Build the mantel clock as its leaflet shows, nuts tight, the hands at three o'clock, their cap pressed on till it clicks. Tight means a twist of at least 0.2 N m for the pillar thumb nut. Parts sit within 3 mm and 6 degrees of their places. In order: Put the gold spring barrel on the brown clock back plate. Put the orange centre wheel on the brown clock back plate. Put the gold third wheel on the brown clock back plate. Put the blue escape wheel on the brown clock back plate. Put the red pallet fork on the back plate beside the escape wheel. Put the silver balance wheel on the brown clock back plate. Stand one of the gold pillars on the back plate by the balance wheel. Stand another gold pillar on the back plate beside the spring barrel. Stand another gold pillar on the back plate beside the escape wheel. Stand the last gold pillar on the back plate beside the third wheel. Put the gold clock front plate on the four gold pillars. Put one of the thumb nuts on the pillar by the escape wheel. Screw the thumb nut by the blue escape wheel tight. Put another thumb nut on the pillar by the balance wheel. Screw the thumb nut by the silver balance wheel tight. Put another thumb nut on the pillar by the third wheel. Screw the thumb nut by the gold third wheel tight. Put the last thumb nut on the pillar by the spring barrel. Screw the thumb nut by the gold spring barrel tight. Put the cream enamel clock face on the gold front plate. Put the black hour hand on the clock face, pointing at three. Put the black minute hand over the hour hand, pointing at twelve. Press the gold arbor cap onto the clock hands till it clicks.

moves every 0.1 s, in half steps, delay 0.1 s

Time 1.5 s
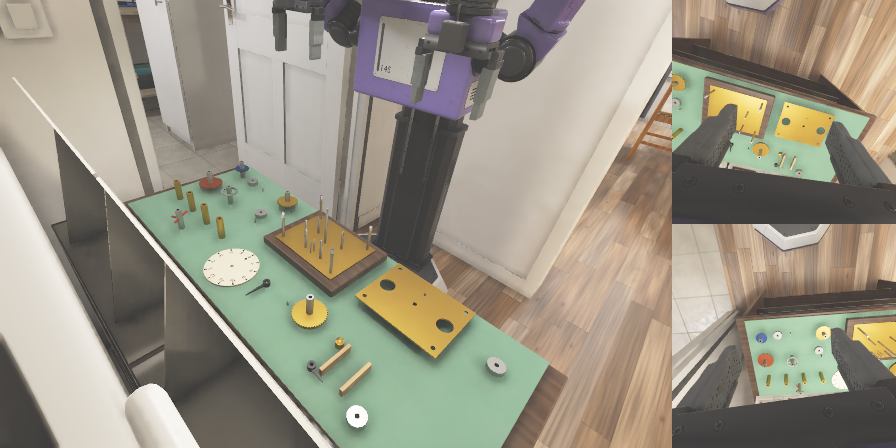C535 R481537463500600500577500437094e455482543 L546540393500600500577500436094e615465436

hold
B504500499
B515500498
B530500497
B544500495
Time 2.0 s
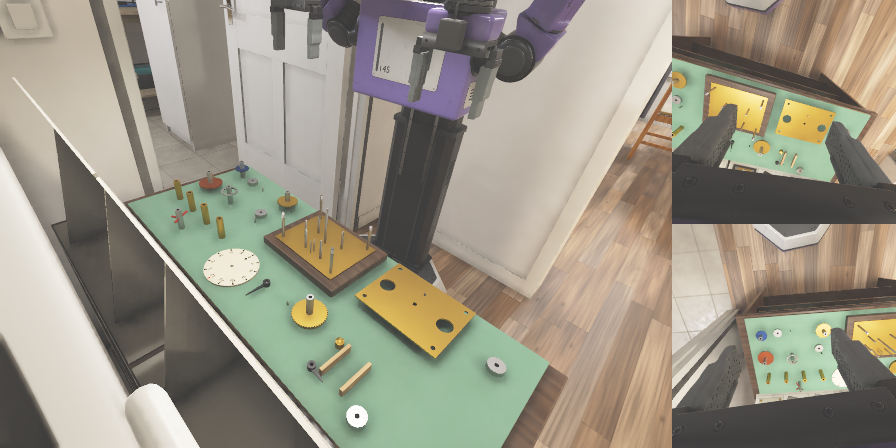C535 R479536461500600499577500436094e453482541 L544540391500600499577500436094e613465434

B553500493
B558500492
B559499492
B556499492
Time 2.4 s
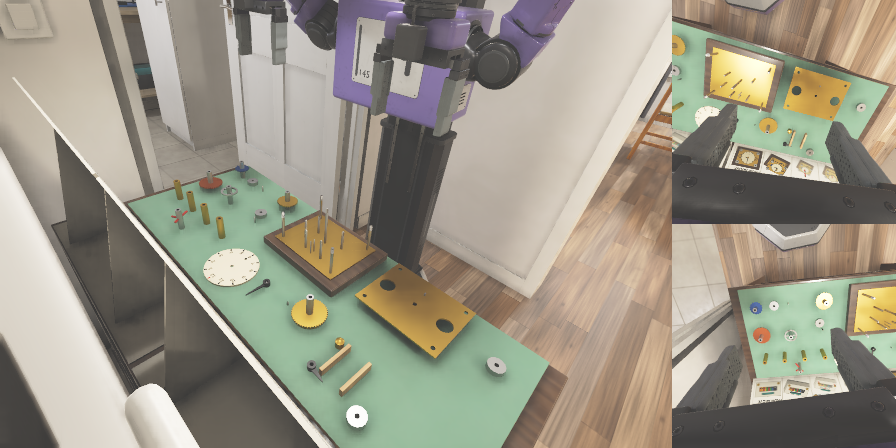C535 R462537444500600500576500435094e440482527 L526541372500600500576500435094e598465417

B547500495
B536500498
B521500498
hold
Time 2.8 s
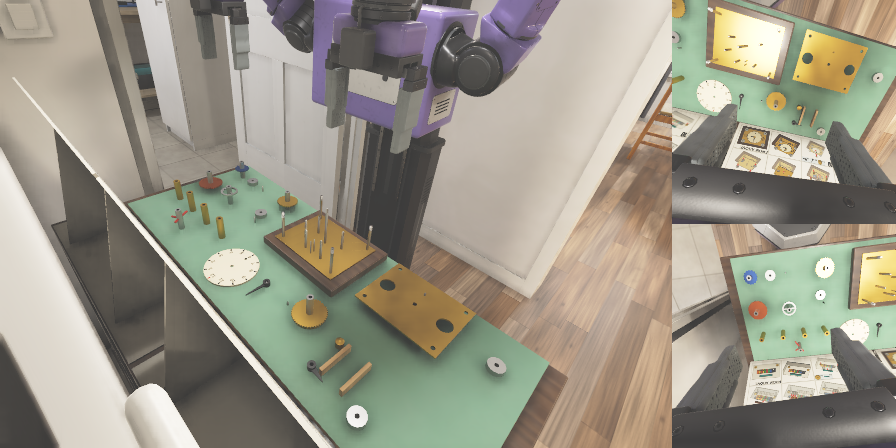C535 R448538431500600500575500434094e427482513 L511541358501600500575500434094e583465401

hold
hold
hold
hold
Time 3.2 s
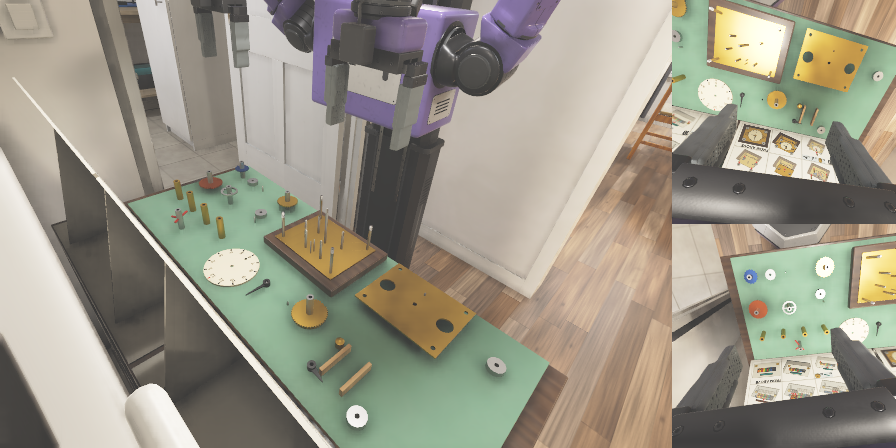C535 R449537432500600500575500434094e426482512 L512540359500600500575500433094e582465399

hold
hold
hold
L496522495500500500460
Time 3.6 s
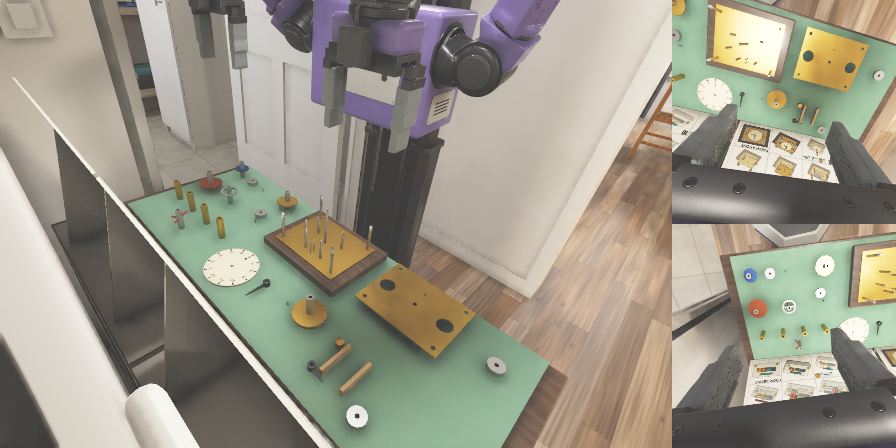C535 R448537431500600500575500434094e426482512 L511540358500600500575500433094e582465399

L486550485500500500460
L477584476500500500460
L471604472500498500462
L468616471e445532447
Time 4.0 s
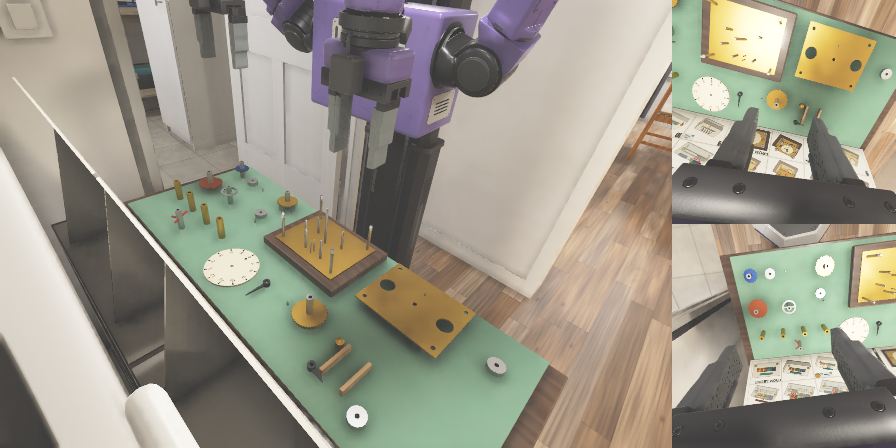C535 R448537431500600500575500434094e426482512 L509549356500600500575500434039e579466396

L467622469e439540443
L466624468e437546444
L466624468499498503500e434552448
L464624467e433558450
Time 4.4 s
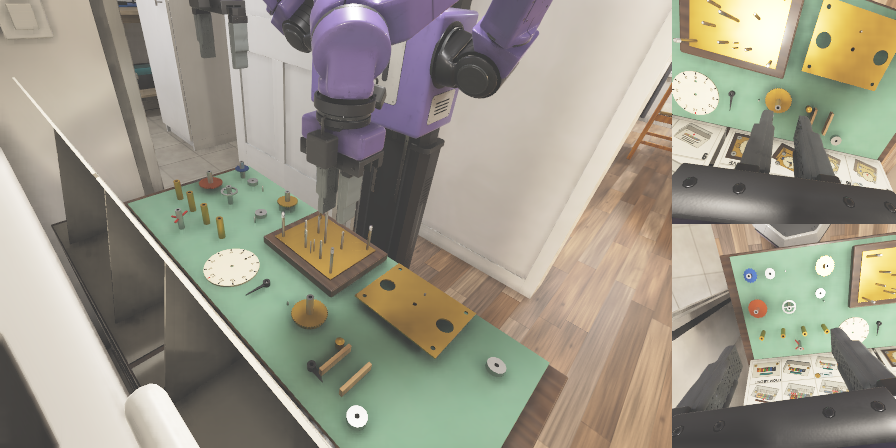C535 R448537431500600500575500434094e426482512 L504569351501600501575500434024e568472387

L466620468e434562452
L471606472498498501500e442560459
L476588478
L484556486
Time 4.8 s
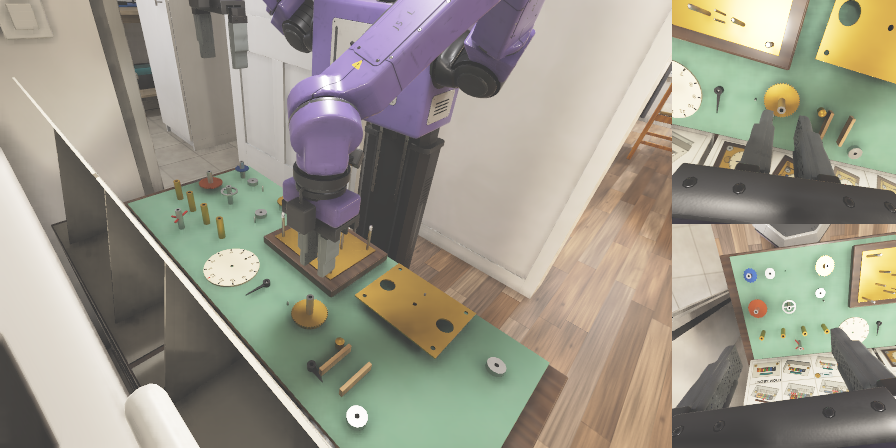C535 R448537431500600500575500434094e426482512 L498588346501600501576500435024e557482379

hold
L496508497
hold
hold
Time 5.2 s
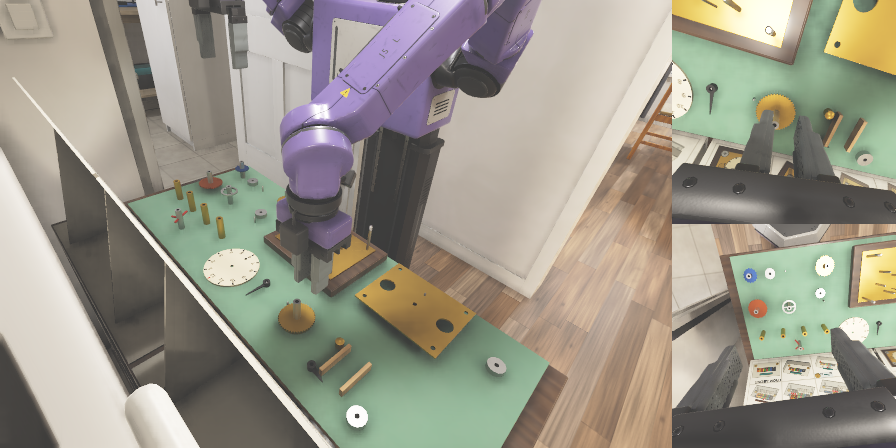C535 R448537431500600500575500434094e426482512 L497594344500600500576500435024e554486377

hold
hold
L482500491
L464500482
L449500474
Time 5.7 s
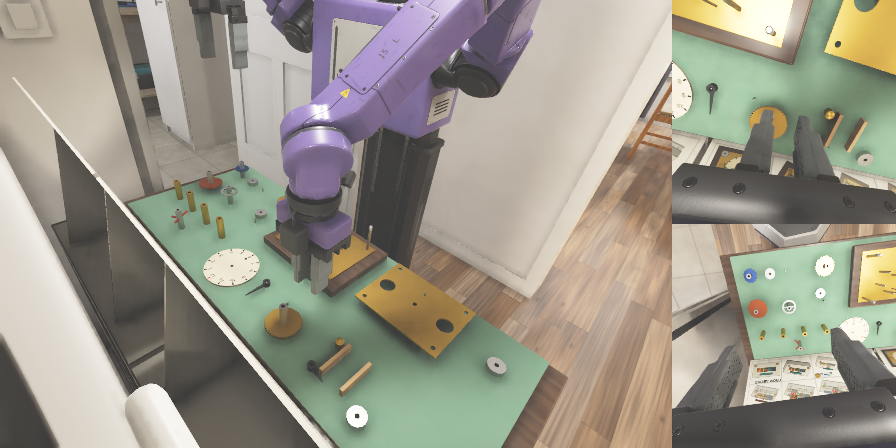C535 R448537431500600500575500434094e426482512 L496594344500600500576500435024e553487377

L448500472
L461500479
hold
hold
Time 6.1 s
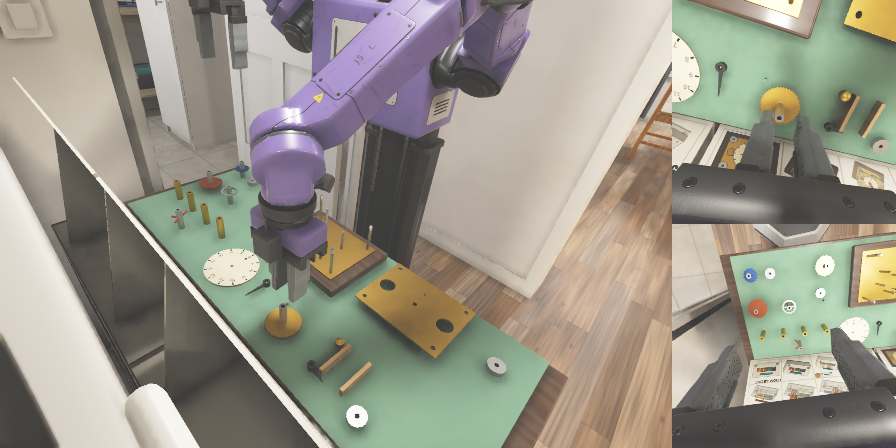C535 R448537431500600500575500434094e426482512 L488594340501600500576500435024e547491376

hold
hold
L500500500
L499508498
L496524497
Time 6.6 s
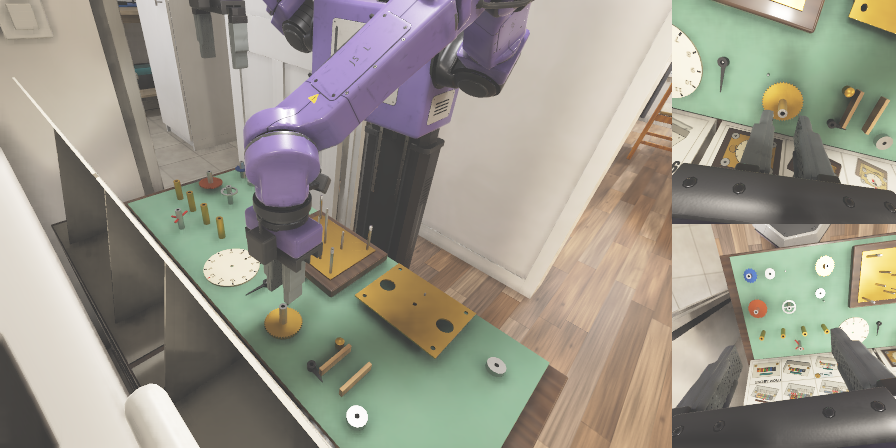C535 R448537431500600500575500434094e426482512 L487594339500600500576500435024e547492376

L496540497
L496552497499502503500
L496550497
L497542499
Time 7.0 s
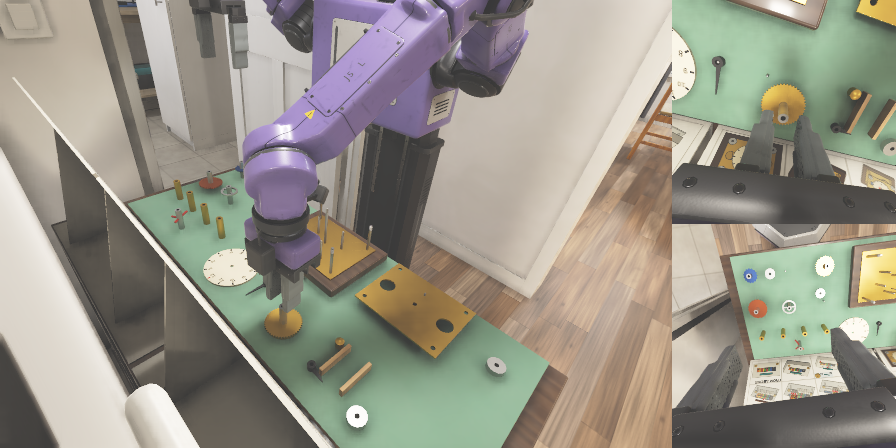C535 R448537431500600500575500434094e426482512 L487599339500600500576500435024e545495375

L500528500500500500500
L500516500
L500506500
hold
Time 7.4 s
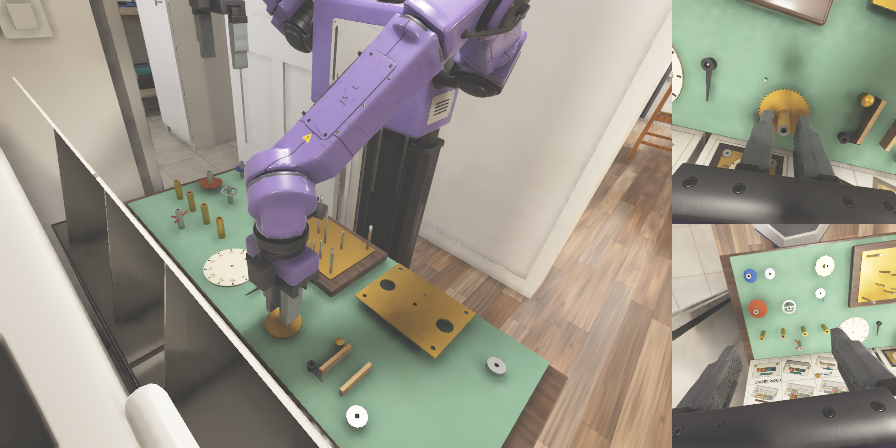C535 R448537431500600500575500434094e426482512 L487605339499600500576500435024e543498374

hold
L500500500500500500476
hold
L500500500
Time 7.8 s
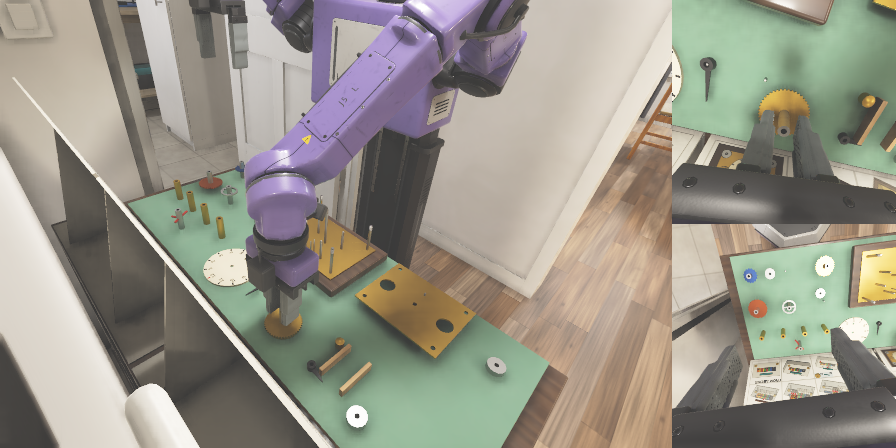C535 R448537431500600500575500434094e426482512 L487605339499600500576500435011e543498374

hold
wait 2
L500478500
L501452502
L505418511e531450514
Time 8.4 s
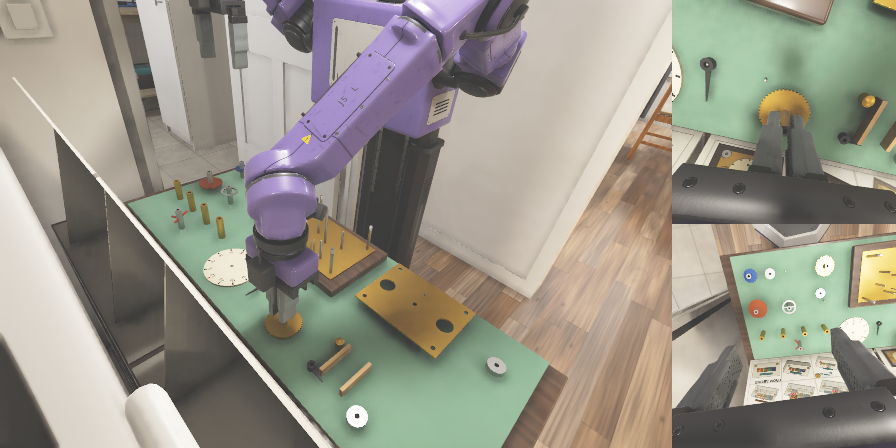C535 R448537431500600500575500434094e426482512 L487605339500600500576500435011e543498374

L515396526e545432523
L528398553e554420533
L542410577e560414544
L552428597e561416552
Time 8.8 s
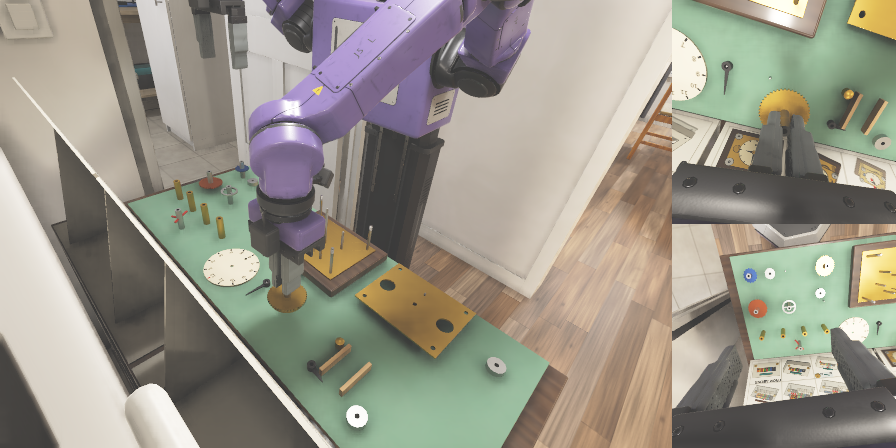C535 R448537431500600500575500434094e426482512 L489590342499600499576500435011e550488377

L558438605e563420556
L561446610e565428560
L562450612
L563456614
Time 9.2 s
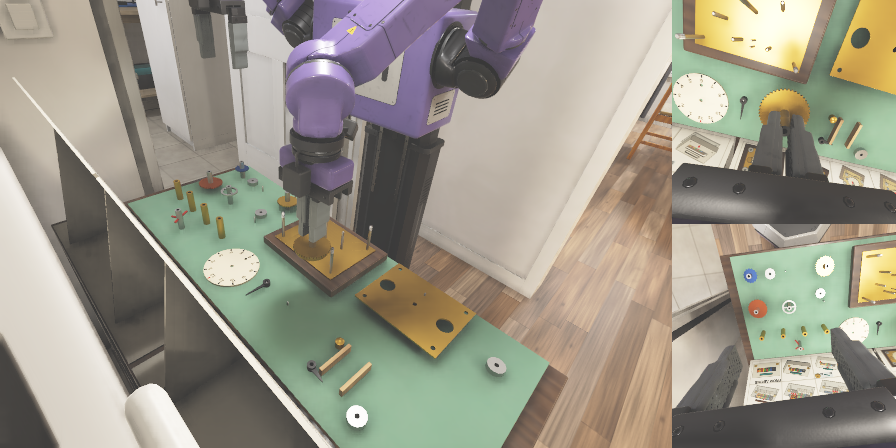C535 R448537431500600500575500434094e426482512 L497579358499600499576500435011e560474386

L561470610
L551512591
L537556566
L521576539e466508490
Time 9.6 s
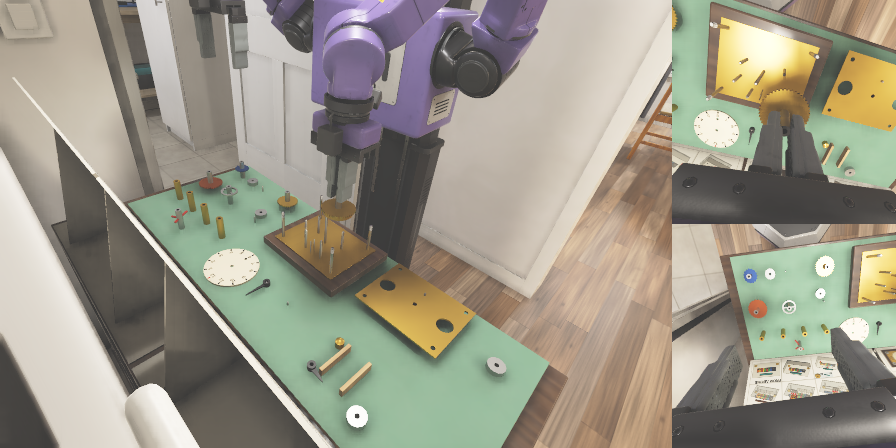C535 R448537431500600500575500434094e426482512 L507574376499600499576500435011e569466397

L509572518e460514482
L503546505e473512486
Le486506494
hold
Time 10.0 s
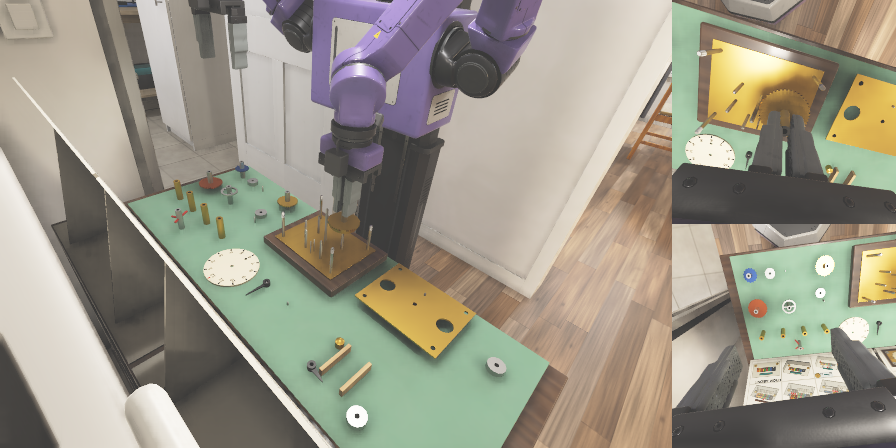C535 R448537431500600500575500434094e426482512 L509586381500600500576500435011e563467395

hold
hold
hold
L500502500
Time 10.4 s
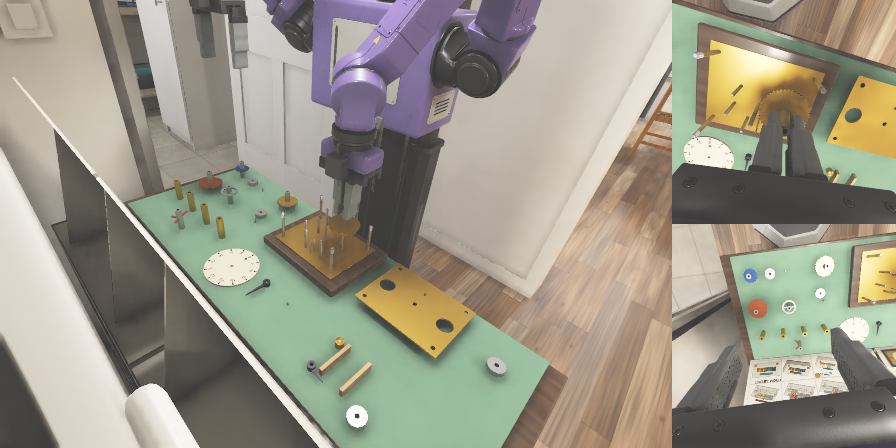C535 R448537431500600500575500434094e426482512 L510587381499600500576500435011e562468395

L500506500
L500514500
L499520498
L500530500
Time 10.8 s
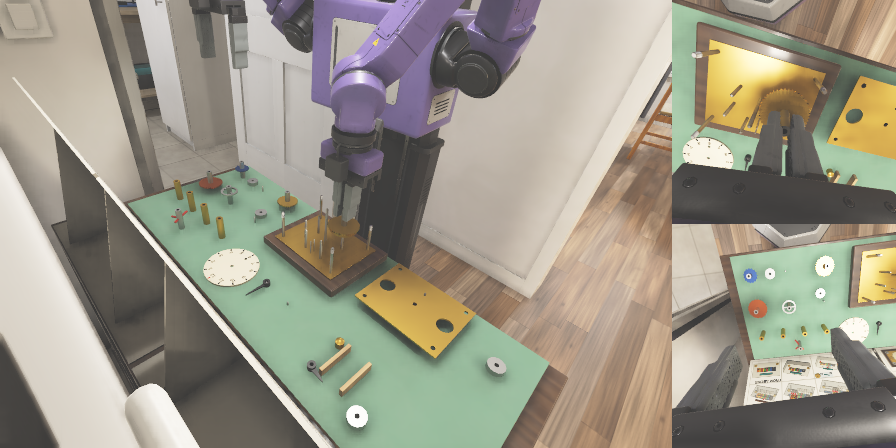C535 R448537431500600500575500434094e426482512 L509588381499600500576500435011e562468395

L500538500
L500546500
L500546500
L500538500
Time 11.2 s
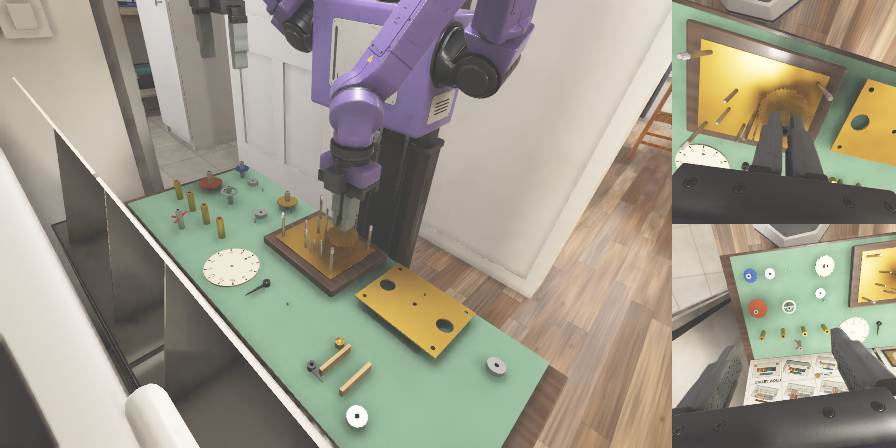C535 R448537431500600500575500434094e426482512 L509594381500600500576500435011e557470393

L500526500
L500514500
hold
hold
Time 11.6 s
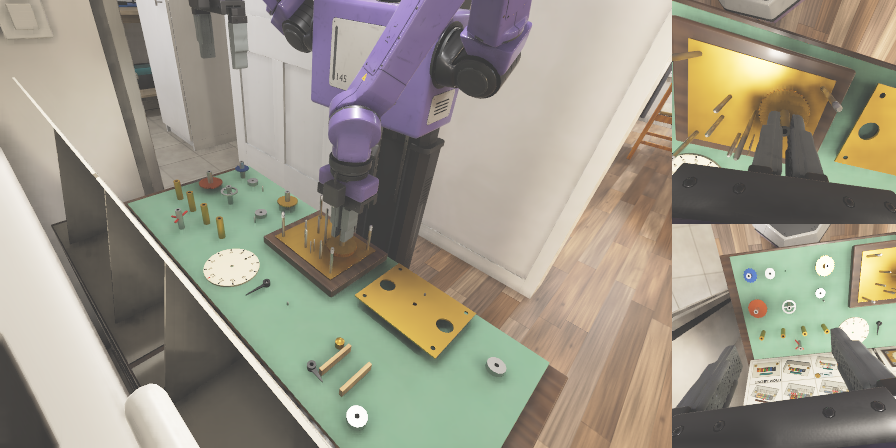C535 R448537431500600500575500434094e426482512 L509599381500600500576500435011e552473392

hold
L500502500500500500515
L500502500500500500510
hold
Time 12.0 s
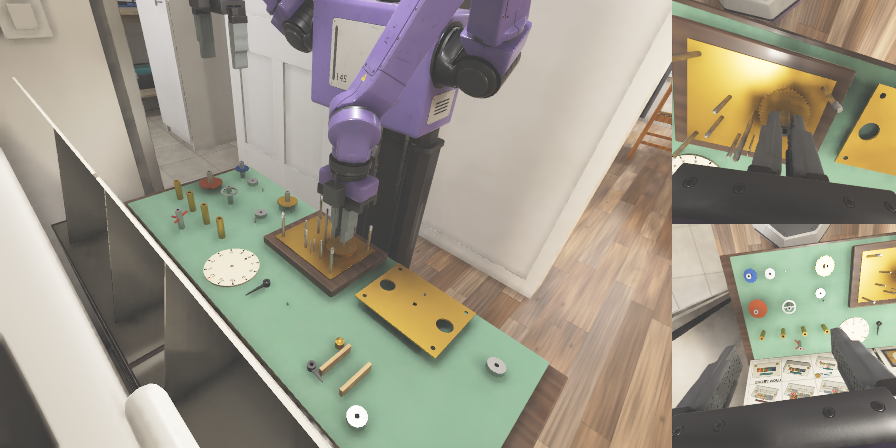C535 R448537431500600500575500434094e426482512 L509599381500600500576500435024e552473392

hold
L500484500
L500460500
L505434487e563476507
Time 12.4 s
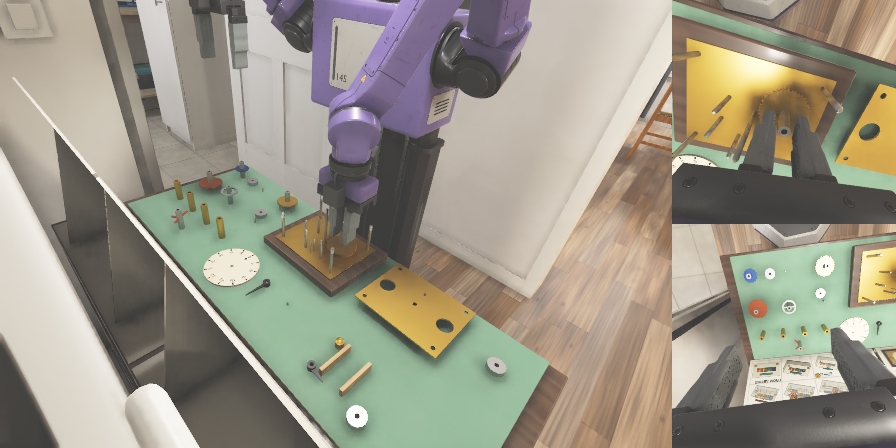C535 R448537431500600500575500434094e426482512 L509599381500600500576500435021e552472392

L510416462500502500500
L518424429500504500500
L526452398
L532480379500506500500
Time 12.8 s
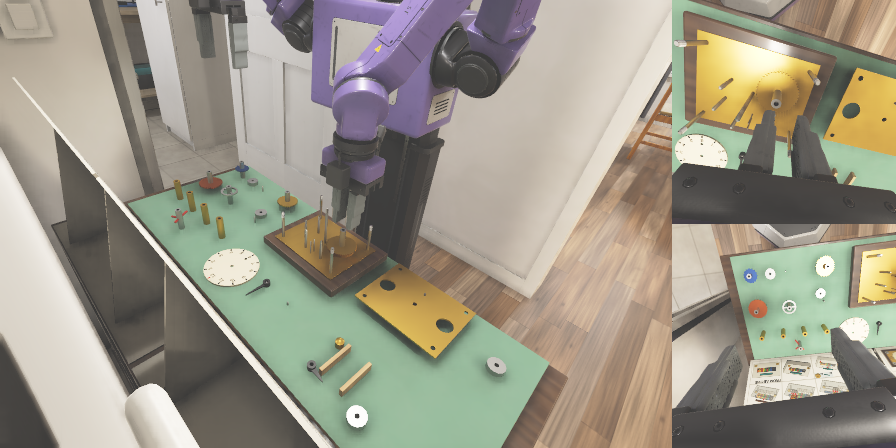C535 R448537431500600500575500434094e426482512 L511587376499600499575500434021e564469392

L534498370
L535504367499506498500e535544445
L536506364
L536508364499504498500
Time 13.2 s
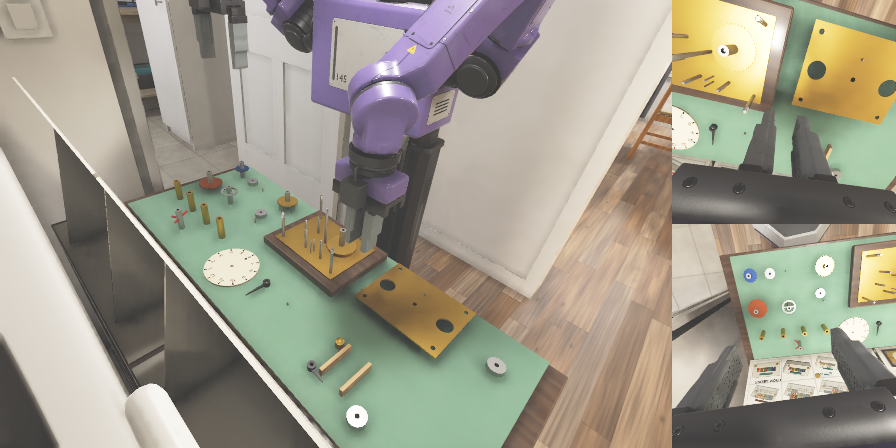C535 R448537431500600500575500434094e426482512 L516585355499600500573501432021e572474385

L536508364499504498500
L534508365500504500500
L535506367498506501500
L533506377
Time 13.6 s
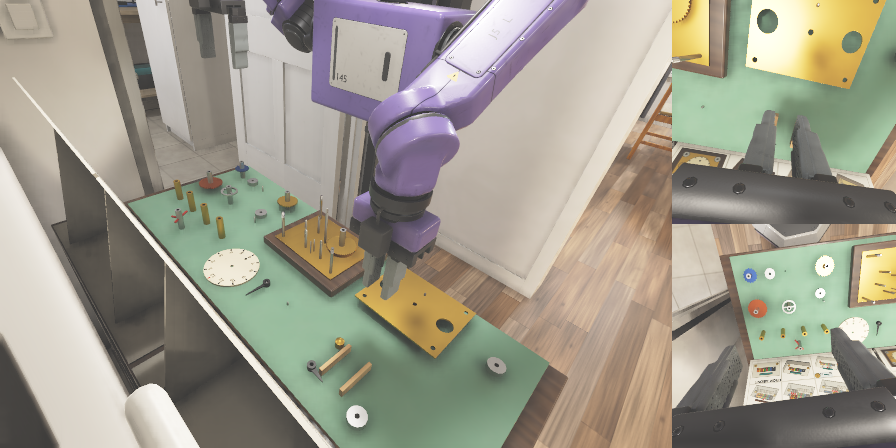C535 R448537431500600500575500434094e426482512 L522586333500600501572501430021e575483376

L529504392497504499500e498552465
L521504421
L511502454
hold
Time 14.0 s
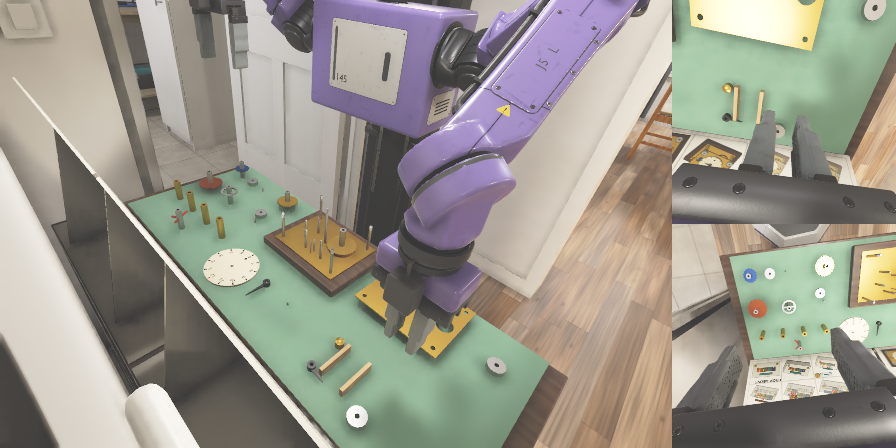C535 R448537431500600500575500434094e426482512 L527586314500600501570501428021e576492370

hold
hold
hold
hold
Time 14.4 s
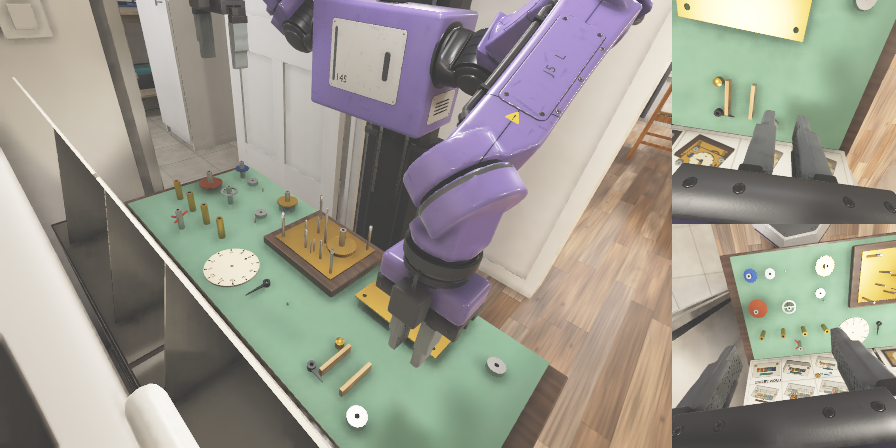C535 R448537431500600500575500434094e426482512 L527587312500600500570500428021e575493369

hold
R496504500499504503500
R490510498498510505500
R485516496497516508500
R479520494498520510500
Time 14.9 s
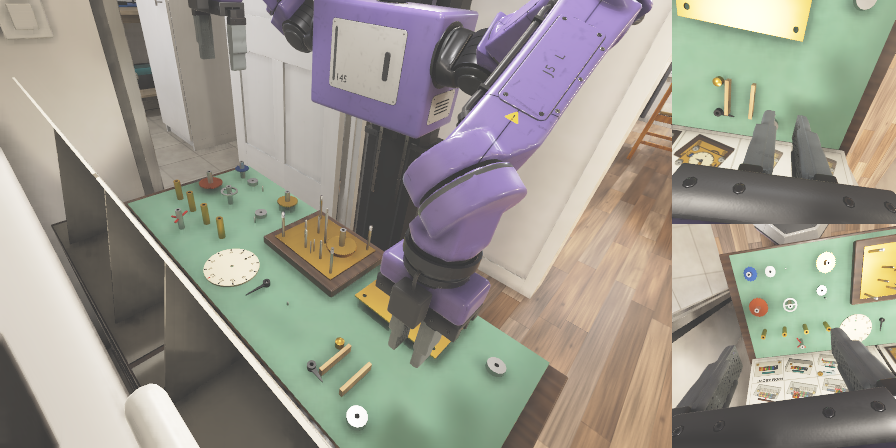C535 R447538431498600499573501431094e426482512 L527587312500600500570500428021e575493369

R472526494497526513500
R467530492495532516500
R462536492491536518500
R458538492487540520500
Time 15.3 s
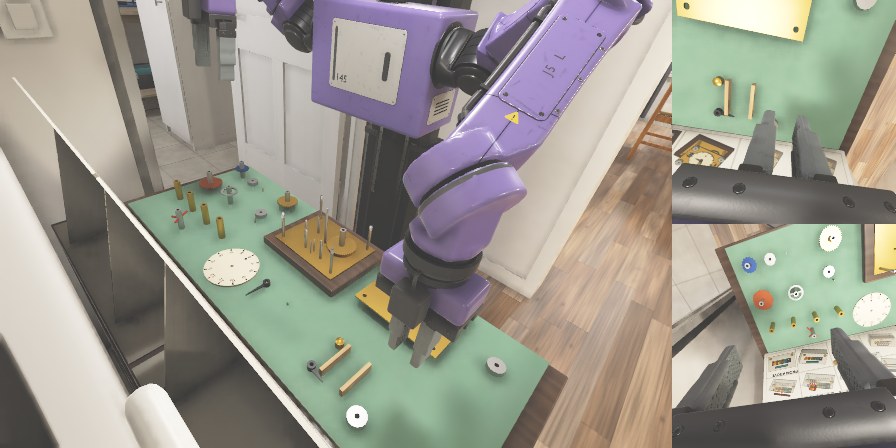C535 R442543429489599498559505419094e426482511 L527587312500600500570500428021e575493369

R455542491486544522500
R453544490482548522500
R452548488478550524500
R450548489474552524500
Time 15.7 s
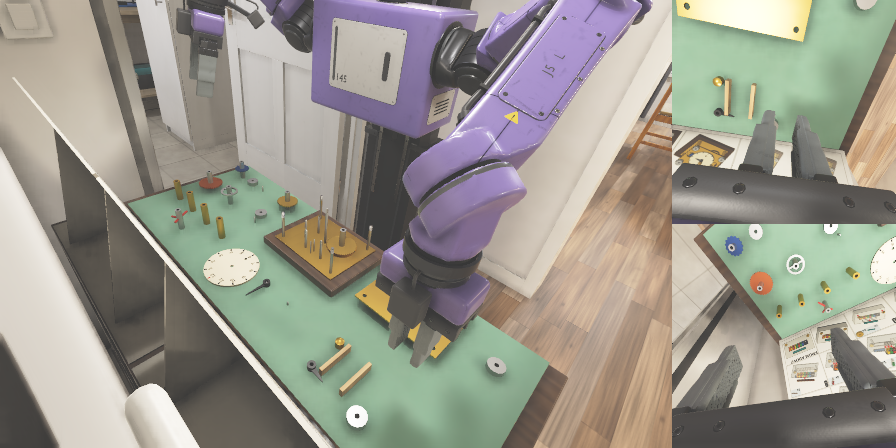C535 R435550428478597494538503408094e425483511 L527587312500600500570500428021e575493369

R452548488470552521500
R454548487465552519500
R458550487462552519500
R463550485456550515500e491514495
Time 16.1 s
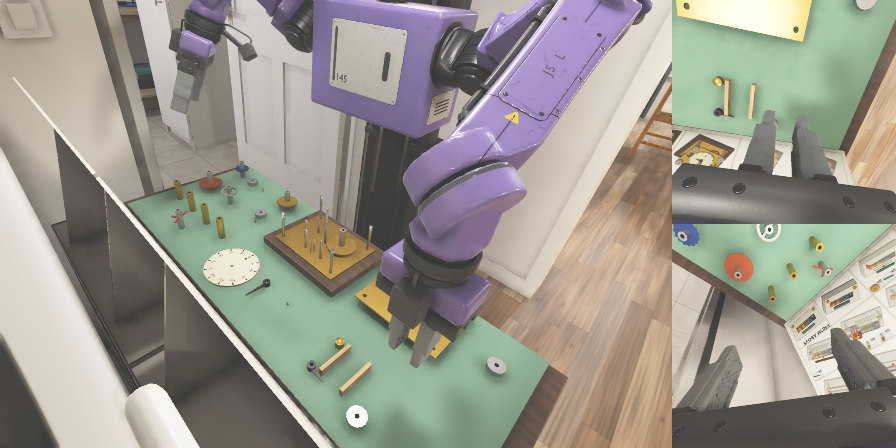C535 R427558426463592487509490401094e424485510 L527587312500600500570500428021e575493369

R471552485453548512500e491512495
R480552486450546507500e491512495
R488550486447544501500e491512495 L500500500
R497550486444540494500e492512497
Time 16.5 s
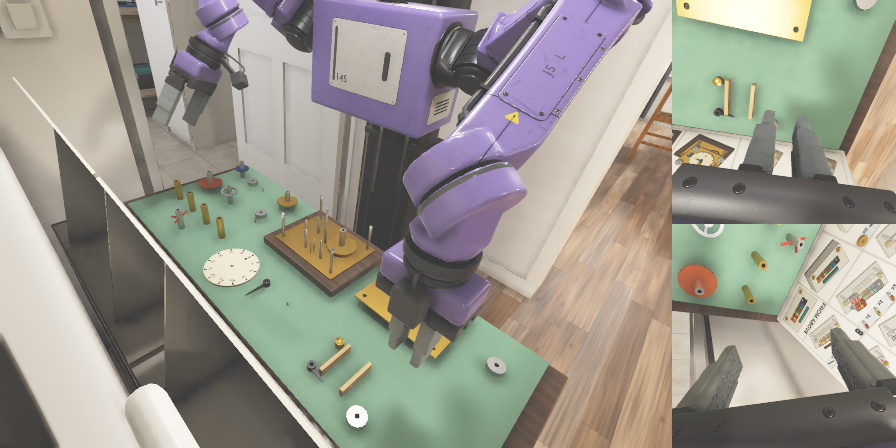C535 R422567423452584475483464408094e422487510 L527587312500600500570500428021e575493369

R506548481443534488500e492512497
R517540467438522483500e494508496
R533520439434502479500e499502494
R551494408434472479500e506492495
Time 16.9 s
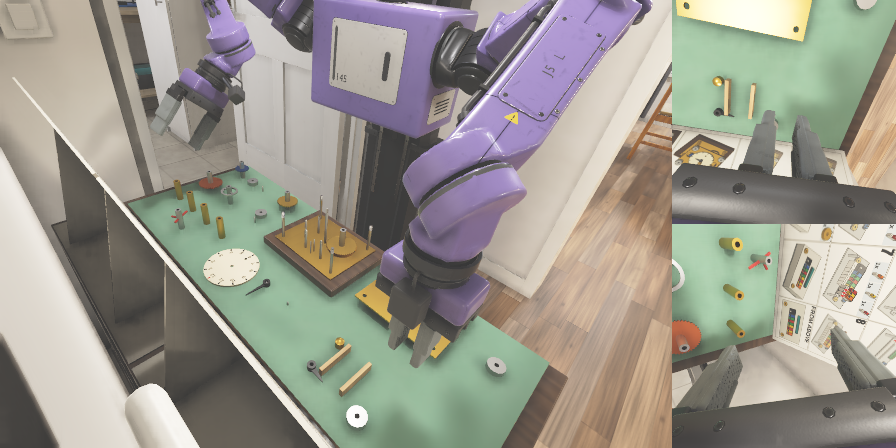C535 R423574419451576457465438430094e421489509 L527587312500600500570500428021e575493369

R568468393443444483500e513484494
R582456400457424490500e517478494
R593458421473416495500e520474495
R597474452487414500500e520476495
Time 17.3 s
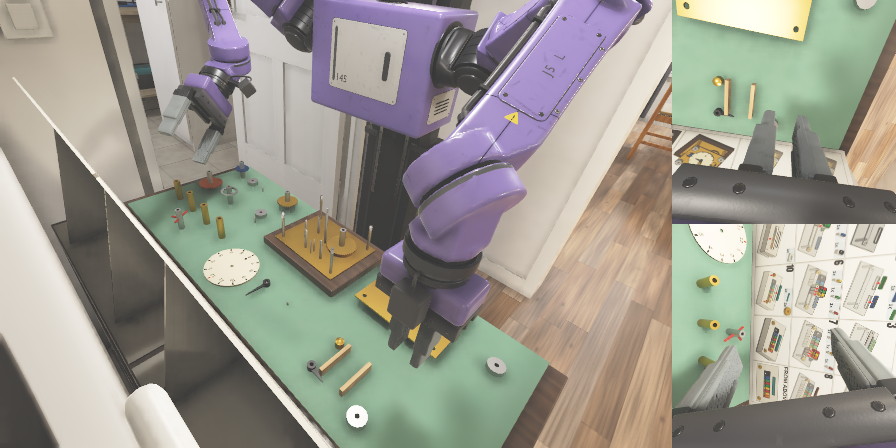C535 R434570402476561425477421443094e422487507 L527587312500600500570500428021e575493369

R592492484502414504500e521476497
R580510514514418506500e519476497
R564526540525422510500e519478497
R544538558534430515500e521478497
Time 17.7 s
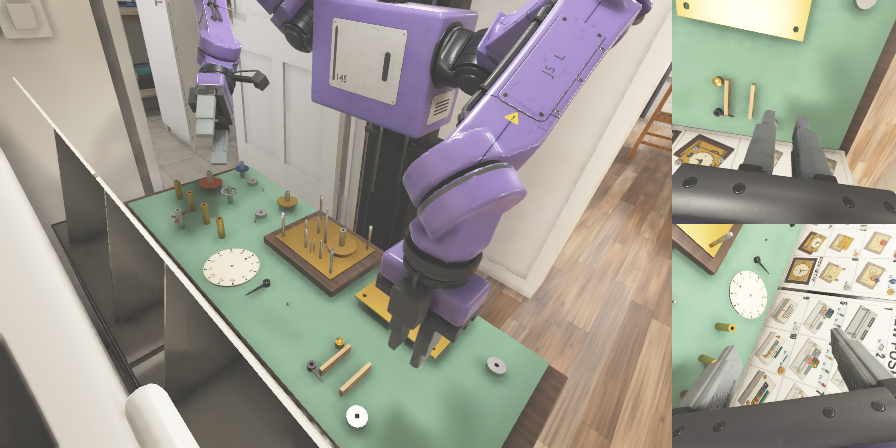C535 R449569400512562422507421439094e426483506 L527587312500600500570500428021e575493369

R523544574540438518500e521478497
R499548585545446524500e522478496
R476548592549454527500e521480497
R459542594550460529500e520482495
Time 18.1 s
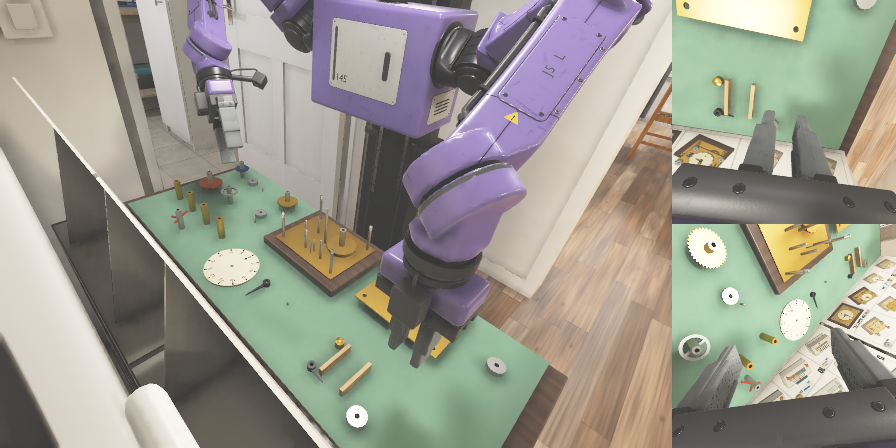C535 R453576412528579446538439431094e429479506 L527587312500600500570500428021e575493369

R447536591549468532500e518482496
R438526586547474533500e518484496
R434518579543478533500e517484494
R432510571537482531500e515486495
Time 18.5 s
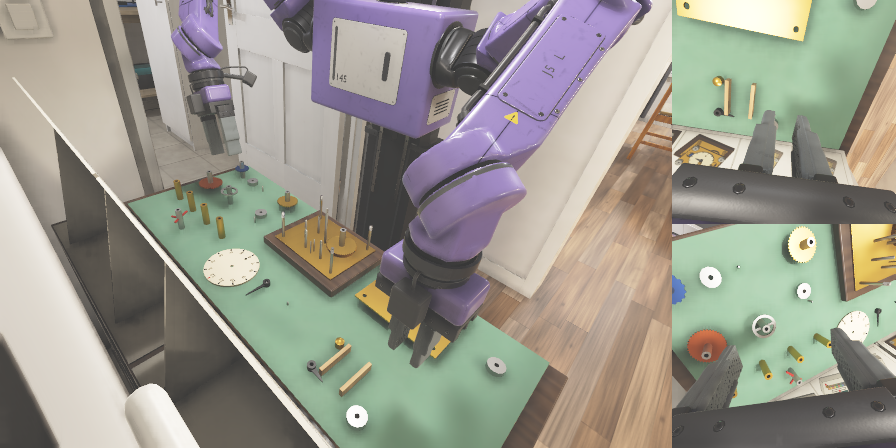C535 R444583427521594474559467427094e432476505 L527587312500600500570500428021e575493369

R437504562534486528500e515488495
R441500551528490526500e513490496
R451496542524494522500e512492497
R461494530518496518500e507494496
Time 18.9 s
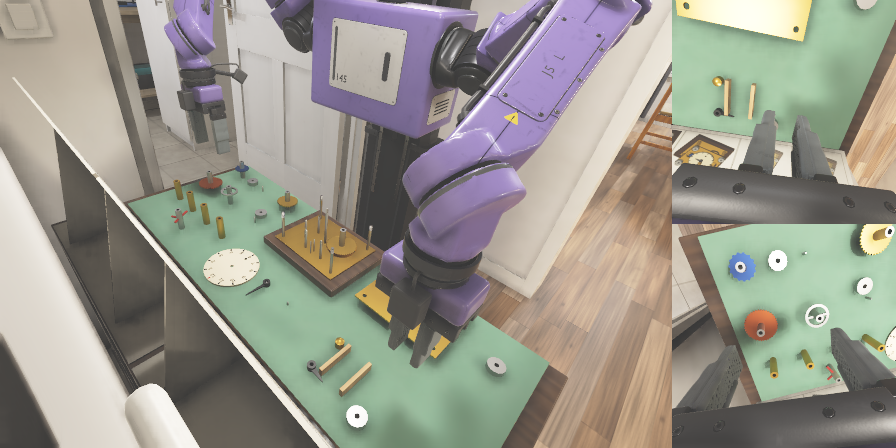C535 R434584437507600493568491427094e434475505 L527587312500600500570500428021e575493369

R474496519512496512500
hold
hold
R498498501
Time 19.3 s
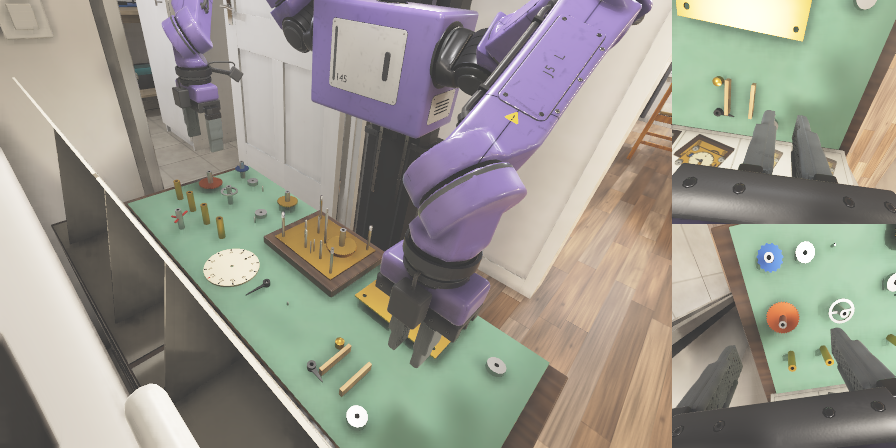C535 R430583441500600500570500428094e435474505 L527587312500600500570500428021e575493369

hold
hold
hold
R500522500500500500460
R500542500500500500460
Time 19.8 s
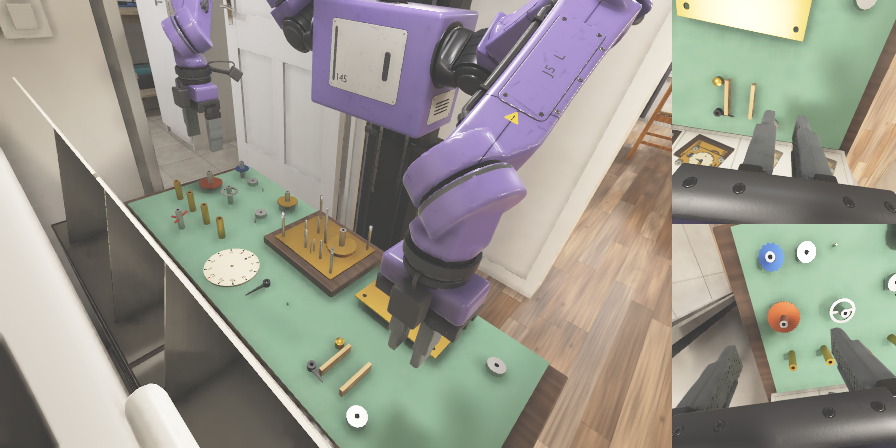C535 R430583441500600500570500429094e435474505 L527587312500600500570500428021e575493369

R501560502500500500460
R500560500498500501465
R500544500
hold
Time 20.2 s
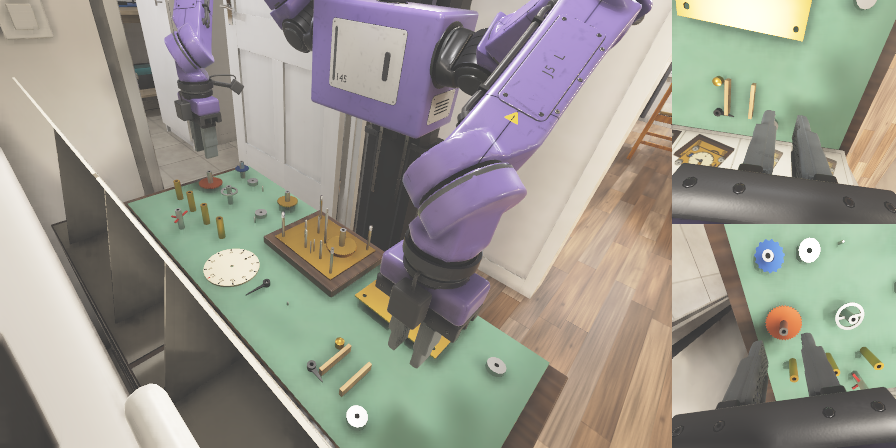C535 R430591441500600500570500428024e434476499 L527587312500600500570500428021e575493369

R501508502
hold
hold
hold
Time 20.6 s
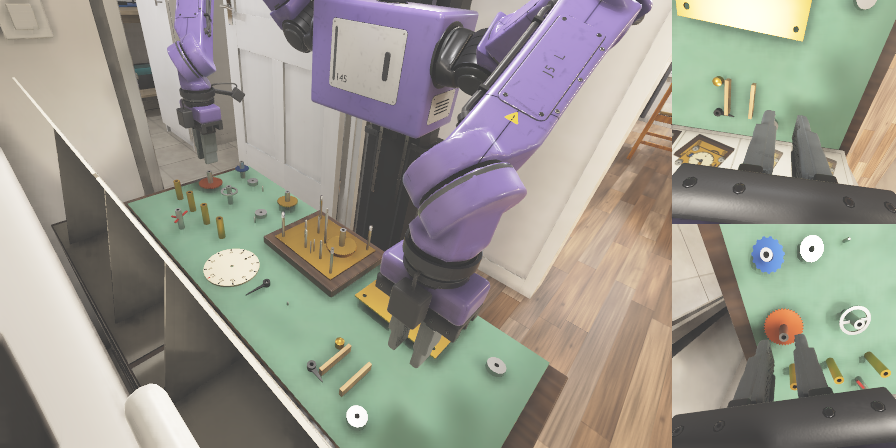C535 R430594441500600500570500429024e433477497 L527587312500600500570500428021e575493369

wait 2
R499516498
R496532497
R494546496e486526471
R496550497e485528469
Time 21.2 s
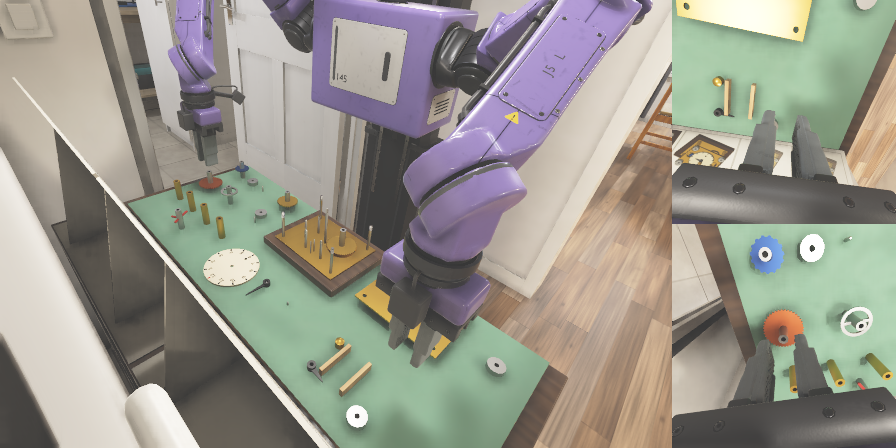C535 R430596441500600500570500428024e433478496 L527587312500600500570500428021e575493369

R497544499
R500536500500502500500
hold
hold
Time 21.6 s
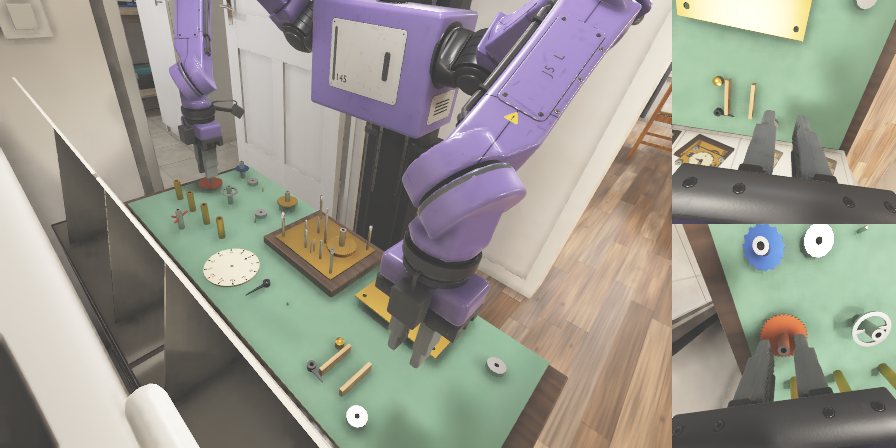C535 R429604440500600500570500428024e431482491 L527587312500600500570500428021e575493369

hold
hold
R500500500500500500476
hold
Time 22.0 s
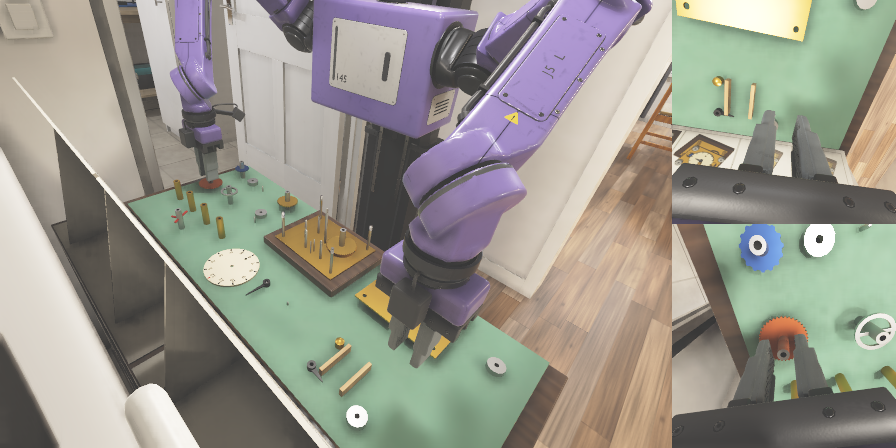C535 R429605440500600500569500428024e431483490 L527587312500600500570500428021e575493369

hold
hold
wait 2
Re486508513
Re465526533
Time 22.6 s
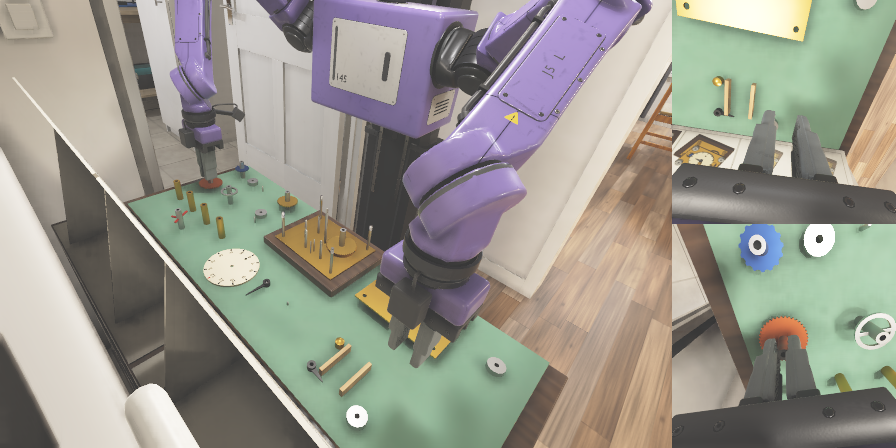C535 R429605440500600500569500428011e431483490 L527587312500600500570500428021e575493369

Re445546551
Re437560562
Re435572568
R500500500e440582568
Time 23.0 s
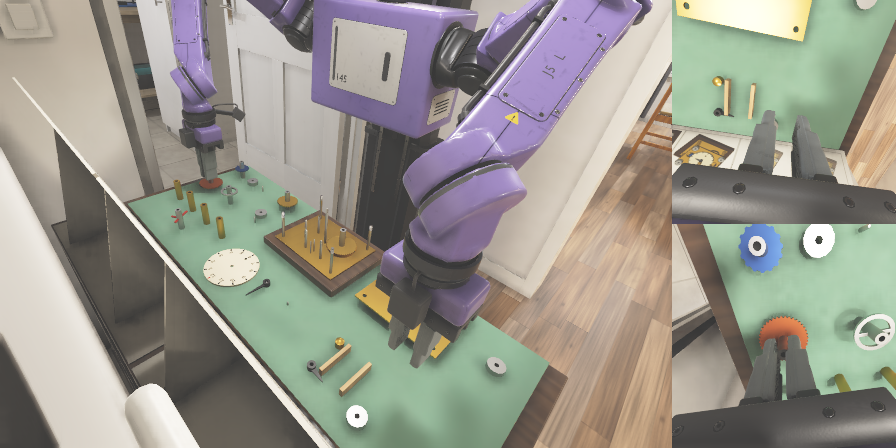C535 R429605440500600500569500428011e423488497 L527587312500600500570500428021e575493369

Re445588565
Re454590560
R498484501e471562550
R498462501e489526541
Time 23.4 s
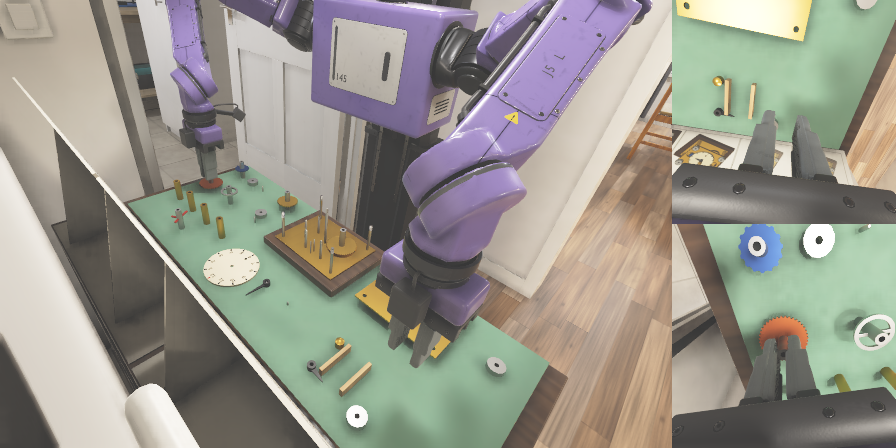C535 R430605440500600500569501428011e414502507 L527587312500600500570500428021e575493369

R508430494e504486527
R520408486e513464514
R544410467
R567428449
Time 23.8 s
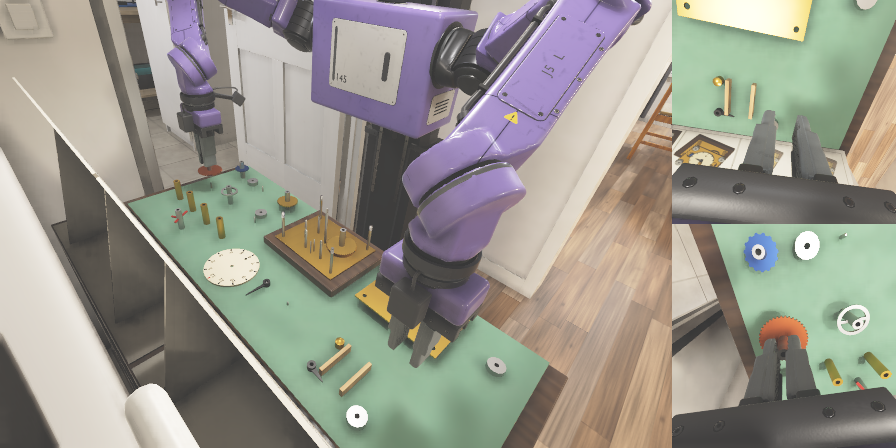C535 R431593439500600500569500428011e413504513 L527587312500600500570500428021e575493369

R587450433e527454420
R597466426e531464405
R602476421e536472400
R603480423e543476401
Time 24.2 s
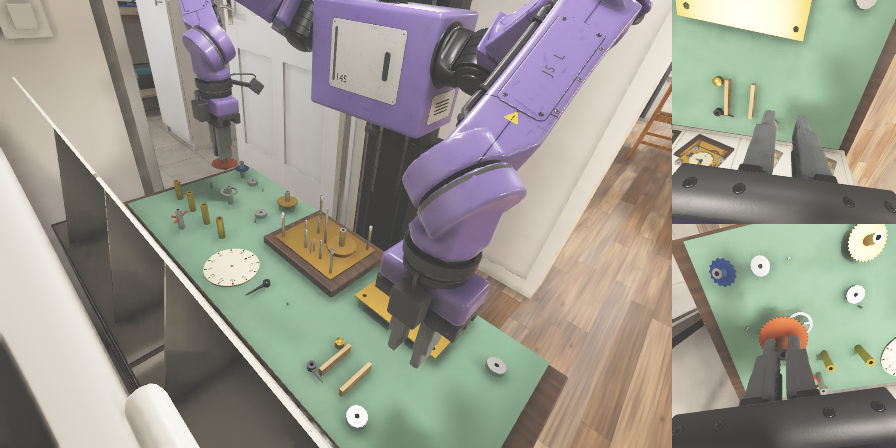C535 R447585426500600501569501428011e419495497 L527587312500600500570500428021e575493369

R602480421e550480402
R603480423e553486405
R603480420e559490407
R603480420e563494411
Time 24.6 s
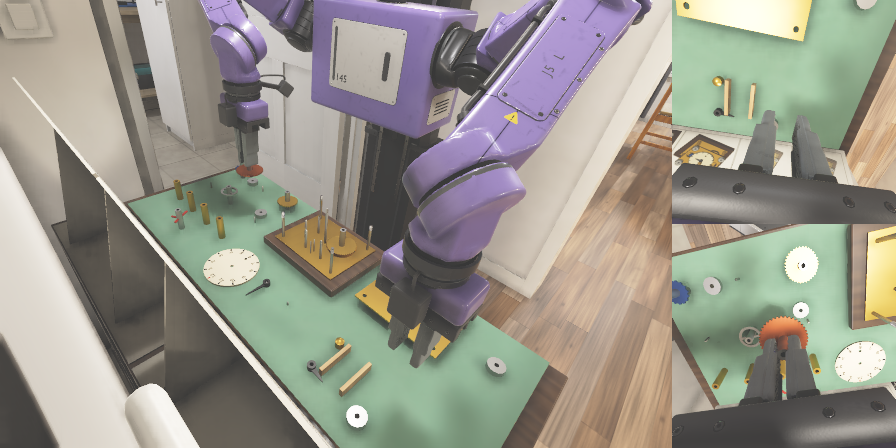C535 R462582415500600501569501428011e426492485 L527587312500600500570500428021e575493369

R603480420e569496415
R604480422e571502418
R604482422e576506423
R602482421e579512425
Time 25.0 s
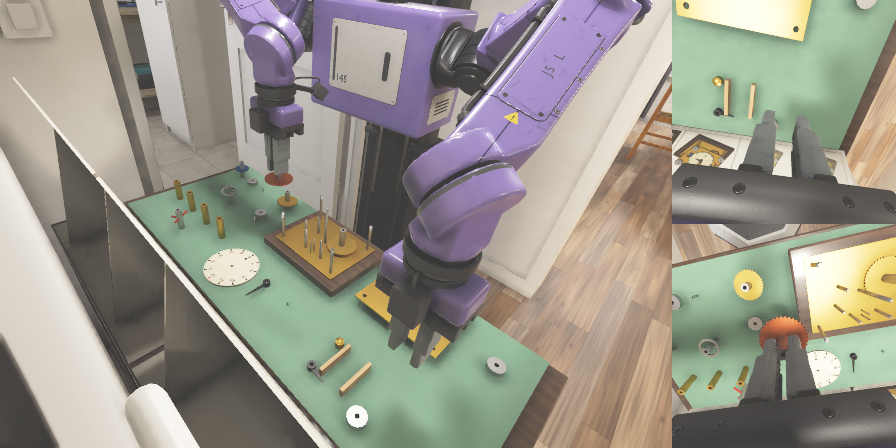C535 R479578402500600501569501428011e437491470 L527587312500600500570500428021e575493369

R600482422e582518431
R596484424e576528436
R581494438e565532446
R561504452e549530460
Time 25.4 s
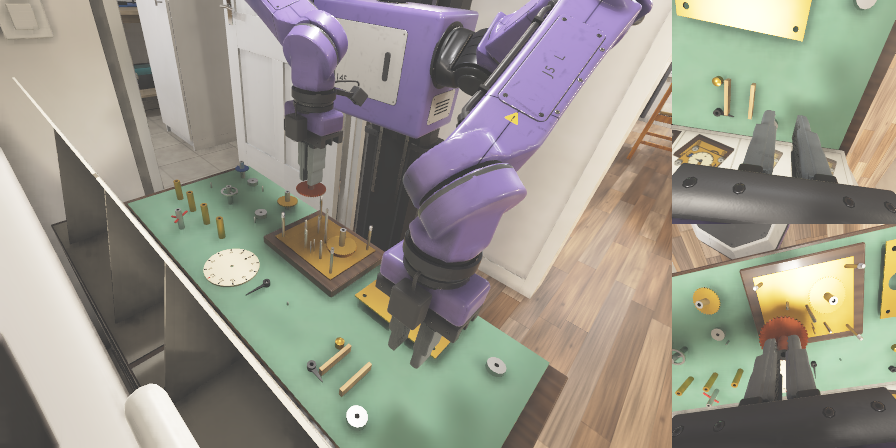C535 R495576390500600501569501428011e451494458 L527587312500600500570500428021e575493369

R535508472
R515506486
hold
hold
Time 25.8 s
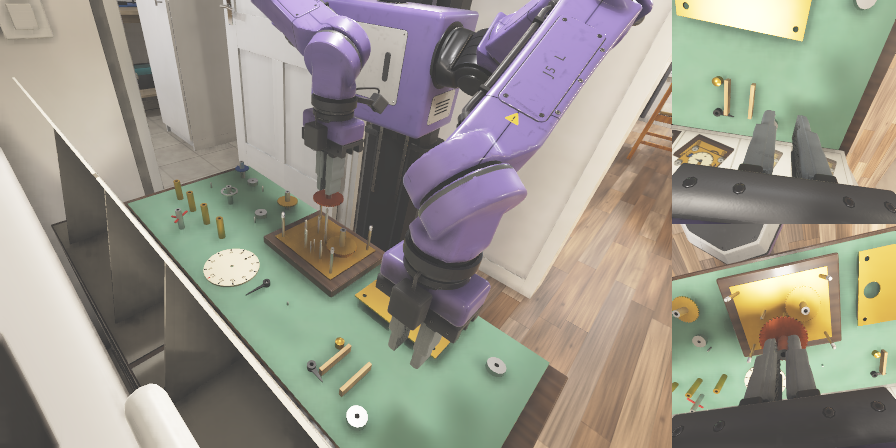C535 R502577385500600500569500428011e457498452 L527587312500600500570500428021e575493369

hold
R499504498
R499510498
R497516499
R498520501
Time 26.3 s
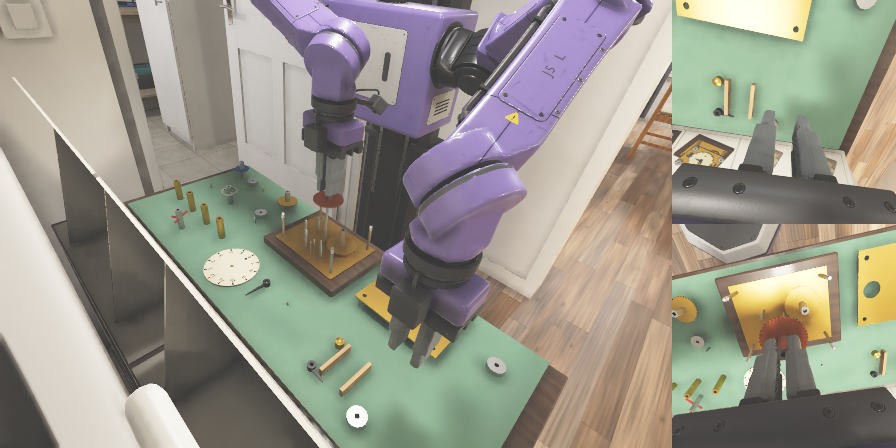C535 R501577385500600500569500428011e458498452 L527587312500600500570500428021e575493369

R500530500
R500540500
R500548500
R500552500e497526490
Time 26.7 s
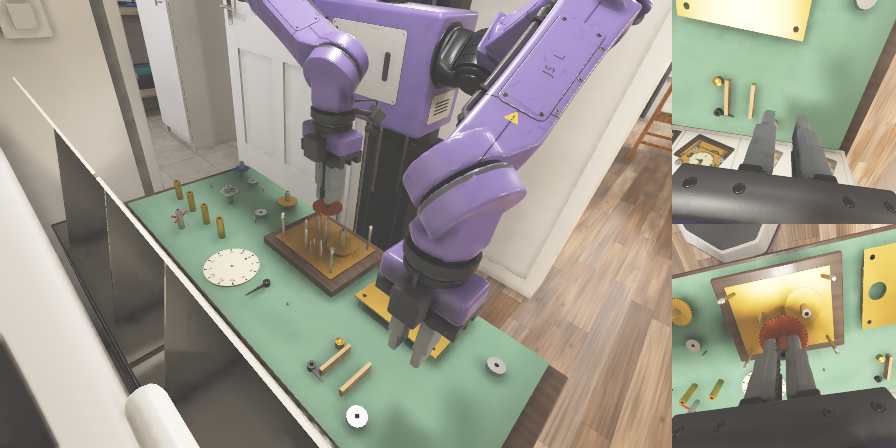C535 R501582385500600500569500428011e458500451 L527587312500600500570500428021e575493369

R500554500e497528490
R500552500e499528489
R500552500e502526490
R500550500e502526490
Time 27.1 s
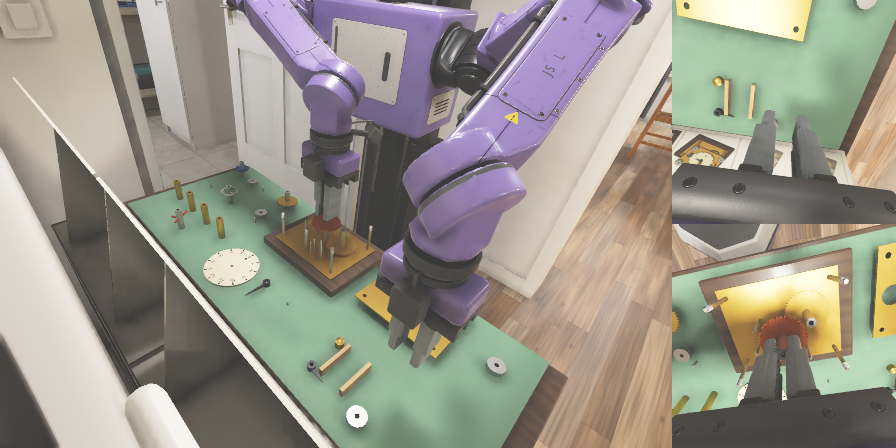C535 R501591385500600500569500428011e458505449 L527587312500600500570500428021e575493369

R500542500
R500528500
R500516500
hold
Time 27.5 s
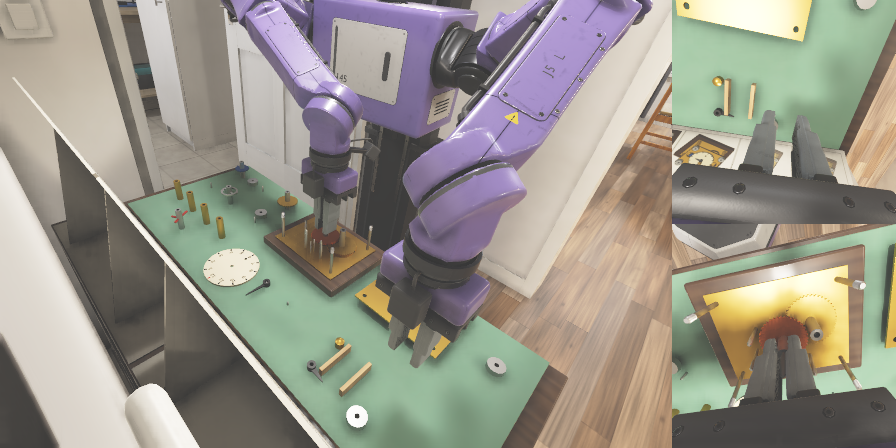C535 R501598385500600500569500428011e458509448 L527587312500600500570500428021e575493369

hold
hold
R500502500500500500514
R500502500500500500513
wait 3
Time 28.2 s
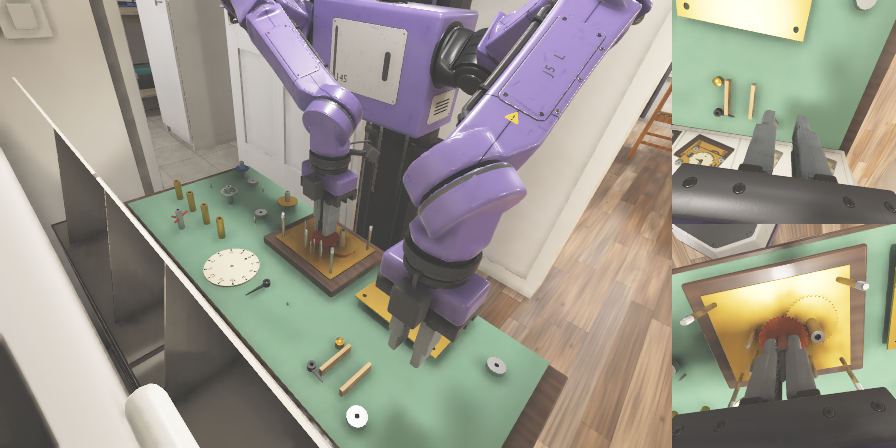C535 R501599385500600500569500428013e458509448 L527587312500600500570500428021e575493369

hold
R500496500
R501476502
R500450500
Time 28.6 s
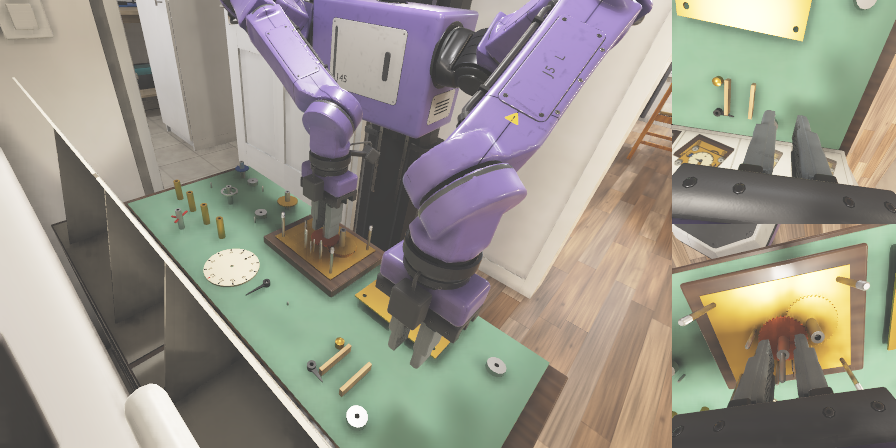C535 R501599385500600500569500428024e458509448 L527587312500600500570500428021e575493369

R499418503500502500500e491460518
R495402509500504500500
R481410534
R465438560500504500500
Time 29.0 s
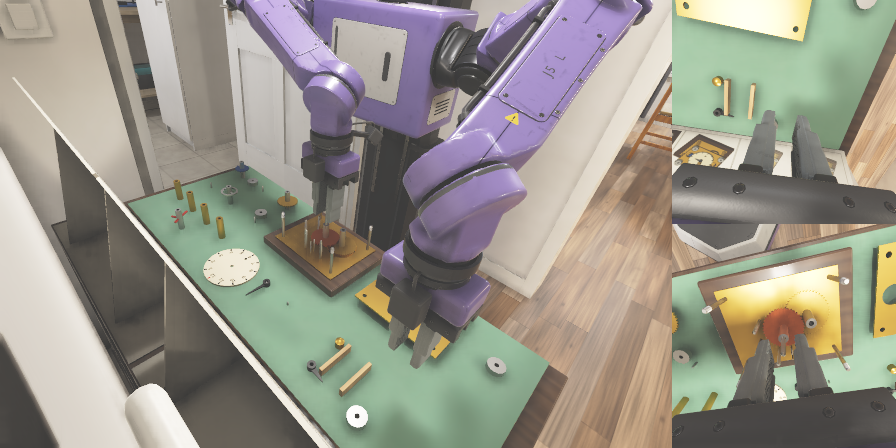C535 R501588385500600500569500427024e457503450 L527587312500600500570500428021e575493369

R452480584500504500500e437452558
R445514596500506500500e432468558
R443536602e432478558
R441546602502506499500e437484558
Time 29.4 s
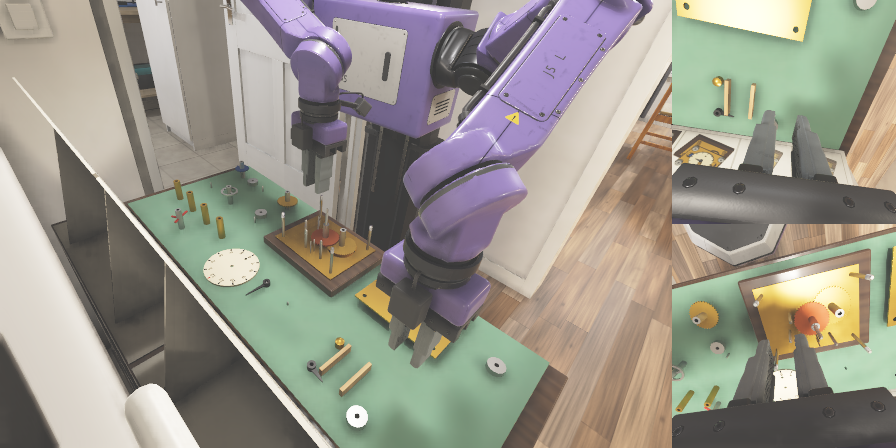C535 R494582396500600499567499426024e448494459 L527587312500600500570500428021e575493369

R443548602e441488558
R444548599503504501500e447492555
R450540589503504501500e456494551
R460532573
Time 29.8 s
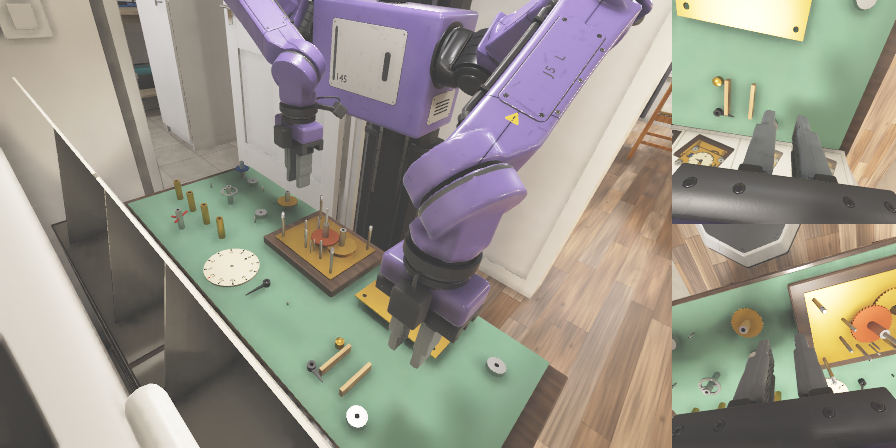C535 R485589413500600499565499424024e438492469 L527587312500600500570500428021e575493369

R476520545
R489510523500502500500
hold
hold
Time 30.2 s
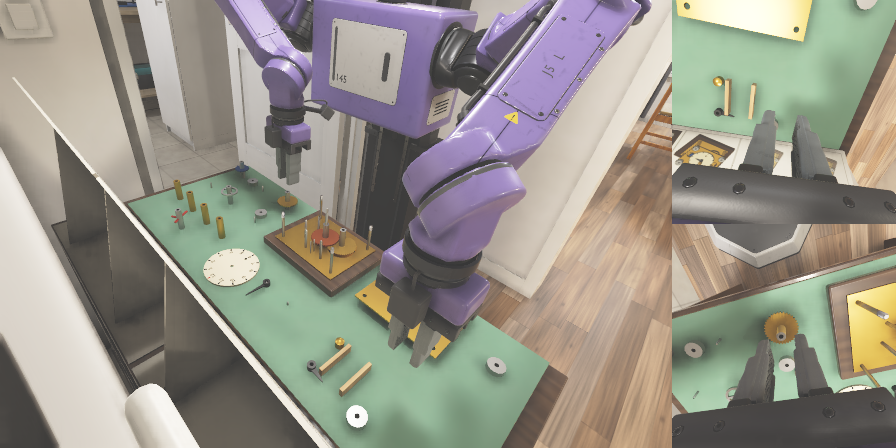C535 R480594422500600499564500423024e434491474 L527587312500600500570500428021e575493369

hold
R497516499
R495534498502500499500
R495548498
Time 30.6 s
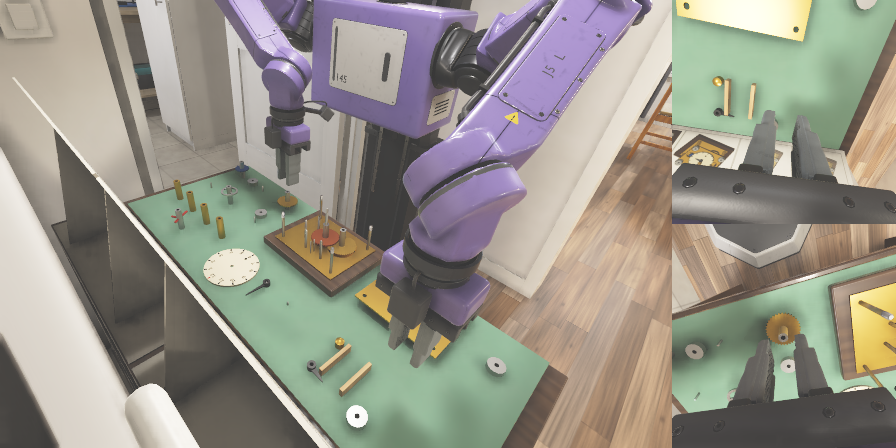C535 R479595422500600499563500423024e434491474 L527587312500600500570500428021e575493369

R495552498e497530477
R498546501e498526479
R498534501e500524482
R498520501
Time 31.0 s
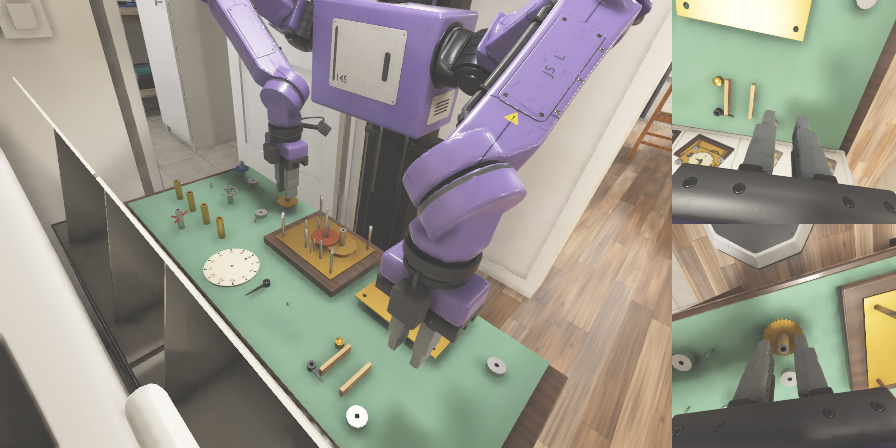C535 R479603422500600500563500423024e434495470 L527587312500600500570500428021e575493369

R500510500
R500502500500498500500
hold
hold
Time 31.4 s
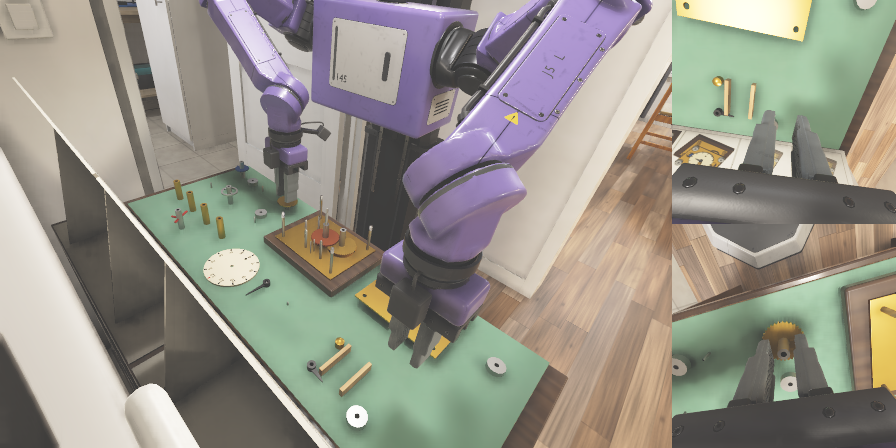C535 R478605422500600500564500423024e434497469 L527587312500600500570500428021e575493369

hold
R501500502500500500476
hold
hold
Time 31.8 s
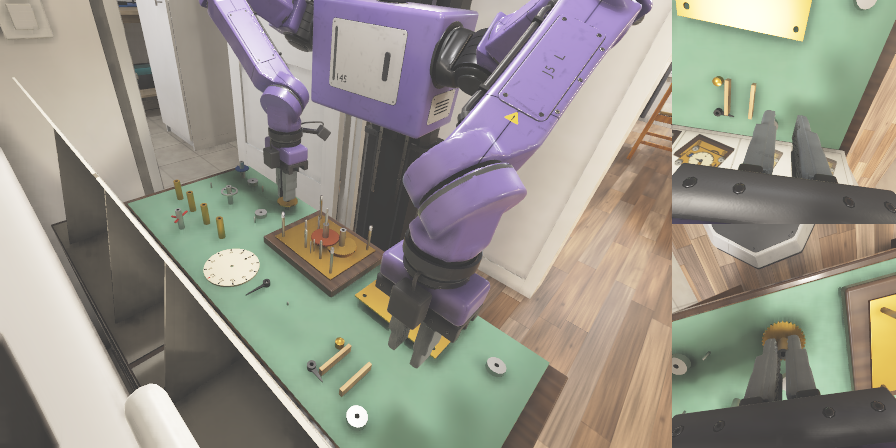C535 R478605422500600500564500423011e434497469 L527587312500600500570500428021e575493369

R500500500
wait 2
R500478500
R501454497500502500500
R506424490500508500500e504462527
R515406477500514500500e513458522
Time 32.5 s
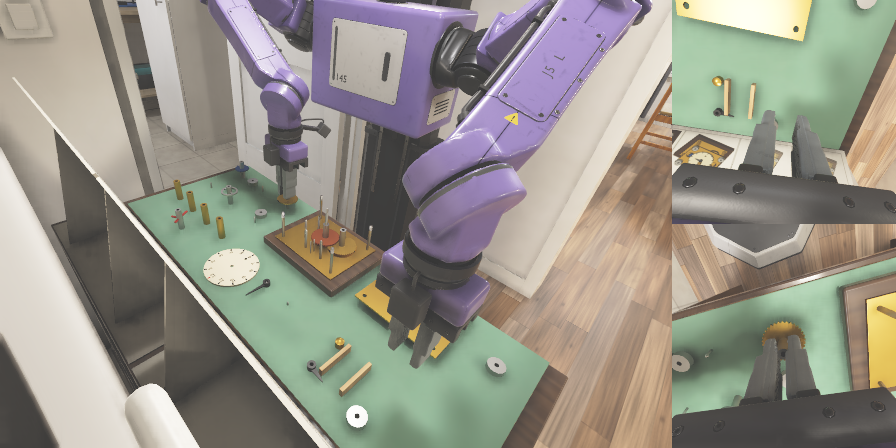C535 R479601422500600500563500423011e434493472 L527587312500600500570500428021e575493369

R533408453500518500500e530466498
R549422427500520500500e549476472
R561444407500522500500e563492447
R568458398500522500500e571504436
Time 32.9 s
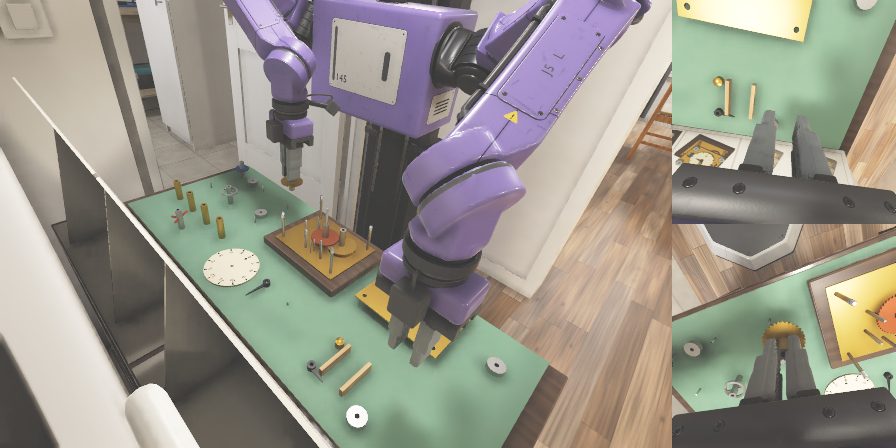C535 R483587416500600500556500417011e438489471 L527587312500600500570500428021e575493369

R568474398500522500500e573518431
R566488403498520501500e572526433
R551510426497516499500e558530445
R532528451497510499500
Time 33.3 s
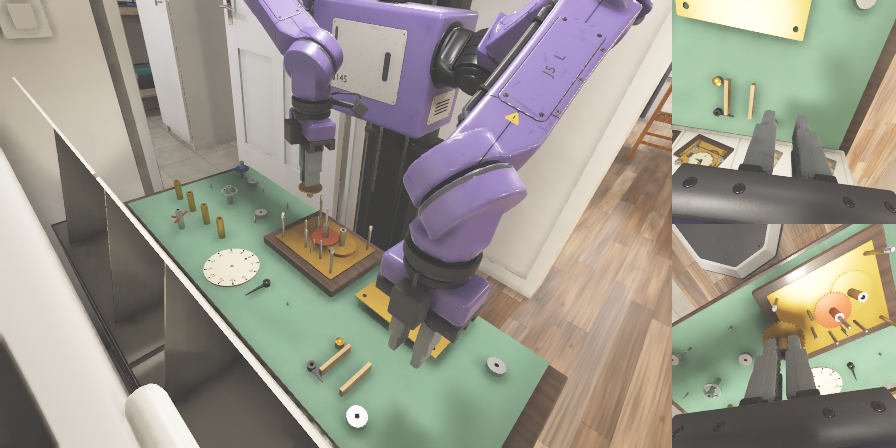C535 R494582399500600501545501411011e450491460 L527587312500600500570500428021e575493369

R514528475
hold
R499506498
hold
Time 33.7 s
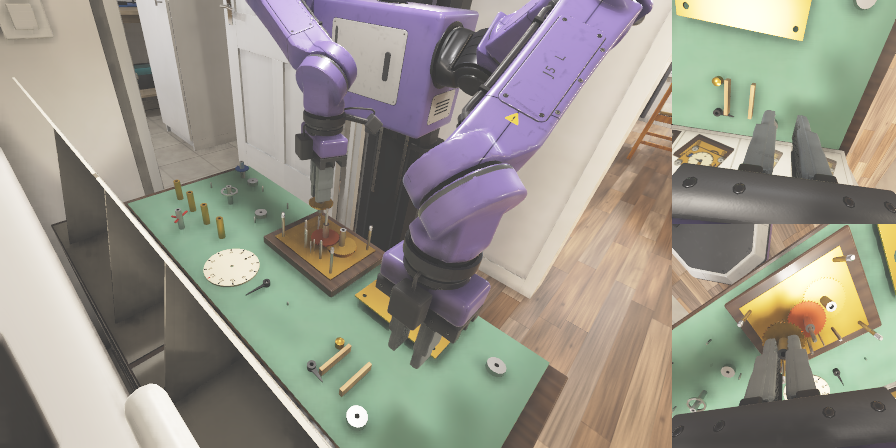C535 R498586392500600500541500409011e455495455 L527587312500600500570500428021e575493369

hold
hold
R498506501
R496510502
R496516502
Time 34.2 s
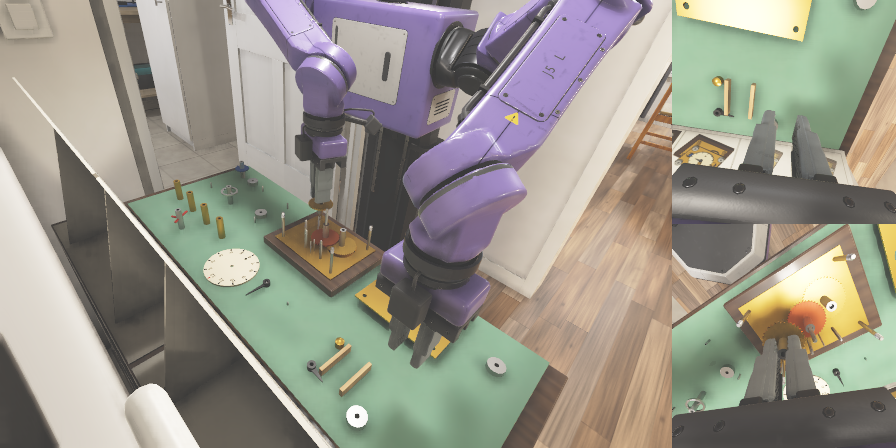C535 R498586392500600500541500409011e455495455 L527587312500600500570500428021e575493369

R498522501
R500532500
R500540500
R500546500e502526486
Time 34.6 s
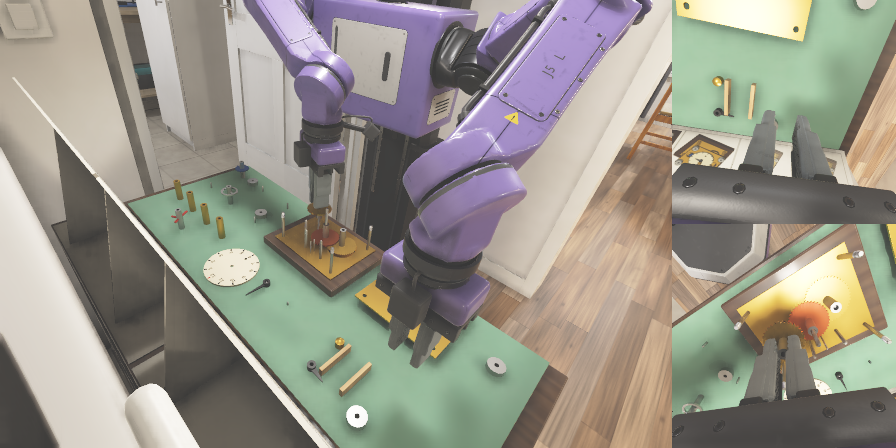C535 R498591392500600500542500409011e456497454 L527587312500600500570500428021e575493369

R500546500e500528487
R500538500500500500500
R501528502
hold
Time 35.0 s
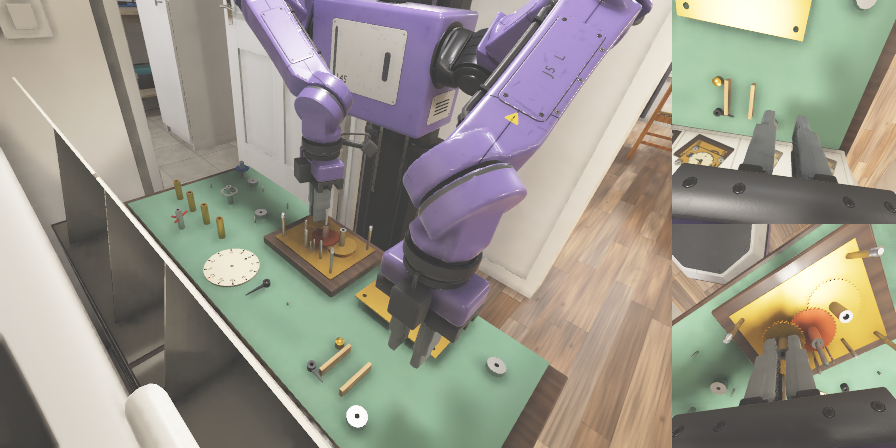C535 R498597392500600500542500409011e456501452 L527587312500600500570500428021e575493369

hold
R500502500
hold
hold
R500500500
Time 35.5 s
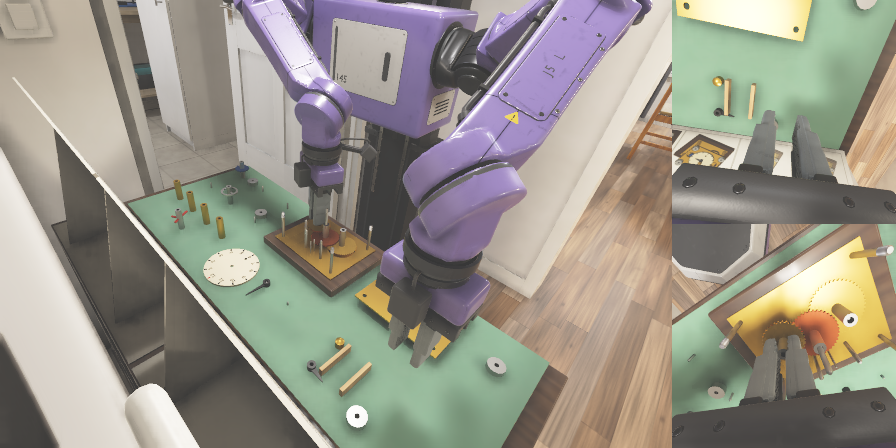C535 R498599392500600500542500409011e456501451 L527587312500600500570500428021e575493369

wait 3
R500500500500500500515
R500500500500500500513
hold
hold
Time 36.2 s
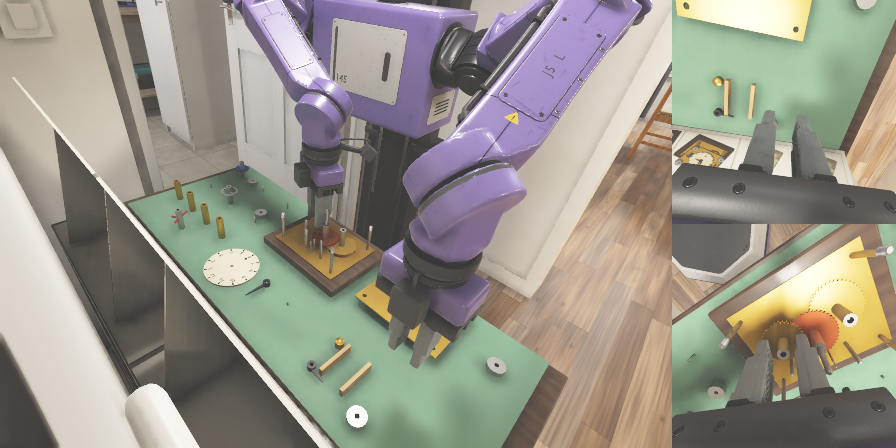C535 R498599392500600500542500409025e456501451 L527587312500600500570500428021e575493369

R500498500
R500478500
R497454504
R485430519
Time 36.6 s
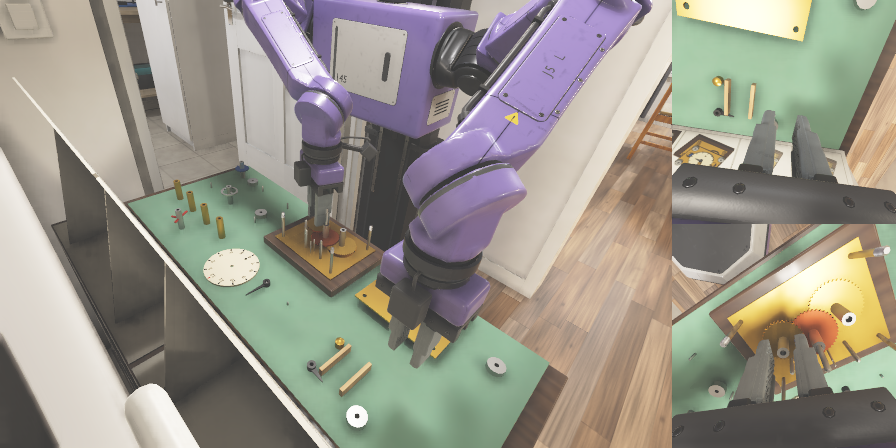C535 R498597392500600500542500409024e456501452 L527587312500600500570500428021e575493369

R467420543e460444551
R447438568e441444567
R430470588e430454575
R421498601e428464580
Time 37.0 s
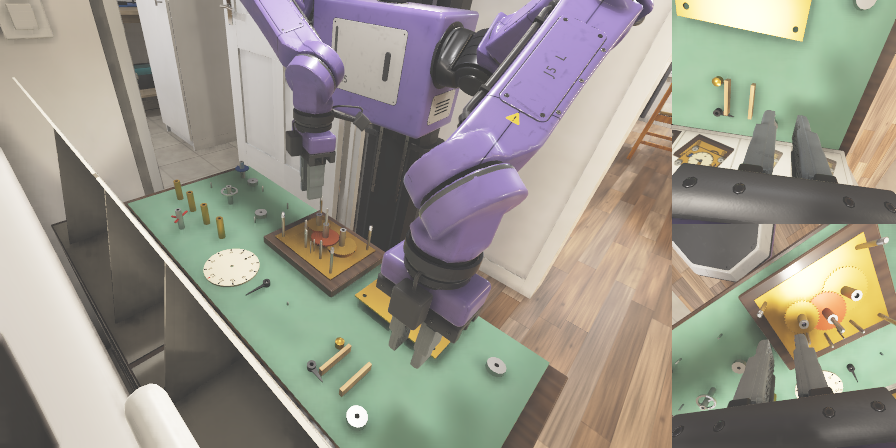C535 R492586400500600500542500409024e451493459 L527587312500600500570500428021e575493369

R416512606e428472584
R415516609e431478587
R415518609e434484593
R416518610e437490598
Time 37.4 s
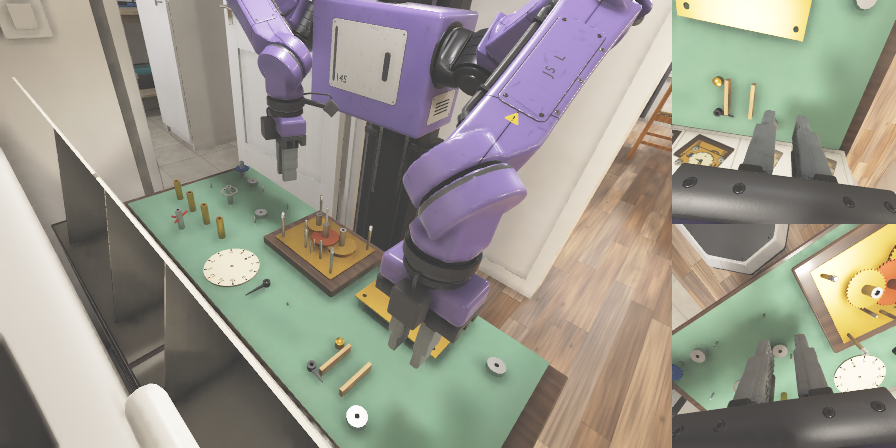C535 R476588419500600500542500409024e436486476 L527587312500600500570500428021e575493369

R415518609e439496603
R415518609e445500610
R415518609e448506617
R416518610501500502500e454512625
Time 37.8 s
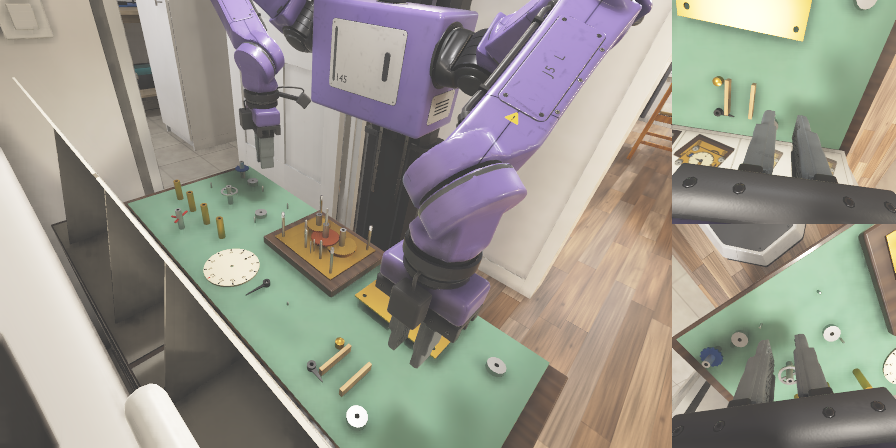C535 R464590434500600500542500409024e428486489 L527587312500600500570500428021e575493369

R417518608e460520631
R428518598
R438516582
R460510555
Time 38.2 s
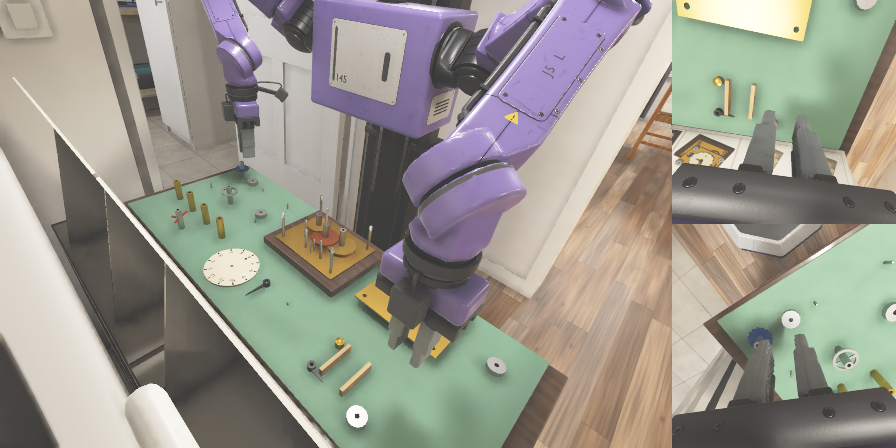C535 R450593451500600499542499409024e421489511 L527587312500600500570500428021e575493369

R479506530
hold
hold
R498500501500500500500
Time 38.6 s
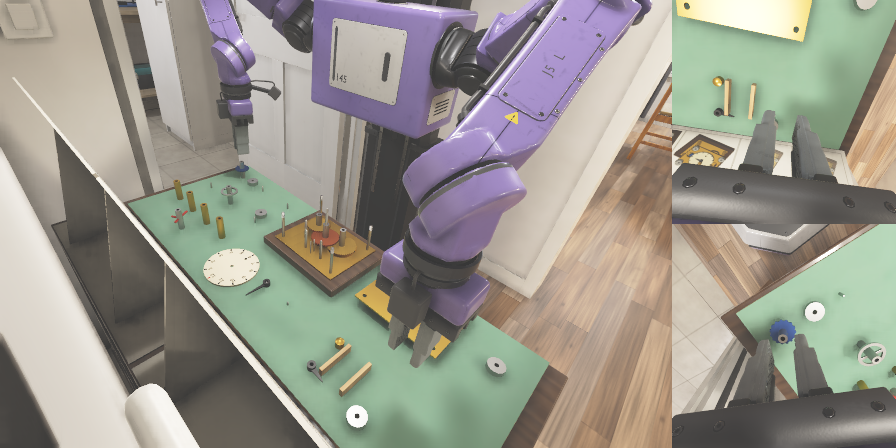C535 R447594456500600500542500409024e420491520 L527587312500600500570500428021e575493369

hold
hold
hold
R498516501
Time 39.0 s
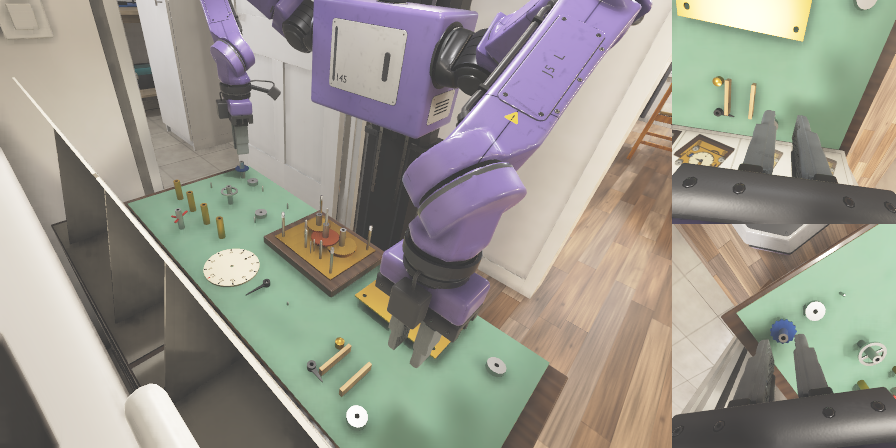C535 R446594456500600499542500409024e420491520 L527587312500600500570500428021e575493369

R496530500e489516483
R494544501502500499500e485522474
R495548498e486522471
R497544499e489518474
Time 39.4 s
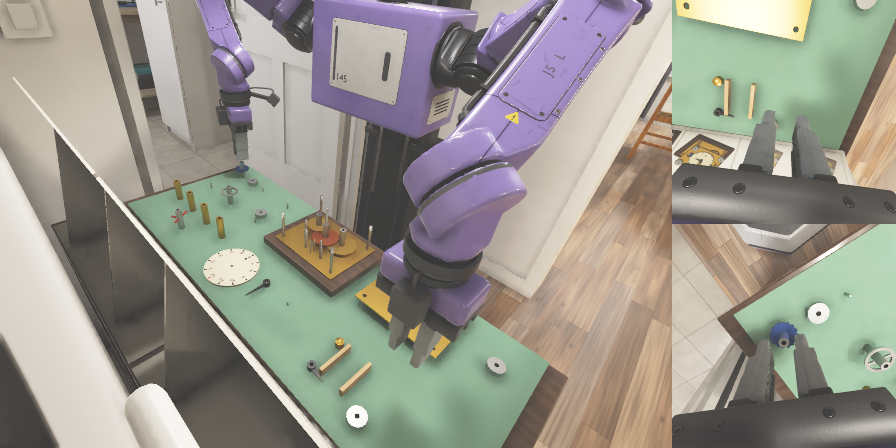C535 R446599456500600500541500409024e419493518 L527587312500600500570500428021e575493369

R500534500e492514479
hold
hold
hold
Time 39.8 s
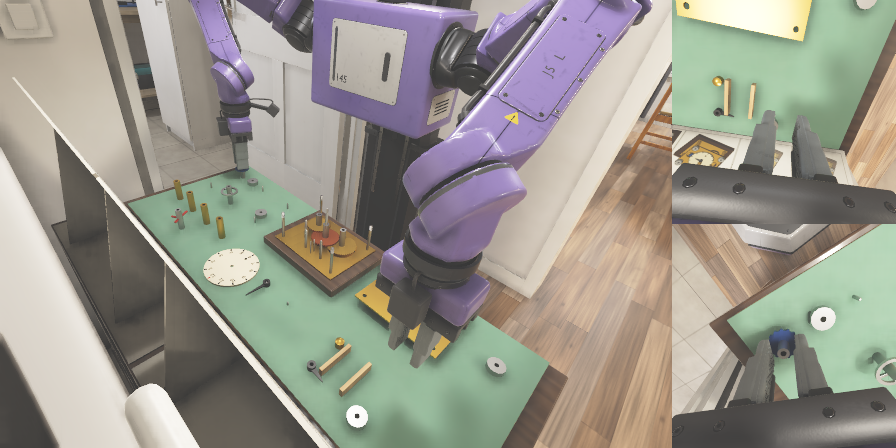C535 R445604456500600500541500409024e417495514 L527587312500600500570500428021e575493369

R500502500
hold
hold
R500500500500500500476
hold
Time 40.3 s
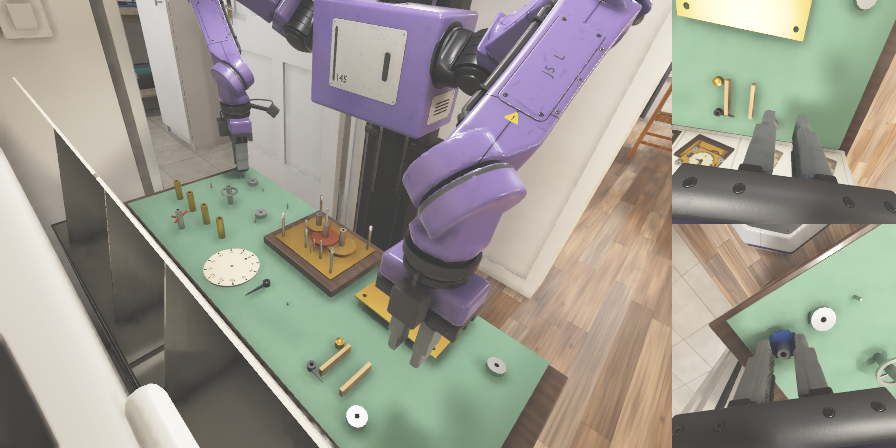C535 R445604456500600500541500409024e417496514 L527587312500600500570500428021e575493369

hold
hold
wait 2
R500478500
R502454499
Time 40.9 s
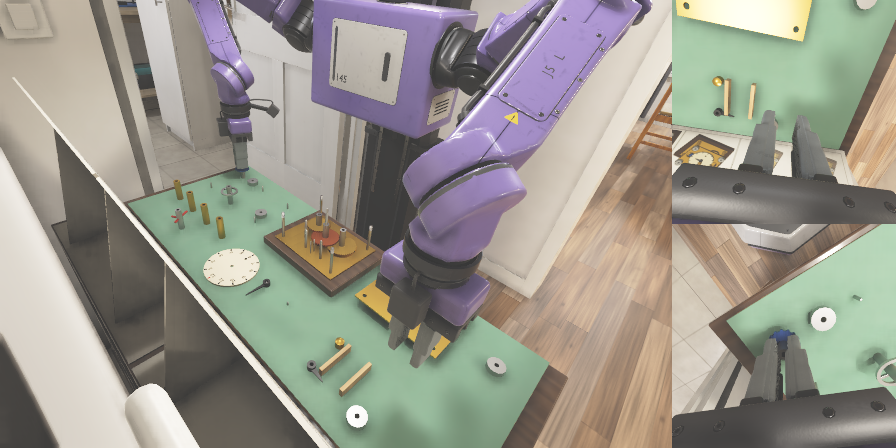C535 R445604456500600500541500409010e417496514 L527587312500600500570500428021e575493369

R509426487500502500500e519468526
R521414470e523460506
R539426443500504500500e525458461
R554448420e528460417
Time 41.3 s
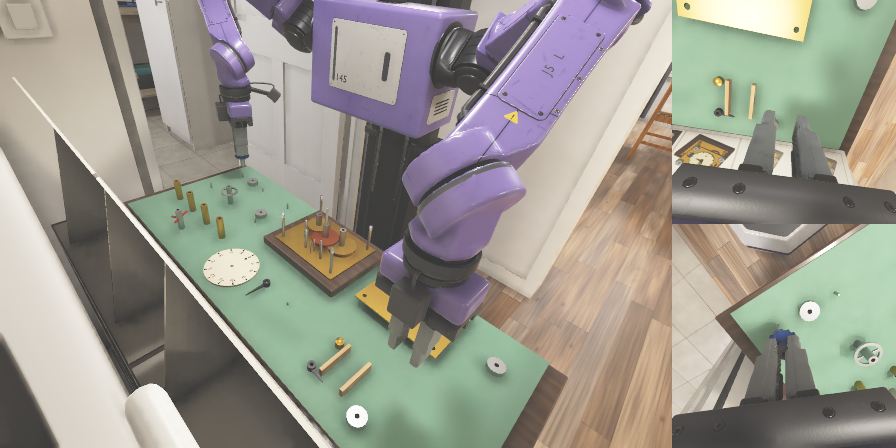C535 R447593453500600500541500409010e420491517 L527586312500600500570500428021e575493369

R566470403500504500500e532470388
R573482395e537480380
R577488393499504498500e541490380
R577490393e544498385
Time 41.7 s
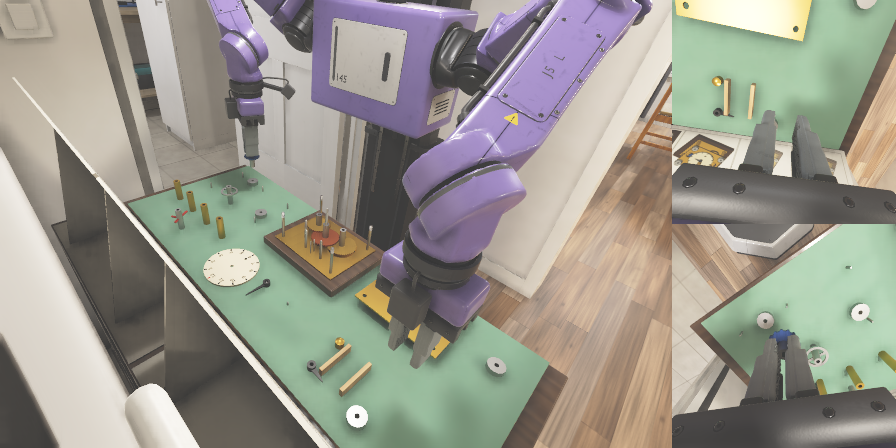C535 R458587438499600501539501408010e425485501 L527587312500600500570500428021e575493369

R574492392497504499500e547504392
R574492392497504499500e552510397
R574492392e554514402
R574492392497504499500e557518407
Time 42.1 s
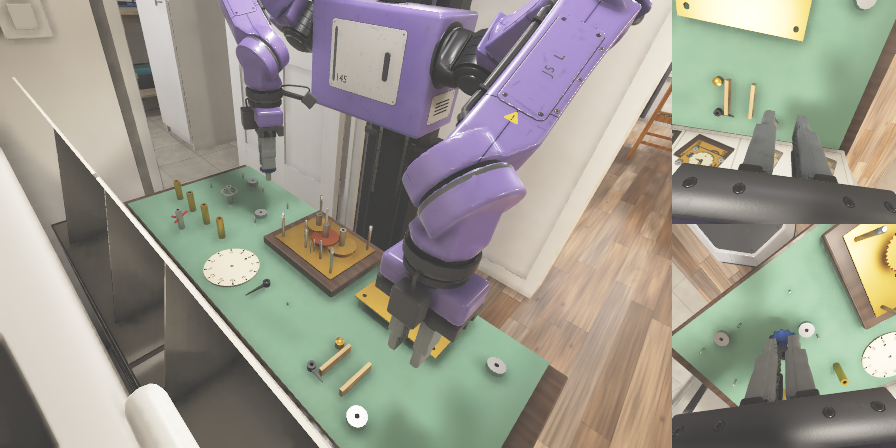C535 R470586420499600501537501407010e433485482 L527587312500600500570500428021e575493369

R574492392e561524412
R572492393497504499500e564528417
R571494396e567532423
R567496400499504498500e565538428
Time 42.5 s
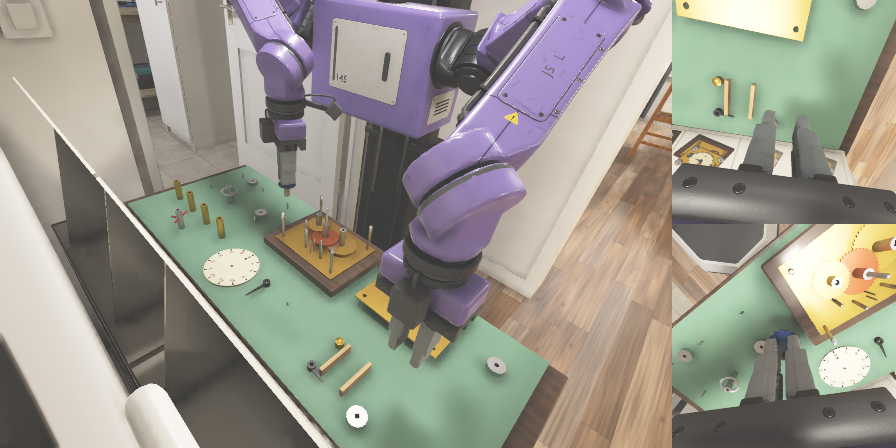C535 R482584402500600501535501406010e443488467 L527587312500600500570500428021e575493369

R554504420e556536441
R540512440e541532457
R522512467e523522475
hold
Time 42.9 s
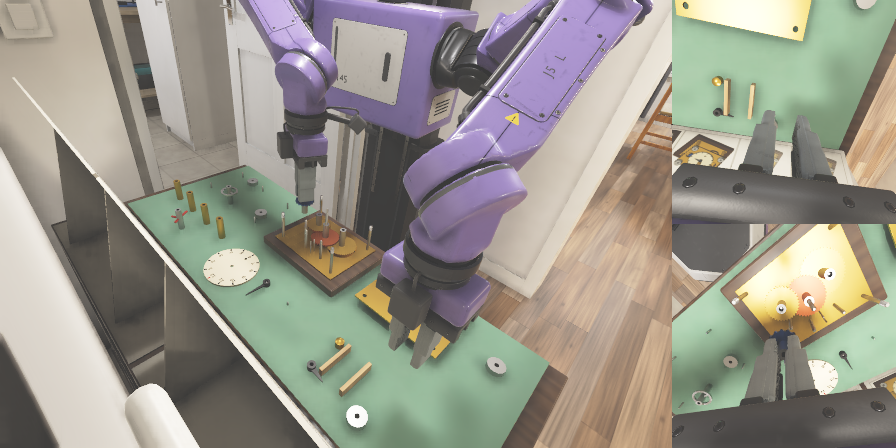C535 R491585390500600501534501406010e453494457 L527587312500600500570500428021e575493369

R502502495
R499500498498500501500
hold
hold
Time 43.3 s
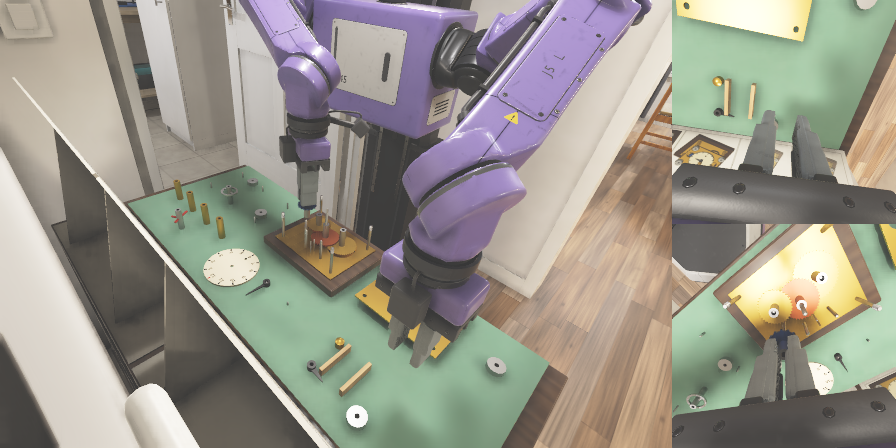C535 R492586389500600500533500406010e454496455 L527587312500600500570500428021e575493369

R497504499
R496510500
R497516499
R498522501
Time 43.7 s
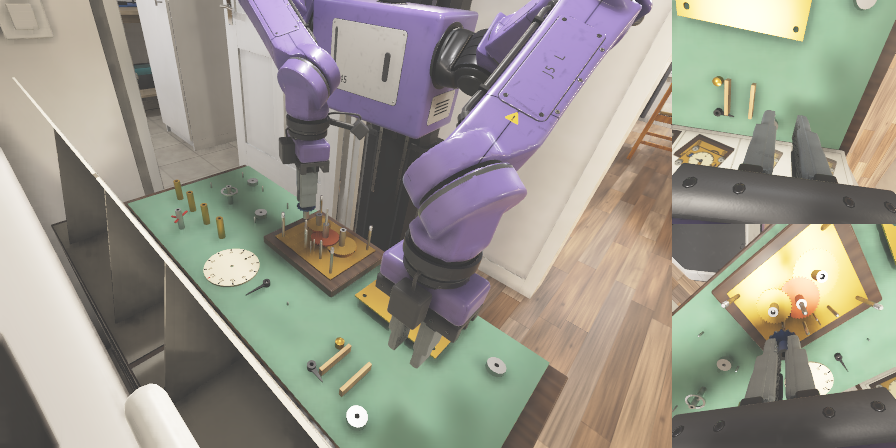C535 R491587388500600500534500406010e455496455 L527587312500600500570500428021e575493369

R500530500
R500540500
R500546500
R500548500e500526487
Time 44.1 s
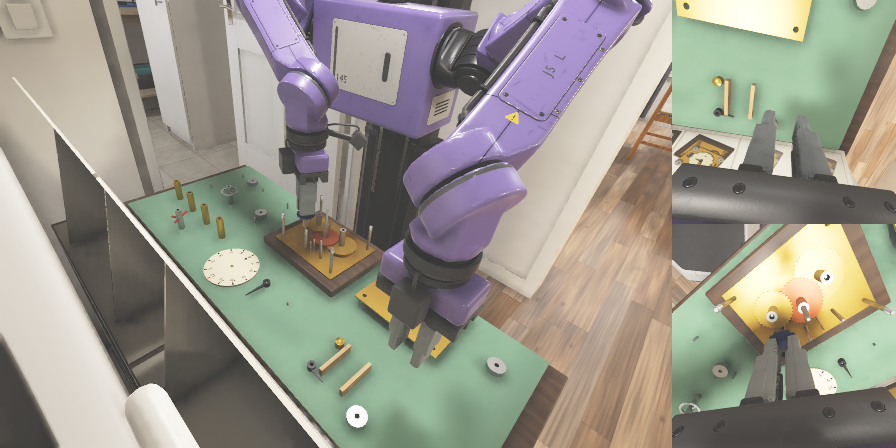C535 R492592388500600500533500406010e455498454 L527587312500600500570500428021e575493369

R500538500e497522490
R500528500
R500516500
hold
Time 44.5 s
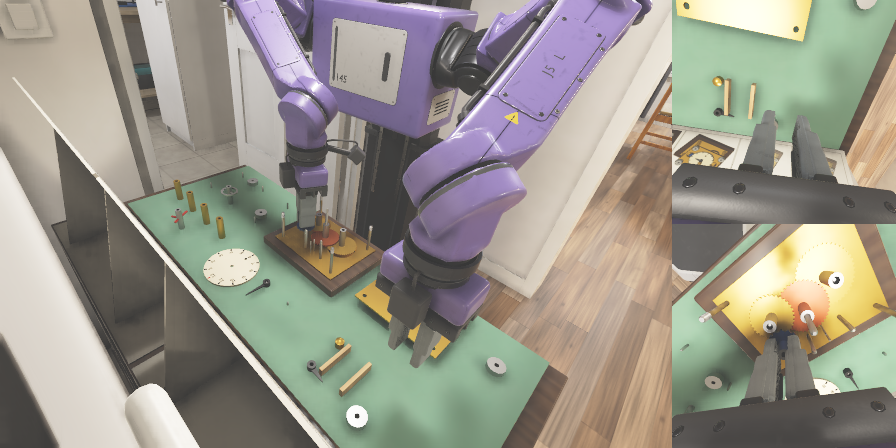C535 R492598388500600500534500406010e455501452 L527587312500600500570500428021e575493369

hold
hold
R500502500500500500514
hold
R500502500
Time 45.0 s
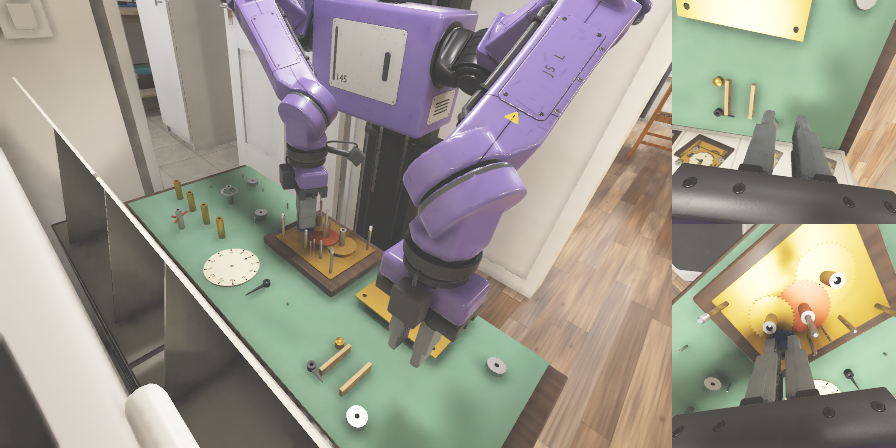C535 R491599388500600500533500406021e455502452 L527587312500600500570500428021e575493369

hold
R498486501
R498464501
R483442502500502500500
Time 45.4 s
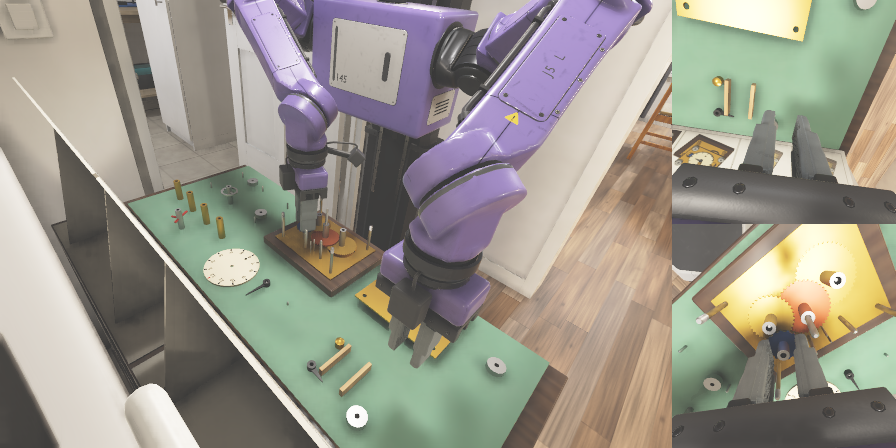C535 R491599388500600500533500406024e455502452 L527587312500600500570500428021e575493369

R459428507500506500500e471464532
R427438511500510500500
R403464516500510500500
R386492518502510499500
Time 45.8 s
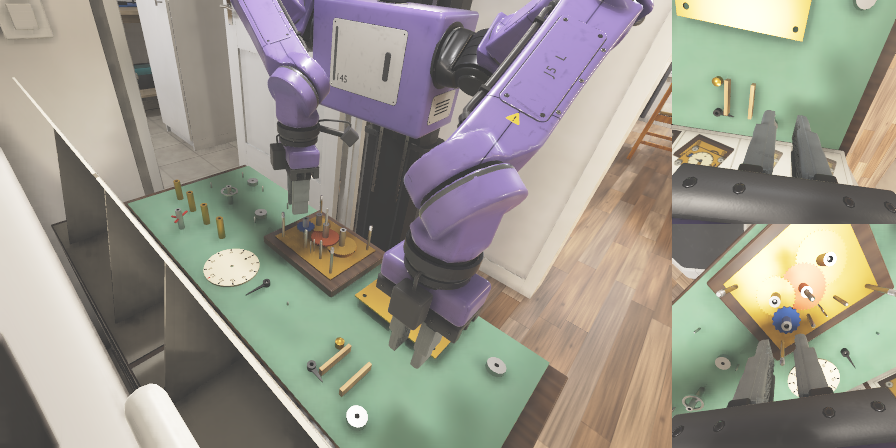C535 R486588389500600499531500405024e451496456 L527587312500600500570500428021e575493369

R378510520502510499500e437506540
R376516519500512500500e437512540
R375518521501512502500e442514540
R375518521501512502500e445518538
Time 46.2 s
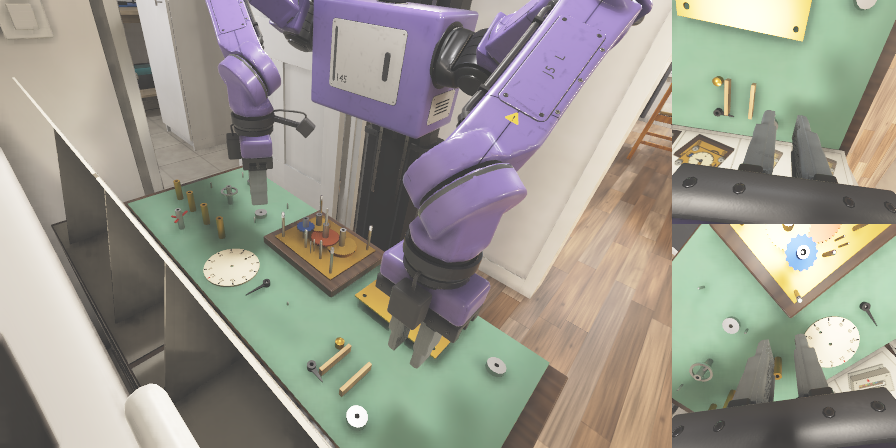C535 R467588392500600500525500403024e441496463 L527587312500600500570500428021e575493369

R375518521501512502500
R376518521500512500500
R376518519500510500500
R386516518500510500500e461524530
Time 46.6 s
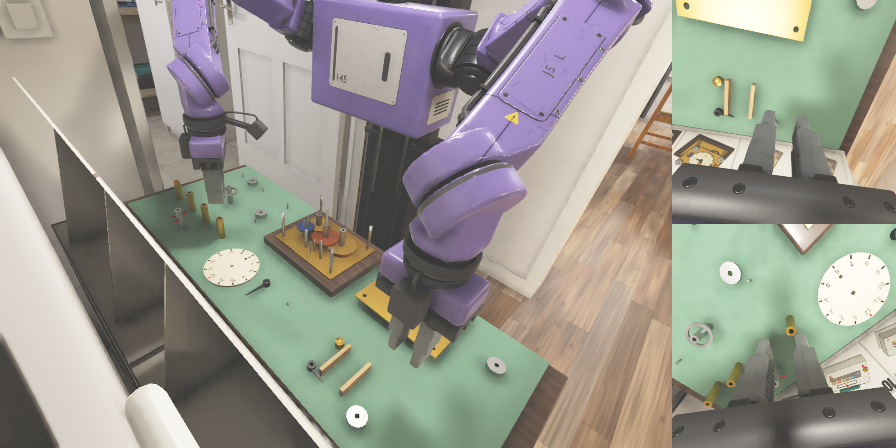C535 R446591395500600500518500402024e432499469 L527587312500600500570500428021e575493369

R403512516e468524525
R430510512501506502500
R461506506
R483502502
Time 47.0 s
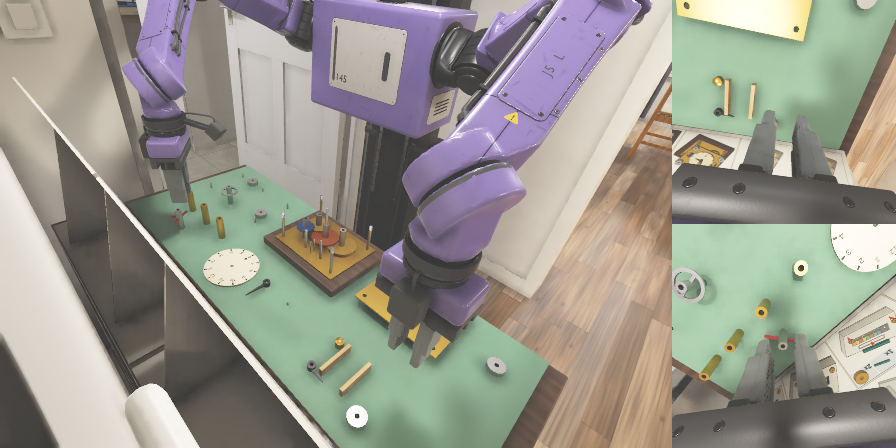C535 R429594398500600500514500401024e427503474 L527587312500600500570500428021e575493369

hold
hold
hold
R498514501
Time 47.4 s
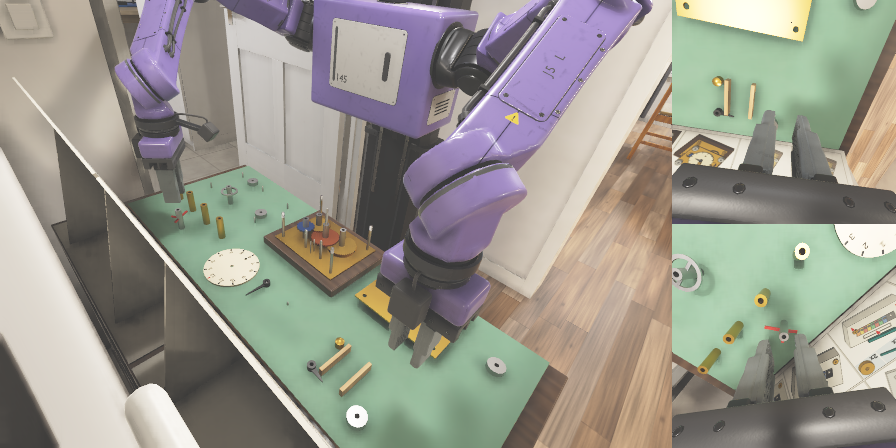C535 R427594398500600500513500401024e426503474 L527587312500600500570500428021e575493369

R498530501
R498544501
R498548501499498498500
R498542501
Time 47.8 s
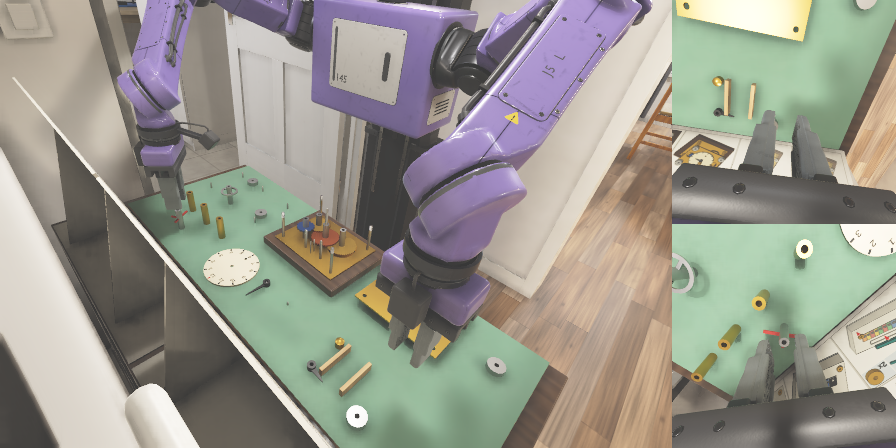C535 R426599398500600500513500401024e426505473 L527587312500600500570500428021e575493369

R498532501
R500518500498500501500
hold
hold
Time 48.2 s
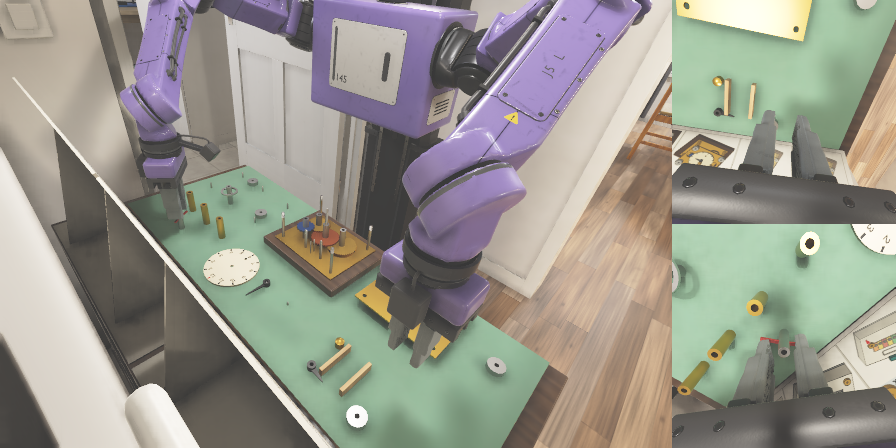C535 R426604398500600500514500401024e426508472 L527587312500600500570500428021e575493369

hold
hold
R500500500500500500476
hold
hold
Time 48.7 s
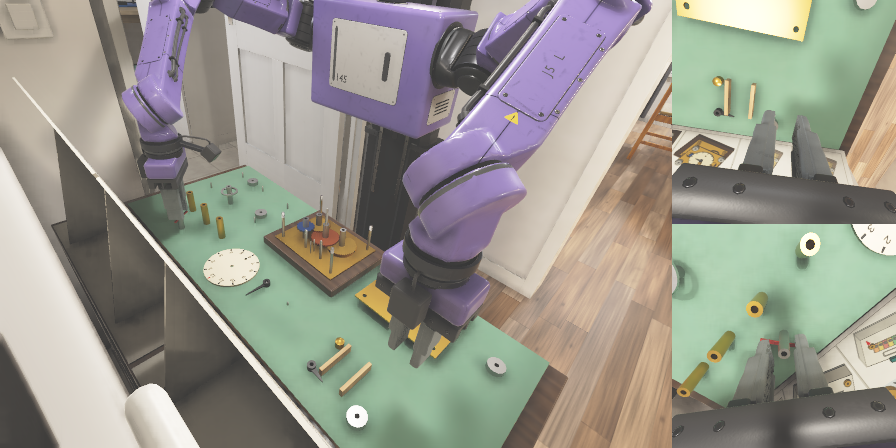C535 R426604398500600499514499401018e426508472 L527587312500600500570500428021e575493369

hold
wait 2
R500478500e497492508
R500456500500492500500e495484513
R504438500500464500500e494482519
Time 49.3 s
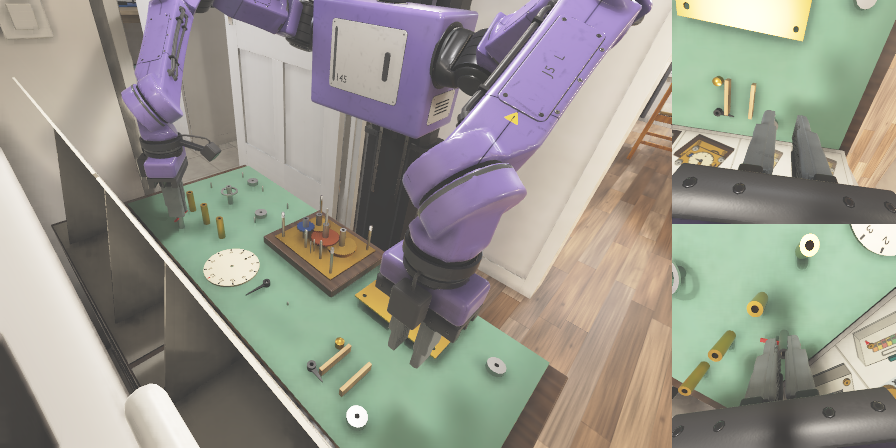C535 R426602398500600499514499401010e426508472 L527587312500600500570500428021e575493369

R513434498500432500500e492486520
R526438494500406500500e492494515
R535446490500396500500e495496509
R547456486500392500500e497506499
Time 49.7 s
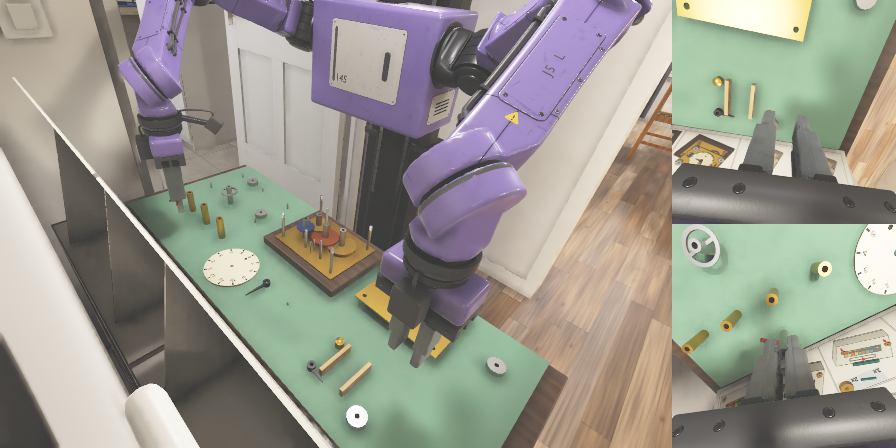C535 R429592398500600499550499413010e425505475 L527587312500600500570500428021e575493369

R556468486500392500500e501508493
R562476485501392502500e503514487
R565484483501392502500e505516484
R567486483500394500500e507520479
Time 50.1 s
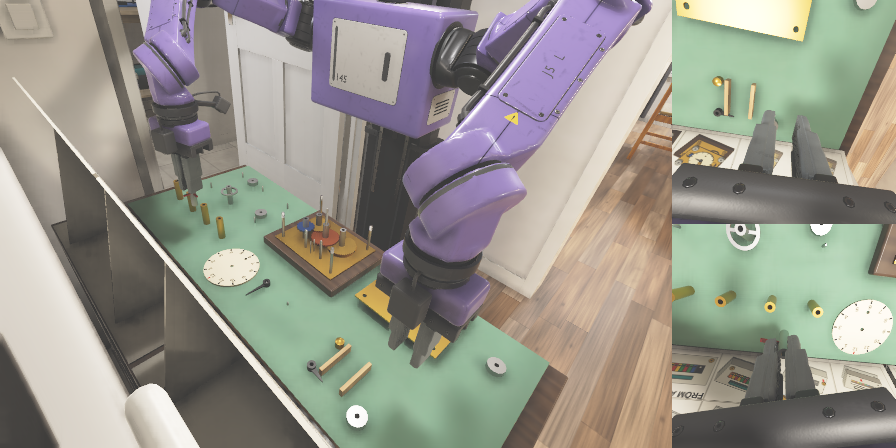C535 R438586395500600499591500459010e425506475 L527587312500600500570500428021e575493369

R567488483500394500500e508522476
R566488481500392500500e510522475
R565488483500392500500e512522474
R567488483500392500500e514524473
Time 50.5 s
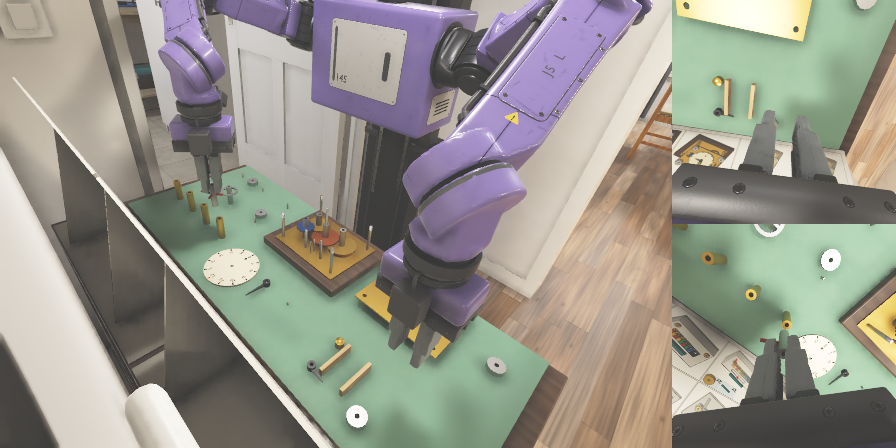C535 R449584392500600500598500520010e426509471 L527587312500600500570500428021e575493369

R565488483500394500500e515524472
R567488483500392500500e517524472
R567488483500392500500e519526471
R566488481500392500500e523526469
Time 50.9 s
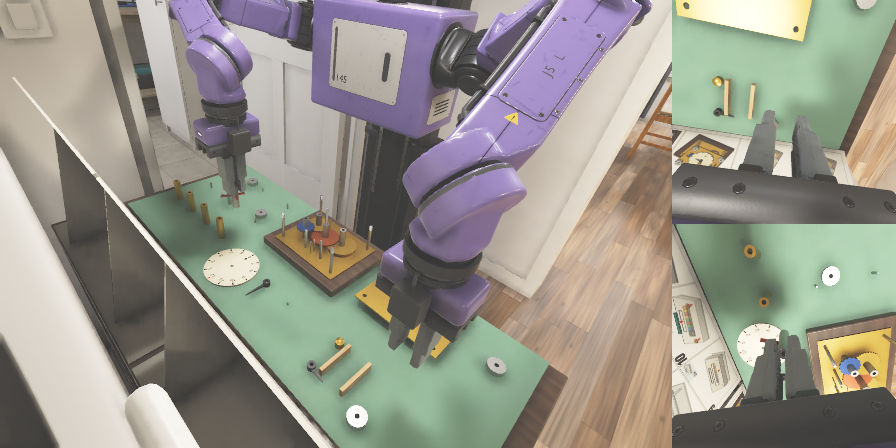C535 R460582389500600500568500574010e428513467 L527587312500600500570500428021e575493369

R565488482500394500500e524526468
R567488483500394500500e528526466
R567488483500392500500e529526468
R565488483500392500500e532526466
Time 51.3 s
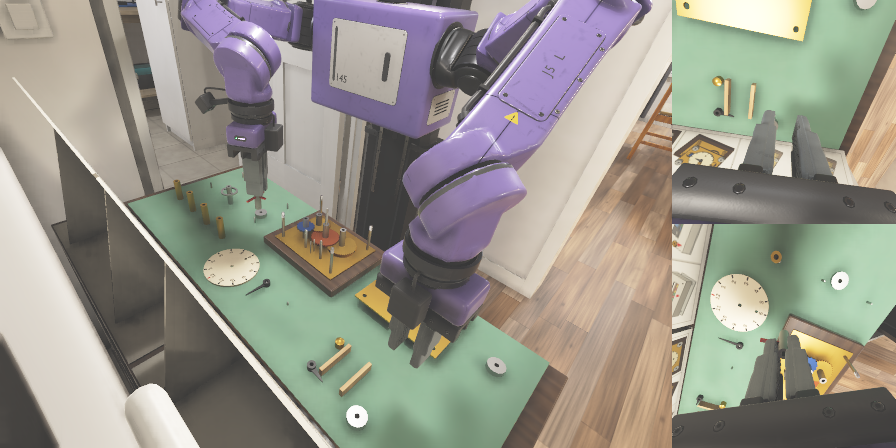C535 R471580386500600500512500599010e432517461 L527587312500600500570500428021e575493369

R565488483500392500500e533528468
R565490483500392500500e536526469
R567494483500392500500e541528466
R565506482500392500500e542536468
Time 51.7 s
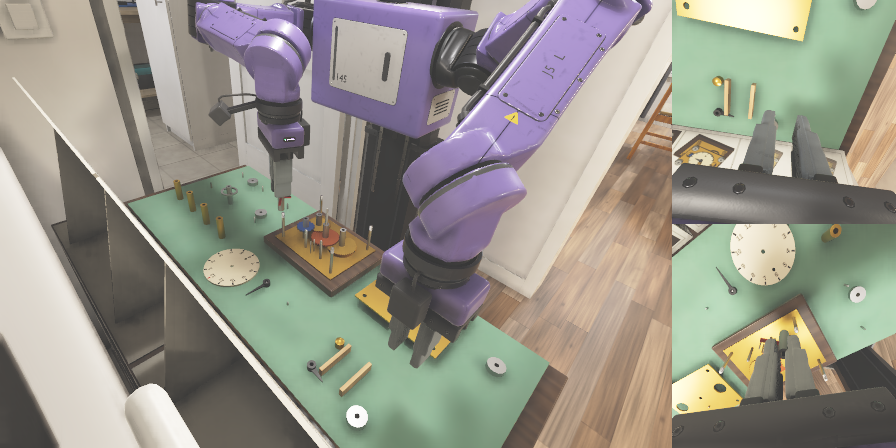C535 R482579383499600501452499587010e438522456 L527587312500600500570500428021e575493369

R559518484499396498500e536546473
R543532488499416498500
R528540493497440499500
R512532497498466501500
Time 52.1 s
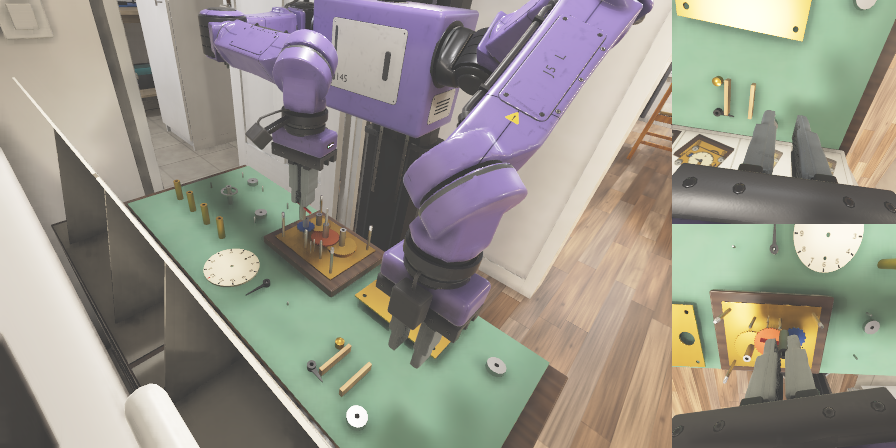C535 R491582381500600501413499549010e445528451 L527587312500600500570500428021e575492369

R506518499
R503506501500494500500
hold
hold
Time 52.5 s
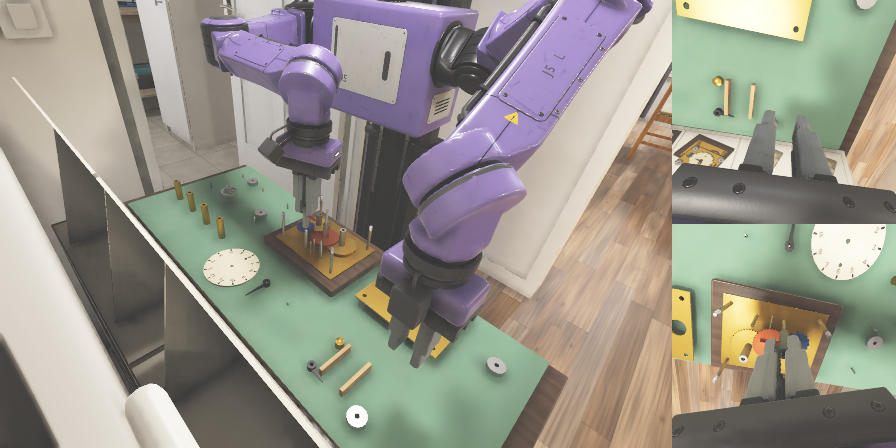C535 R492585381499600500408499539010e446532450 L527587312500600500570500428021e575492369

hold
R498504501
R499508503500502500500
R499514503
R499520503
R500530500
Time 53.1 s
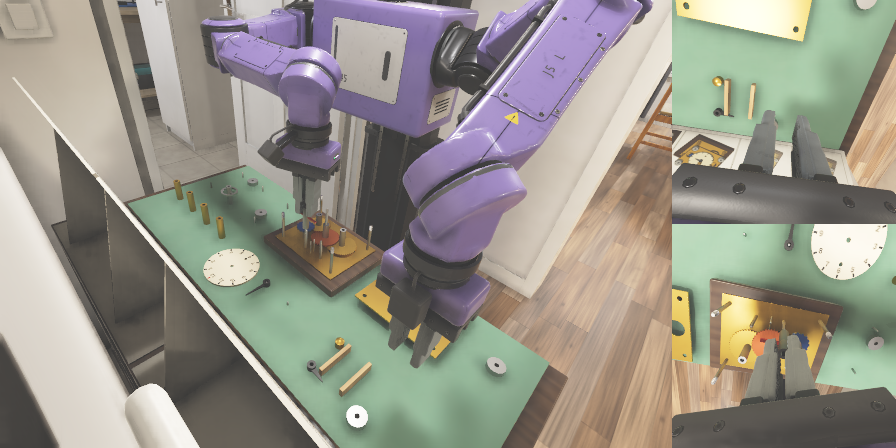C535 R492586381499600500408499539010e446532450 L527587312500600500570500428021e575492369

R500540500e501526502
R500548500e503530501
R500548500e504532500
R500538500
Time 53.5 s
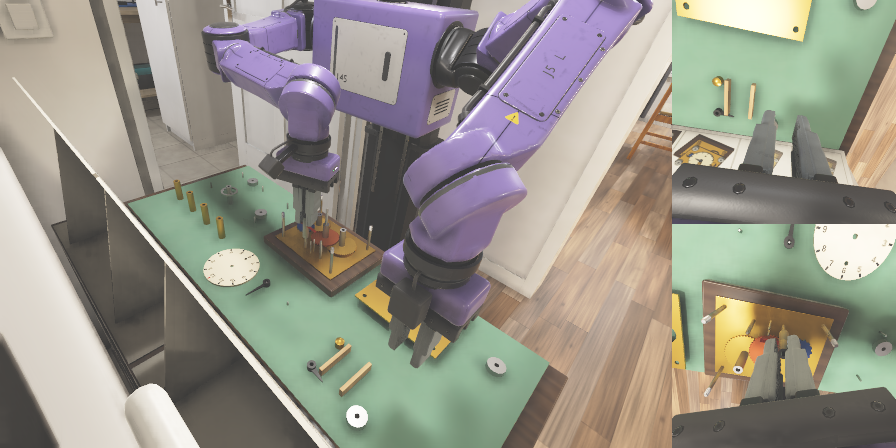C535 R492592381500600500408499540010e446536450 L527587312500600500570500428021e575493369

R498528501
R498516501
hold
hold
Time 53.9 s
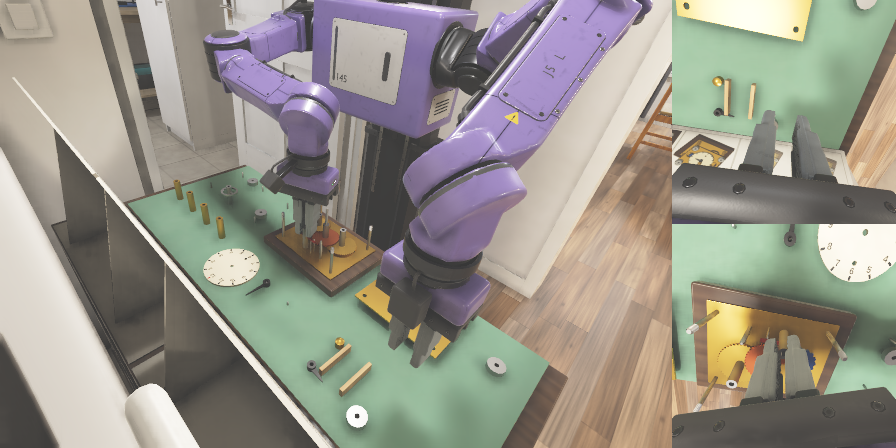C535 R492598381500600500408500540010e446539451 L527587312500600500570500428021e575493369

hold
R500500500500500500515
R500500500500500500514
R500500500
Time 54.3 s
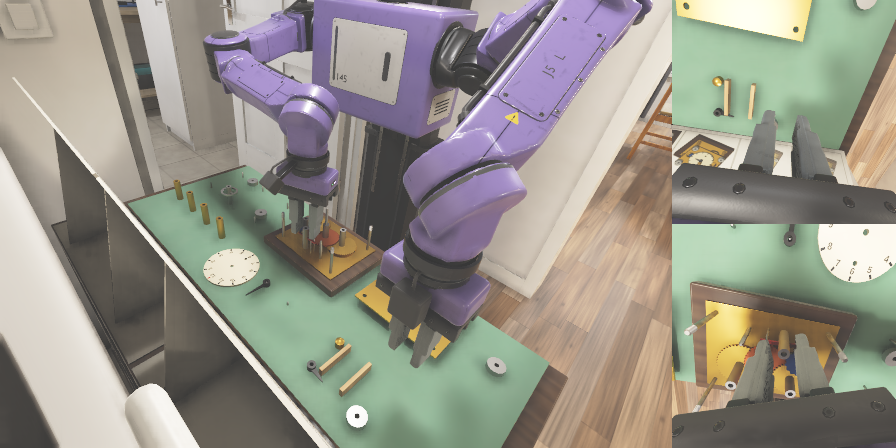C535 R492598381500600500408500540025e446539451 L527587312500600500570500428021e575493369

hold
R498486501
R497464504500504500500
R486444513500524500500
R471438528500554500500e462452519
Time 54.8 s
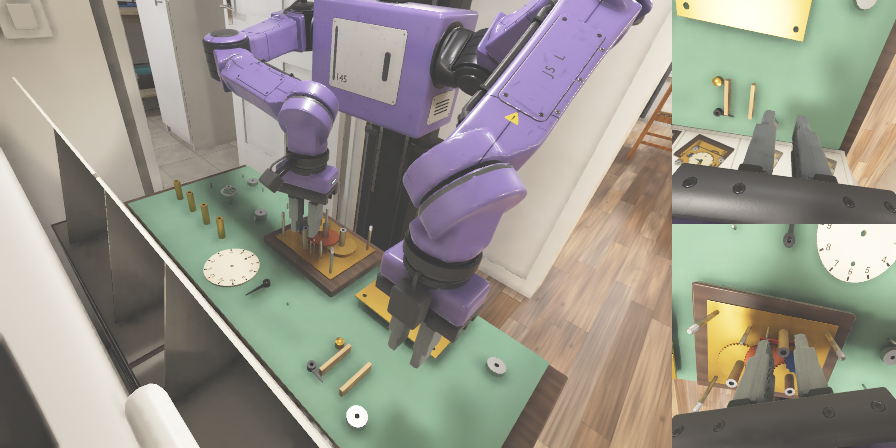C535 R492596381500600500408500540024e446538451 L527587312500600500570500428021e575493369

R455448544500582500500e443450534
R440470559500596500500e433458549
R431492567502602499500e425464561
R425506570502604499500e428466567
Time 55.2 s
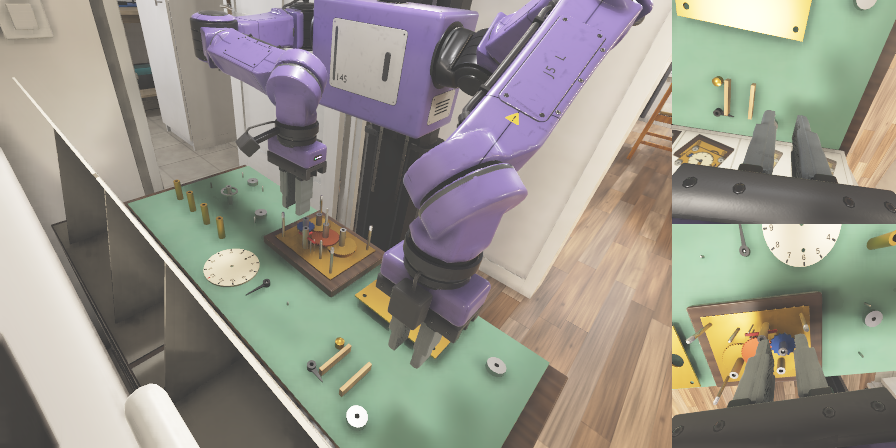C535 R486587387500600499430500571024e437530456 L527587312500600500570500428021e575493369

R426512572502606499500e432466571
R426514572502606499500e438472573
R426514572502606499500e442468577
R424514573502604499500e448470579
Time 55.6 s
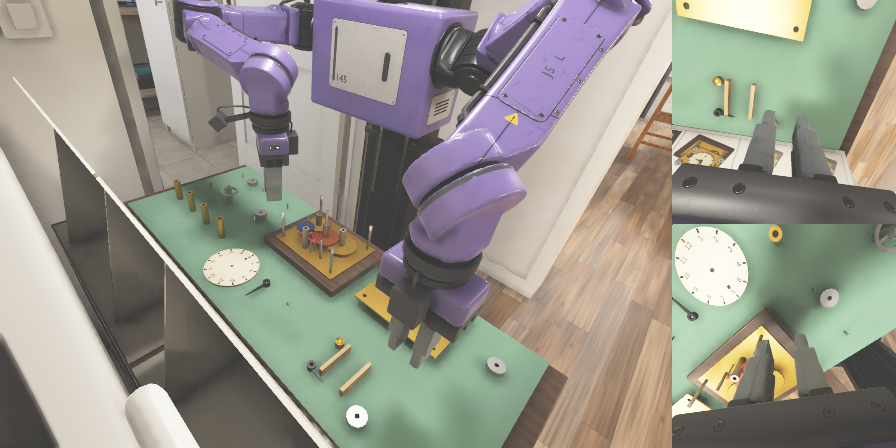C535 R472589400500600499489501599024e423523470 L527587312500600500570500428021e575493369

R424514573502604499500e453472581
R424514573502606499500e459476580
R426514572500606500500e462478586
R426514572500606500500e469480582
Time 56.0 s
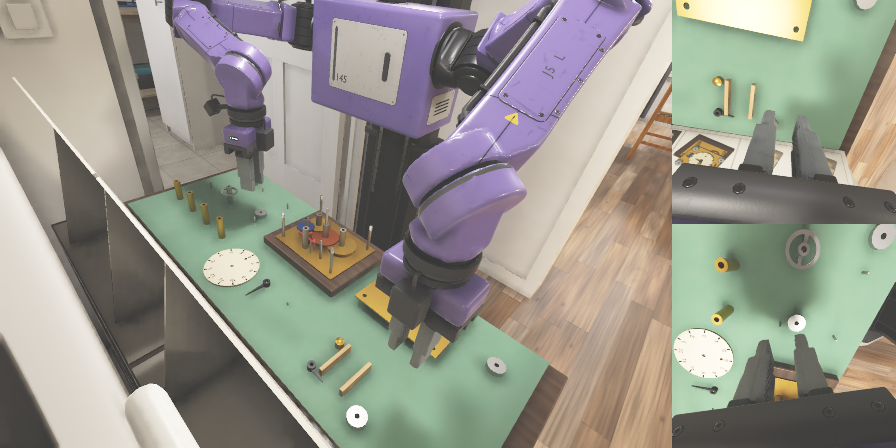C535 R461591410500600499541501591024e417520480 L527587312500600500570500428021e575493369

R431512567502598499500e473486580
R437512562502584499500
R451510546502560499500
R471506528500534500500
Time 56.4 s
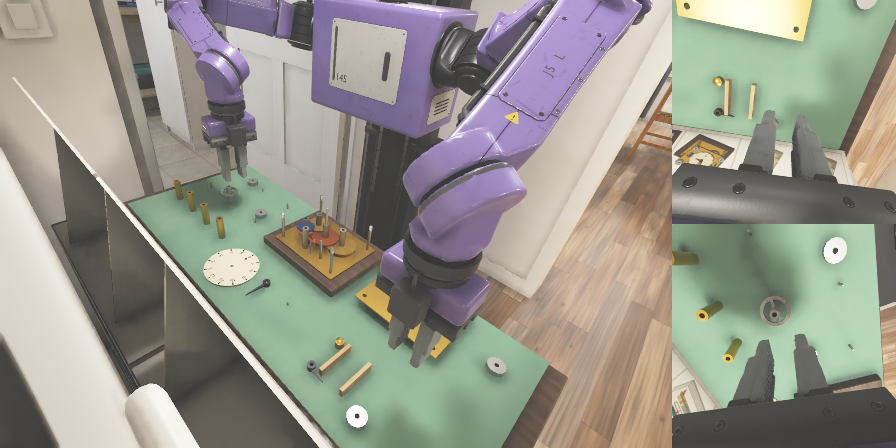C535 R449593421500600499584500555024e412517494 L527587312500600500570500428021e575493369

hold
hold
hold
R500500500503500501500
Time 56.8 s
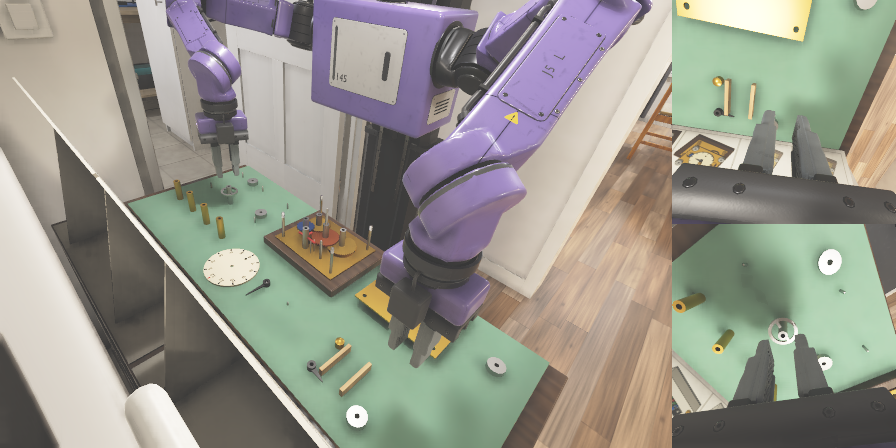C535 R446594425500600499591500541024e411517499 L527587312500600500570500428021e575493369

hold
hold
R501500502500500500500
hold
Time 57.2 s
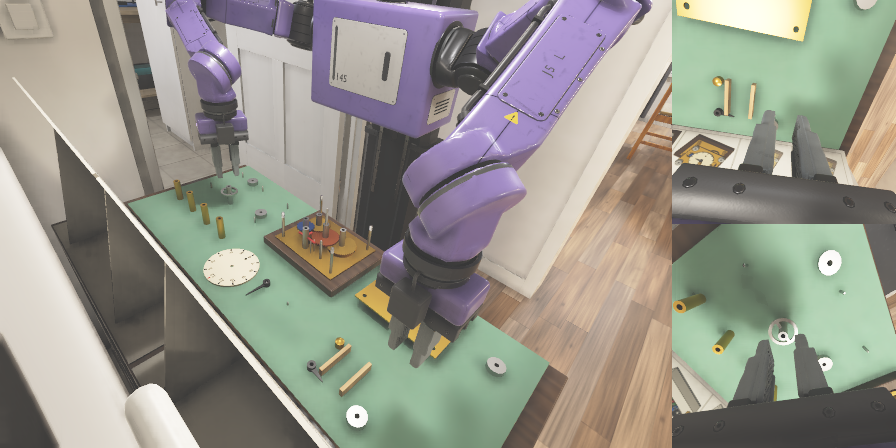C535 R446594425500600500591500541024e411516498 L527587312500600500570500428021e575493369

hold
R497514499
R496528497
R496542497
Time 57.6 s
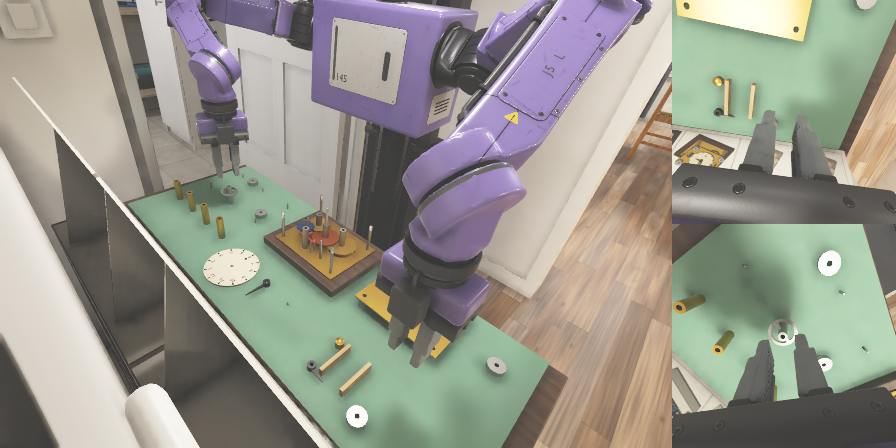C535 R446594425500600500591500541024e411517498 L527587312500600500570500428021e575493369

R497546499
R500540500
R500532500e498520496
R500518500e499518498
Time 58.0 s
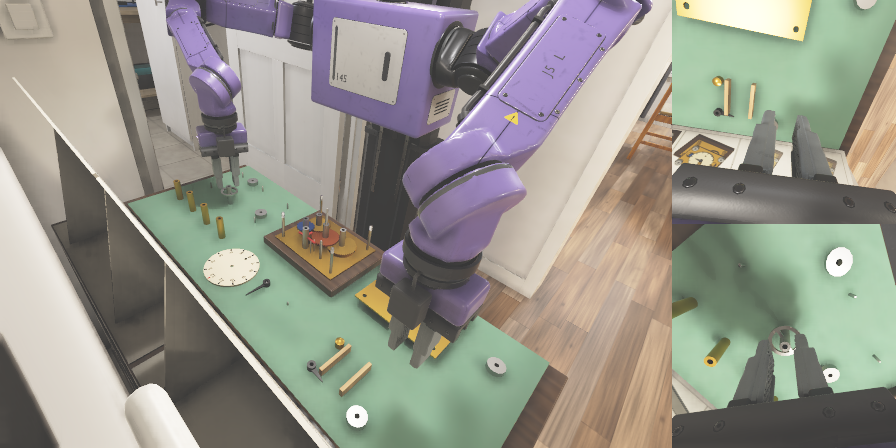C535 R445602424500600500591500541024e411520496 L527587312500600500570500428021e575493369

Re497514504
hold
hold
hold
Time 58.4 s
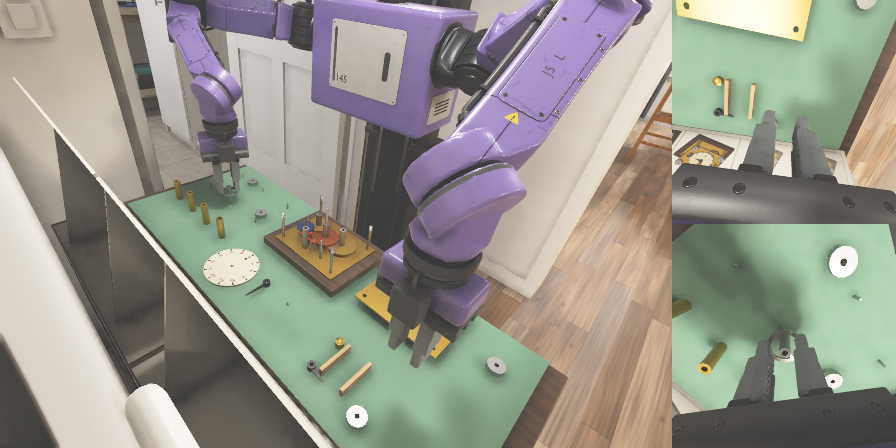C535 R445604424500600500591500541024e411522496 L527587312500600500570500428021e575493369

hold
R500500500499500498476
hold
hold
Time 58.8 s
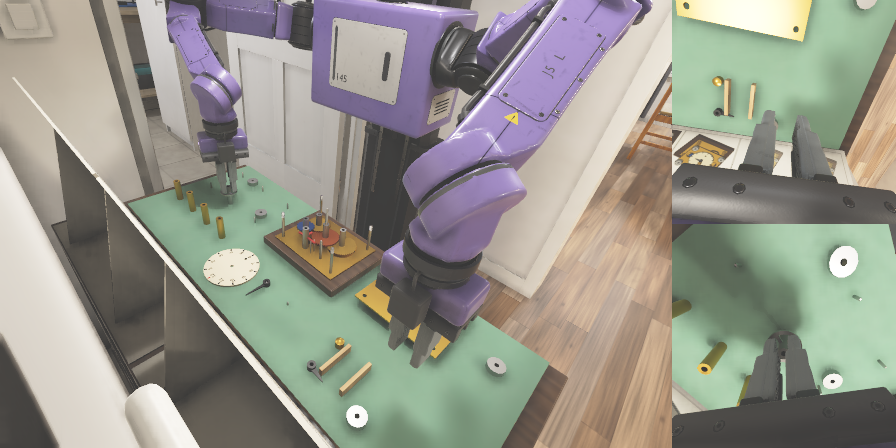C535 R445604424500600500591500541011e411522497 L527587312500600500570500428021e575493369

hold
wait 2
R500478500
R502454499
R509424491500506500500
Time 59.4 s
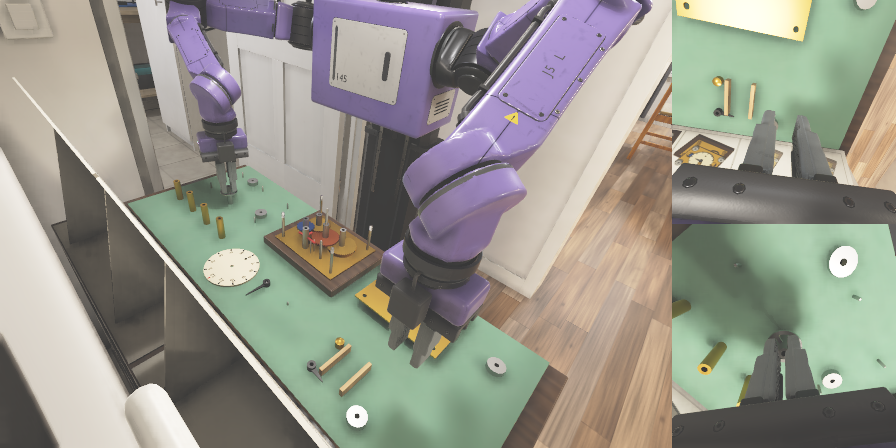C535 R445603424501600500591500541010e411522497 L527587312500600500570500428021e575493369

R522406480500512500500
R544412458501516502500e522446458
R566428439500518500500e533454430
R581452425502518499500e544466407
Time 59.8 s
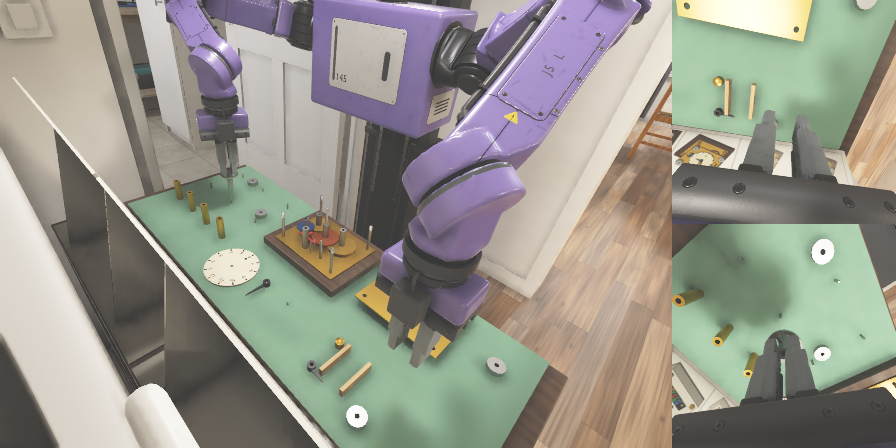C535 R448590422500600499593500537010e413514495 L527587312500600500570500428021e575493369

R590464416500518500500e553472398
R594474414500518500500e561478397
R595476413497518499500e566480403
R595476413497518499500e572486407
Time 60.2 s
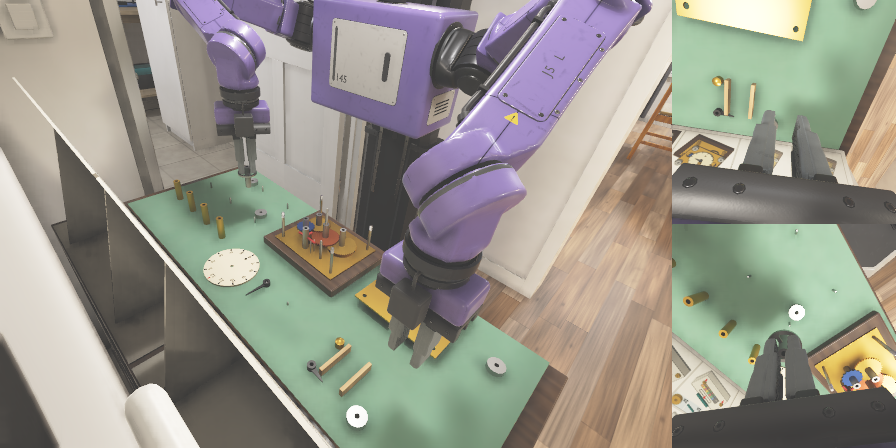C535 R462583408500600500596500527010e421508479 L527587312500600500570500428021e575493369

R595476413497520499500e578490413
R593478412497520499500e586494416
R595478411497518499500e592498419
R593478412497518499500e600502422
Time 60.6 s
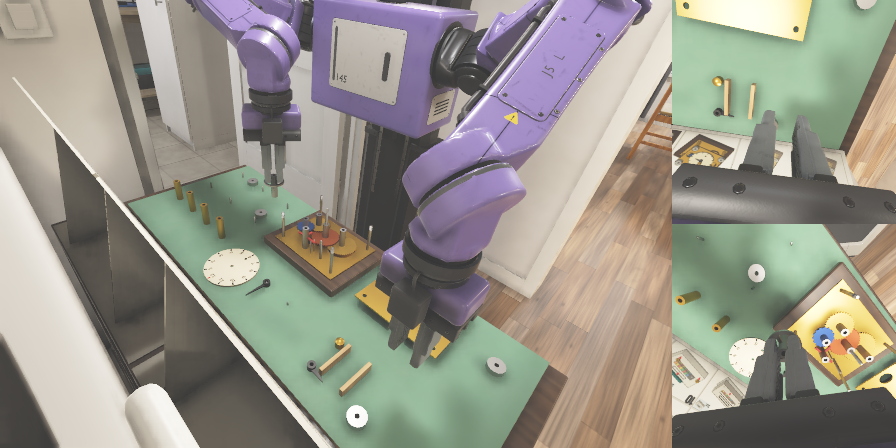C535 R478579394500600500599500516010e434506463 L527587312500600500570500428021e575493369

R594482414497518499500e603510429
R586506420497518499500e600526435
R573532431497518499500
R549550454497514499500
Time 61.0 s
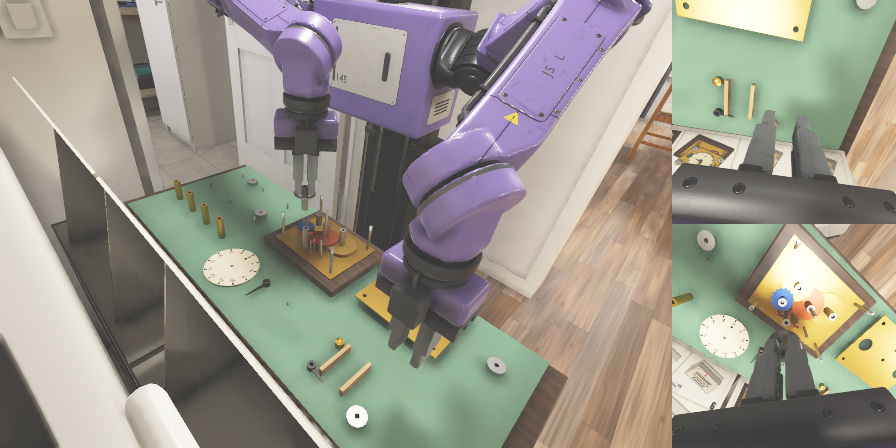C535 R493576380500600500600500505010e451507451 L527587312500600500570500428021e575493369

R525554474
R508540489498504501500
hold
hold
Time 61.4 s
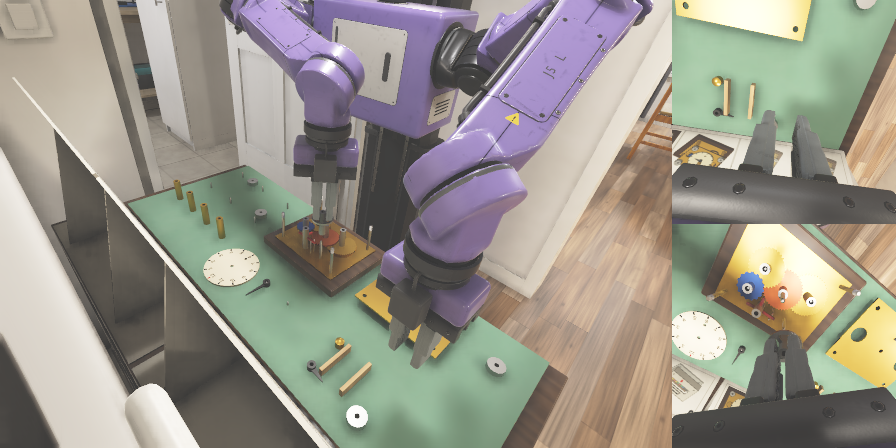C535 R500584374500600499600500499010e459513446 L527587312500600500570500428021e575493369

hold
hold
R500504500
R500508500
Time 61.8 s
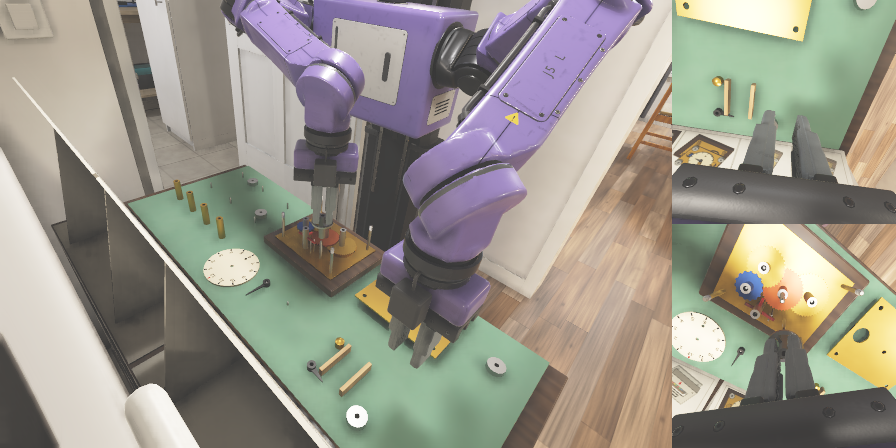C535 R500585373500600499600500499010e460513446 L527587312500600500570500428021e575493369

R500516500
R500520500
R500530500
R500540500
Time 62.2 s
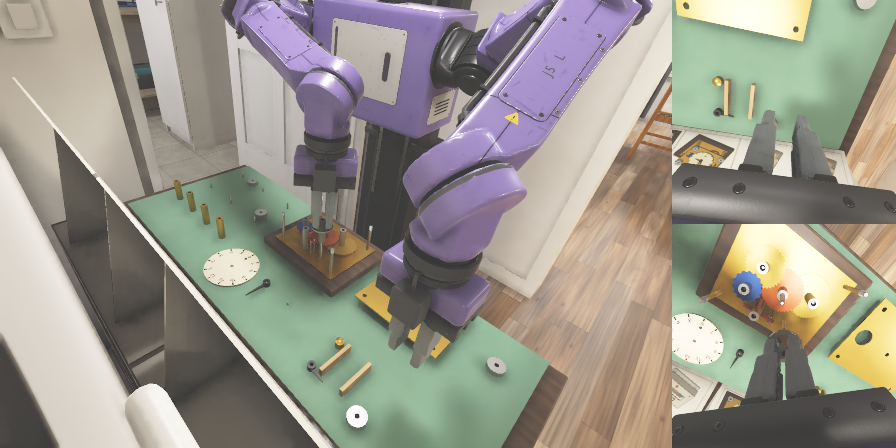C535 R500588373500600499600500499010e460514446 L527587312500600500570500428021e575493369

R501548502e498528496
R500548500499500498500e497532495
R500538500
R500526500
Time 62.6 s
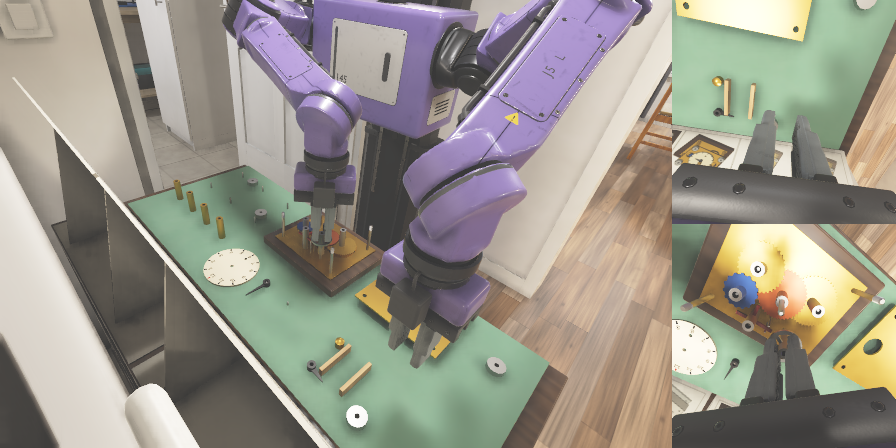C535 R500595373500600499600500499010e460518445 L527587312500600500570500428021e575493369

R501514502
hold
R500502500
hold
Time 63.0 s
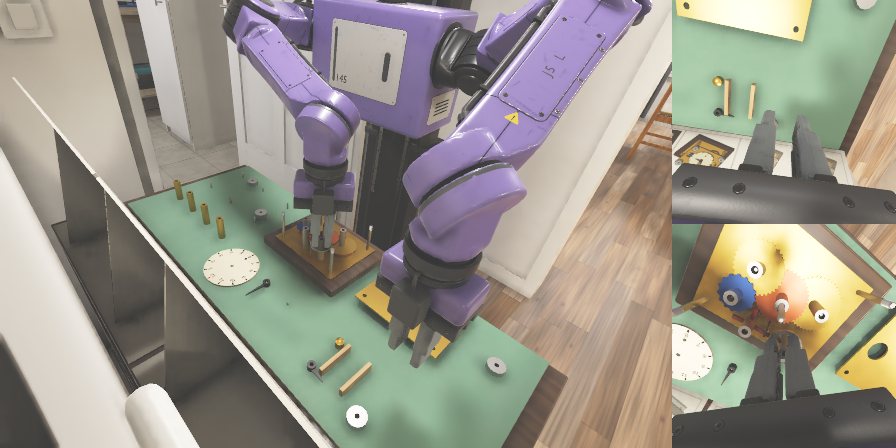C535 R500598373500600499600500499010e460520445 L527587312500600500570500428021e575493369

hold
R500502500500500500514 L482502518500500500505
R498498501500500500511 L461504539
R496474502500502500500 L438504564
R488448508500504500500 L422504581
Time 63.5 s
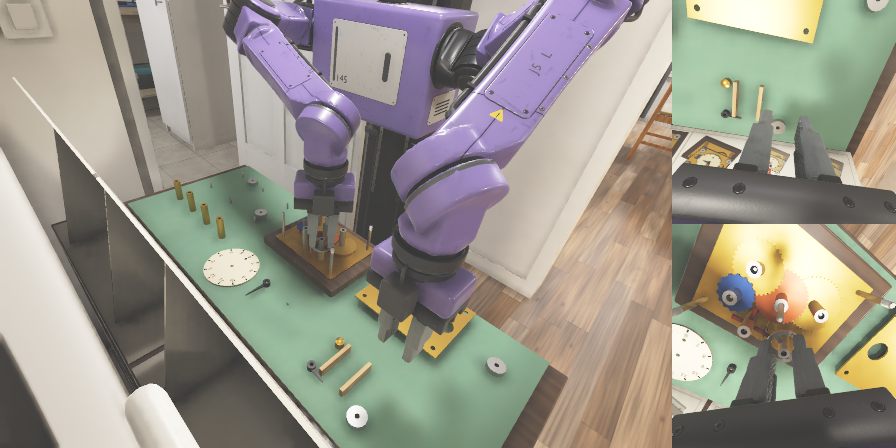C535 R500598373500600499600500499021e460520445 L524587315500600500570500428026e574492370

R464430522500512500500 L412506592
R438432542500520500500e434444539 L409506596e445478520
R410452557502528499500e411448555 L409508596
R393476568502530499500e403456565 L407508597
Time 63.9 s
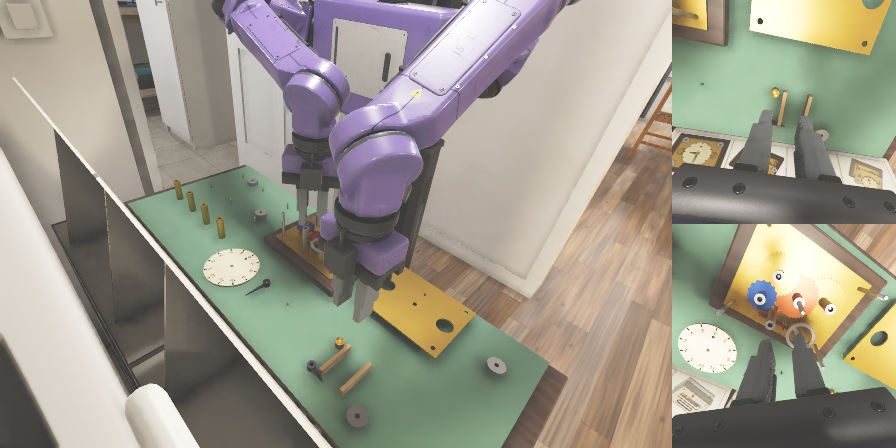C535 R493587377500600499600500491021e455513448 L509588330500600499570500428026e566487373

R384492573502532499500e406464571 L407508597
R383500575502532499500e411470577 L407508597
R383502575502532499500e417476581 L407508597
R383502575503532501500e423480584 L410508598
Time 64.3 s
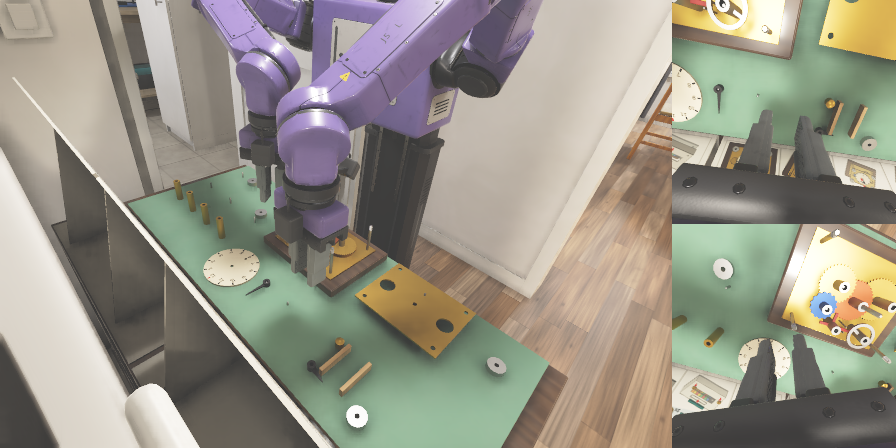C535 R475585389500600499596499474021e439506459 L494590346500600499570499428026e555485378

R383502575503532501500e431484585 L410508598
R381502576503532501500e437486589 L409508596
R381504576500532500500e442490591 L407508597
R381504576500532500500e447494593 L407508597
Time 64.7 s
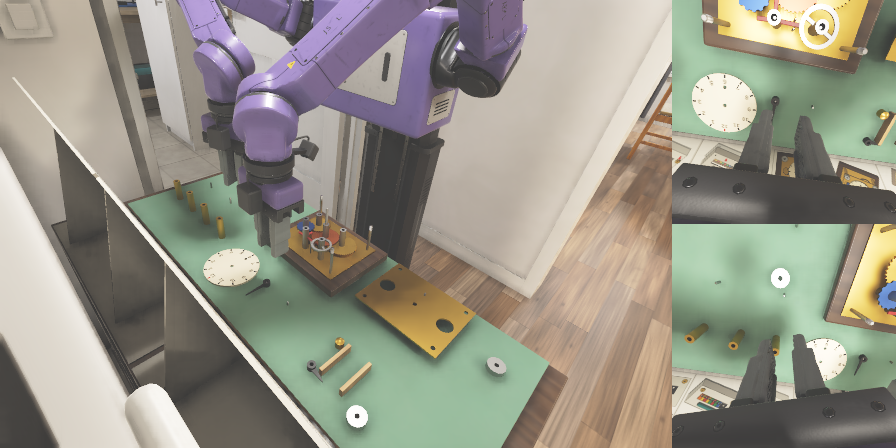C535 R455586401500600499590499457021e427503473 L478591362500600499570499428026e543485384

R383504575502532499500e455496594 L407508597
R383502575503532501500e460502591 L409508596
R383502575503532501500e466506590 L409508596
R387502573503530501500e471510586 L413508594
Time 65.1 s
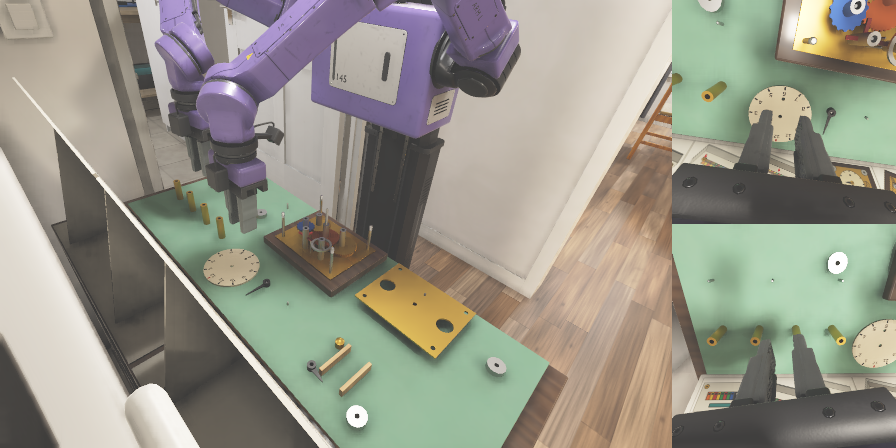C535 R435586413500600499581499441021e418503489 L463592378500600499570499428026e530487391

R398502565503526501500 L422508583
R417502554500520500500 L435506568
R448502535 L459504543
R475500517501506502500
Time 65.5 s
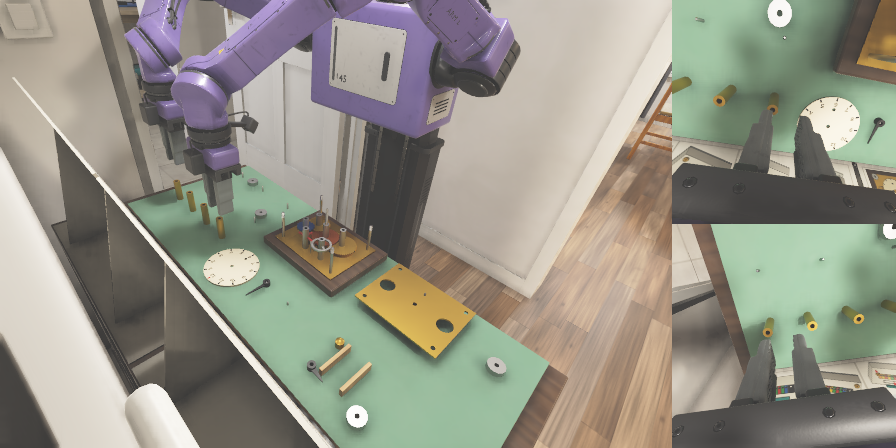C535 R419586424500600499571499430021e414504502 L450594391500600499570499428026e521492399

hold
hold
hold
hold
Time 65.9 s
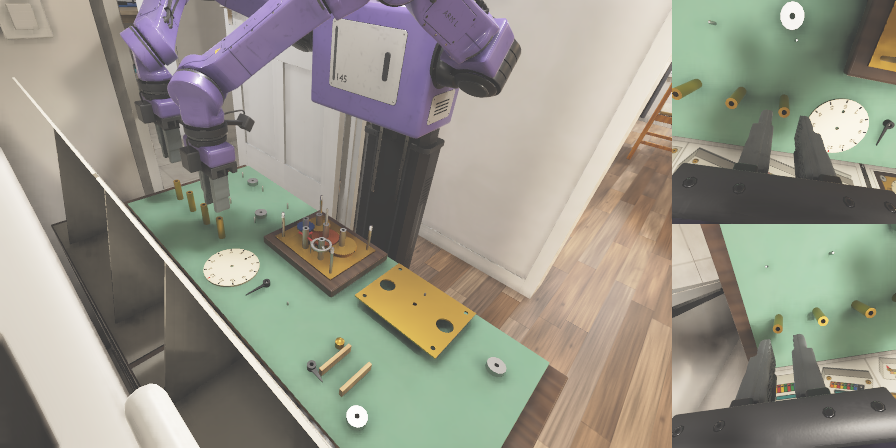C535 R417586425500600500570500429021e414504504 L449594393500600500570500428026e519493401

L500516500500498500500
L499532498
L501546497
L501550497
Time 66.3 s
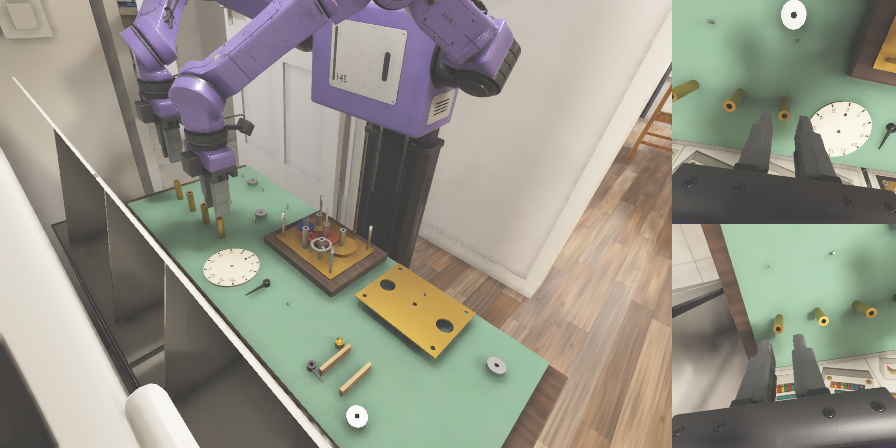C535 R417586425499600500570500429021e414504504 L449597393500600500570500429026e518494400

L500546500
L500536500
L500522500
hold
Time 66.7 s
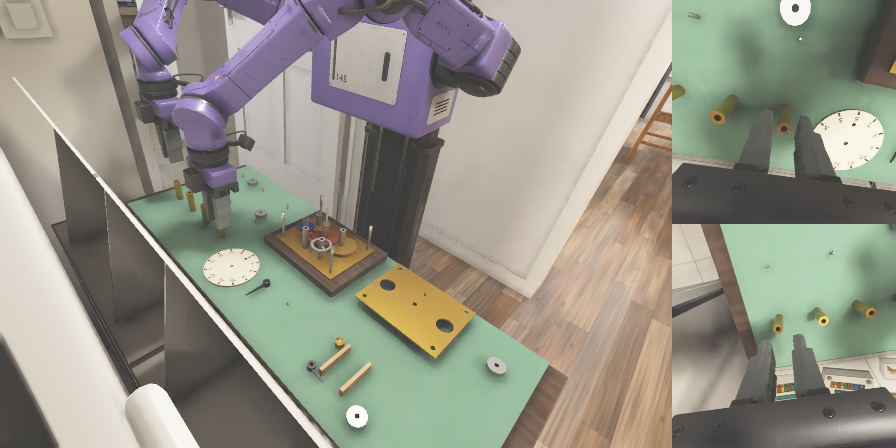C535 R417586425499600500570500429021e414504504 L449604392500600500570500429026e516499400

hold
hold
L500500500500500500474
hold
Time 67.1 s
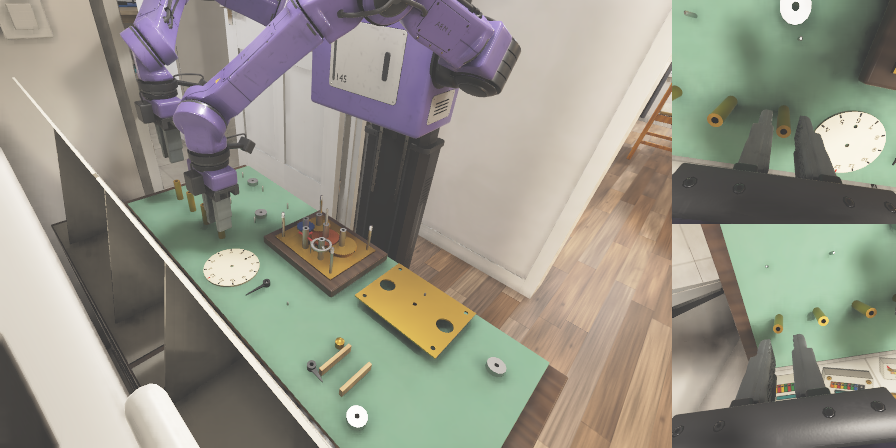C535 R417586425499600500570500429021e414504504 L449605392500600500570500429024e515499400

hold
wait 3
L500476500
L504452498500496500500
L518422491500482500500
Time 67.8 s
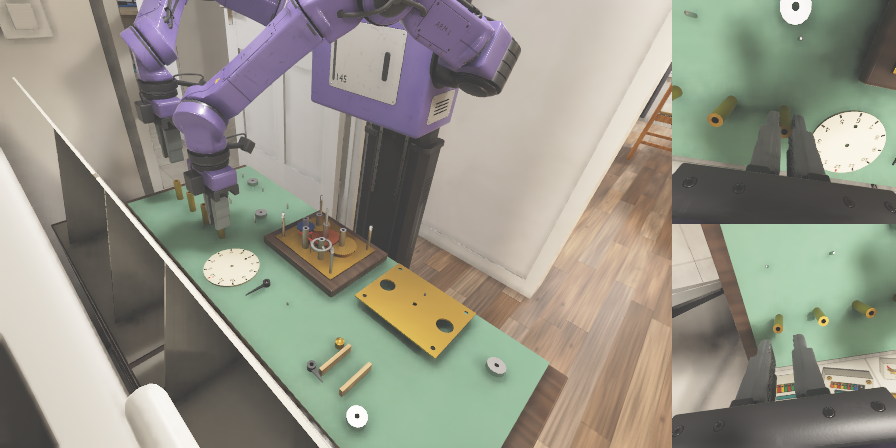C535 R417586425499600500570500429021e414504504 L449604392500600500570500429013e516499400

L539408483502466499500
L566416467502454499500e563422496
L591436453502448499500e573424489
L609458444500446500500
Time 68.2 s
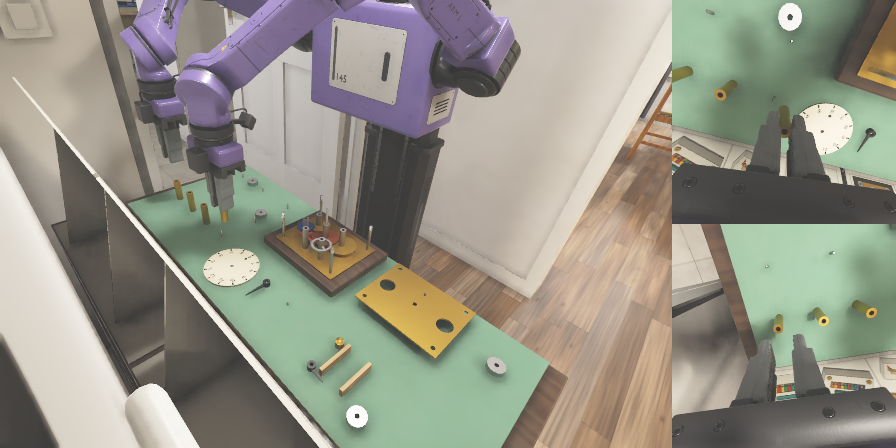C535 R417586425500600500570500429021e414504504 L453591390499600500580500440013e522488401

L616470441500446500500
L620476441499446498500
L620476441501446497500
L622476440501446497500
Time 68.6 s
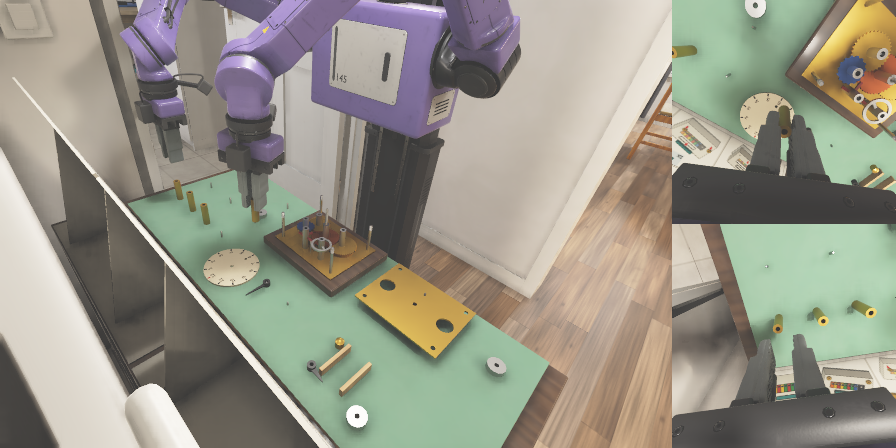C535 R417586425500600500570500429021e414504504 L472585380499600500594501467013e535477400

L621478438502446499500
L619480439500448500500e572466498
L613486444499450498500e566472499
L592500455499460498500e545484496
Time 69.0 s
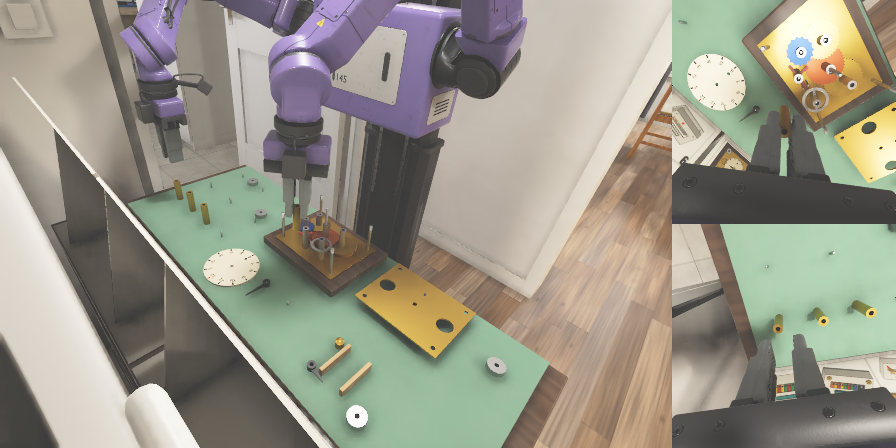C535 R417586425500600500570500429021e414504504 L491581371499600500600501497013e547470400

L565514468501474497500
L538518481501486497500
hold
hold
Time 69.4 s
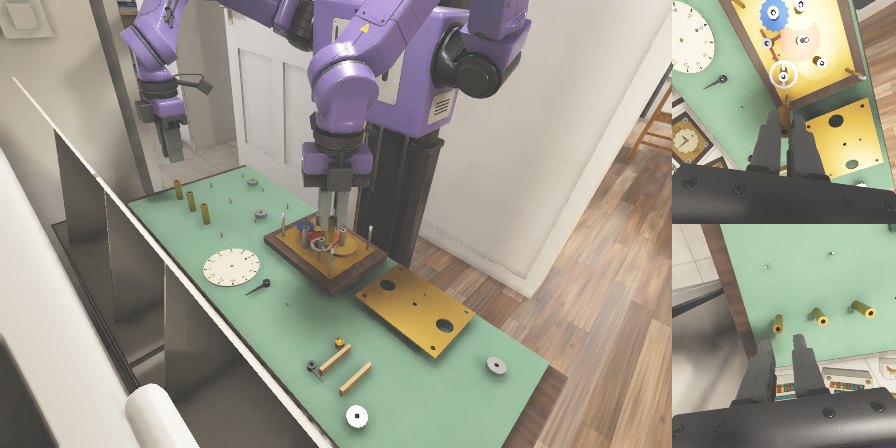C535 R417586425499600500570500429021e414504504 L504582364500600500599500515013e553468398

hold
hold
L500502500498500501500
L502508499
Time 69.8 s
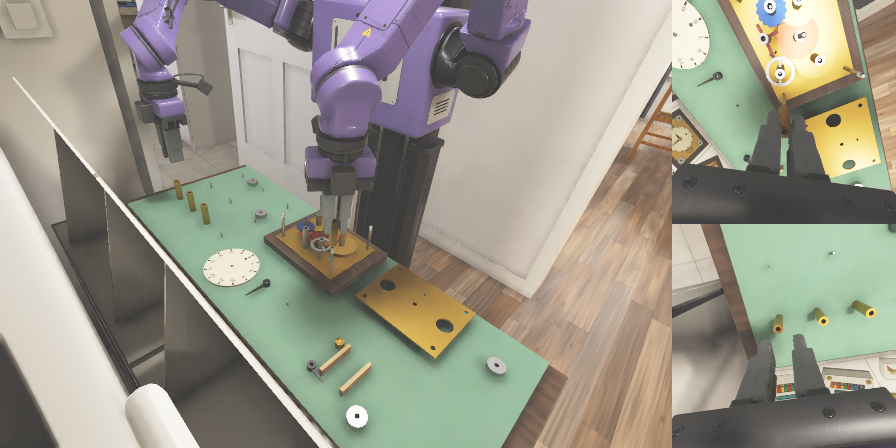C535 R417586425499600500570500429021e414504504 L505582364500600500599500516013e553468398

L502514499
L502520499
L500530500
L500538500
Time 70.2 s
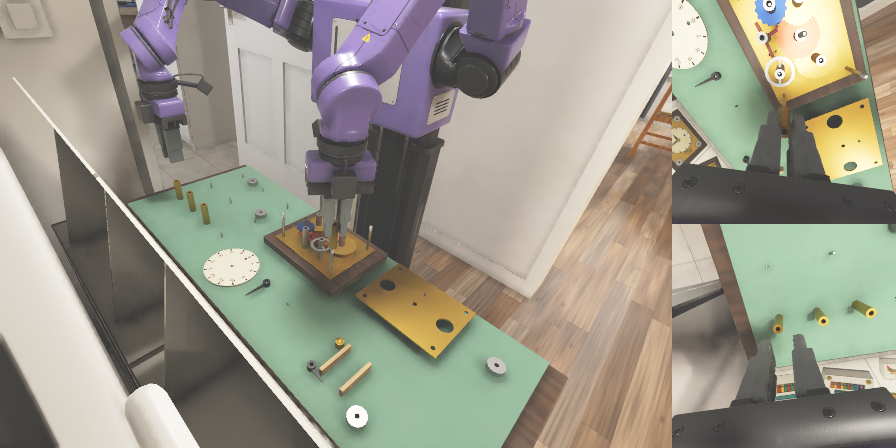C535 R417586425499600500570500429021e414504504 L505584364500600499599500516013e552469398

L500544500
L500546500
L500548500
L500546500
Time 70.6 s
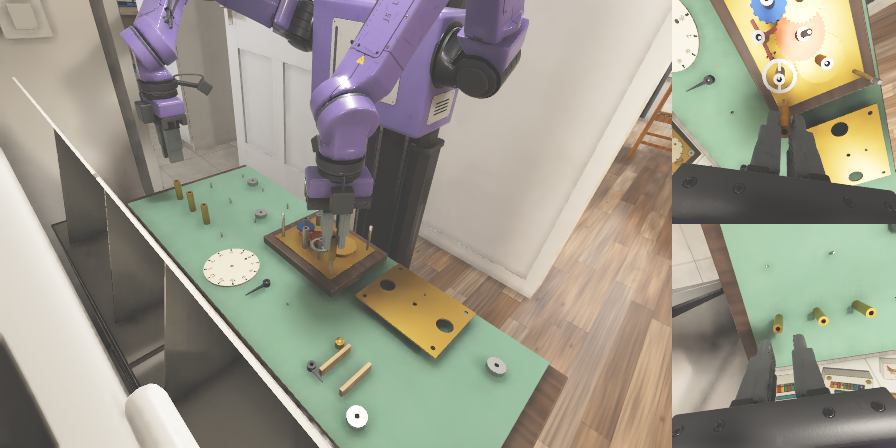C535 R417586425499600500570500429021e414504504 L505592364500600499599500516013e547473395

L500538500
L500528500
hold
hold
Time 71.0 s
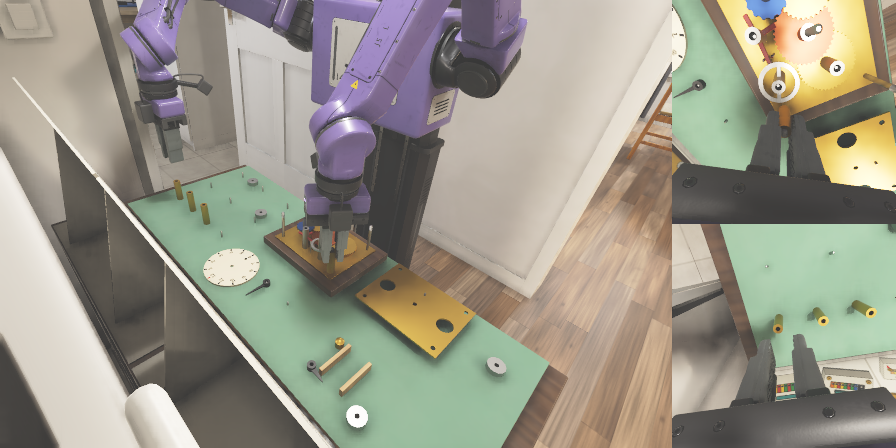C535 R417586425499600500570500429021e414504504 L505598364500600499599500516013e545475393

hold
R515506486500500500505 L501502502500500500515
R531512467 L501498502500500500510
R551518446e510504439 L500476500500502500500
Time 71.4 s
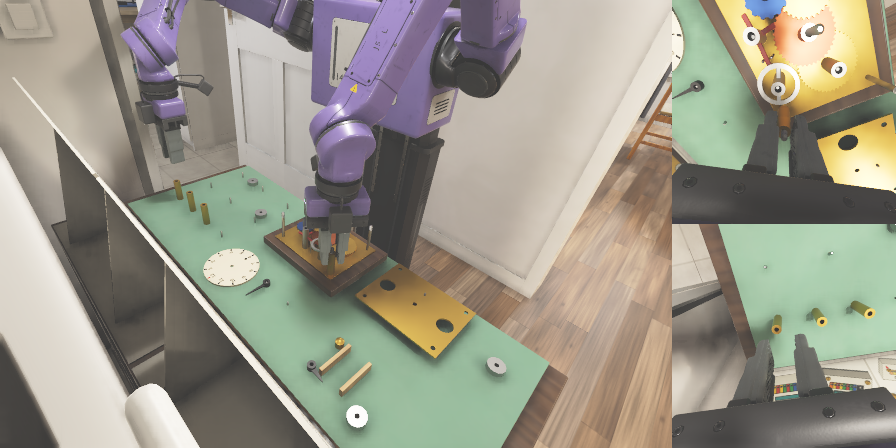C535 R418587424500600500570500429026e414504504 L505599364500600499599500516028e544475393

R565520432e517506425 L503448496500506500500
R575524425e523508415 L513418491500522500500
R577524425e528508413 L530404483500538500500
R569522433e528510421 L558422465502552499500
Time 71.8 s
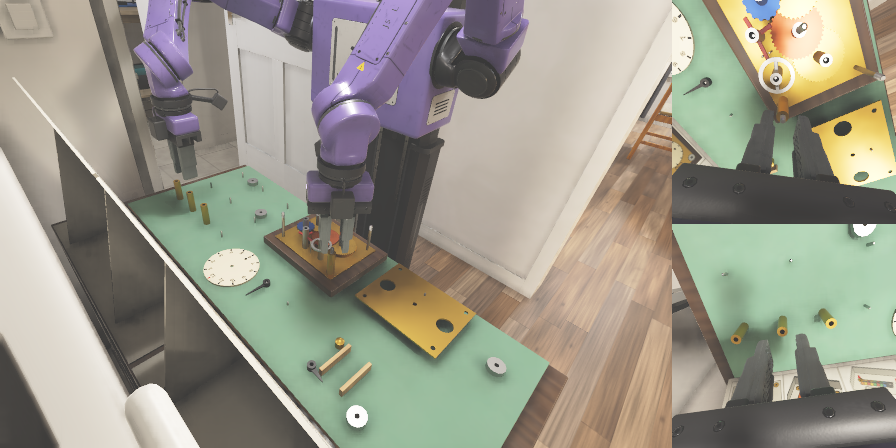C535 R429591413499600500570501429026e416505492 L506590363500600499600500509023e549472395

R557518443 L585456447502558499500
R537512462 L602488435502560499500e610510457
L611506430502560499500e609522455
L612514429500560500500e606530457
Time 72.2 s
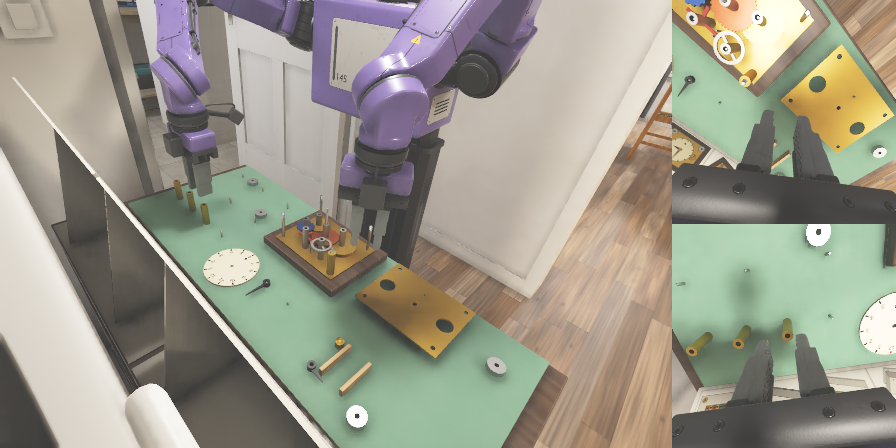C535 R437593404499600500570501429026e421506480 L519582355499600500597501477023e566469392

L613516431499560498500e602534463
L613516431499560498500e600538469
L611518430499558498500e597542475
L599516438499548498500e582540482
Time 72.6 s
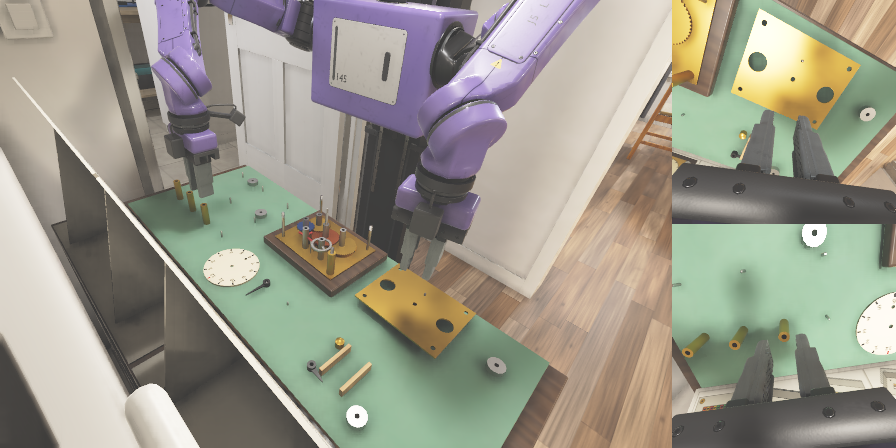C535 R438593404500600500570500429026e421506480 L540585342499600500582501442023e588476385

L580514450499538498500e564536489
L551508468499524498500
hold
hold
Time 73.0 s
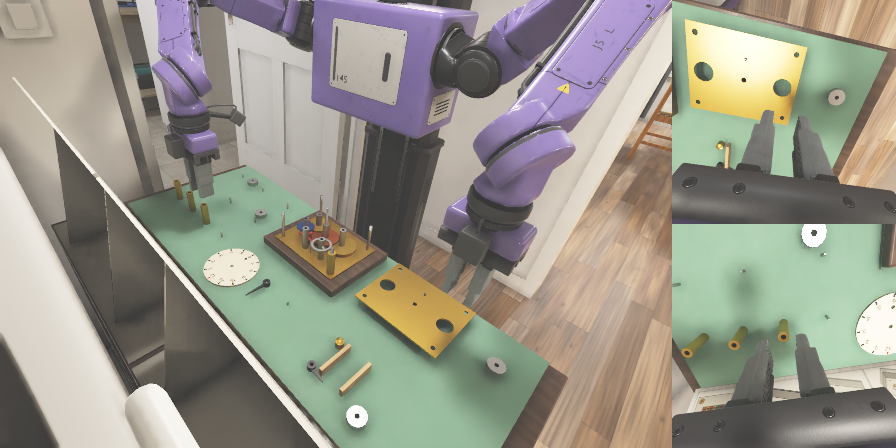C535 R438594404499600500570500429026e421506480 L550587335499600500571501429023e596480383

hold
hold
R499516498
R497532499499502498500
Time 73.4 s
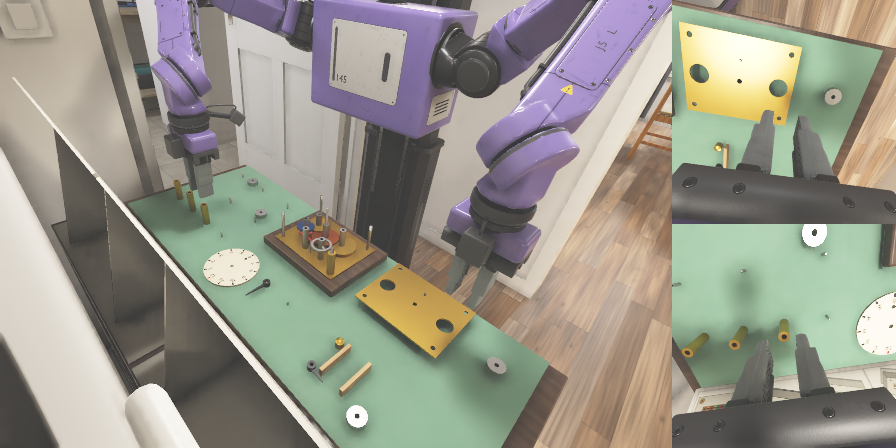C535 R438594404499600500570500429026e421506480 L551587335500600500570500429023e597481383

R497548499 L500500500
R496552497
R499548498500500500500
R500536500
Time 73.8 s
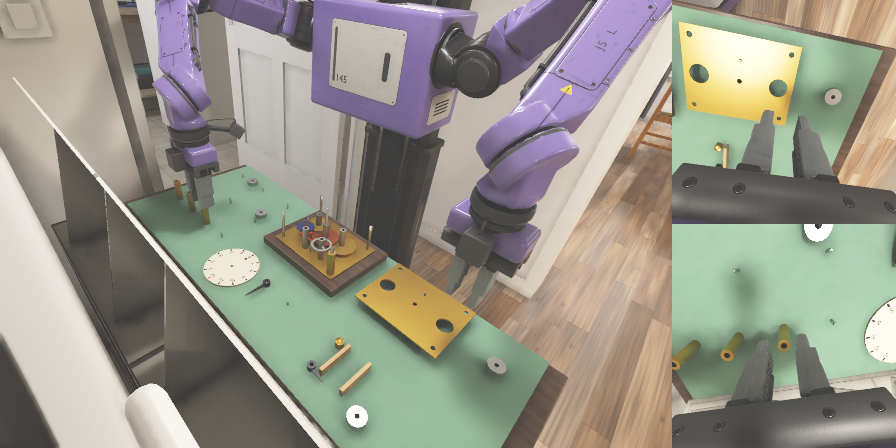C535 R437601404500600500570499428026e421509478 L550587335500600500570500429023e597481383

R501522502
R500510500
hold
hold
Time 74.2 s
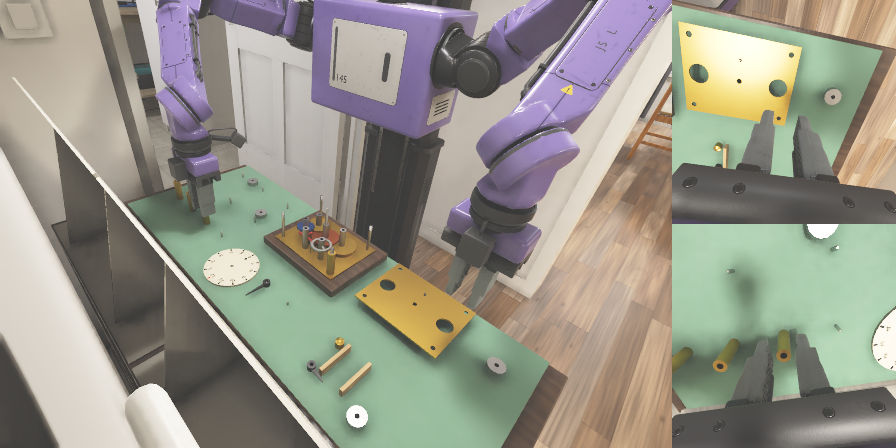C535 R437605404500600500570500428026e421511477 L551587335500600500570500429023e597481383

hold
R500500500500500500474
hold
hold
hold
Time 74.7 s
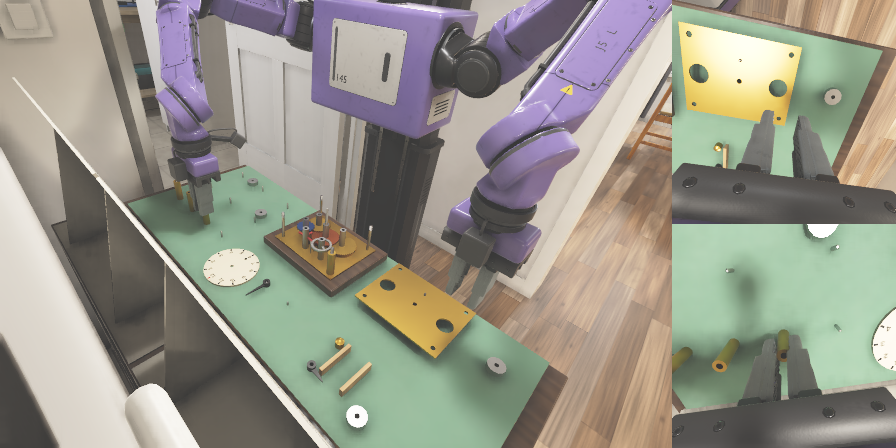C535 R437605404500600500570500428013e421511477 L551587335500600500570500429023e597481383

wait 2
Re490518507
Re482538513
Re475558521
Re476566523
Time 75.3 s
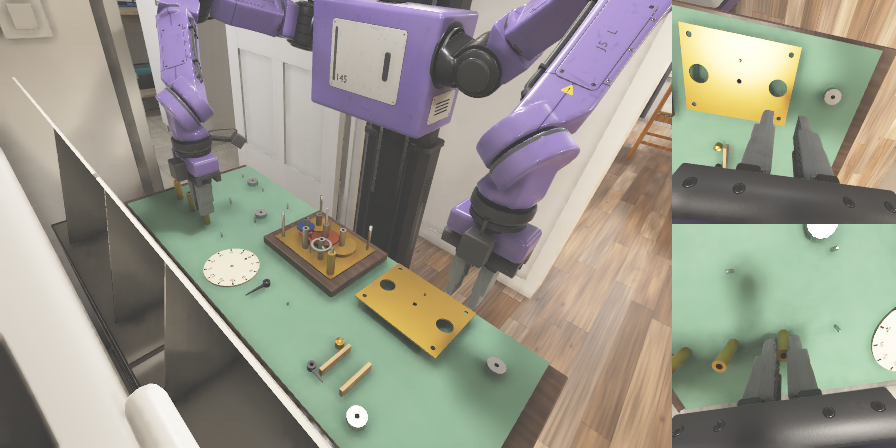C535 R438605404500600500570500428013e420514478 L551587335500600500570500429023e597481383

Re479568521
R500488500e485556519
R500468500e490524516
R506440499e497488508
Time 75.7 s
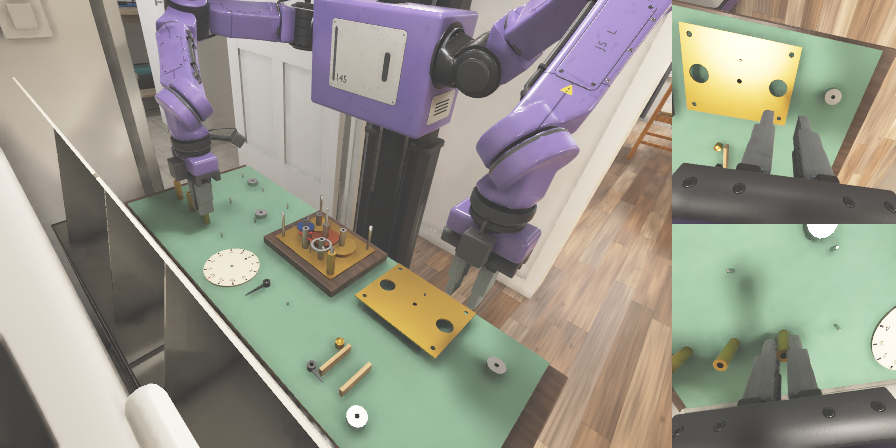C535 R437604404500600500570500428013e417524481 L551587335500600500570500429023e597481383

R518414496e503464501
R544404490
R575416481
R599438476e533458453
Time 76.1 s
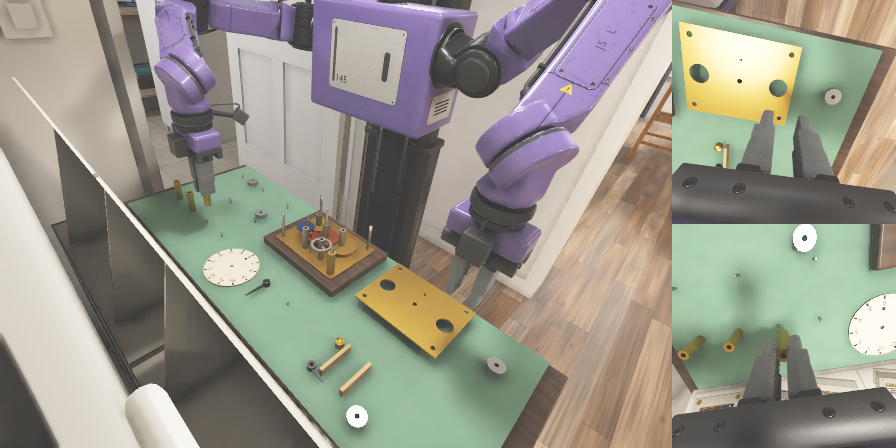C535 R441591402500600499570499428013e416521482 L550587335500600500570500429023e597481383

R616458470e541468442
R625468468e547474437
R626472467e554478433
R626474467e560478435
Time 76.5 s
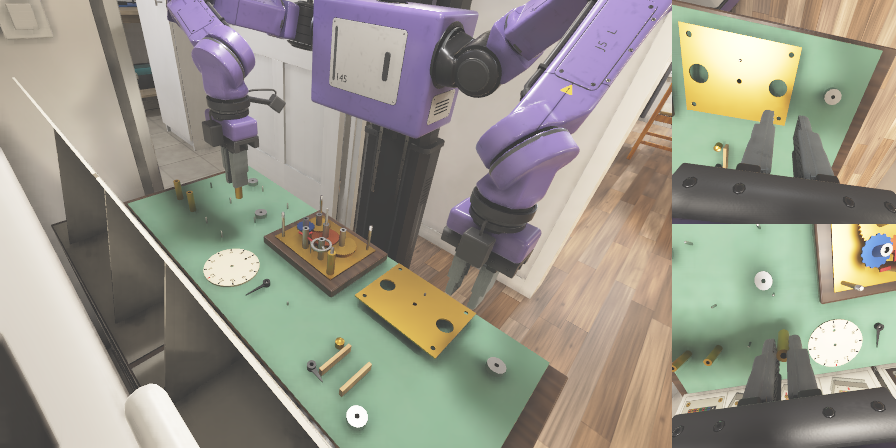C535 R460583398500600500570500428013e423514473 L551587335500600500570500429023e597481383

R626474467e566480434
R626474467e571482436
R626474467e578482437
R627474469e583484442
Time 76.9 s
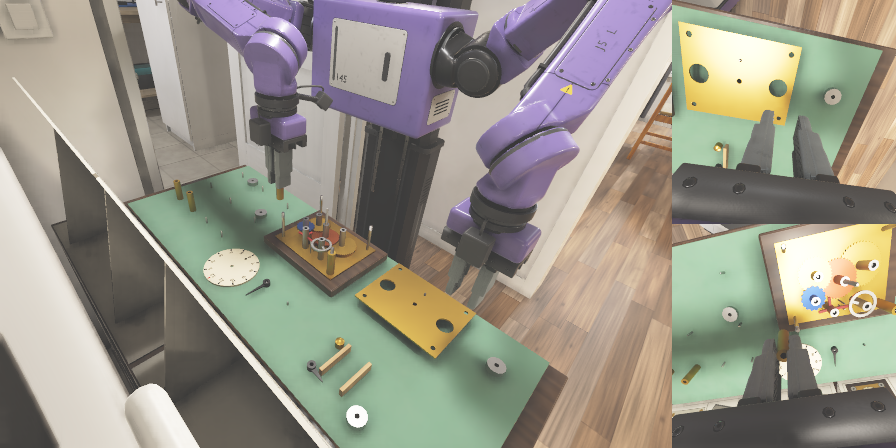C535 R481579392500600500570500428013e434511462 L551587335500600500570500429023e597481383

R627476469e587488446
R627474469e593488450
R626476467e599496452
R621488470e599504456
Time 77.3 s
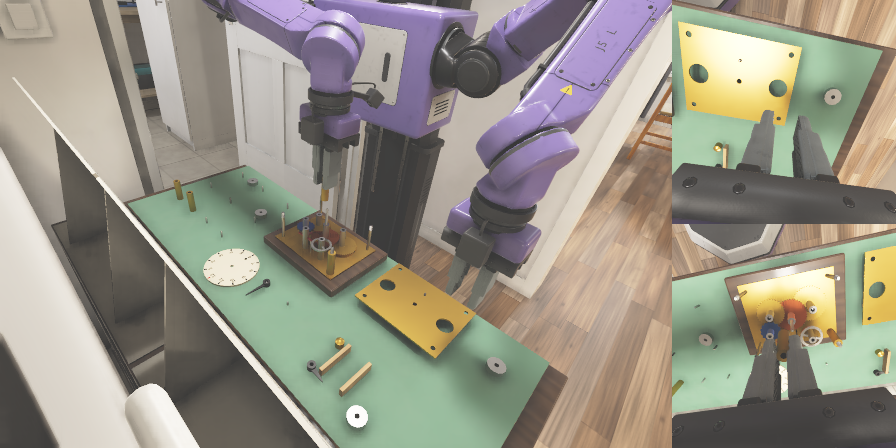C535 R503575387500600500570500428013e448508452 L551587335500600500570500429023e597481383

R611514472e590528460
R589536476e568552467
R556552483e540560476
R527548491e517550485
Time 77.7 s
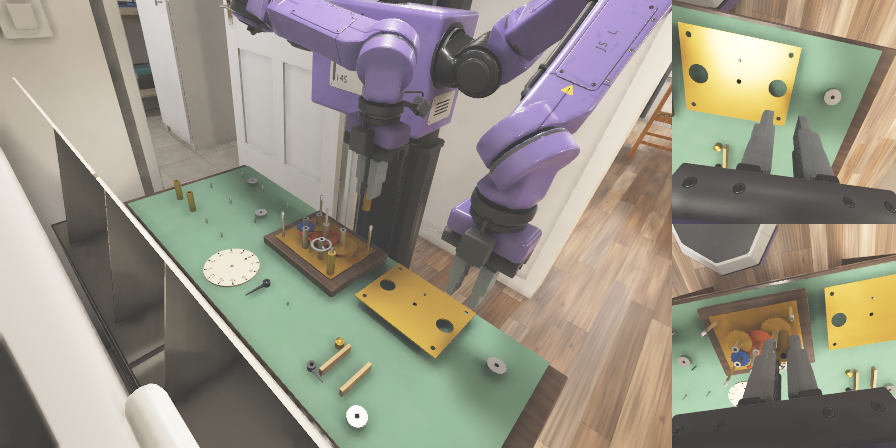C535 R520577382500600500570500428013e464512445 L551587335500600500570500429023e597481383

R508532498
hold
hold
hold
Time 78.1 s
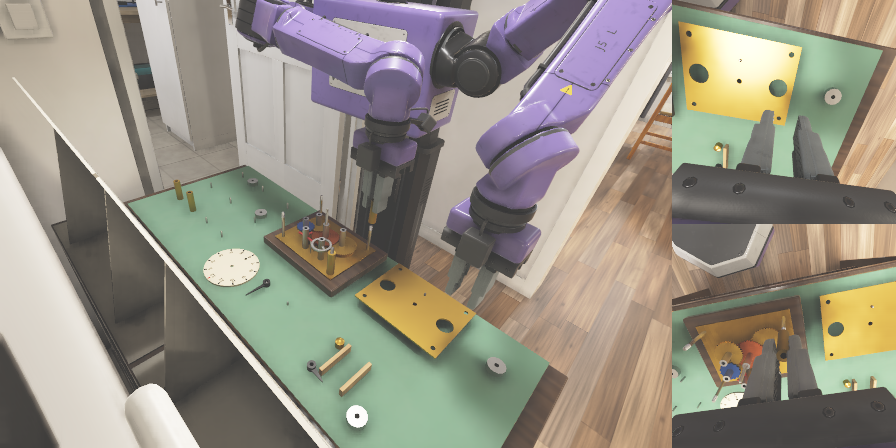C535 R522582382500600500570500428013e466518443 L551587335500600500570500429023e597481383

hold
R499504498
R499510498
R499516498
R500522500
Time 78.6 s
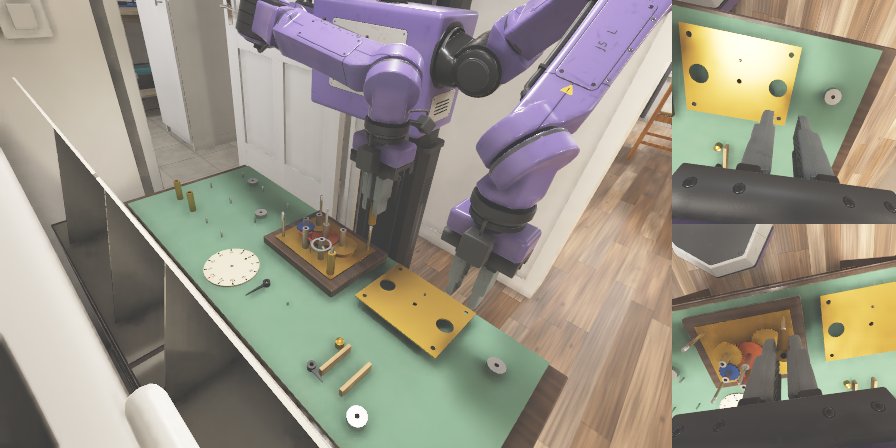C535 R522583381500600500570500428013e466518443 L551587335500600500570500429023e597481383

R498530501
R498538501e496530497
R500544500e498536496
R500546500e500538496
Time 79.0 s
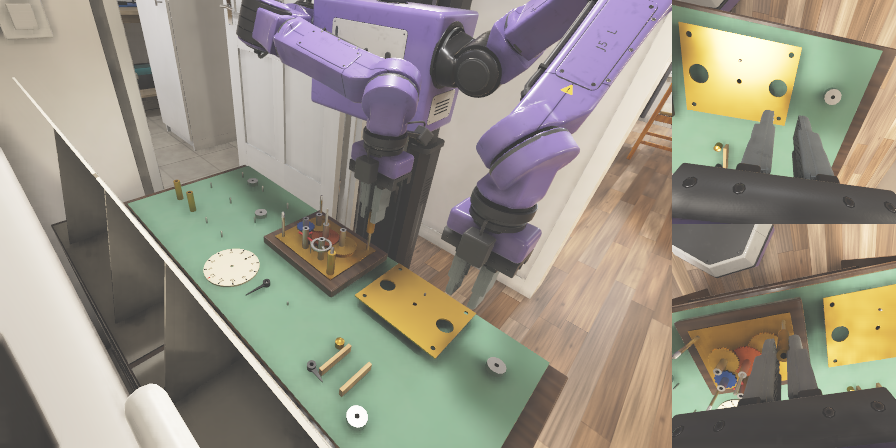C535 R522589381500600500570500428013e466521443 L551587335500600500570500429023e597481383

R500548500e501536497
R500546500e499538498
R500540500e498534501
R500528500e500526500
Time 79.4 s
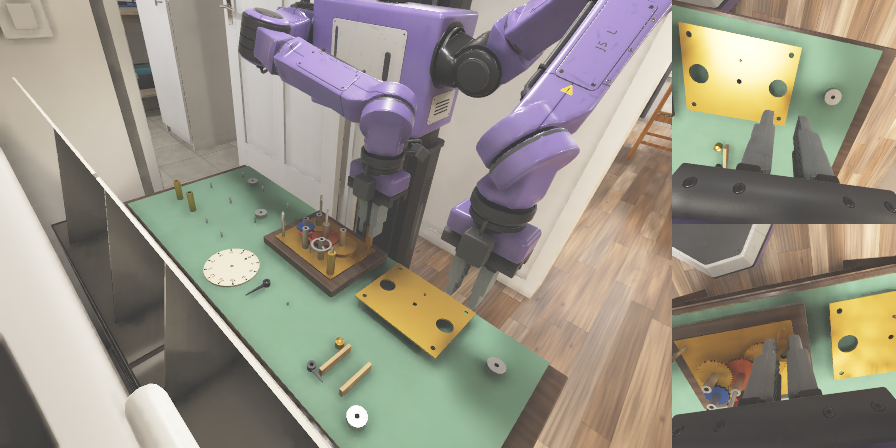C535 R522596381500600500570500428013e466527443 L551587335500600500570500429023e597481383

hold
hold
hold
hold
R500502500500500500515
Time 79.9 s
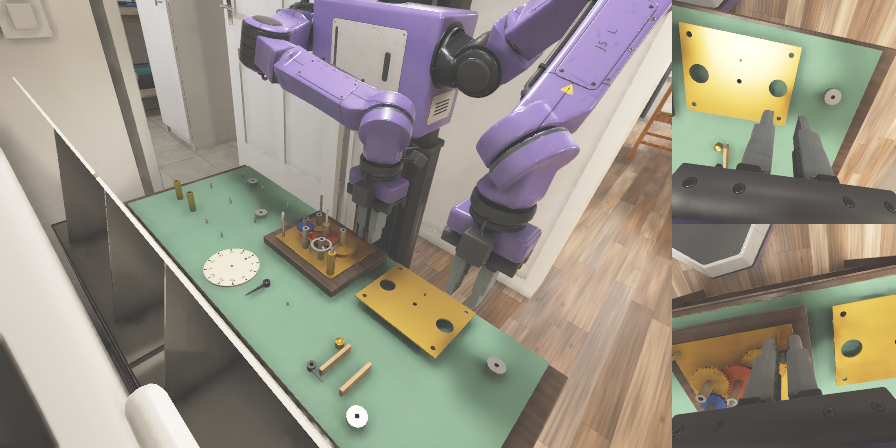C535 R522599381500600500570500428013e466530443 L551587335500600500570500429023e597481383

R500502500500500500513
hold
hold
R498486501
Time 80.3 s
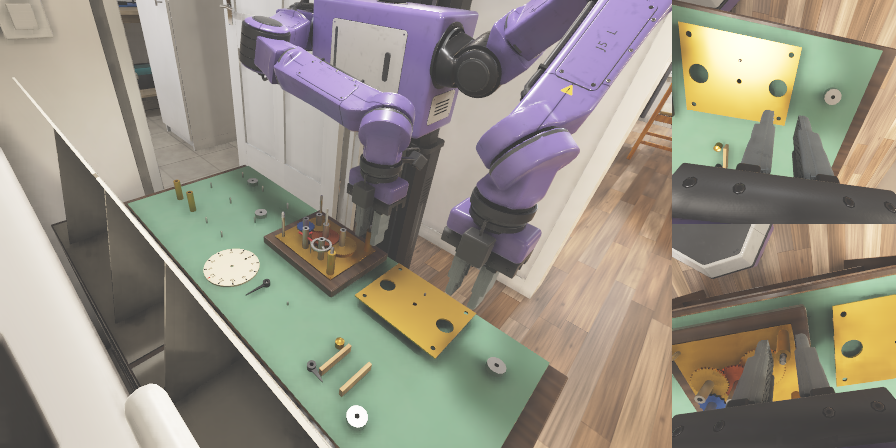C535 R522599381500600500570500428026e466531442 L551587335500600500570500429023e597481383

R498460501
R491430504e483462506
R476404510e468450511
R450412520e442452522
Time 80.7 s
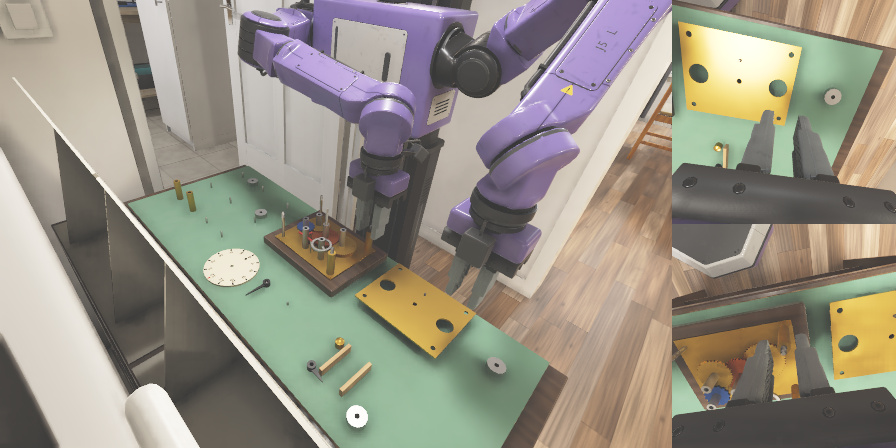C535 R522594381500600500570500428026e465527443 L551587335500600500570500429023e597481383

R415440531e416462532
R391476540e395482545
R375500546e391496551
R372512547e393504559
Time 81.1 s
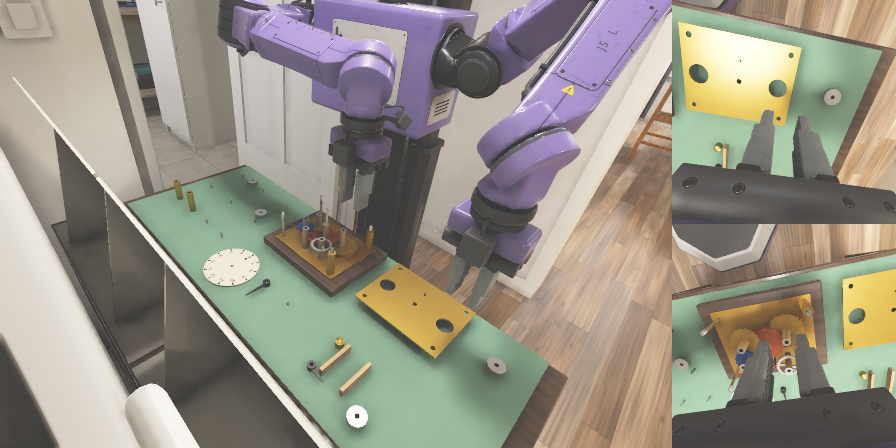C535 R511583385500600499570499428026e453521447 L551587335500600500570500429023e597481383

R372518547e400506565
R372520547e406510571
R370520548e411512577
R370520548e419514580
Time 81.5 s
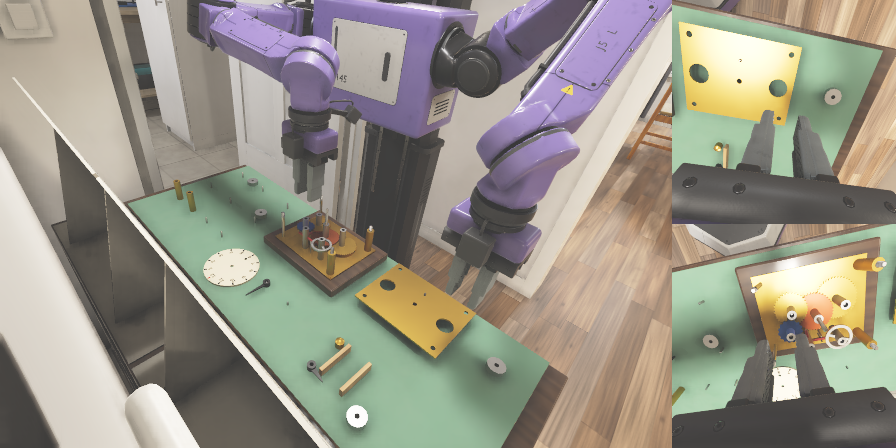C535 R490585393500600499570499428026e436522458 L551587335500600500570500429023e597481383

R370518548e425516584
R370520548e434516584
R370518548e441518585
R370520548e448518585
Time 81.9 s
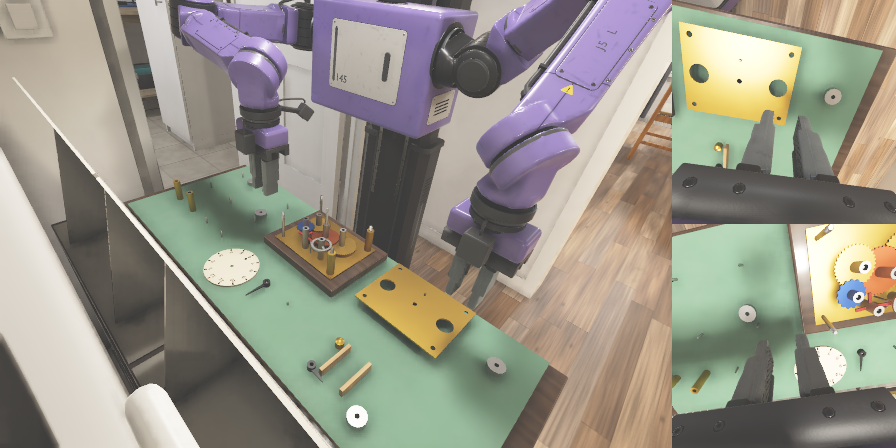C535 R465588401500600499570499428026e420525475 L551587335500600500570500429023e597481383

R372518547e454520587
R372518547e461520584
R374518546e468518580
R383516544e475514572
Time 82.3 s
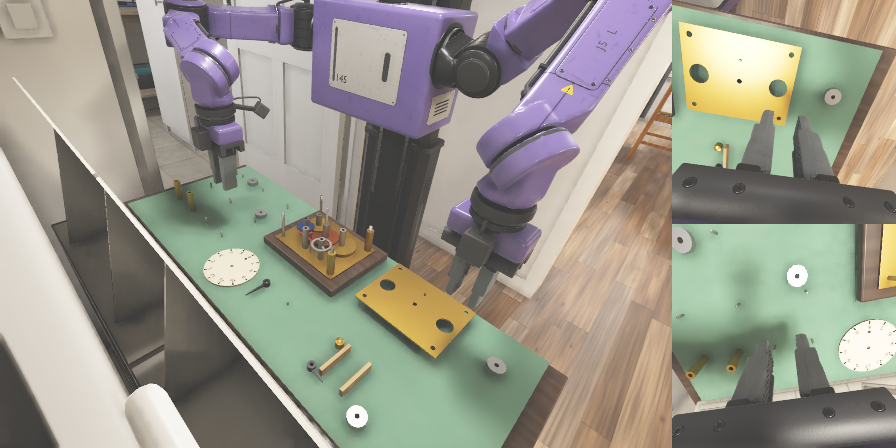C535 R447591408500600499570499428026e414528486 L551587335500600500570500429023e597481383

R399514539e483512560
R426510527
R459506516
hold
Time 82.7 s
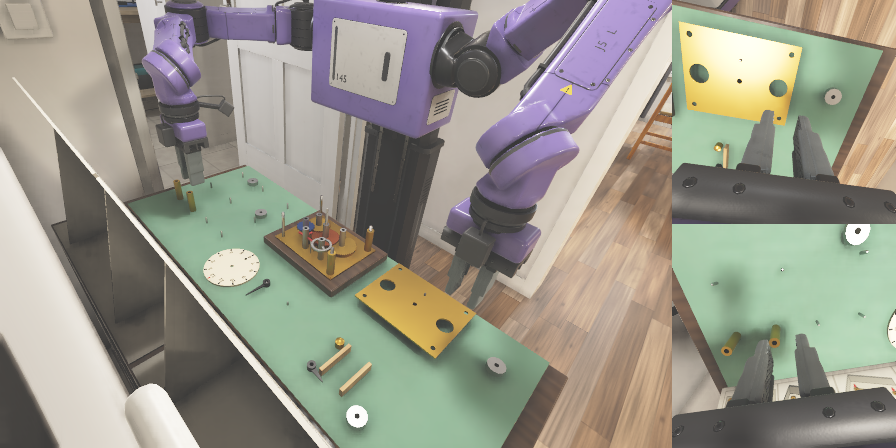C535 R429593415500600499570499428026e411530496 L550587335500600500570500429023e597481383

hold
hold
hold
R497516499
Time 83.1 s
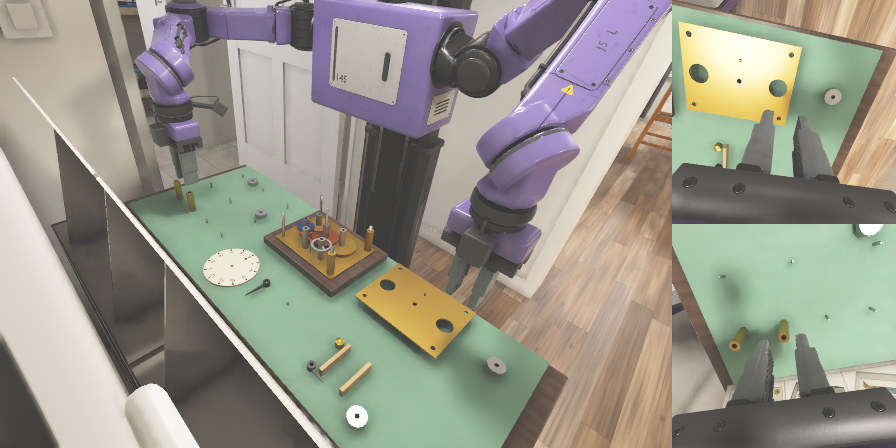C535 R427594415500600500570500428026e410530497 L551587335500600500570500429023e597481383

R496532497501498502500
R496548497
R496552497
R497546499
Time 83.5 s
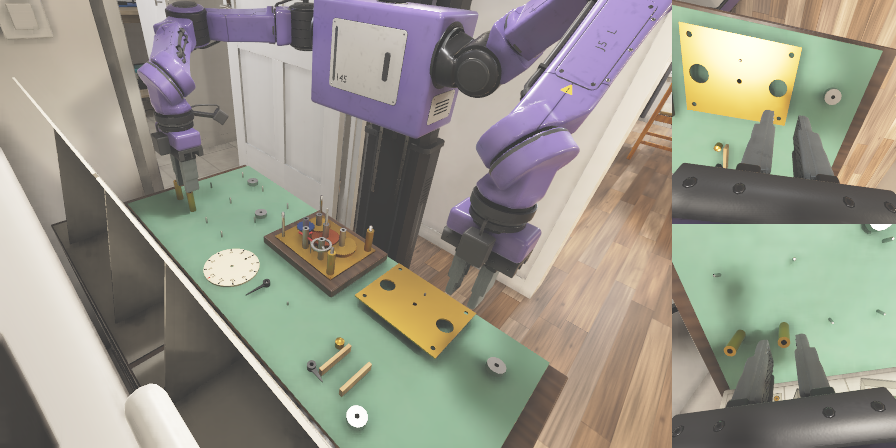C535 R427599415500600500570501429026e411531497 L551587335500600500570500429023e597481383

R498536501e502524499
R498522501e501518502
hold
hold
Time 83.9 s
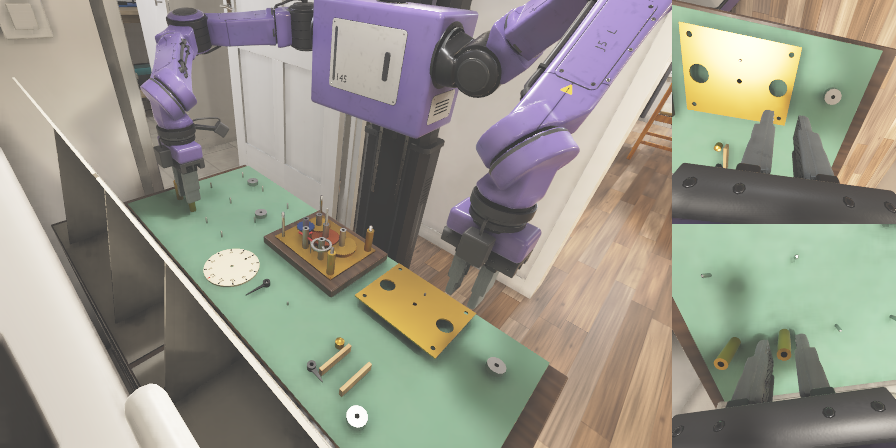C535 R426605415499600500570501429026e411535496 L551587335500600500570500429023e597481383

R500500500
hold
hold
R500500500500500500474
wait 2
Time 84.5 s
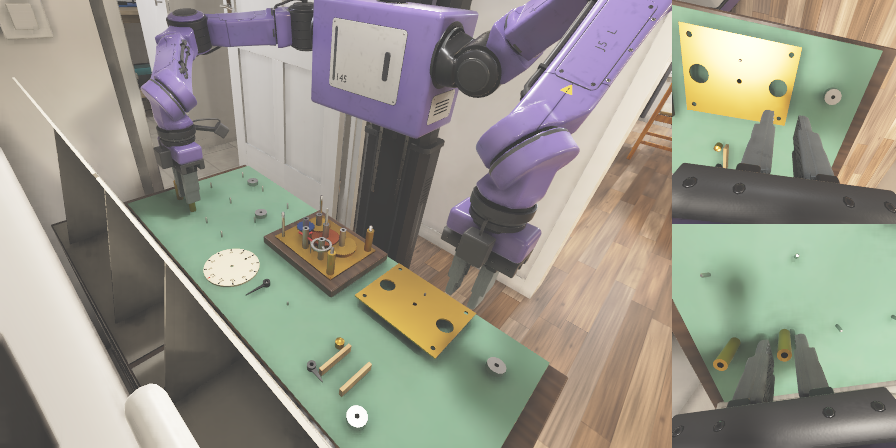C535 R426605415499600500570501429013e411535496 L551587335500600500570500429023e597481383

hold
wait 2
R500478500
R502452499
R513420494
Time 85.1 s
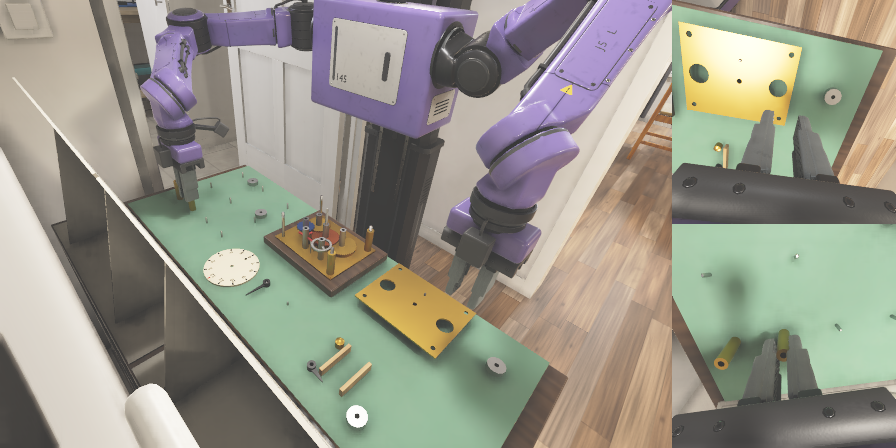C535 R426603415499600500570501429013e411535496 L551587335500600500570500429023e597481383

R530404488e502456490
R558412474e509458469
R584432459e517468445
R604454449e527468424
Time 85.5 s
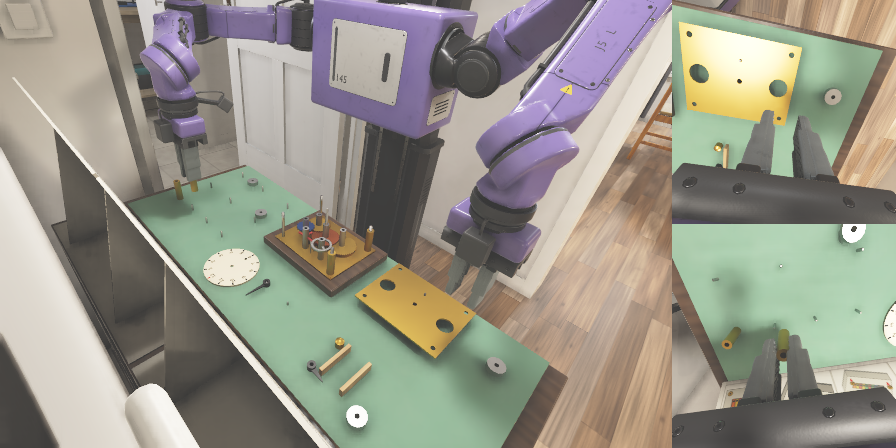C535 R432589412499600500570500429013e411528495 L551587335500600500570500429023e597481383

R614468442e535474416
R617478443e541476415
R618478442e547482414
R619478444e555482413
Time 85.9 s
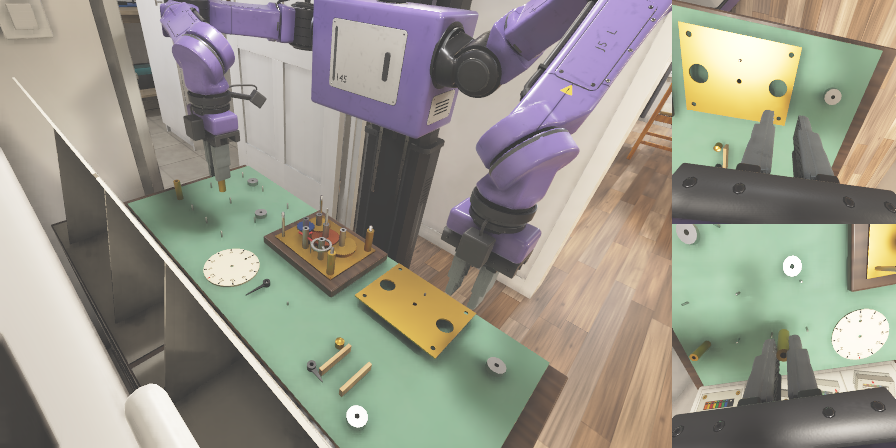C535 R453583402499600501570501429013e419522478 L551587335500600500570500429023e597481383

R618478442497502499500e560484417
R615482444e567482418
R610488446e567488427
R589502459e558498440
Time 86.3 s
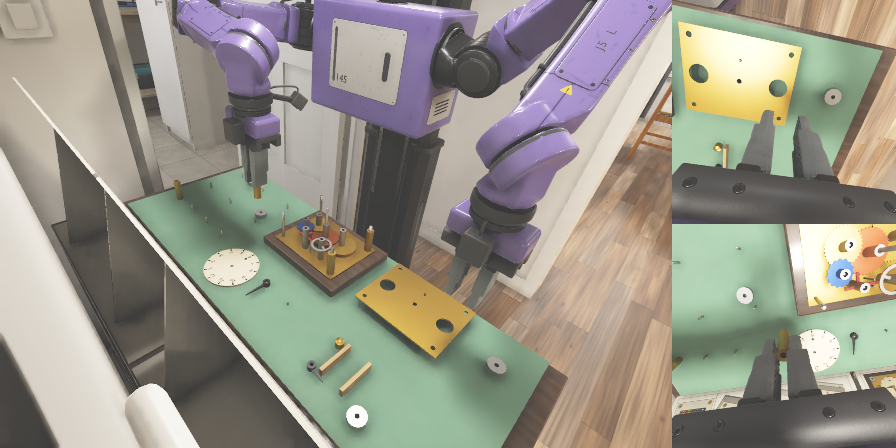C535 R472580392499600500570501428013e429520464 L551587335500600500570500429023e597481383

R563514469e541510460
R534516483
hold
R504504498500500500500
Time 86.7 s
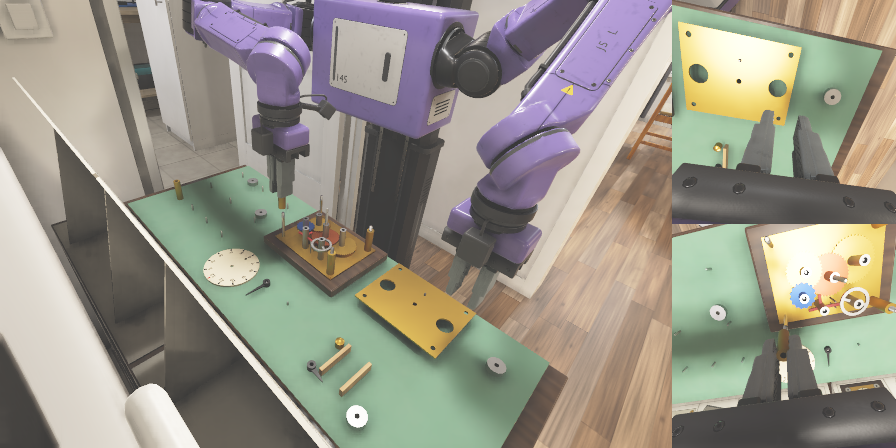C535 R480582388499600500570500428013e434521459 L551587335500600500570500429023e597481383

hold
hold
hold
R500504500
R500508500
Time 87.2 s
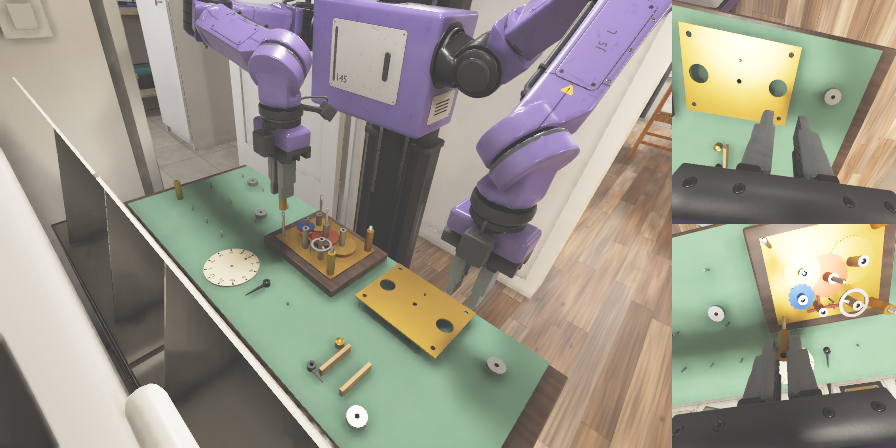C535 R481582388499600500570501428013e435521458 L551587335500600500570500429023e597481383

R500516500
R500520500
R500530500
R498538501
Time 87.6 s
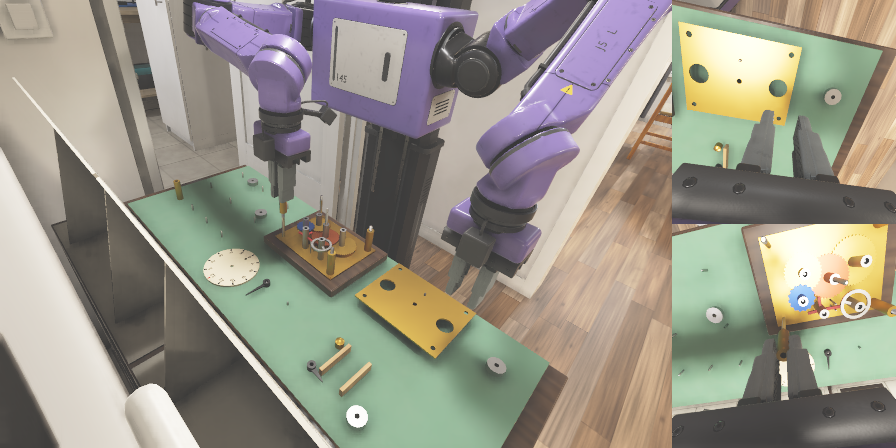C535 R481585388499600500570501428013e435522458 L551587335500600500570500429023e597481383

R501546502e499528498
R501548502e499532498
R500548500e501530497
R500546500e501528497
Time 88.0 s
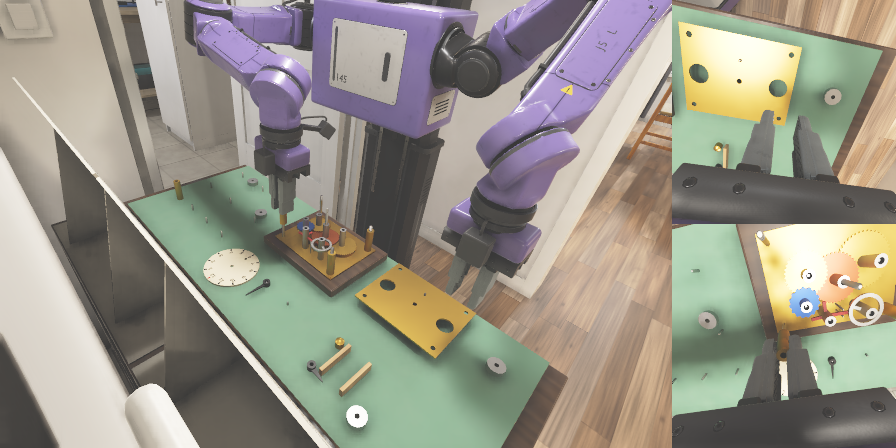C535 R481592388499600500570501428013e435526458 L551587335500600500570500429023e597481383

R500536500
R500528500
hold
hold
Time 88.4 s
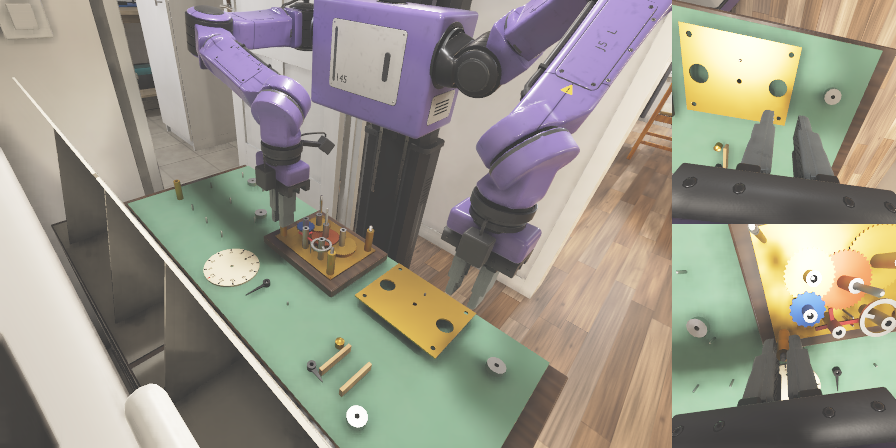C535 R481598388499600500570501428013e435530457 L551587335500600500570500429023e597481383

hold
R499502503500500500514
R499502503502500499513
hold
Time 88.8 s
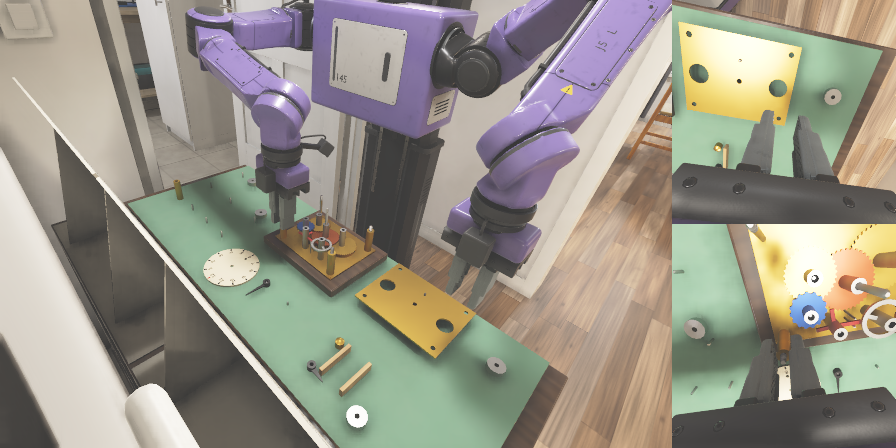C535 R481599388499600500570501428027e435530457 L551587335500600500570500429023e597481383

R500500500
R502494499
R500474500
R498446501e495474504
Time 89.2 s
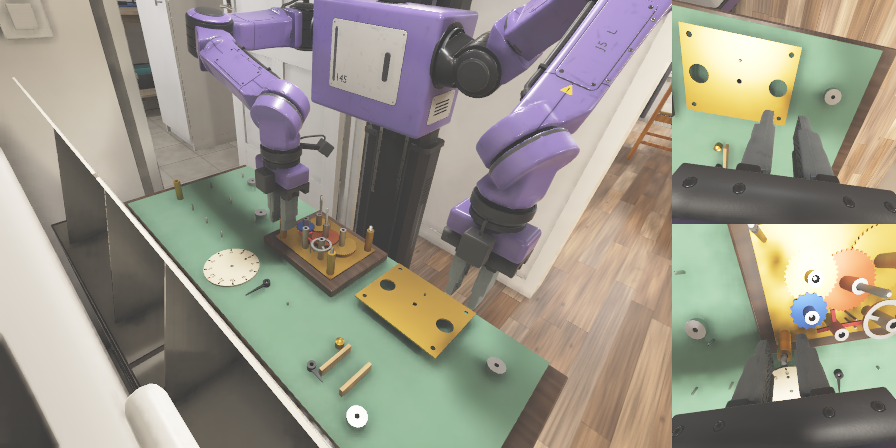C535 R481599388499600501570501428026e435530457 L551587335500600500570500429023e597481383

R487418509e486456513
R471406519e475454526
R442426535
R416460550500500500500
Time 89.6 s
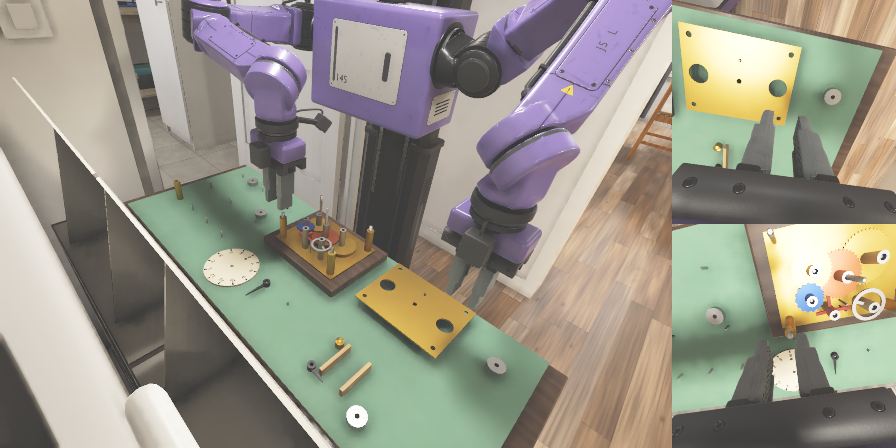C535 R478586390499600500570501428026e433524459 L551587335500600500570500429023e597481383

R397494562e428498584
R389512568e429514591
R387522569e436520592
R387522569e441520598
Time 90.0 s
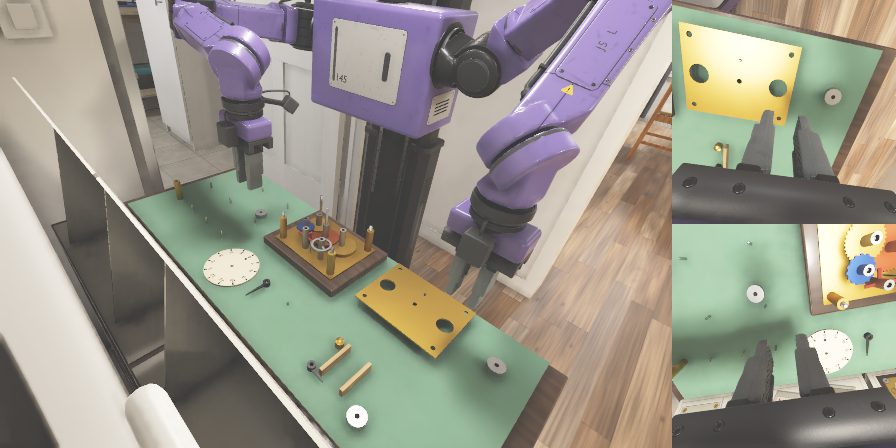C535 R461584400500600500570500428026e423522471 L551587335500600500570500429023e597481383

R387524569e452520593
R387524569e458518596
R387524569500500500500e464522595
R387522569e472516596
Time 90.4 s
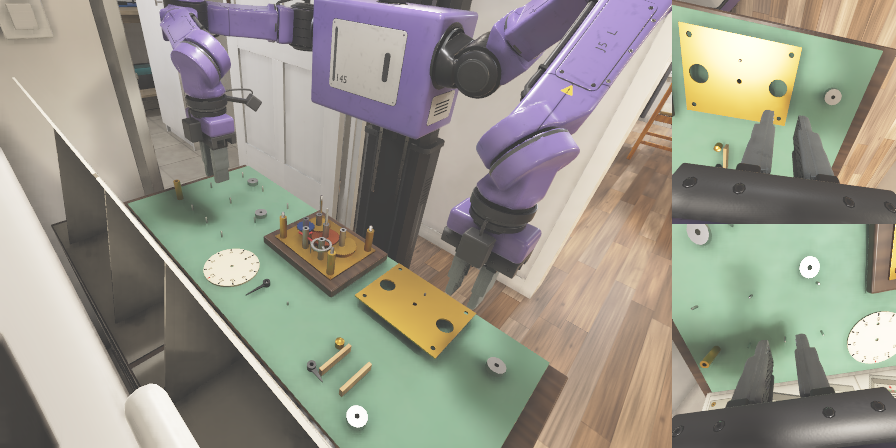C535 R443588411500600500570500428026e414525487 L551587335500600500570500429023e597481383

R389524568e478518591
R392524566e483518584
R404520558
R421516548
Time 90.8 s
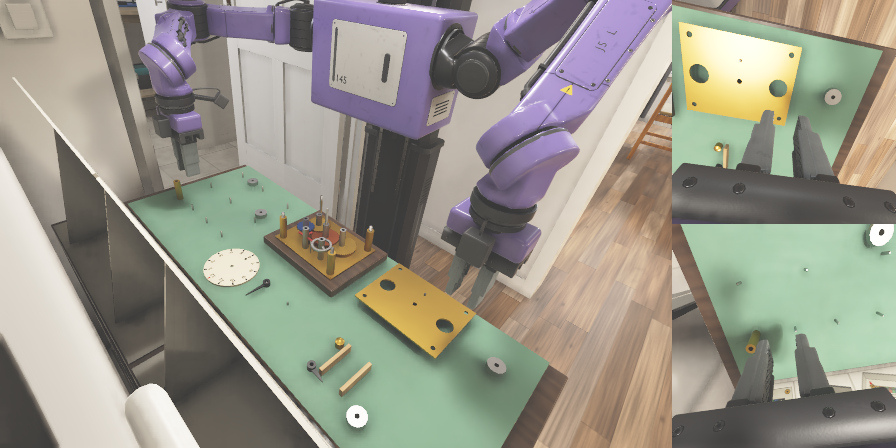C535 R424592422500600499570499428026e409529503 L551587335500600500570500429023e597481383

R451510531
hold
R494502505
R498500501
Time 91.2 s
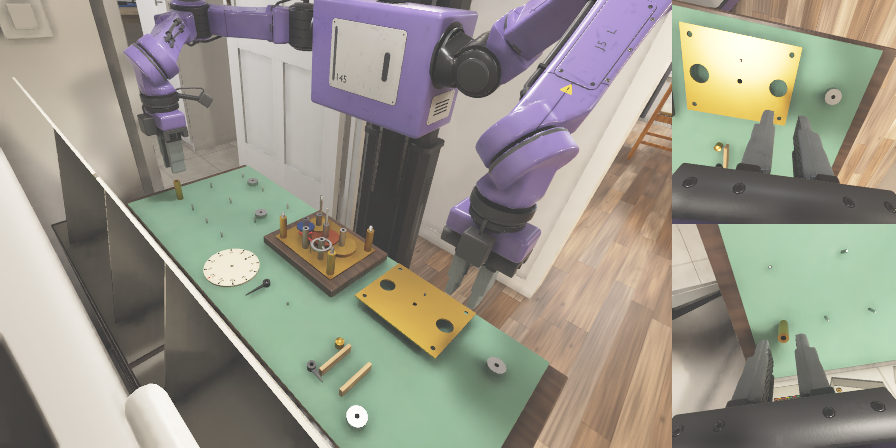C535 R416593427500600499570500428026e409530510 L550587335500600500570500429023e597481383

hold
hold
R497516499
R496532497
R496548495
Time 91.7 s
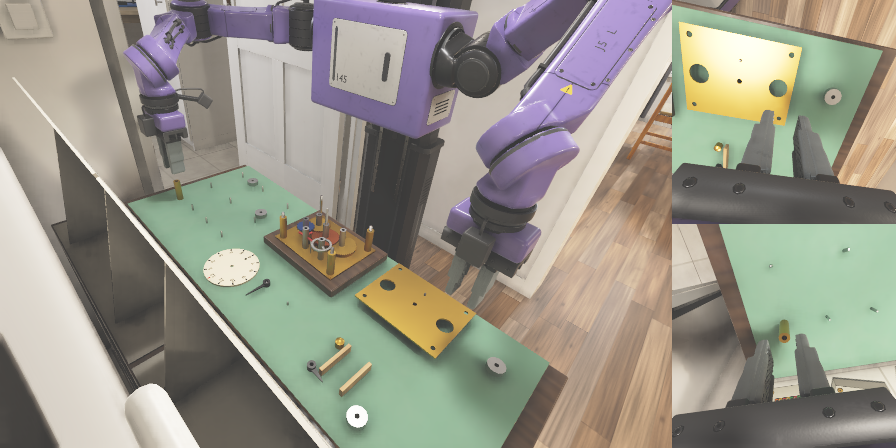C535 R416595427500600500570500428026e409530510 L551587335500600500570500429023e597481383

R496554497e502526490
R497548499e502528495
R500536500500498500500
R500522500
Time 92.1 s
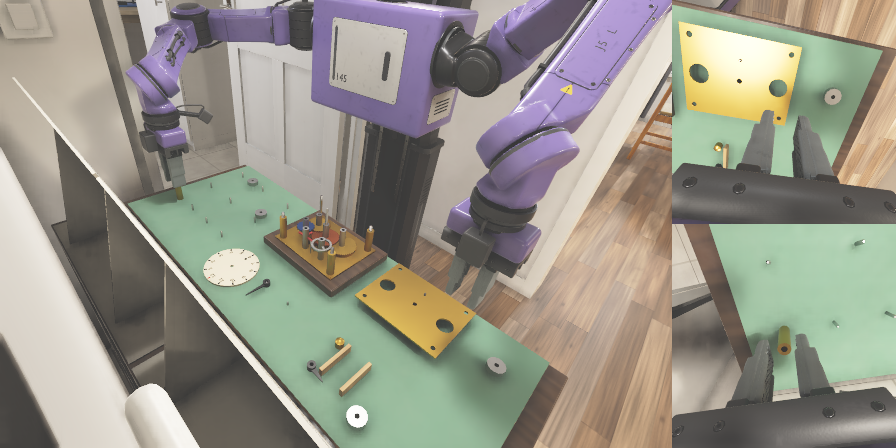C535 R415603426500600500570500428026e409533509 L551587335500600500570500429023e597480383

hold
hold
hold
hold
R500500500500500500474
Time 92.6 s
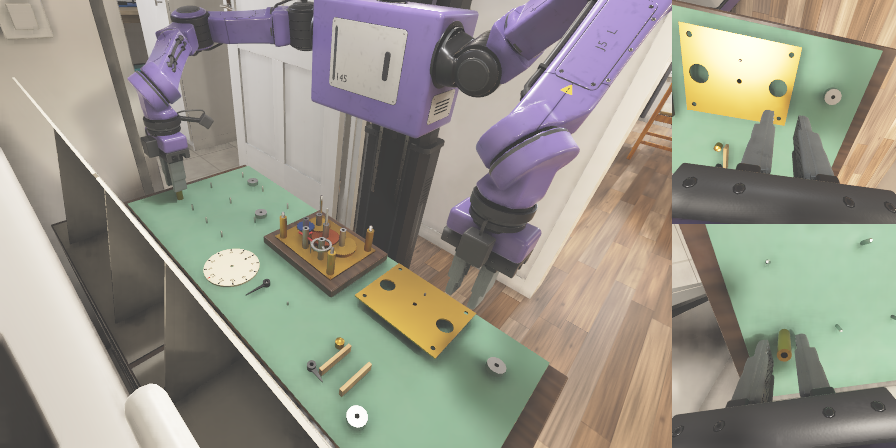C535 R415605426500600500570500429026e409535509 L551587335500600500570500429023e597480383

hold
hold
hold
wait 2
R500476500
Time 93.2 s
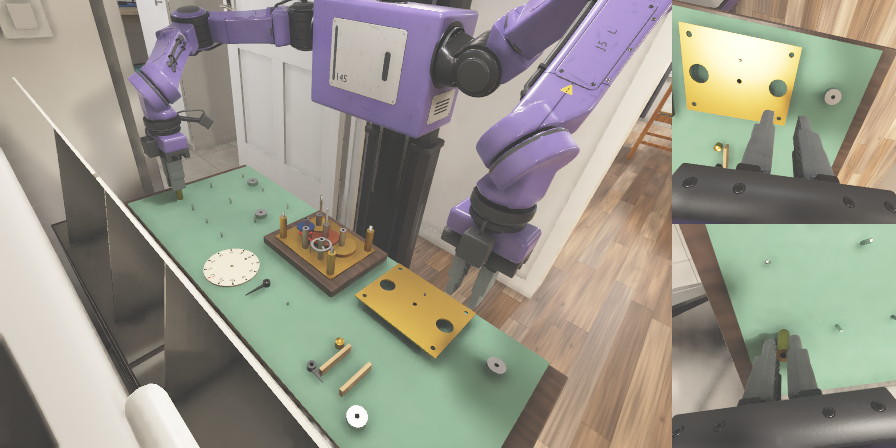C535 R415605426500600500570500429013e409535508 L551587335500600500570500429023e597480383

R504450500
R516420497
R536404491e501460493
R566416485e502464477
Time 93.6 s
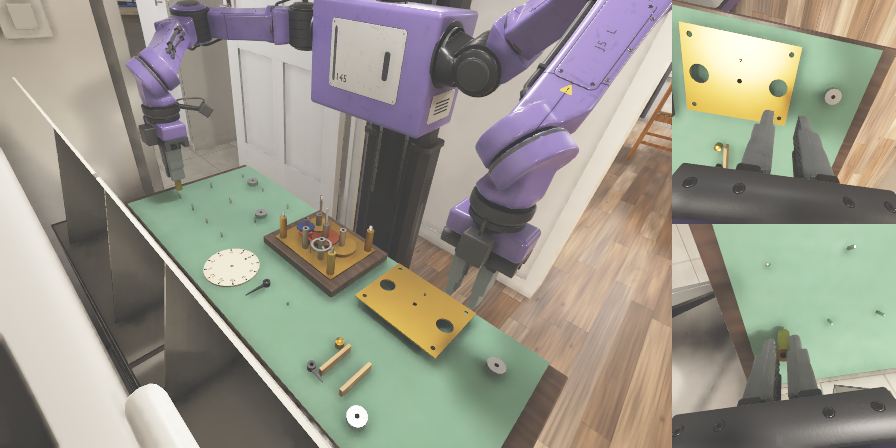C535 R416596426500600500570500429013e409532509 L550587335500600500570500429023e597480383

R598438477e505470460
R617464471e507474450
R627478469e511476437
R629484468e515478430
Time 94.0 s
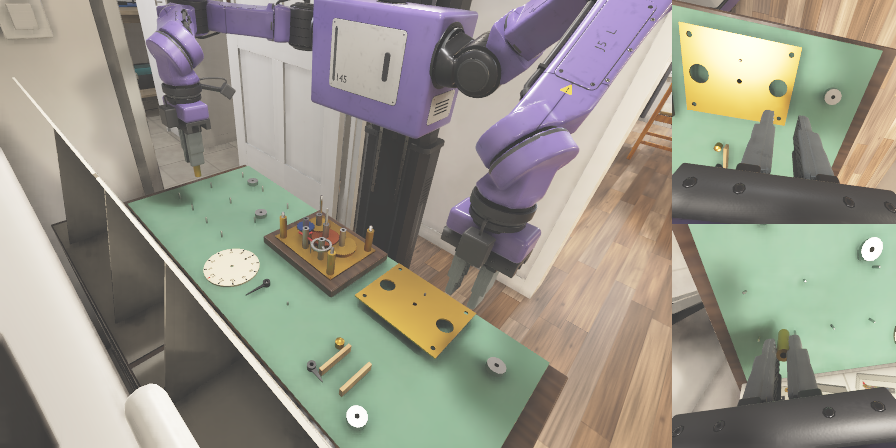C535 R432587422499600500570500429013e409526504 L551587335500600500570500429023e597481383

R632486469e521480421
R630488470e524482421
R632488469e533482413
R632488469499502498500e539480412
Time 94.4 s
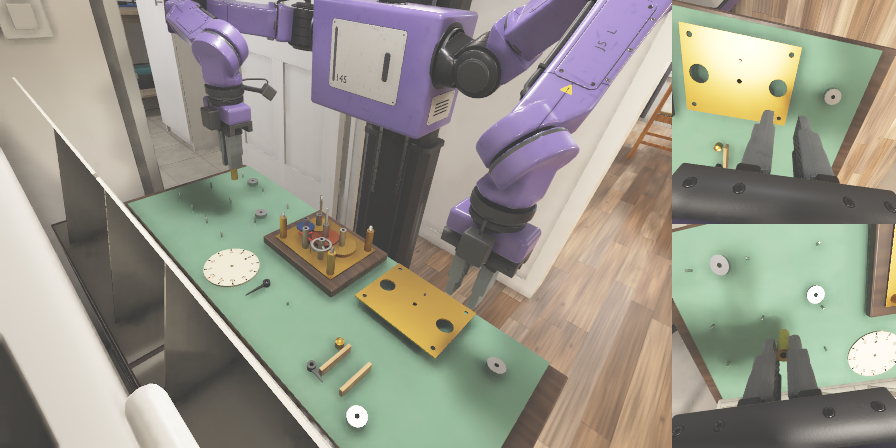C535 R454584417499600500570501429013e412523491 L551587335500600500570500429023e597481383

R632488469e545480411
R629486468e553480412
R629486468e560480413
R627488469e569482413
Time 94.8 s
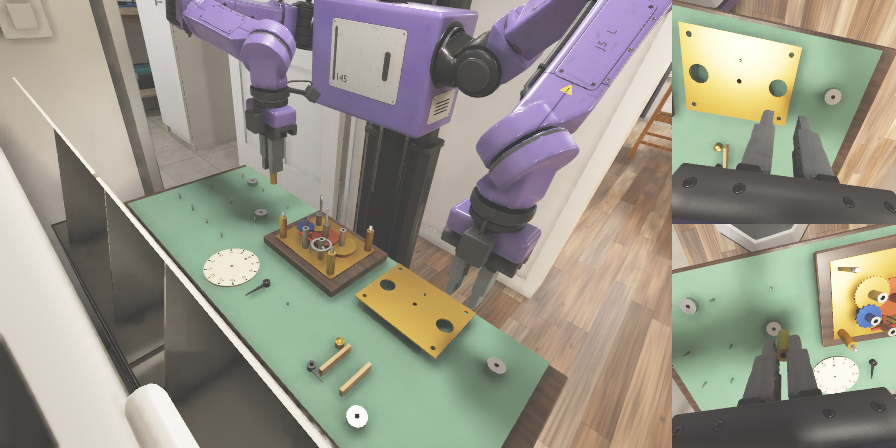C535 R475582411499600500570501428013e420519476 L551587335500600500570500429023e597481383

R622492471e569486422
R599500476e560492437
R574508484e548504452
R542510490
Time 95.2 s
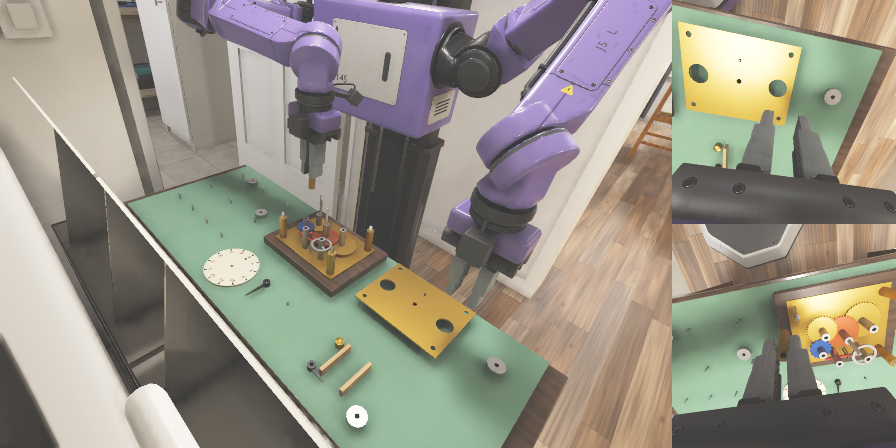C535 R495581407499600500570501428013e431516463 L551587335500600500570500429023e597481383

R520506495
hold
hold
hold
R500504500
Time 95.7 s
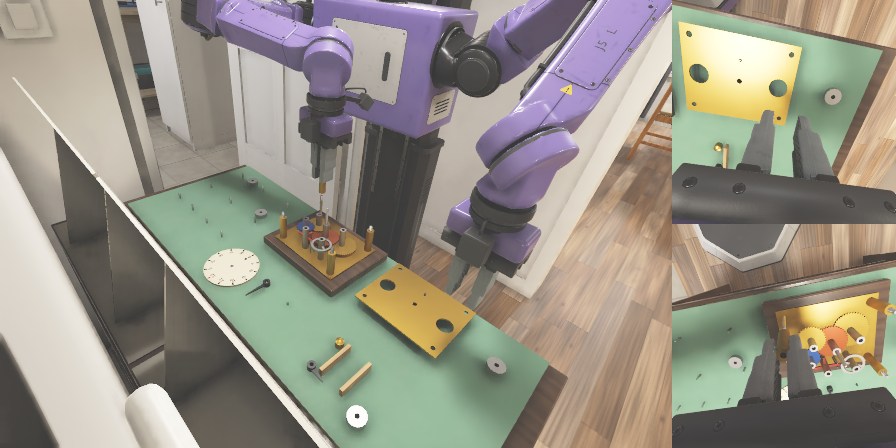C535 R498582406500600500570500428013e434517459 L551587335500600500570500429023e597480383

R500508500
R500516500
R500520500
R500530500
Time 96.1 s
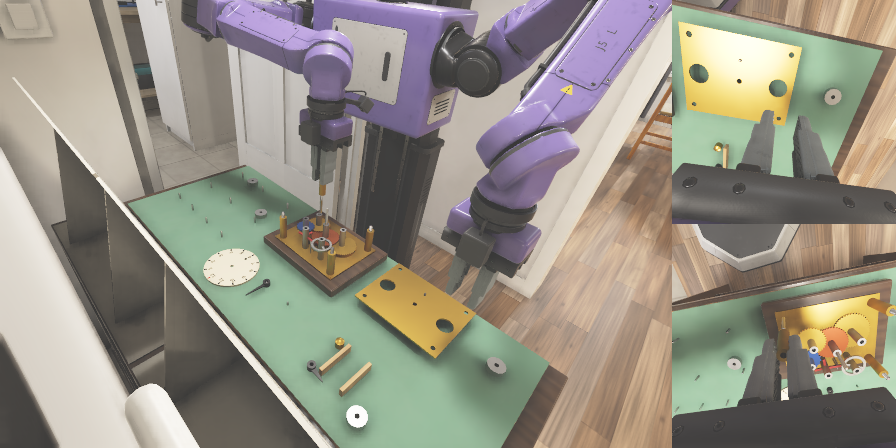C535 R498584406500600500570500428013e435518459 L551587335500600500570500429023e597481383

R500540500
R500546500e500530496
R500546500e500534496
R500548500
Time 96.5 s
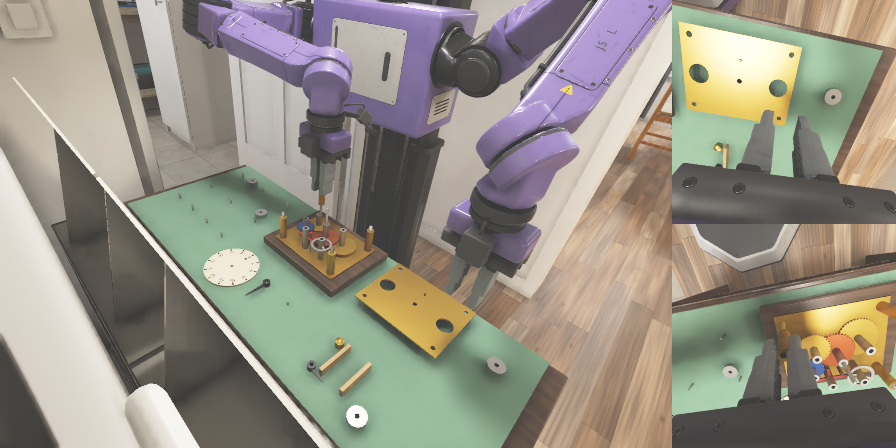C535 R498591406500600500570500428013e435521458 L551587335500600500570500429023e597481383

R500546500498500501500
R500538500
R500526500
R500516500
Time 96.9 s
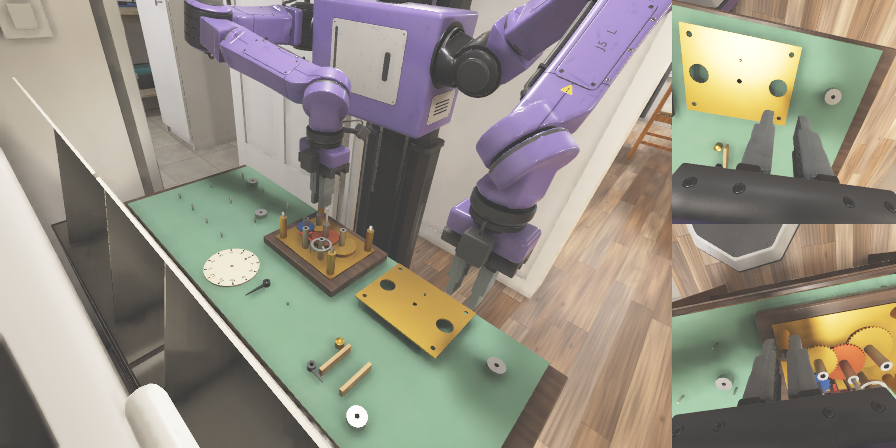C535 R498598406500600500570500428013e435525458 L551587335500600500570500429023e597481383

hold
hold
hold
R500502500500500500514 L487512515501500497540
R500498500500500500510 L474524533507500492540
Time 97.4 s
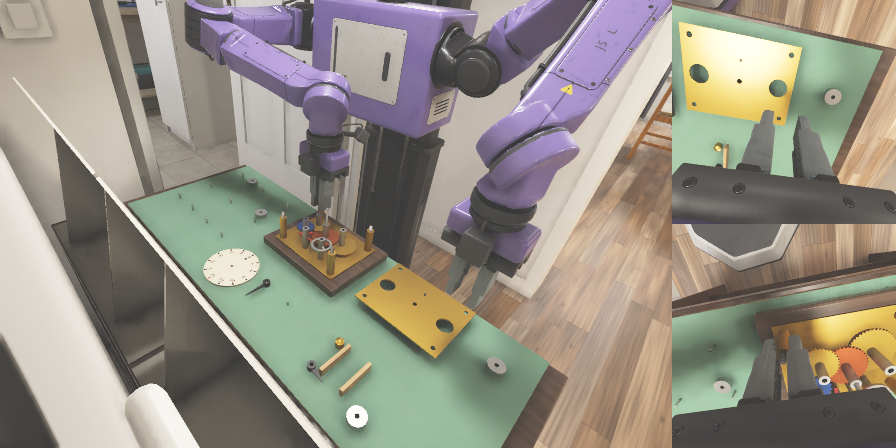C535 R498599406499600499570500428013e435526458 L551587335500600500570500429023e597481383

R500474500e497490504 L468534553528500471540
R496444502e495474507 L467538565549500449530
R484416508e485454519 L467536570559500440500
R466404517e472442534 L466532566557502443500
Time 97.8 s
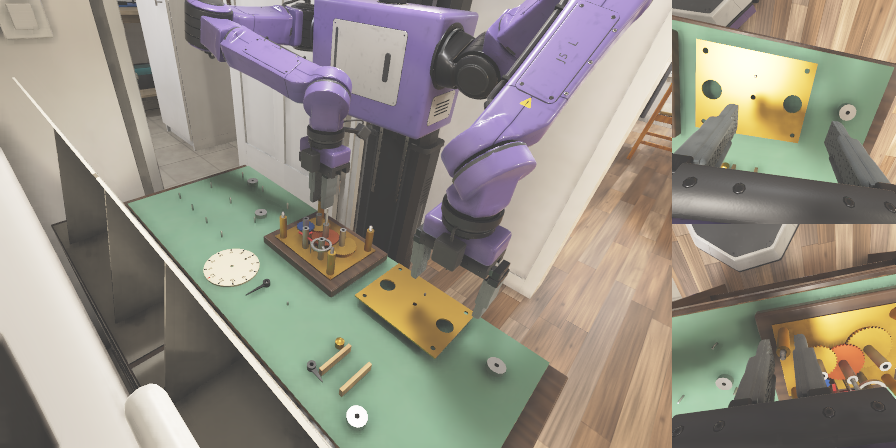C535 R499596406499600499570500428023e435525458 L547592342513598513570499429093e585482378

R435426532e453456554 L475522548540502463500
R408456548e433480577
R389486559e422500596
R380504564e426512603
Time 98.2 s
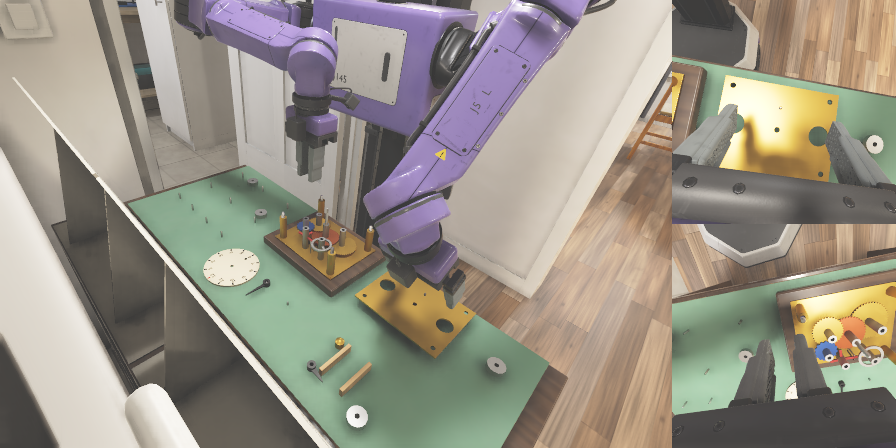C535 R490583410500600499570499428023e428517466 L542596350537585536570500428093e566490371

R377512563e433516609
R376516561e440520614
R377516563e450524616
R381518563e462522612
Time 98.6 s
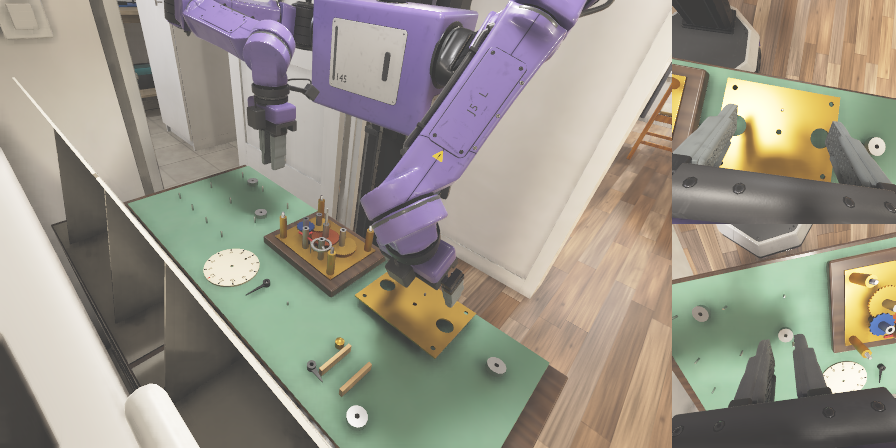C535 R467584421500600499570499428023e413521489 L542596351538585537570500428093e565490371

R394516556503500501500e471520604
R411514546
R443508530 L500500500
hold
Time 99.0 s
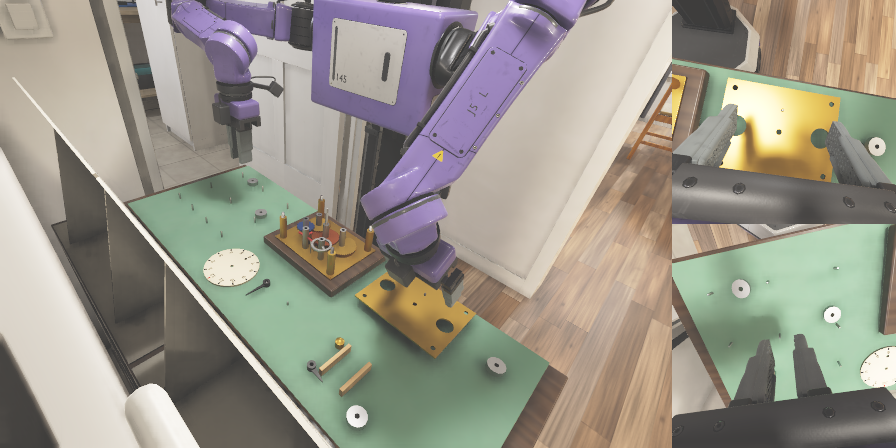C535 R452586429500600499570499429023e410523502 L542596351538585537570500428093e566490371

hold
hold
hold
hold
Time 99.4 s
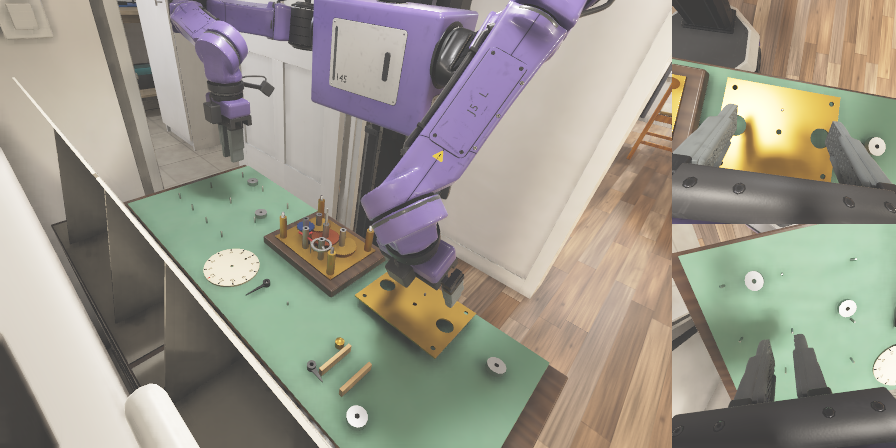C535 R448587430500600500570500428023e409524505 L542596351538585537570500428093e565490371

L498516501
L498532501501498497500
L498548501
L500552500
L500546500
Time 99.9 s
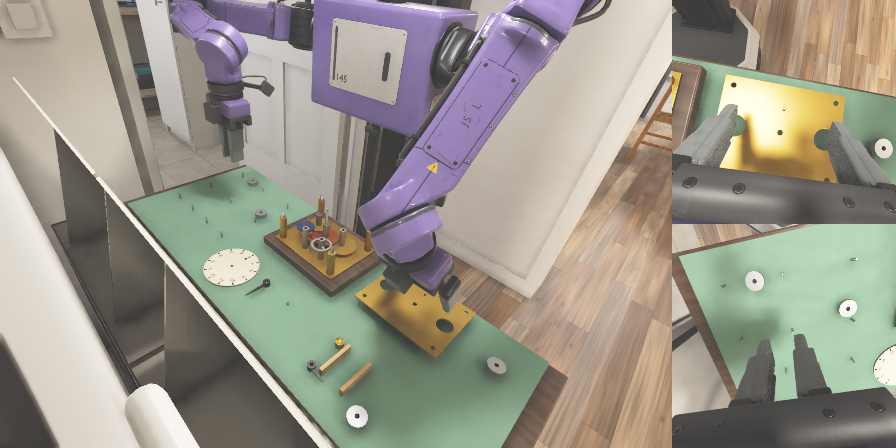C535 R448587431500600500570500428023e409524505 L542600351538585537570500429093e563493370

L501536502
L500522500
L500510500
hold
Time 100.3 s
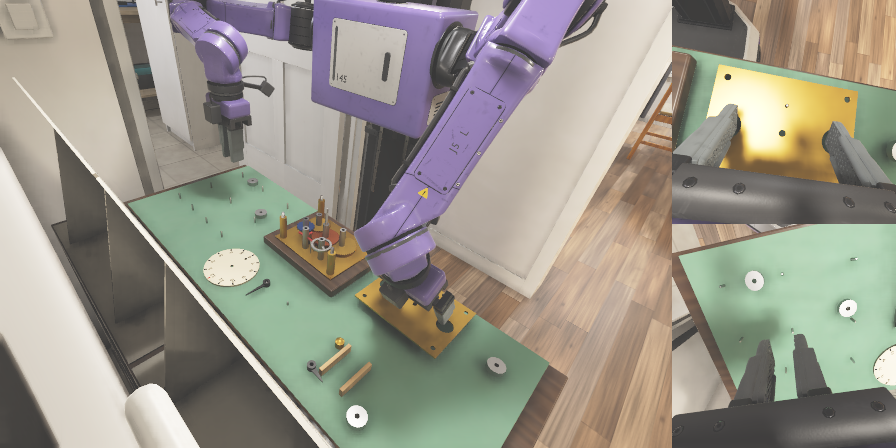C535 R448587431500600500570500428023e409524505 L542607351538584538570500429093e561497368

hold
L500500500500500500460
L500500500500500500460
L500500500500500500460
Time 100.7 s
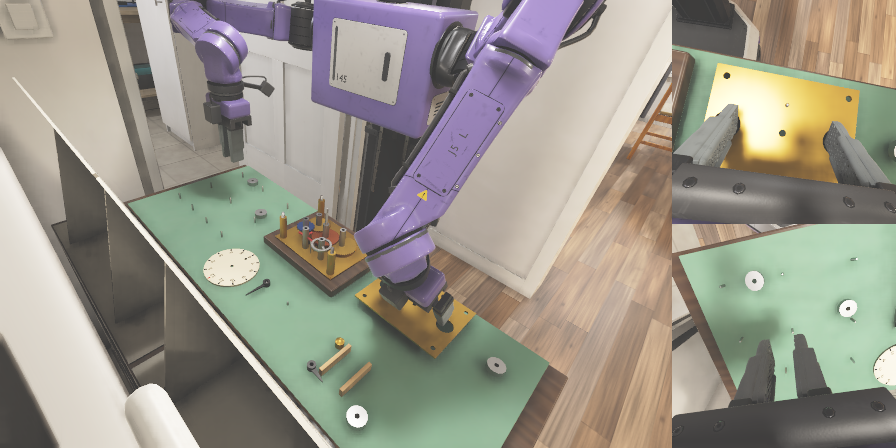C535 R448587431500600500570500428023e409524505 L542607351538584537570500429087e561497368

L500500500500500500490
L500500500500500500490
L500500500500500500490
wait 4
L500478500
L499454503
L489422510e520452523
L476400523
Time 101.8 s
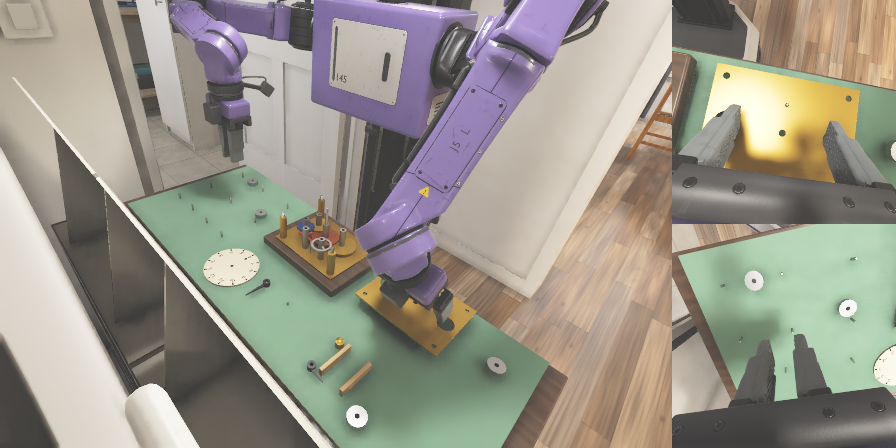C535 R448587430500600500570500428023e409524505 L542605351538584538570500429088e562495369

L454402543
L434414561
R498500501 L421432575
L413442581e465466537
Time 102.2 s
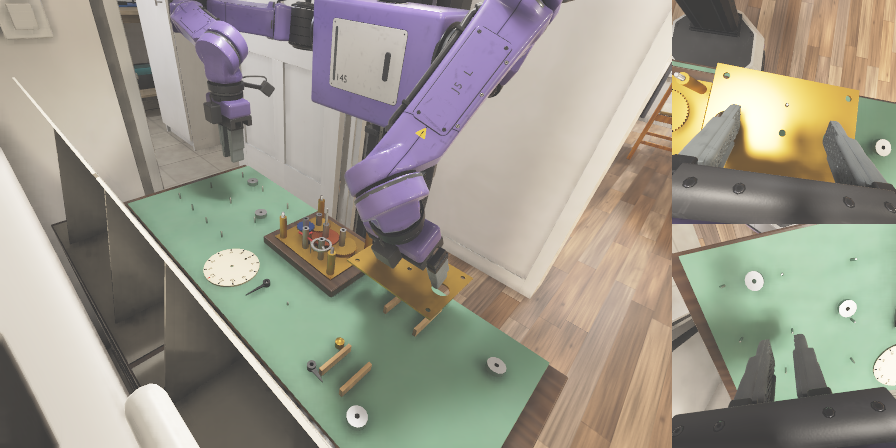C535 R448587430500600500570500428023e409524505 L536590356538585537570500429088e563486375

L410448584
L411452586
L411452586
L411458586
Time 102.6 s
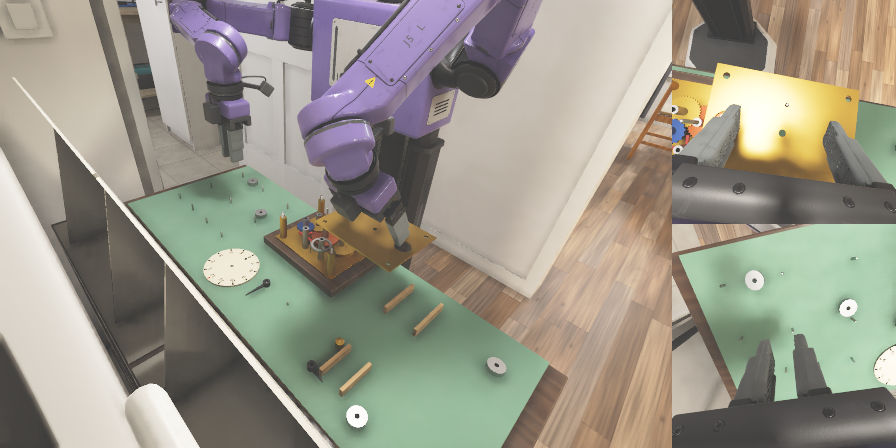C535 R448587430500600500570500428023e409524505 L521581370538585537570500429088e556480381

L414480583
L423508574
L445532551
L469544528e467526492
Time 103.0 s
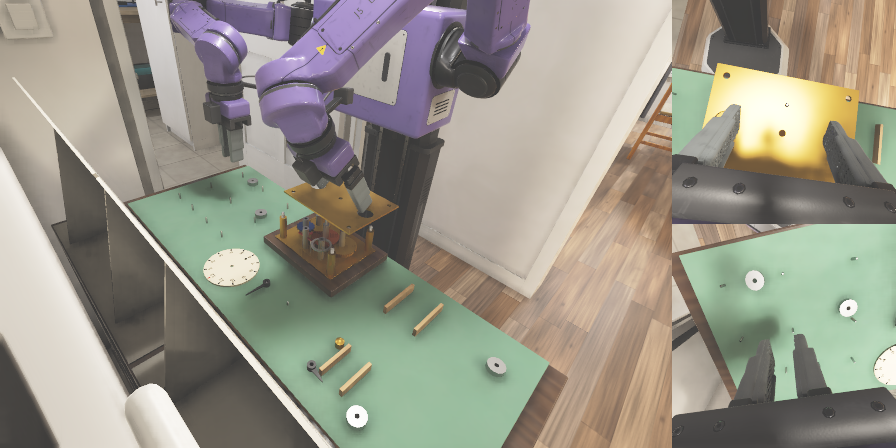C535 R448587431500600500570500428023e409524505 L507577383539585537570499429088e547479387

L487534511
hold
hold
hold
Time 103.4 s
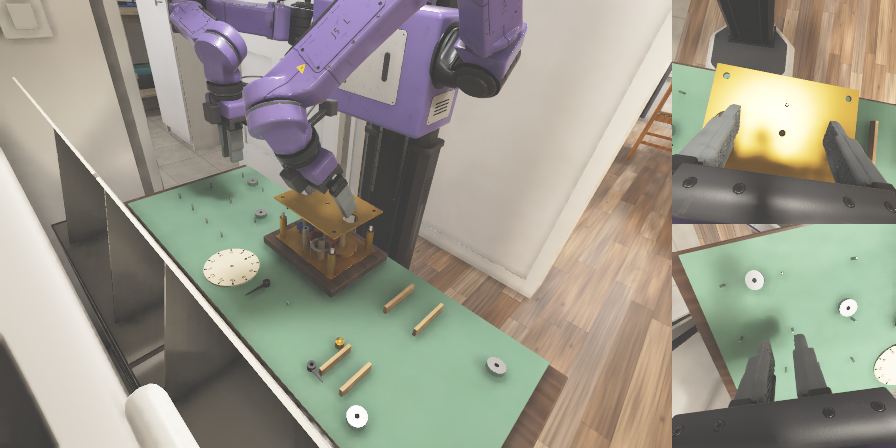C535 R448587430500600500570500428023e409524505 L503583387538584537570500429088e543482386

L499498503
hold
L500500500500498500500
L500504500
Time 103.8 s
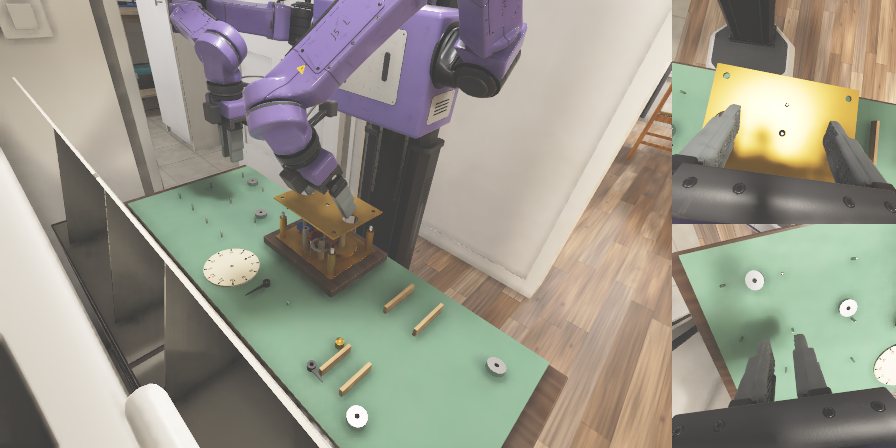C535 R448587430500600500570500428023e409524505 L503583387538585537570500429088e543482386

L499508498
L500510500
L500512500
L500512500
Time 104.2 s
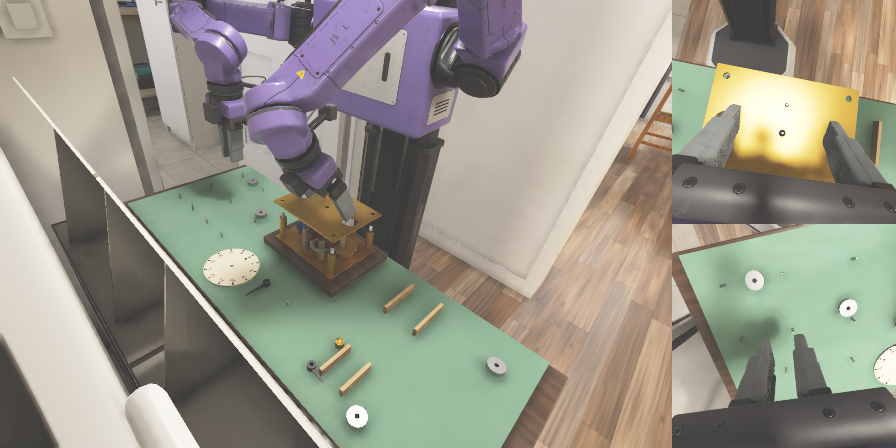C535 R448587430500600500570500428023e409524505 L503585387538585538571500429088e542483385

L500512500
L500512500
L500512500
L500512500
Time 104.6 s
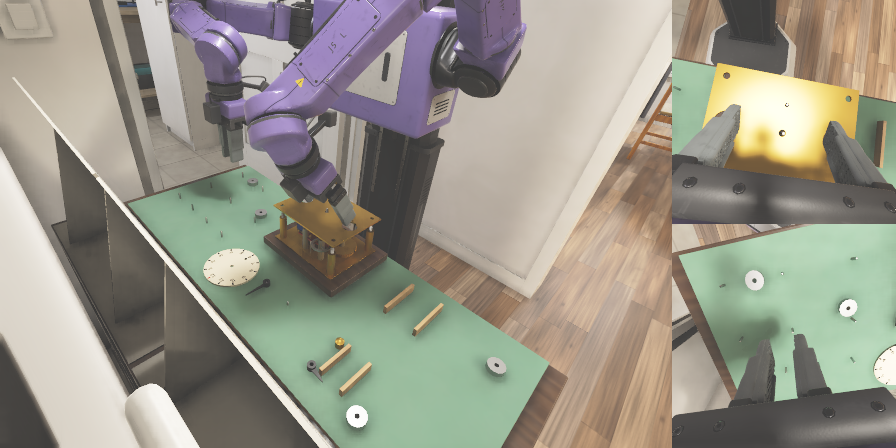C535 R448587430500600500570500428023e409524505 L503588387538585538571500429088e541484385

L500512500
L500512500
L500512500
L500512500
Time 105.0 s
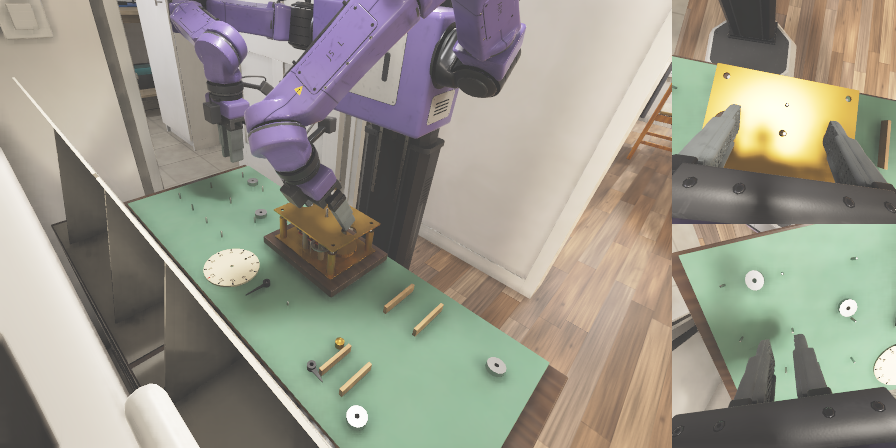C535 R448587430500600500570500428023e409524505 L503590387538585538571500429088e540485384

L500512500
L500512500
L500512500
L500510500
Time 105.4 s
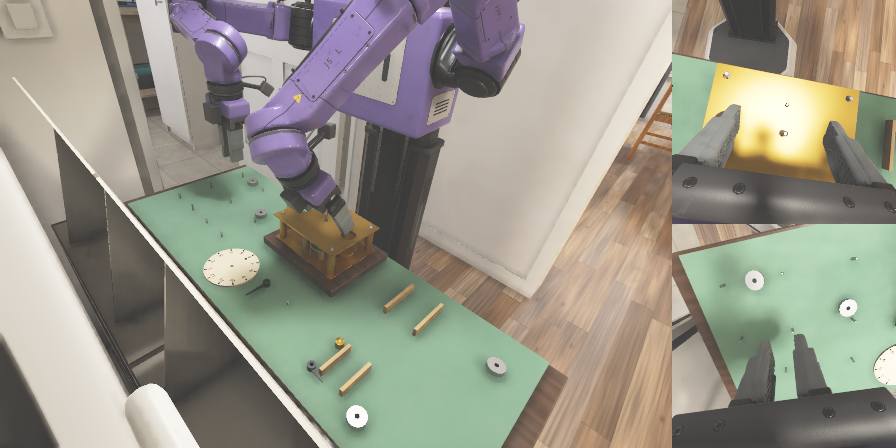C535 R448587430500600500570500428023e409524505 L503593387538585538571500429088e539487384

hold
L500498500
hold
hold
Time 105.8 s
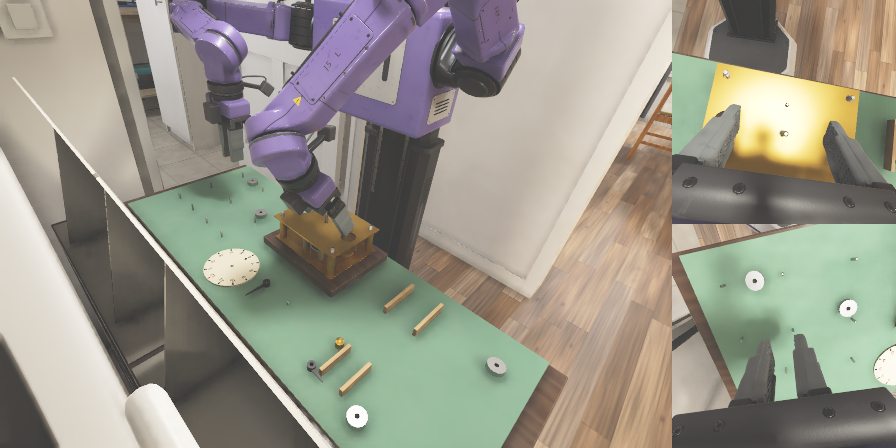C535 R448587431500600500570500428023e409524505 L503593387538585538571500429088e539488384

hold
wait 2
R516508483500496500515 L500496500500500500514
R532518466500488500500
R548528452500458500500e511524432 L504474494
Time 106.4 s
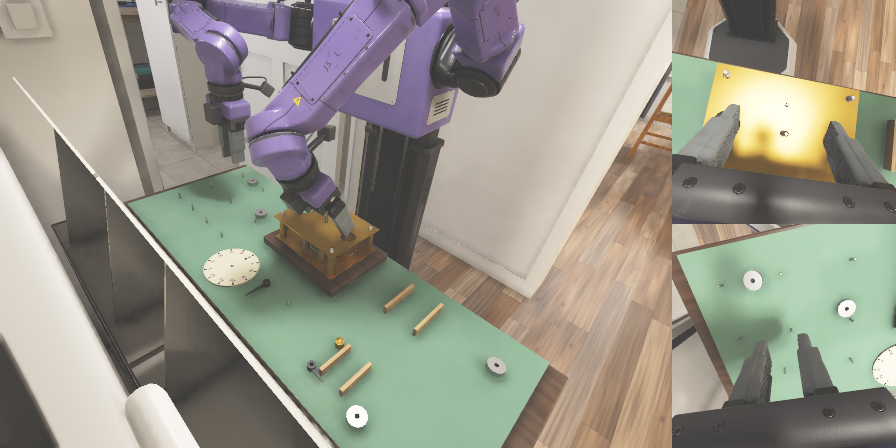C535 R449587429500600500571500429038e409524504 L503593387538585538571500429094e539487384

R555534444500428500500e518534422 L507454479499500503500
R558534440500404500500e519542421 L517448443493500508500
R558534440500396500500e527544422 L525458410486500513500
R557532443499402498500e529542428 L533476381482500518500
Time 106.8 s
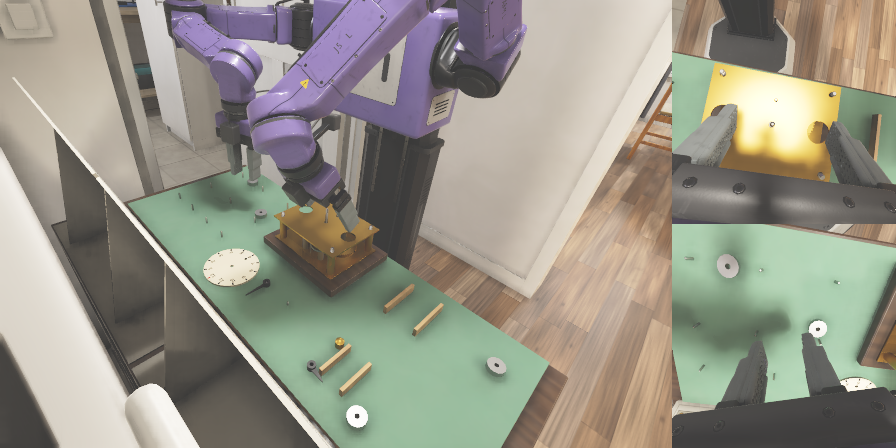C535 R458593420500600500593501462038e412528492 L505587381536586536571500429094e543484384

R550530448499416498500e528540439 L538492368479500521500
R533522464499444498500e522530458 L539502361479500521500
R517510480 L539504361478500520500
R505502493498490501500 L539504361478500520500
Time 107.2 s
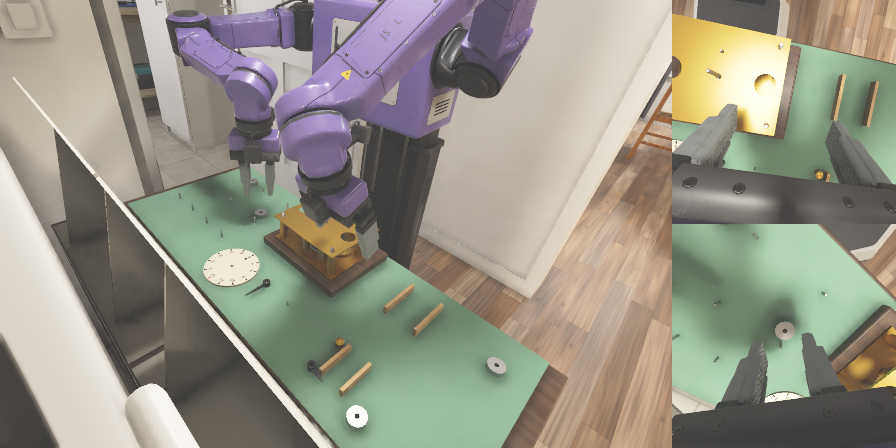C535 R465597412500600501600500506038e417534481 L511585360525593526571501429094e553482381

L537504362477500520500
R501500502 L538506359477502520500
L538506359477502522500
L538506359477500522500
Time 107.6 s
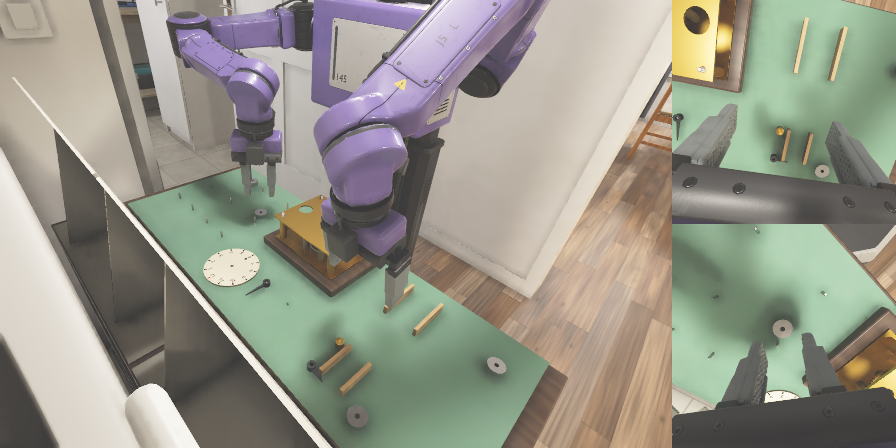C535 R466597412500600500600500508038e417535480 L517586337514598514571501429094e560485376

L538506363478500520500e547538468
L533504377479500517500
L528504399485500514500
L517502434489500510500
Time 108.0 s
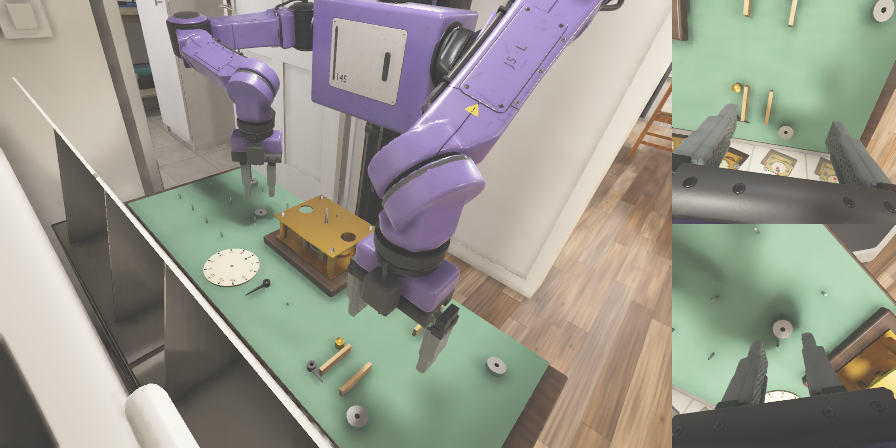C535 R466597412500600500600500508038e417535480 L523586315503600504571501429094e568491371

L508500467
hold
hold
hold
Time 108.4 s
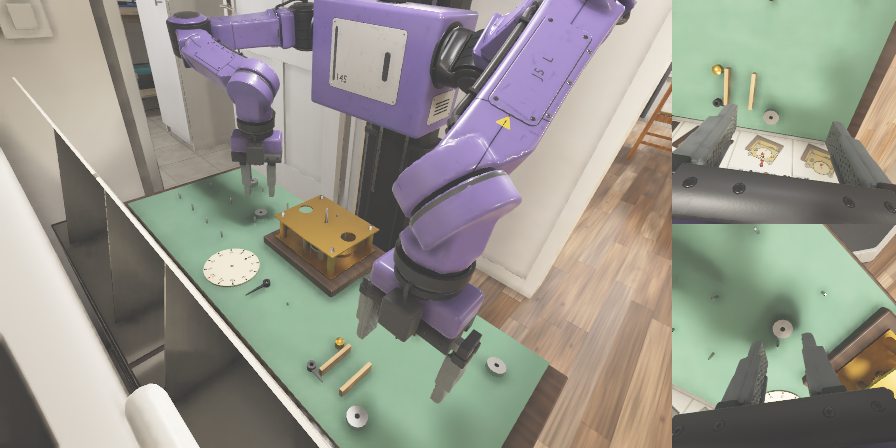C535 R466597412500600500600500508038e417535480 L524587309500600500570500429094e570494369

hold
R500514500
R498530501
R498546501
R498552501e504536503
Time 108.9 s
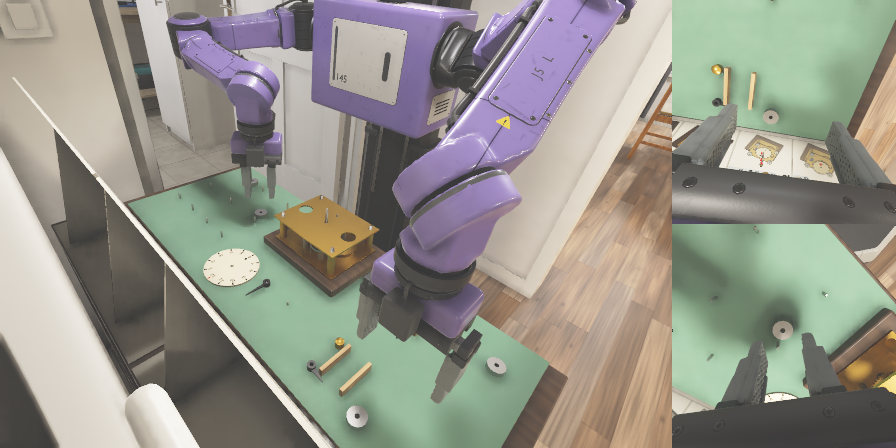C535 R466599412500600500600500508038e417536480 L525587309500600500571500429094e570494369

R498554501
R498550501
R498540501
R498530501
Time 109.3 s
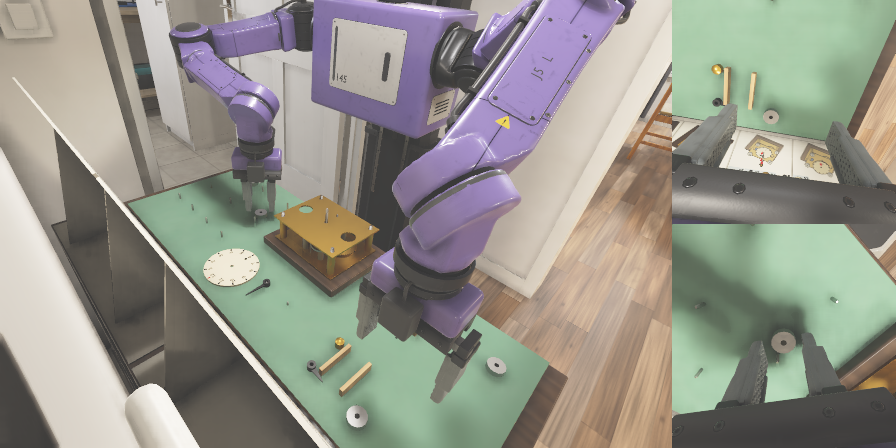C535 R465608412500600500600500508038e418541480 L524587309500600500571500429094e570494369

R500518500
hold
hold
hold
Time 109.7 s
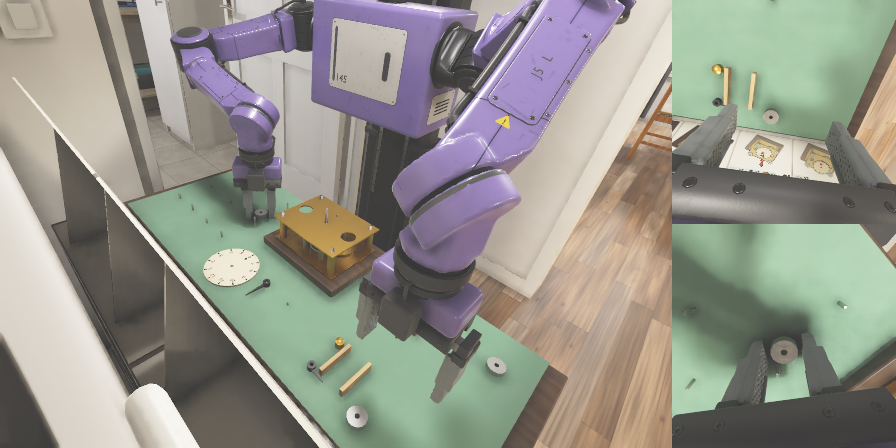C535 R465612412500600500600500508038e418543480 L524587309500600500571500429094e570494369

hold
R500500500500500500462
hold
hold
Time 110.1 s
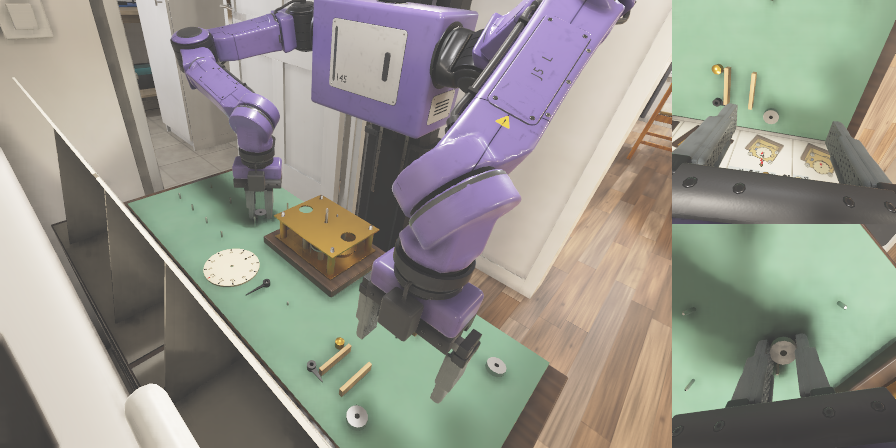C535 R465612412500600500600500508026e418543480 L524587309500600500571500429094e570494369

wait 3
R500478500
R502452499500492500500e496478500
R505426491500462500500e497472495
R513412480500428500500e505470482
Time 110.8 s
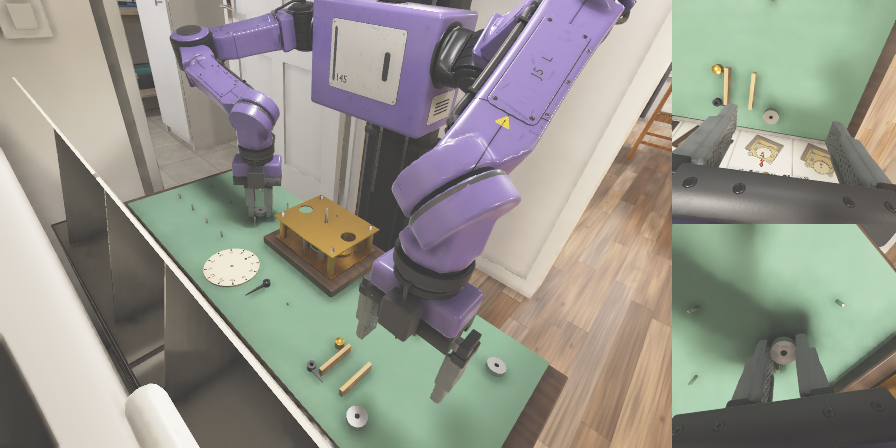C535 R465609412500600500600500509026e418542480 L524587309500600500571500429094e570494369

R524414464500404500500e517474463
R534420447500394500500e530484447
R545434433500390500500e544492431
R550444424500388500500e553500427
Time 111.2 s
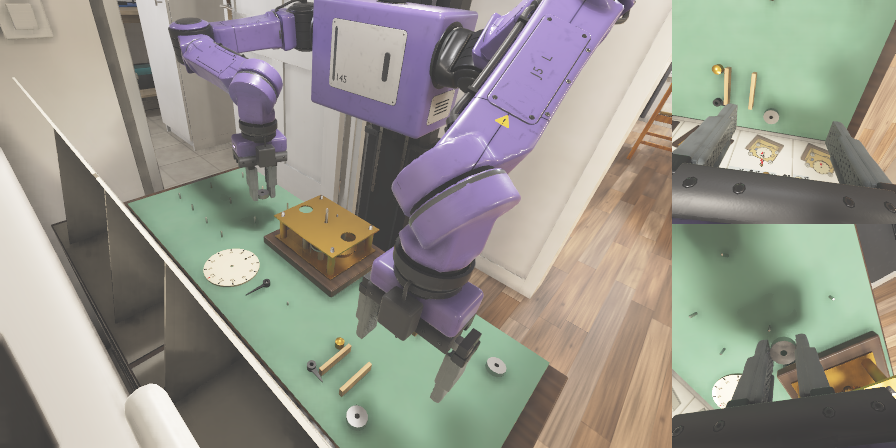C535 R468595407500600500585500553026e420537476 L524586309500600500571500429094e570494369

R552456419500388500500e563510424
R552468421500392500500e568516429
R543494434498414501500
R531518454498440501500
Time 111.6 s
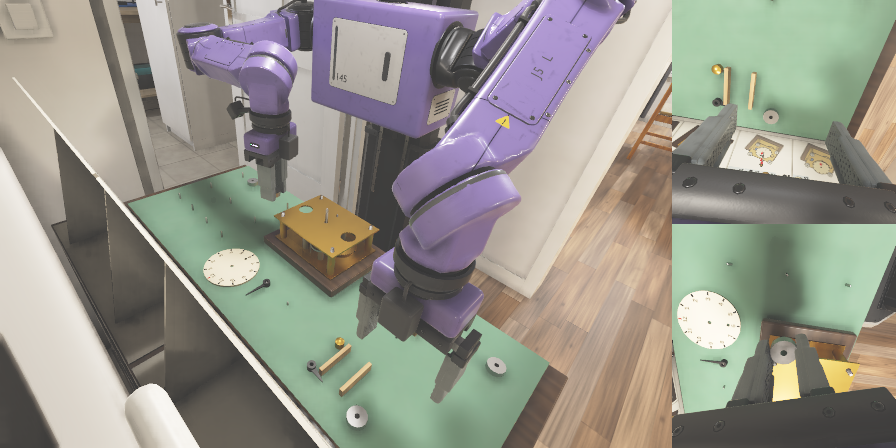C535 R477587394500600501536499593026e430538463 L524587309500600500571500429094e570494369

R515524477498468501500
R506516490
hold
hold
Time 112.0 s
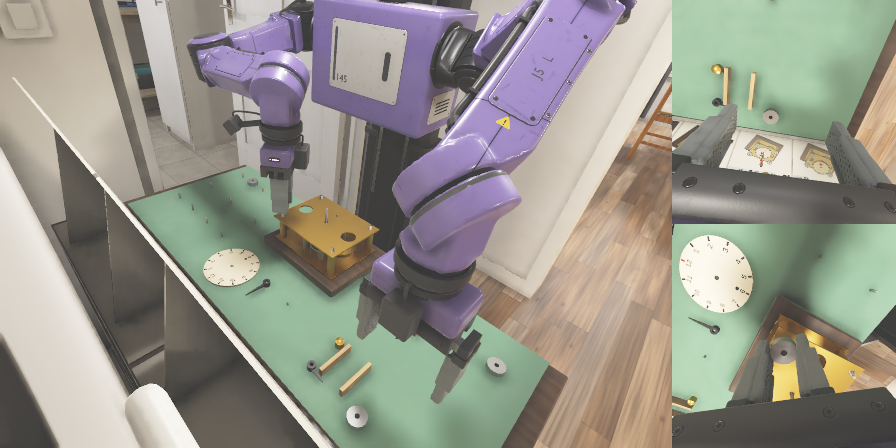C535 R481589388499600501510500599026e436541458 L524587309500600500571500429094e570494369

hold
hold
R501504502499498498500
R503508501
R503512501
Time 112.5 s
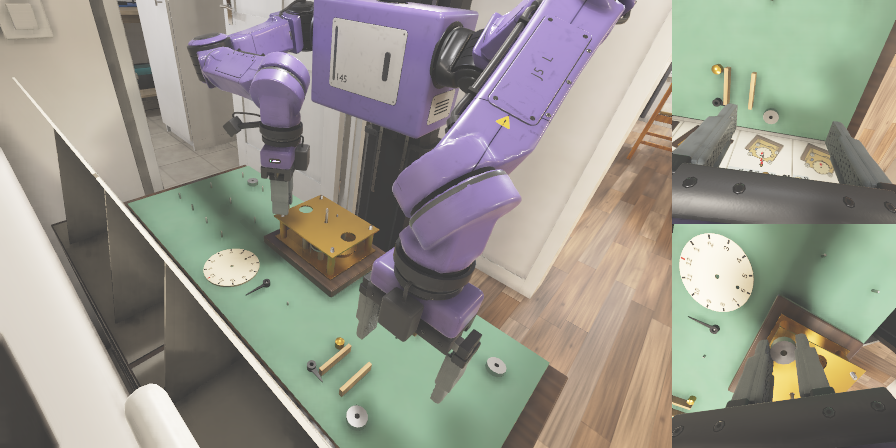C535 R481590388500600500509500600026e436542458 L524587309500600500571500429094e570494369

R501514502
R501514502
R500514500
R500514500
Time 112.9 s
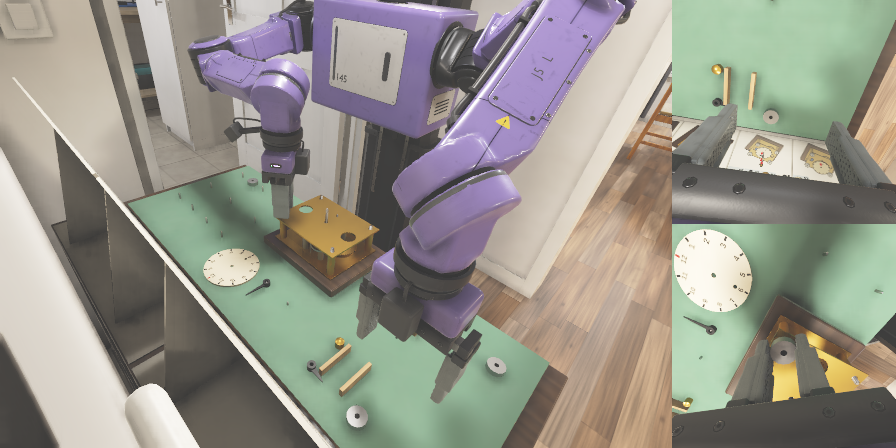C535 R481592388500600500509500600026e436543459 L524587309500600500571500429094e570494369

R500510500
R500500500
hold
hold
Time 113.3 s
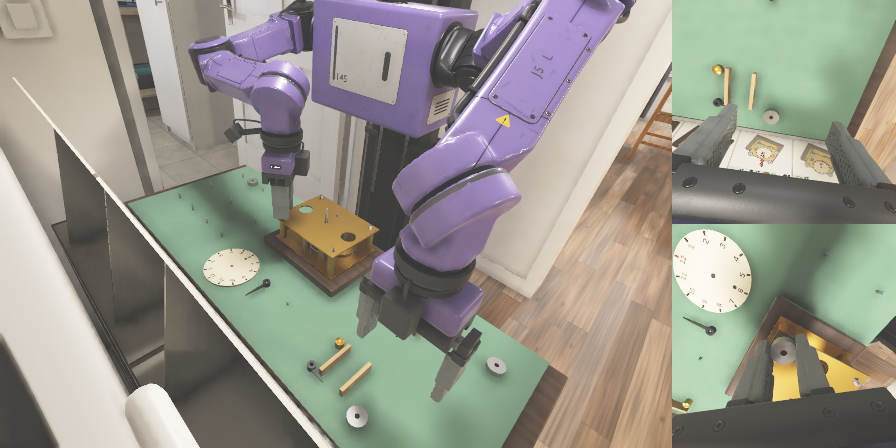C535 R481593388500600500509500600026e436543459 L524587309500600500571500429094e570494369

hold
hold
hold
R500500500500548500500e497488499
R500500500500594500500
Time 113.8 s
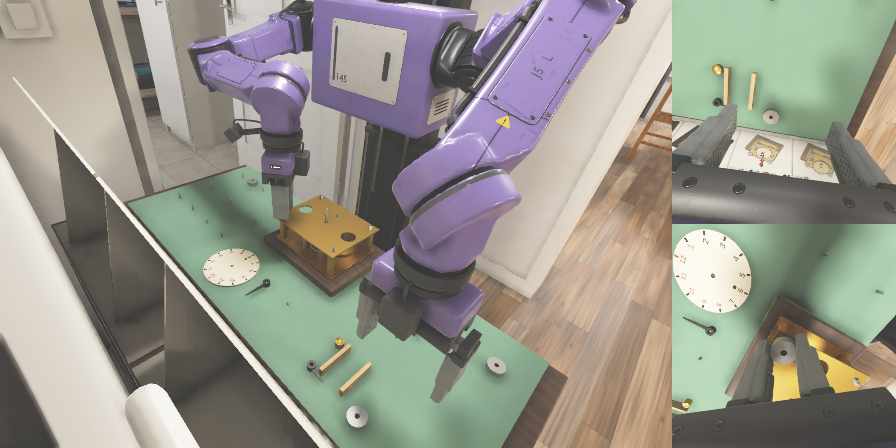C535 R481593388500600500510500600026e435543459 L524587309500600500571500429094e570494369

R500500500500628500500e496462495
R499500498500640500500e496464497
R499500498500644500500
R499500498500644500500e500462496
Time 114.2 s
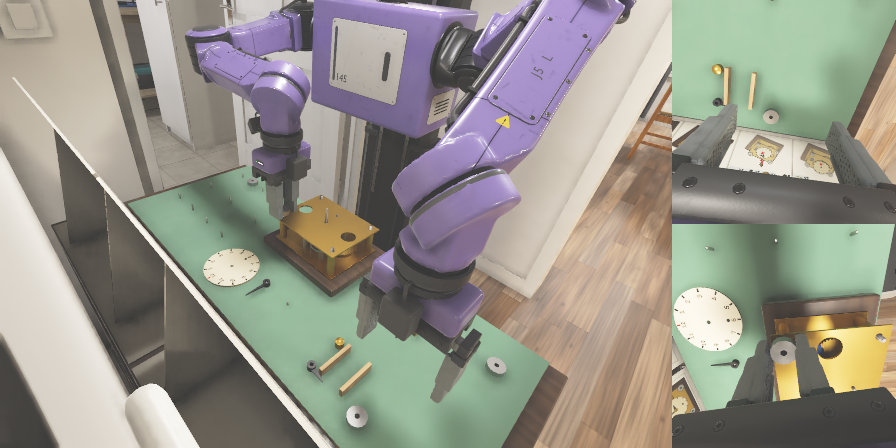C535 R481593388500600500572500569026e435538459 L524586309500600500571500429094e570494369

R499500498500644500500
R499500498500644500500e502458495
R499500498500644500500e505456496
R499500498501644502500e505460497
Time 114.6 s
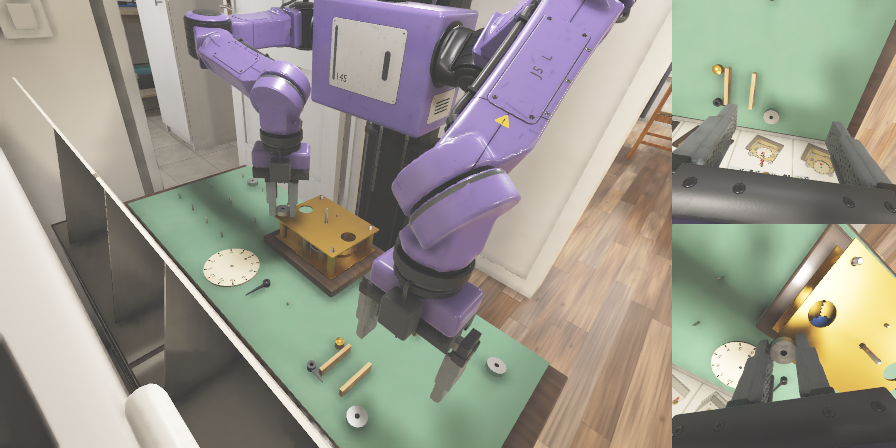C535 R481593388500600500600500494026e435531458 L524586309500600500571500429094e570494369

R499500498500646500500
R497500499500646500500e507460496
R498500501500646500500
R498500501500636500500e510460497
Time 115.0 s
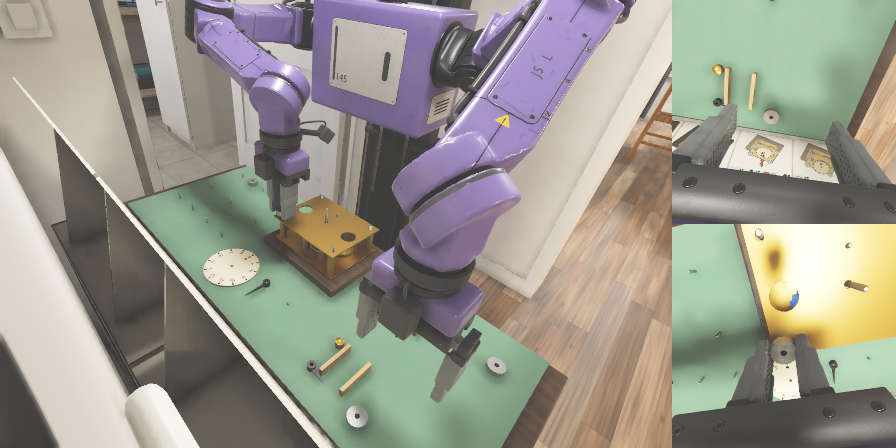C535 R481593388500600500562501422026e436523457 L524586309500600500571500429094e570494369

R497500499501598502500
R499500498501554502500
hold
hold
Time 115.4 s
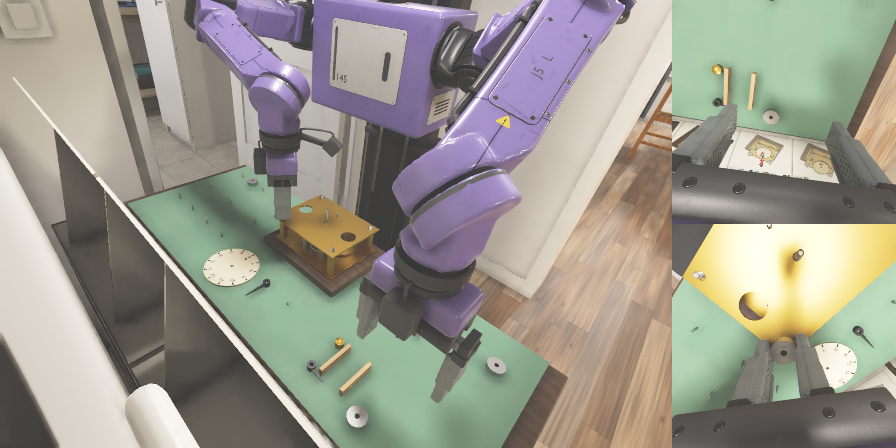C535 R481593388500600501514501401026e437518457 L525586309500600500571500429094e570494369

hold
hold
R500500500
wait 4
R500500500500500500500
hold
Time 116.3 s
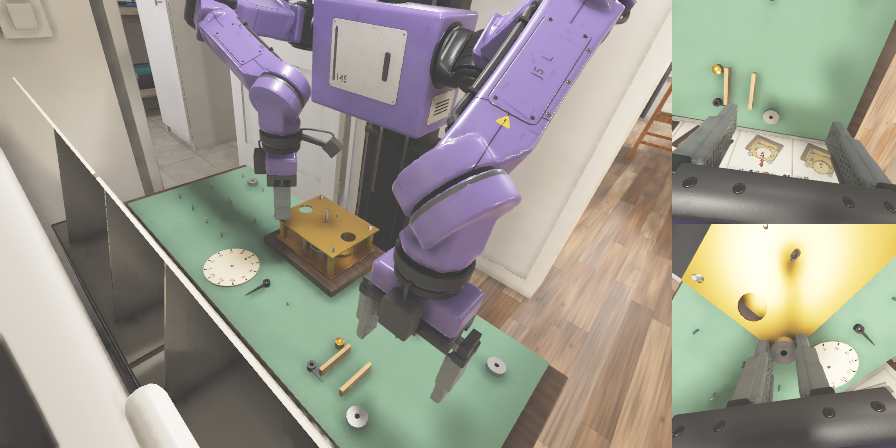C535 R481593388500600501513501401026e437518457 L524587309500600500571500429094e570494369

hold
R500500500500454500514
R499500498500408500511e492528502
R499500498500372500500e487546504
R499500498500360500500
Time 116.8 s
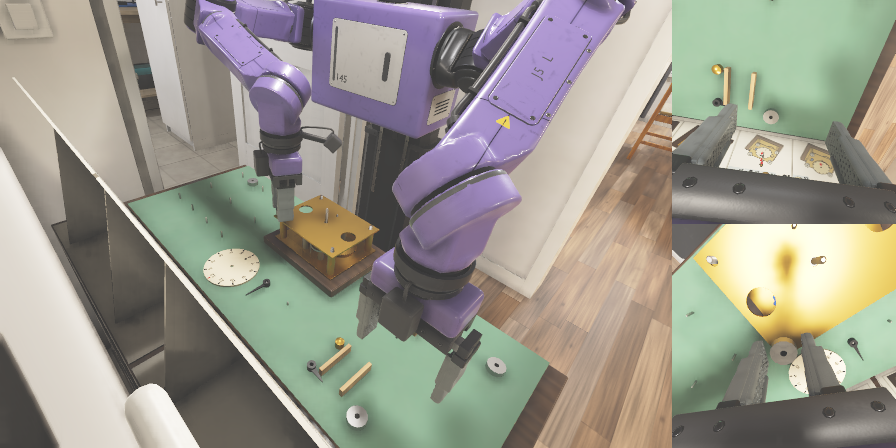C535 R481593388499600501542501409037e437519457 L524587309500600500571500429094e570494369

R500500500500356500500e492546502
R502500499500356500500e493544504
R502500499500356500500e495546504
R503500501500356500500e495546504
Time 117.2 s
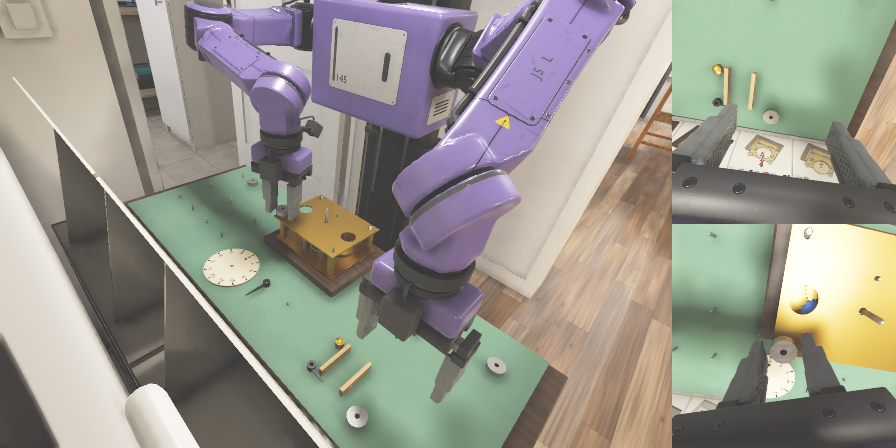C535 R481593388499600500595501469037e435527457 L524587309500600500571500429094e570494369

R501500502500354500500
R501502502500354500500e498546505
R501500502500356500500
R501500502500356500500e504546503
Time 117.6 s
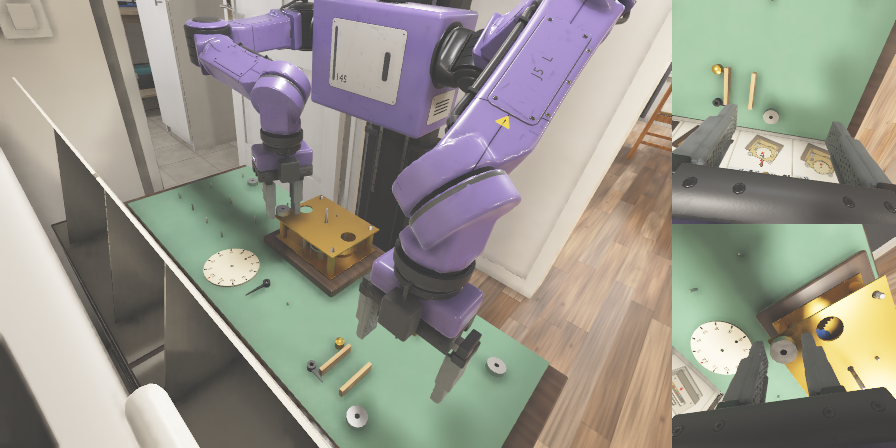C535 R481593388500600500587500550037e435534458 L524587309500600500571500429094e570494369

R500500500500356500500
R501500502500356500500e506542504
R498500501500356500500e506538504
R499500503500356500500e507542505
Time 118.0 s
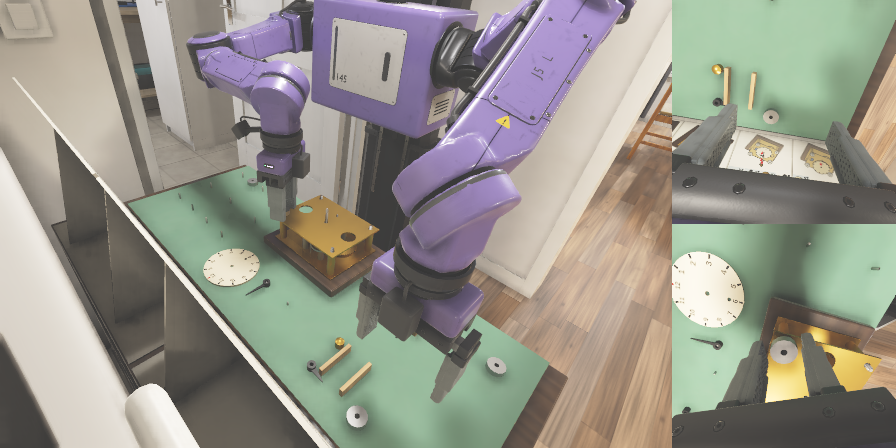C535 R481593388500600500522500598037e435541459 L524587309500600500571500429094e570494369

R499500503500354500500
R501500502498354501500e511540504
R500500500498356501500
R498500501500356500500e515540504
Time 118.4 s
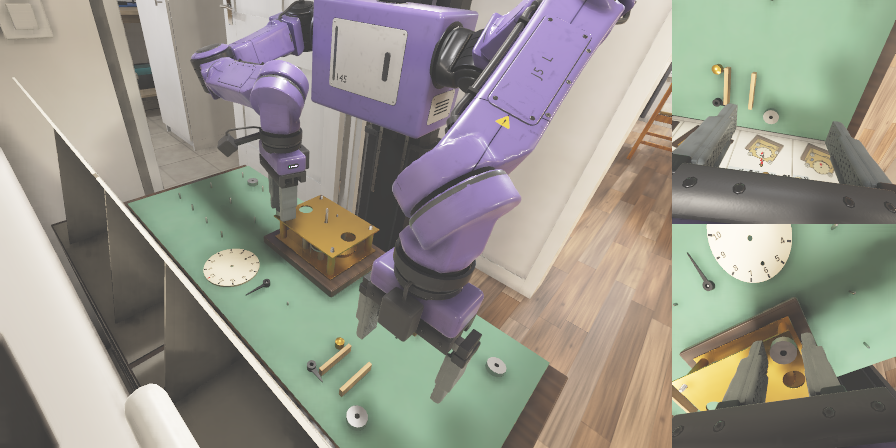C535 R481593389500600500442500581037e436547459 L524587309500600500571500429094e570494369

R498500501500356500500
R498502501500362500500e517538503
R498502501500402500500
R500500500500446500500
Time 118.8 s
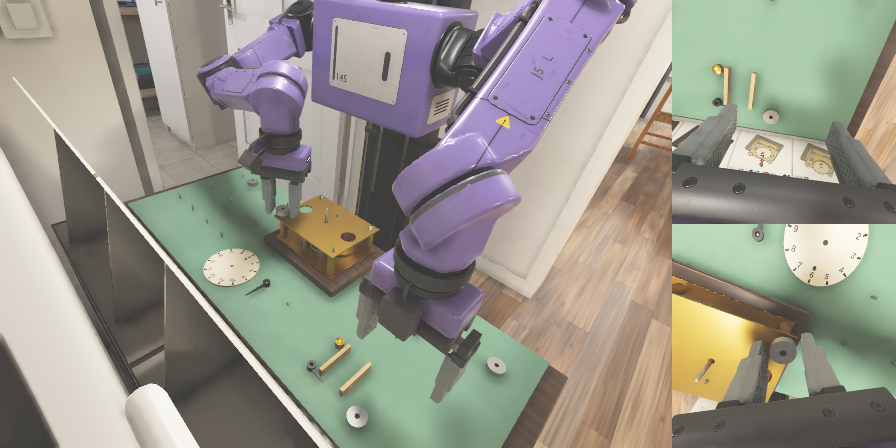C535 R481593389500600500401500514037e439553460 L524587309500600500571500429094e570494369

hold
hold
hold
hold
R500500500500546500463e496492500
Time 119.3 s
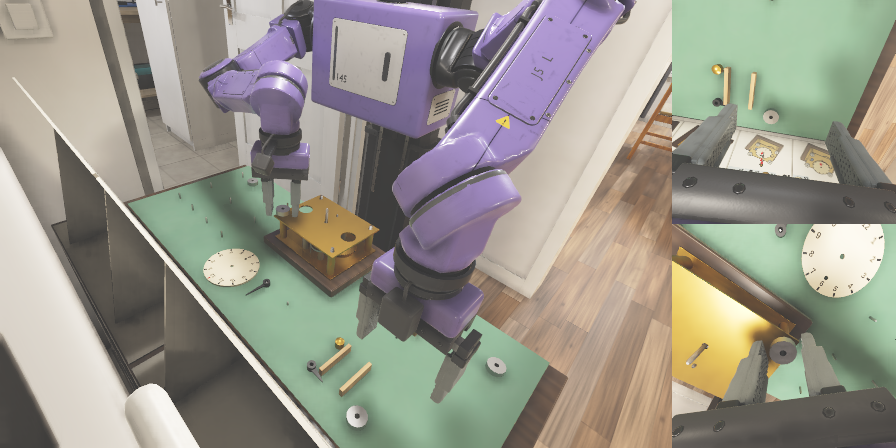C535 R481593389500600500400500499037e440555460 L524587309500600500571500429094e570494369

R500500500500594500500
R500500500500630500500e484468499
R500500500500640500500e486468498
R499500498500644500500
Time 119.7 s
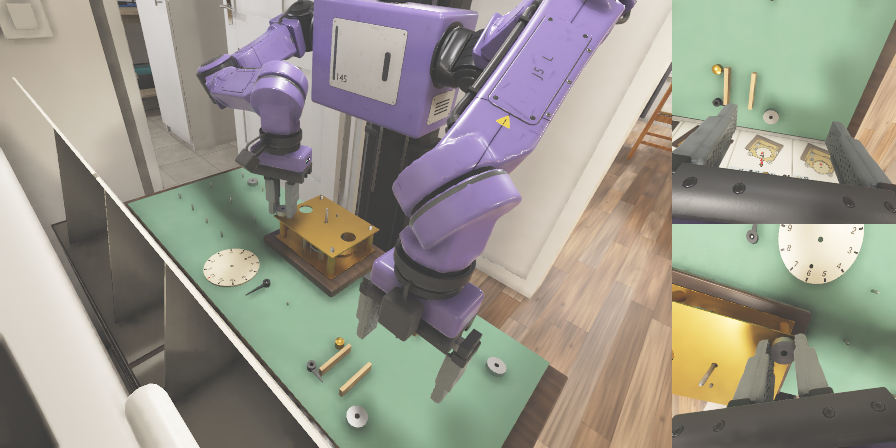C535 R481593389501600500408500539024e438552460 L524586309500600500571500429094e570494369

R499500498500644500500e487464497
R499500498500644500500e488466499
R499500498500644500500
R497500499500646500500e490462498
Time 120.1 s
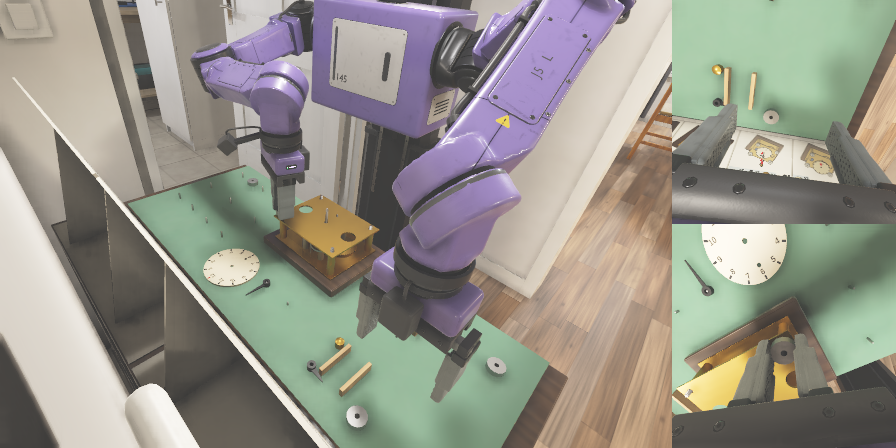C535 R481593388501600500466500594024e436546459 L524586309500600500571500429094e570494369

R497500499500646500500e492462497
R497500499501646502500
R497500499501644502500e497458495
R498500501500644500500e496460497
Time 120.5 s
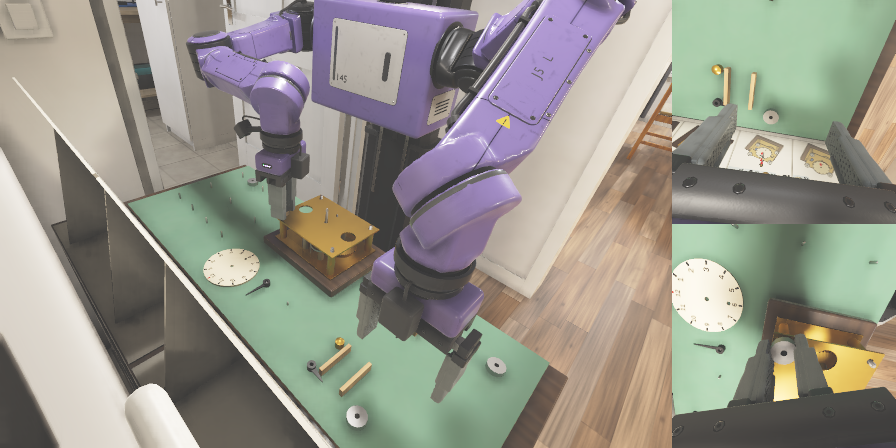C535 R481593388500600500547500588024e435540459 L525587309500600500571500429094e570494369

R498500501500644500500e500464496
R498500501500646500500
R498500501500646500500e502458495
R498500501500646500500
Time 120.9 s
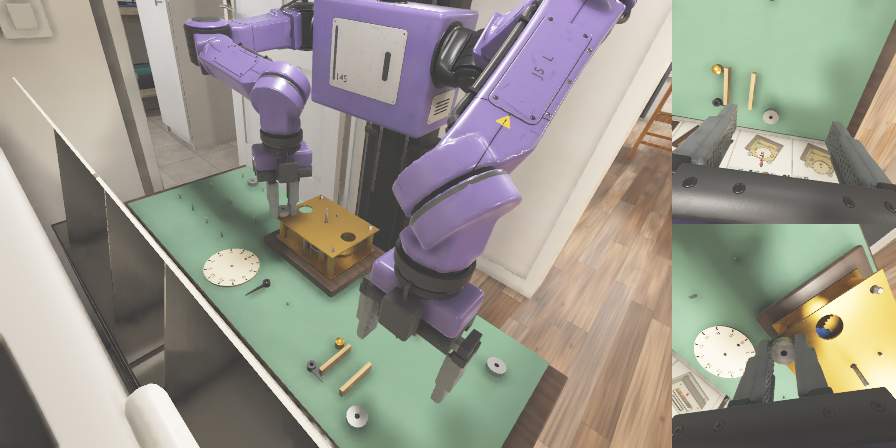C535 R481593388500600500599500514024e434531458 L524586309500600500571500429094e570493369

R498500501500644500500e506458495
R500500500500644500500e510458493
R500500500500644500500e509462496
R500500500500644500500
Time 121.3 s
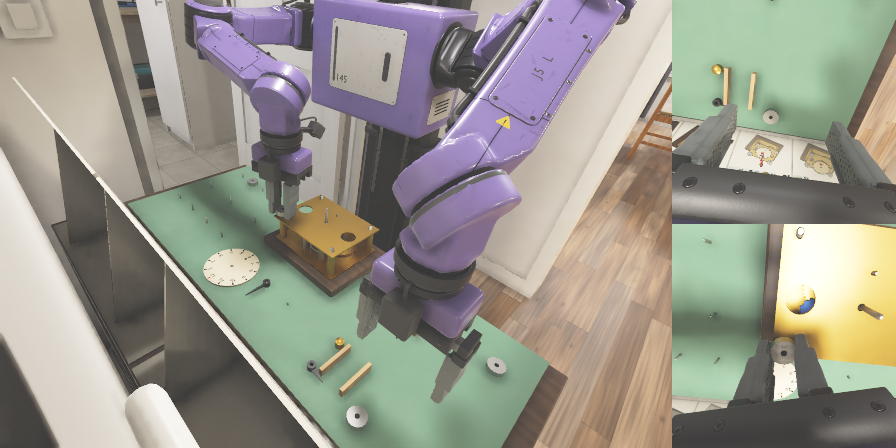C535 R481593388499600500583500445024e435525458 L525587309500600500571500429094e570494369

R500500500500638500500e512458497
R500500500500600500500
hold
hold
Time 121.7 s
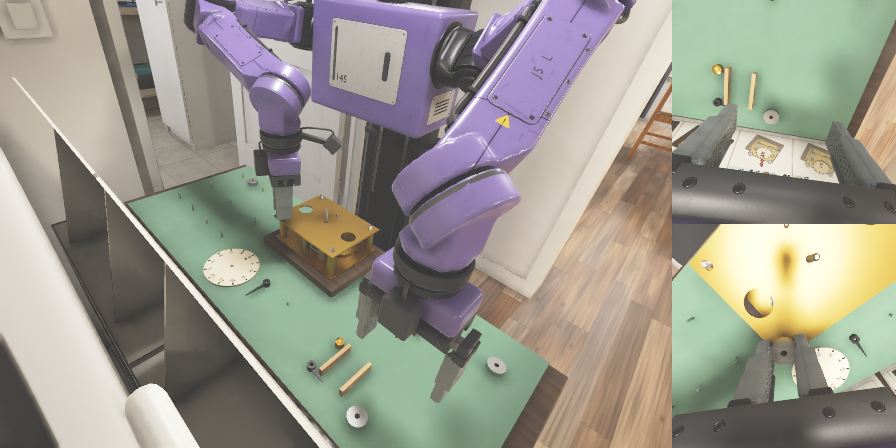C535 R481593388500600500521500402024e437519457 L524586309500600500571500429094e570494369

hold
hold
hold
R500500500500454500515
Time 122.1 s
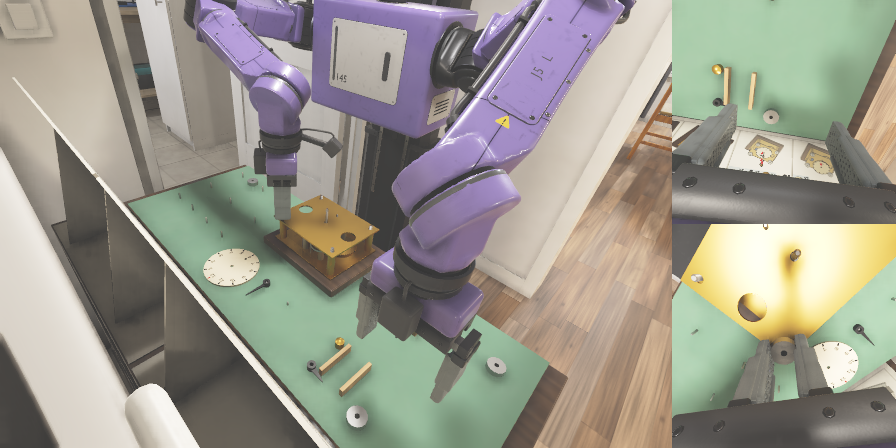C535 R481593388500600500513500401024e437518457 L524587309500600500571500429094e570494369

R500500500500408500513e490532503
R500500500500372500500
R500500500500360500500e488550503
R500500500500356500500
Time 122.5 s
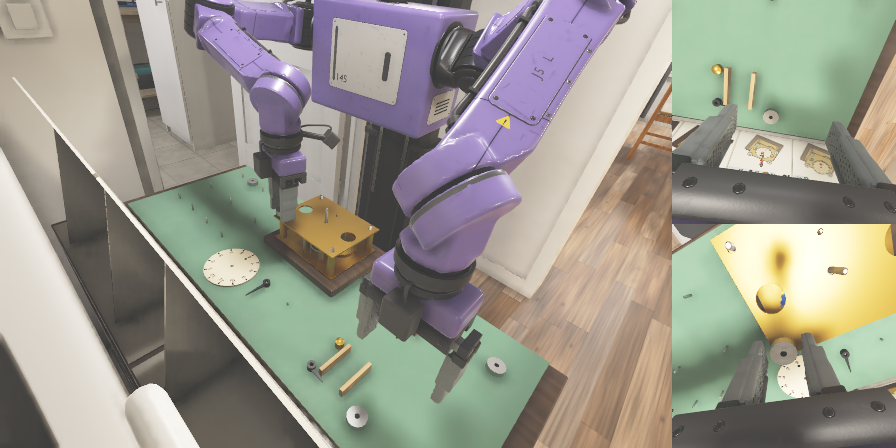C535 R481593388500600500559500419037e436521457 L524587309500600500571500429094e570494369

R500502500500356500500e494548501
R500500500500356500500e496548502
R498500501500356500500
R498500501500356500500e499546503
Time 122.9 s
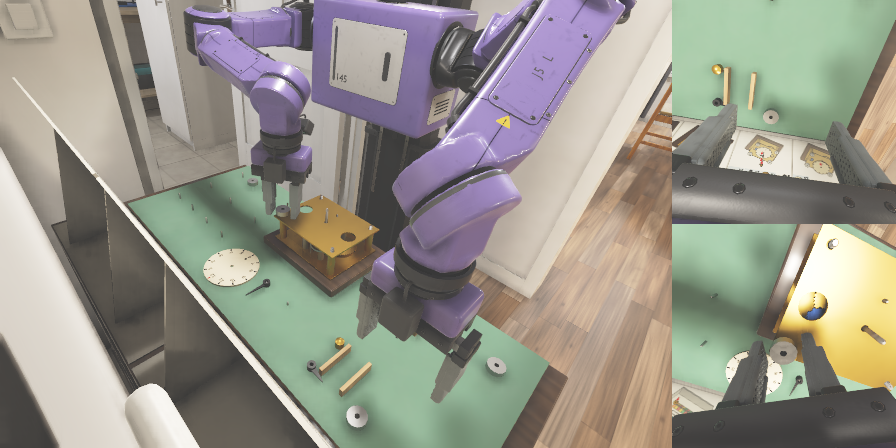C535 R481593388500600500599500489037e435529458 L525586309500600500571500429094e570494369

R500500500500356500500
R500502500500354500500e502544504
R500500500498354501500e502540504
R500502500498356501500e503544505
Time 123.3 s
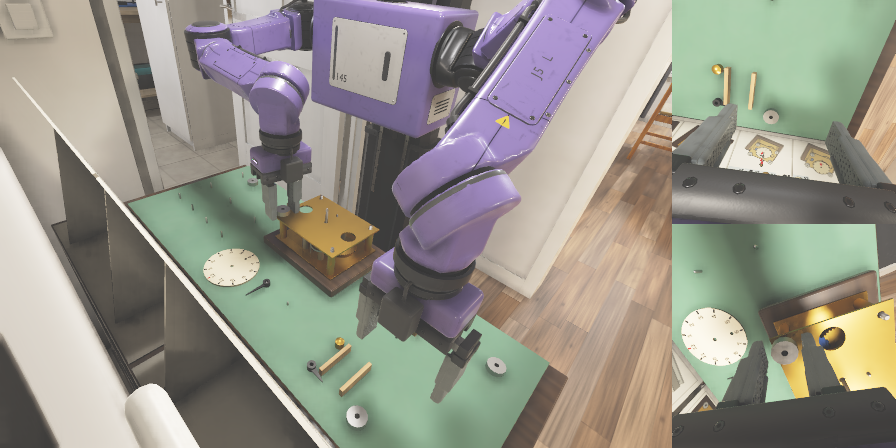C535 R481593388500600500575500567037e434536458 L524587309500600500571500429094e570494369

R500500500498356501500e506544504
R500500500500356500500
R501500502500356500500e510538502
R500500500500356500500e512538501
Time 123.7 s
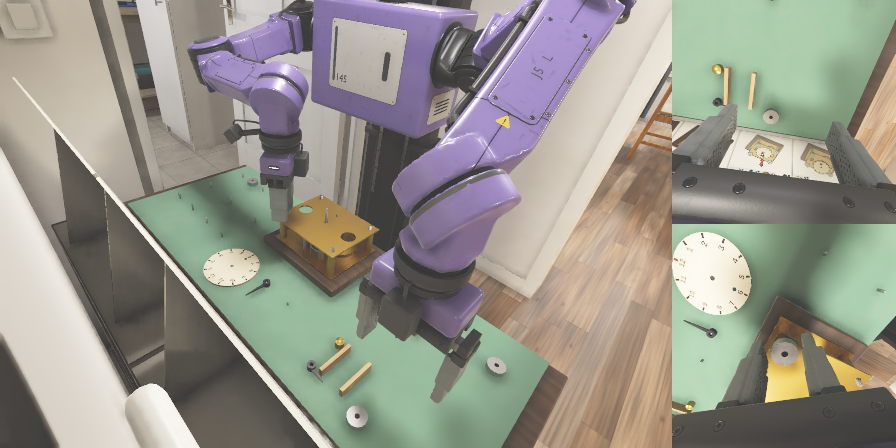C535 R481593388501600500501500600037e435543459 L524586309500600500571500429094e570494369

R500500500500356500500e513540503
R500500500498356501500
R501500502498354501500e514536502
R501500502498354501500e517540503
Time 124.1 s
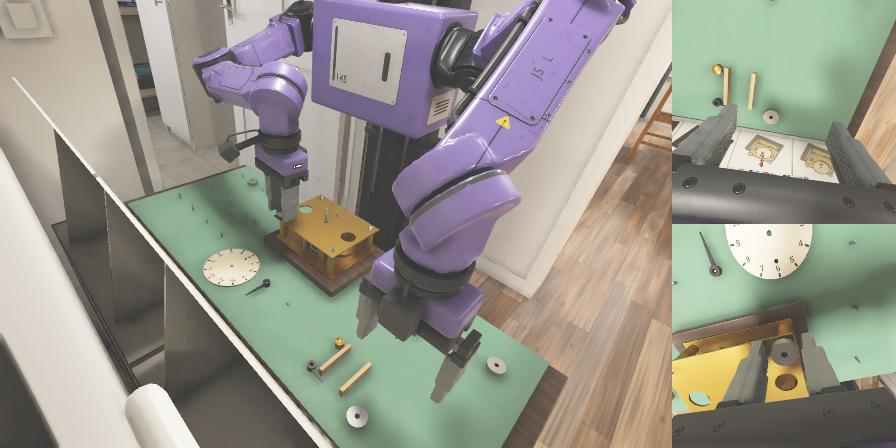C535 R481593388501600500427501568037e437549459 L524587309500600500571500429094e570494369

R500500500500354500500
R500500500500356500500e521536501
R500500500500364500500
R500500500500402500500
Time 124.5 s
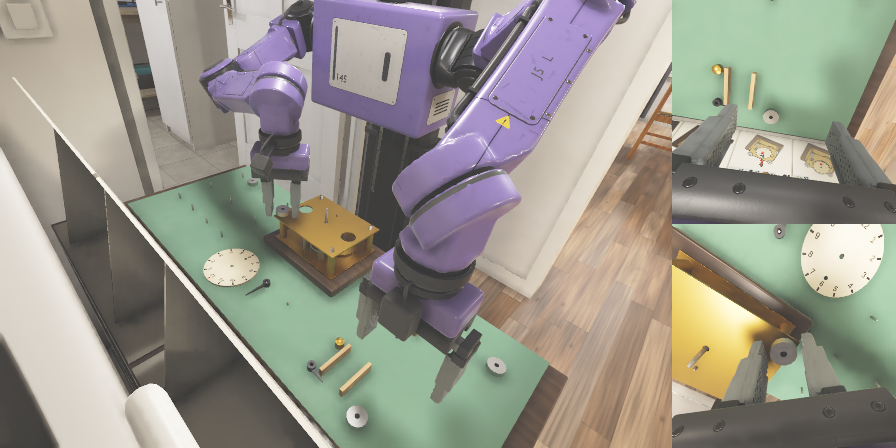C535 R481593388501600500400501491037e440555460 L524587309500600500571500429094e570494369

hold
R500500500500480500500
hold
hold
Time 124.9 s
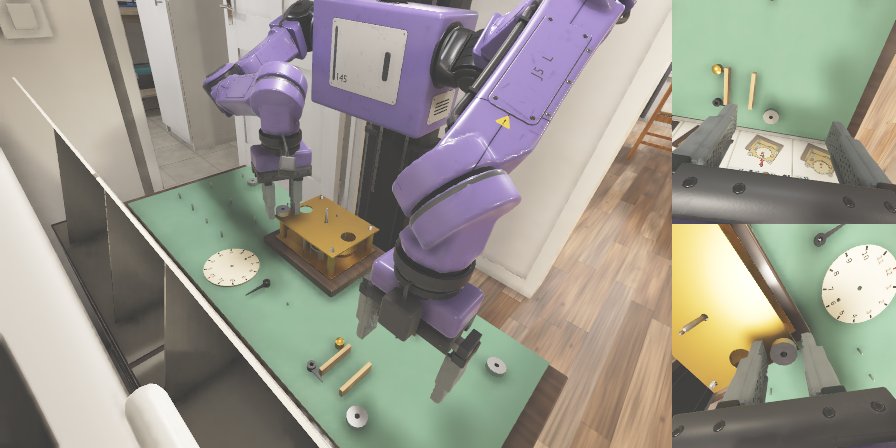C535 R481593388501600501409501459037e441557460 L524587309500600500571500429094e570494369

hold
R498500501500548500463e496496500
R498500501500594500500
R498500501500628500500e484474499
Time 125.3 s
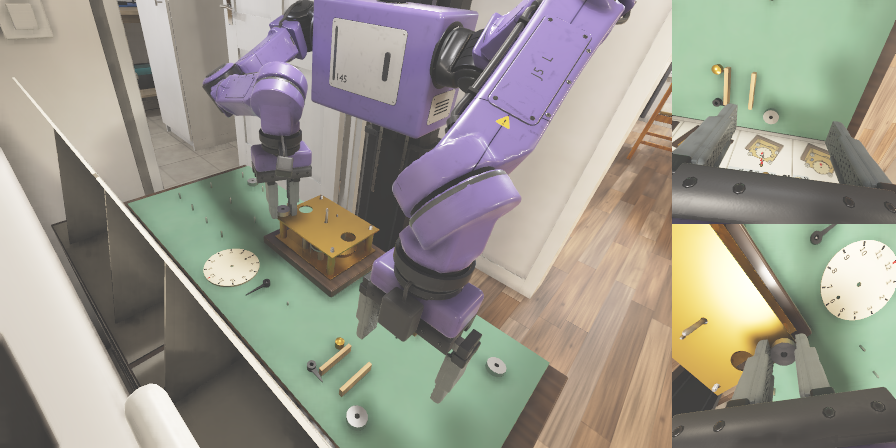C535 R481593388501600501404501470026e441557460 L524587309500600500571500429094e570494369

R500500500500640500500e482468500
R500500500500644500500e484468499
R500500500501644502500e484464499
R500500500501644502500e486464498
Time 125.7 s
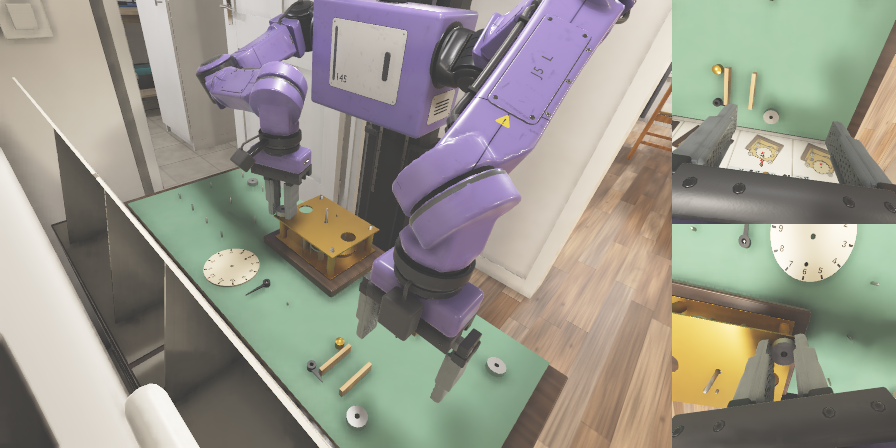C535 R481593388501600500412501548024e438553460 L524586309500600500571500429094e570494369

R500500500500644500500
R500500500500646500500e487462497
R500500500500646500500e491462495
R500500500500646500500e492466497
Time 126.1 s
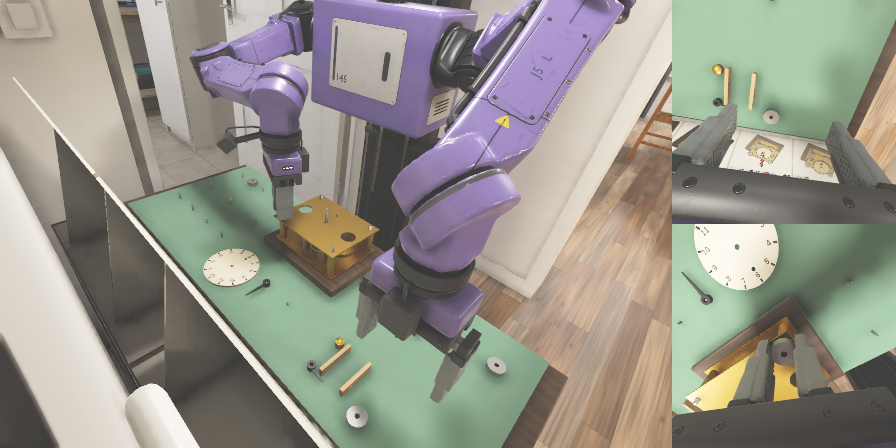C535 R481593388500600499487501599024e436545459 L524587309500600500571500429094e570494369

R500500500500644500500
R500500500500644500500e494460496
R500500500500644500500e497460495
R500500500500646500500e499460494
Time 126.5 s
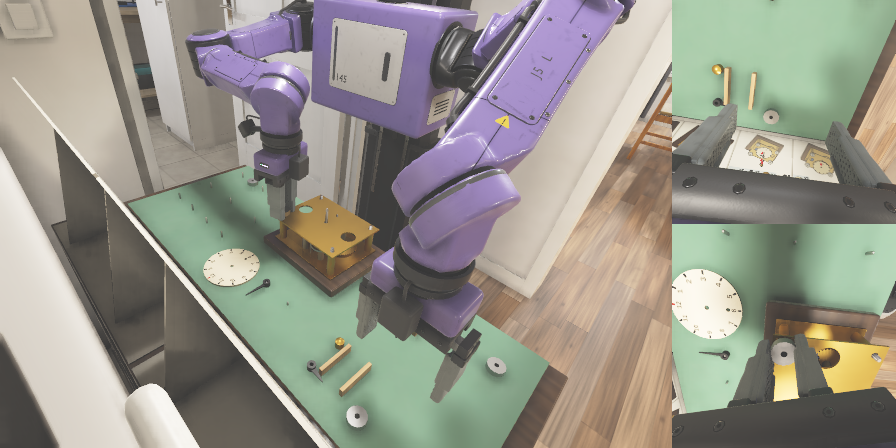C535 R481593388500600499556501583024e435540459 L524587309500600500571500429094e570494369

R500500500500646500500e500462496
R500500500500644500500
R499500498500644500500e504458494
R499500498500644500500
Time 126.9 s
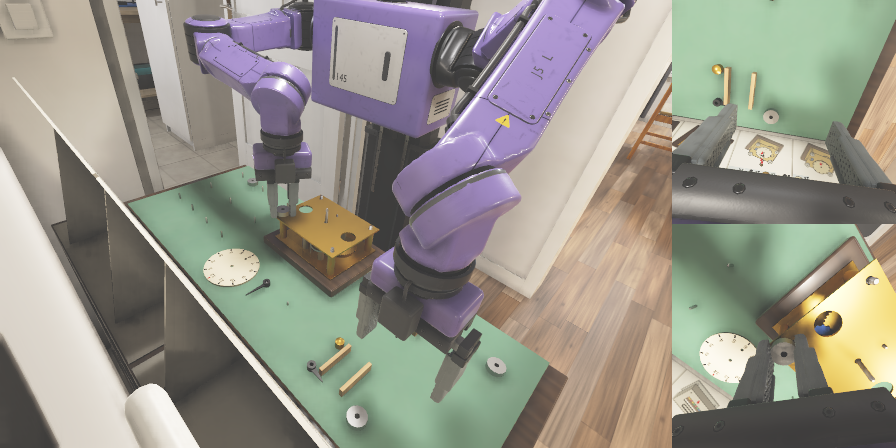C535 R481593388499600500599501514024e434533458 L524586309500600500571500429094e570494369

R500500500500646500500e506458495
R500500500500646500500
R500500500500646500500e509458496
R500500500500644500500e508462498
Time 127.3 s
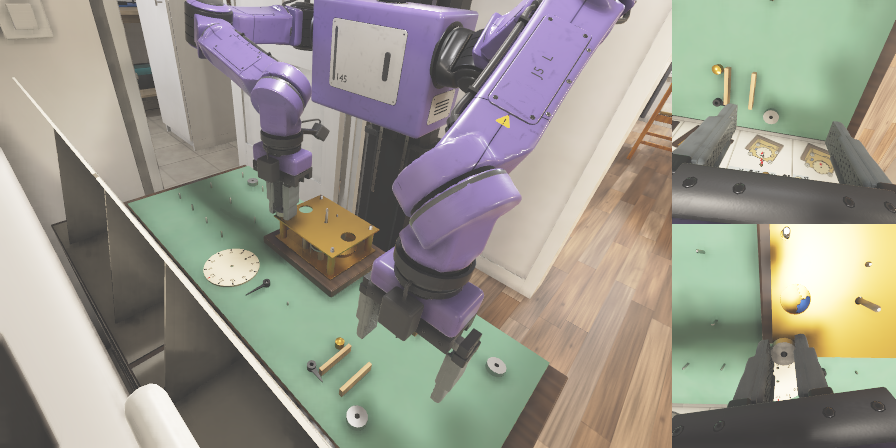C535 R481593388499600500577501436024e435526457 L524586309500600500571500429094e570494369

R500500500500636500500
R500500500500598500500
R500500500500554500500
hold
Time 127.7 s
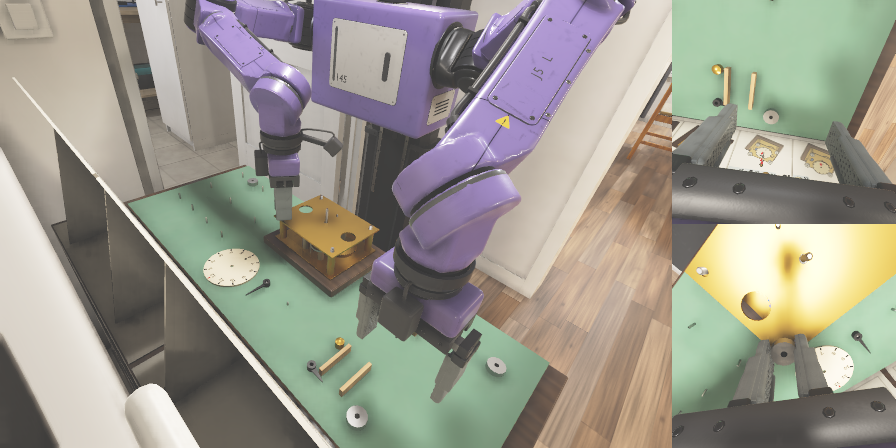C535 R481593388500600501518501402024e437519457 L524587309500600500571500429094e570494369

hold
hold
hold
R498500501500454500514e494520501
R498500501500408500513
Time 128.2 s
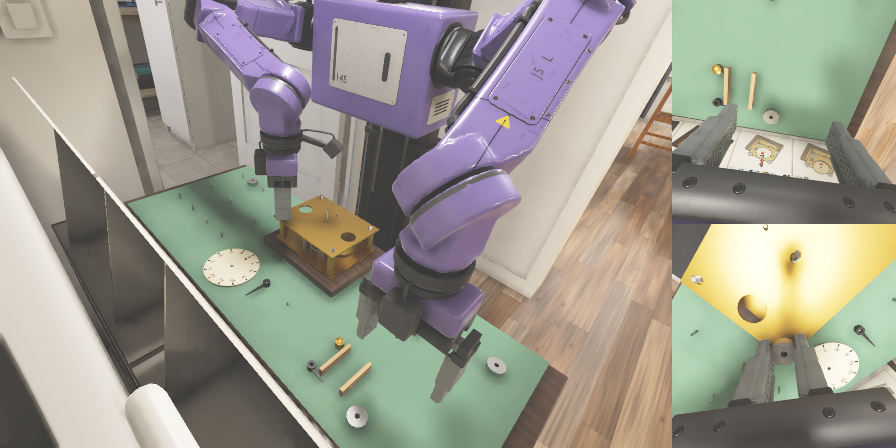C535 R481593388500600501513501401024e437518457 L524587309500600500571500429094e570494369

R498500501500372500500e487544504
R500500500500360500500
R499500498500356500500e492552502
R500500500500356500500
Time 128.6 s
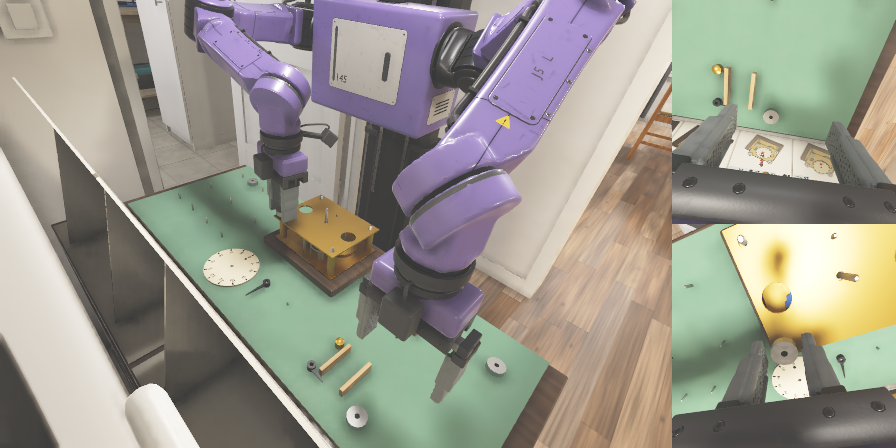C535 R481593388500600500567501426037e436524457 L524586309500600500571500429094e570494369

R500500500500356500500e494548505
R500500500500356500500
R500500500500356500500e499546503
R500500500500354500500
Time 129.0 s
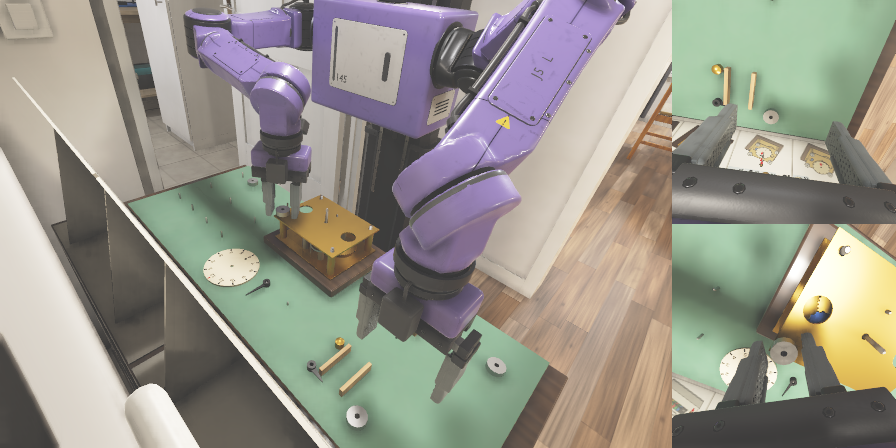C535 R481593388500600500600500500037e434531458 L524587309500600500571500429094e570494369

R500502500500354500500e502546504
R500502500500356500500
R500500500500356500500e504544505
R500500500500356500500
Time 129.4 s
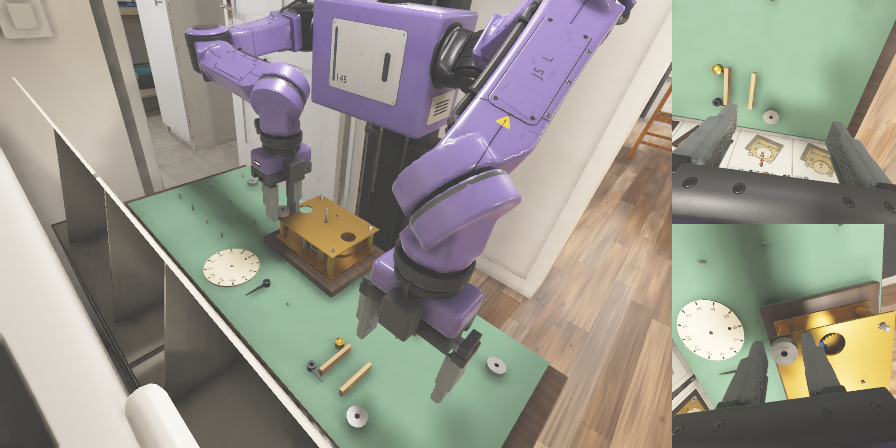C535 R481593388500600500559500581037e435540459 L524587309500600500571500429094e570494369

R500500500498356501500e508542503
R500500500498356501500e509542505
R500500500500356500500
R500500500500356500500e513538503
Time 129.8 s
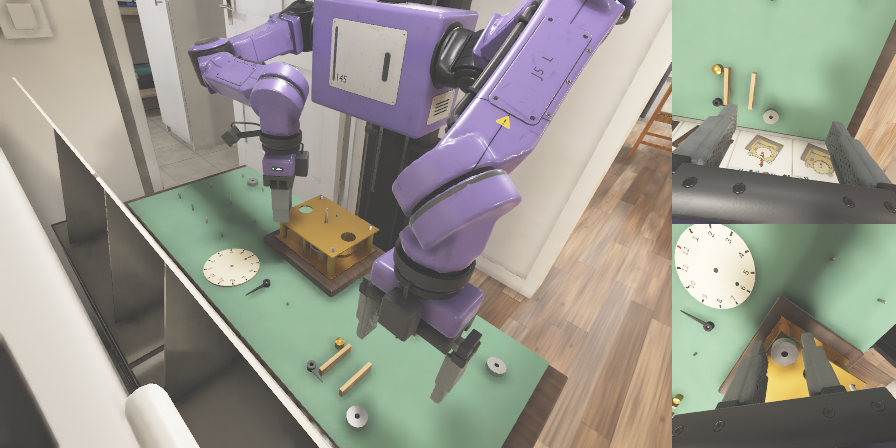C535 R481593388500600500491500600037e436545459 L524587309500600500571500429094e570494369

R500500500500354500500e514538502
R501500502500354500500
R500500500500356500500e516536501
R500500500500364500500
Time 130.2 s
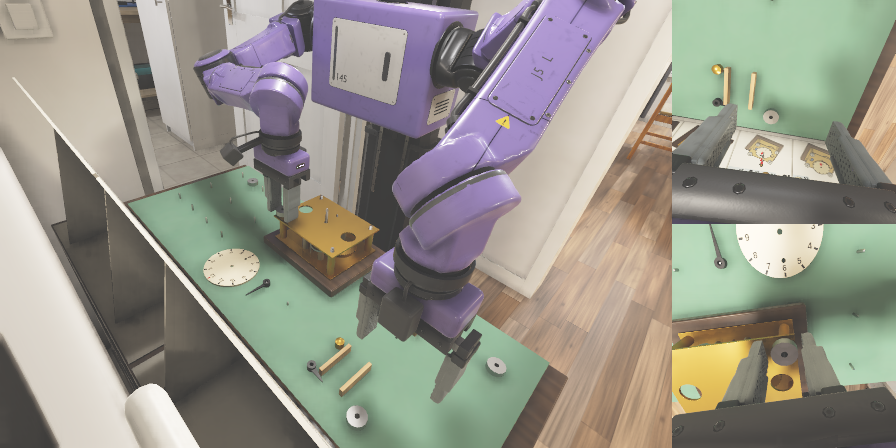C535 R481593388501600500420500559037e438551459 L524587309500600500571500429094e570494369

R500502500500402500500
R500500500500446500500
Re505510502
hold
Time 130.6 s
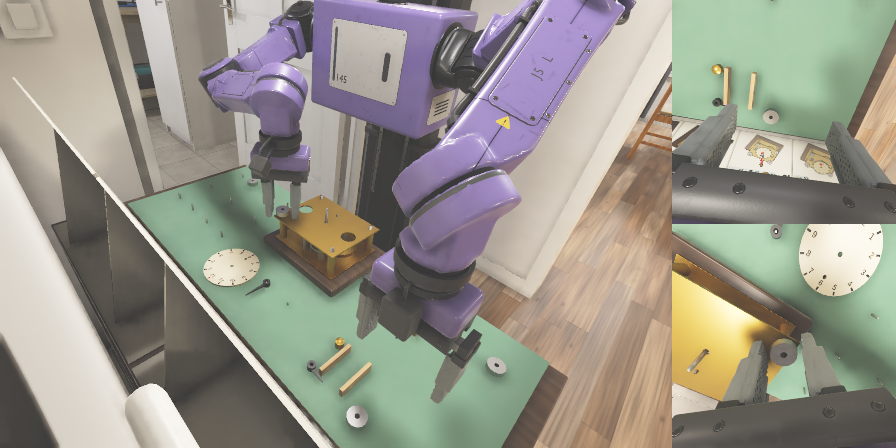C535 R481593388500600501400500500037e440555460 L524587309500600500571500429094e570494369

hold
hold
hold
R500500500500546500463
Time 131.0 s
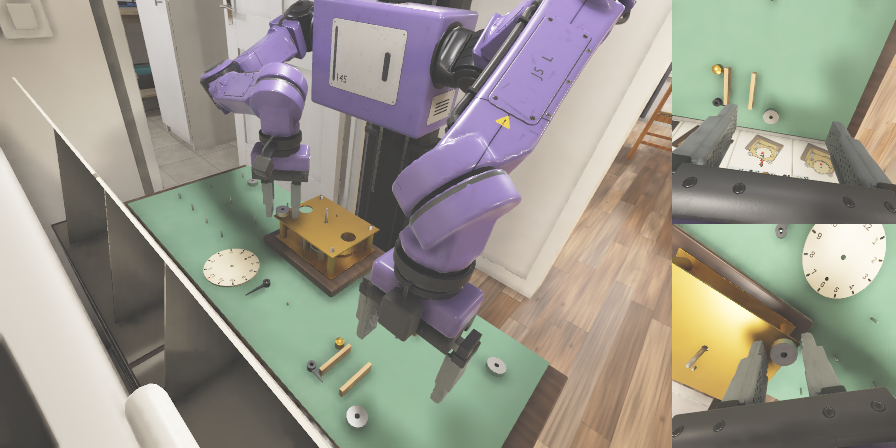C535 R481593388500600501400500499037e440555460 L524587309500600500571500429094e570494369

R500500500500592500500e487476500
R498500501500628500500e483472502
R501500502500640500500
R501500502500644500500e484466499
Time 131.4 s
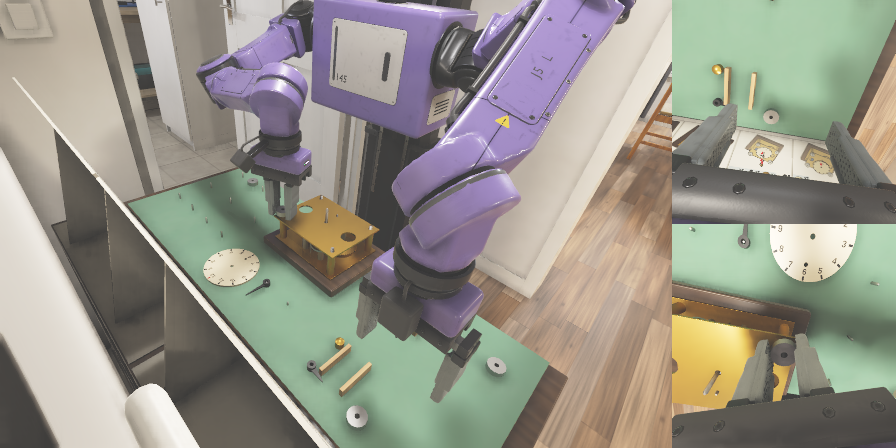C535 R481593388501600500412500548026e439553460 L524587309500600500571500429094e570494369

R501500502500646500500e487466497
R500500500500646500500
R500500500500644500500e490466498
R500500500500644500500
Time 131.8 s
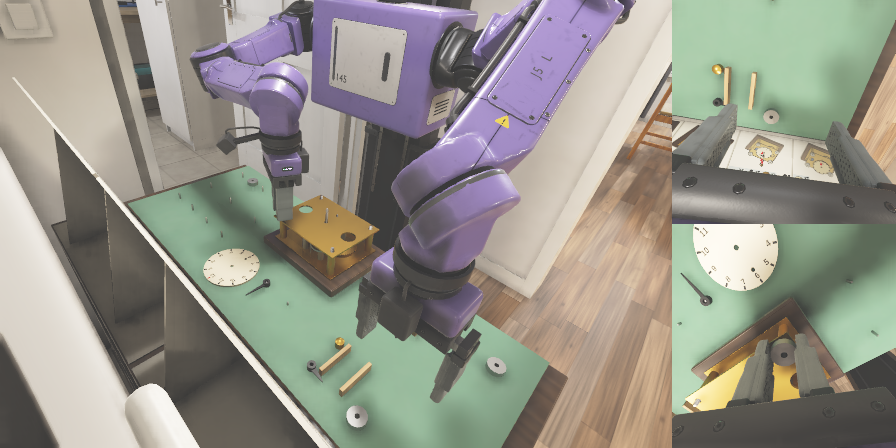C535 R481593388500600499487501599026e436545459 L524586309500600500571500429094e570494369

R500500500500644500500e494466496
R500500500500646500500
R500500500500646500500e497464495
R500500500500644500500
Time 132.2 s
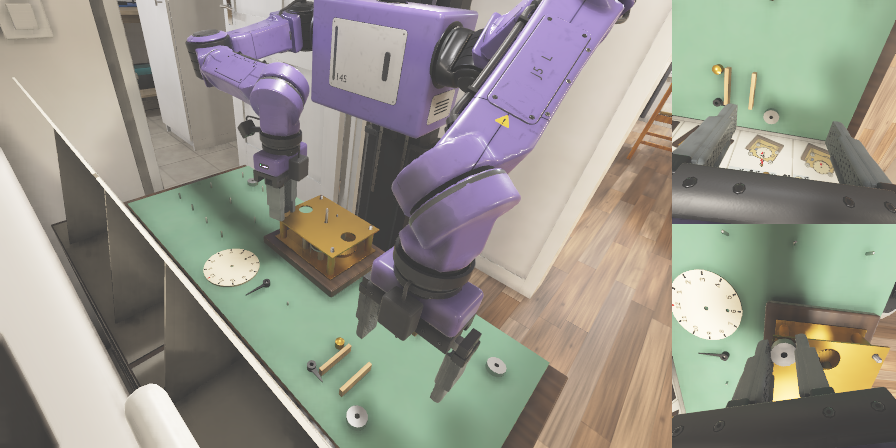C535 R481593388500600499556501583026e435540459 L524586309500600500571500429094e570494369

R500500500500644500500e498460496
R500500500500644500500e500458496
R499500498500646500500e504460494
R499500498500646500500e505462496
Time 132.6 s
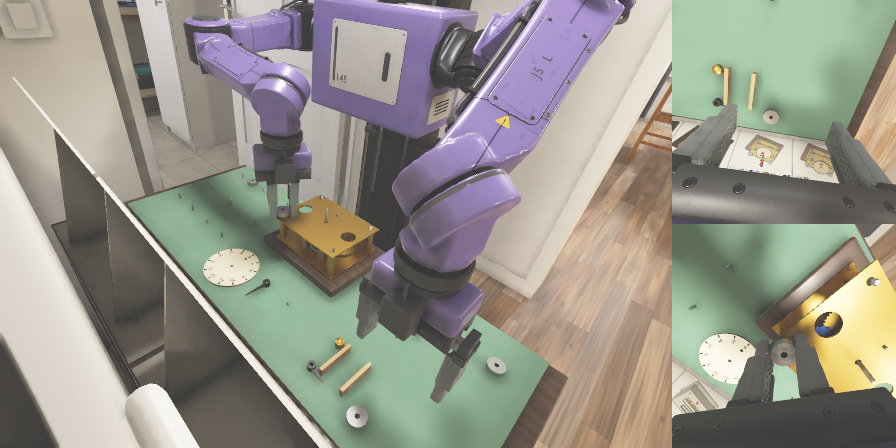C535 R481593389500600500599500514026e434533458 L524587309500600500571500429094e570494369

R499500498500646500500
R499500498500644500500e505458497
R499500498500644500500
R497500499500644500500e511458495
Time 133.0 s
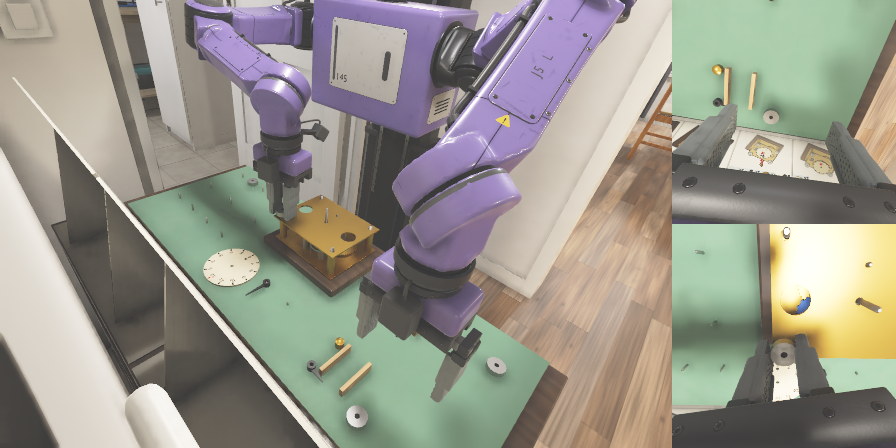C535 R481594389500600500577500436026e435526458 L525586309500600500571500429094e570494369

R497500499501638502500
R497500499501598502500e510470497
R498500501501554502500
hold
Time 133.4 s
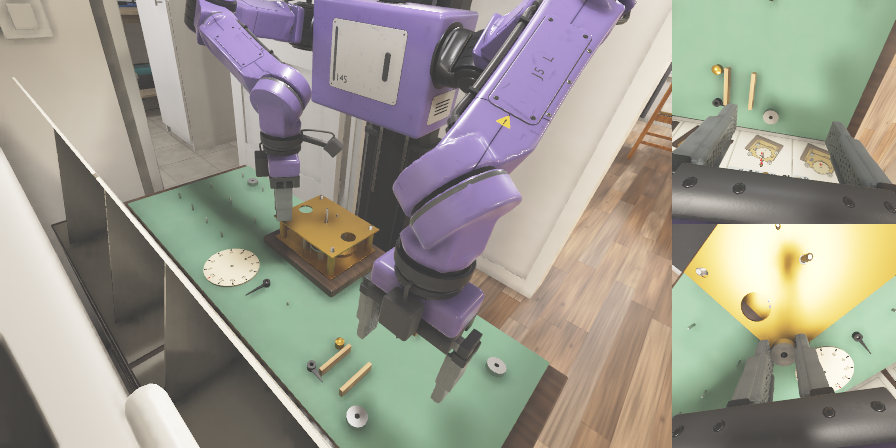C535 R481594388500600501518501402026e437519457 L525587309500600500571500429094e570494369

R498500501500506500500
hold
hold
R498500501500454500515e496518500
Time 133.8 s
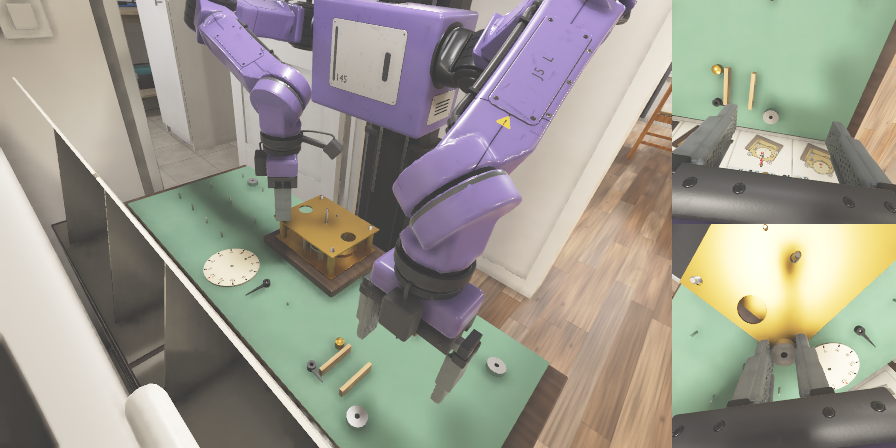C535 R481594388500600501513501401026e437519457 L525587309500600500571500429094e570494369

R498500501500408500511
R500500500500372500500e488544503
R500500500500360500500
R500500500500356500500e489550505
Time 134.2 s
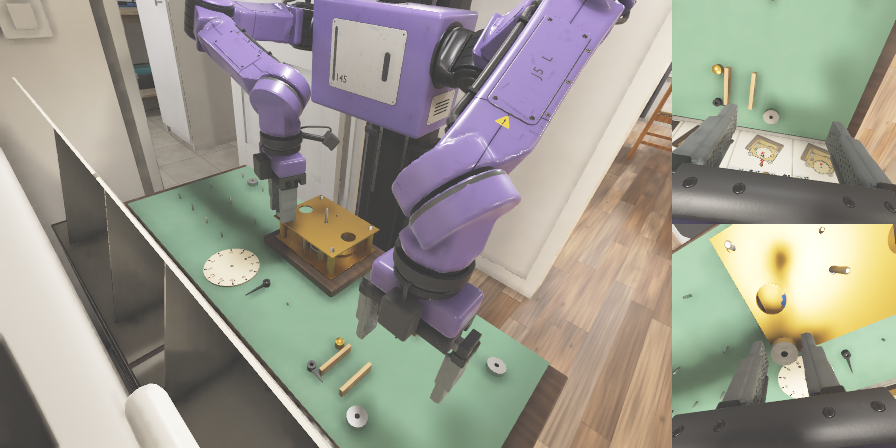C535 R481593388500600500559501419037e436522457 L524586309500600500571500429094e570494369

R500500500500354500500
R500500500500354500500e494546505
R500500500500356500500e497546504
R500500500500356500500
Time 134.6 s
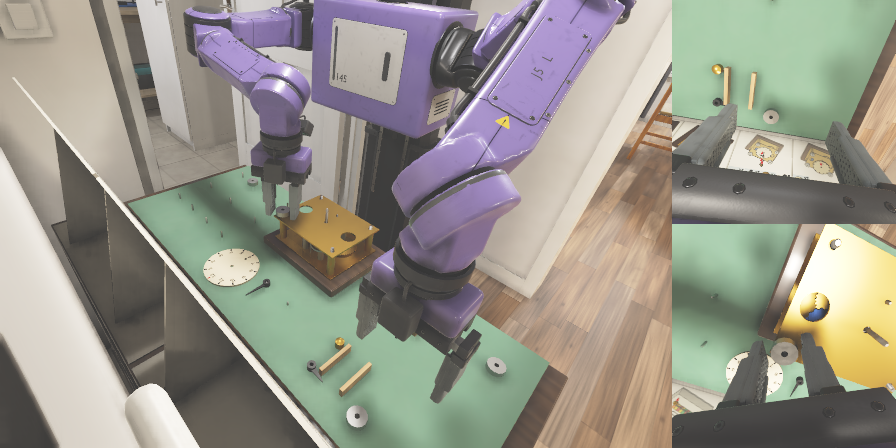C535 R481594388500600500600500500037e434532458 L524587309500600500571500429094e570494369

R500500500500356500500e500544504
R500500500500356500500
R500502500500356500500e505546502
R500500500500356500500
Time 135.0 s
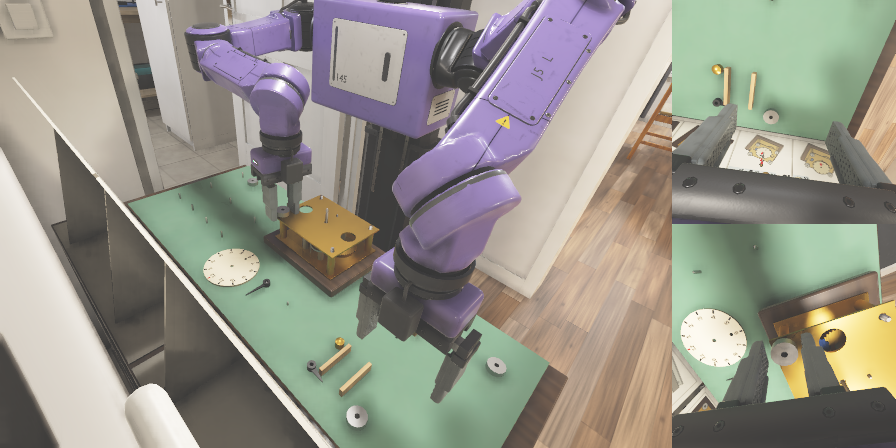C535 R481594388500600500575500567037e434537459 L524587309500600500571500429094e570494369

R500502500500356500500e506542504
R500500500498356501500e508540503
R500500500500354500500e509540505
R500500500500354500500e511538504
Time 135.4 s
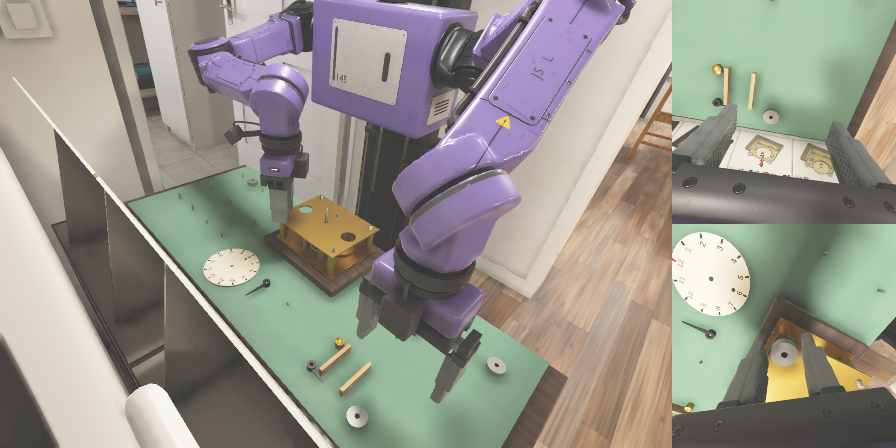C535 R481594388500600500501500600037e435544459 L524587309500600500571500429094e570494369

R500500500500356500500
R501500502500356500500e513536503
R501500502500356500500
R500500500500356500500e517540503
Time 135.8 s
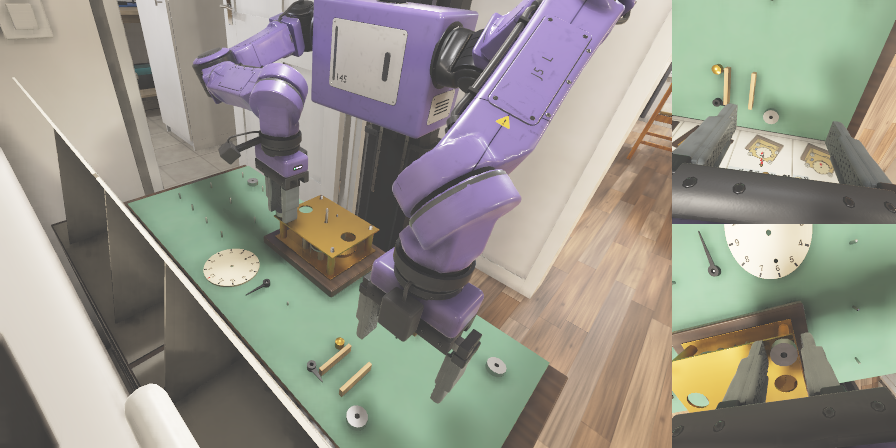C535 R481594388501600500426500568037e437549459 L524587309500600500571500429094e570494369

R500500500500356500500
R500500500499356498500e520538504
R500500500499362498500
R500500500500402500500e515526504
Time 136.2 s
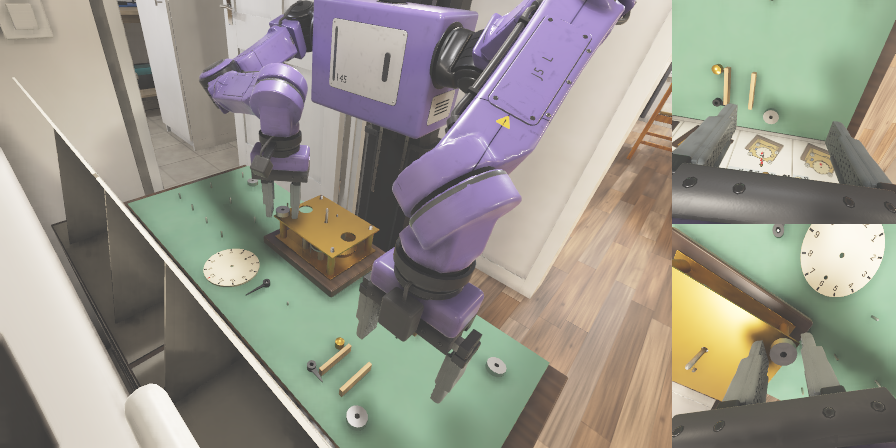C535 R481593388501600501402501482037e441556460 L524587309500600500571500429094e570494369

R500500500498446501500
hold
hold
hold
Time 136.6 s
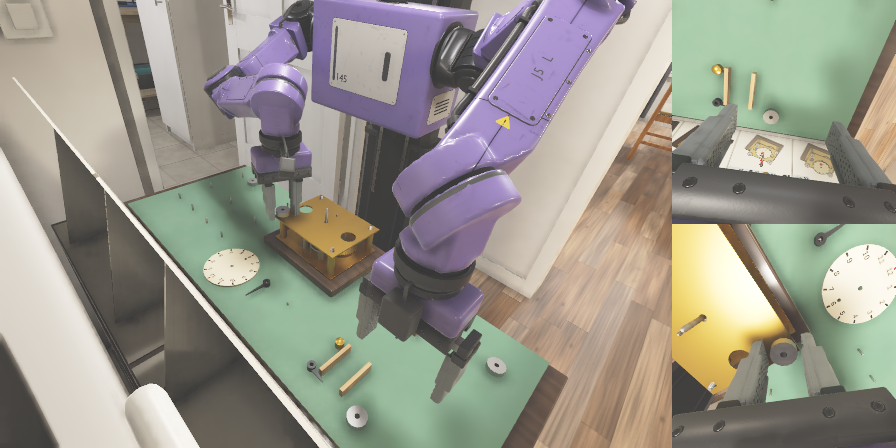C535 R481593388500600500409500459037e442558460 L524587309500600500571500429094e570494369

hold
R501500502500546500463
R500500500500592500500e486478498
R500500500500628500500e483470497
R500500500500640500500e485470496
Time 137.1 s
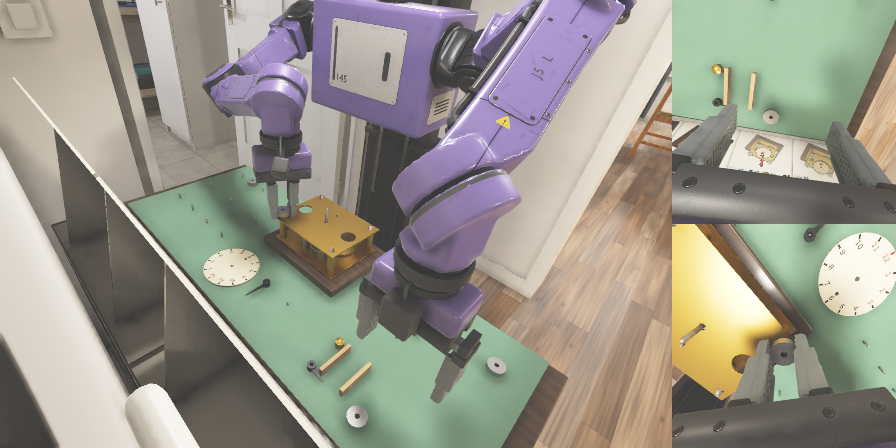C535 R481594388500600500402500479024e441557460 L524587309500600500571500429094e570494369

R500500500500644500500
R500500500500646500500e484466499
R500500500500646500500
R500500500500644500500e488468499
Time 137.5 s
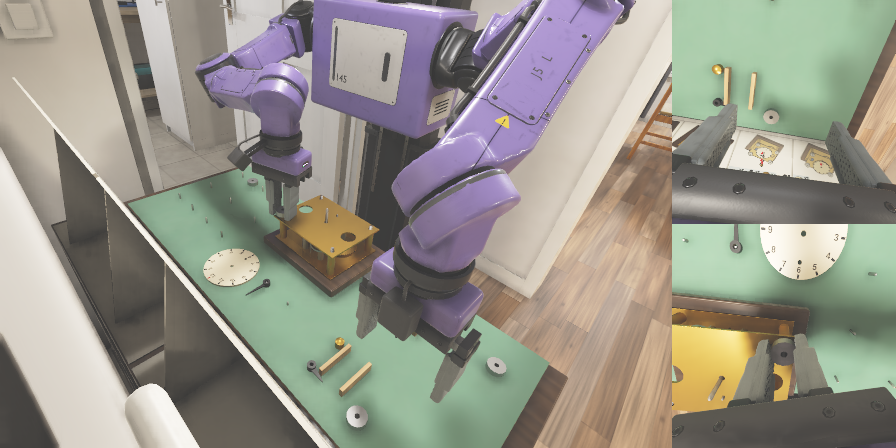C535 R481594388500600500417500557024e438551460 L524586309500600500571500429094e570494369

R500500500500644500500
R500500500500644500500e490466498
R500500500500646500500
R500500500500646500500e494468496
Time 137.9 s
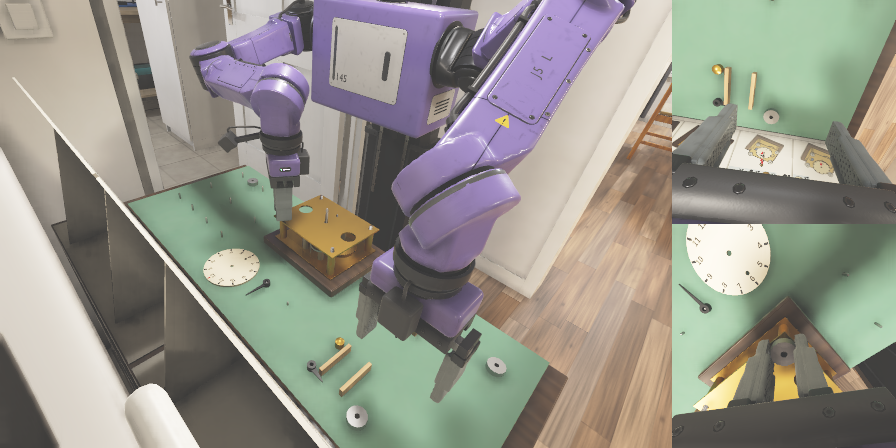C535 R481594388500600500486500599024e436545459 L524586309500600500571500429094e570494369

R500500500500646500500
R500500500500644500500e495464498
R500500500500644500500e496462497
R500500500500644500500
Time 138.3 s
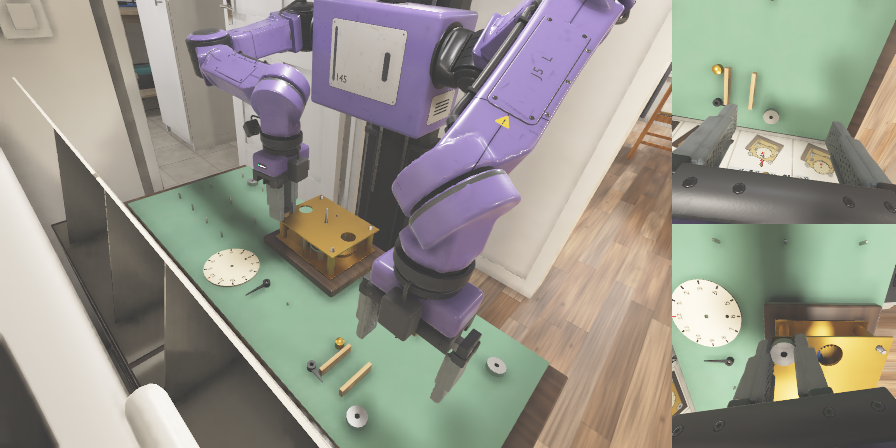C535 R481594388500600500565501576024e435539459 L524587309500600500571500429094e570494369

R500500500500644500500e500458496
R500500500500644500500e499458498
R500500500500646500500e503464496
R500502500500646500500
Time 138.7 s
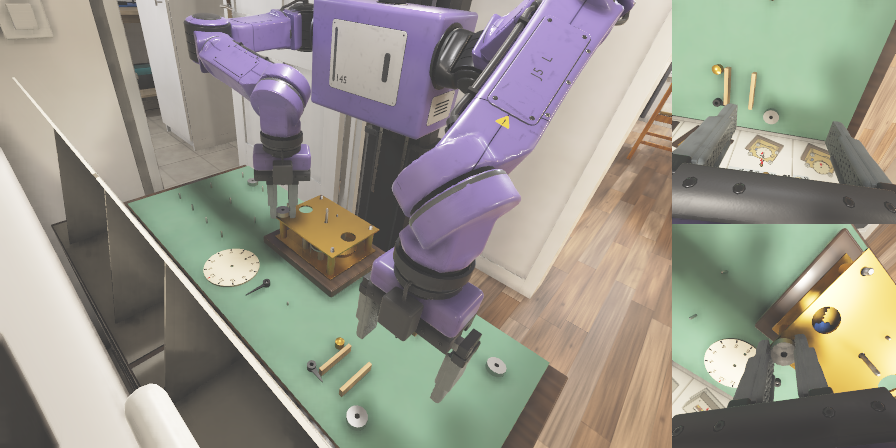C535 R481594388500600500600500504024e435532458 L524587309500600500571500429094e570494369

R500502500500646500500e508458494
R500502500500644500500e507460496
R500502500500644500500
R498502501500636500500e510456497
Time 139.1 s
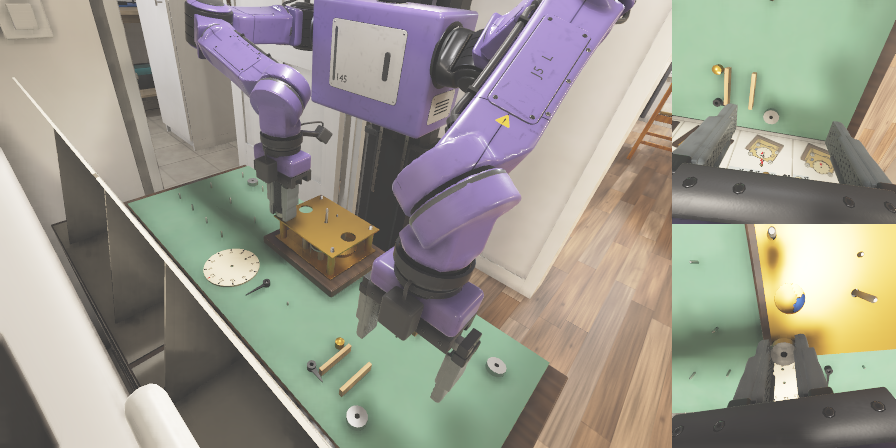C535 R481594388500600500570500428024e435525457 L524586309500600500571500429094e570494369

R498502501501598502500
R498502501501554502500
hold
hold
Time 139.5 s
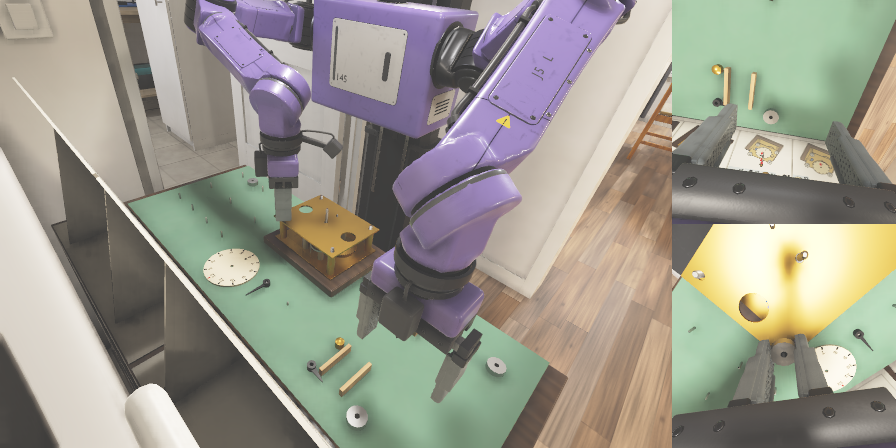C535 R481594388500600500515500401024e437519457 L525587309500600500571500429094e570494369

hold
hold
R498500501500452500514e494522501
R498500501500406500513
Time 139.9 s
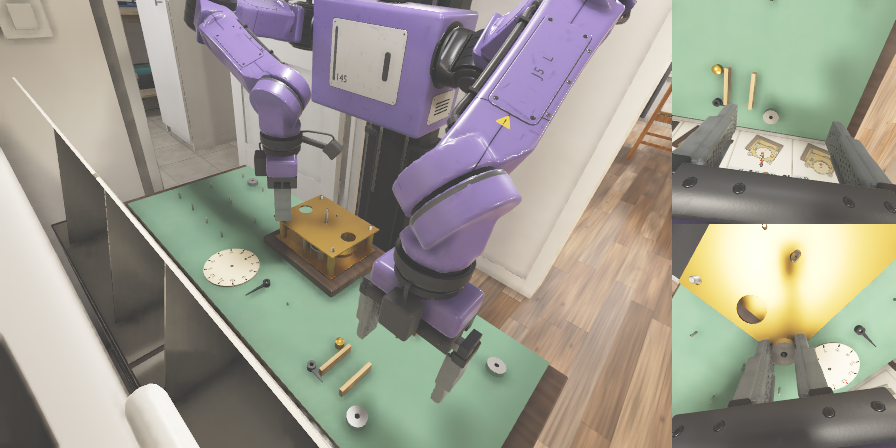C535 R481594388500600500512500401024e437518457 L525587309500600500571500429094e570494369

R500500500500370500500e488546503
R500500500500360500500
R500500500500356500500e492550502
R500500500500356500500
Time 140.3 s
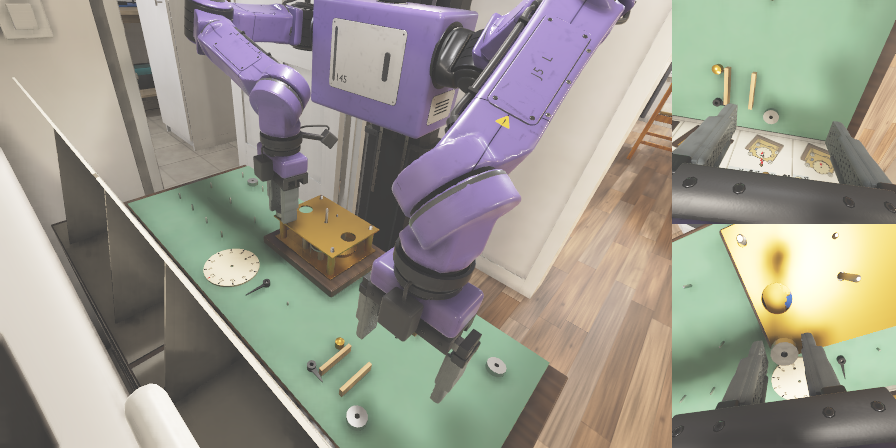C535 R481594388500600500567500426037e435524457 L524587309500600500571500429094e570494369

R500500500500356500500e495550504
R500500500500356500500
R500500500500356500500e501548502
R500500500500356500500
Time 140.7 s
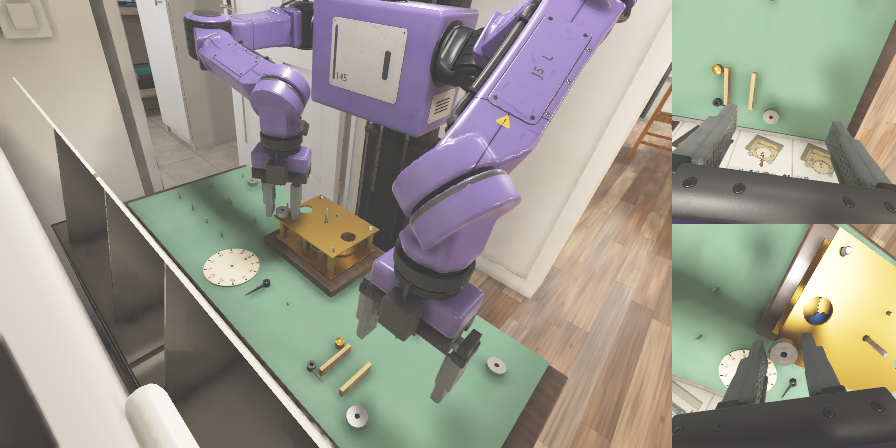C535 R481594388500600500600500500037e435532458 L524587309500600500571500429094e570493368

R500500500498356501500e502546504
R500500500498354501500
R500500500500354500500e504542505
R500500500500356500500
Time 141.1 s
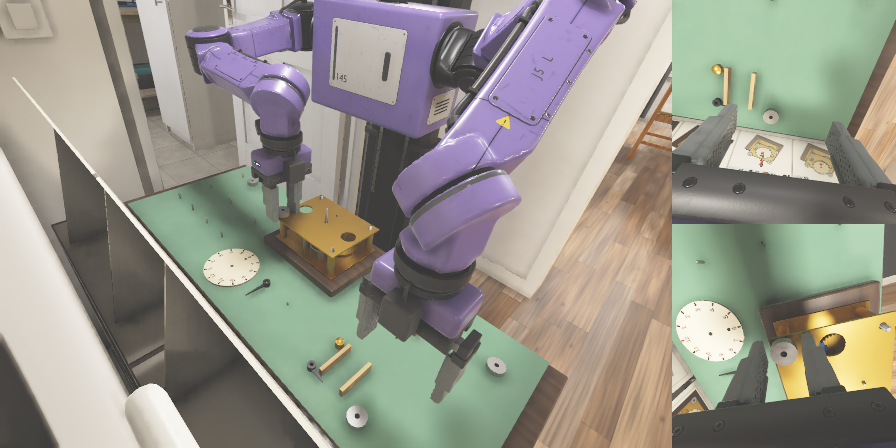C535 R481594388500600500567500574037e435539459 L524587309500600500571500429094e570494369

R500502500500356500500e508540503
R500500500500356500500e509540505
R500500500500356500500
R500500500500356500500e513538503
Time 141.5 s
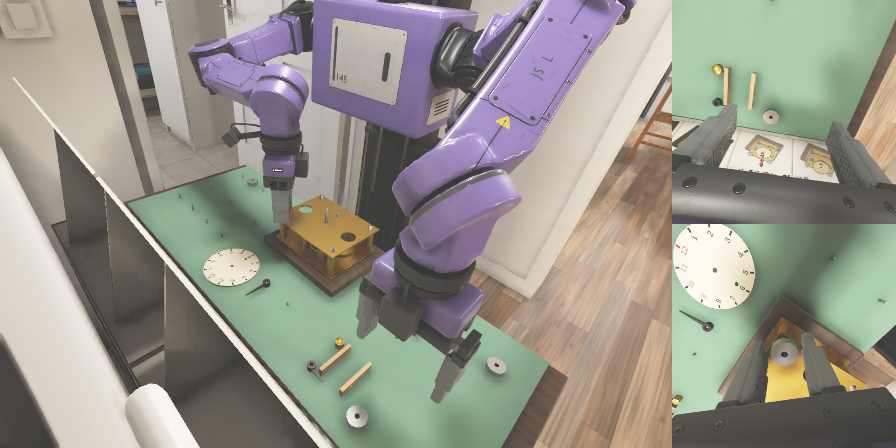C535 R481594388500600500490500600037e436545459 L524587309500600500571500429094e570494369

R500500500500356500500
R500502500500354500500e515540504
R500500500498354501500
R501500502500362500500e517536503
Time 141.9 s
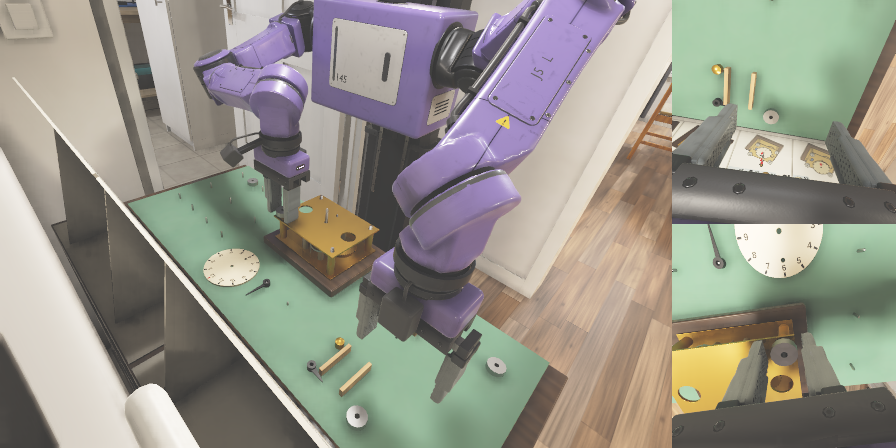C535 R481594388500600500420500560037e438551459 L524587309500600500571500429094e570494369

R501500502500402500500
hold
hold
hold
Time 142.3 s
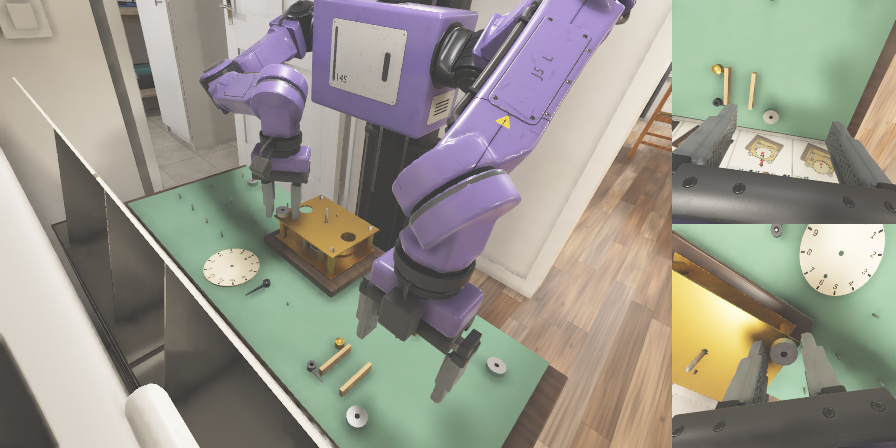C535 R481594388500600501400500502037e440555460 L524587309500600500571500429094e570494369

hold
hold
R500500500500540500463
R500500500500582500500e489482501
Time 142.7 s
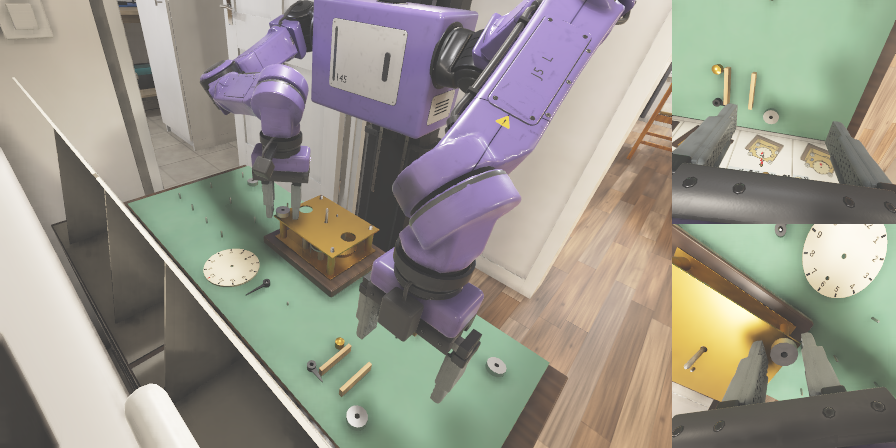C535 R481594388500600501400500501037e440556460 L524587309500600500571500429094e570494369

R500500500500614500500
R500500500500626500500e487474500
R499500498500628500500
R499500498500628500500e490474498
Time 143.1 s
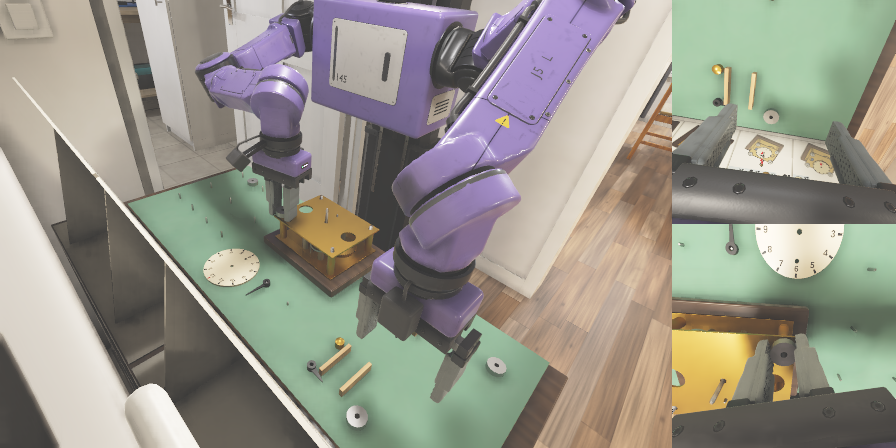C535 R481594388500600500419500559025e438552460 L524587309500600500571500429094e570494369

R497500499500628500500
R497500499500628500500e490472498
R497500499500630500500
R497500499500630500500e492468497
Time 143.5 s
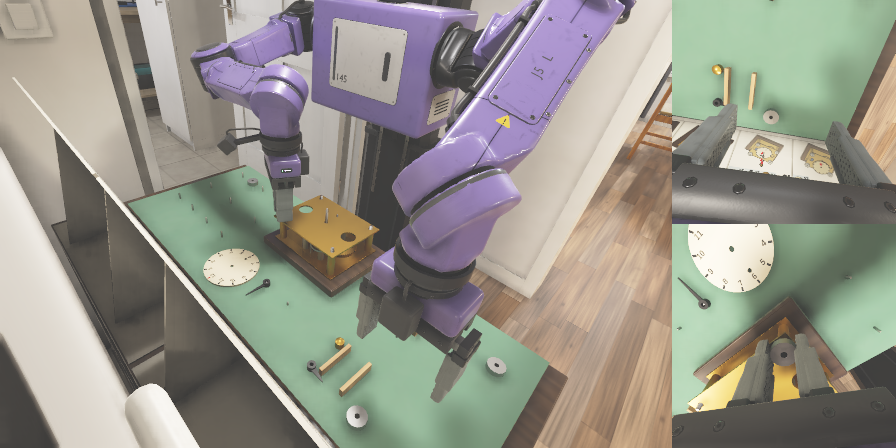C535 R481594388501600500480500598025e436547459 L525587309500600500571500429094e570494369

R497500499501630502500e496468495
R497500499501628502500
R497500499501628502500e495464498
R497500499500628500500e495464498
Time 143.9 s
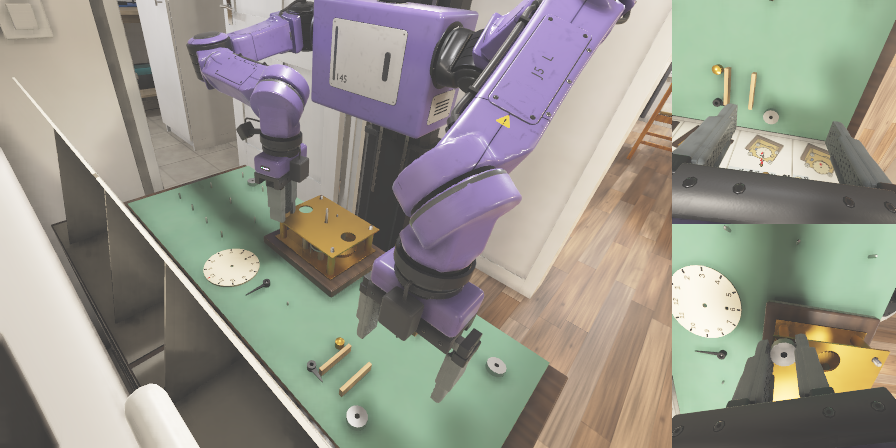C535 R481594388500600500552500586025e435541459 L525586309500600500571500429094e570494369

R497500499500630500500e498468496
R497500499500628500500
R497500499501618502500e501470497
R498500501501606502500
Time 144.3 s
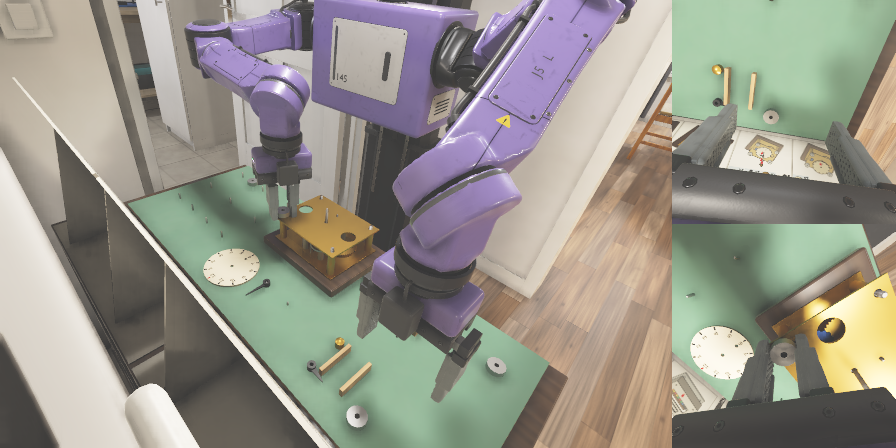C535 R481594388500600500596500529025e434535458 L525586309500600500571500429094e570494369

R498500501501598502500
R498500501498596501500e499472498
R498500501500594500500
R498500501500594500500e502474499
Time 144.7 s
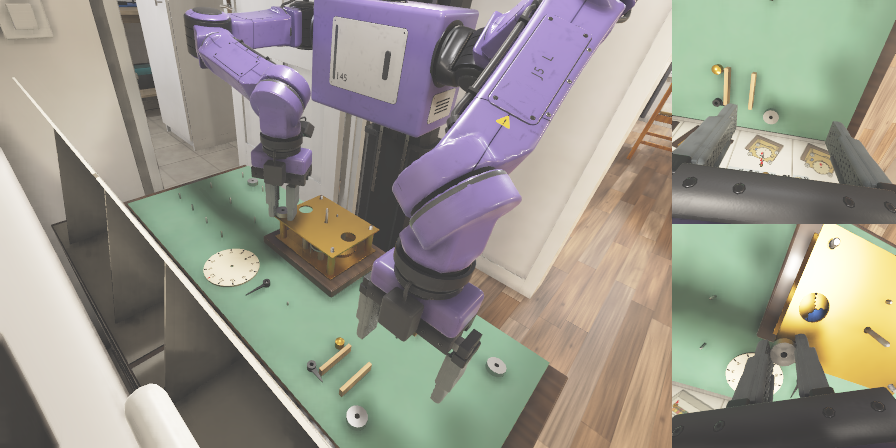C535 R481594388500600500596500472025e435530458 L525587309500600500571500429094e570493369

R498500501500592500500
R498500501501594502500e505474497
R498500501501594502500
R498500501501594502500e507474496
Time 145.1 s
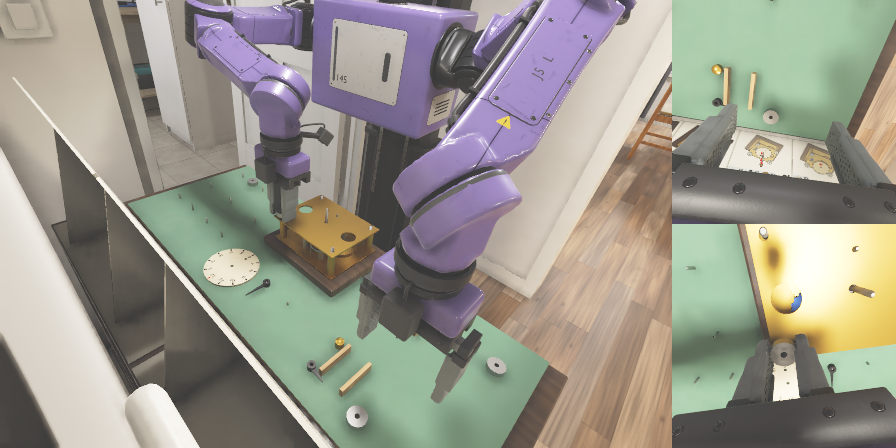C535 R481594388500600500568500427025e435525458 L525587309500600500571500429094e570494369

R498500501500594500500
R498500501500588500500
R500498500500564500500e504480500
hold
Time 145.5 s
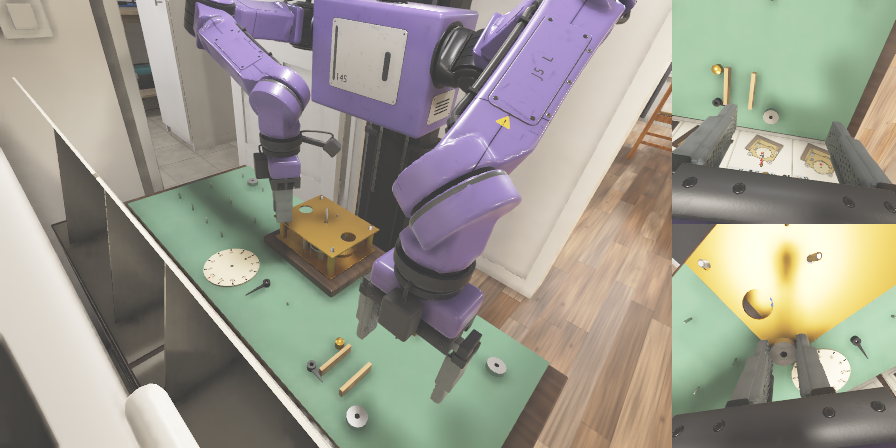C535 R481594388500600500523500403026e436521457 L524587309500600500571500429094e570494369

R500498500500514500500
hold
hold
hold
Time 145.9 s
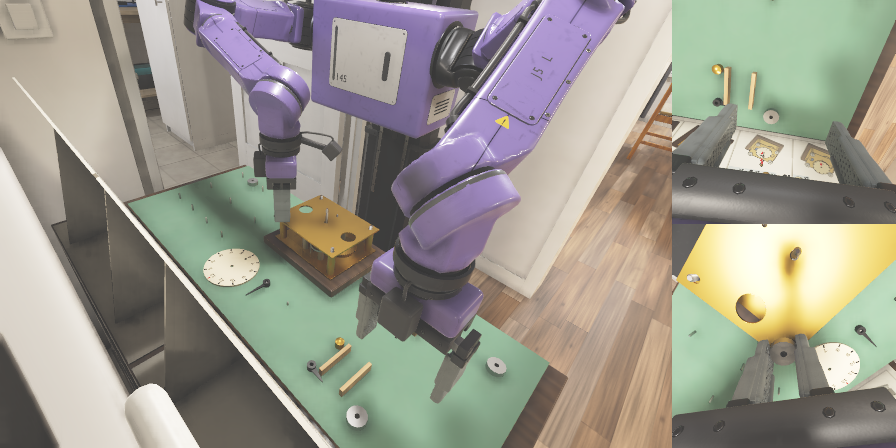C535 R480594388500600500513500401025e437520457 L524587309500600500571500429094e570494369

R500498500500454500515
R500498500500406500512e494528501
R500500500500370500500e490544503
R500502500500360500500
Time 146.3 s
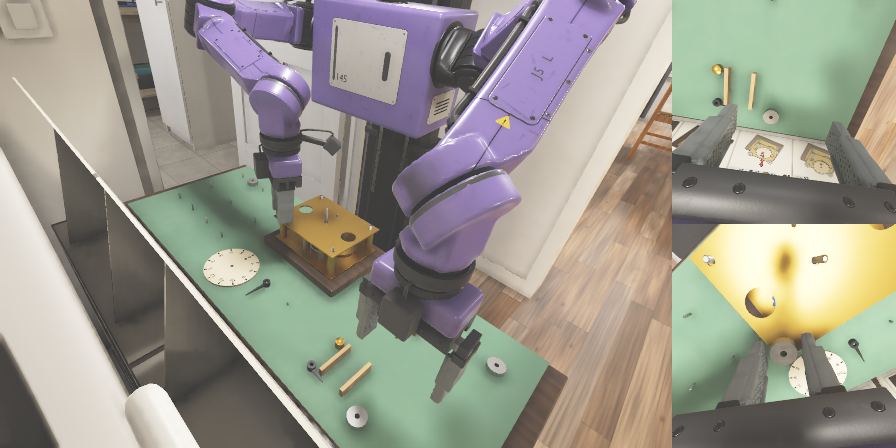C535 R481594388500600500542500409037e436521457 L524587309500600500571500429094e570494369

R500502500500356500500e491548504
R500500500500356500500
R500500500500356500500e495548504
R500500500500356500500
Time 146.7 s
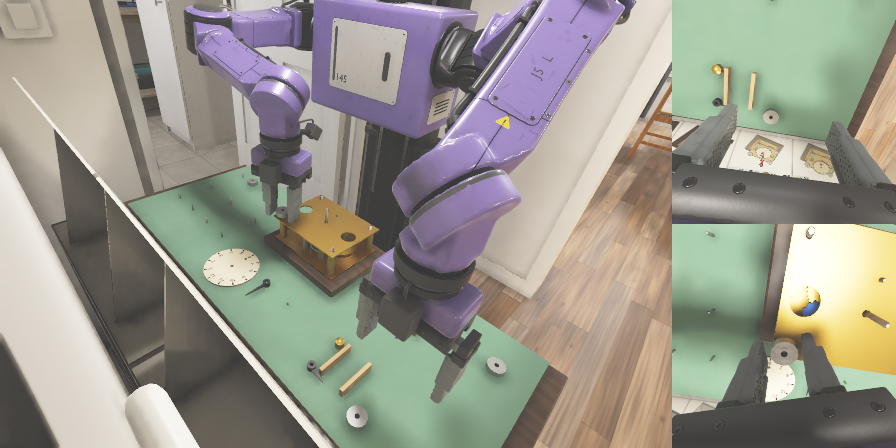C535 R481594388500600500595500469037e435529458 L524587309500600500571500429094e570494369

R500500500500356500500e498544505
R500500500500356500500e500540504
R500500500500356500500e504546503
R500500500498354501500
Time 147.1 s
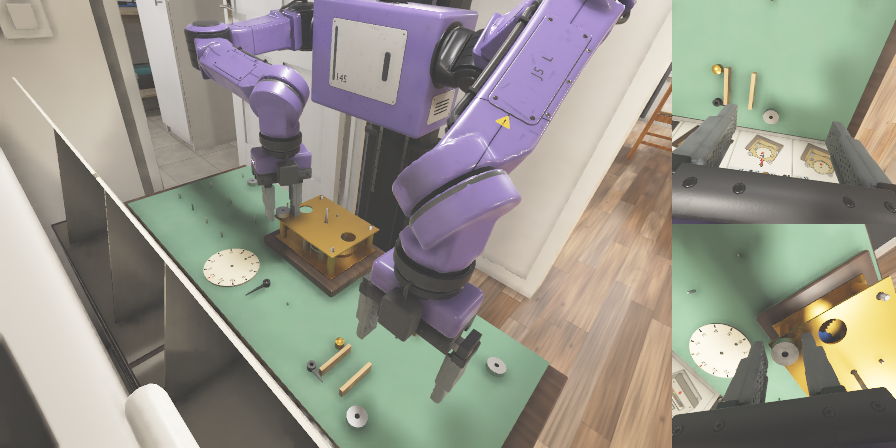C535 R481594388500600500581500558037e435537459 L524587309500600500571500429094e570494369

R501500502498354501500e503538505
R500500500498362501500e504536505
R501500502500402500500
R500500500
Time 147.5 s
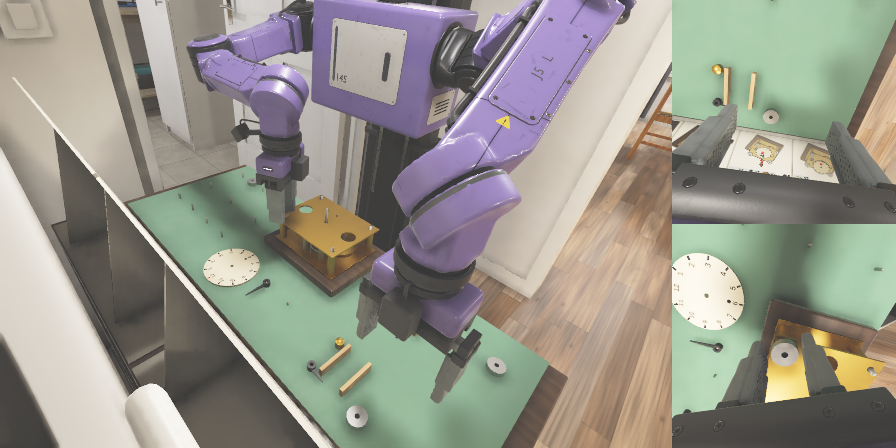C535 R481594388500600499524501597037e435542459 L524587309500600500571500429094e570494369

R500500500501480502500
hold
hold
hold
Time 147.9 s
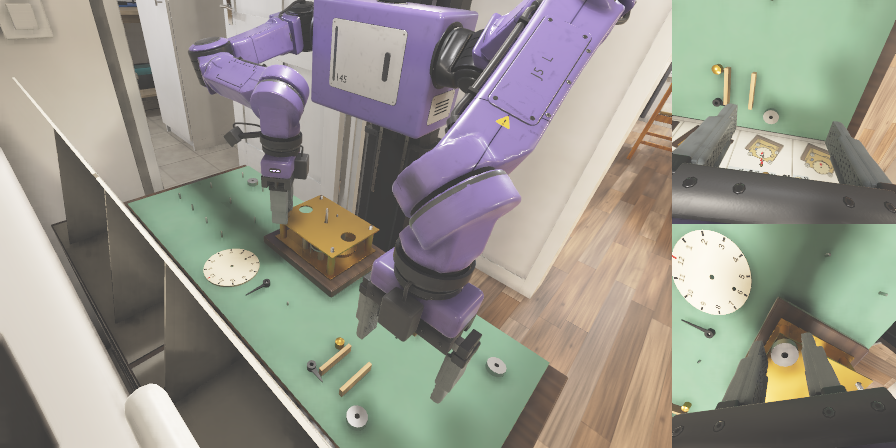C535 R481594388500600500509500600037e436544459 L524587309500600500571500429094e570494369

R500500500500534500463e498496501
R500500500500566500500
R500500500500590500500e496480500
R498498501500596500500
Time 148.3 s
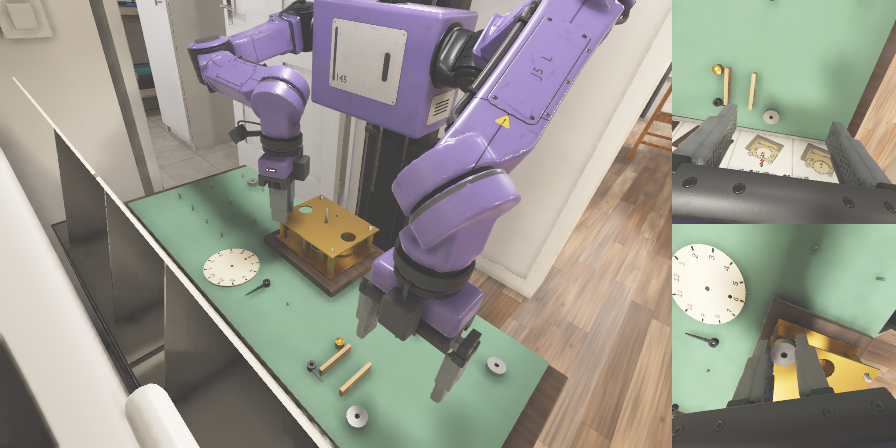C535 R481594388500600500530500596026e435543459 L524586309500600500571500429094e570494369

R500500500500472500500e501508502
hold
hold
hold
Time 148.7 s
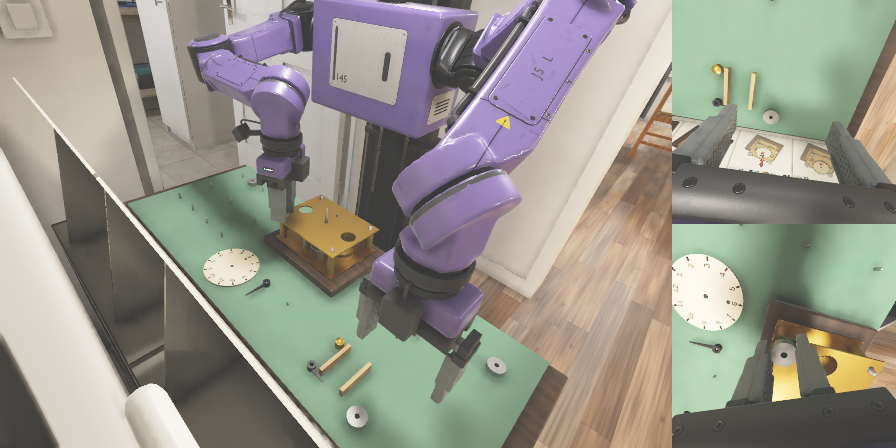C535 R481594388500600500529500596026e435542459 L524587309500600500571500429094e570494369

hold
R500500500500524500500
R500500500500546500500
R500500500500544500500
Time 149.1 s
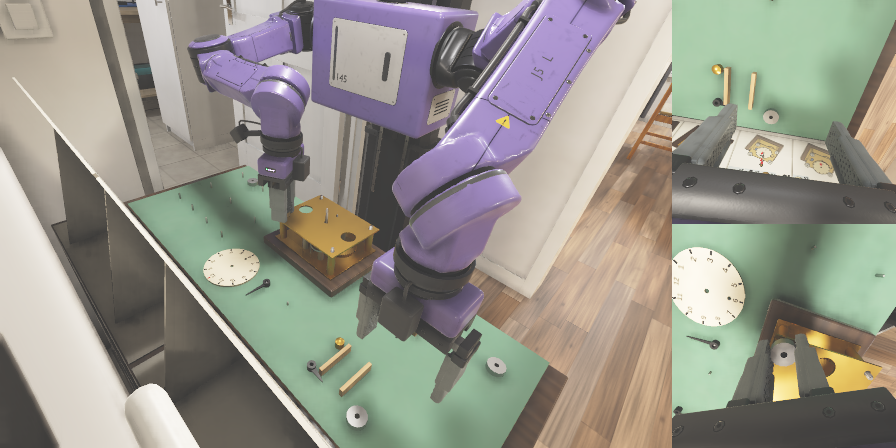C535 R481594388500600500530500595026e435543459 L524587309500600500571500429094e570494369

R500500500500528500500
Re500502500
hold
hold
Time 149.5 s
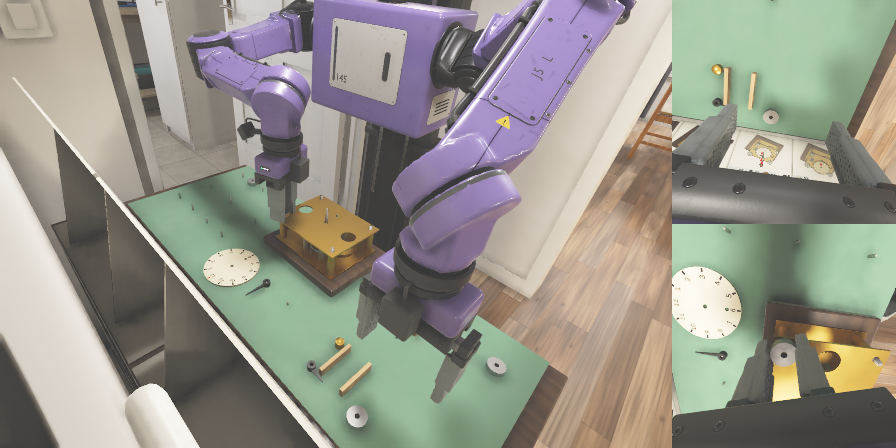C535 R481594388499600500545500589026e435541459 L524587309500600500571500429094e570494369

hold
R500500500500518500500
R500500500500532500500
R500500500500532500500
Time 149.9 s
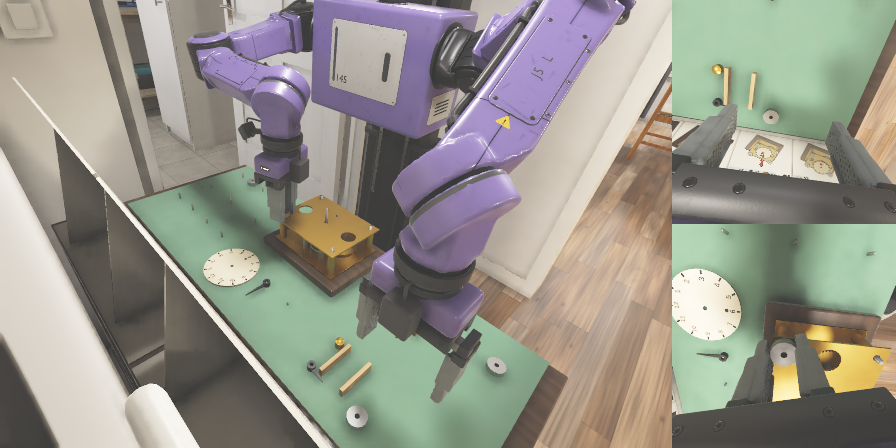C535 R481594388499600500549500587026e435541459 L524587309500600500571500429094e570494369

hold
hold
hold
hold
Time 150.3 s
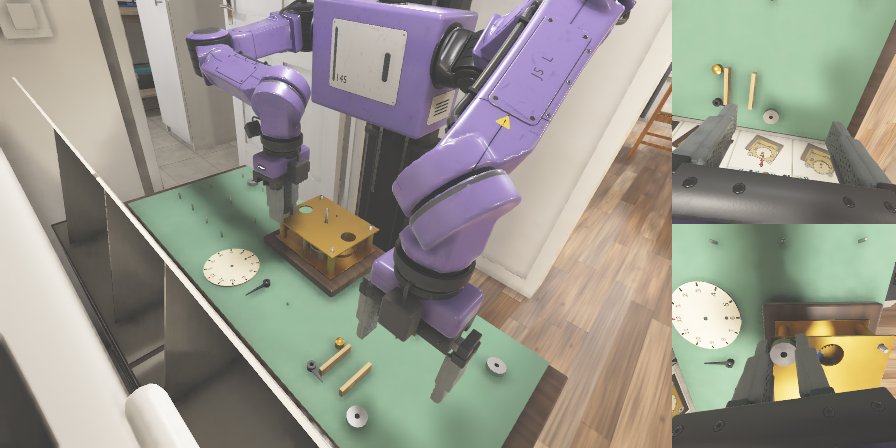C535 R481594388500600500558500581026e435539458 L524587309500600500571500429094e570494369

R500500500500518500500e502504499
R500500500500532500500
R500500500500532500500
hold
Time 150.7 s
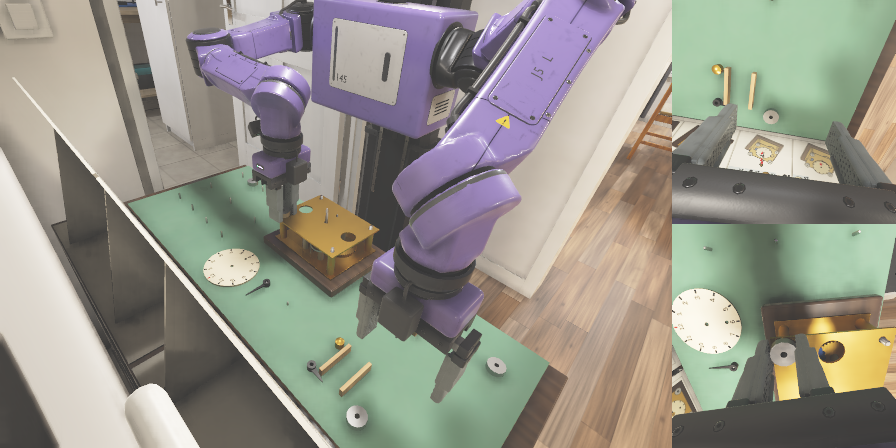C535 R481594388500600500568500573025e435539458 L524587309500600500571500429094e570494369

hold
hold
hold
R500500500500516500500
R500500500500532500500
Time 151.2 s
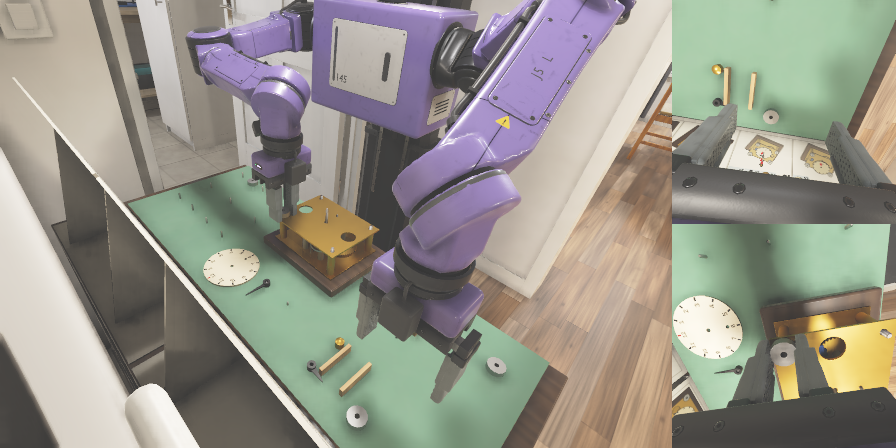C535 R481594388500600500571500571025e435538458 L524587309500600500571500429094e570494369

R500500500500530500500
hold
hold
hold
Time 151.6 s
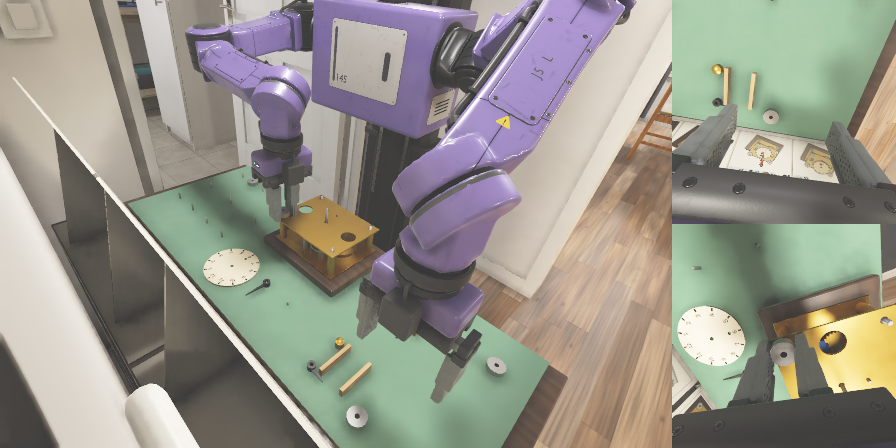C535 R481594388500600500579500561024e435537458 L524587309500600500571500429094e570494369

hold
R501500502500504500515 L486514494500500500460
R501496502500504500513 L473526486500496500460
R499476503e496490502 L461540479500472500460
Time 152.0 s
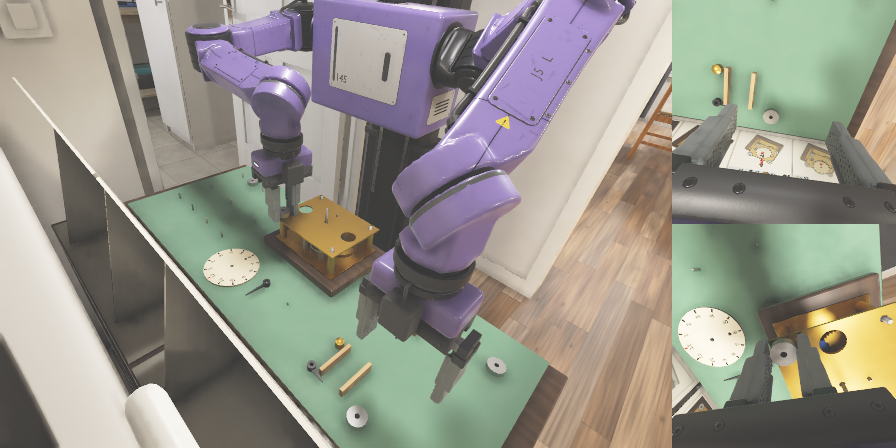C535 R481594388500600500580500560040e435537458 L524587309500600500571500429084e569494369

R496454506500500500500e493478504 L455544477500446500484
R486436527e476468519 L455544477500432500500
R475436554500496500500e457468539 L459540480500436500500
R464462580 L471528487498456501500
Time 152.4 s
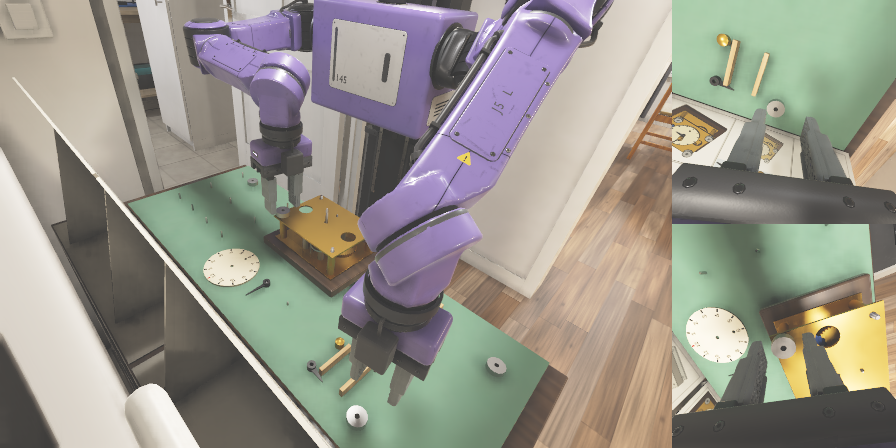C535 R480588390499600500581500559039e433534459 L517594305500600501585500448038e560501367

R455494598500496500500 L484514495498476501500
R449518610500496500500e430512593 L495504498
R449528614502496499500e432520602
R449532614502496499500e439524608
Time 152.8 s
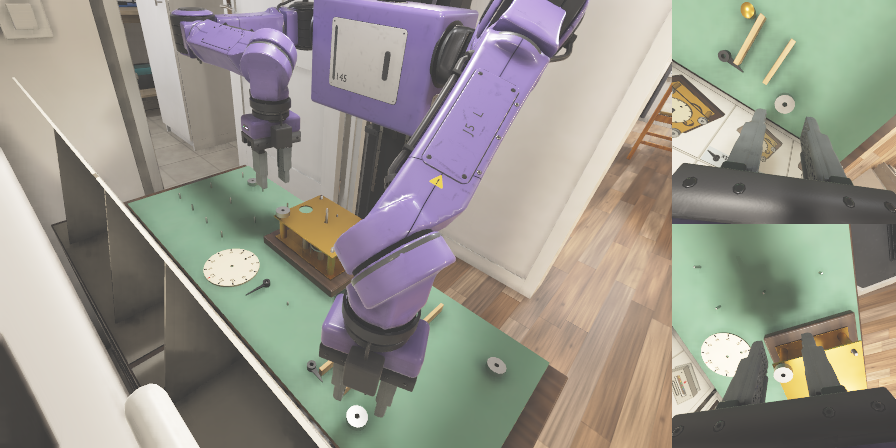C535 R473585404500600499579501561037e423531471 L514597303500600500594500465038e555505366

R449534614502496499500e449520610
R449536614503496501500e457520612
R449536614503496501500e463518620
R449534614503494501500e471520628
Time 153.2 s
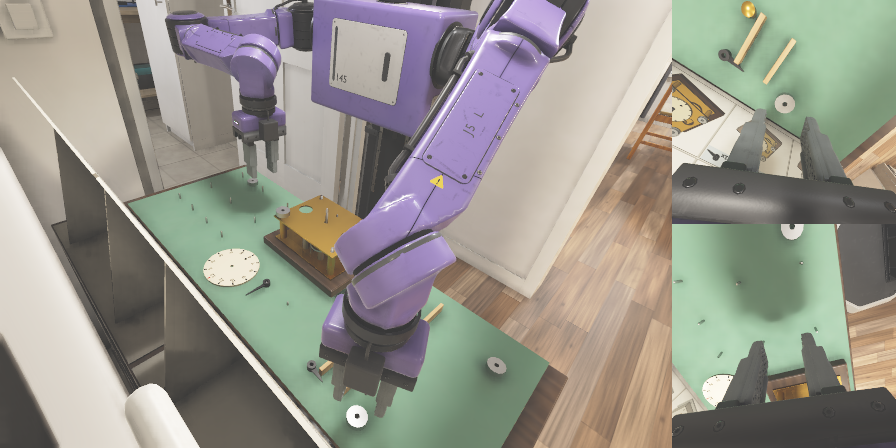C535 R464591425500600499578501563037e412536494 L514597303500600500594500465038e555505366

R450532611
R457530599502496499500
R466524581
R478516551
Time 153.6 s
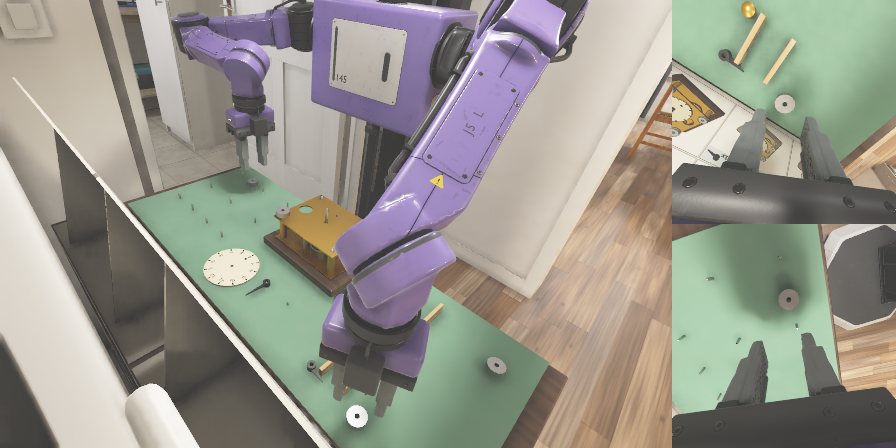C535 R456595440500600499576501564037e409538510 L514597303500600500594500465038e555505366

R488508526
hold
hold
hold
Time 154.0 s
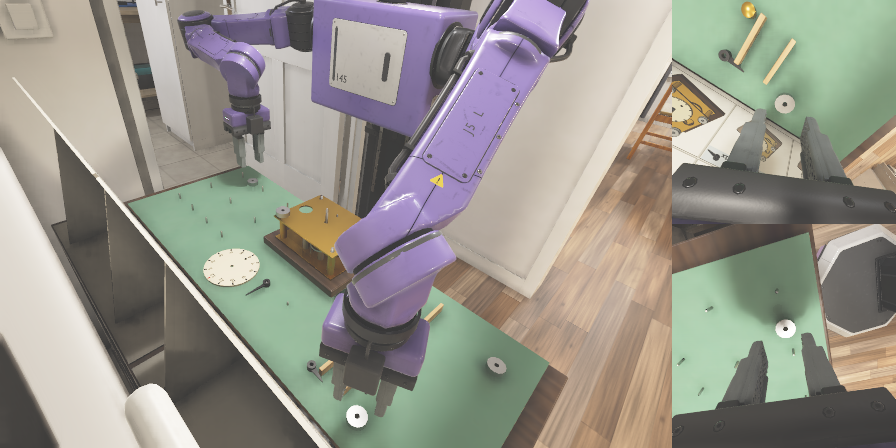C535 R454597447500600499576500565037e409538518 L514597303500600500594500465038e555505366

hold
L500514500
L501530502
L501546502
L501554502499500498500
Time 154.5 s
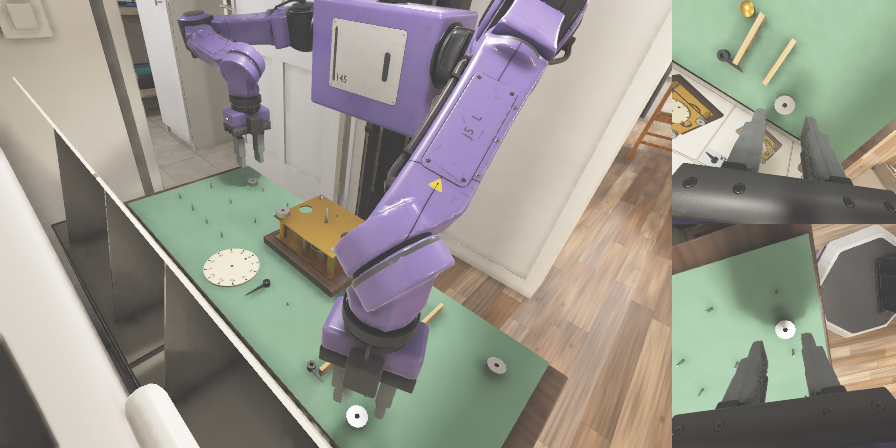C535 R454597447500600500576500565037e409538518 L514599303500600500594500465038e555506366

L501552502
L501550502
L501540502
L500532500
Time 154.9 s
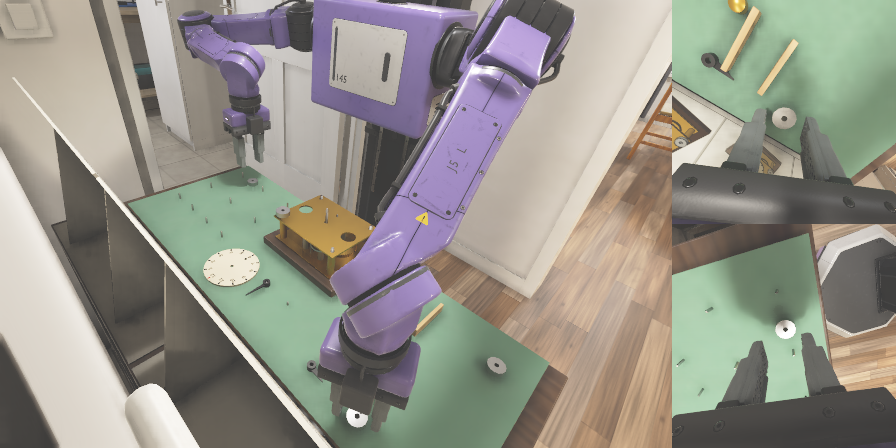C535 R454597447500600500576500565037e409538518 L514609303501600500594499465038e553512365

hold
L500508500
hold
hold
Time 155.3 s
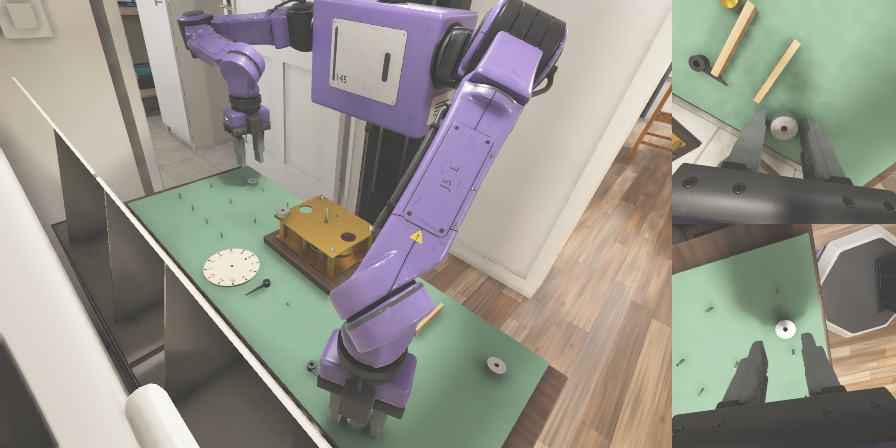C535 R454597447500600500576500565037e409538518 L514612303500600500594499465038e552513364

hold
L500500500500500500462
hold
hold
hold
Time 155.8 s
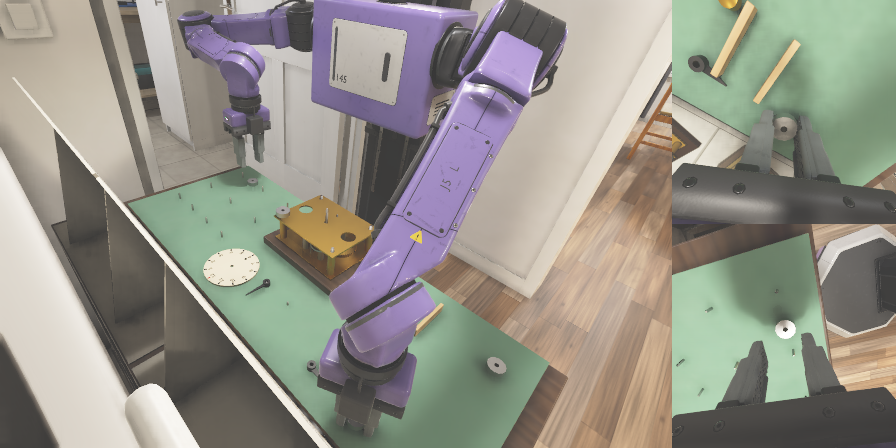C535 R454597447500600500576500565037e409538518 L514612304501600500594499465024e552513364

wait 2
L500476500
L499452503500496500500
L498420514500482500500
L496404533502468499500
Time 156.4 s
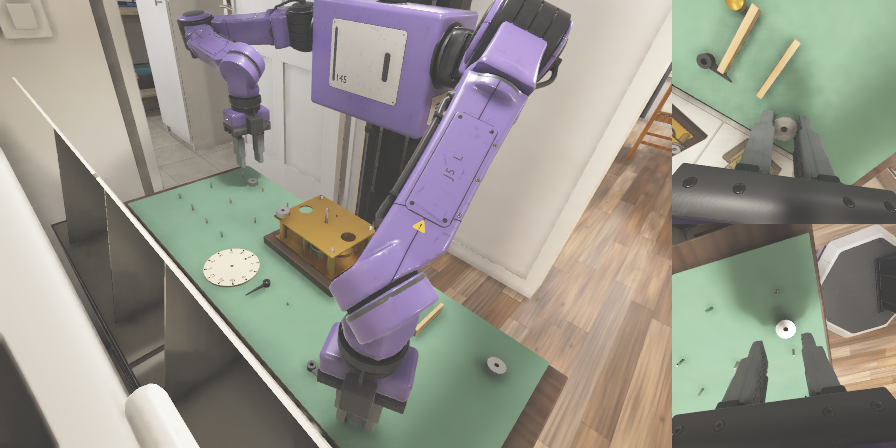C535 R454597447500600500576500565037e409538518 L514608304500600499594500467024e553511365

L490410565502456499500
L487430596502448499500
L482454618502446499500e498400559
L483468629502446499500
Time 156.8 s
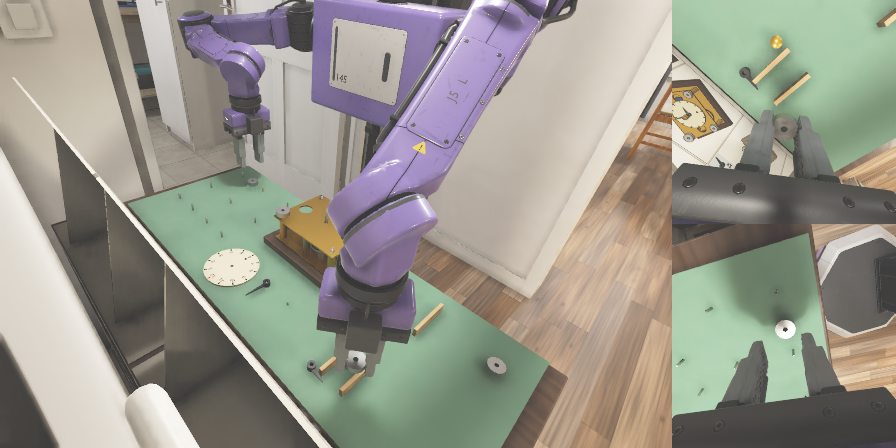C535 R454597447500600500576500565037e409538518 L512594315500600499600500491024e554496371

L482476631502446499500
L485480632502444499500
L483480633502444499500
L483480633502444499500
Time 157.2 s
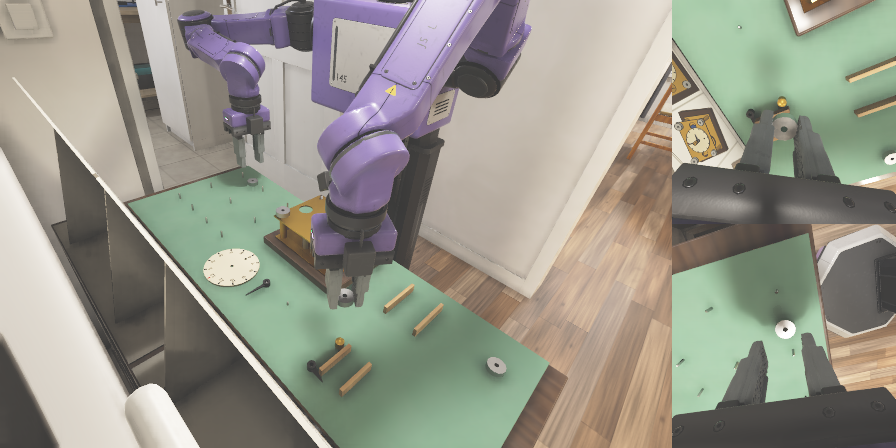C535 R454597447500600500576500565037e409538518 L509590336500600500598500522024e551481382

L482482631500446500500
L485490623500450500500
L489504599502462499500
L491516571502474499500
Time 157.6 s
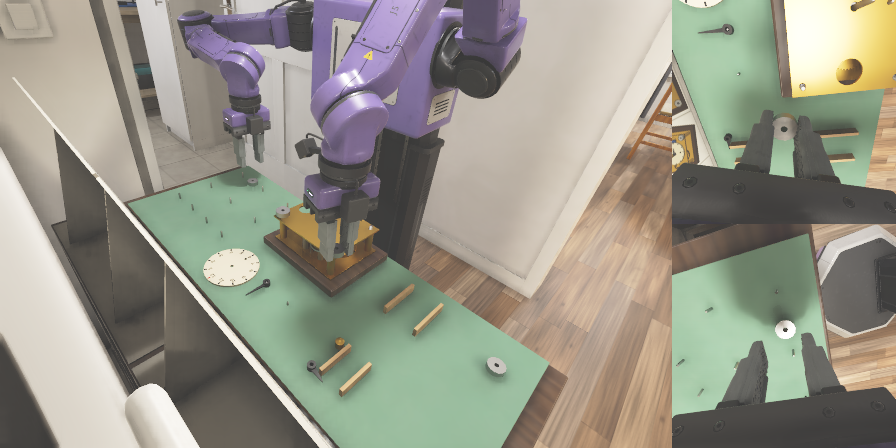C535 R454597447500600500576500565037e409538518 L505587357500600499587500550024e546472397

L495518540502486499500
hold
hold
hold
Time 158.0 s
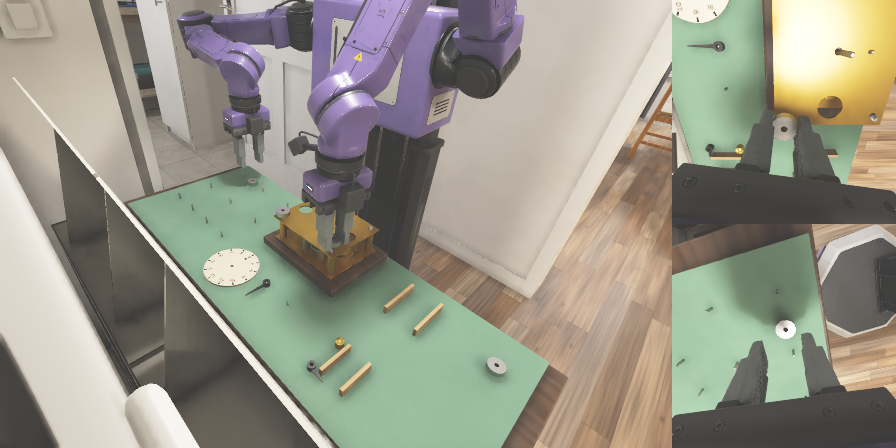C535 R454597447500600500576500565037e409538518 L505590364501600500582499557024e543471402

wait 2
L500502500
L500506500
L500508500
L500512500
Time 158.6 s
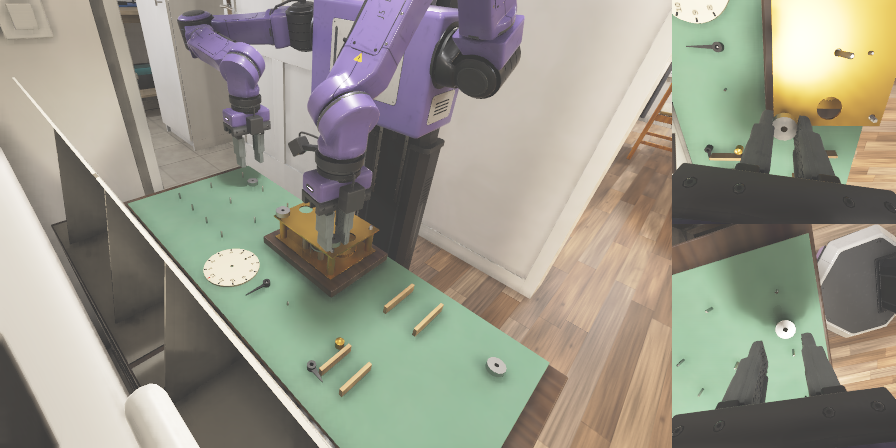C535 R454597447500600500576500565037e409538518 L505590364501600500582499557024e543471402

L500512500
L502514499
L502514499
L500514500
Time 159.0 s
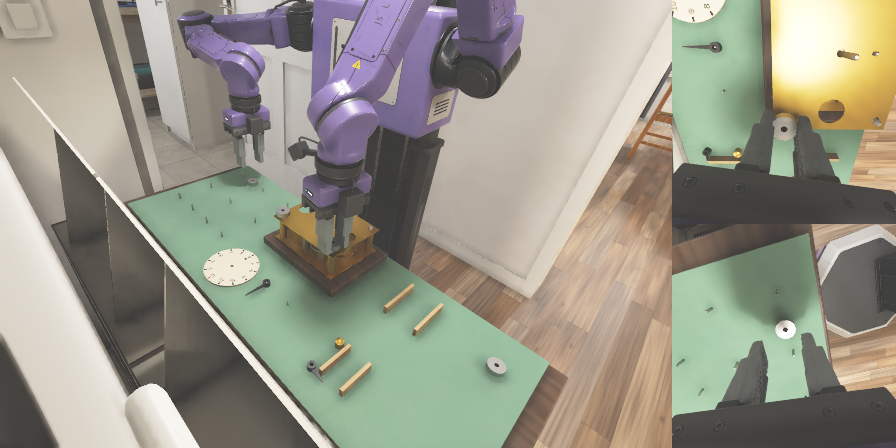C535 R454597447500600500576500565037e409538518 L505592364501600500582499557024e542472401

L500500500
hold
hold
hold
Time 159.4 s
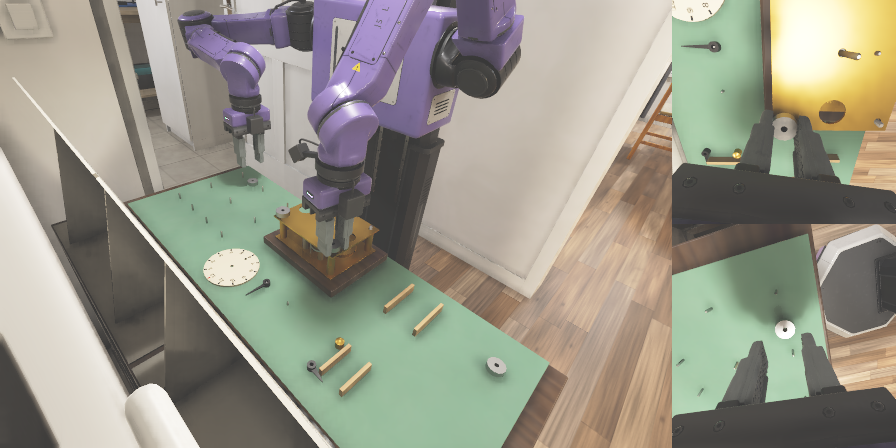C535 R454597447500600500576500565037e409538518 L505593364501600500582499557024e541472401

hold
hold
L500500500500546500500
L499500498500592500500
L499500498500628500500
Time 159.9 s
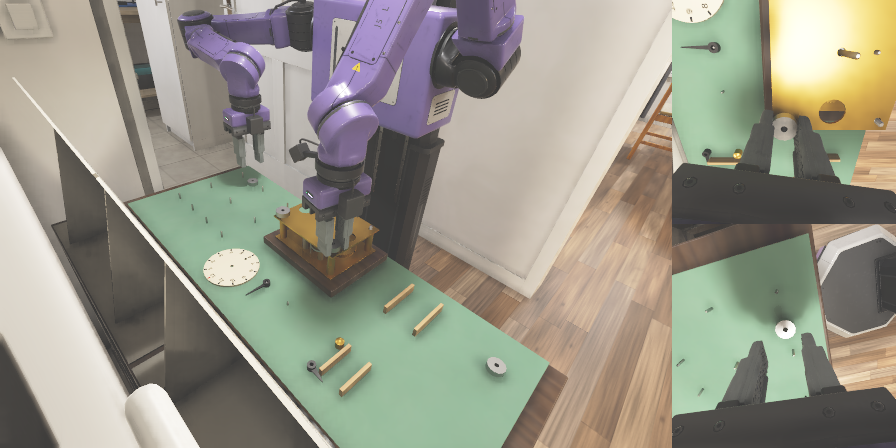C535 R454597447500600500576500565037e409538518 L505593364501600500585499553024e542472400

L499500498500640500500
L499500498500644500500e554512447
L499500498500644500500
L498500496500644500500
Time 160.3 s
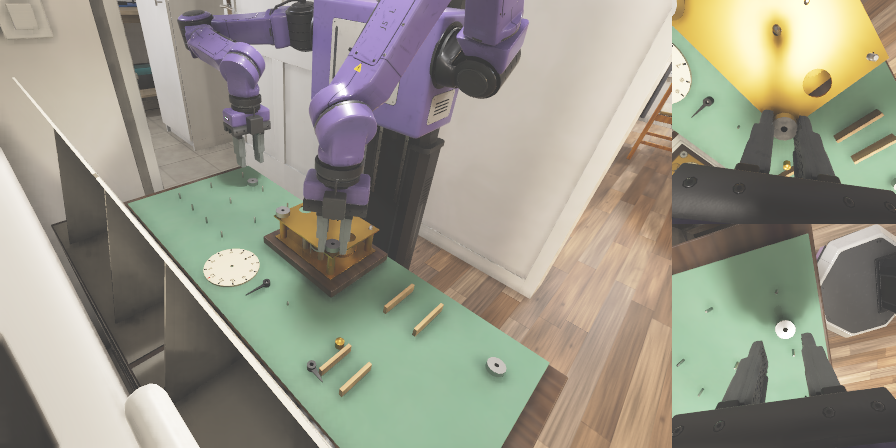C535 R454597447500600500576500565037e409538518 L505593364501600499598499479024e549473393

L498500496500644500500
L496500497500644500500e557532443
L496500497500644500500
L496500497500644500500
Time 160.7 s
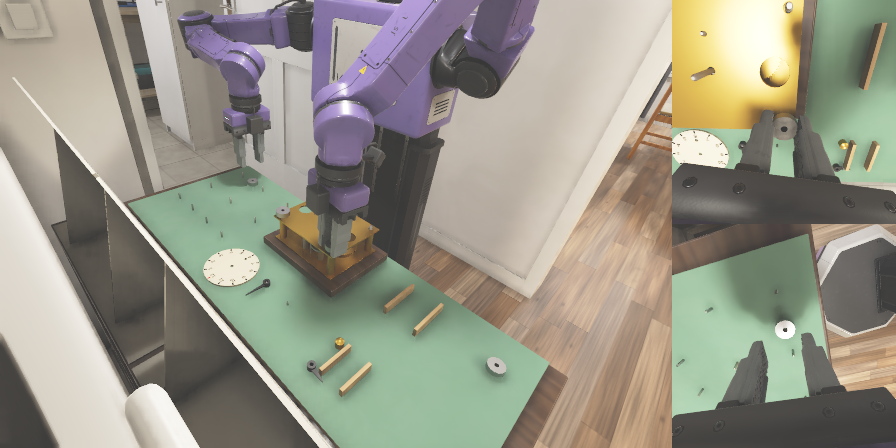C535 R454597447500600500576500565037e409538518 L505593364500600499550499413024e558477384

L496500497500644500500
L496500497500644500500e552550452
L495500498501644502500
L495500498501644502500
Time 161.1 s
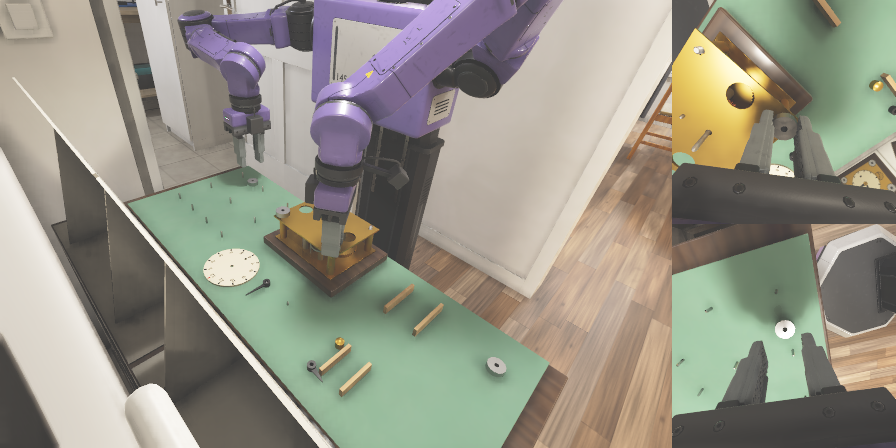C535 R454597447500600500576500565037e409538518 L505593364500600499460500409024e569486374

L495500498501644502500
L496500500501644502500e539552465
L496500500501644502500
L496500500501644502500
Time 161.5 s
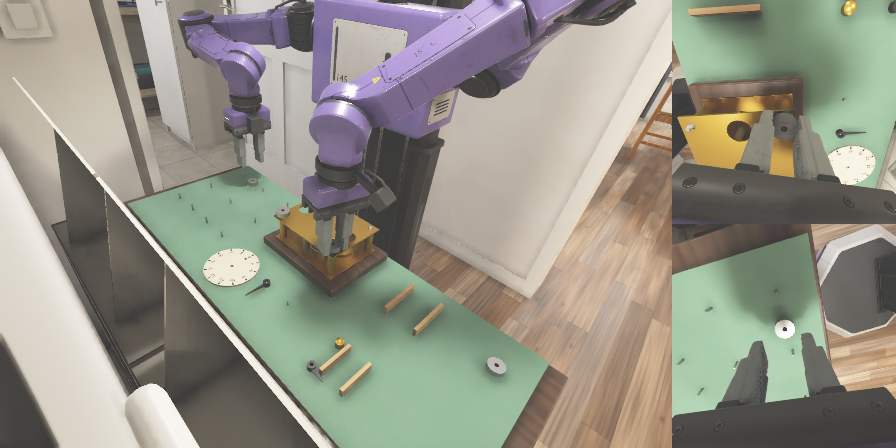C535 R454597447500600500576500565037e409538518 L505593364500600500409500459024e574492370

L496500500501644502500e527550478
L496500500501644502500
L496500502501636502500
L496500502501598502500
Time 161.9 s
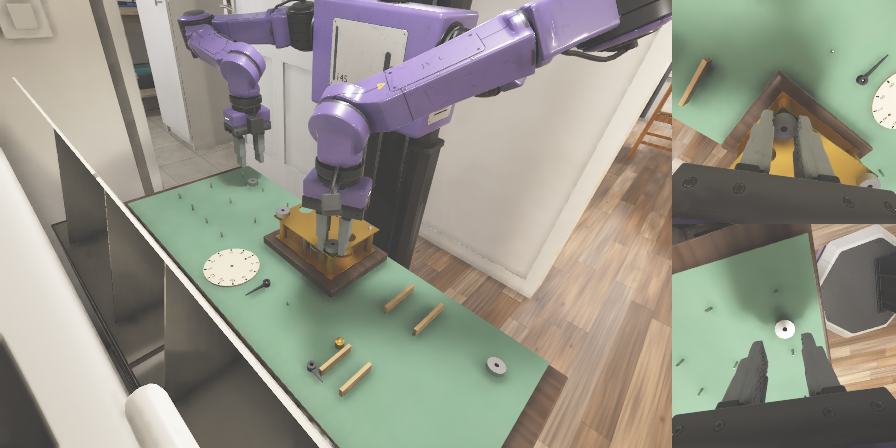C535 R454597447500600500576500565037e409538518 L505593364500600500408500540024e579500366

L495500503501554502500
hold
hold
hold
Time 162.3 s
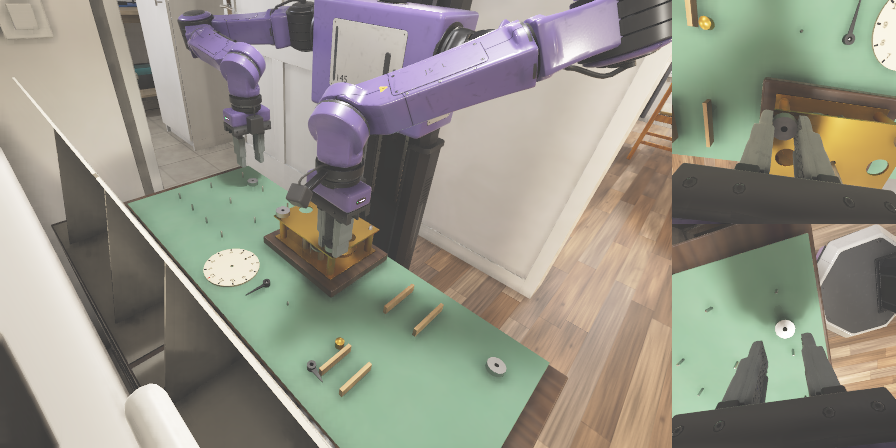C535 R454597447500600500576500565037e409538518 L505593364500600500433500574024e581503365

hold
L498500501500500500500
hold
hold
hold
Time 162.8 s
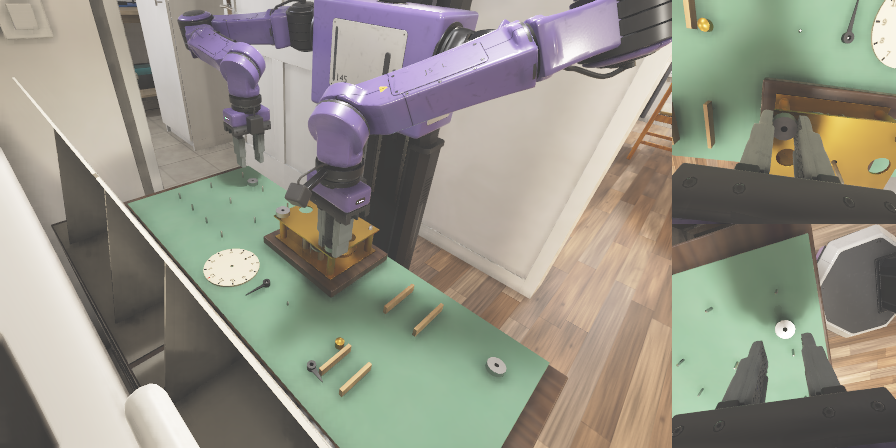C535 R454597447500600500576500565037e409538518 L505593364500600500434500575024e581503365

L500500500500500500500
hold
hold
hold
L500500500500500500500
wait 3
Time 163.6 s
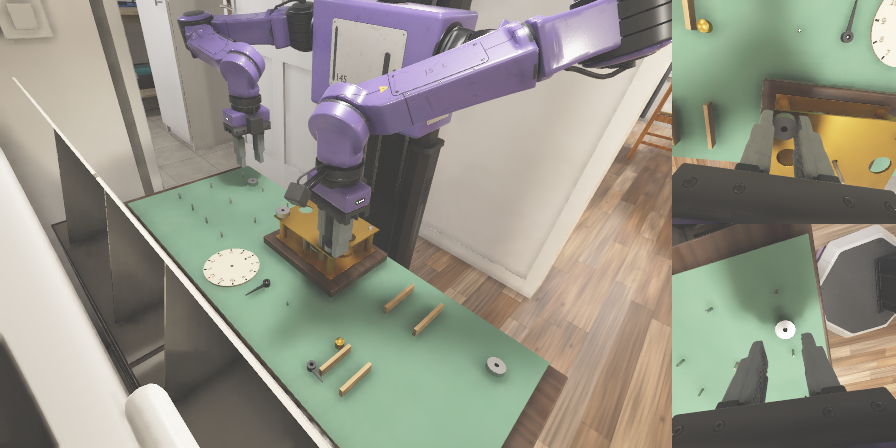C535 R454597447500600500576500565037e409538518 L505593364500600500435500576024e581503365

L496500502501448502515
L494500501501402502513
L494500501501366502500e478464515
L496500500500358500500
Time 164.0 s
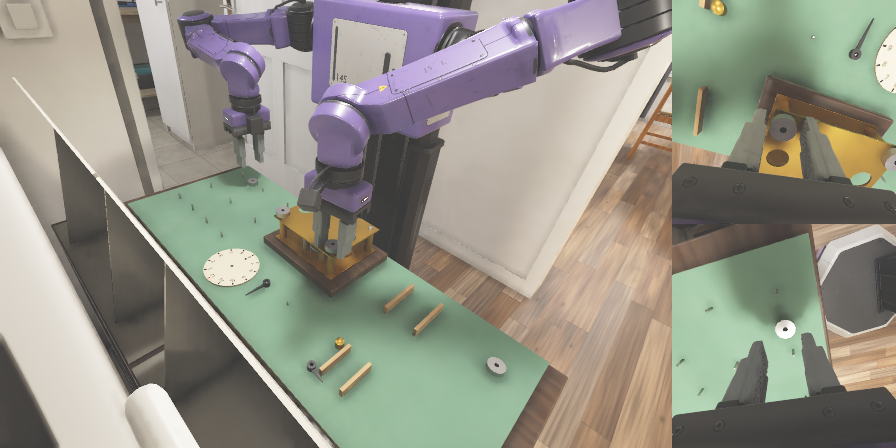C535 R454597447500600500576500565037e409538518 L504593364499600500414499552037e580501365

L498500501502356499500
L500500500500356500500e471454523
L501500497500354500500
L501500497500354500500
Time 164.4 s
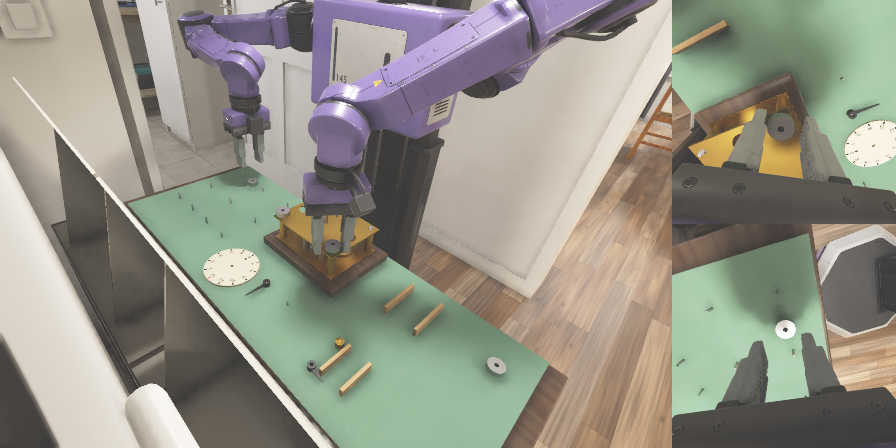C535 R454597447500600500576500565037e409538518 L504593364499600500404499472037e576494369

L501498497500356500500
L501498497500356500500e458452536
L502498499500356500500
L502500499500356500500
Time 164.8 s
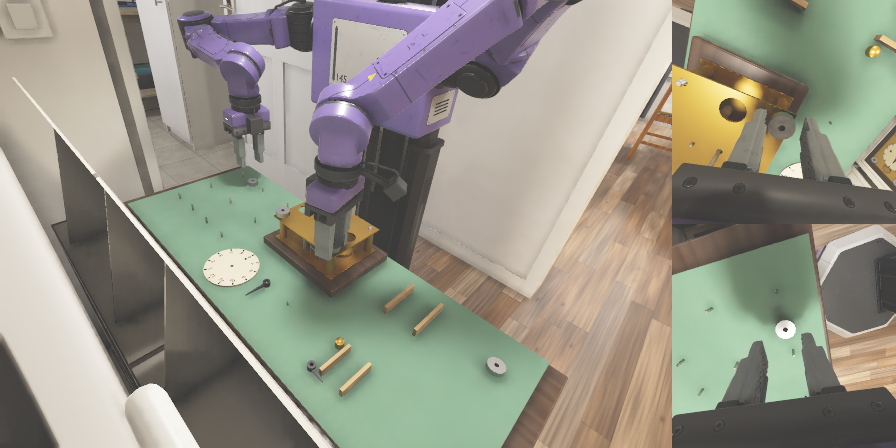C535 R454597447500600500576500565037e409538518 L504593364499600499466499406037e567484376

L502500499500356500500
L502500499500356500500e449464550
L502498499500356500500
L502498499500356500500
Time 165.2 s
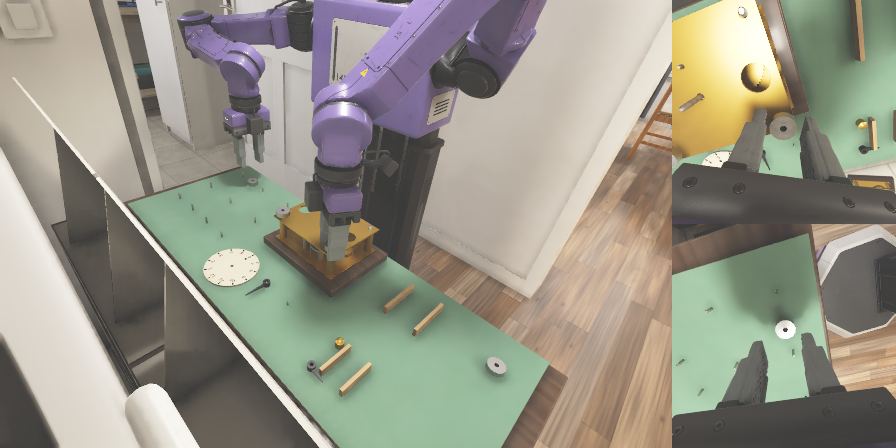C535 R454597447500600500576500565037e409538518 L504593364500600499538499407037e560478382

L502498499500356500500
L502500499501356502500
L501500502501356502500
L501500502500356500500e451488546
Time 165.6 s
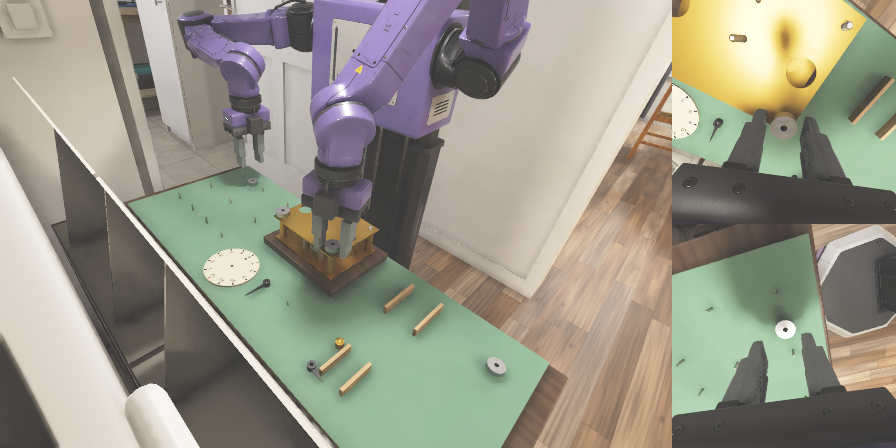C535 R454597447500600500576500565037e409538518 L505593364500600500597499476037e549473393

L501500502500356500500
L500500500500364500500
L500500500500402500500
hold
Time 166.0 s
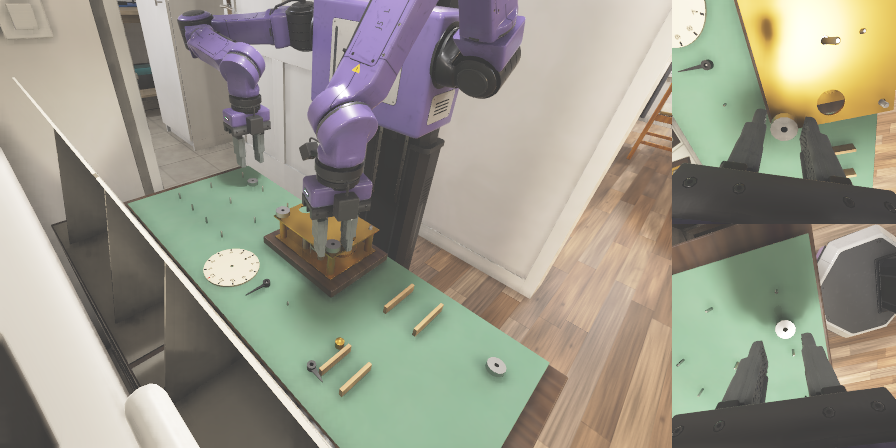C535 R454597447500600500576500565037e409538518 L505593364501600500590499544037e543472399

L500498500500480500500
hold
hold
hold
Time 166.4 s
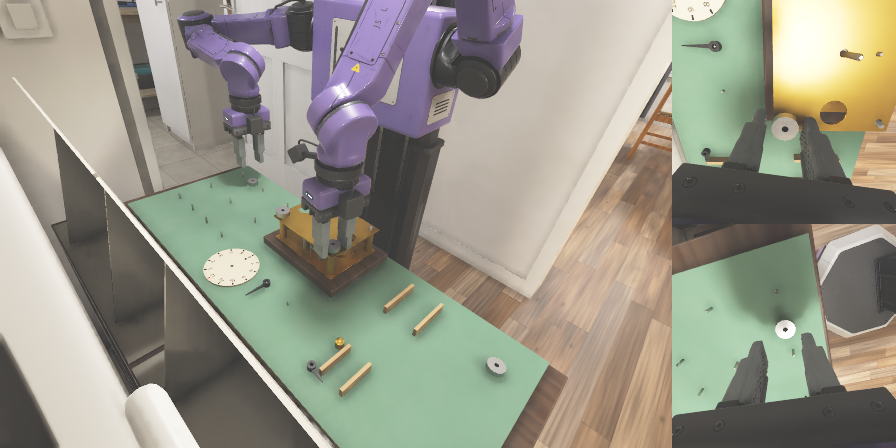C535 R454597447500600500576500565037e409538518 L505593364501600500582499558037e541472401

L501500502500548500463
L501502502500594500500
L500502500500630500500
L500502500500640500500e551508450
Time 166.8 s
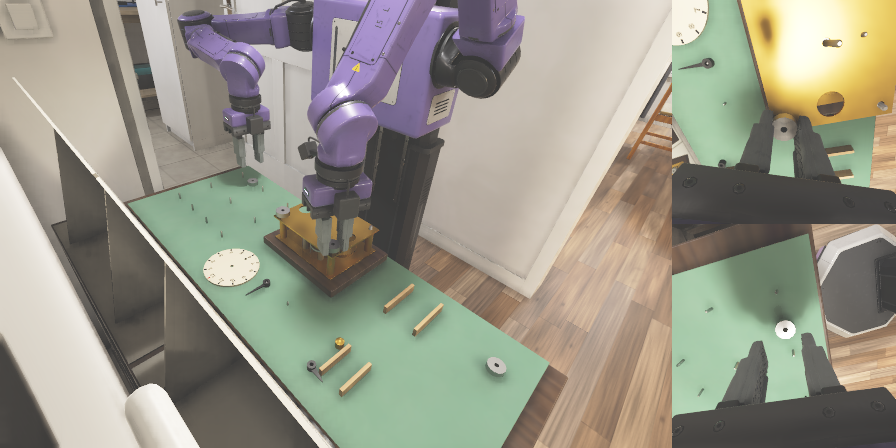C535 R454597447500600500576500565037e409538518 L505593364501600500595499530024e543472399

L500502500500644500500
L500502500500644500500
L498502501500644500500
L498502501500644500500e557526443
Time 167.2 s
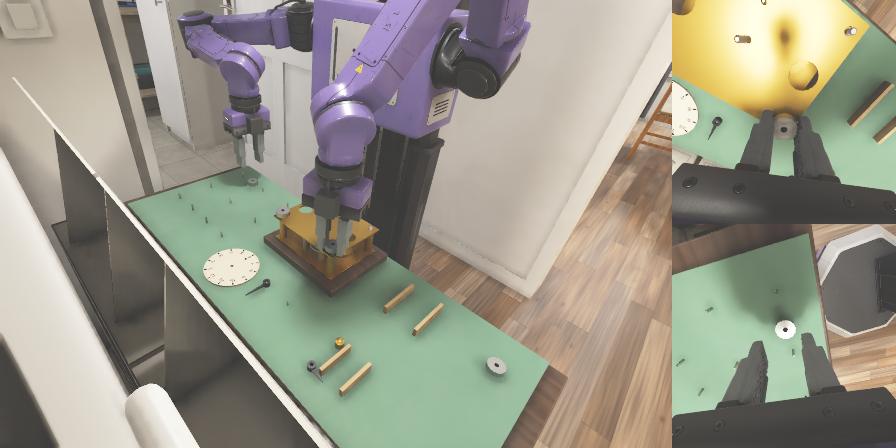C535 R454597447500600500576500565037e409538518 L505593364500600499587499450024e551473391

L498502501500646500500
L498502501500646500500
L498502501500646500500
L498502501500644500500e556546446
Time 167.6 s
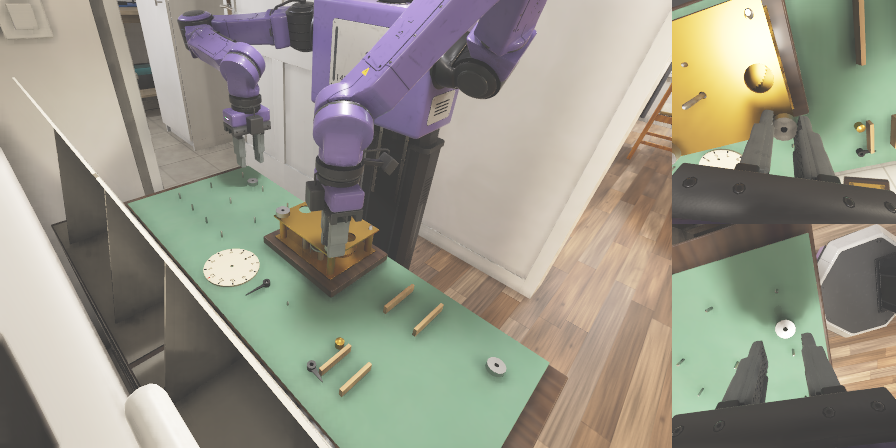C535 R454597447500600500576500565037e409538518 L505593364500600499521499402024e560478383

L498502501500644500500
L498502501500644500500
L498502501500644500500
L498502501500646500500e545556460
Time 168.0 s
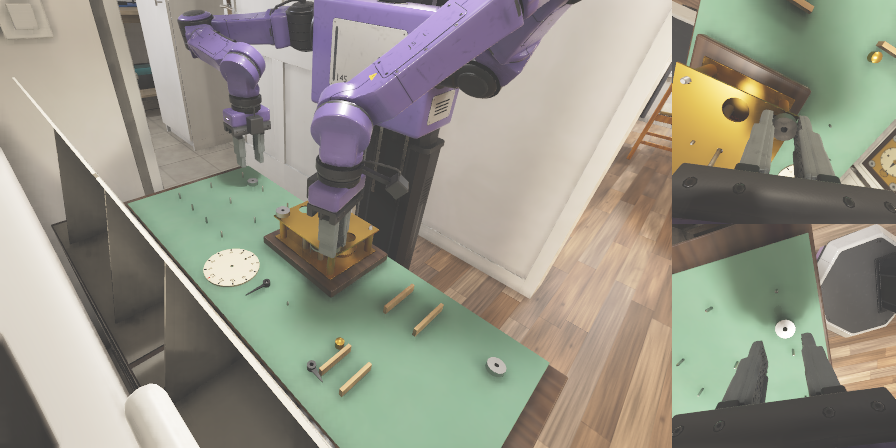C535 R454597447500600500576500565037e409538518 L505593364500600499442499418024e569485374

L498502501500646500500
L498502501501646502500
L498502501503644501500
L498502501500644500500e527550478
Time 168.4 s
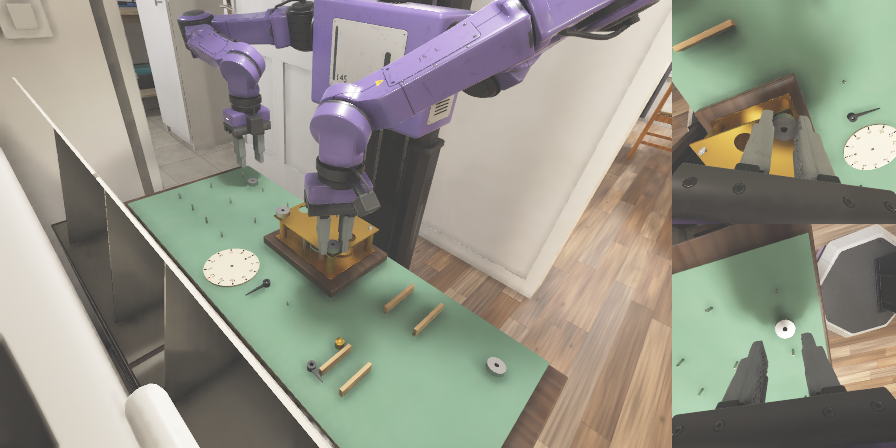C535 R454597447500600500576500565037e409538518 L505593364499600500401499489024e576494369

L498502501500644500500
L498502501500644500500
L498502501500644500500
L498502501500646500500e517542485
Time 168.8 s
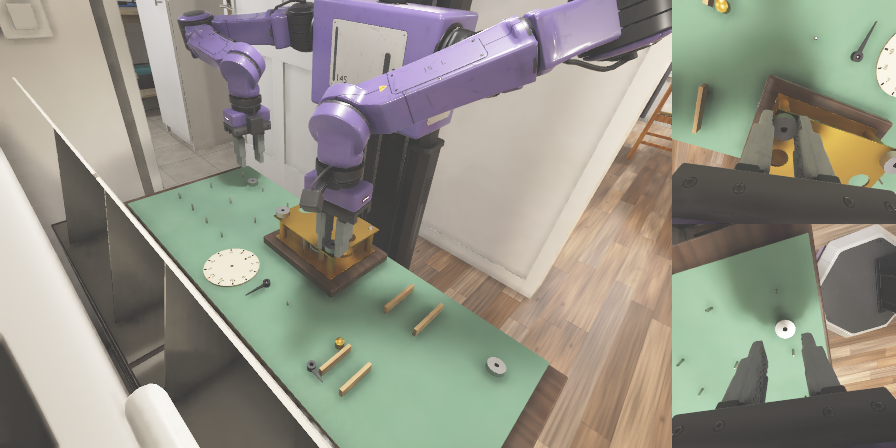C535 R454597447500600500576500565037e409538518 L505593364500600500424500565024e580501365

L498502501500646500500
L498502501500638500500
L498502501500598500500
L498502501502554499500
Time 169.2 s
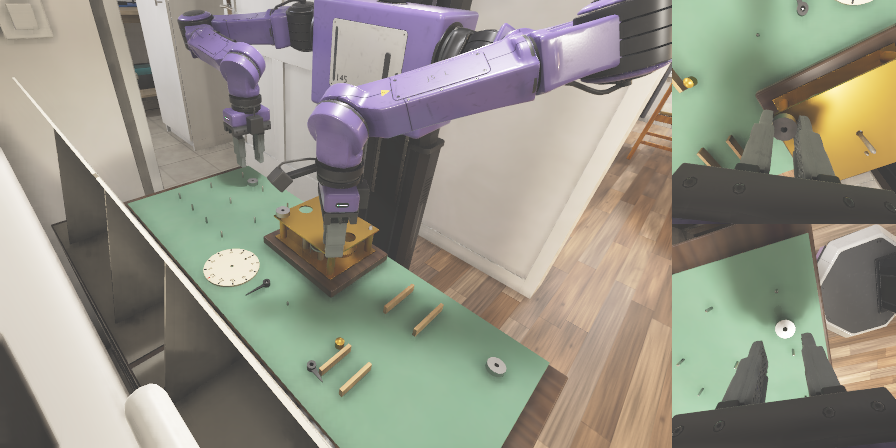C535 R454597447500600500576500565037e409538518 L505593364500600500495500600024e582507363

hold
hold
hold
hold
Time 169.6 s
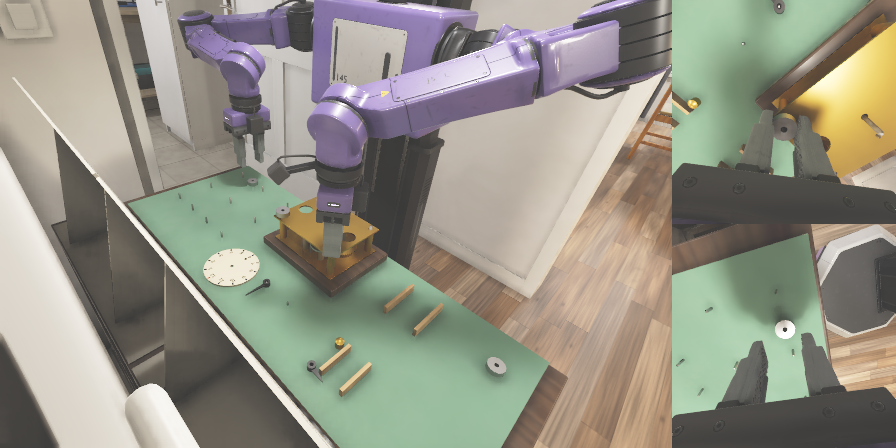C535 R454597447500600500576500565037e409538518 L505593364501600500511500599024e583508363

L498502501501452502514e498496501
L498502501501406502513
L498502501500370500500
L501500502502360499500e487468511
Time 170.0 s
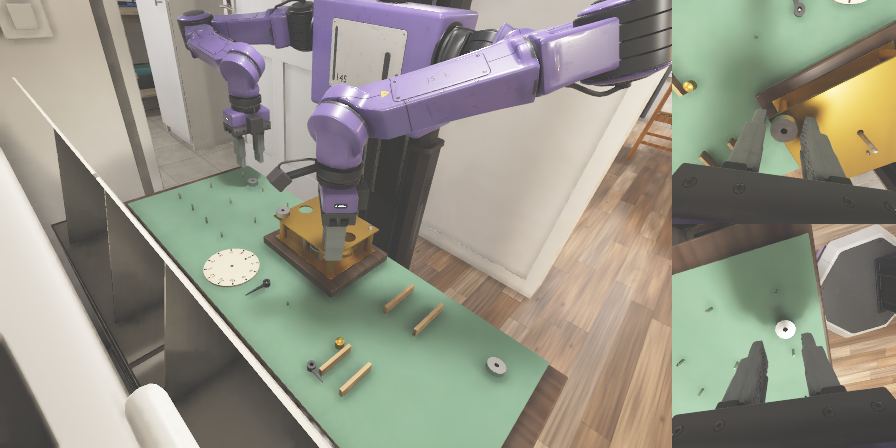C535 R454597447500600500576500565037e409538518 L504593364500600500480500598037e583508363

L501498502502356499500
L500498500500356500500
L500500500500354500500e483462515
L500500500500356500500
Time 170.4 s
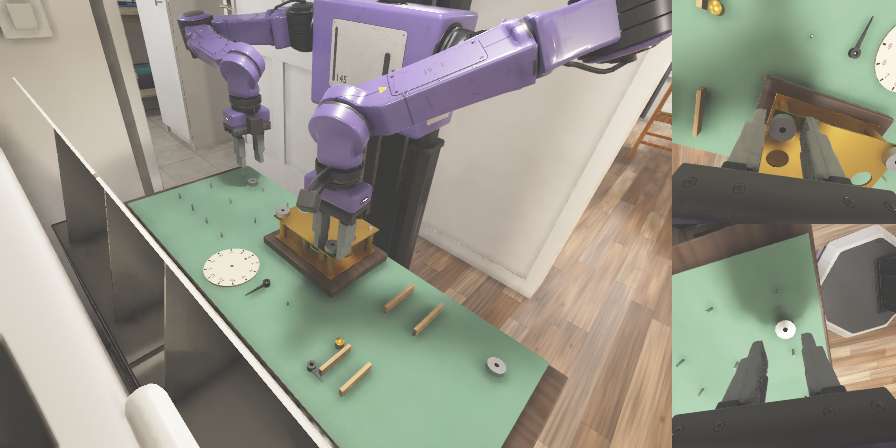C535 R454597447500600500576500565037e409538518 L504593364499600501415499552037e580502365

L500500500500356500500
L500500500500356500500e471454523
L500498500500354500500
L500498500502354499500
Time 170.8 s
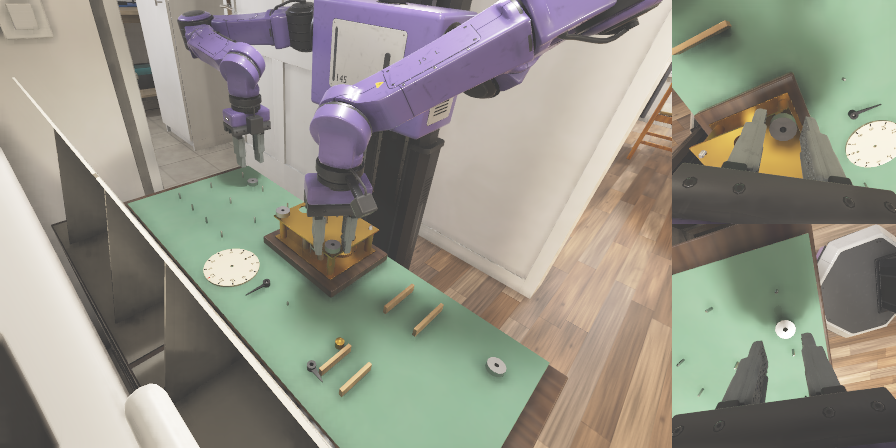C535 R454597447500600500576500565037e409538518 L504593364499600500404499472037e576494368

L499498498502356499500e462452532
L501500497500356500500
L501500497500356500500
L502500499500356500500e450454543
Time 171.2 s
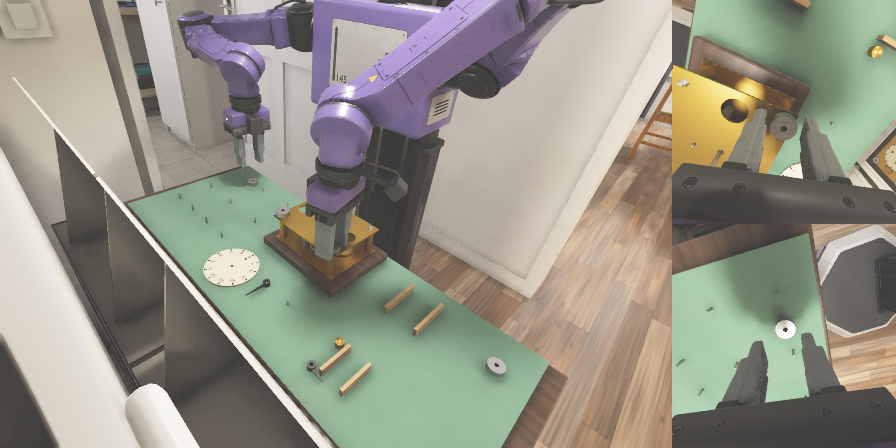C535 R454597447500600500576500565037e409538518 L504593364499600499457499410037e570486374

L500498500500356500500
L500498500500356500500
L500500500500356500500e444466550
L500500500500356500500
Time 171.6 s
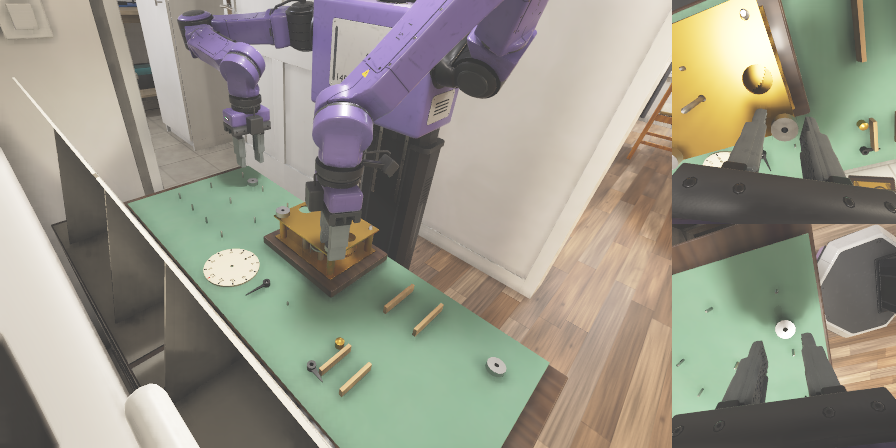C535 R454597447500600500576500565037e409538518 L504593364500600499538499407037e561478381

L500500500500356500500
L502498499500356500500
L501498497500356500500
L499500498501356502500
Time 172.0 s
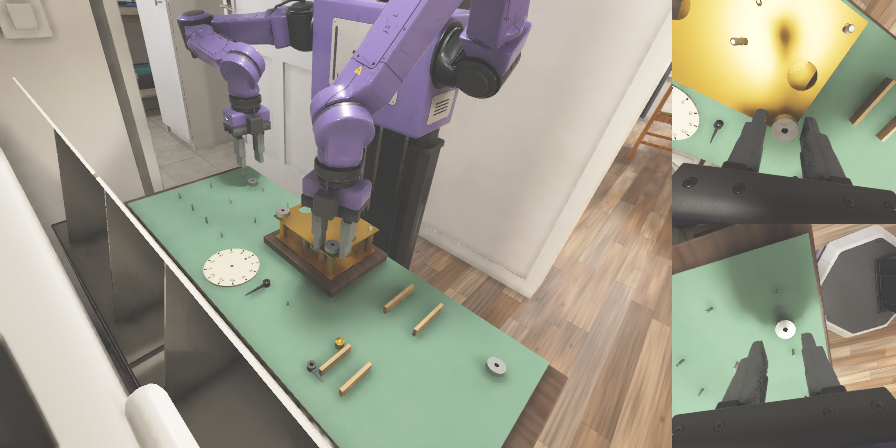C535 R454597447500600500576500565037e409538518 L505593364501600499594499466037e552474390

L500500500501356502500e455494544
L500500500500356500500
L500500500500356500500
L500498500500364500500
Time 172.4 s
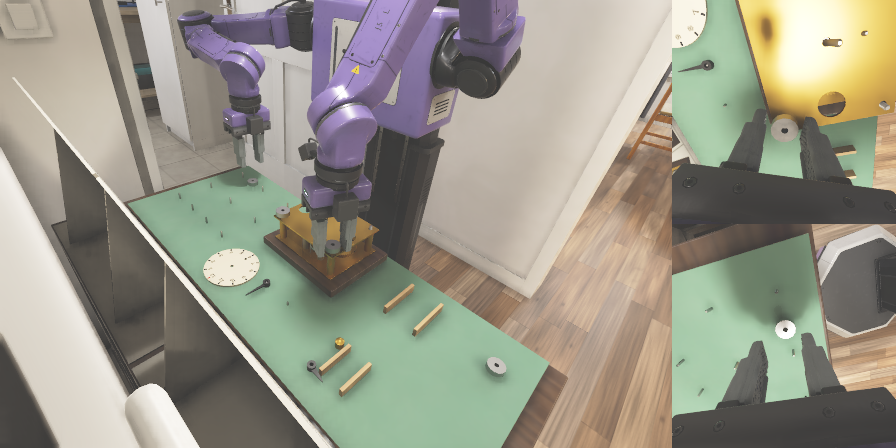C535 R454597447500600500576500565037e409538518 L505593364501600500588499547037e543472398

L500498500500402500500
hold
hold
hold
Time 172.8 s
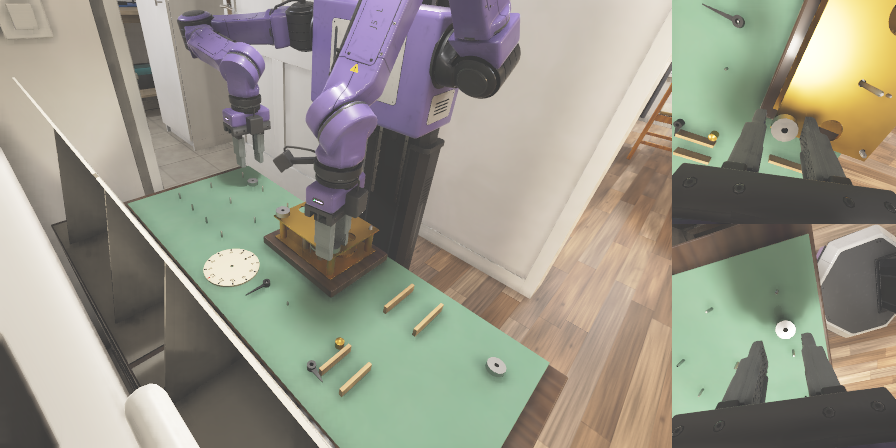C535 R453597447500600500576500565037e409538518 L504593364501600500553499585037e537473405

hold
L500500500500500500500
L500500500500524500463
L500502500500568500500
L499502498498610501500e539498461
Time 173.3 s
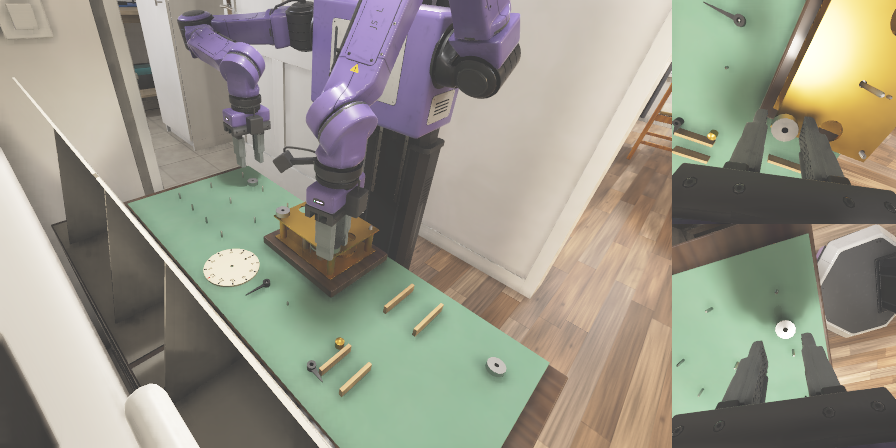C535 R454597447500600500576500565037e409538518 L505593364501600501554499584026e537473404

L499502498500634500500
L499502498500642500500
L499502498500644500500
L497502499500646500500
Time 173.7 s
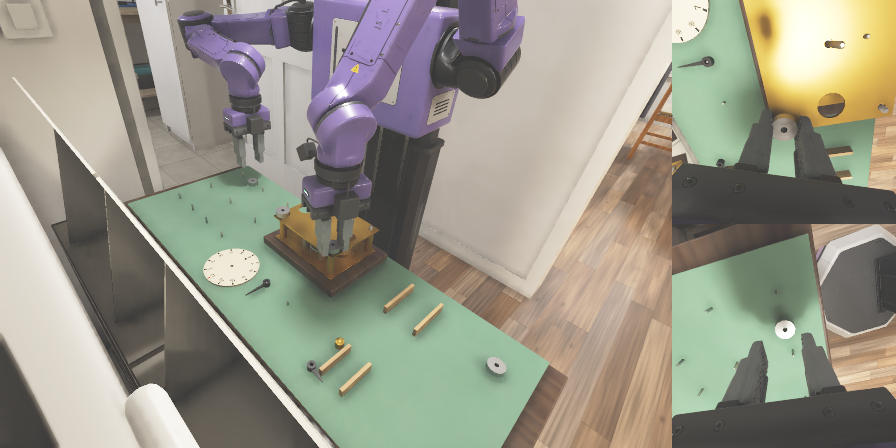C535 R454597447500600500576500565037e409538518 L505593364501600499595499531026e544472398

L497502499502646499500
L497502499502644499500e559520440
L497502499502644499500
L498502501501644502500
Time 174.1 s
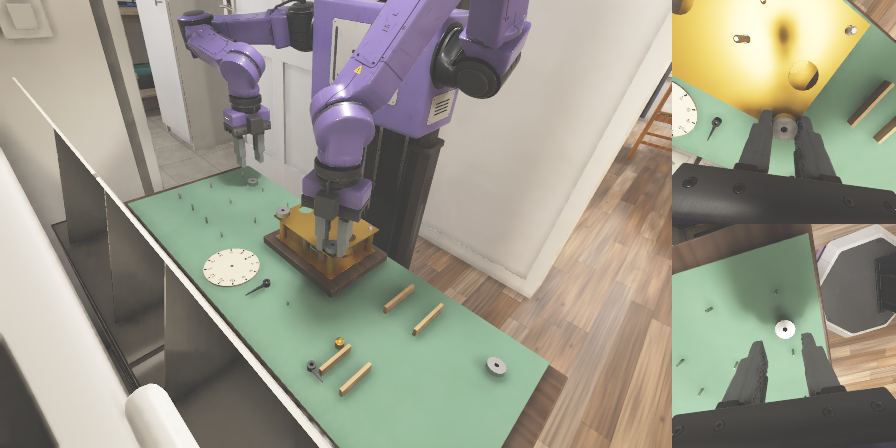C535 R454597447500600500576500565037e409538518 L505593364501600499587499450026e552474390

L498502501501644502500
L498502501500644500500
L500502500500644500500e559546447
L500502500500646500500
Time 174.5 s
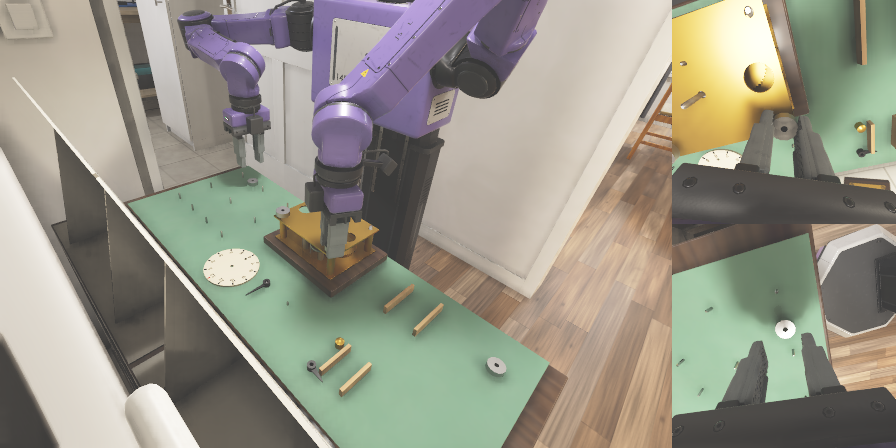C535 R454597447500600500576500565037e409538518 L504593364500600499522499402024e562479381

L500502500500646500500
L500502500500644500500
L500502500500644500500e545556460
L499502498500644500500
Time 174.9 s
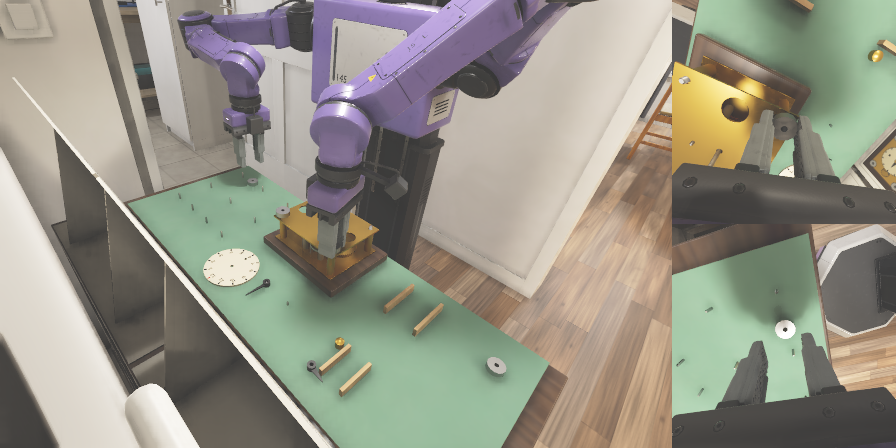C535 R454597447500600500576500565037e409538518 L504593364500600499442499419024e570487373

L497502499501644502500
L497502499503644501500
L497502499500644500500e528550475
L497502499500644500500
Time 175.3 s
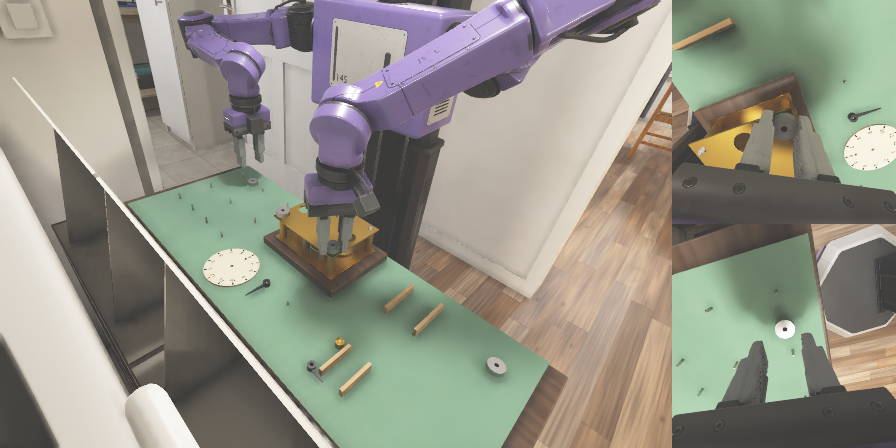C535 R454597447500600500576500565037e409538518 L505593364500600500401499488024e577495368

L497502499501644502500
L497502499501644502500
L497502499501646502500e515544486
L497502499501620502500
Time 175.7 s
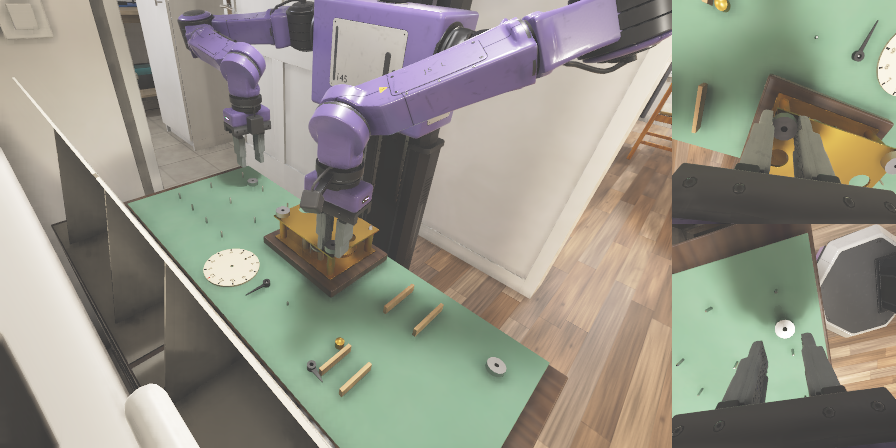C535 R454597447500600500576500565037e409538518 L505593364500600500424500565024e580502365

L496502500501576502500
hold
hold
hold
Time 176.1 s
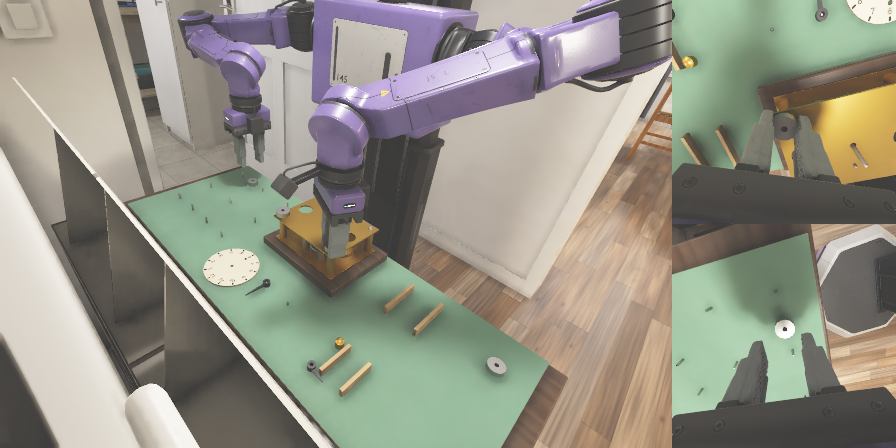C535 R454597447500600500576500565037e409538518 L505593364500600500468500595024e582506364

hold
L497500499500500500500
hold
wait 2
L496500500501452502515
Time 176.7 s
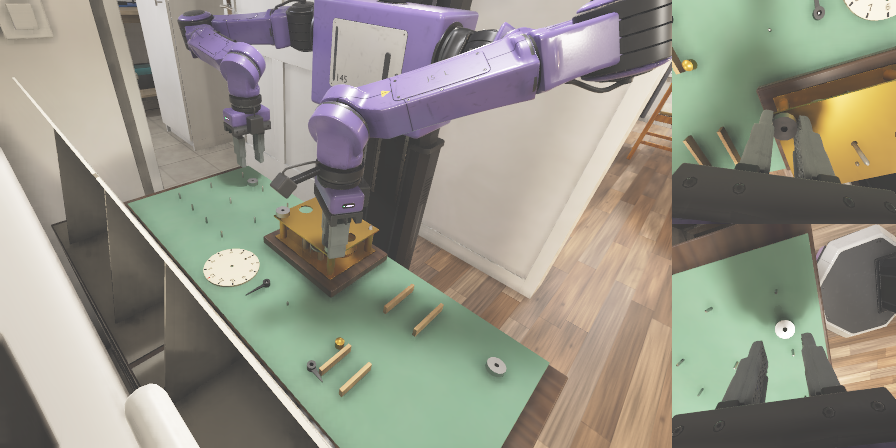C535 R454597447500600500576500565037e409538518 L505593364500600500470500595024e582507364

L496502500501406502513
L494502501500370500500e485468510
L494502501500356500500
L496502500500352500500
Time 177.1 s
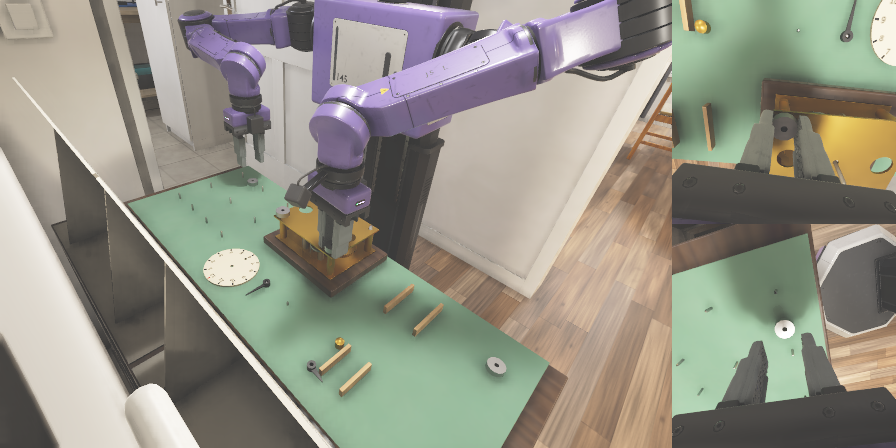C535 R454597447500600500576500565037e409538518 L505593364500600500428500570024e581504364

L496502500500352500500
L500500500500354500500e478458520
L502498499501354502500
L502498499501356502500
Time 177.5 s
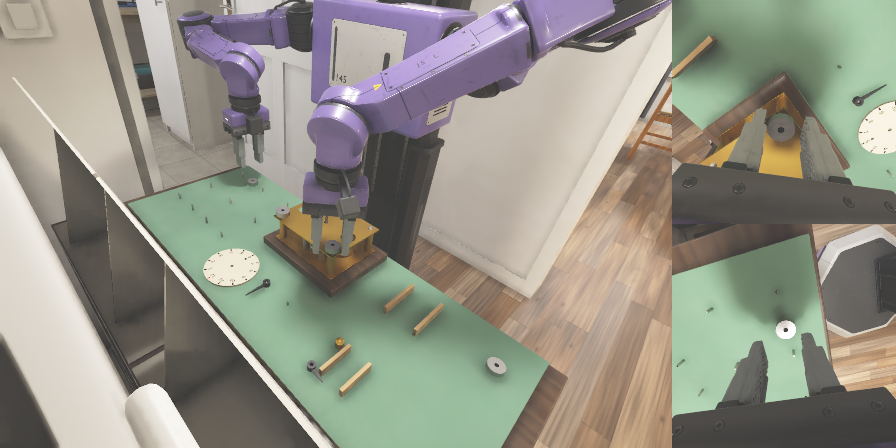C535 R454597447500600500576500565037e409538518 L504594364499600500402499482037e576495368

L499498498500356500500
L500500500502356499500e460450533
L500500500500354500500
L502500499500354500500e456454537
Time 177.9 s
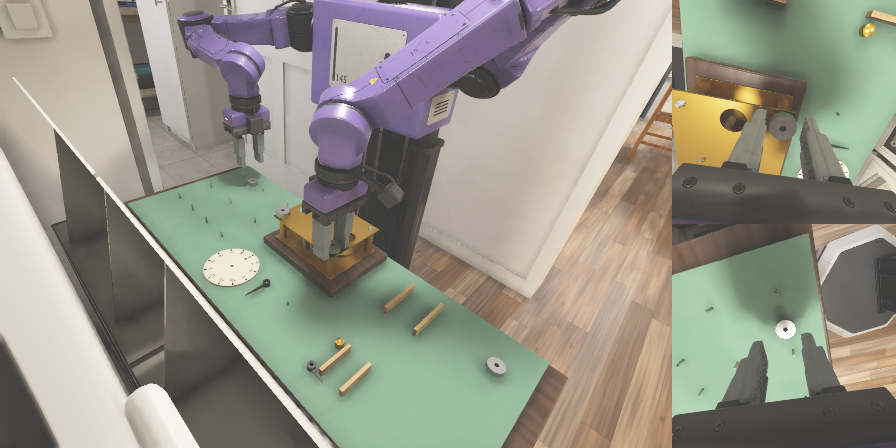C535 R453597447500600500576500565037e409538518 L504594364499600500439499421037e571488372

L502498499500356500500
L499498498500356500500
L500500500500356500500
L499500498500356500500
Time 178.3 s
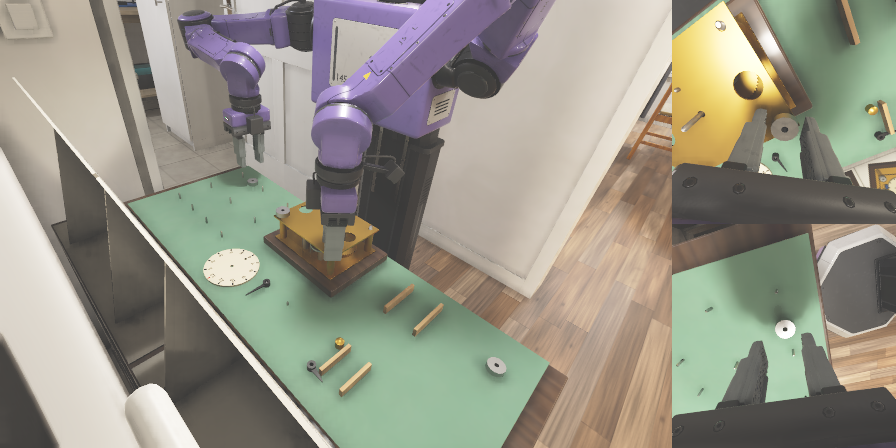C535 R454597447500600500576500565037e409538518 L504594364500600499518499402037e563481379

L502500499500356500500e449472550
L501498497500356500500
L502498499500356500500
L500498500500356500500
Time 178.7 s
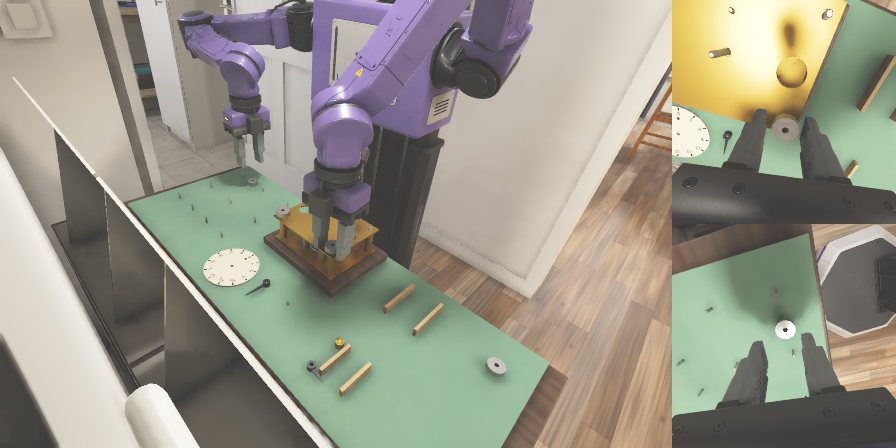C535 R454597447500600500576500565037e409538518 L504594364501600499585499447037e554475388

L500500500501356502500
L500500500501356502500
L500500500500356500500e455496544
L500500500500356500500
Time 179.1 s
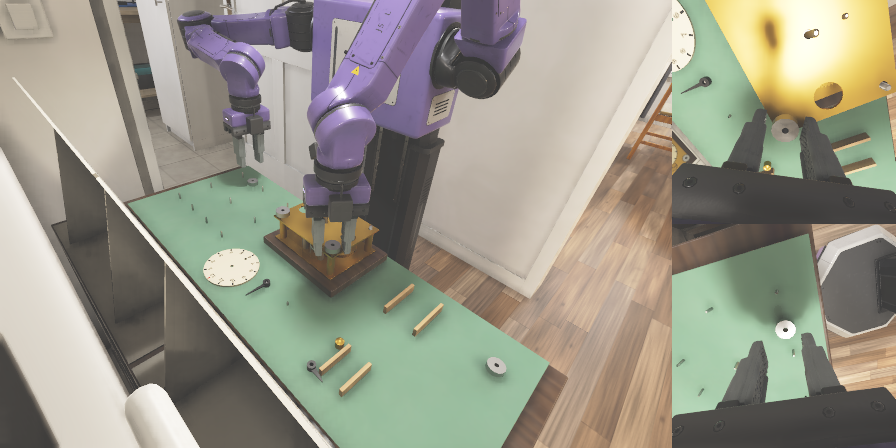C535 R454597447500600500576500565037e409538518 L504594364501600500596499528037e545473396

L500500500500364500500
L500500500500402500500
hold
hold
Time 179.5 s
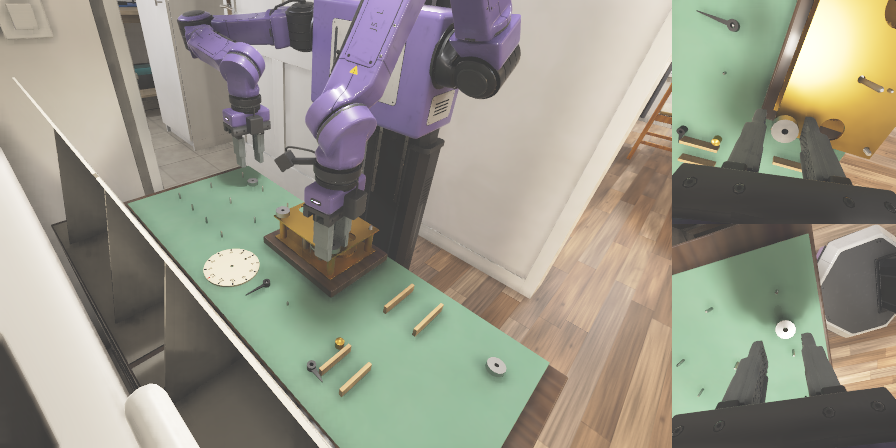C535 R453597447500600500576500565037e409538518 L504594364501600501556499583037e538473403

hold
hold
hold
L500500500500546500463
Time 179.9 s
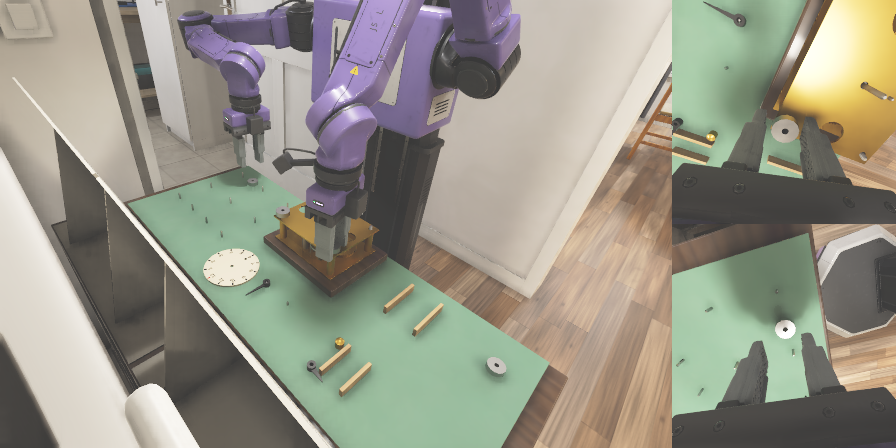C535 R454597447500600500576500565037e409538518 L504594364501600501552499585037e537473404

L500500500500592500500
L500500500500628500500
L499500498498640501500
L498500496500644500500e552504448
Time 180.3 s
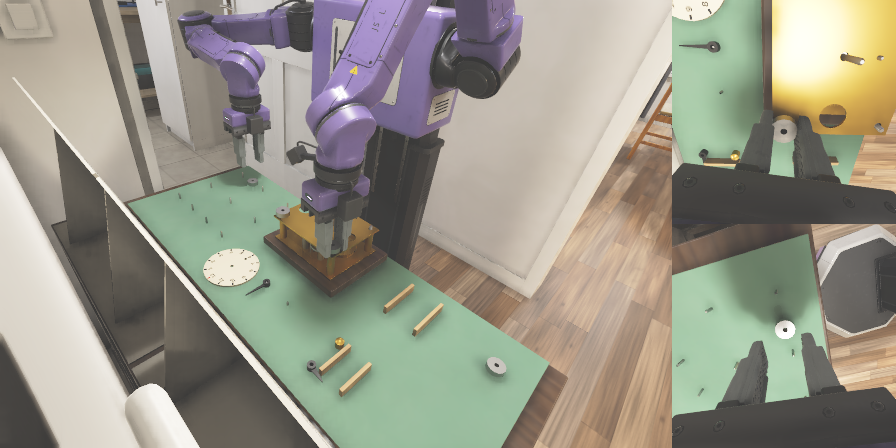C535 R454597447500600500576500565037e409538518 L504594364501600500587499550024e541473401

L498500496501646502500
L498500496501646502500
L498500496501646502500
L496500497501644502500
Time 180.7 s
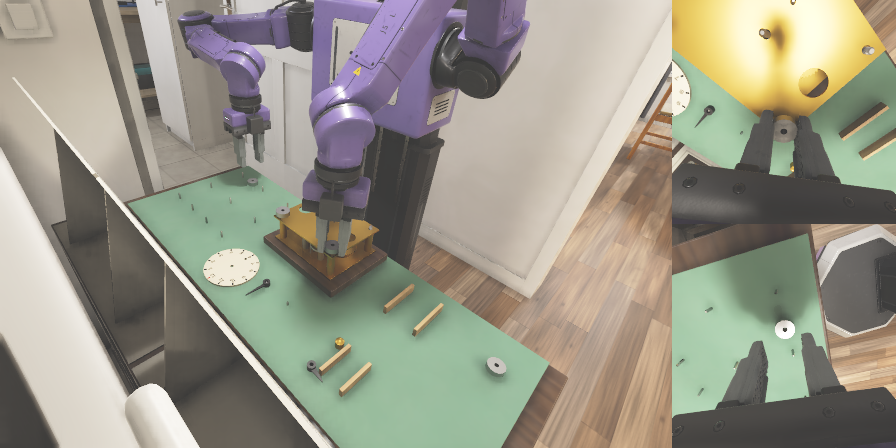C535 R454597447500600500576500565037e409538518 L505594364501600499595499469024e549474392

L496500497500644500500
L496500497500644500500e559532442
L495500498501646502500
L495500498501646502500
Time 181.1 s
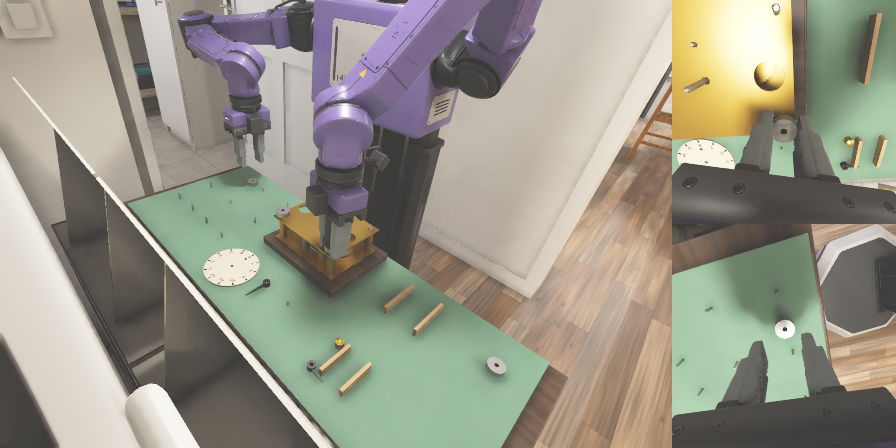C535 R454597447500600500576500565037e409538518 L505594364501600499542499409024e558477384

L495500498501646502500
L496500500501644502500e557550452
L496500500501644502500
L496500500501646502500
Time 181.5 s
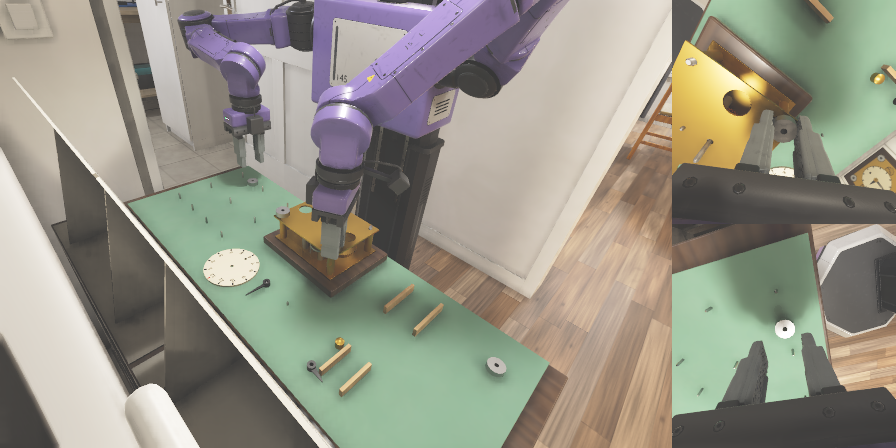C535 R454597447500600500576500565037e409538518 L505594364500600499460499408024e567484376

L496500500501646502500e544556463
L494500501501646502500
L496500502501644502500
L496500502501644502500e530552474
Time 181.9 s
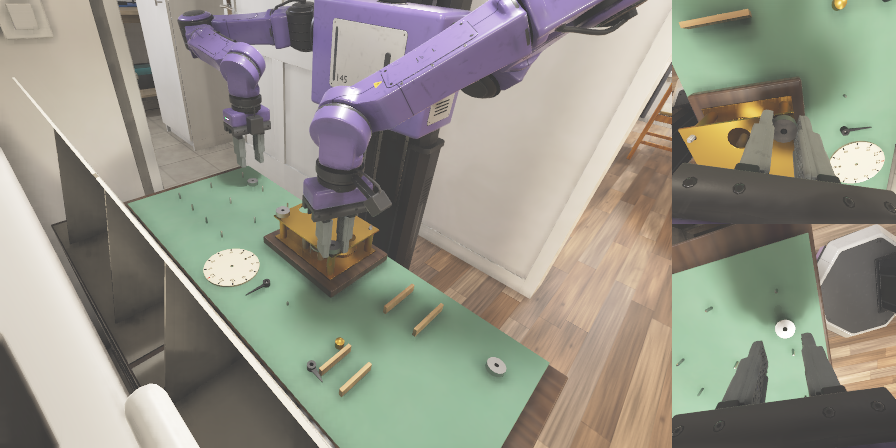C535 R454597447500600500576500565037e409538518 L505594364500600500405500468024e575493369

L496500502501644502500
L496500502501646502500
L496500502500646500500e518546482
L496500502500646500500
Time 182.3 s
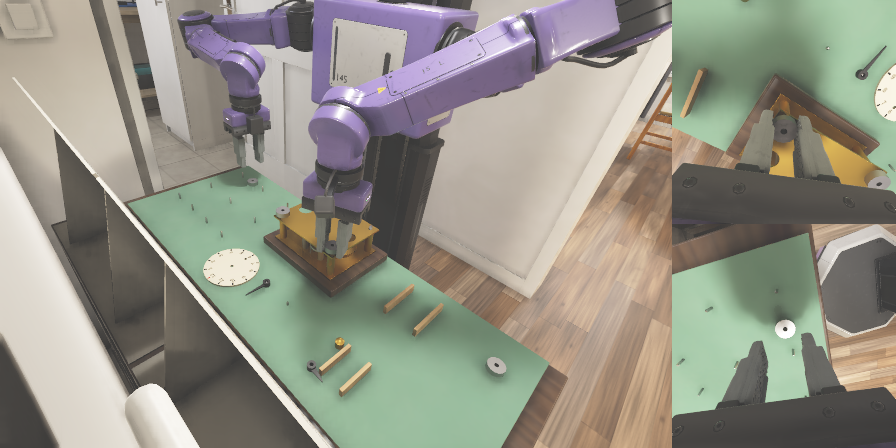C535 R454597447500600500576500565037e409538518 L504594364500600500413500548024e579500366

L498500501500646500500
L498500501500646500500
L498500501500638500500
L498500501500598500500e510526493
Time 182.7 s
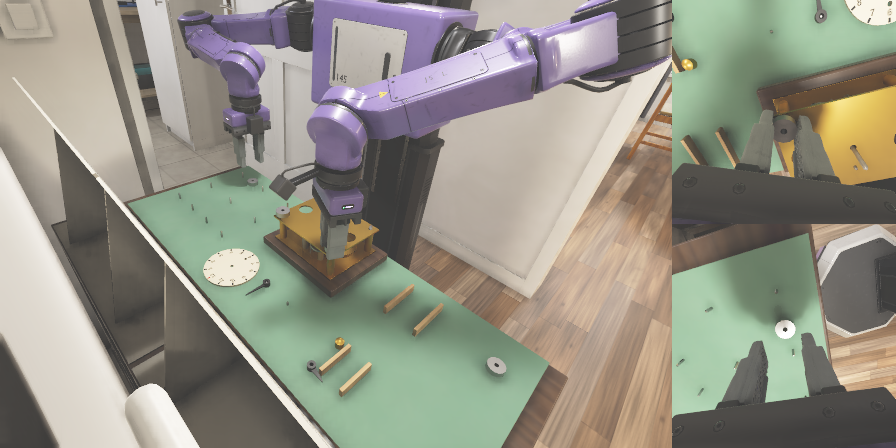C535 R454597447500600500576500565037e409538518 L504594364500600500477500597024e582506363

L498500501500554500500
hold
hold
hold
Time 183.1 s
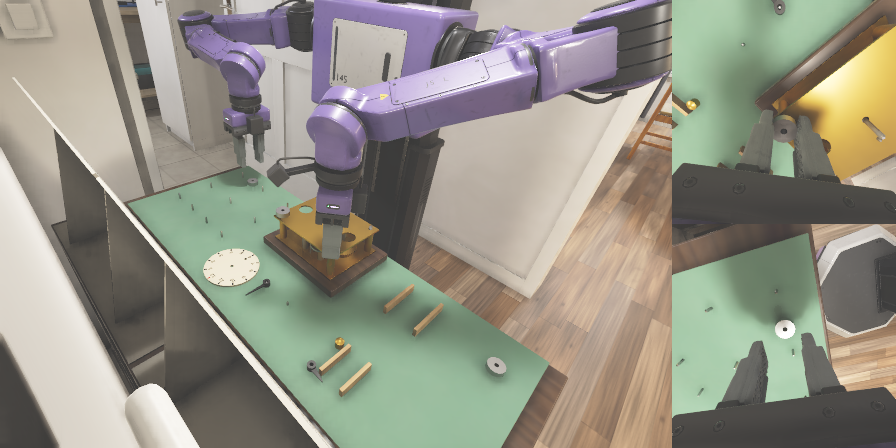C535 R454597447500600500576500565037e409538518 L504594364500600500510500599024e583510363

hold
L498500501502452499515
L498500501502406499513
L498500501500370500500
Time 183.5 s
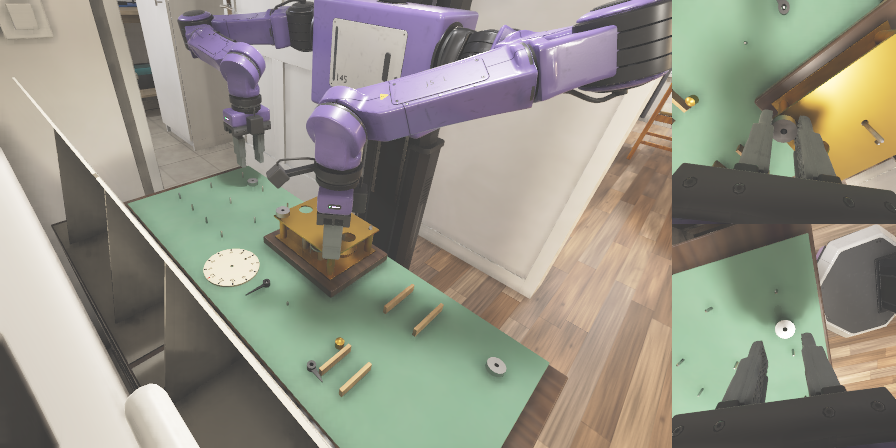C535 R454597447500600500576500565037e409538518 L504594364500600500499500600039e583509363

L500500500500360500500e491470509
L502500499500356500500
L502500499500356500500
L500500500500354500500e483460515
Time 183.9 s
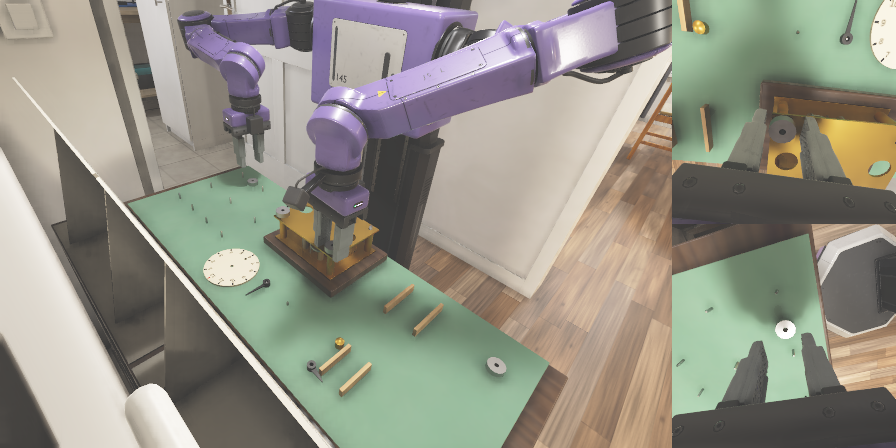C535 R454597447500600500576500565037e409538518 L504594364500600501427499569037e581504364

L498500501500356500500
L500498500500356500500e478460518
L500498500500356500500
L502500499500354500500
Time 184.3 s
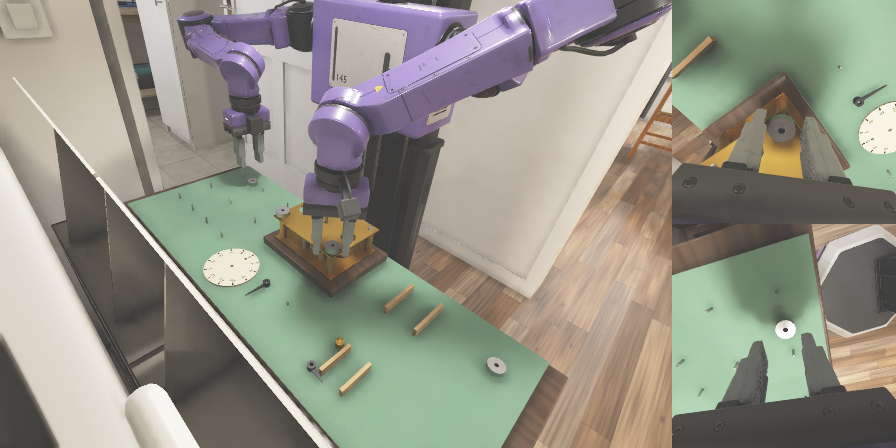C535 R453597447500600500576500565037e409538518 L504594364499600500400499492037e577497367

L500500500500354500500e465452528
L500500500500356500500
L500498500500356500500
L500498500500356500500e454452538
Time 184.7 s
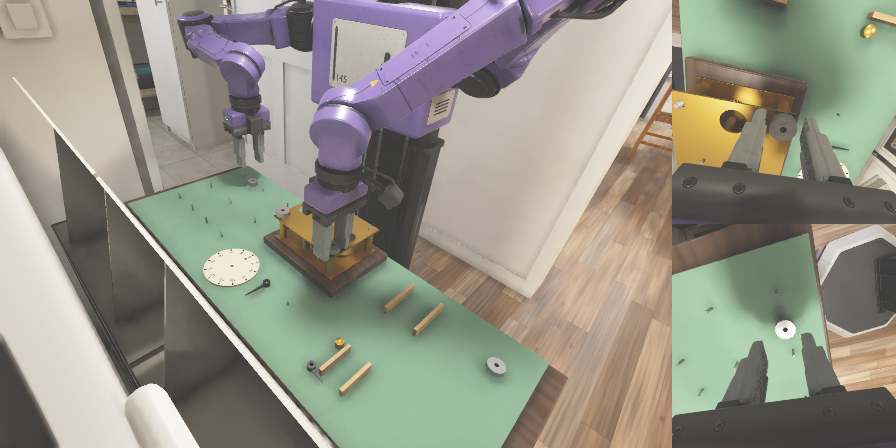C535 R454597447500600500576500565037e409538518 L504594364499600499439499421037e572489371

L501498497500356500500
L501500497500356500500
L501500497500356500500
L500500500500356500500e447466551
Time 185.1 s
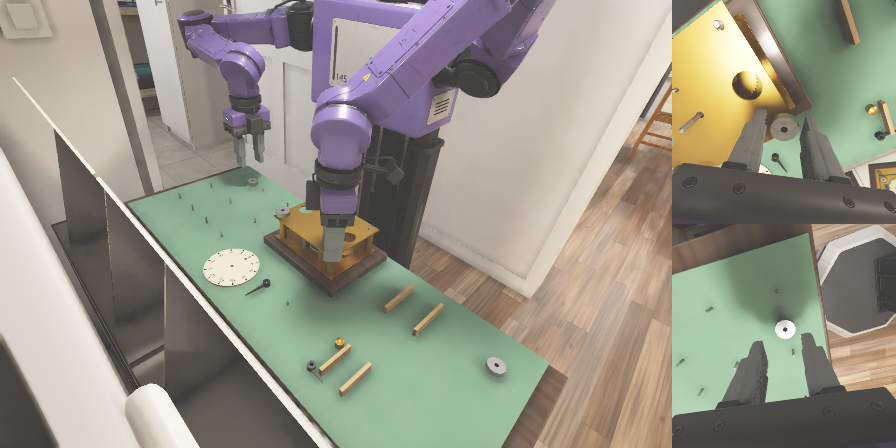C535 R454597447500600500576500565037e409538518 L504594364500600499517499402037e564481378

L500498500500356500500
L500498500500356500500
L502498499500356500500
L500500500501356502500
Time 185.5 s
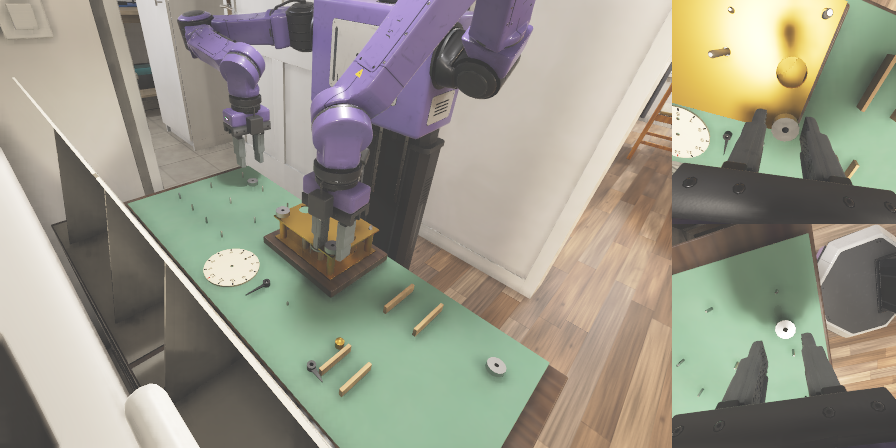C535 R454597447500600500576500565037e409538518 L504594364501600499585499447037e554476387

L499500498501356502500
L500500500500356500500e453492545
L500500500500364500500
L500500500500402500500
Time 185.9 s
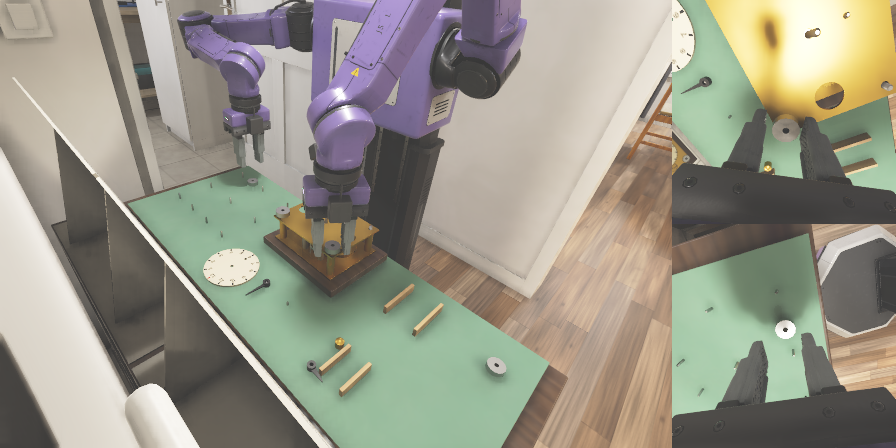C535 R454597447500600500576500565037e409538518 L504594364501600500596499527037e546473396

L500500500500446500500
hold
hold
hold
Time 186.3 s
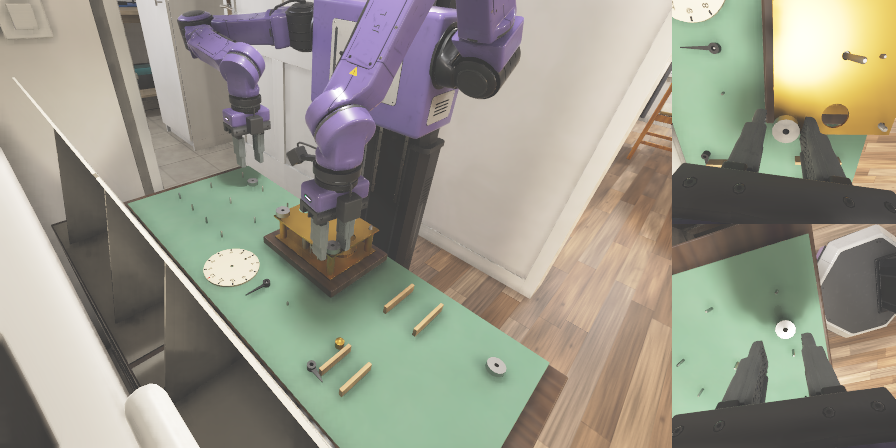C535 R454597447500600500576500565037e409538518 L504594364501600500582499557037e542473399

hold
L500500500500546500463
L502500499500590500500
L502500499500624500500
L499500498500634500500
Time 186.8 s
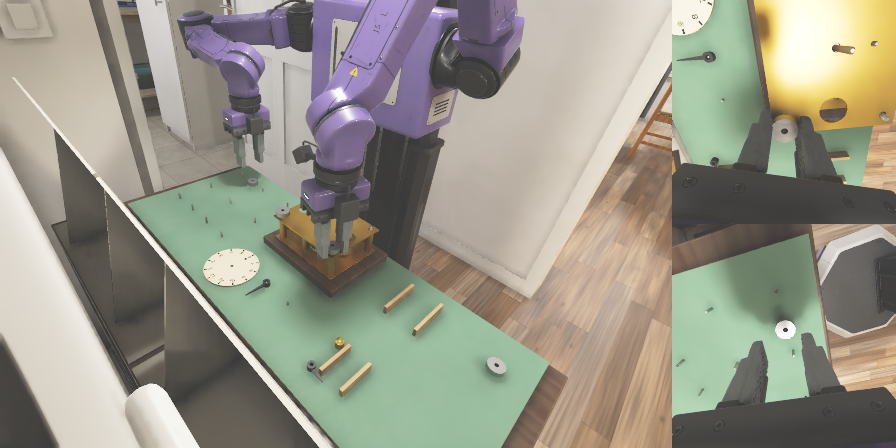C535 R454597447500600500576500565037e409538518 L504594364501600500592499540026e543473398

L499500498500638500500e553510449
L499500498501638502500
L500500500501638502500
L500500500501638502500
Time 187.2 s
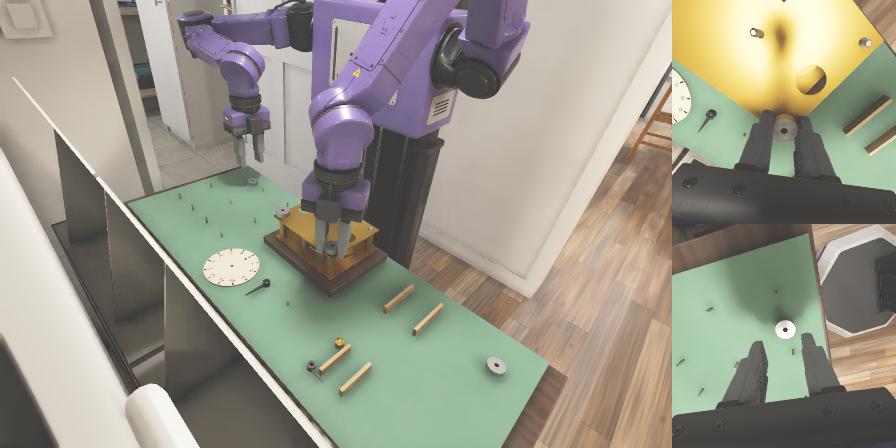C535 R454597447500600500576500565037e409538518 L504594364501600499593499463025e551475390

L500500500500638500500e557530448
L500500500500636500500
L498500501500636500500
L498500501500636500500
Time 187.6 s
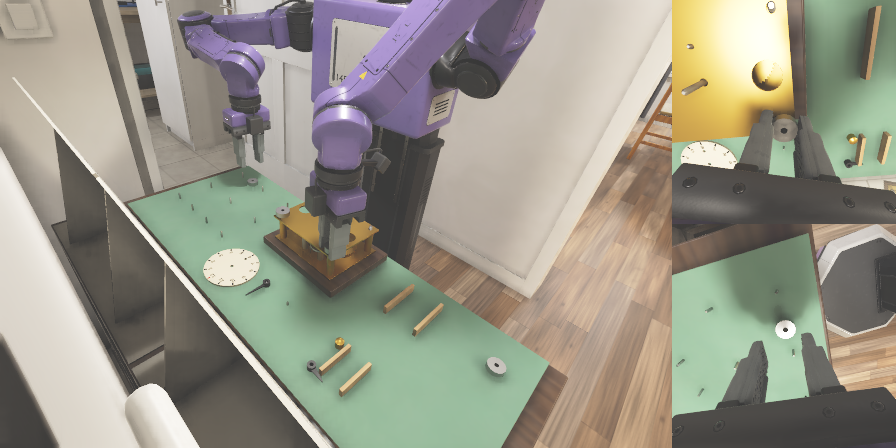C535 R454597447500600500576500565037e409538518 L504594364500600499538499408025e560479381

L498500501500638500500e552546452
L500500500500638500500
L500500500500638500500
L500500500500638500500
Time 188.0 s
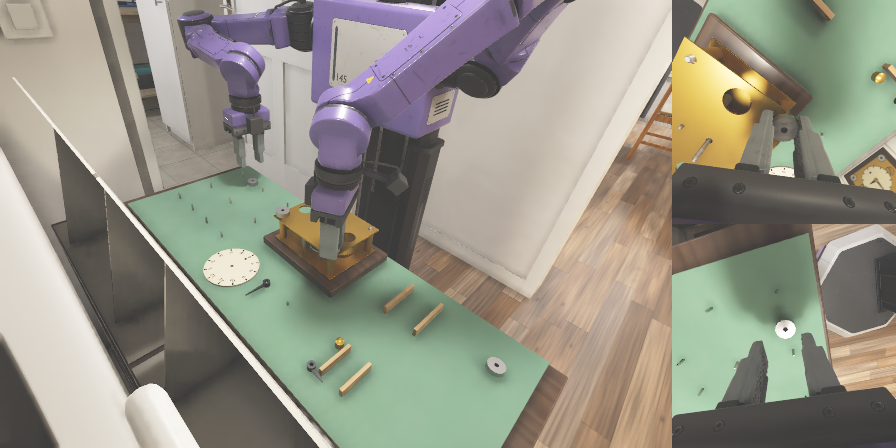C535 R454597447500600500576500565037e409538518 L504594364500600499461499408024e569486374

L500500500501638502500e540552469
L500500500501636502500
L500500500500628500500
L499500498500618500500e523542480
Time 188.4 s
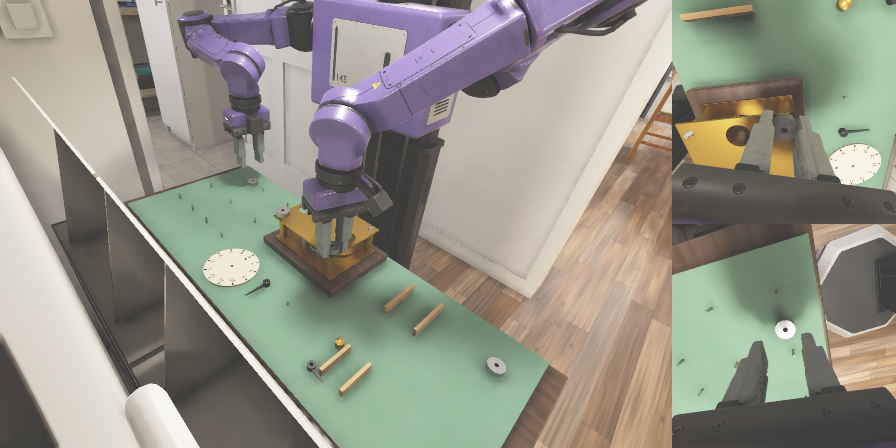C535 R454597447500600500576500565037e409538518 L504594364499600500407499463024e575494369

L499500498500610500500
L497500499500606500500
L497500499500606500500
L497500499500606500500
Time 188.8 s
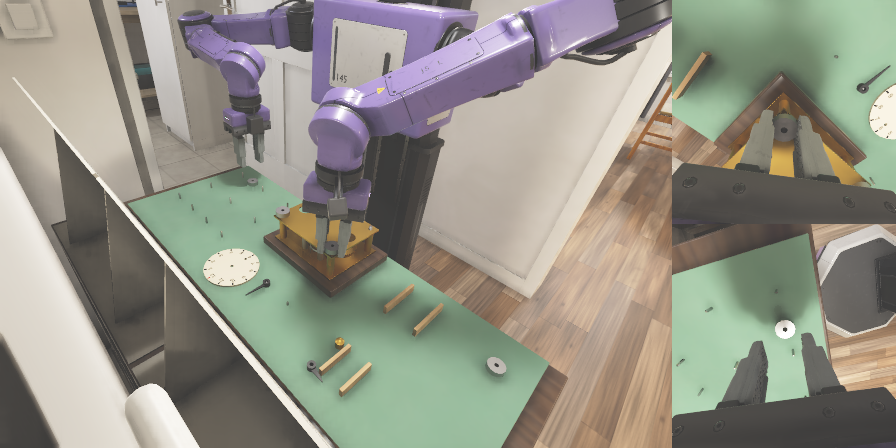C535 R454597447500600500576500565037e409538518 L505594364500600500404500528024e579500366

L497500499501606502500e514532488
L497500499501606502500
L497500499501606502500
L498500501501606502500
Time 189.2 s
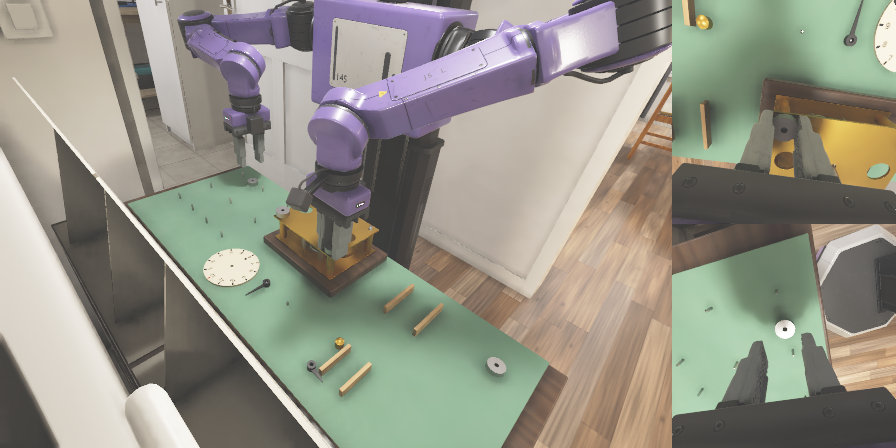C535 R454597447500600500576500565037e409538518 L505594364500600500438500578024e581505364

L498500501501606502500e510528493
L498500501501600502500
L498500501500572500500
L500500500500484500500
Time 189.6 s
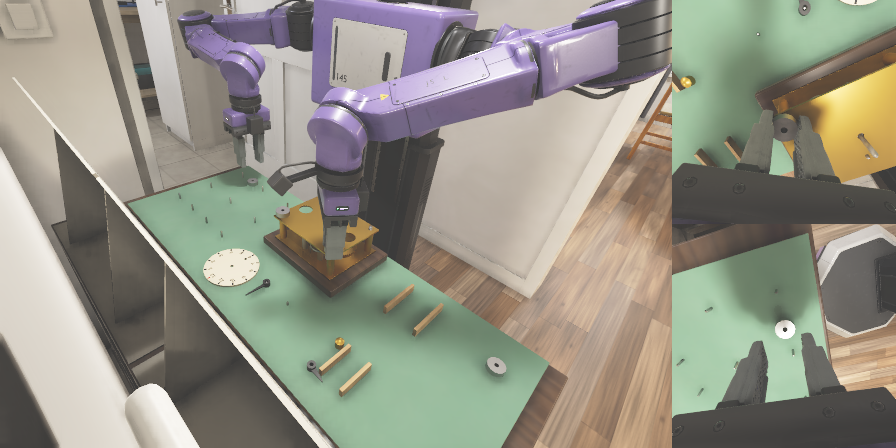C535 R454597447500600500576500565037e409538518 L505594364500600501492500600024e583509363

hold
hold
hold
hold
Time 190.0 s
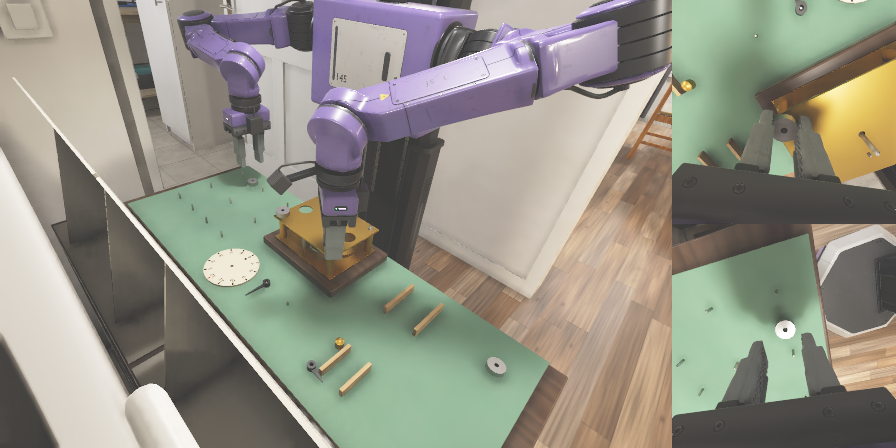C535 R454597447500600500576500565037e409538518 L505594364500600500488500599024e582508363

L500500500500522500500
L500500500500542500500
L500500500500544500500
hold
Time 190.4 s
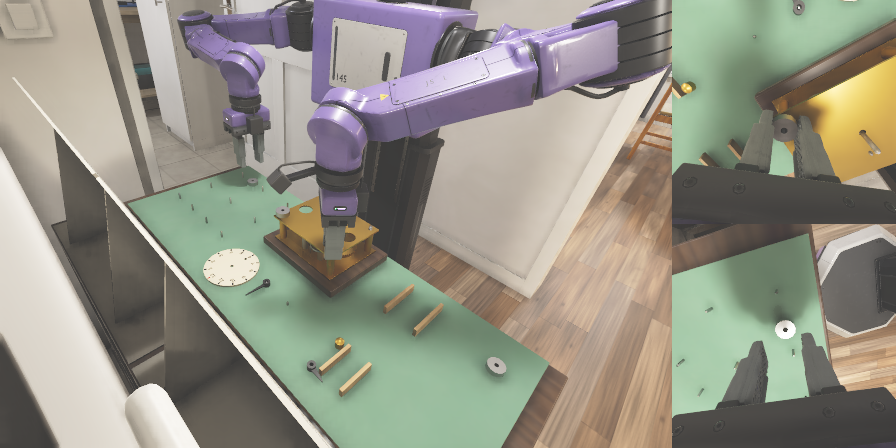C535 R454597447500600500576500565037e409538518 L505594364500600500495500600024e583508363

hold
hold
hold
R500514500 L500500500500502500514
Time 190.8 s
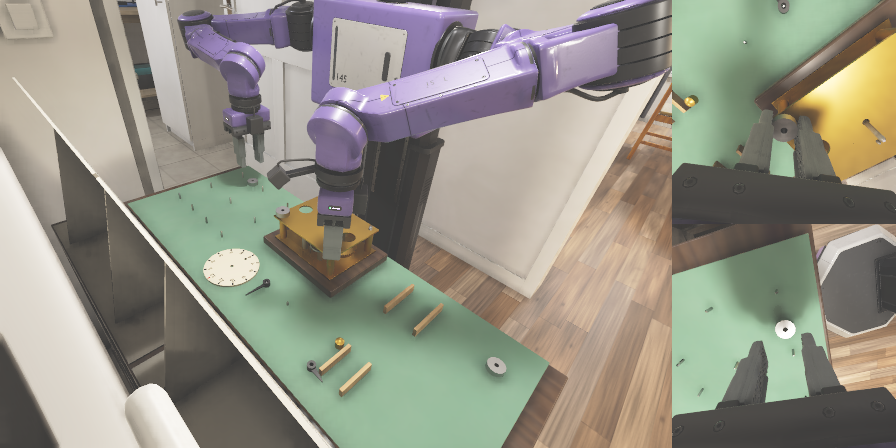C535 R454597447500600500576500565037e409538518 L505594364500600500506500600025e583509363

R501530502 L500496500500502500512
R501546502 L500476500500498500500
R501552502 L505452497500490500500
R503554501 L521436488500462500500e535480512
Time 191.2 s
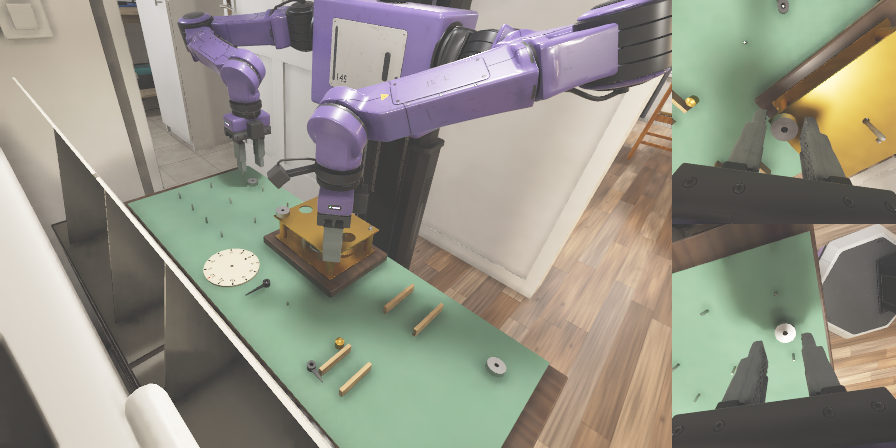C535 R454601447500600500576500565037e409539518 L505593364500600500507500600037e583509363

R501550502 L540434473500432500500e553482516
R503542501 L562458458500408500500e567492518
R503530501 L578486450500398500500e574506519
R500518500 L585510447502396499500e577516520
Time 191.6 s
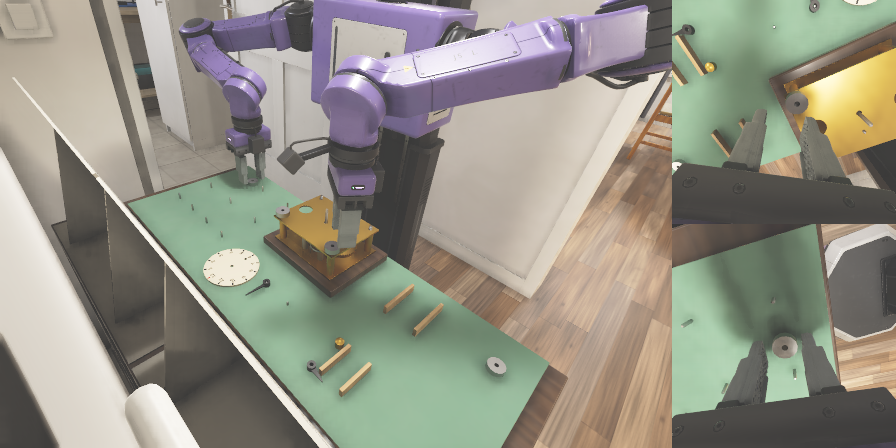C535 R454611447500600500576500565037e410544518 L512583359500600500469500595037e594506366

L588520443501396497500e577528520
L590524443501396497500
L590526443499394498500
L590526443499394498500
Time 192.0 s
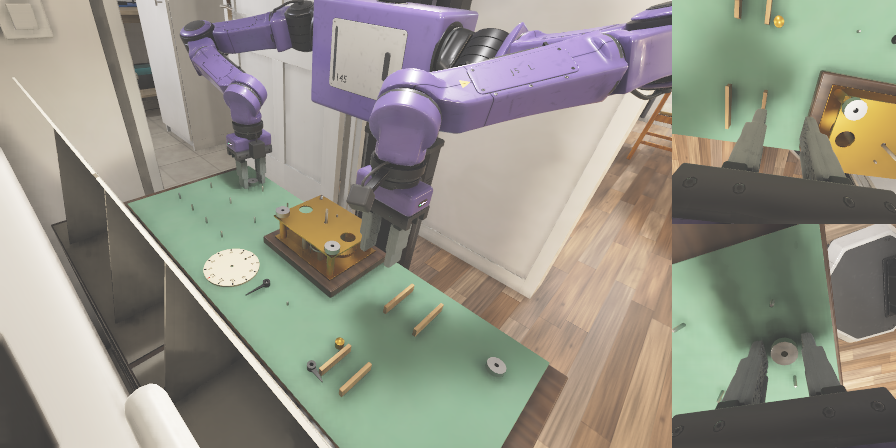C535 R454612447500600500576500565037e410544518 L524585351500600501426499567037e604510369

L590526443499394498500
L590526443499396498500
L590528443499396498500
L590528443501396497500
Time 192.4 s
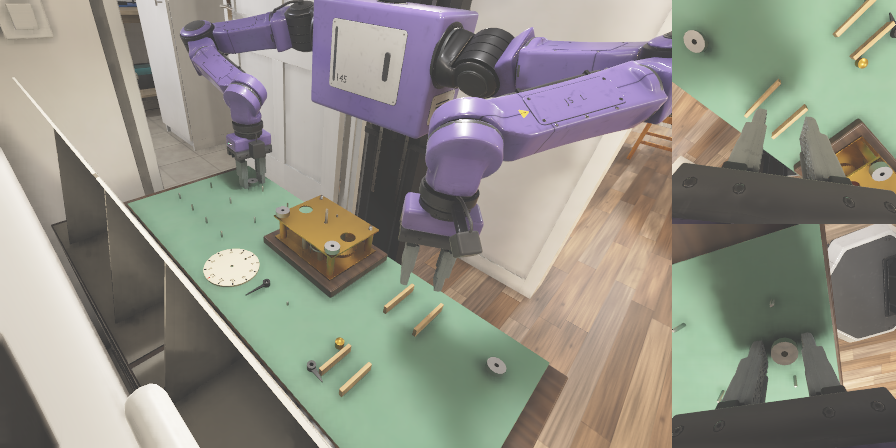C535 R454612447500600500576500565037e410544518 L539589342499600500401499512037e615518374

L590528443501394497500
L589528441501394497500
L588528443501396497500e530564530
L582524449499410498500
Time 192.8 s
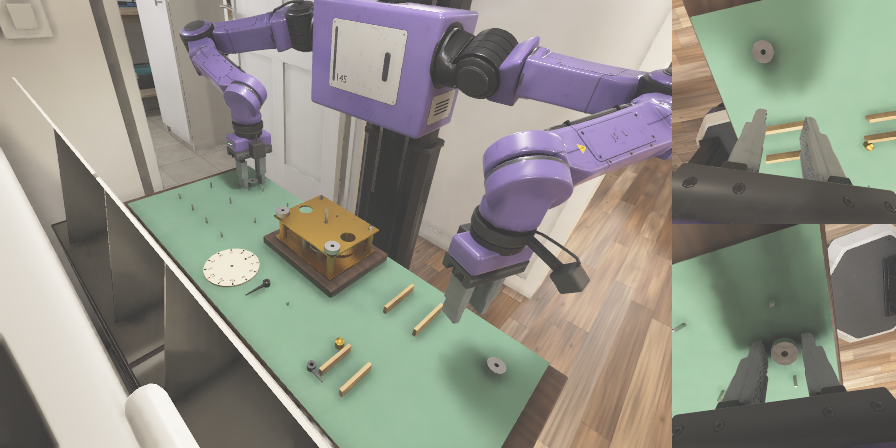C535 R454612447500600500576500565037e410544518 L554594332499600501411499454037e623531379

L572520456499426498500
L548514470499452498500
L526508485
hold
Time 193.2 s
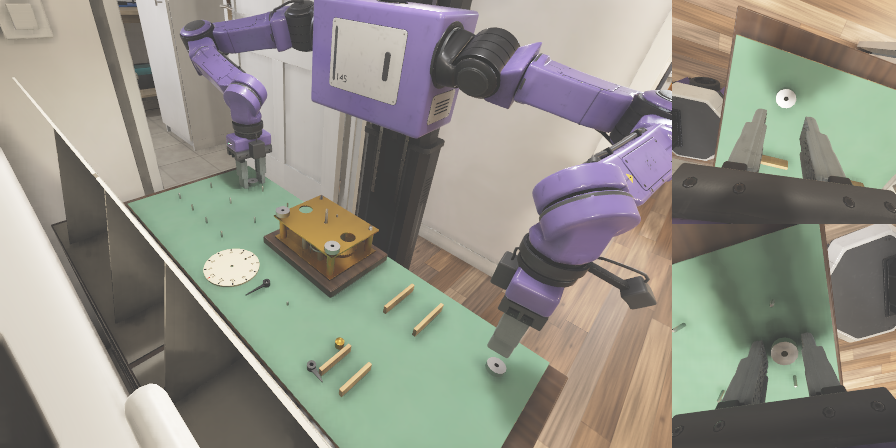C535 R454612447500600500576500565037e410544518 L566597324499600500442500419037e626538383

hold
hold
R500500500500500500463
hold
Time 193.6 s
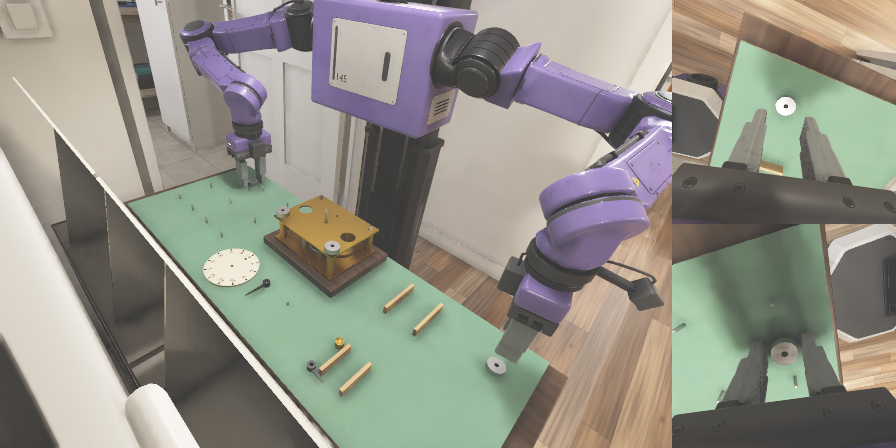C535 R454612447500600500576500565037e410544518 L567597324500600500443500418037e626538383

R500500500
hold
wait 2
R500478500
R502454499500494500500e497484499
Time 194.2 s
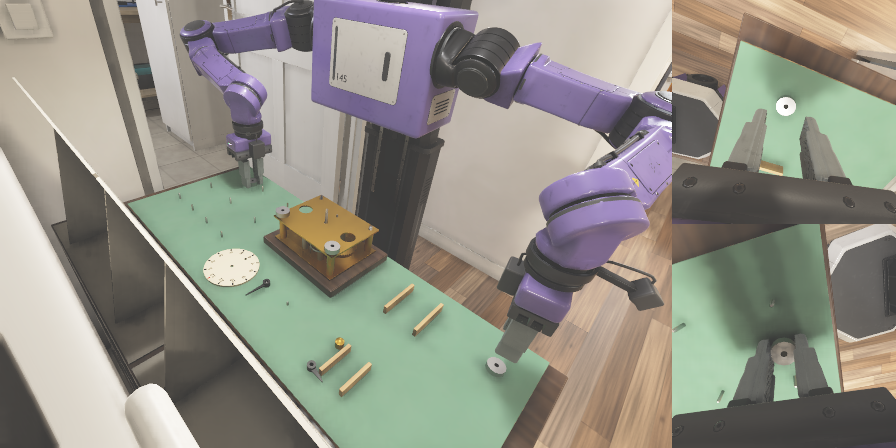C535 R454612447500600500576500565024e410544518 L567597324500600500443500418037e626538383

R511428490500464500500e496478487
R522416480500432500500e497478466
R541422462501406502500e495480436
R556438446500396500500e502492410
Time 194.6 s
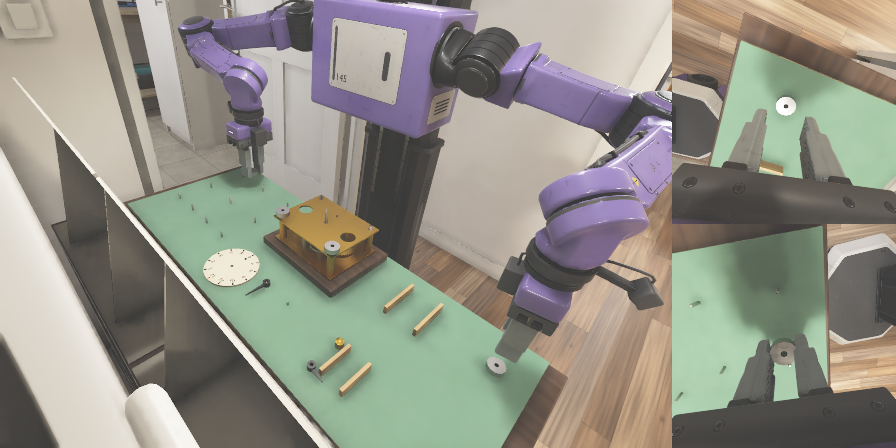C535 R455602446500600500565500576024e410541516 L567597324500600500443500418037e626538383

R570458434500394500500e511502390
R577470429500394500500e521508383
R580476427500394500500e530514380
R582478426500394500500e536516387
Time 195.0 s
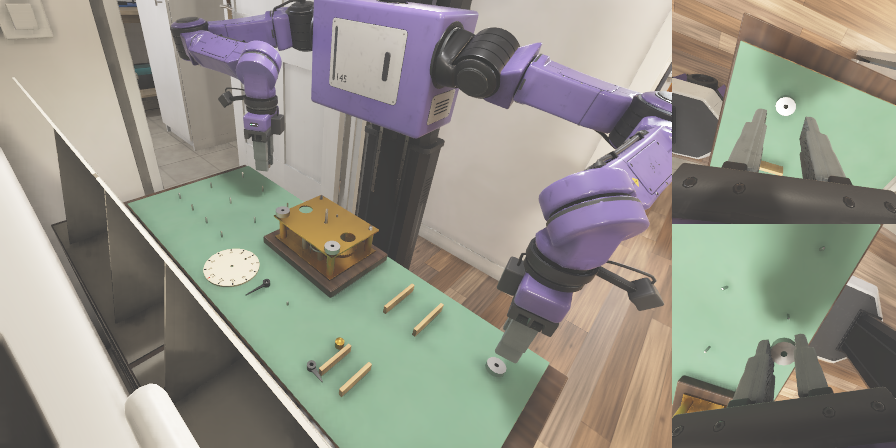C535 R466594436500600500510500600024e411540500 L567597324500600500443500418037e626538383

R582480426499394498500e546520390
R581480425499392498500e554520396
R579482425499392498500e561520401
R579482425497394499500e568522407
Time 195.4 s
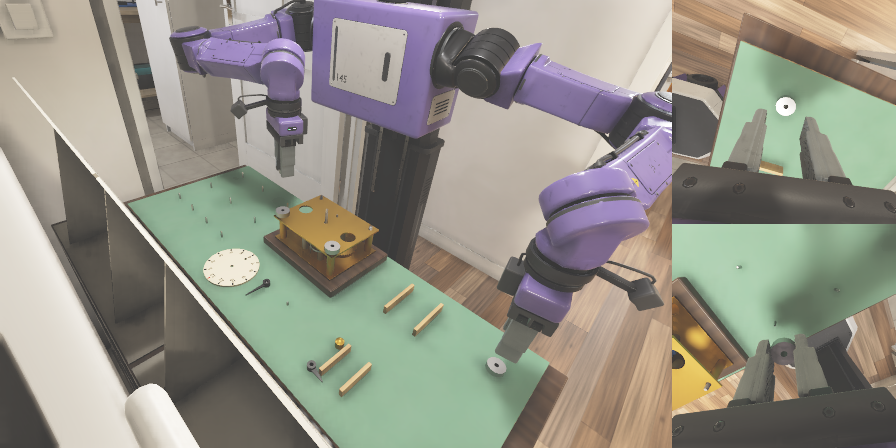C535 R479590424500600501450499587024e418543480 L567597324500600500443500418037e626538383

R580484427497394499500e575526412
R578488428497398499500e576530423
R565502441497420499500e568534442
R546514457499446498500
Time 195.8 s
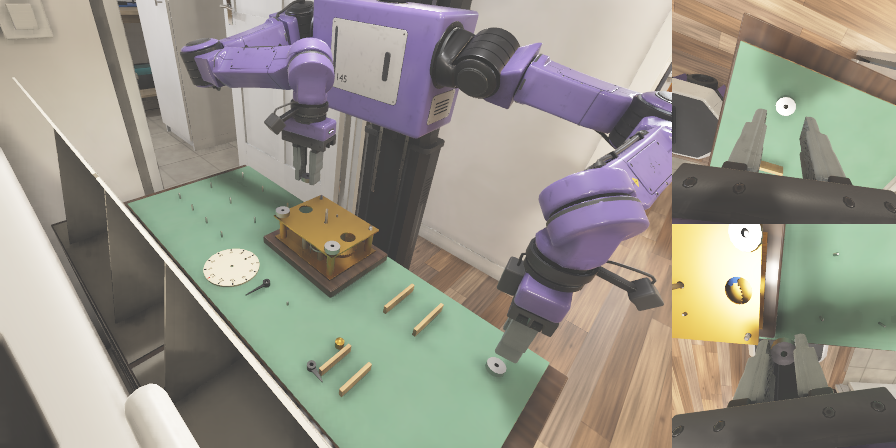C535 R494588410500600501406499535024e433548463 L567598324500600500443500418037e626538383

R526516476499472498500
hold
hold
hold
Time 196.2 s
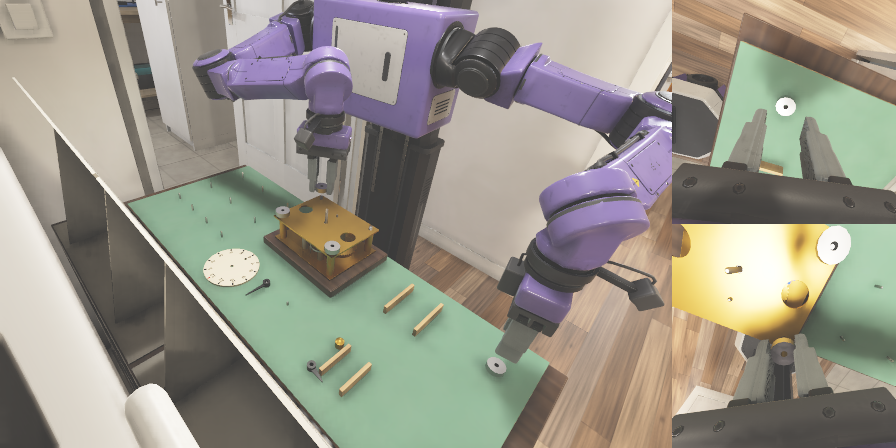C535 R499590406500600501402500518024e437551460 L567597324500600500443500418037e626538383

hold
R498502501498500501500
R498506501
R498512501
R500514500
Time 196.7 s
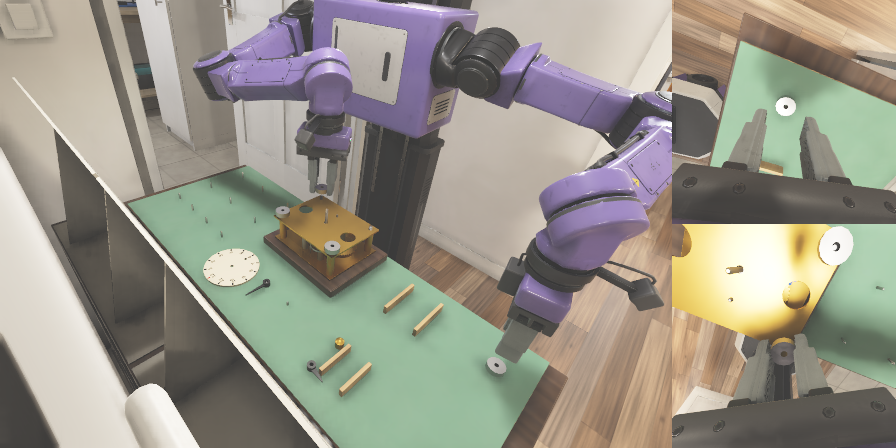C535 R499590406500600500402500518024e437551461 L567597324500600500443500418037e626538383

R500514500
R500514500
R500514500
R498514501
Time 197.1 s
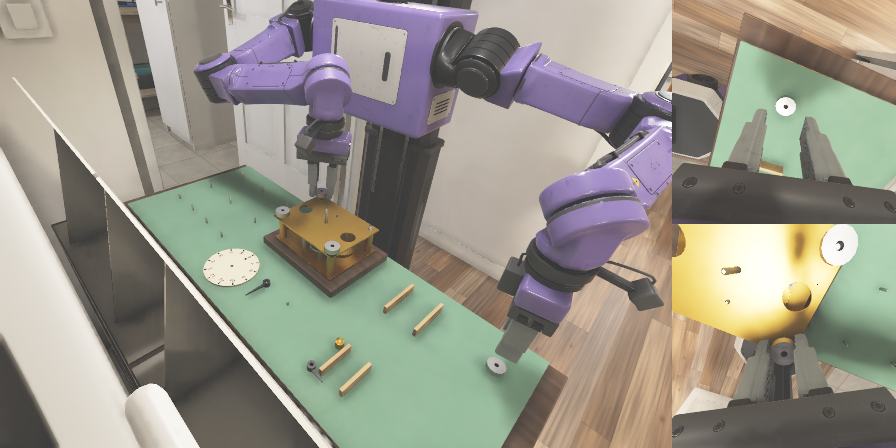C535 R499592406500600500402500518024e437553461 L567597324500600500443500418037e626538383

R500500500
hold
hold
hold
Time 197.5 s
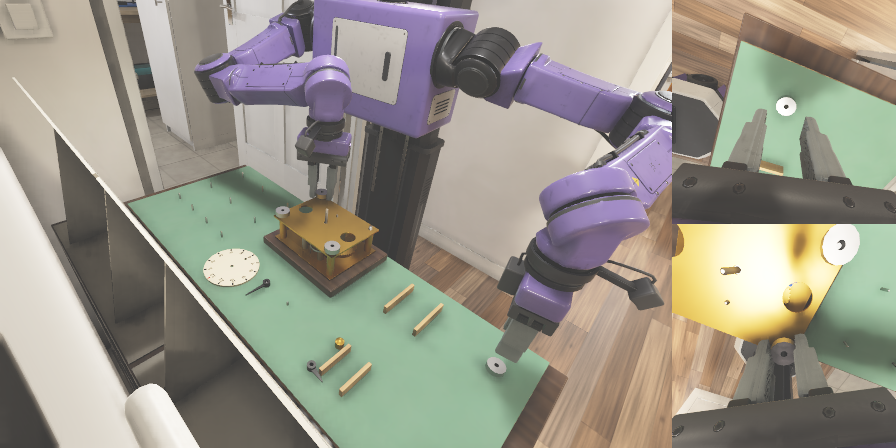C535 R499593406500600500402500518024e437552461 L567598324500600500443500418037e626538383

hold
hold
R498500501500546500500e495484498
R500500500500592500500e491468495
R500500500500628500500e489454492
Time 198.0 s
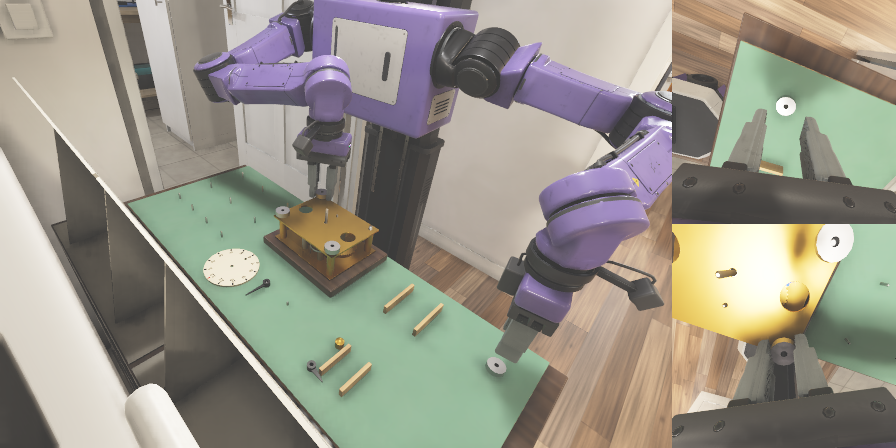C535 R499593406500600500405500530024e437552461 L567597324500600500443500418037e626538383

R500500500500640500500e489450492
R500500500500644500500e488450495
R500500500500644500500e494448492
R500500500500644500500e495450494
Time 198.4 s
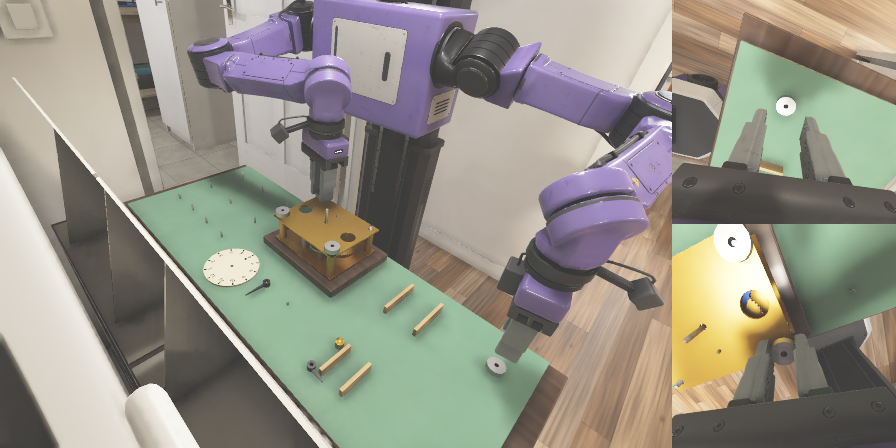C535 R499593406500600500455500589024e435544460 L567597324500600500443500418037e626538383

R499500498500644500500e496452495
R499500498500644500500
R499500498500644500500e498450496
R499500498500646500500
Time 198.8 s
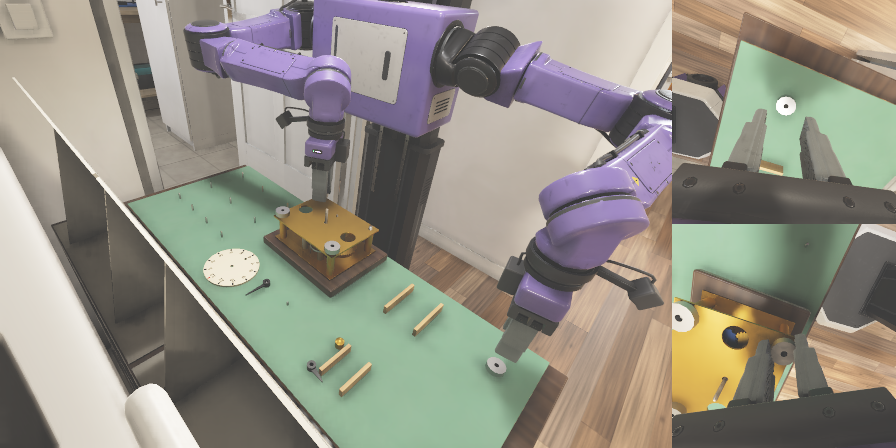C535 R499593406500600500535500594024e434536459 L567597324500600500443500418037e626538383

R497500499500646500500e503450496
R497500499500646500500e502448499
R497500499500644500500e507454496
R497500499500644500500
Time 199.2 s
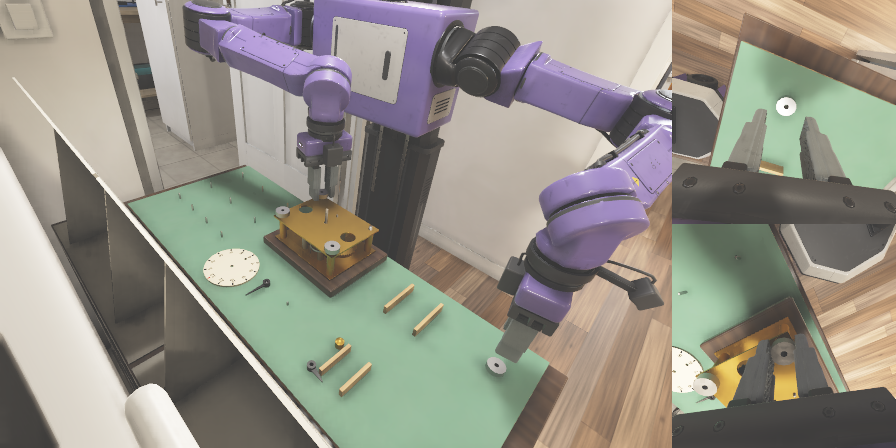C535 R499593406500600500593500536024e434527458 L567597324500600500443500418037e626538383

R497500499500644500500e509446500
R497500499500644500500e514446497
R497500499500644500500e515448499
R497500499500646500500e518444500
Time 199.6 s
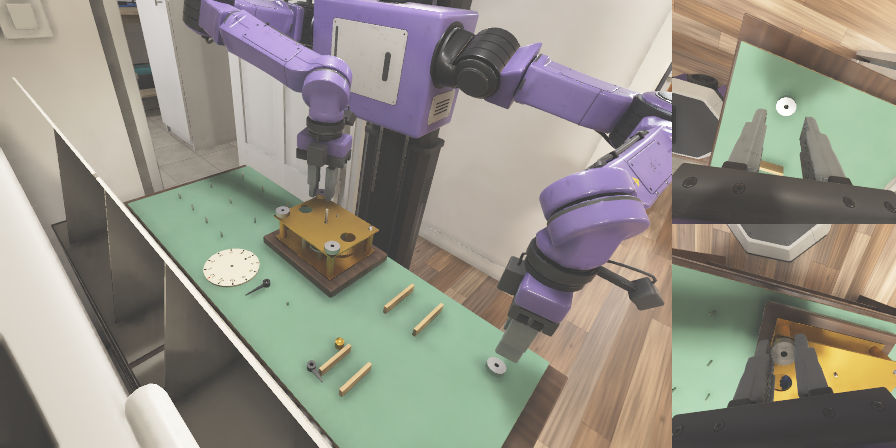C535 R499593406500600500590500456024e436518458 L567597324500600500443500418037e626538383

R497500499500638500500
R497500499500600500500e513460503
hold
hold
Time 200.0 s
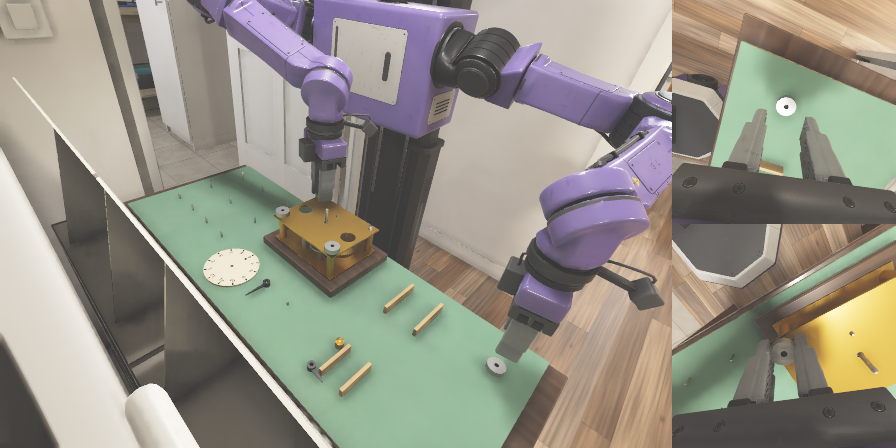C535 R499593406501600500540500408024e439509458 L567597324500600500443500418037e626538383

hold
hold
hold
R497500499500454500515e491520500
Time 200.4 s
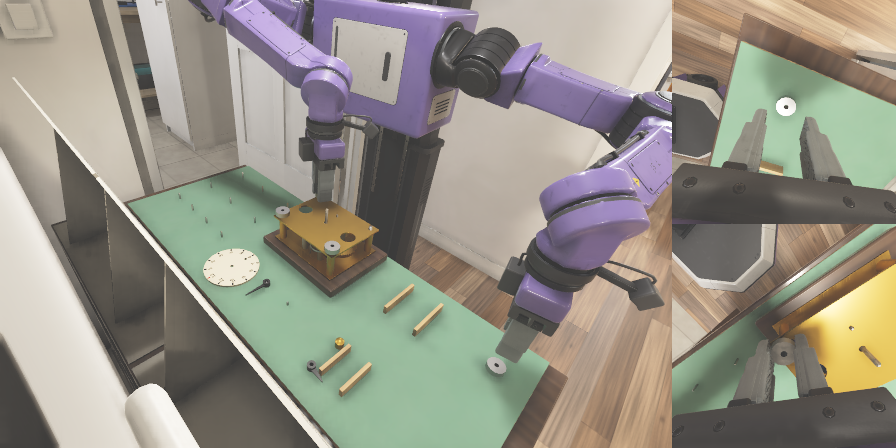C535 R499593406501600500535500406024e439509458 L567597324500600500443500418037e626538383

R497500499500408500513
R498500501500372500500e479552502
R500500500500358500500
R500500500500356500500e481558503
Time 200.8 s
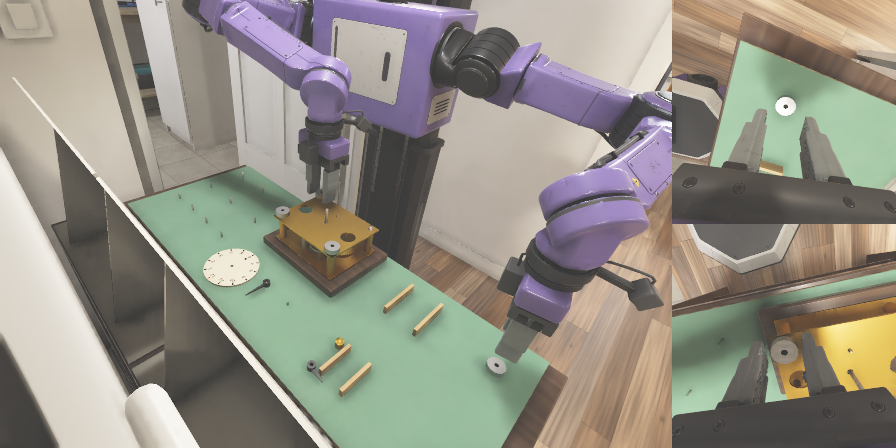C535 R498593406500600500576500435037e437513458 L567597324500600500443500418037e626538383

R500500500500356500500e487560500
R500500500500356500500
R500500500500356500500e490558503
R500500500500356500500
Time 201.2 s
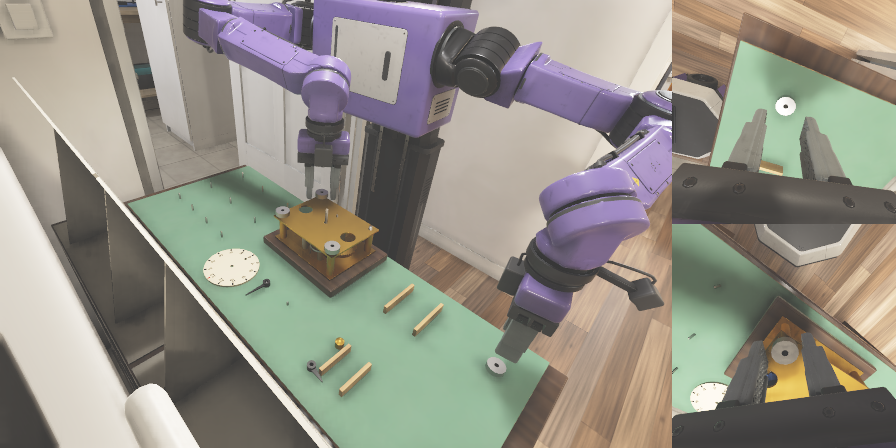C535 R498593406500600501599500512037e435523458 L567597324500600500443500418037e626538383

R500502500500356500500e494556505
R500500500500354500500 Le500502500
R500500500500354500500
R501500502500356500500e502552504
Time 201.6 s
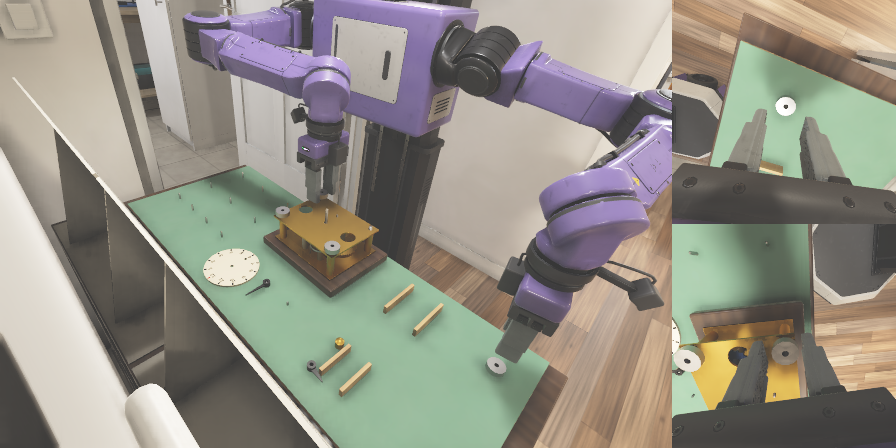C535 R498593406500600501557499582037e434532459 L567598324500600500443500418037e626538383

R500500500500356500500
R501502502500356500500e506550504
R500500500498356501500e505552506
R501500502499356498500
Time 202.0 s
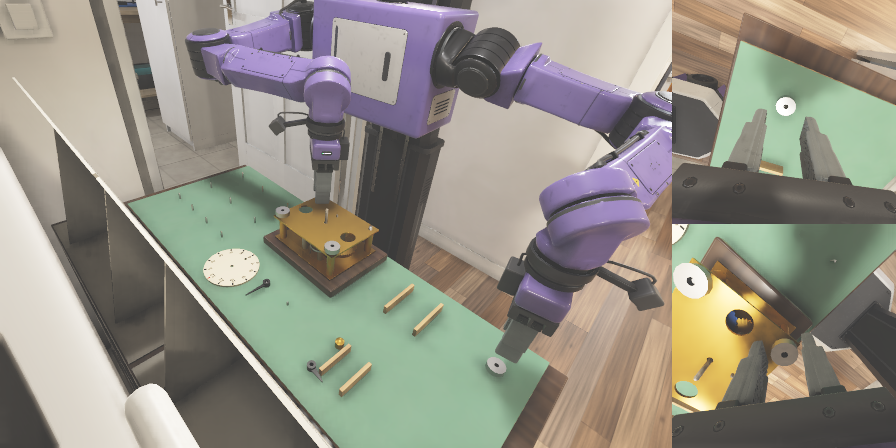C535 R498593406499600501478499598037e434540459 L567597324500600500443500418037e626538383

R500500500499356498500e510550506
R500500500500356500500e512550507
R500500500498354501500
R500500500498354501500e515550508
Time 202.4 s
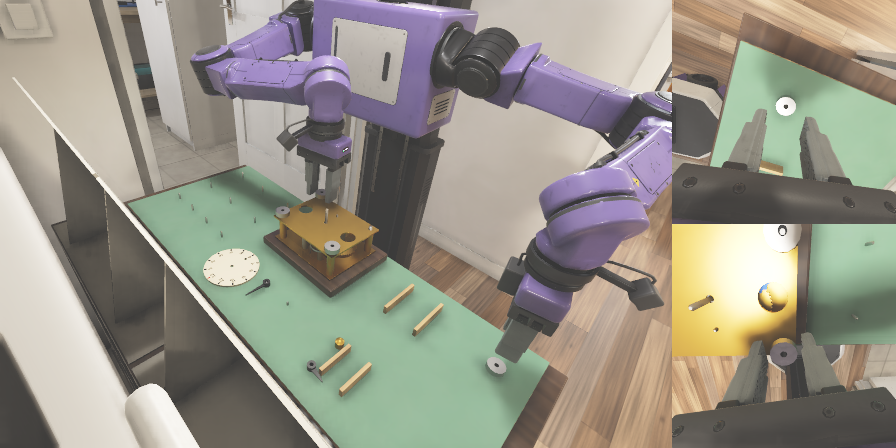C535 R498593406500600500413500549037e436548460 L567597324500600500443500418037e626538383

R498500501500356500500e518552509
R499500503500356500500
R498500501500356500500e522550509
R500502500500356500500e517536507
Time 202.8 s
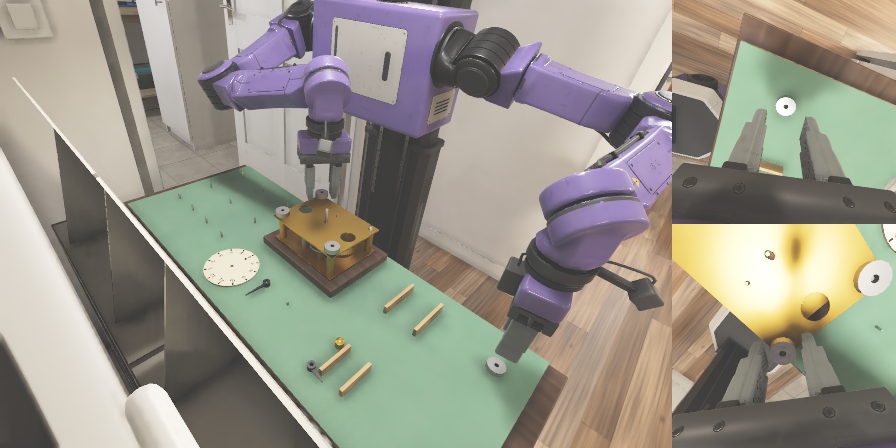C535 R498593406500600500409500459037e439558462 L567597324500600500443500418037e626538383

R500500500500362500500
R500500500500402500500
R500500500500446500500
hold
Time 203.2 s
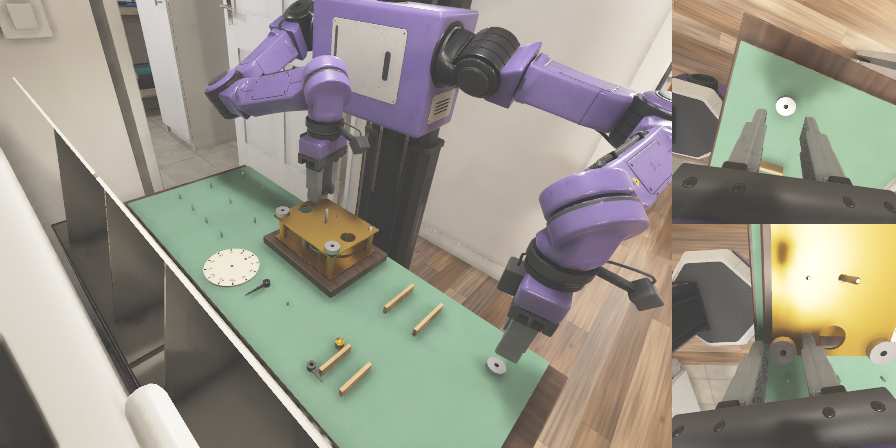C535 R498593406500600500448500415037e441562463 L567597324500600500443500418037e626538383

hold
hold
hold
R500500500500546500463
R500500500500592500500e481466494
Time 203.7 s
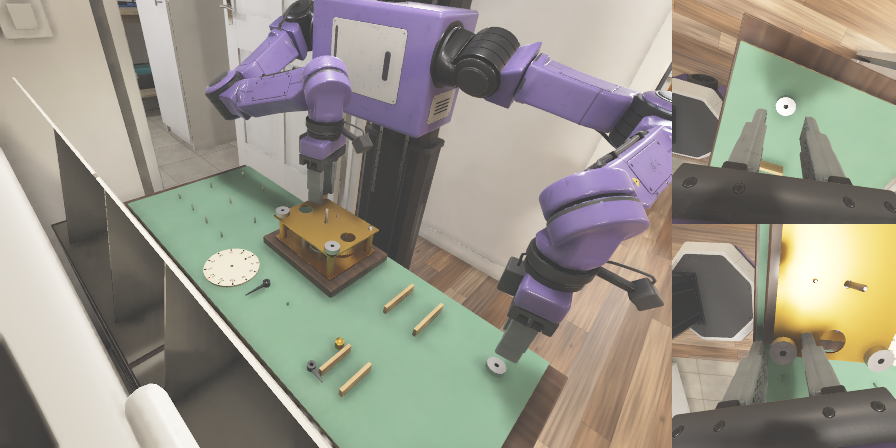C535 R498593406500600500452500412037e441562463 L567597324500600500443500418037e626538383

R498500501500628500500e477458494
R498500501500642500500
R498500501500646500500e480450492
R500500500500646500500
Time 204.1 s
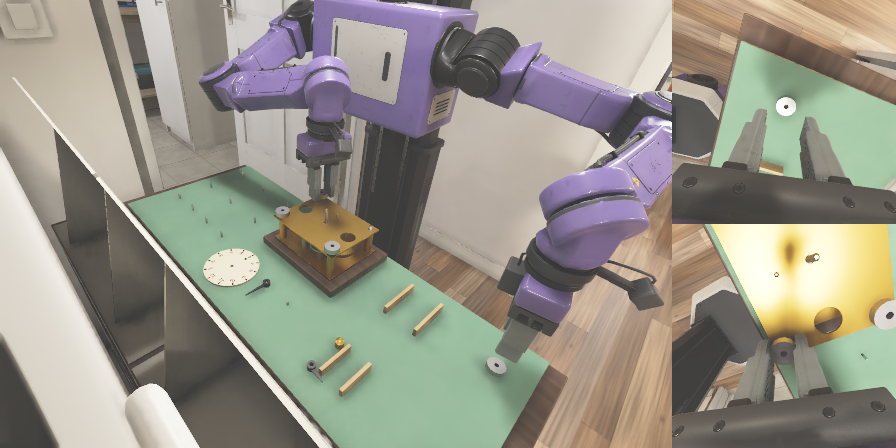C535 R499593406500600500411500455024e438556462 L567597324500600500443500418037e626538383

R500500500500646500500e487450491
R500500500500646500500e488452493
R500500500500646500500e490456494
R500500500500644500500
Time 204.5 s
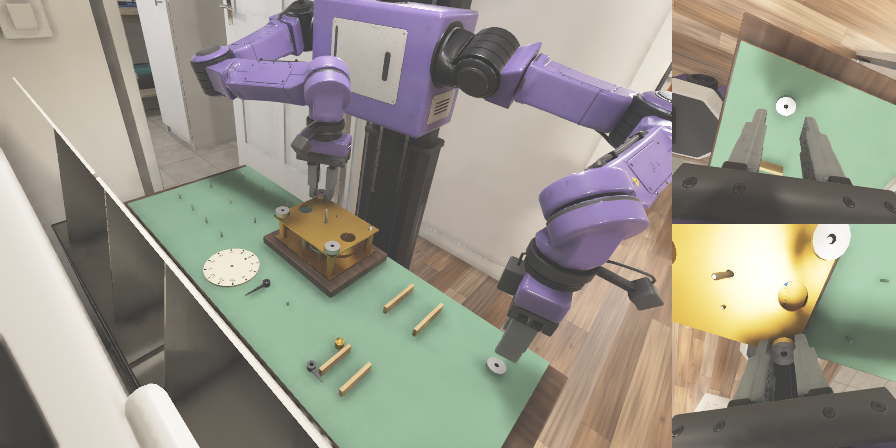C535 R499593406500600500407500536024e435548460 L567597324500600500443500418037e626538383

R498500501500644500500e494446492
R498500501500644500500e495448494
R498500501500646500500e497454495
R498500501500646500500
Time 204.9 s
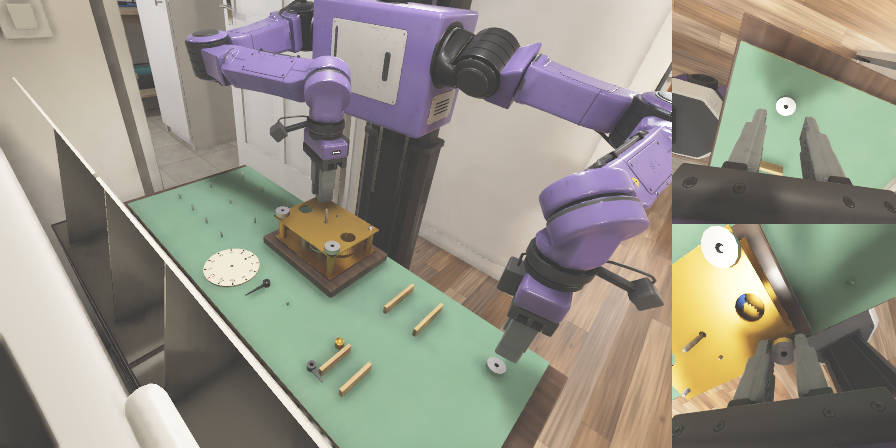C535 R499593406500600500464500593024e434539459 L567597324500600500443500418037e626538383

R498500501500646500500e500452496
R498500501500644500500
R498500501502644499500e505450496
R498500501502644499500e505448497
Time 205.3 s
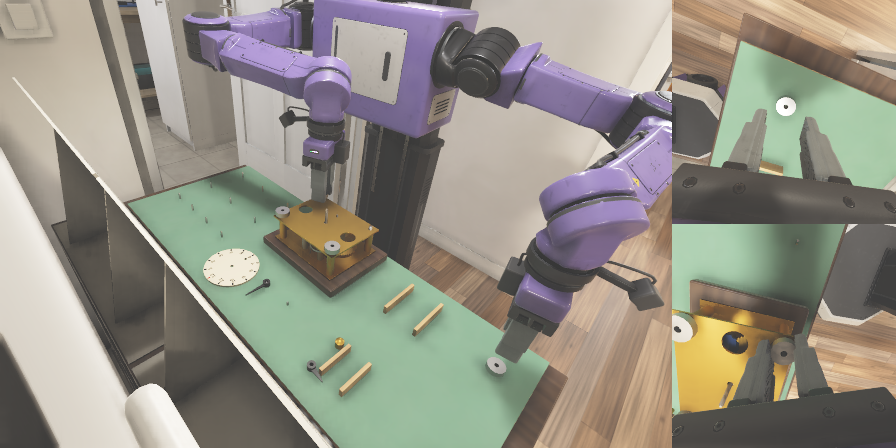C535 R499593406500600500554500584024e434529458 L567597324500600500443500418037e626538383

R498500501500644500500e509452496
R498500501500644500500
R498500501500646500500e513448496
R500500500500646500500
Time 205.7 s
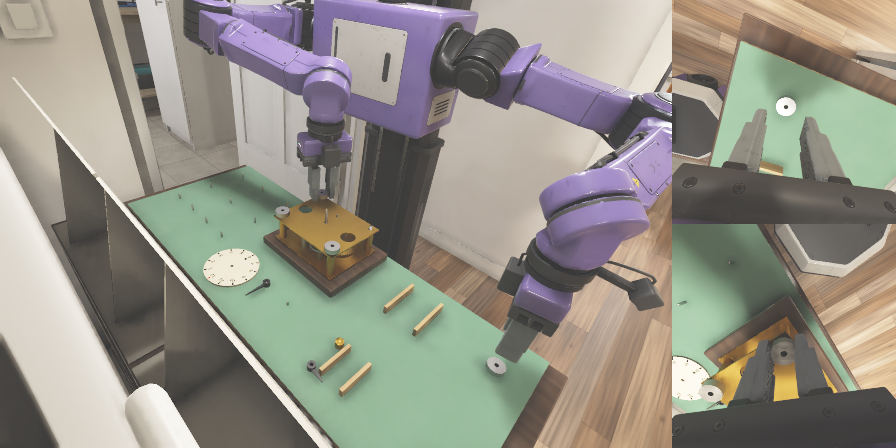C535 R499593406500600500596500527024e435522458 L567597324500600500443500418037e626539383

R500500500500646500500e517446498
R500500500500644500500
R500500500500644500500e522446500
R500500500500636500500
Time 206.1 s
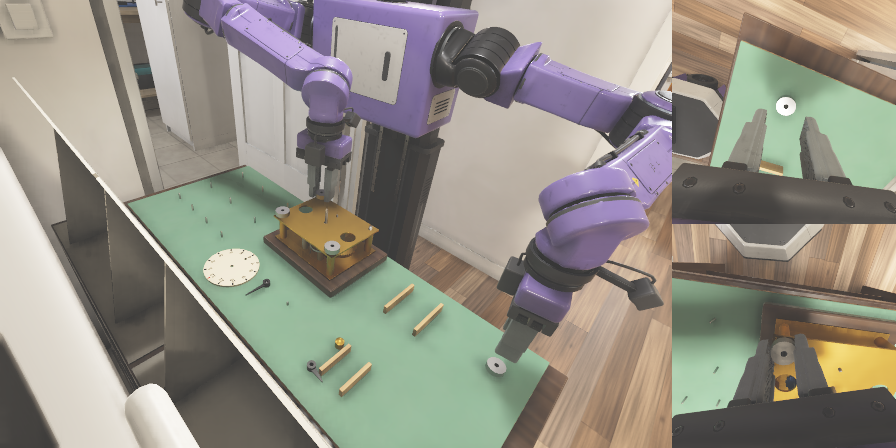C535 R499593406500600500584500446024e438513458 L567597324500600500443500418037e626538383

R500500500500598500500
R500500500500554500500
hold
hold
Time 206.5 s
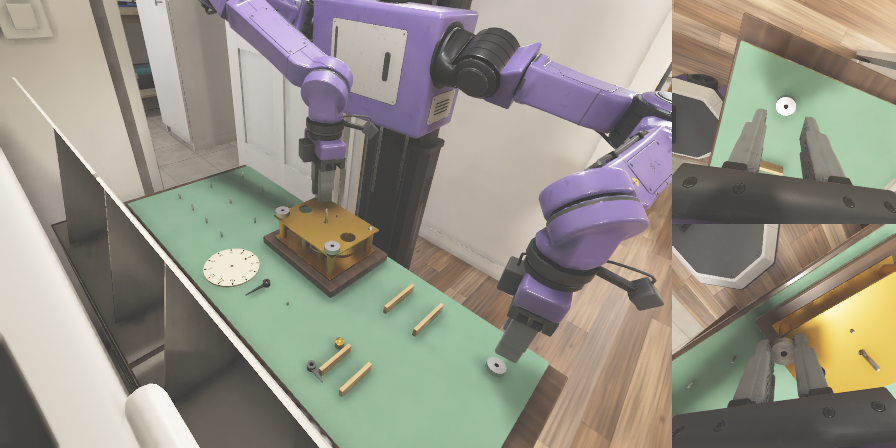C535 R498593406500600500537500407024e441505458 L567597324500600500443500418037e626538383

hold
hold
R500500500500454500515e485526501
R500500500500408500513
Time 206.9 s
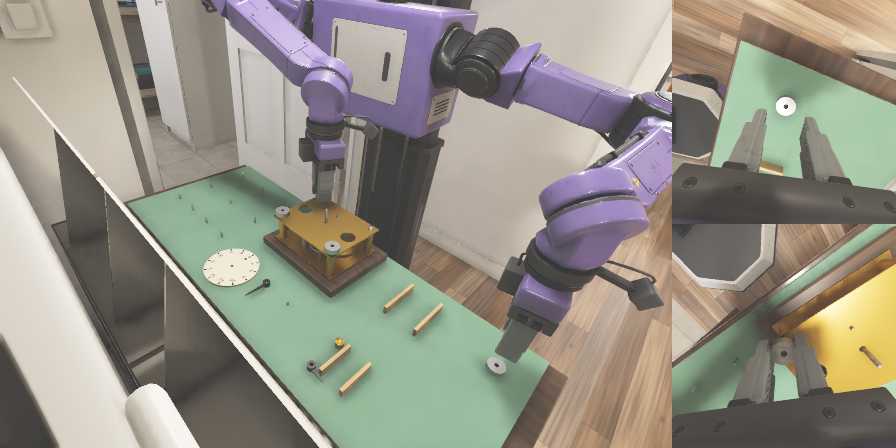C535 R498593406500600500535500406024e442505458 L567597324500600500443500418037e626538383

R498500501500372500500e471558501
R498500501500360500500
R500500500500356500500e478562500
R500500500500356500500
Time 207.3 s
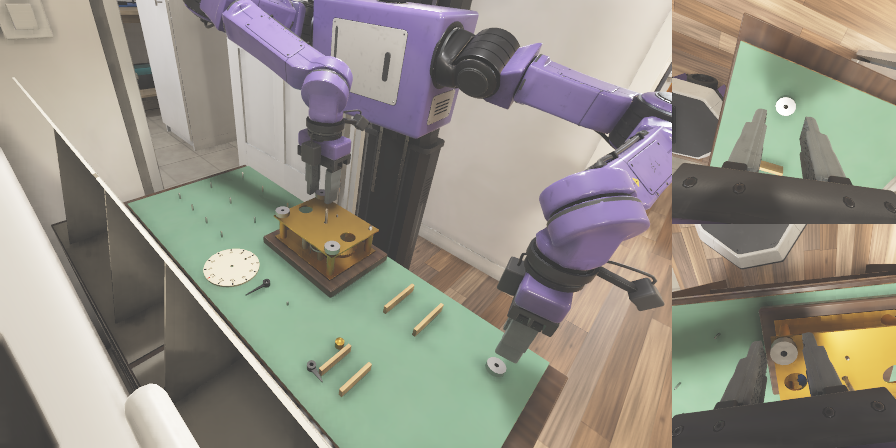C535 R498593406500600500582500443037e438512458 L567597324500600500443500418037e626538383

R500500500500356500500e485562501
R500502500500356500500
R498502501500356500500e488560503
R498500501500356500500
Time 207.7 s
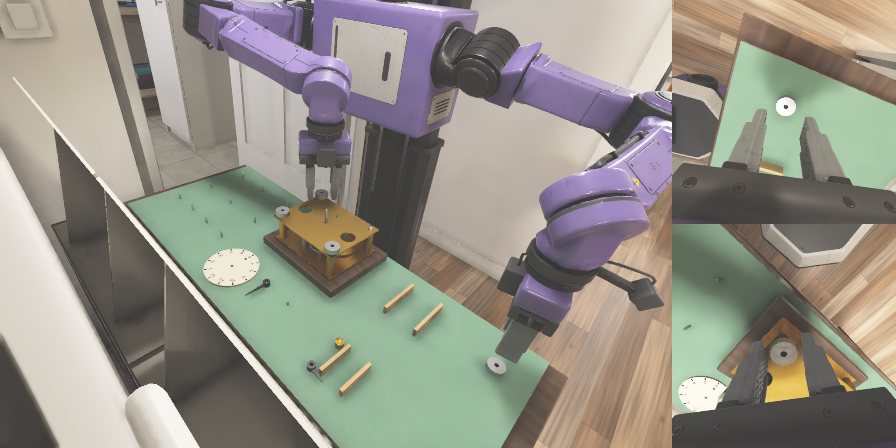C535 R499593406500600500597500523037e435522458 L567598324500600500443500418037e626538383

R500500500500356500500e496552502
R500500500500356500500e497554504
R500500500500356500500
R500500500500356500500e500552504
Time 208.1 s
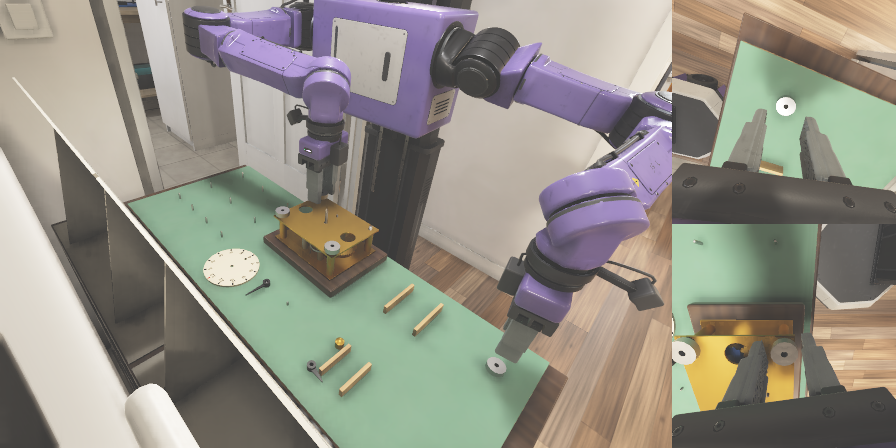C535 R498593406500600501549499587037e434531459 L567597324500600500443500418037e626538383

R500502500498354501500
R500500500498354501500e504554505
R500500500498354501500
R500500500500356500500e506554508
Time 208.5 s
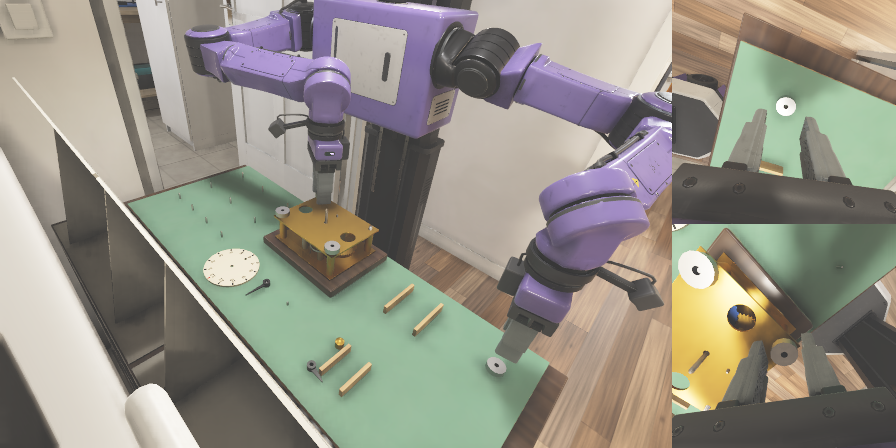C535 R498593406500600500468500595037e434539459 L567597324500600500443500418037e626539383

R500500500500356500500
R500500500500356500500e512554507
R500500500500356500500
R501502502500356500500e515552508
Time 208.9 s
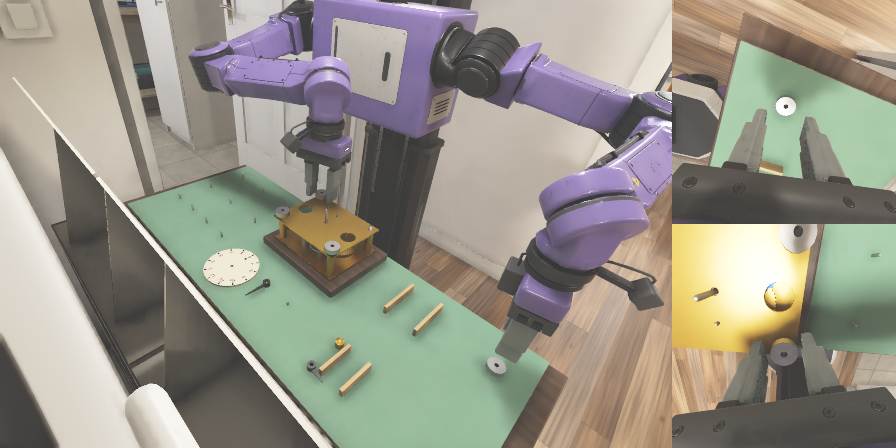C535 R498593406500600500405500530037e436550461 L567597324500600500443500418037e626538383

R500502500500356500500
R500502500500356500500e520552508
R498500501500356500500
R501500502500362500500e522550509
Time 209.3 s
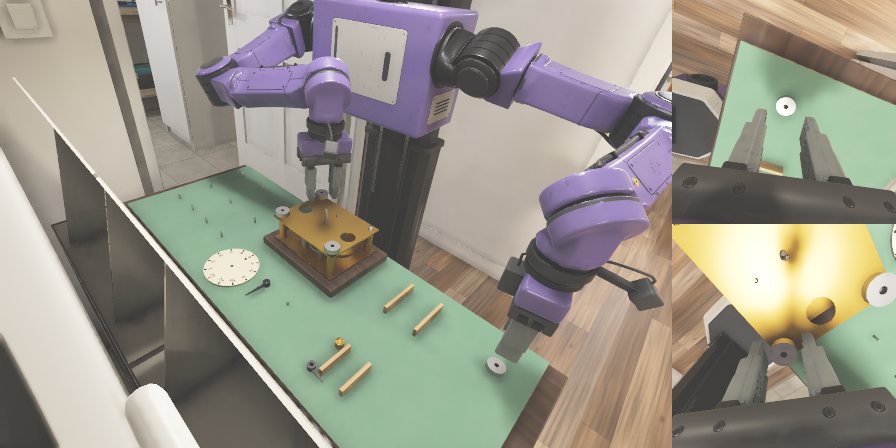C535 R498593406500600500409500459037e438555461 L567597324500600500443500418037e626538383

R500500500500402500500
R500500500500446500500
hold
hold
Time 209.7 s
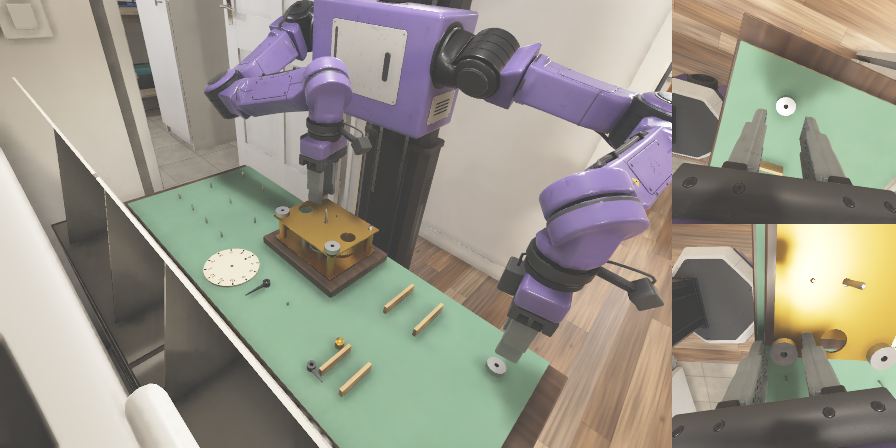C535 R499593406500600500450500413037e441562462 L567597324500600500443500418037e626539383

hold
hold
R501500502500546500463
R500500500500592500500e485470496
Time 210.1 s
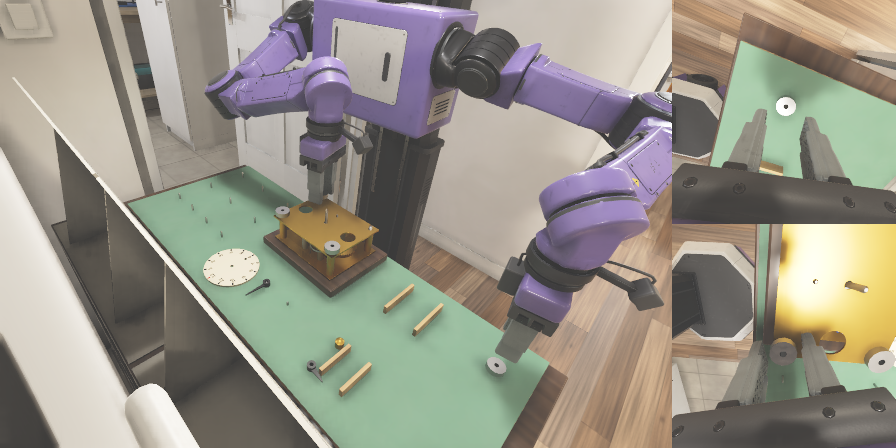C535 R498593406500600500451500413037e441562462 L567597324500600500443500418037e626539383

R500500500498628501500
R500500500500642500500e479456494
R500500500500644500500e479456494
R500500500500644500500
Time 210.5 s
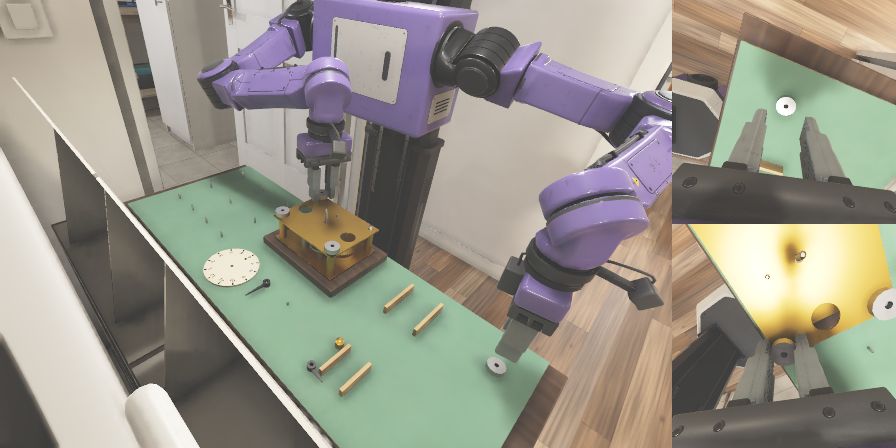C535 R499593406500600500406500465025e438556462 L567597324500600500443500418037e626538383

R500500500500644500500e485450492
R500500500500646500500e488452493
R500500500501646502500e490454494
R501500502500646500500
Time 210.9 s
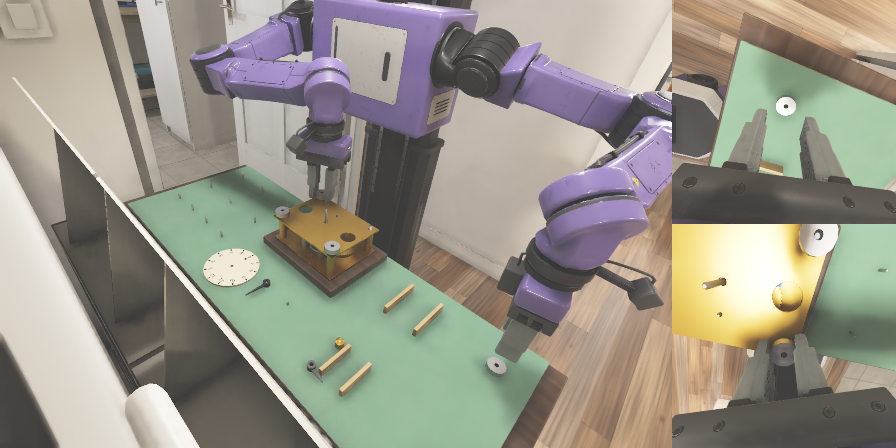C535 R499593406500600500411500546024e435548460 L567597324500600500443500418037e626538383

R501500502500644500500e494448492
R501500502500644500500e495450494
R501500502500644500500e496452495
R501500502500644500500e501452493
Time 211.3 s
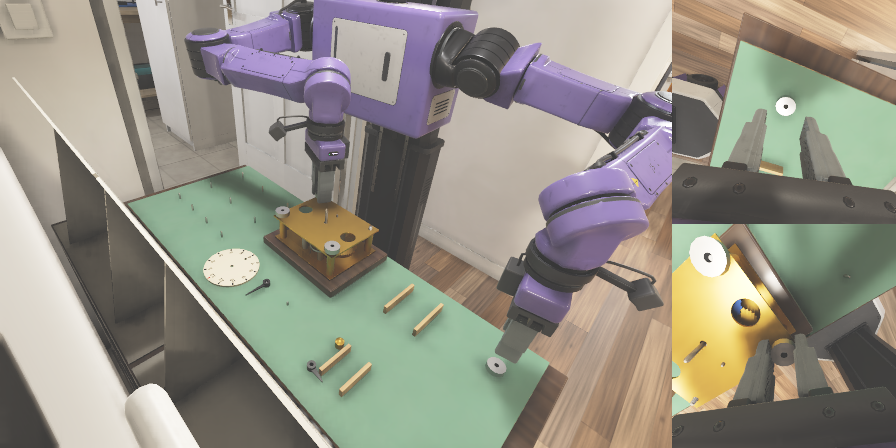C535 R498593406500600500474500597024e434539459 L567598324500600500443500418037e626538383

R500500500502644499500
R500500500502646499500e502450495
R500500500500646500500e505448496
R500500500500646500500e508452494
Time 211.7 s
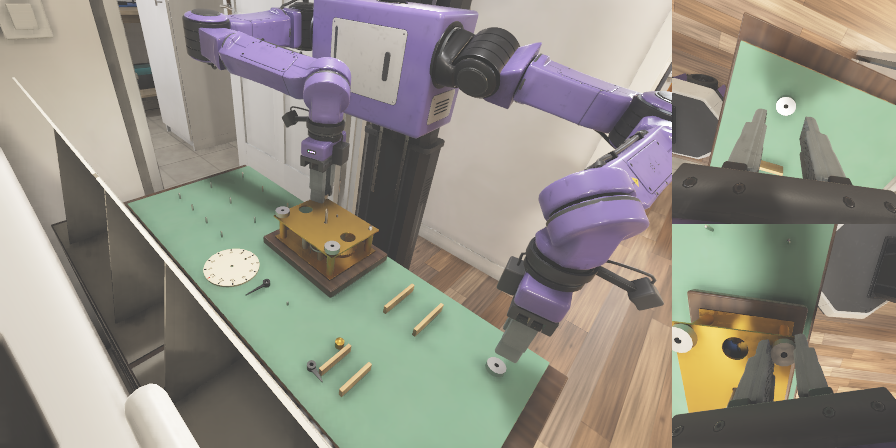C535 R498594406500600500554500584024e434531459 L567597324500600500443500418037e626538383

R500500500500644500500
R500500500500644500500e508448498
R500500500500644500500
R500500500500646500500e516450497
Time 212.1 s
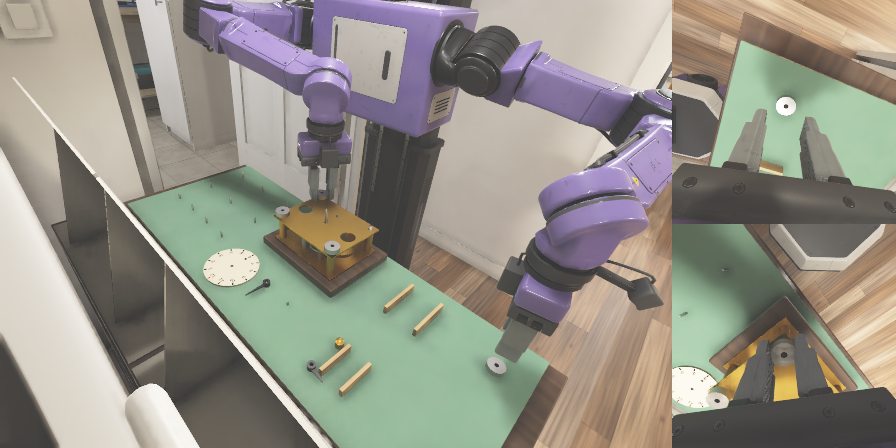C535 R499594406500600500599500516024e435522458 L567597324500600500443500418037e626538383

R500500500500646500500
R500500500500644500500e518446500
R500500500500644500500e522444500
R500500500500636500500e522450500
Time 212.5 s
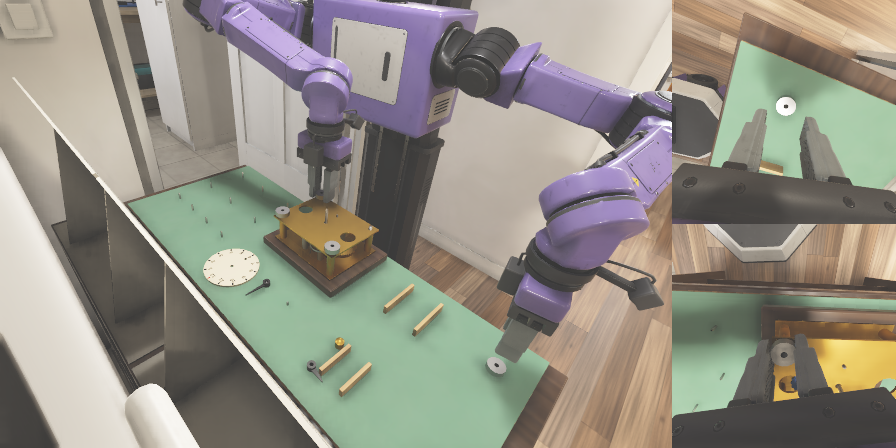C535 R499594406500600500578500438024e438513458 L567597324500600500443500418037e626538383

R500500500500598500500
R500500500500554500500
hold
hold
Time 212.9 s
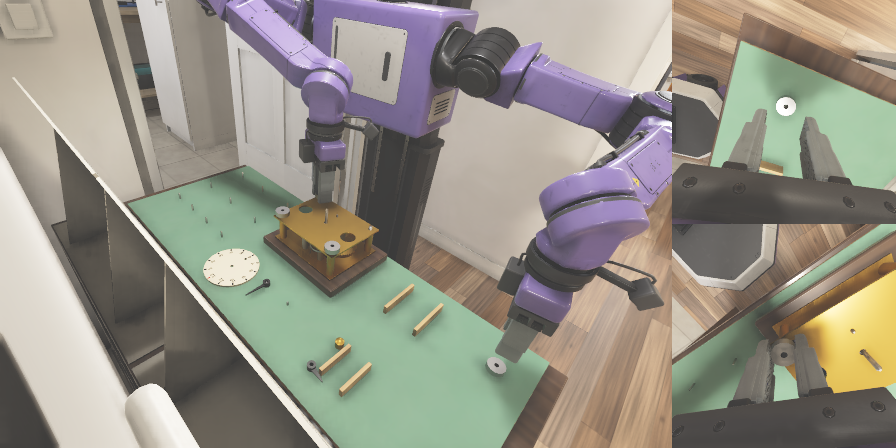C535 R499594406500600500536500407024e441506458 L567597324500600500443500418037e626538383

hold
hold
R500500500500454500515e489520501
R500500500500408500513e480540501
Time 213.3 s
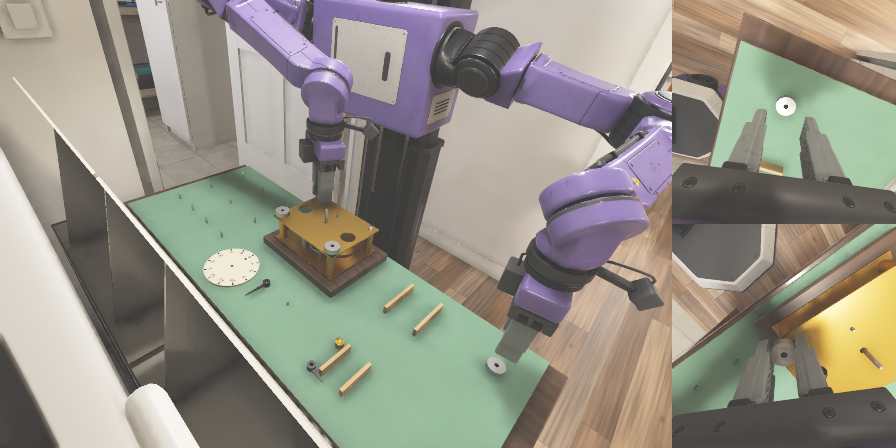C535 R499594406500600500536500407028e441506458 L567597324500600500443500418037e626538383

R500500500500372500500
R497500499500360500500e476556501
R498500501500356500500e477558503
R500500500500356500500e482562500
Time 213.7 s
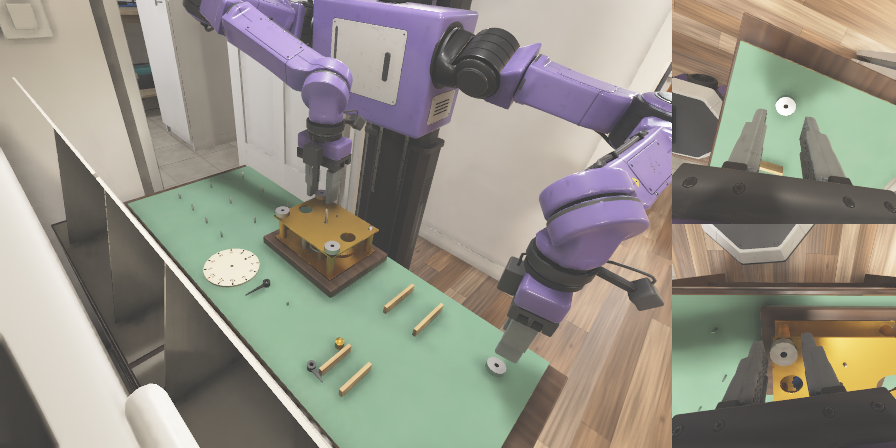C535 R499594406500600500592500461037e437515458 L567597324500600500443500418037e626538383

R500500500500356500500
R500500500500356500500e491554500
R498500501500356500500e492552502
R498500501500356500500e492556502
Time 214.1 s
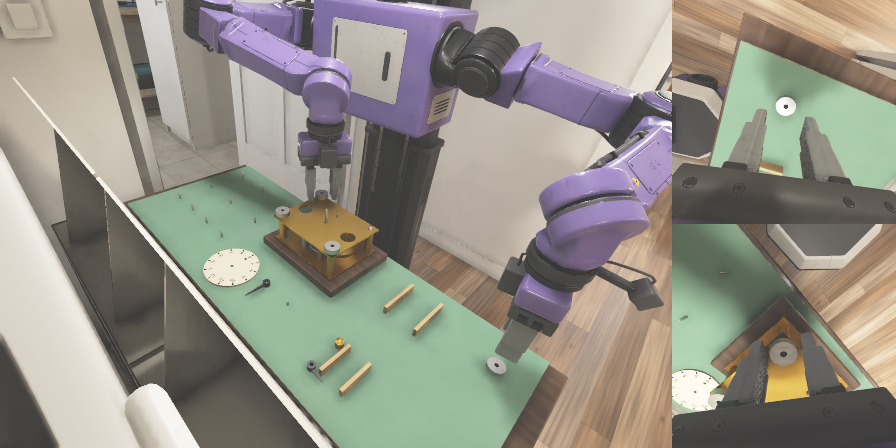C535 R499594406500600501595500533037e435522458 L567598324500600500443500418037e626538383

R500500500500356500500
R500500500498356501500e497554504
R500500500498356501500
R500502500500354500500e502554504
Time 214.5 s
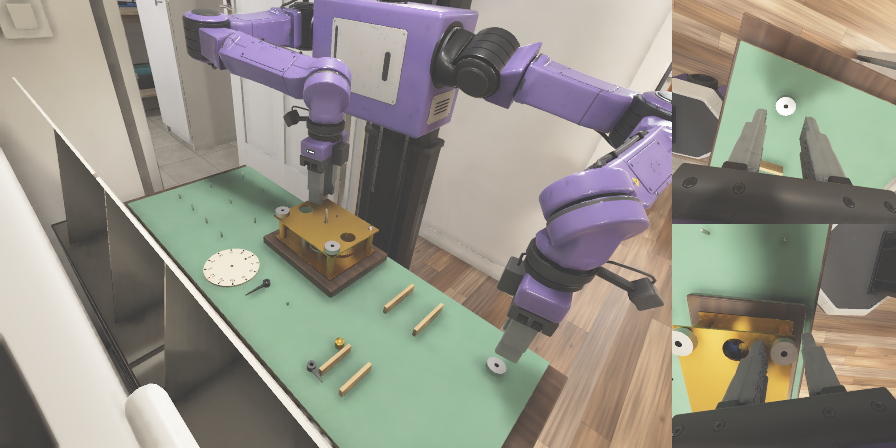C535 R499593406500600500540500592037e434531458 L567597324500600500443500418037e626538383

R500500500500354500500e501554506
R500500500500356500500
R500500500500356500500e505550506
R500500500500356500500
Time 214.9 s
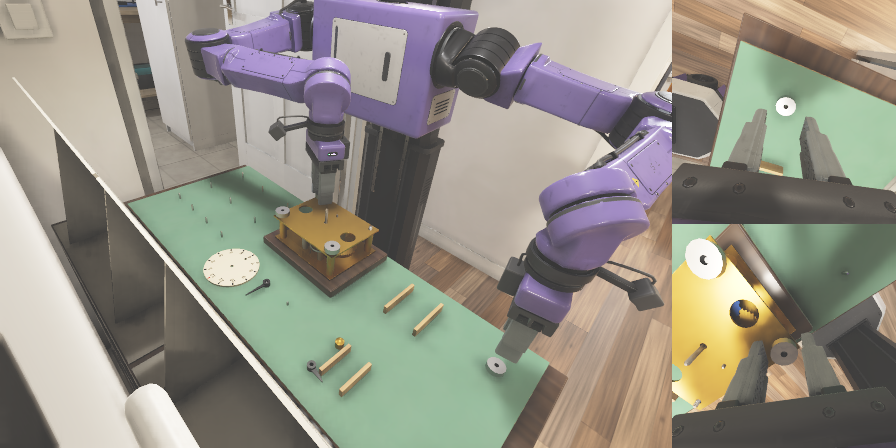C535 R499593406500600500458500591037e434540459 L567598324500600500443500418037e626538383

R500502500500356500500e510552506
R500500500498356501500
R500500500498356501500e514552506
R500500500500354500500
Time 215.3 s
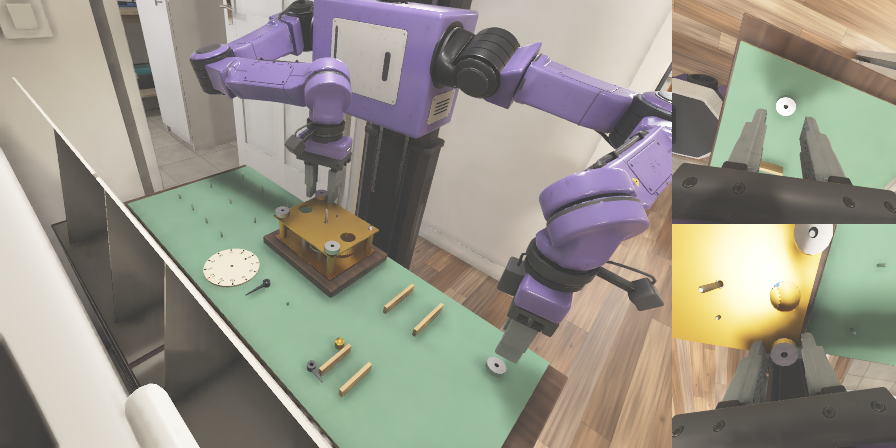C535 R499594406500600500405500530037e436547460 L567598324500600500443500418037e626538383

R501500502500354500500e518554509
R498500501500356500500
R498500501500356500500e521552510
R500500500500364500500
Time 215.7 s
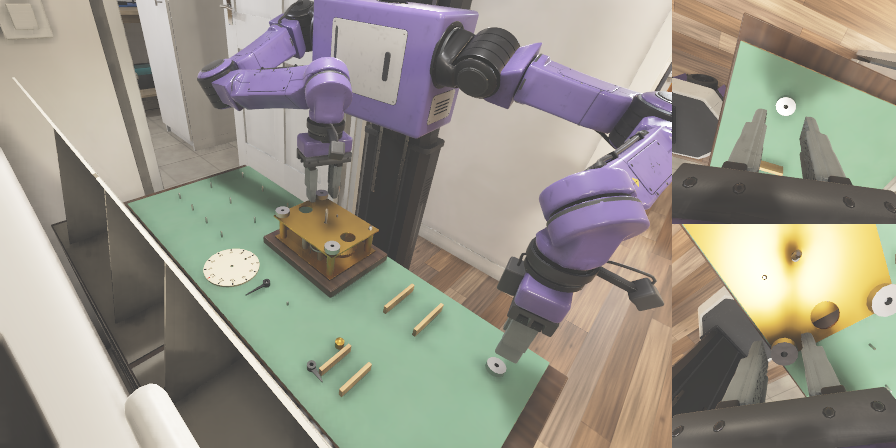C535 R499593406500600500414500450037e438556461 L567597324500600500443500418037e626538383

R500502500500402500500
R500500500500446500500
R500500500
hold
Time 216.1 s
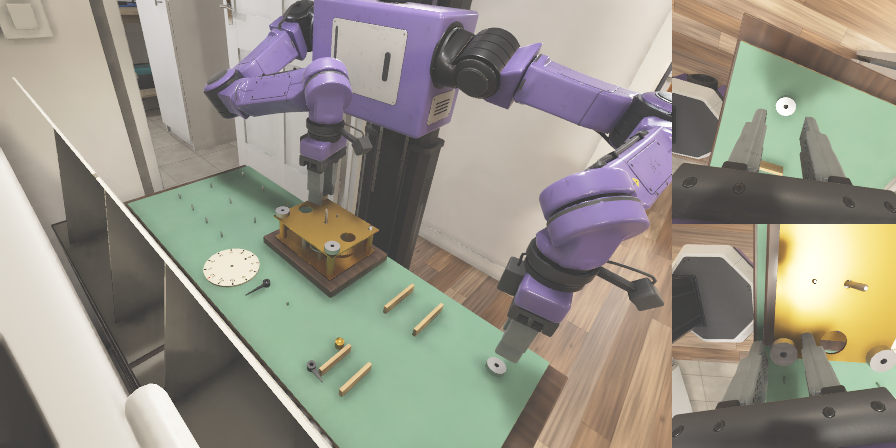C535 R499594406500600500451500413037e441561462 L567597324500600500443500418037e626538383

hold
hold
R500500500500546500463e495490498
R500500500500594500500
R498500501500630500500e481462494
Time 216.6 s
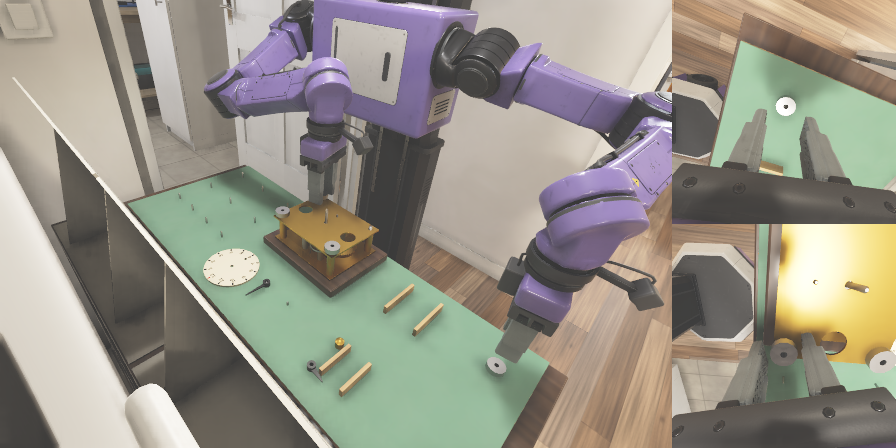C535 R499594406500600500448500415027e441561462 L567597324500600500443500418037e626538383

R498500501500640500500
R498500501500644500500e481456494
R500500500500644500500
R500500500500644500500e486454494
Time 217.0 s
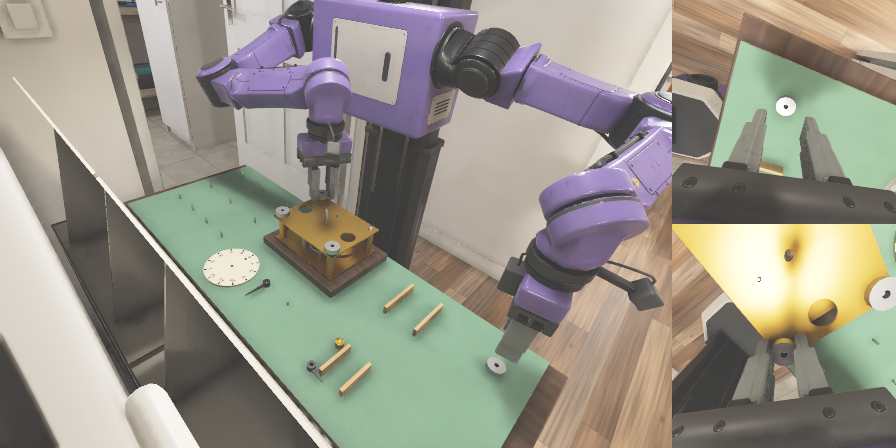C535 R499594406500600500403500475024e437554461 L567597324500600500443500418037e626538383

R500500500500644500500e489452492
R500500500500644500500e490454494
R500500500500646500500e492452493
R500500500501646502500e491452495
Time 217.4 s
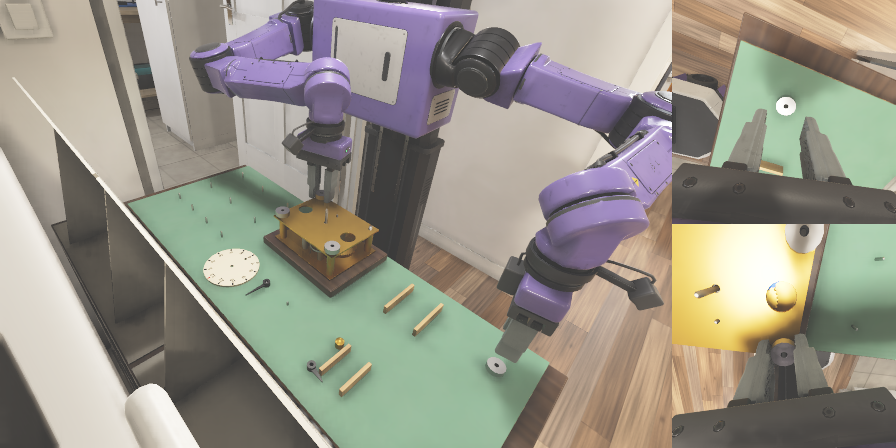C535 R499594406500600500416500555024e435546460 L567597324500600500443500418037e626538383

R500500500501646502500
R500500500500644500500e496452495
R500500500500644500500
R500500500500644500500e498450496
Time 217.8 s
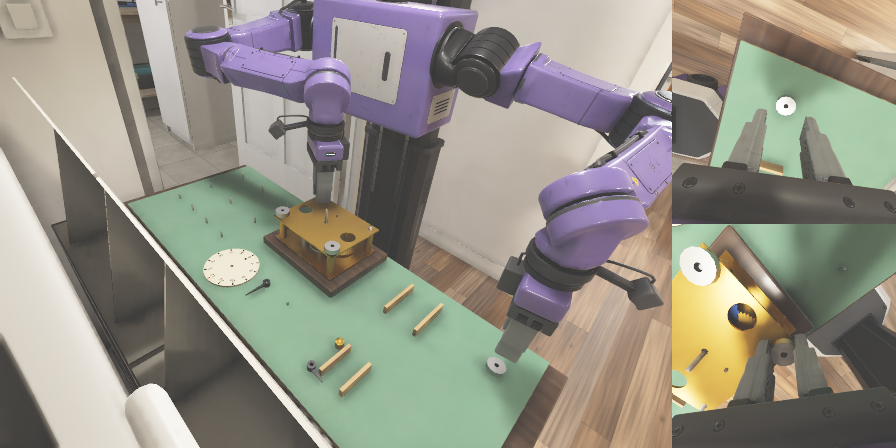C535 R498594406500600500485500599024e434538459 L567597324500600500443500418037e626538383

R500500500500644500500e502452495
R500500500500644500500
R500500500500646500500e504450498
R500500500500646500500
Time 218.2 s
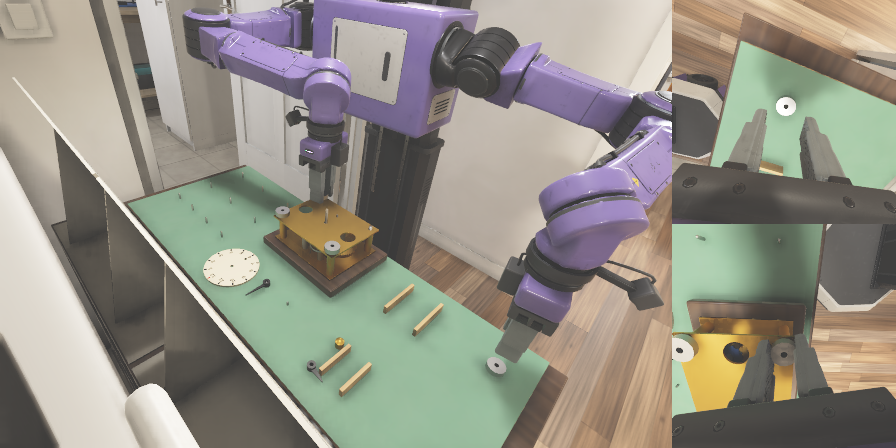C535 R498594406500600500562500578024e434529458 L567597324500600500443500418037e626538383

R500500500500646500500e508450498
R500500500500644500500
R500500500500644500500e513448498
R500500500500644500500e518452496
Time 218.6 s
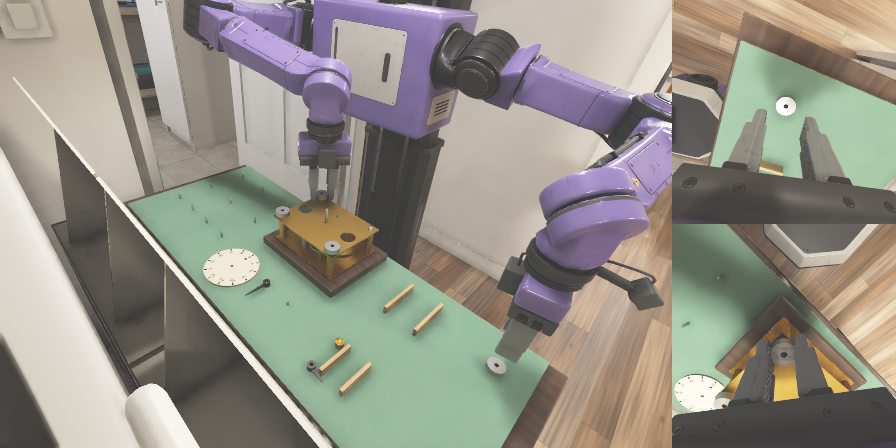C535 R499594406500600500600500506024e435520458 L567597324500600500443500418037e626539383

R500500500500644500500
R500500500500644500500e521448498
R500500500500638500500
R500500500500600500500
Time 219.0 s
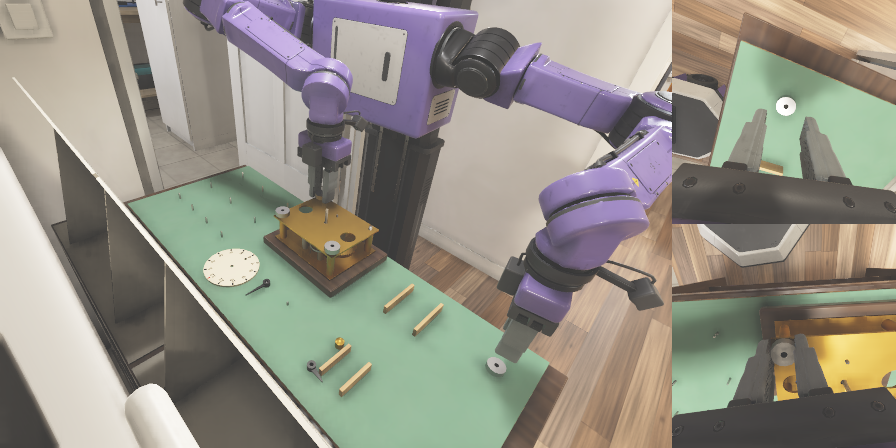C535 R499594406500600500572500430024e439511458 L567597324500600500443500418037e626538383

hold
R500500500500520500500
hold
hold
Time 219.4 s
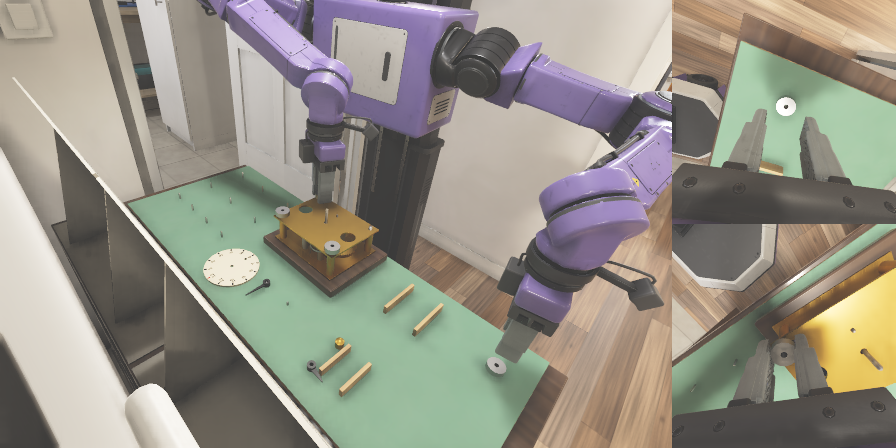C535 R499594406500600500535500406024e441506458 L567597324500600500443500418037e626538383

hold
R500500500500454500515e487526500
R500500500500406500513
R500502500500372500500e472554502
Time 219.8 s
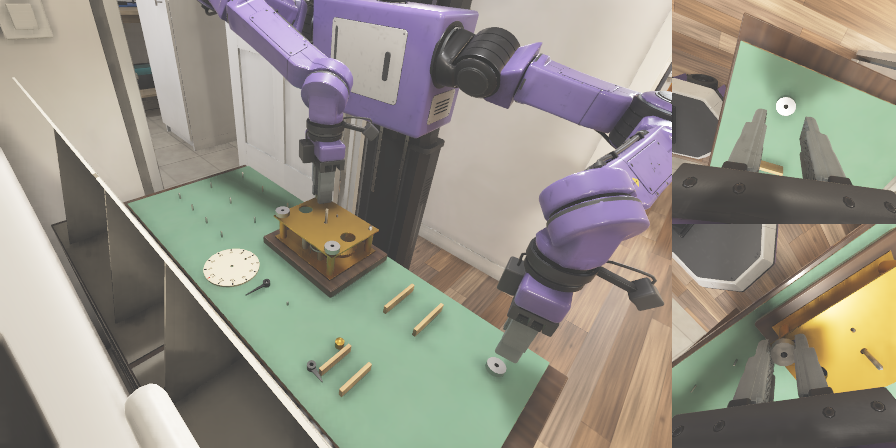C535 R499594406500600500540500408035e441507458 L567597324500600500443500418037e626538383

R498500501500360500500e478558500
R498500501500356500500
R500500500500356500500e481558503
R500500500500356500500
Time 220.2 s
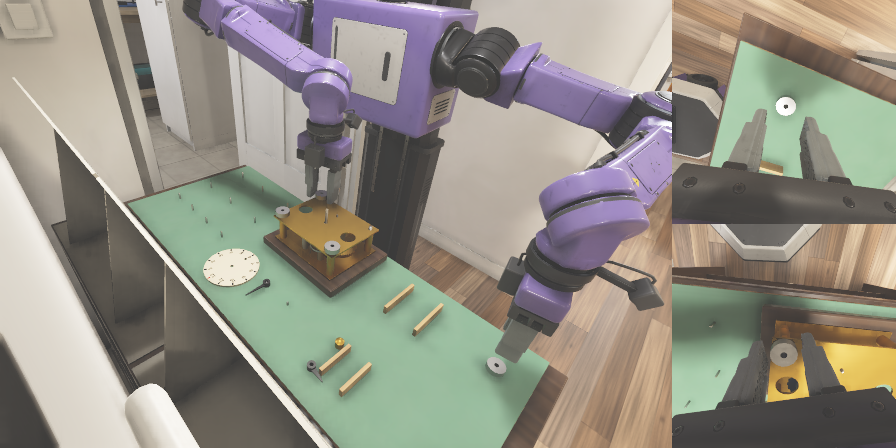C535 R499594406500600500596500471037e436518458 L567597324500600500443500418037e626538383

R500502500500356500500e489560501
R498500501500356500500
R500500500500356500500e492554502
R500500500500356500500e496552502
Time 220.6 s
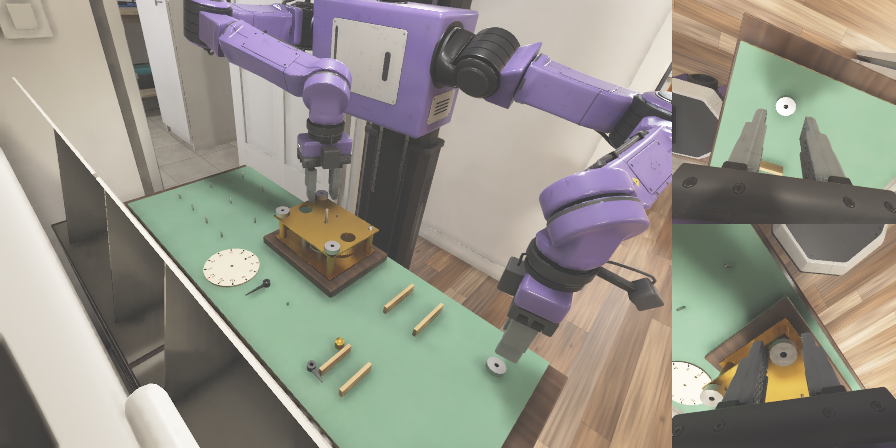C535 R499594406500600501591500542037e435525458 L567597324500600500443500418037e626538383

R500500500500356500500e497556504
R498500501500356500500
R500500500500356500500e502548504
R500502500498354501500e503554505
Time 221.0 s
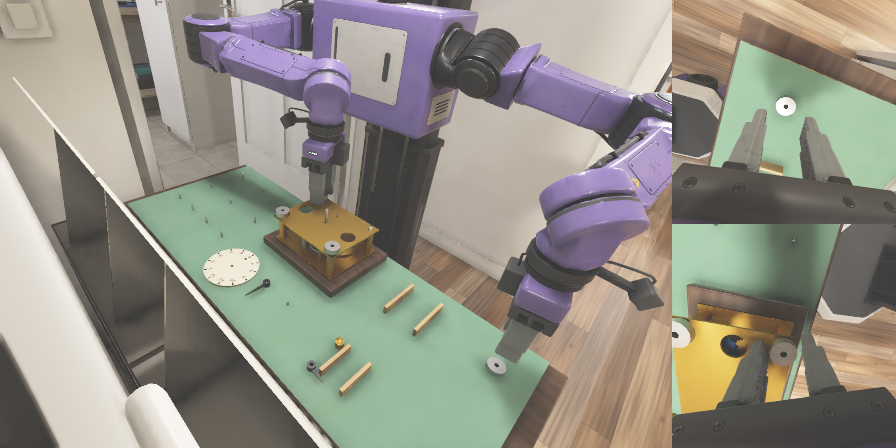C535 R499594406500600501530499595037e434533459 L567597324500600500443500418037e626538383

R500500500498362501500
R500500500500402500500
R500500500500446500500
hold
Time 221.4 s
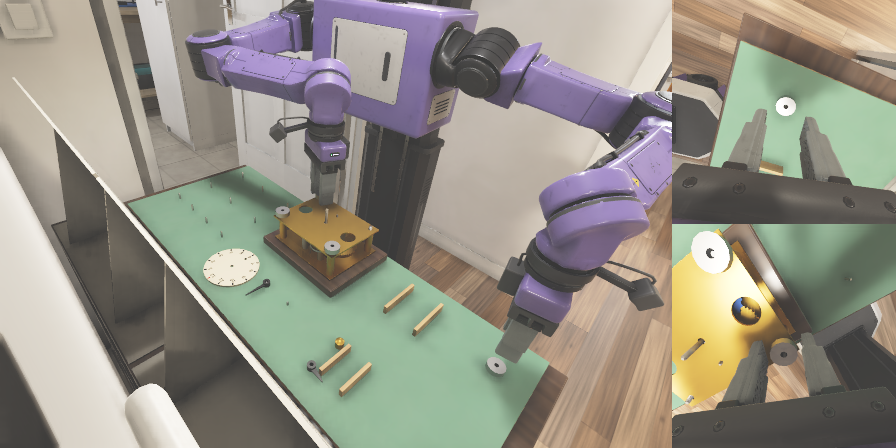C535 R499594406500600500455500589037e434541459 L567597324500600500443500418037e626538383

R500500500
hold
hold
R498500501500548500463e499488498
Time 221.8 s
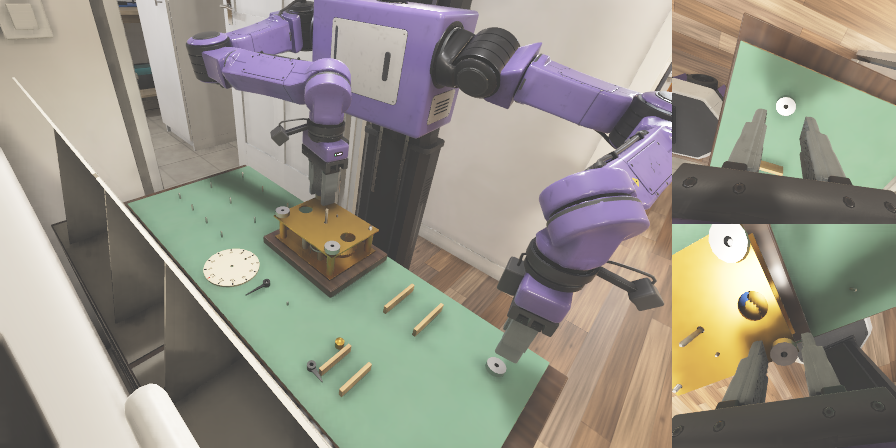C535 R499594406500600500447500585037e434541459 L567597324500600500443500418037e626538383

R500500500500594500500e498474496
R500500500500628500500e495462498
R500500500500640500500
R500500500500644500500e498452496
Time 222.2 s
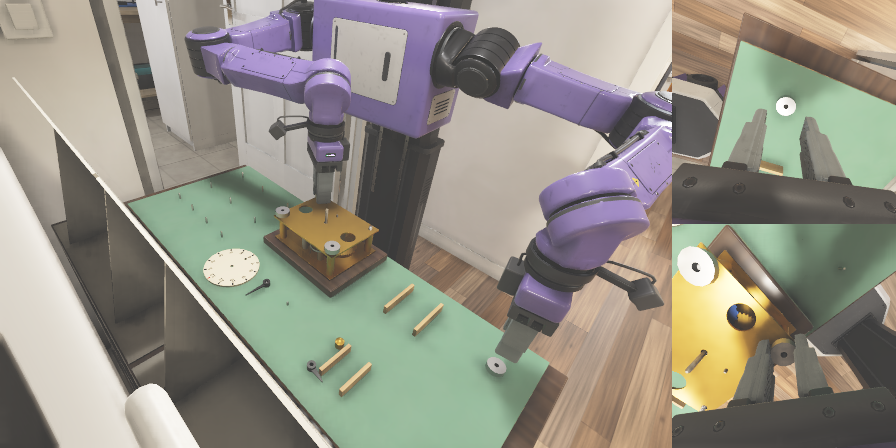C535 R499594406500600500485500599024e434538459 L567597324500600500443500418037e626538383

R500500500500644500500
R498500501500644500500e503452496
R498500501500644500500e506452495
R498500501500646500500
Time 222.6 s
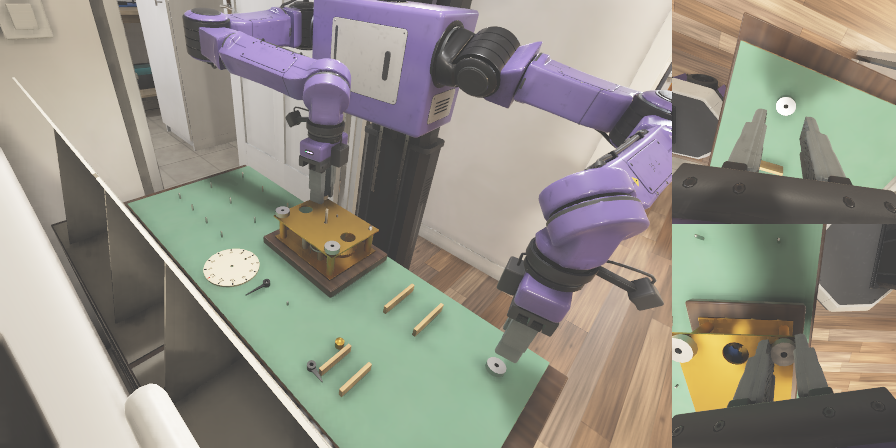C535 R499594406500600500563500578024e434529458 L567597324500600500443500418037e626538383

R498500501500646500500e508446498
R500500500500646500500e513448496
R500500500500644500500
R500500500500644500500e515446499
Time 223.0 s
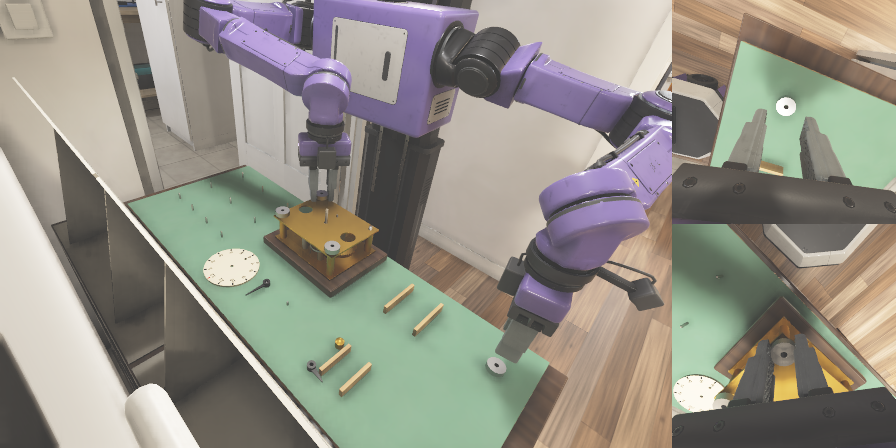C535 R499594406500600500600500506024e435521458 L567598324500600500443500418037e626538383

R500500500500644500500e521448497
R500500500502646499500
R500500500500638500500e524446499
R500500500500598500500
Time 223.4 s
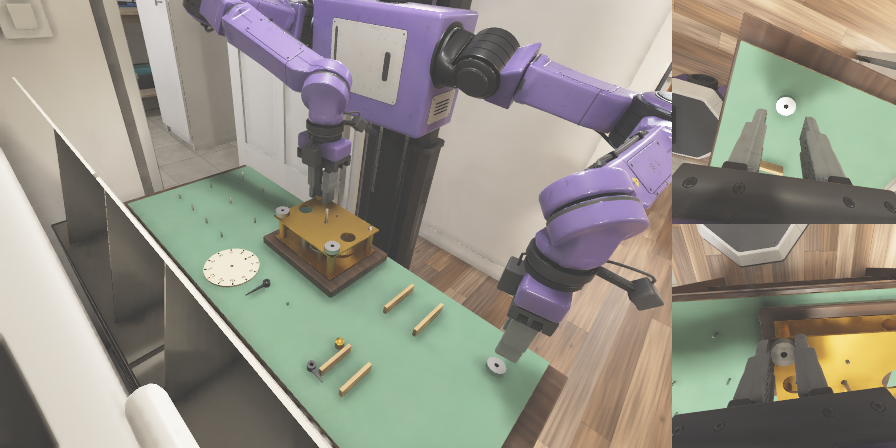C535 R499594406500600500571500430024e438512458 L567597324500600500443500418037e626538383

R500500500500554500500
hold
hold
hold
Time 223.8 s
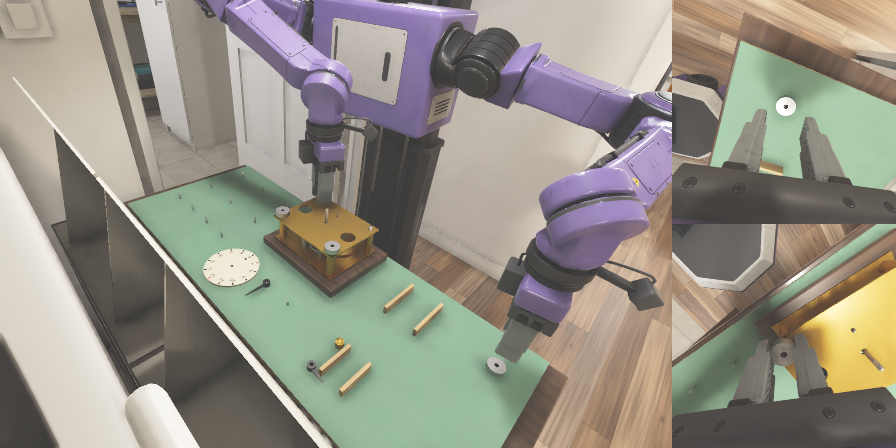C535 R499594406500600500535500406024e441507458 L567597324500600500443500418037e626538383

hold
R500500500500454500515e487520502
R500500500500406500513e482538500
R500500500500370500500e476554501
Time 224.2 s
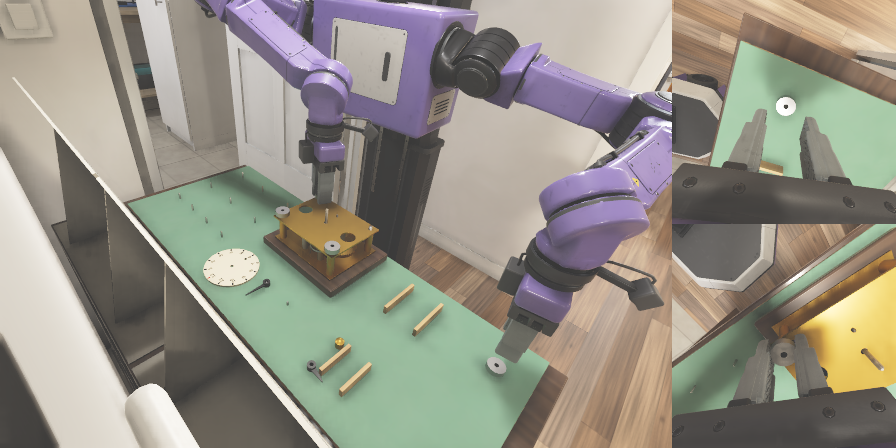C535 R499594406500600500540500408031e440507458 L567597324500600500443500418037e626538383

R498500501500360500500
R498500501500358500500e480558501
R498500501500356500500
R500500500500356500500e484556503
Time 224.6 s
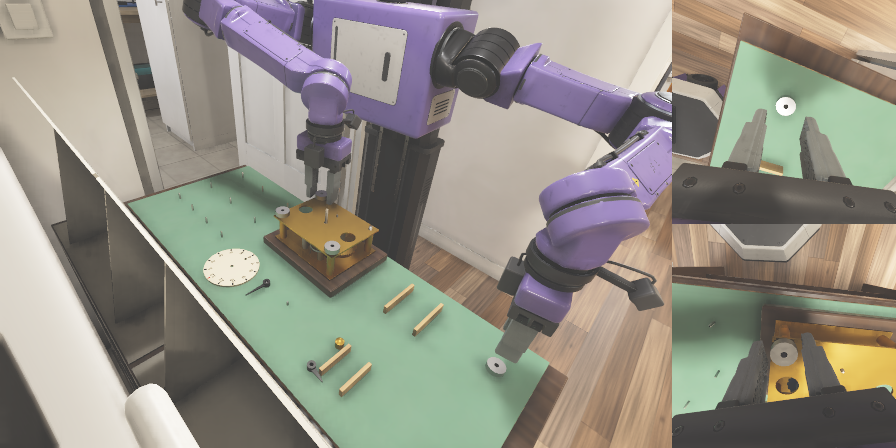C535 R499594406500600500592500461037e437516458 L567597324500600500443500418037e626538383

R500500500500356500500e491558500
R500502500500356500500
R500500500500356500500e495554503
R498500501498356501500
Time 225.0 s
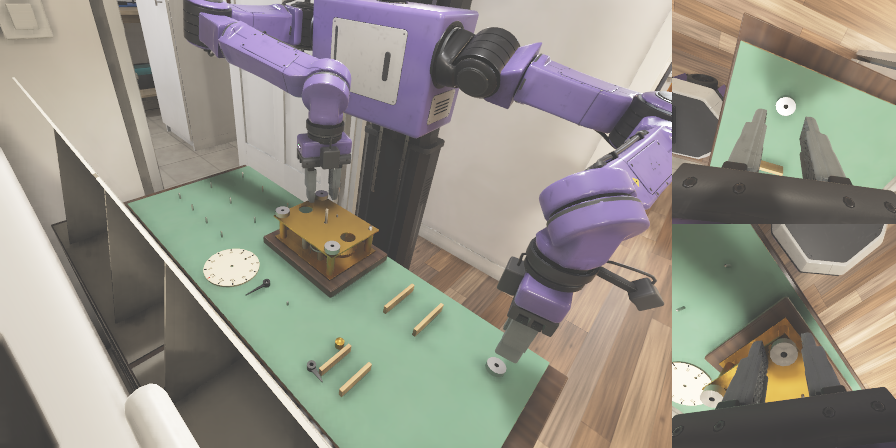C535 R499594406500600501591499542037e434525458 L567597324500600500443500418037e626538383

R500500500498354501500e497552504
R500500500498354501500e498554505
R500502500500362500500
R500500500500402500500
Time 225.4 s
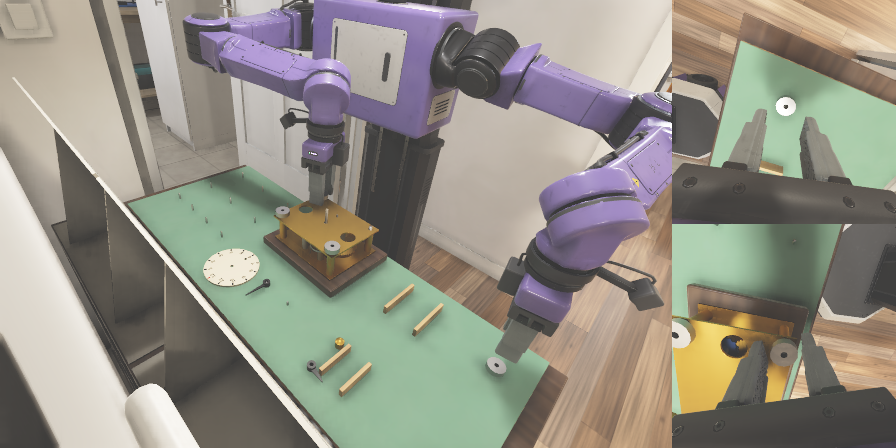C535 R499594406500600500529500596037e434534459 L567597324500600500443500418037e626539383

hold
R500500500
hold
R500500500500498500500
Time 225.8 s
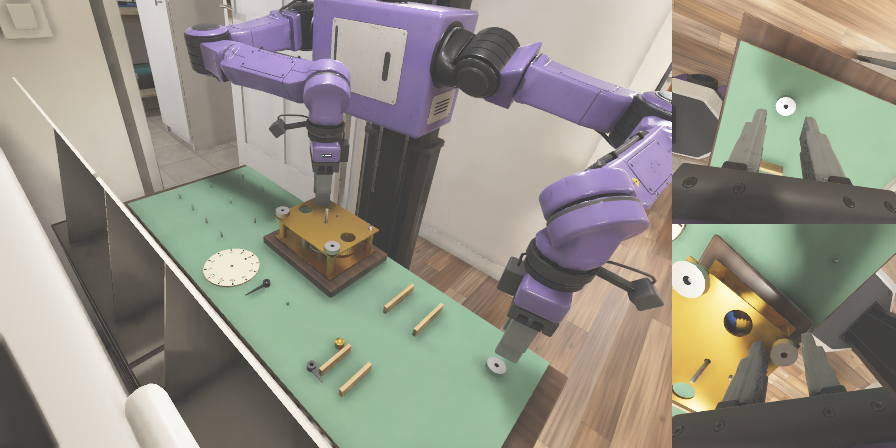C535 R498594406500600500487500599037e434537459 L567597324500600500443500418037e626538383

hold
hold
hold
R498500501500536500463e498496501
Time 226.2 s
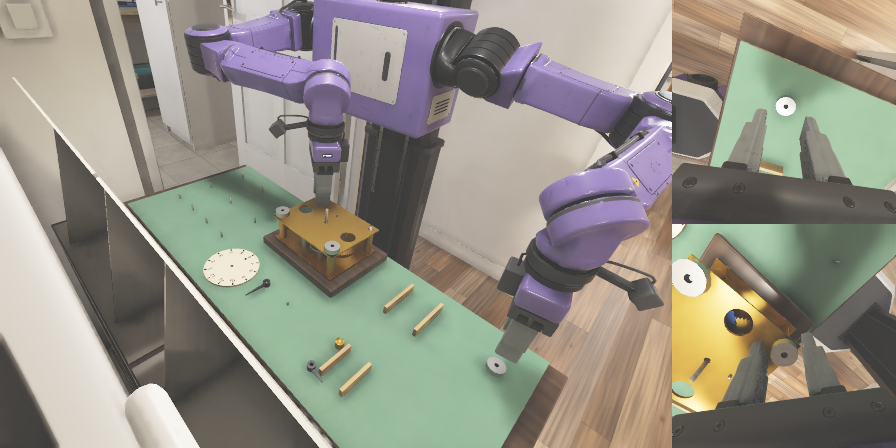C535 R499594406500600500486500599037e434537459 L567597324500600500443500418037e626538383

R498500501500574500500
R498500501500602500500e497472499
R498500501500610500500
R498500501500612500500e504462494
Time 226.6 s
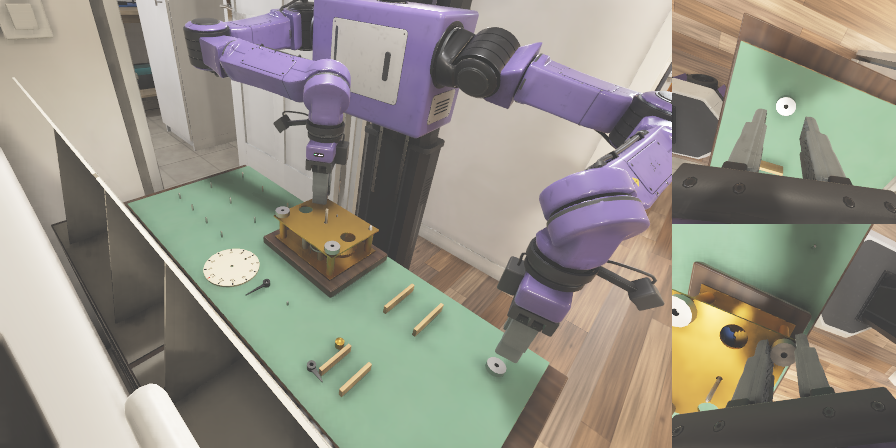C535 R499594406500600500525500597026e434535459 L567597324500600500443500418037e626538383

R498500501501614502500
R498500501501614502500e505462496
R498500501501612502500
R498500501500606500500e505464497
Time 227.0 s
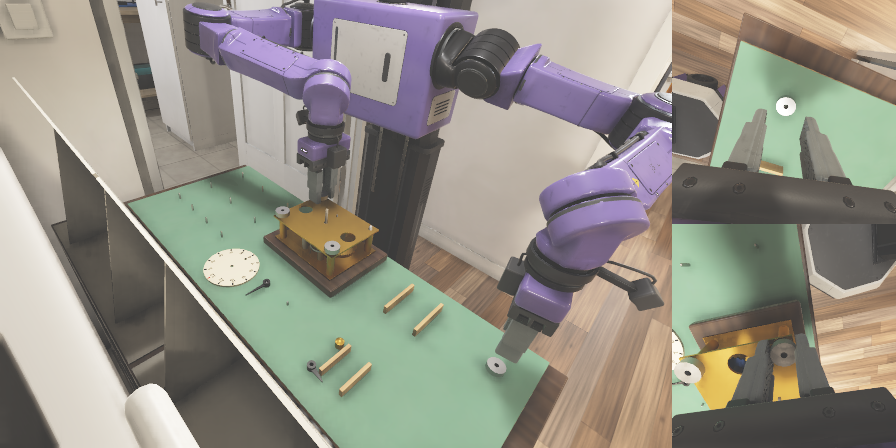C535 R499594406500600501579500561026e434528458 L567597324500600500443500418037e626539383

R498500501500600500500
R498500501500596500500e504466500
R498500501500592500500
R498500501500576500500e506474499
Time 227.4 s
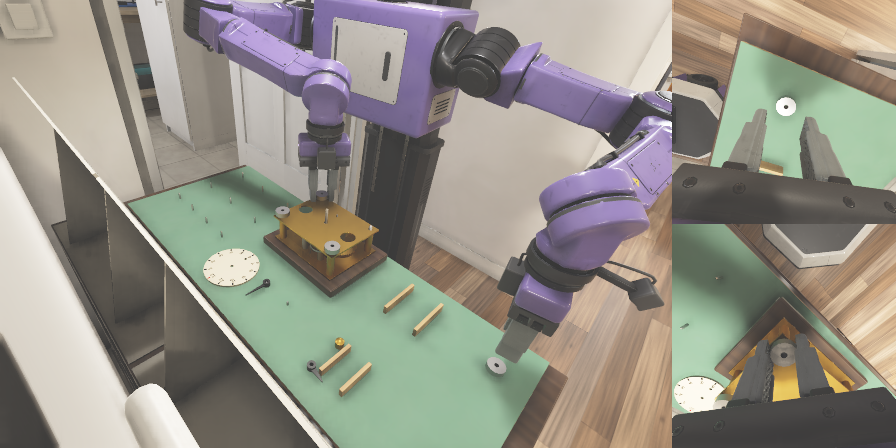C535 R499594406500600500600500502026e435521458 L567598324500600500443500418037e626538383

R497500499500556500500
R499500498500540500500
R497500499500534500500
R497500499500532500500e505492497
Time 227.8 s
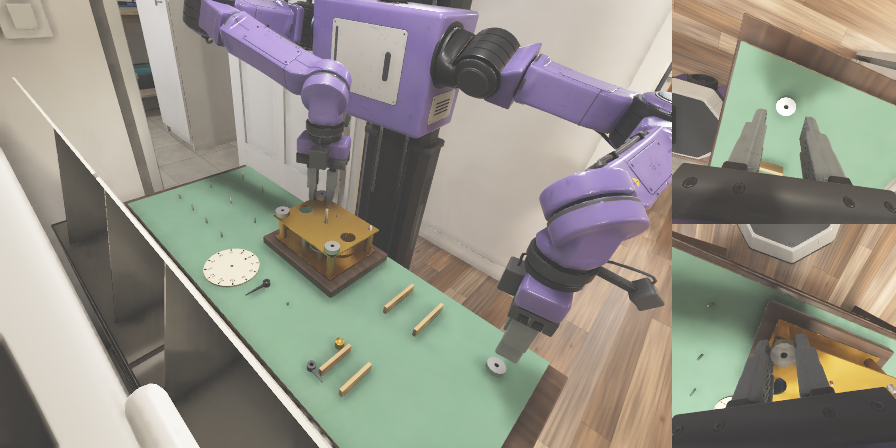C535 R499594406501600500597500476026e436518458 L567597324500600500443500418037e626538383

R498500501500534500500
R498500501501550502500
R498500501501568502500e509472500
R498500501501584502500
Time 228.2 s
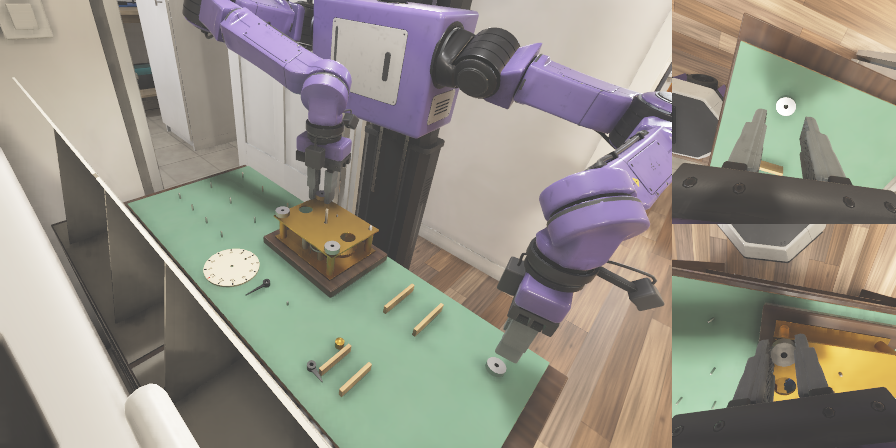C535 R499594406501600501589500454025e437516458 L567597324500600500443500418037e626538383

R498500501500588500500e512466501
R500500500500496500500e500500500
R500500500500468500500e496512500
hold
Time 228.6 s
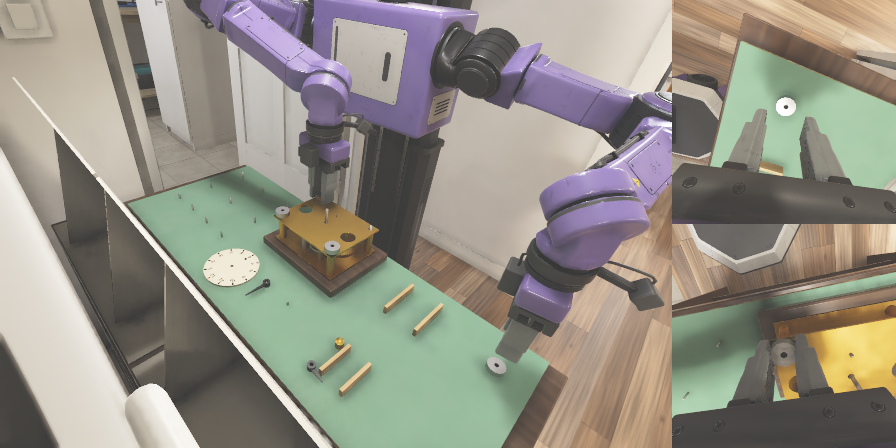C535 R499594406501600501573500432025e438511458 L567598324500600500443500418037e626538383

hold
hold
R500500500500520500500
R500500500500542500500e504486500
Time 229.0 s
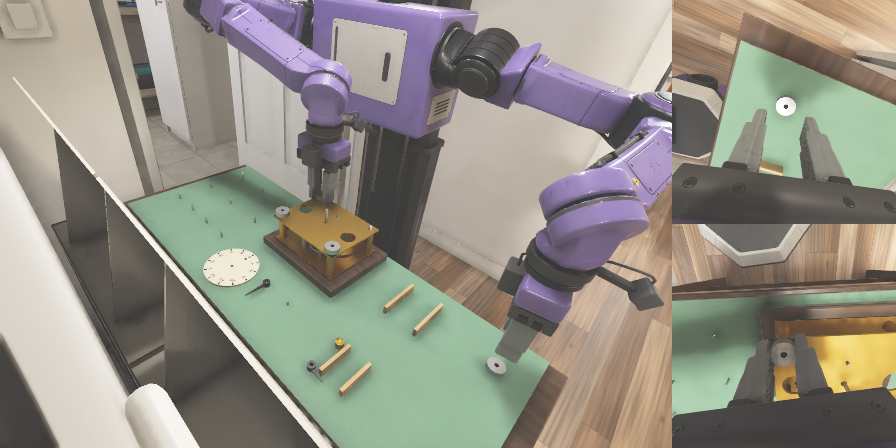C535 R498594406500600501579500439024e438513458 L567597324500600500443500418037e626539383

R500500500500544500500
hold
hold
hold
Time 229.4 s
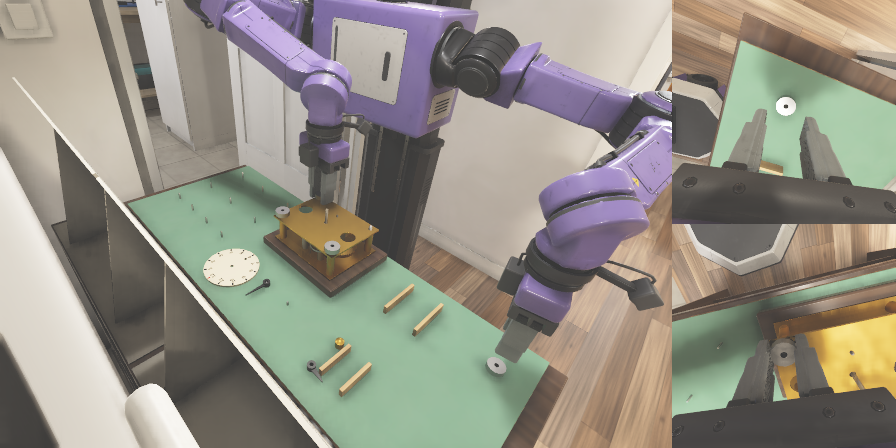C535 R498594406501600501566500425025e439511457 L567597324500600500443500418037e626538383

hold
R500500500500502500515 L498500496500482500504
R500496500500502500512 L497500495500464500500
R498476501 L497500495500444500497
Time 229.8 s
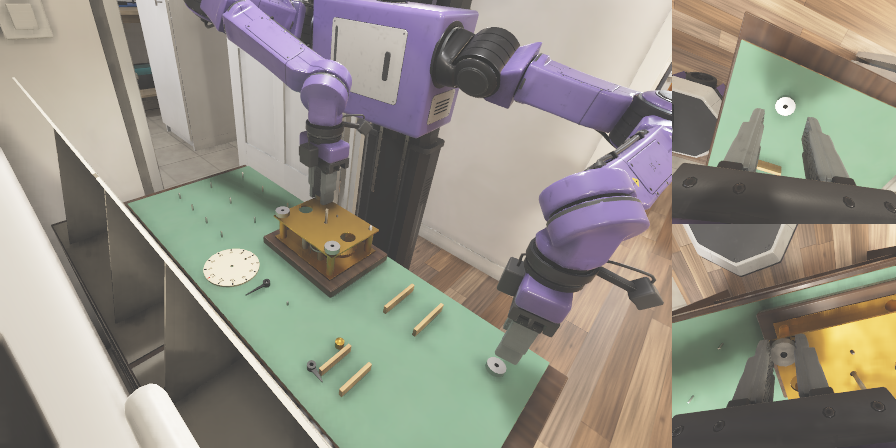C535 R498594406501600501565500424038e439511457 L567598324500600500447500415041e626538383

R495454503 L498498496500434500500
R477432511500498500500e481466529 L496498497500428500500
R454424520e465464546 L497498499499430498500
R426438530500496500500e447474564 L497500499499450498500
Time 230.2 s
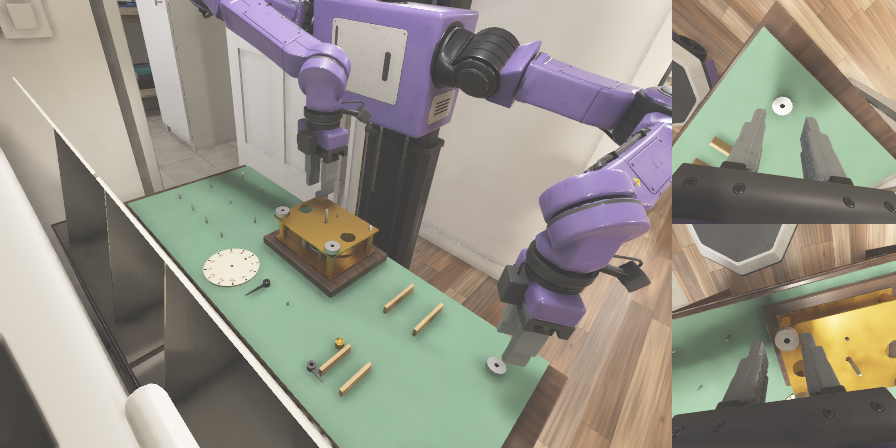C535 R497587406501600500565500424037e438507459 L566598323500600500482500402038e626536382

R405462538500496500500e436488574 L498498501
R392484544500496500500e431498583 L500498500500490500500
R387494547500496500500e433508586 L500498500
R383500548501496502500e438512591
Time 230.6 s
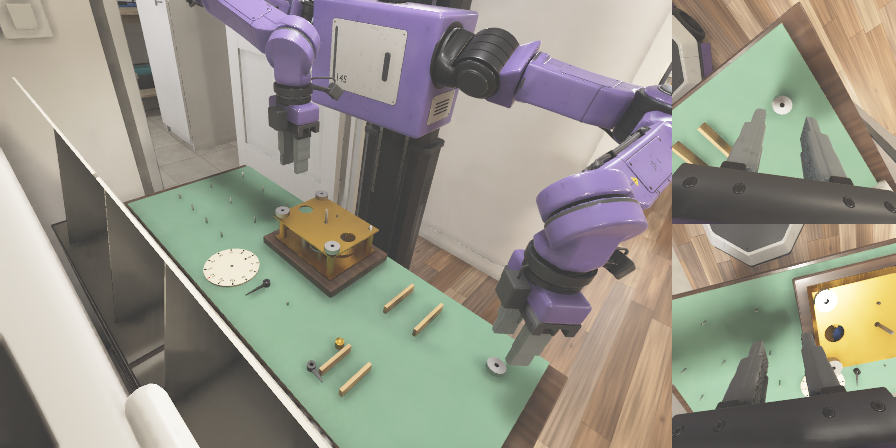C535 R481580412501600500567499426037e428504471 L566597323500600500499500400038e626536382

R382502547501496502500e443516593
R382502547501496502500e450518594
R383502548501494502500e457520595
R385502547e464522594
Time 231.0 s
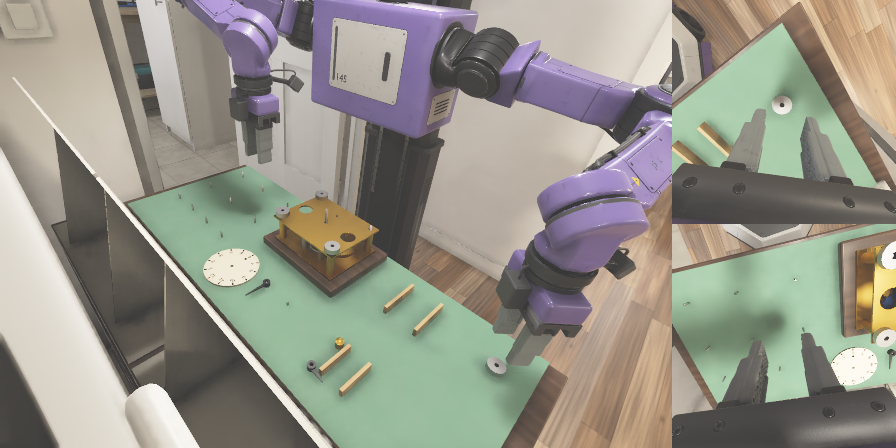C535 R460580421500600499569499428037e416507491 L566597323500600500499500400038e626535381

R387502547503496501500e471522590
R402502541503496501500e478520578
R419504535
R449504523
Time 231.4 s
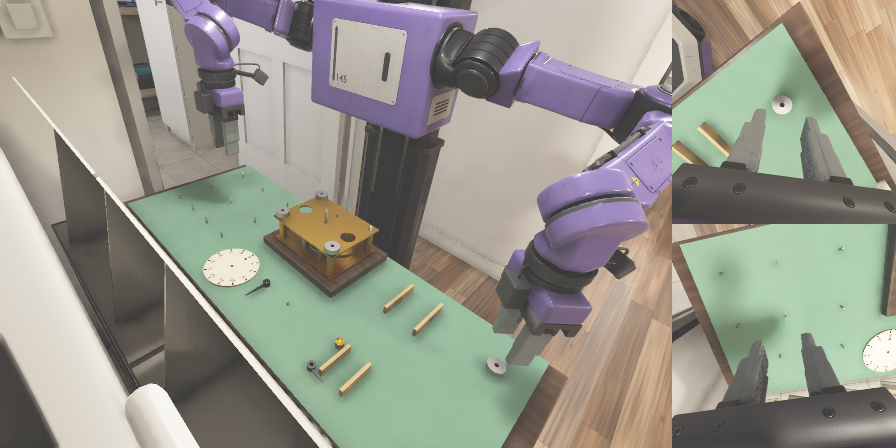C535 R444580427500600500571500429037e412510502 L566597323500600500499500400038e626536381

R474502511
hold
R498500501500500500500
R500500500
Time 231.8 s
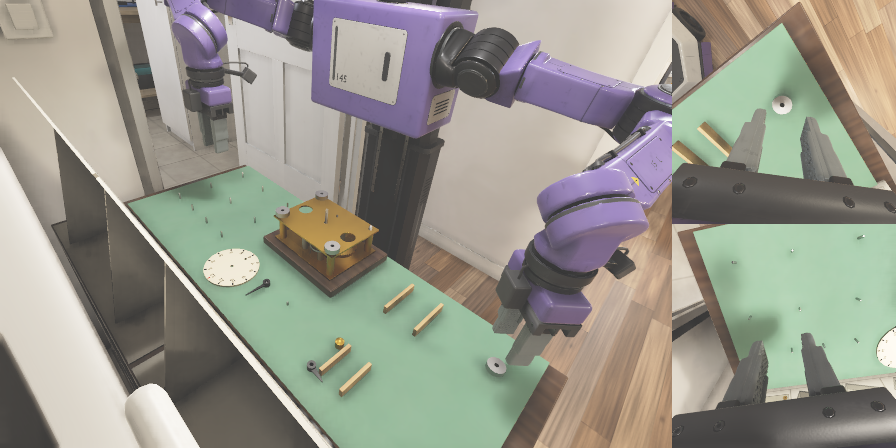C535 R440580429500600500571500430037e411511507 L566597323500600500499500400038e626535381

hold
L501508502
L501522502
L501538502
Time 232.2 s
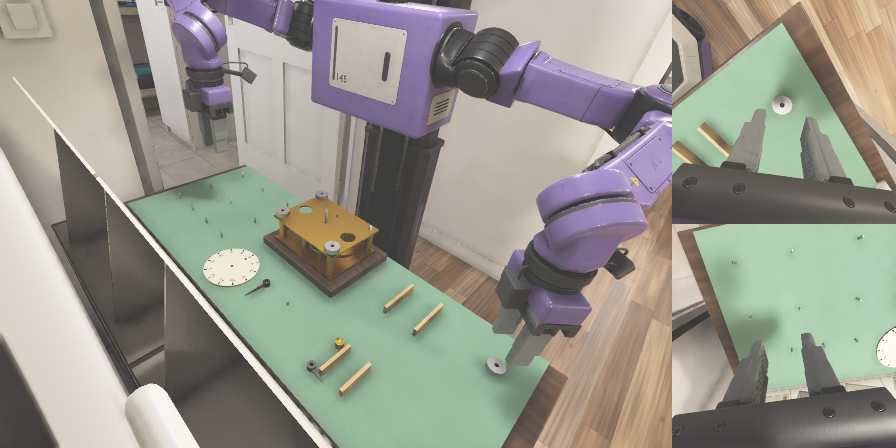C535 R440580429500600500571500430037e411511507 L566598323500600500499500400038e626535381

L501548502
L502554504
L503552501
L503546501
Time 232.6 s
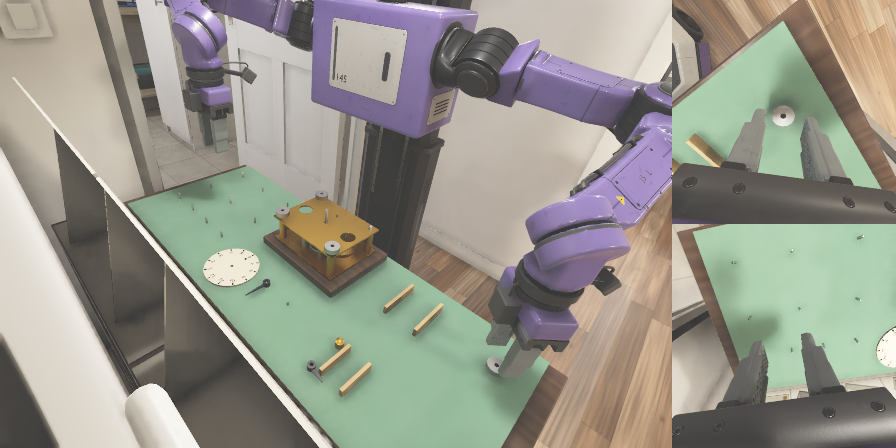C535 R440580429500600500571500430037e411511507 L566606323501600500499500400038e625535381

L502536499
L500524500
hold
hold
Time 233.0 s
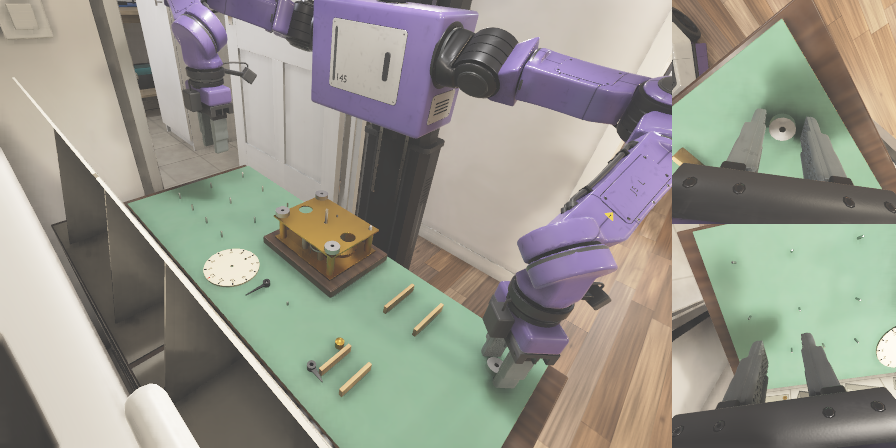C535 R440580429500600500571500430037e411511507 L567612323501600500499500400038e624532379

L501502502
hold
hold
L500500500501500502462
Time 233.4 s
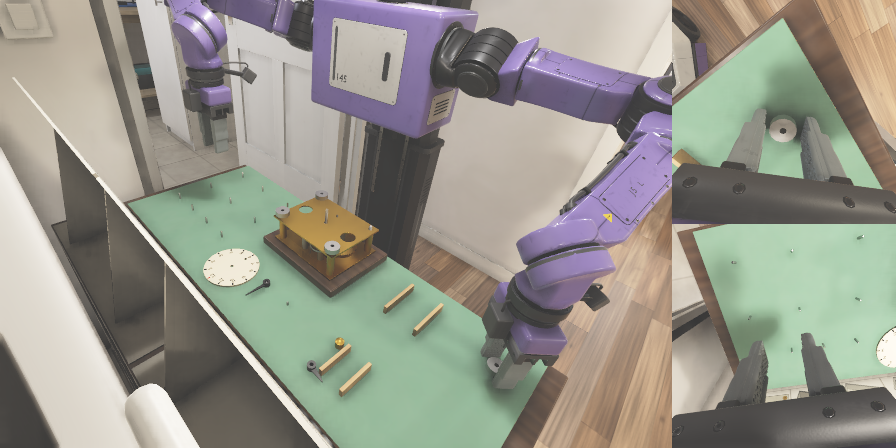C535 R440580429500600500571500430037e411511507 L567612323500600500499500400038e624532379

hold
hold
L500500500500500500500
hold
hold
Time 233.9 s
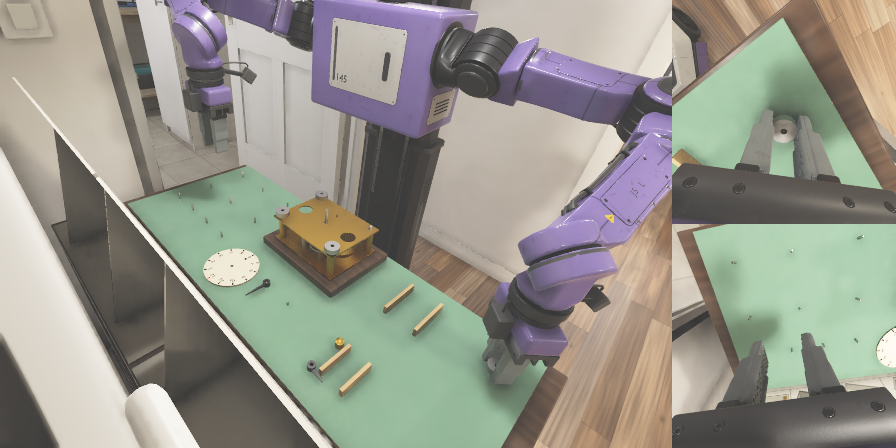C535 R440580429500600500571500430037e411511507 L567612323500600500499500400024e624533380

L498476501
L497452504500494500500
L487424515500466500500
L476412534500434500500
L458422559502410499500
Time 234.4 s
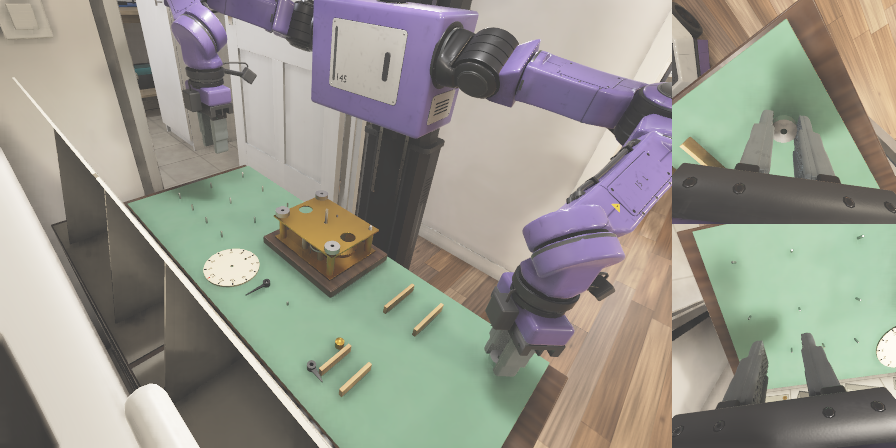C535 R440580429500600500571500430037e411511507 L566606324499600500504500400024e625535381

L439440581502400499500
L429462595502396499500
L423474602502394499500
L423482607502394499500
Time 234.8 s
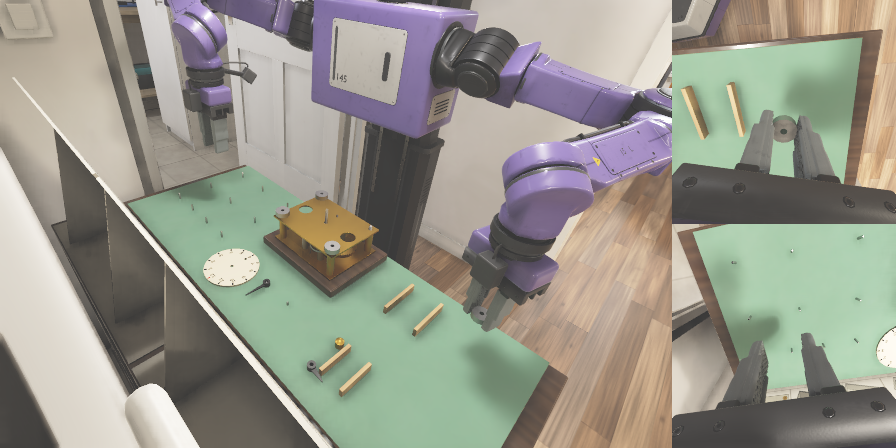C535 R440580429500600500571500429037e411511507 L557595335500600499555499416024e627537383

L421484608503392501500
L421484608501392502500
L421484608501392502500
L420484610501394502500
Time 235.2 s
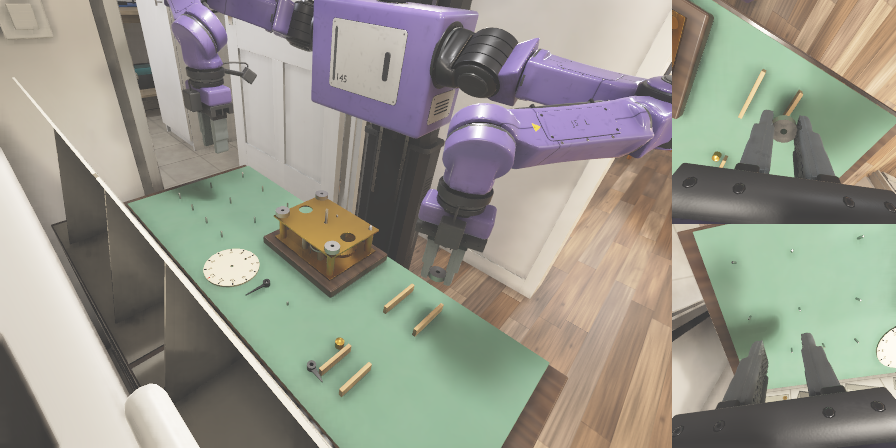C535 R440580429500600500571500430037e411511507 L544592352500600499593499463024e624531379

L422486609503394501500
L423486607503396501500
L428490602503402501500
L441500585501424502500
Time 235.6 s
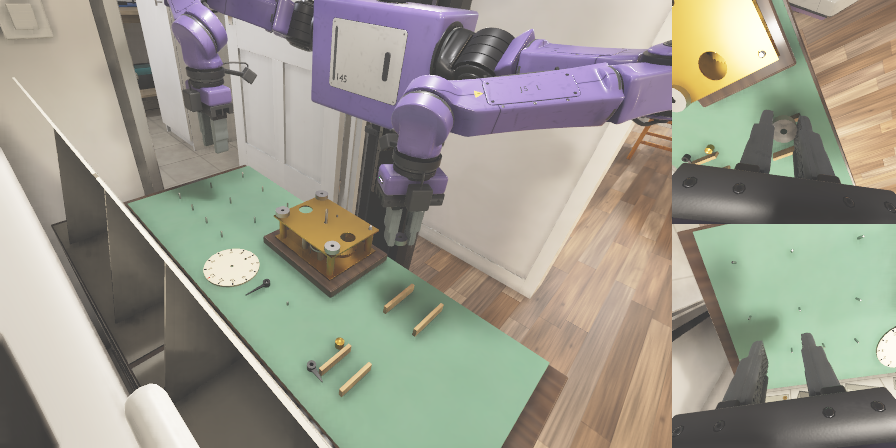C535 R440580429500600500571500430037e411511507 L531589369501600499597500523024e613517372

L458508563501448502500
L474510537
L487506520503488501500
hold
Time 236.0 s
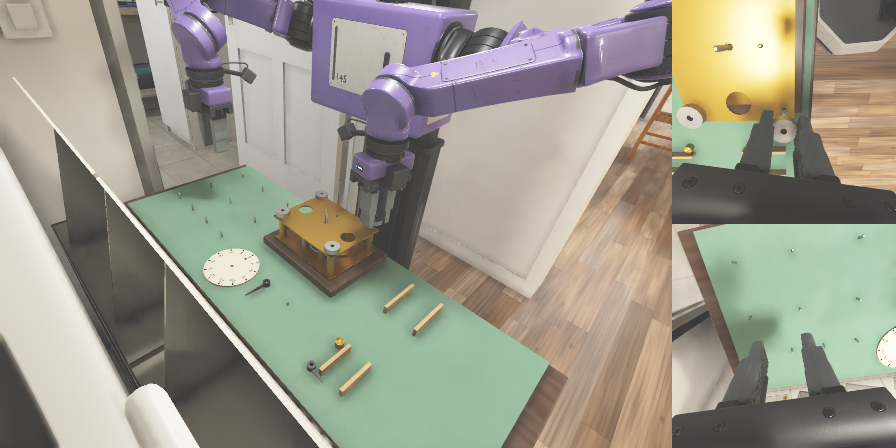C535 R440580429500600500571500430037e411511507 L523590381500600499583500556024e600506368

hold
L500500500
hold
L499502498
L499506498
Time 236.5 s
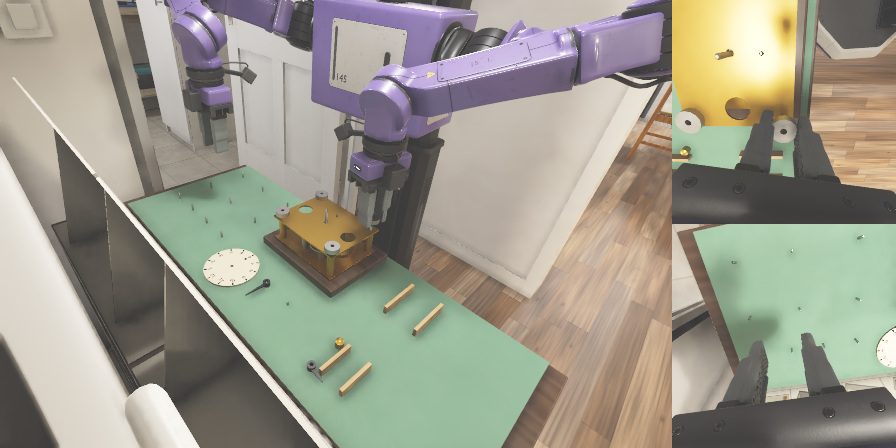C535 R440580429500600500571500430037e411511507 L522590382500600500583500556024e600506368

L499510498498500501500
L499512498
L500514500
L500514500
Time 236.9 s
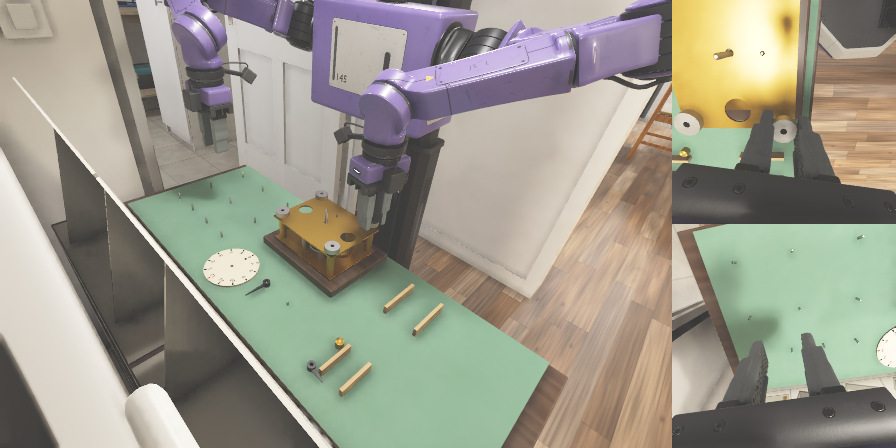C535 R440580429500600500571500429037e411511507 L522592381500600499583500556024e599506368

L500514500
L500512500
L500500500
hold
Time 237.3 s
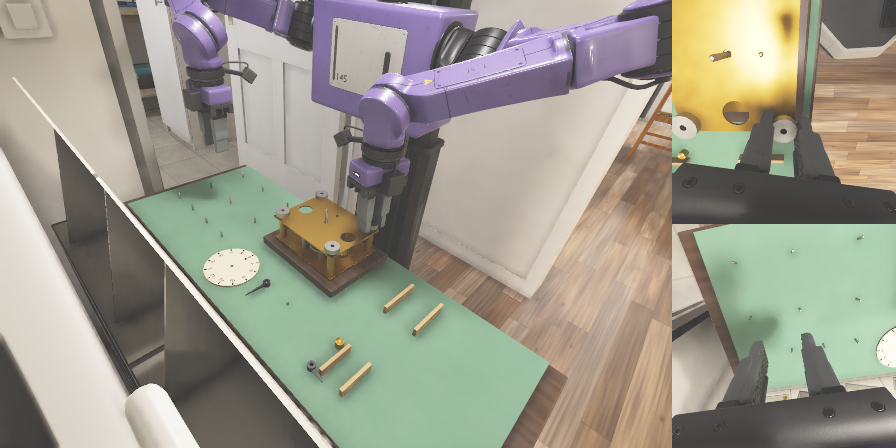C535 R440580429500600500571500430037e411511507 L522593382500600499583501556024e598506368

hold
hold
hold
hold
L502500499500546500500
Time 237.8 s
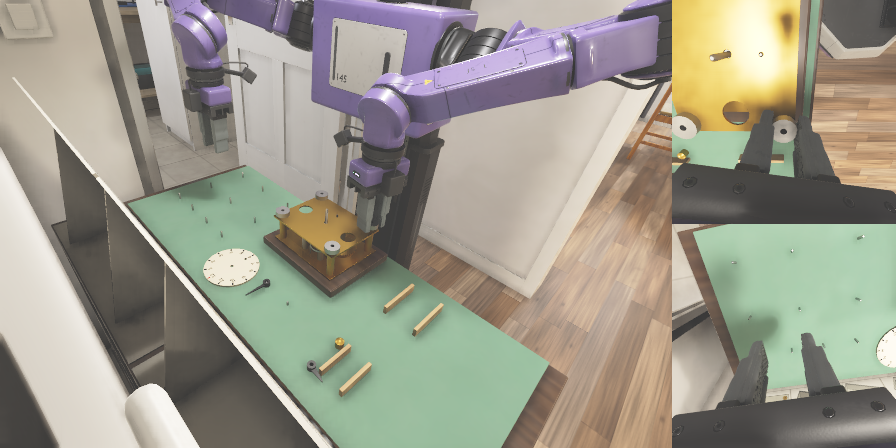C535 R440580429500600500571500430037e411511507 L522593382500600499583500556024e598506368

L502500499500592500500e510520497
L501500497500628500500
L503500496500640500500e512530497
L502500495500642500500
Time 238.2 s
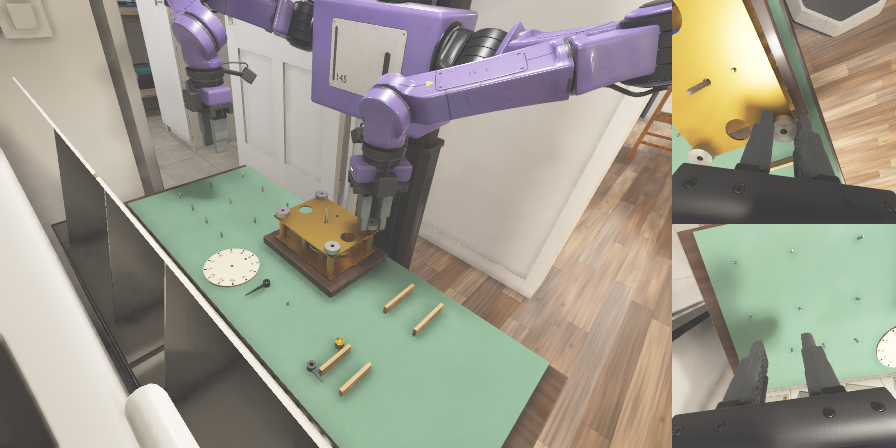C535 R440580429500600500571500430037e411511507 L522593382500600499600500510024e600508367

L502500495500644500500
L501500493500644500500e508524498
L499500494500646500500
L498500492500646500500
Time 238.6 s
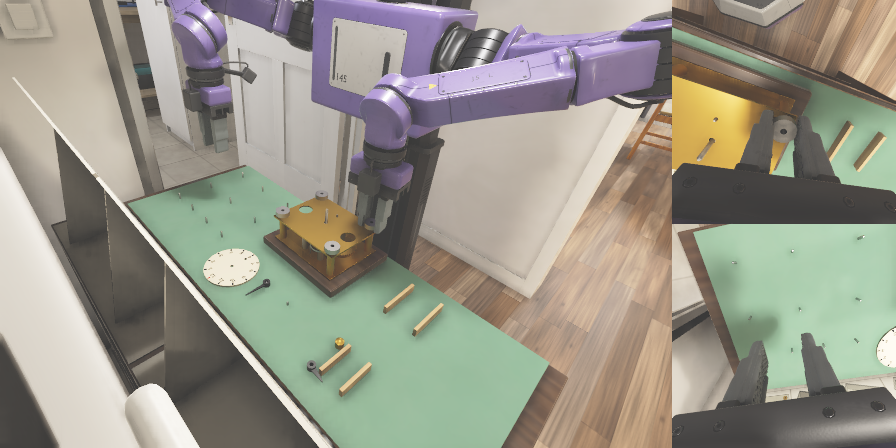C535 R440580429500600500571500430037e411511507 L523593381500600500574500433024e601512367

L498500492500644500500e503520496
L496500493500644500500e505520496
L496500493501644502500
L495500494501644502500
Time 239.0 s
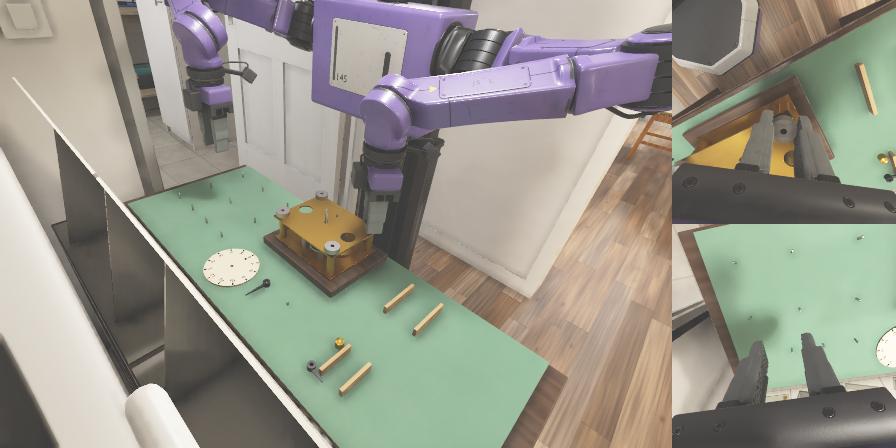C535 R440580429500600500571500430037e411511507 L523593381501600501500501400024e602515367

L495500494501644502500
L493500495499646503500
L493500495499646503500e499512498
L492500497501646502500e498516496
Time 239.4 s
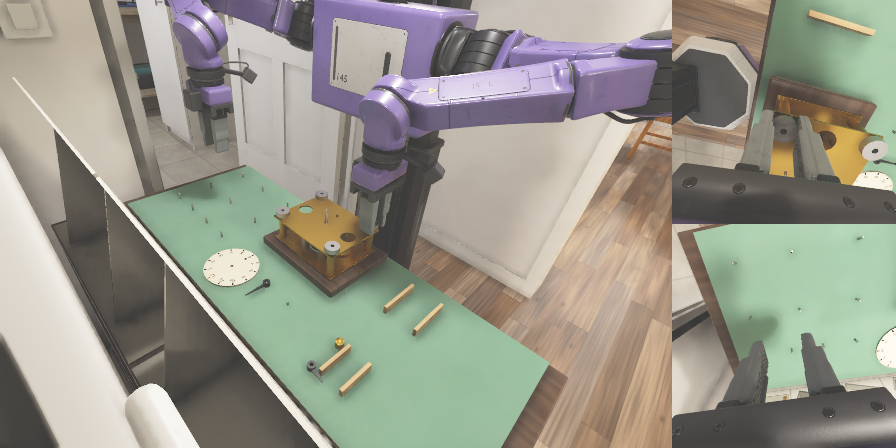C535 R440580429500600500571500430037e411511507 L523593381501600501426501433024e602517366

L492500497501644502500
L493500499501644502500
L493500499501644502500
L494500501501644502500e499514498
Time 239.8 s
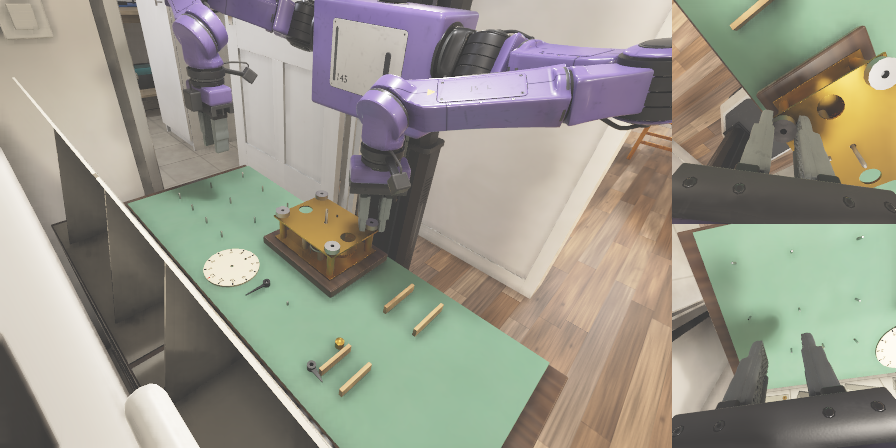C535 R440580429500600500571500430037e411511507 L522593381502600500400502509024e602519366

L494500501501644502500
L495500503501646502500
L495500503501646502500
L495500503501646502500
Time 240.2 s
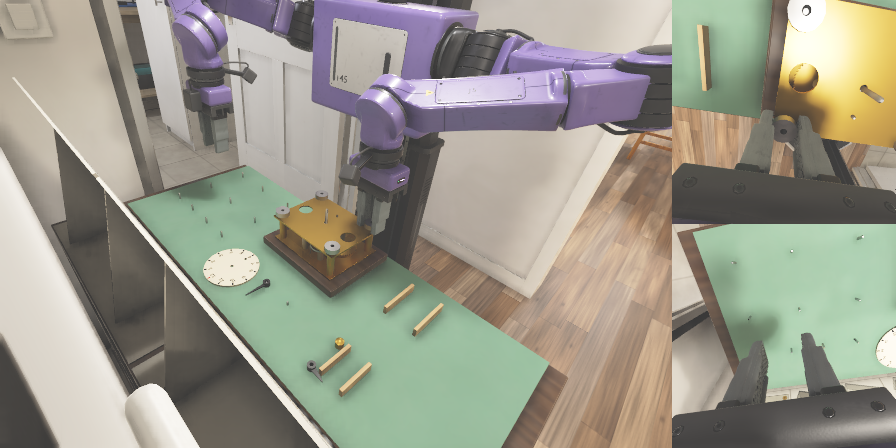C535 R440580429500600500571500430037e411512507 L522593381502600499440502580024e601521365

L497500504501638502500e507516501
L497500504501598502500
L496500502503554501500
hold
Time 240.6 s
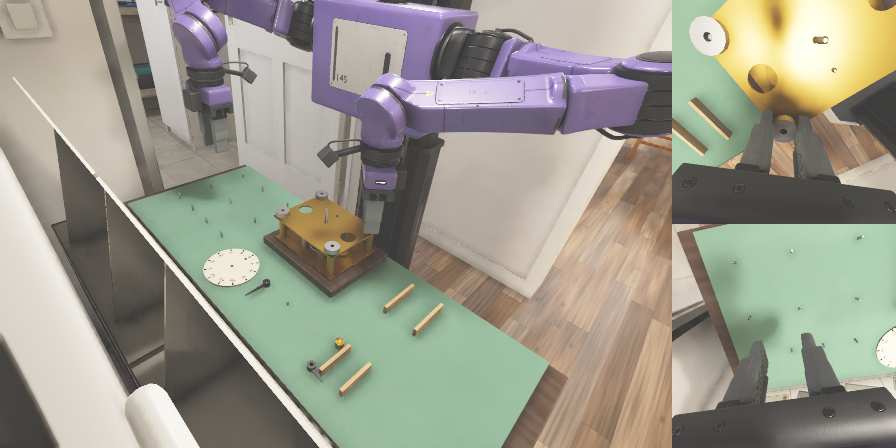C535 R440580429500600500571500429037e411512507 L522593381501600498506501600024e602523365

hold
hold
hold
L496500502501452502514
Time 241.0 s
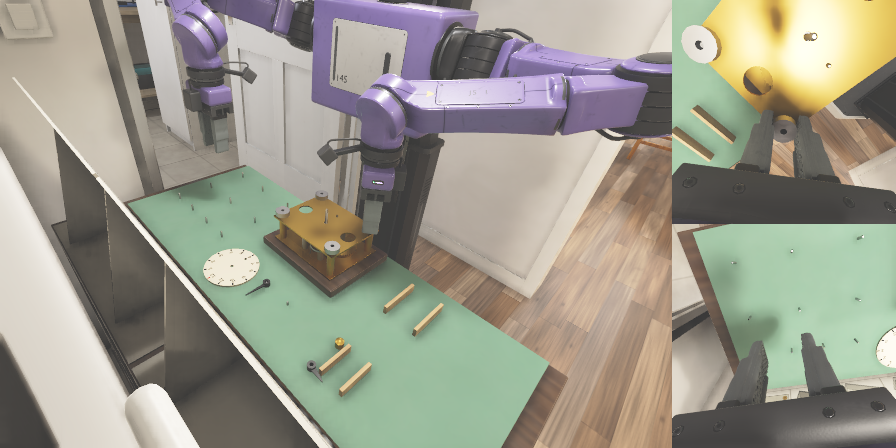C535 R440580429500600500571500429037e411512507 L522593381501600499512501599024e602523365

L496500500501406502513
L497500499500370500500
L499500498500360500500e496488500
L501500497500356500500
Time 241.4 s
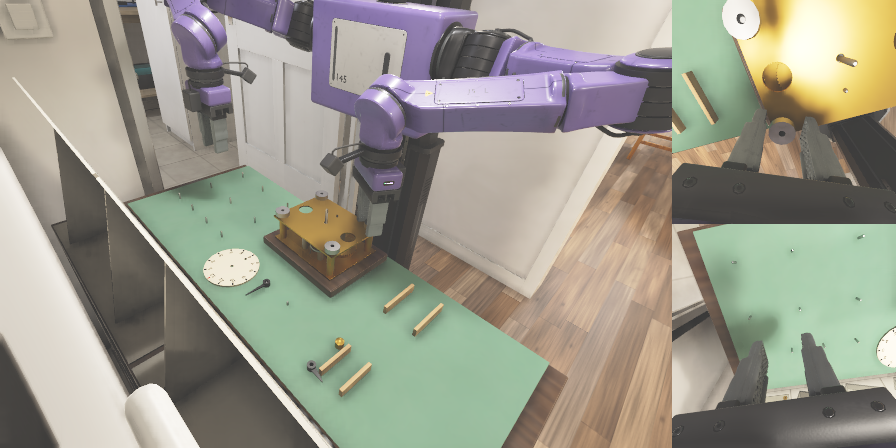C535 R440580429500600500571500429037e411512507 L521593381501600500461501592037e602522365

L501500497500356500500
L501500497500356500500e496490502
L501500497499356498500
L501500497499356498500e500494500
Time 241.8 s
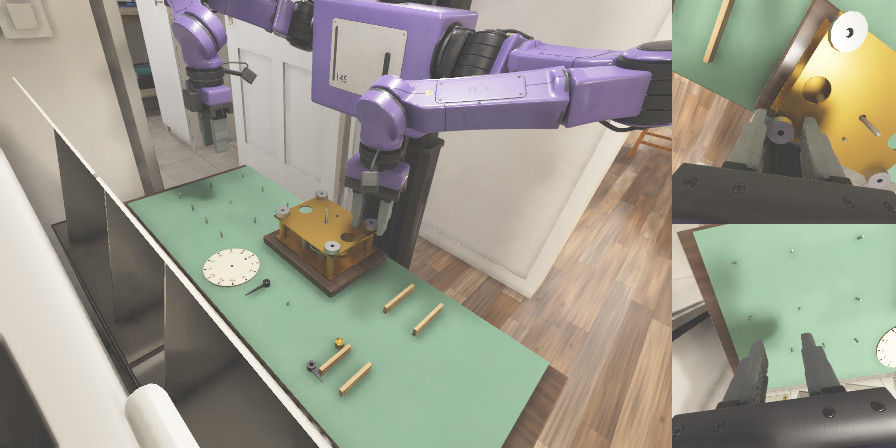C535 R440580429500600500571500429037e411511507 L521593381501600500406501534037e602520366

L502500499499354498500
L502498499500354500500
L502498499500354500500
L502500499500356500500e504492503
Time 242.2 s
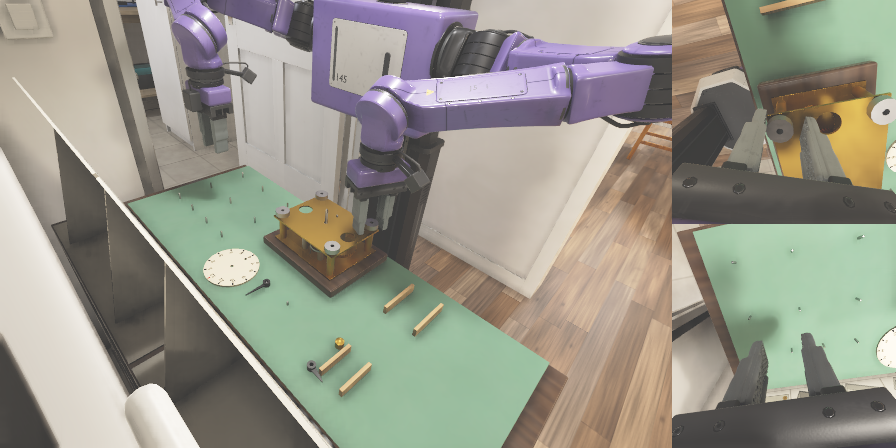C535 R440580429500600500571500430037e411512507 L522593380501600501412501453037e602518366

L503500501500356500500
L503500501500356500500
L503500501499356498500
L504500503499356498500e498488501
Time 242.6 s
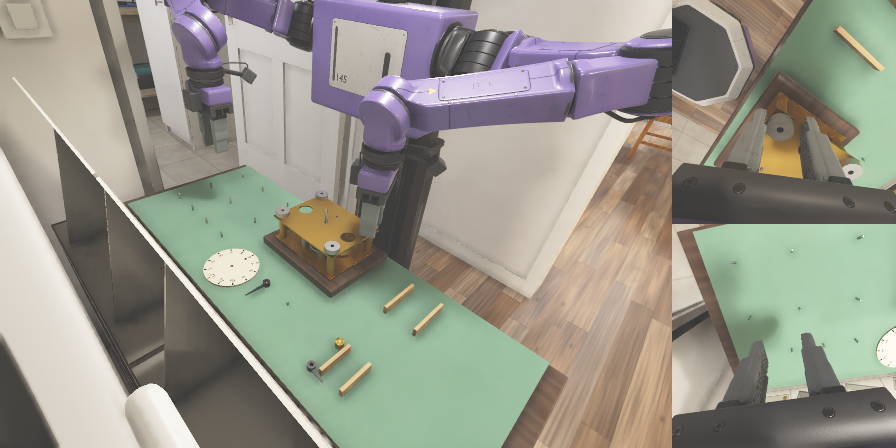C535 R440580429500600500571500430037e411512507 L522593380500600501476500403037e602516366

L502500504500354500500
L502500504500354500500
L501500502500356500500e495484503
L501500502500356500500
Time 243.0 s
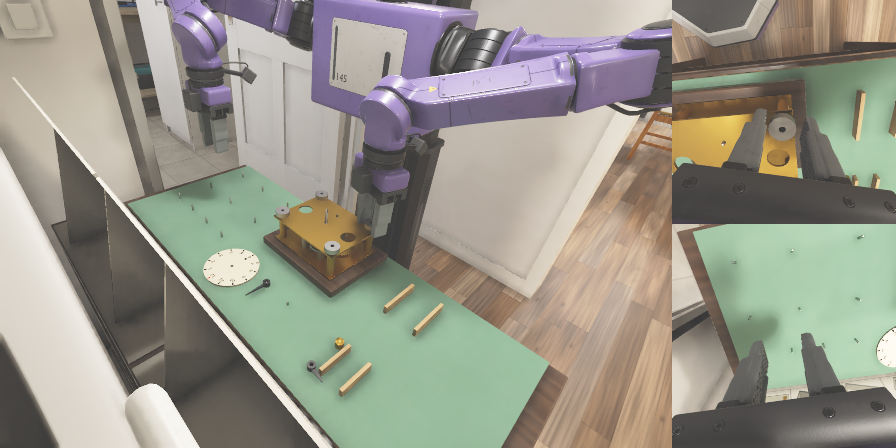C535 R440580429500600500571500429037e411511507 L523593381500600500556500417037e602514367

L499498503500356500500e495482503
L499498503500354500500
L499500503500362500500e490480503
L499500503500402500500
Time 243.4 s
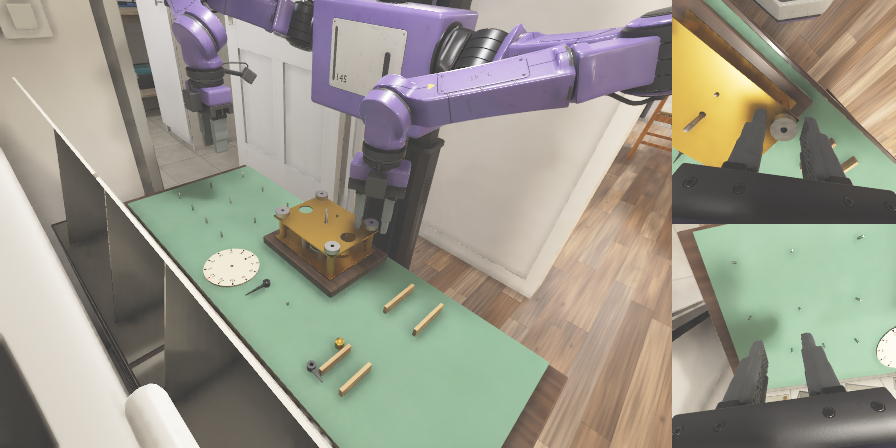C535 R440580429500600500571500430037e411511507 L522593381500600500599500485037e601511367

L498500501500446500500
hold
hold
hold
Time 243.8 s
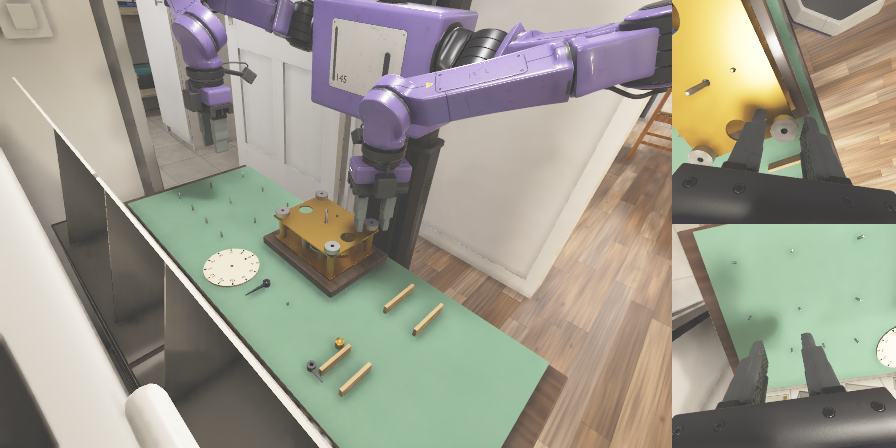C535 R440580429500600500571500430037e411512507 L522593381500600500598500518037e600509367

hold
L500500500500546500463
L500500500500594500500e507518496
L500500500500628500500
L499500498500640500500
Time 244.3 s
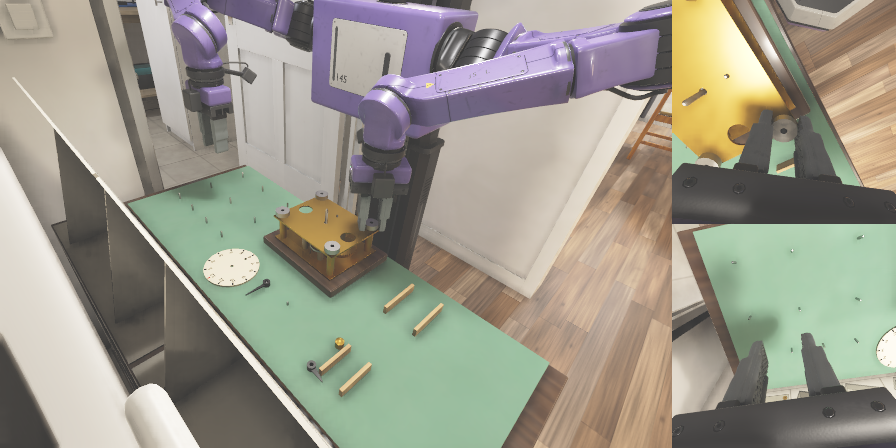C535 R440580429500600500571500430037e411512507 L522593381500600500600500498025e600509367

L499500498500644500500e507522496
L497500499500646500500
L497500499501646502500
L497500499501644502500e502520499
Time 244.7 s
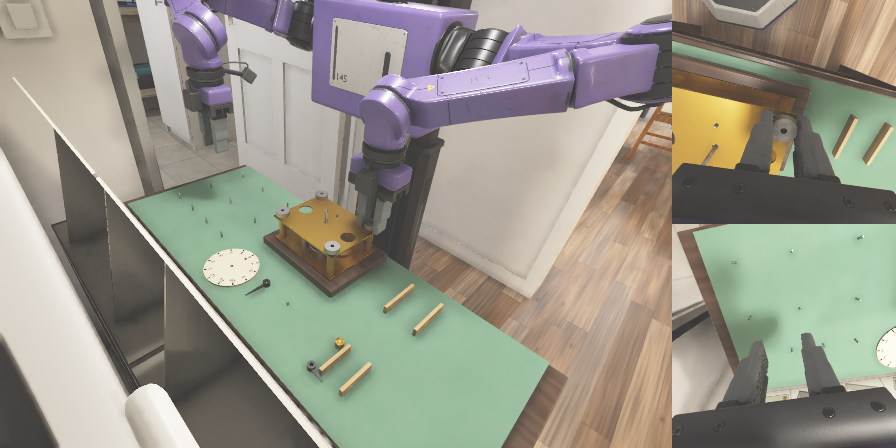C535 R440580429500600500571500430037e411511507 L522593381500600500567500426024e601513367

L497500499502644499500
L497500499502644499500
L497500499502646499500e503518496
L497500499501646502500
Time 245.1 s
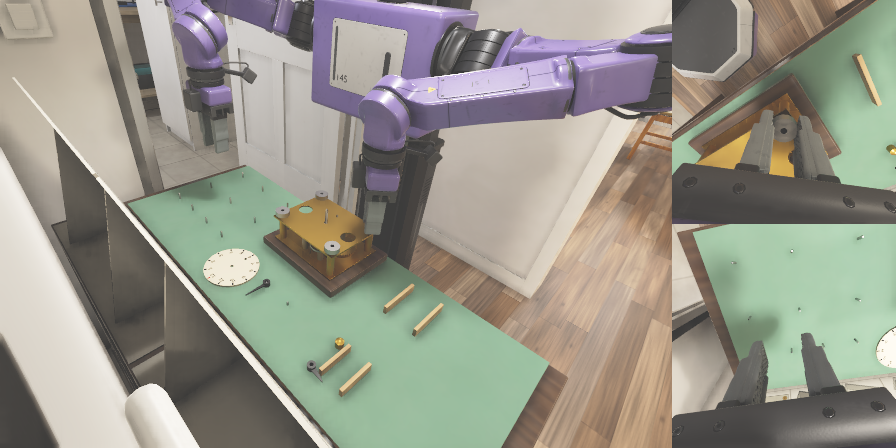C535 R440580429500600500571500430037e411511507 L523593381501600500490500401024e601515366

L497500499501644502500
L497500499501644502500
L498500501501644502500
L498500501500646500500e499514498
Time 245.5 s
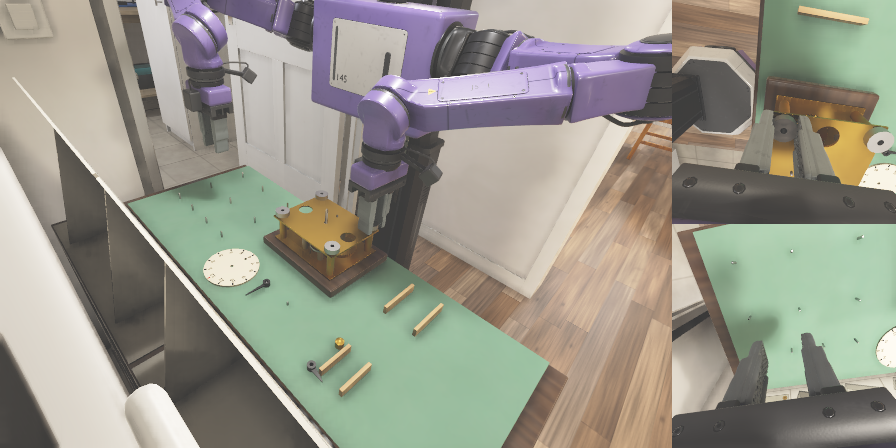C535 R440580429500600500571500430037e411511507 L522593381501600500420501441024e602518366

L498500501500646500500
L498500501502646499500
L498500501502644499500
L498500501502644499500e499514498
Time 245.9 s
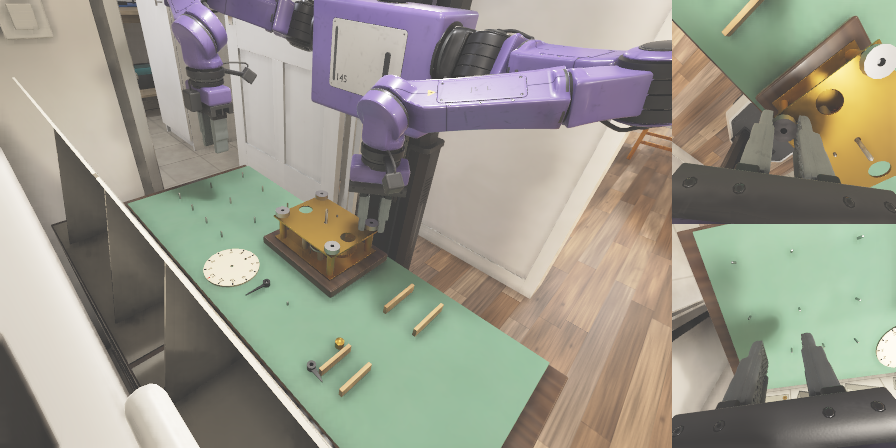C535 R440580429500600500571500429037e411511507 L522593381501600500402501520024e602520366

L498500501501644502500
L500500500501646502500
L500500500501646502500
L500500500500638500500
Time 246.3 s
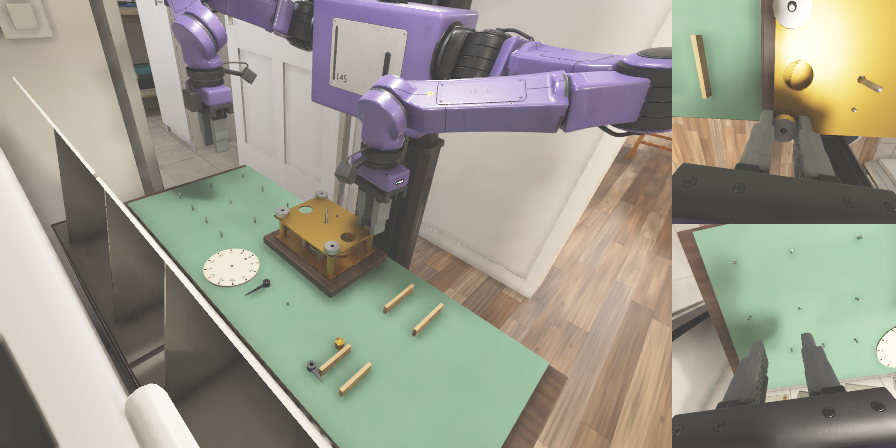C535 R440580429500600500571500430037e411511507 L522593381501600499449501586024e602522366

L500500500500598500500
L499500498502554499500
hold
hold
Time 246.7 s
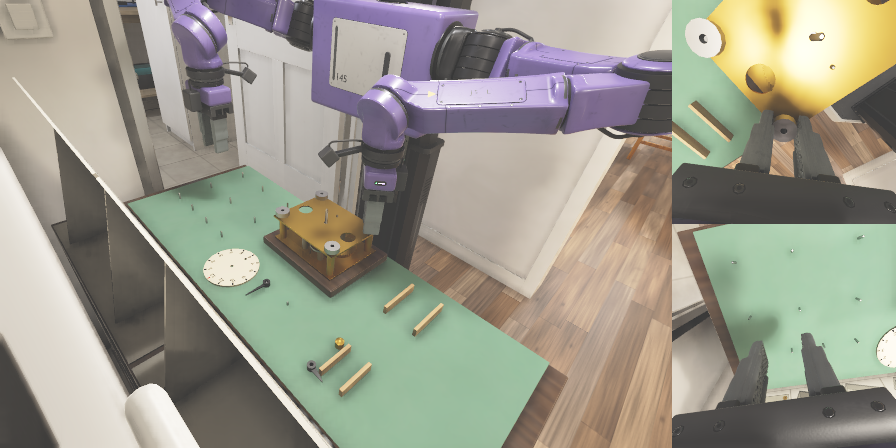C535 R440580429500600500571500429037e411511507 L522593381501600499510501600024e603523366

hold
hold
L499500498500452500515e500502500
L499500498500406500513
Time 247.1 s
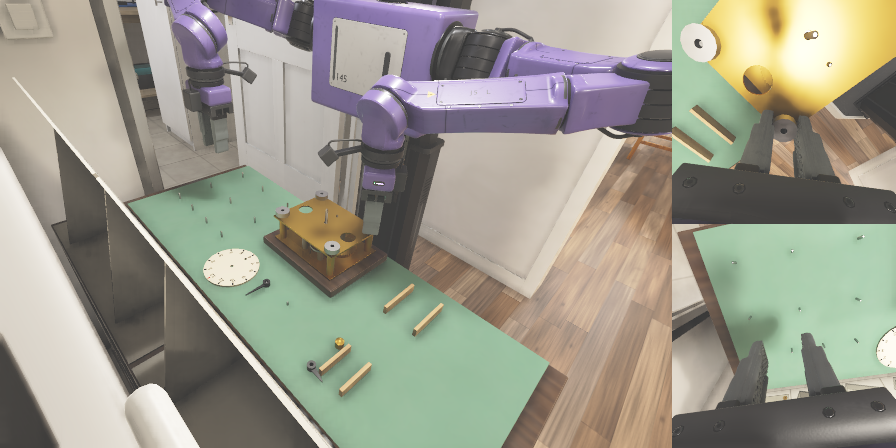C535 R440580429500600500571500430037e411511507 L522593381501600499511501599024e603523366

L500500500500370500500
L501500502500360500500
L501500502500356500500e500494500
L501500502500356500500
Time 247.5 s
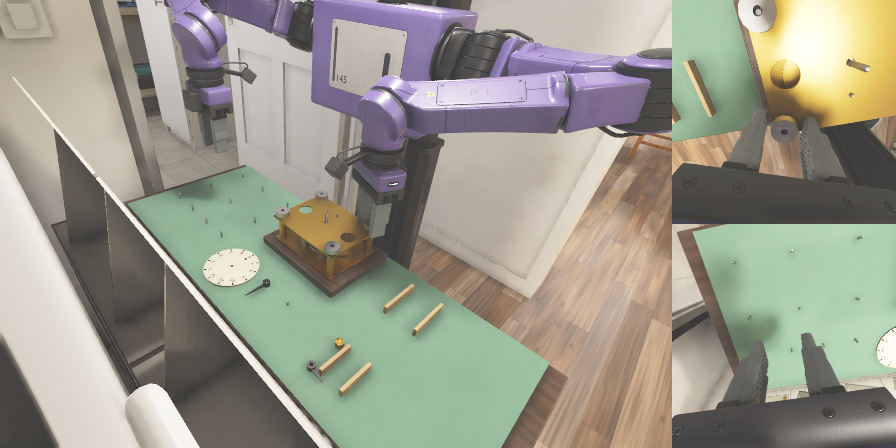C535 R440580429500600500571500430037e411512507 L522593381501600500452501588037e602522366

L500500500500354500500
L500500500499354498500
L500500500499356498500e496490500
L500500500499356498500
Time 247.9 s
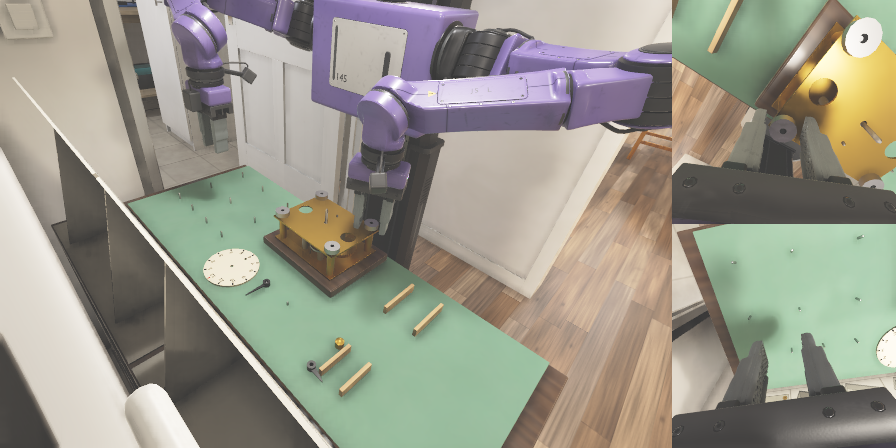C535 R440580429500600500571500429037e411511507 L522593381501600500403501523037e602520366

L500500500500356500500
L500498500500356500500
L500500500500356500500e496488502
L501500502499356498500
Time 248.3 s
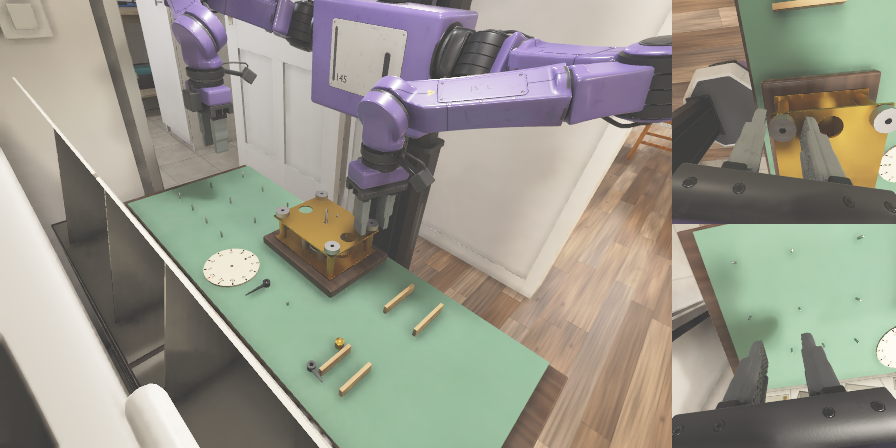C535 R440580429500600500571500430037e411512507 L522593381500600501417501444037e602518366

L500500500500354500500e496492502
L500500500500354500500
L500500500500354500500
L500500500500356500500e496486502
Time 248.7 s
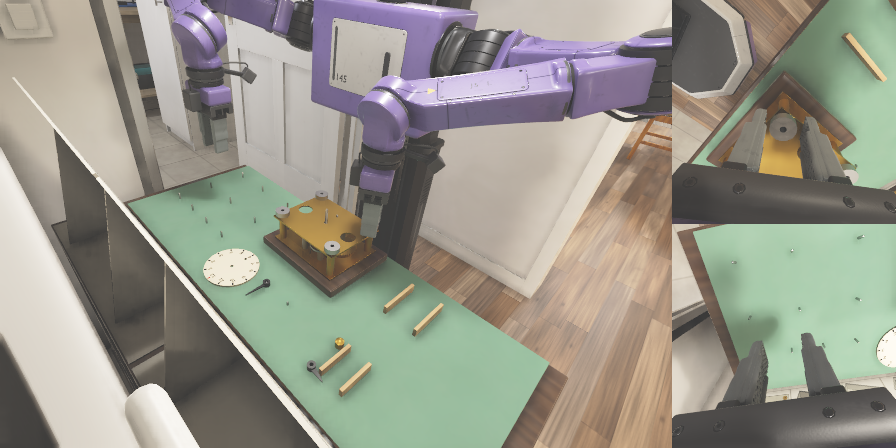C535 R440580429500600500571500430037e411511507 L522593381500600500486500401037e602516366

L500498500500356500500
L500498500500356500500
L500500500500356500500e496484502
L500500500500356500500
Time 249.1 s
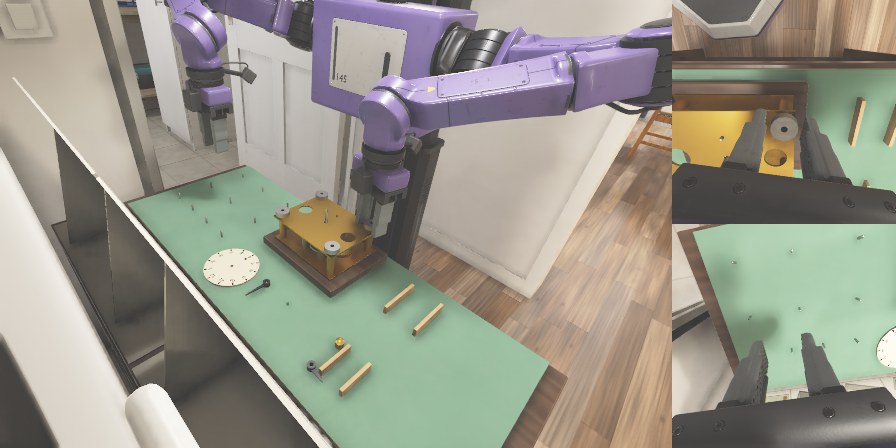C535 R440580429500600500571500430037e411511507 L522593381500600500564500423037e601513367

L500500500500354500500
L500500500500362500500e495480503
L500498500500400500500
hold
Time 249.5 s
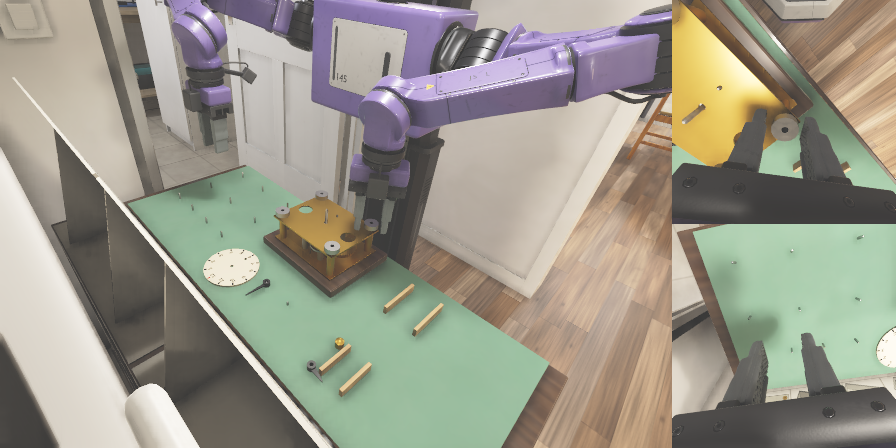C535 R440580429500600500571500430037e411511507 L522593381500600500600500495037e600510367

L500500500
hold
hold
hold
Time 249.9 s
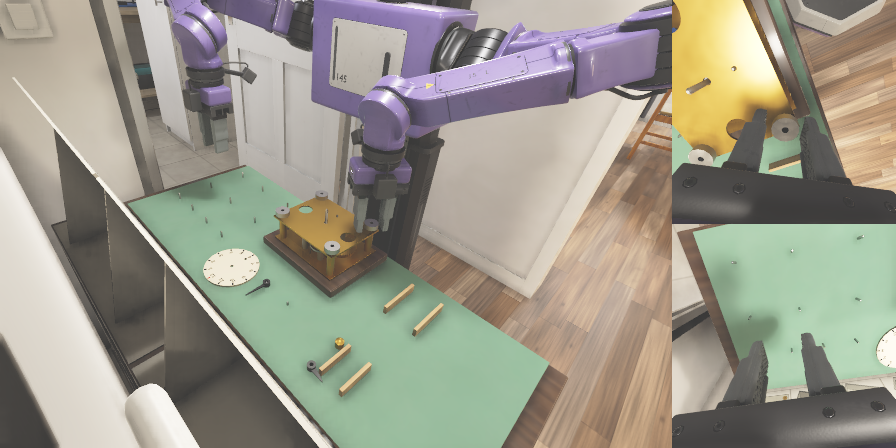C535 R440580429500600500571500430037e411511507 L522593381500600499598500518037e600509367

L500500500500546500463
L500500500500592500500e505516497
L500500500500628500500
L497500499500640500500
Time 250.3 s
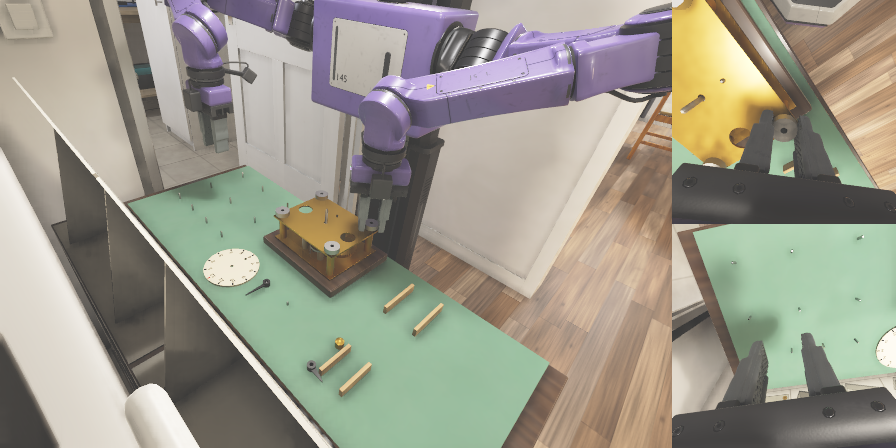C535 R440580429500600500571500430037e411511507 L522593381500600500599500488024e600510367

L498500501500644500500e507522496
L498500501500646500500
L498500501500646500500
L498500501500644500500e505520497
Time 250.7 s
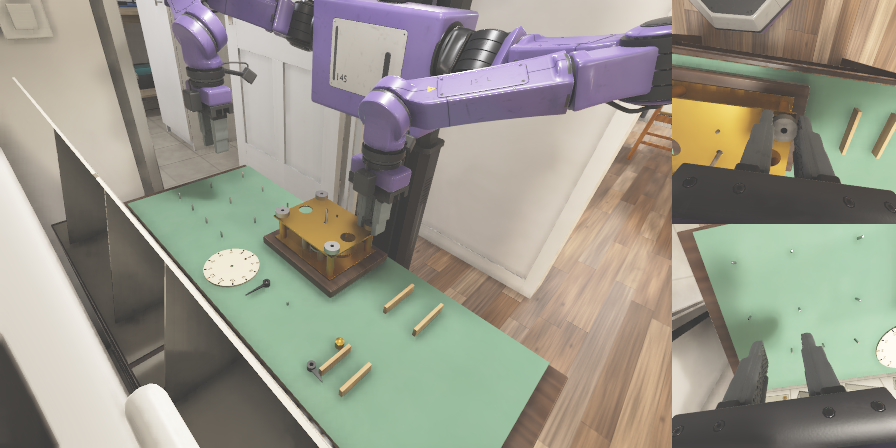C535 R440580429500600500571500430037e411511507 L522593381500600500559500419024e601513367

L498500501500644500500
L498500501500644500500
L498500501502646499500
L498500501502646499500e503516496
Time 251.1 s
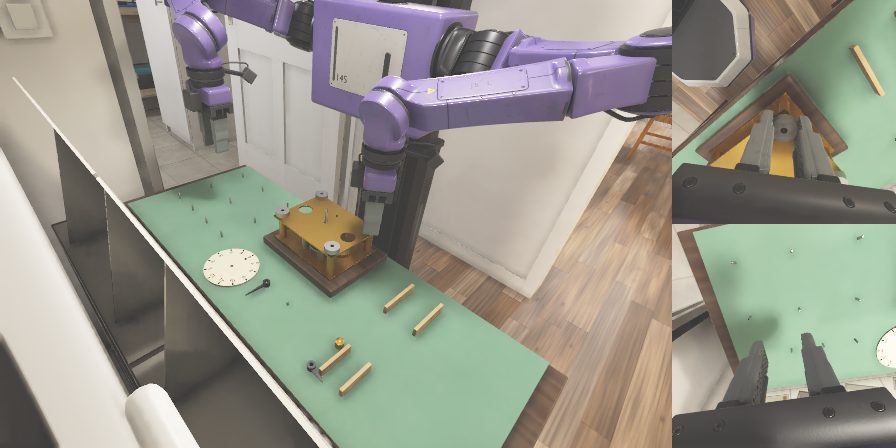C535 R440580429500600500571500430037e411512507 L522593381500600500480500402024e602516366

L498500501502644499500
L498500501503644501500
L498500501503644501500
L498500501500646500500
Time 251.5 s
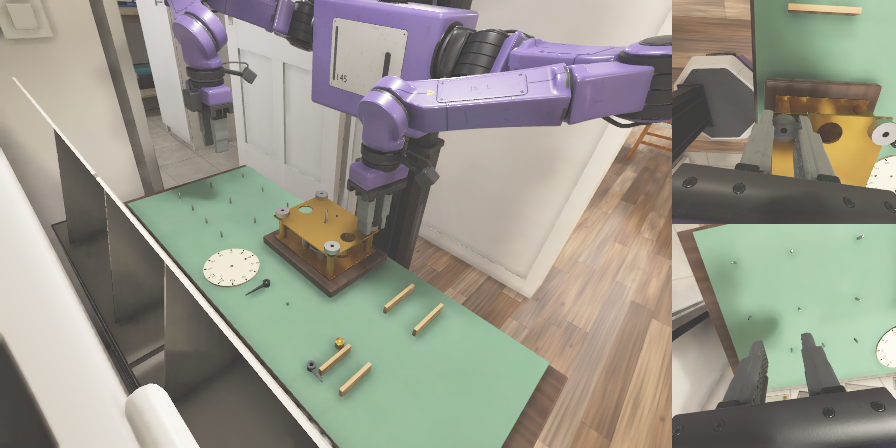C535 R440580429500600500571500430037e411511507 L522594381501600500414501449024e602518366

L498500501500646500500e499514498
L498500501500646500500
L497500499500644500500
L497500499501644502500
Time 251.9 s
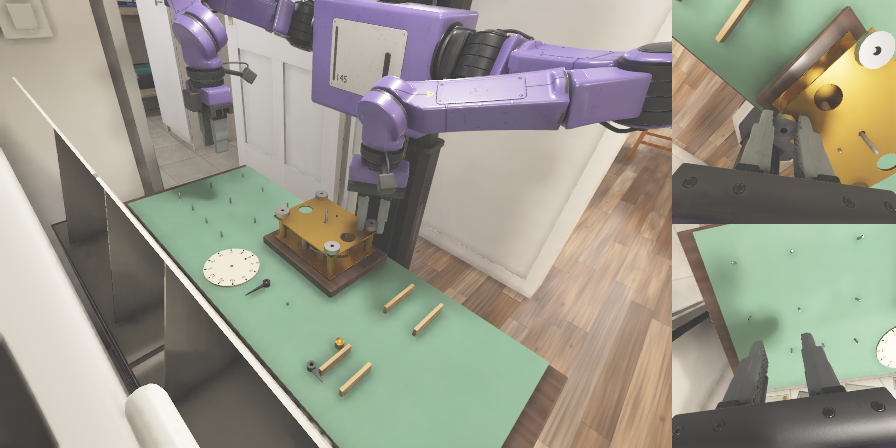C535 R440580429500600500571500430037e411512507 L522594381501600500408501540024e602521366

L497500499501644502500
L497500499500646500500e506514499
L497500499500646500500
L497500499502638499500
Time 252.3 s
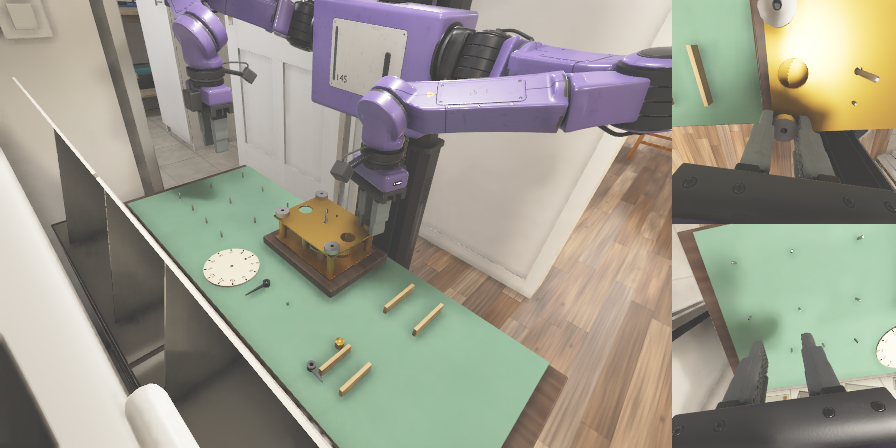C535 R440580429500600500571500430037e411511507 L522594381501600499458501591024e602522366

L497500499502598499500
L497500499500554500500
L497500499501520502500
hold
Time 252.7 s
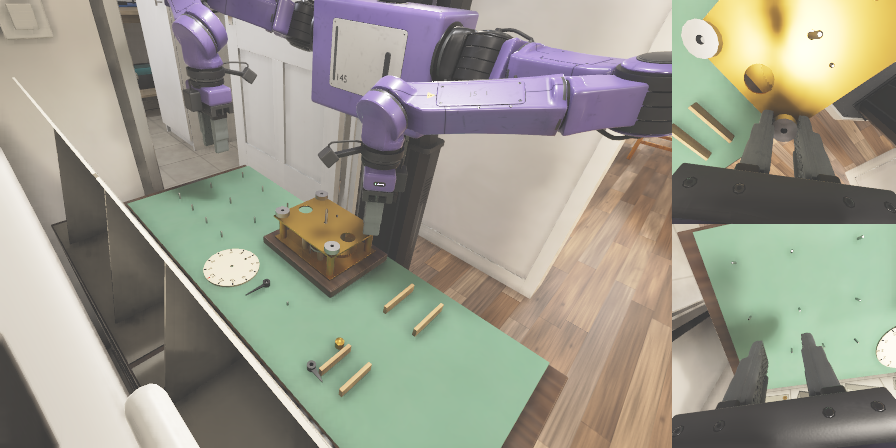C535 R440580429500600500571500430037e411511507 L522594381501600499510501600024e602523366

hold
hold
L497500499500452500514
L498500501500406500513
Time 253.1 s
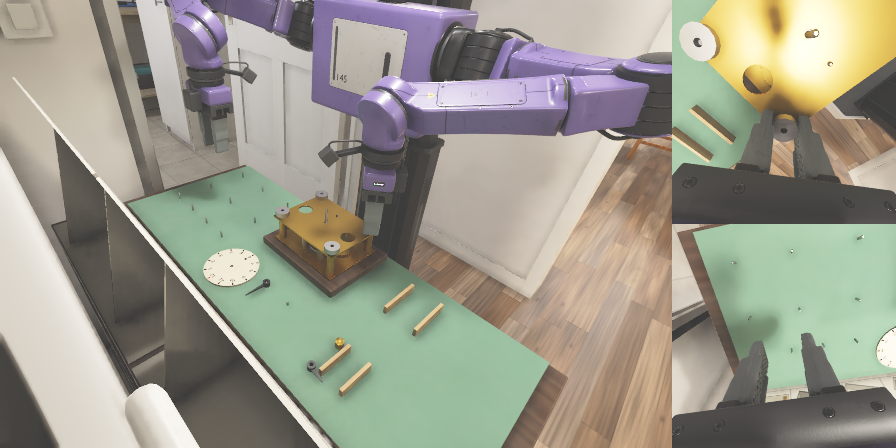C535 R440580429500600500571500430037e411511507 L522594381501600499510501599024e603523366

L500500500500370500500e500496500
L501500502500360500500
L502500499500356500500
L500500500500356500500
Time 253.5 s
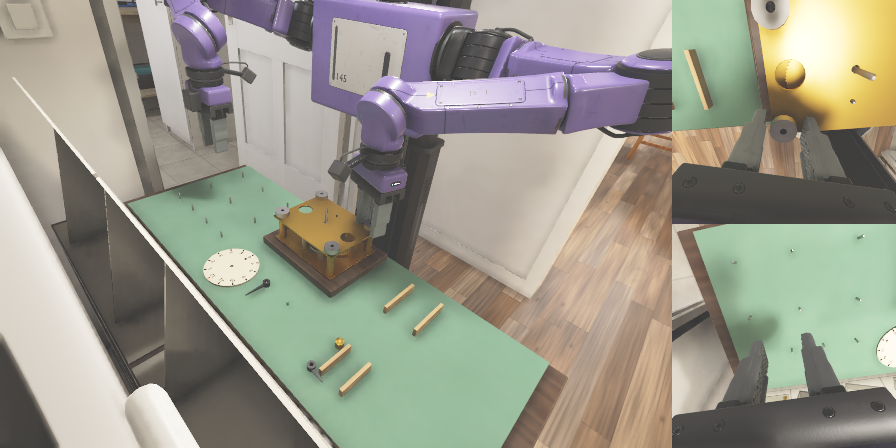C535 R440580429500600500571500429037e411511507 L522594381501600500443501582037e602522366

L500500500500356500500
L499500503499356498500e497494499
L501500502499356498500
L500498500499354498500
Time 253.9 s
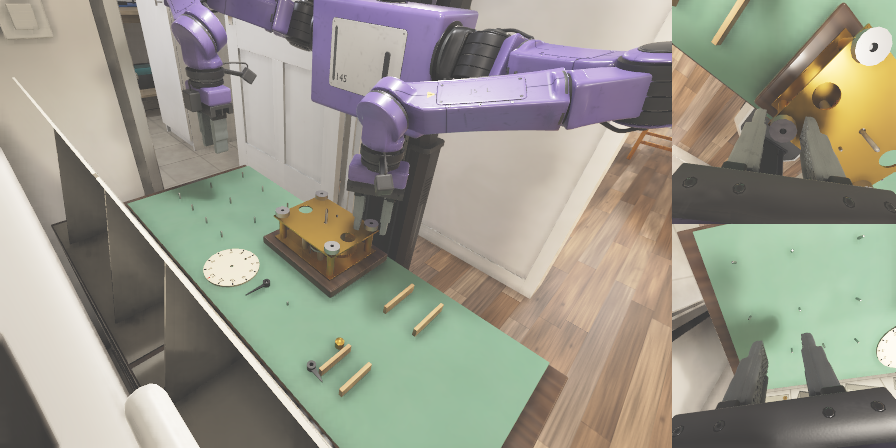C535 R440580429500600500571500429037e411511507 L522594381501600500401501514037e602520366

L500498500500354500500
L500500500500354500500
L500500500500356500500e499486503
L500500500499356498500
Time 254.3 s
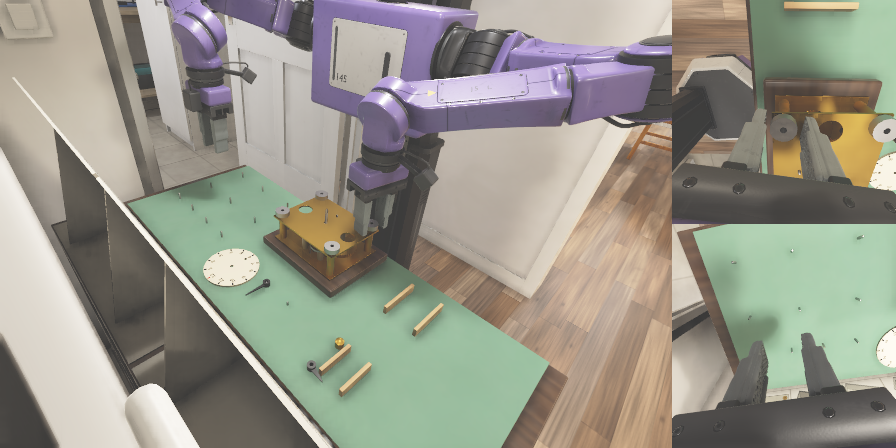C535 R440580429500600500571500430037e411511507 L522594381500600501424501435037e602518366

L500500500499356498500e496490500
L500500500499356498500
L500500500500356500500
L500500500500362500500e501488502
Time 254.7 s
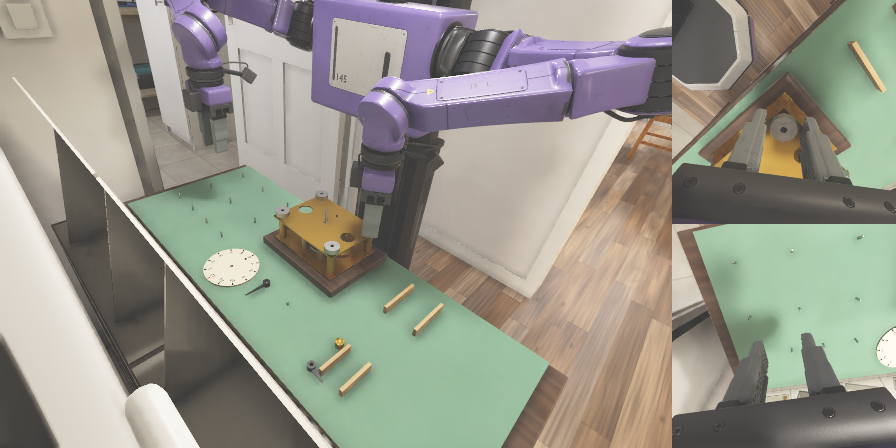C535 R440580429500600500571500430037e411511507 L522594381500600500496500400037e601516366

L500498500500402500500
L500500500500446500500
hold
hold
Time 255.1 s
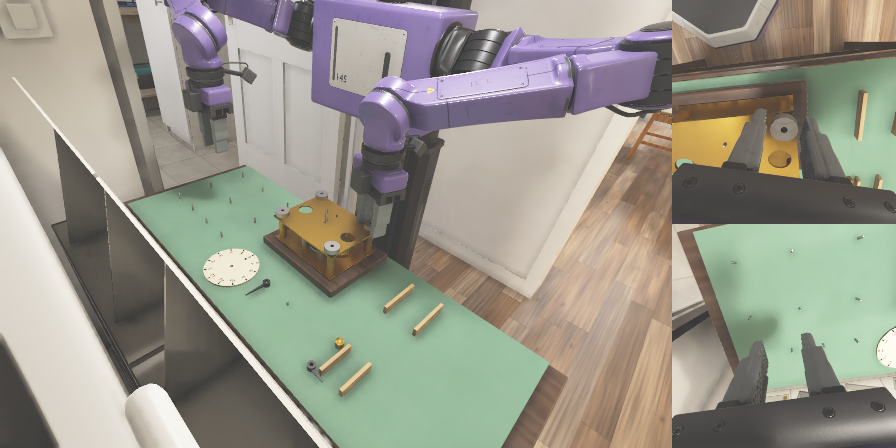C535 R440580429500600500571500430037e411511507 L522594381500600500547500412037e601515366

hold
hold
L500500500500546500463
L500500500500592500500
L501500502500628500500e504514498
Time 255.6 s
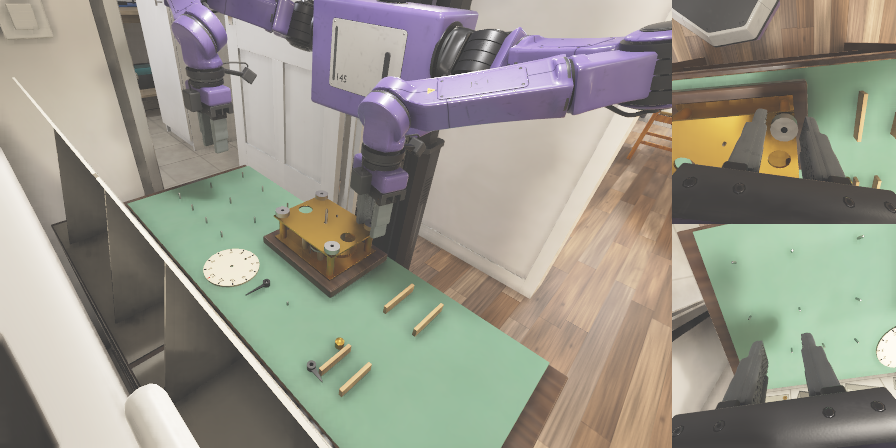C535 R440580429500600500571500430037e411511507 L522594381500600500537500407026e601515366

L501500502500640500500
L500500500500644500500
L502500499500646500500
L502500499500646500500e504516498
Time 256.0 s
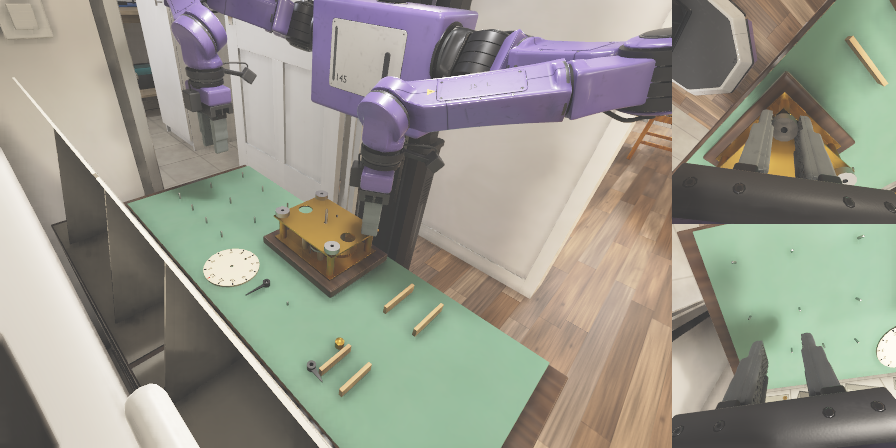C535 R440580429500600500571500430037e411511507 L522594381500600500470500405026e602517366

L502500499500644500500
L502500499500644500500
L502500499500644500500
L502500499500646500500e500514500
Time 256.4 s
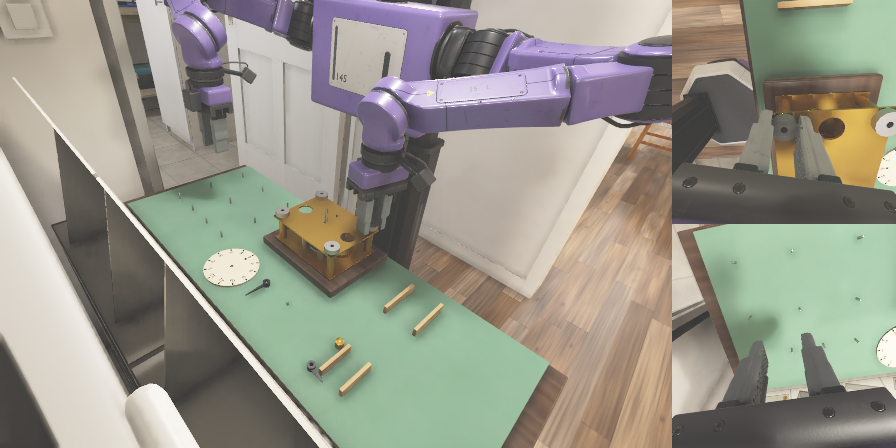C535 R440580429500600500571500429037e411511507 L522594381501600500409501459026e602519366

L501500497500646500500
L499500498500646500500
L499500498500644500500
L499500498500644500500e502514499
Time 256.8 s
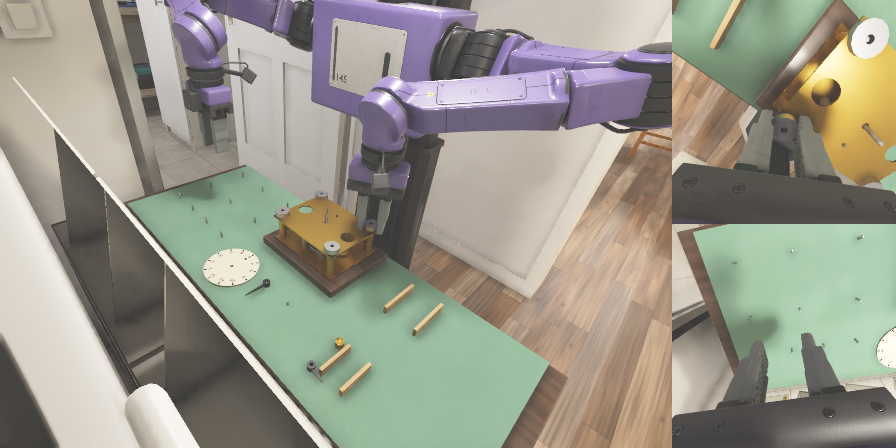C535 R440580429500600500571500430037e411512507 L522594381501600500408501540026e602521366

L499500498500644500500
L499500498500644500500
L499500498500638500500
L497500499500600500500
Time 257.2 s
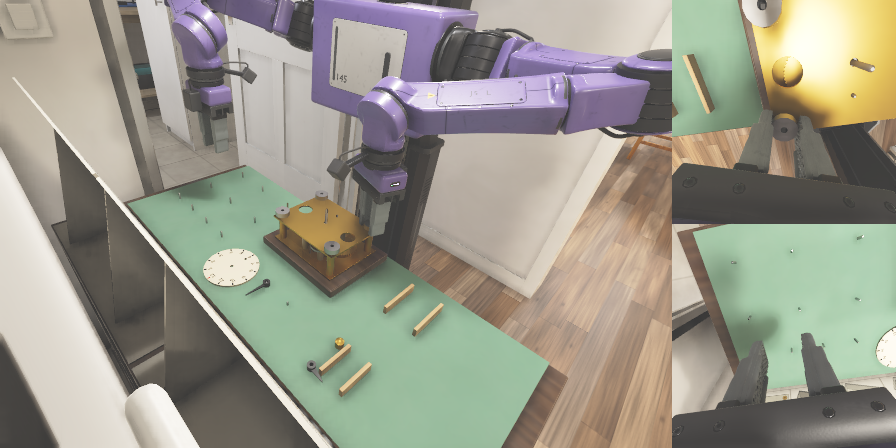C535 R440580429500600500571500430037e411511507 L523594381501600499468501595026e603522366

hold
hold
hold
hold
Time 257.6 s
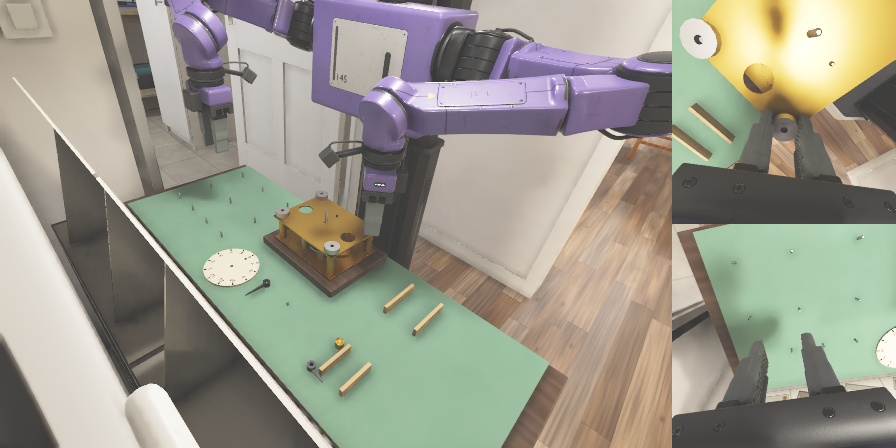C535 R440580429500600500571500430037e411511507 L523594381501600499511501599026e603523366

hold
L500500500500500500500
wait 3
L498500501501452502515
L498500501501406502511
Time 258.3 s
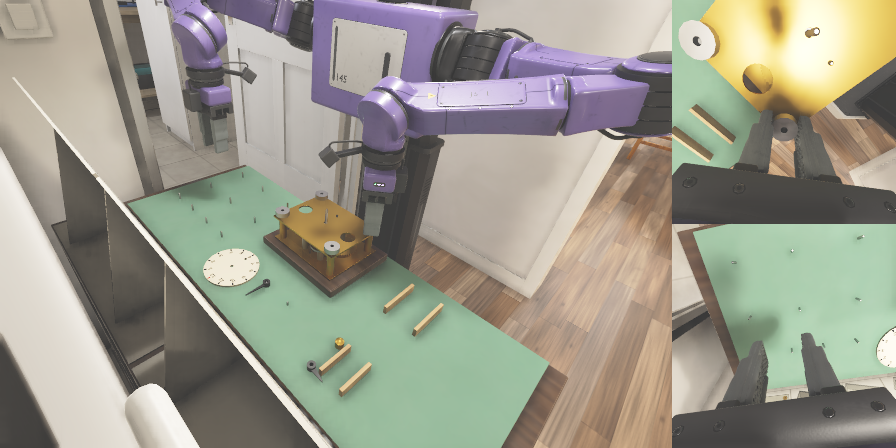C535 R440580429500600500571500429037e411511507 L523594381501600499511501599026e603523366

L498500501500372500500
L500500500500360500500
L500500500500356500500e500492500
L500500500500354500500
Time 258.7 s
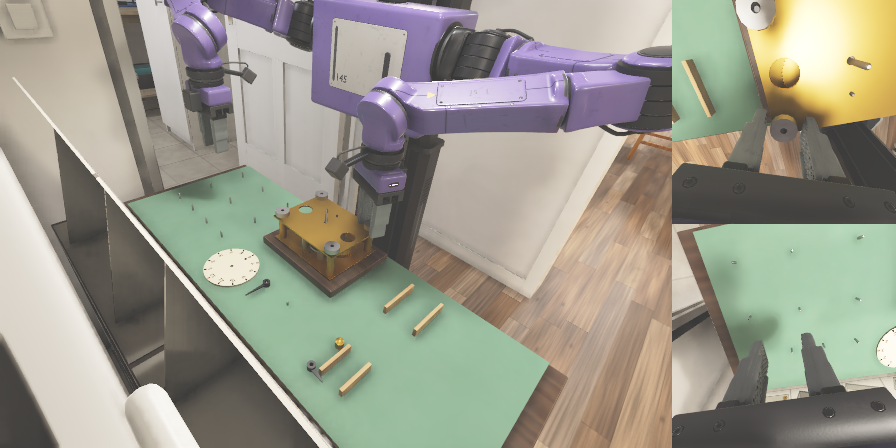C535 R440580429500600500571500429037e411511507 L522594381501600499453501588037e602521366

L500500500500356500500
L500498500499356498500
L500500500499356498500e497490499
L500500500500356500500
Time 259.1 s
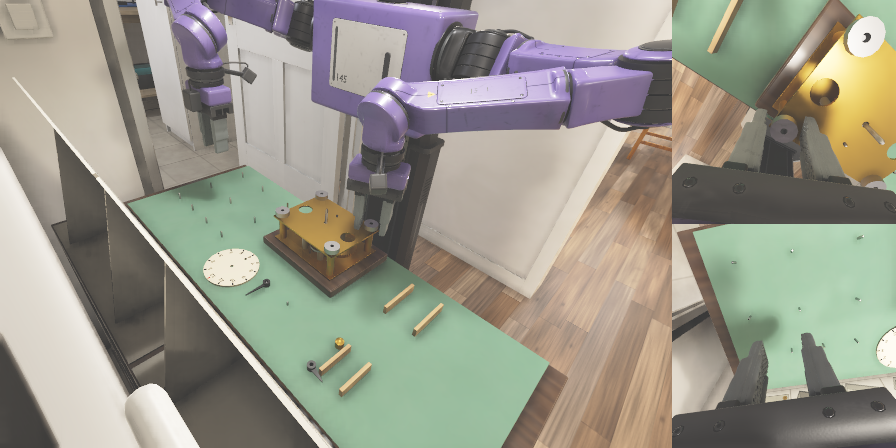C535 R440580429500600500571500430037e411511507 L522594381501600500403501524037e602519366

L501500502500356500500
L500500500500354500500
L501500502500354500500e496488502
L500500500500354500500
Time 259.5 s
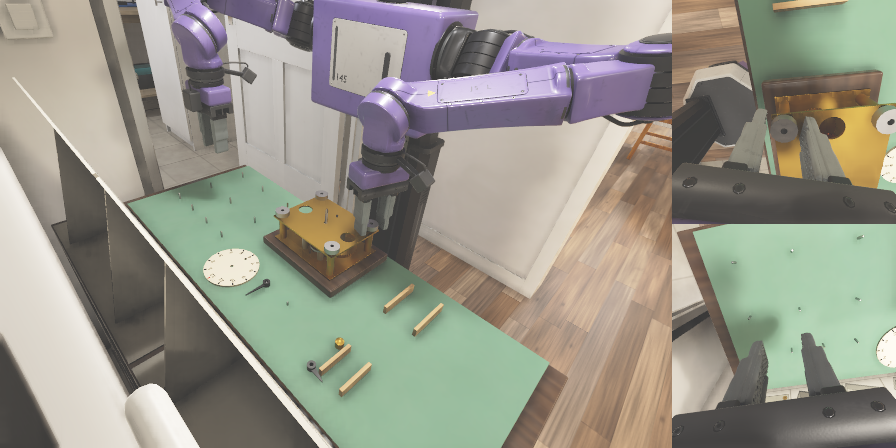C535 R440580429500600500571500430037e411511507 L522594381500600500417501444037e602517366

L500498500500356500500
L500500500500356500500e496488502
L500498500500356500500
L500500500500362500500
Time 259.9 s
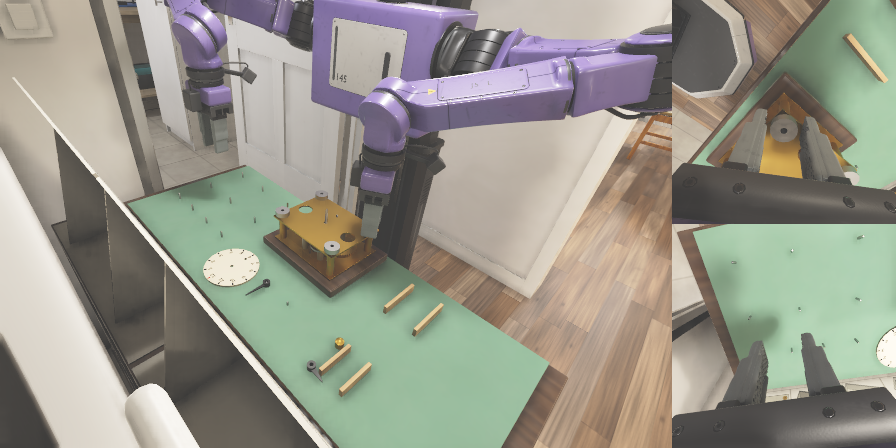C535 R440580429500600500571500430037e411511507 L522594381500600500486500401037e602515366

L500500500500402500500
L500500500500446500500
hold
hold
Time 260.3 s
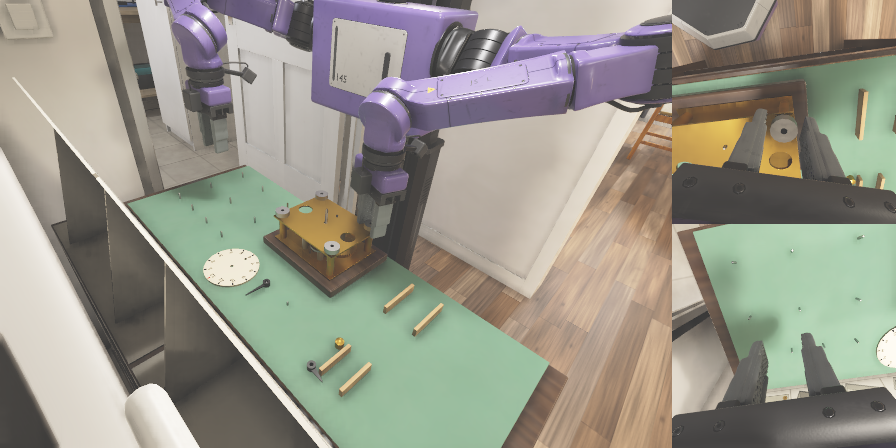C535 R440580429500600500571500430037e411511507 L522594381500600500546500411037e601513367

hold
hold
L500500500500546500463e504512498
L500500500500592500500
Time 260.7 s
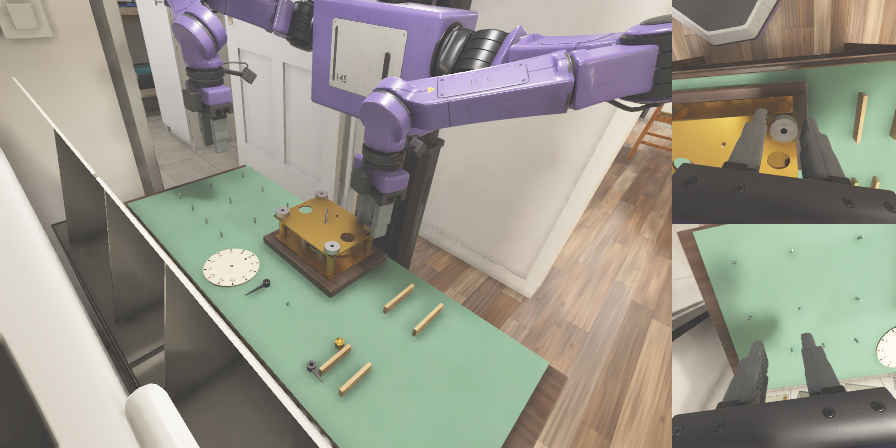C535 R440580429500600500571500430037e411511507 L522594381500600500548500412037e601513367

L500500500502628499500
L500500500502642499500e503520496
L500500500500644500500
L500500500500646500500
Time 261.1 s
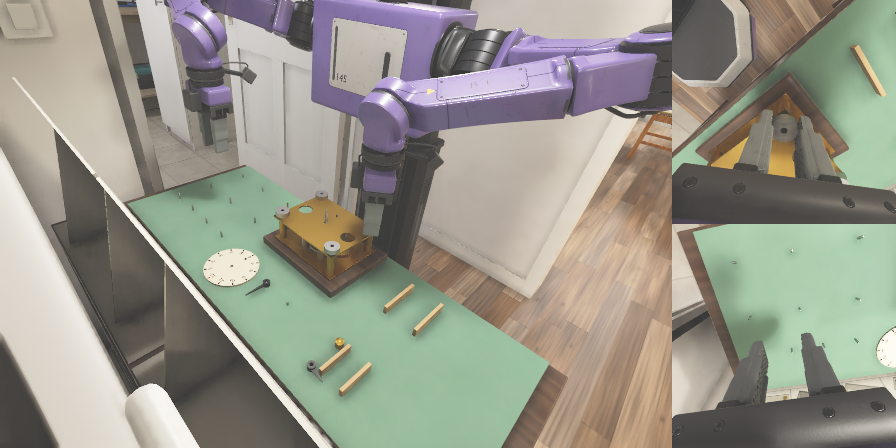C535 R440580429500600500571500430037e411511507 L522594381500600501479501402026e601515366

L500500500500644500500
L500500500500644500500
L500500500500644500500e504516498
L500500500500646500500
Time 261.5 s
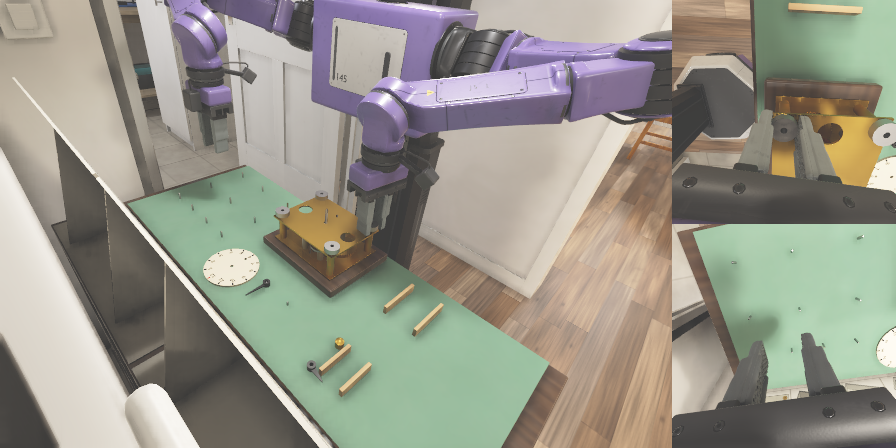C535 R440580429500600500571500430037e411511507 L522594381501600500414501449026e602517366

L500500500500646500500
L500500500500646500500
L500500500502644499500
L500500500502644499500e504516498
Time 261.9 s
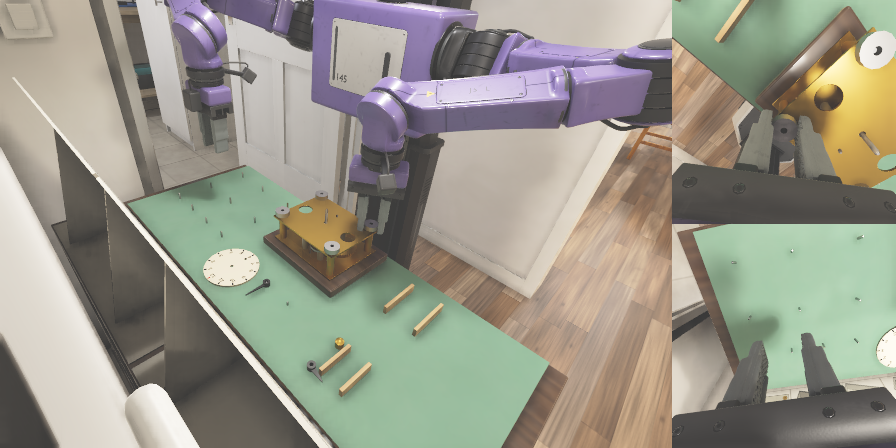C535 R440580429500600500571500430037e411511507 L522594381501600500405501530026e602519366

L499500498502644499500
L499500498501646502500
L499500498501646502500
L500500500501638502500
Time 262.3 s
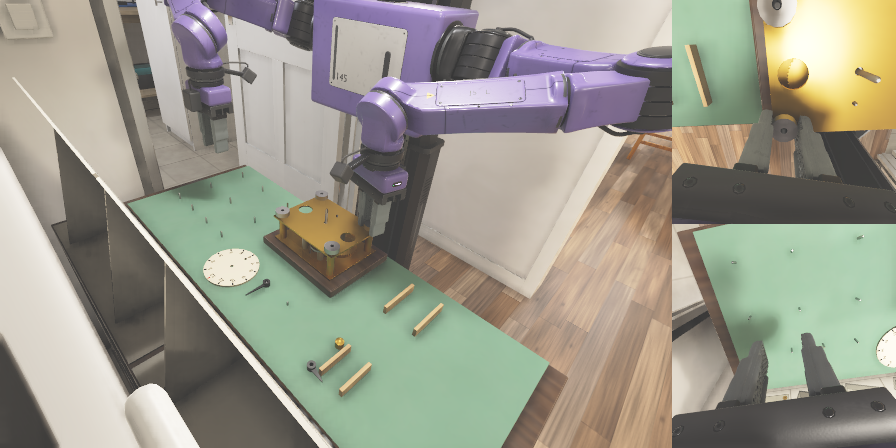C535 R440580429500600500571500430037e411511507 L522594381501600500458501591026e602521366

L500500500500598500500
L500500500500554500500
hold
hold
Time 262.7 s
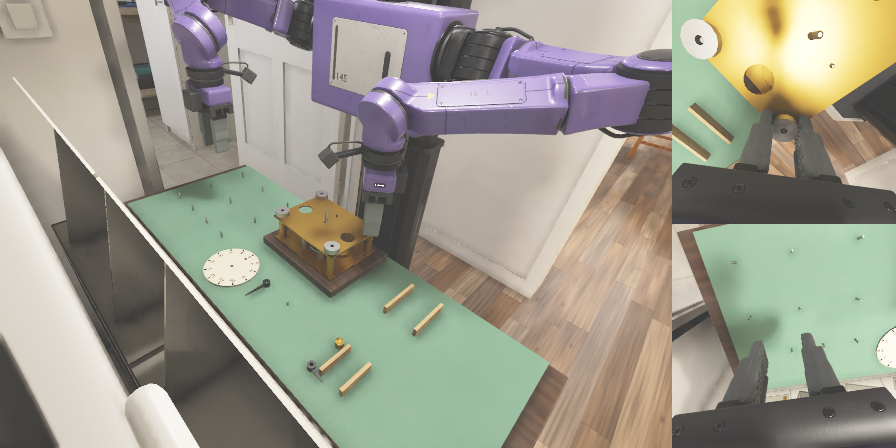C535 R440580429500600500571500430037e411511507 L522594381501600499511501599026e603522366

hold
hold
L500500500500454500515
L500500500500408500511e500500500
L500500500500372500500
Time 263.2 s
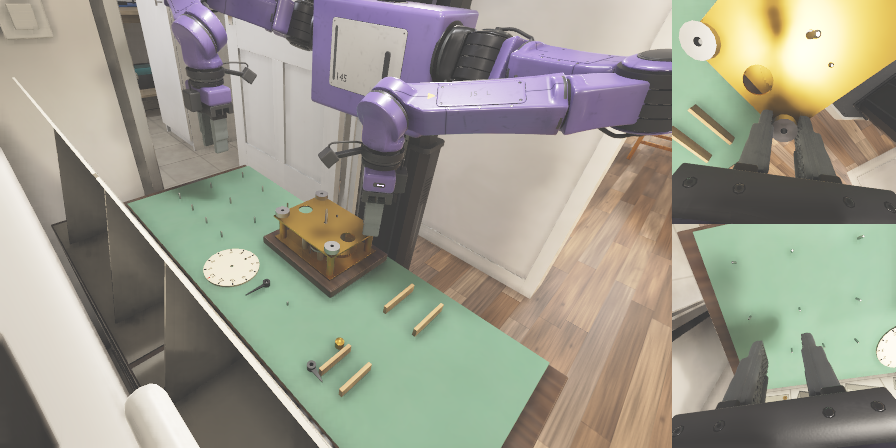C535 R440580429500600500571500430037e411511507 L522594381501600499506501600032e603522366

L500500500500360500500
L500500500500356500500
L500500500499354498500
L500500500499354498500e497492499
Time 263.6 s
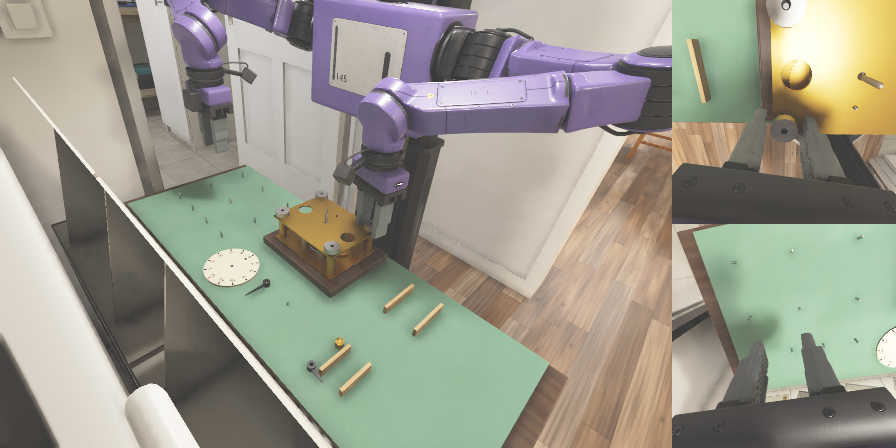C535 R440580429500600500571500430037e411511507 L522594381501600500435500576037e602521366

L500500500499356498500
L500500500500356500500
L500500500500356500500
L500500500500354500500
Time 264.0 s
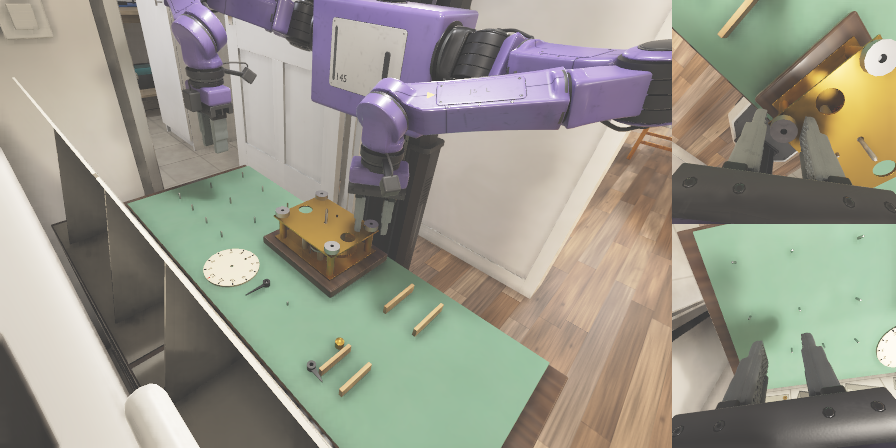C535 R440580429500600500571500430037e411511507 L522594381501600500400501503037e602519366

L501500502499354498500e498490501
L500500500499356498500
L500498500499356498500
L500500500500356500500
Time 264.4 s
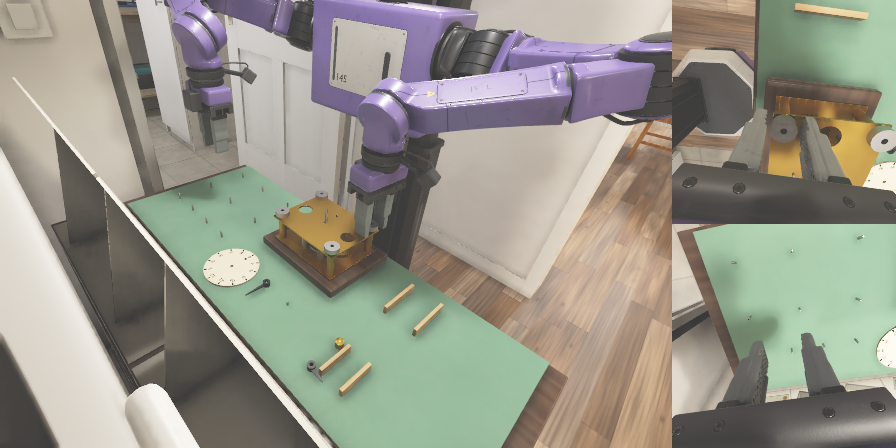C535 R440580429500600500571500430037e411512507 L522594381500600501438501421037e602517366

L500498500500354500500e499486503
L500500500500356500500
L500500500500362500500
L500500500500402500500e498492501
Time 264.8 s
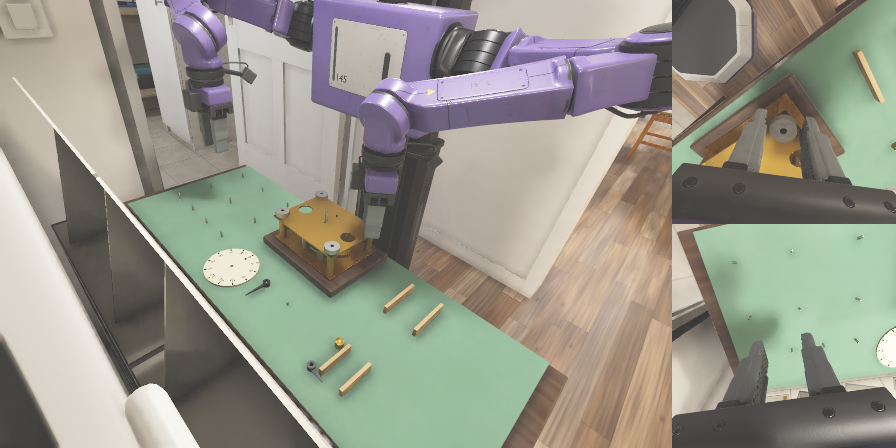C535 R440580429500600500571500430037e411512507 L522594381500600500507500400037e601515366

L500500500500446500500
hold
L500500500
hold
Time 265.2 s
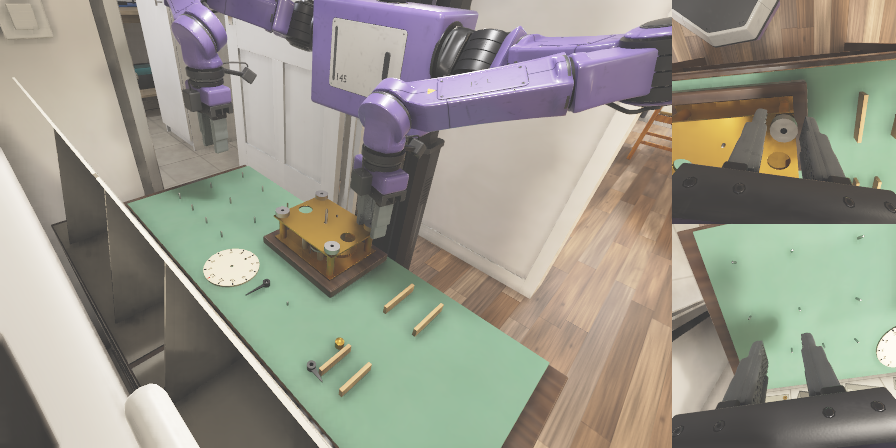C535 R440580429500600500571500429037e411511507 L522594381500600500548500412037e601514367

hold
L500500500500540500463
L500500500500580500500
L500500500500610500500e499514498
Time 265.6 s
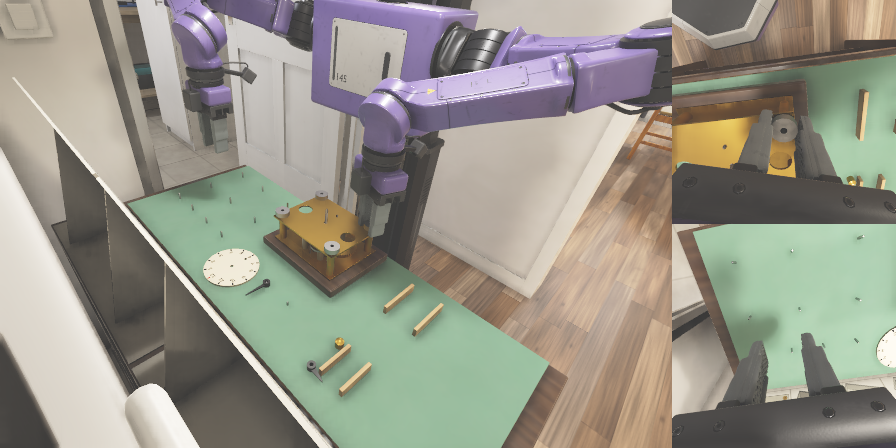C535 R440580429500600500571500430037e411511507 L522594381500600500539501408024e601514367

L500500500500620500500
L500500500500622500500
L500500500500624500500
L500500500500624500500e504512498
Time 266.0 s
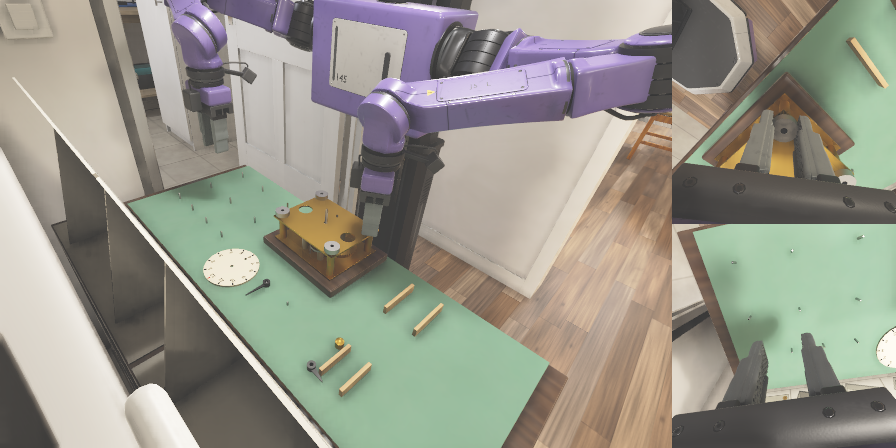C535 R440580429500600500571500430037e411511507 L522594381500600501472501404024e601516366

L500500500500624500500
L500500500500624500500
L500500500500624500500
L500500500500624500500e504516498
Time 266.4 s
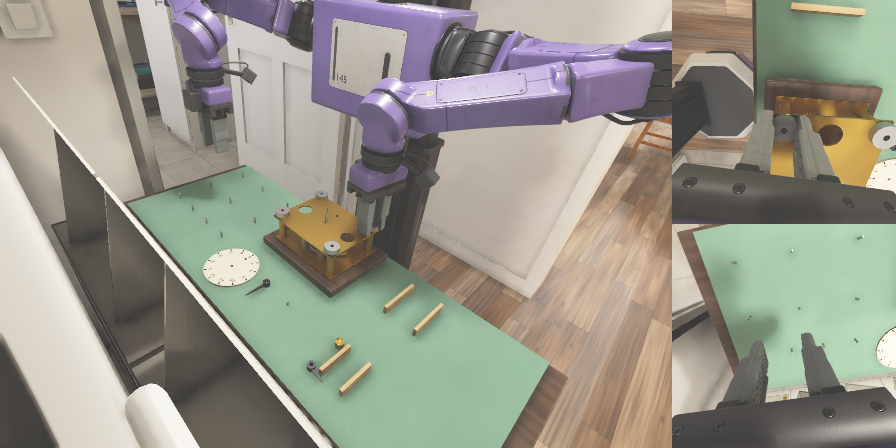C535 R440580429500600500571500430037e411512507 L522594381501600500411501453024e601518366

L500500500500622500500
L499500498500614500500
L499500498500604500500
L499500498502596499500
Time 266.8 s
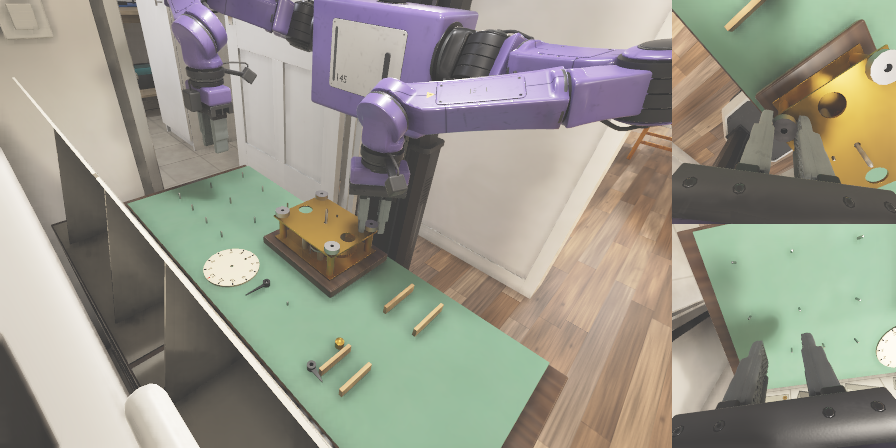C535 R440580429500600500571500430037e411512507 L522594381501600500401501511024e602519366

L499500498502594499500
L499500498500594500500
L499500498500594500500
L499500498500594500500e506514499
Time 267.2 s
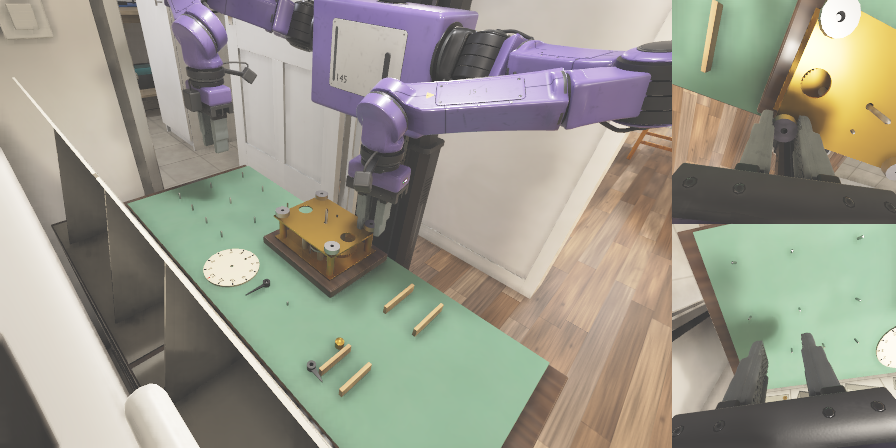C535 R440580429500600500571500430037e411512507 L522594381501600500421501561024e602520366

L499500498501594502500
L499500498501592502500
L499500498501592502500
L499500498500594500500
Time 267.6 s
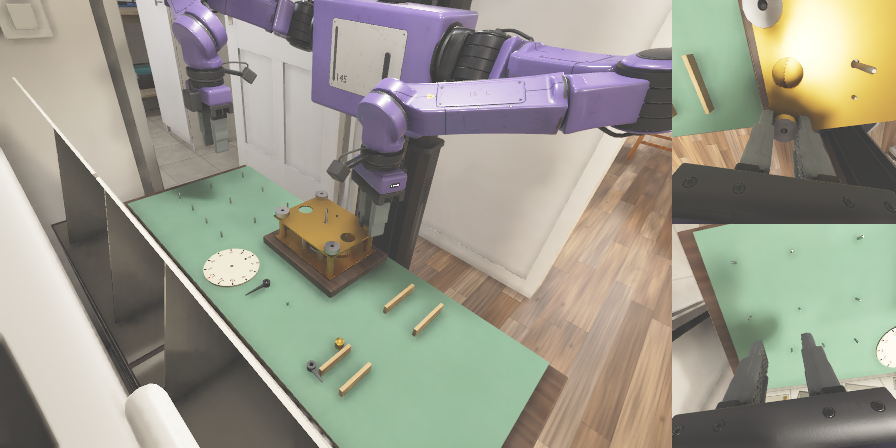C535 R440580429500600500571500430037e411512507 L522594381501600499463501593024e602522366

L499500498500590500500
L499500498500564500500
L500500500500482500500
hold
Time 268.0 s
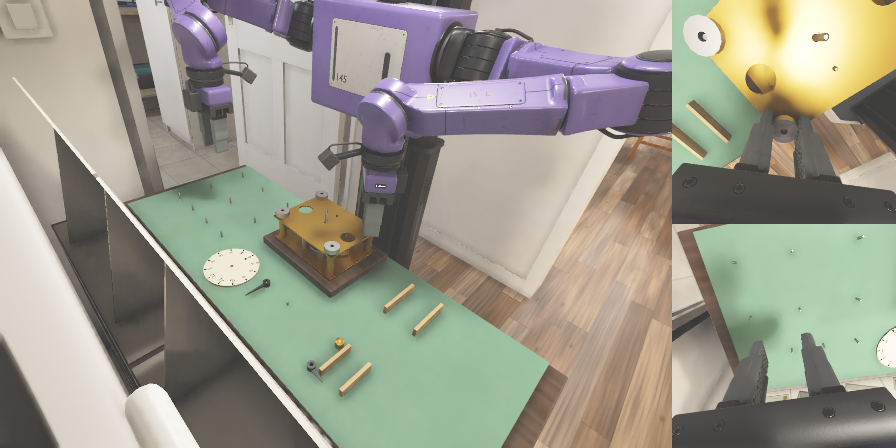C535 R440580429500600500571500429037e411512507 L522594381501600499506501600025e603523366

hold
L500500500500488500500
hold
L500500500500504500500
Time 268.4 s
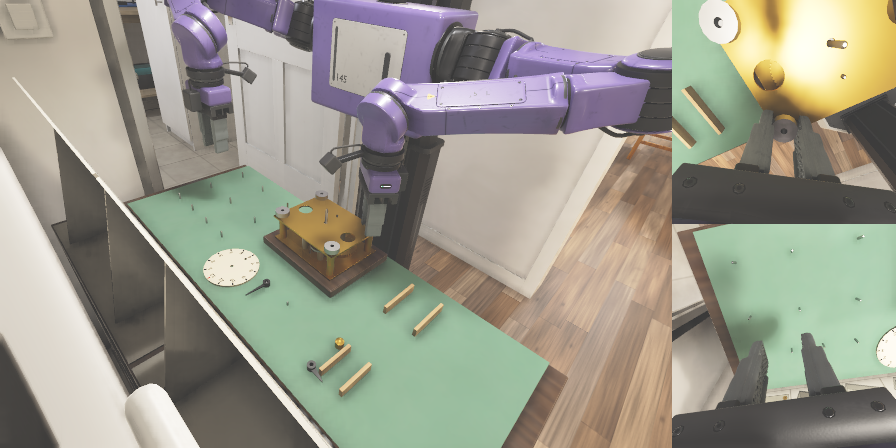C535 R440580429500600500571500429037e411512507 L522594381501600499489501599024e603522366

L500500500500526500500
L500500500500544500500
L500500500500540500500
hold
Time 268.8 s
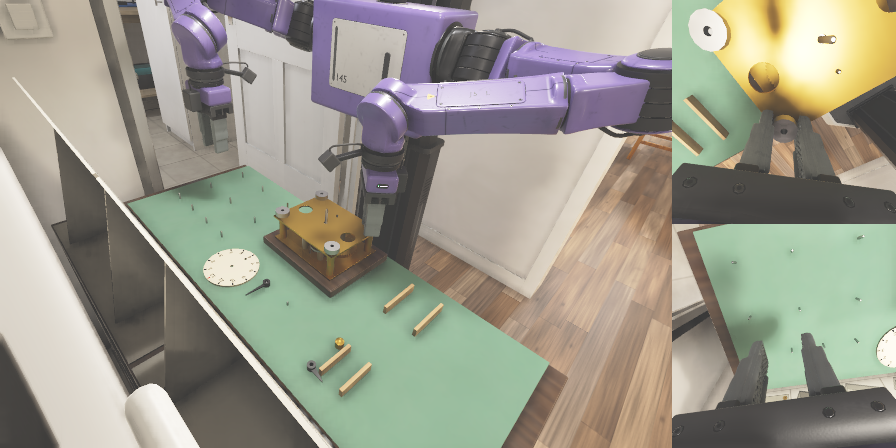C535 R440580429500600500571500430037e411512507 L522594381501600499505501600025e603522366

hold
hold
hold
R506510475500494500540 L500500500500502500514
R514520446500484500540 L500496500500502500512
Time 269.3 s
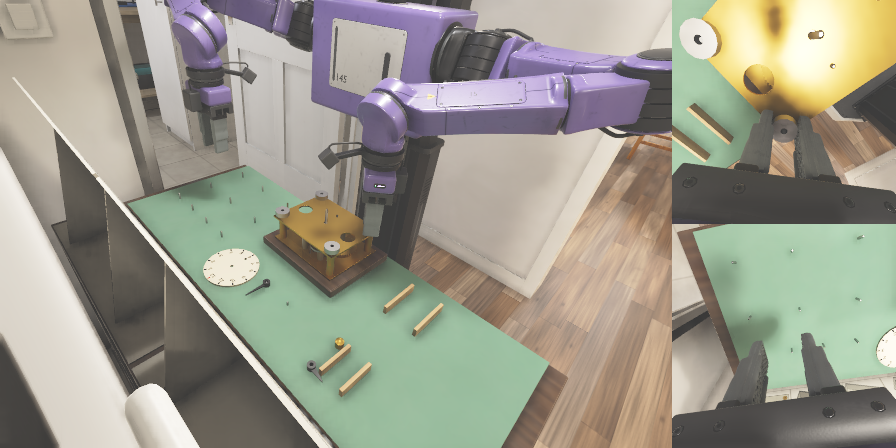C535 R440580429500600500571500430037e411512507 L522594381501600499508501600025e603522366

R521530416500454500540e512520412 L499476498500498500500
R525538396500422500519e518538395 L498456496500488500500
R529542386500398500500e524552390 L492444493500458500500
R529544383497388499500e532564388 L484444490500428500500
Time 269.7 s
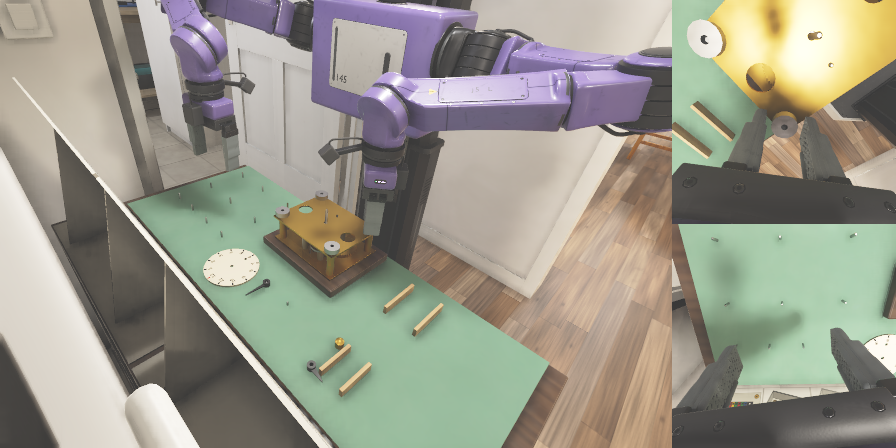C535 R442585418500600501584500446094e413514494 L522591381501600499507501600037e603521366

R531544382497384499500e541566393 L472454485500406500500e475474494
R530544380497384499500e550570397 L464468477500396500500
R530544380497384499500e562564398 L457482472500392500500
R529544383497388499500e571564405 L454494469500392500500
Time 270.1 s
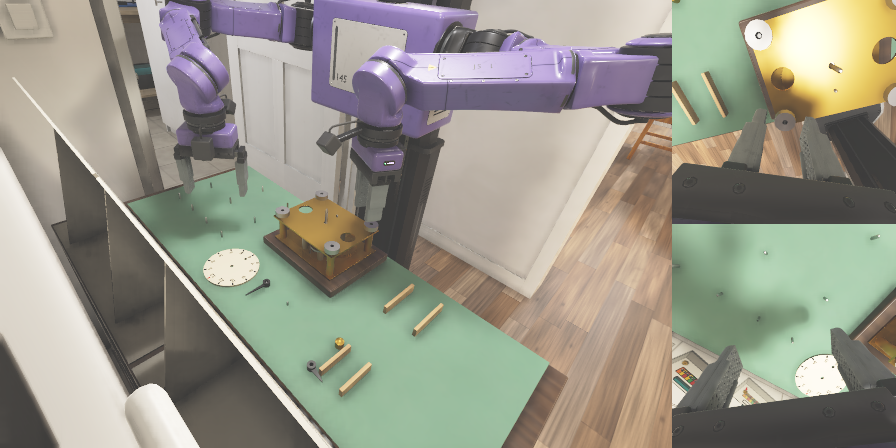C535 R447592398500600501600499508094e419524476 L519583379501600499461501592037e600517365

R528542395498400501500e578558413 L451504468500392500500
R523534411496418502500 L451508468500392500500
R516522441496448502500 L451510468500392500500
L452512470500392500500
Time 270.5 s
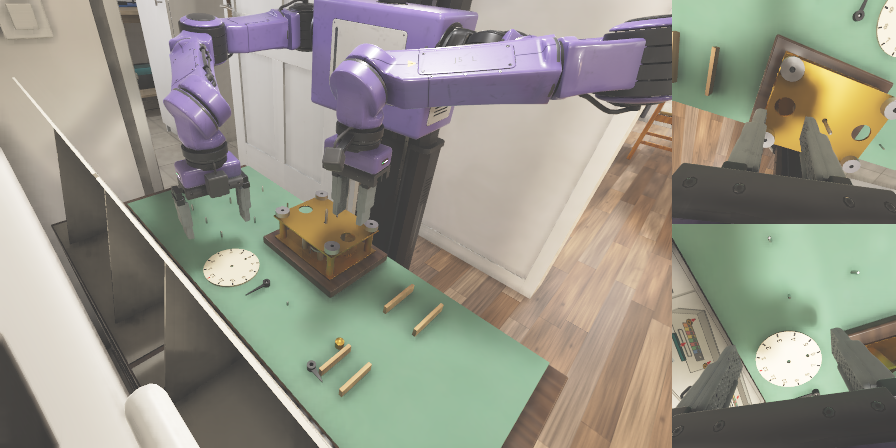C535 R452599380501600501578499562094e432534461 L511583373501600500415501552037e592512364

L452510470498392501500e447480497
L449510469498392501500e450482498
L451510468498392501500e449482501
L451512468498392501500e445480502
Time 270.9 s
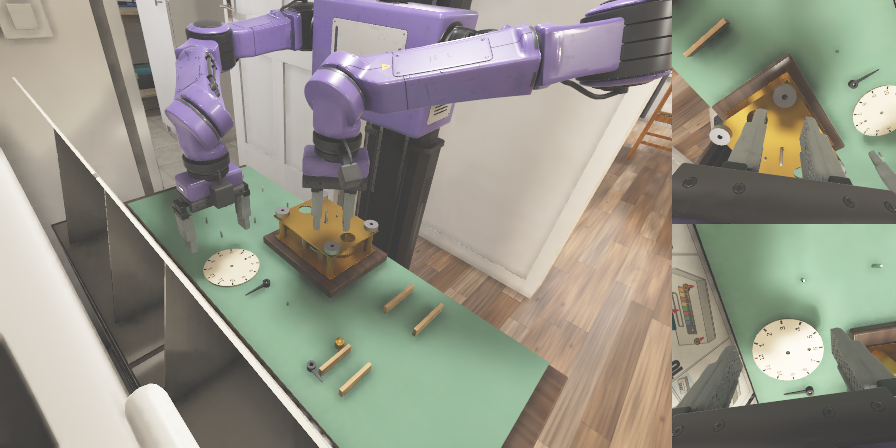C535 R453600377500600500571500570094e435536458 L503585368501600501400501492037e583508363

L453512467500392500500e446480504
L451510468500392500500e443480506
L451510468498392501500e444480508
L451510468498392501500e443482510
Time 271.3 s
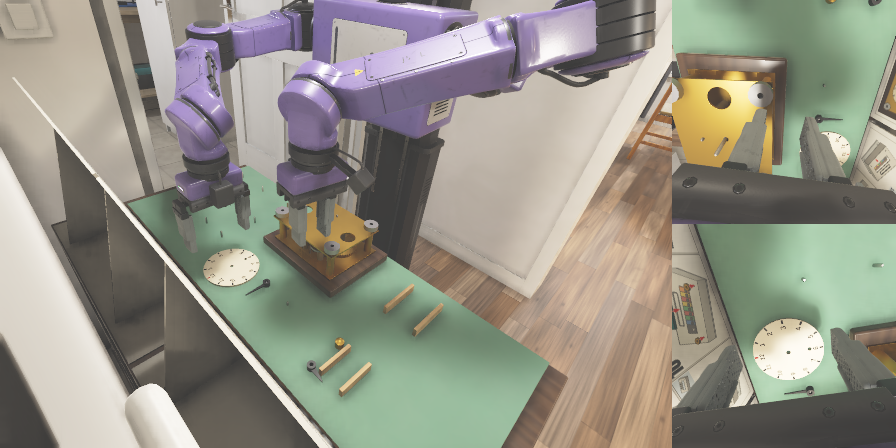C535 R453600376500600500571500570094e435536458 L495587363501600501424501435037e574505363

L451512468498392501500e441484511
L451512468498392501500e440486514
L451516468498394501500
L456522470500394500500
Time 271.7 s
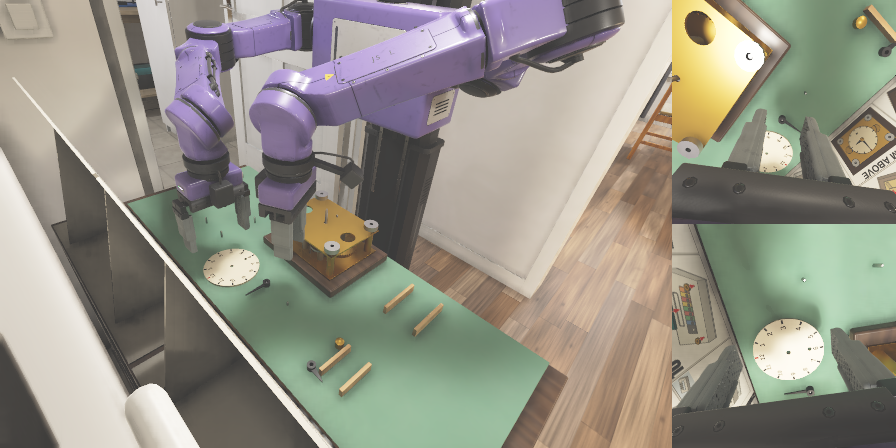C535 R453600376500600500571500570094e435536458 L486589357500600500477500403037e563502365

L460528473500392500500
L464536477500394500500e445504516
L474544484498400501500e453510512
L484548490498414501500
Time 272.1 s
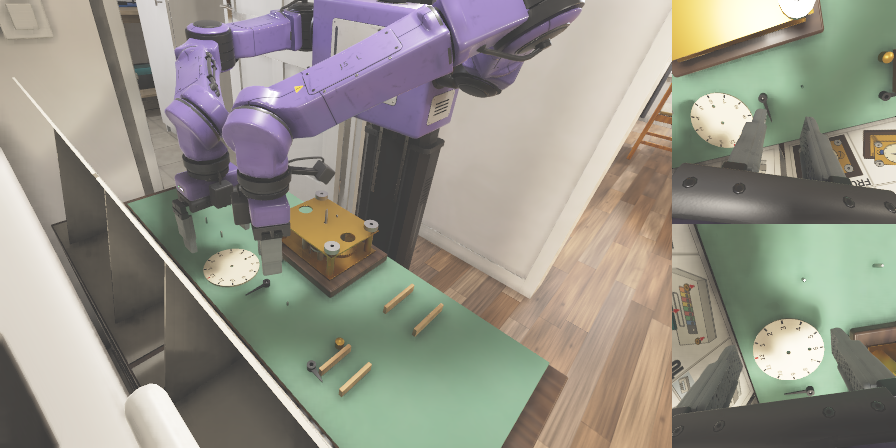C535 R453600376500600500571500570094e435536458 L479593353501600501537500407037e553501368

L492536493498442501500
hold
hold
L501502502500496500500
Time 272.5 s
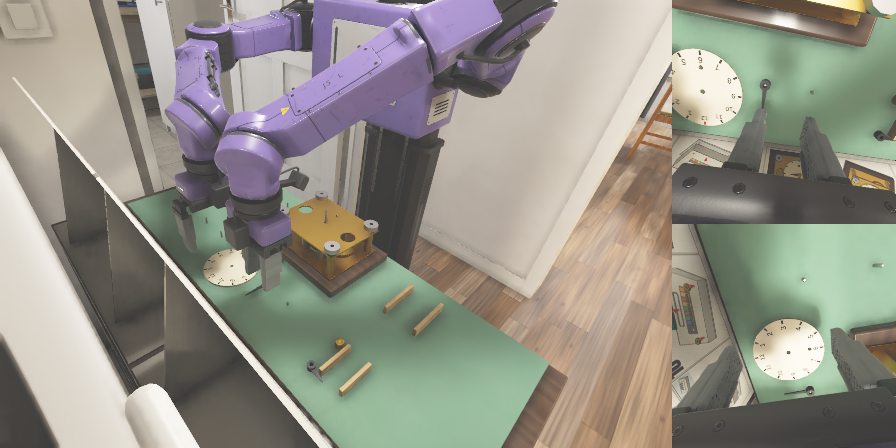C535 R453600376500600500571500570094e435536458 L477600351500600500570500429037e548503370

L501500502
hold
hold
R498518501 L500500500500502500538
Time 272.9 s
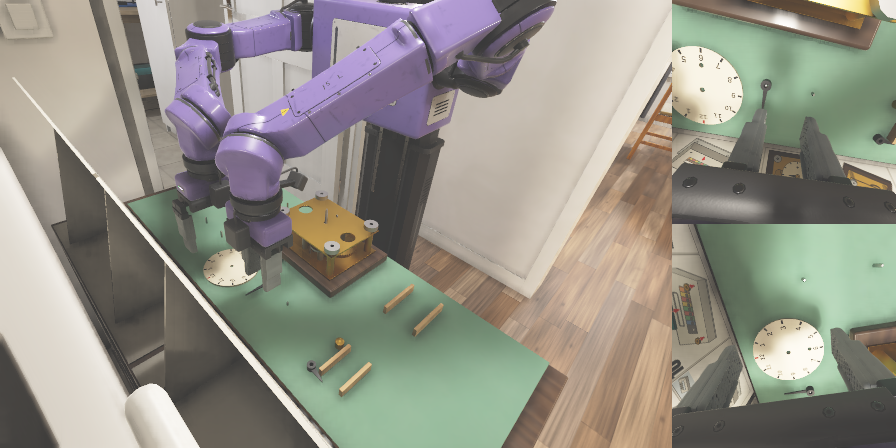C535 R453600376500600500571500570094e435536458 L477600351500600500571500430037e547503370

R496538502 L500502500
R496556502 L500520500
R496560502 L499538503500502500500
R498552501 L497554504
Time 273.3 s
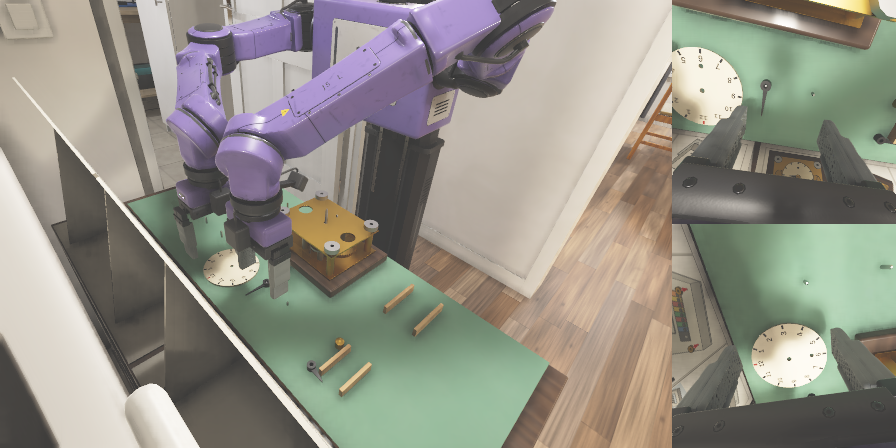C535 R453605377500600500571500570094e435538458 L477601351500600500571500429075e547503370

R501542502 L497558504501502502500
L499552503
R500512500 L501540502
L500524500498502501500
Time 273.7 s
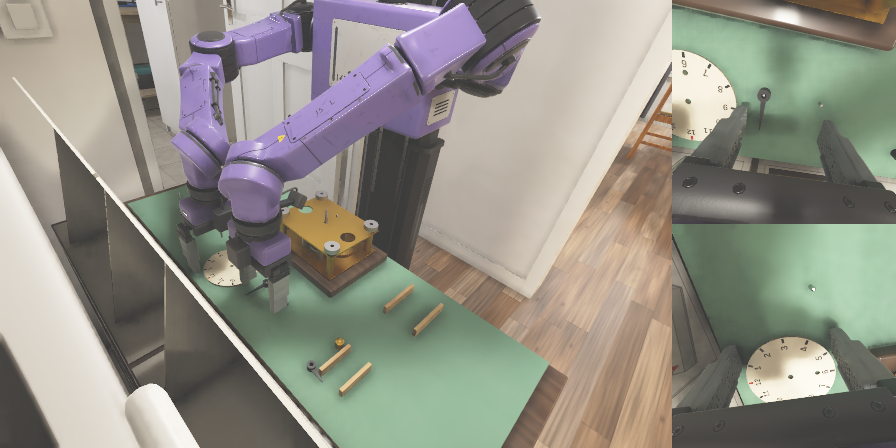C535 R452612377500600500571500570094e436541458 L477610352500600501570500429075e544508369

hold
L500504500
R501500502 L500500500500500500500
hold
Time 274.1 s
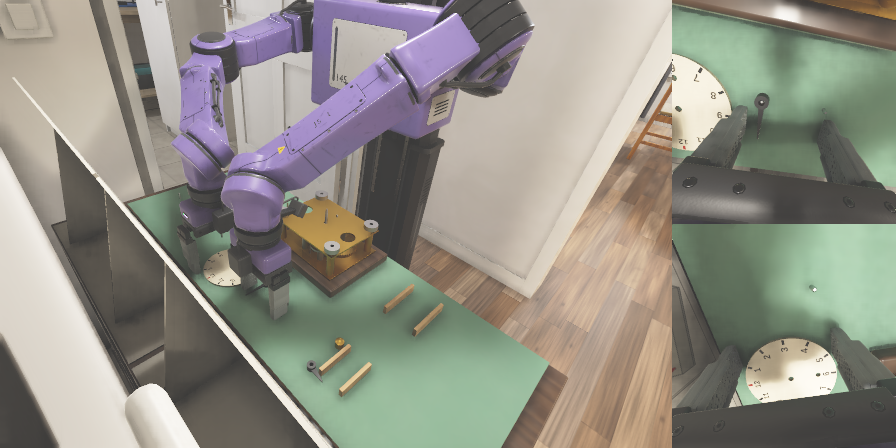C535 R452613377500600500571500570094e437541458 L477613352500600500569500428075e543510369

hold
R502500499500500500493 L500500500500500500519
R505500496
R507500492e511510495
R511500490e512508492 Le503504496
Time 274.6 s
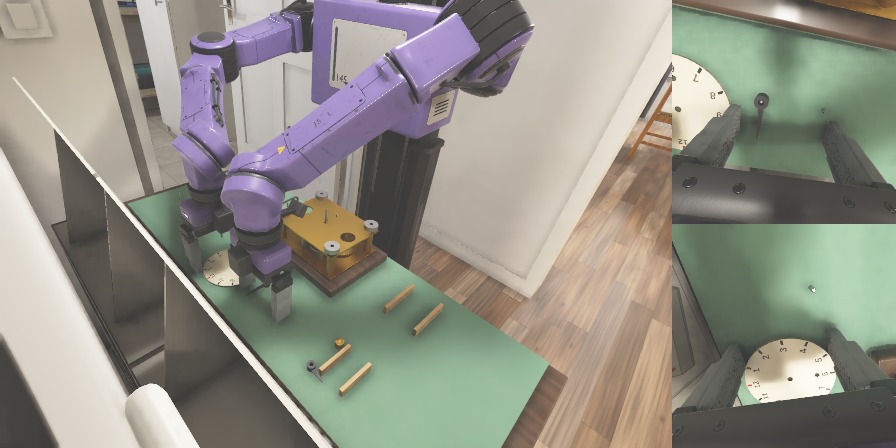C535 R452613377500600500571500570088e437541458 L477613351500600500570500428093e544510369

R511500490
hold
hold
hold
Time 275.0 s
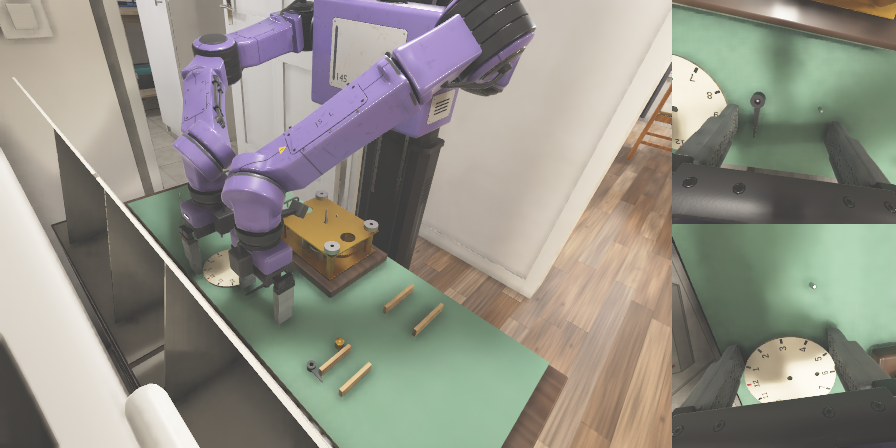C535 R453613376499600501571500570089e438542457 L477613351500600499570499428092e544510368

R508484494 L495484507
R508464494 L495464507
R506434495 L495436507
R510414497e487458504 L498416510
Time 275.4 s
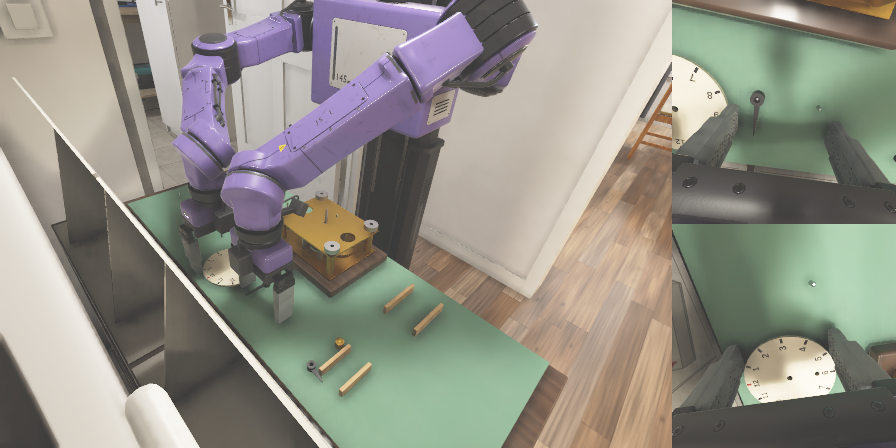C535 R453611376499600501571500570089e438541457 L477611351501600499570499428092e545509369

R518400500e487456504 L506402513
R530396503498502496500e489456505 L519398515
R553408512 L541410524
R576422518 L564426531e581446502
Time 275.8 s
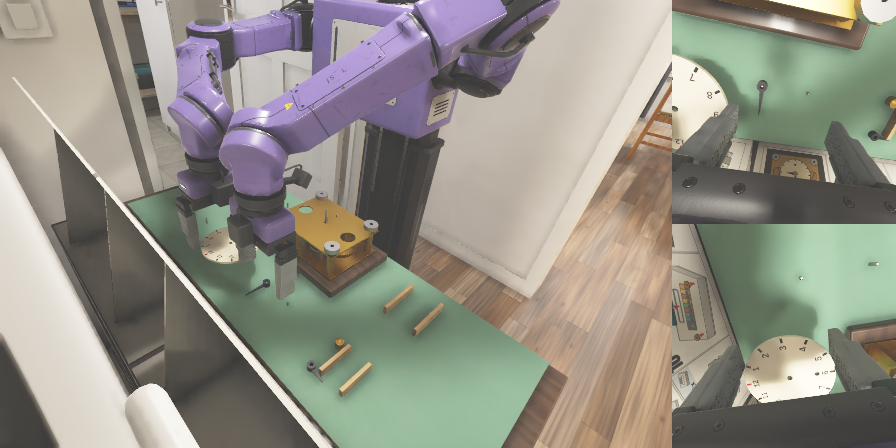C535 R454597377499600501571500570089e435534457 L479596351500600499570499428092e550500370

R593440526 L583442537
R604450529 L593454539
R607458532e510468493 L596460542
R607460532e515468490 L596462542
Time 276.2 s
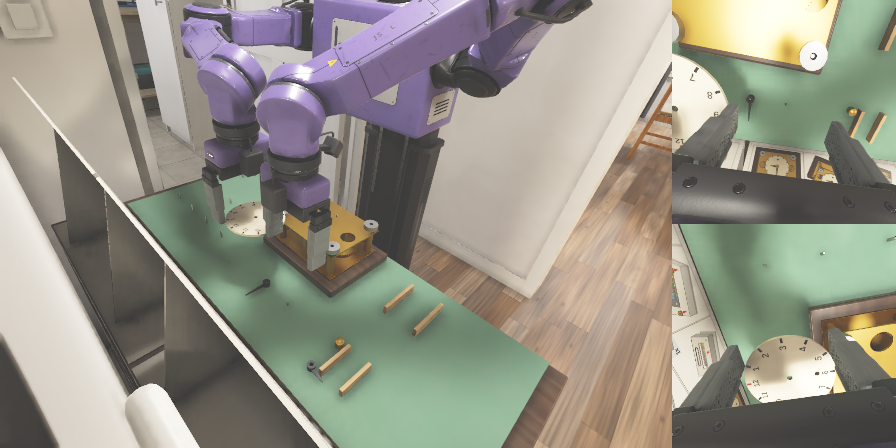C535 R467586381499600501571500570089e435527458 L492586355500600498570499428092e564491371

R607462532e519470489 L597464544
R607466532e522472487 L596470542504502500500
R600484531e525480483 L591488540
R588506526e523494484 L578510535
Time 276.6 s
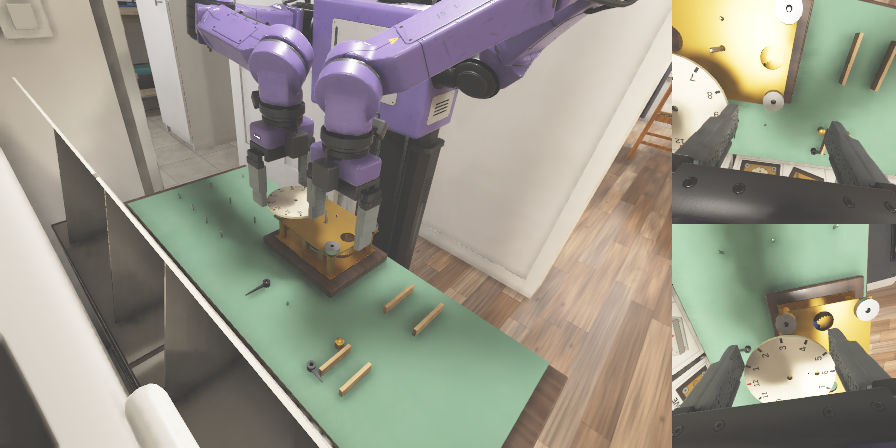C535 R484580386499600501572500570089e438521456 L508580361500600498569499428092e582486374

R562526518e519510484 L552528528
R538534508e509520491 L527536518
R519528502 L508528512
L500516509503500501500
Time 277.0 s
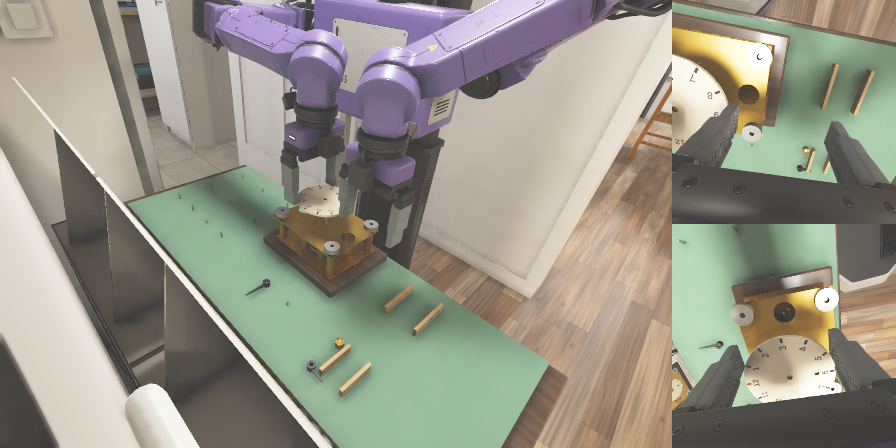C535 R495583390499600501572500570089e441521454 L519583365500600499569499427091e592488375

hold
hold
hold
hold
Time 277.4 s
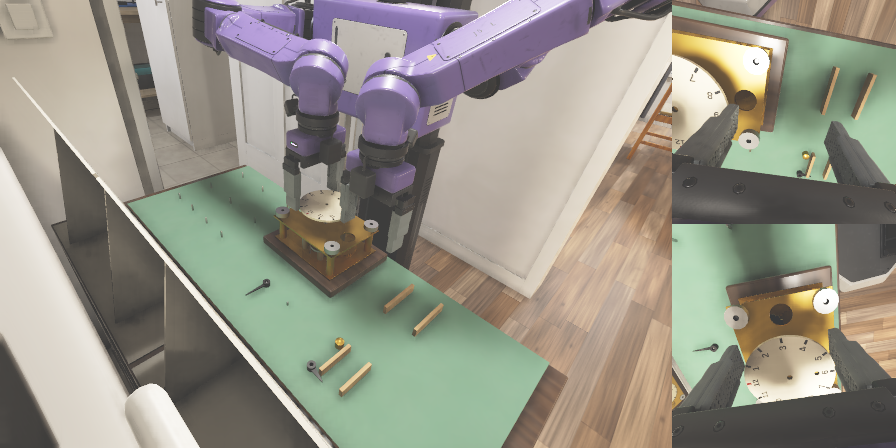C535 R495585391500600501572500570089e441523454 L520585365501600499569499427091e592488375

R505500497 L495502507
R506504499497502499500 L497506508
R506508499 L497510508
R506512499 L497512508
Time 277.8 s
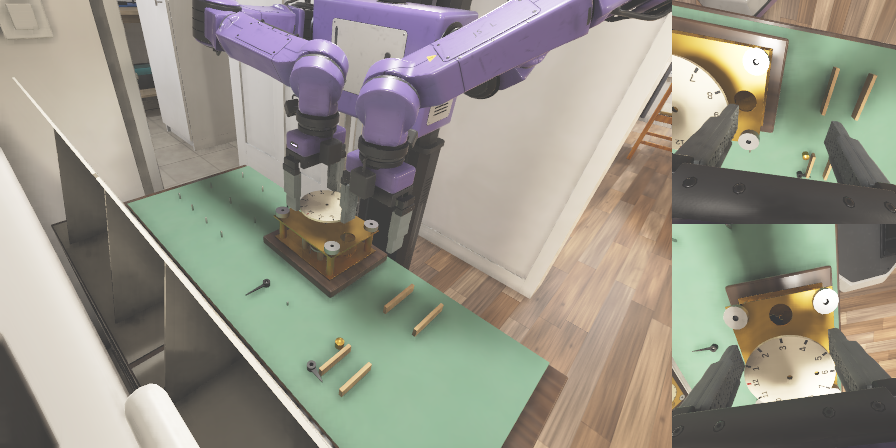C535 R495585391500600501572500570089e441523454 L520585365501600499569499427091e592488375

R505512497 L497514508
R505514497 L495514509
R505512497 L495514507
R505512497 L496514506e498512492
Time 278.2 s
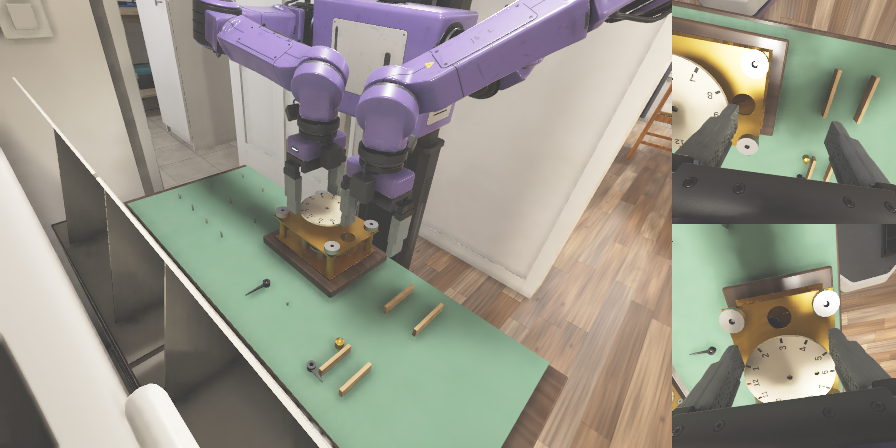C535 R495587391499600501572500569089e441524453 L520587366501600499569499428091e591489374

R505512496 L496514506
R505514496 L496514506
R505514496 L496514506
R505512497 L496514506
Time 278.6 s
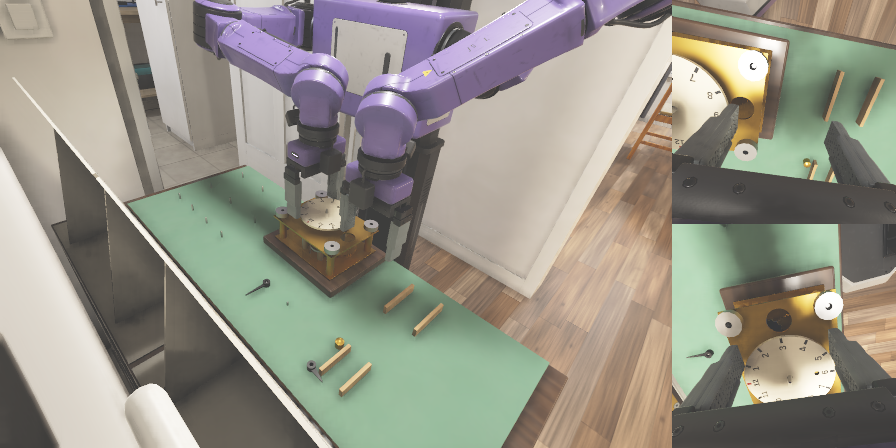C535 R495590391499600501572500569089e441525453 L520590366501600499569499428091e590490373

R505512497 L495514507
R505512497 L495514507
R505514497e498514501 L496514506
R505514496e498518501 L496514506
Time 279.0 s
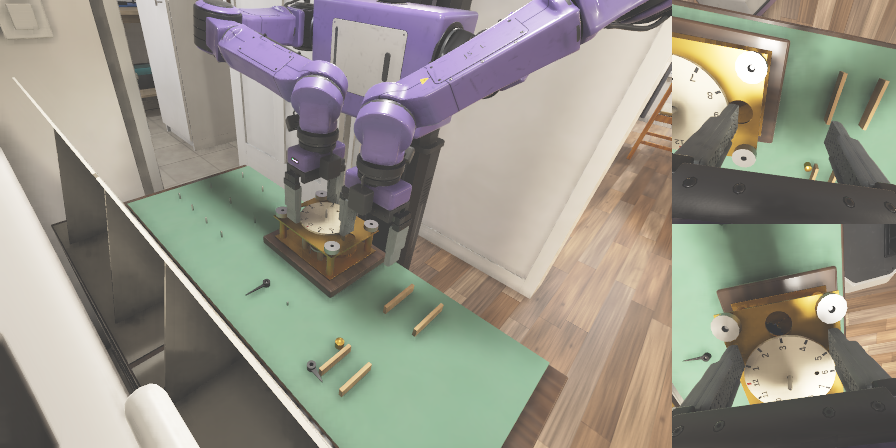C535 R495593391499600501572500569089e441527453 L520593366501600499569499428091e589491372

R505510496 L496510506
L496506506
R500500500500500500500 L500500500500500500500
R504498498499500498500
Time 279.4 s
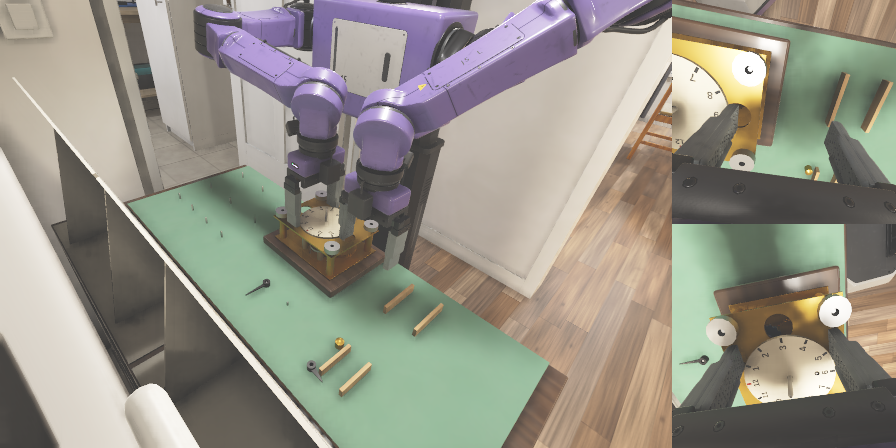C535 R495594391499600501572500569089e441528453 L520594366500600499569499428092e588491372

hold
hold
hold
hold
R504500498499500498505
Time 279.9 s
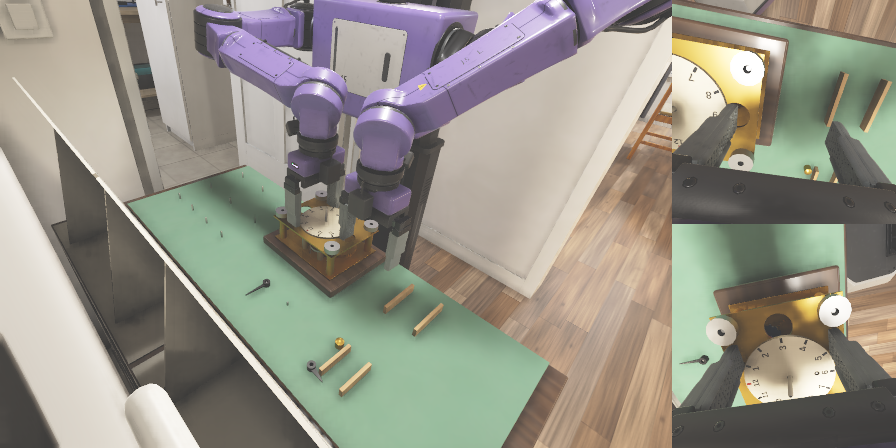C535 R495594391499600501572500569089e441528453 L520594365501600499569499427093e588491372

R504500498496500497500 L505500496
L512500488
hold
R500498500 L507498492
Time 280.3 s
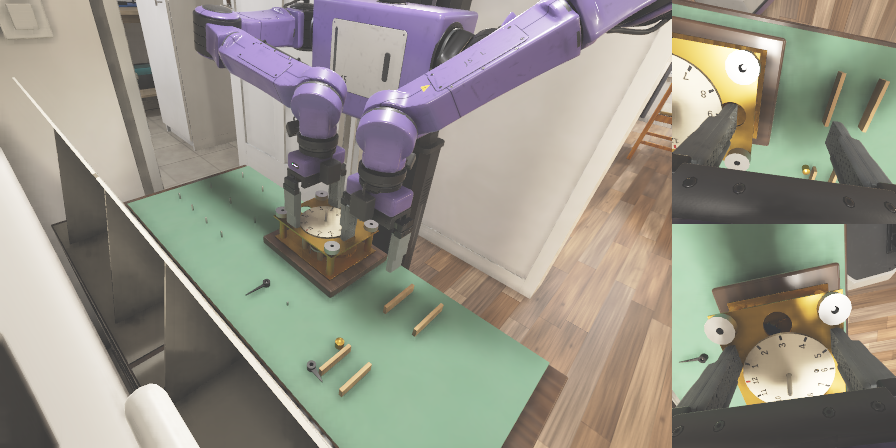C535 R496594391500600499572500569094e441528453 L521594364501600499569499427094e589492372

R500494500 L503494496
R498486501 L501486497
R498466501500502500500 L498466496500504500500
R494446505500508500500 L493446490500514500500e519492511
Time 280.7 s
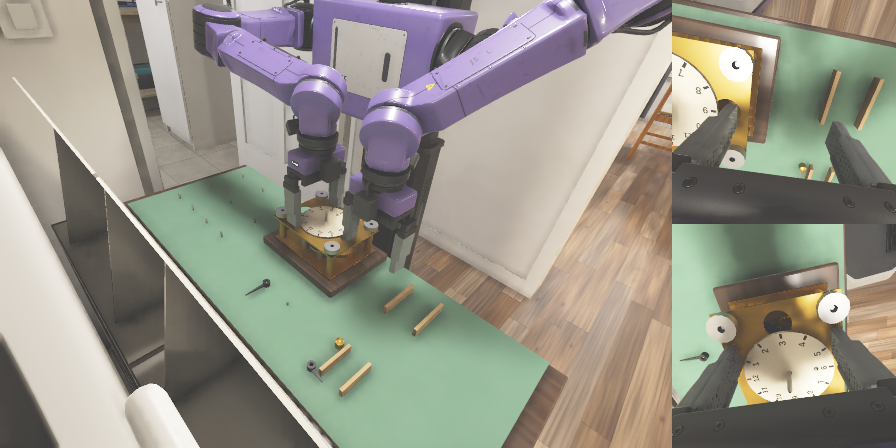C535 R496593391501600499572500569094e440528454 L521593363501600499569499428094e590492372

R477428516500530500500 L478444464500542500500e508506498
R454424534502554499500 L461458434500572500500e489524481
R429442550502572499500e441442560 L448488407499596498500e463542465
R408468563502580499500e429452577 L442518395499606498500e446554458
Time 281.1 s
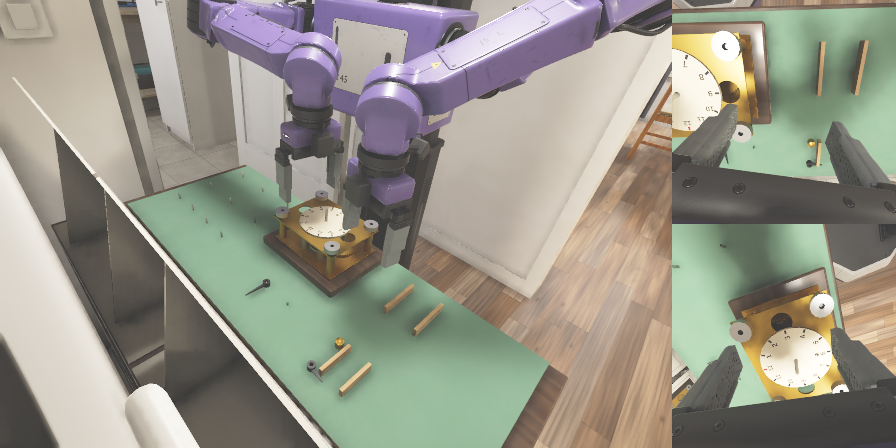C535 R490581395501600499587500550094e435517459 L516585354500600499541499409094e590494371

R397490571502582499500e425464588 L439536390499610498500e432562457
R392500575502582499500e429470595 L438544388500610500500e428566462
R393504577502584499500e436474601 L439544390500610500500e423568466
R393504577502584499500e444476603 L440544391500606500500e421570472
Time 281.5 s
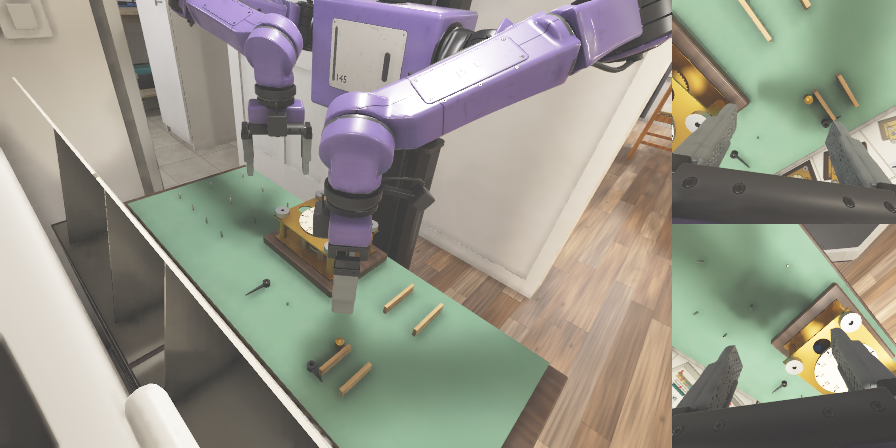C535 R475579405501600499599500511094e425513470 L508590338501600500486500401094e582501365

R393506577502584499500e450480607 L446540404498592501500
R393506577502584499500e457484608 L455534422499572503500
R395506576502582499500e464490609 L471524450499546503500
R398504574502580499500e472496605
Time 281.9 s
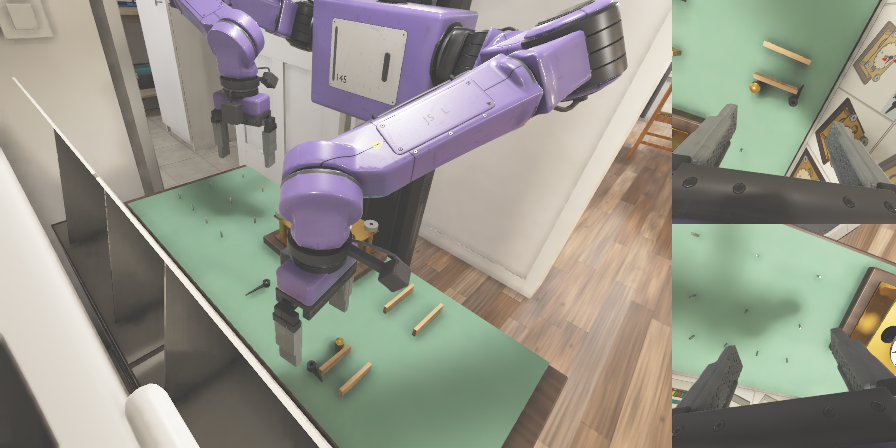C535 R457580418501600498593499464094e416510488 L499596323501600500440501420094e569512361

R410504566504568498500 L494504492496508502500
R426504554502554499500
R452502535503534501500 L500500500
R476502519
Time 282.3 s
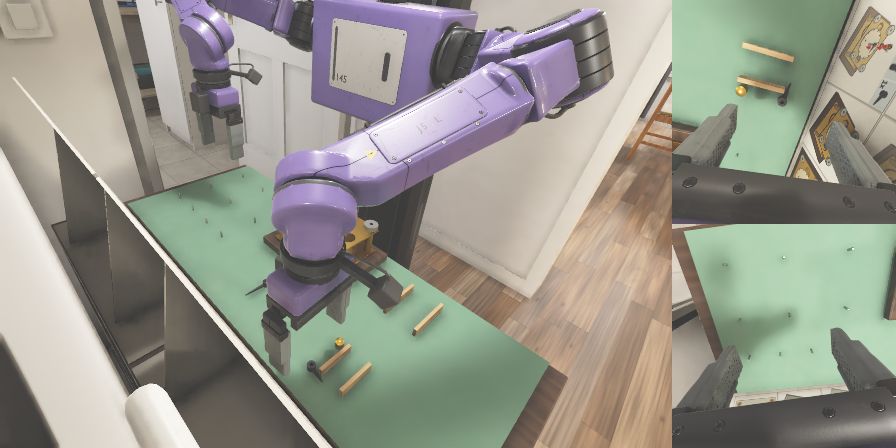C535 R443581428501600498573498432094e412509504 L498597321501600499435500424094e566515361

hold
hold
hold
hold
L498514501500504500460
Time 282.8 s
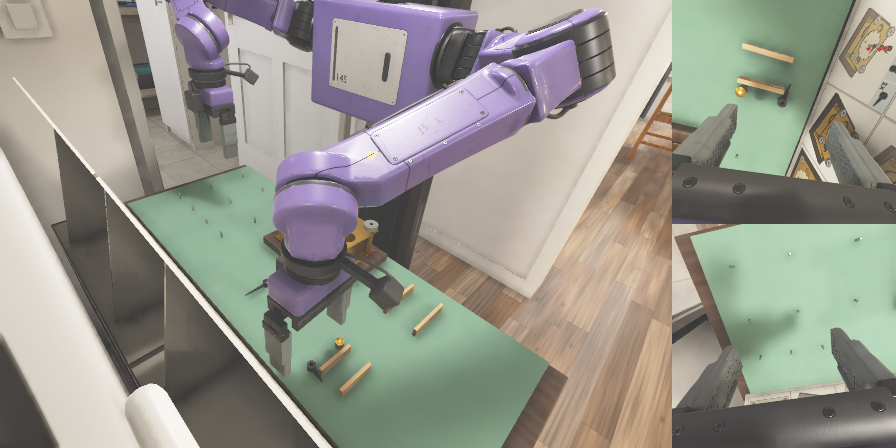C535 R441581429501600499570499429094e412509507 L498597321500600499435500424094e567515361

L499530503500508500460
L500546504502512499460
L500554504502512499460
L500556504501510502500
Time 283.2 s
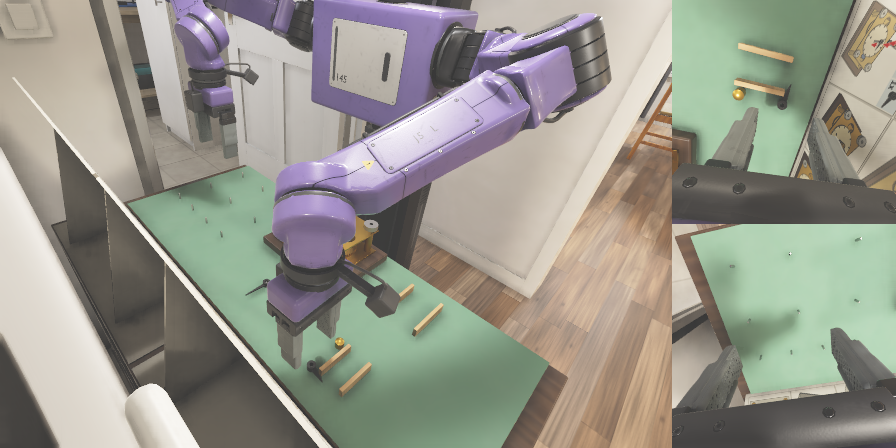C535 R441581429501600499570499429094e412509507 L498601321501600499432500426054e566516361

L501554502501508502500
L501544502
L500532500
hold
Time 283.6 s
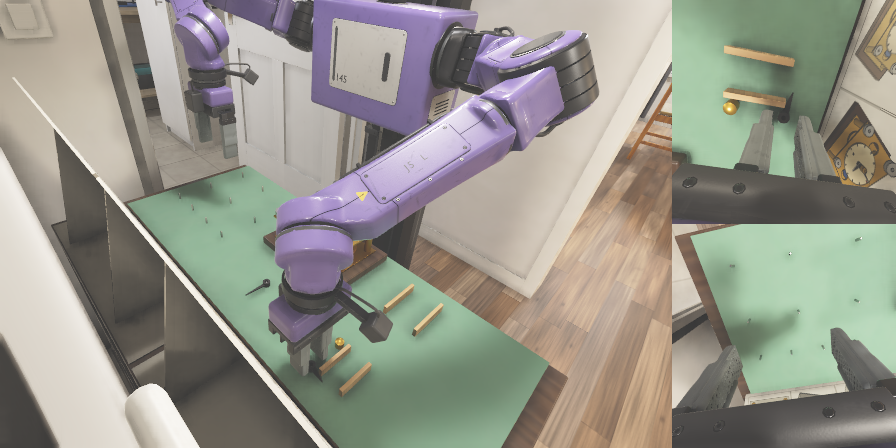C535 R441581429501600499570499429094e412509507 L498610322500600500429500430025e564521360

L500508500
R500500500
hold
hold
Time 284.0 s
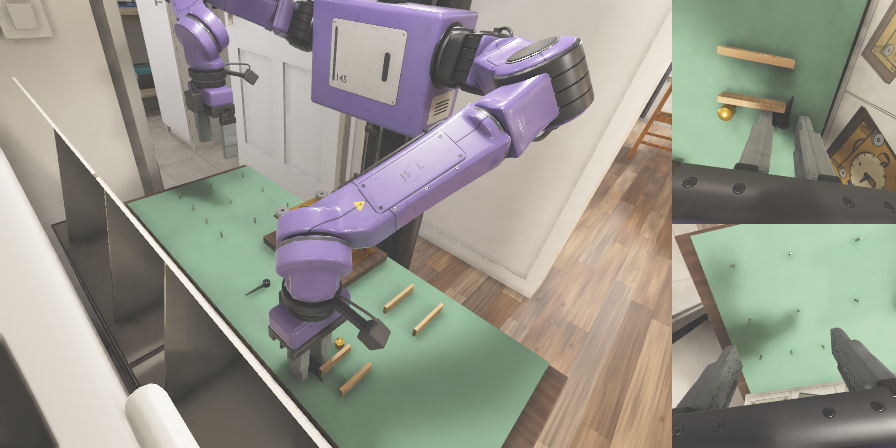C535 R441581429501600499570499429094e412509507 L498612322500600500428500430025e563522360

L500500500500500500475
hold
hold
hold
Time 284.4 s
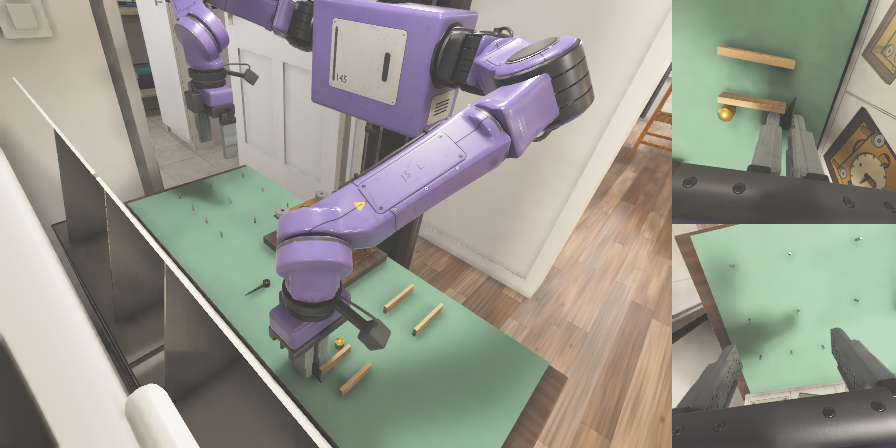C535 R441581429501600499570499429094e412509507 L498612322500600500428500430012e563522360

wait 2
L500476500500498500500
L499454503500492500500
L500432509500462500500e515460504
L503424519500430500500e519450506
L504426531500404500500e521440510
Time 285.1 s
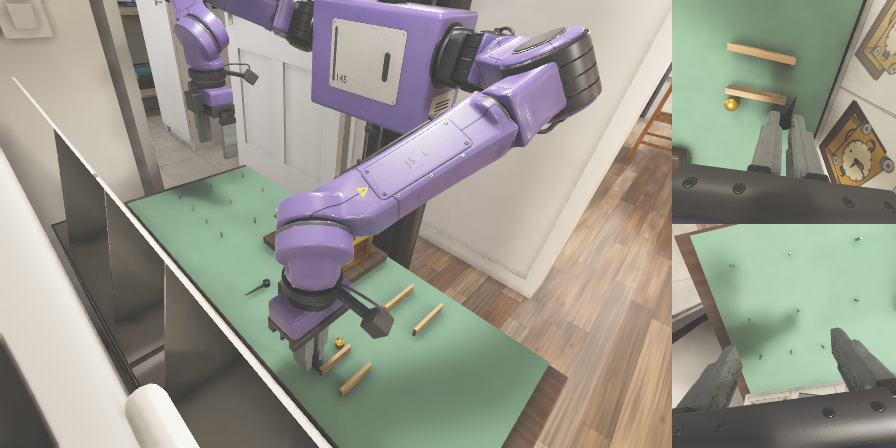C535 R441581429501600500570499429094e412509507 L498606322500600500433500426012e565518361

L505432547502394499500e518436514
L506444562502390499500e518432518
L507456572502390499500e515434522
L507464579502390499500e510434524
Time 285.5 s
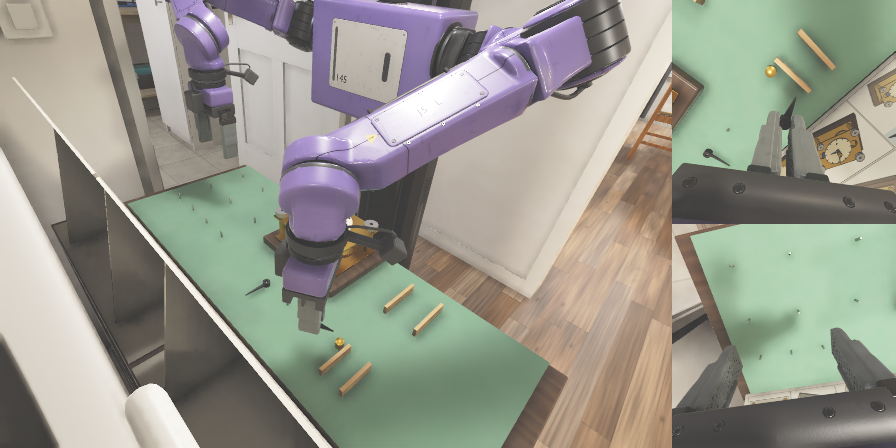C535 R441581429501600500570499429094e412509507 L498595329499600499484499401012e568508363

L507468581502390499500e507434528
L507468581502390499500
L509468582502390499500
L509468582502388499500
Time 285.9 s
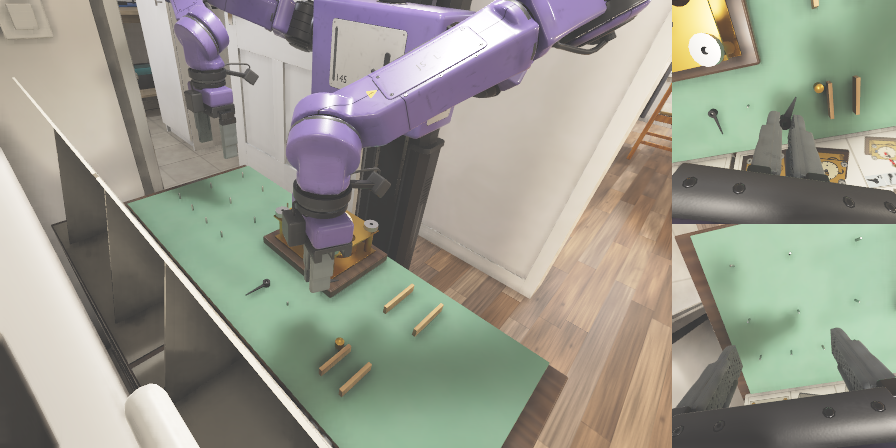C535 R441581429501600500570499429094e412509507 L499589342500600499545499411012e570496367

L509470582502388499500e489428550
L508470581502390499500e486430554
L507470581502390499500e483432562
L507468579502390499500e481430570
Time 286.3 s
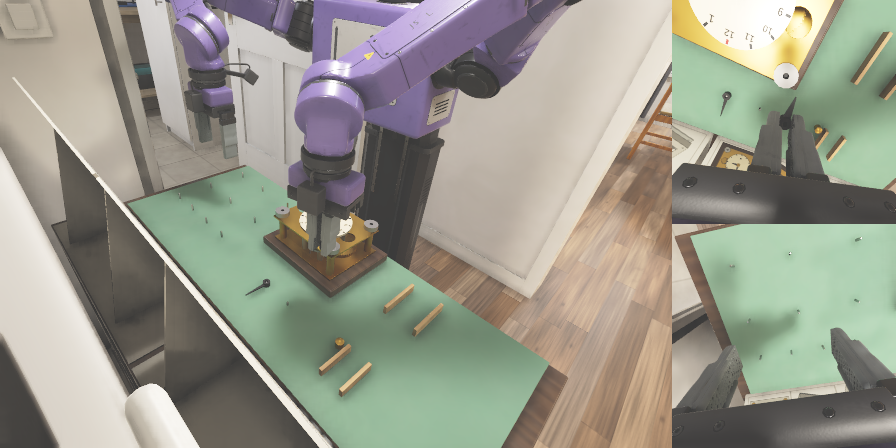C535 R441581429501600500570499429094e412509507 L500584355500600499589500455012e569484375

L508470581502390499500e478432578
L507470581500390500500e477434585
L507472581500390500500e475438590
L506482580500390500500e472446592
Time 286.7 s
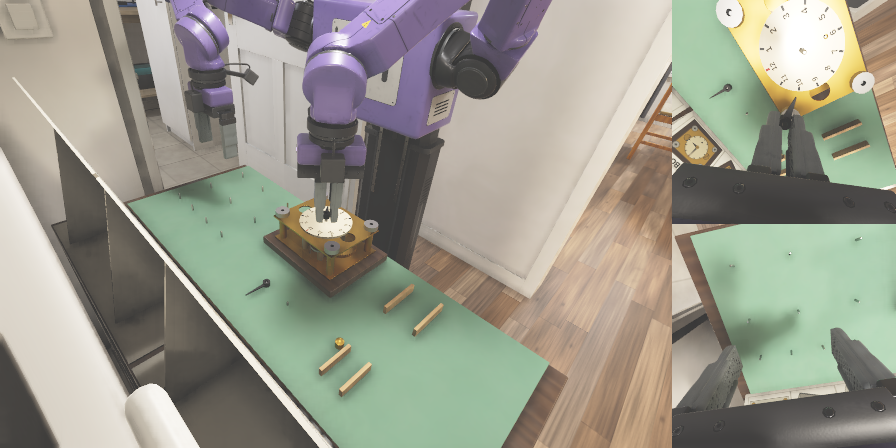C535 R441581429501600500570499429094e412509507 L501579369500600500599500517012e565472388

L507496577500394500500e467456587
L507518559500412500500e460476564
L505534538500438500500e459490538
L503532519503464501500e470500517
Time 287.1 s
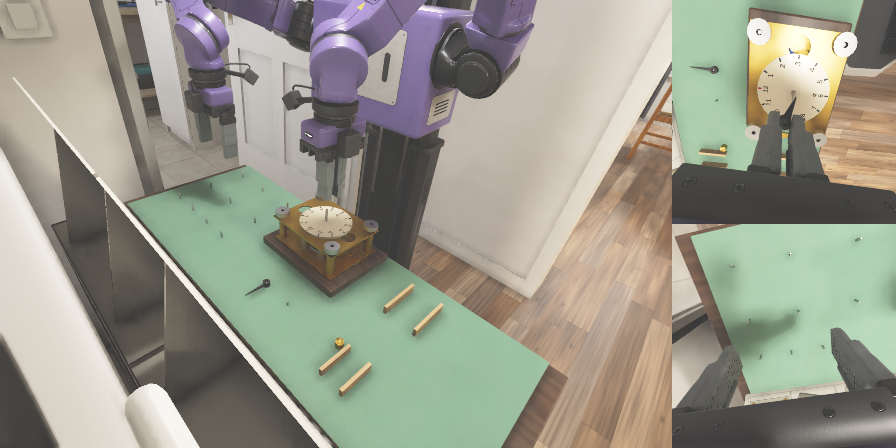C535 R441581429501600500570499429094e412509507 L502577382500600499572500570012e559465402

Le485502505
hold
hold
hold
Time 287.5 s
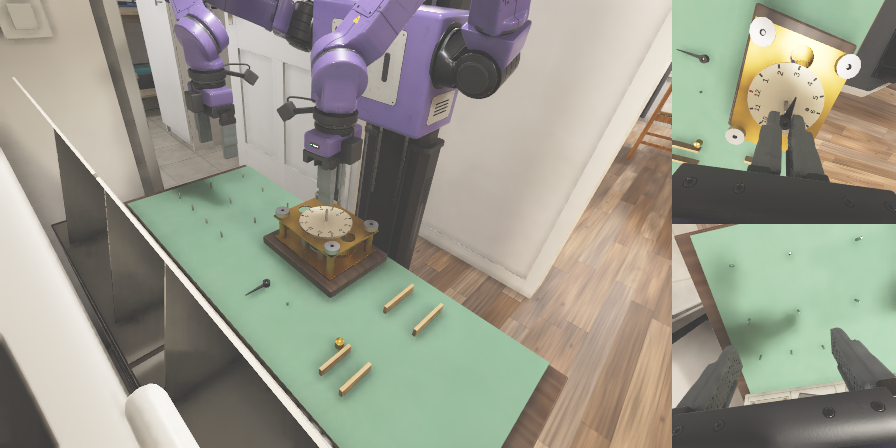C535 R441581429501600500570499429094e412509507 L502581384500600500560500580012e556465404

hold
L500508500
L500516500498498501500
L500522500
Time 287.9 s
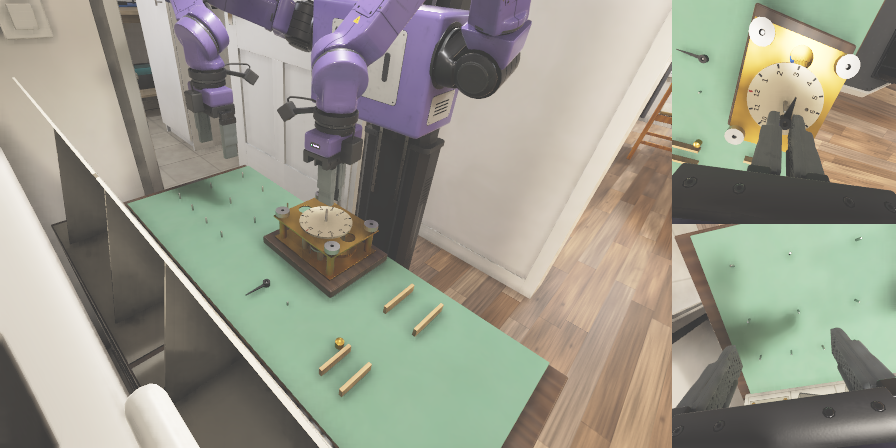C535 R441581429501600499570499429094e412509507 L502582384500600500560500580012e555465404

L500524500
L498524501
L500526500
L500532500
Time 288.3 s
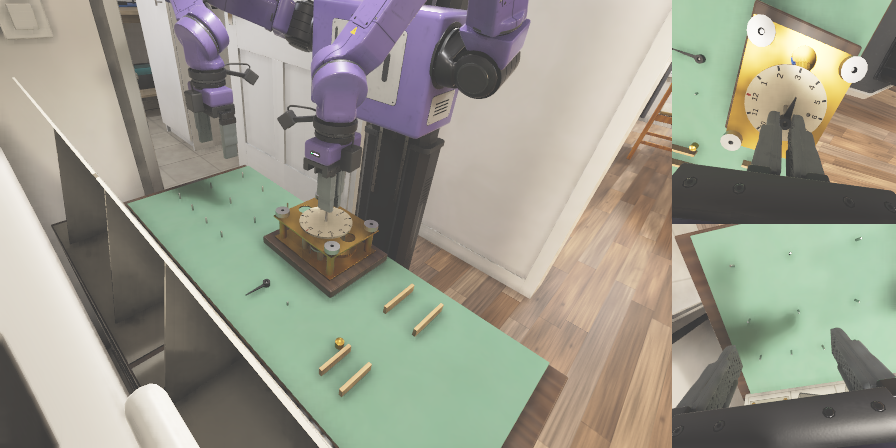C535 R441581429501600499570499429094e412509507 L502585384500600499559501581012e552466404

L500538500
L500536500
L500526500
L500514500
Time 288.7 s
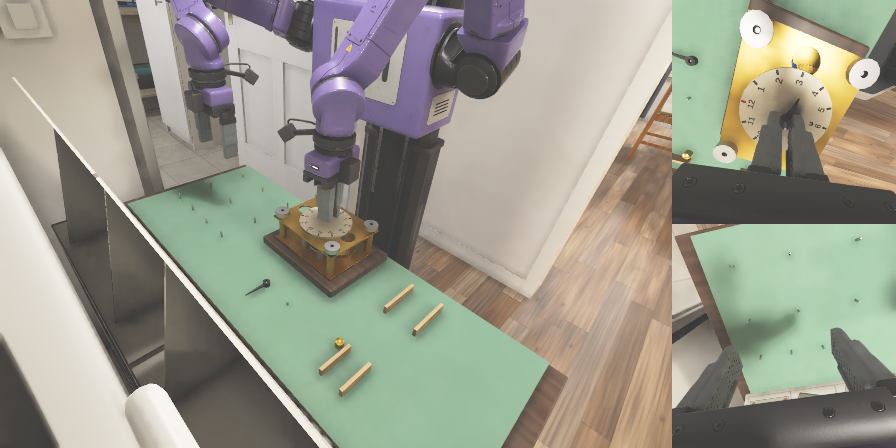C535 R441581429501600499570499429094e412509507 L502591384500600500559500581011e548468402

L500506500
hold
hold
L500502500500492500500
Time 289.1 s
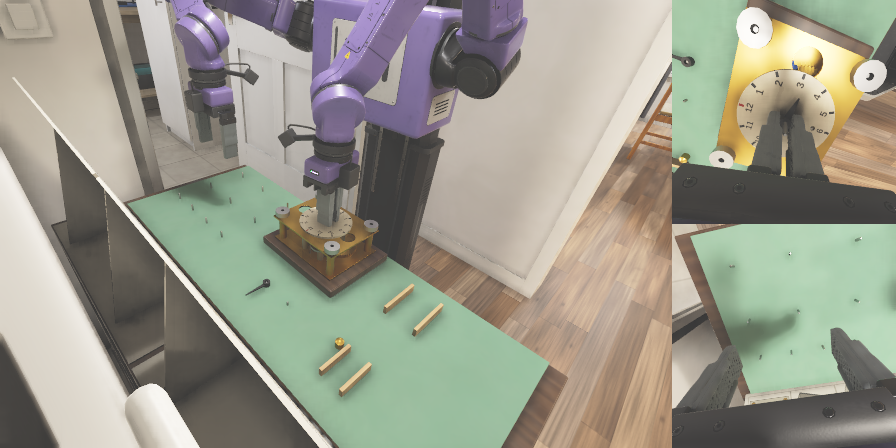C535 R441581429501600499570499429094e412509507 L502593384500600499559501581011e547469402

L500502500500486500500
L500502500500480500500
L500502500500480500500e495500503
L500502500500484500500
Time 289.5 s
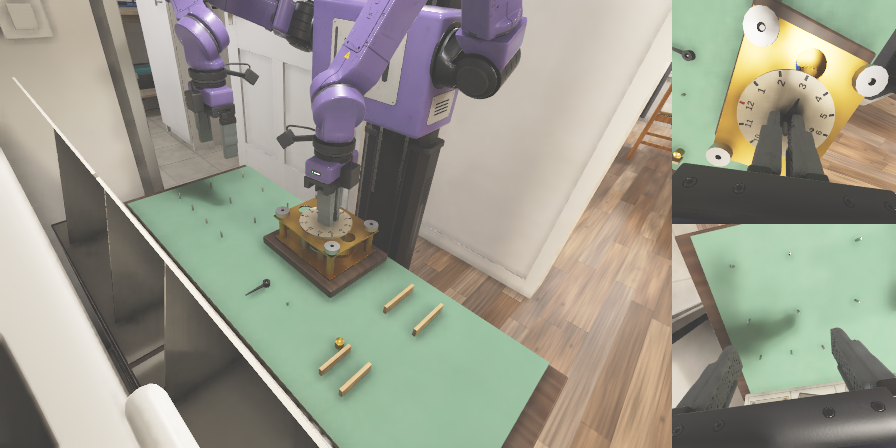C535 R441581429501600499570499429094e412509507 L502593384500600499553501585011e546469403

hold
hold
hold
hold
L500502500500500500514
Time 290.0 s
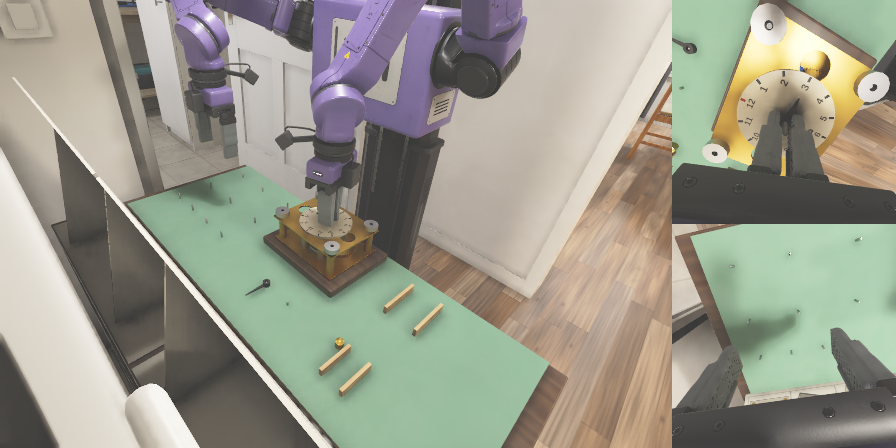C535 R441581429501600499570499429094e412509507 L502593384500600499548501588011e546469403

L500502500500500500510
hold
hold
L500486500500502500500
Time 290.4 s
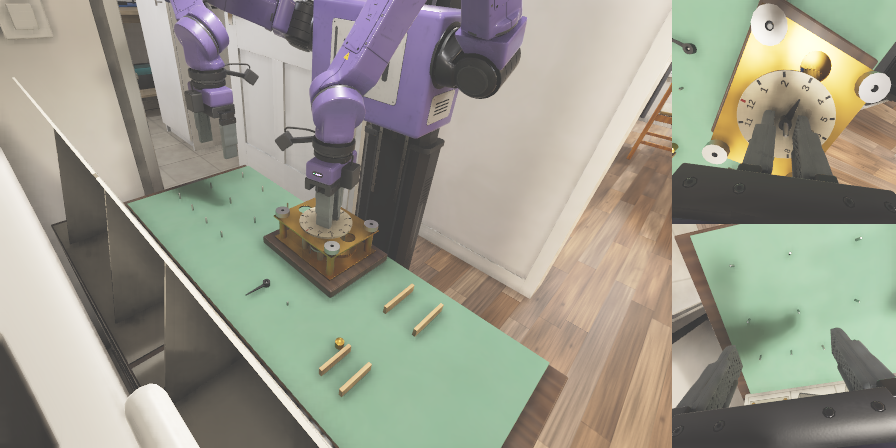C535 R441581429501600499570499429094e412509507 L502593384500600499548501588021e546469403

L500466500500504500500
L496446495500522500500
L489434492500552500500
L477444480500580500500e551502464
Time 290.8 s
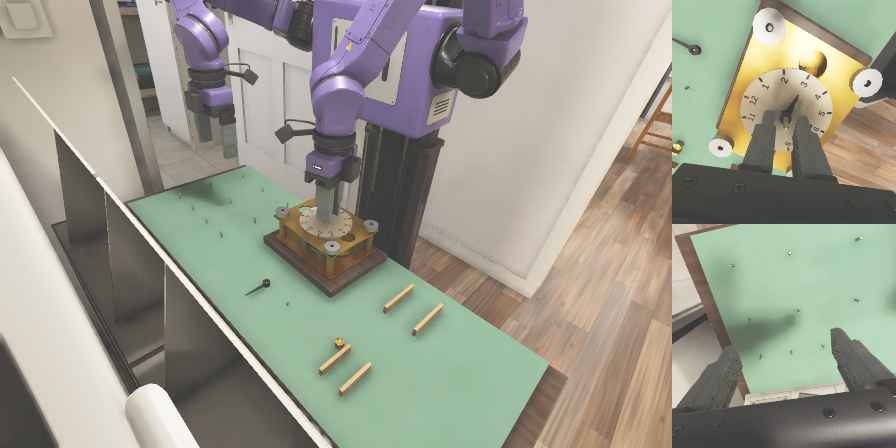C535 R441581429501600499570499429094e412509507 L502587384500600499554501584021e551466404

L464466467500596500500e534522439
L454492456499600498500e512540425
L448512452499602498500
L448526452500602500500
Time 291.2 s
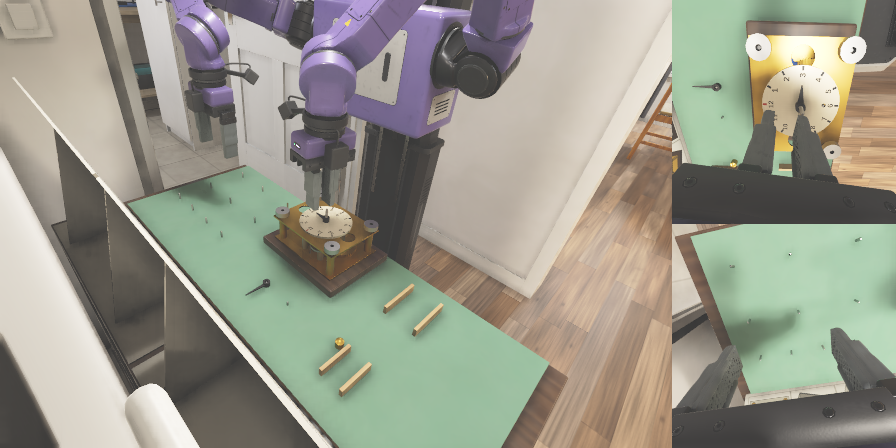C535 R441581429500600499570499429094e412509507 L497582380500600500586501551021e556469396

L448530452500602500500
L449534451500602500500
L449534451500602500500e483574435
L450536453500602500500e483578439
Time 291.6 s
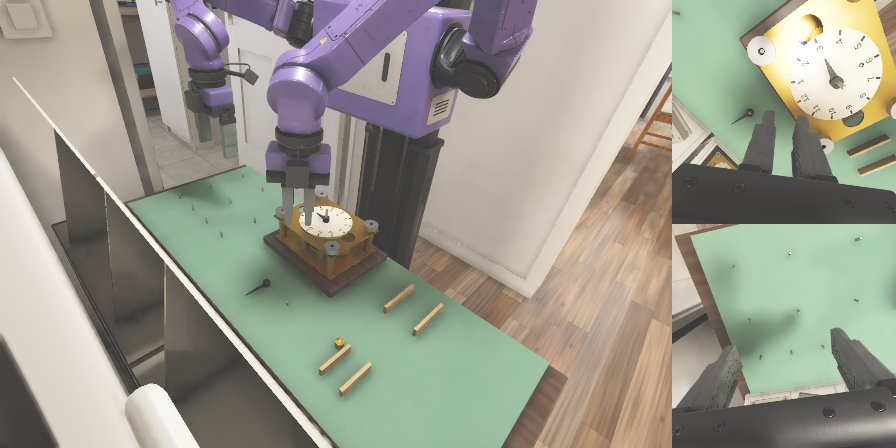C535 R441581429500600499570499429094e412509507 L488586371500600500600500494021e553479384

L450536453500602500500e483578446
L455540458500596500500e479574457
L460544464501588502500e478570464
L470538475499566503500e483556475
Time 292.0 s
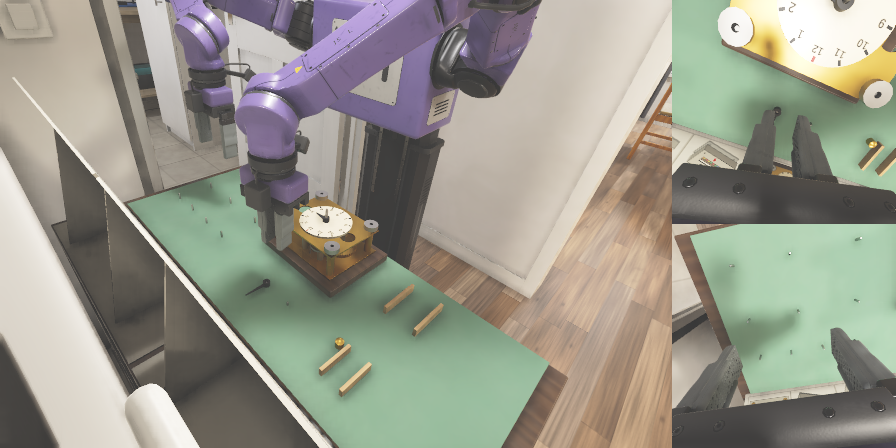C535 R441581429500600499570499429094e412509507 L480592364501600500580499440021e550492374

L481524485499540503500
L493510495
hold
hold
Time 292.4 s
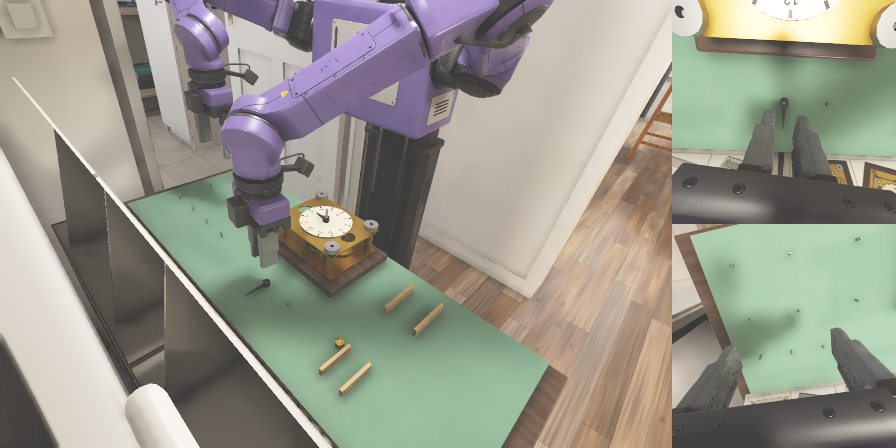C535 R441581429501600499570499429094e412509507 L476597360500600500559500419021e548499371

L500500500
L500502500500500500503
L500514500
L500530500
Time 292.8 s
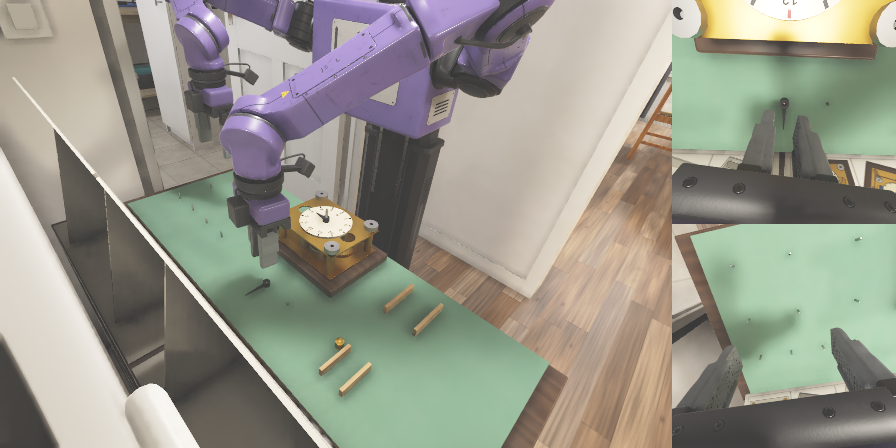C535 R441581429501600499570499429094e412509507 L476597360500600500558500419025e548499371

L502544499
L502554499
L502556499
L500552500
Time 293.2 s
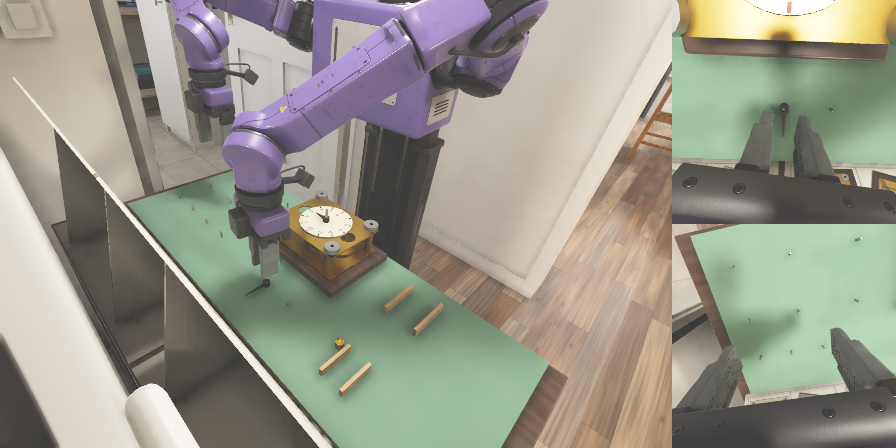C535 R441581429501600499570499429094e412509507 L477604360500600500558500419024e546502371

L500542500
L500530500
L500518500
hold
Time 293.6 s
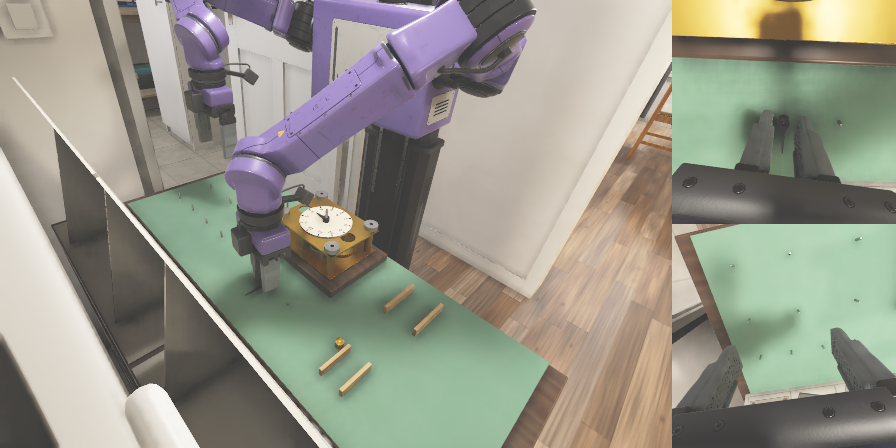C535 R441581429501600499570499429094e412509507 L477611360500600500558500419024e543506370

hold
hold
L501500502500500500475
hold
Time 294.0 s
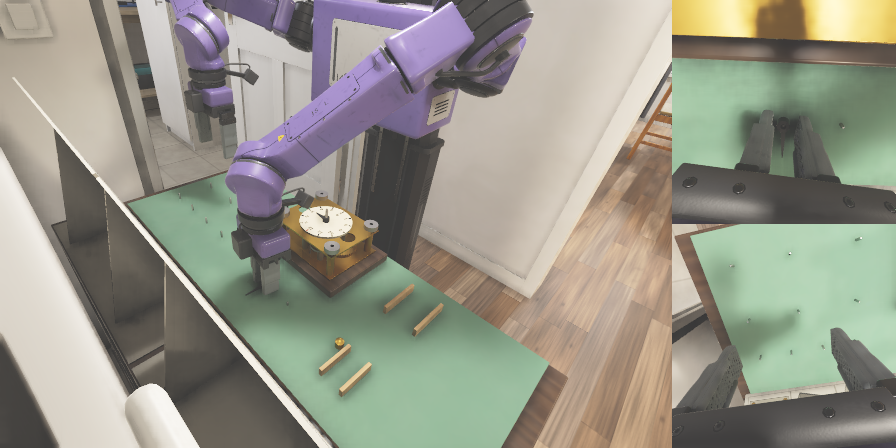C535 R441581429501600499570499429094e412509507 L477612360500600500558500419024e543507370

hold
hold
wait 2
L500478500e511490499
L503452501e518476500
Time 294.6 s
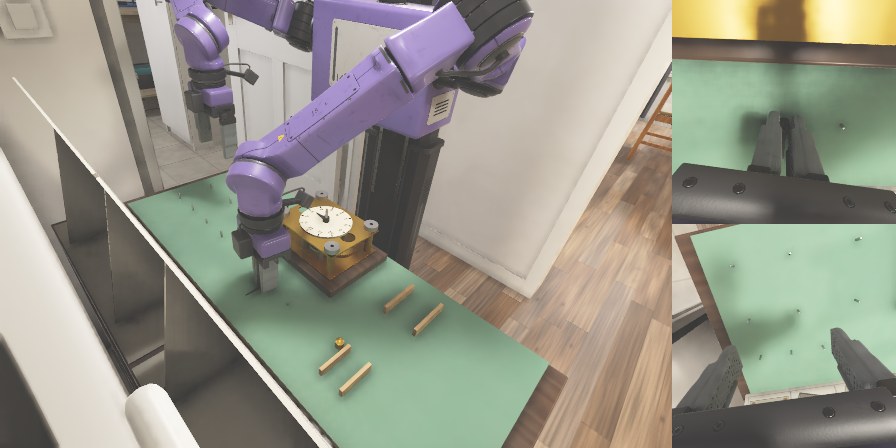C535 R441581429501600499570499429094e412509507 L477612360500600500558500419012e543507370

L509420509e533454504
L521400521e545436509
L540396541e559424516
L560404558e570422519
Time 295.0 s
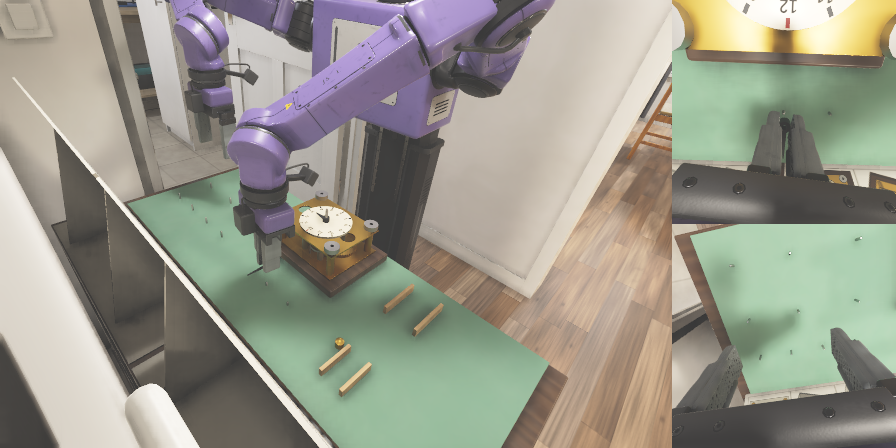C535 R441581429501600500570499429094e412509507 L479599362499600500558500419012e548500371

L573416571e578424522
L581426578e581432525
L583432582e581440529
L581444578e577450529
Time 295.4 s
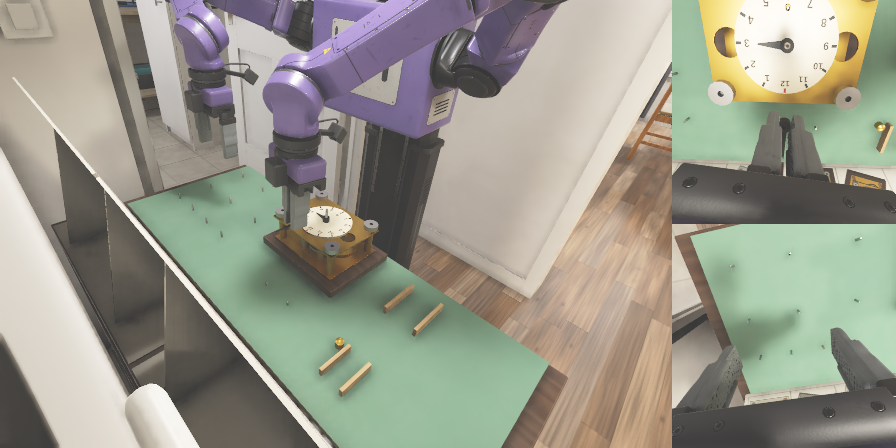C535 R441581429501600499570499429094e412509507 L490585373499600499558500419012e560487374

L566470566e557466521
L548498548
L527510527
L512510512
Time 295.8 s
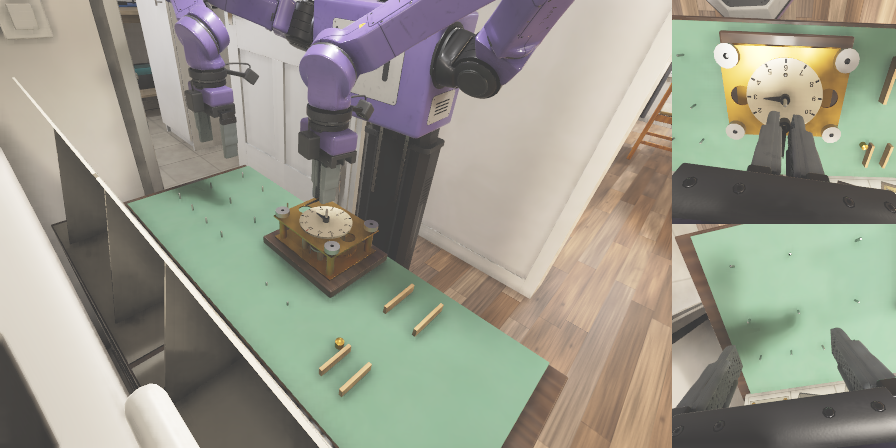C535 R441581429501600499570499429094e412509507 L500581384500600500558500419012e571480378

hold
hold
hold
hold
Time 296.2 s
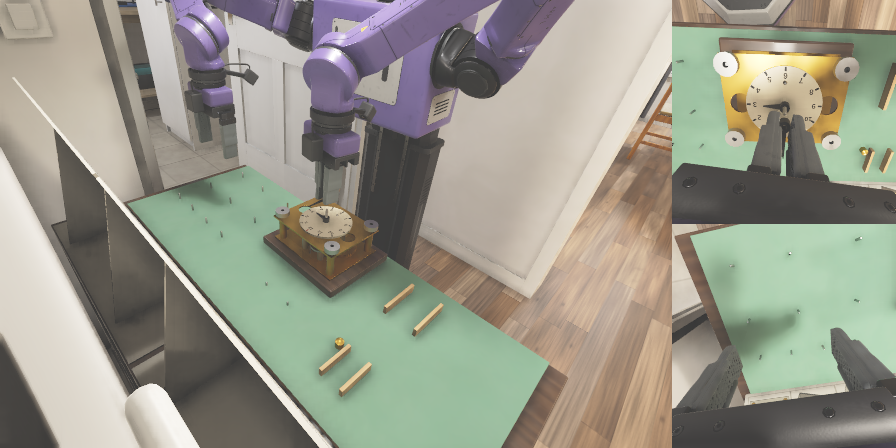C535 R441581429501600499570499429094e412509507 L501581385500600500558500419012e571480378

L500508500500502500500
L502516499
L502522499
L502524499
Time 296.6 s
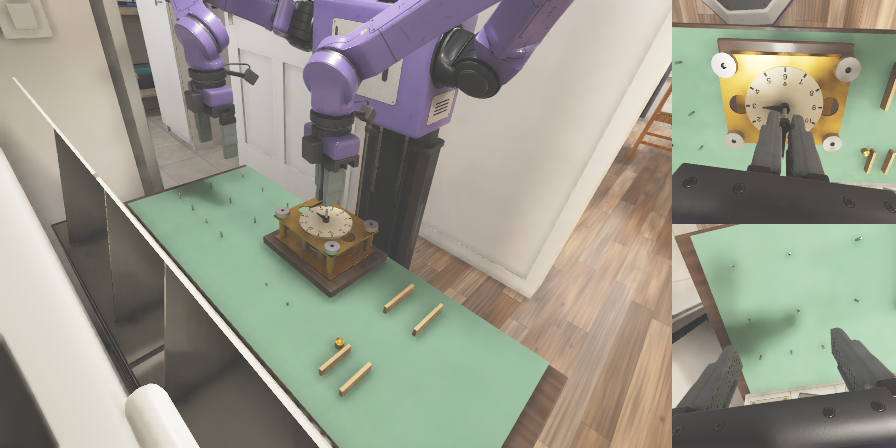C535 R441581429501600499570499429094e412509507 L501583385500600500558500418012e571481378

L500522500
L500522500
L500522500
L501524502
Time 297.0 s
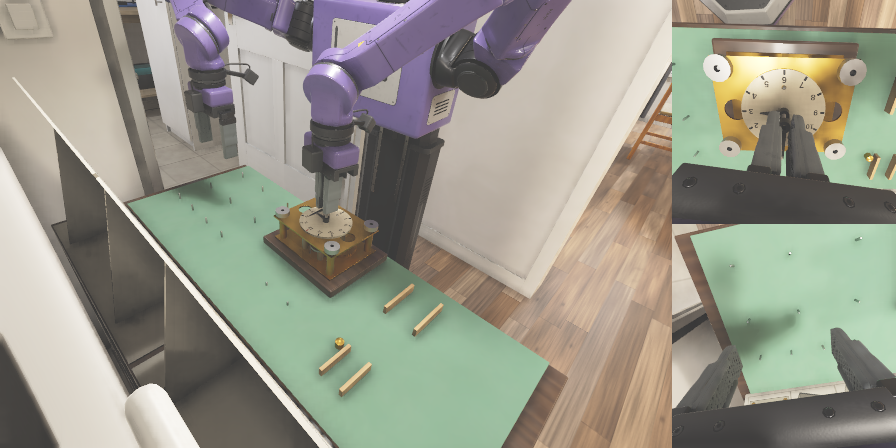C535 R441581429501600499570499429094e412509507 L501587384500600500558500418012e569482377

L501522502
L500518500
L500512500
hold
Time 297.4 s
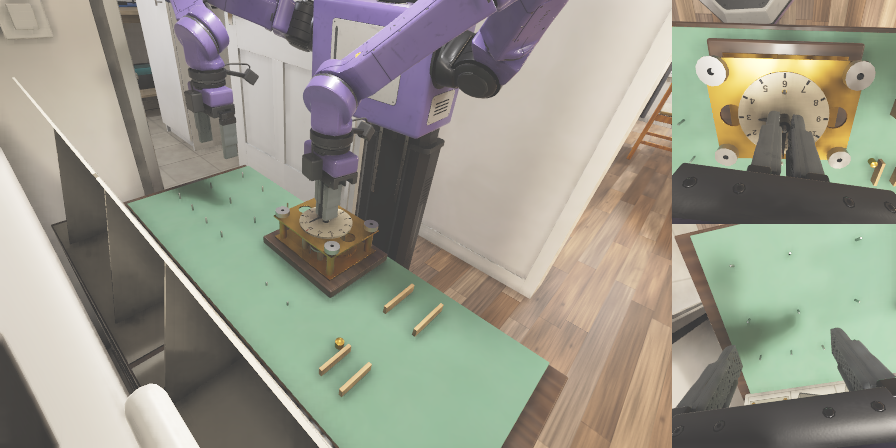C535 R441581429501600499570499429094e412509507 L501590385500600500558500418012e566483377

hold
hold
L500502500502500499515
L500502500502500499514
hold
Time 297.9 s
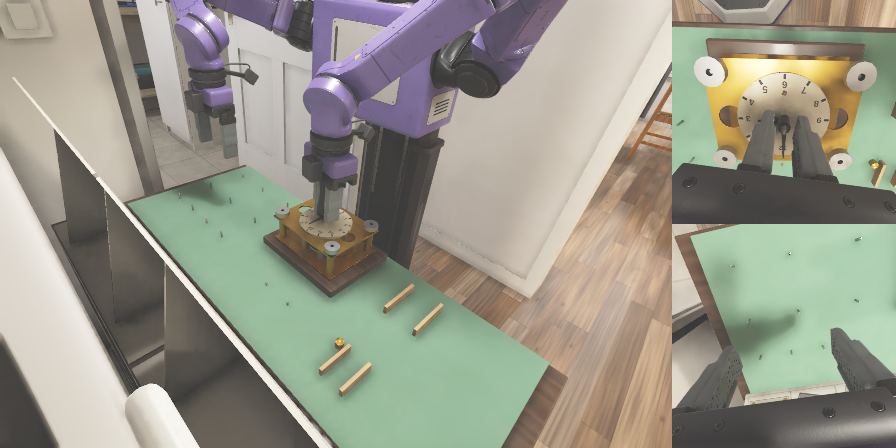C535 R441581429501600499570499429094e412509507 L501591385500600501558500418026e566483376

hold
L500484500500502500500e513500498
L501460497500504500500e526494503
L502442481498520501500e545496500
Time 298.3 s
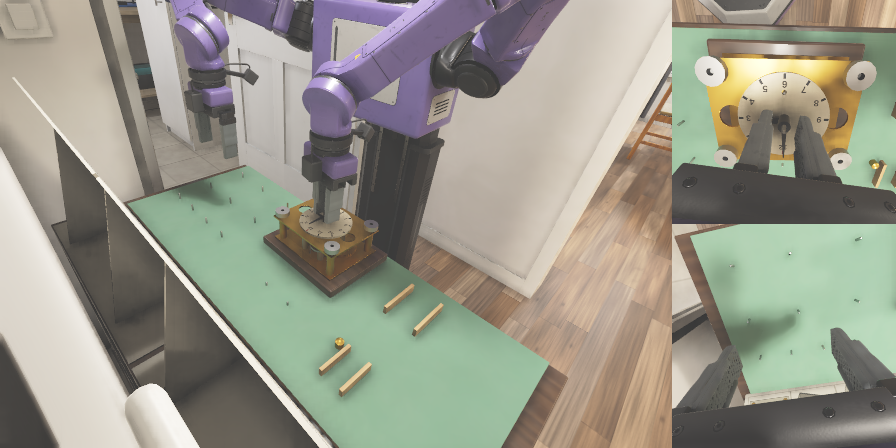C535 R441581429501600499570499429094e412509507 L501590385500600501557500418026e566483376

L506434453498546501500e559512489
L510452420500568500500
L514484393500582500500
L516514378500586500500
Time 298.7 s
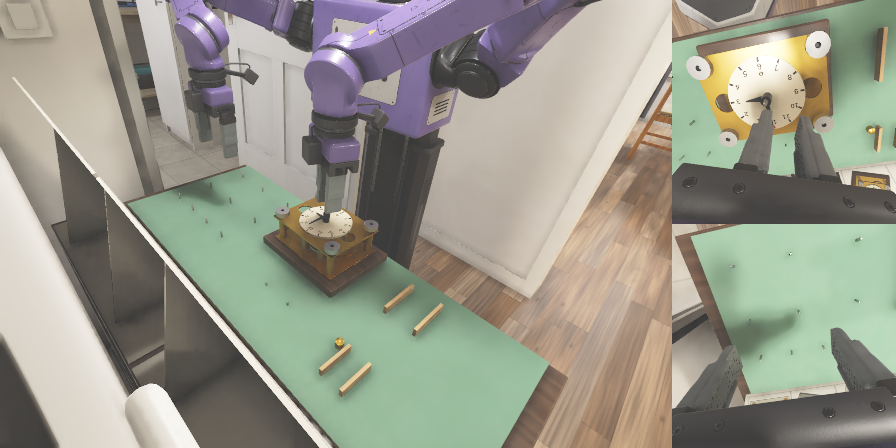C535 R441581429501600499570499429094e412509507 L502580376500600500534500406026e575485375

L516530374500588500500
L515534372497588499500e524574462
L515536372497588499500
L516540374498588501500
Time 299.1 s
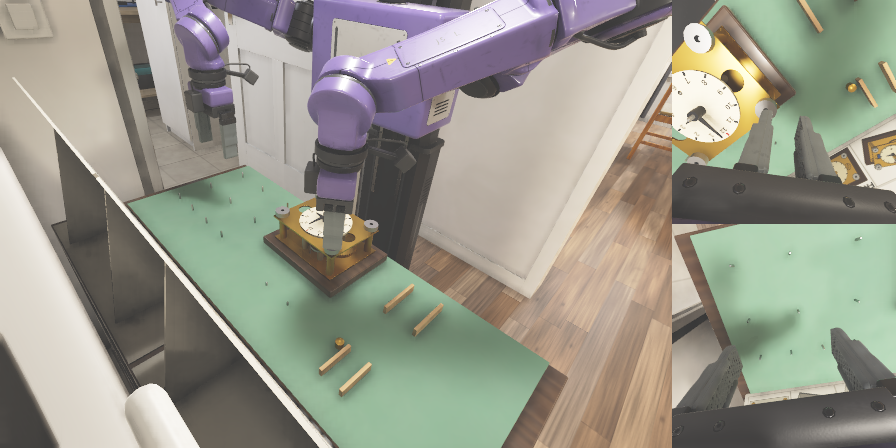C535 R441581429501600499570499429094e412509507 L505584355500600501484501401026e581496368

L517544376498586501500
L514550393498578501500
L511558419498566501500
L507552450498546501500
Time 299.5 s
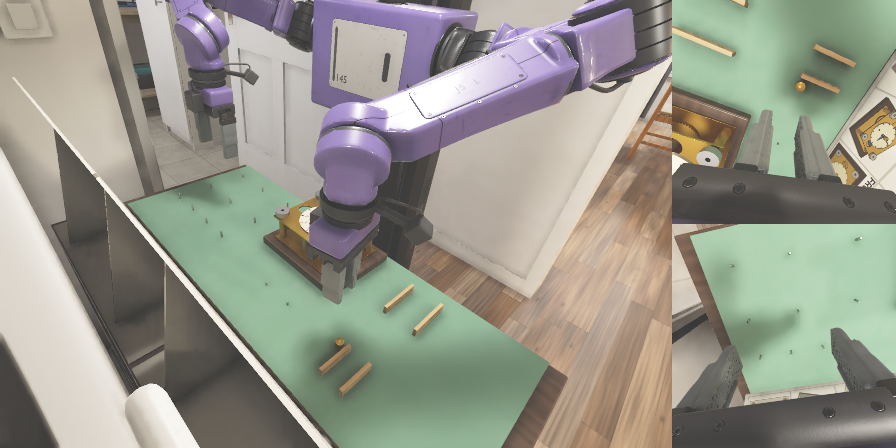C535 R441581429500600499570499429094e412509507 L507592336500600501440501420026e581506363

L502534477498526501500
hold
hold
hold
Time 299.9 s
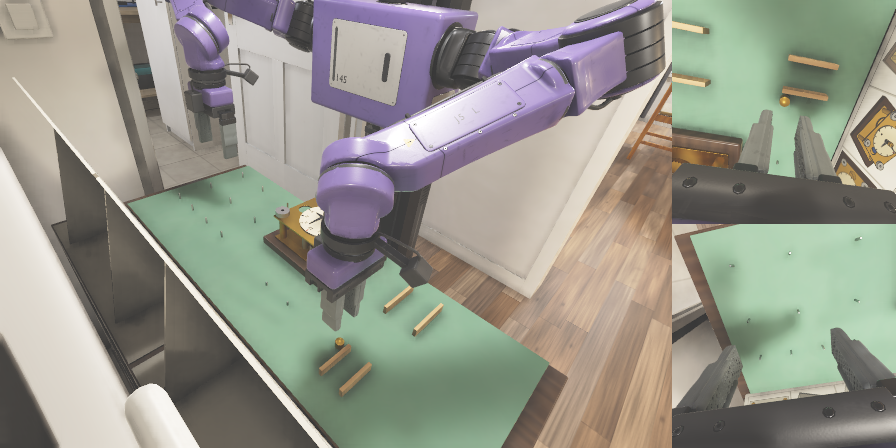C535 R441581429501600499570499429094e412509507 L508597332500600501428501430026e580511362

L500500500
L500502500
L500514500
L500530500
L500544500e493522495
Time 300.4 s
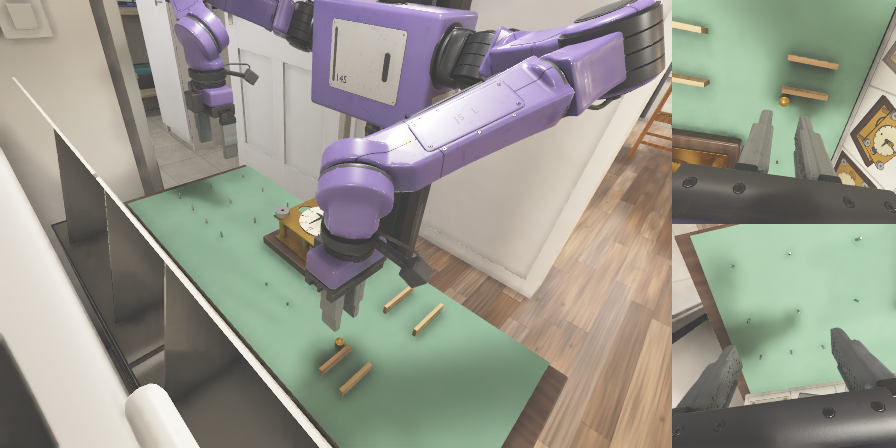C535 R441581429501600499570499429094e412509507 L508598332500600500428500430026e580511362

L499554498498500501500e492528493
L499554498
L502550499
L501540502
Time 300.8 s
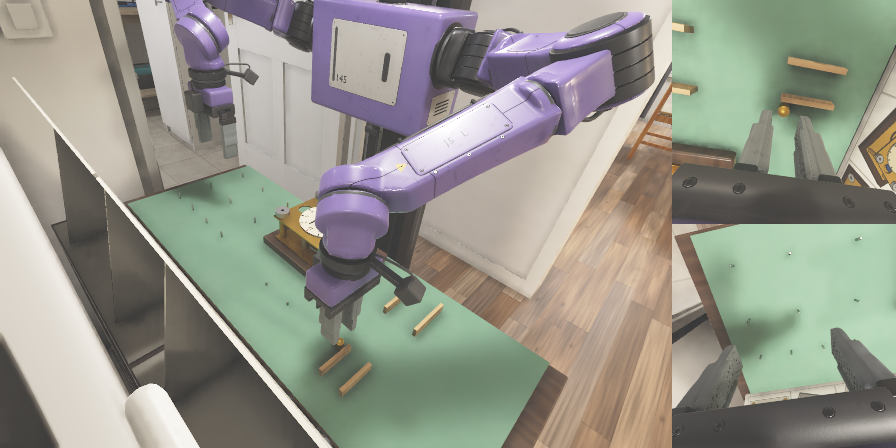C535 R441581429501600499570499429094e412509507 L508606331500600500428500430026e578515361

L500530500
L500520500
hold
hold
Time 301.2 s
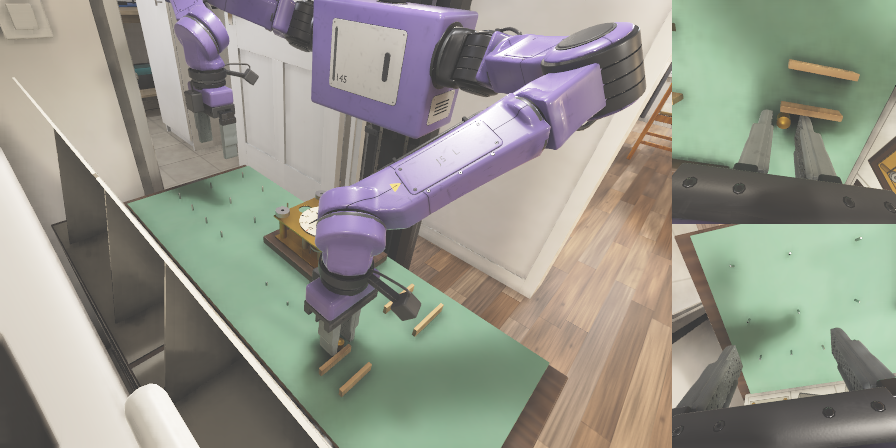C535 R441581429501600499570499429094e412509507 L508612331500600500428500430026e576517360

hold
hold
L500500500500500500474
hold
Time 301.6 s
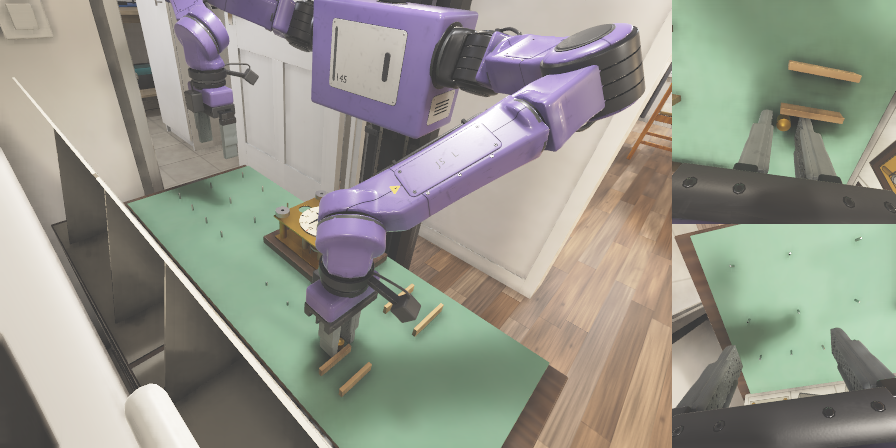C535 R441581429501600499570499429094e412509507 L508612331500600500428500430025e576518360

hold
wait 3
L499478503
L500454504500498500500
L497424517500488500500
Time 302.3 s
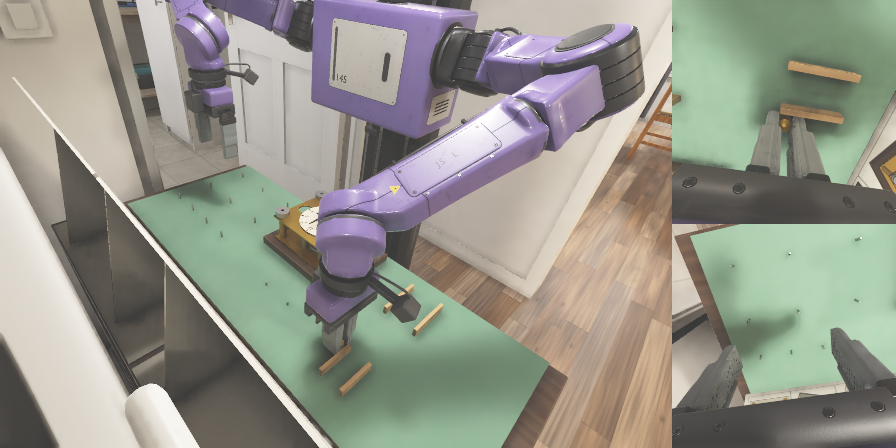C535 R441581429501600499570499429094e412509507 L508612331500600500428500430013e576517360

L495408536500474500500e524452513
L491408564500462500500e523448515
L488418588502458499500e518446518
L485430605502456499500e510446520
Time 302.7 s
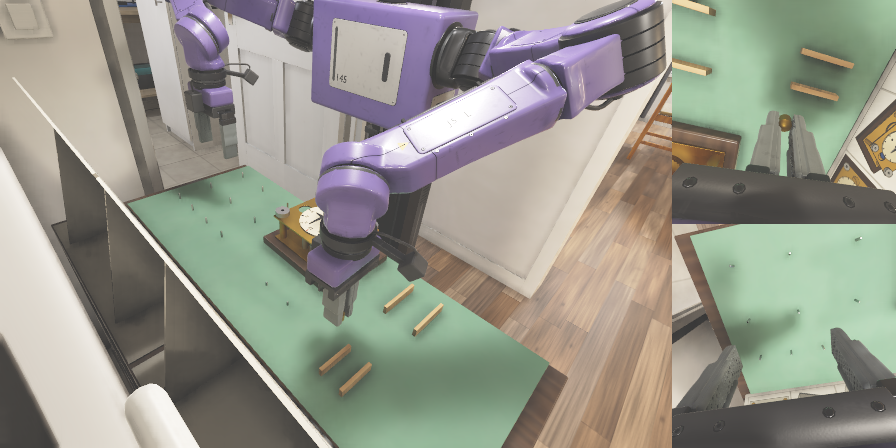C535 R441581429501600500570499429094e412509507 L507598336499600499437499422013e580510362

L485438614501454497500e499444521
L482442618502454499500e495444522
L483444620502454499500e490442525
L485446619502454499500
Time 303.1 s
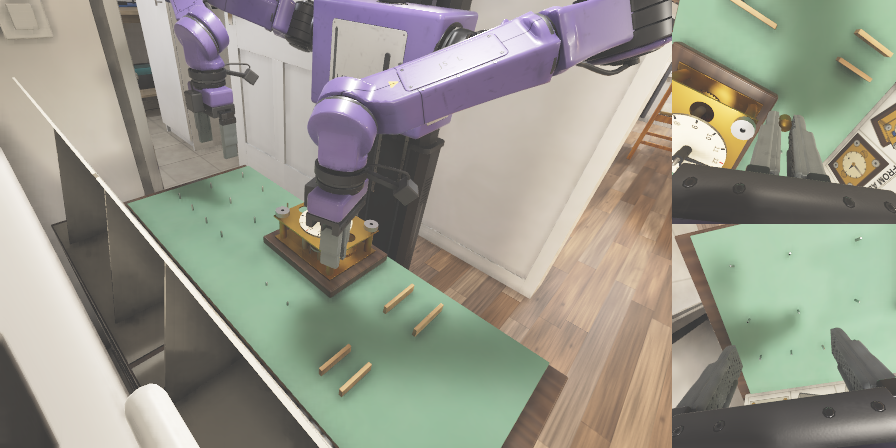C535 R441581429501600500570499429094e412509507 L504587354500600499459499409013e582501366

L485448619502456499500
L484460617502456499500
L486476612502458499500
L488504584502468499500e465470519
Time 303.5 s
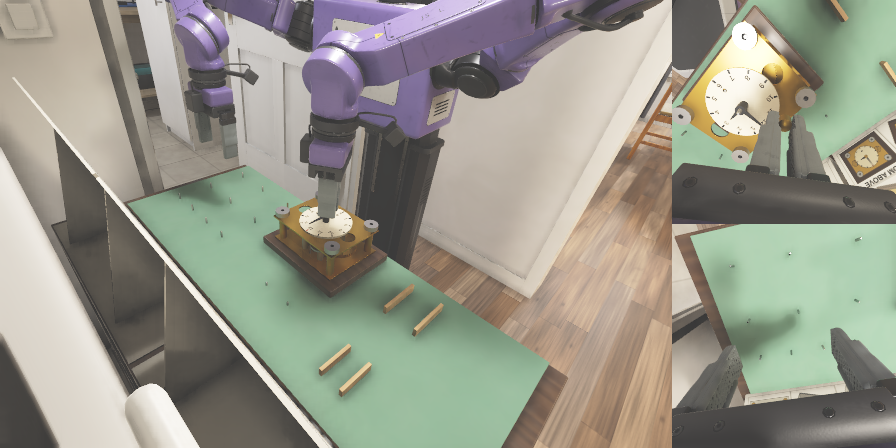C535 R441581429501600500570499429094e412509507 L501579373500600499483499401013e579490371

L492526553502478499500
L496528524
L500518509
hold
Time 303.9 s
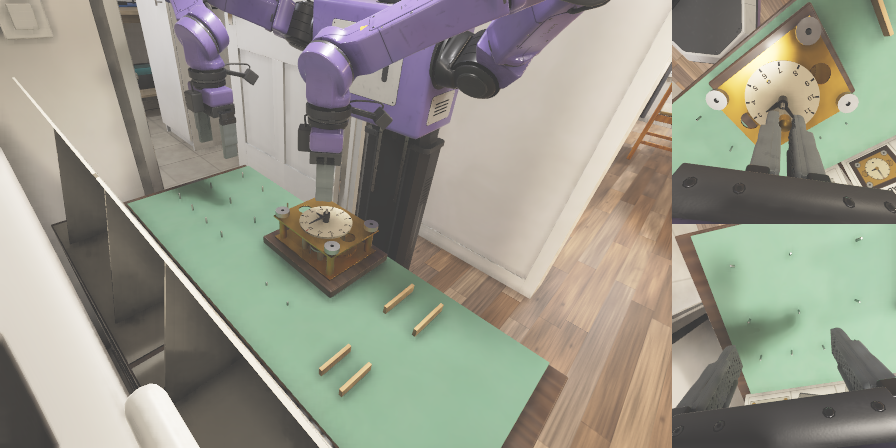C535 R441581429501600499570499429094e412509507 L500580384501600499498499400013e573487373

hold
hold
hold
L500504500
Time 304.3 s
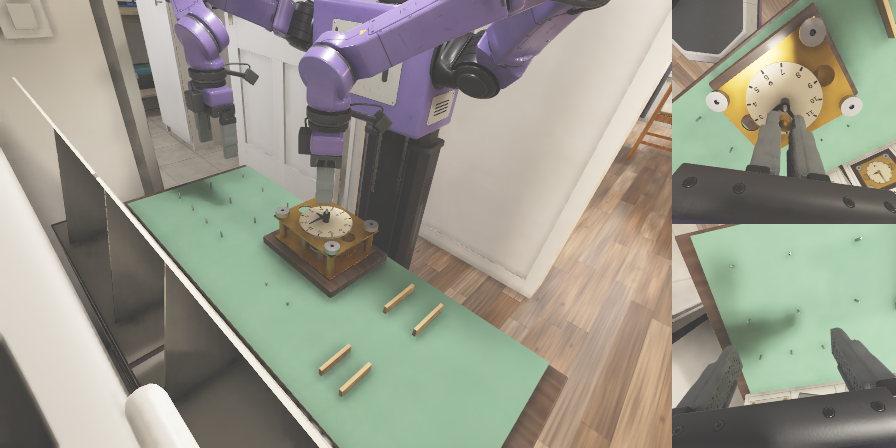C535 R441581429501600499570499429094e412509507 L500581385500600499499499400013e573487373

L502508499
L502512499
L503512501
L503514501
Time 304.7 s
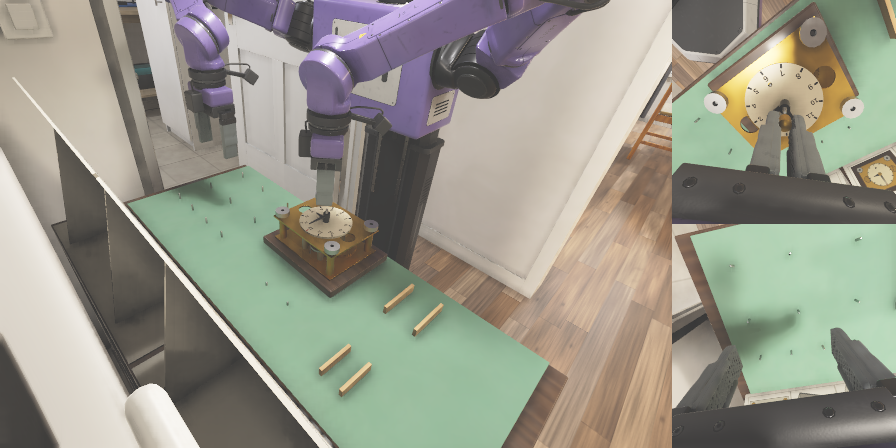C535 R441581429501600499570499429094e412509507 L500583385501600500499500400013e572487373

L503514501
L503514501501500502500
hold
L500506500
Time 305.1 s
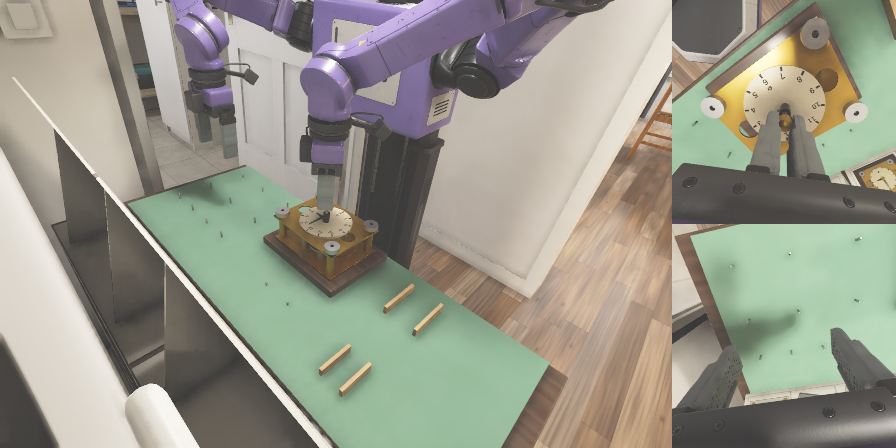C535 R441581429501600499570499429094e412509507 L500585385500600500499500400013e572488373

L500506500
L500510500
L500512500
L500514500
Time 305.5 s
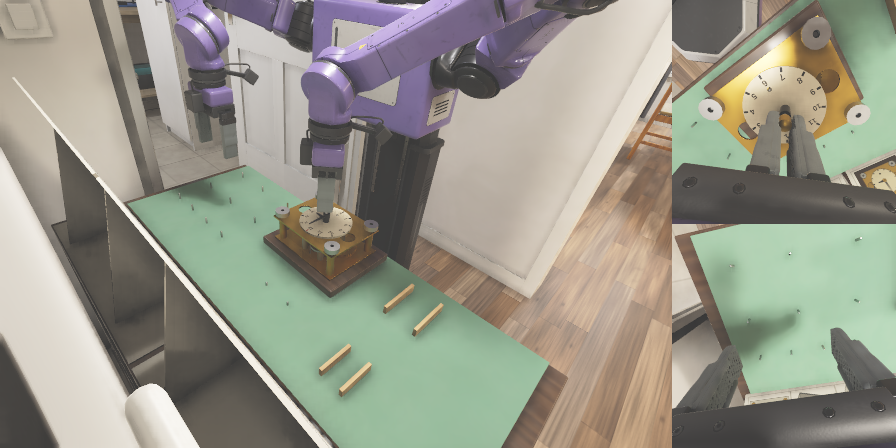C535 R441581429501600499570499429094e412509507 L500586385500600500499500400013e572488372

L500514500
L500514500
L500512500
hold
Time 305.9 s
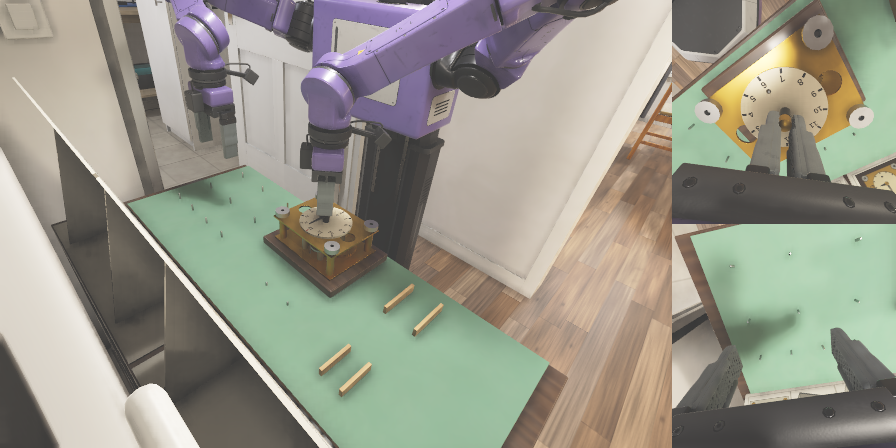C535 R441581429500600499570499429094e412509507 L500588385500600500499500400013e571489372

hold
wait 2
L500504500
L500500500
L500498500
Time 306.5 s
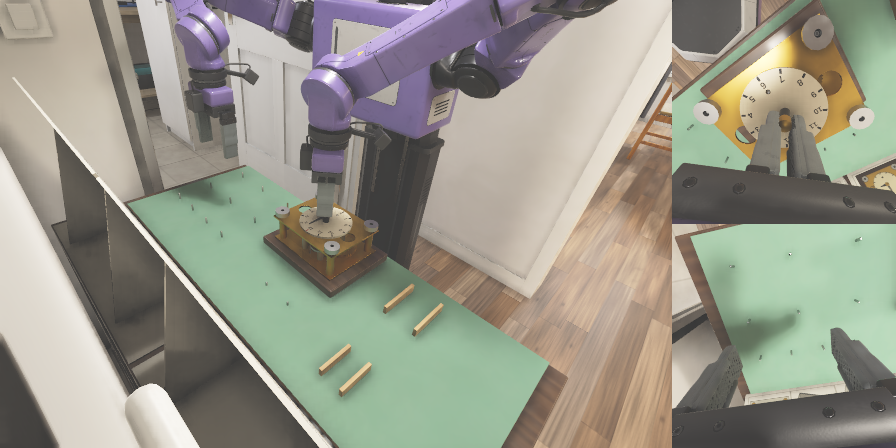C535 R441581429501600499570499429094e412509507 L500588385500600500499500400013e570489372

hold
hold
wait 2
L500498500500500500537
hold
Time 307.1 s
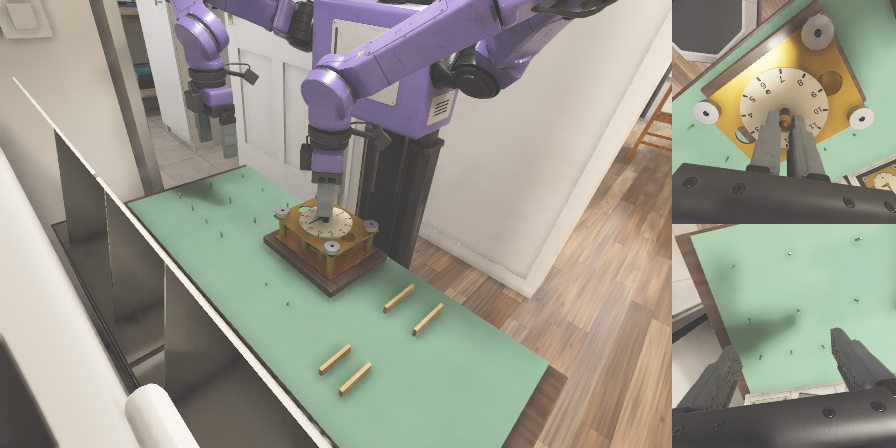C535 R441581429501600499570499429094e412509507 L500588385500600500499500400017e571489372

hold
hold
L500498500
L500480500
L498460501e516490505
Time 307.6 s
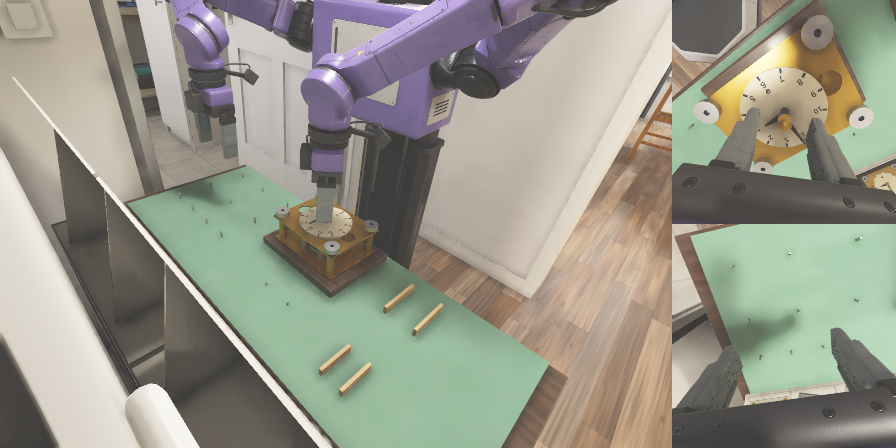C535 R441581429501600499570499429094e412509507 L500587385500600500499500400050e571489372

L496432500e523482511
L492414502e526476516
L487402500e522470523
L485402501e514470524
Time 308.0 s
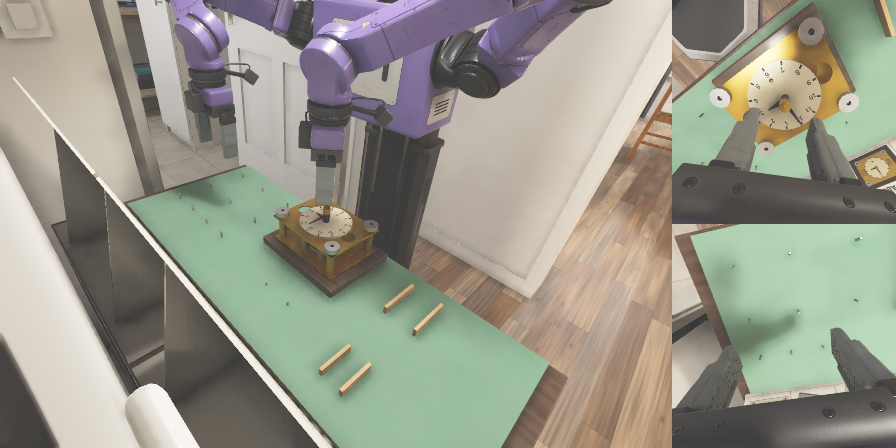C535 R441581429501600499570499429094e412509507 L500577385499600500499500400050e574486374

L483414502e509474522
L486432503e502480517
L492458502
L496480500
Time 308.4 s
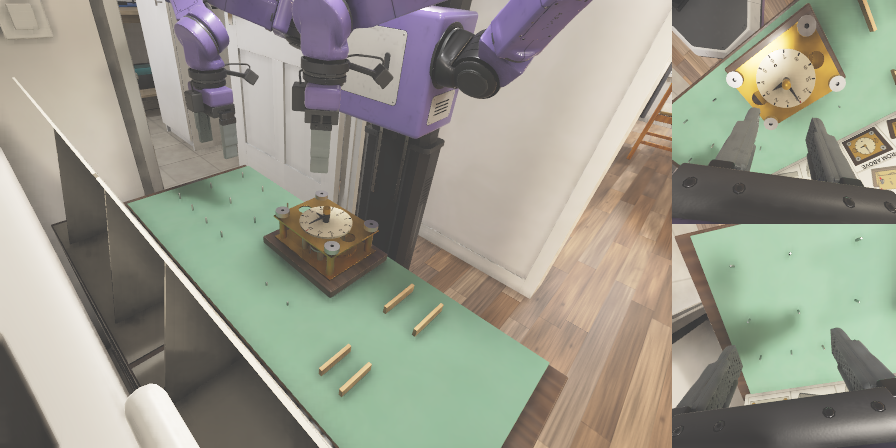C535 R441581429501600499570499429094e412509507 L497563385500600500499500400050e576482377

hold
hold
hold
hold
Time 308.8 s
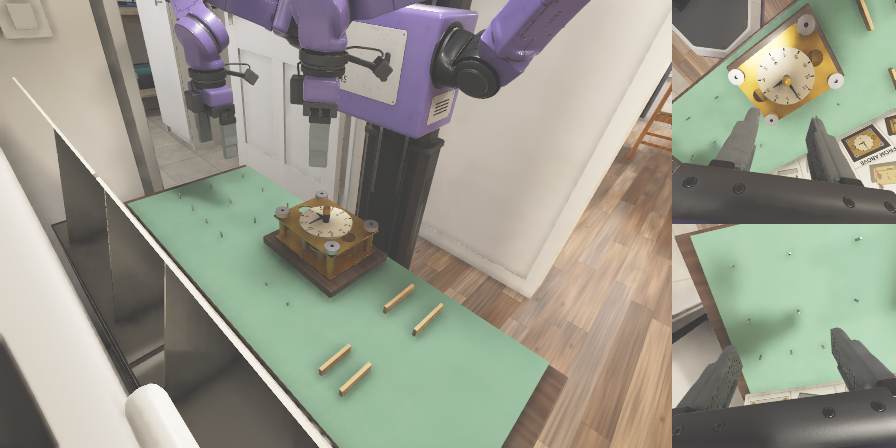C535 R441581429501600499570499429094e412509507 L497561385500600500499500400050e576481378

hold
hold
hold
hold
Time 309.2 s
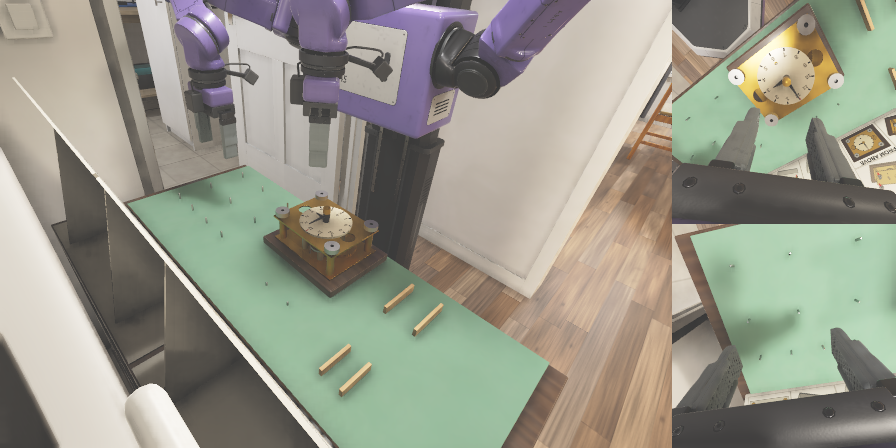C535 R441581429501600499570499429094e412509507 L497562385500600500499500400050e576481378

hold
hold
hold
hold
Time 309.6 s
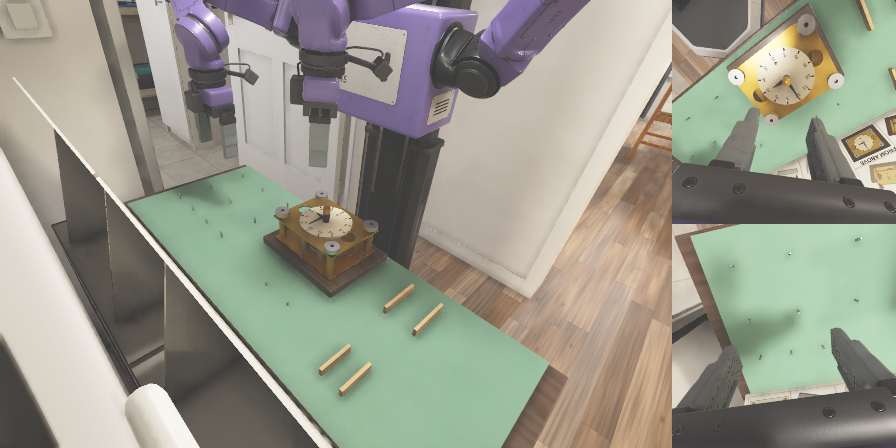C535 R441581429501600499570499429094e412509507 L497562385500600500499500400050e576481378

done
